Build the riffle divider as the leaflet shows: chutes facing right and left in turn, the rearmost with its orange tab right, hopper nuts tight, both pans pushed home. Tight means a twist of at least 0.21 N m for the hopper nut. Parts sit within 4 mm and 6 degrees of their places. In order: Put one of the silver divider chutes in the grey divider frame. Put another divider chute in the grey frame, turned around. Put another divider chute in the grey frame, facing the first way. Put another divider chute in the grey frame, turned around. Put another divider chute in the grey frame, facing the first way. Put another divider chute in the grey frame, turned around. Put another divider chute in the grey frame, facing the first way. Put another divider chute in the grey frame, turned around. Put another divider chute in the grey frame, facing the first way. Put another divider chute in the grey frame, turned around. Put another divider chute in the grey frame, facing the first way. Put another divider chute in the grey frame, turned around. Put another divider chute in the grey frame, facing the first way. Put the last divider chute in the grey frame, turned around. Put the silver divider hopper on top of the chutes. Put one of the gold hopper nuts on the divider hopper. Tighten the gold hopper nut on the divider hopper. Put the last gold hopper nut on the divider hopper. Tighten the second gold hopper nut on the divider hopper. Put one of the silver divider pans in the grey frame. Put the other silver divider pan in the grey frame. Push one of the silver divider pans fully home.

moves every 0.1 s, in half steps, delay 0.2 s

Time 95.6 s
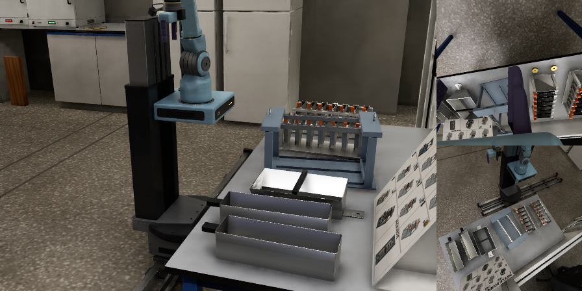C519 R459554687500600500531500595072e464493768

hold
B500498500
B500492500
B500483500
B500473500
B500465500
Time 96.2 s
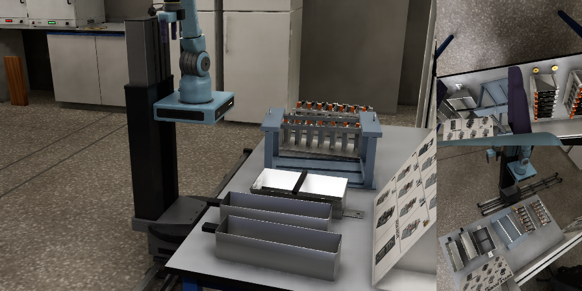C519 R459554685500600500531500595072e464493767

B500459500
B499453500
B499447499
B500440499
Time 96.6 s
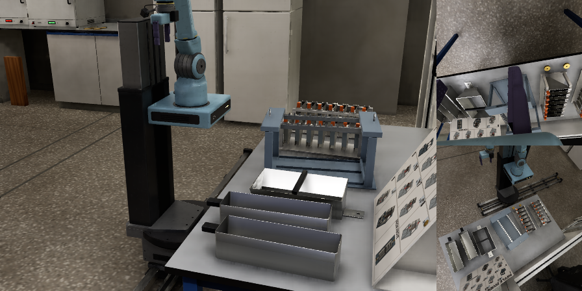C519 R454554672500600500531500595072e459493753

B500436500
B500435500
B500433500
B499432500
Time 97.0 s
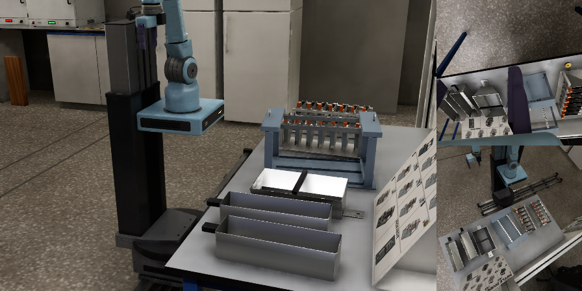C519 R445554645500600500532500595072e451493729

B499431500
B500433499
B500435499
B500440500
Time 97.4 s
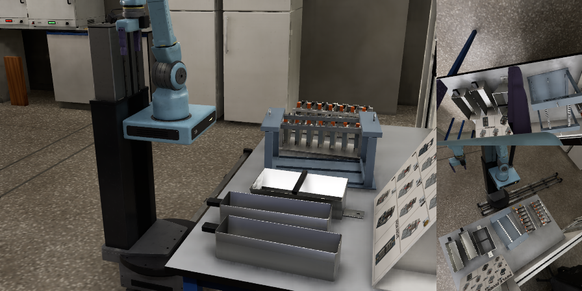C519 R436554621500600500532500595072e441493702

B500445500
B500450500
B500457500
B500464500
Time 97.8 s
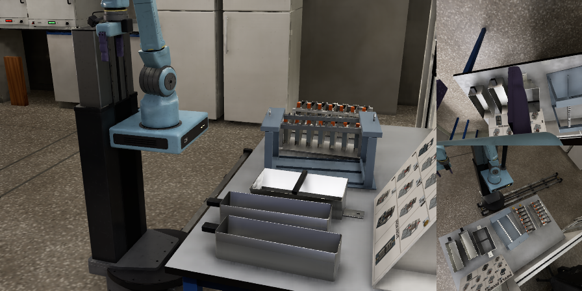C519 R427554593500600500532500595072e433493676

B500472500
B500480500
B500488500
hold
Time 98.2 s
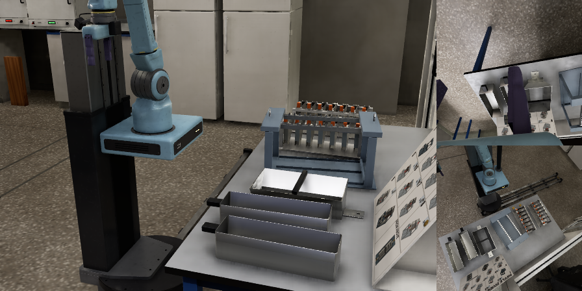C519 R423554580500600500532500595072e428493661

hold
hold
hold
hold
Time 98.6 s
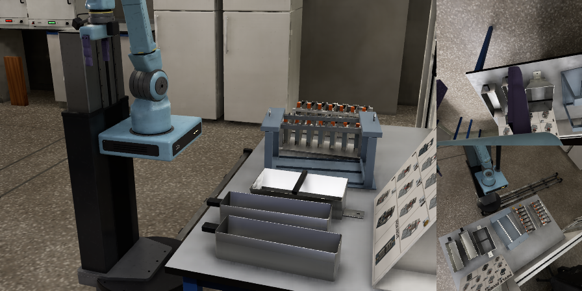C519 R422554577500600500532500595072e427493658

R500498500
R500486500e500486500
R500470500e500470500
R500456500e500458500
R500448500e500456500
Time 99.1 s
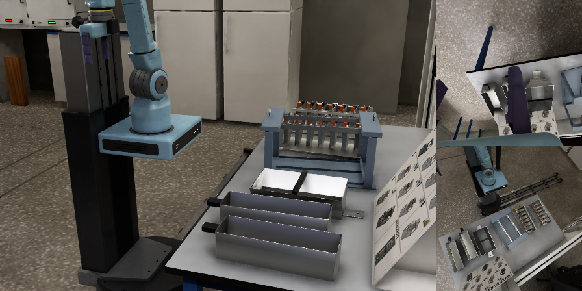C519 R422553577500600500532500595072e427492658

R500448500e500456500
R500454500e500458500
R500460500e500458500
R500464500e500458500
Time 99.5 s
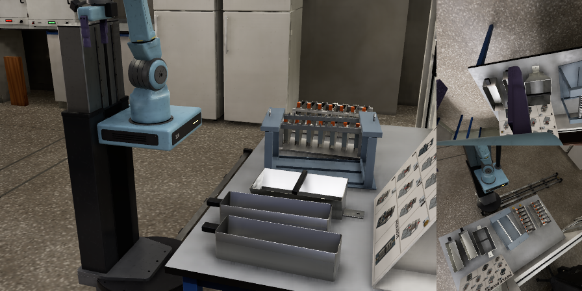C519 R422541577500600500532500595072e427483658

R500474500e500460498
R500488500
hold
hold
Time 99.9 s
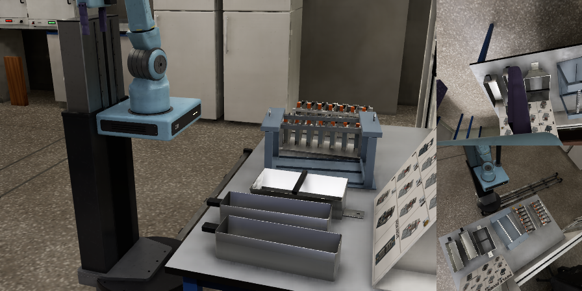C519 R422534577500600500532500595072e427474658

hold
hold
R516502498
R536506498
R557512497
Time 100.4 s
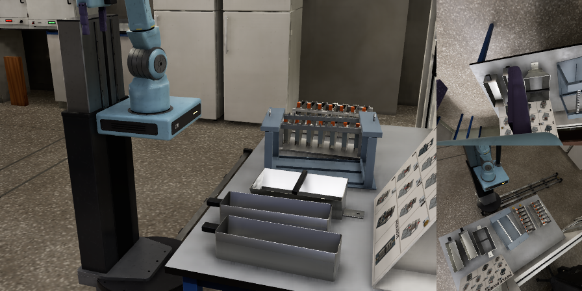C519 R422534577500600500532500595072e427474658

R569518496
R587522496
R597522495
R601524496
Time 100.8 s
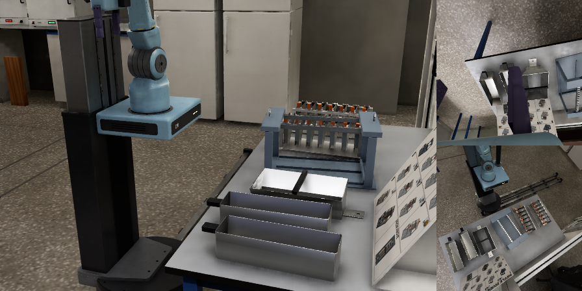C519 R431536577500600500532500595072e429474657

R601526494
R601528498
R598528502e510508465
R598528506
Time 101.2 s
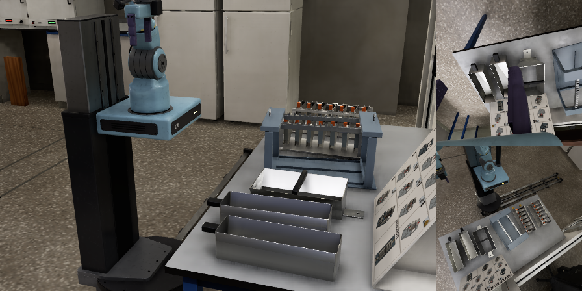C519 R455542576500600500532500595072e432475653

R598528509
R597528515
R594530519
R596532523
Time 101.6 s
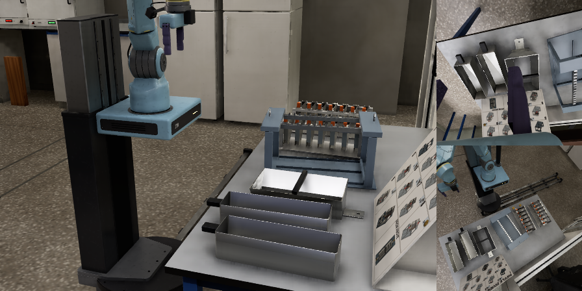C519 R473548577500600500532500595072e436477646

R597530528
R597530534
R592532537e536518470
R590534539
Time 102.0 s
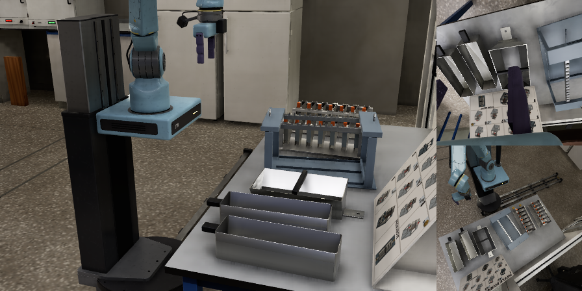C519 R494554582500600500532500595072e443479639

R590536539
R590536541
R582534540
R572530535
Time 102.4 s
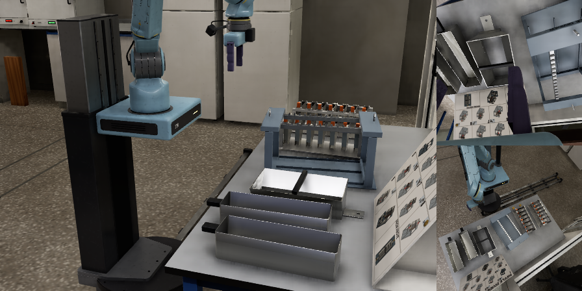C519 R514562591500600500532500595072e452483633

R561526527
R546518520
R535512514
R519508508
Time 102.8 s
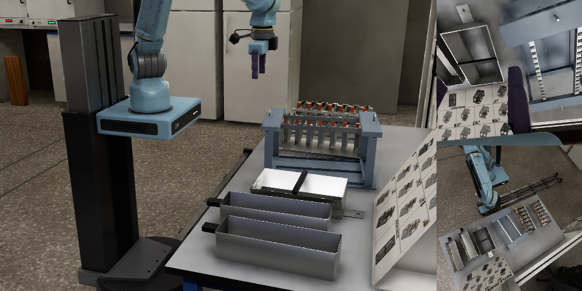C519 R531569599500600500532500595072e463488630

hold
R498500498
hold
R502500502
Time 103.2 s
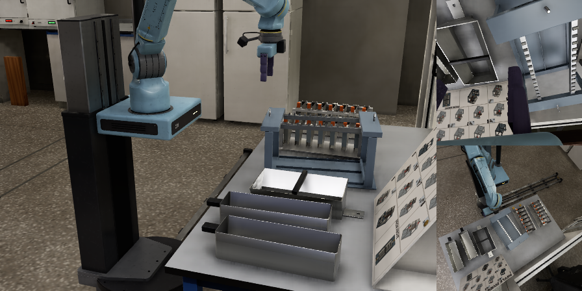C519 R537571602500600500532500595072e466490629

R506504515
R513508528
R519516543
R524520553500502500500
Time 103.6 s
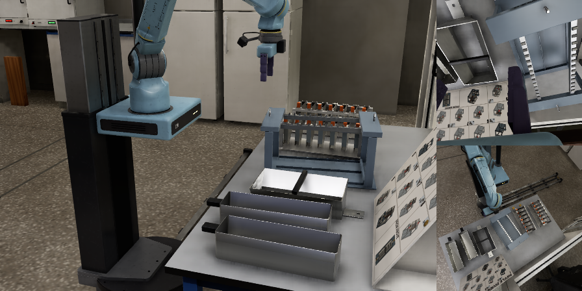C519 R538571603500600500532500595072e467490629

R530522566500504500500e523502511
R537524579
R539526583500502500500
R540526585500502500500
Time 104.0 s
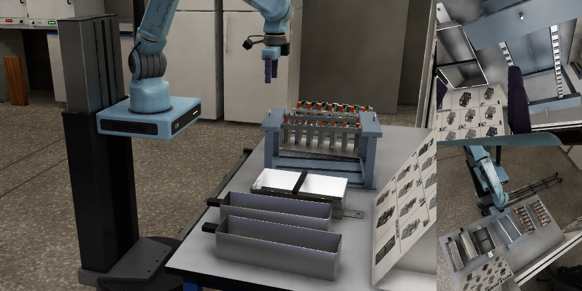C519 R543575614500600500533500594072e471490632

R539526583500502500500
R537524579500502500500
R532522568500502500500
R526520555500502500500
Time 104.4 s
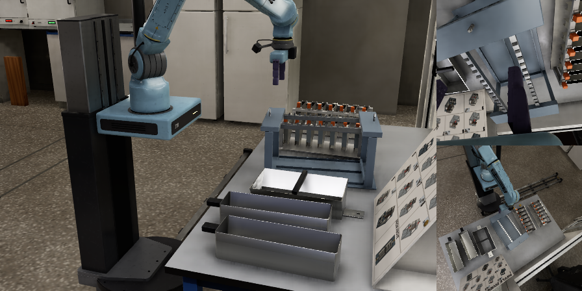C519 R550580630500600500534500594072e479491637

R521516541e524512505
R517510530
R508506517
R501502506500502500500
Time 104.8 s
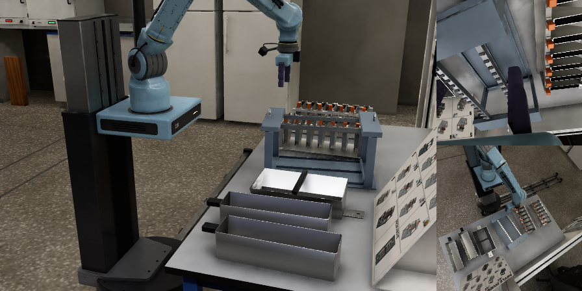C519 R556585644500600500536501593072e486493641

hold
hold
R514506500500500496460
R530514500499500494460
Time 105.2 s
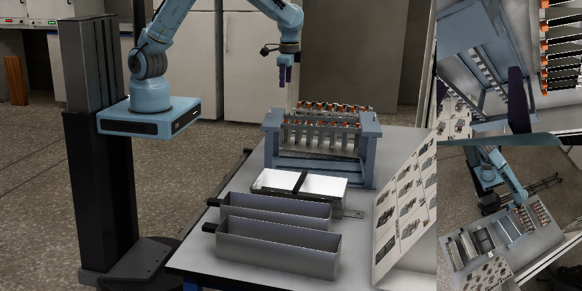C519 R557586647500600500537501593072e487494641

R548520500497500492461
R562524501495500489500
R576530501493502487500
R587534500494502485500
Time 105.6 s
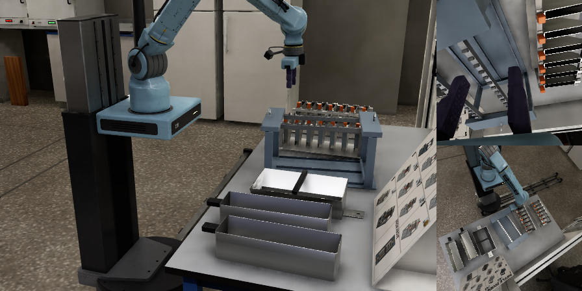C519 R563589647504600499537500593037e491497641

R591536501494502483500
R591538501492502483500
R589538500492502483500e555554511
R587538500492502483500
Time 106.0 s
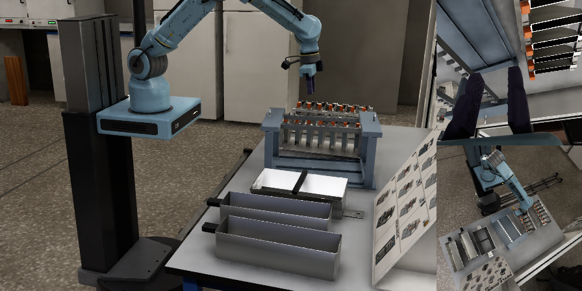C519 R581596648514599495538500593028e503506643

R581542497494502485500
R575550497495500487500
R559556493497500492500
R539554491
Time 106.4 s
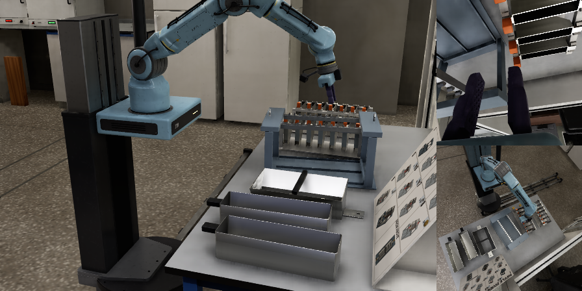C519 R599604648525596489539500592028e514518646

R521542490
R513534491
R507518495
R502506498
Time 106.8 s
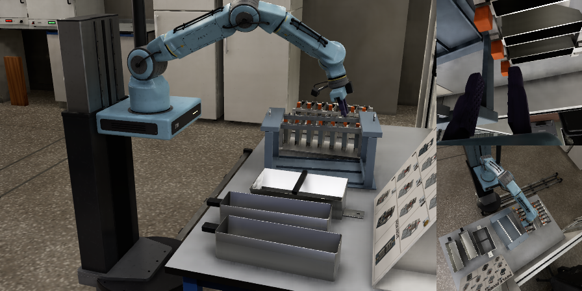C519 R609615647528595488539500592028e522530647

hold
hold
R500510498
R500520498
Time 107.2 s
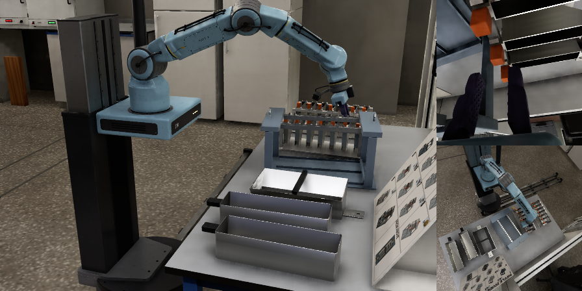C519 R610618646528595488539500592028e523532647

R500526498
R498526498
R498522496
R499518494
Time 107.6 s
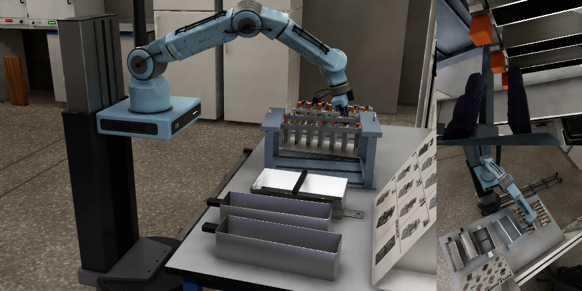C519 R610621646528595488539500592028e524534647

hold
hold
R500500500500500500472
hold
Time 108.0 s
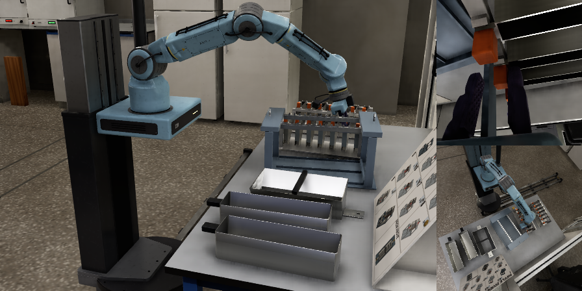C519 R610625645528595488539500592028e524536646

hold
hold
hold
hold
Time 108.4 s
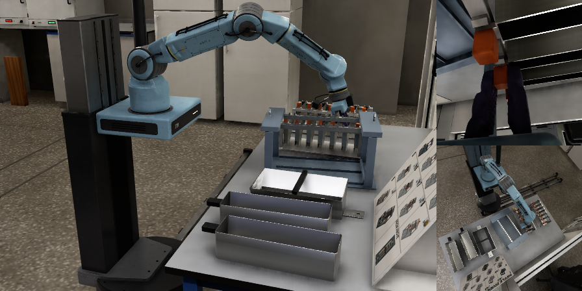C519 R610625645528595488539500592013e524536646

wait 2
R500492500
R502482500
R502470500
R502462500
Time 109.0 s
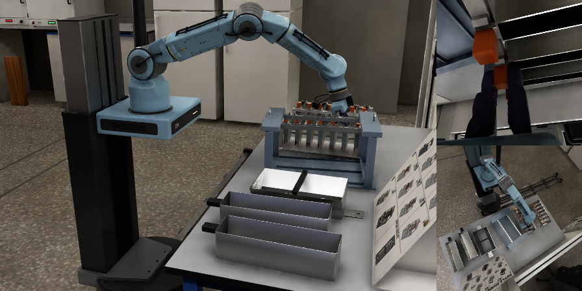C519 R610625645528595488539500592012e524535646

R500450498
R500444498e484474496
R502434500
R504426500
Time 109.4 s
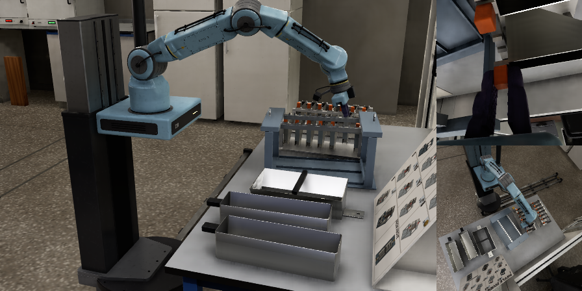C519 R610616645528595488539500592012e523531647

R502416500
R498412498500498500500
R495408489500496500500
R492410481500496500500
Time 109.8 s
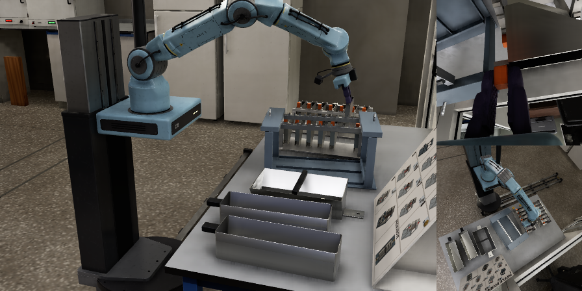C519 R610601645528595488539500592012e519524647

R488420462500494500500
R484438444500492500500e474484467
R485464426500492500500
R486488414500492500500
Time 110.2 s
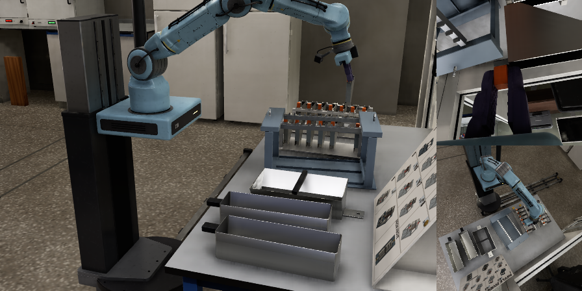C519 R609584642528595489536500593012e514517647

R486500410500492500500
R485504408500494498500
R484504414500494498500
R485504420500492500500
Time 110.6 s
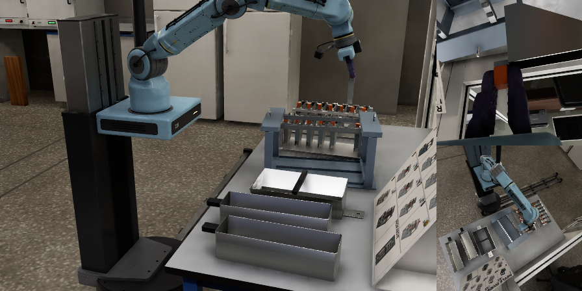C519 R606577623529595490530501596012e510518637

R486502428500492500500
R488504434500494500500
R488508444500496500500
R491516455
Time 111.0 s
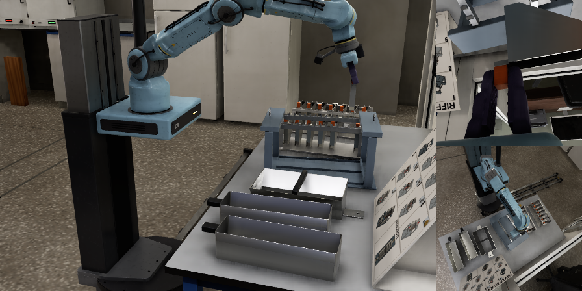C519 R603578605530595492524500597012e509523629

R492520469
R494520483
R497514494
hold
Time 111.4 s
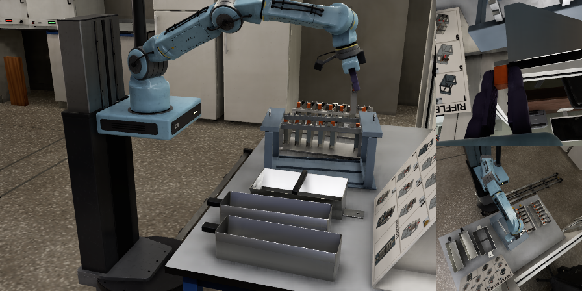C519 R601581595530595493523500597012e508527624

hold
hold
hold
R504512498
R508524497
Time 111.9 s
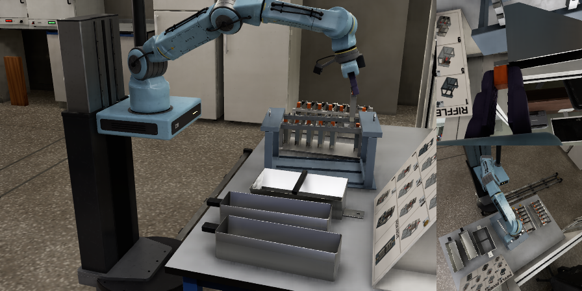C519 R600583594530595493523500597012e508528624

R511538495
R508544497
R510546497
R512548497
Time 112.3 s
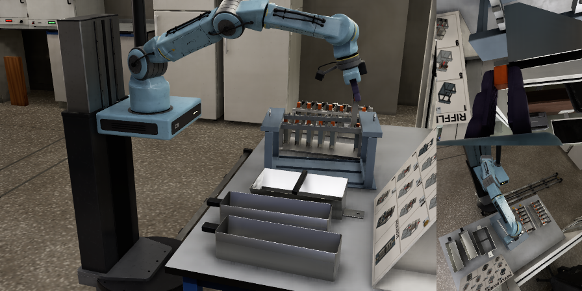C519 R602589593530595493523500597012e510531623

R511546495
R507538495e507530491
R502528496
R500520496
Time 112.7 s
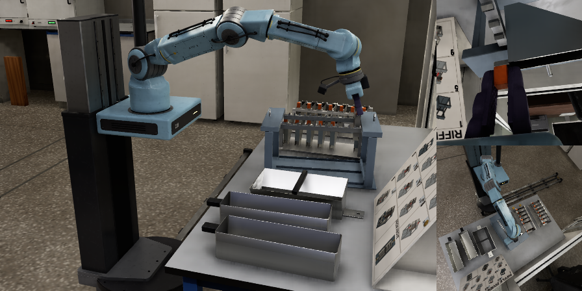C519 R605599593530595493523500597012e513538623

R500510498
hold
hold
hold
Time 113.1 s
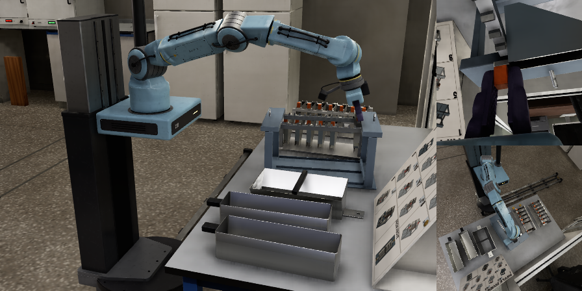C519 R605603592530595493523500597012e513541621

R498504500
R498510500498500502500
R500512500
R500512500
R500512500
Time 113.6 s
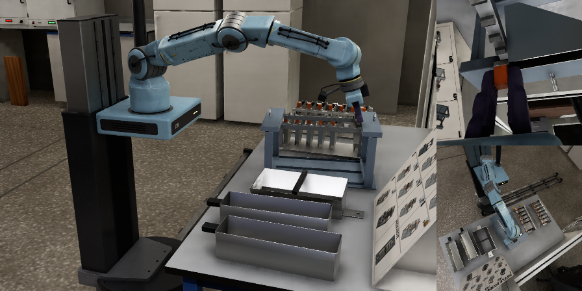C519 R605604592529595492523501597012e513541621

R500510500
R500506500
hold
hold
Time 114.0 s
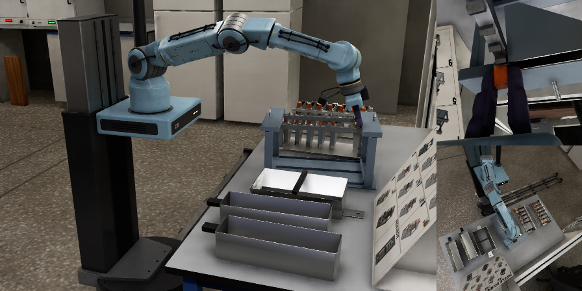C519 R605606592529595492523501597012e514542621

hold
R500502500500498500515
hold
hold
hold
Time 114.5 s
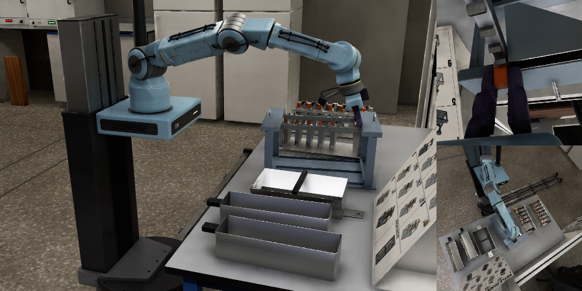C519 R605607592530595493522500598018e513542621

hold
hold
R500484502
R502470504
R499462506500494500500
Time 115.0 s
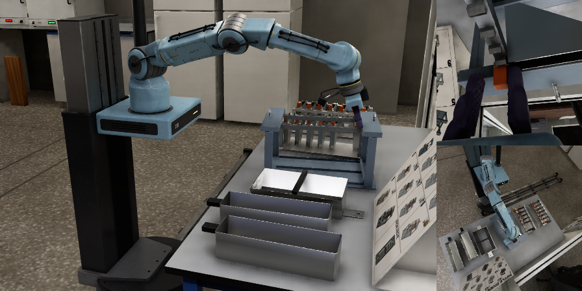C519 R605607592529595493522501598027e513543621

R499464508500486502500
R497472510500478502500
R498482516502470500500
R496490518502466500500
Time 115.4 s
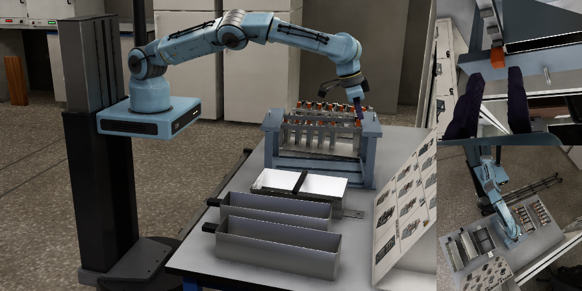C519 R605601593530595493519501598027e513539622

R495492524502464502500
R494490532500464502500
R494490536500464502500
R492490537500464502500
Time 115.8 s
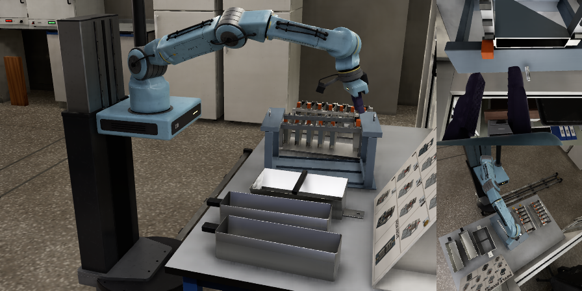C519 R604596597529596502492500600027e512538621

R491490541500464502500
R490490547500464502500
R488492551500464502500
R489492557500464502500e490484499
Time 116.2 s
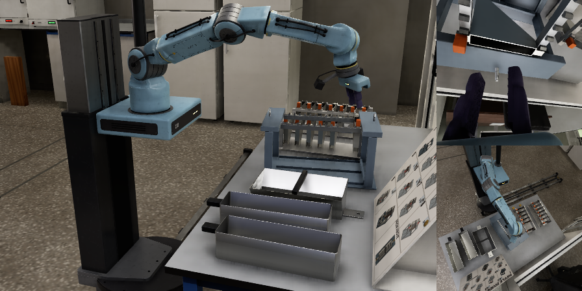C519 R602594606526596509466501594027e510535621

R489492559500464502500
R491494563500464502500
R490494567500464502500
R486492569500464500500
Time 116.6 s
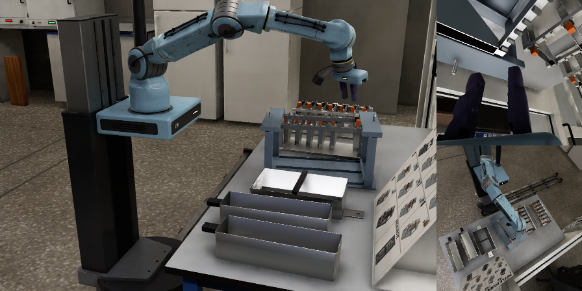C519 R600593616522596514445500583027e508531622

R484494567500464500500
R486496569500464502500
R488498569498464502500
R486498571498464500500
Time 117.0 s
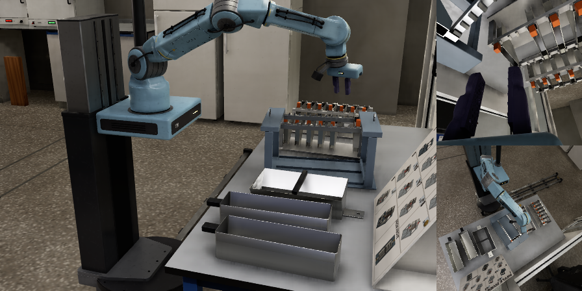C519 R596591632516597520422500562027e508527624

R484500571500464500500
R486502571500464502500
R485504573498464502500
R483502575498464500500e510496517
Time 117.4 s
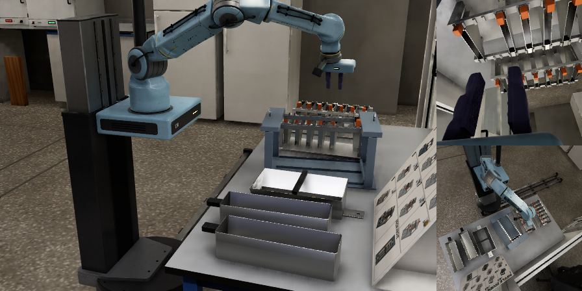C519 R593591646511597522409501542027e508524628

R483502577500464500500
R483506573500466502500
R483506573498464502500
R485508573498464500500
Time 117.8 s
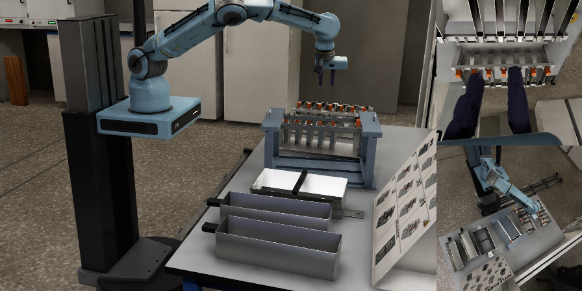C519 R589591661504597523401501516027e510522632

R486508571498464500500
R488508569498464500500
R488510565500464500500
R487514561500464500500
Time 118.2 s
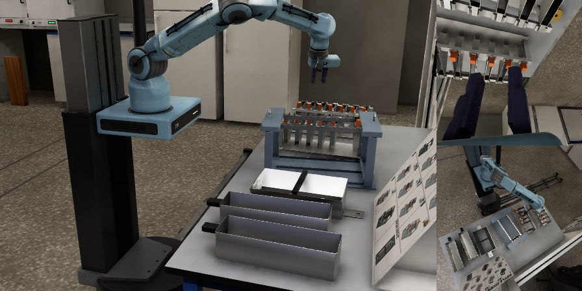C519 R585593679497598521401500485027e514522638

R487516555498464500500e519514524
R489516555498464500500
R490518551498466500500
R490518547500464498500
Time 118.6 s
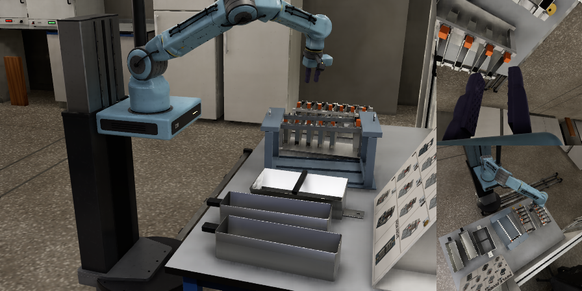C519 R582596692491598519409500459027e518524645

R489518543500464498500
R492520537498464500500
R492524533498464500500
R493526527498464498500
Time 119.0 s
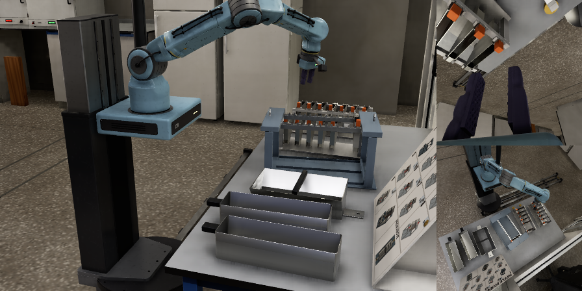C519 R580600703488598515423500436027e521526651

R494526519500464498500
R496526518500464498500
R498530514498468500500
R499536510498474500500e515528508
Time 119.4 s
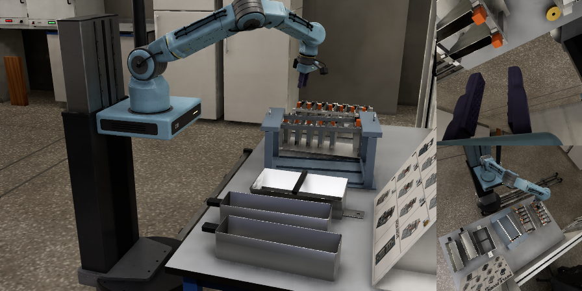C519 R578605709485598510443500418027e525530656

R499544508500482498500
R500544502500490500500
R500536500500496500500
R500520500
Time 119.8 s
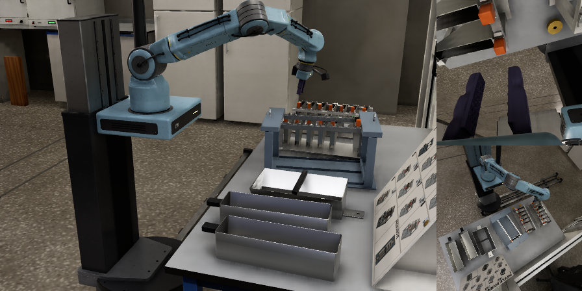C519 R578612711484598507460500408027e528535658

R500506500
hold
hold
R500510500
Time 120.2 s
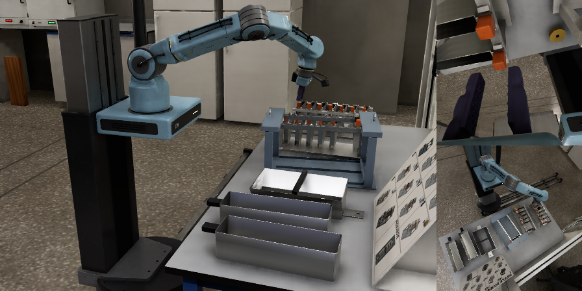C519 R578618711484598506462500407027e529538658

R500520500
R500526502
R498524504
R498520504
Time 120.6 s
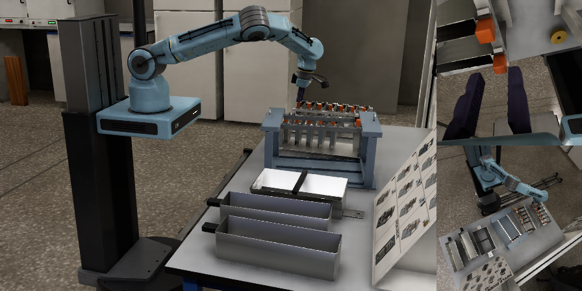C519 R578620711484599506462500407027e529539658

R500514502
R500508500
hold
R500500500
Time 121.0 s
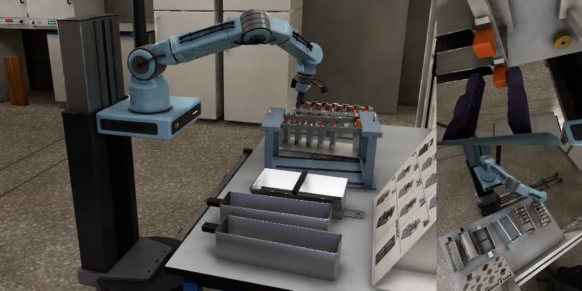C519 R577624712484599506462500407027e530541658

R500500500500502500473
hold
R500500500
hold
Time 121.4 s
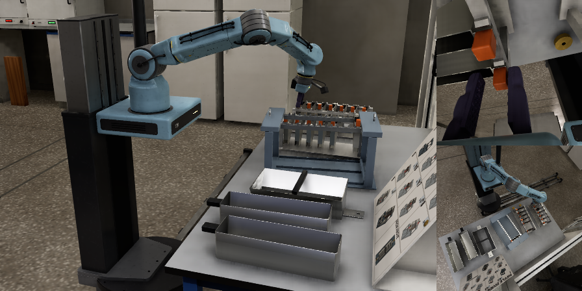C519 R577625712484599507462500408027e530542658

hold
hold
hold
hold
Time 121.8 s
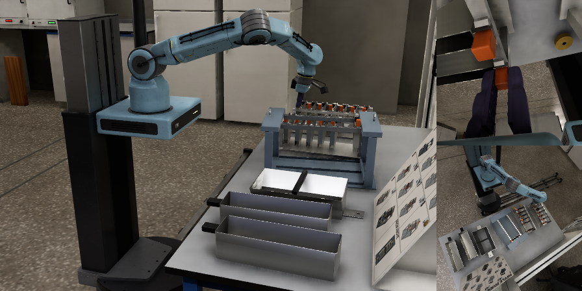C519 R577625712484599507462500408012e530542658

R500490500
R500478500
R500464502
R502454502
R502444502
R502434504e486468500
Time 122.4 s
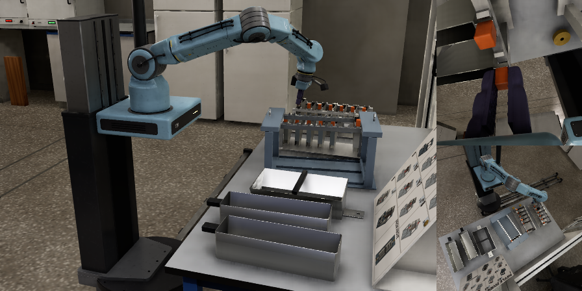C519 R577622712484599506462500408012e529539659

R502424502
R504416500500502500500
R505412495500512500500
R505414489500522500500
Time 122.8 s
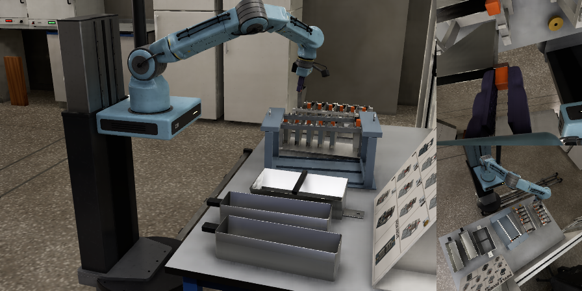C519 R578609713484599507462500408012e526531659

R504432482500530500500
R504452480500534500500
R507464479500536500500
R507470479502536500500e488488482
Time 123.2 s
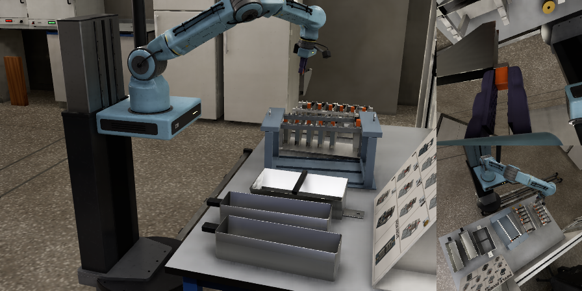C519 R579590711485599508451500413012e521522659

R505474474502536500500
R506476468500536500500
R506478466500536500500
R508478465500536500500
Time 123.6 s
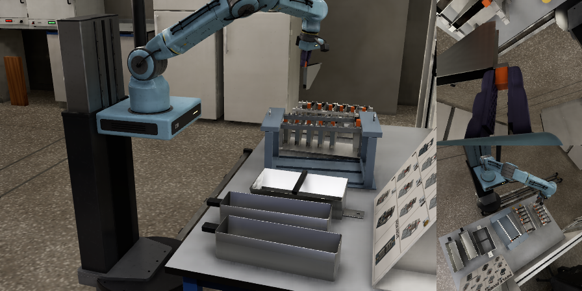C519 R580582705488598513427500431012e518518656

R508478463500536500500
R509480461500536500500
R511482461500536500500
R511484457500536500500e488494480
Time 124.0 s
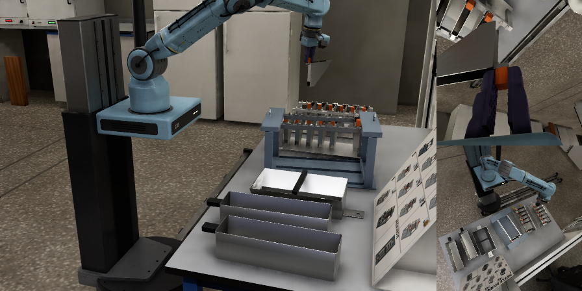C519 R582577698492598515411500453012e515515652

R511484457500536500500
R509486455500536500500
R512486453500536500500
R512488453500536500500
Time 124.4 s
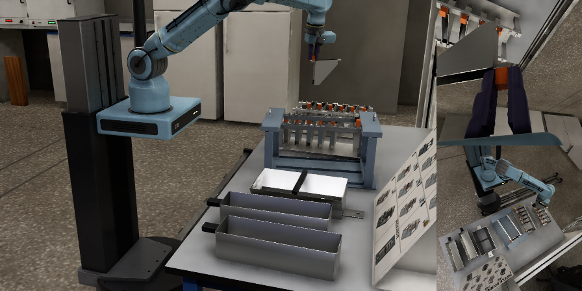C519 R584574689496598517402500479012e512513648

R512488449498536498500
R512490449498536498500
R512492449500536500500
R512494447500536500500
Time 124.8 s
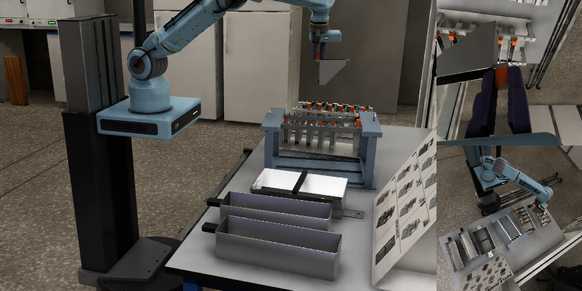C519 R587571679501599517400500506012e509511645

R512494451500534500500
R512494451500536500500
R512496449500536500500e496506483
R512496447500536500500
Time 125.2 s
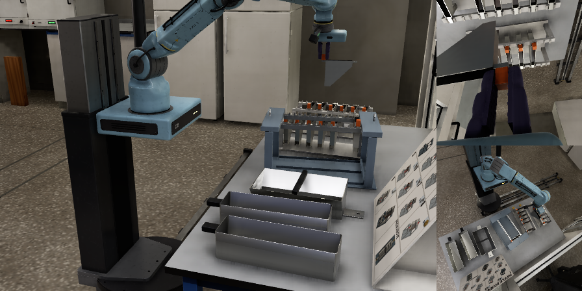C519 R589570669505599516404500529012e507511643

R512498449500536500500
R512500453500536500500
R510500451498536500500
R508500449498536500500
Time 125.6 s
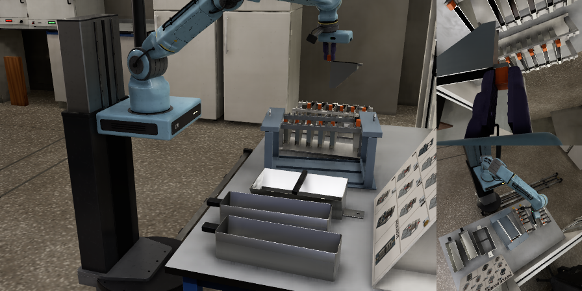C519 R593569657510598514418500557012e507512640

R508500453500536498500
R509504455500536498500
R509504455500536500500
R509504455500536500500
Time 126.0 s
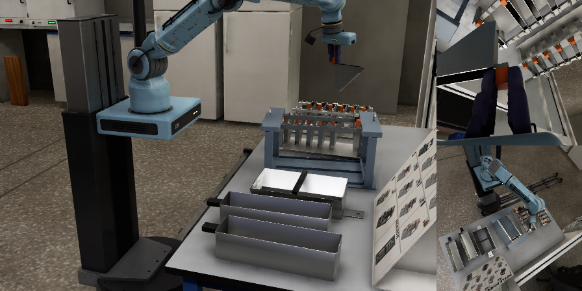C519 R595569646513599511436500577012e506513638

R509504457500536500500
R509506459498536500500
R510508463498534500500
R508510465500536500500
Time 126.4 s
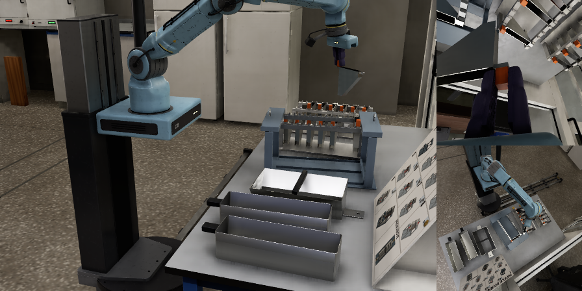C519 R597570638516598508457500590012e507515637

R506510464500536500500
R506508468500536500500
R507508473498536500500
R507512473498536500500e509514495
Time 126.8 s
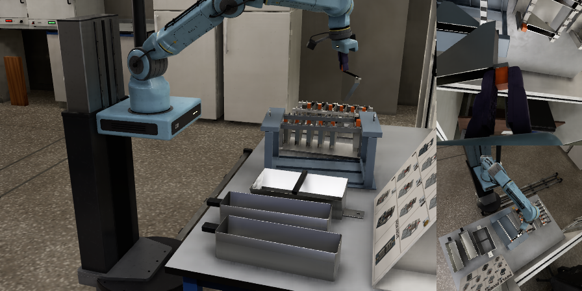C519 R599572628517599502486500599012e509517637

R507522471500534500500
R506534468500530500500
R511556479500520500500
R513574491
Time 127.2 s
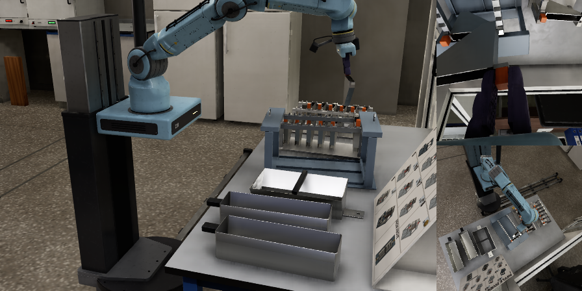C519 R600574623517598498510501600012e511520636

R512578497
R510568501
R508558501
R506548499
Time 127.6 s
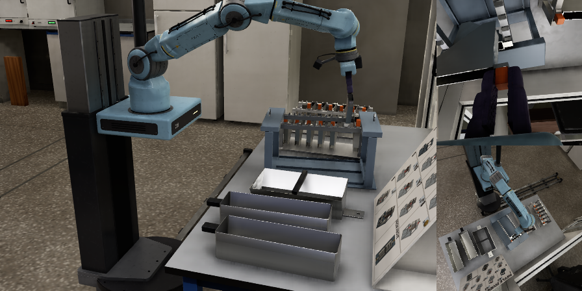C519 R603590619517599496521500598012e515527634

R502536500
R500524500
R500514500
hold
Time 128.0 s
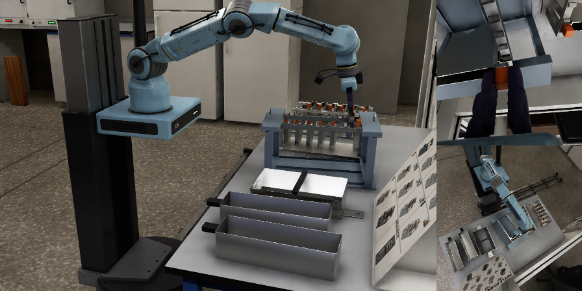C519 R604601620517599496521500598012e517532634

hold
hold
R504502502
R508504503
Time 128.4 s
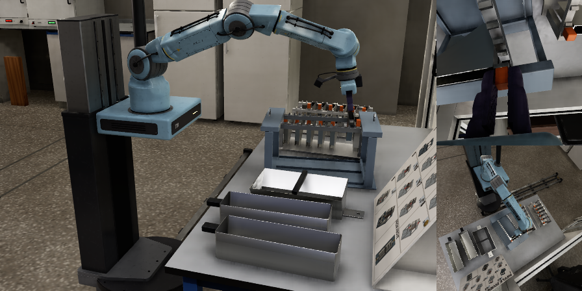C519 R604602620517598496521500598012e517533633

R506508503
R500510500
R498512500
R500512500
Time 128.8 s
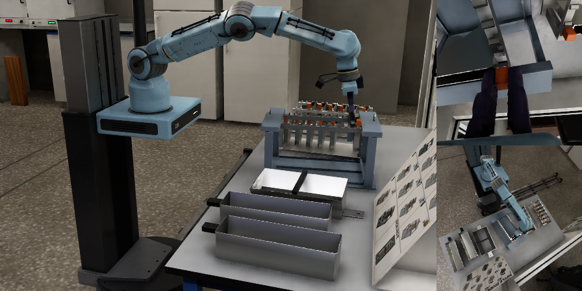C519 R605603620517599496521500598012e518534634

R500510500
R500506500
hold
hold
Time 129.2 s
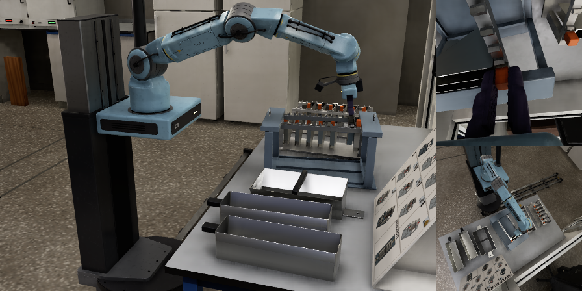C519 R605606620517599496521500598012e518535634

R500500500
hold
R500500500500500500515
R500500500
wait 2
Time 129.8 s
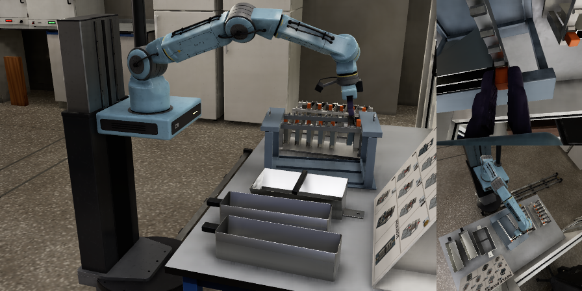C519 R605606620517599496521500598013e518535633

hold
hold
R500488502
R500472502
R500454504500502500500
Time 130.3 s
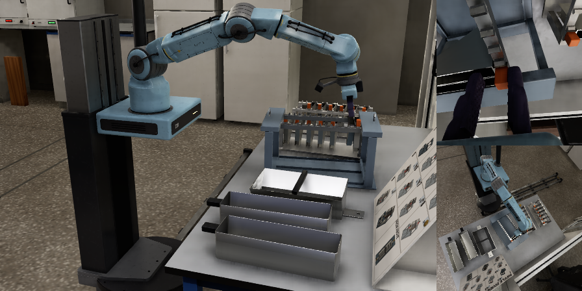C519 R605606620517599496521500598027e518535633

R499446510500504500500
R494444536498508498500
R489452563498510498500e481444522
R486472583500512498500
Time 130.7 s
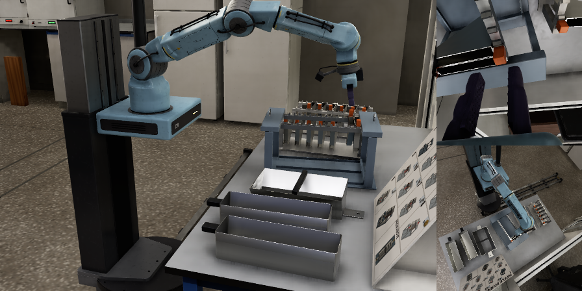C519 R605596622517598496524500597027e517531635

R486500587500512498500
R486530585500512498500
R487552575500510498500
R492572549500508500500
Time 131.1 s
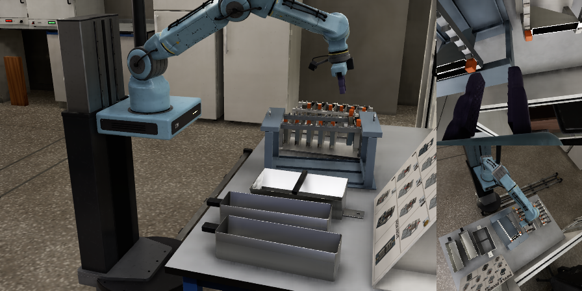C519 R602593639519598494532500595027e514520641

R496580530500508500500
R500576516
R499564506500502498500
R498550500
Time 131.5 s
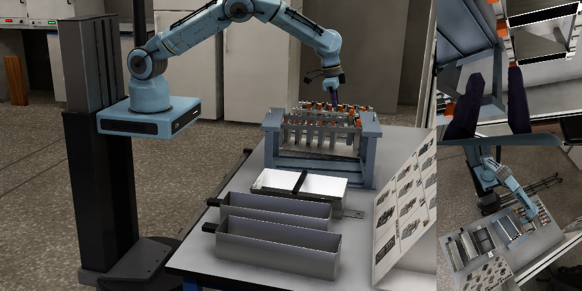C519 R600608649519598492538500592027e517521646

R498538500
R500520500
hold
hold
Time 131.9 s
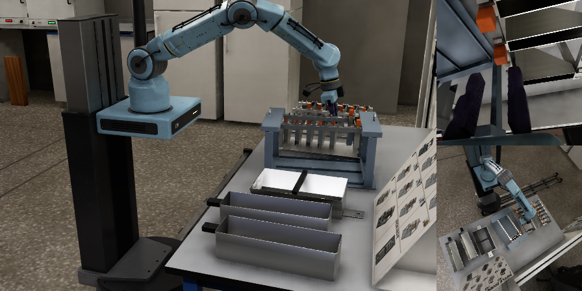C519 R600618649519598492539500592027e520526646

R500508502
R498518502498502502500e504512496
R496522502
R498522500
R498518500
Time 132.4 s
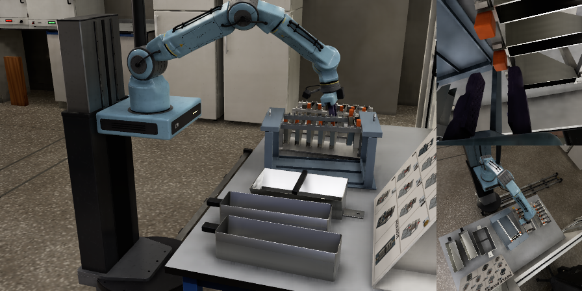C519 R600620650519598492539500592027e521528646

R498516500
hold
R500502500
R500500500500500500473
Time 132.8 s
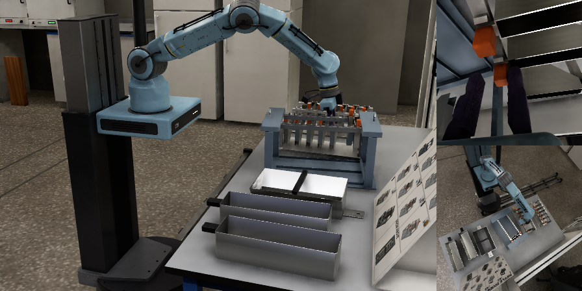C519 R599624650519598491539501592027e521530646

hold
hold
hold
hold
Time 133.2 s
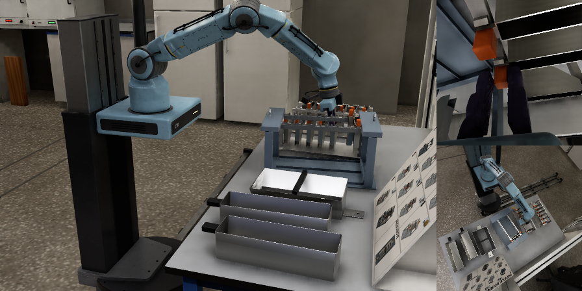C519 R599624650519598491539501592013e522530646

hold
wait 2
R502490500
R502478500
R502462500
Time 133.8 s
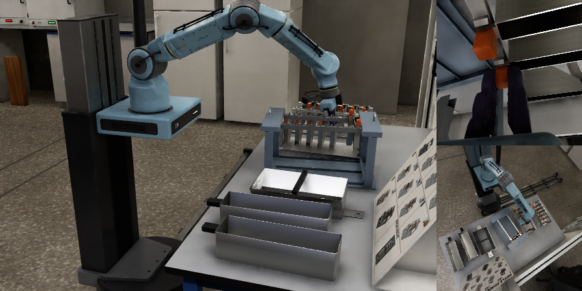C519 R599624650519598491539501592012e522530645

R500452500
R500442500
R498432500
R500422500
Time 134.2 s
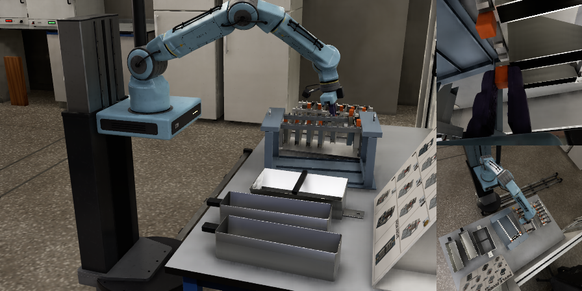C519 R599617650519598491539501592012e520526646

R502414502
R502406500
R501398494502498498500
R496400479502496498500
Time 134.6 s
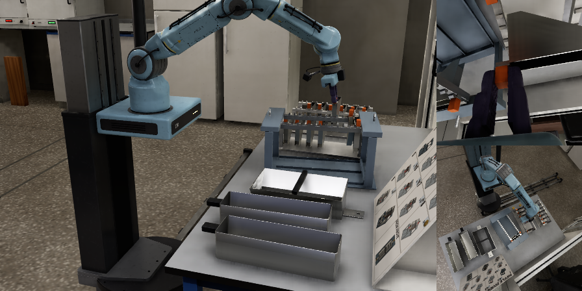C519 R599601650519598491540501592012e515518648

R493410461500494500500e474476485
R490422444500492500500
R490432428500492500500
R488450416500494500500
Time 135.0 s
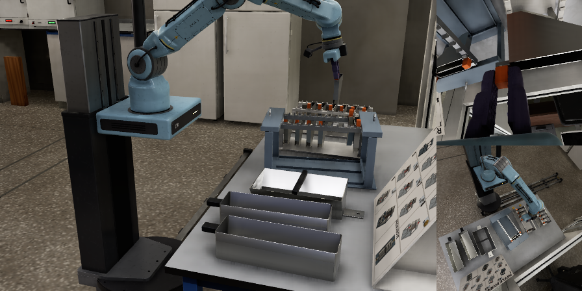C519 R599580646519598492537500593012e510511647

R487464408500494500500
R485478404500492500500
R485490402500492500500
R485508402500492500500
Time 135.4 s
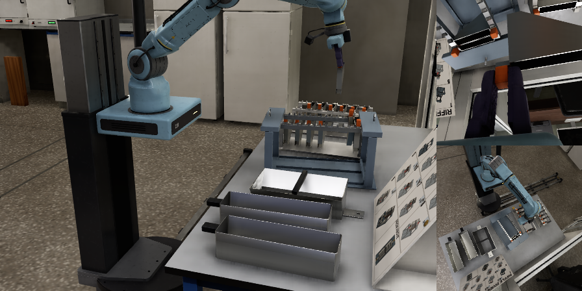C519 R596569628520598493532500595012e506510640

R485524404500492500500
R486544412500492500500
R490562428500492500500e496542451
R497576459
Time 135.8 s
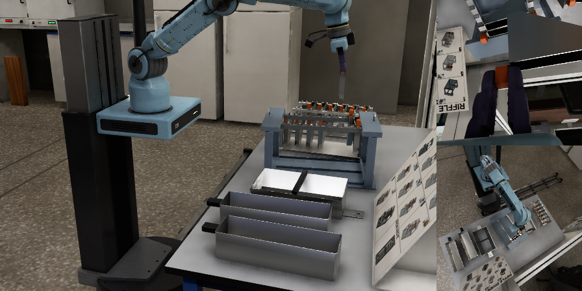C519 R594570607520598495525500597012e505516631

R504584482
R511580495
R513570495
R509556495
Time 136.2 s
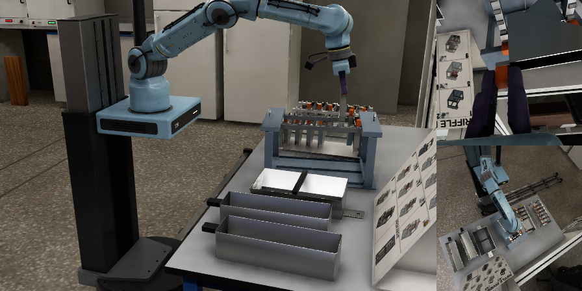C519 R593585596520598495522500598012e506524623

R504544496
R500534498
R500524498
R500514498
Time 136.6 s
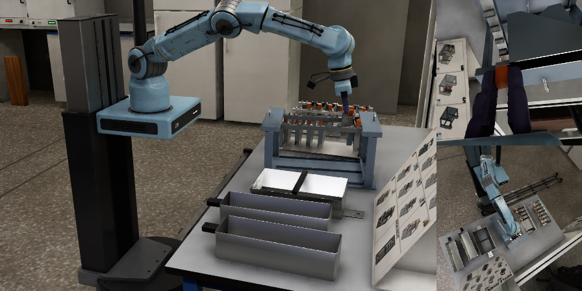C519 R595598595520598495522500598012e508531621

hold
hold
hold
hold
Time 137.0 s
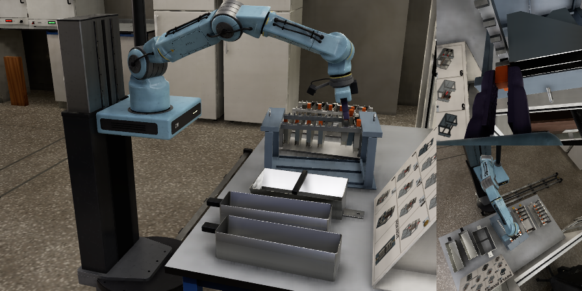C519 R595602595520598495522500598012e509533621

R502504498500498498500
R504508496
R502512496
R500512500
R498512500
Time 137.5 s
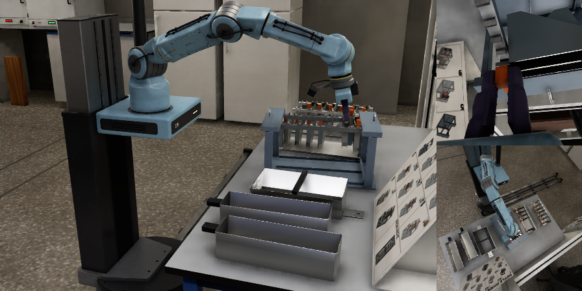C519 R596603595521598496521500598012e509534620

R500512500
R500510500
R500508500
hold
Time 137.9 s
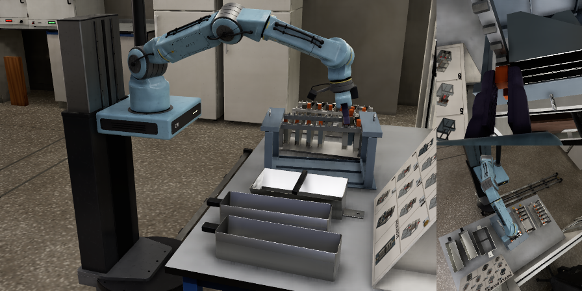C519 R595605594521598496521500598012e509535620

hold
R500502500500498500515
hold
R500502500500500500500
hold
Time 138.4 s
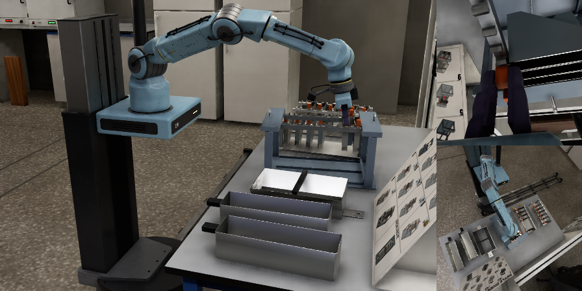C519 R596606594521598495521500598013e509535620

hold
hold
R502486502
R504472504500498500500
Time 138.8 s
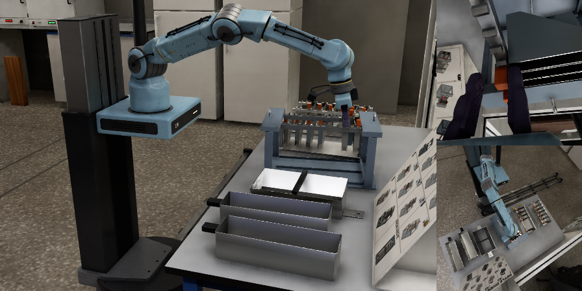C519 R596607594521598495521500598027e509535620

R503462506500494500500
R501462508500488500500
R499470510500478502500
R499482512500470502500
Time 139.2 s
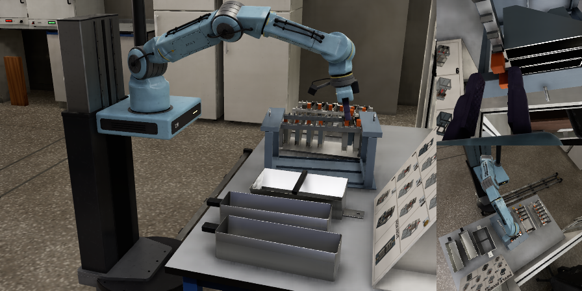C519 R596602595521598496519500598027e509533621

R500490516500464502500
R497490522500464504500
R497488528500464504500e496500498
R498490534500464502500
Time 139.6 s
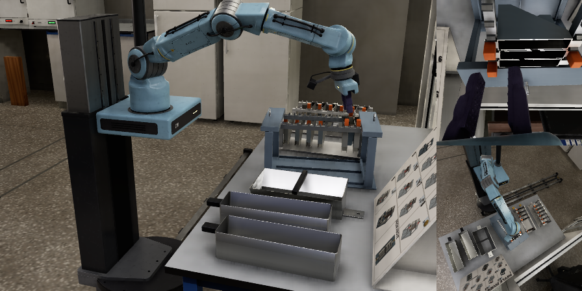C519 R596597599520598500495501600027e509532621

R496490536500464502500
R495488540500464502500
R497490546500464504500
R498492548500464504500
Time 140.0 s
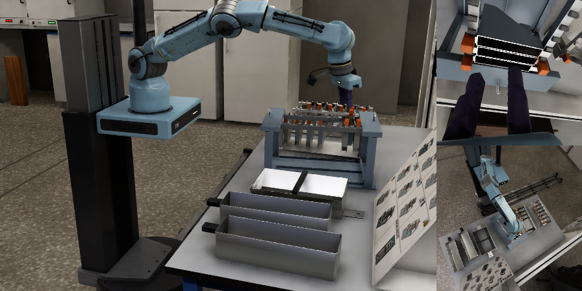C519 R595595605517598504472501596027e508530621

R500492554500464502500
R497494556500464502500
R495494558498464502500
R495496558498464502500
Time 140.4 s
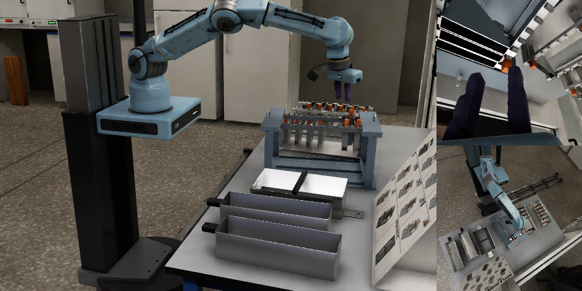C519 R594592617513599509444500583027e508527624

R495496562500464502500
R496498566500464502500
R494498564498464502500
R494498566498464502500
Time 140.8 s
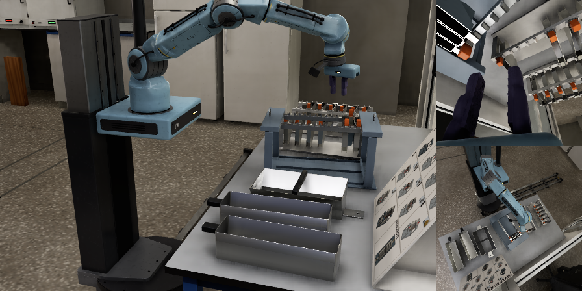C519 R593592630509599511424500564027e508524627

R496498568498464502500
R498500572498464502500e510496521
R496500572498464502500
R496502570498466502500
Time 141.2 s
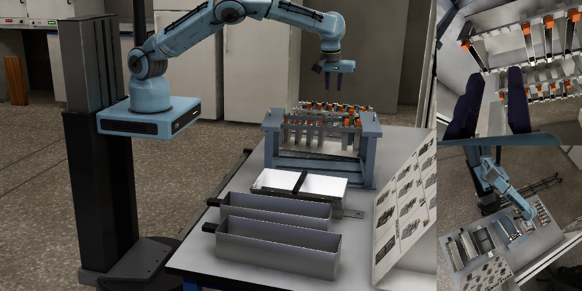C519 R591591645505599510409500541027e510521632

R496502568498466500500
R496504570498464500500
R498506568496464500500
R500508568496464502500
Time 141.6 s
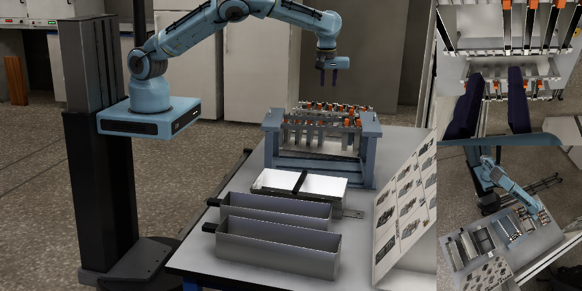C519 R590592660502600510401500516027e512520637

R500506566498464502500
R499506562498464500500e518508522
R497508560498464500500
R497512558498464500500
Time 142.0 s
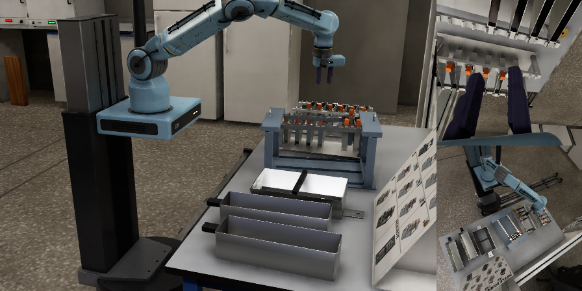C519 R590593674499600507401500488027e515520644

R497516560498464500500
R497516558498464498500
R498516554498464498500
R498516550498464500500
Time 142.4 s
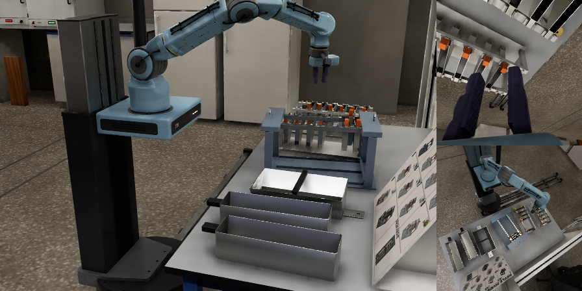C519 R589596687498600505407500462027e519522650

R499518544498464500500
R499520540498464498500
R498522536498464498500
R498524532498464498500
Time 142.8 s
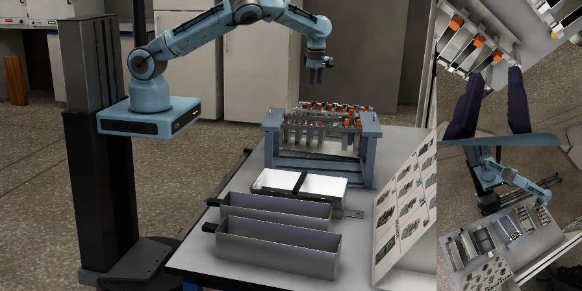C519 R588599697497600503419500441027e522524656

R499524528498464498500
R499524522498464498500e511520507
R500526518498466498500
R502530514498468498500
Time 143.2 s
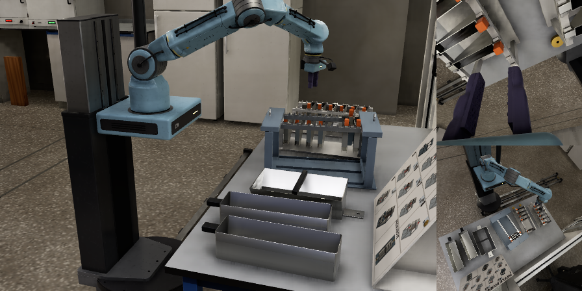C519 R588604704499600501441500419027e524527660

R501536508498474498500
R500546504500480500500
R500544502
R500534500
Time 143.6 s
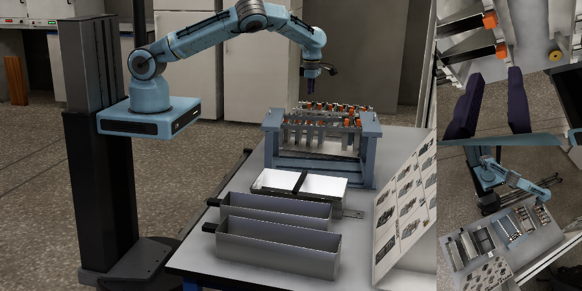C519 R588612707500600500460500408027e527532661

R498520500500500498500
hold
R500500500
hold
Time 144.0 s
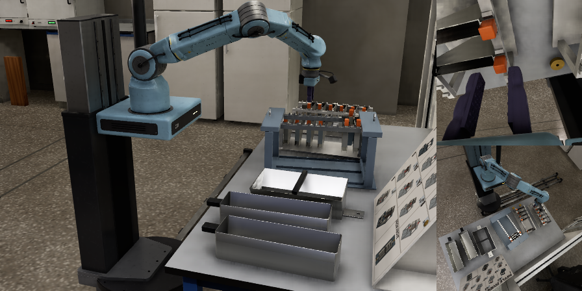C519 R588618707500600500462500407027e528536661

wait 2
R500510502
R498520502
R498524504500500502500
R498524504
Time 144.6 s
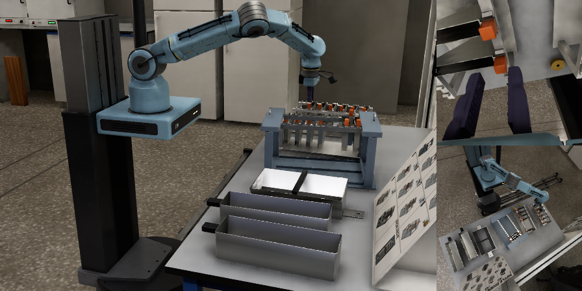C519 R588618707500600500462500407027e528536661

R500522504
R502516504
R502508502
hold
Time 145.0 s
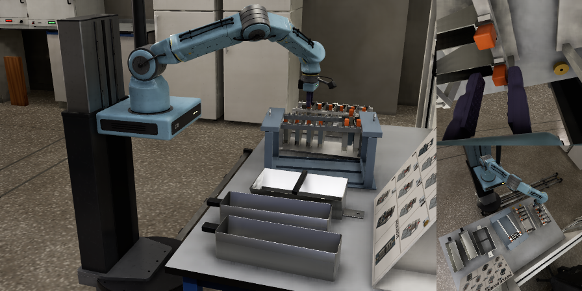C519 R587624708499600500462500407027e530539661

hold
R500500500500500500473
hold
hold
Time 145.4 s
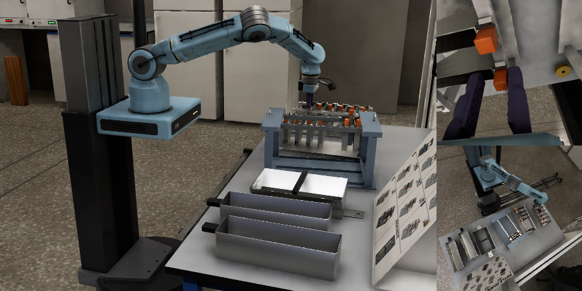C519 R587625708500600500462500407027e530540662

hold
hold
hold
hold
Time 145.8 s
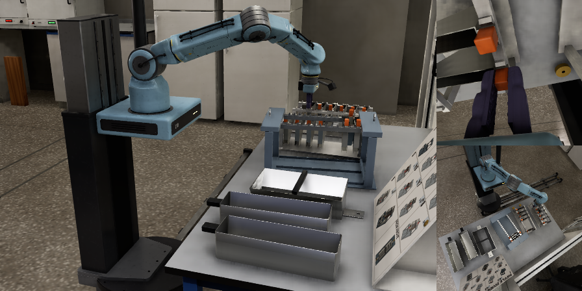C519 R587625708500600500462500407012e530540662

hold
R500490500
R500478500
R500464500e493484495
R500454500
R500444502
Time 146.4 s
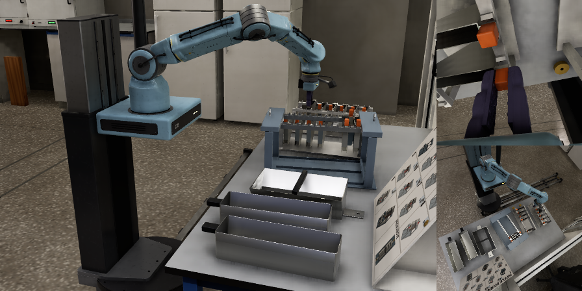C519 R587622708500600500462500407012e530538662

R500434504
R502424504
R502412502500502500500
R500410498500512500500e479458504
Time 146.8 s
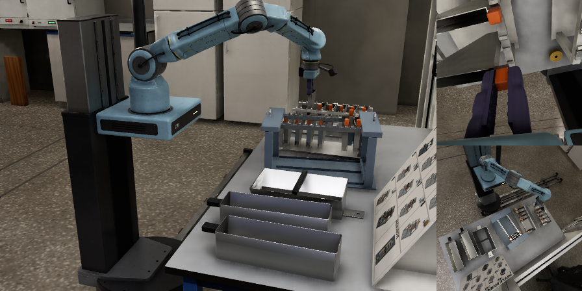C519 R587609708500600500462500407012e527532662

R499414490500522500500
R502432482500530500500
R502450480500534500500
R503466478500538500500
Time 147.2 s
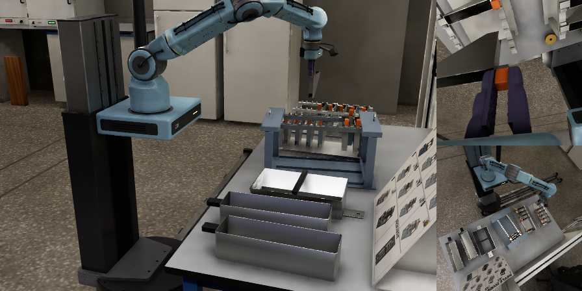C519 R588591707500600500452500412012e522523663

R501472474500536500500
R501474474500536500500
R501476472500536500500
R502478470500536500500
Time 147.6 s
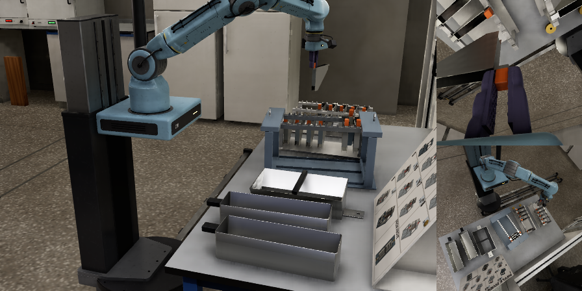C519 R588583702500600500430500428012e519518662

R500478468500536500500
R500480466500536500500e490490483
R502482464500536500500
R503484460500536500500
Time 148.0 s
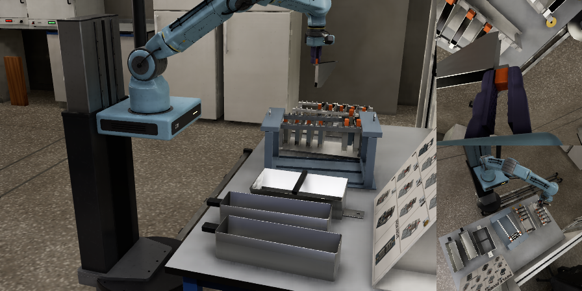C519 R588578696500600500413500450012e517514660

R503484460500536500500
R501484458500536498500
R501484458500536500500
R501486454500536500500
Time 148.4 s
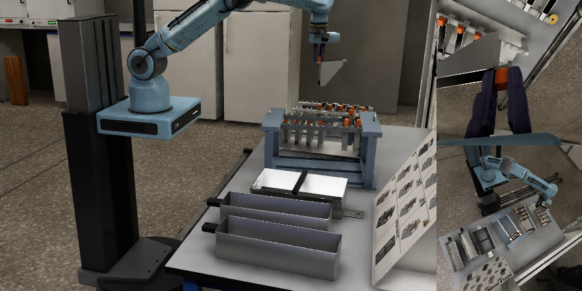C519 R589575687500600500403500475012e515513657

R503488456500534500500
R503488454500536500500
R501488454500536500500
R502492452498536500500
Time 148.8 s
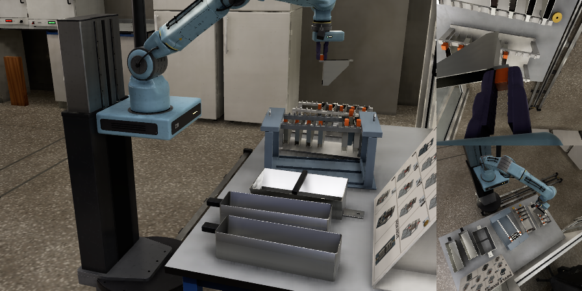C519 R589572679500600500400500499012e512511654

R502494452498536500500
R504494452500536500500e494504479
R502494452500536498500
R502496452500536500500
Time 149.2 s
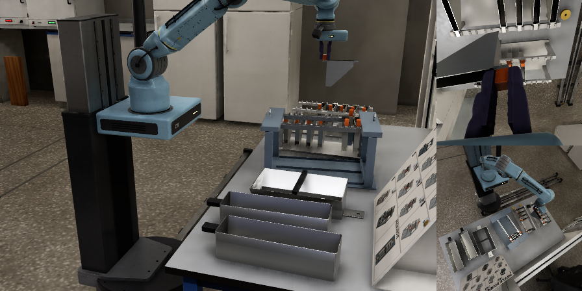C519 R590570667500600500404500530012e511510651

R501496454500536500500
R504498452500536500500
R502500450500536500500
R501500454500536500500
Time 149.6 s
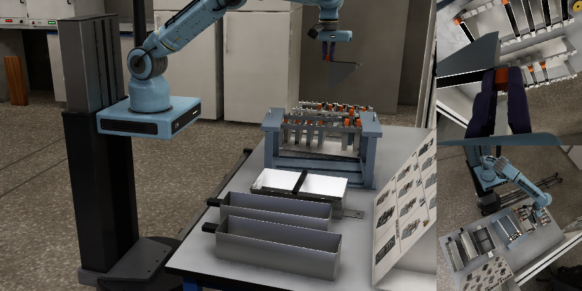C519 R591569657500600500416500554012e510511648

R501502458498536500500
R499502456498536500500
R499502456500534500500
R499504456500536500500
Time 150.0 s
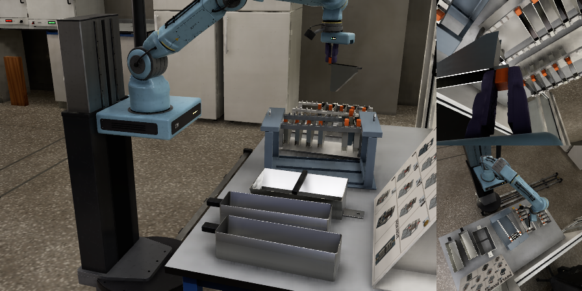C519 R591570648500600500432500573012e510512645

R501506460500536500500
R500506462500536500500
R502504462498536500500
R502506464498536500500
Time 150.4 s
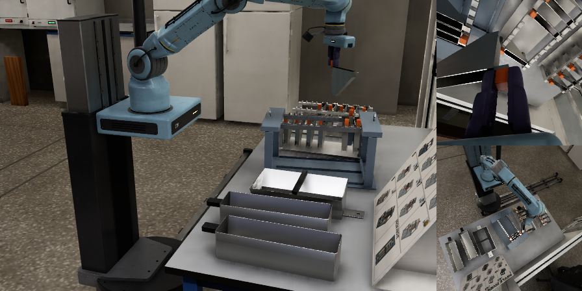C519 R591571639500600500454500589012e510514643

R502508468500536500500
R500508470500536500500e502516484
R501508472500536500500
R501508476500536500500
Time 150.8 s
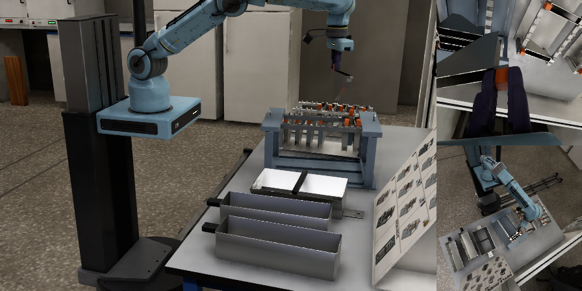C519 R592572631500600500479500598012e511516641

R503512478500536500500
R501520474498534500500
R501532472500530500500
R506556481500518500500
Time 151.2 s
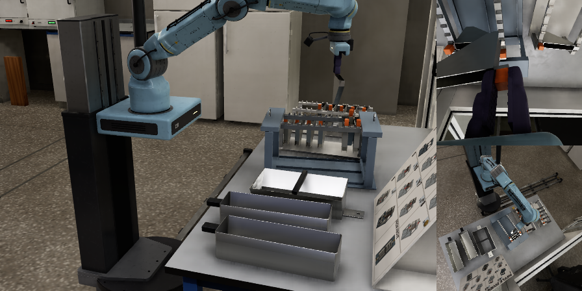C519 R592575625500600500510500600012e512519639

R511578489500508500500
R512580497
R510570501
R508556503
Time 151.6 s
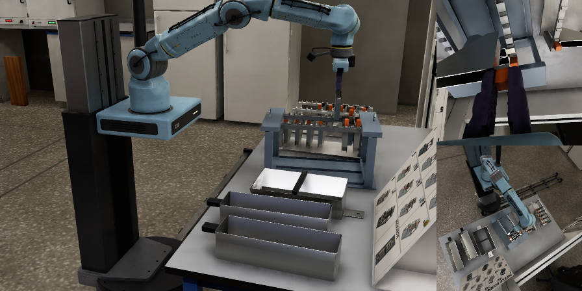C519 R594588621499600500522500598012e514525636

R506548501
R504536500
R504526500
R504512500
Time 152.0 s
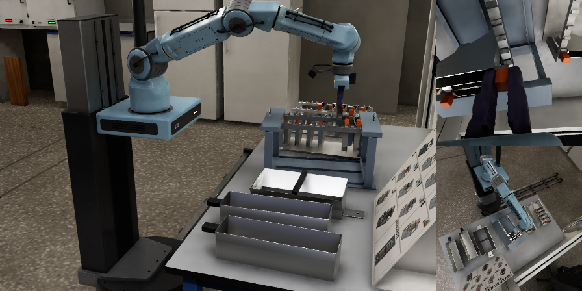C519 R596599621500600500522500598012e517531635

hold
hold
hold
R502504502
R502506504498500498500
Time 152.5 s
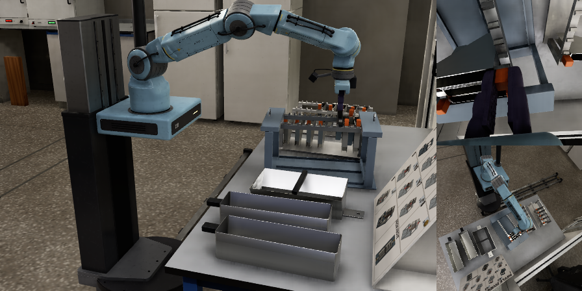C519 R596603621500600500522500598012e518533635

R502510502
R500510500
R500512500
R500510500
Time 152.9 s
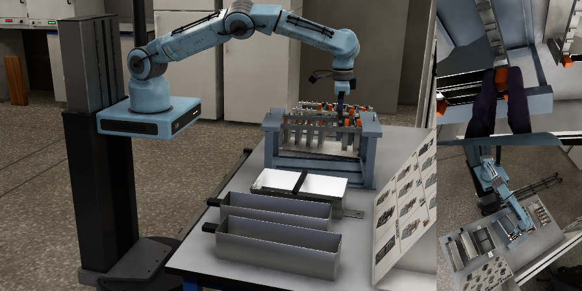C519 R597604622501600499521501598012e518533635

R500508500
R500506500
hold
R500500500
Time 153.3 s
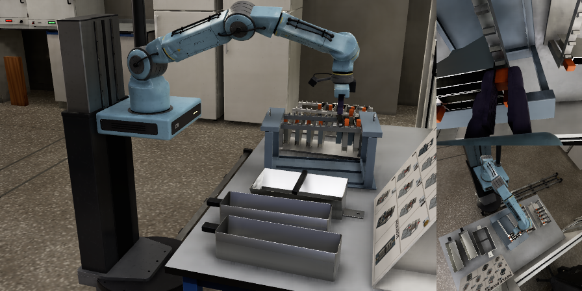C519 R597606622501600499522500598012e518534634

hold
hold
R500500500500500500515
hold
hold
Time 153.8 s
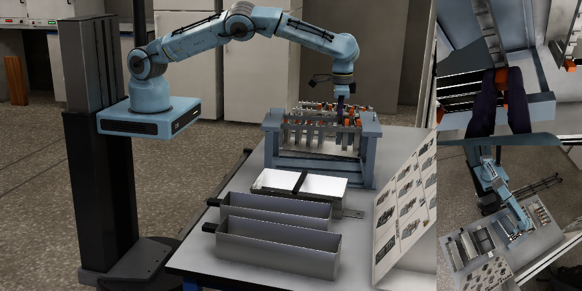C519 R597607622501600499522500598013e518534634

hold
hold
hold
R500486502
R502472504
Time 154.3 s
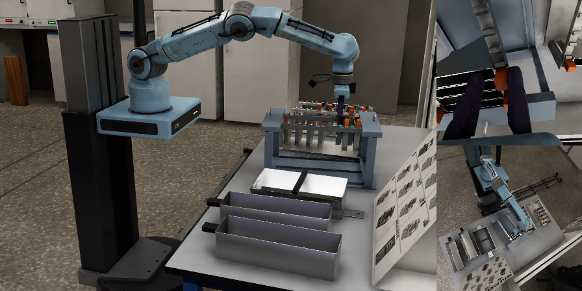C519 R597607622501600499522500598027e518534634

R499454508500502500500
R496446516500504500500
R492446537500508500500e486460512
R487454563502510502500
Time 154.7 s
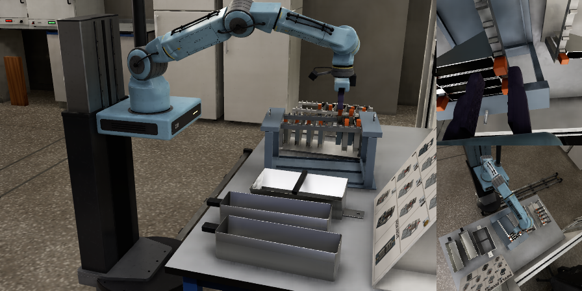C519 R597601623501600499522500598027e518532635

R482474582502512502500
R481498592500512500500
R481526592500510500500
R485546579500510500500
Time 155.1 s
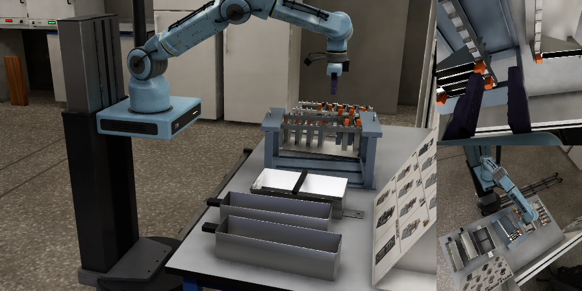C519 R593592638500600500530500595027e514522640

R489566559500510500500
R493578539500508500500
R496582518
R498570504502502500500e518536488
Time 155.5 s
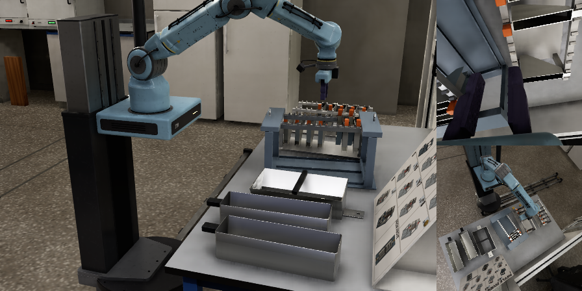C519 R590603653500600499537500593027e515518645

R498552498
R498536498
R500520500
hold
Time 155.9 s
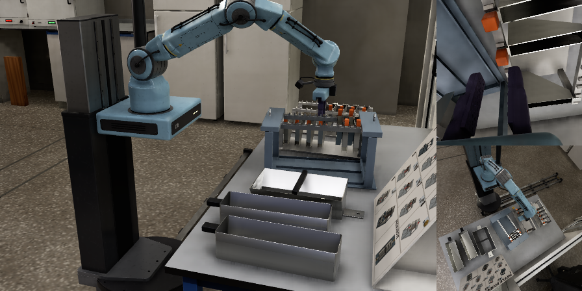C519 R589616654500600500539500592027e518525644

hold
hold
R500508500
R500518502
R500522502
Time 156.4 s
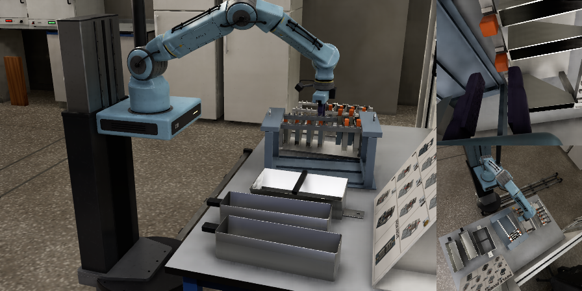C519 R589619654500600500539500592027e519527644

R500522500498502502500
R500518498
R498514498500500500500
hold
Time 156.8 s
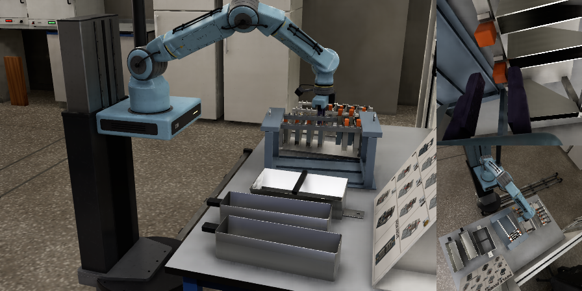C519 R589623654499600499539501592027e521529644

hold
hold
R500500500500500500473
hold
hold
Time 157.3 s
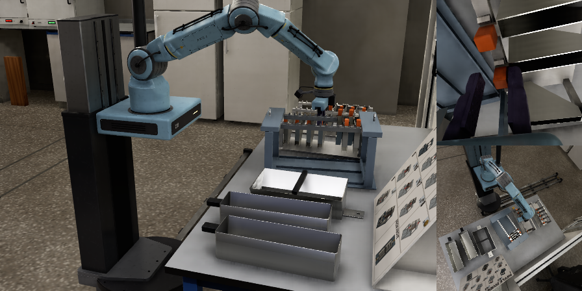C519 R589625654500600500539500592027e521530644

hold
hold
hold
hold
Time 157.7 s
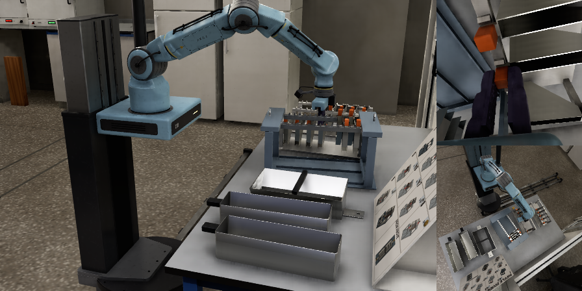C519 R589625654500600500539500592013e521530644

hold
R500490500
R500478500
R502466500
R502456500
R500444502
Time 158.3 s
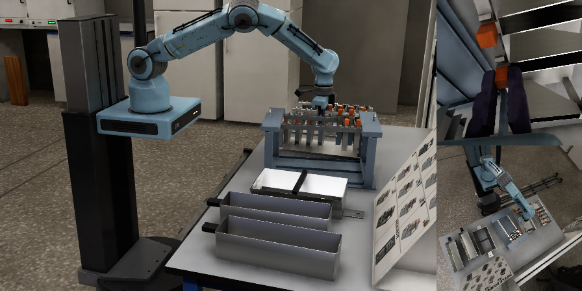C519 R589622654500600500539500592012e520529644

R500434502e482468500
R502420500
R502412498
R500404498
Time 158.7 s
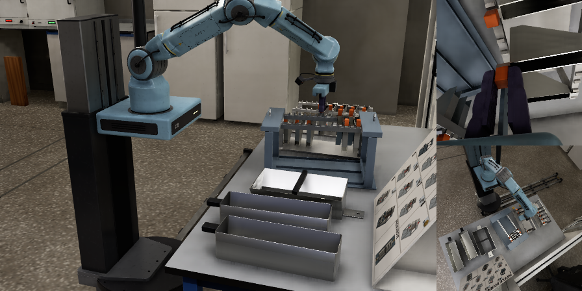C519 R589611654500600500539500592012e517522645

R499402492500498500500
R497406473500496500500
R493412455500494500500
R491422437502492500500
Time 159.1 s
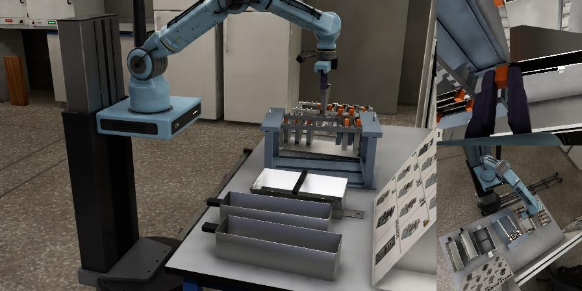C519 R589593654500600499539501592012e512514647

R489434424500492500500
R490450414500492500500e484502468
R491462406500494500500
R492482400500494500500
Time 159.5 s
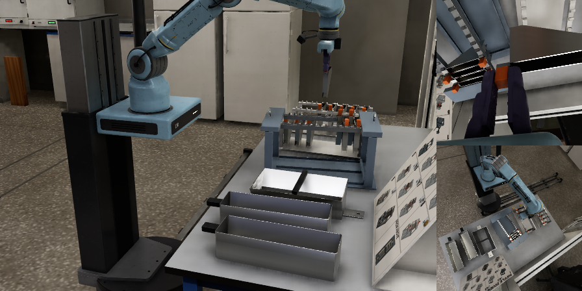C519 R588574641500600500534500594012e507509645

R490496398500492500500
R488508398500492500500
R487520402500492500500
R488540412500492498500
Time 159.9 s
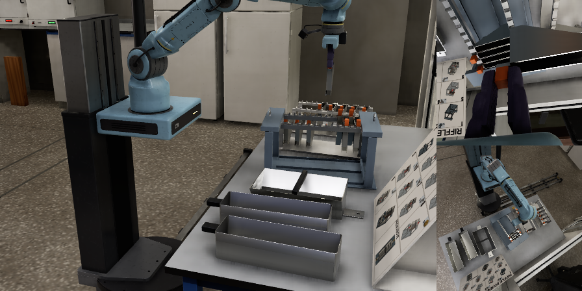C519 R586568619500600500528500596012e506513637

R491558426500492498500
R497576453
R509586479e509542473
R511582495
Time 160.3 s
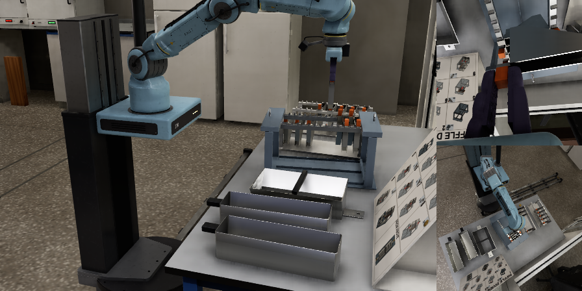C519 R584576600500600500522500597012e507522628

R508570497
R506556499
R504546498
R502536498
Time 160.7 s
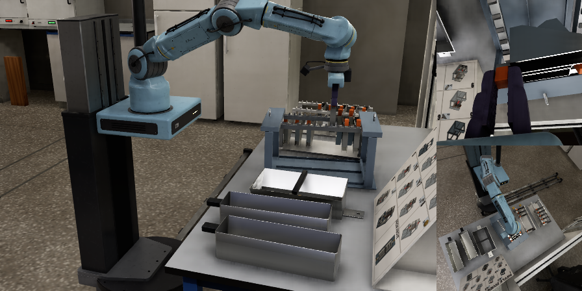C519 R586594597500600500522500598012e509530623

R500524498
R500512500
hold
R500498500
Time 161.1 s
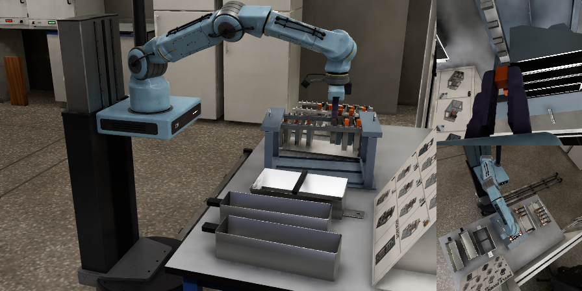C519 R586602597500600500522500598012e510534622

hold
hold
R502502498500498500500
R506506497
R506510497
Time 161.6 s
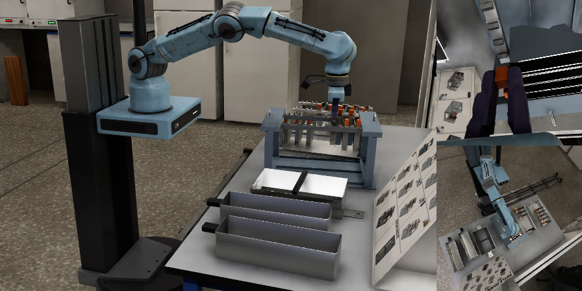C519 R586602597501600500522500598012e510534622

R502510498
R500512498
R500512500
R500510500
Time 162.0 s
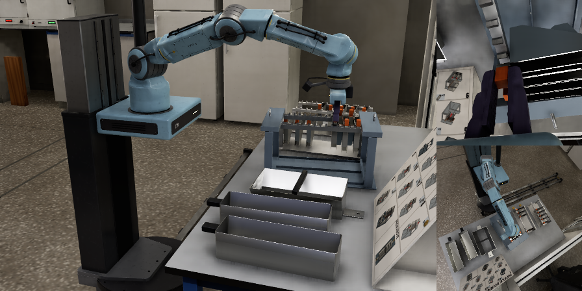C519 R587604596500600500521500598012e512536622

R500508502
hold
R502504500
hold
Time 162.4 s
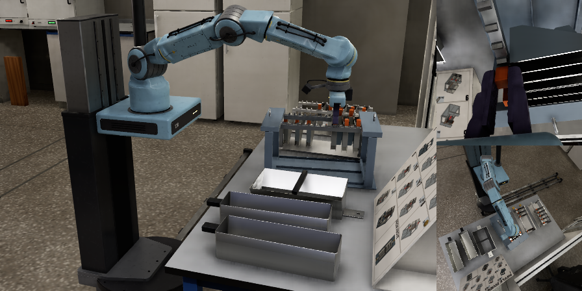C519 R587606596500600500521500598012e512536622

hold
R500502500500500498515
hold
R500500498
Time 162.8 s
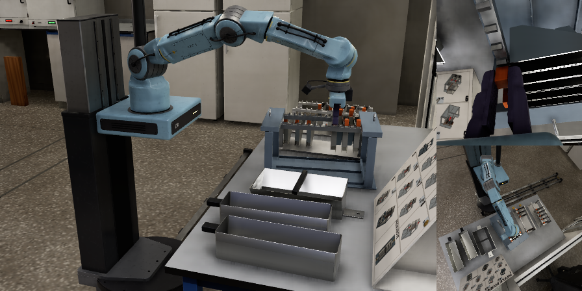C519 R587606596500600500521500598013e512537622

hold
hold
hold
R500486504
R499472506
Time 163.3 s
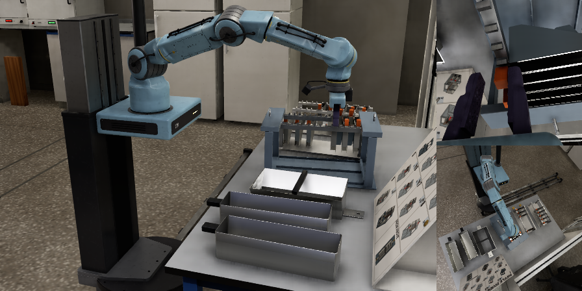C519 R587606596501600500521500598027e511537622

R501462506500494500500
R501464506500486500500
R501472508500476500500
R501482512500470502500
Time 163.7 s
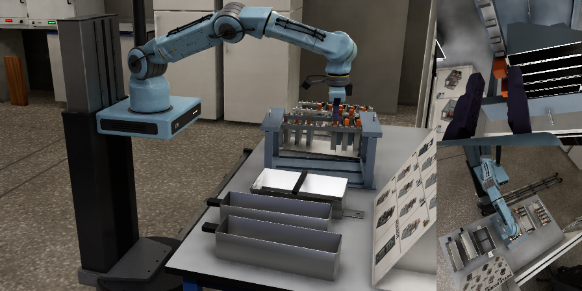C519 R587602597501600500520500598027e511534623

R502490514500466502500
R504490521500464500500
R503488525500464500500e494490501
R503488527500464500500
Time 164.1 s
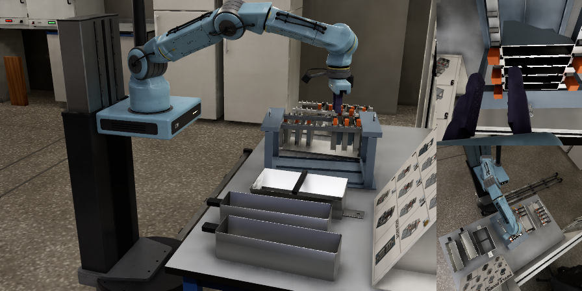C519 R587597599500600500502500600027e511532624

R504490533500464500500
R503490539500464500500
R505492543500464500500
R505492543500464500500
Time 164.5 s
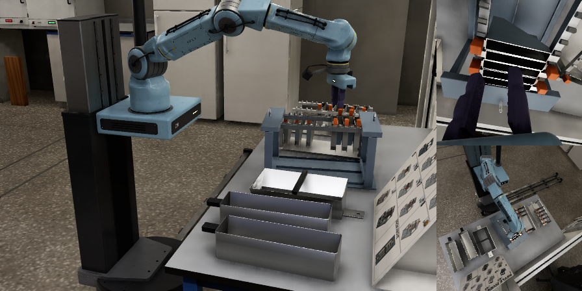C519 R588595605500600500475500597027e510529625

R506492549500464500500
R506494553500464500500
R508496555500464500500
R510492556500466500500
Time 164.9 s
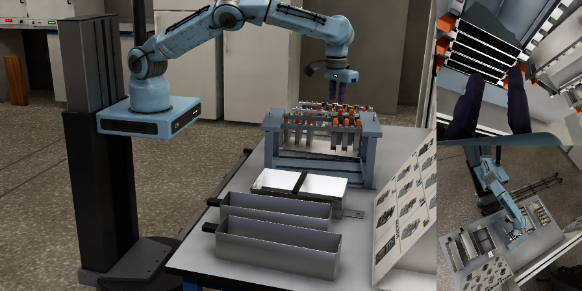C519 R589593615500600500446500584027e510525628

R507494557500464500500
R505498561500464500500
R507500561500464500500e504496515
R509498563500464500500
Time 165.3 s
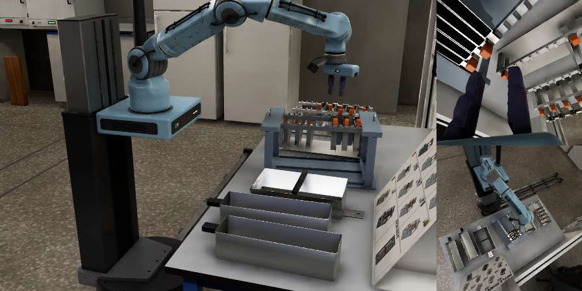C519 R590591626500600500428500570027e511523632

R508498565500464500500
R508496567500464500500
R508500567500464500500
R508504565500464500500
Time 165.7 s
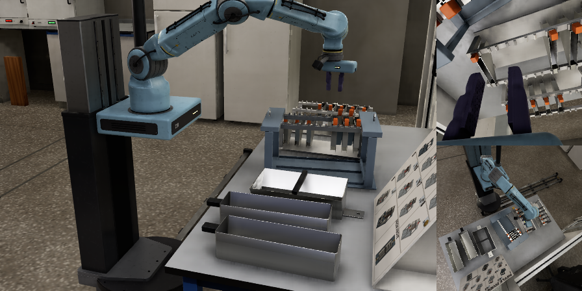C519 R592591639500600500412500548027e512521636

R508504565500464500500
R509504563500466500500
R508506565500464500500
R506506565500464500500e516512522
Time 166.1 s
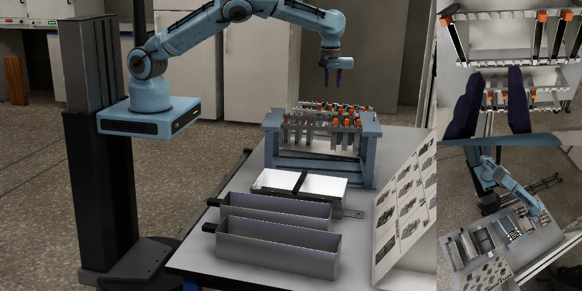C519 R593592656500600500402500519027e515521642

R507508563500464500500
R507510561500464500500
R507510561500464500500
R507512559500464500500
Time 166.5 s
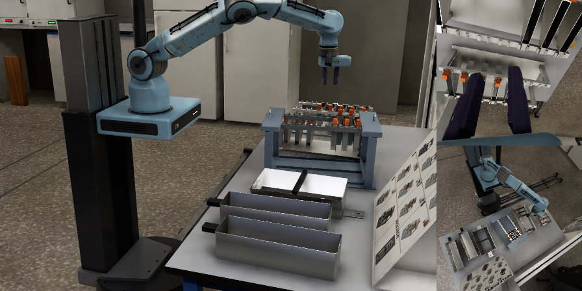C519 R594593670500600500400500491027e518523647

R508514555500464500500
R506514553500464500500
R506516549500466500500
R507518547500464500500
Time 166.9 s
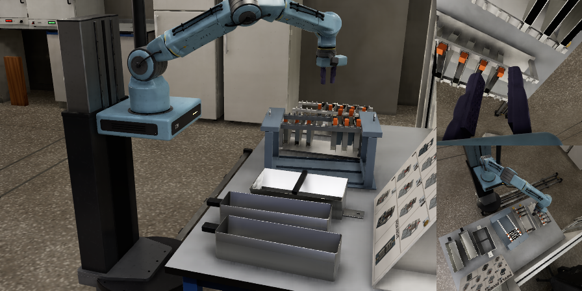C519 R596596683500600500406500465027e522525654

R505520543500464500500
R503520541500464500500
R504522537502464500500
R504522531500464500500
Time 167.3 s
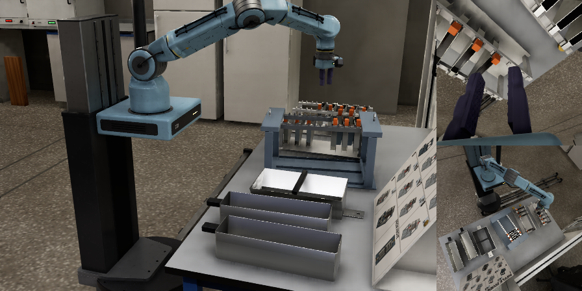C519 R597599693500600499419500441027e525529659

R503524525500464500500
R503526523500464500500e513524506
R502526516500466500500
R501528512500468500500
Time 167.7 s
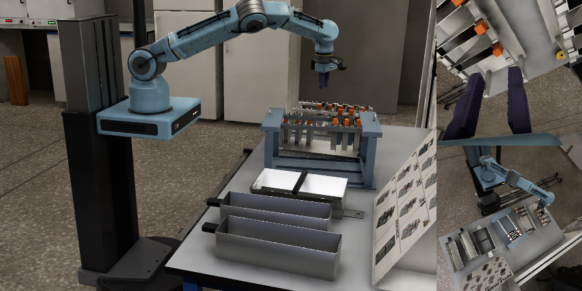C519 R597604700500600500438500421027e527532663

R501536510500474500500
R501546506500480500500
R500546502
R500536500
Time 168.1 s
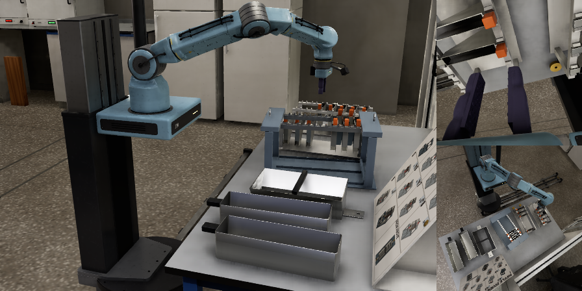C519 R598611703500600500458500409027e530537664

R500520500
R500506500
hold
hold
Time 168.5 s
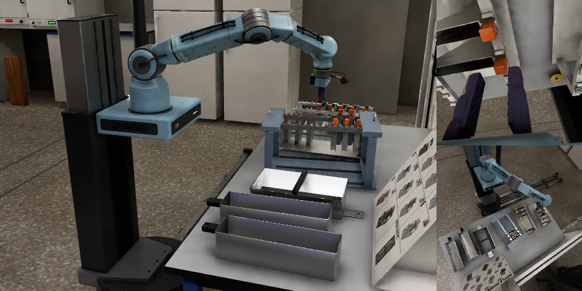C519 R598618703500600500462500407027e531541664

R500508502
R498518504
R498524504
R498522504
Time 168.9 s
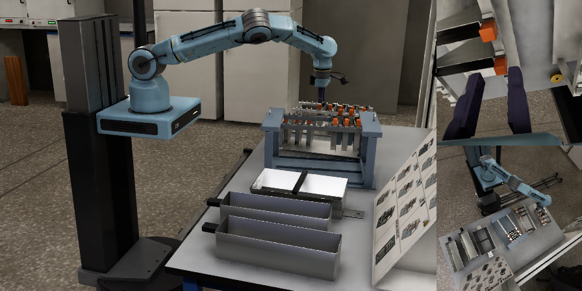C519 R598619703500600500462500407027e531542664

R500520504
R502516504
hold
hold
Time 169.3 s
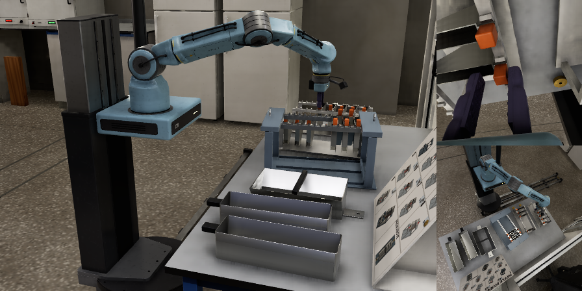C519 R597624704500600500462500407027e532544664

R500500500502500500473
hold
R500500500500500500500
hold
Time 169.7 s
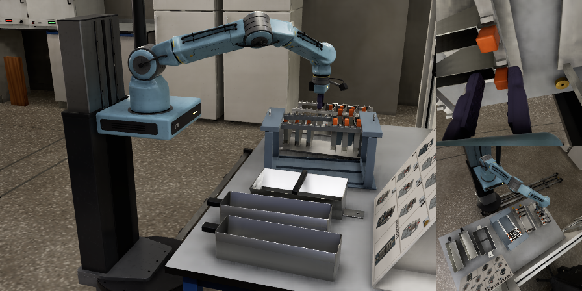C519 R597625704500600500462500407027e532545665

hold
hold
hold
hold
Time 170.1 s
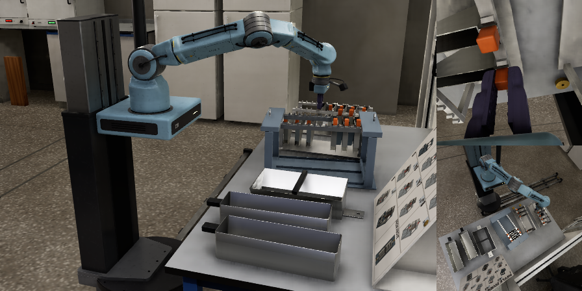C519 R597625704500600500462500407012e532545665

R500490500
R500478500
R500464500
R500454500e493478495
R500442500
R500434502
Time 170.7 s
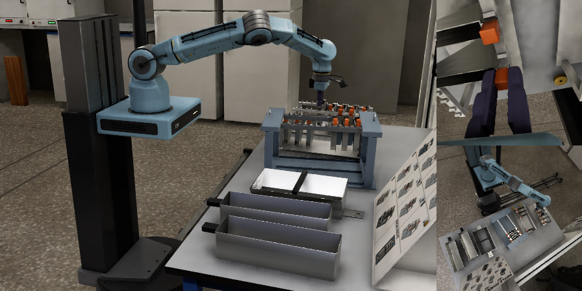C519 R597621704500600500462500407012e531542665

R502422504
R502416502500502500500
R501414494500512500500
R497418490500522500500
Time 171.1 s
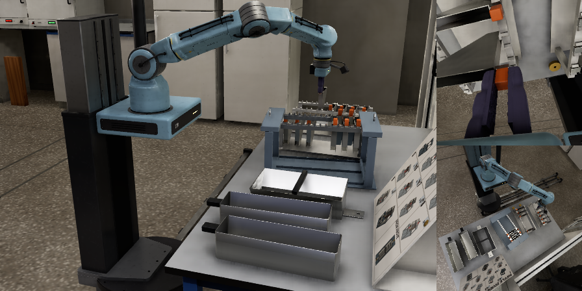C519 R597606705500600500462500407012e529535665

R496434485500530500500
R496452481500534500500e487478492
R496466479500536500500
R497470477500538500500
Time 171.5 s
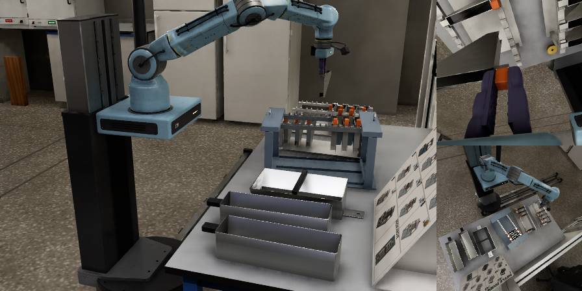C519 R597589703500600500449500414012e525526666

R495472477500536500500
R493474475500536500500
R493476471500536500500
R494476469500536500500
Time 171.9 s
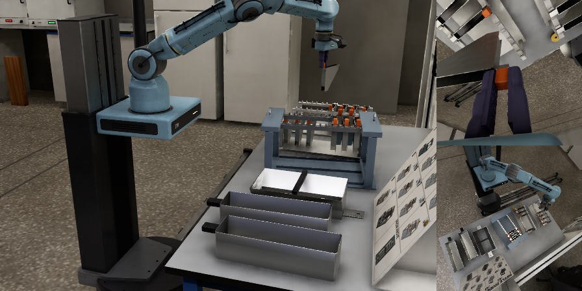C519 R596583699500600500430500428012e522522664

R494478467500536500500
R494480465500536500500
R494482463500536500500
R492484463500536500500
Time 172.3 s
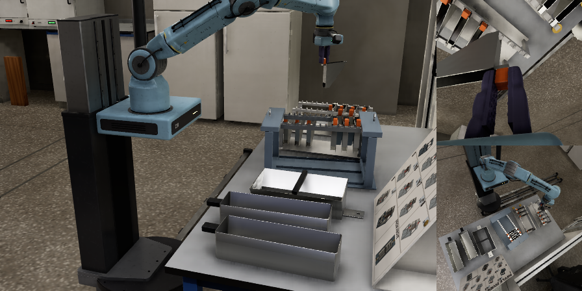C519 R595578692500600500412500453012e519518662

R493486461500536500500e487492476
R493486461500534500500
R493488459500536500500
R493490459500536500500
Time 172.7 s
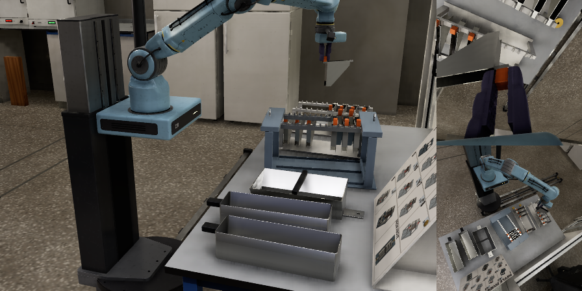C519 R594574683500600500402500479012e517515658

R493490457500536500500
R493490457500536500500
R493490459500534500500
R493492457500536500500
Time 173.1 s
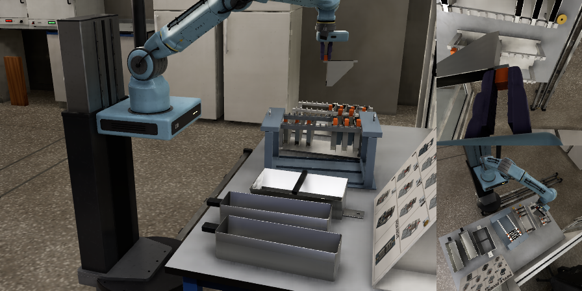C519 R592572674500600500400500506012e514513654

R493494457500536500500
R491494457500536500500
R493496457498536500500
R493496457498536500500
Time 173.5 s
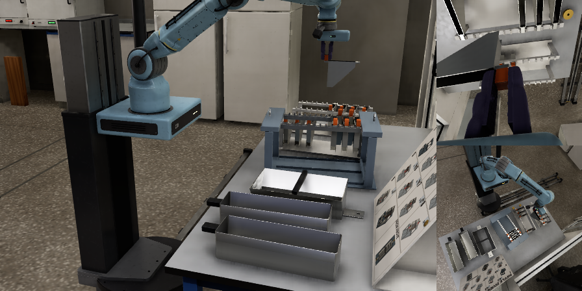C519 R591570666500600500404500530012e511511650

R493498457500536498500
R491500457500534498500
R491500457500534500500e490502479
R493500457500536500500
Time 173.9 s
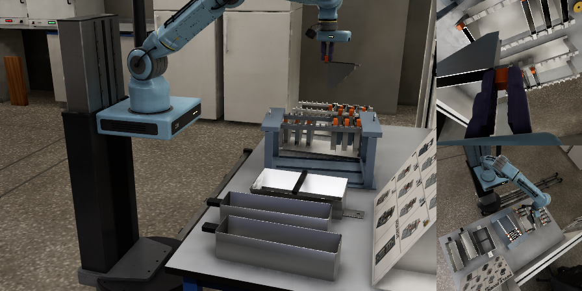C519 R589569655500600500418500557012e508510647

R493502457500536500500
R491502459500536500500
R493504461500536500500
R494504463500536500500
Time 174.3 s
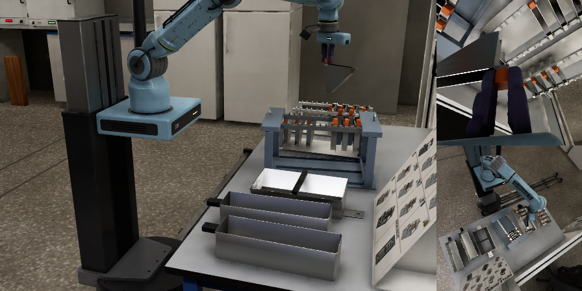C519 R588570646500600500436500577012e507510643

R494506465500536500500
R494506467500536500500
R494508467500536500500
R494508469500536500500
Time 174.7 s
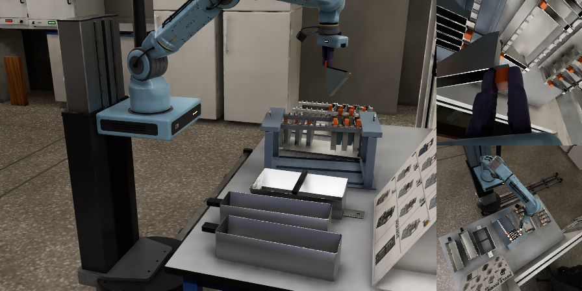C519 R587571638500600500459500591012e505510640

R493508471500536500500
R493508473498536500500
R495510475498536500500
R497512477500534500500
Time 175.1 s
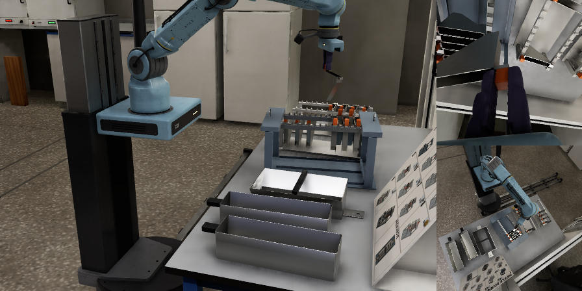C519 R585572631500600500486500599012e505510639

R497520477500534500500e502510484
R497532475500532500500
R504556482500518500500
R509576491
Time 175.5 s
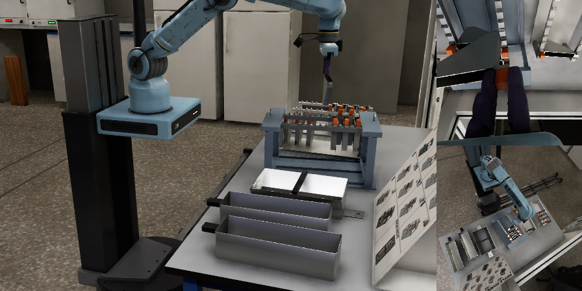C519 R584576626500600500513500599012e504511637

R512582497
R510570499
R508558501
R506546501
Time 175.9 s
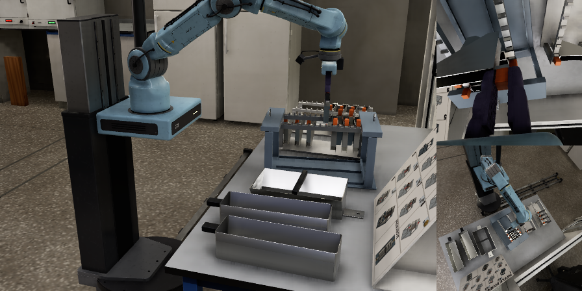C519 R586590623500600500521500598012e508518633

R504534500
R502524502500502500500
R502512502
hold
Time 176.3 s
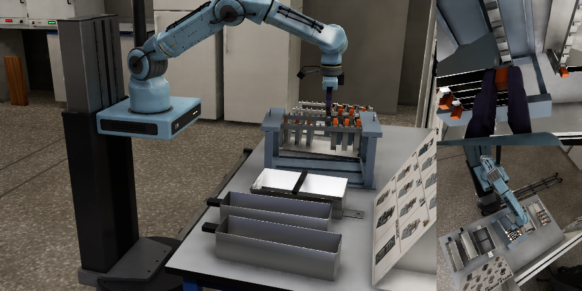C519 R587601623500600500521500598012e511523632

hold
hold
R504502500
R506504499
R506508499
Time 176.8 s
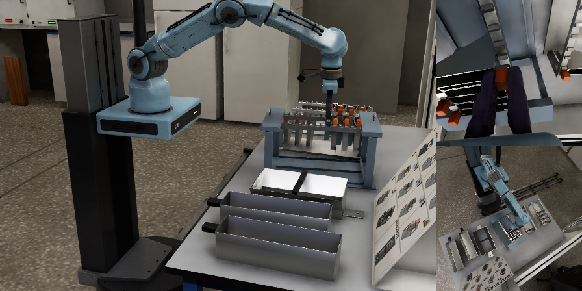C519 R588603624500600500521500598012e511524632

R502510498498500500500
R500512498
R500510500
R500508500
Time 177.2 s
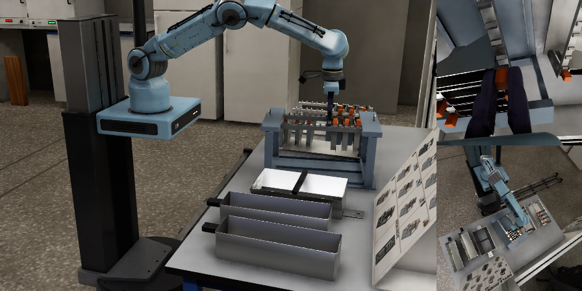C519 R589604623500600500521500598012e512525632

R500508500
hold
hold
hold
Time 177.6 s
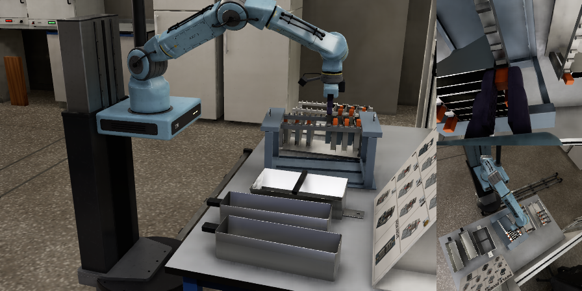C519 R589606623500600499522501598012e513526632

R500500500500500500515
hold
hold
hold
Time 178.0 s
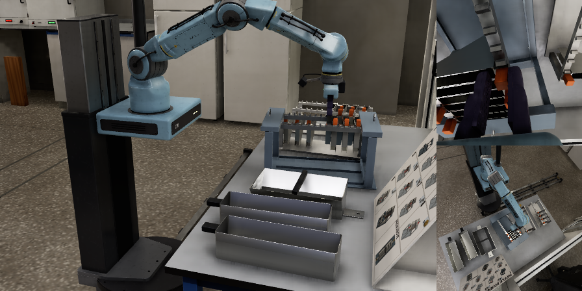C519 R589607623500600499522501598027e513526632

hold
hold
R500486502
R499472506
R497454508500502500500
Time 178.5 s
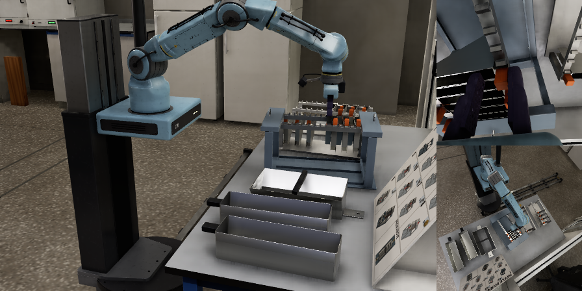C519 R589607623500600499522501598027e513526632

R494444513502504500500
R491446539502508500500e484462516
R486456569500510500500
R481474590500510500500
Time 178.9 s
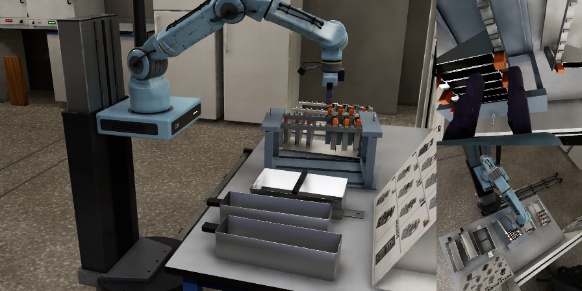C519 R588598625500600500523500597027e511521634

R478496598500510500500
R479522594500510500500
R482542586500510502500
R484564565502510502500e516510516
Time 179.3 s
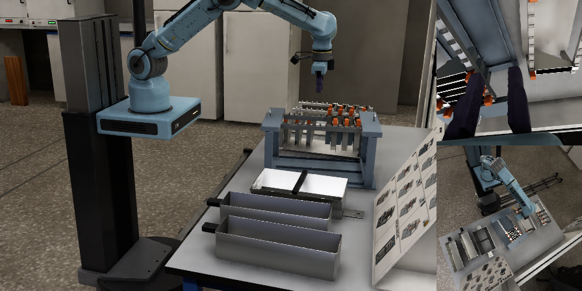C519 R583593645501600500531500595027e507511641

R491580545500508500500
R493578521500506500500
R497566512
R498552502
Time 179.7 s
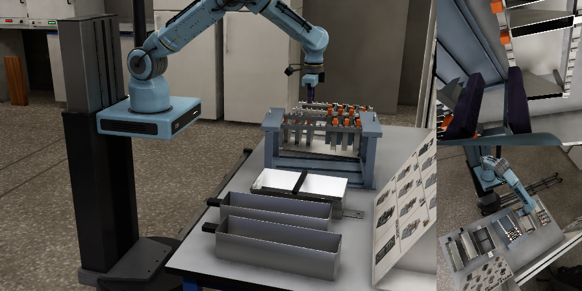C519 R580607658500600500538500593027e511512646

R500540500
R500520500
hold
hold
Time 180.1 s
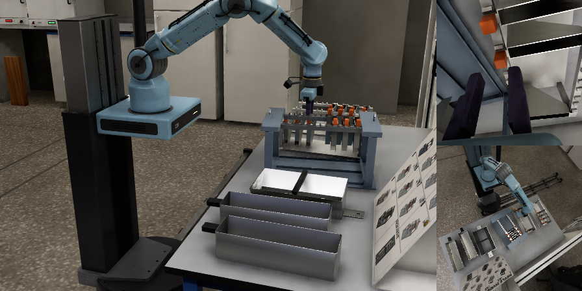C519 R580617659500600500538500592027e515518646

hold
R500510498500502500500
R500520498
R500526498
R500524498e505516489
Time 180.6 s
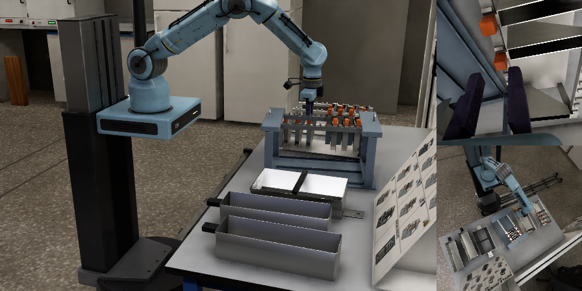C519 R580618658500600500539500592027e515519646

R498522498500500498500
R498520496
hold
R500502500
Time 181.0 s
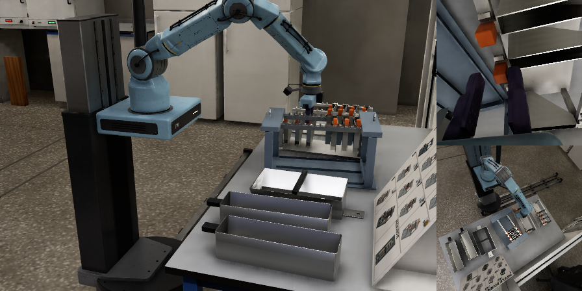C519 R580624658500600500539500592027e517522644

R500500500500500500473
hold
hold
hold
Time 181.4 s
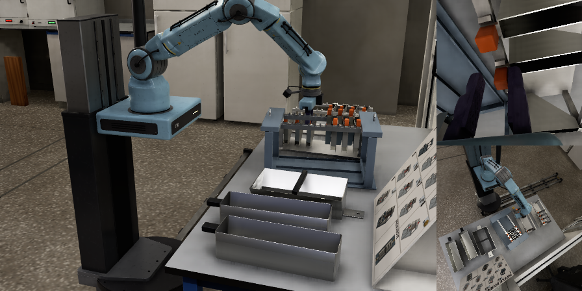C519 R579625658500600500539500592027e517523644

hold
hold
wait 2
R500490500
R500478500
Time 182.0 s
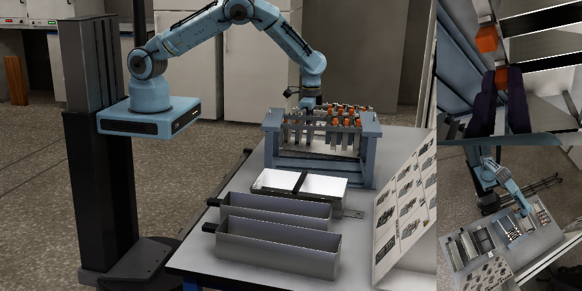C519 R579625658500600500539500592012e517523644

R500466500
R500460502
R500450502
R502438500
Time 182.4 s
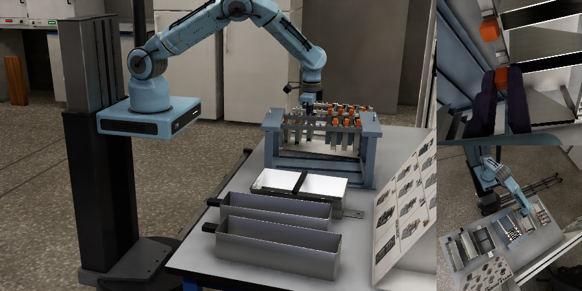C519 R579620658500600500539500592012e516520645

R502426500
R502420502
R500412500
R500408496
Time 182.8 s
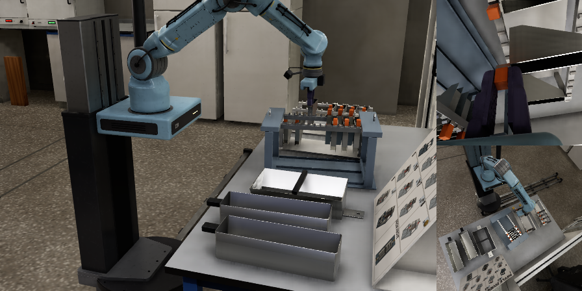C519 R580608658500600500539500592012e511513646

R500406482500498500500
R498408468500496500500e471474493
R494416449500494502500
R494424435500492500500
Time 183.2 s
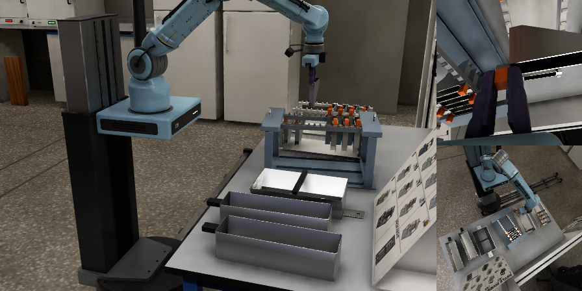C519 R580586656501600500538500592012e505505648

R493442425500492500500
R492456416500494500500
R490472410500494500500
R489482406500494500500
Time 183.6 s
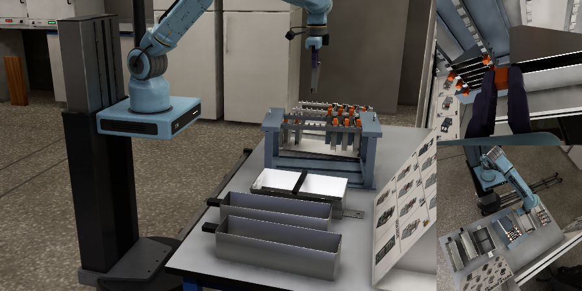C519 R578571641500600500533500594012e499501644

R489496404500494500500
R490506400500492500500
R489518404500492500500e500532452
R490528412500492500500
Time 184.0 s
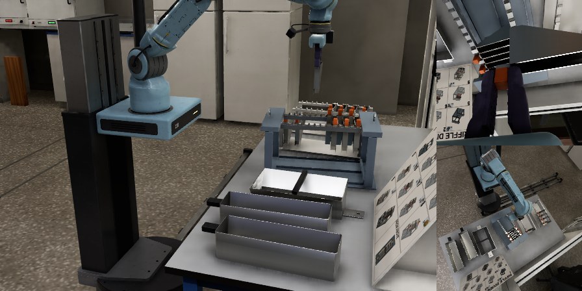C519 R577568623500600500529500596012e497504637

R491550422500492500500
R495568441500494500500
R502580466
R510582487
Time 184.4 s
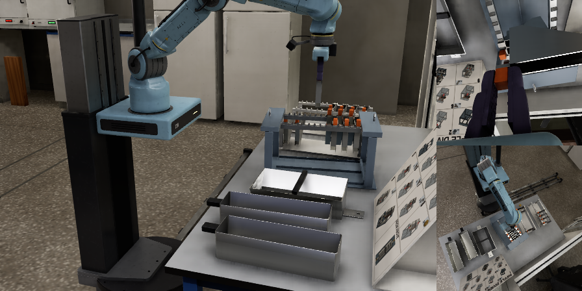C519 R575576602500600500522500597012e498511627

R510574499
R508562501
R504550498
R504540496
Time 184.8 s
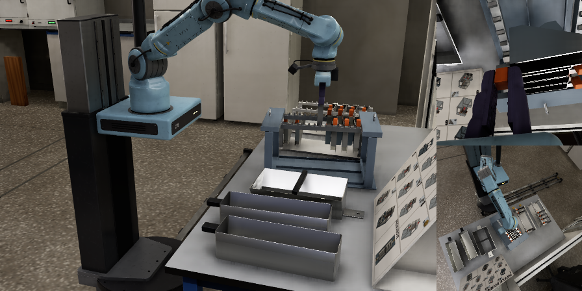C519 R577593599500600500522500598012e501519623

R504532496
R504522498e503516490
R502512500
hold
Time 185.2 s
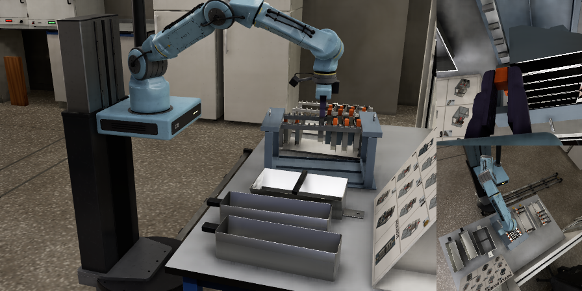C519 R578602599500600500522500598012e503524621

hold
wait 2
R504502496
R509506493
R507510493
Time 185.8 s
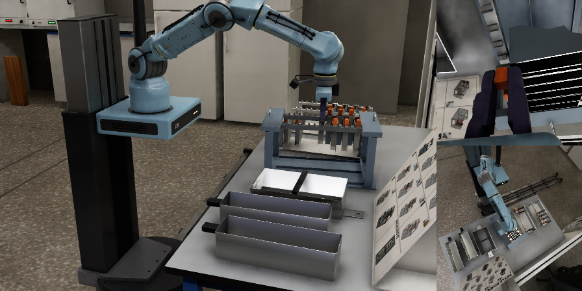C519 R578603599500600500522500598012e504525620

R502510496
R500510498500498498500
R500512498
R498510498500500500500
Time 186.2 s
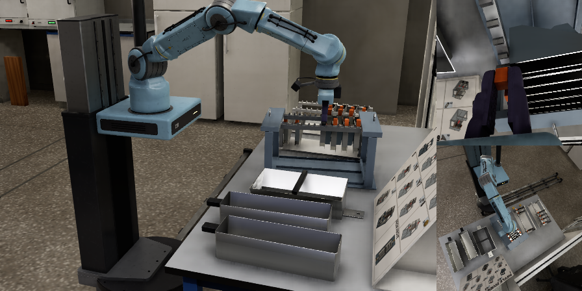C519 R579605598500600500522500598012e505527620

R498508498
hold
R500506498
hold
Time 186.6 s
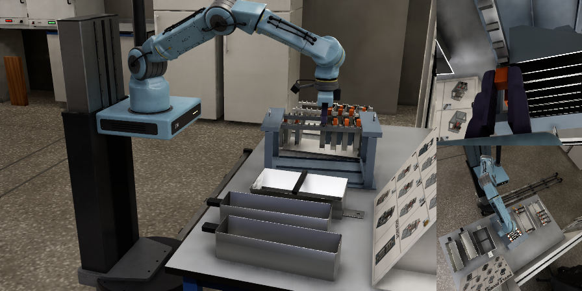C519 R579606598500600500522500598012e505528620

hold
R500500498500500500515
hold
hold
hold
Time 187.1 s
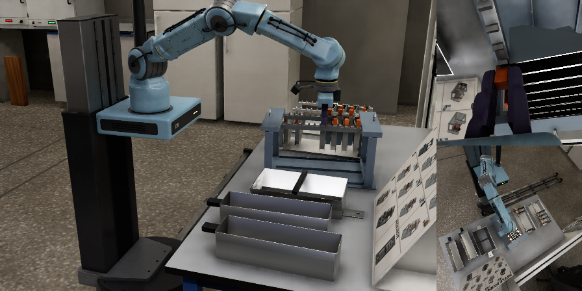C519 R579607598500600501522499598012e505528619

hold
hold
R502486500
R502472502
R502460504498494500500
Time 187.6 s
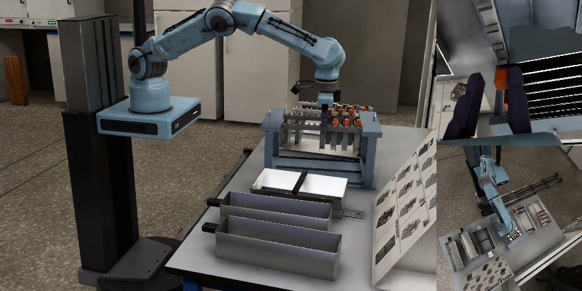C519 R579607598500600501522499598027e505528619

R503460506500486502500
R505472511500476502500
R503484512500470502500
R502488514500466504500
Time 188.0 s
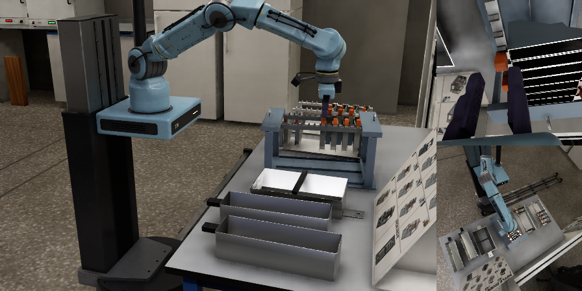C519 R579599599500600500517500599027e505525621

R506490517500464504500
R510490521500464504500
R511488525500464502500
R513490530500464502500
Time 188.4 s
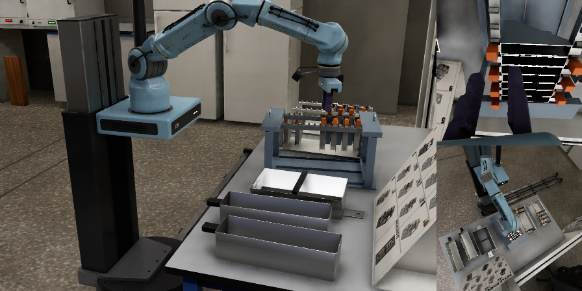C519 R580596602497600500492500600027e505524623

R512490534500464504500
R514492538500464504500
R515494542498464504500
R517496544498464502500
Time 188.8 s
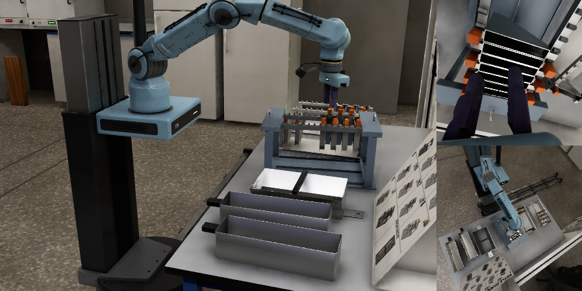C519 R583594608496600498465500594027e507524626

R521494547498464502500e514502518
R520494549498464504500
R522496553498464504500
R522496555498464502500
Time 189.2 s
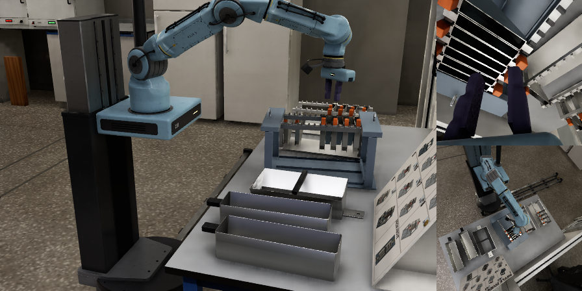C519 R586593618495600495441501581027e510523631

R522494555500464502500
R522496555498464502500
R523498559498464502500
R521498561498464502500
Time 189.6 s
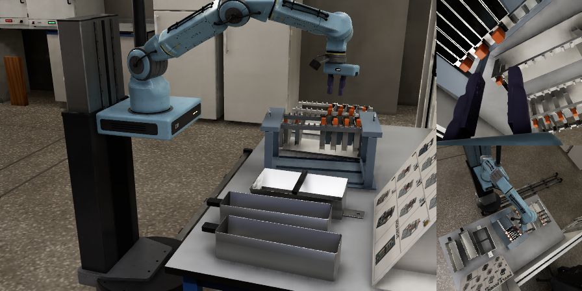C519 R591591629494600492421500562027e514524637

R523498559498464502500
R523502557496466502500
R525504559496464500500
R525504559498464500500
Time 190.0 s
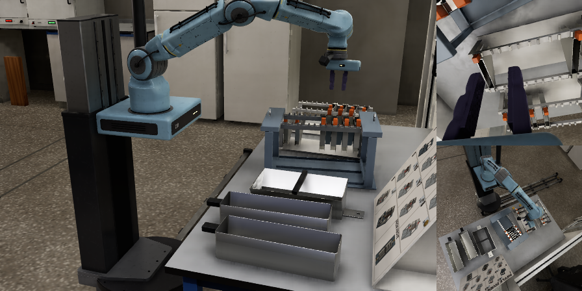C519 R595591642495599489408500538027e518524644

R523502559498464500500e517512528
R523504559496464500500
R523506557496466500500
R526510555496464500500
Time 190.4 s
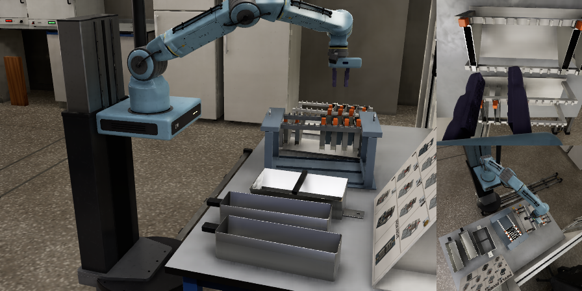C519 R600592655499599486401500512027e521526652

R526512553498464500500
R524510553498464500500
R524508553496464500500
R522510549496464500500
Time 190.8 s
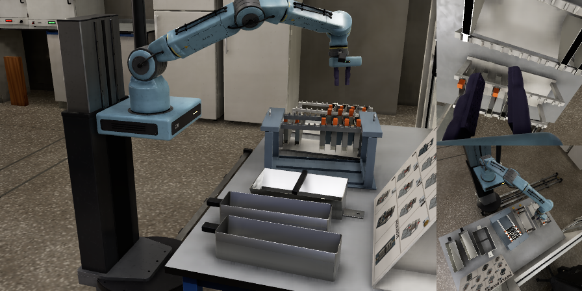C519 R605594667503599483401500485027e525529659

R521512547496464500500
R517516544498464498500
R517516544498464498500
R517516540498464498500
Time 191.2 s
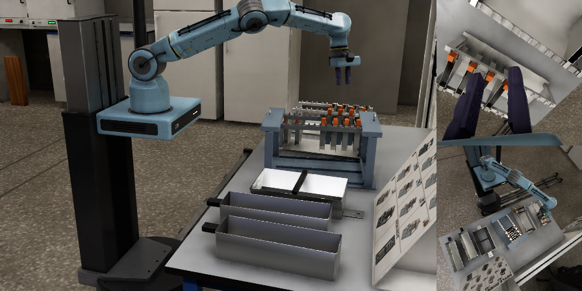C519 R610596678508598482409500459027e528533667

R518518536496466498500
R514522532496464498500e509518505
R513522528498464498500
R512522522498464498500
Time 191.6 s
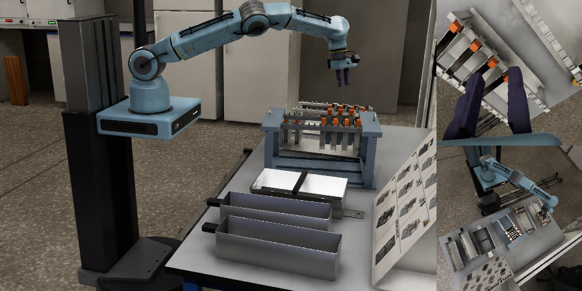C519 R613600687514598483423500436027e530536671

R510526521498464498500
R508528519498464498500
R507528513498468496500
R505536509500474498500
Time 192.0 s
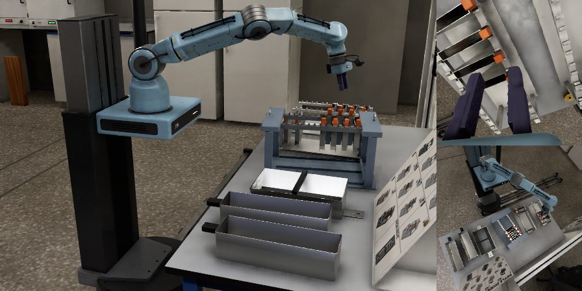C519 R616604692519597486441500419027e531539671

R503546506500480498500
R502546504
R500536504
R500522502500500500500
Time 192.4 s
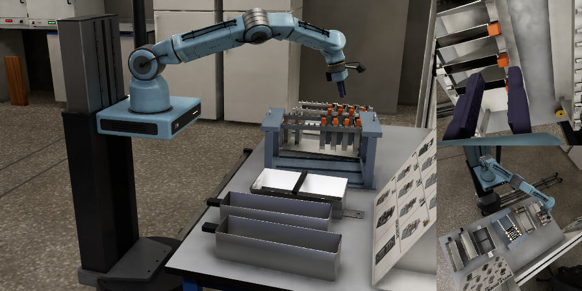C519 R617611695523597490460500408027e532543669

hold
hold
hold
R500510500
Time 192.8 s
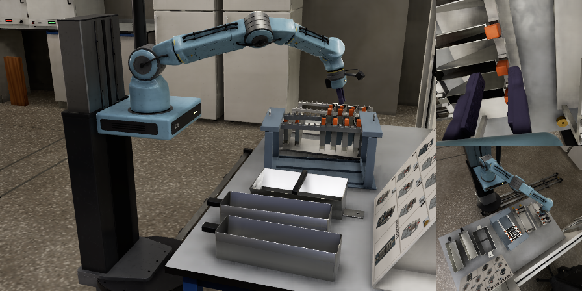C519 R617618696524597490462500407027e533545669

R500520498
R502526500
R502524502
R502520504
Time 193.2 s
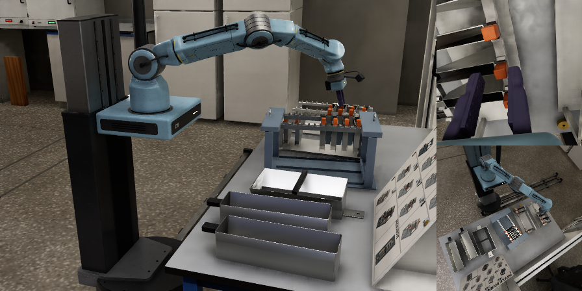C519 R617620695524597490462500407027e533546669

R502516502
hold
R500504500
R500500500500500502473
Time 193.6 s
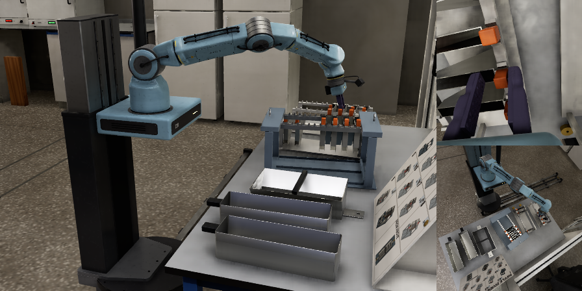C519 R617625696524597490462500407027e534549670

hold
hold
hold
hold
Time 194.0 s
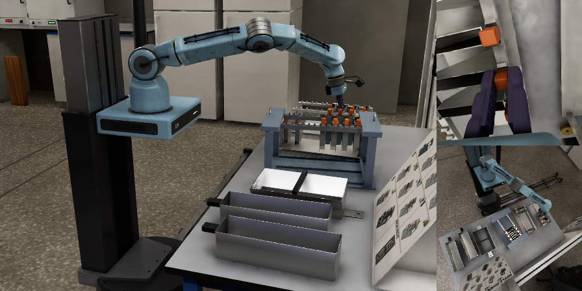C519 R617625696523597490462500407013e534550670

hold
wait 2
R500490500
R500478500
R502464500
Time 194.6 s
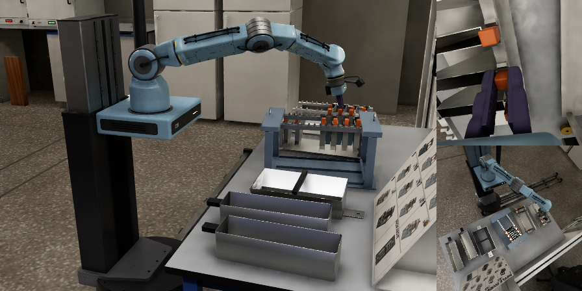C519 R617625696523597490462500407012e534550670

R502454500e495480493
R502442502
R500434500
R500424504
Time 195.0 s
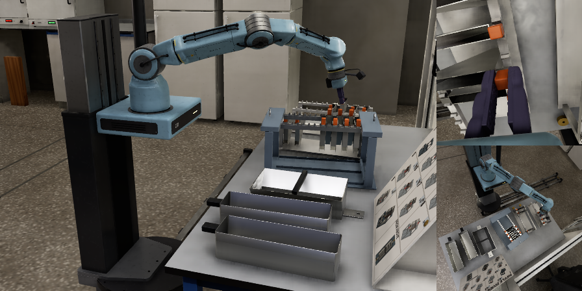C519 R617616696523597490462499407012e533546670

R498414502500502498500
R494410497500512500500
R491414491502522500500
R491434487502530500500
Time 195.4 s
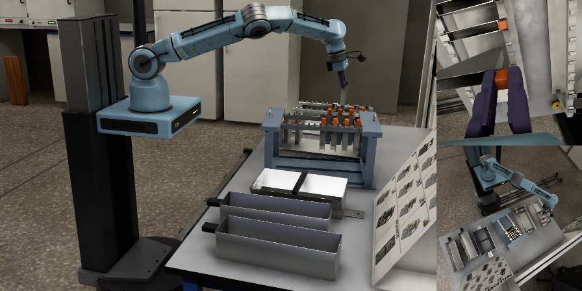C519 R617599696524597490461500408012e531538671

R492452483500536500500
R492466483500536500500
R488472482500536500500
R486474478500536500500e494492501
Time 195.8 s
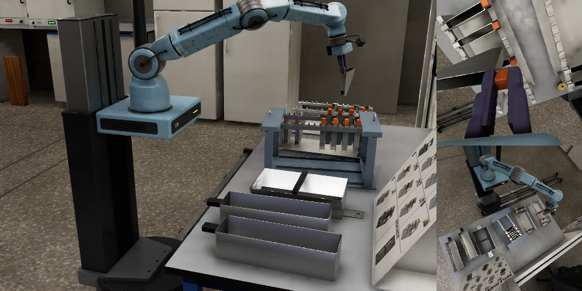C519 R615586693521597485440500420012e528530674

R485474474498536500500
R485478472500536500500
R483478472500536500500
R483480472500536500500
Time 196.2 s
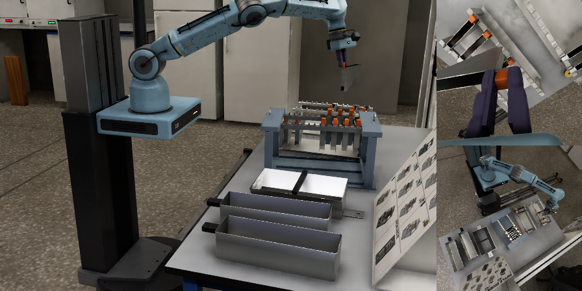C519 R612580688516597480421500439012e527528674

R481482470500536500500
R480482467500536500500
R480482467500536500500
R480482467500536500500
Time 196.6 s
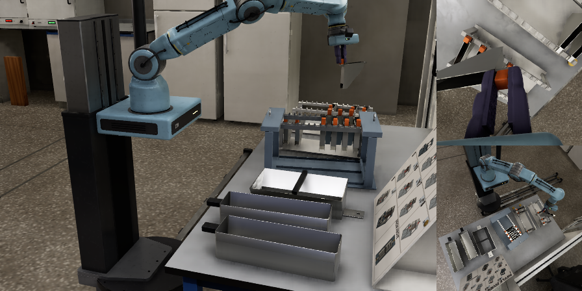C519 R609577683511597477409500459012e525525673

R480486463500536500500
R478488461500536500500
R476488461500536500500
R476488463500536500500
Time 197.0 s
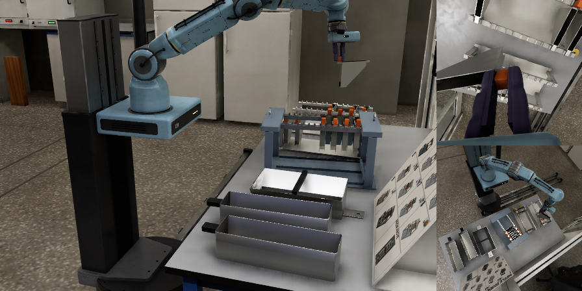C519 R604573674503597475401501489012e523522670

R476490461500536500500e493494477
R476492461500536502500
R476492461500536500500
R476492463500536500500
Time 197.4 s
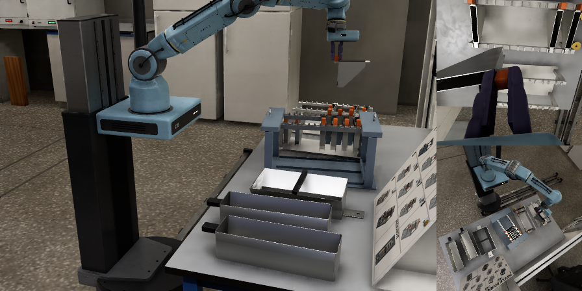C519 R600571667497597475401501513012e521519666

R474494463500536500500
R476498461500536500500
R476498463500536500500
R476498463500536500500
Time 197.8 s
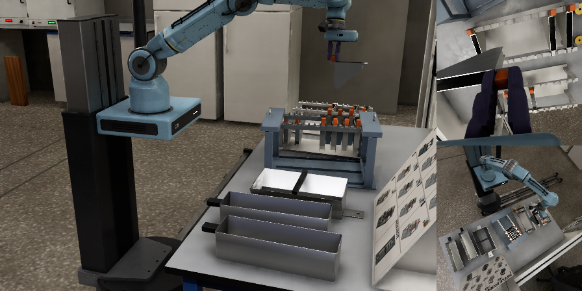C519 R594570657489597477410500543012e519517662

R476498463500536500500
R476500463500536500500
R478500463500536500500
R480502465500536502500
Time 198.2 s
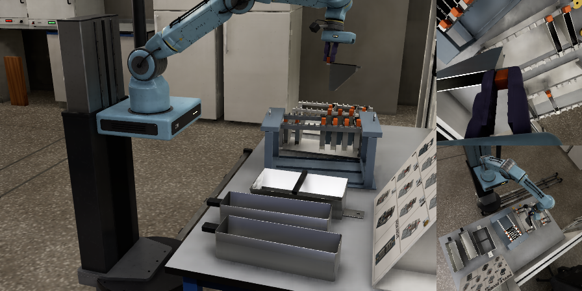C519 R589569649484597481424500566012e516516657

R480504465500534502500e493500473
R482504468500534500500
R480504467498536500500
R481504472498536500500
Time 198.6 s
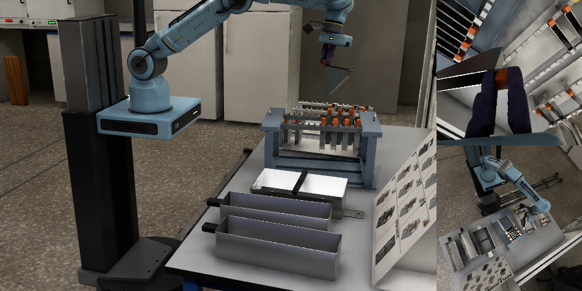C519 R585570641478597486445500583012e515515652

R481506474500536500500
R481506472500536500500
R485506474500536500500
R487506476500536500500
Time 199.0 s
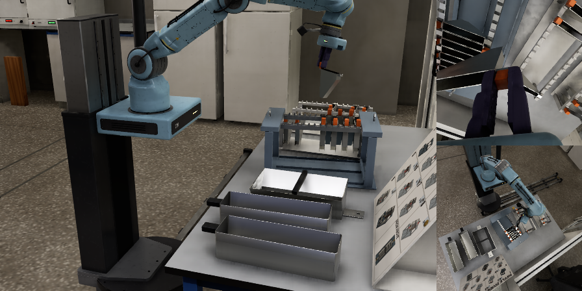C519 R581571635475597492469500595012e513514647

R487508476500536500500
R488510480500536500500
R490512483500536500500
R488520482500534500500
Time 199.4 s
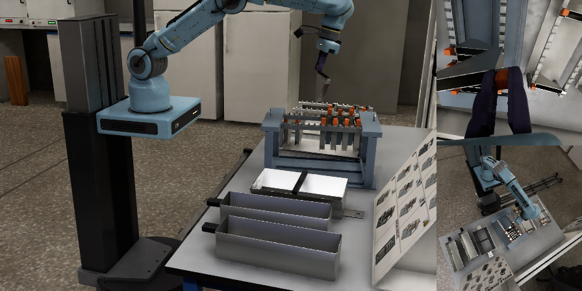C519 R578573629474597499496500600012e511515643

R488532480500530500500
R498554486500518500500e501522474
R507576491
R510582497500502500500
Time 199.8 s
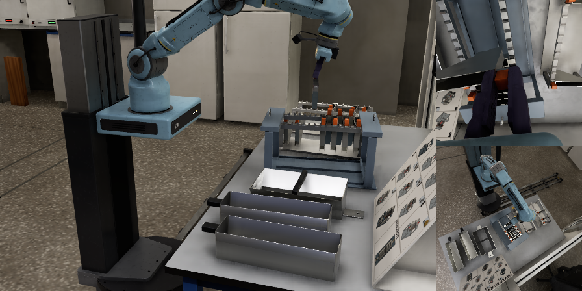C519 R576578626475597505520500598012e510515639

R508570499
R506556501
R508548503
R506536503
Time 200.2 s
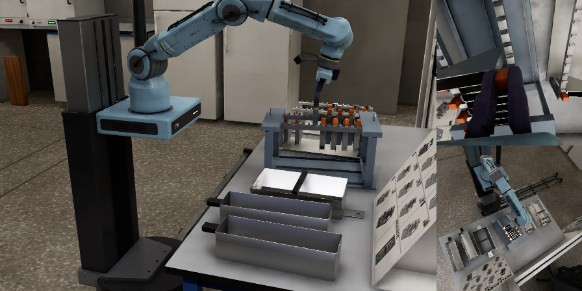C519 R577593625475597506522500598012e513523635

R504526500
R502514498
hold
hold
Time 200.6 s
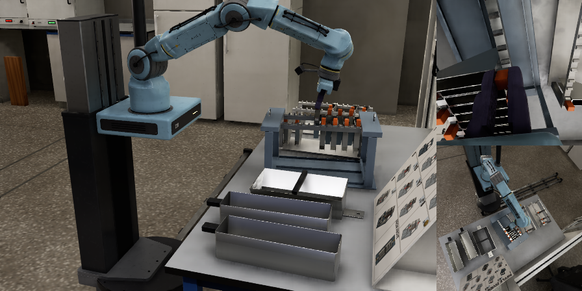C519 R579602625475597506522500598012e515527635

hold
R502502502498500500500
R506504503
R504506502
R502510500
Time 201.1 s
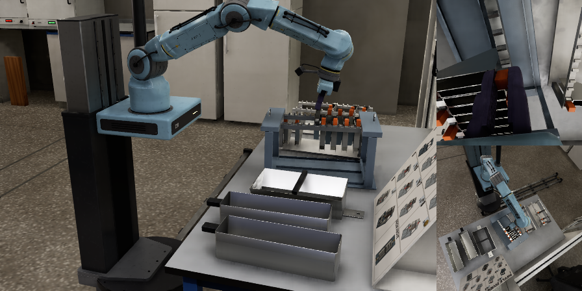C519 R579603625475597505522500598012e515528635

R500512500
R500512500
R500508500
R500506500
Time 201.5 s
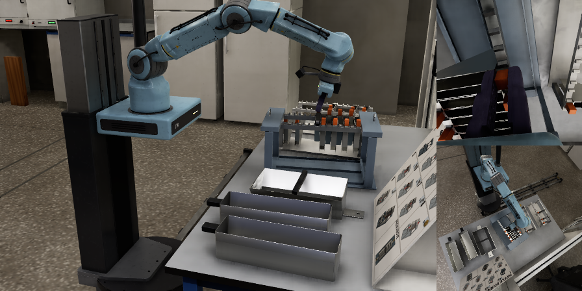C519 R580605626475597505522500598012e516529635

hold
R500502502
hold
hold
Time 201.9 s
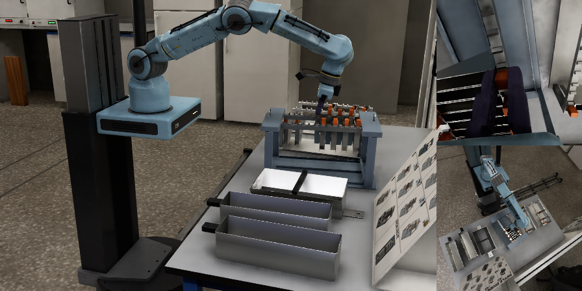C519 R580606626475597505522500598012e516530635

R500500500500500500515
hold
hold
hold
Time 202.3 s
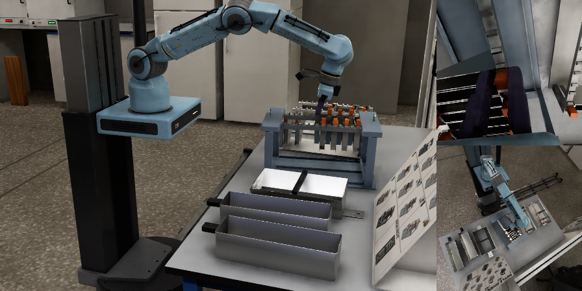C519 R580606626475597505522500598025e516529635

hold
hold
R500488502
R500474504
R499460506
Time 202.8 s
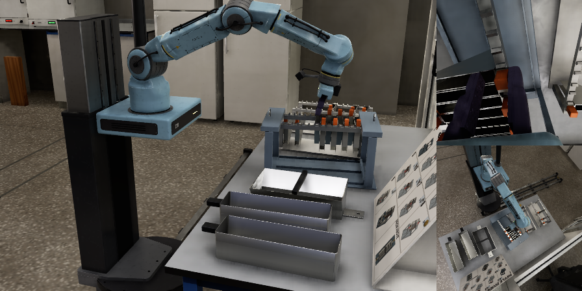C519 R580606626475597505522500598027e516529635

R499452510500502498500
R494450530499506492500
R488452551498510486500e463436510
R484464571496510485500
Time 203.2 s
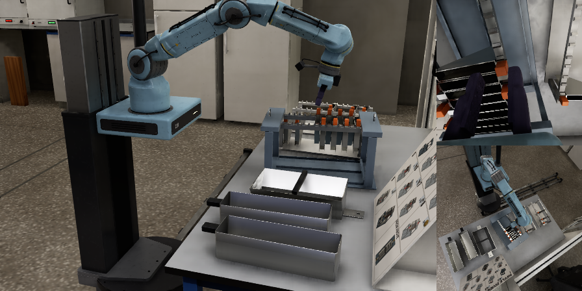C519 R579597628477597505523500597027e515525636

R482482580495510487500
R482502586495508487500
R478516586495508487500
R478534580497508490500
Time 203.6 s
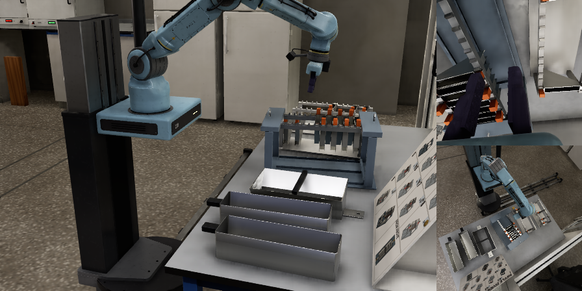C519 R576591643487599504530500595027e507512640

R482550570497508490500e500490518
R486566553497508490500
R490574533497508492500
R498568516497504494500
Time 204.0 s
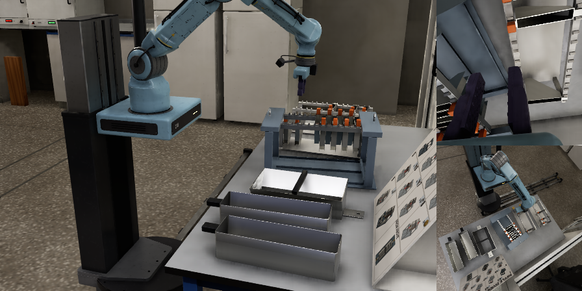C519 R571600660496600502536500593027e504506646

R502558504498502496500
R500546500
R498534500
R498518502
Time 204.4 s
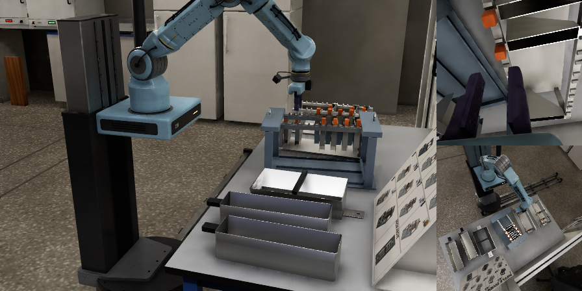C519 R570614663500600500539500592027e509510648

R500504500
hold
hold
R500510500
R500520500
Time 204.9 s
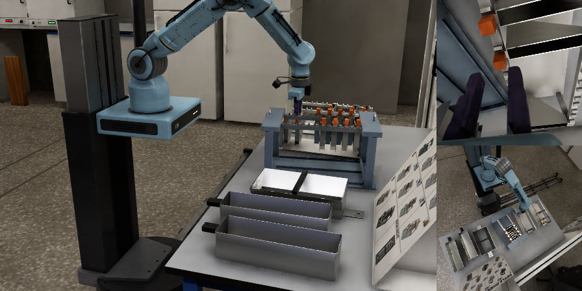C519 R570617663500600500539500592027e511512648

R498526498
R496526496
R496524496
R498520496498500500500
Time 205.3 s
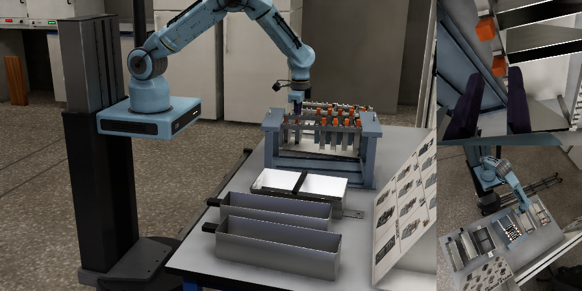C519 R570621663500600500539500592027e512514648

hold
hold
hold
R500500500500500500473
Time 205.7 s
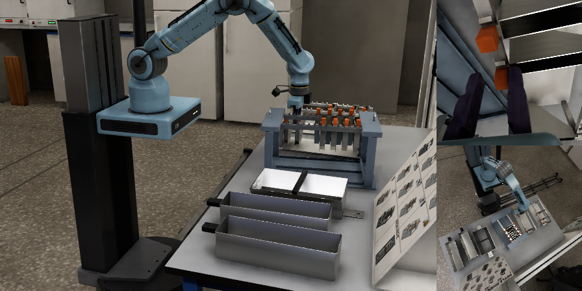C519 R570625662500600499539501592027e514516648

hold
hold
hold
hold
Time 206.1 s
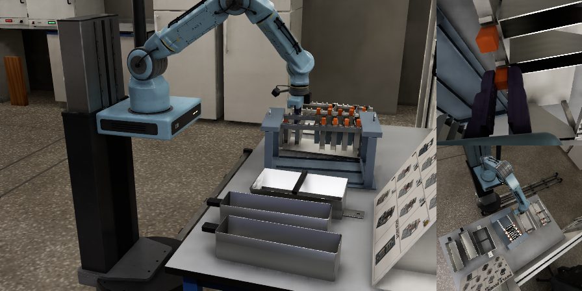C519 R570625662500600499539501592013e514516648

hold
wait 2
R500492500
R500480500
R500468500
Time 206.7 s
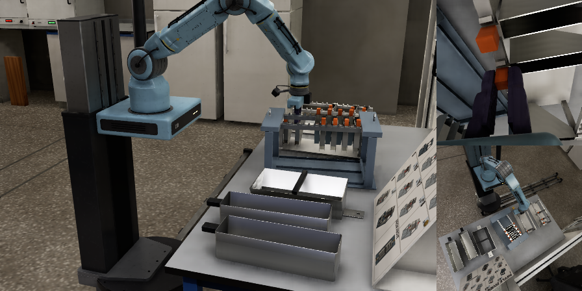C519 R570625662500600499539500592012e514516648

R500458500e483480494
R500446502
R502436502
R504426502
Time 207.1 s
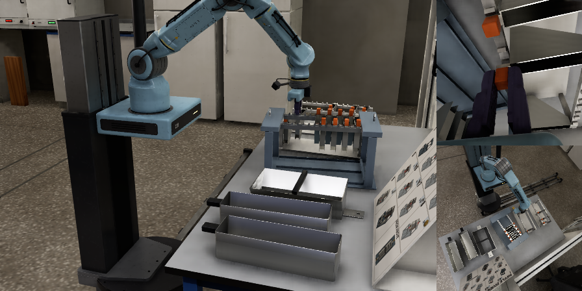C519 R569617662500600499539501592012e511512647

R504418500
R502410498
R501402494502498500500
R498402484502496500500
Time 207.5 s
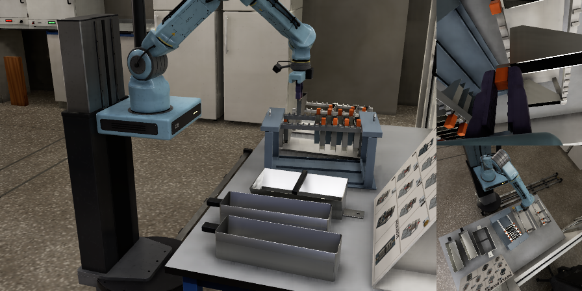C519 R570603662500600499539501592012e505505649

R496406467500496500500
R494416449500494500500e464478484
R493432437500494500500
R495450421500494500500
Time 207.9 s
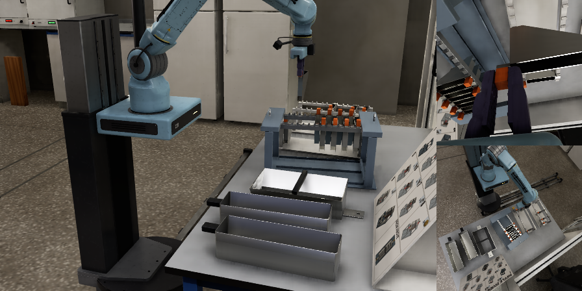C519 R570579657500600500536500593012e496496650

R494464415500492500500
R493476407500492500500
R491486404500494500500
R493494403500494500500
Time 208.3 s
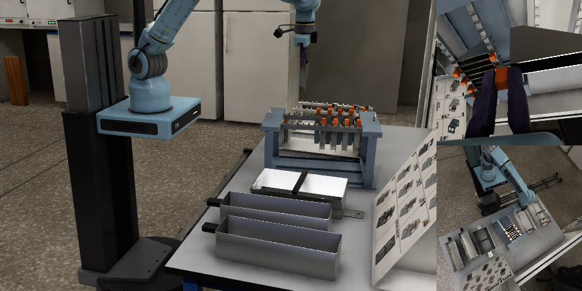C519 R569570642500600500532500595012e491495644

R493504405500494500500
R493514403500494500500
R495524409500492500500e502534450
R498544417500492500500
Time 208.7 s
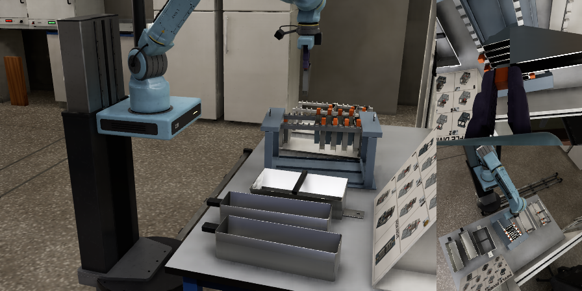C519 R567569619500600500527500596012e490498636

R500566434500494500500
R504578462
R508582483
R511576493
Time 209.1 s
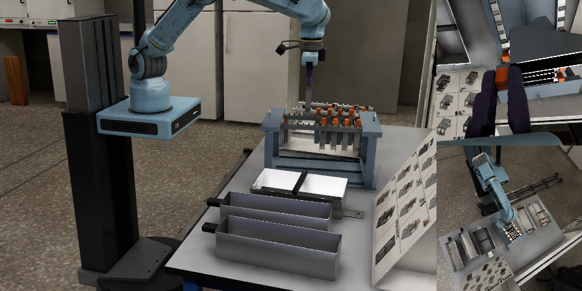C519 R567578603500600500522500598012e491506626

R511566495
R508554497
R504544498
R500532498
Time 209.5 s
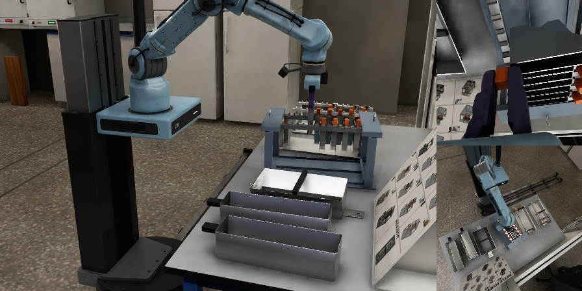C519 R569596601500600500522500598012e496514622

R500524498
R500512500
R500504500
hold
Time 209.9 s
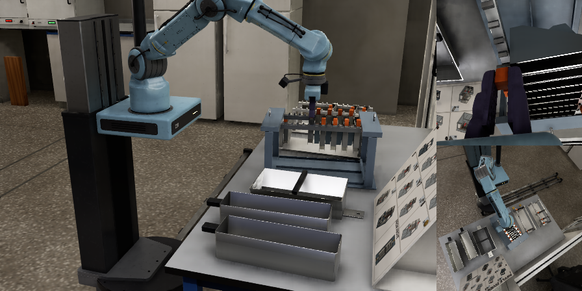C519 R570602600500600500522500598012e498518620

R500500500
hold
R502504498
R504506496500498500500
R502510496
R500512498
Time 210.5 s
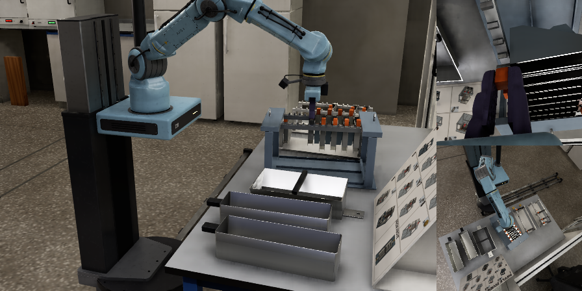C519 R570603600500600500522500598012e498518620

R498512500
R498512500
R500508500
R500506500
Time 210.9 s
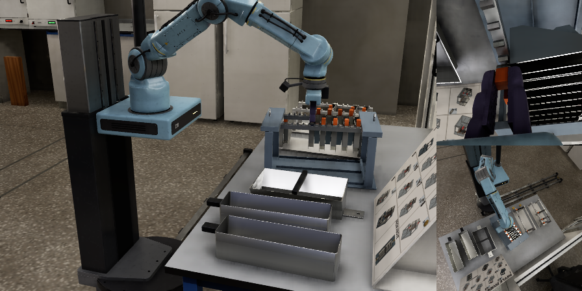C519 R570605600500600500521500598012e499520620

hold
hold
R500502500500500500515
hold
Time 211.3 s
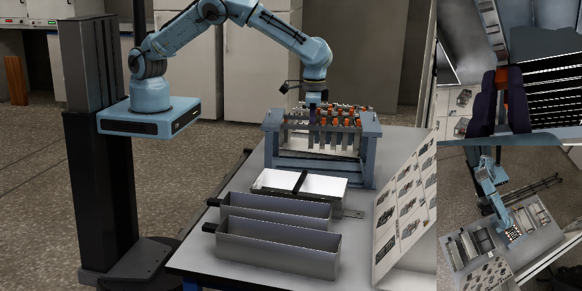C519 R570607600500600500521500598012e499520619

hold
hold
hold
hold
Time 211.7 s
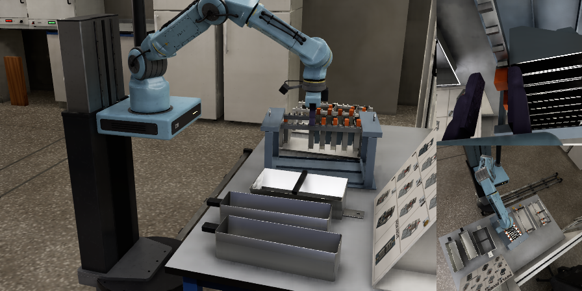C519 R570607600500600500521500598027e499520619

R500486502
R500472504e490488501
R501462506500494500500
R502462504500486502500
R504472504502476504500
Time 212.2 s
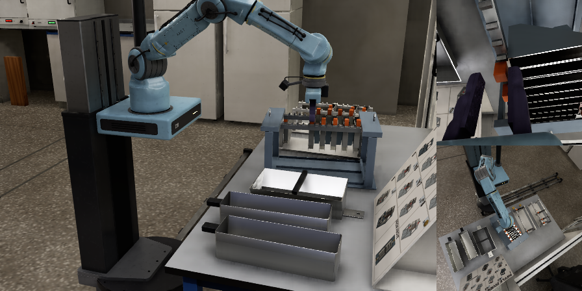C519 R570604600500600500521500598027e498519620

R505482505502470504500
R507490505499466506500
R507490507499464506500
R509490509499464506500
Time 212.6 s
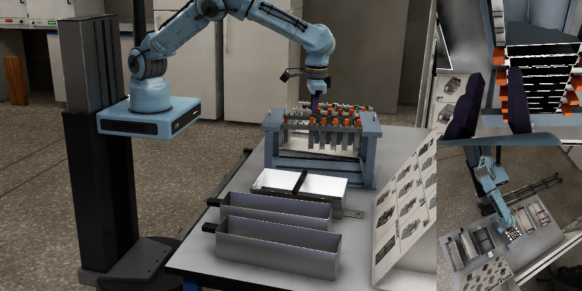C519 R571597601497600500502500600027e498518621

R511490509499464506500
R515490510499466506500
R517490510499466506500
R519490512497464506500
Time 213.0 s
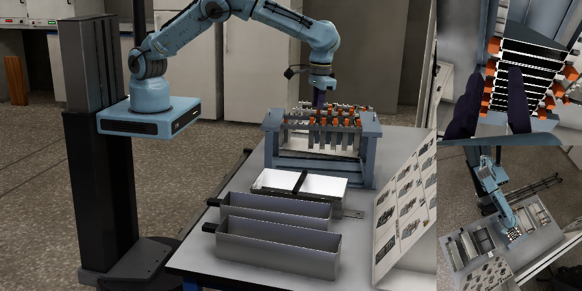C519 R573595603493600498475500597027e501519623

R518490514498464504500
R520492516498464504500
R520494516497464506500
R524496519495464505500
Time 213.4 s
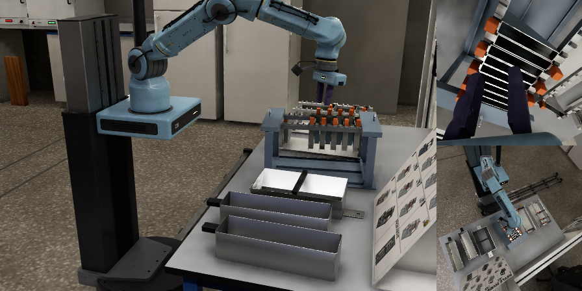C519 R577593606490599494450500587027e505521626

R526496519496464504500
R526494519496464504500
R526494519496464504500
R528496521496464504500
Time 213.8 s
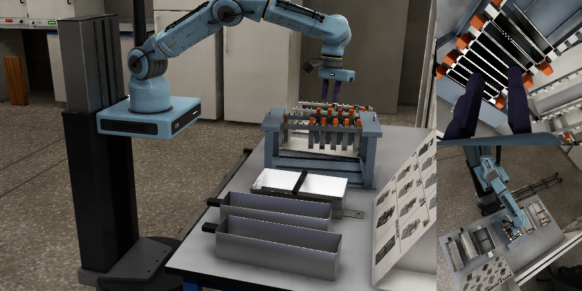C519 R582592610489599488428500570027e509522630

R526498519496466504500e516514514
R526500519496466504500
R528500519496464504500
R529500524494464501500
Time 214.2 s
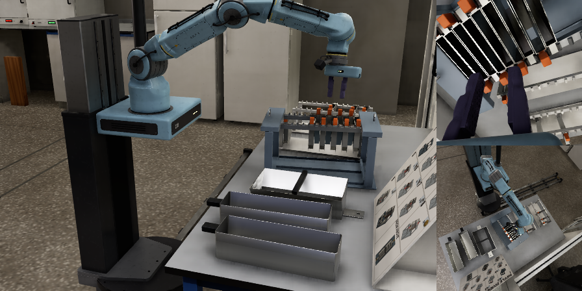C519 R587591614490598483414500551027e513525634

R527502523494464501500
R530504522494464501500
R530504520494464501500
R530506522494464501500
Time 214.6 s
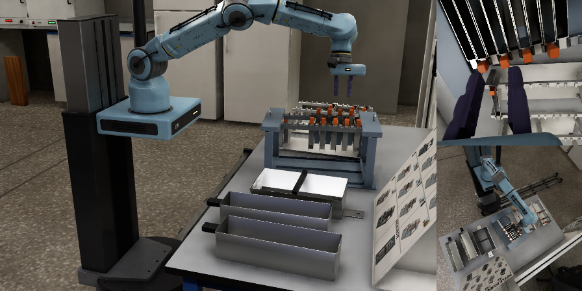C519 R593591619494597477403500526027e516527638

R528504521494464499500
R530506522496466500500
R530506522494464499500
R528510519494464499500
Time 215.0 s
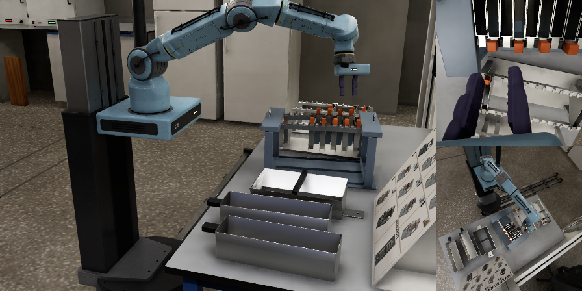C519 R599592624500596472400500499027e519528642

R526512519494464497500
R524514519494464497500
R524512519494466497500e503506494
R524512517496464498500
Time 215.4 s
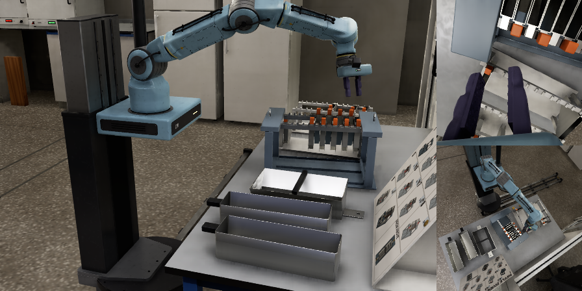C519 R605594628509595469404500472027e521530644

R522516515496464498500
R520518516494464497500
R520518516495464495500
R519520512496466496500
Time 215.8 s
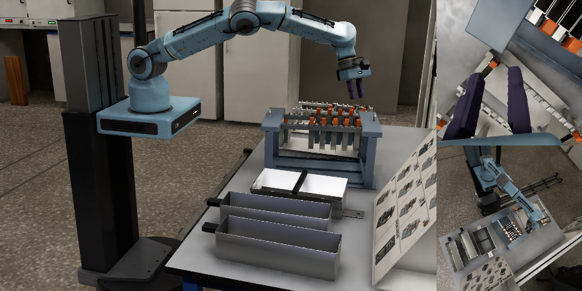C519 R611598633520593469417500445027e521531643

R517524510496466496500
R515526512496464496500
R511526509496464496500
R509524507496464496500
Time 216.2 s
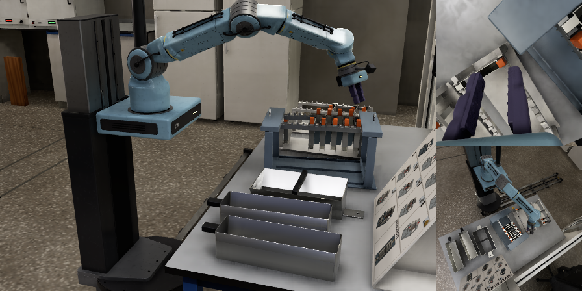C519 R615603636531591473434500425027e521533641

R509528505496466496500
R508538503498474496500
R504546500500482496500
R502544500500490498500e502528484
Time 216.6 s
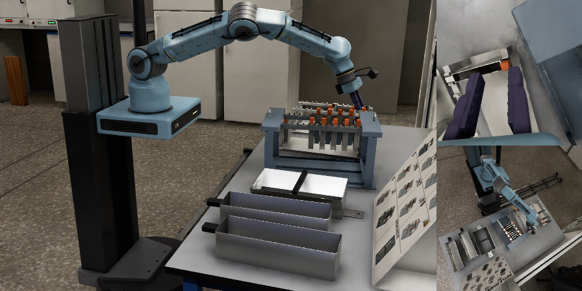C519 R617607637539590479453500412027e520535637

R500536500
R500520500
hold
hold
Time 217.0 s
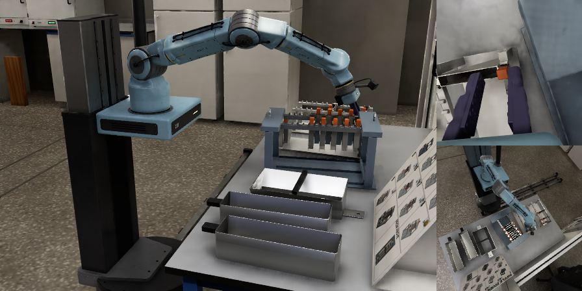C519 R617617637542589483461500408027e521541634

hold
R500510502
R502522504
R502526504
R504524504
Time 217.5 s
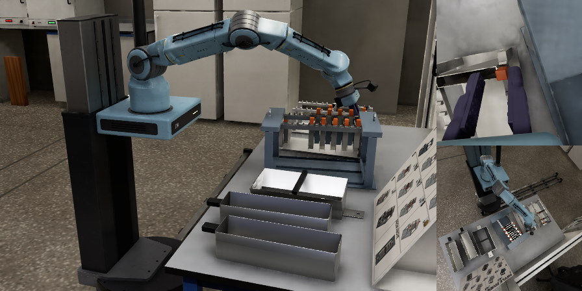C519 R617619637542589483461500408027e521541634

R502520504
R502518504
R500510502
hold
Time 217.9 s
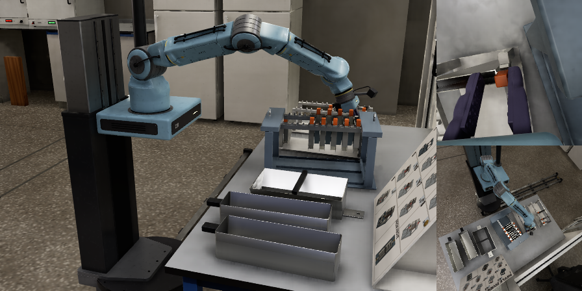C519 R618624638542589483461500408027e523544635

hold
R500500500500500500473
hold
hold
hold
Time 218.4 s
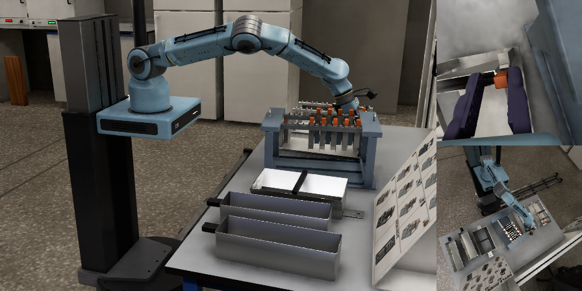C519 R618625639542589483461500408025e523545635

hold
hold
hold
hold
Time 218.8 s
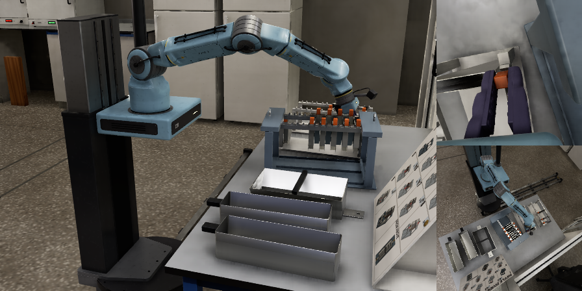C519 R618625639542589483461500408012e523545635

R500488500
R500478500
R500464500
R500456500
R502444500
R502434502
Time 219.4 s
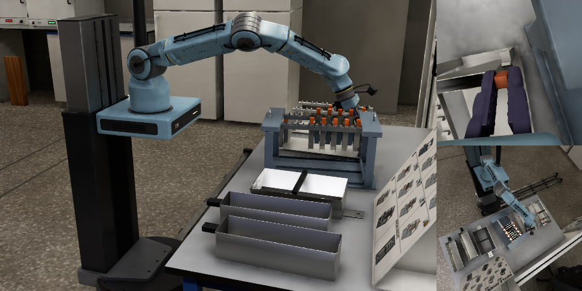C519 R618620639542589482461500408012e522542636

R500424502e488466503
R500412502500502500500
R496408500500512500500
R494410501500520500500
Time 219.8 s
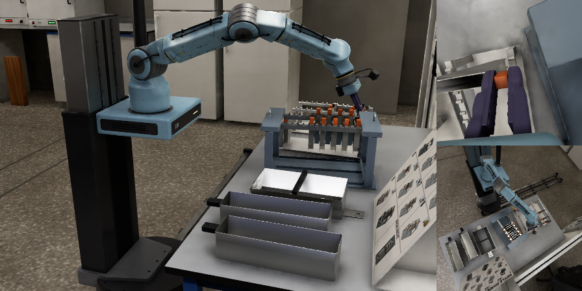C519 R618609639542589483461500408012e520535636

R490428499500528500500
R489446495500534500500
R487460494500536500500
R485466494500536500500e502486520
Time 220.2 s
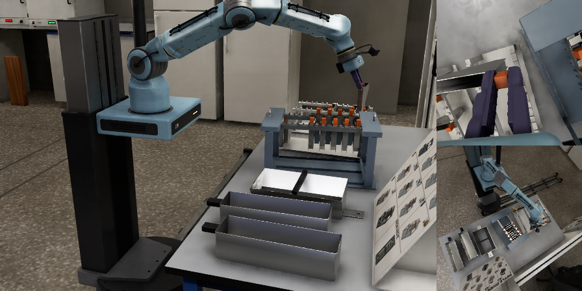C519 R616588639539589477449500414012e517526641

R485470494500536500500
R485472494500538500500
R481474494500538500500
R479476493500536500500
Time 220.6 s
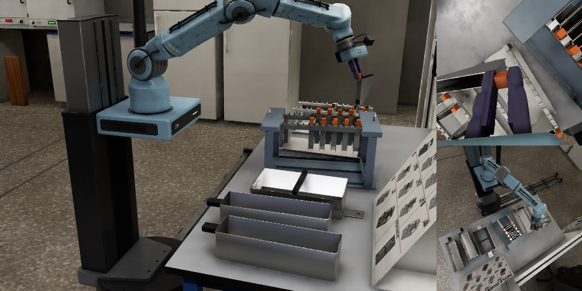C519 R613580637532589467428500431012e517522646

R479478493500536500500
R478480495500536500500
R477480493500536500500
R477482493500536502500
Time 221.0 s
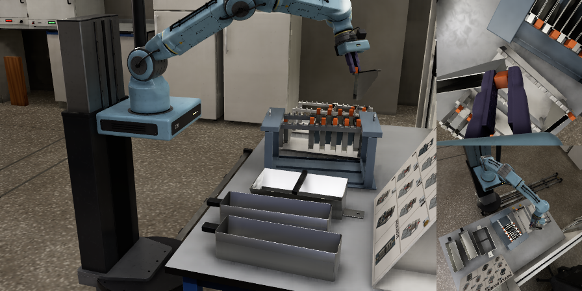C519 R609575636522589460412501453012e517520651

R477484493500536502500
R475488493500536500500
R473488491500536500500
R473488491500536500500
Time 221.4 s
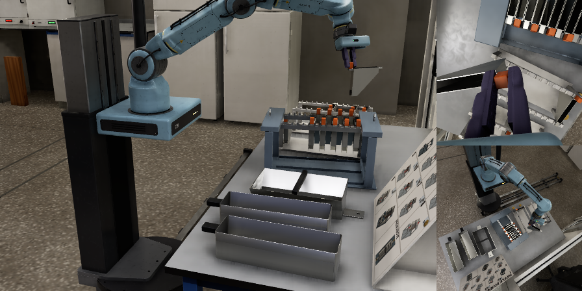C519 R604571634509589456402500479012e518519654

R475490493500536500500
R472490495500536500500e502500498
R472492495500536500500
R473494493500536500500
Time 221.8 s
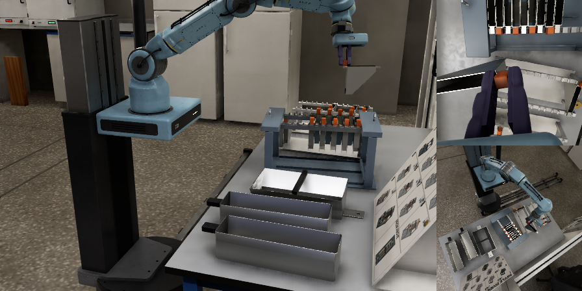C519 R599569633499589455400500503012e518518656

R472496495500536500500
R472496495500536500500
R470498494500536502500
R472500495500534502500
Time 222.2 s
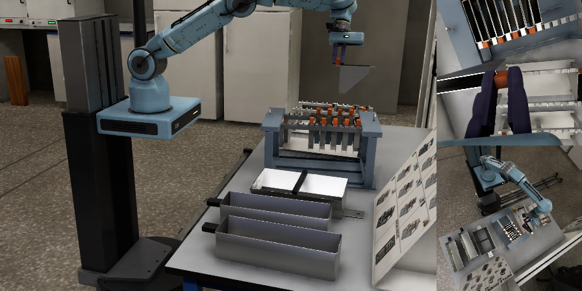C519 R592568631485589457406500533012e518518656

R472500497500536500500
R472500495500536500500
R472502495500536500500
R474504497500536500500
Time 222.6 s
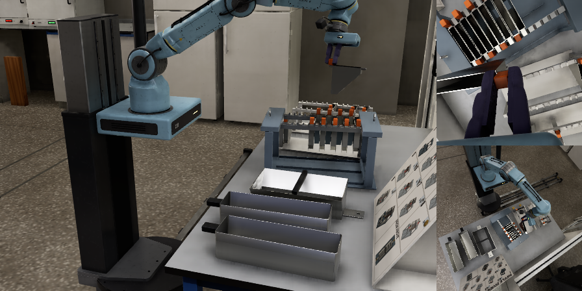C519 R586568630474589463418500557012e518518655

R474504497500536500500
R472504497500536500500
R474504495500536500500
R476504495500536500500
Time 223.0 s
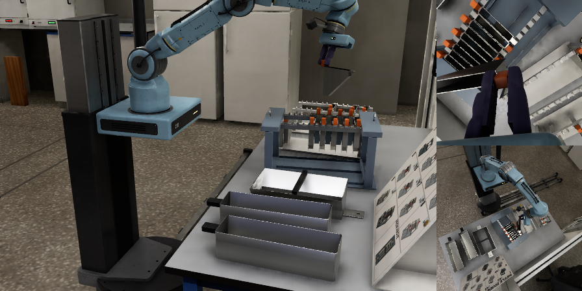C519 R580568629465589471437500577012e517518654

R480508498500536500500
R480508500500536500500e494502479
R480510498500536502500
R482510498500534500500
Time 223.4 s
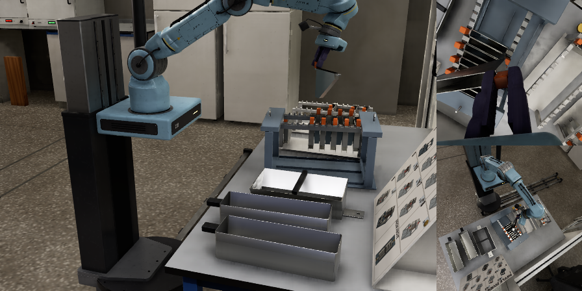C519 R575570628459589482460500592012e516517651

R484510500500536500500
R484508498500536500500
R486510498500536500500
R486512498500536500500
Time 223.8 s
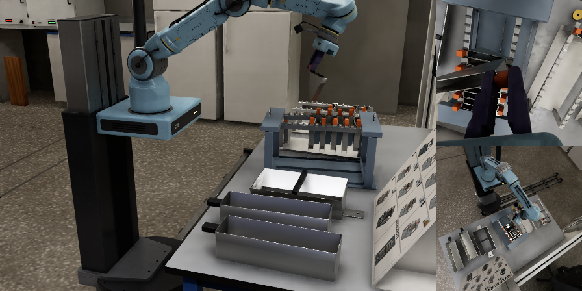C519 R571572628455589494486500599012e514517647

R486520500500534500500
R488532499500530500500
R496558498500520500500
R506578499
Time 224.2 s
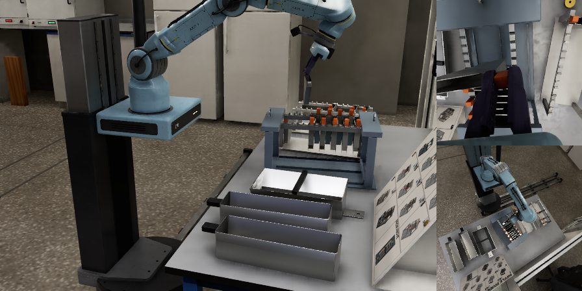C519 R568575627455589506513500599012e512517643

R510580499
R508568499e514534484
R506556499
R508550501
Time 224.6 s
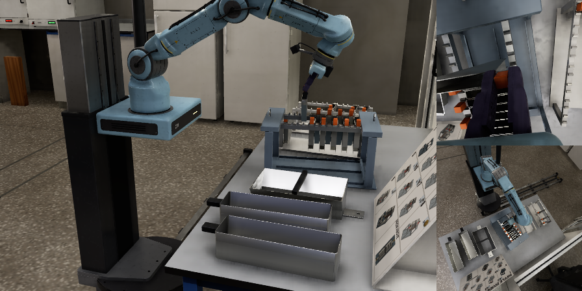C519 R568588627456589510521500598012e514522639

R508538503
R504524502
R502512500
hold
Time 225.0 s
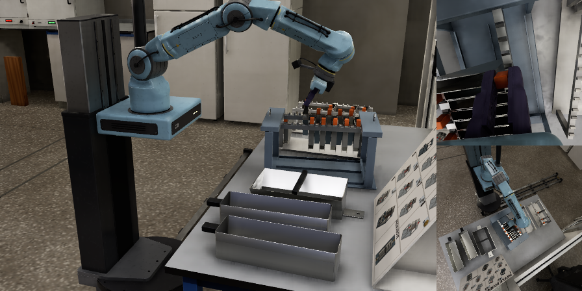C519 R570600627456589510521500598012e517528637

R500500500
hold
R500500500
R504504500
R506508503
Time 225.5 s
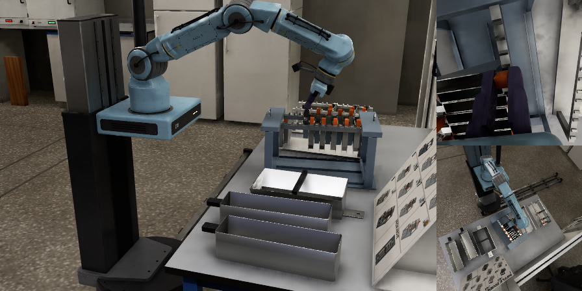C519 R570602627456589510521500598012e517529637

R504510502
R502510500
R500510498
R500510500
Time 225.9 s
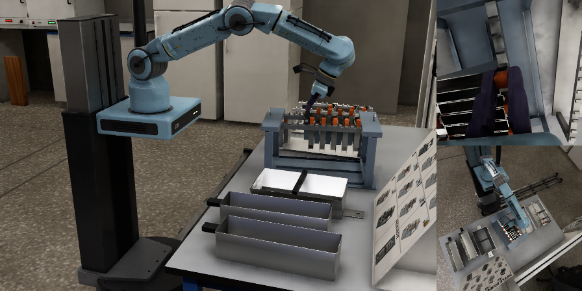C519 R571604628456589510521500598012e518531637

R500508500
R500506500
R500504500
hold
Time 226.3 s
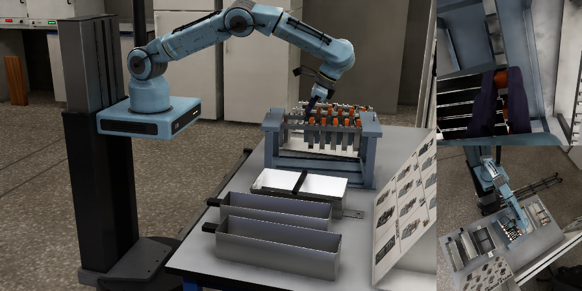C519 R571606628456589510521500598012e518532637

hold
R500500500500500500515
hold
hold
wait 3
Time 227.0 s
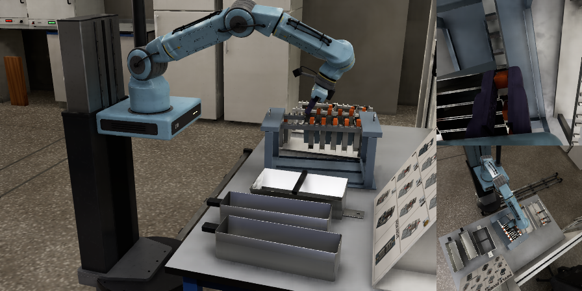C519 R571606628456589510521500598012e519532637

hold
hold
R500488502
R502474504
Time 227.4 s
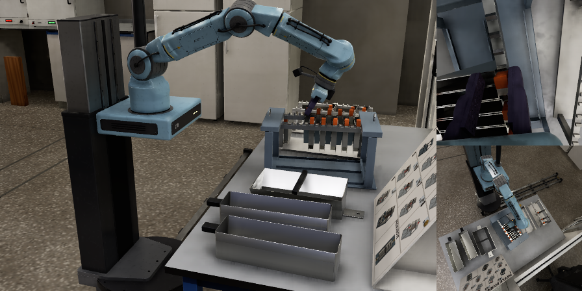C519 R571606628456589510521500598027e519532637

R501458506498502498500
R501450508497504494500
R494450530496506485500
R487458555495508477500
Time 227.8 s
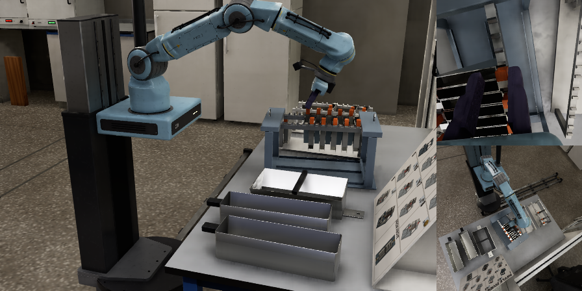C519 R571600629457590509522501597027e518529638

R481470574495510475500
R476482586495510477500e447424520
R475496590494508479500
R476510588492508479500
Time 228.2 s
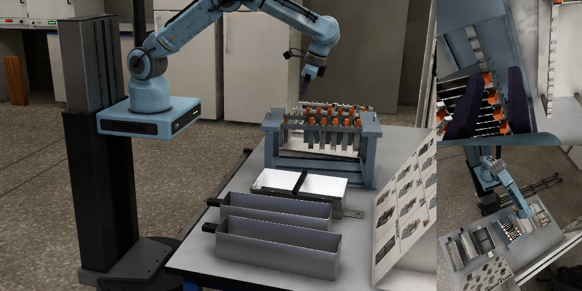C519 R568592641473596508528500596027e508513641

R476530586492508479500
R479546576492508481500
R485564557492508481500
R492574537494508481500
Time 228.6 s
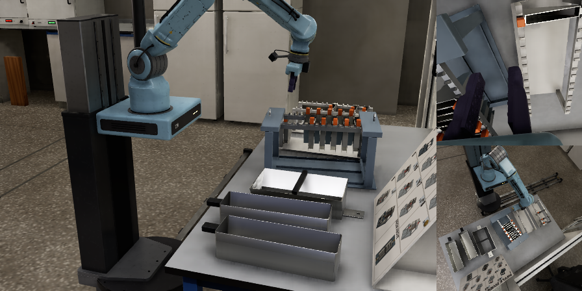C519 R563595658486599505533500594027e501501647

R496572520495506487500
R499562506497502494500
R500548500
R500534500
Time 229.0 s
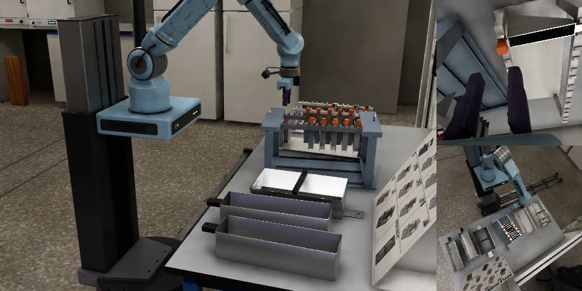C519 R560611667499600500539500592027e504502653

R500518500
R500506500
hold
hold
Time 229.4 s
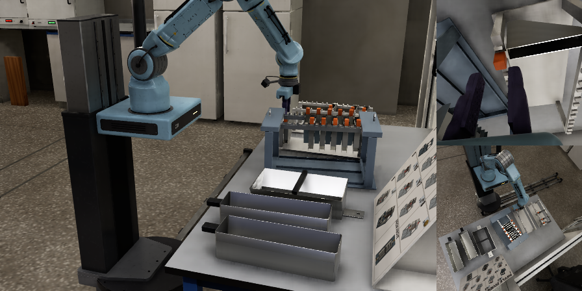C519 R560617667500600500538500592027e507506653

R500510500
R498522498500502500500e509512491
R498528498
R500524498
R500520498
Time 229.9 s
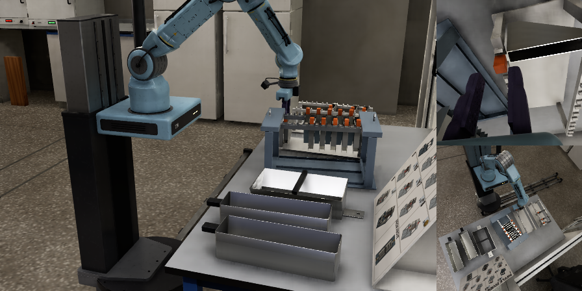C519 R560620667500600500539500592027e508507653

R498518496
R498510498
hold
hold
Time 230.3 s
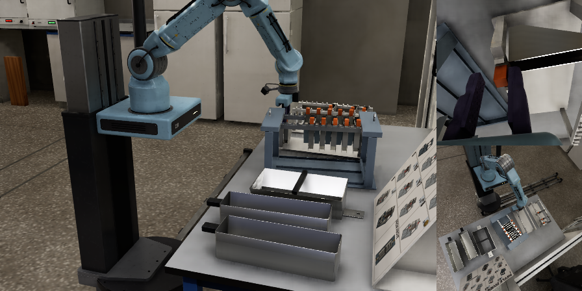C519 R560625666500600500539500592027e511510652

R500500500500500500473
hold
hold
hold
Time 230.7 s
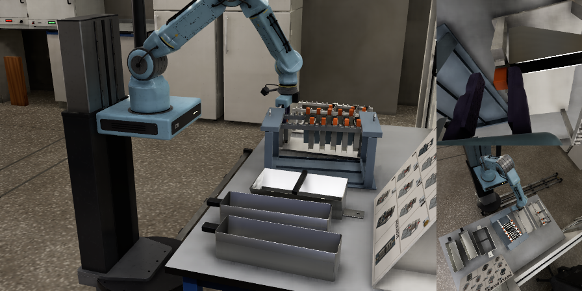C519 R560625666500600500539500592025e511510652

hold
hold
hold
hold
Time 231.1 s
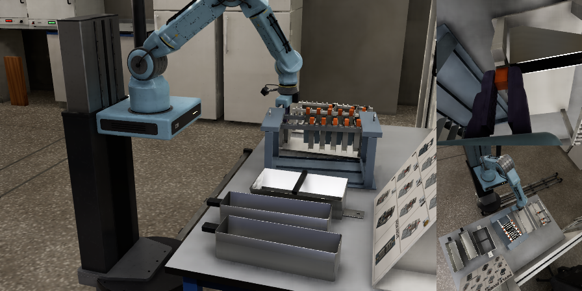C519 R560625666500600500539500592012e511510652

R500490500
R500478500
R500466500
R500458500
R500448502
R500436502
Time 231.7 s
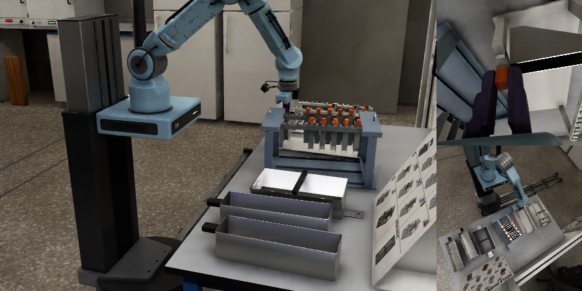C519 R560621666500600500539500592012e509507652

R502424502
R500414502
R500408498
R501404492
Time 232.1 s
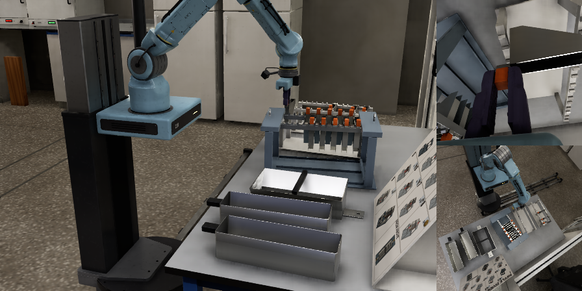C519 R560607666500600500539500592012e502500653

R498408480500496500500e454468495
R498414466500494500500
R497422443500494500500
R496434431502494500500
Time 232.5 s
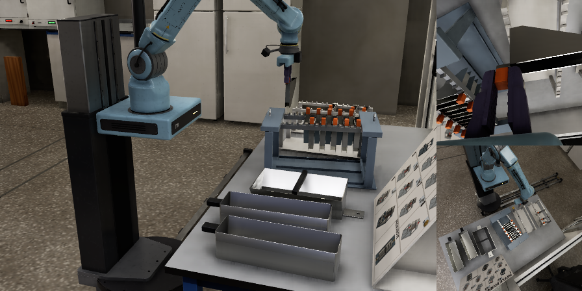C519 R560587665500600500538500592012e492492654

R495448419502494500500
R496460411500492500500
R495474405498492500500
R496486401500494500500
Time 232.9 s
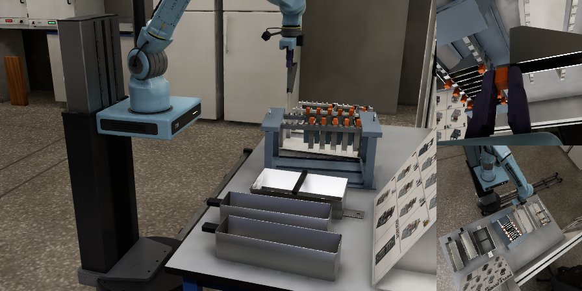C519 R559572650500600500534500594012e484488650

R496496401500494500500
R494502401500494500500
R495512405500494500500
R499524407500492500500e504532446
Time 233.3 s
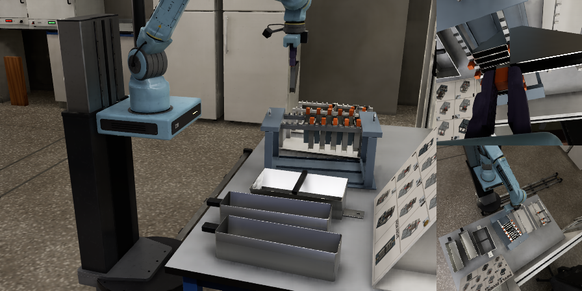C519 R559568632500600500529500596012e483490642

R500544415500492500500
R500562432500494498500
R502578462
R508584485
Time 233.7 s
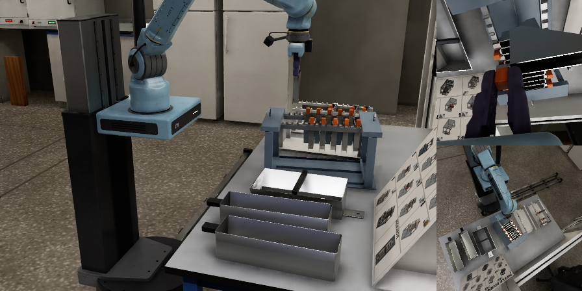C519 R558574609499600500523500597012e484497631

R510576497
R508564497
R507552495
R505544495
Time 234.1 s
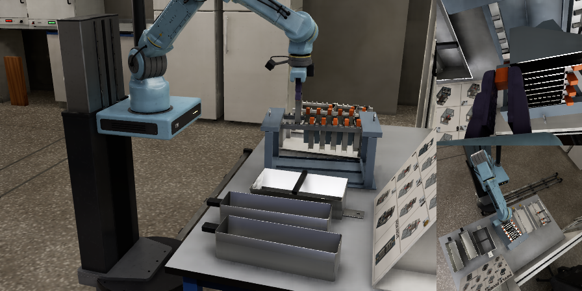C519 R560591604500600501522499598012e489505625

R502536496
R502526498
R502512498
hold
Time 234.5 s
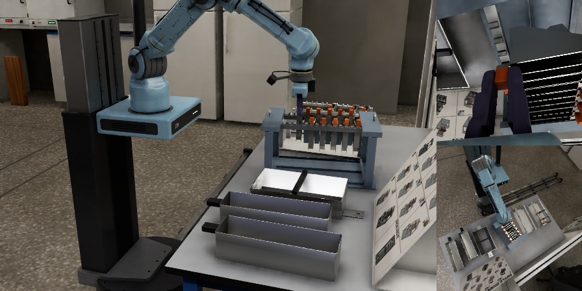C519 R561600603500600500522500598012e492510623

hold
hold
R504502498
R506506497500498500500
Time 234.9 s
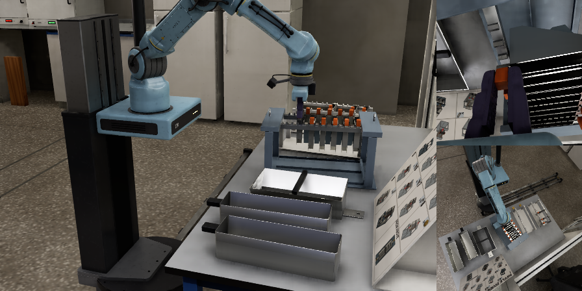C519 R561603602500600500522500598012e493511622

R506510497
R502510498
R500510500
R498510500
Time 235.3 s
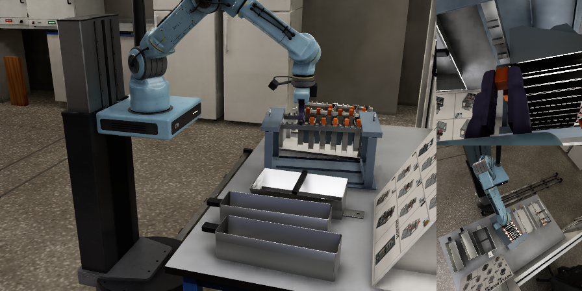C519 R562604602500600500521500598012e494512622

R500510500
R500508500
hold
hold
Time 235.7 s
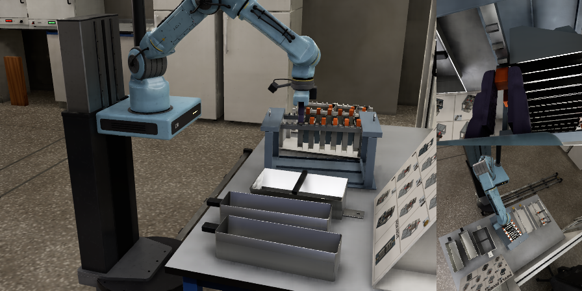C519 R562606602500600500521500598012e495513621

hold
hold
R500500500500500500515
hold
hold
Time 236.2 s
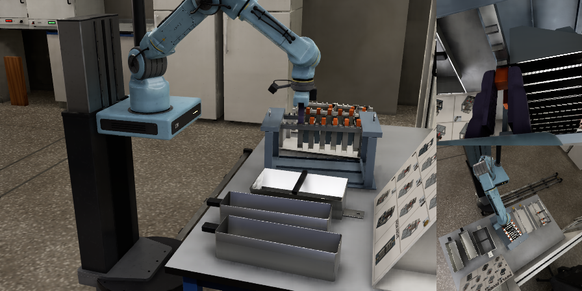C519 R562607602500600500521500598012e495513621

hold
hold
hold
R502486502
R502472504
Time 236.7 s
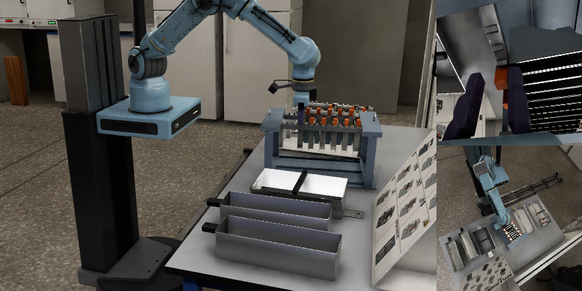C519 R562607602500600500521500598027e495513621

R503462506500494502500
R505462507500486504500e493492505
R507472507500476504500
R507484507501470506500
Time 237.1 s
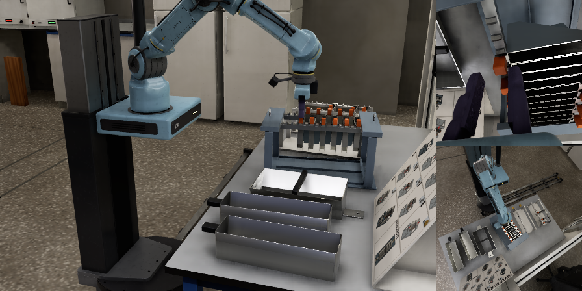C519 R563600603499600500518500598027e494511623

R511490513501466508500
R514490518499464508500
R514490520499464506500
R518492522499464506500
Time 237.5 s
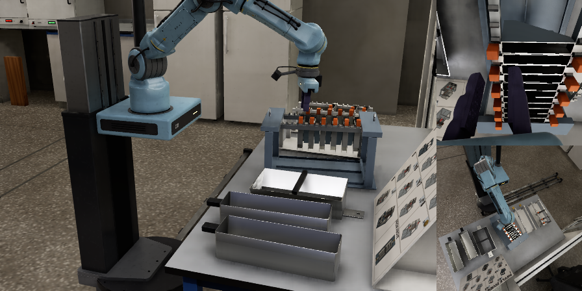C519 R564597605495600500498500600027e495512624

R521492525499464508500
R525492529497464508500
R527492531497466506500
R528492534497466506500
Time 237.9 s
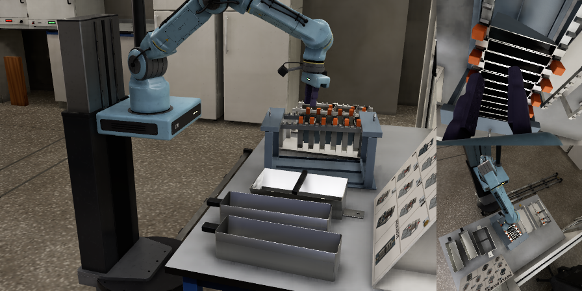C519 R569595610490599496468500595027e499513627

R532492536497464508500
R536494540495464507500
R537496543495464505500
R537496545495464505500
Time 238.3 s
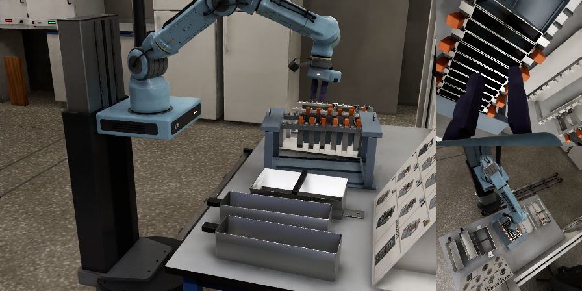C519 R575593618486599491444500583027e505515632

R539496545495464505500
R541494547496464504500
R543494547496464504500
R545496548494464503500
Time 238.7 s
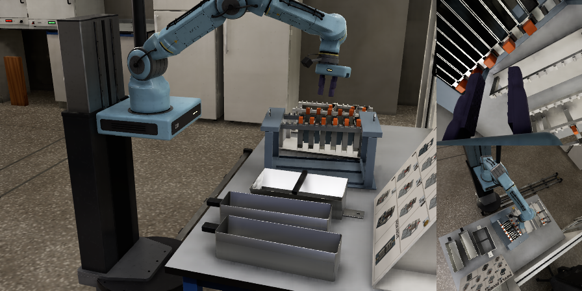C519 R583592628486598483424500564027e511518640

R548498550494464503500
R546496552494464503500e532524538
R546498550494464503500
R550500552492464501500
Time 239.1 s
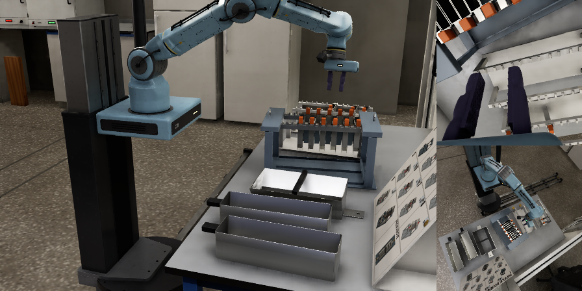C519 R592591637489597477410500545027e518522649

R550504552492464501500
R546504552494466501500
R545506548494466501500
R547508548492464499500
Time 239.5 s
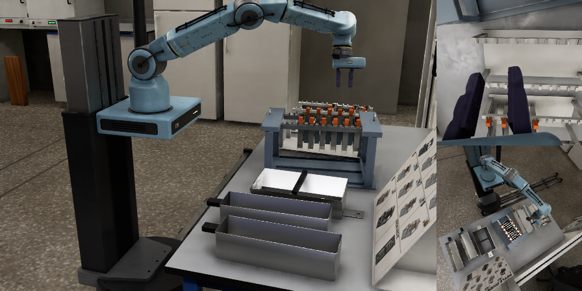C519 R602591649495595469402500518027e525528659

R546508550492464499500
R545508548492464499500
R545510546492464499500
R543512543492464497500
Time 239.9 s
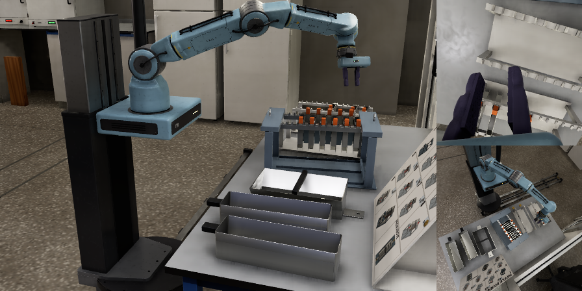C519 R613593661504593463401500489027e530535668

R543514543494464497500
R541512543494464497500
R537516541492464497500
R534516536493464495500
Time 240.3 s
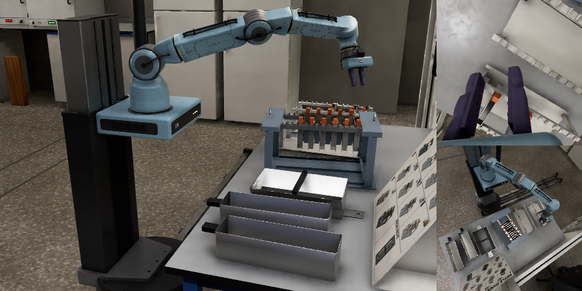C519 R622595671516591461407500462027e533543677

R532516534495464495500
R530518534495464495500
R528520532495464495500
R527520527495464495500
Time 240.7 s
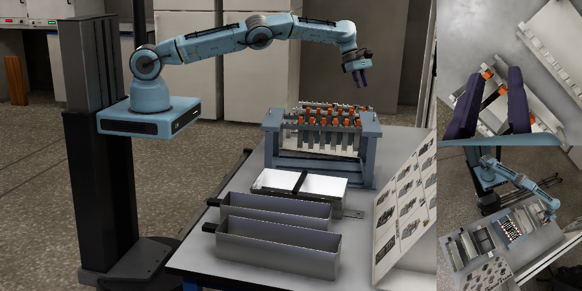C519 R628598678527589462419500441027e534548682

R526522521497464494500
R522526519497464494500e499498474
R516526514497464494500
R512530514497466494500
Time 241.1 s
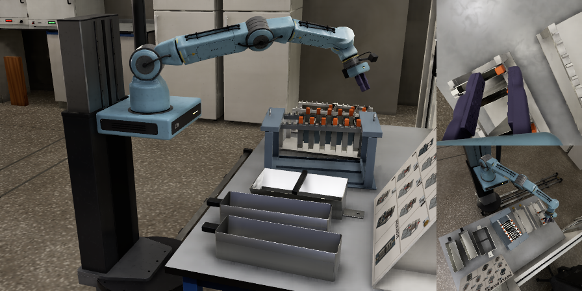C519 R635604684542586469440500420027e535550682

R509538511496472496500
R507544505498480496500
R504546500
R500538500
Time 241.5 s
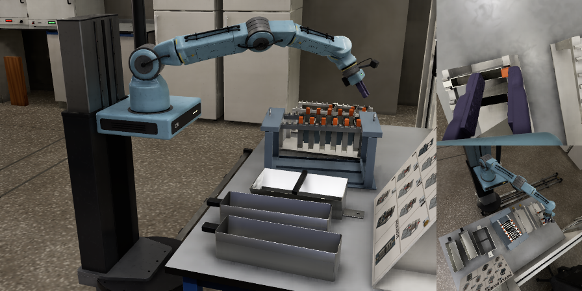C519 R637611687551583478460500408027e535550677

R500520502500500500500
hold
hold
hold
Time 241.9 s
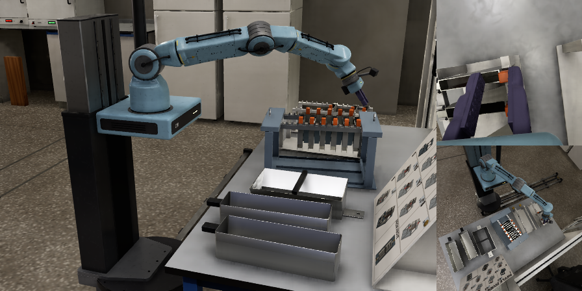C519 R637617687552583479463500407027e535553676

R500510500
R500520500
R500526502
R500524504
R500520504
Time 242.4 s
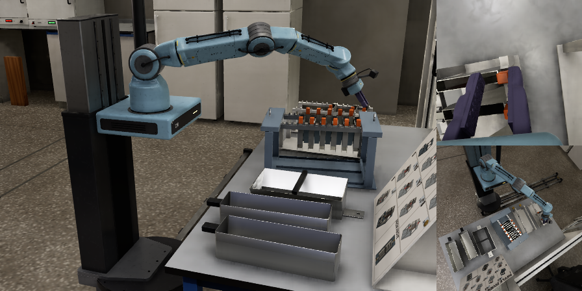C519 R637620687552583479462500407027e536554676

R502516504
R502510502
hold
hold
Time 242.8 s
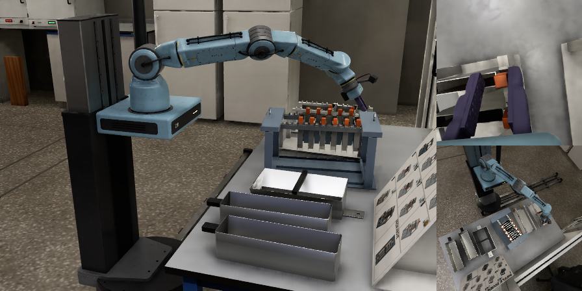C519 R637624688552583479462500407027e536557677

R500498500500500500473
hold
hold
hold
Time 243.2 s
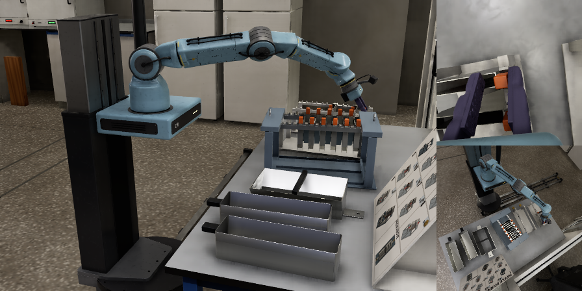C519 R637624688552583479462500407027e536558677

hold
hold
hold
hold
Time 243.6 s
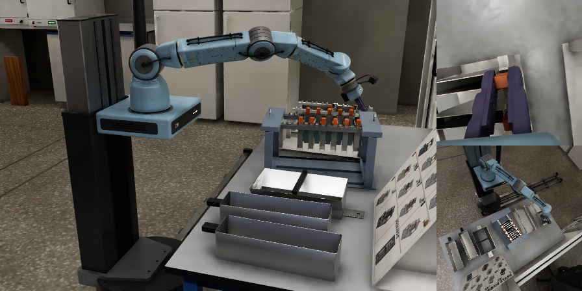C519 R637624688552583479462500407012e536558677

R500490502
R500478502
R500466500
R498456500
R500444502
R500432502
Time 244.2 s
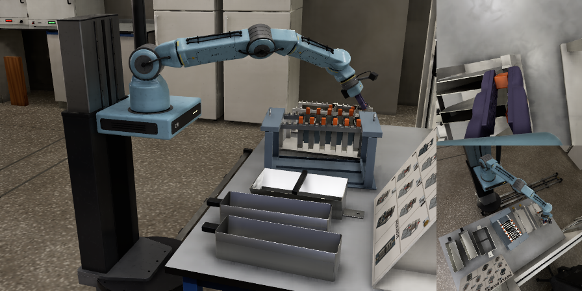C519 R637620688552583479462500407012e536555677

R502422502
R500414500500502500500e492468501
R495410495500512500500
R488416486500522500500
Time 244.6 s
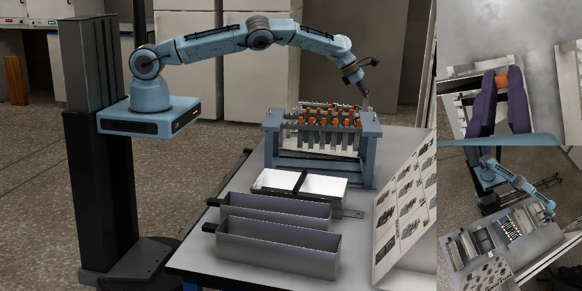C519 R637606689552583479462500407012e534547677

R484430486500530500500
R480452484500536500500
R480468482500536500500
R478468481500536500500
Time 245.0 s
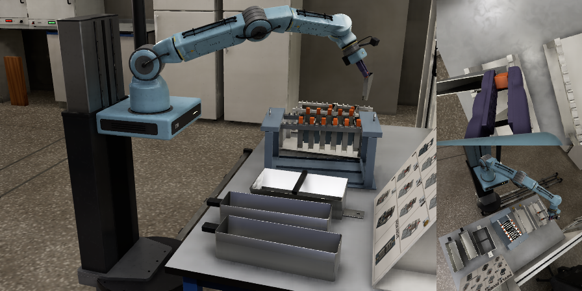C519 R635588687548583472450500414012e532540680

R476472479500536500500
R474478481500536500500
R470478478500536500500
R469476476500538500500
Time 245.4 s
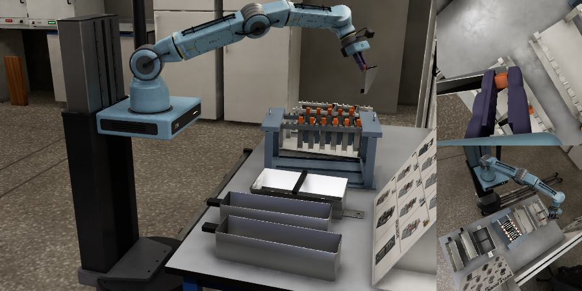C519 R630582682539583460428500430012e531538684

R469478474500536500500
R465480474500536500500
R463480471500536500500
R461482471500538500500
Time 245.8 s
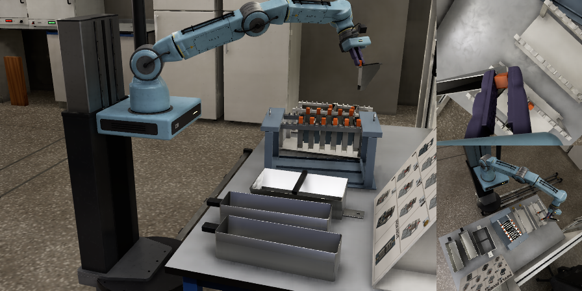C519 R625578678528583452414501450012e530537686

R461484471500536502500
R459484471500536502500
R459488469500536500500
R457490469500536500500
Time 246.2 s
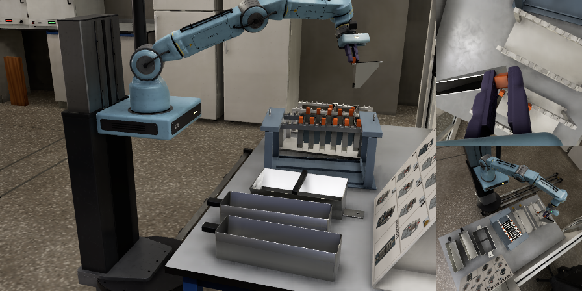C519 R617574672514583446403501475012e529534685

R455490469500536500500
R456490467500536500500
R458492465500536500500e493484475
R456492467500536500500
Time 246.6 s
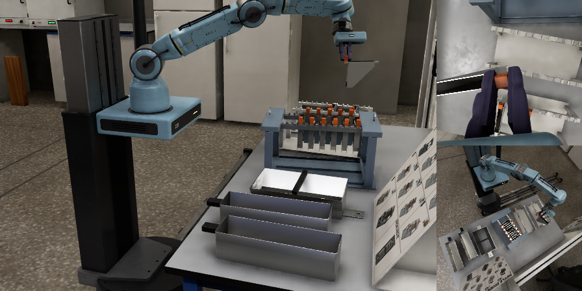C519 R607571664497583444400500505012e527529682

R455494469500536502500
R455494471500536502500
R455498471500536500500
R455498469500536500500
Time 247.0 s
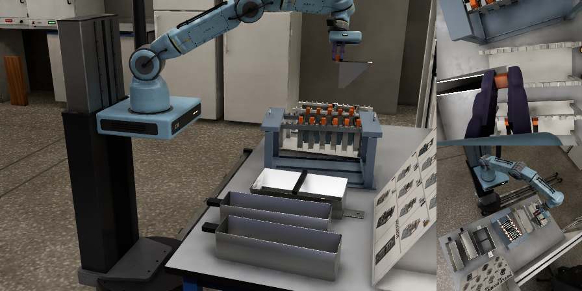C519 R597569656482583447405500532012e525525676

R455498469500536500500
R459502469500536500500
R459500471500536500500
R459500473500536500500
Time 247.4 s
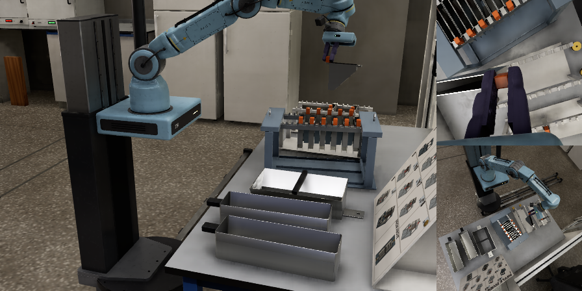C519 R588569649468583454418500557012e523521671

R461502475500536500500e488488468
R461502475500536500500
R463502475500536500500
R462504477500536500500
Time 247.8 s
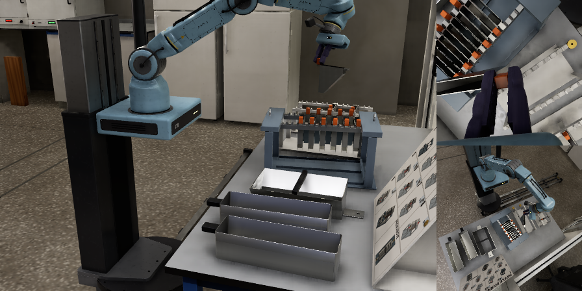C519 R580569644459583463433500575012e520518665

R465506476500536500500
R468506478500536500500
R470506480500536500500
R472508481500536500500
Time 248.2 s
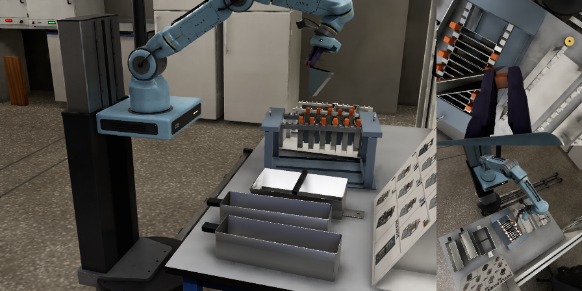C519 R571570638449583477459500591012e517515659

R474508481500536500500
R476510483500536502500
R478512485500536500500
R479514487500536500500
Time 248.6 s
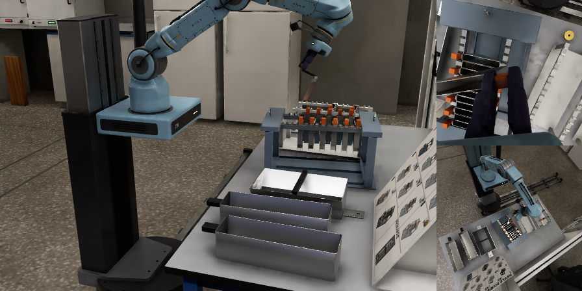C519 R565572634445583492486500599012e514514653

R477520487500534500500e484498466
R480532486500530500500
R489554487500520500500
R503574492
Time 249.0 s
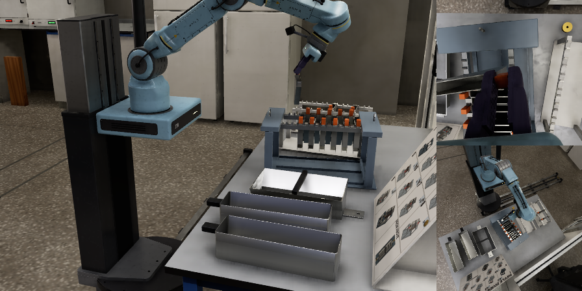C519 R560575631445583507512500599012e512514647

R510580499
R508570499
R508558501
R508546503
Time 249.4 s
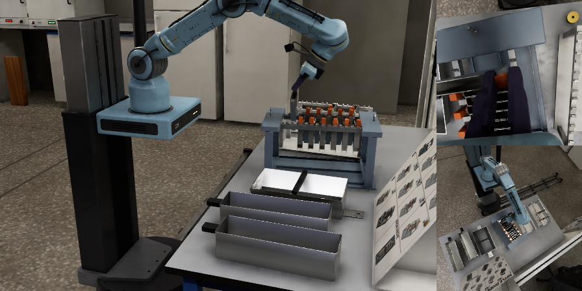C519 R560590629445583512521500598012e514519642

R506534503
R502524500
R500514500
hold
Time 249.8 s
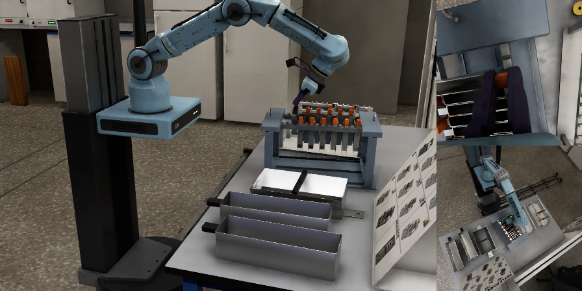C519 R561600629445583512521500598012e517525641

hold
hold
hold
R504502500
R508506501
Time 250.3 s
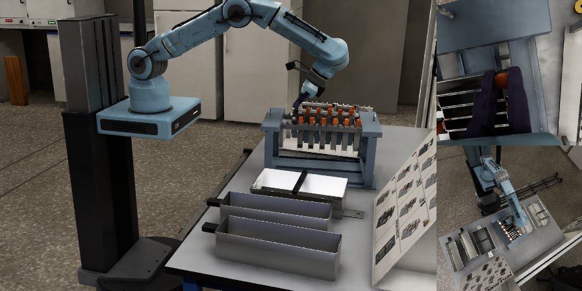C519 R561602629445583512521500598012e517526641

R508510501
R504512500
R500512500
R500512502
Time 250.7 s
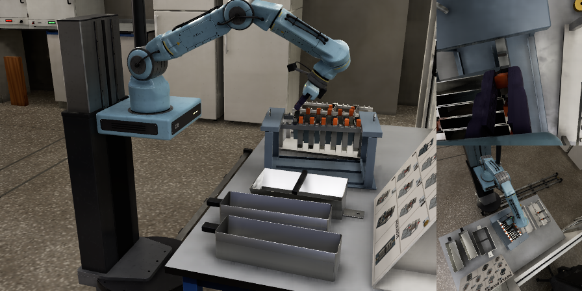C519 R563604629445583512521500598012e518527641

R500510502
R500508500
R500504498
hold
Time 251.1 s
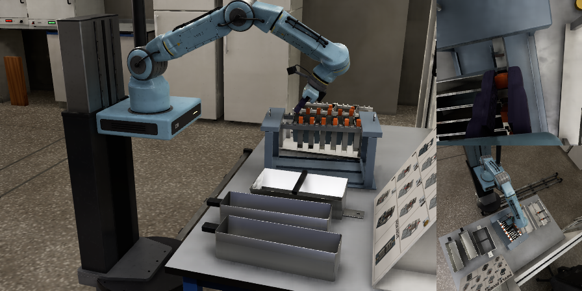C519 R562606630445583512521500598012e519528641

hold
R500502500498500500515
hold
hold
hold
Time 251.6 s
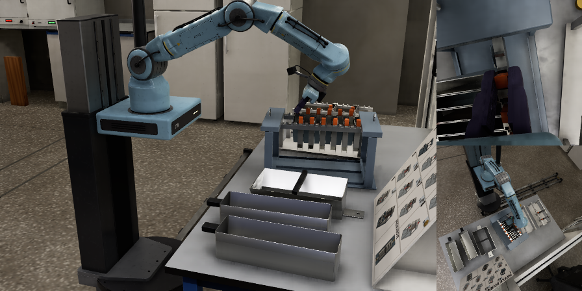C519 R562606630445583511521500598018e519529641

hold
hold
R502486502
R504472504
R507458511501502494500
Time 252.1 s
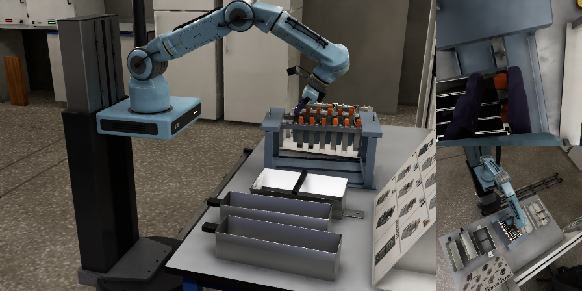C519 R562606629445583511521501598027e519529641

R512452522499504490500
R525454543496504483500
R540464567494504479500
R551476581494506481500
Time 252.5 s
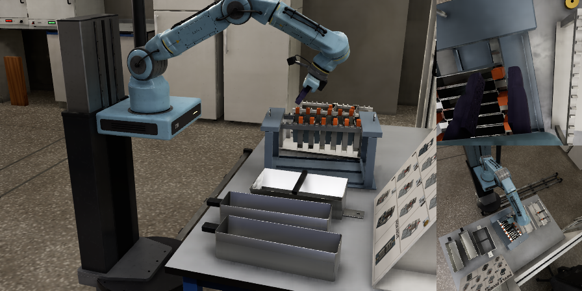C519 R564597633450586512523500597027e517523643

R556484585496506483500
R558490585496506483500e516504538
R557494583496504485500
R558498585496504485500
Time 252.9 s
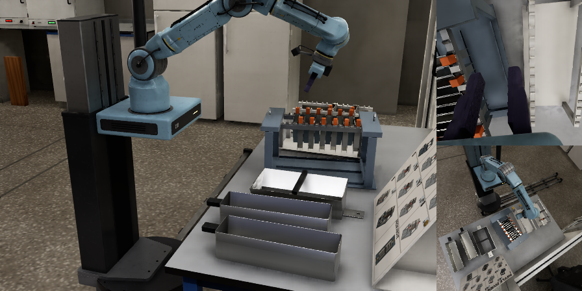C519 R575592651463592510527500596027e517518651

R558502589495504487500
R558504589495504487500
R556508587496504485500
R556516585496504485500
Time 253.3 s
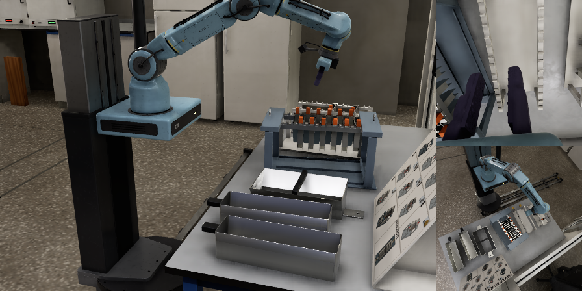C519 R586592667472596508529500596027e521522662

R554520585496504485500
R553528581496506485500
R551536577494506483500
R546552570494506481500
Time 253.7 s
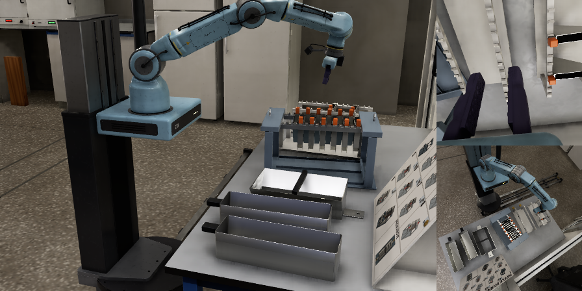C519 R598595686482598506532500595027e527529674

R541564561492506481500
R528568536494504485500
R514568516497502490500
R504556502499502494500
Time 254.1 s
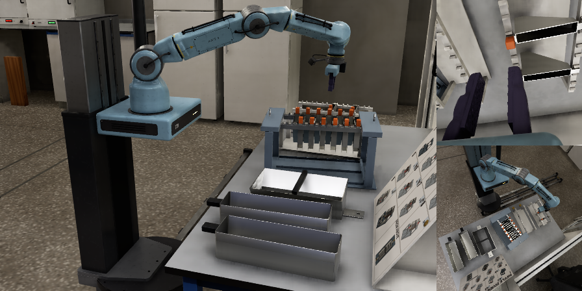C519 R608607703496600501537501593027e531539685

R498540500
R498522500
hold
hold
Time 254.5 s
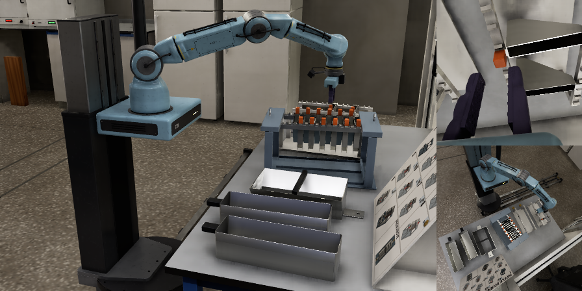C519 R609618704500600500538500593027e533544687

R500498500
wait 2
R500508500
R498518500
R496524500e503508490
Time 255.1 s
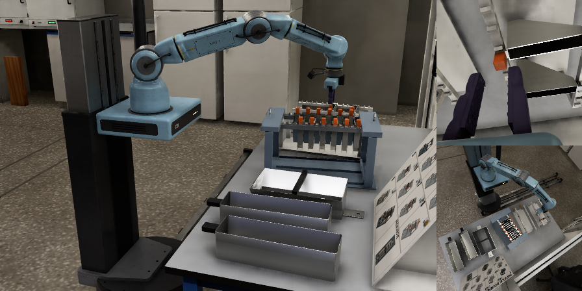C519 R609618704500600500538500593027e533544686

R498524500
R498520498
R498516498
R498508496
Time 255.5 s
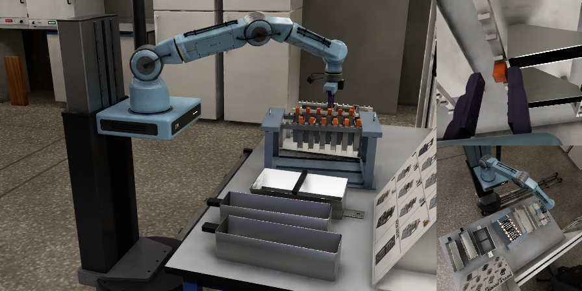C519 R609622704500600500538500593027e533546685

hold
R500500500
R500500502500500500473
hold
hold
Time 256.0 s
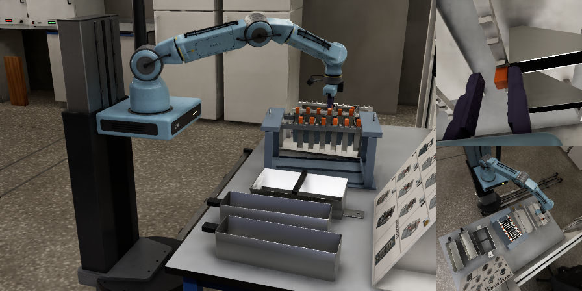C519 R608625703500600500538500593027e533546685

hold
hold
hold
hold
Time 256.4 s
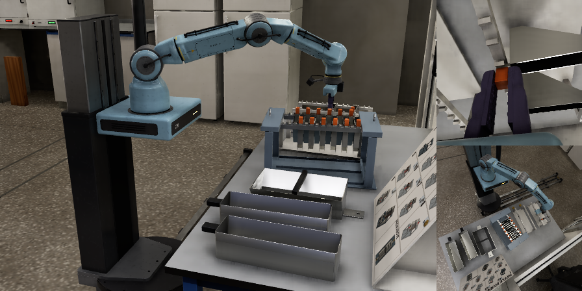C519 R608625704500600500538500593013e533547685

hold
R500490500
R500478500
R500466500
R500458500
R500446502
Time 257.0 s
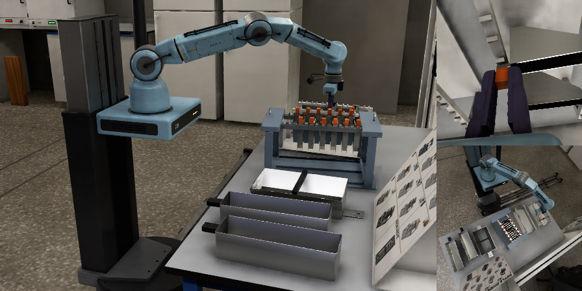C519 R608623704500600500538500593012e533545685

R500434504
R500422504
R498414500
R495408493
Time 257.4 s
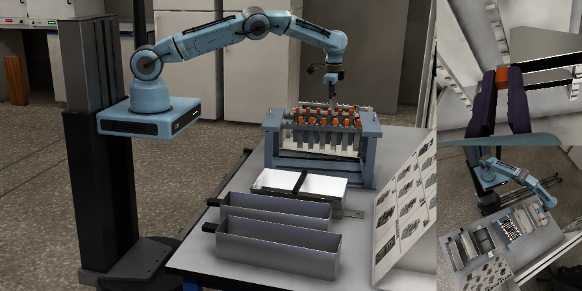C519 R608613704500600500538500593012e531540686

R492406483500498500500
R482414466500496500500
R470424448500496500500
R460438433500496500500
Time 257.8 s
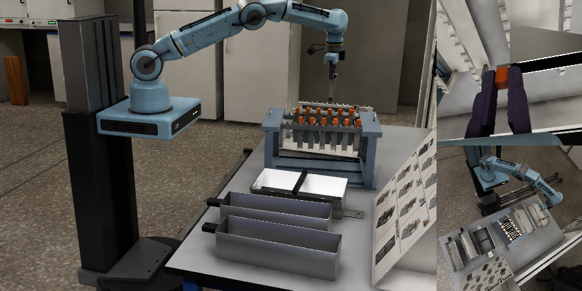C519 R607594703500600500537500593012e528531686

R454450428500496500500
R453462424500496500500e454436444
R453468422500496500500
R451474418500496500500
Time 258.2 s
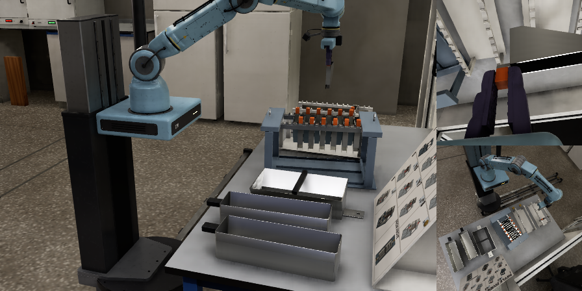C519 R599578689500600500534500594012e519515677

R451480418
R450484414500496502500
R450488414
R448490413500496500500
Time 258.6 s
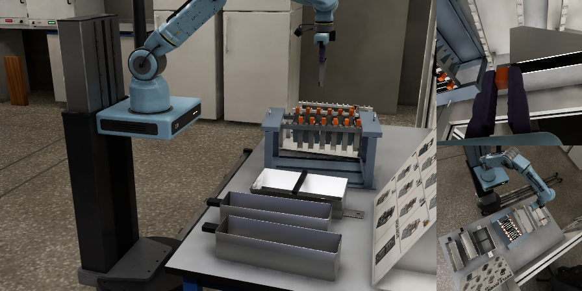C519 R589572671501600500532500595012e509504665

R446492415
R446494415500496500500
R450498414
R452500414500498500500
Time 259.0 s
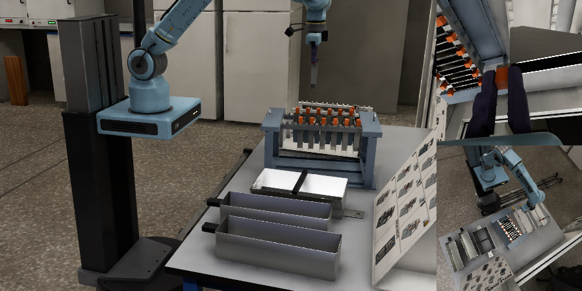C519 R580570655500600500529500596012e500497657

R450502414500496500500e463488459
R450504416
R449508417500496500500
R451514418500496500500
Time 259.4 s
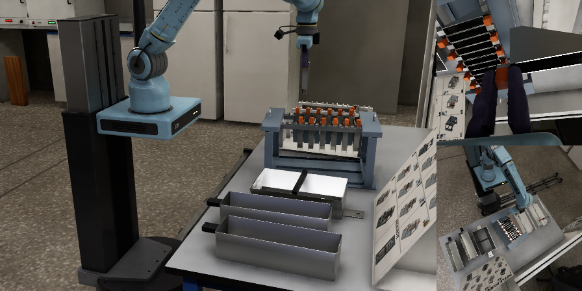C519 R569570636500600500527500596012e491494648

R451518418500496500500
R457530422500496500500
R460546433500496500500
R475566457
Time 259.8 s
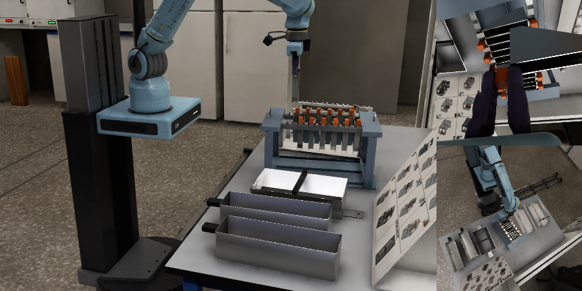C519 R558573615500600500523500597012e485493641

R490578479
R501578494
R502566498
R502554498500500500500
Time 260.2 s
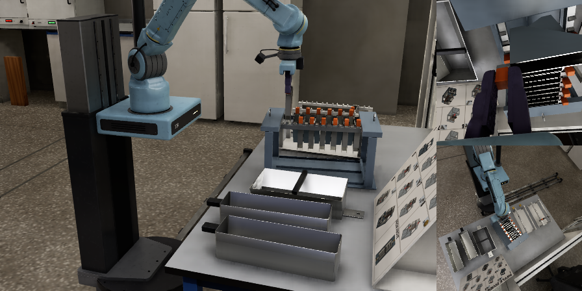C519 R552586605500600500522500598012e486497633

R502544496
R502536496
R502526498
R502512500
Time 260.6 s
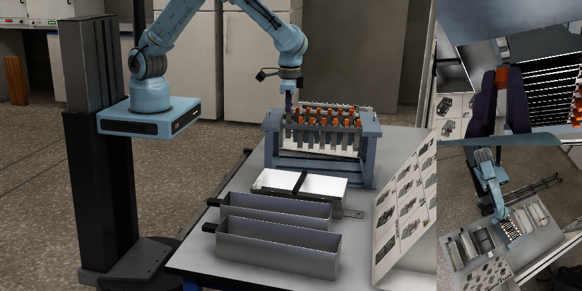C519 R553598604500600500522500598012e490502630

hold
R500500500
R500500500
hold
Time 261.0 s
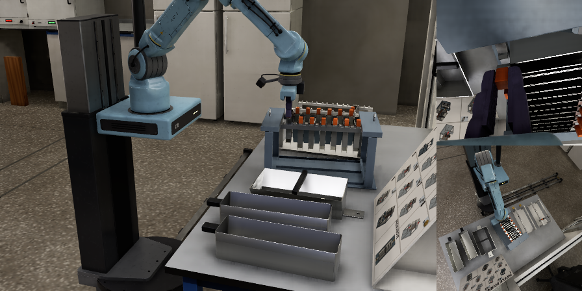C519 R553603604500600500522500598012e491504629

R502502498
R506506497
R506510497
R504510500500498500500
R500508502
R500510502
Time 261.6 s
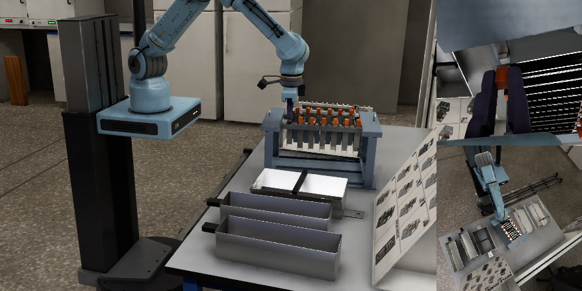C519 R554604603500600500522500598012e492505629

R500510500e499508490
R502510500
hold
hold
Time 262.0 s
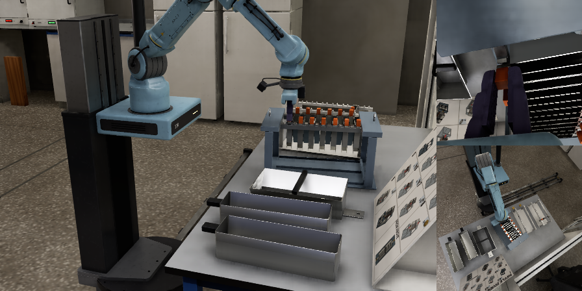C519 R554606604500600500521500598012e493506628

R502502500500500500515
hold
hold
hold
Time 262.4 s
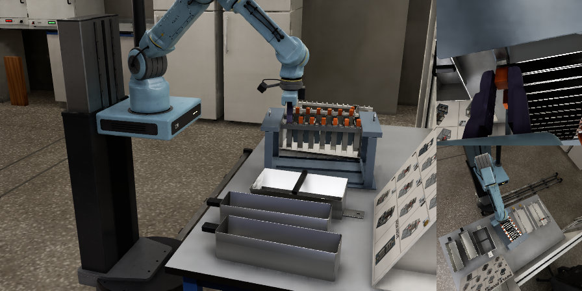C519 R554607604500600500521500598021e493507627

hold
hold
R502486502
R502472504
R504462504500494500500
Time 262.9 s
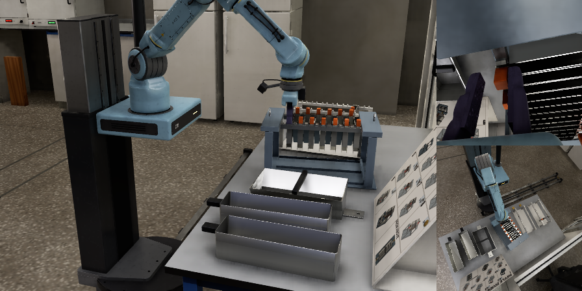C519 R554607604500600500521500598027e493507627

R504462504500486502500
R505472507502476504500
R507482511502468504500
R509490511500466504500
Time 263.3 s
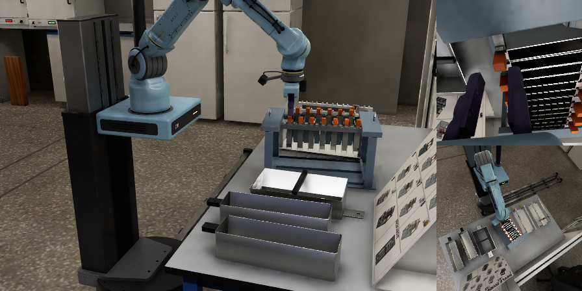C519 R555601604500600500518500598027e491504629

R511490513499466506500
R514490520499464506500
R519490524499464506500
R523490527499464506500
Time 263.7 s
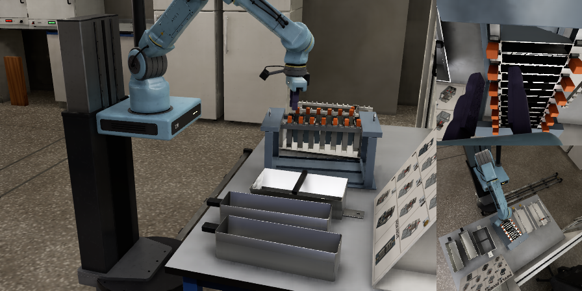C519 R556596607496600499492500600027e492504630

R527492527499464506500
R528492532498464504500
R528492538498466504500
R532492540498464504500
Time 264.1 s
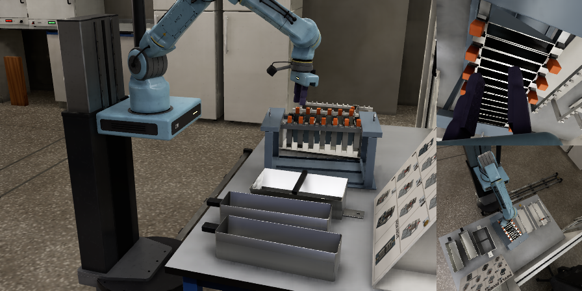C519 R561594613492600497464500593027e495505632

R536492538498464504500
R535492542497464506500
R537494545496464504500
R541494547496464504500
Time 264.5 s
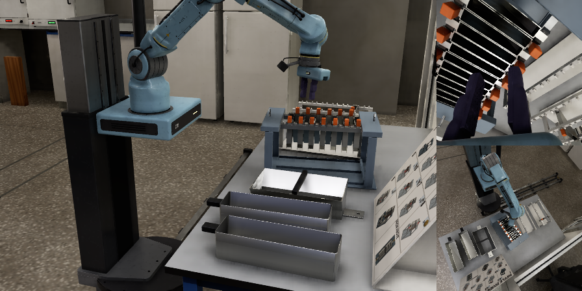C519 R568592621491599493441500581027e500506637

R543494547496464504500
R543496549496466504500
R542498551496466504500
R544498552496464502500
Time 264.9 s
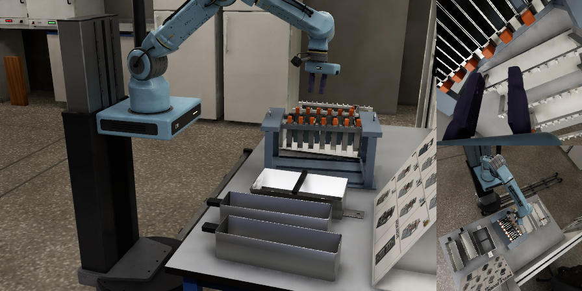C519 R576591631490599487421500561027e506509643

R546500554496464502500
R546500552496464502500
R548500552496464502500
R548502552494464501500
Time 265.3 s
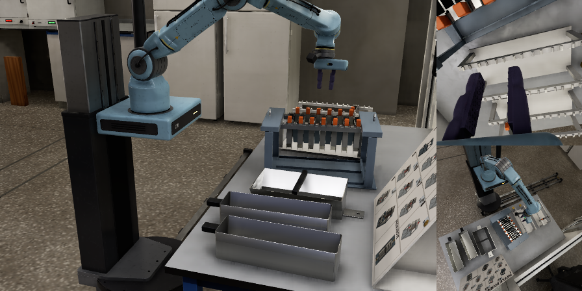C519 R586591643493598481408500538027e513513650

R544504552494464501500e529526530
R544506554494464499500
R544508552494464499500
R544508552494464499500
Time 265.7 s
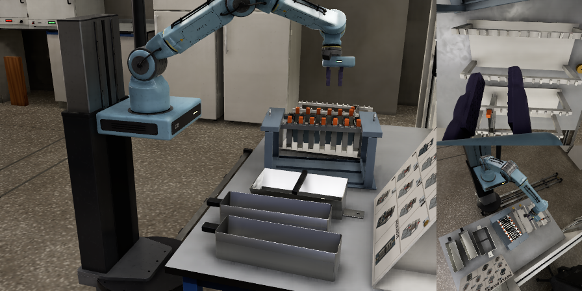C519 R595591655497597476401500512027e519519658

R543508549496464500500
R543508547496464500500
R541512547494466499500
R539514545494464497500
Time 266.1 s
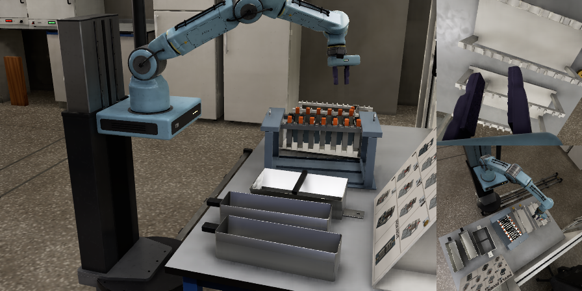C519 R604592665504596472401500488027e524525666

R537514543496464498500
R536514540496464498500
R536518538494464497500
R532518536495464495500
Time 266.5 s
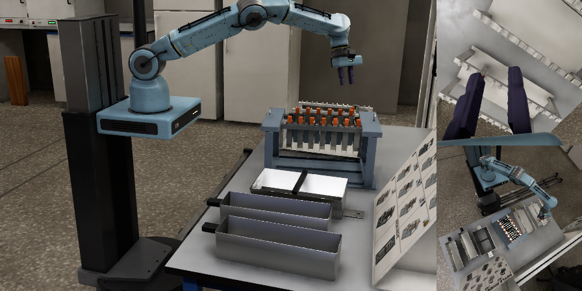C519 R613595676513595471409500459027e528531673

R530518532496464496500
R527520531496464496500
R525524529496464496500
R521524525496464496500
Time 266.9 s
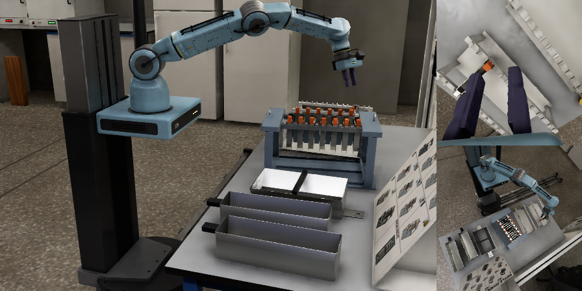C519 R620599684523593473423500436027e531537677

R518526520496464496500
R514526516496466496500
R512528514498466496500
R509538509498472496500e505520478
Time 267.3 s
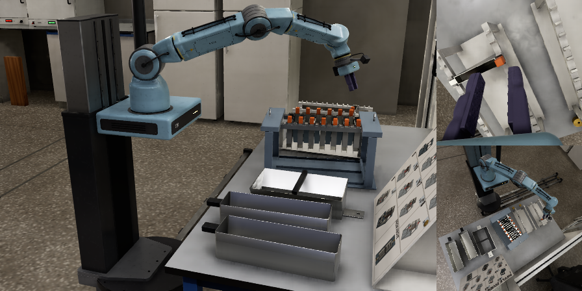C519 R624604689532592477441500419027e532540678

R507546505498480498500
R504544502
R502534502
R500522500
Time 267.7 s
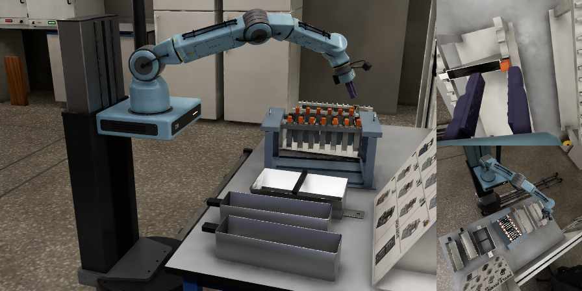C519 R627612692539591484462500408027e533544674

hold
hold
hold
R500510500
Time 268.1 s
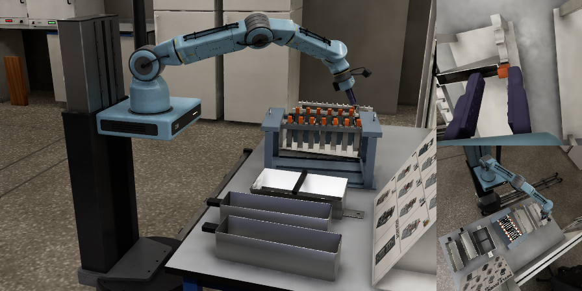C519 R627617692539591484462500407027e533546674

R502520500
R502528500
R502528500502500498500
R500524500
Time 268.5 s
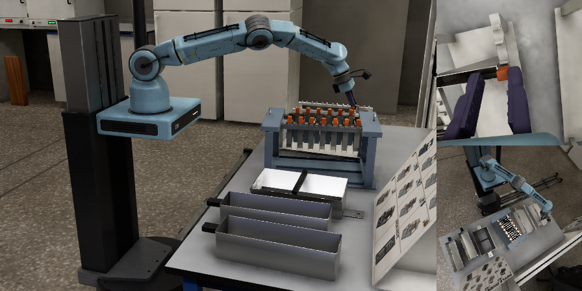C519 R627620692539591484462500407027e534548675

R502518502
hold
R500504502
hold
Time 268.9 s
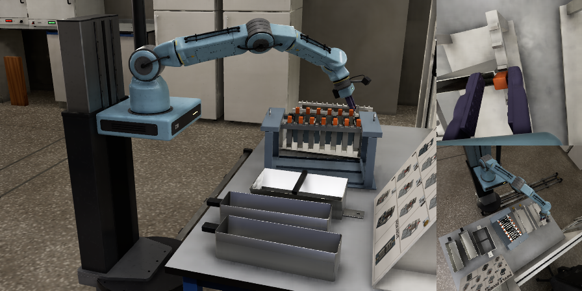C519 R627625692540590485462501407027e535551674

R500500498500498500473
hold
R500500500
hold
hold
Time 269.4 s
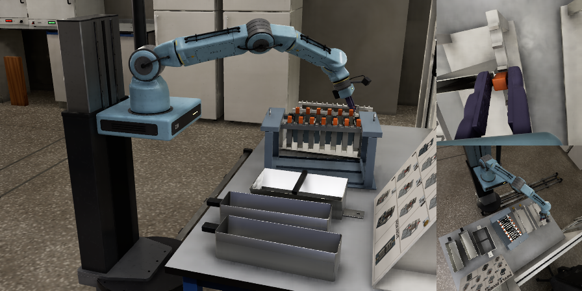C519 R627625692540590485463501407013e535551674

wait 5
R500502502
hold
hold
hold
R500490500
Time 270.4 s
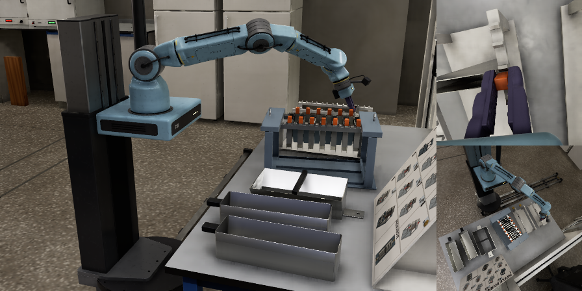C519 R627625692540590485463501407012e535551675

R500478500
R500464500
R500454500500502500500
R502440502
R504430502
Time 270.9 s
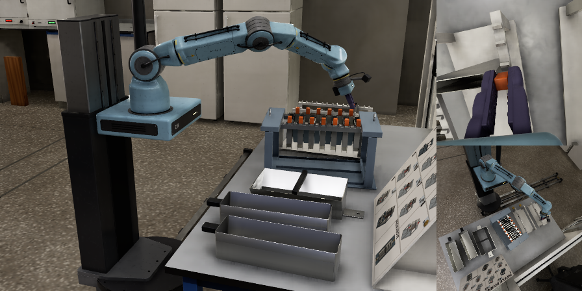C519 R627621692540590485463501407012e534548674

R504420502
R500412500500502500500
R491410495500512500500
R481414490500524500500
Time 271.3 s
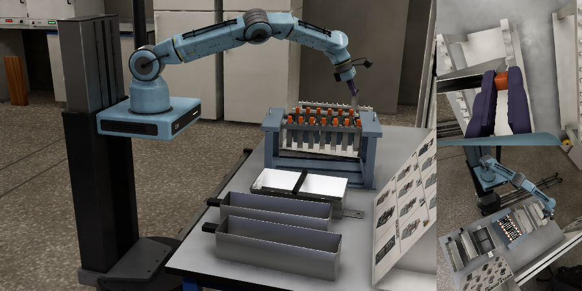C519 R628606693540591485463501407012e532542676

R477434487500532500500e487462509
R479452487500536502500
R480464484500538502500
R476470483498536500500
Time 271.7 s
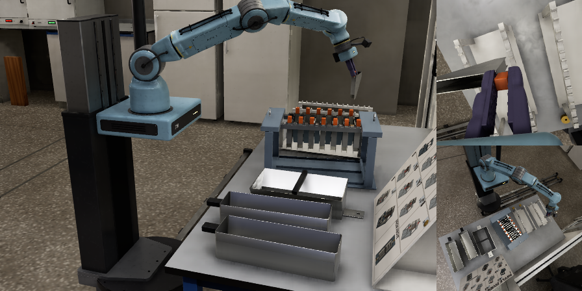C519 R624589691537590479449501414012e528532677

R474472481498536500500
R472474479500536500500
R471474476500536500500
R469476472500536500500
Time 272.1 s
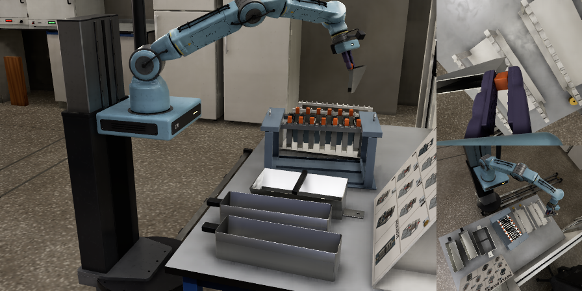C519 R619582687529591469427500432012e527528680

R469478472500536500500
R467480472500536500500
R463480469500538500500
R461480469500538500500
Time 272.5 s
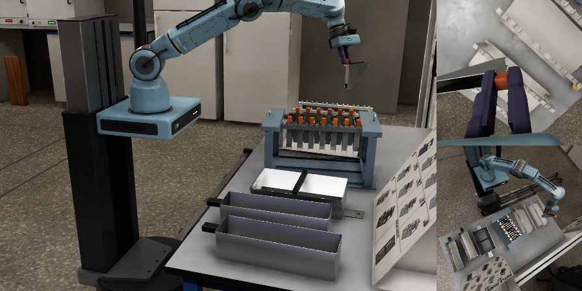C519 R613577681520591463411500454012e524523680

R461484469500536500500
R461484469500536500500e486478482
R460486467500536502500
R460486465500536500500
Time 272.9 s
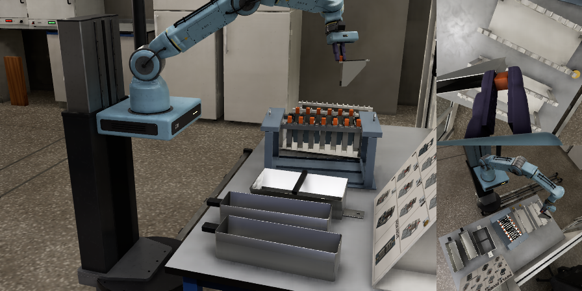C519 R605573674509591459402501480012e521518678

R459488469500536500500
R459488469500536500500
R459492469500536500500
R458492467500538500500
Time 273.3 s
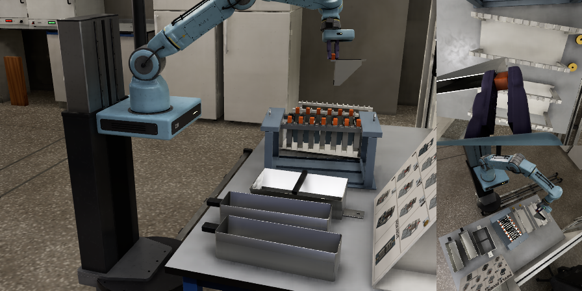C519 R596570667497591458400501508012e518513674

R460494467500538500500
R462496465500536500500
R462494467500536500500
R460494467500536500500
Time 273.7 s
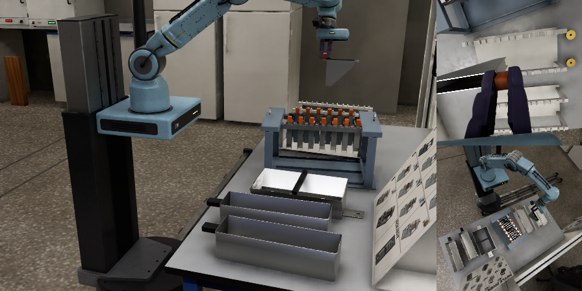C519 R587568660486591460406501535012e515509671

R462498467500536500500
R461500469502536502500
R463500469500536500500
R463500471500536500500
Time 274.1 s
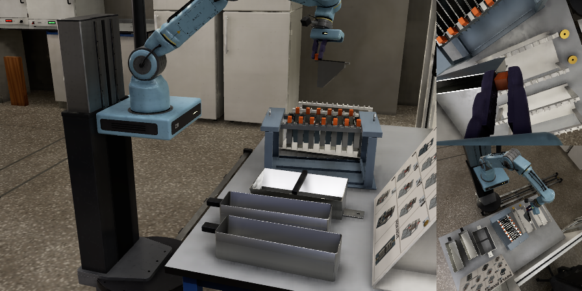C519 R579567652475591466420501559012e511506667

R463498469500536500500
R466500468500538500500e485494470
R468502468500538500500
R469504470500536500500
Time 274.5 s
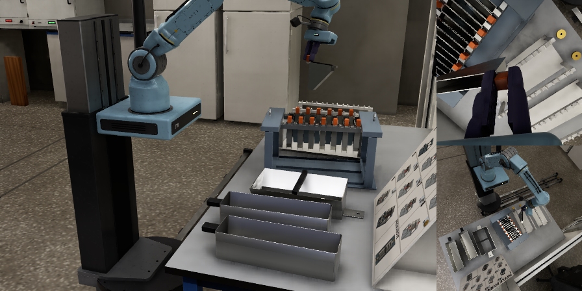C519 R572567647468591473436500577012e508504662

R471504476500536500500
R472504479500536500500
R472506479500536500500
R474508479500538500500
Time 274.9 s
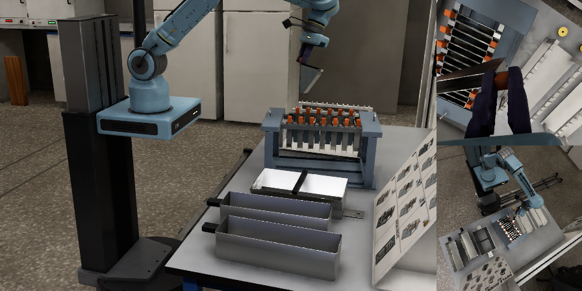C519 R565568639461591484463500593012e506503657

R478506481500536500500
R480506482500536502500
R482508486500534502500
R484512486500532500500
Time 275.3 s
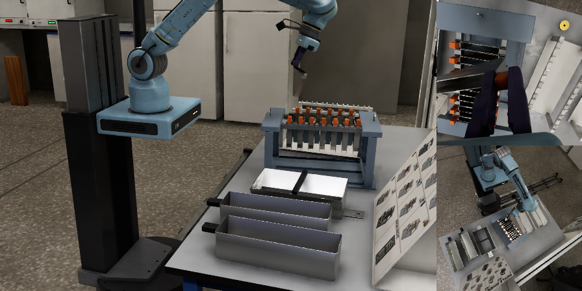C519 R560570635459591494487500599012e503502653

R485516488500528500500
R485520488500524500500
R489532491500514500500
R495538495500506500500
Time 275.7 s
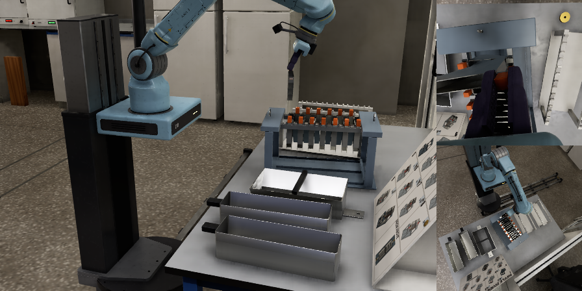C519 R555572632458591506514500599012e502502649

R498536498
R498526498
R498512500
hold
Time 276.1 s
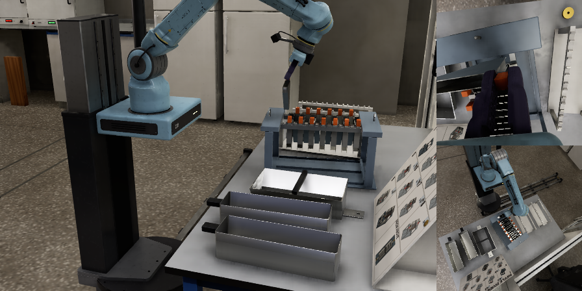C519 R554579630458591509521500598012e502503647

hold
R500504500
R500512498498500500500
R502520498
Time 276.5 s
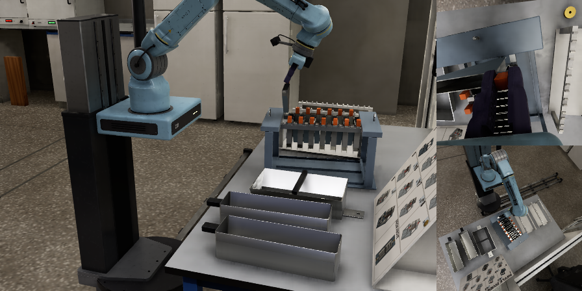C519 R554582630459591509521500598012e503504647

R502524500
R502528502
R500532502
R500536500
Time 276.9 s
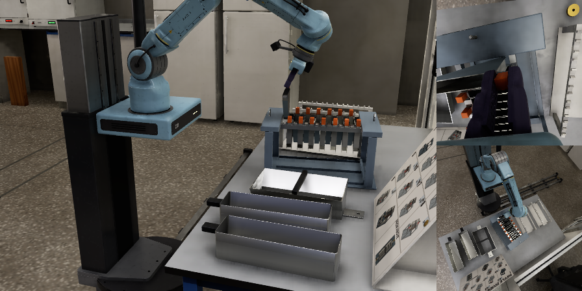C519 R554586630459591508521500598012e504505647

R500538500
R500538500
R500534500
R500530500
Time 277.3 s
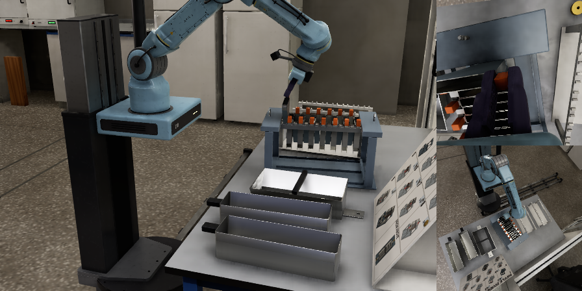C519 R554594630459591508521500598012e506508646

R500528500
R500522500
R500516500
R500508500
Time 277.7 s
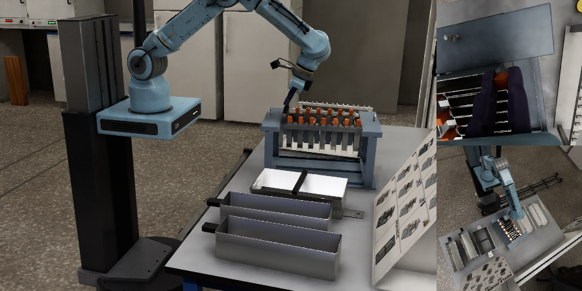C519 R554601630459591508521500598012e508511644

hold
hold
R500504502
R502508504
R502510504
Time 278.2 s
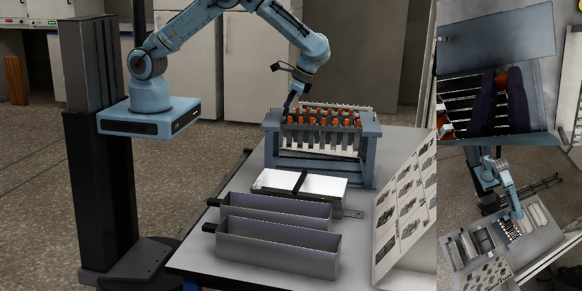C519 R554602630459591508521500598012e509512644

R500510502
R500510500
R500510500
R500510500
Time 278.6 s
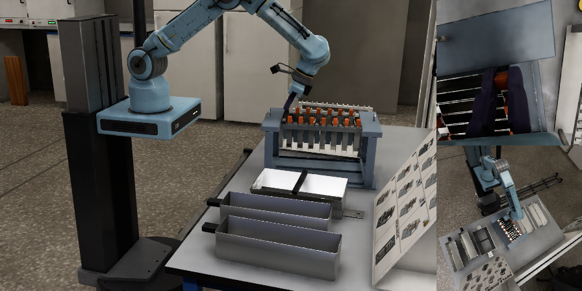C519 R554604631459591508521500598012e510513644

R500508500
R500504500
hold
hold
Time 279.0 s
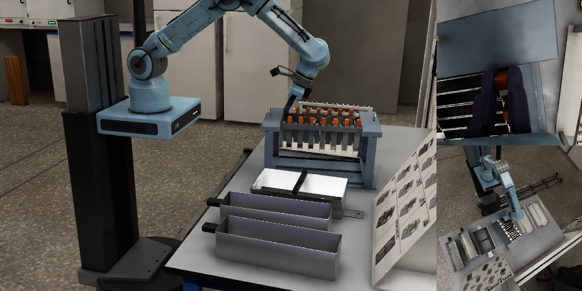C519 R554606631459591508521500598012e510514644

R500500500500500502515
hold
R500500500500500500500
hold
hold
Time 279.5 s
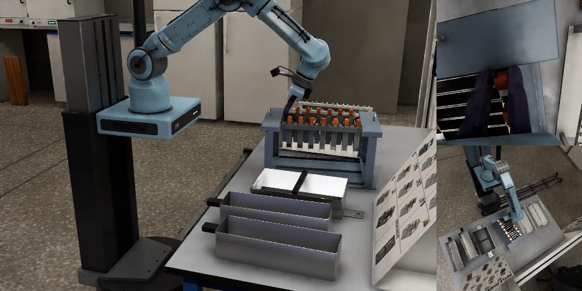C519 R554607631458590508521501598025e511514644

hold
R502486504
R502472504
R502460502500494498500
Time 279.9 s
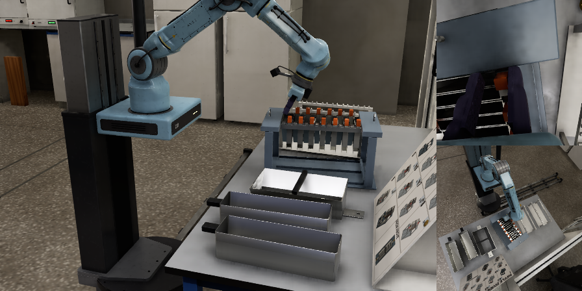C519 R554606631458590508521501598027e511514644

R500456496500488496500
R499460488499480494500
R499464476499472492500
R498470464499468490500
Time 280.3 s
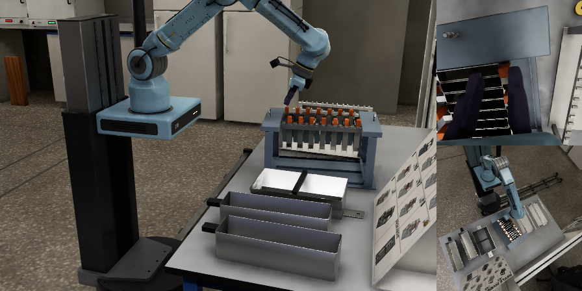C519 R554598631460591506515500599027e508510645

R498472449501466490500
R497476437501466490500e475488473
R498480429501468490500
R497484421501468490500
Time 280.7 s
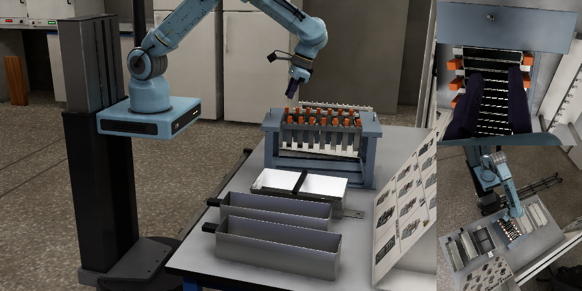C519 R554592624465594498493500600027e503505644

R496488415501466488500
R496492411503466488500
R497496405503466490500
R499504405503466490500
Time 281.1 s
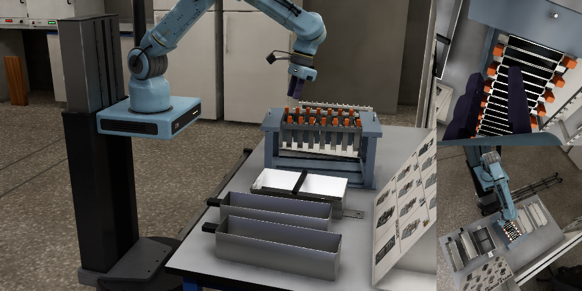C519 R554588605475596491466500594027e498504637

R497510405505466491500
R495516407505468491500
R495522407505468491500
R496528411507466491500
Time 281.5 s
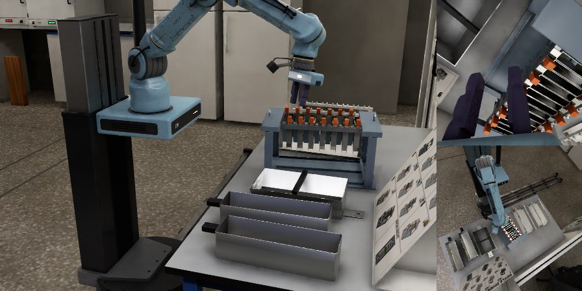C519 R554589584484598490443500582027e495509627

R498536417507466493500
R499546425507466493500
R498554433507468493500
R495564443509466493500
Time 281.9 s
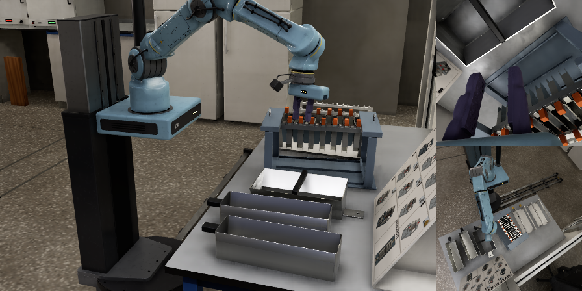C519 R554596565492599492424500565027e493519614

R493574453509466493500
R494584465509470495500
R497586477507474495500
R499582490504484496500
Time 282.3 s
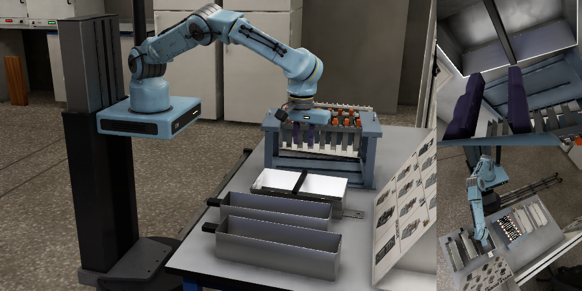C519 R553610554498600497410500544027e492534604

R500568498
R500554502
R500540502
R500520500
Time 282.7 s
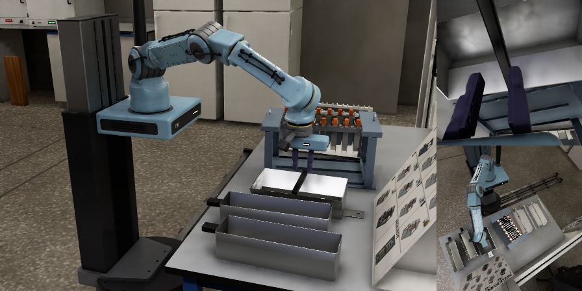C519 R552625551500600500406500535027e493546599

hold
hold
R500500500
R500502500500498500500
R500510500e496510496
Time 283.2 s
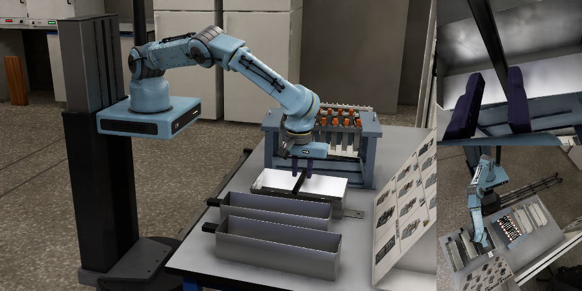C519 R552631552500600500407500535027e493549599

R502518500
R502524500
R502524498
R502524498
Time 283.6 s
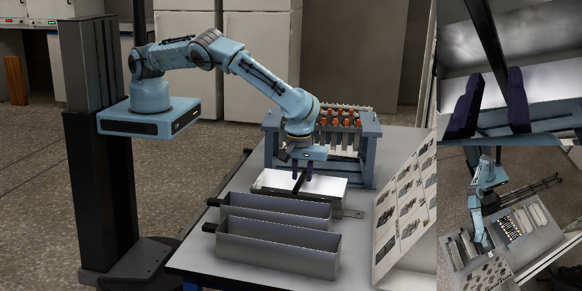C519 R553633552500600500406500535027e493551598

R502520498
hold
R500504500
hold
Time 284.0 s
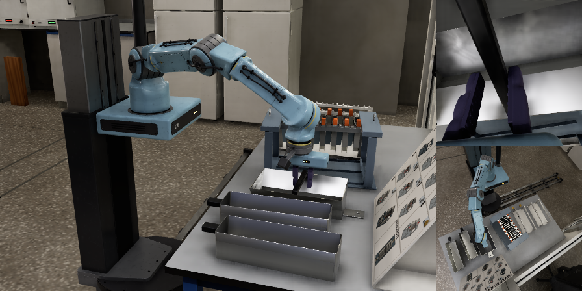C519 R553638551500600500406500535027e494554598

R500500500500500500473
hold
hold
hold
hold
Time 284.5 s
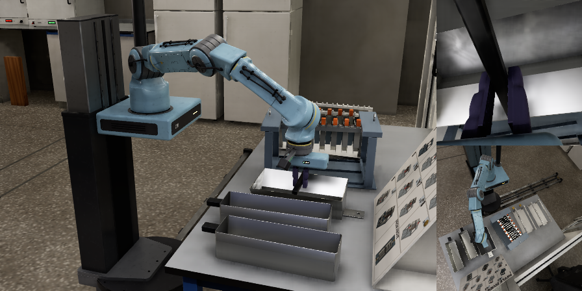C519 R553638551500600500406500535015e494555598

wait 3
R500494500
R500486500
R500476500
R500468500
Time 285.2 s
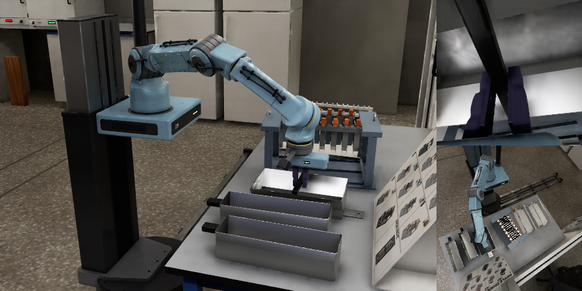C519 R553638551500600500406500535014e494555598

R500460502
R502454502
R501450506
R499446508
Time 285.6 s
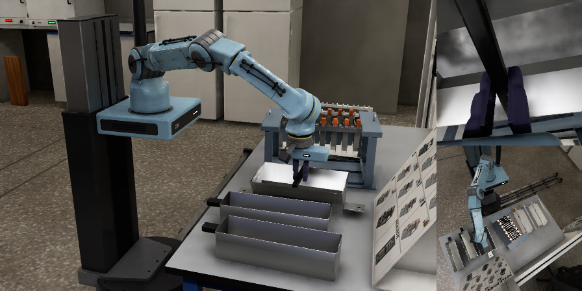C519 R553633551500600500406500535014e493550598

R499440510
R499432508
R501430508
R499426510
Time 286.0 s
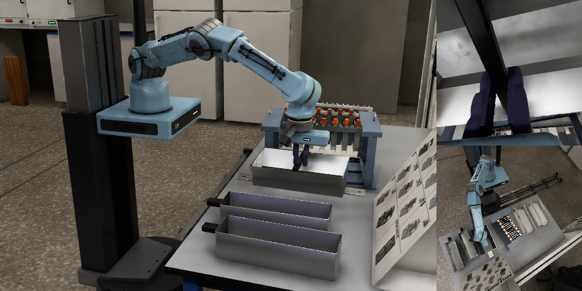C519 R553621553500600500406500535014e492542600

R501422512
R502422516
R508422519
R512424522500498500500
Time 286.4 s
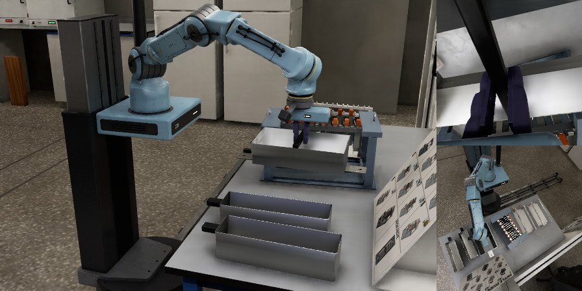C519 R553605555500600500406500535014e490533603

R517426526
R518432532500498500500
R525442543500496500500e505472523
R528456552500494500500
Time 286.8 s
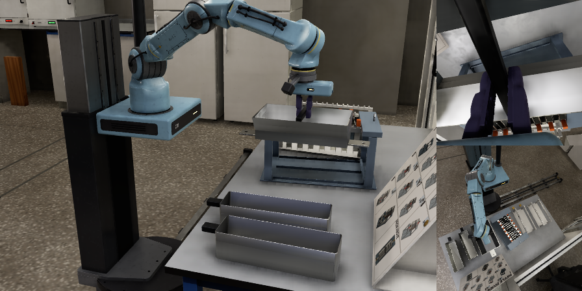C519 R555589560500600500406500534014e491525608

R531472562500494500500
R530488568500496500500
R532494570500496500500
R530496570500494500500
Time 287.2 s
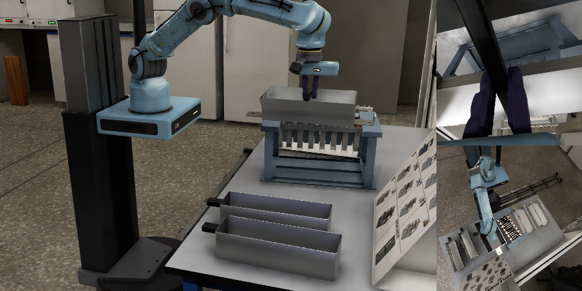C519 R561580571500600500405500530014e492519614

R532496570500494500500
R532498568500496500500
R530500566500496500500
R527500564500494500500
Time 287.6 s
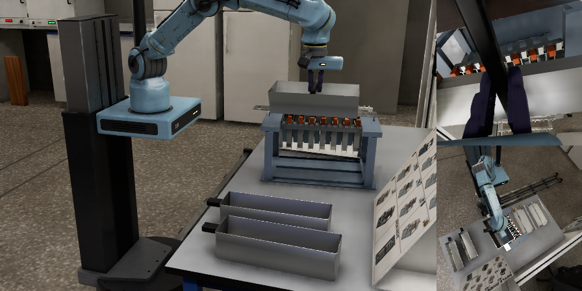C519 R566579585500600500404500527014e494514620

R525498559
R522500553500496498500
R519500547
R515502540500498500500
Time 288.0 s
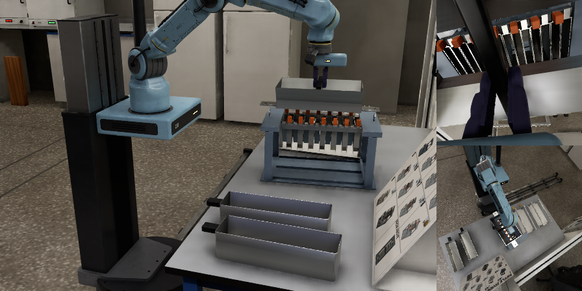C519 R573579600500600500403500524014e498512626

R514508532500498500500
R510516521
R505518511
R503516508
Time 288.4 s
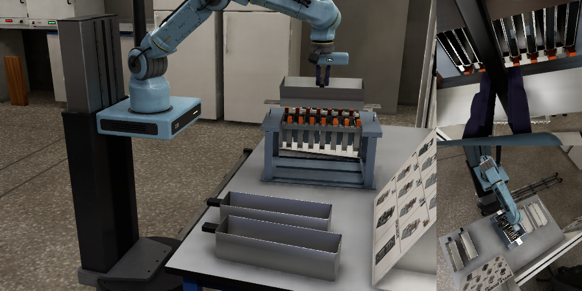C519 R576580609500600500402500522014e500511630

R502508504
hold
hold
hold
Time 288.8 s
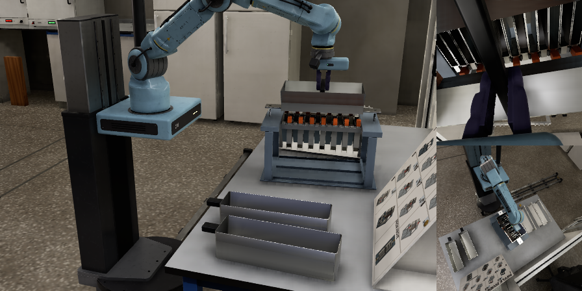C519 R577584611500600500402500522014e501512630

R500500500
R500504500
R500508500
R500508500
R500506502
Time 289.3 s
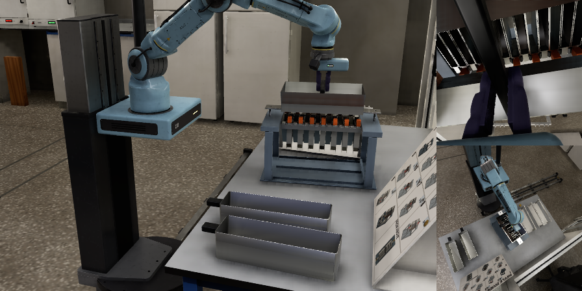C519 R578585611500600500402500522014e501512630

R500506502
R500506500
R500504500
R500502500
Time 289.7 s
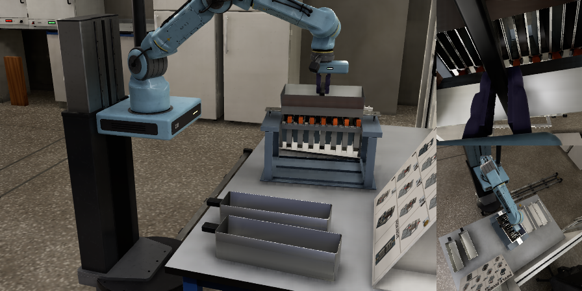C519 R578587611500600500402500522014e501513630

hold
hold
hold
R498504500
R500512500
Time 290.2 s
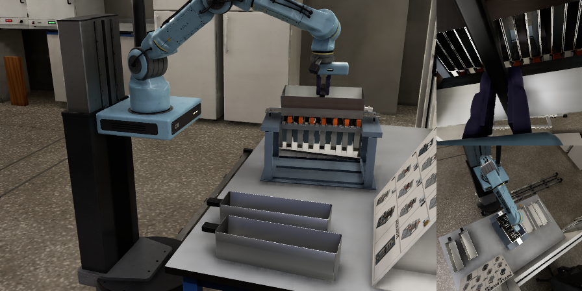C519 R578588611500600500402500522014e501513629

R500514500
R500510500
R500508500
R500506500
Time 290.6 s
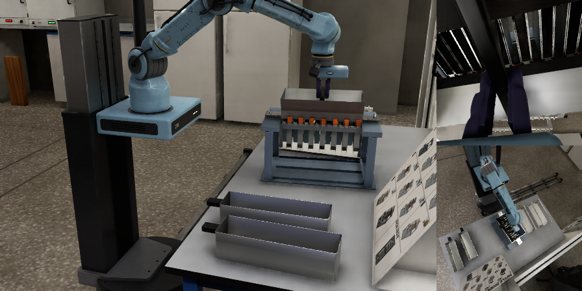C519 R578591611500600500402500522014e502514629

R500504502e499506492
hold
R500500500500500500500
hold
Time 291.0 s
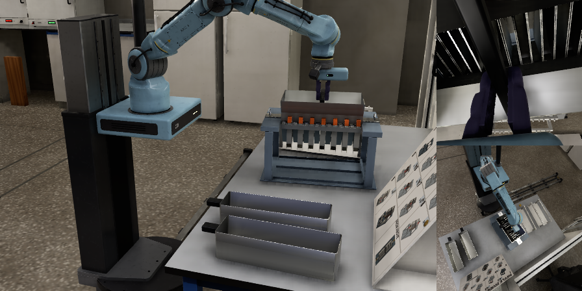C519 R578592611500600500402500521014e502515628

hold
R500504500500500500514
hold
R500502500
hold
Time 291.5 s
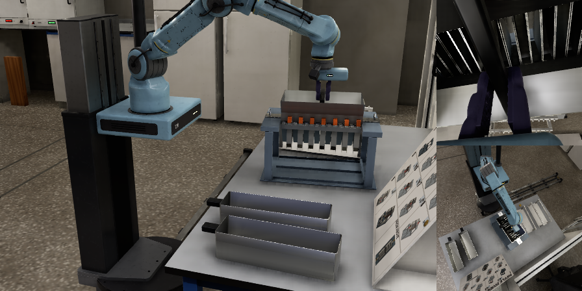C519 R578592611500600500402500521016e502516628

hold
hold
R496488500
R494472501
R494454503500502500500
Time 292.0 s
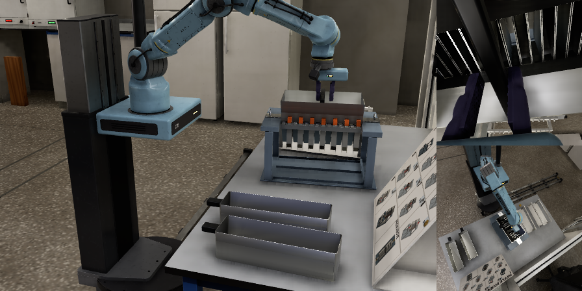C519 R578593611500600500402500521028e502516628

R495444505500506500500
R496456514500518500500
R493472521500528500500
R491482529500534500500
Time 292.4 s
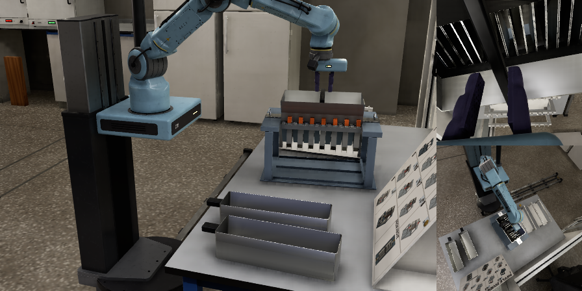C519 R576586612500600500403500522028e500511630

R486484535500534500516
R483486540500536500500
R483488542500536500500
R480490548500536500500
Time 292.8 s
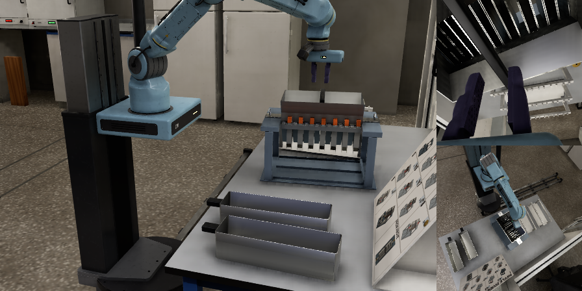C519 R574579618501600500411500545030e497506634

R480492554500534500500
R479494558500534502500
R477498558502536502500
R475502557500536500500
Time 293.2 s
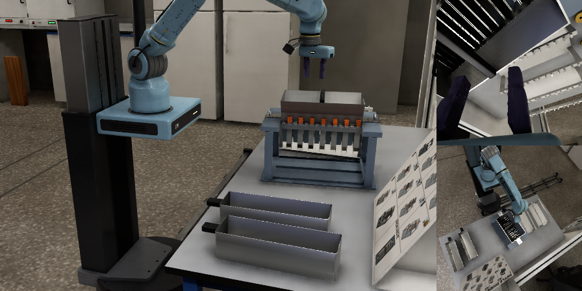C519 R570577628501600500426501567044e493499641

R473504559500536500500
R473506561500534500500
R471512561500534500500
R471516561500534500500
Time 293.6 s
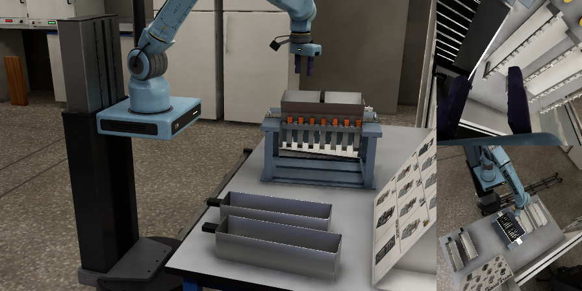C519 R564577641500600500447500585044e490493648

R473520561502536500500
R473524559502536500500
R473528557500536500500
R473534557500534502500
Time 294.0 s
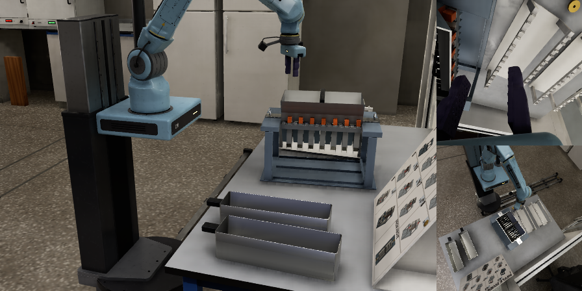C519 R558580654501600500471500596044e487488656

R474540553500534502500
R476542552500536500500
R478544548500536500500
R478556546500534500500
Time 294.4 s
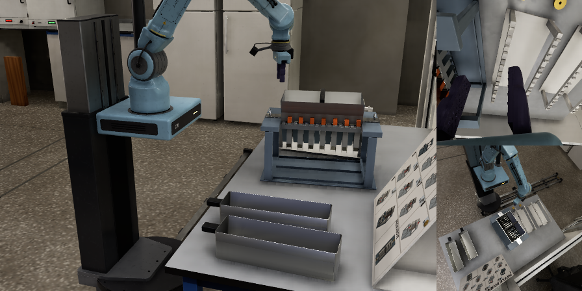C519 R552587664500600500494500600044e487487663

R481570544500532500500
R481584538500526500500
R485592526500518500500
R490596515
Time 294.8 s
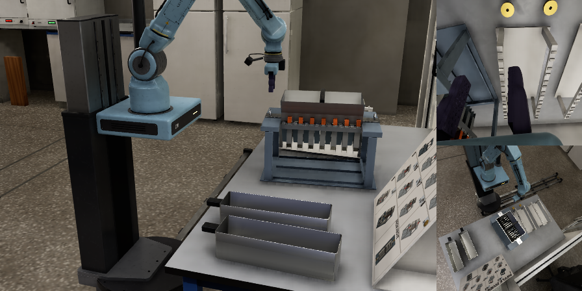C519 R547600676500600500523500597044e492489669

R497596508
R502596502500502500500
R504596500
R508582499
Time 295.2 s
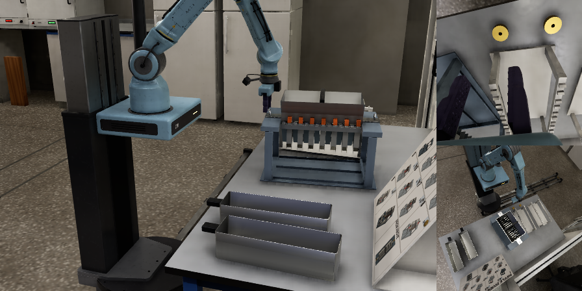C519 R545618680500600500531500595044e505499672

R508566497
R506552499
R504540500
R502520500
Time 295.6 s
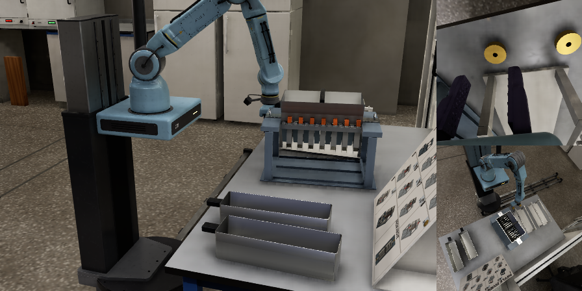C519 R546639680500600500531500595044e516512674

hold
hold
R500500500
R500502500
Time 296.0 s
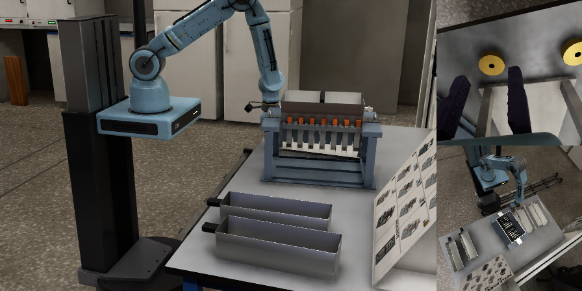C519 R547644680500600500531500595044e520516675

R500510498
R501520494
R501524494
R500524496
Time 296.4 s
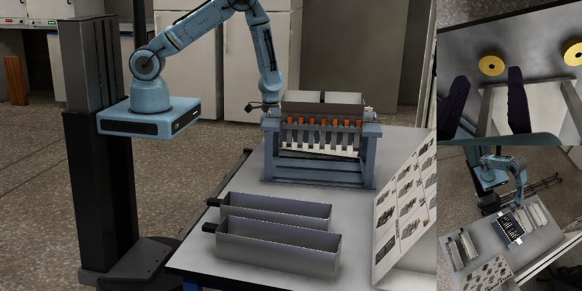C519 R547645679500600500531500595044e520517675

R500520496
R500516496
R498508496
hold
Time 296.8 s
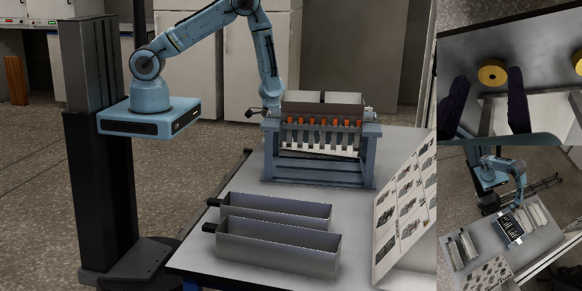C519 R547649679500600500531500595044e523521675

hold
R500500500500498500460
R500500500500498500460
R500500500500500500460
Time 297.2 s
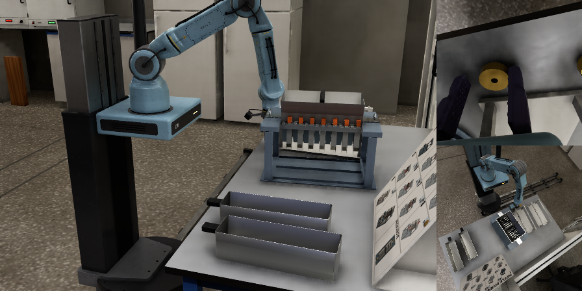C519 R547651678500600500531500595044e523522674

R500500500500500500471
hold
hold
hold
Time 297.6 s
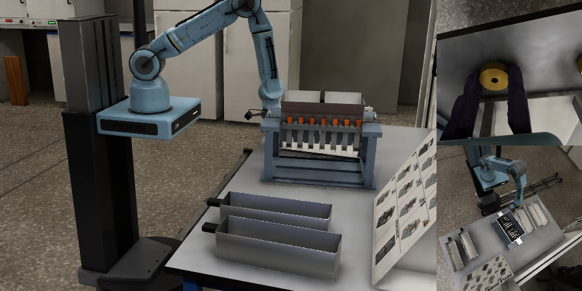C519 R547651678500600500531500595029e523522674

hold
R500486502
R500470502
R498450502
R496436504
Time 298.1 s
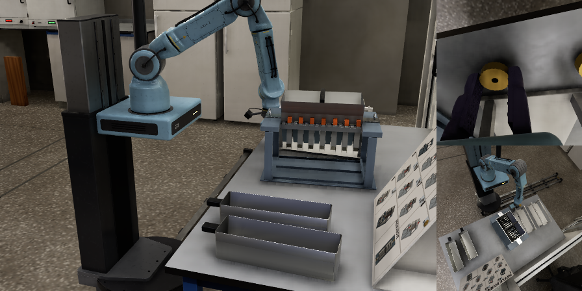C519 R547649678500600500531500595029e523521674

R492420503
R490410503e443430487
R490404501500498500500
R492402499500492500500
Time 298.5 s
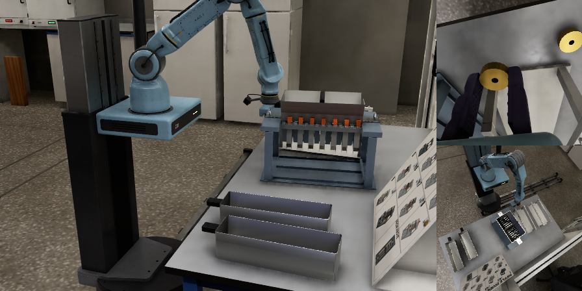C519 R545634679500600500531500595029e515510674

R491412495500482500500
R489426487500472500500
R490442483500466502500
R492454481500464502500
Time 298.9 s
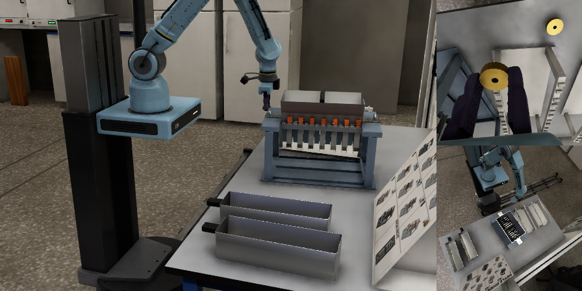C519 R544616678501600500524500597029e501495670

R494458479500462500500
R493462477500464500500
R493464477500464500500
R493468475500464500500
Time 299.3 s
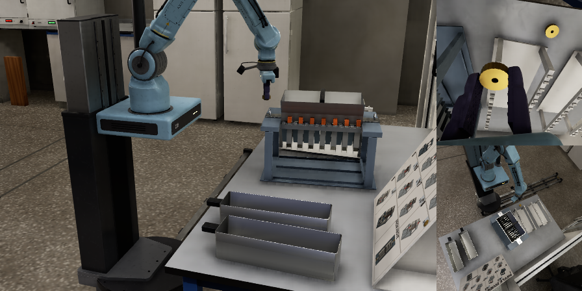C519 R542604673500600500494500600029e492489665

R491470471500464500500
R489470471500464500500
R491472471500464500500
R492476469500464500500
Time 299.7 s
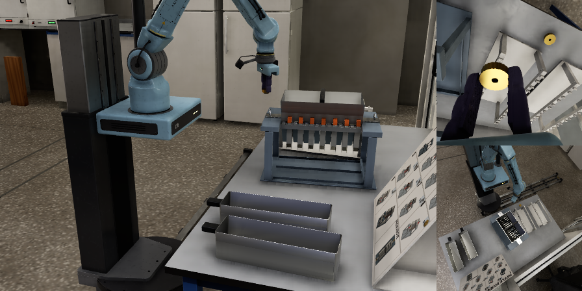C519 R540597668500600500467500595029e485486660

R494478467500464500500
R494478465500464500500
R494480463500464500500
R493484461500464500500
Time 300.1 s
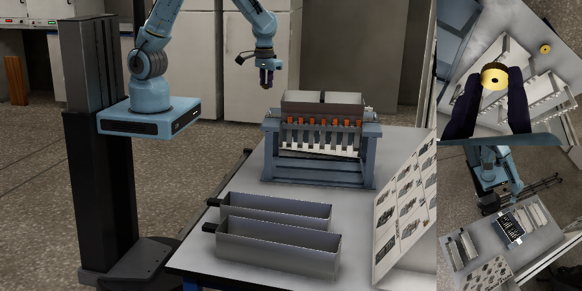C519 R538591661500600500443500582029e480484656

R493484461500464500500
R495486461500464500500e481500472
R497488461500464500500
R495490461500464500500
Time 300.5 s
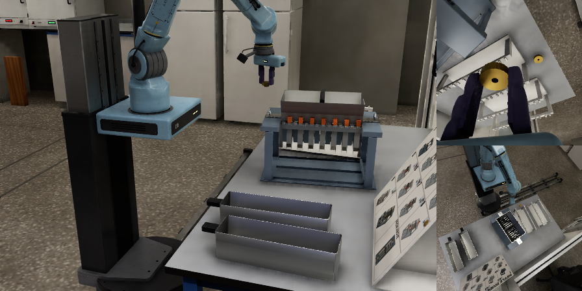C519 R537588652500600500423500564029e475483652

R495490461500464500500
R495492459500464500500
R497494459500464500500
R497496459500464500500
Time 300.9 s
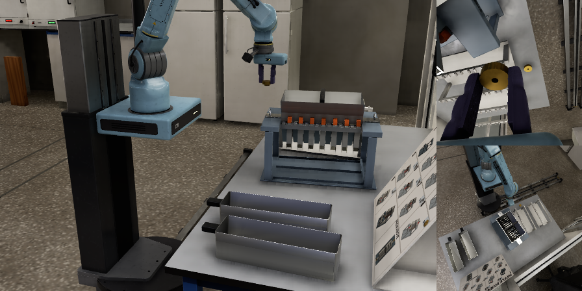C519 R536585644500600500408500540029e472484646

R497498459500464500500
R497500461500462500500
R496502463500464500500
R498502464500464500500
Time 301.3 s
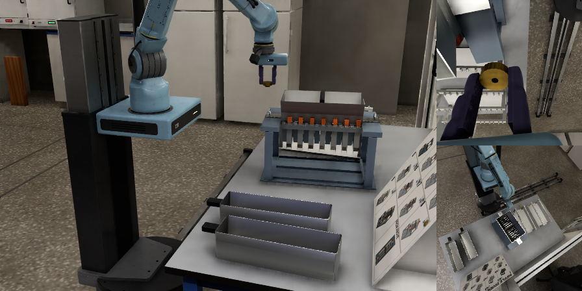C519 R535585635500600500401500514029e470485640

R500504464500464500500
R502504464500464500500
R504506466500464500500
R502508466500464500500
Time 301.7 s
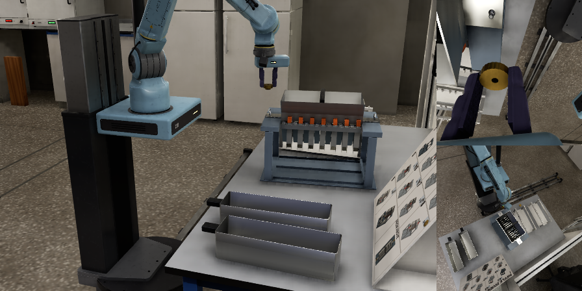C519 R535585627500600500401500486029e469487634

R504508468500466500500
R503510472500466500500
R505516476500470500500
R504520482500478500500
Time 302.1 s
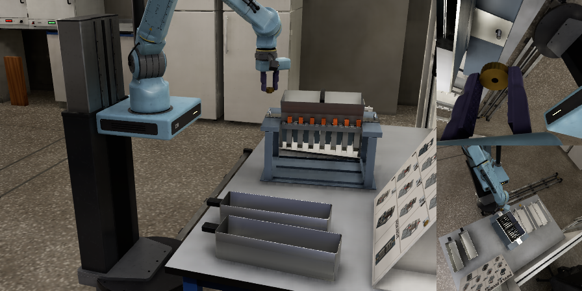C519 R536587620500600500408500460029e468491628

R501526490500488498500
R500528496
R500518500
hold
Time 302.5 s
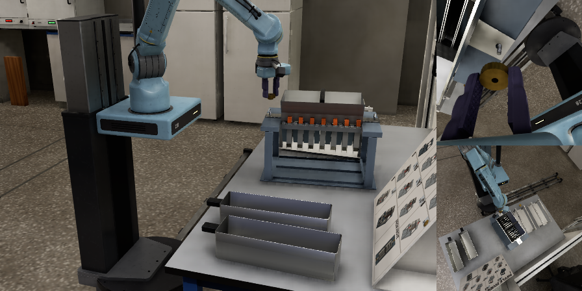C519 R537592617501600501415501448029e469494624

R500500502
R500500500
R500502500500498500500
R500504500
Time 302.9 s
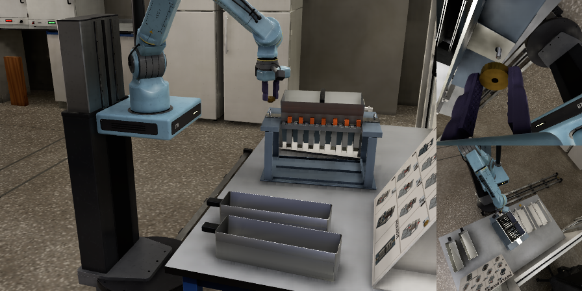C519 R537593617501600501415501448029e470495623

R500508498
R500510498
R500512500
R500512502
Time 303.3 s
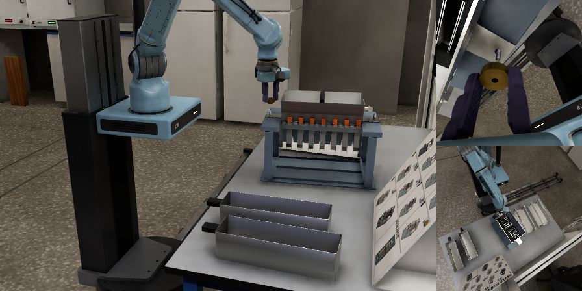C519 R537595617501600501415501447029e471496622

R500514502
R498512500
R498510500
R500508500
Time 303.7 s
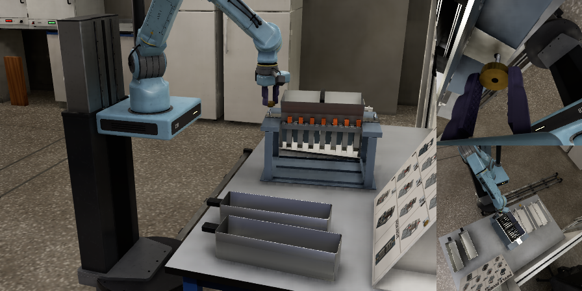C519 R537598617501600501415501447029e472497622

R500508500
R500506500
R500504500
R500502500
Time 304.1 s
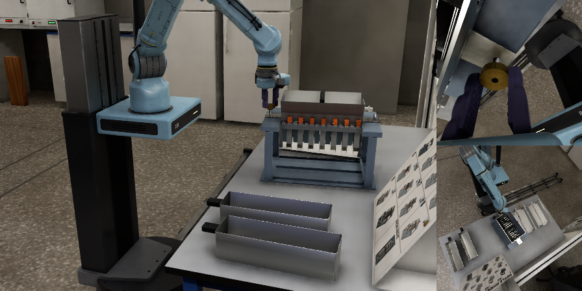C519 R537599617501600500415501447029e473498621

hold
hold
R500504500
R500506500
hold
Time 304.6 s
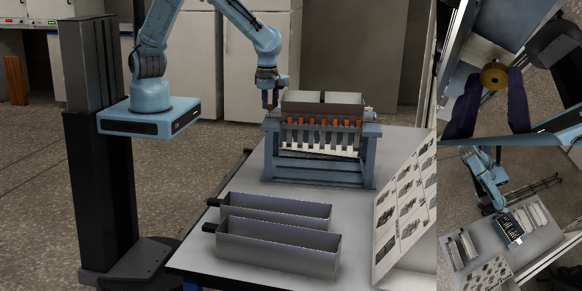C519 R537600617501600500415501447029e473498621

hold
R500500500
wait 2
R500502502
R500504502
hold
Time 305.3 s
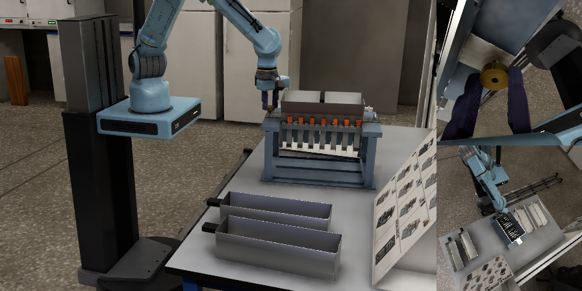C519 R537601617501600501415501447029e473499620

hold
hold
R500502500
R500506498
hold
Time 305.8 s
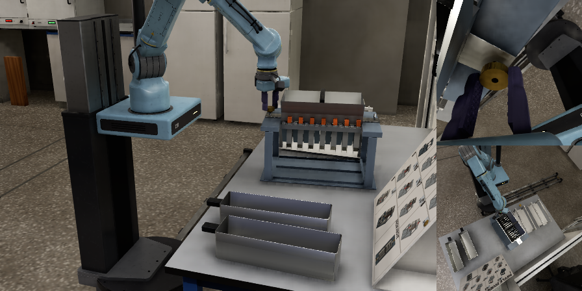C519 R537602617501600500415501447029e473499620

hold
hold
R500502500
R500504500
hold
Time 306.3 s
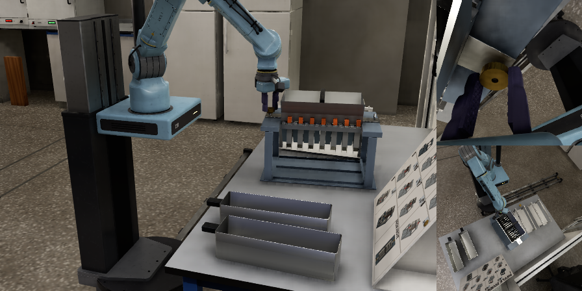C519 R537602617501600500415501447029e474499620

hold
hold
R500504500
R500506500
hold
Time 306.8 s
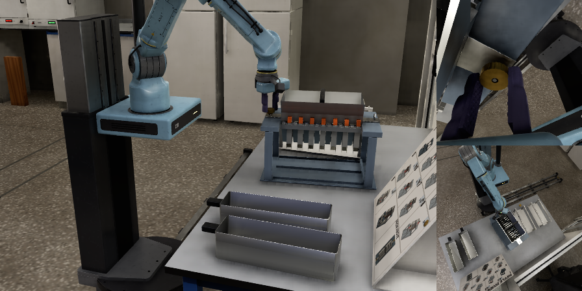C519 R537603617501600500415501447029e474499620

hold
R498504500500516502500e502502498
R498504502500532502500
R498504504500540500500
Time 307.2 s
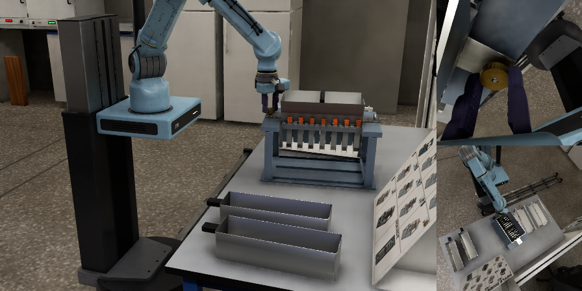C519 R537603617501600500415501447028e474500620

R498504504500540500500
R498504504500538500500
R498506504500538500500
R500504504500540502500
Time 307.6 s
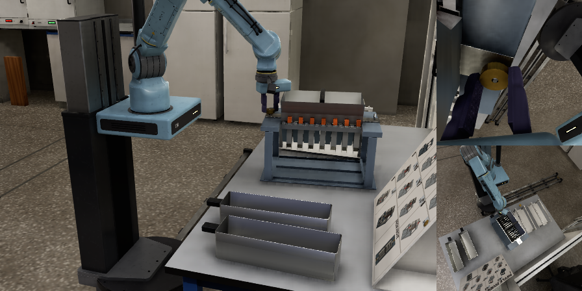C519 R536603618501600500403501474028e475498622

R500504504500540502500
R500506504500538500500
R500506504500538500500
R500504504500538500500
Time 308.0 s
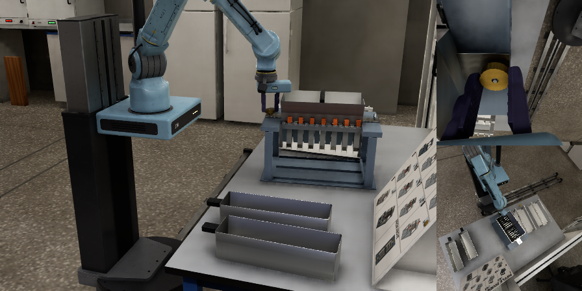C519 R536603619501600500400501502028e476497625

R500504504500538500500
R500504504502540500500
R502504504502540502500
R502504504500540502500
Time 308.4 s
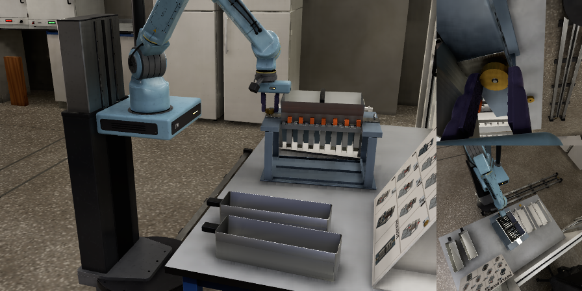C519 R536603620501600500404501526028e478496628

R502504504500540500500
R502504504500538500500
R502504504500538500500
R502504504500538500500
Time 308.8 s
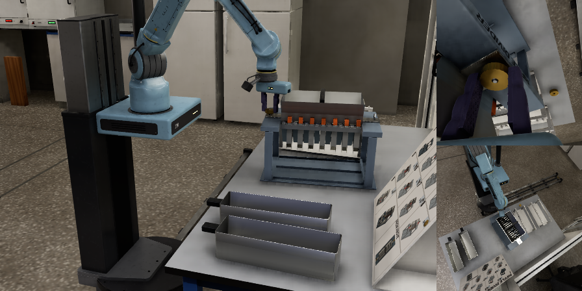C519 R537603621501600500417501556028e479495630

R504502504500540502500
R504502502502540502500
R502502502502536500500
R502502502500522500500
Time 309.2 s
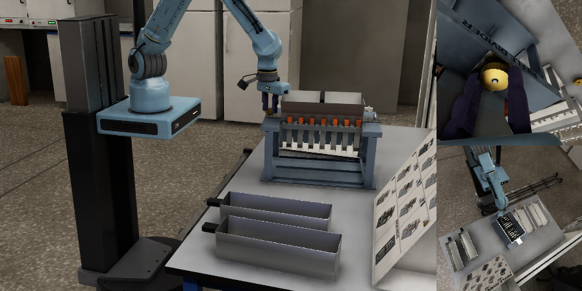C519 R538603622500600500436500577028e481494634

hold
hold
R500502500500516500500
R502502502500534500500
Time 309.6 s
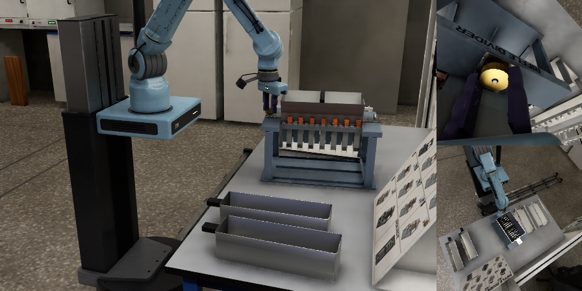C519 R538603622500600500447500585028e482494635

R504502502500548500500
R506502503502560500500
R506502503502570500500
R508502501500574500500
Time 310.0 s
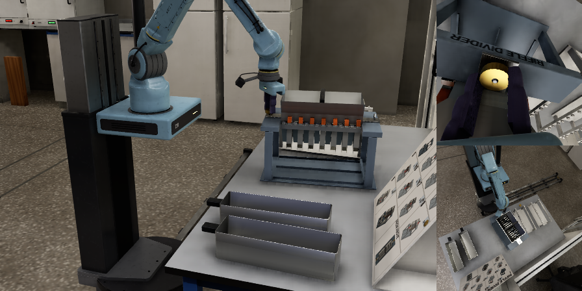C519 R539603622500600500466500594028e484493637

R508502499500574502500
R508502497502574502500
R506502497502576500500
R507502495500576500500e512504514
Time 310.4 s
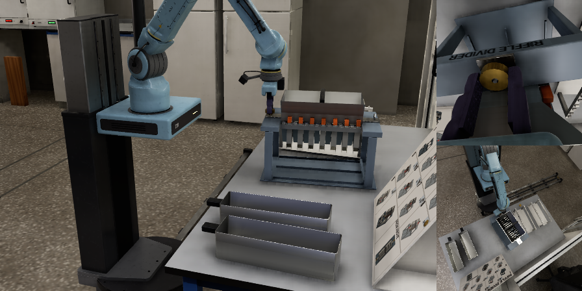C519 R541603622500600500525500597028e487493642

R507502495500576500500
R505502493502574500500
R505502491502576500500
R503502490500574500500
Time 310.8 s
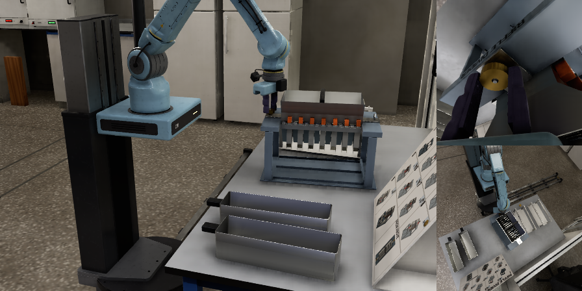C519 R542603621500600500573500568028e490494646

R503502490500574500500
R501502490500574500500
R501502490500574500500
R499502490500574500500
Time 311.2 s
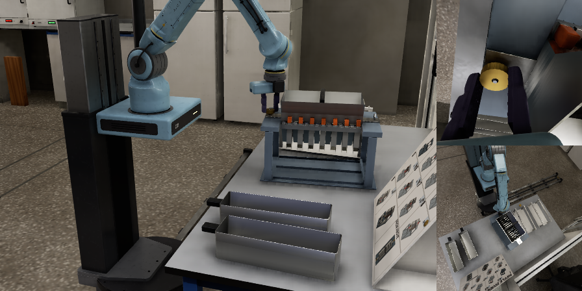C519 R543603620500600500598500519028e494495650

R497502490500574500500
R497504492500574500500
R495502491500574500500
R495502491500574500500
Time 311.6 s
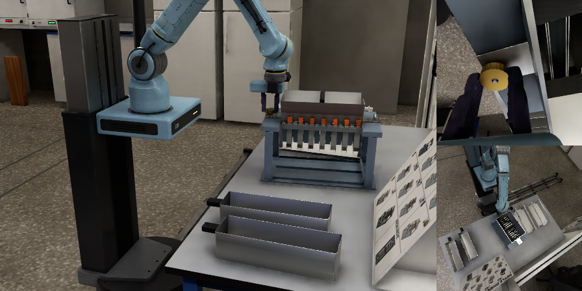C519 R543603618500600500593500464028e497496654

R493502493500574500500
R493502493500572500500
R493504493502574500500
R491502495500572500500
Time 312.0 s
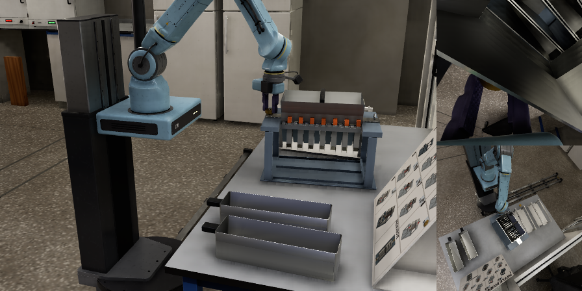C519 R542603616500600500560500420028e500497659

R492502497500566500500
R492502497500556500500
R496502498500532500500
hold
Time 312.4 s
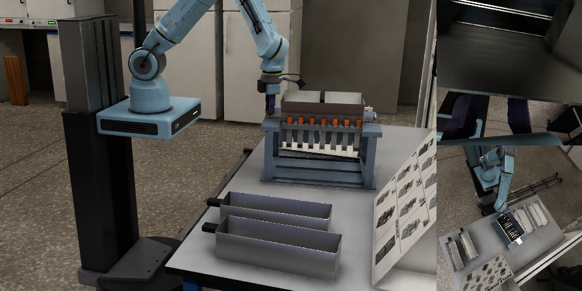C519 R540604615501600500512500401028e503498663

hold
R500502498500500500515
R500502498500500500508
hold
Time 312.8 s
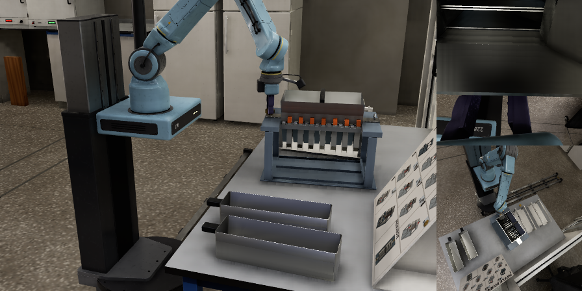C519 R540604615501600500503500400028e504499665

hold
hold
R500500498
R500500496500496500500
R502500496500480500500
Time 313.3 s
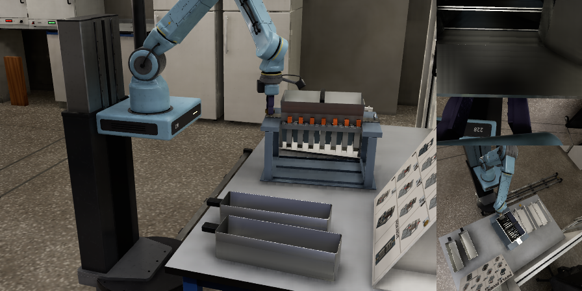C519 R540604615501600500503500400037e504499664

R506500499500462500500
R508500499500442500500
R512500503500426500500e485492472
R511500507498410500500
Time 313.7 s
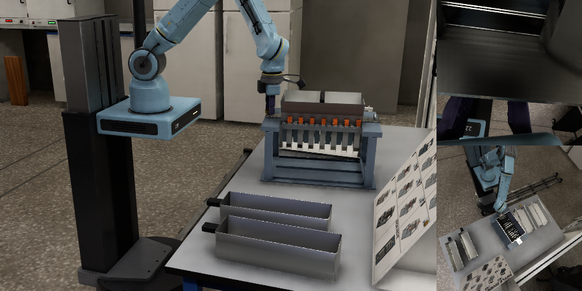C519 R541604614501600501518500402037e503499663

R513500510498398500500
R511500513500394500500
R509498513500392500500
R504498515500392500500
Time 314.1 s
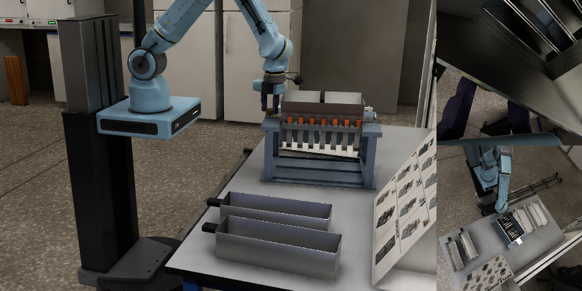C519 R543604616501600500574500432037e500497657

R502498516500392500500
R498500518500392500500
R494500517500392500500
R490500515500394500500
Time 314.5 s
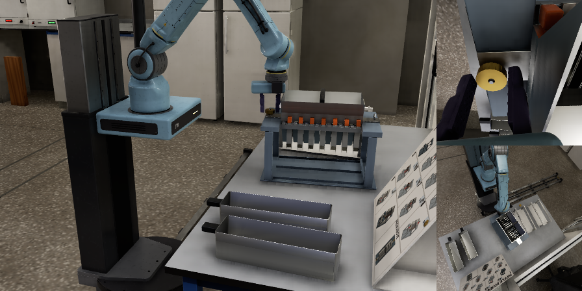C519 R544604619500600500600500497037e496495651

R491500511500394500500
R487500511500394500500
R485500508500390500500
R483498504500392498500
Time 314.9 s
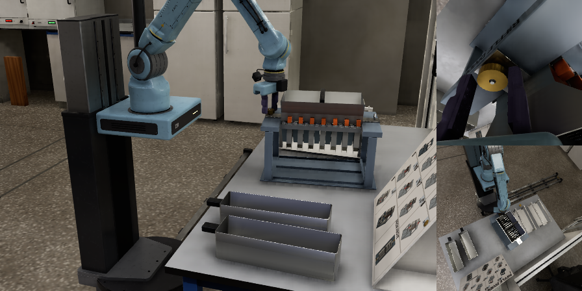C519 R543604622500600501564500577037e491494646

R484500500500392500500
R484500496498394500500
R485502494500392500500e470504460
R485500492500392500500
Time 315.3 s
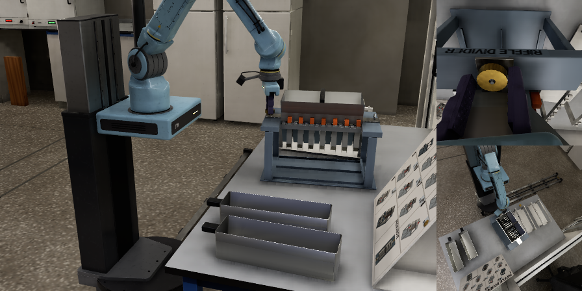C519 R539603623500600500488500599037e485493639

R488500486500392500500
R491498487500392500500
R494500485500394500500
R498500484500392498500
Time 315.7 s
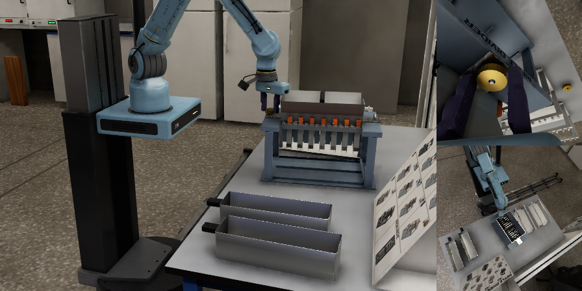C519 R536603621500600500419500558037e480494631

R500500484502394500500
R502502484500402500500
R504502486500414500500
R505502493500434500500
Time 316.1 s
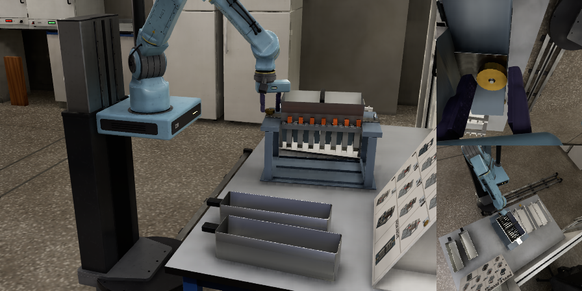C519 R535603618500600500402500483037e475497623

R505500495500452500500
R502500496500474500500
hold
R500500500
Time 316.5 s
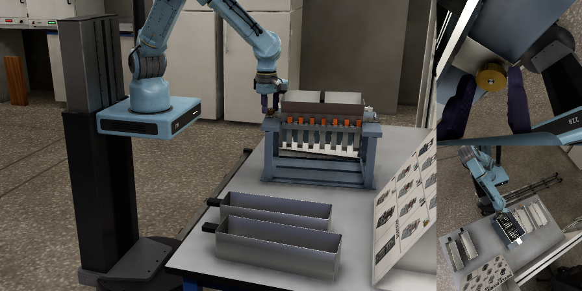C519 R536604616500600500423500436037e473500618

hold
hold
R502500502
R505500505500500500491
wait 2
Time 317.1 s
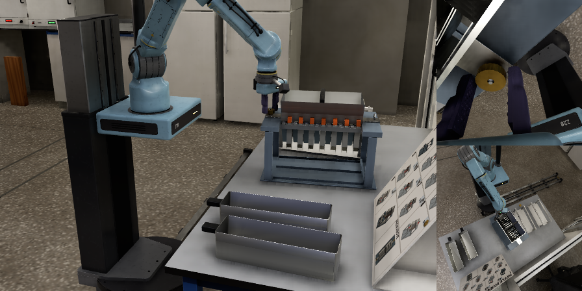C519 R537604616500600500426500433037e473501618

hold
R500500500500504500500
R498500502500516500497
R498500504500532500500
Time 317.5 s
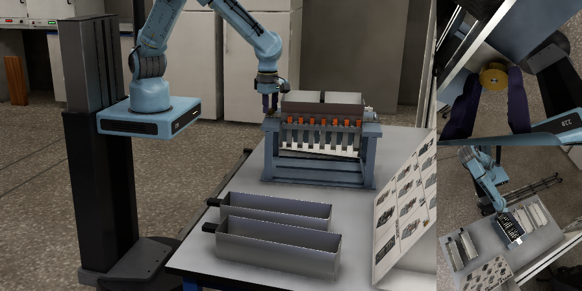C519 R537603616500600500425500433030e474501618

R495500505500552500500
R495500507500568500500
R497500510500582500500e508488521
R497500512502592500500
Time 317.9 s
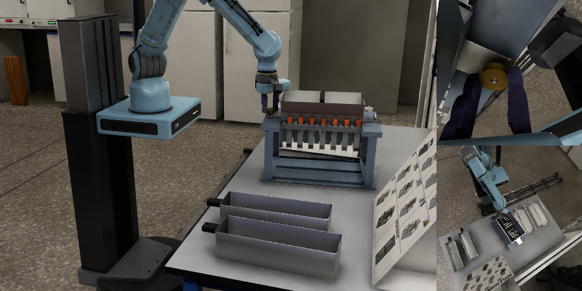C519 R537604617500600500409500458030e475499620

R501500512502596500500
R503502512500598500500
R505502511500596500500
R507502509500596502500
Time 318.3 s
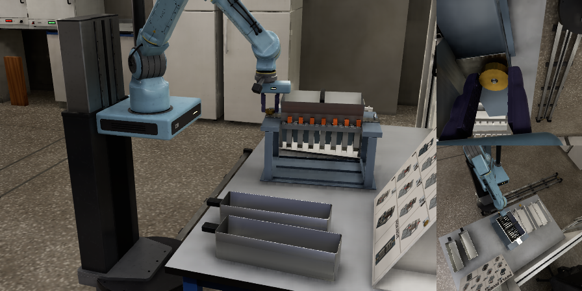C519 R536604620501600501403500525030e477497626

R507502507500596502500
R509502507500598500500
R509502505500596500500
R512502503500596500500
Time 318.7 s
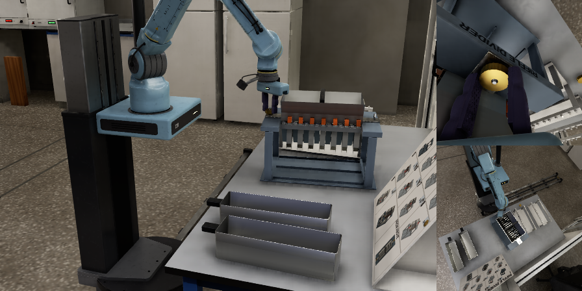C519 R537604622500600500437500578030e481494633

R512502499500598502500
R512500497502598502500
R513502495500596500500
R513502493500596500500
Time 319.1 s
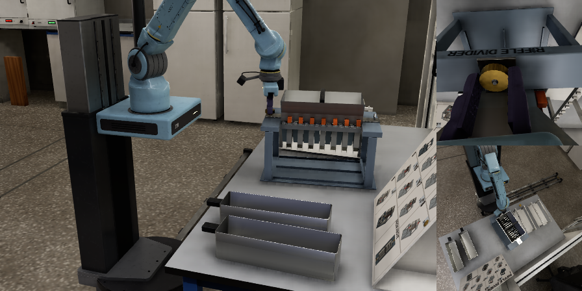C519 R540604623500600500513500599029e486494640

R511502491500596500500
R509502489500596500500
R507502489500596500500
R505502489500594500500
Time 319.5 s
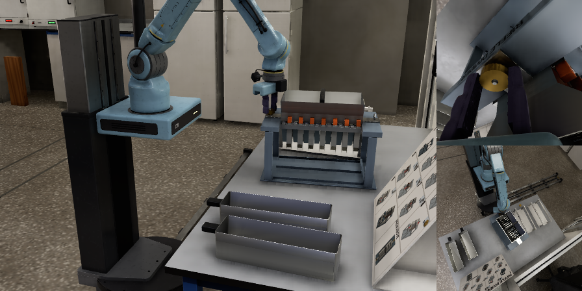C519 R543604621500600500576500565029e491494646

R502502486500596500500
R500502486500598500500e516506516
R497502488500596500500
R493502487500596500500
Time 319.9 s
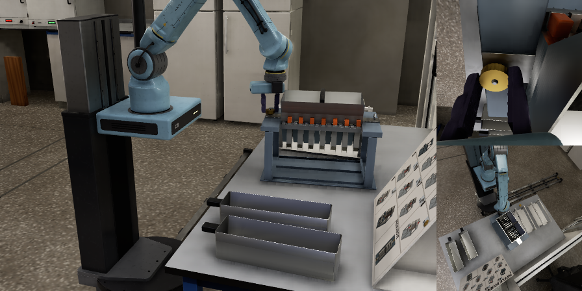C519 R544604619500600500600500507029e495495652

R493502489500596500500
R493502491502594500500
R491502493502596500500
R489502495500596500500
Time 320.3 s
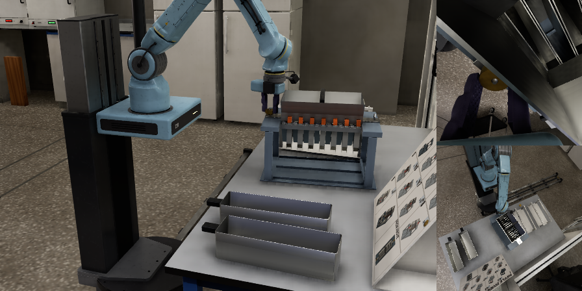C519 R543604617501600500579500439029e499496656

R488502497500596502500
R488502497500596502500
R488502501500596500500
R490502501500594500500
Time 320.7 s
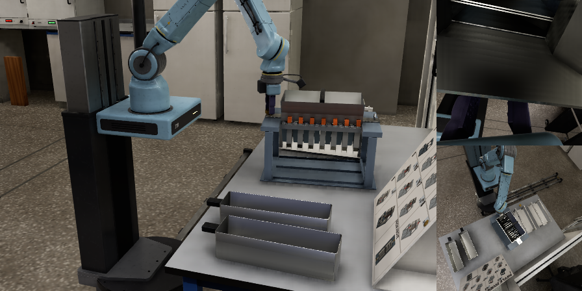C519 R540604615500600501510501400029e503498662

R490502503500586500500
R492502503500574500500
R494500503500558502500
R496500504500544502500e508506515
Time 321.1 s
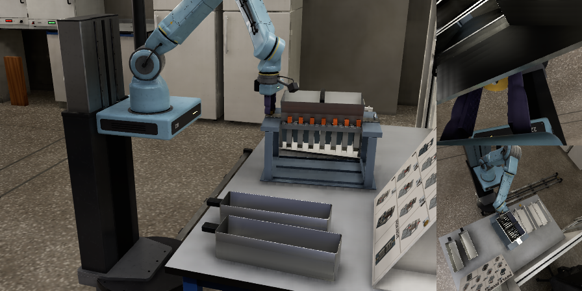C519 R538604616501600501451501413029e507501670

R498500502498524500500
hold
hold
R500500500500498500507
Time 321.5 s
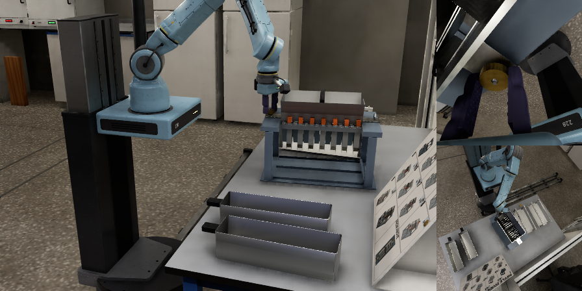C519 R537604616501600500425500434029e508502673

hold
hold
hold
R500500500
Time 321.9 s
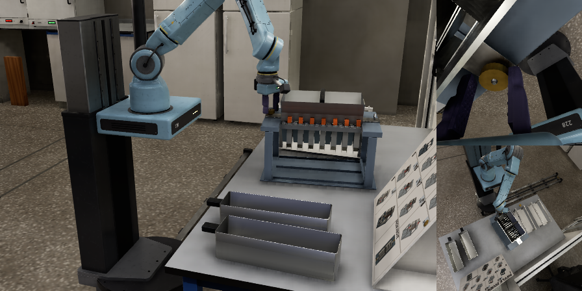C519 R537604616501600500426500433036e508502673

R498500498
R496500498500498500500
R498500496500482500500
R503500494500464500500
R507500493500442500500
R511500493500424500500
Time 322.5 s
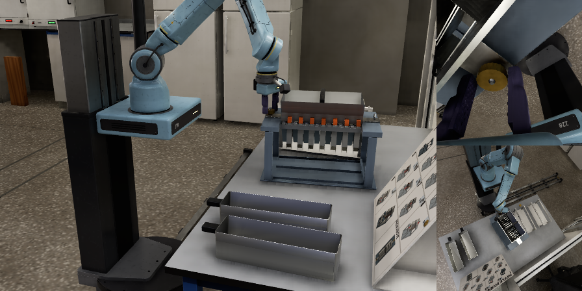C519 R537604616501600500429500429036e508501673

R513500495500408500500
R516500498500396500500
R516500500500392500500
R516500502500392500500
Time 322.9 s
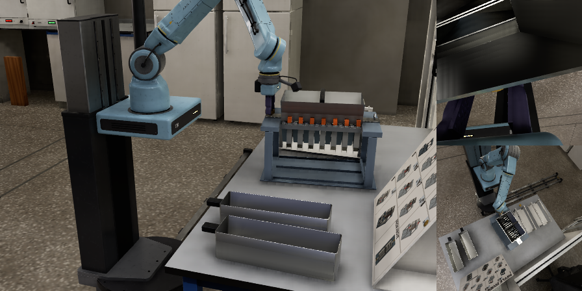C519 R539604615501600500477500403036e505499666

R515500506500392500500
R513498510500392500500
R511498513500392500500
R510500515500390500500
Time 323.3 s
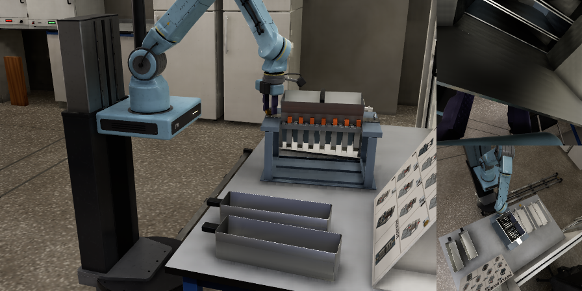C519 R542604615500600500555500417036e501498659

R506500517500392500500
R502500516500390500500
R498500516500392500500
R496500516500394500500e473494469
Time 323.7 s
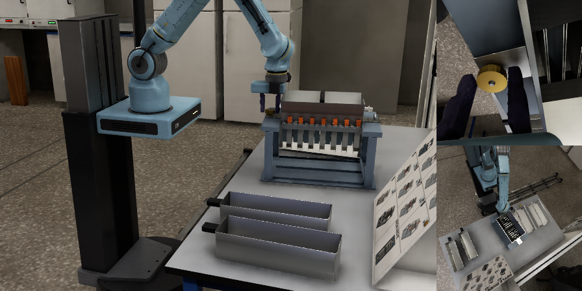C519 R544604618500600500596500474036e497496653

R492500515500392500500
R488500513500390500500
R489500511500392500500
R485500508500390498500
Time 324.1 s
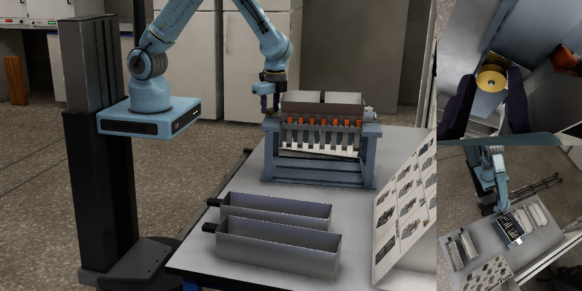C519 R543604622500600500579500561036e492495647

R483498504500392498500
R484500500500392500500
R484500498500392500500
R485500494500390500500
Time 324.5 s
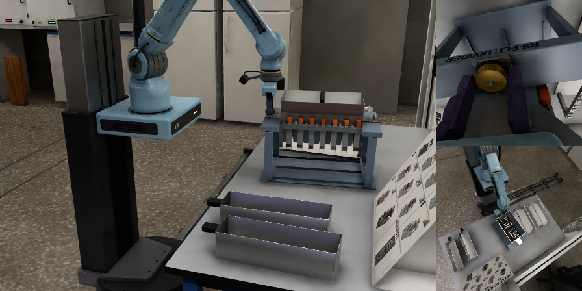C519 R541604623500600500519500598036e486494641

R485500492500392500500
R487502488500392500500
R489500487500390498500
R494500485500392498500
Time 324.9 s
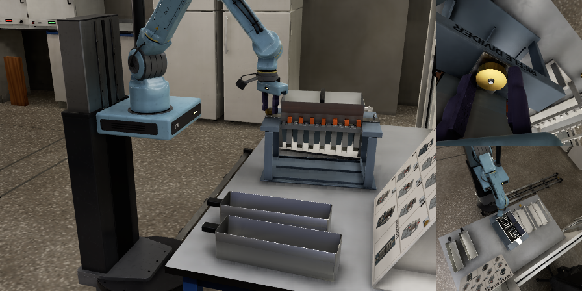C519 R537604623500600500442500581036e481494633

R496500483500390500500
R500500482500394500500
R502502484500402500500
R504502486500416500500
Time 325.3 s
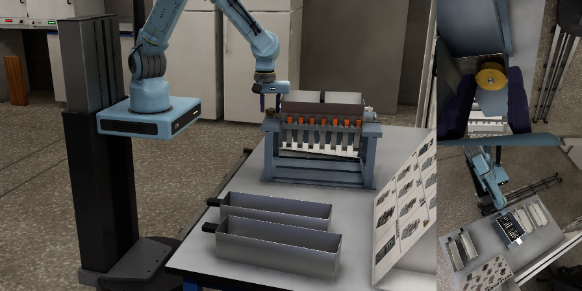C519 R535604619500600500400500503036e476497625

R505500491500432500500
R505498493500452500500
R502500496500474500500
hold
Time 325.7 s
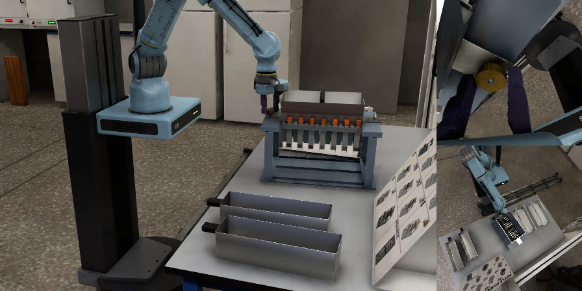C519 R536604617500600500416500446036e474500619

hold
hold
R502500502
R505500505500500500491
hold
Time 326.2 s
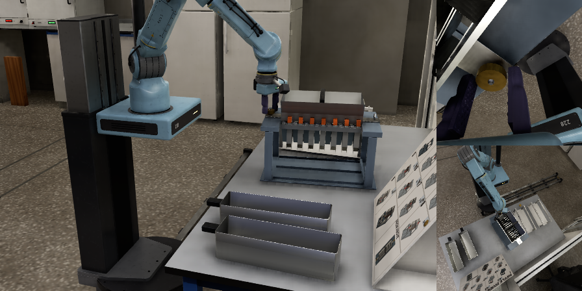C519 R537604616500600500426500433036e473501618

hold
hold
hold
hold
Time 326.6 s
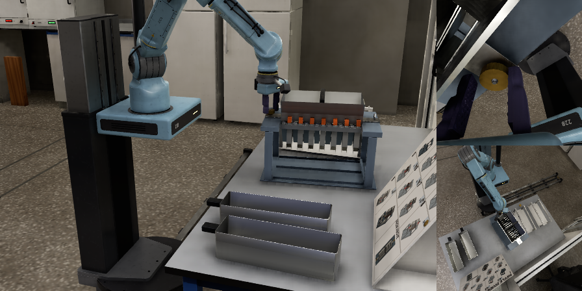C519 R537604616500600500426500433036e474501618

R500500500500504500500
R498500502500516500500
R498500504500532500500e500496504
R497500506500552500500
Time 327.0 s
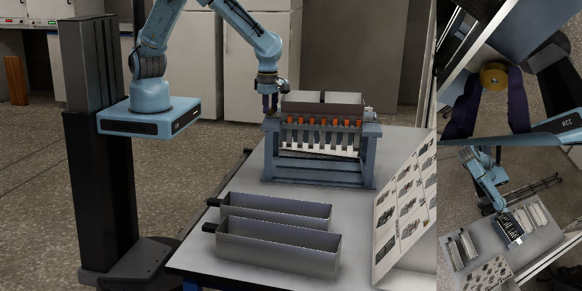C519 R537604616500600500425500433029e474501618

R495500507500568500500
R497500510500580500500
R499500512500590500500
R501500512500596500500
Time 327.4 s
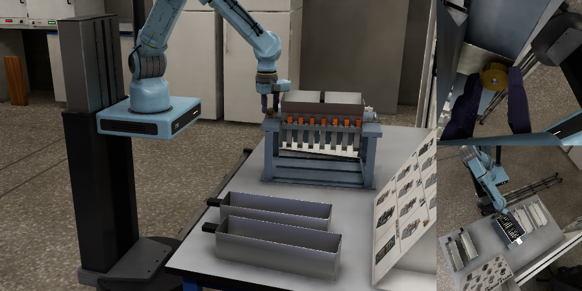C519 R537604618500600500406500465029e475499621

R503500512500596500500
R505500513500598500500
R507500511500598500500
R509500509500596500500
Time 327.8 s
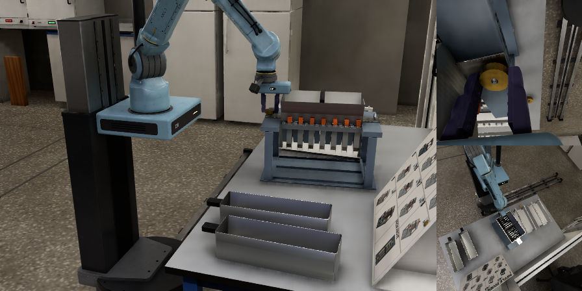C519 R536604620501600500406501533029e478496628

R509500507502596500500
R511500505502598500500
R510500503500596502500
R510500501500594502500
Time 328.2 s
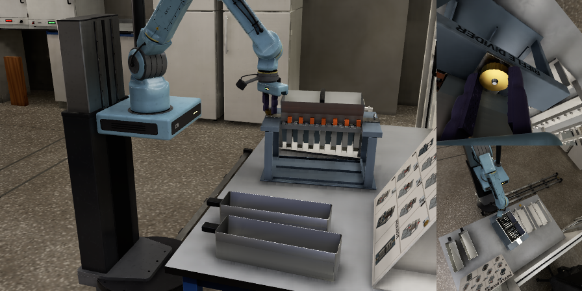C519 R538604622501600500452500588029e483494635

R510500499500596500500
R510500497500598500500
R510500497500596500500
R509500495500596500500
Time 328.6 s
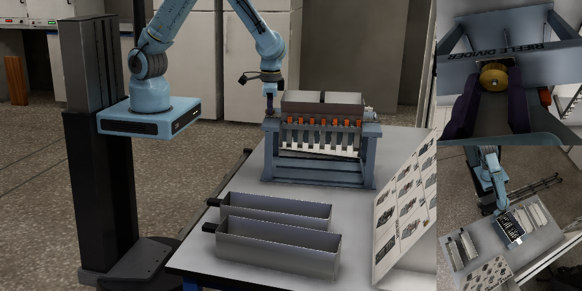C519 R540604622500600500513500599029e487494642

R507500493502596500500e518504518
R505500491502598500500
R503500490500598502500
R501502490500596502500
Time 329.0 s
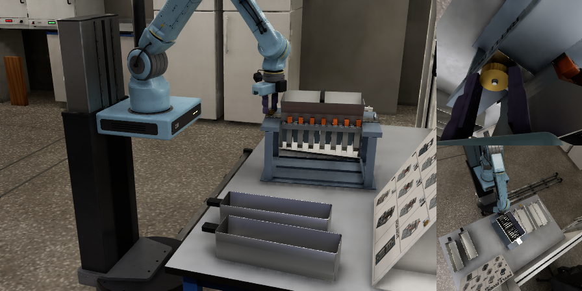C519 R543604621501600500581499558029e492494647

R499502488500596500500
R497502488500596500500
R495502489502594500500
R493502489502598500500
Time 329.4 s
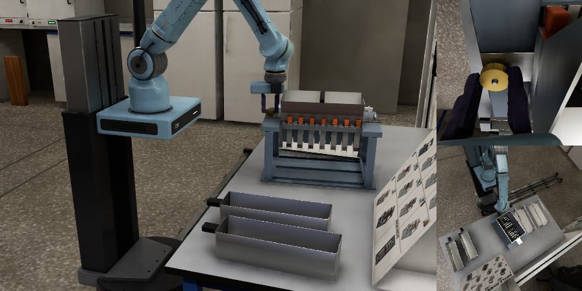C519 R544604619500600500599500489029e496495653

R491500491500598500500
R491502493500596502500e516506522
R489502495500596502500
R488502497500596500500
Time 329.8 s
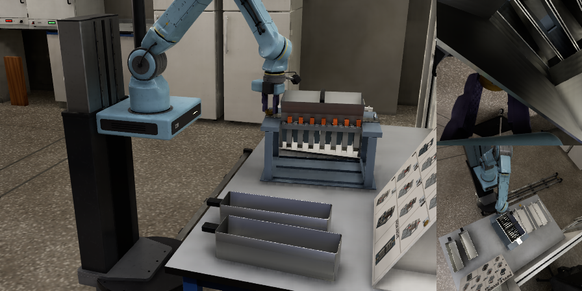C519 R543604617501600501574500432029e500497658

R488502499500596500500
R488502501500596500500
R488502503500594500500
R489500505500586500500
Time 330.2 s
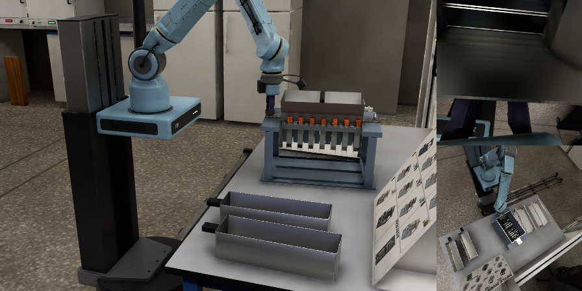C519 R540604615500600500500500400029e503498664

R491500505500574500500
R493500505500558502500
R496500504500540502500
R498500504500522500500
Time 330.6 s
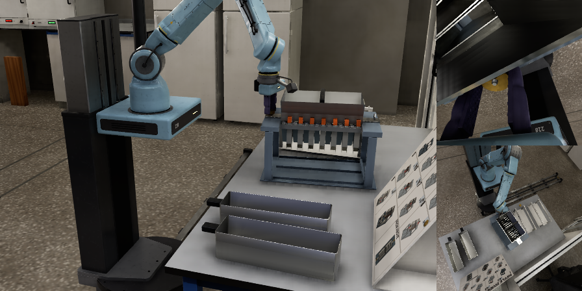C519 R538604616501600500445501416029e507501671

R498500502500508500500
hold
hold
R500500500500498500507
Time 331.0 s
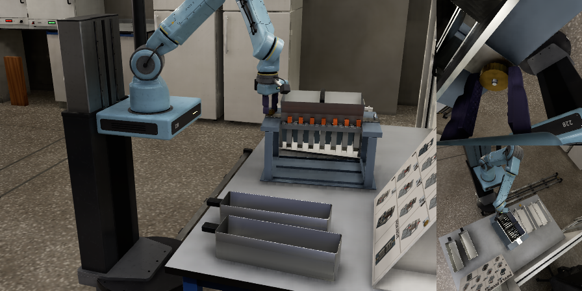C519 R537604616500600500425500434029e509502674

hold
hold
hold
R498500500
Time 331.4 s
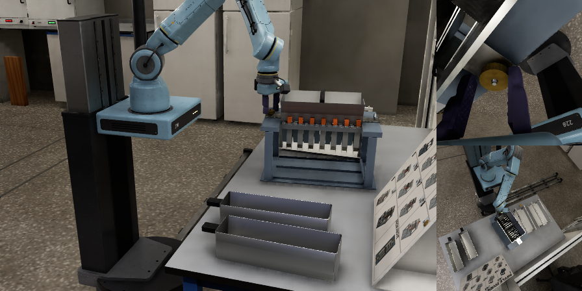C519 R537604616500600500425500433036e509502674

R496500498
R498502496500490500500
R502502496500472500500
R505500495500452500500
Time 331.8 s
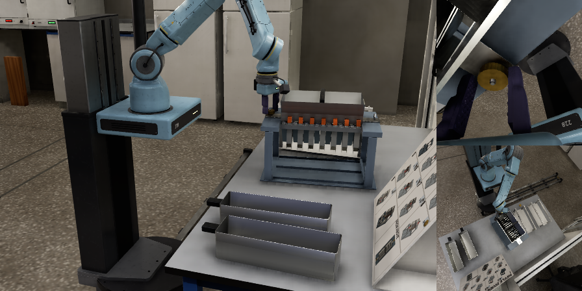C519 R537604616500600500426500433036e509502673

R507498493500432500500
R513500493500416500500
R515500496500402500500
R514500498500392500500
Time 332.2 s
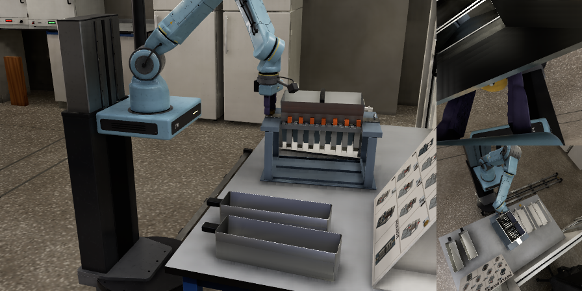C519 R538604615500600500452500412036e507501669

R514498502500392500500e475488459
R516500504500392500500
R515500508500392500500
R513500512500392500500
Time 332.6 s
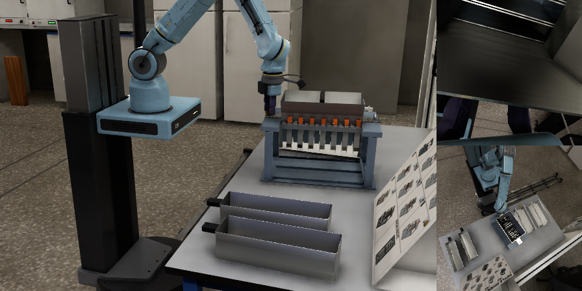C519 R541604615500600500537500407036e502498661

R509500513500392500500
R506500515500392500500
R506500517500390500500
R502500516500390500500
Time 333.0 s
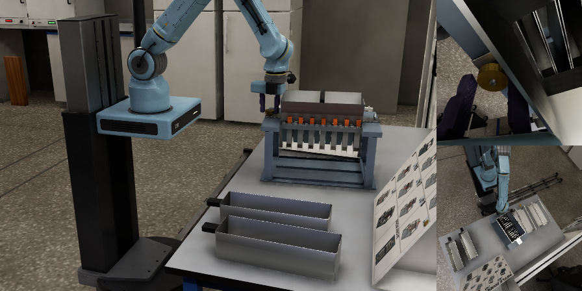C519 R543604617500600500589500454036e498497655

R498500516500390500500
R494500515500392500500
R490500513500392500500
R489500509500392500500
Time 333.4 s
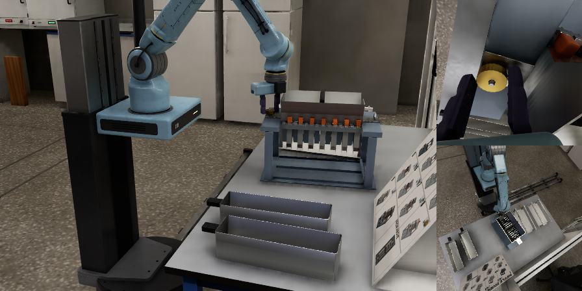C519 R544604621500600500590500544036e494495649

R485500508500392500500
R483498506500392500500
R483498504500392500500
R484500500500392500500
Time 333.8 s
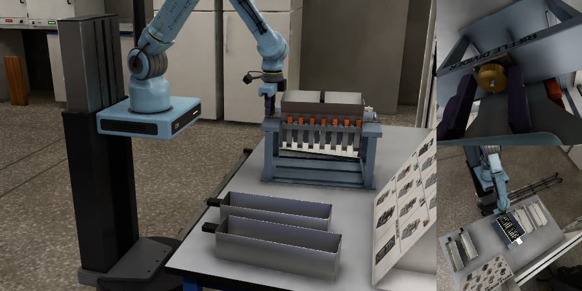C519 R542604623500600500539500592036e489494643

R484500496500390500500e470504460
R485500492500390500500
R485502488500390498500
R489502489500392498500
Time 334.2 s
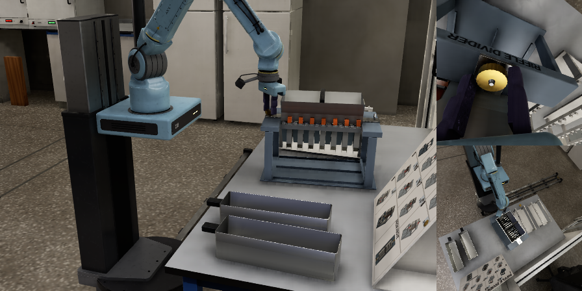C519 R538604623500600500450500587036e483494636

R491502487500392500500
R496502485500392500500
R500502484500390500500
R502500484500398500500
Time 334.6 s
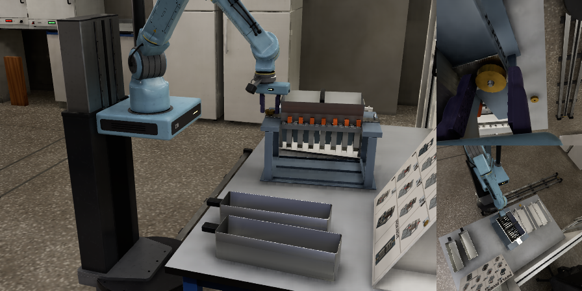C519 R535604620500600500403500523036e478496627

R504498486500408500500
R503500488500426500500
R505500493500442500500
R504500496500464500500
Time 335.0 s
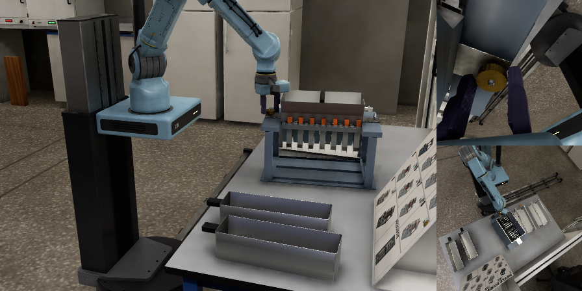C519 R536604617500600500412500452036e474500620

R502498498500484500500
hold
hold
hold
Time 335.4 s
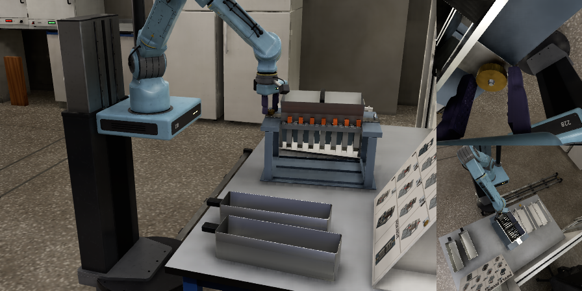C519 R537604616500600500426500433036e473501617

R502500502
R504500504500500500491
hold
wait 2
R500500500500504500500
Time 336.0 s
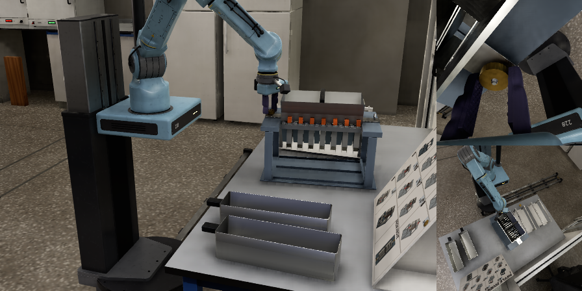C519 R537604616500600500426500433029e474501617

R498500502500516500500
R498500504500532500500
R495500505500552500500
R495502507500568500500
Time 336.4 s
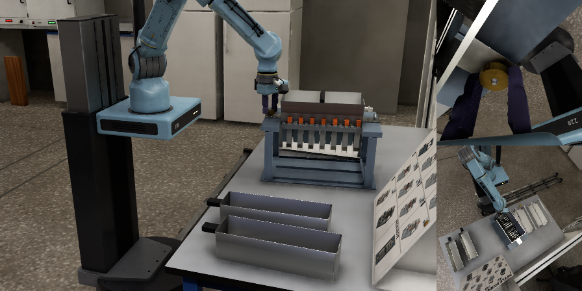C519 R537604617500600500422500437029e474501618

R497502510500582500500e510488519
R497500512502592500500
R499500512502594500500
R501500512500596502500
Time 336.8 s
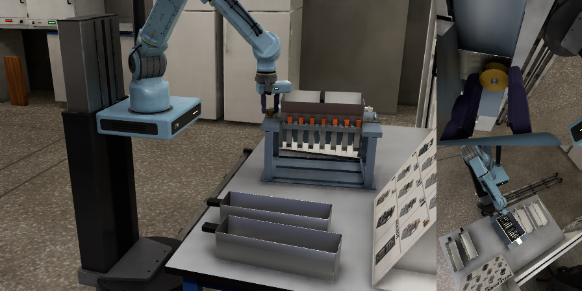C519 R536604619501600500401501489029e475499622

R503500510500596502500
R505502511500598500500
R505502509500598500500
R507500507500598502500
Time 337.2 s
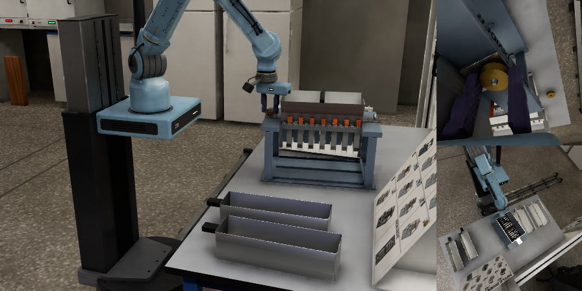C519 R537604621500600500418500557029e479496629

R509500505502596502500
R510500503500596500500
R510500501500598500500
R512500499500598500500
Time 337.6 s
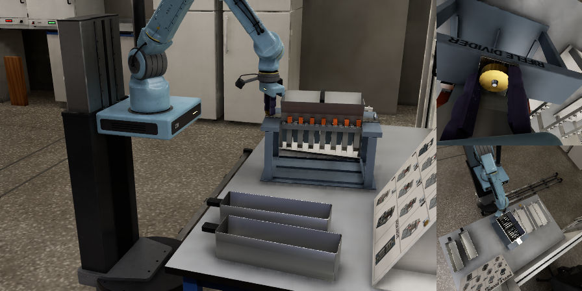C519 R539604622500600500477500597029e484494636

R510500497502598502500
R511502495502596502500
R509502493500596500500
R509502491500594500500
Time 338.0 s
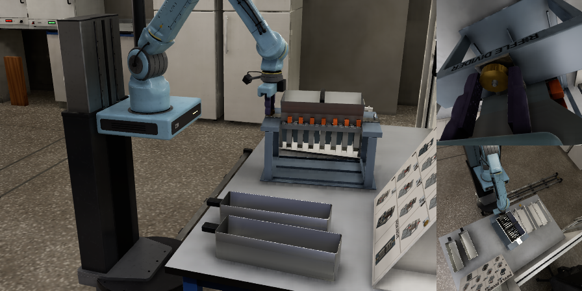C519 R541604622500600501548499588029e489494642

R507502489500596500500
R505502489500598500500
R504502486500598500500
R501502488500594500500e516508516
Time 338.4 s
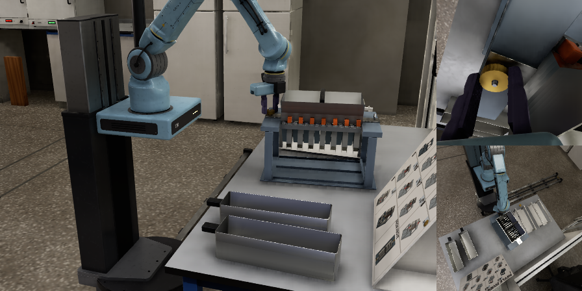C519 R543604621500600500590499543029e493495648

R499502488500596500500
R497502488502596500500
R493502489502596500500
R491502489500596500500
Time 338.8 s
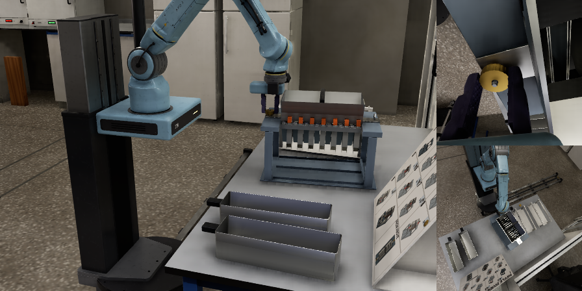C519 R543604618500600500593500463029e497496653

R489502491500596502500
R489502493500596502500
R488502497500596500500
R488500499500596500500
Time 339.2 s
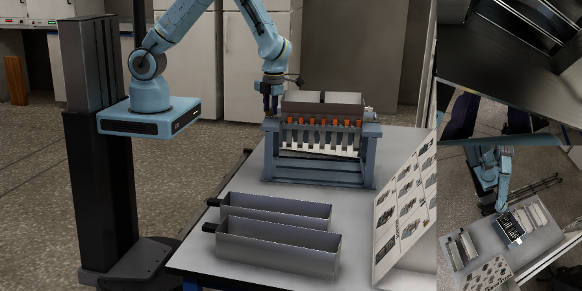C519 R542605616500600501545501411029e501497658

R488500501500596500500
R488502503500592502500
R489502505500586502500
R489500505500574500500
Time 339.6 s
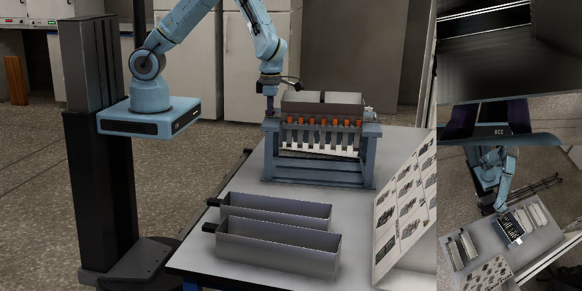C519 R539605615501600501474501403029e505499665

R493500505500558500500e510506519
R496500504500542500500
R498500504500522500500
R498500502
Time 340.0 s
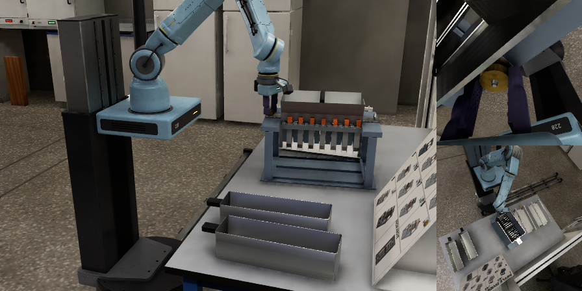C519 R537605616501600501430501429029e508502672

hold
R498500500500500502500
hold
hold
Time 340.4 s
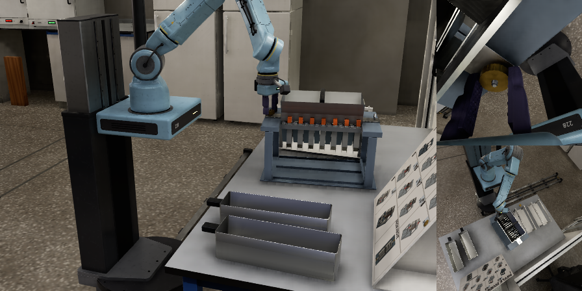C519 R537605616501600500425501433029e508502673

R500500500500498500507
hold
R500500502500500500500
hold
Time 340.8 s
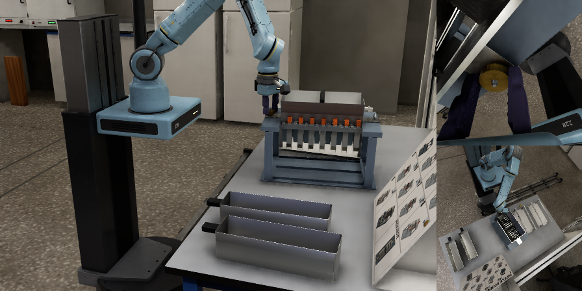C519 R537605616500600500425500433032e509502673

R498500500
R498500498
R496500496500496500500
R498500496500482500500
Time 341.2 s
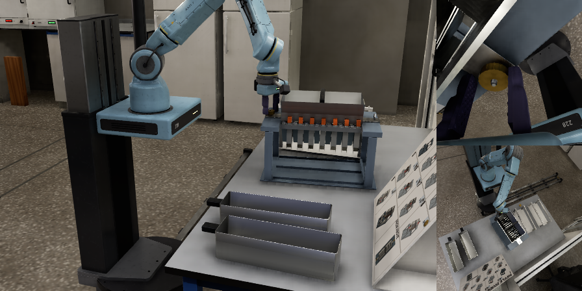C519 R537605616500600500425500433036e508502673

R501500494500464500500
R507500493500442500500
R511500493500424500500
R515500496500408500500
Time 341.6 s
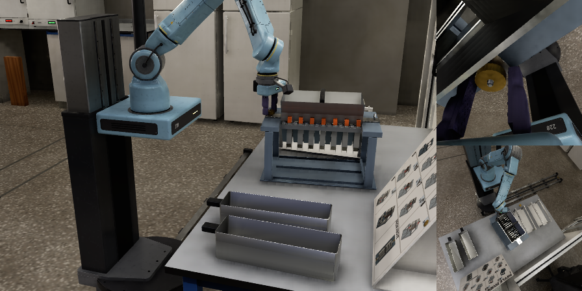C519 R537605615500600500440500420036e508501671

R517500496500396500500
R516500500500392500500
R518500504500390498500
R517500508500390500500
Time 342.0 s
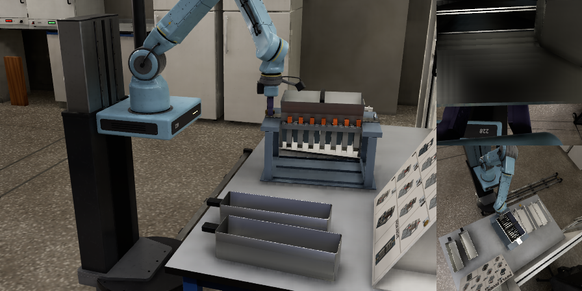C519 R540605614500600500506500400036e504499664

R515500510500390500500
R511500511500392500500
R507500513500392500500
R506500515500392500500e476494467
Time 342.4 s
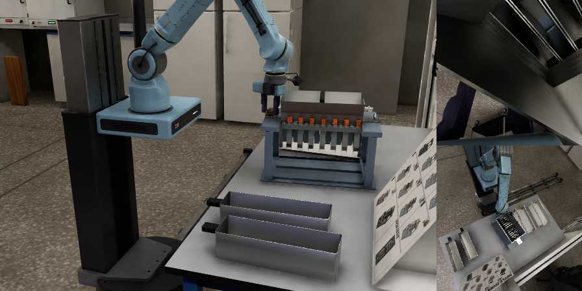C519 R543605616500600500578500437036e500497657

R504498517500394500500
R498498516500392500500
R496500518500392500500
R492502515500390500500
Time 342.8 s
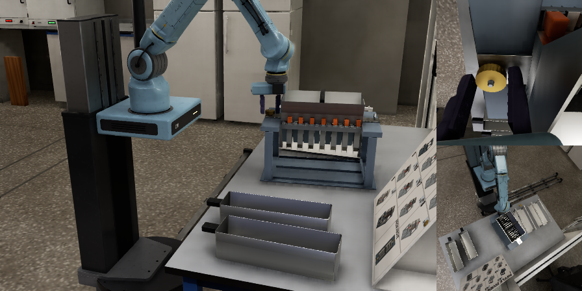C519 R544605619500600500600500504036e495496650

R490500513500390500500
R489500509500392500500
R487500507500390500500
R483500504500392500500
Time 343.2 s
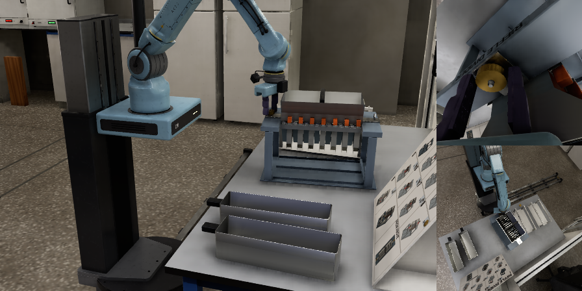C519 R543605623500600500557500582036e491495645

R482500502500390500500
R482500498500392500500
R483500494500392498500
R485500492500392498500
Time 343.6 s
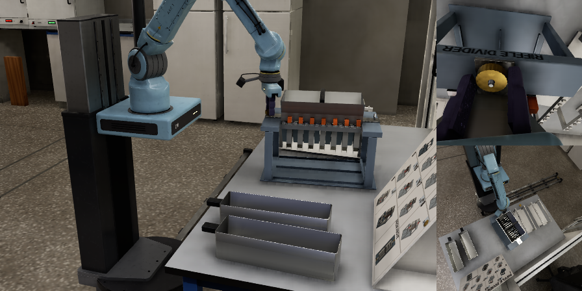C519 R539605623500600500479500598036e486494638

R487500488500392500500
R490502485500390500500
R492502485500392500500
R496500485500392500500e475518455
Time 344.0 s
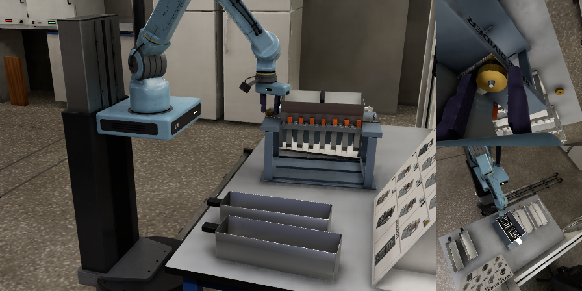C519 R536605621500600500419500559036e480495631

R502500486500394500500
R504502484500402498500
R503502488500416500500
R503500490500434500500
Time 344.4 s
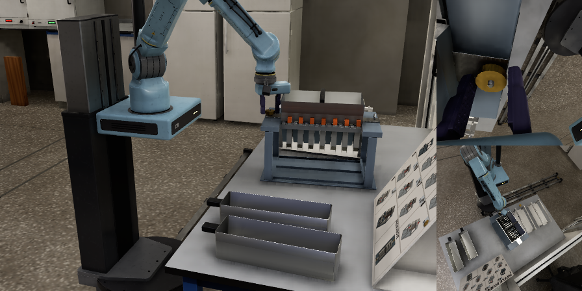C519 R536605618500600500404500474036e475499621

R505500493500452500500
R502500496500474500500
R502500500
hold
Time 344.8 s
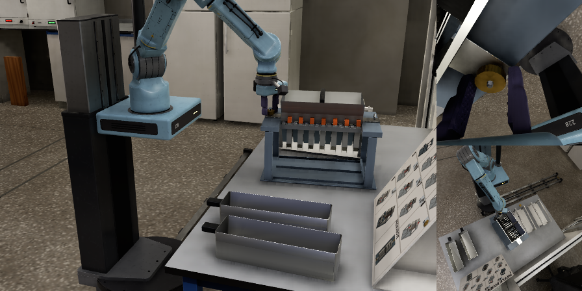C519 R536605616500600500425500434036e473502617

R500500500500500500500
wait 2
R502500502
R504500504500500500491
R504500502
hold
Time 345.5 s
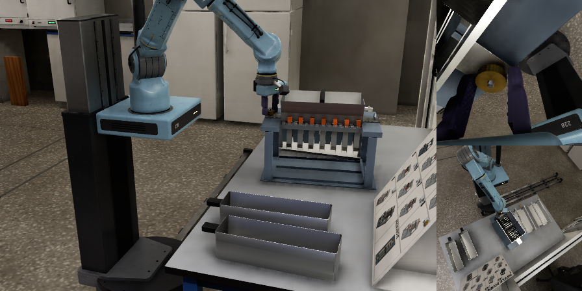C519 R537605616500600500426500433036e473502616

hold
R500500500500504500500
R498500500500516500500
R498498502500532500500
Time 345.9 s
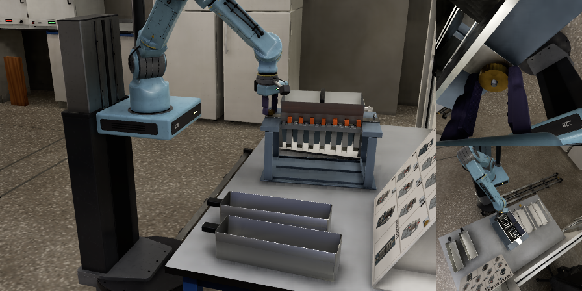C519 R537605617500600500425500433029e474502616

R496498504500552500500
R495498505500568500500
R497498510500584500500
R499500512500594500500
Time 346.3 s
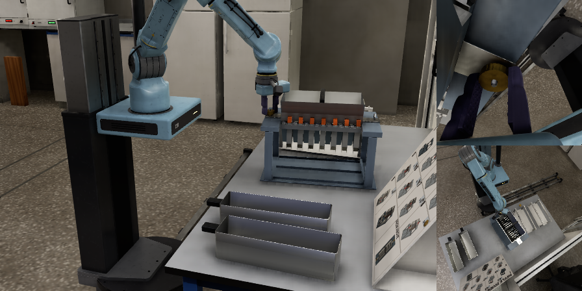C519 R537605618500600500409500458029e474501619

R501498512500596500500
R501498510500596500500
R503498510500596500500
R505498509500598500500
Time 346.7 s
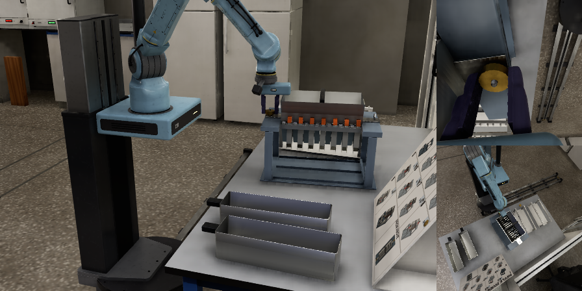C519 R536605620500600500401500516029e477497625

R507500509500598500500
R509500509500596500500
R509500505500596502500
R512500503500598502497e521498525
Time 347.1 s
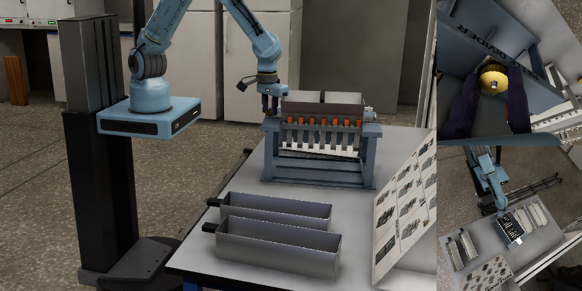C519 R538605622501600500444500583030e482495633

R514500502500598500500
R514500500500596500500
R513500495500596500500
R513502493500598500507
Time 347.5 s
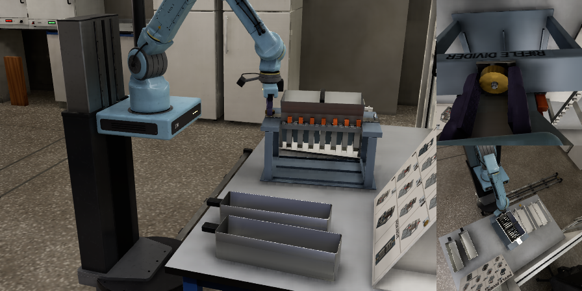C519 R540605623500600500504500600030e486494638

R511502493500598500500
R509502491500598500500
R505500491500596500500
R505500489502598500500
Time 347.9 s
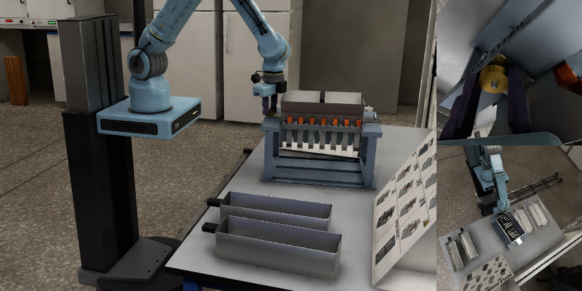C519 R543605622500600500576500565030e491494645

R503500488502596500500
R500500486500596500500
R498500486500596500506
R495502487500596500500
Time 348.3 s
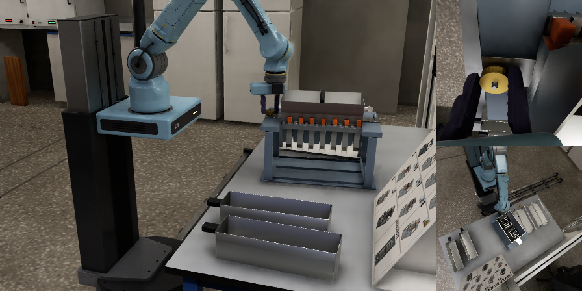C519 R544605620500600500600500508030e495495651

R491502489502598500500
R489502489502600500500
R487502490500598500500e514506522
R487502492500596502500
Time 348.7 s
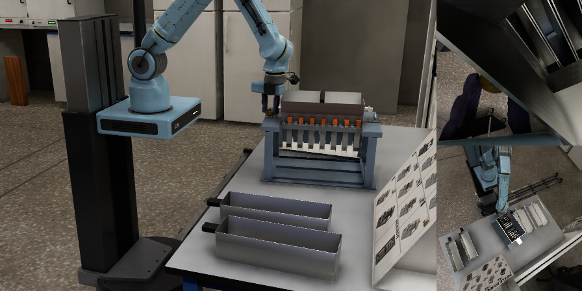C519 R543605617501600501574500433029e499497656

R484502496500596502500
R486500500500598500500
R488500503500598500500
R489500505502594500500
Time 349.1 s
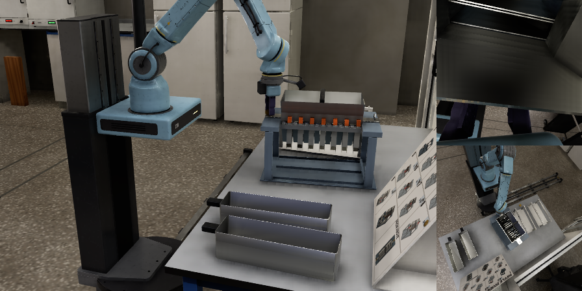C519 R540605615500600500510500401029e502498661

R489500505500586500500
R491502507500576500500
R493502505500560500500
R496502504502544500500
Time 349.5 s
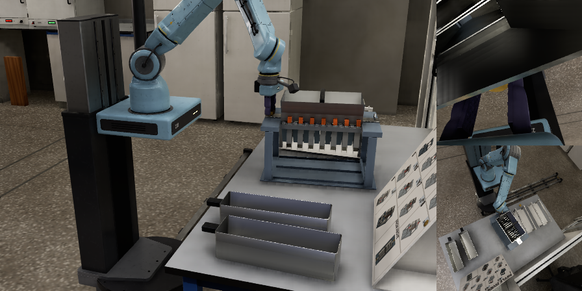C519 R538605616501600500446500416030e506500669

R498502504502524500500
R500502502
hold
hold
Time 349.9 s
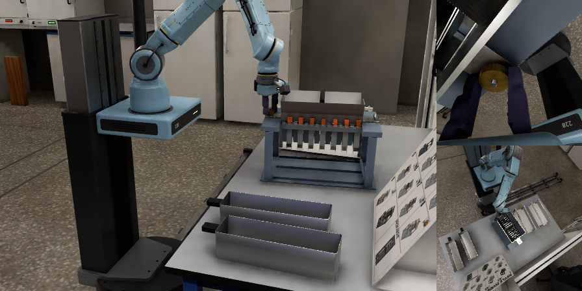C519 R537605616501600500425501433030e509502673

R500502500500500500490
hold
hold
hold
R500502502500506500500
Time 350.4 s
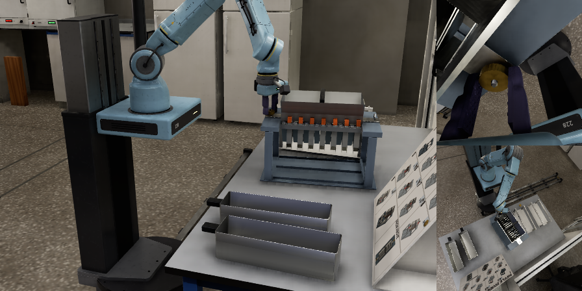C519 R537605616501600500425501433029e509502673

R498502502500520500500e502502504
R498502502500524500500
hold
hold
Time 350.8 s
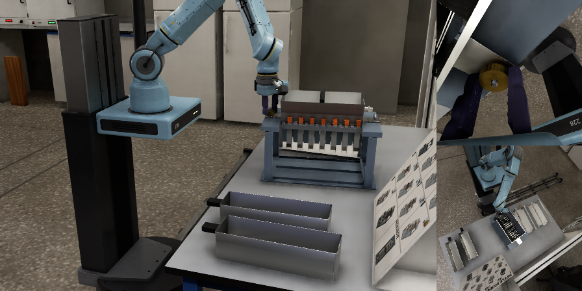C519 R537605617501600500420501440029e509502673

R500502502500514502500
R498502502500526502500
R498502502500520500500
hold
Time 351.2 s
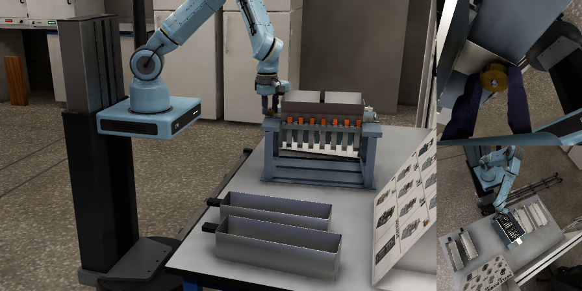C519 R537605617500600500415500448029e509503675

R500502500
hold
R500502500500504500500
R498502502500516500500
R498502502500526500500
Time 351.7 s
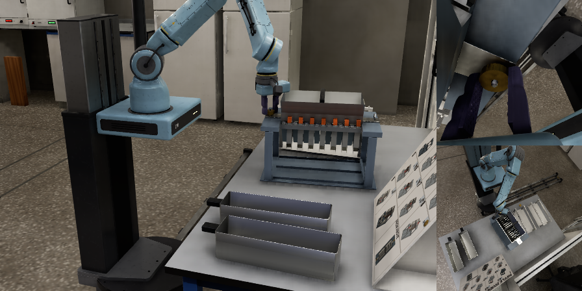C519 R537605617501600500412501453028e510504676

R498502502500520500500e512512516
hold
hold
hold
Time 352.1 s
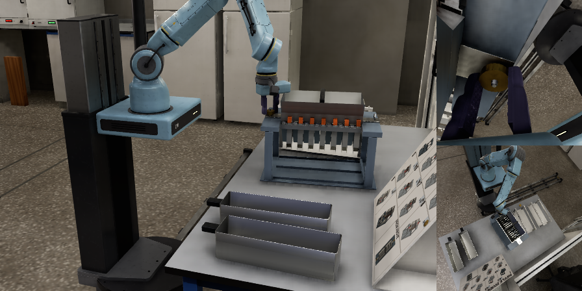C519 R537605618501600500407501463029e511505678

R500502500500502502514
R500502500500502502508
hold
hold
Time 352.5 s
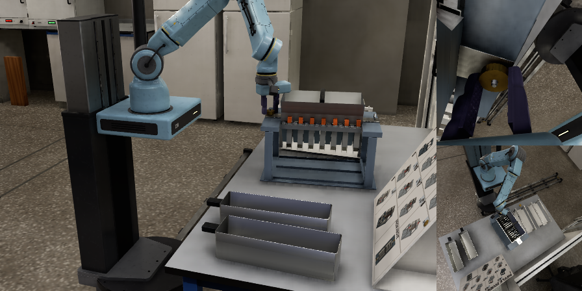C519 R537605618501600500407500464029e512505678

R500502500500500500500
hold
R500500500
hold
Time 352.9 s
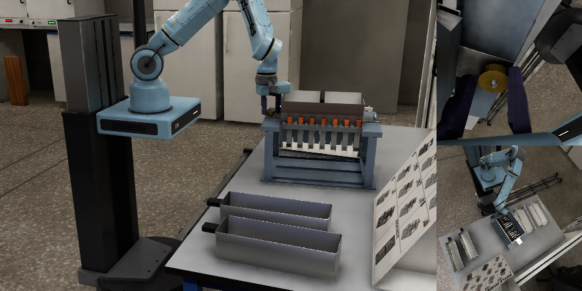C519 R536605618501600500407501464037e512505678

R498500500
R496500498
R496500498e505506505
hold
hold
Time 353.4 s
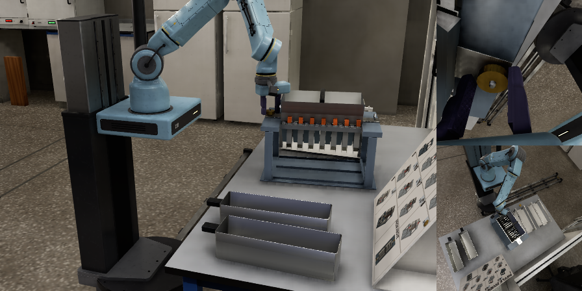C519 R536605618501600500407500464037e512505678

hold
hold
hold
R498488500
R498476500500498500500
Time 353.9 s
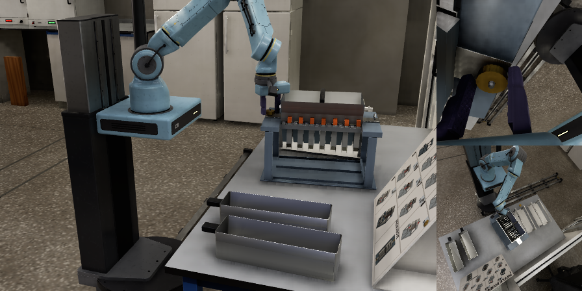C519 R536605617501600500407501464037e512506679

R498470502500490500500
R498474504500478500500
R495482507500464500500
R495490511500452500500
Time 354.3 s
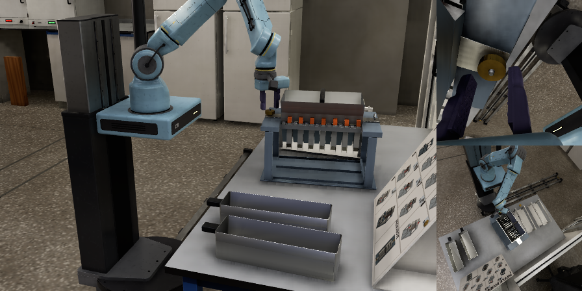C519 R535601617501600500408500461037e510504680

R494494515500440500500
R494494519500432500500
R493492521500428500500
R495490526500420500500
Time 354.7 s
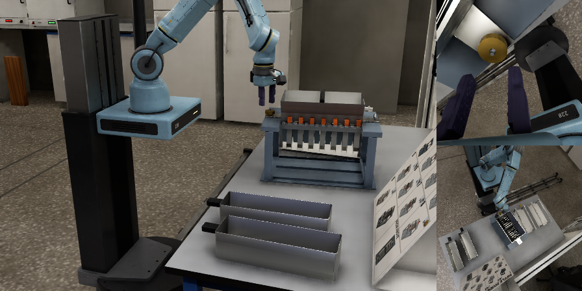C519 R534598620501600500427501432037e505498678

R495490528500416500500
R495490528500414500500
R498492530500414500500
R500492530500416500500
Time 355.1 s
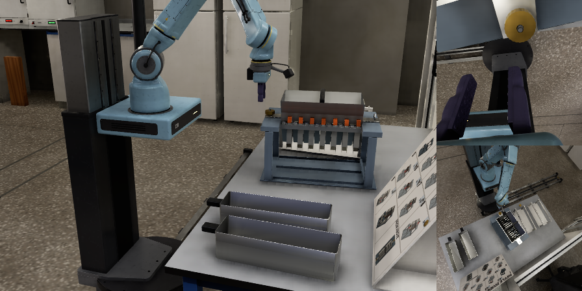C519 R533596626501600500485500401037e497492676

R502494532500416500500
R504494535500414500506
R504494537500414500500
R505496539500414500500
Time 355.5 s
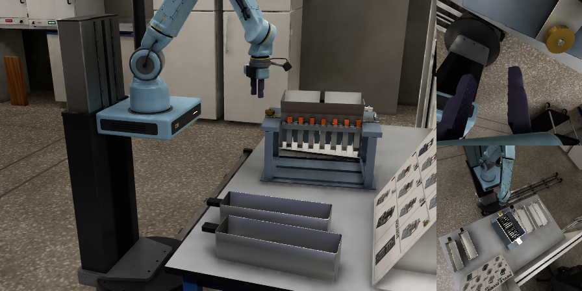C519 R533595632501600500541500409037e491487674

R505498539500416500500
R507500541500416502500
R507498541500414500500
R507500541500414500500
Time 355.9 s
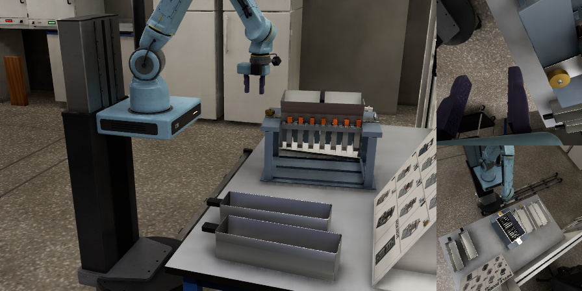C519 R534594641500600500591500459043e486485672

R507504543500414500500
R509506543502414500500
R509506545502414500500
R507506543502416502500
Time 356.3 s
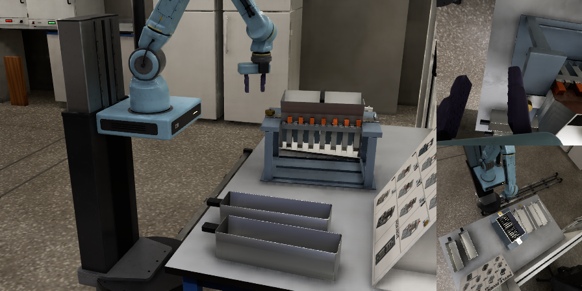C519 R535594650500600501597500523043e484483672

R509508545504414502500
R509512541504414504500
R507516541503414506500
R507516543503416506500
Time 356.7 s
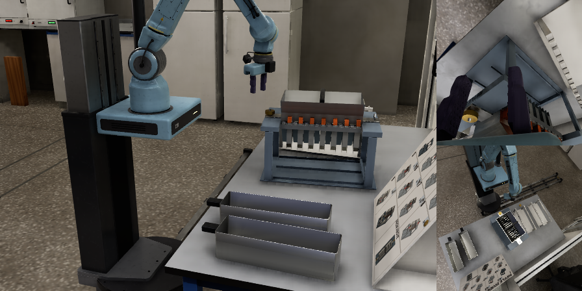C519 R537596660498600502564500577043e484484670

R509516541503416506500
R509518539501414508500
R512522538499414510500
R512524538497414510500
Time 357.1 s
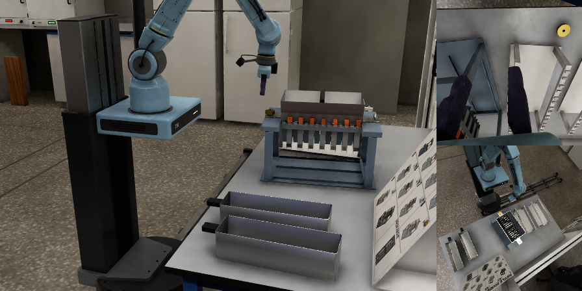C519 R538599668492600501513500599043e488486669

R512526536497414510500
R510528535495416509500
R512530534493416507500
R512534534491416507500
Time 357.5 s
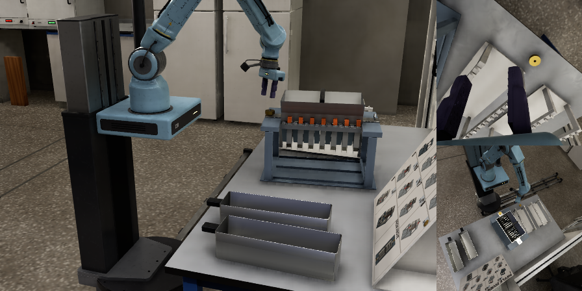C519 R540604676487599492449500586043e495491671

R513536530489416505500
R515538528490416503500
R515540526490414501500e525522527
R515542524490416501500
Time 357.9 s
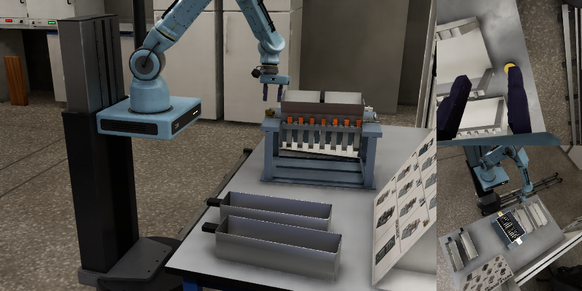C519 R543612684493597476405500531043e502496678

R514544522492420499500
R512546522494424497500
R512548518494434497500
R512550518494448497500
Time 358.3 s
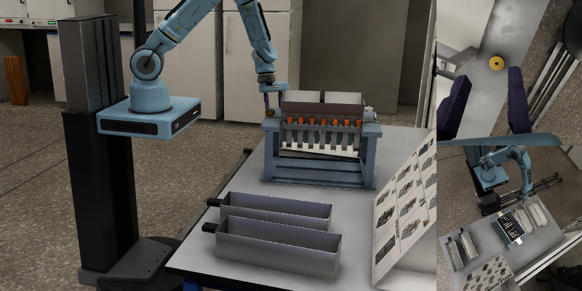C519 R546620689508595470403500476043e507501684

R512552516496470498500
R511552511498490498500
R511548505
R510540503
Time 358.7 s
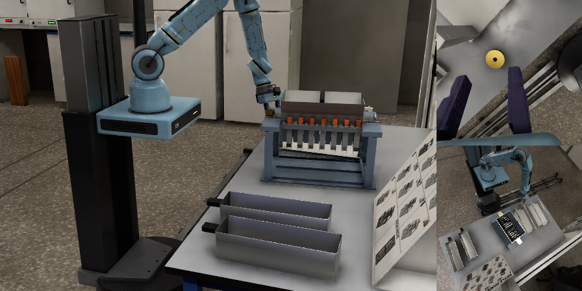C519 R549633693521594472420500441043e512507694

R506530501
R504522502
R502512500
hold
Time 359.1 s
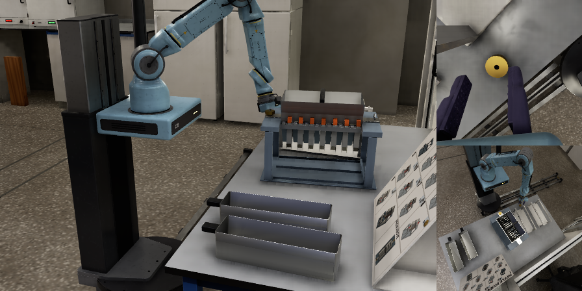C519 R551641693521594472420500440043e517515698

hold
R500500500
R500502500500498500495
R500506500
R500510500500500500500
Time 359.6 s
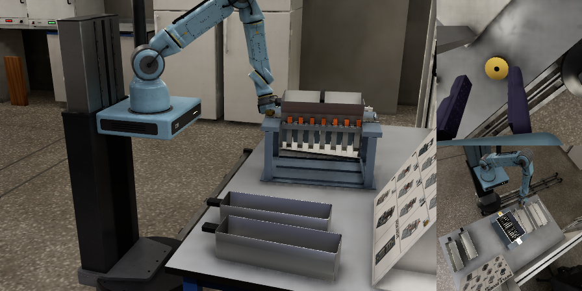C519 R551642693521594472420500440043e518516698

R500516500
R500518502
R500520502
R502520500
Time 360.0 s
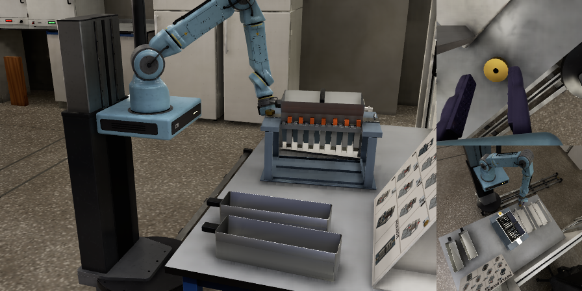C519 R551644693521594472420500440038e519518699

R502518500
R502514502
R502510502
R502508500
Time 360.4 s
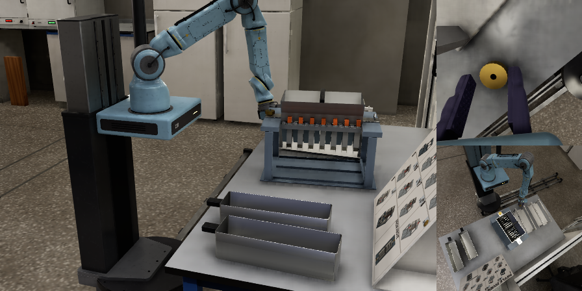C519 R551648693521594472420500440038e521521700

R502504500
hold
hold
R500500500500500500463
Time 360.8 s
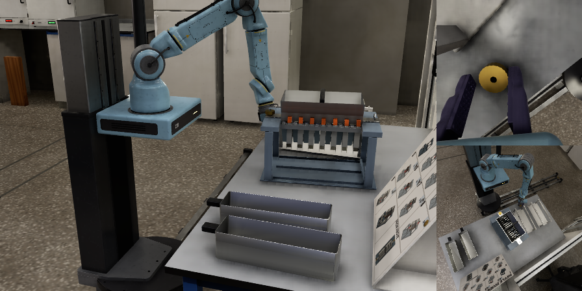C519 R551650694521594472420500440038e522523701

hold
hold
hold
hold
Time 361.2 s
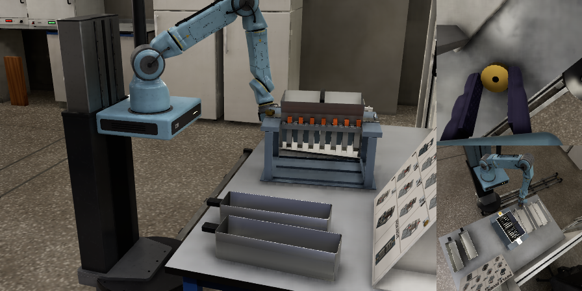C519 R551650694521594472420500440029e522523701

hold
R500492500
R500482502
R498470502
R498462500
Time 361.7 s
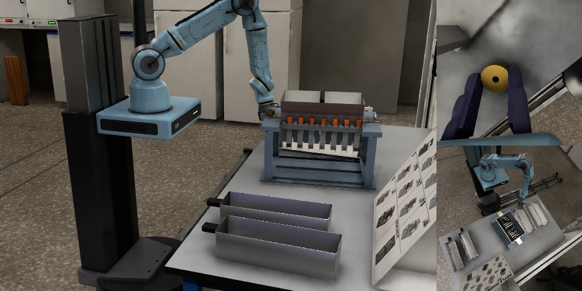C519 R551649694521594472420500440028e521523700

R500454498
R500450498
R500440496
R505432495
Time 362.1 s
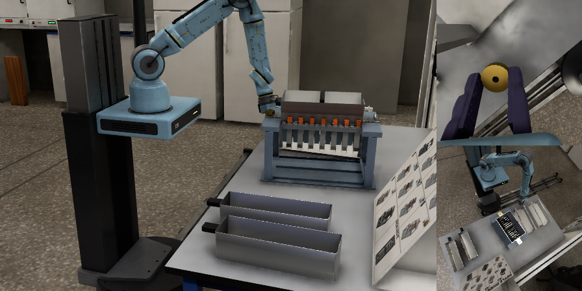C519 R551640694521594472420500440028e518516698

R511424489
R520418484
R531414477
R540416472
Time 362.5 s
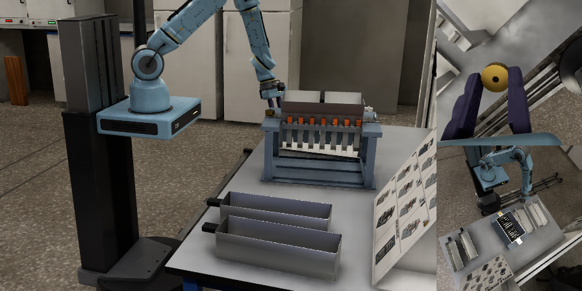C519 R552627693521594472420500440028e511505692

R550422468
R559430463
R565436457
R568444454
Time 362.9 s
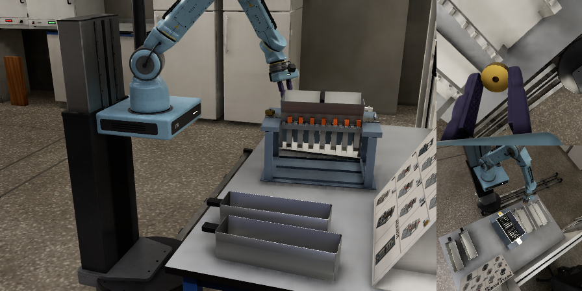C519 R561609687521594472420500440028e504497681

R568452452
R572460450
R573466448
R573468442
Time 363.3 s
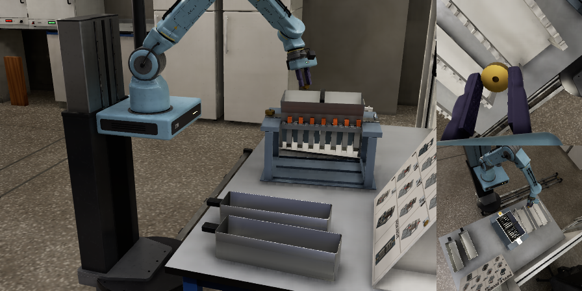C519 R577596676521594472420500440028e504498673

R572474438500498498500
R574480434500496498500
R572486432500496500500
R571490430500496500500
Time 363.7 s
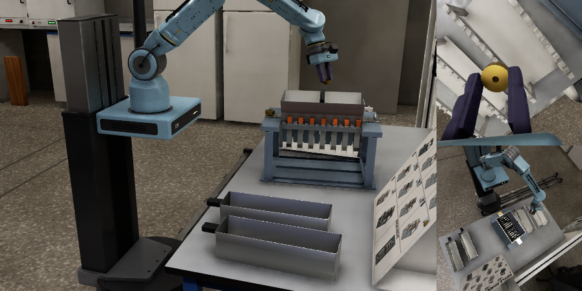C519 R594589664522594473421501439028e510504667

R565494425498494500500
R559498422498494500500
R556500418500492498500
R552506414500492498500
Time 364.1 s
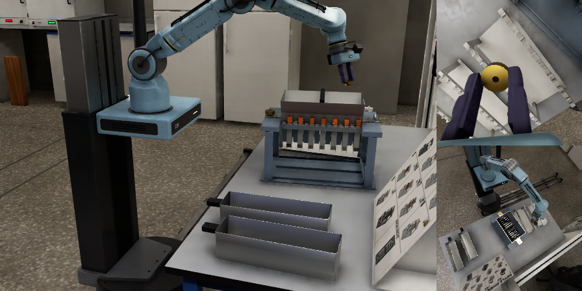C519 R609587648522594473423500436028e518516660

R540508414500492498500
R531510421498492500500
R518512420498492500500
R508516418500492500500
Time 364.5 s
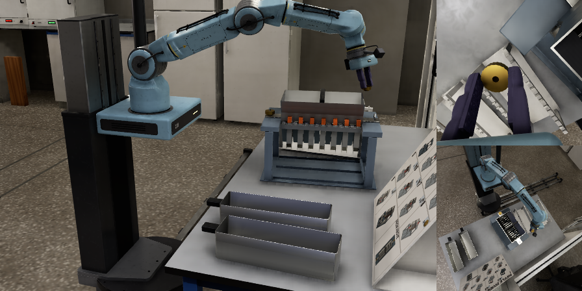C519 R619588631524594475427501432028e525532654

R497516419500492500500
R491516426500492500500
R490512448
R492508467500498500500e491510473
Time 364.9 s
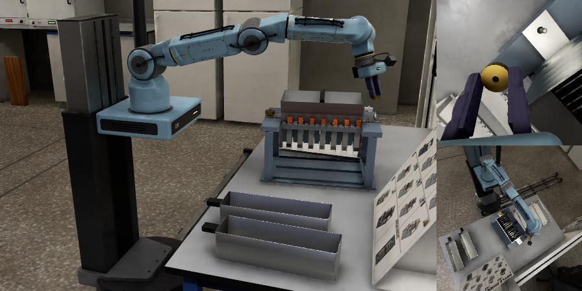C519 R620592613525594476431500428028e529547648

R494506481500498500500e491504473
R494506483e489510475
R494506483500498500500
R494502481498498500500e491510477
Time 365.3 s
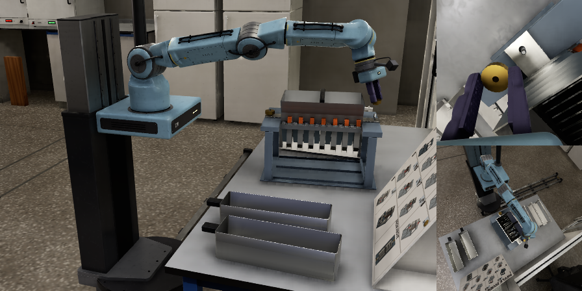C519 R619594606526594477433500426028e528551642

R491504475498498498500
R489508471500498498500
R489506475
R494504485
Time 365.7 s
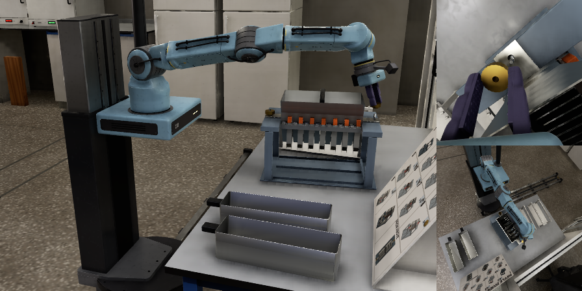C519 R617595603527594477434500425028e526553636

hold
hold
hold
R500500500
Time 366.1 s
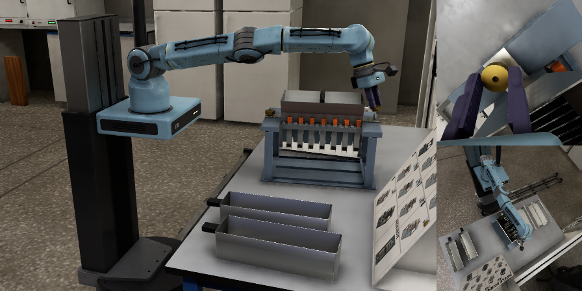C519 R616596599527594477434501425028e524553633

hold
R500502500
R500504500
R502508500
R502512500
R502512500
R500508498
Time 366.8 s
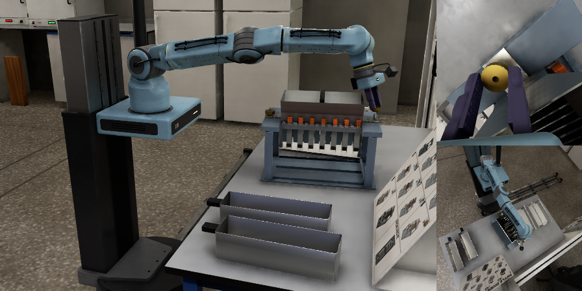C519 R616597599527594477434501425028e524553633

R500506500
R500506500
hold
hold
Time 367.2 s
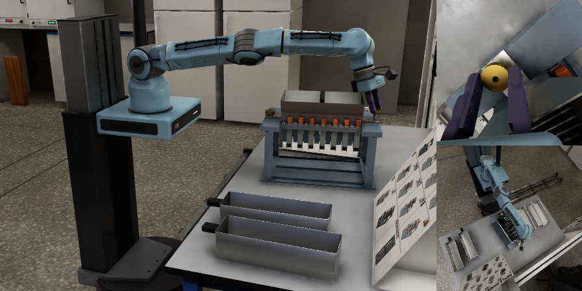C519 R616599599527594477434501425028e524554633

hold
R502502500
R502506500
R502508500
R500510498
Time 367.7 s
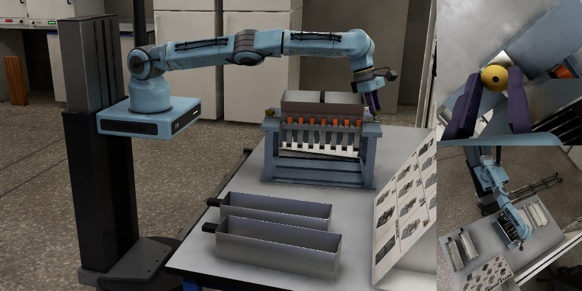C519 R616599599527594477434501425028e525555633

R500510498
R500508500
hold
hold
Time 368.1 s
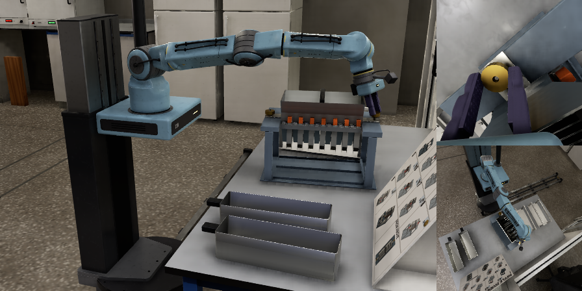C519 R616601599527594477434501425028e524555632

hold
R502500500
R502502500
R502504500
hold
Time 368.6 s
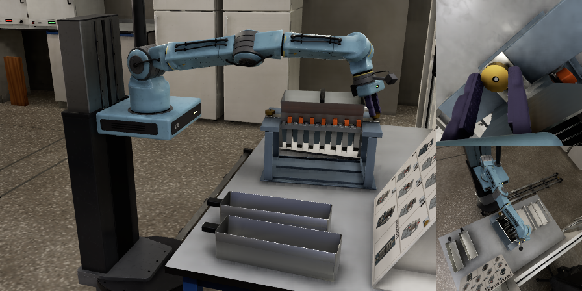C519 R616602599527594477434501425028e524555632

R502502500
hold
hold
R502500500500502500500
R500502500500504500500
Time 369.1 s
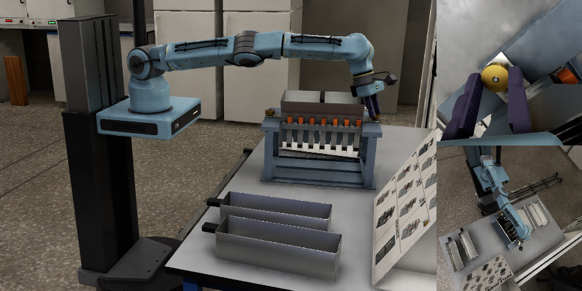C519 R616602599527594477434500425028e524556632

R500502502500510500500
R500502502500516500500
R500502502500518500500
R500502502500518500500
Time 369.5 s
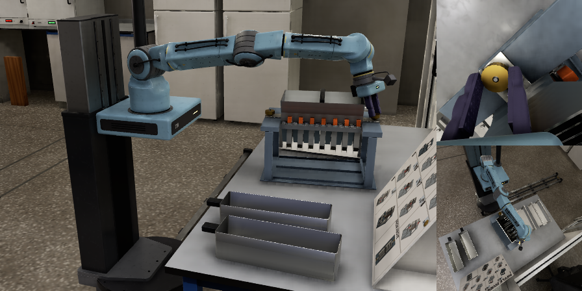C519 R616602599525594476430500428028e525556633

hold
hold
R502502500500502500515
R502502500500502500512
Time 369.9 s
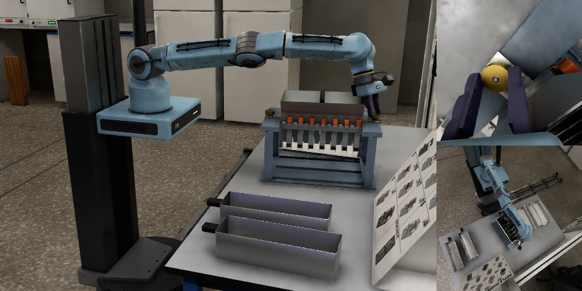C519 R616602599523594474424500435028e526557636

hold
hold
hold
R502500500
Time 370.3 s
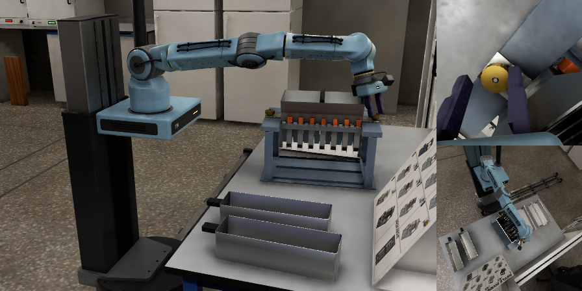C519 R616602599522594473423500436040e527558637

R500500498
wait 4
R500500498
R500500496
hold
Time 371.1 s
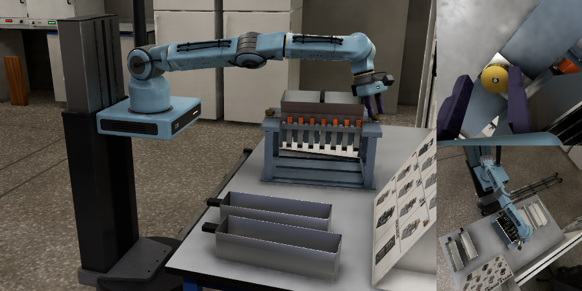C519 R616602599522594473423500436040e527557636

hold
hold
R498492502500500500532
R496484502
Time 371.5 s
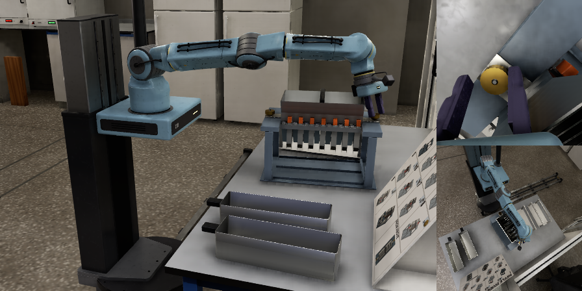C519 R616602598522594473423500436040e527558637

R496474502
R496468502500502500500
R489460505502506500500
R483454506504510500500
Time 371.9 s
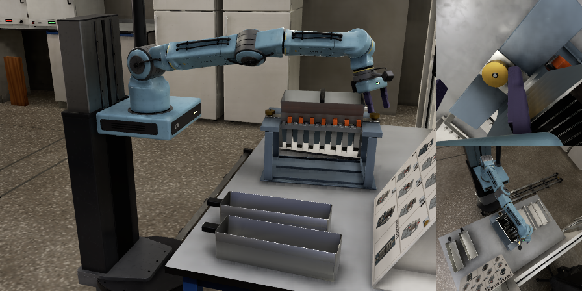C519 R615599598523594473423500436072e526555636

R477450507508518499500
R477456509512524499500
R479470510514530502500
R481486510514534502500
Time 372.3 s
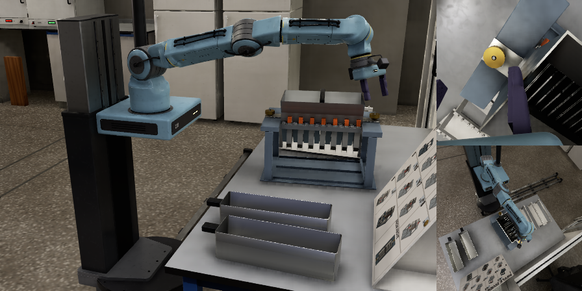C519 R611589600520595475417503444072e523547634

R483496510514534502500
R481494508514534502500
R482494512516534502500e497500492
R482494512516534502500
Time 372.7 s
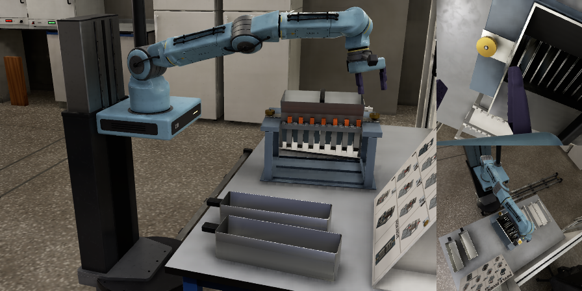C519 R607585602514597481406507467072e522545634

R481496508514534500500
R483502510514534502500
R489516509514534502500
R495532505514532502500
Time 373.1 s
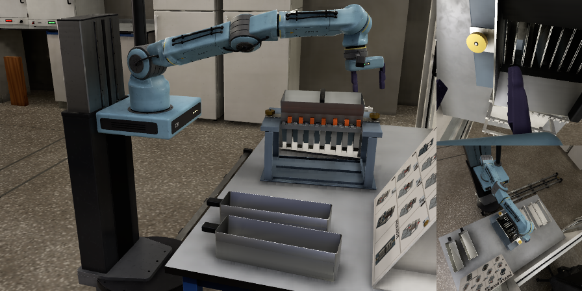C519 R604584604510599488401508490072e521543632

R498546502512528501500
R500550500510524501500
R504546502506514499500
R504540502
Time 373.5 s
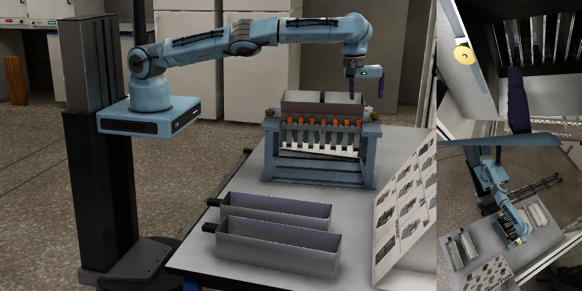C519 R602592605506600497402506517072e521547630

R500528500500502500500
R500518500
R502510500
hold
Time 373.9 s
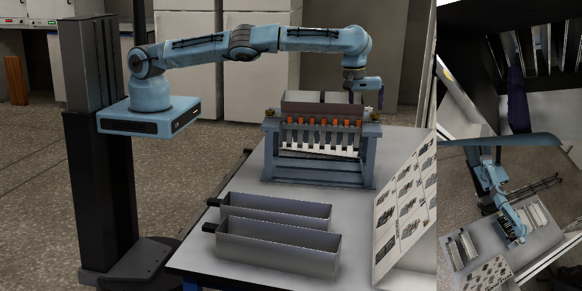C519 R603599605506600499403506522072e521550628

hold
R500500500
hold
R500506500
R500510500
R500512500
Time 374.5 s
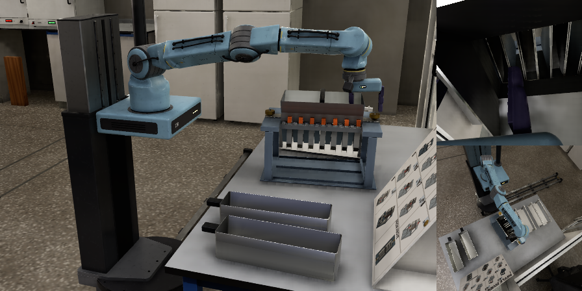C519 R603600605506600499403506522072e521551628

R500510500
R500508500
R500506498
R500508498
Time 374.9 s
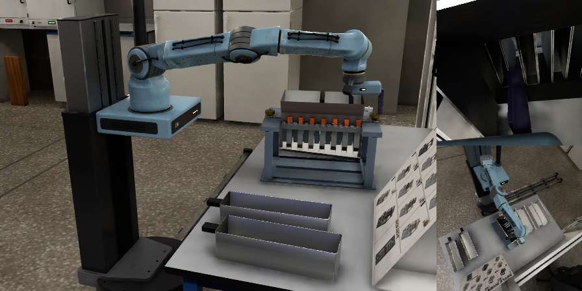C519 R603603605506600499403506522072e521552628

hold
hold
R497508494
R495508489
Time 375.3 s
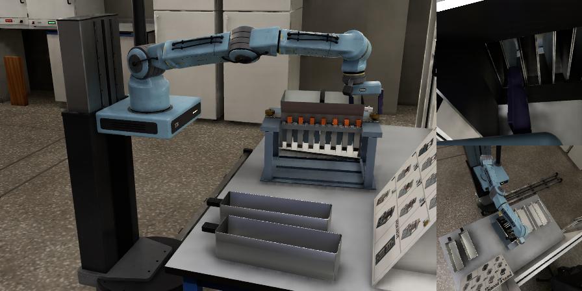C519 R603603605507600498403507521071e521552627

R494510485
R492510485
R487510488
R485510492
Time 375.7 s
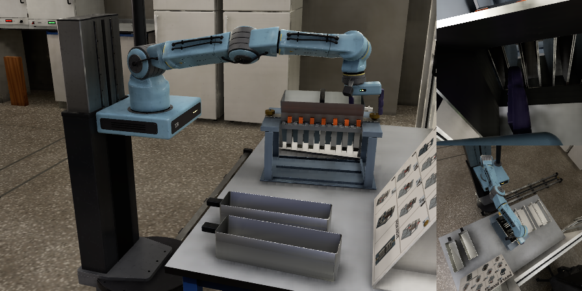C519 R603603604508600499403508521072e520552627

R482510496
R482510500
R481510504
R481510504
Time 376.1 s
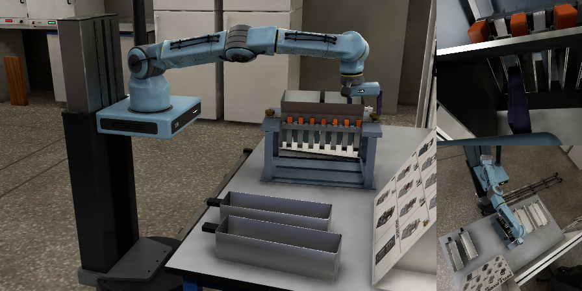C519 R601603602508600498403509521072e517550623

R481510506e488500486
R483510508
R489510511
R494508513
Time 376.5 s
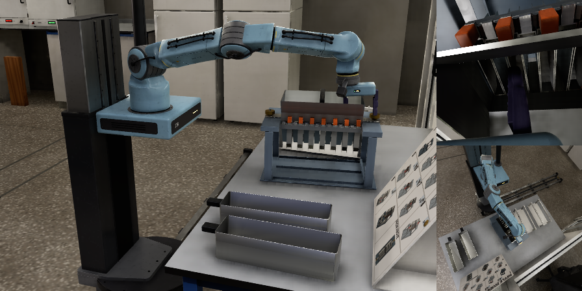C519 R598603603509600498403509521072e514547619

R498508516
R500508518
R500510518
R502510518
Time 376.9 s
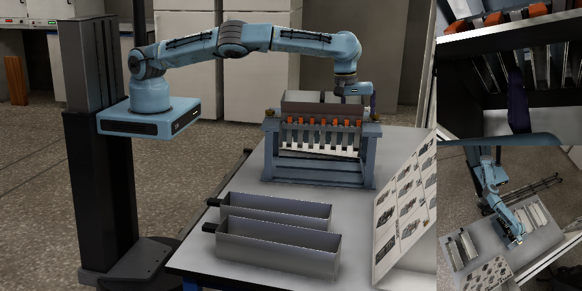C519 R597603605508600498403509522072e512546618

R502508518
R504508519
R506508515
R509508509
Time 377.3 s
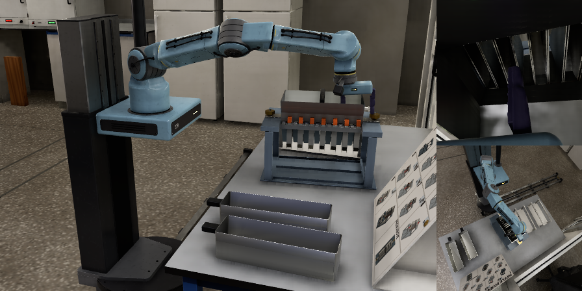C519 R597603607508600498403509523072e513545619

R512508503
R514508502
R514508498
R512508497502498504500
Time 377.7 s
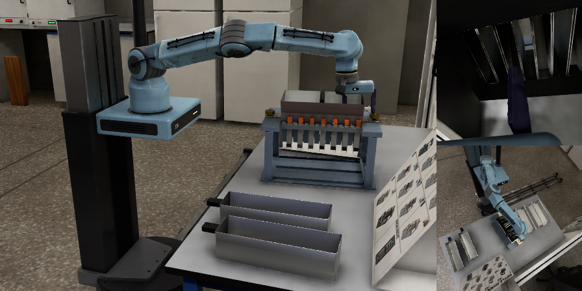C519 R599603609508600498403508522071e515546621

R513510495
R511510493
R507510489
R502510486
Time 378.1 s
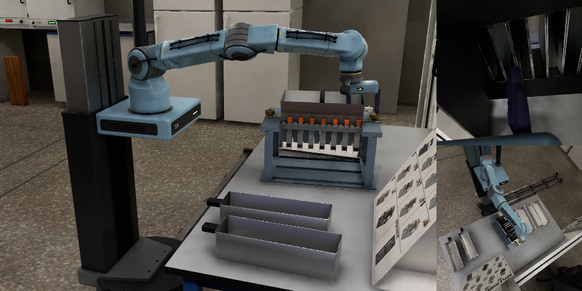C519 R602603608508600498403508521070e519550625

R496510485
R494510483
R494510481
R492510483
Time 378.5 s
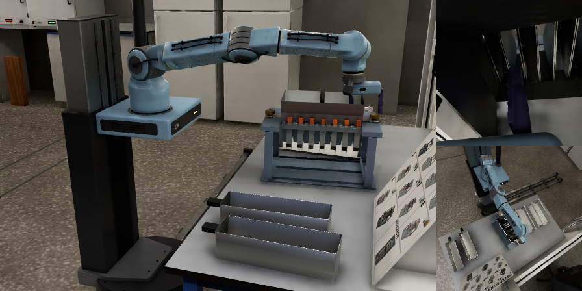C519 R603603607508600499402508521072e520552627

R490510483
R488510484
R487510488
R485510492
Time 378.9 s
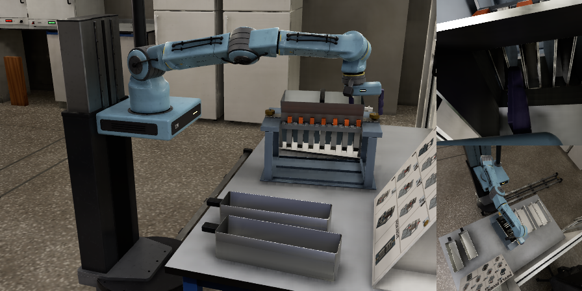C519 R603603604508600499402508520072e520553627

R482510496
R482510500
R482510502
R481510504
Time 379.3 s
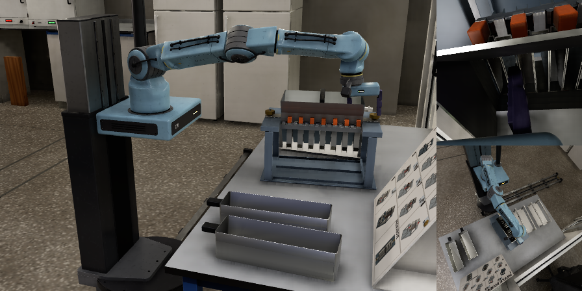C519 R601603602508600498402509520072e517550623

R481508506
R483508506
R489508509
R492510513
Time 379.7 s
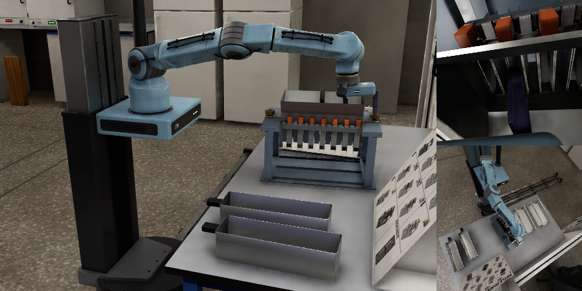C519 R598603603509600498403509521072e514547619

R496510516
R500508518
R502508518e508510503
R502510516
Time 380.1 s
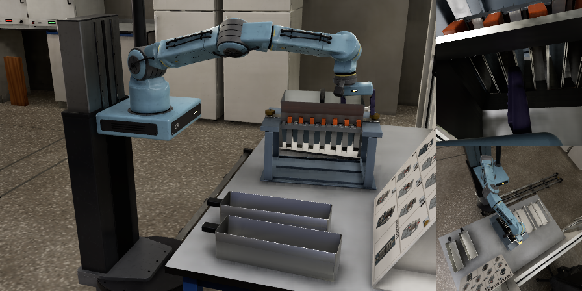C519 R597603604509600498403509522072e512545618

R502510514
R504510515
R509510513
R511510509
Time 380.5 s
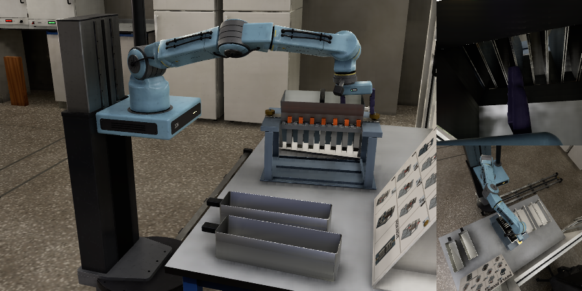C519 R597603607508600498403508522072e513546618

R512510503
R514510500
R514510498
R514510500
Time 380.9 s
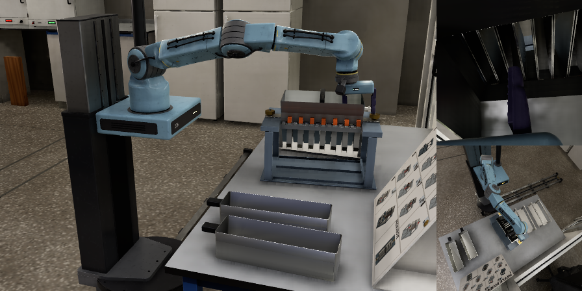C519 R599603609508600498403508522071e515547621

R512510497
R509510495
R505510491
R500510486
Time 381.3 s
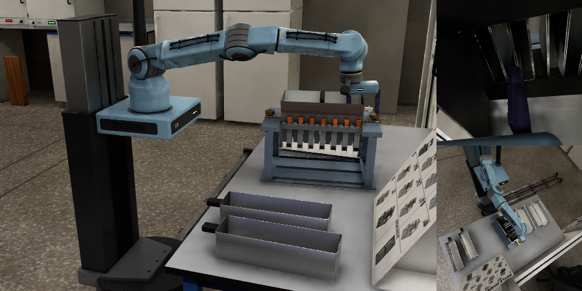C519 R602603608508600498403508522070e519550625

R498510484
R496510485
hold
hold
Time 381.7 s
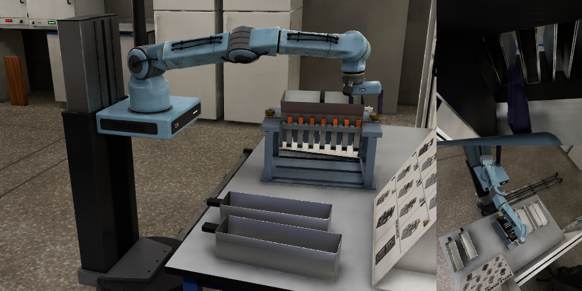C519 R603603606508600499402508521072e520552627

hold
R495510491
R493512487
R492512485
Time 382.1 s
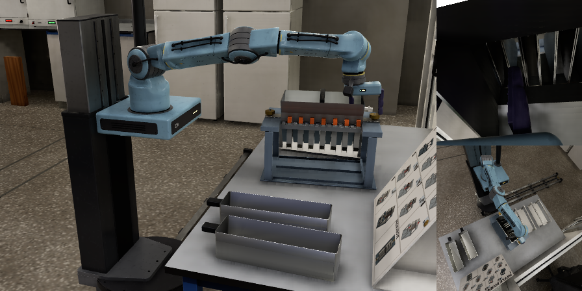C519 R603603605508600499402508520072e520552627

R488514482
R486514486
R485516492
R482516496
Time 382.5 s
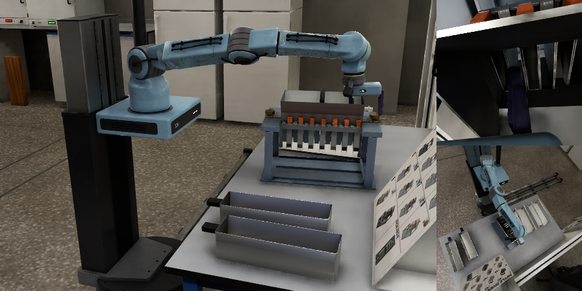C519 R603603604509600499402509520072e520552626

R480516500
R480516502
R479516504
R481516506
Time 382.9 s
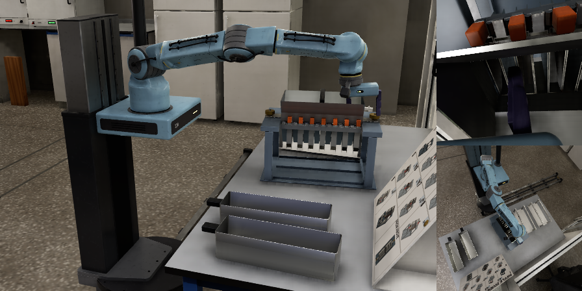C519 R600603602510600498403510520072e516550621

R481516508
R487516511
R488516513
R492516513
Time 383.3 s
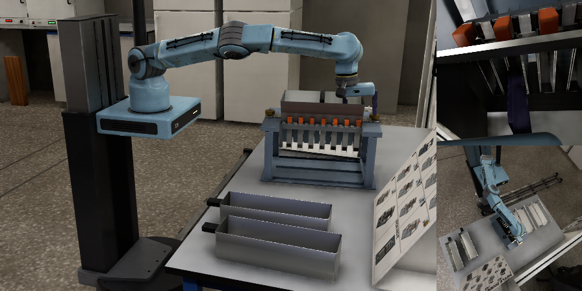C519 R598604603510599498403510521072e513547618

R494514517
R495514522
R497514526
R498514530
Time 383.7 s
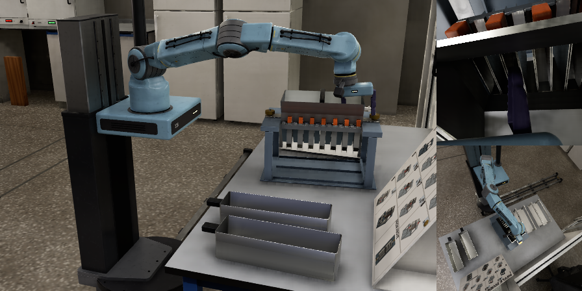C519 R597604604510599497403510523072e512546617

R502514532
R506514533
R512514532
R517514528
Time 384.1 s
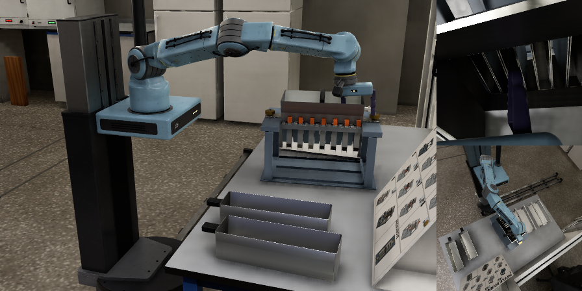C519 R597604605510599496404510526072e512545618

R519516528
R521516527
R525516527
R525518525
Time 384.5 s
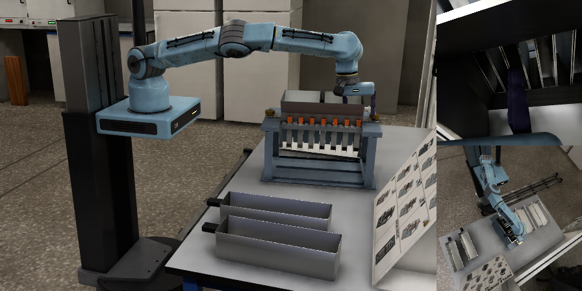C519 R599603605509600496405510528068e515547621

R525518523
R522518519
R518518514
R515520512
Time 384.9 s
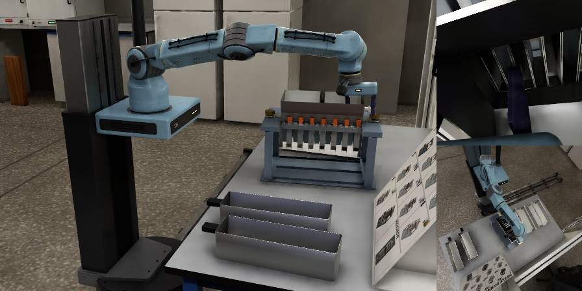C519 R601603604508600496404508528060e518549624

R513520510
R509520505
R500518500
R495518493
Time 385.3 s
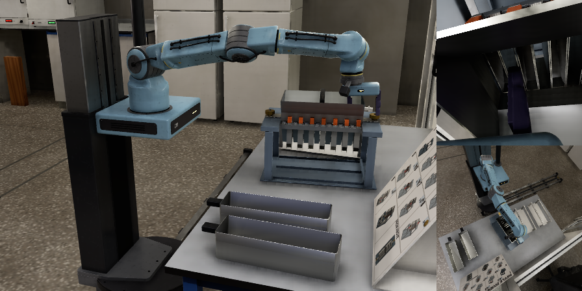C519 R602603604508600497403509525071e520551626

R491518491
R487518490
R483518492
R480516496
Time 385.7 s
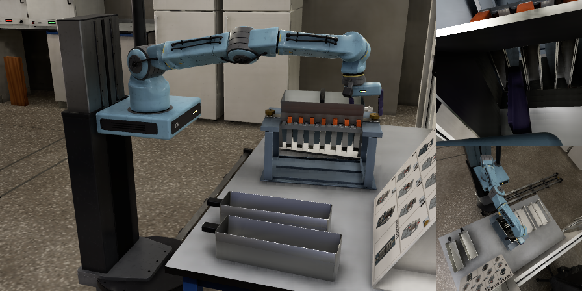C519 R603603604509600498403510521072e520552626

R478516499
R478516501e488502484
R479516504
R479516506
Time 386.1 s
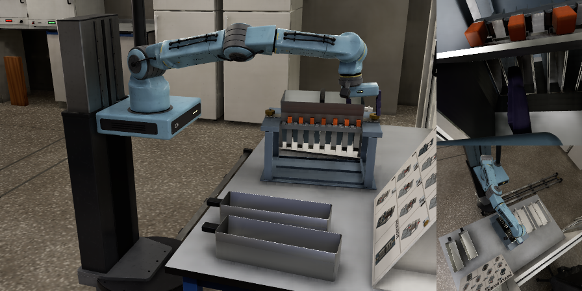C519 R600604602510599498403510520072e516549621

R481516506
R487516509
R491516511
R492516515
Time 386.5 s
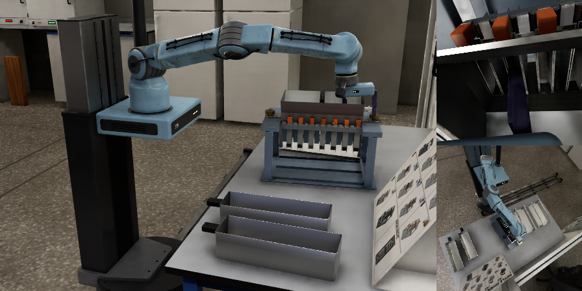C519 R598604603510599498403510521072e512547618

R494516517
R497516522
R499516524
R503516525
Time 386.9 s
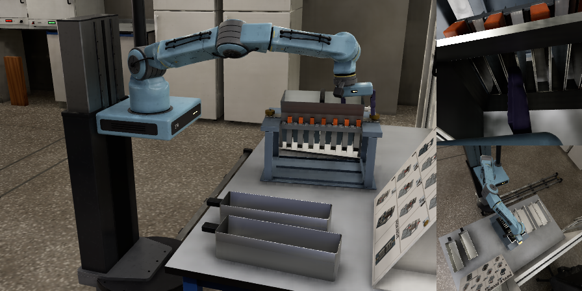C519 R597604604510599497403511522072e512546617

R504516521
R506518515
R509518511
R511518509
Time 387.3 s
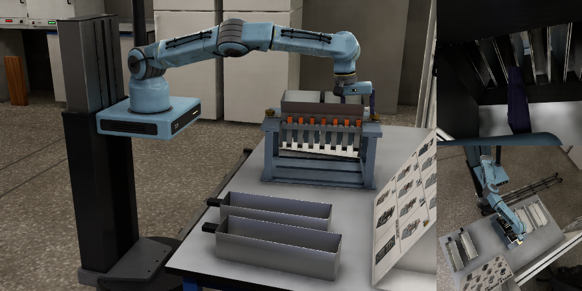C519 R598604608510600497403510523072e512545619

R513518508
R517518506
R520518504
R520518502
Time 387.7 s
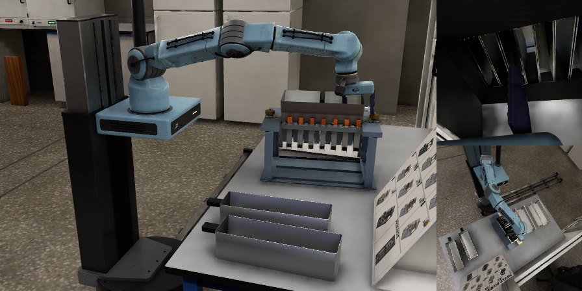C519 R599603608509600497403510524066e515547621

R520520498
R517520496
R511522491
R507522489
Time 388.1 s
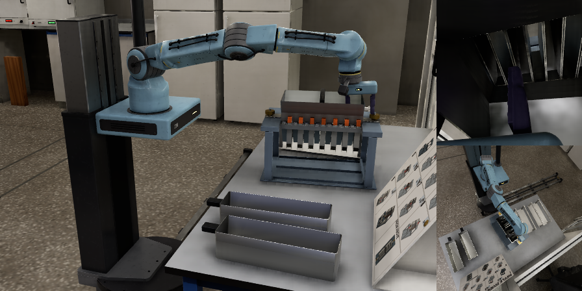C519 R601603607508600498403509523057e518550625

R506522485
hold
hold
hold
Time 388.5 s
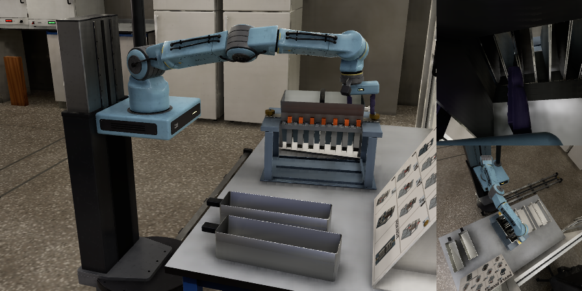C519 R602603607508600499403508521054e519551626

hold
hold
hold
hold
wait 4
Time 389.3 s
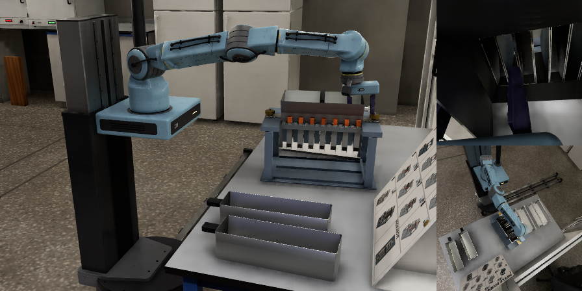C519 R602603607508600499402508519054e519551626

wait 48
R501520490
R495518491
R491516495
R488512497
R489508495
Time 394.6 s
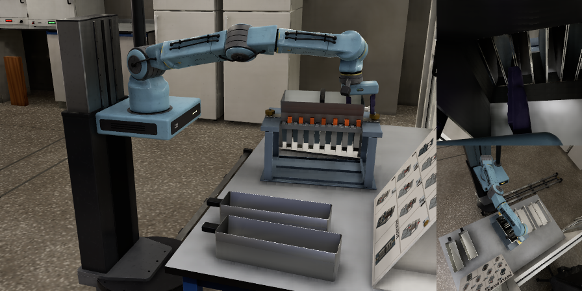C519 R601603607508600499402508520058e518550624

R487504494
R484498496
R484492496
R486490500e486490486
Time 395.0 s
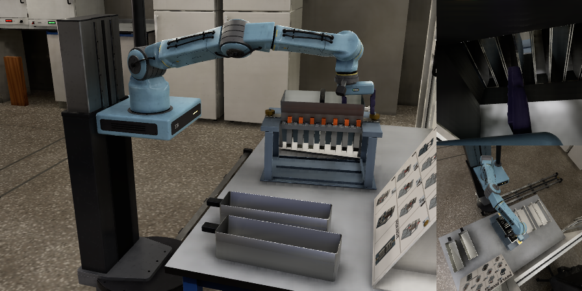C519 R598603607507600499402507520071e514546620

R488492501
R490498499
R494500501
R496500502
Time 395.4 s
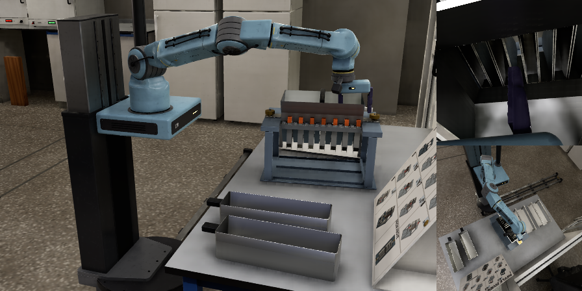C519 R595602607506600499402506521072e511543617

hold
hold
hold
hold
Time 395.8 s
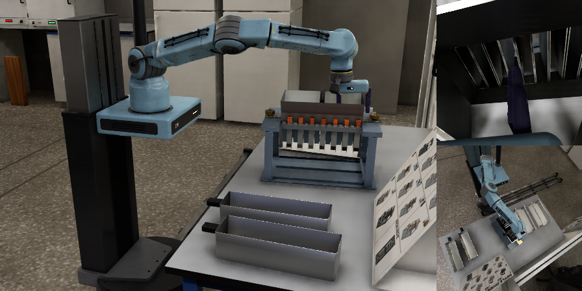C519 R594602607506600499403506521072e510543616

R500504500496500500500
R500508502494500499500
R500510502492502499500
R500514500492500499500
R500514500
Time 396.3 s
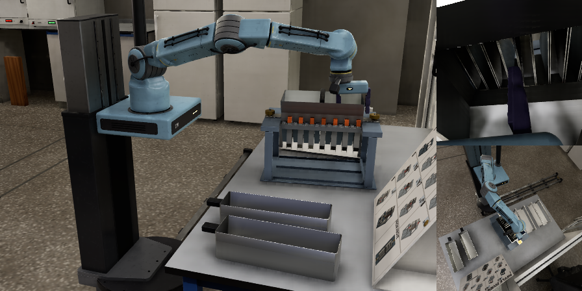C519 R594603607506600496403507521072e510542616

R500512500498500500500
R502508500
R506504503
R509502507
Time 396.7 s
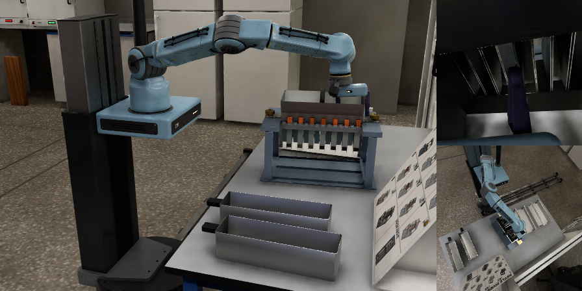C519 R594605607507599493403508521072e510542616

R509500513
R511500513
R512500514500500500500
R515500512
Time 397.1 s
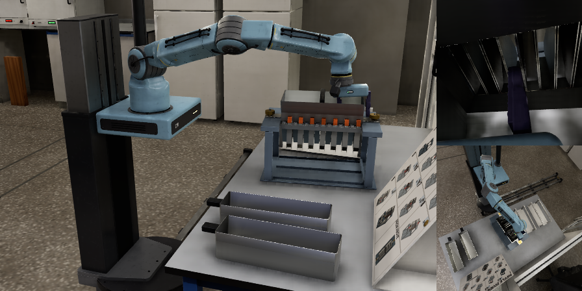C519 R595605609507599493403508521071e511543617

R517500510
R518500504
R518500500
R517500494
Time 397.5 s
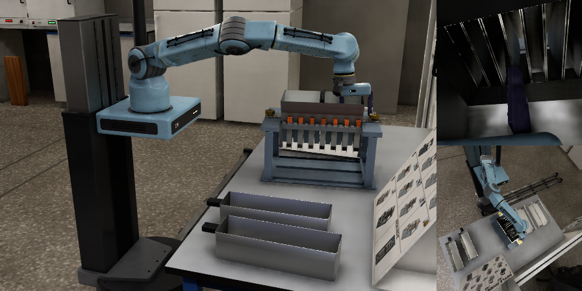C519 R598605611507600493403508521071e513544620

R517500494
R515502492
R513502489
R512502485
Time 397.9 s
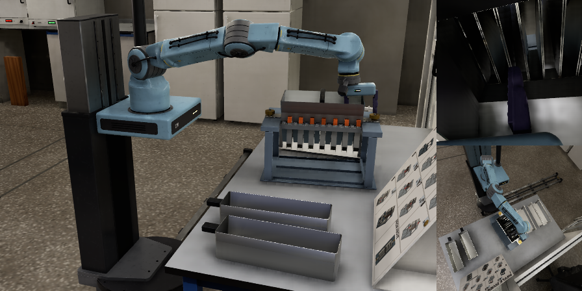C519 R601605611507600493403508521071e517547624

R510500481
R506500481
R503500478
R497500477
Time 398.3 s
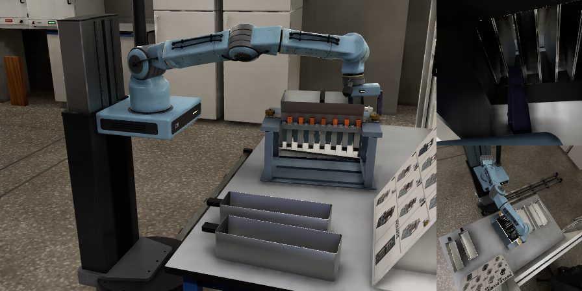C519 R604605609507600493402508520072e520550627

R494500479
R494500483
R494500483
R492500483
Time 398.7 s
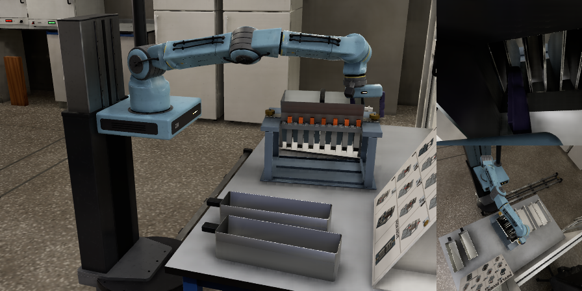C519 R604605605507599493402508520072e521552628

R490498483
R486498484
R481498488
R481498494
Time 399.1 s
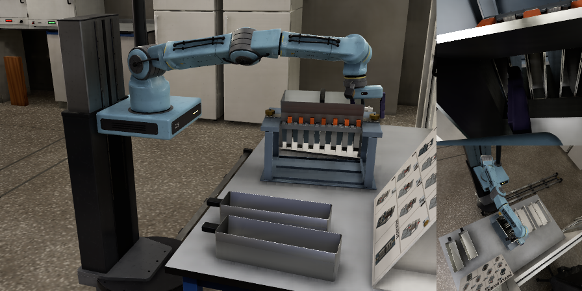C519 R604605602507599493403509521072e521553628

R482500500
R483500504
R481500506e477486475
R483500508
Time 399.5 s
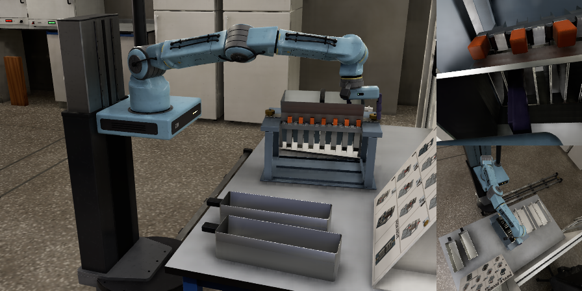C519 R600605600507599492403508522072e518550623

R483500510
R487500511
R488500513
R492500515
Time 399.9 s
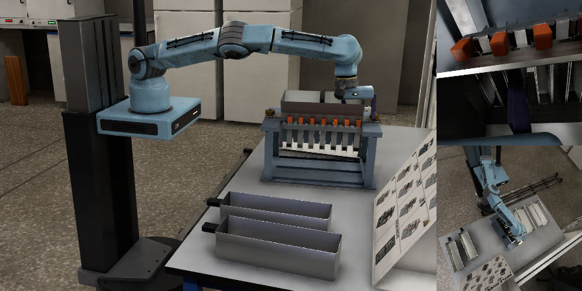C519 R597605601507599492403508522072e513547619

R494500517
R500500520
R504500521
R506500521
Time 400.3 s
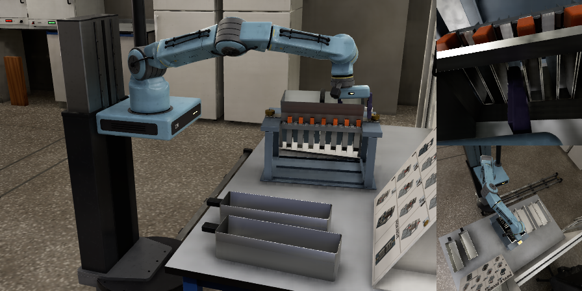C519 R594605603507599492403508522072e511544617

R508500519
R508500519
R508500519
R512500518
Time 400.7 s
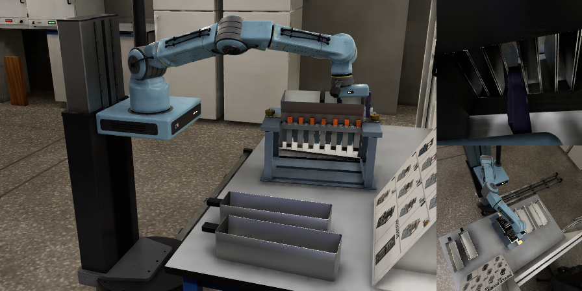C519 R595605607507599492403508522071e511543618

R514500514
R517500508
R518500504
R518500500
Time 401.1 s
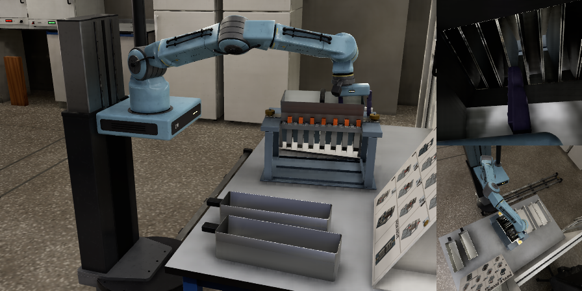C519 R597605611506600493403508522071e513543620

R517500496
R517500496
R517500494
R515500490
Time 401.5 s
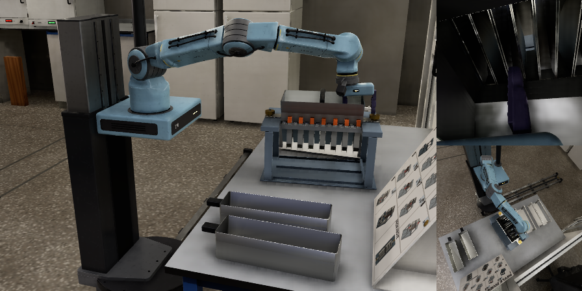C519 R600605611507600493403508521071e516546623

R514500488
R510500483
R506498483
R502500480
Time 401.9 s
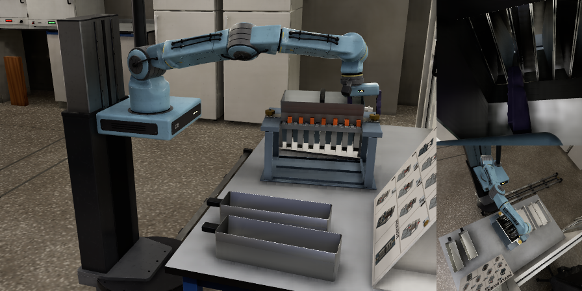C519 R604605610507600493403508521072e520549627

R498500480
R496500485
hold
hold
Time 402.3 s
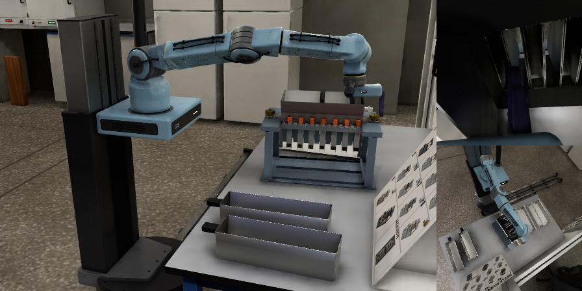C519 R605605607507599493402508520072e521552629

hold
hold
hold
R495500491
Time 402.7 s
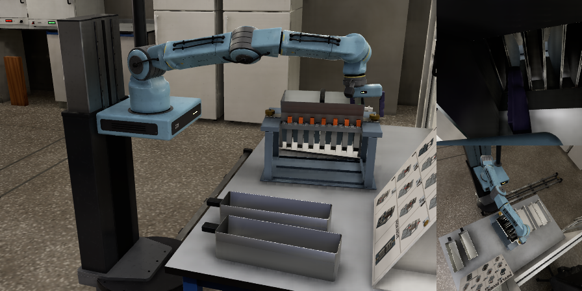C519 R605605606507599493403509521072e521552629

R494500485
R492500481
R492498481
R488500480
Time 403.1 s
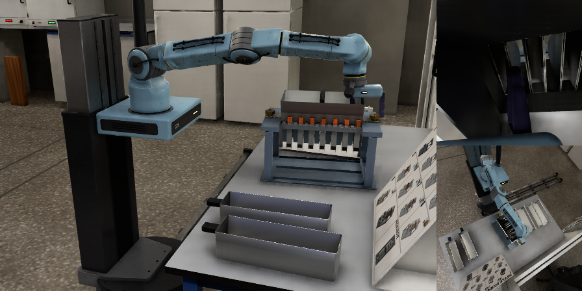C519 R604605605507599493403509521072e521553629

R486500484
R482500486
R479500491
R480500500
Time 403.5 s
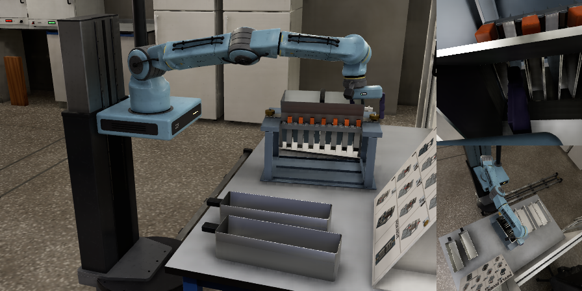C519 R603606601507599492403509521072e521553627

R481500504e477486473
R481500506
R483500508
R485498508
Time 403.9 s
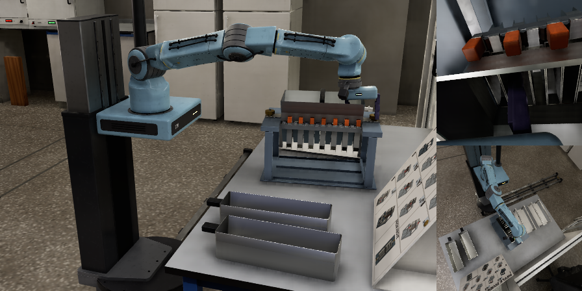C519 R599606600507599492403508522072e516549622

R485498510
R488498515
R492498517
R498500520
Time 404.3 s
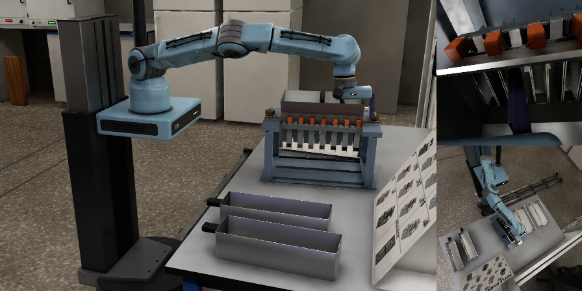C519 R595605602507599492403508522072e512546618

R500500520
R504500519
R506500517
R508502517
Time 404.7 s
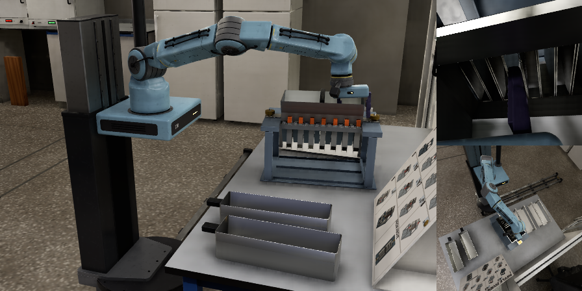C519 R594605605507599492403508522071e510544617

R508502517
R510502517
R514500516
R517500512
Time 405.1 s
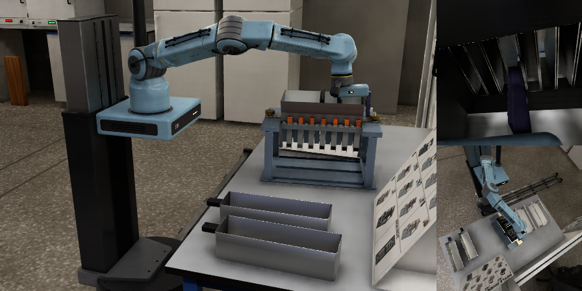C519 R595606609507599492403508522071e511543618

R519500506
R522500503
R522500501
R519500492
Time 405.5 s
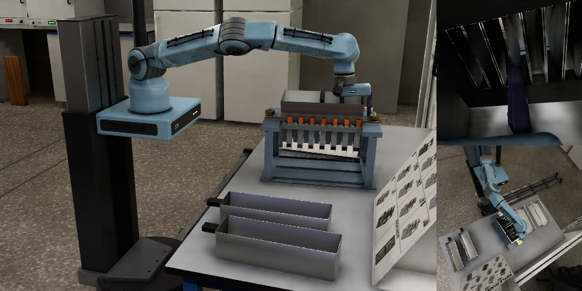C519 R598606611506600493403508522069e514544621

R517500492
R517500490
R516500486
R510502483
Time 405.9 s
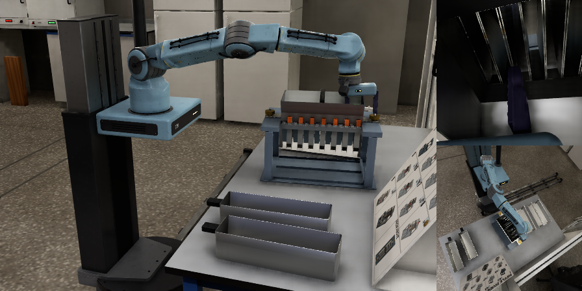C519 R602605611507600493402508521071e518548625

R506502483
R502502480
R499502478
hold
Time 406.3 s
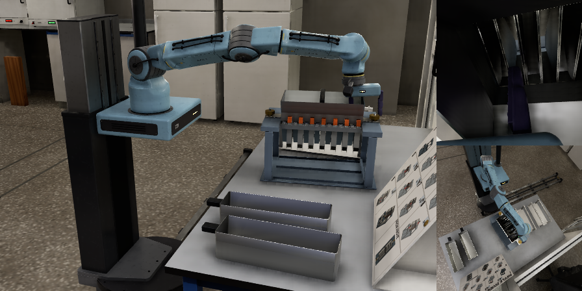C519 R604605609507600493402508520072e521551628

hold
hold
hold
R493500493
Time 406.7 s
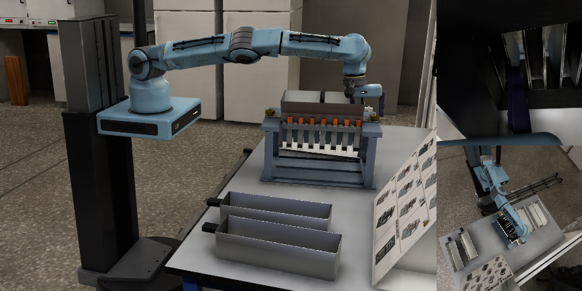C519 R605606607507599493402509520072e521552628

R491500491
hold
hold
R493500495
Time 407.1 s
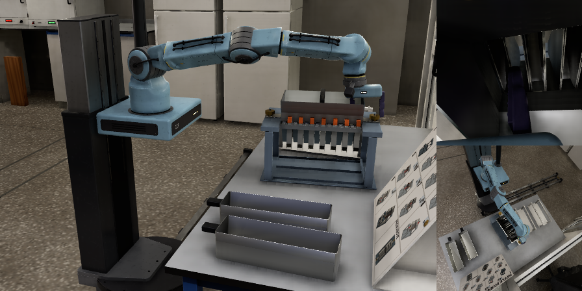C519 R604606606508599493402509520072e521552628

hold
R493500493
R491500491
R489500489
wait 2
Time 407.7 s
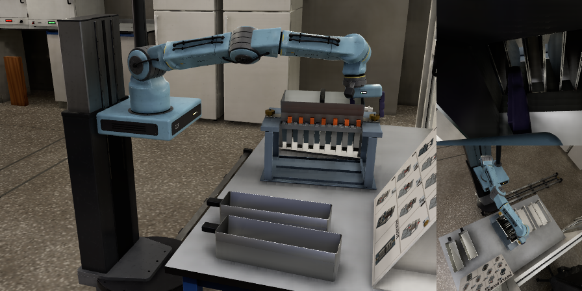C519 R604606606508599493402509520072e521552628

hold
R487500490
R486500486
hold
R485500488
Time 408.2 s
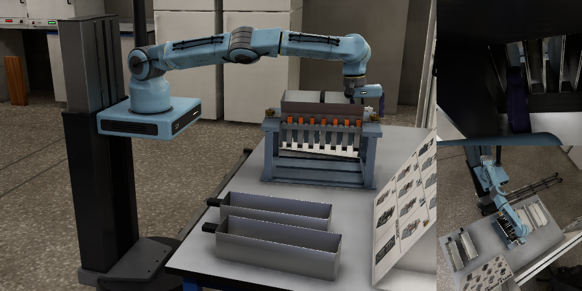C519 R604605605508599493402509519072e520552627

hold
hold
R489500493
R493500495
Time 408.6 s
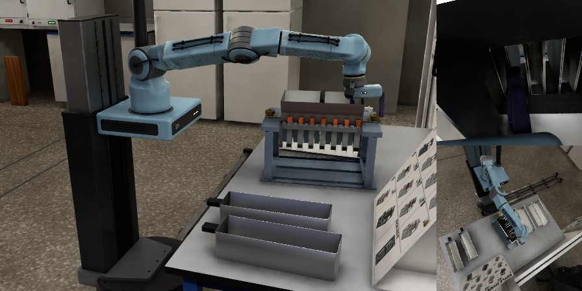C519 R604605605508599493402509519072e520552627

R494500497
R498500500
R500498500
R502496500
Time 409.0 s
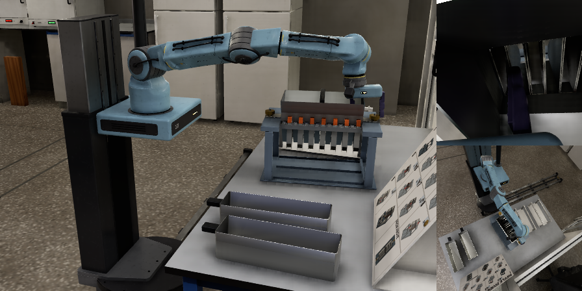C519 R604605605508599493402509520072e521552628

R502490500
R502482500
R498470500
R498462500500498500500
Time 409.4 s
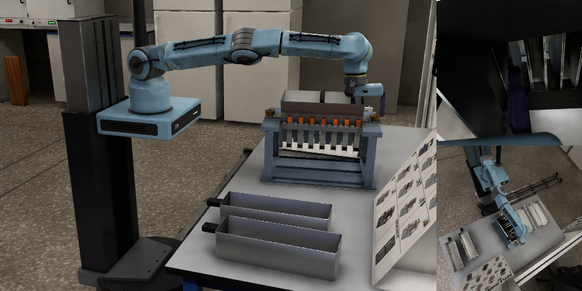C519 R604604605507599493403508521072e522553630

R496454502498494500500
R496450502496488500500
R494444499494480499500
R496446500492472499500
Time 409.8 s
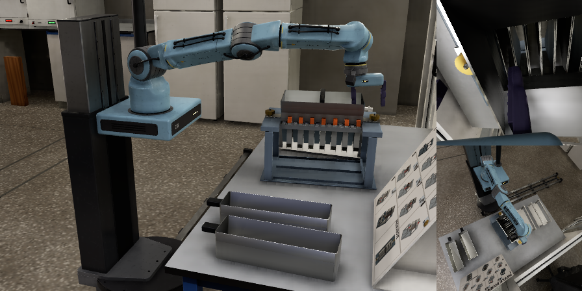C519 R604597605507599492402509519072e522550631

R502462498492468499500
R507480493490466499500
R513498489490466499500e500504496
R514500488490466499500
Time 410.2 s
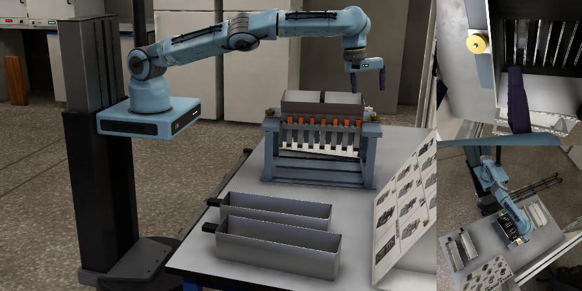C519 R604585604510599488401510496072e520543632

R516502488490464499500
R517500490490464497500
R515500490490466497500
R514500488490466499463
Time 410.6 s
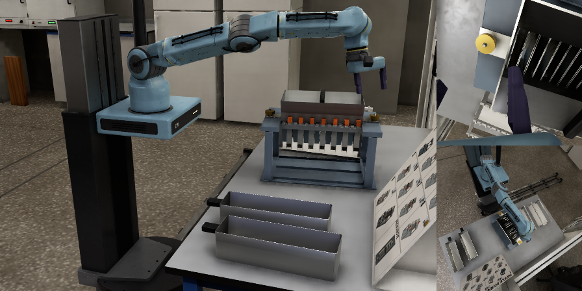C519 R607585602515597484405510469072e521544632

R515500490490464499500
R517504492490466499500
R517518490490466497500
R519532492490470497500
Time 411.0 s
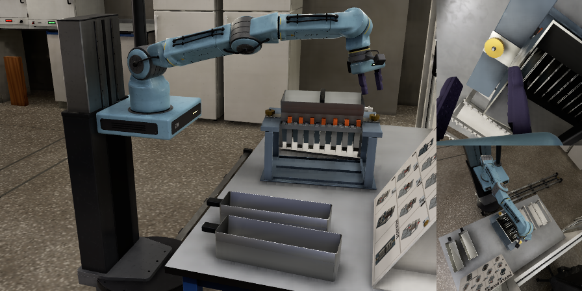C519 R610585600522596482417508445046e522545632

R517542492492476499500
R517544496496482500500
R514540498498488500500
R508532497498494500500
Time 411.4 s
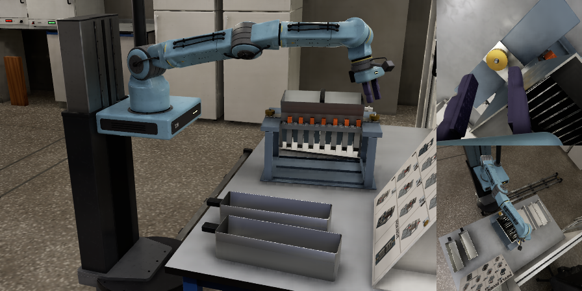C519 R614591598526595481429505430035e522549631

R504524496
R502520498
hold
R500502500
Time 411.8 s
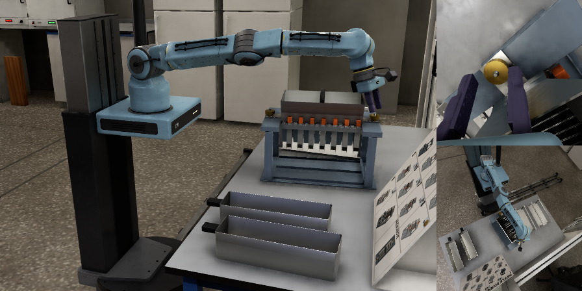C519 R616599598527594481433504426035e524555633

hold
hold
R502504500500498500500
R502510500
R502512500500496500500
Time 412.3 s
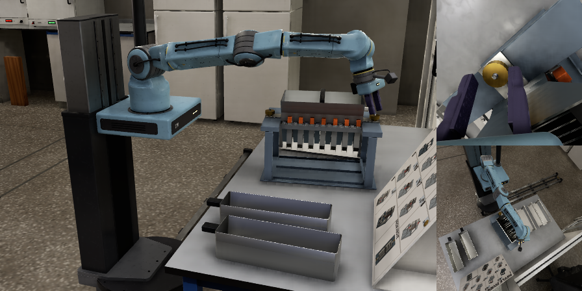C519 R616600598527594481433504426035e524555633

R500512500e492504483
R500510500500496498500
R500508500
R500504502
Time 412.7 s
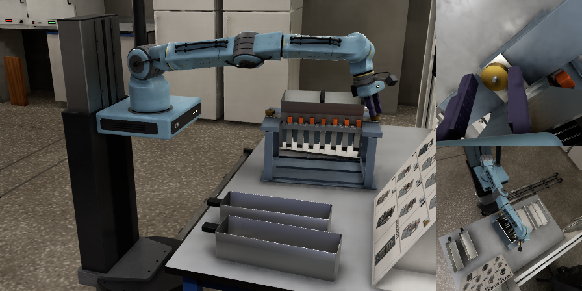C519 R616602598528594481435504424035e524557631

R502502504
hold
hold
R502502502500500500465
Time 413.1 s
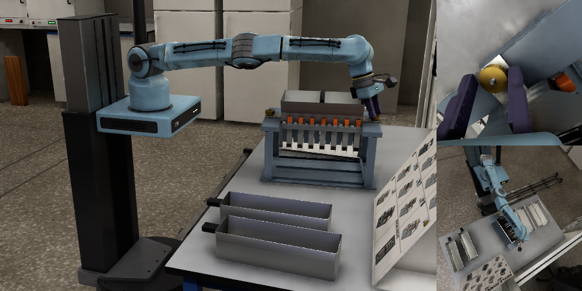C519 R616603598529594482436505423035e523556629

hold
hold
hold
hold
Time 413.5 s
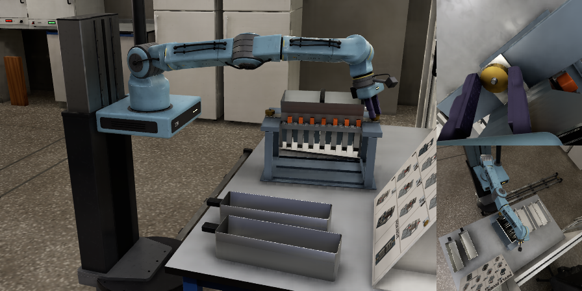C519 R616603598529594482436505423029e523557630

hold
R498500498500512502500
R498500498500520502500
R500500498498516500500
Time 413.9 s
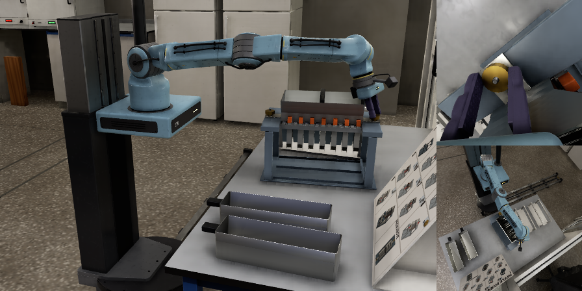C519 R616603598529594482436505423029e523557630

R500500498
hold
hold
R498500498500512500500
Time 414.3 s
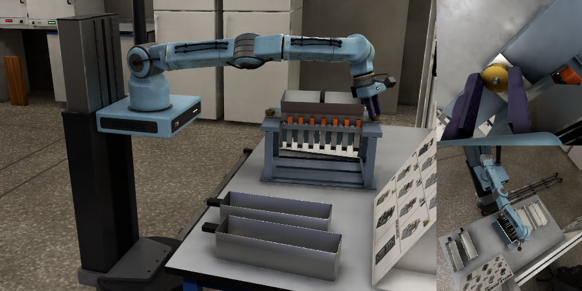C519 R616603598527594480429505429028e524557632

R498500500500520500500
R498500500498516500500
hold
R500500498
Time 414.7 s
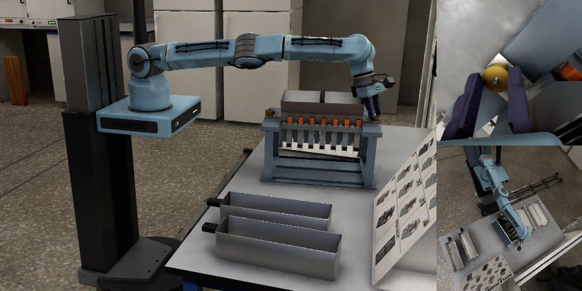C519 R616603599525594478425505434028e525557633

hold
hold
R500500498500502500514
R500500498500502500505
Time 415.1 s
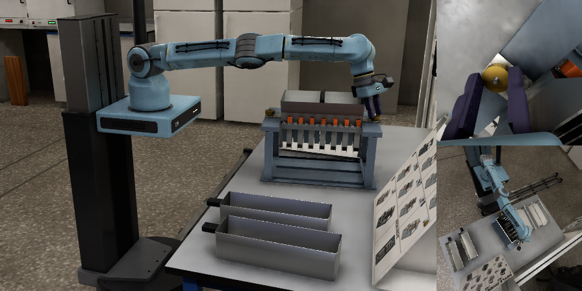C519 R616603599524594477423504436028e525557634

hold
hold
hold
R498500498498498498500
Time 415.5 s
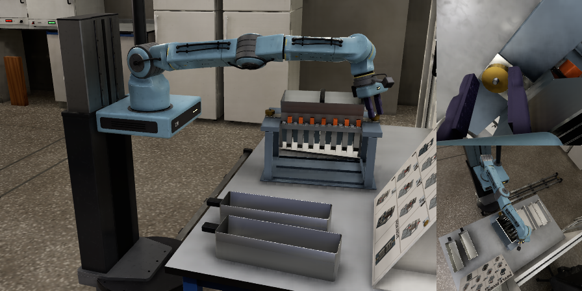C519 R616603599524594477423504437033e526558635

R498500498500492498500
R500502496500482500500
R503502494500474500500
R502500496500476498500
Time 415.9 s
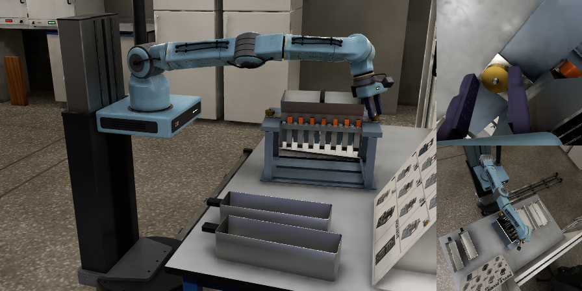C519 R616603599525594477424504435034e525557633

R502500498500484498500
R502500500500492498500
hold
R502500500
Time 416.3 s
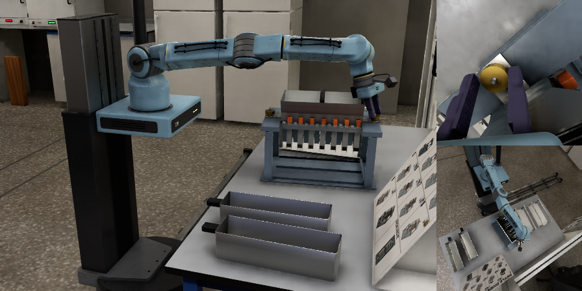C519 R616603598528594481435504424034e524557631

R502500500500500500467
hold
hold
hold
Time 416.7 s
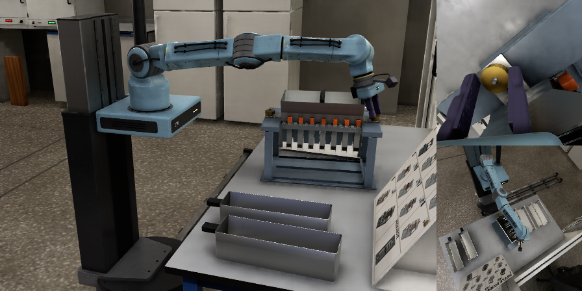C519 R616603598528594482436504424030e524557631

hold
hold
R500500500500510500500
R498500500500518500500
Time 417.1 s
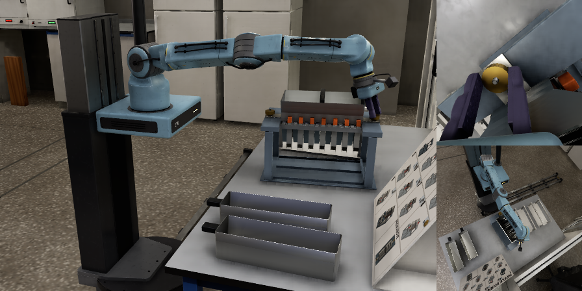C519 R617603598528594482436504424029e524557631

R498500500500516500500
hold
R500500500
hold
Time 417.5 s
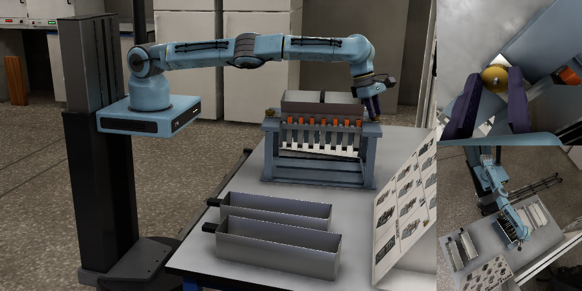C519 R616603598526594479429504430029e525557632

R500500500500502500500
R500502500500510500500
R498502500500520500500
hold
R500502500498506500500
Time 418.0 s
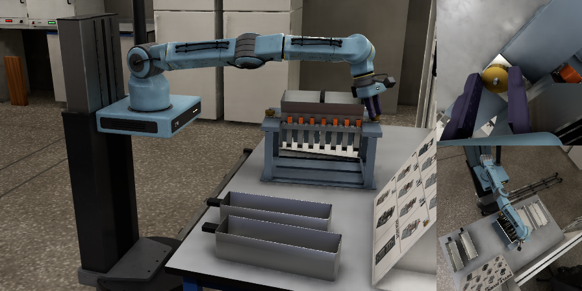C519 R616603598525594478426505433029e525557633

hold
hold
R498500502500510500500
R498500502500518500500
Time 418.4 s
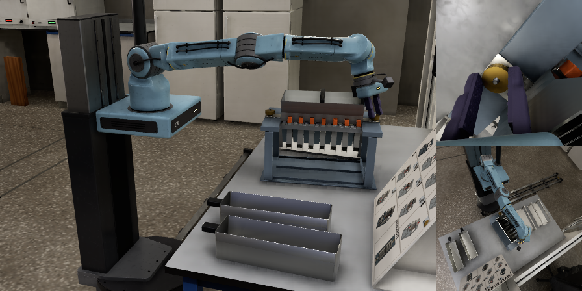C519 R616603599524594477423504437029e526558634

R498500502498516498500
hold
hold
hold
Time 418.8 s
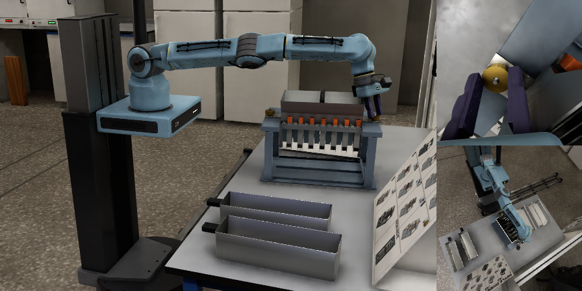C519 R616603599522594475418504443029e526557635

R500500502500510500500
R498500502500516500500
R498500502498514500500
hold
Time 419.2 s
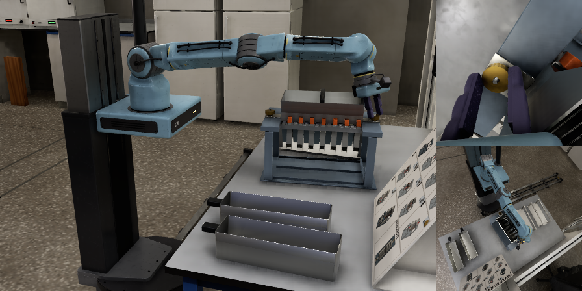C519 R616603599521595475415505447028e527558636

R500500500
hold
hold
R500500500498500498515
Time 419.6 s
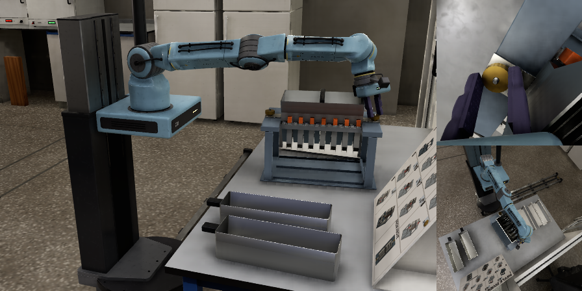C519 R615603599520594474413504450028e528559639

R500500500498500498505
hold
hold
hold
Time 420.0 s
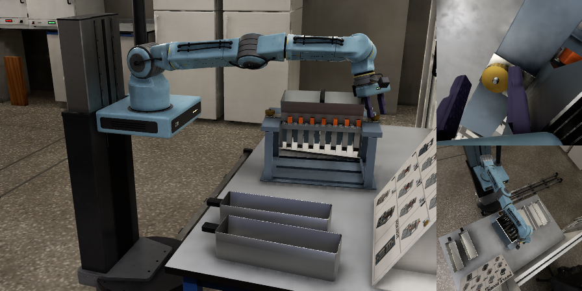C519 R615603599520594473413504450040e527558637

hold
hold
R500500498500494498500
R500500498500484498500
R500500496500474498500
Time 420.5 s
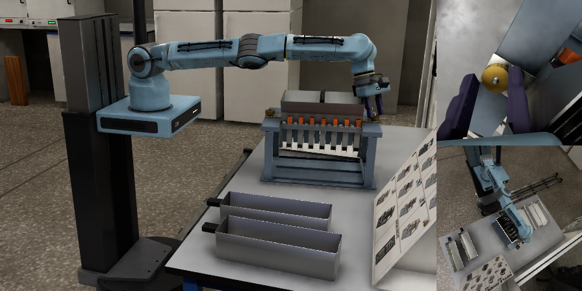C519 R615603599520594473413504450034e527558637

R503500494500468498500
R505500493500466498500
R505500491500468496500
R507500495501474494500
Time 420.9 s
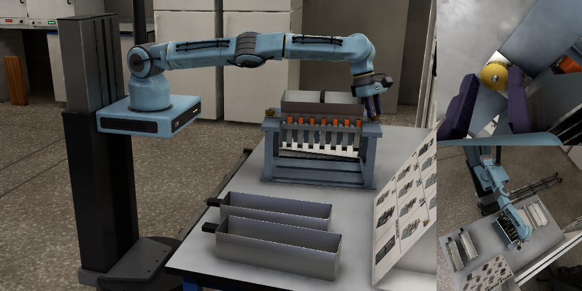C519 R615603599523594476422503437034e525556634

R506500497500482496500
R504500498502490496467
hold
hold
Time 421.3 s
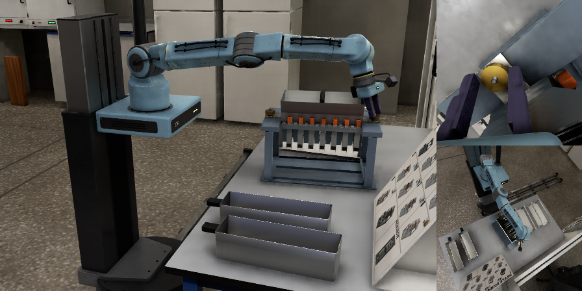C519 R616603598527594481435503424034e524556631

hold
hold
hold
hold
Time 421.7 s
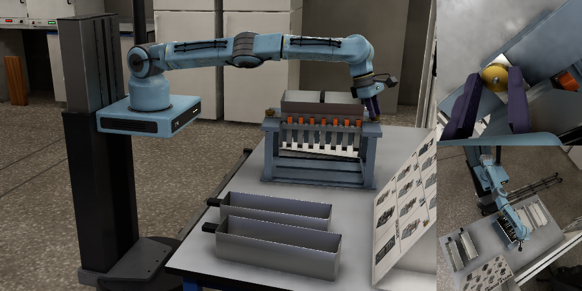C519 R616603598529594482436505423029e524556631

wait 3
R502500500
hold
hold
R502500500500510500500
R502500502500516500500
R502500502500514500500
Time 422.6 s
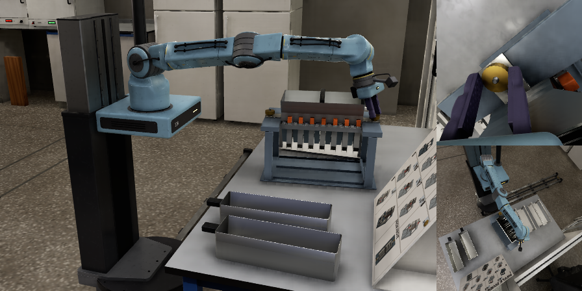C519 R616603598528594482436505424029e524556631

hold
hold
R502500500498508500500
R502500500498516500500
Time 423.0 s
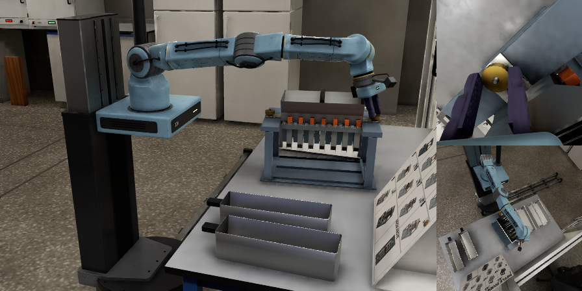C519 R616603598527594480430505428029e525557632

hold
R502500500500506498500
hold
hold
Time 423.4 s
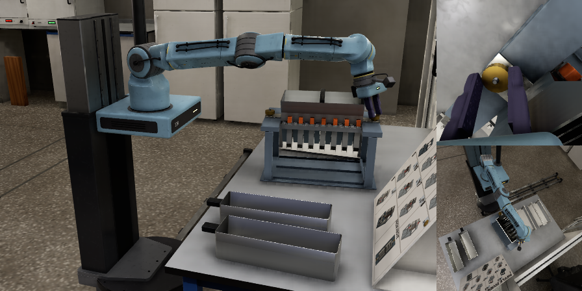C519 R616603599525594478426504433029e526557634

R502500500500502498514
R502500500500502498505
R502500500500500498500
R502500500500496498500
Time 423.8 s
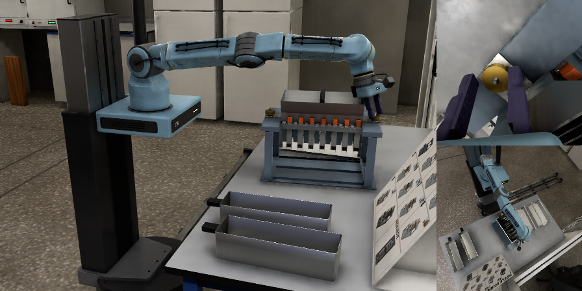C519 R616603598525594478426504433035e525557633

R502500498500492498500
R502502498500484500500
R502502496500480500500
R504502498500484498500
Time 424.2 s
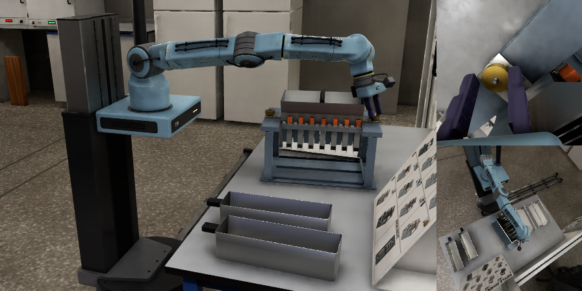C519 R616603598526594479428504430035e525556633

R504502500500490498500
hold
hold
R502500500500500498466
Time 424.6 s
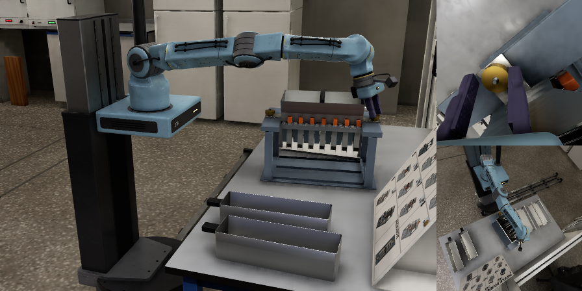C519 R616603598528594481435504424034e524556631

hold
hold
hold
hold
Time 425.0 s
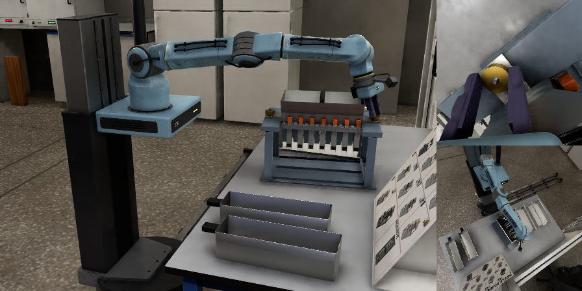C519 R617603598529594481436504423029e524556631

hold
R500502500500510500500
R500502502500518500500
R500502502500514500500
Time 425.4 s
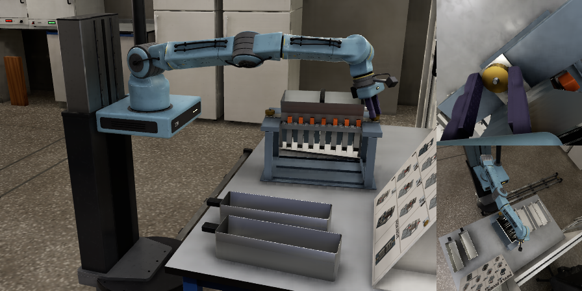C519 R617603598529594481435504424029e524556631

R502502500500506500500
hold
R502502500
hold
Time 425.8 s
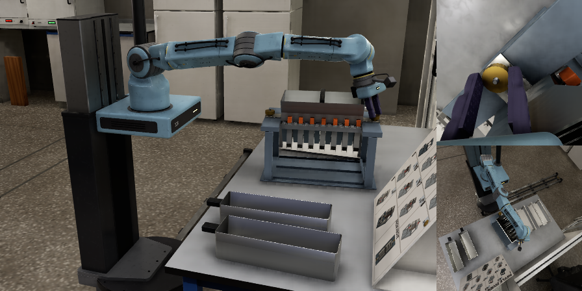C519 R616603598527594480430505429029e525556632

hold
R500502500500510500500
R500502502500518500500
hold
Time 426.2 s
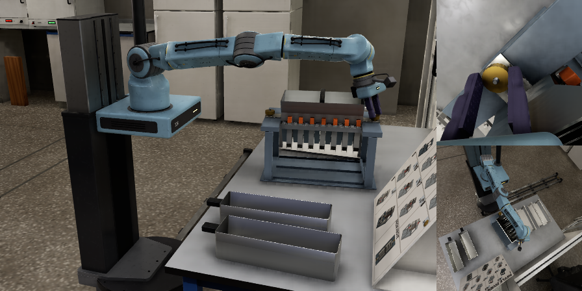C519 R616603598527594479430505429029e525556632

hold
hold
R500502502500516500500
R500500502500528500500
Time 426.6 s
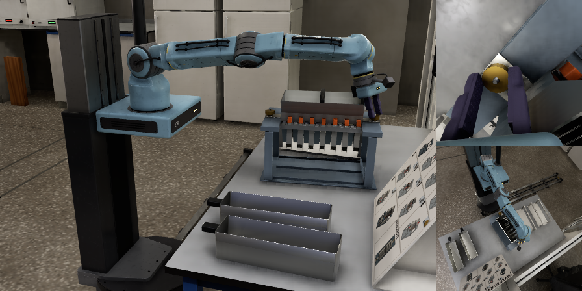C519 R616603599525594478425505434029e525557633

R500500502498522500500
hold
hold
R502500500498502498515
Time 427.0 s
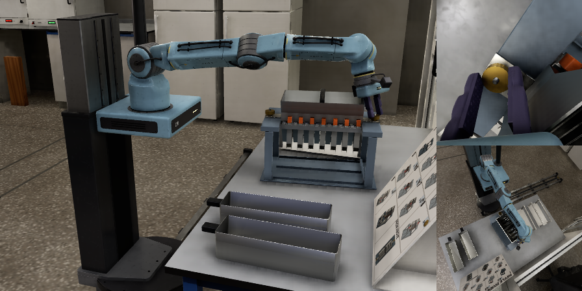C519 R616603599522594475418504444029e527558637

R502500500500502498505
R502500500500500498500
R502500500500490498500
R502500498500480498500
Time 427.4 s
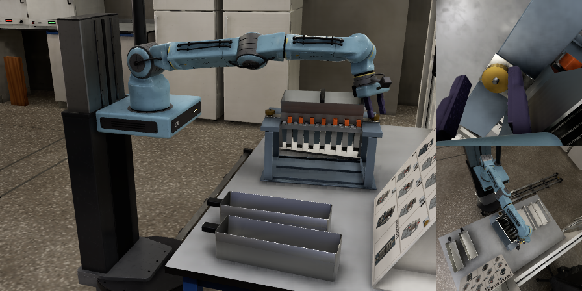C519 R616603599522594475417504445036e527558637

R504500496500474498500
R504500496500470498500
R504500496500472498500
R504500496500478496500
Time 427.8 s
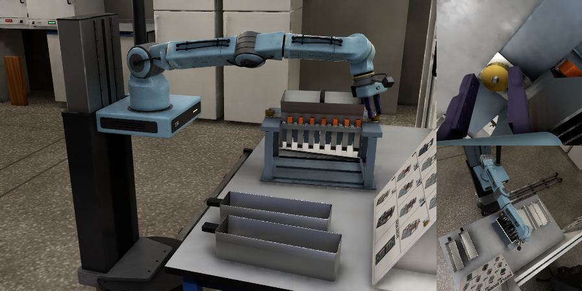C519 R616603599525594478426503433034e526556634

R504500498500486496500
R504502498500492498500
hold
hold
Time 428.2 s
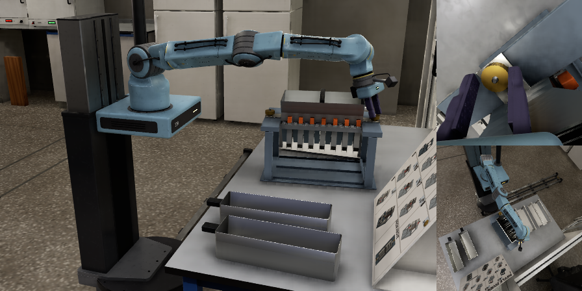C519 R616603598528594481435504424034e524555631

R502500500500500498466
hold
hold
hold
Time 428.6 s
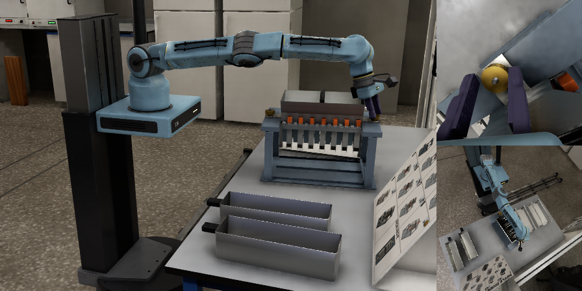C519 R616603598529594482437504423030e524556631

hold
hold
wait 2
R502500502500510500500
R500500502500520500500
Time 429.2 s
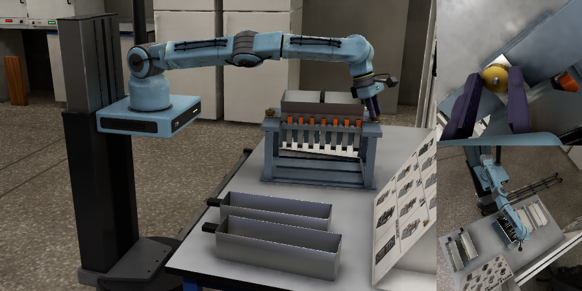C519 R617603598529594482437505423029e524555631

R500500502500516500500
hold
hold
R500502502502512500500
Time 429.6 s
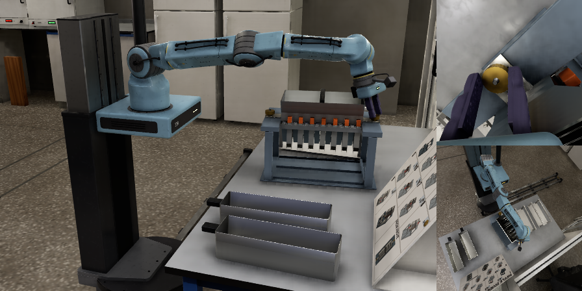C519 R616603598527594479430504429029e524556632

R498502504502520500500
R498500502500516500500
R500500502
hold
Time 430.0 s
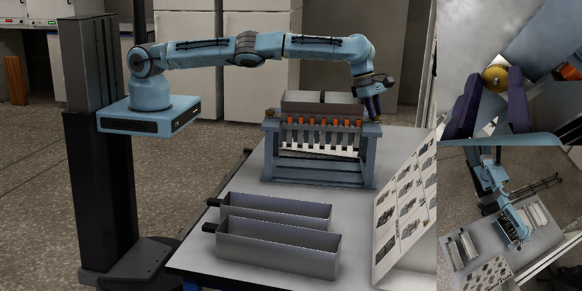C519 R616603598525594478424505435029e525556633

hold
R500500502500516500500
R500500504500528500500
R500500504500522500500
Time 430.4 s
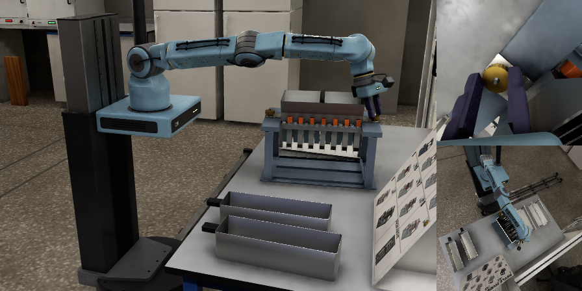C519 R616603599524594477423505437029e525556634

hold
hold
hold
R502500502500500498515
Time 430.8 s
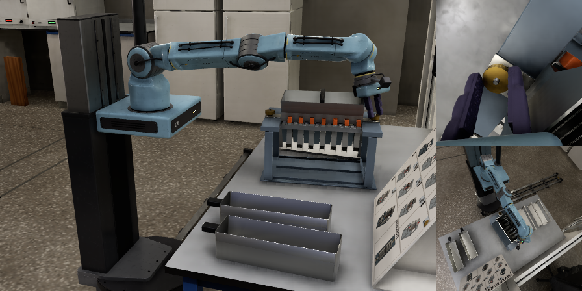C519 R616603599521594474416504446028e528559639

R502500502500500498508
hold
R502500502
R502500502500498498500
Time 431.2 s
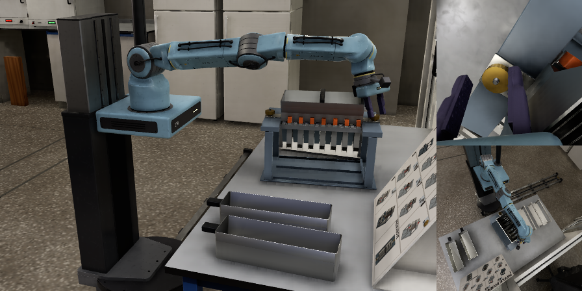C519 R616603599521594474416504447035e528558638

R500498500500490498500
R500498500500488500500
hold
hold
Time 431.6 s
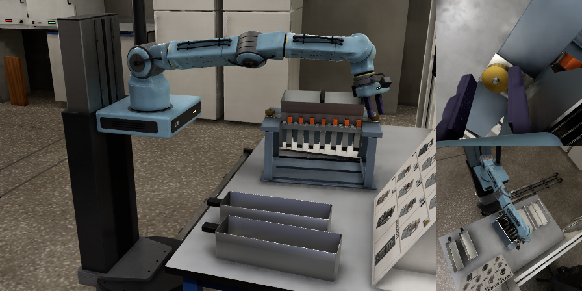C519 R616603599522594475417504444036e527557636

R500490500
R500482500
R498470500
R498460502
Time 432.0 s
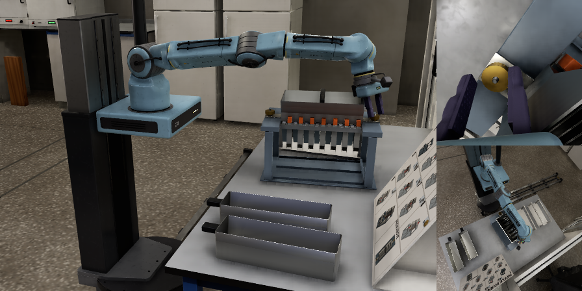C519 R616603599522594475419503442036e527557636

R498456502
R498454504
R492444503
R488442501e486464486
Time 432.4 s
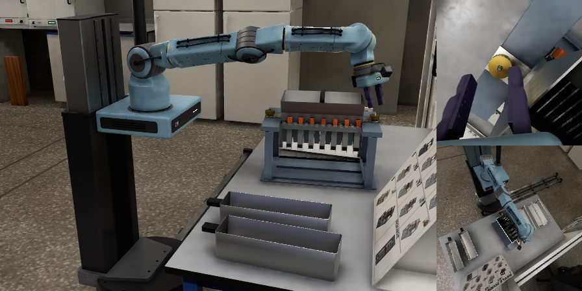C519 R615594599523594475419504442036e526553637

R477454505502502500500
R467468508504504502500
R458476511506504503500
R450484516507504505500
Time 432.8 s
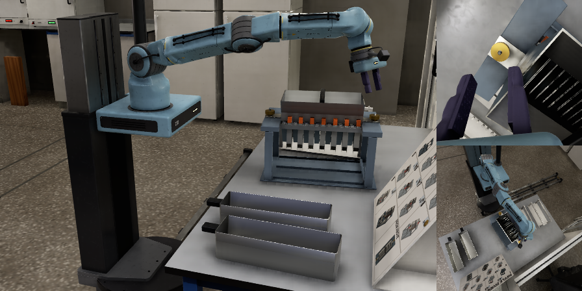C519 R611584600522594476418505443036e522544633

R434492514507506505500
R424496515509506507500
R415496520511508507500
R407496523513508508500
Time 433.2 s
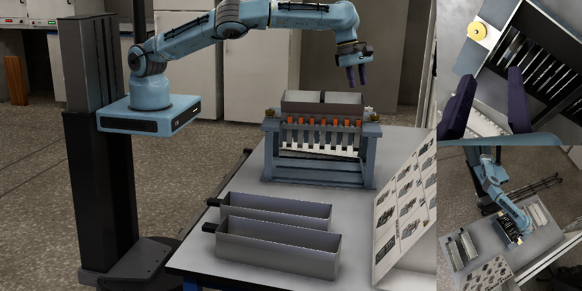C519 R599581603518596479416504446036e510532622

R401496523513508508500e420458462
R398500524513510510500
R400504526511508509500e423466469
R400504526511508507500
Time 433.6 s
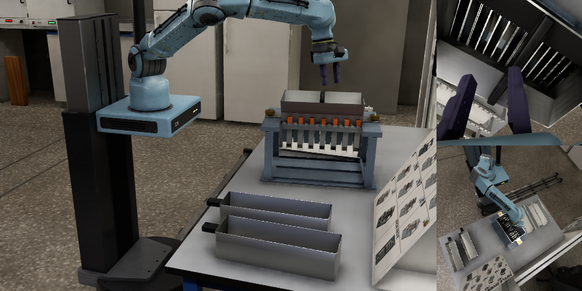C519 R578580608512598487413504451036e494521613

R400508525511508507500
R402510527509506507500e426474481
R406508527509506507500
R407508523509508507500
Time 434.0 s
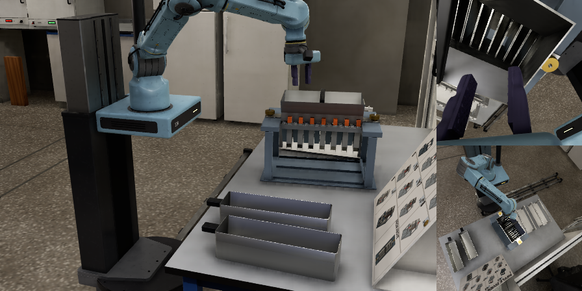C519 R559581612506600492410502456036e477513606

R415520518509506505500e438490483
R434536514507504505500
R463552508
R492560503
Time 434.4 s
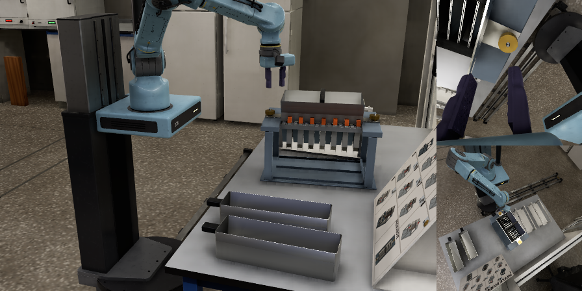C519 R538585617502600499408501460036e462509603

R502560500502502500500e515538478
R504552498
R502544498
R502534500
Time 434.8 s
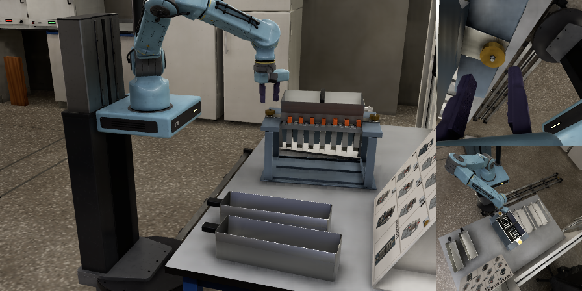C519 R535597618500600500408500462036e462514599

R502526498
R502518498
R502510498
hold
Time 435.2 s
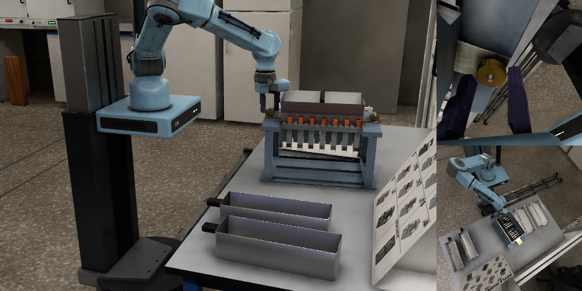C519 R536604618500600500408500462036e464518597

hold
R504500502
R506500503500498500464
hold
R500500500500500500500
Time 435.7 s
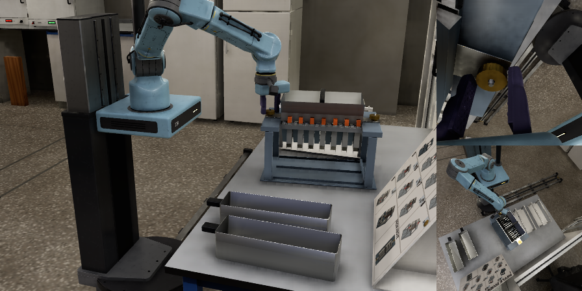C519 R536605618500600500408501462036e465519596

hold
hold
hold
hold
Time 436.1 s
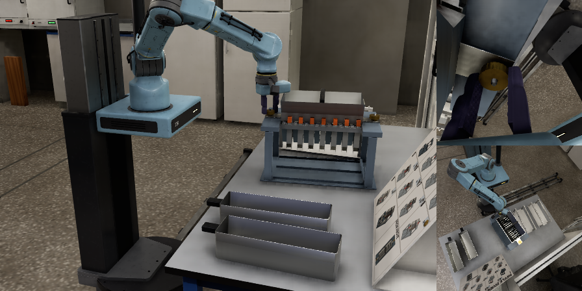C519 R536605618500600500408500461029e465519597

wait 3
R498500500500514500500
R498500502500526500500e498502498
R498500502500520500500
hold
R498500500500504500500
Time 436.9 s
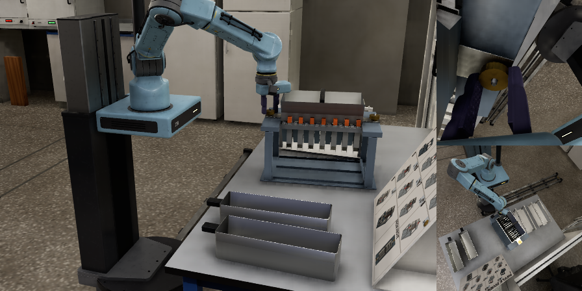C519 R536605618500600500405500469029e465519596

hold
hold
R498500500500516500500
R498500502500528500500
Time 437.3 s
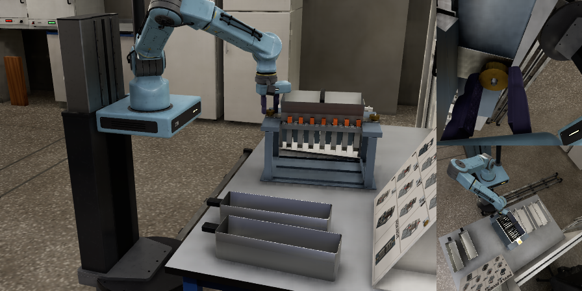C519 R536605618501600500404501472028e465519596

R498500502500522500500
hold
hold
R498498500500516500500
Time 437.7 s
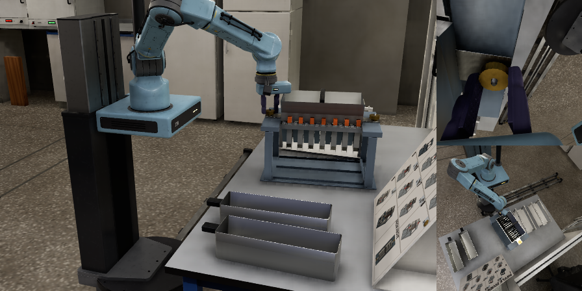C519 R536605619501600500401501483028e465519597

R496498502500526500500
R496498502500522500500
hold
hold
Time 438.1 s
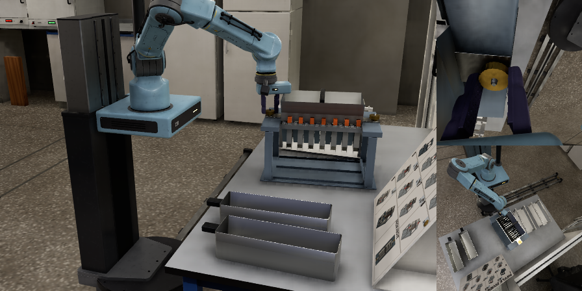C519 R536605619501600500401501490028e465518597

R496498498500502502515
R496498498500502502508
hold
hold
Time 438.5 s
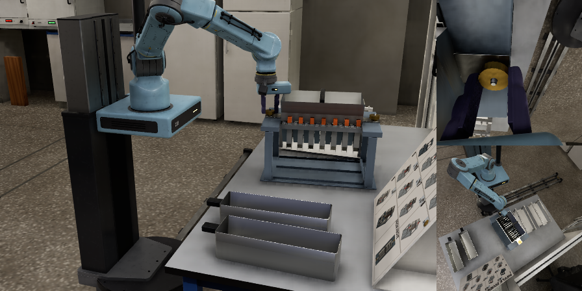C519 R536605619500600500400500496031e465518597

hold
R498502500
R496502500
hold
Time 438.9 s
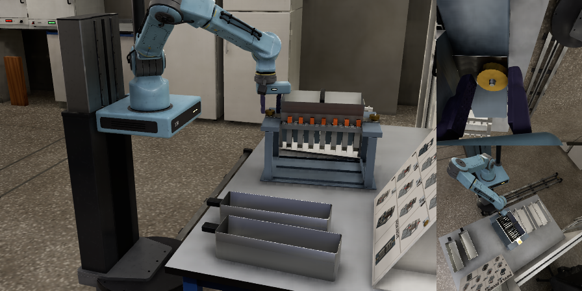C519 R536604619500600500400500497037e465518597

hold
hold
R500492502e493502507
R500482502
R496472498498500498500
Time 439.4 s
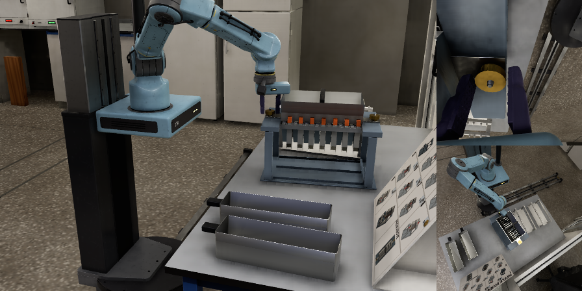C519 R535605619500600500400500497037e465518597

R495466493496500498500
R484472486491500495500
R477478475485500492500
R466484462483502488500
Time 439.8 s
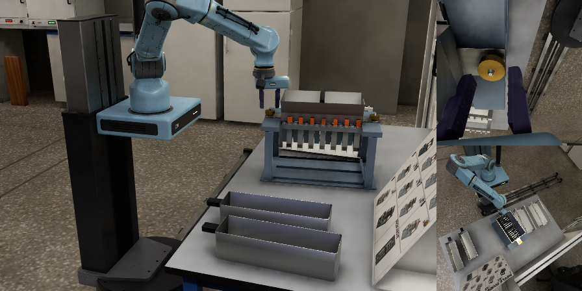C519 R535599618501600499400501497037e462515600

R460490449484504484500e436480500
R455498438488508480500
R454506430492512479500
R453512424497516477500e413514484
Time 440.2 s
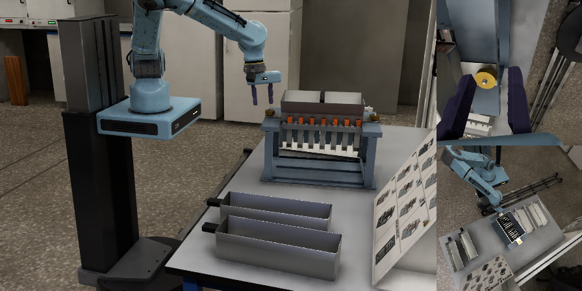C519 R528596610510599487401510498037e451509602

R451514424501518474500
R451518422503520472500
R455522424504520470500e406546479
R456524426506520470500
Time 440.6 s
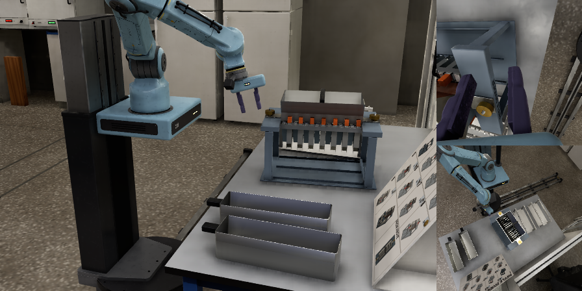C519 R518598594525595483404527508037e433511598

R460522433507516473500
R477514459504510482500e460518499
Re505476513
Re528456521
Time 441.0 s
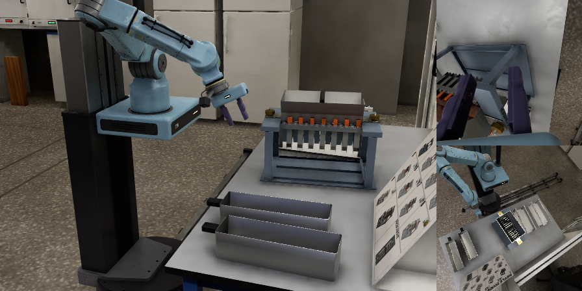C519 R509602578542589482414546523037e414522594

Re532456522
Re531456524
Re534458522
R498500496500502498485e528468519
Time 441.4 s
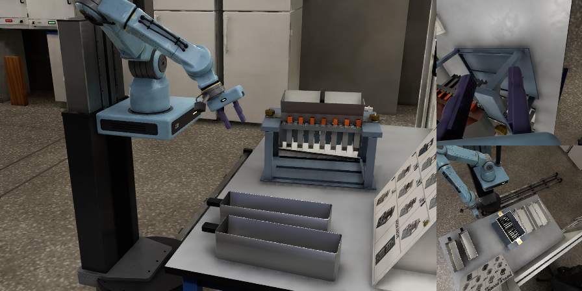C519 R508603577545588482416548525037e417515597

R487510474503508488500
R472520448505514476500
R462526433506516470500
R464524431506516468500
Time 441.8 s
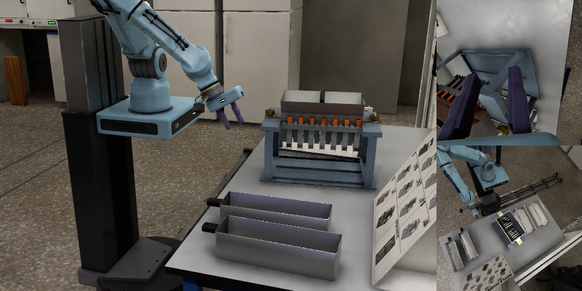C519 R507604575547586482418551527024e421510600

R468524430504516468500e434570478
R466528428502516468500e422592477
R466530430502516468500e408620479
R464530429500516468500e413624486
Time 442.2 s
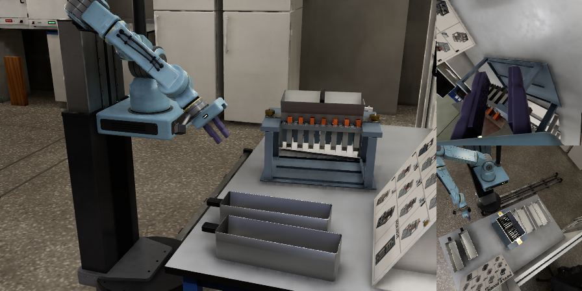C519 R500609560563574479435566539022e407523595

R462532427496514467500
R465536425494514467500e479558491
R463538421494512467500
R464536415490510467500
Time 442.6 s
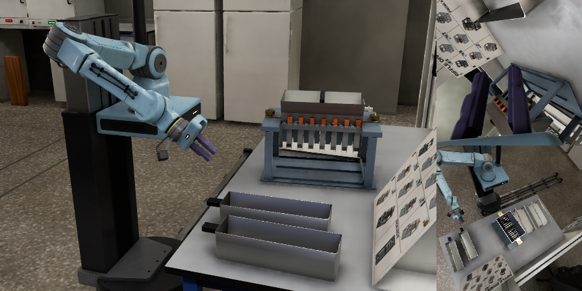C519 R493616545576558471457579545022e390546591

R465542417486508468500
R465546417483508472500
R469546420477504473500e505606489
R475544425473500477500
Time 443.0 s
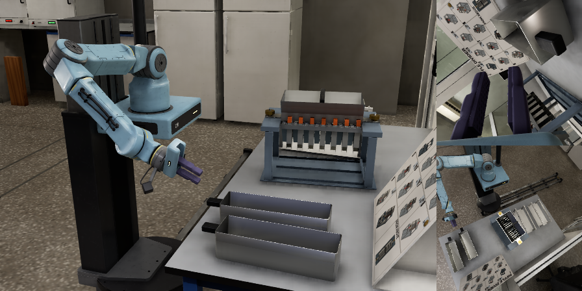C519 R487623529585538463479588543022e391559588

R481546435472496483500
R490542444471494489500
R497536457473494493500
R502530468474492495500
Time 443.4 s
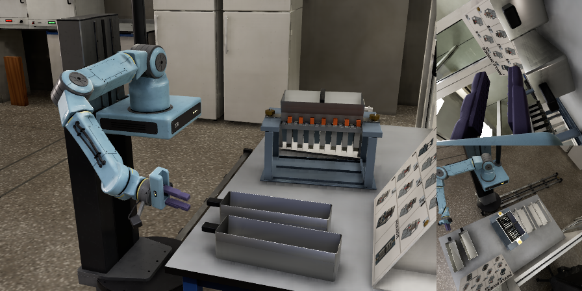C519 R480634511590513458498597525022e395580586

R509522477478492499500
R514516484482492500500
R522510488488494501500e537534496
R529508489
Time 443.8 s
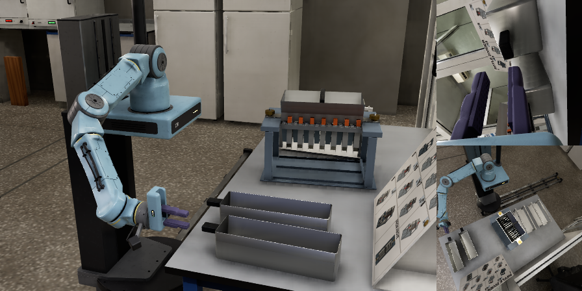C519 R481641503593502462500600506022e406593584

R527504489498500500500
R525504493
R513502495
hold
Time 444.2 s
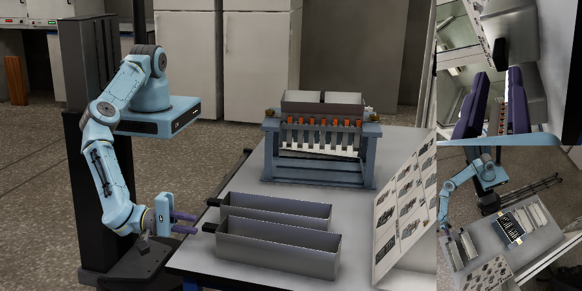C519 R486642501594500465500600501022e414599583

hold
hold
R506498497
R515498494
R521496492
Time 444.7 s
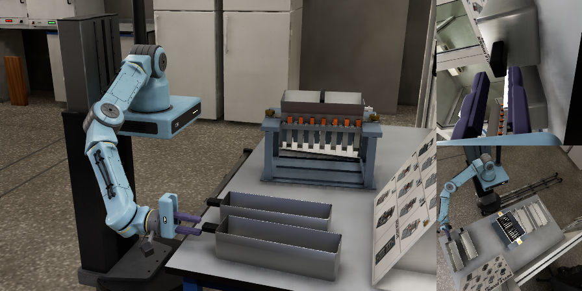C519 R488643501594500465501600500022e415599583

R525496491
R529496489
R534500488
R529500489
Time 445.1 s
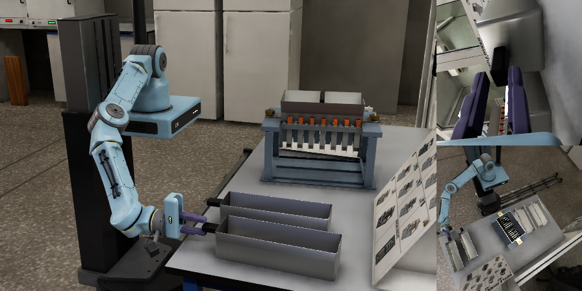C519 R492642499594500465501600500022e420600582

R523500493
R515500494
R513502495
R509500495
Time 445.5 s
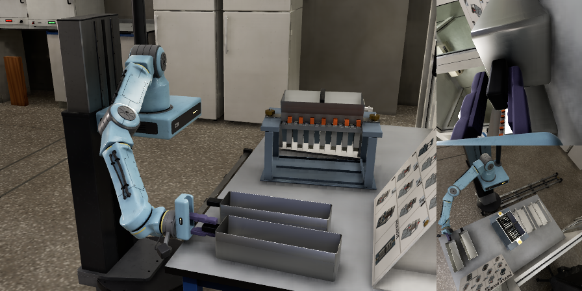C519 R498642497594500465500600500022e427601582

R504496496
R500496498
hold
R500498500500500500478
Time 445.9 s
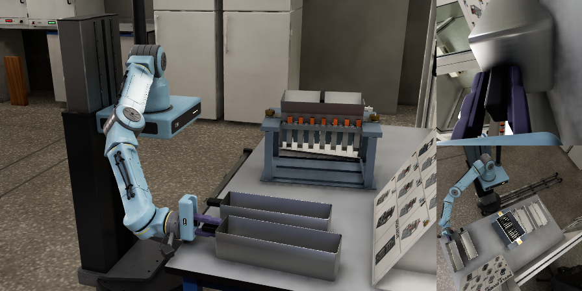C519 R500642496594500465501600500022e430602582

R500498500
hold
hold
hold
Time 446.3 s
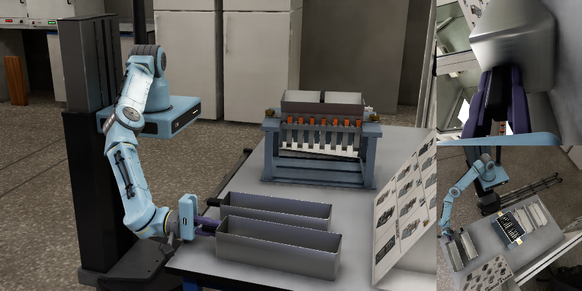C519 R500641496594500465500600500015e430602582

hold
R498494502
R498488502
R496482502
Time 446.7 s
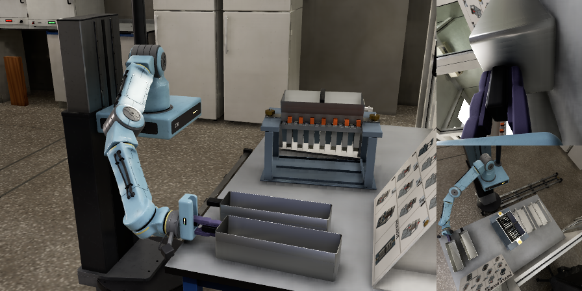C519 R500641496594500465500600500015e430602582

R496476504
R494468503
R492466503
R494466503
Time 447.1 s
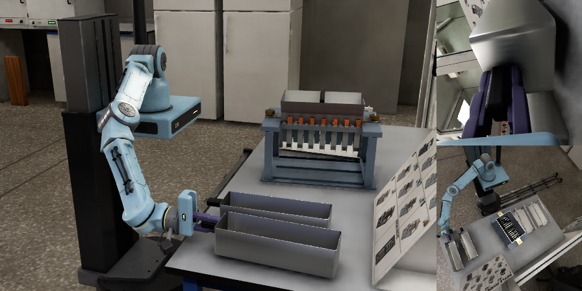C519 R499638496594501465499600501015e426598581

R494470503498500496500
R494474501e480488500
R494482501
R496488502
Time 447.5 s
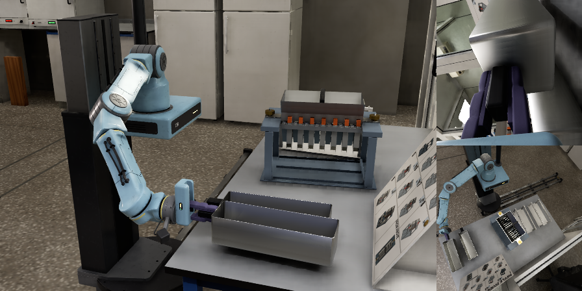C519 R498631497594500465500600500015e421591580

hold
hold
hold
R498490502
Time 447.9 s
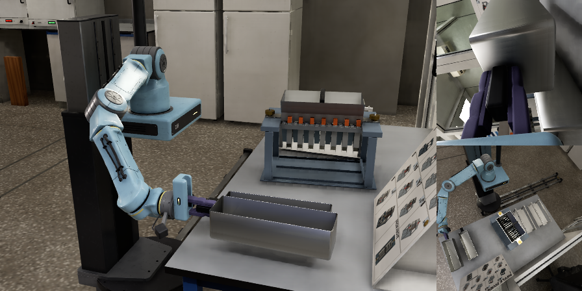C519 R497629497594500465500600500015e419590580

R493482505
R487474507
R485470508
R484466512
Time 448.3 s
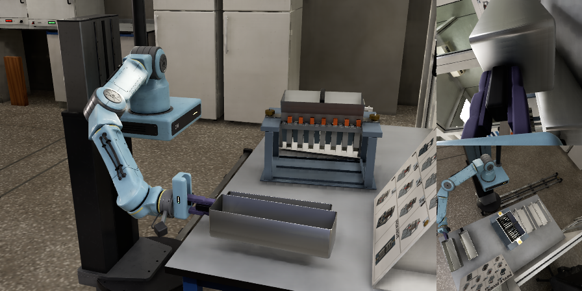C519 R497628497594500465500600500015e418588580

R480460518498498498500e459468507
R475464527
R471470539
R468478551498498498500e435474523
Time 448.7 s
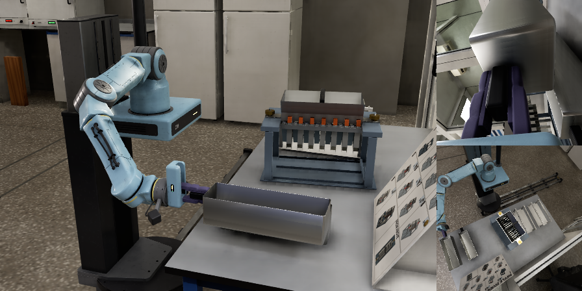C519 R493621500594500465500600500015e410581580

R464490562498496498500
R462496568500494496500e430488532
R459498574500494496500
R457500577498494498500
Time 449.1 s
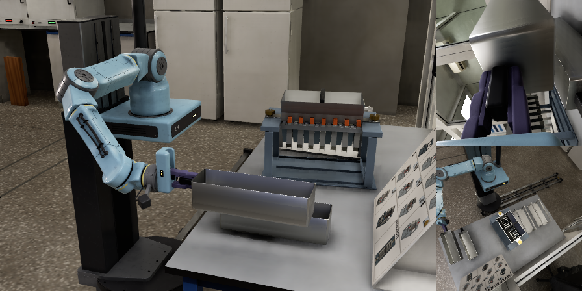C519 R487616509594500466500600500015e397575585

R456500583e428490544
R458498584498496498500e430490546
R458498584500494498500e434490547
R458498580
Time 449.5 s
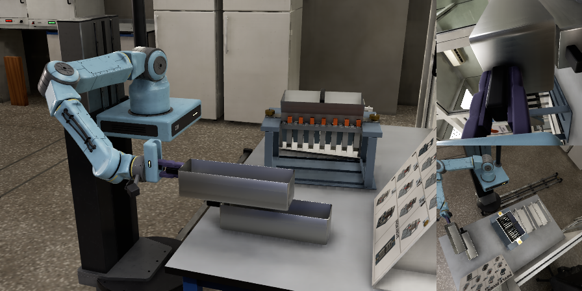C519 R476616527595500469500600500015e382571593

R458504580500496498500
R460502580498494496500
R464500582498494496500e450494550
R468506587500496498500
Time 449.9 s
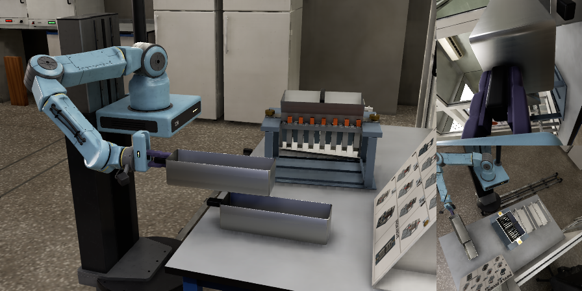C519 R467616544596500472500600500015e368568602

R473510591500496498500e453502553
R481514592498496498500
R489520589498496498500e464518546
R498524586
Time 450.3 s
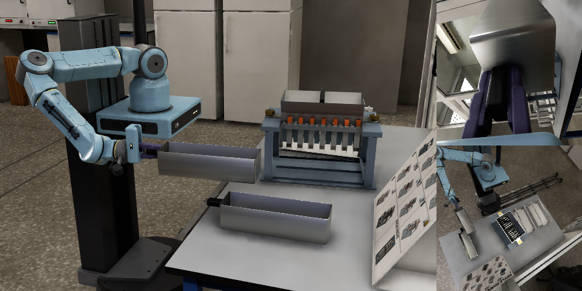C519 R459617563597500475500600500015e358566613

R504528589500496496500
R506528587e483520522
R504534585e493510509
R504532583500498498500e498508504
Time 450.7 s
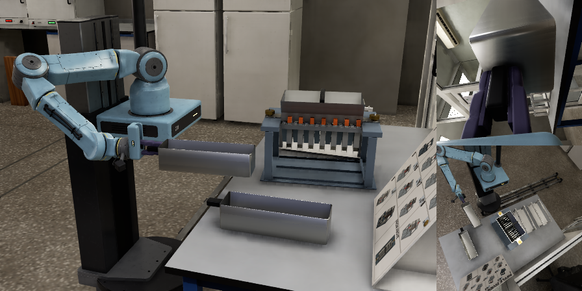C519 R457621580597500477500600500015e351571622

R506528583e500510496
R512528582498496498500e503520494
R519528581e505528489
R519528575
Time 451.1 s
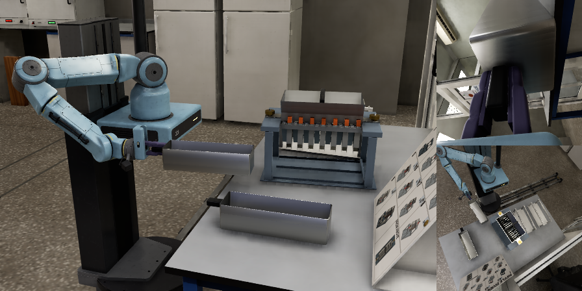C519 R458629600598500478500600500015e350573623

R518520567
R523518557
R529516542e503552510
R535512524e509548505
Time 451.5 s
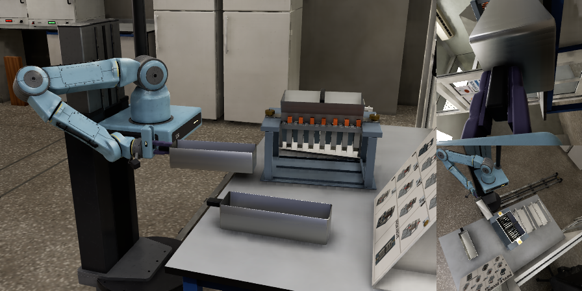C519 R461635617598500479500600500015e350581623

R539510507e518544498
R541506497
R533502494
R523500495500500498500
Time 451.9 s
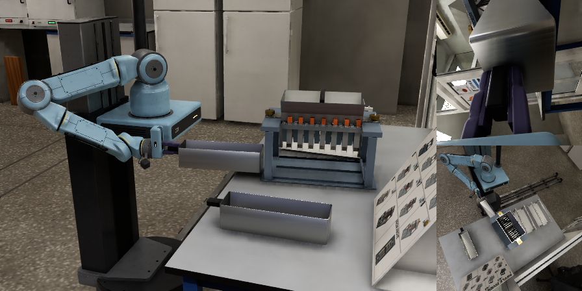C519 R469637623598500480500600500015e352592623

R517498496
R508498497
hold
R500498500
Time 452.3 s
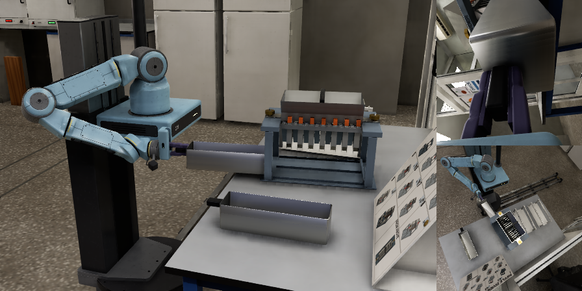C519 R474638622598500480500600500015e354597621

hold
R502498500
R504500498
R506500499500502498500
R510500497
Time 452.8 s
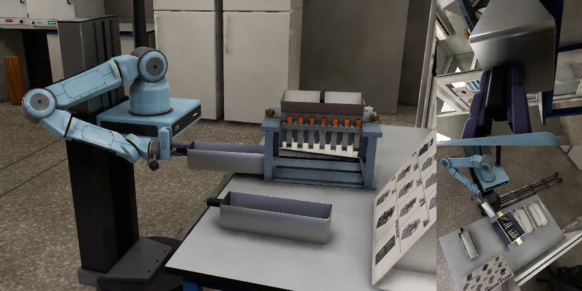C519 R475638621598500480500600500015e355597621

R512498497
R517500496
R519500496
R519500496
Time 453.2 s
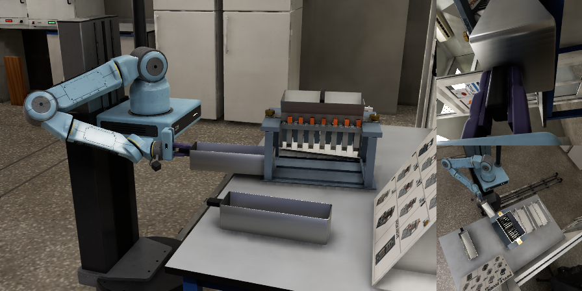C519 R477638621598500479500600500015e356599620

R517498496
R516498498
R514500498
R508500499
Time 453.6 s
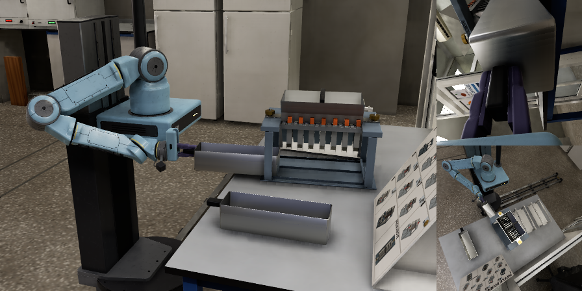C519 R480639620598500479500600500015e358602618

hold
hold
R508498499
R516498498
R523498497
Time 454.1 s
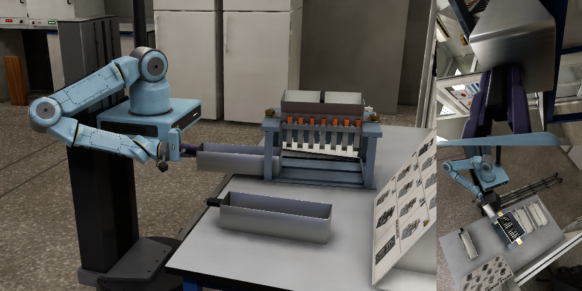C519 R482639620598500479500600500015e360604617

R527498495
R533498492
R539498491
R543498491e546512467
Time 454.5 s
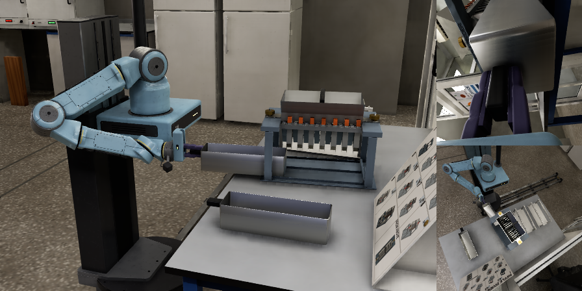C519 R487639619598500479500600500015e363606614

R550500490e560502453
R556500488e574494438
R558500487e583490431
R560500487e582492439
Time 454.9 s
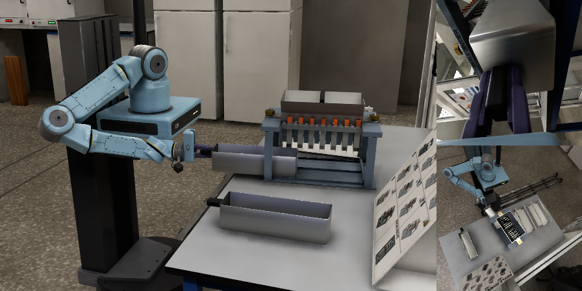C519 R496639617598500479500600500015e374608606

R558502487
R560500487e573498460
R560498485
R560498485
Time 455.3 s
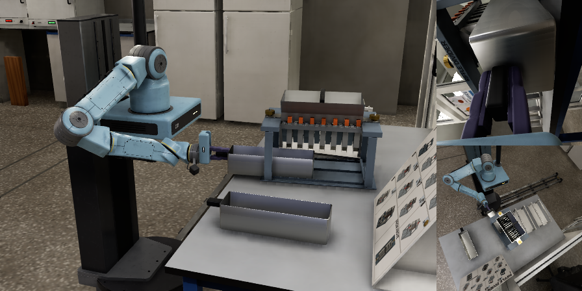C519 R509639614598500479500600500015e391607594

R558498485e568496474
R558498485e574486470
R556498486
R550496490
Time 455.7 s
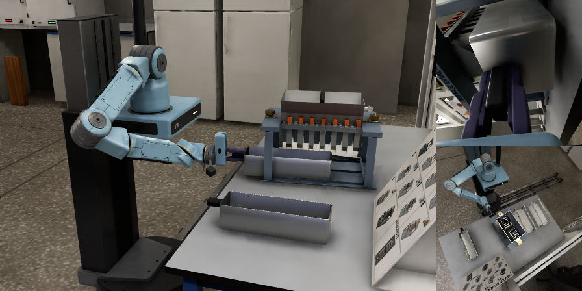C519 R520640611598500479500600500015e407606587

R546496489
R539498491
R531496492
R527498495
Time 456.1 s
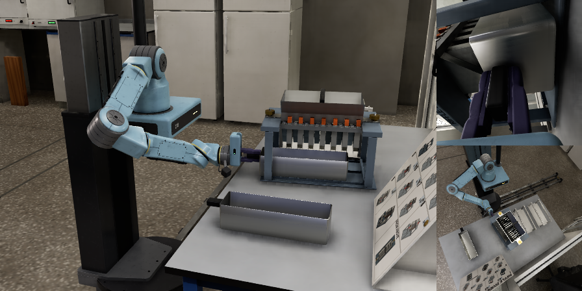C519 R534639608598500479500600500015e419604583

R523498495
R517498496
R510498497
R506498501
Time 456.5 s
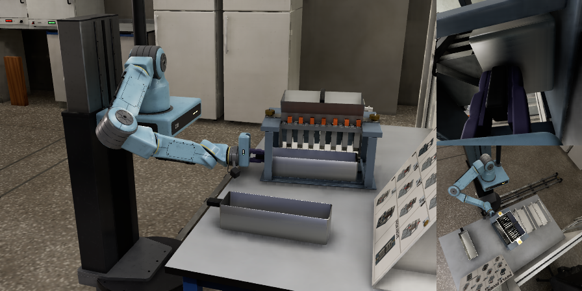C519 R540639607598500479500600500015e425604583

hold
hold
R506500499
R510502499e514498498
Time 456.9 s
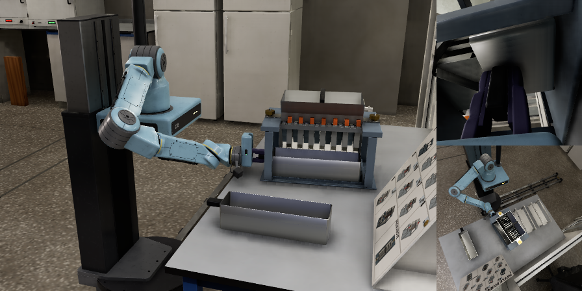C519 R541639607598500479500600500015e427604583

R508502499
hold
hold
hold
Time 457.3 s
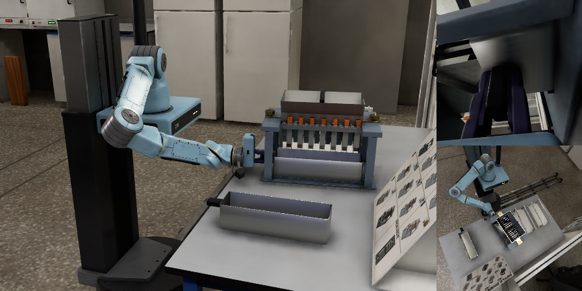C519 R543640607598500479500600500015e429604582

R502498500
R506498499
hold
hold
hold
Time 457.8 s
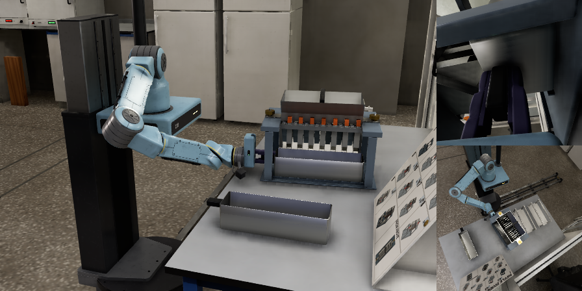C519 R544640606598500479500600500015e429604582

R502498500
R504498500
R504498500
hold
hold
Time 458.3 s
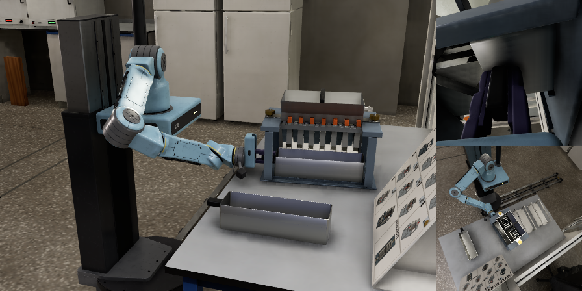C519 R544640606598500479500600500015e430604582

R506498499
R508498497
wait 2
R504498498
R500498500
R498498502
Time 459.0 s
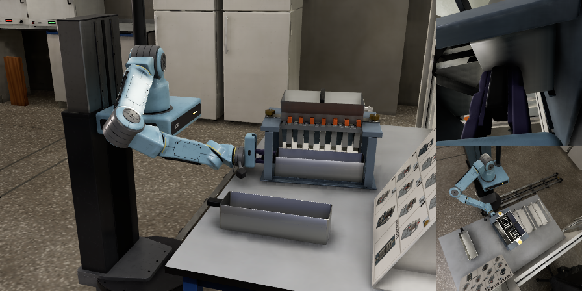C519 R544639606598500479500600500015e430603582

R496498504
R496498502
hold
hold
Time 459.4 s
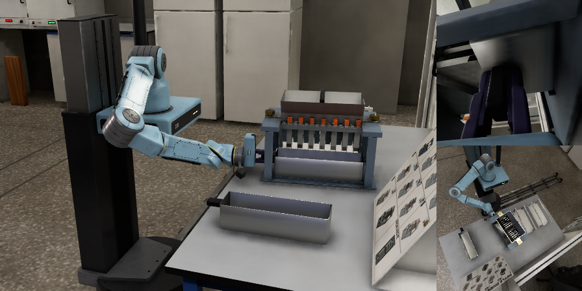C519 R544639607598500479500600500015e430603582

hold
R502500500
R506500499
R508498499
R506498499
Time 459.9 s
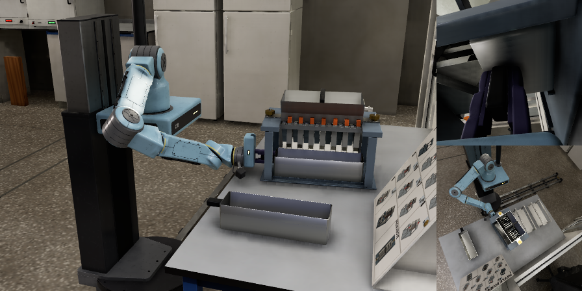C519 R544640607598500479500600500015e429603582

hold
R506498499
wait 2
R504498498
R502500498500500498515
R502500498500500498507
hold
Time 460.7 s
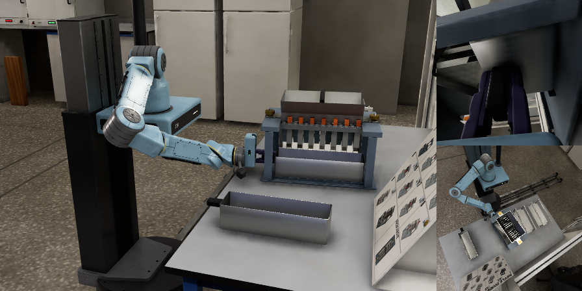C519 R544639606598500479500600500015e430603582

hold
hold
R502502500
R502504500
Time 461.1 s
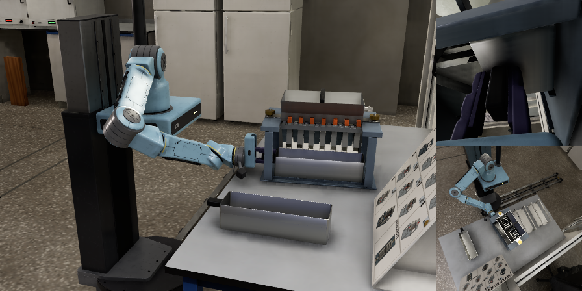C519 R544639606598500479500600500022e430603582

hold
hold
hold
R494502501
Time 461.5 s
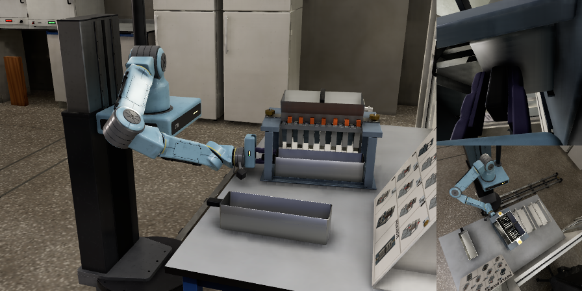C519 R544640606598499479501600500022e430604582

R483502504
R469500506
R461498507e461500505
R453500509
R445500508
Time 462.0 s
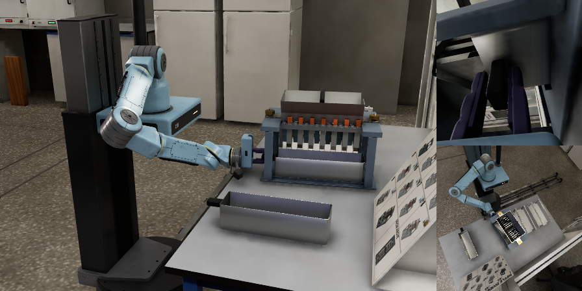C519 R542640607598499479501600500022e427604582

R438500493500502500500
R434500478
R430500460500502500500e426472511
R428500443
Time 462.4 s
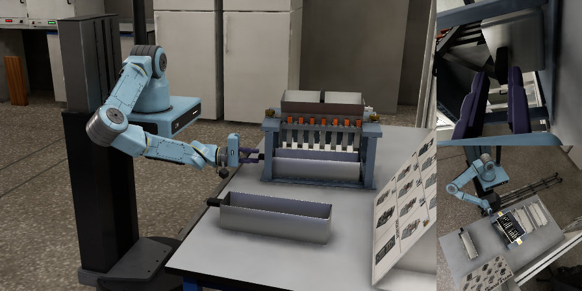C519 R531640608598499478501600500022e416602584

R427500435500502500500
R428498429500504500500e431458520
R430500427
R432502424500504500500
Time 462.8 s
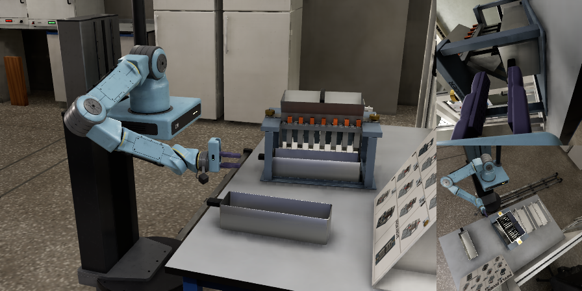C519 R513640596597499476501600500022e400594586

R441504417e460470513
R448504413500504500500
R454504412500504500500
R454502408500504500500
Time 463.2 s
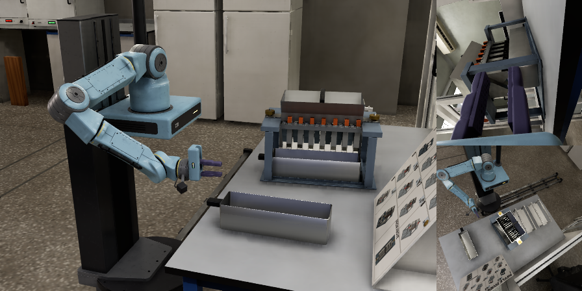C519 R499640579597499474501600500022e389587590

R456504408500504502500
R460506409500504502500
R465506419500504500500
R470504428500504500500
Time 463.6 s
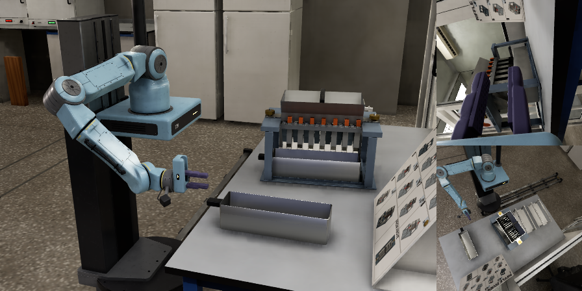C519 R491641562596500472501600500022e387582590

R484502434500504500500e513508493
R499502441
R512502453
R520502466
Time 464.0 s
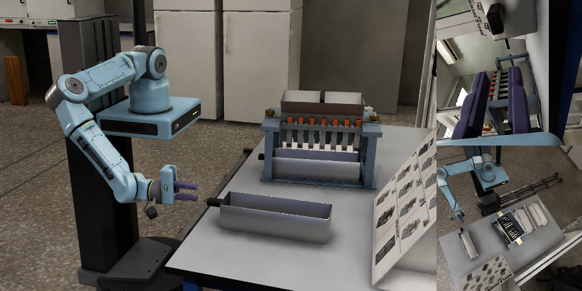C519 R484642543595500469500600500022e390581588

R521502476
R516502482
R509500491
hold
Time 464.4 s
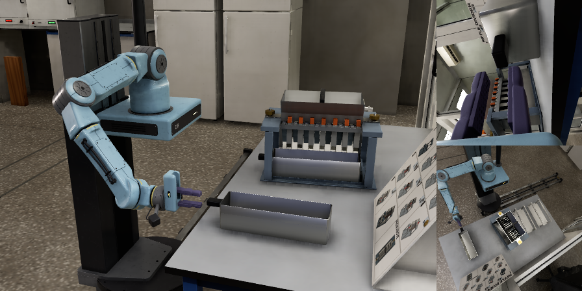C519 R487642535595500469500600500022e395583586

hold
hold
R510500497
R519500492
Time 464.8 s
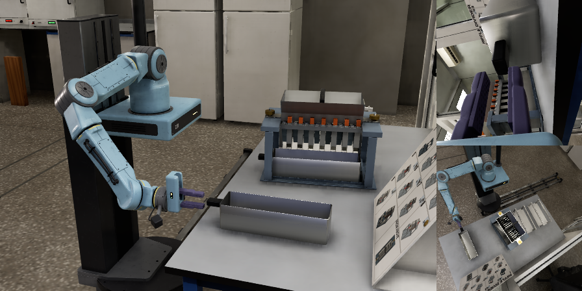C519 R489642534595500469500600500022e397583585

R529500489
R534500486
R538500486
R536498488
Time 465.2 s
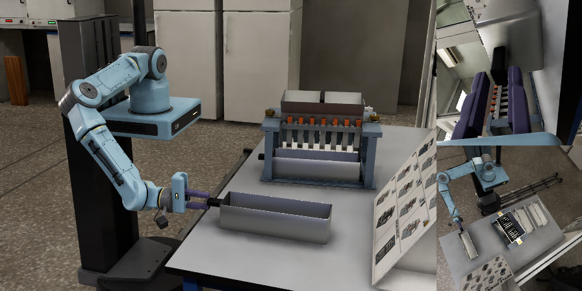C519 R493642532595500469500600500022e400584584

R527498491
R521500494
R510500497
R502496498
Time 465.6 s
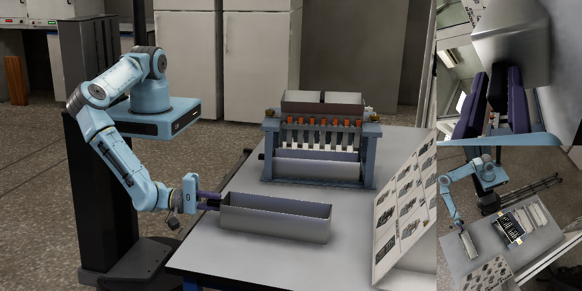C519 R500642530595500469500600500022e406585582

hold
hold
R500500500500500500478
hold
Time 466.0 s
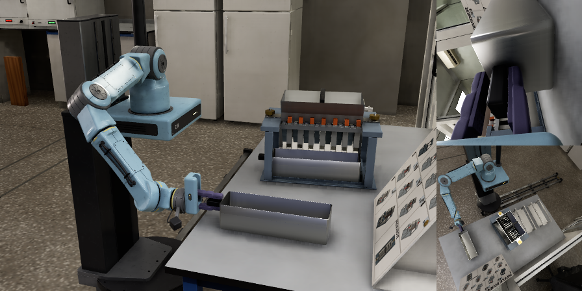C519 R501642529595500469500600500022e407585582

hold
hold
hold
hold
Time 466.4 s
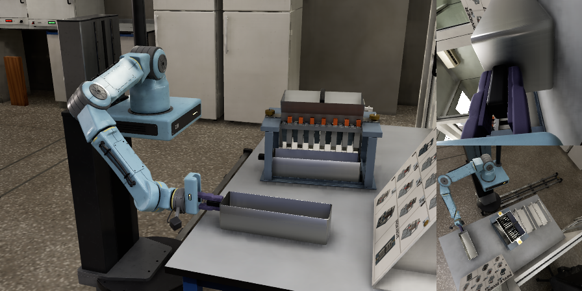C519 R501642529595500469500600500015e407585582

R498490502
R494480503
R485470508
R474470515e464482512
R459478521
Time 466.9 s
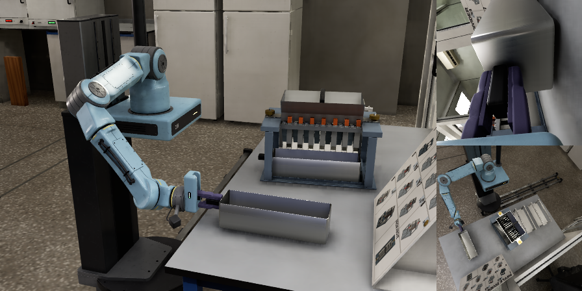C519 R501640530595501468499600501015e406582582

R447490526498498496500
R437498535
R429496542498496498500
R428496548
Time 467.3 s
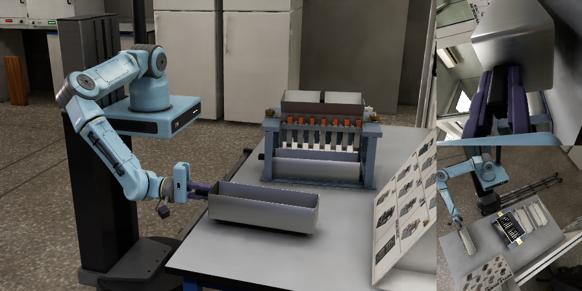C519 R492636534595501469499600501015e397578585

R432496550500496498500
R433496555500496498500
R435498559500496498500e441490537
R437498559498496498500
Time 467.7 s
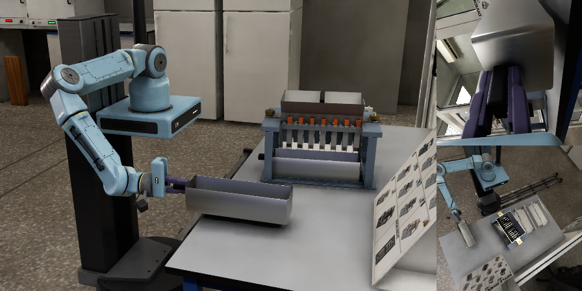C519 R477635544596501472499600500015e385573590

R434500561498496498500
R438502561500496498500
R440504561500496498500
R445502560
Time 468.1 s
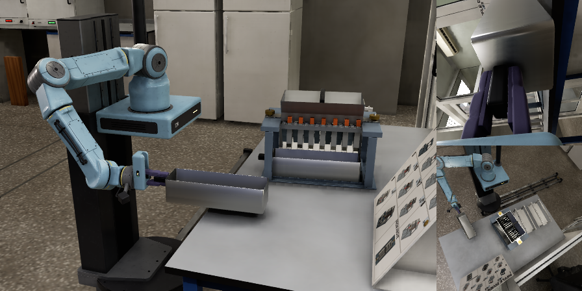C519 R464635555597501474499600500015e373569598

R449500554500498498500
R454500547500496498500
R461500540e472500531
R470500531
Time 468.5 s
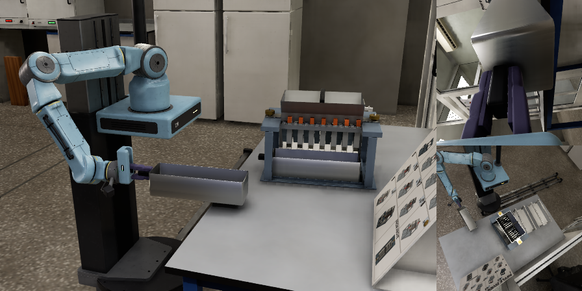C519 R451636567597501476499600500015e365566606

R477498523
R489498511
hold
R500500500498498496500
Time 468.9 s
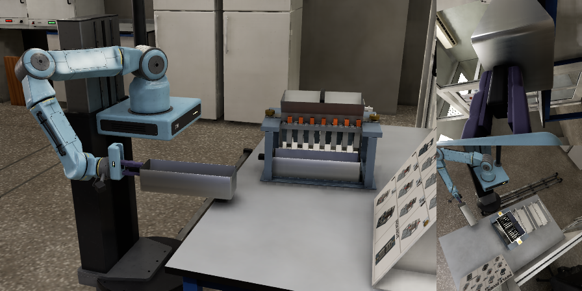C519 R442636576598501478499600500015e360564611

hold
hold
B500501500
B500506500
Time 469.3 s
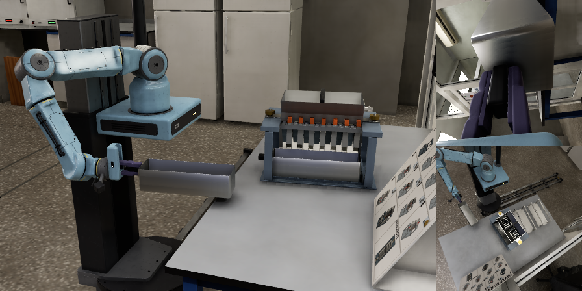C519 R442636576598500479500600500015e360565611

B500516500
B500528500
B500539500
B500548500
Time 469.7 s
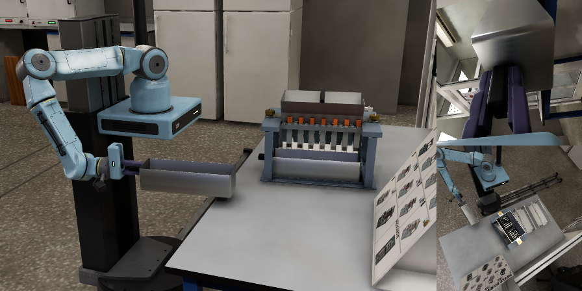C519 R442636577598500479500600500015e361565614

B500555500
B500559500
B500562501
B500564501
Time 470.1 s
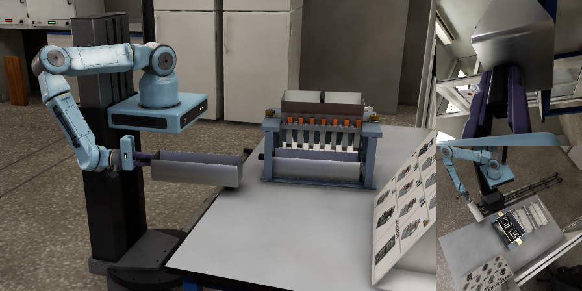C519 R449636598598500479500600500015e367565633

B501562500
B501560500
B500554500
B500546500
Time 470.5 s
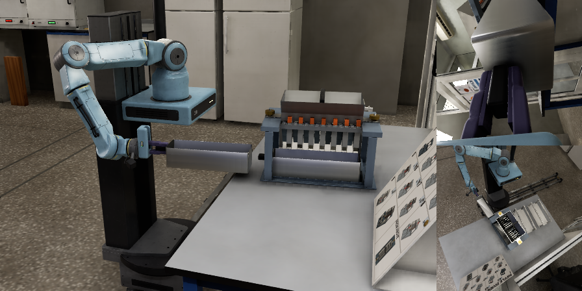C519 R458636623598500479500600500015e376565659

B500537500
B500526500
B500515500
R500500498500500496500
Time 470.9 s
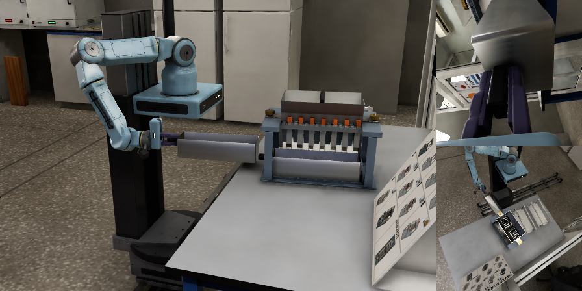C519 R464636642598500479500600500015e382565678

hold
hold
hold
hold
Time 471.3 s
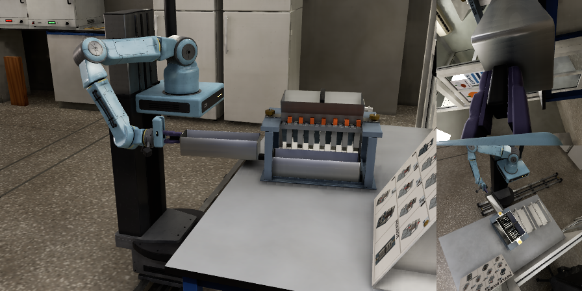C519 R466636647598500479501600500015e383565682

hold
R506502499
R514502498
R523504497
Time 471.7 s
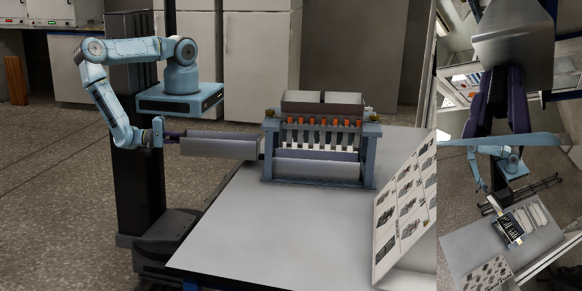C519 R466636647598500479501600500015e383565682

R525504495
R529504491
R535504492
R533504494
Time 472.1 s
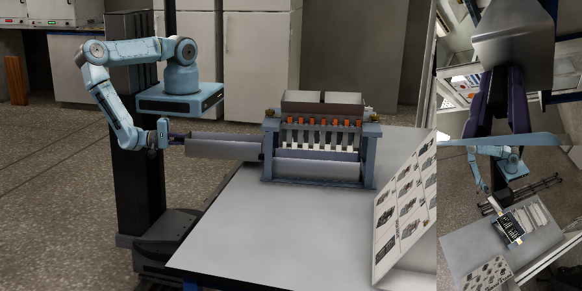C519 R470637646598500479500600500015e385567680

R529502493
R523500495
R517500496
R508500497
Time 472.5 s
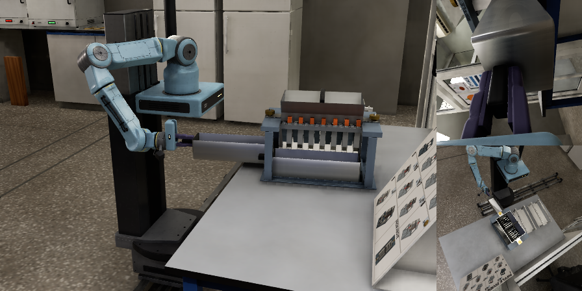C519 R478638644598500479500600500015e389569676

hold
hold
hold
R510500499
R518502498
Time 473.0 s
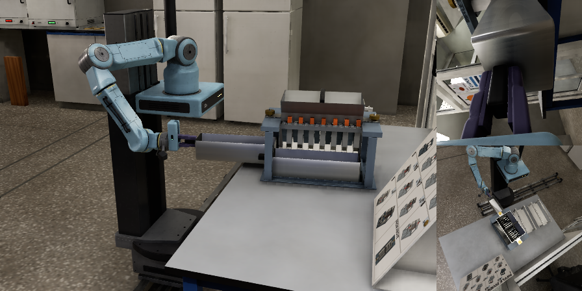C519 R479638644598500479501600500015e390570675

R527502497
R527500495
R527500495
R521500494
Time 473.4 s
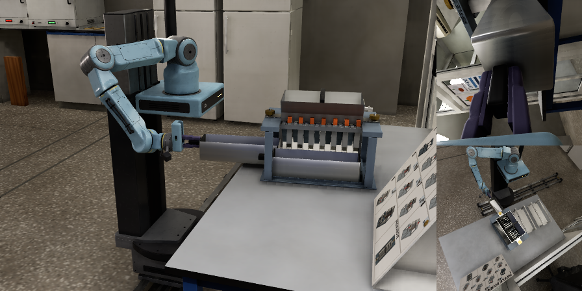C519 R483639643598500479500600500015e391571674

R512498497
hold
hold
hold
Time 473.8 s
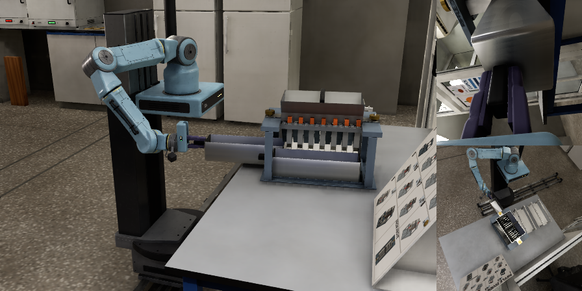C519 R487639642598500479500600500015e394572671

hold
hold
R500498498
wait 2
R500498500500502498500
hold
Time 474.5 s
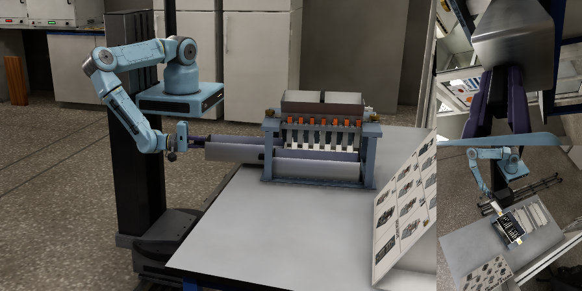C519 R487639642598500479500600500015e394572671

hold
R508500497e500508500
R519500494
R529498493
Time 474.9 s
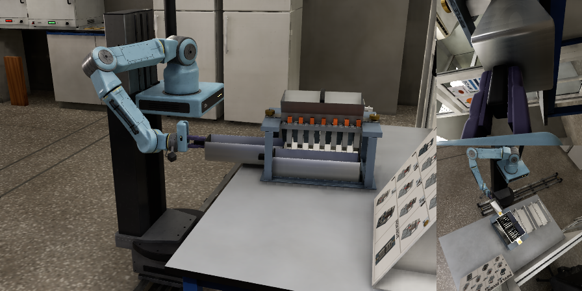C519 R487639642598500478500600501015e394572671

R535494492
R544498489
R548498488
R552500486e526520481
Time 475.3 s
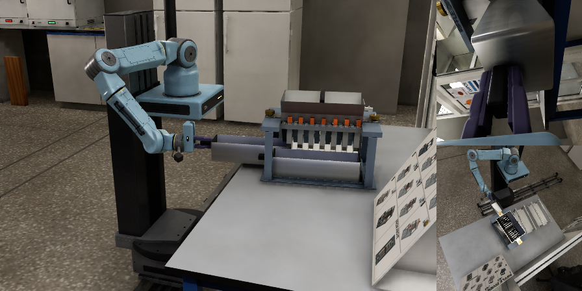C519 R494639640598500478500600501015e397574669

R554500486
R556498486
R554500486
R552496486
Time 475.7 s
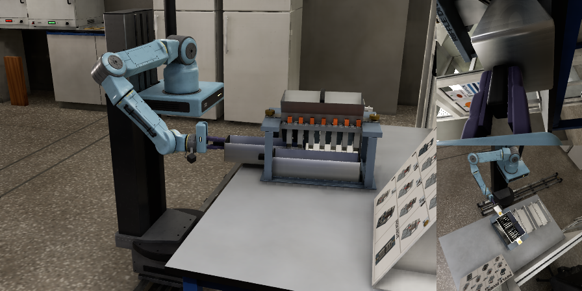C519 R506639638598500478500600501015e403577665

R554496488
R554498488e532520484
R552498488
R552500490
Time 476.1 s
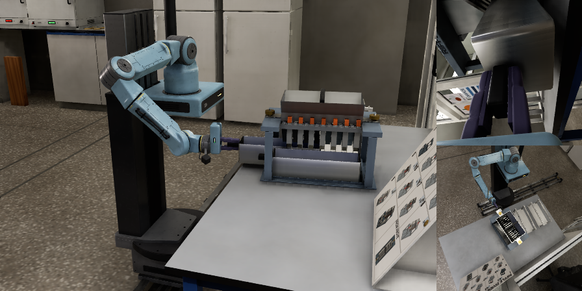C519 R518639635598500478500600501015e411580660

R556500490
R554498490
R552496488
R550498486e536516488
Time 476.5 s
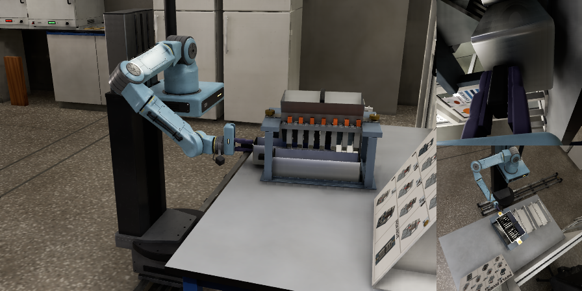C519 R529639633598500478500600501015e420583656

R550498488
R544496489
R535498492
R527498493
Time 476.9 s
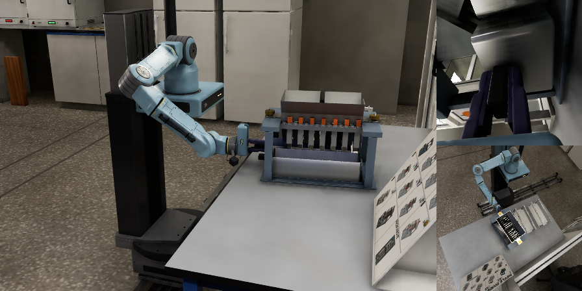C519 R540639630598500478500600501015e428585653

R521498496
R510498499
hold
hold
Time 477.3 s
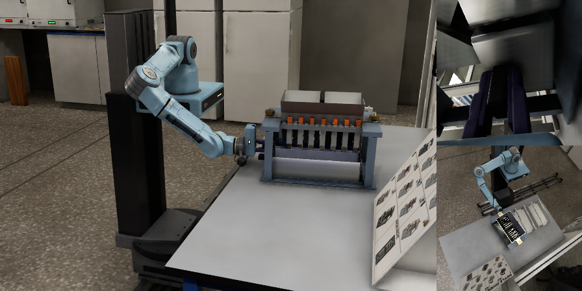C519 R546638629598500478500600501015e434586652

hold
R508502499
R514506498
hold
R502500500
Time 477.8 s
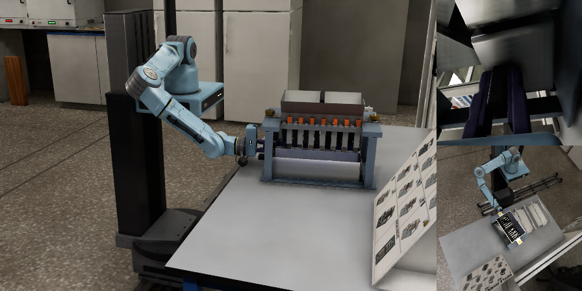C519 R547639629598500478500600501015e435587652

hold
hold
R504498500
R506498499
R506498499
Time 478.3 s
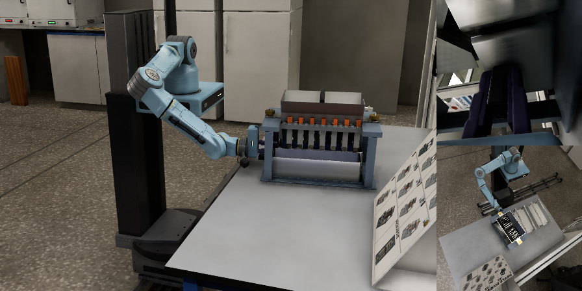C519 R548640629598500478500600501015e436587652

hold
hold
R506502501
R504504500498500500514
hold
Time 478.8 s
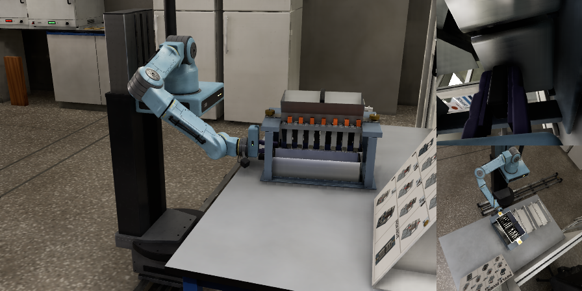C519 R548639629598500478500600501015e436587651

hold
hold
hold
R500506500
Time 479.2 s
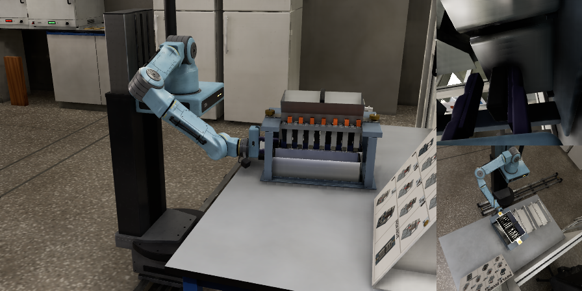C519 R549640629598500478500600500029e437588651

R498510500
hold
hold
hold
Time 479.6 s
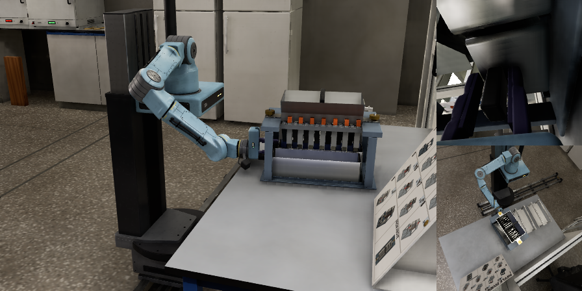C519 R548641629598500478500600500029e437589652

R494500503
R483502504
R475502505e475502507
R469500506
R461498509
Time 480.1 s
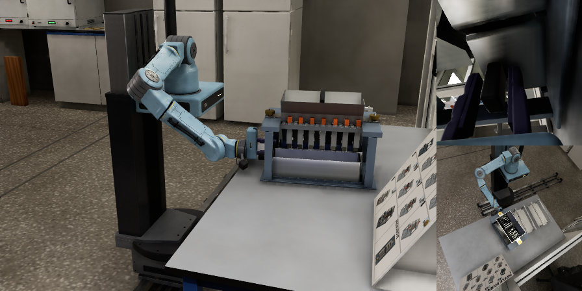C519 R546641629598500478500600500029e436589652

R455498509
R449500504
R448500498
R460496477
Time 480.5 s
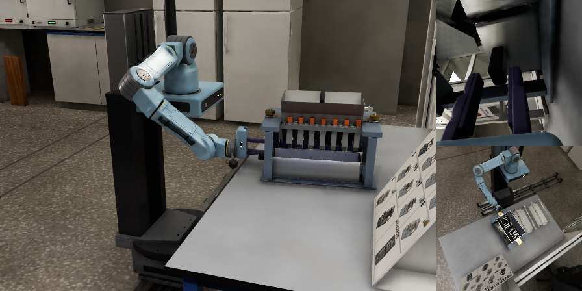C519 R537641631598500478500600500029e429587654

R473494455
R484492444
R488492444502500500471
R490494448e511496495
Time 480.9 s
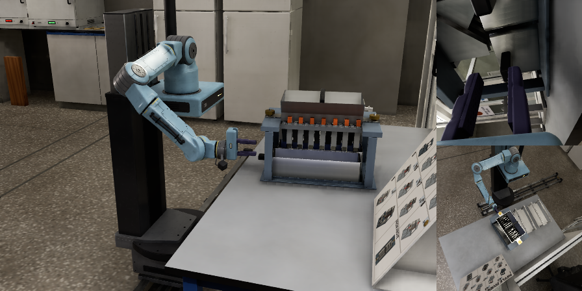C519 R529640624598500478500600500029e424584655

R489496452500500500500
R490496463
R495494471
R502498480
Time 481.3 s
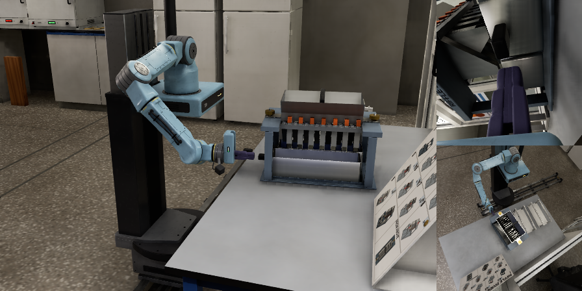C519 R527639613598500478500600501000e427582654

R509500489
hold
R502500498
hold
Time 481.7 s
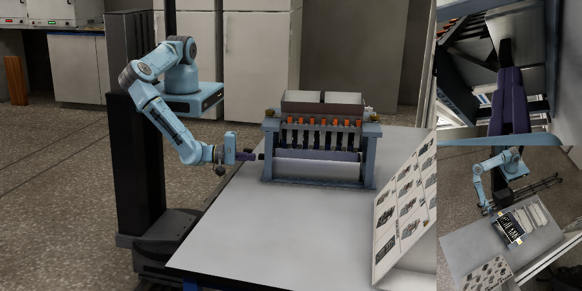C519 R528639610598500478500600501000e429582653

hold
R504500498
R508498497
R512498497
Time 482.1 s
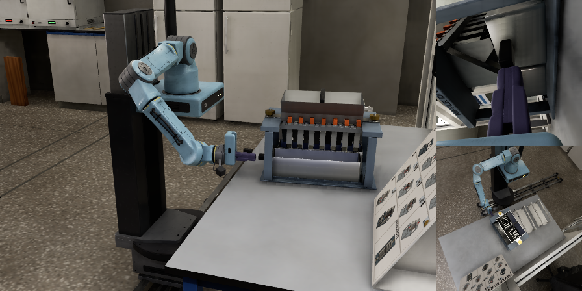C519 R528639610598500478500600501000e429582653

R512500497
R512500497
R512500497
R510498497
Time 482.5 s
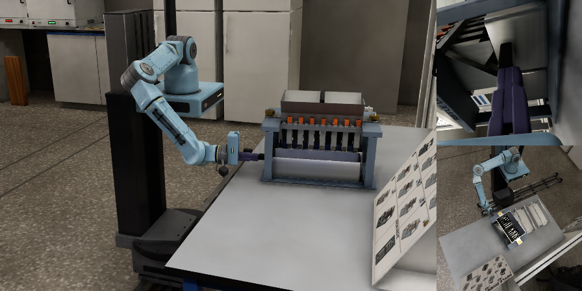C519 R531639609598500478500600501000e431582652

R508500497
hold
hold
hold
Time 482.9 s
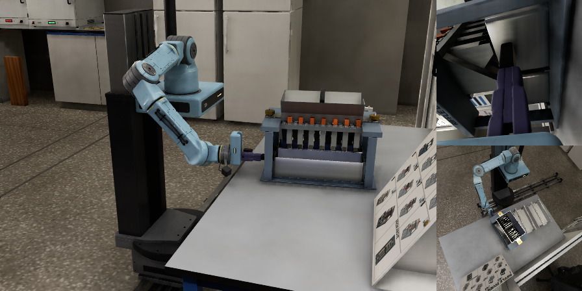C519 R533638609598500478500600501000e433582652

R504500500
R506500499
R506500499
hold
hold
R508500499
R512500497
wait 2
R504500500
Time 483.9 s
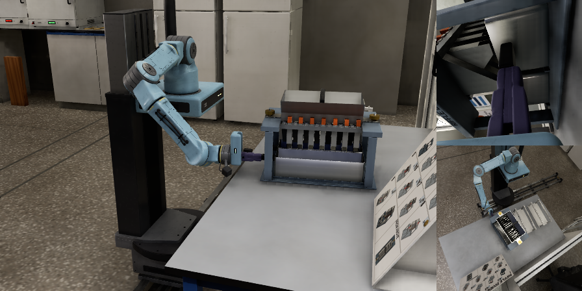C519 R533638609598500478500600501000e433582652

R494500503
R477500507
R459500509500500500540
R446496510500500500540
R440490511500500500540e452488516
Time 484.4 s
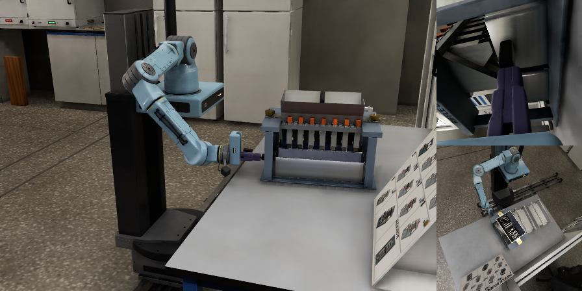C519 R531638609598500478500600501000e432582652

R434484510500500500540
R432478510500500500540
R432478510500500500540
R434476510500500500540
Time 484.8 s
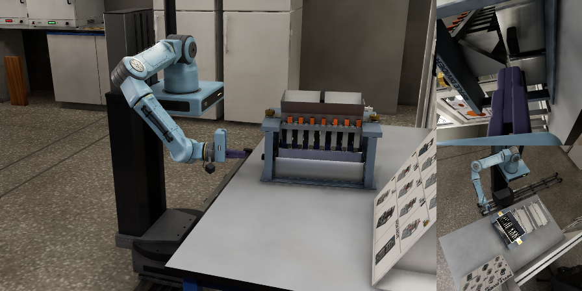C519 R518636611598500478500600501000e421578655

R445480508500498500540
R455484507500498500538
R465486506
R475490503
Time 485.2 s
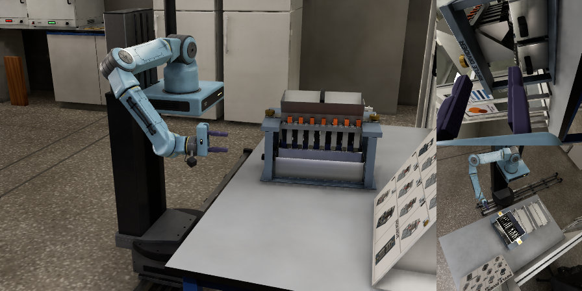C519 R505632613598500478500600500049e412572659

R486494500
hold
hold
hold
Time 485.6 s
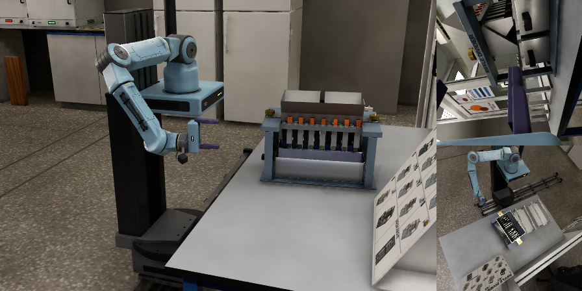C519 R499629614598500478500600501072e409568661

hold
hold
hold
hold
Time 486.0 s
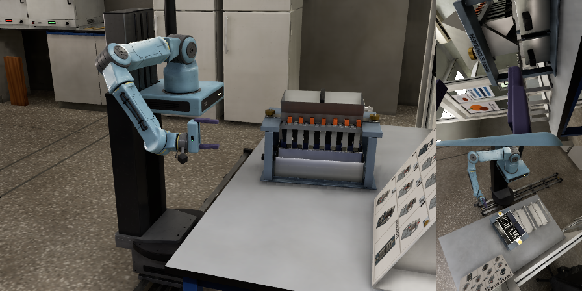C519 R499629614598500479500600501072e409568661

hold
hold
hold
hold
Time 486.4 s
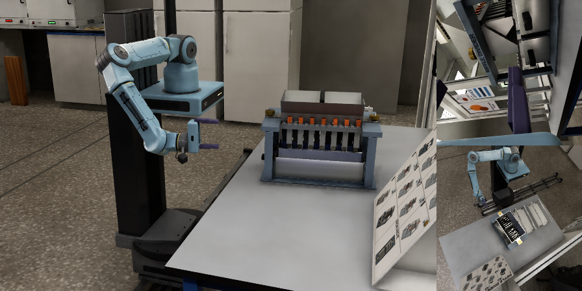C519 R499629614598500479500600501072e409568661

done
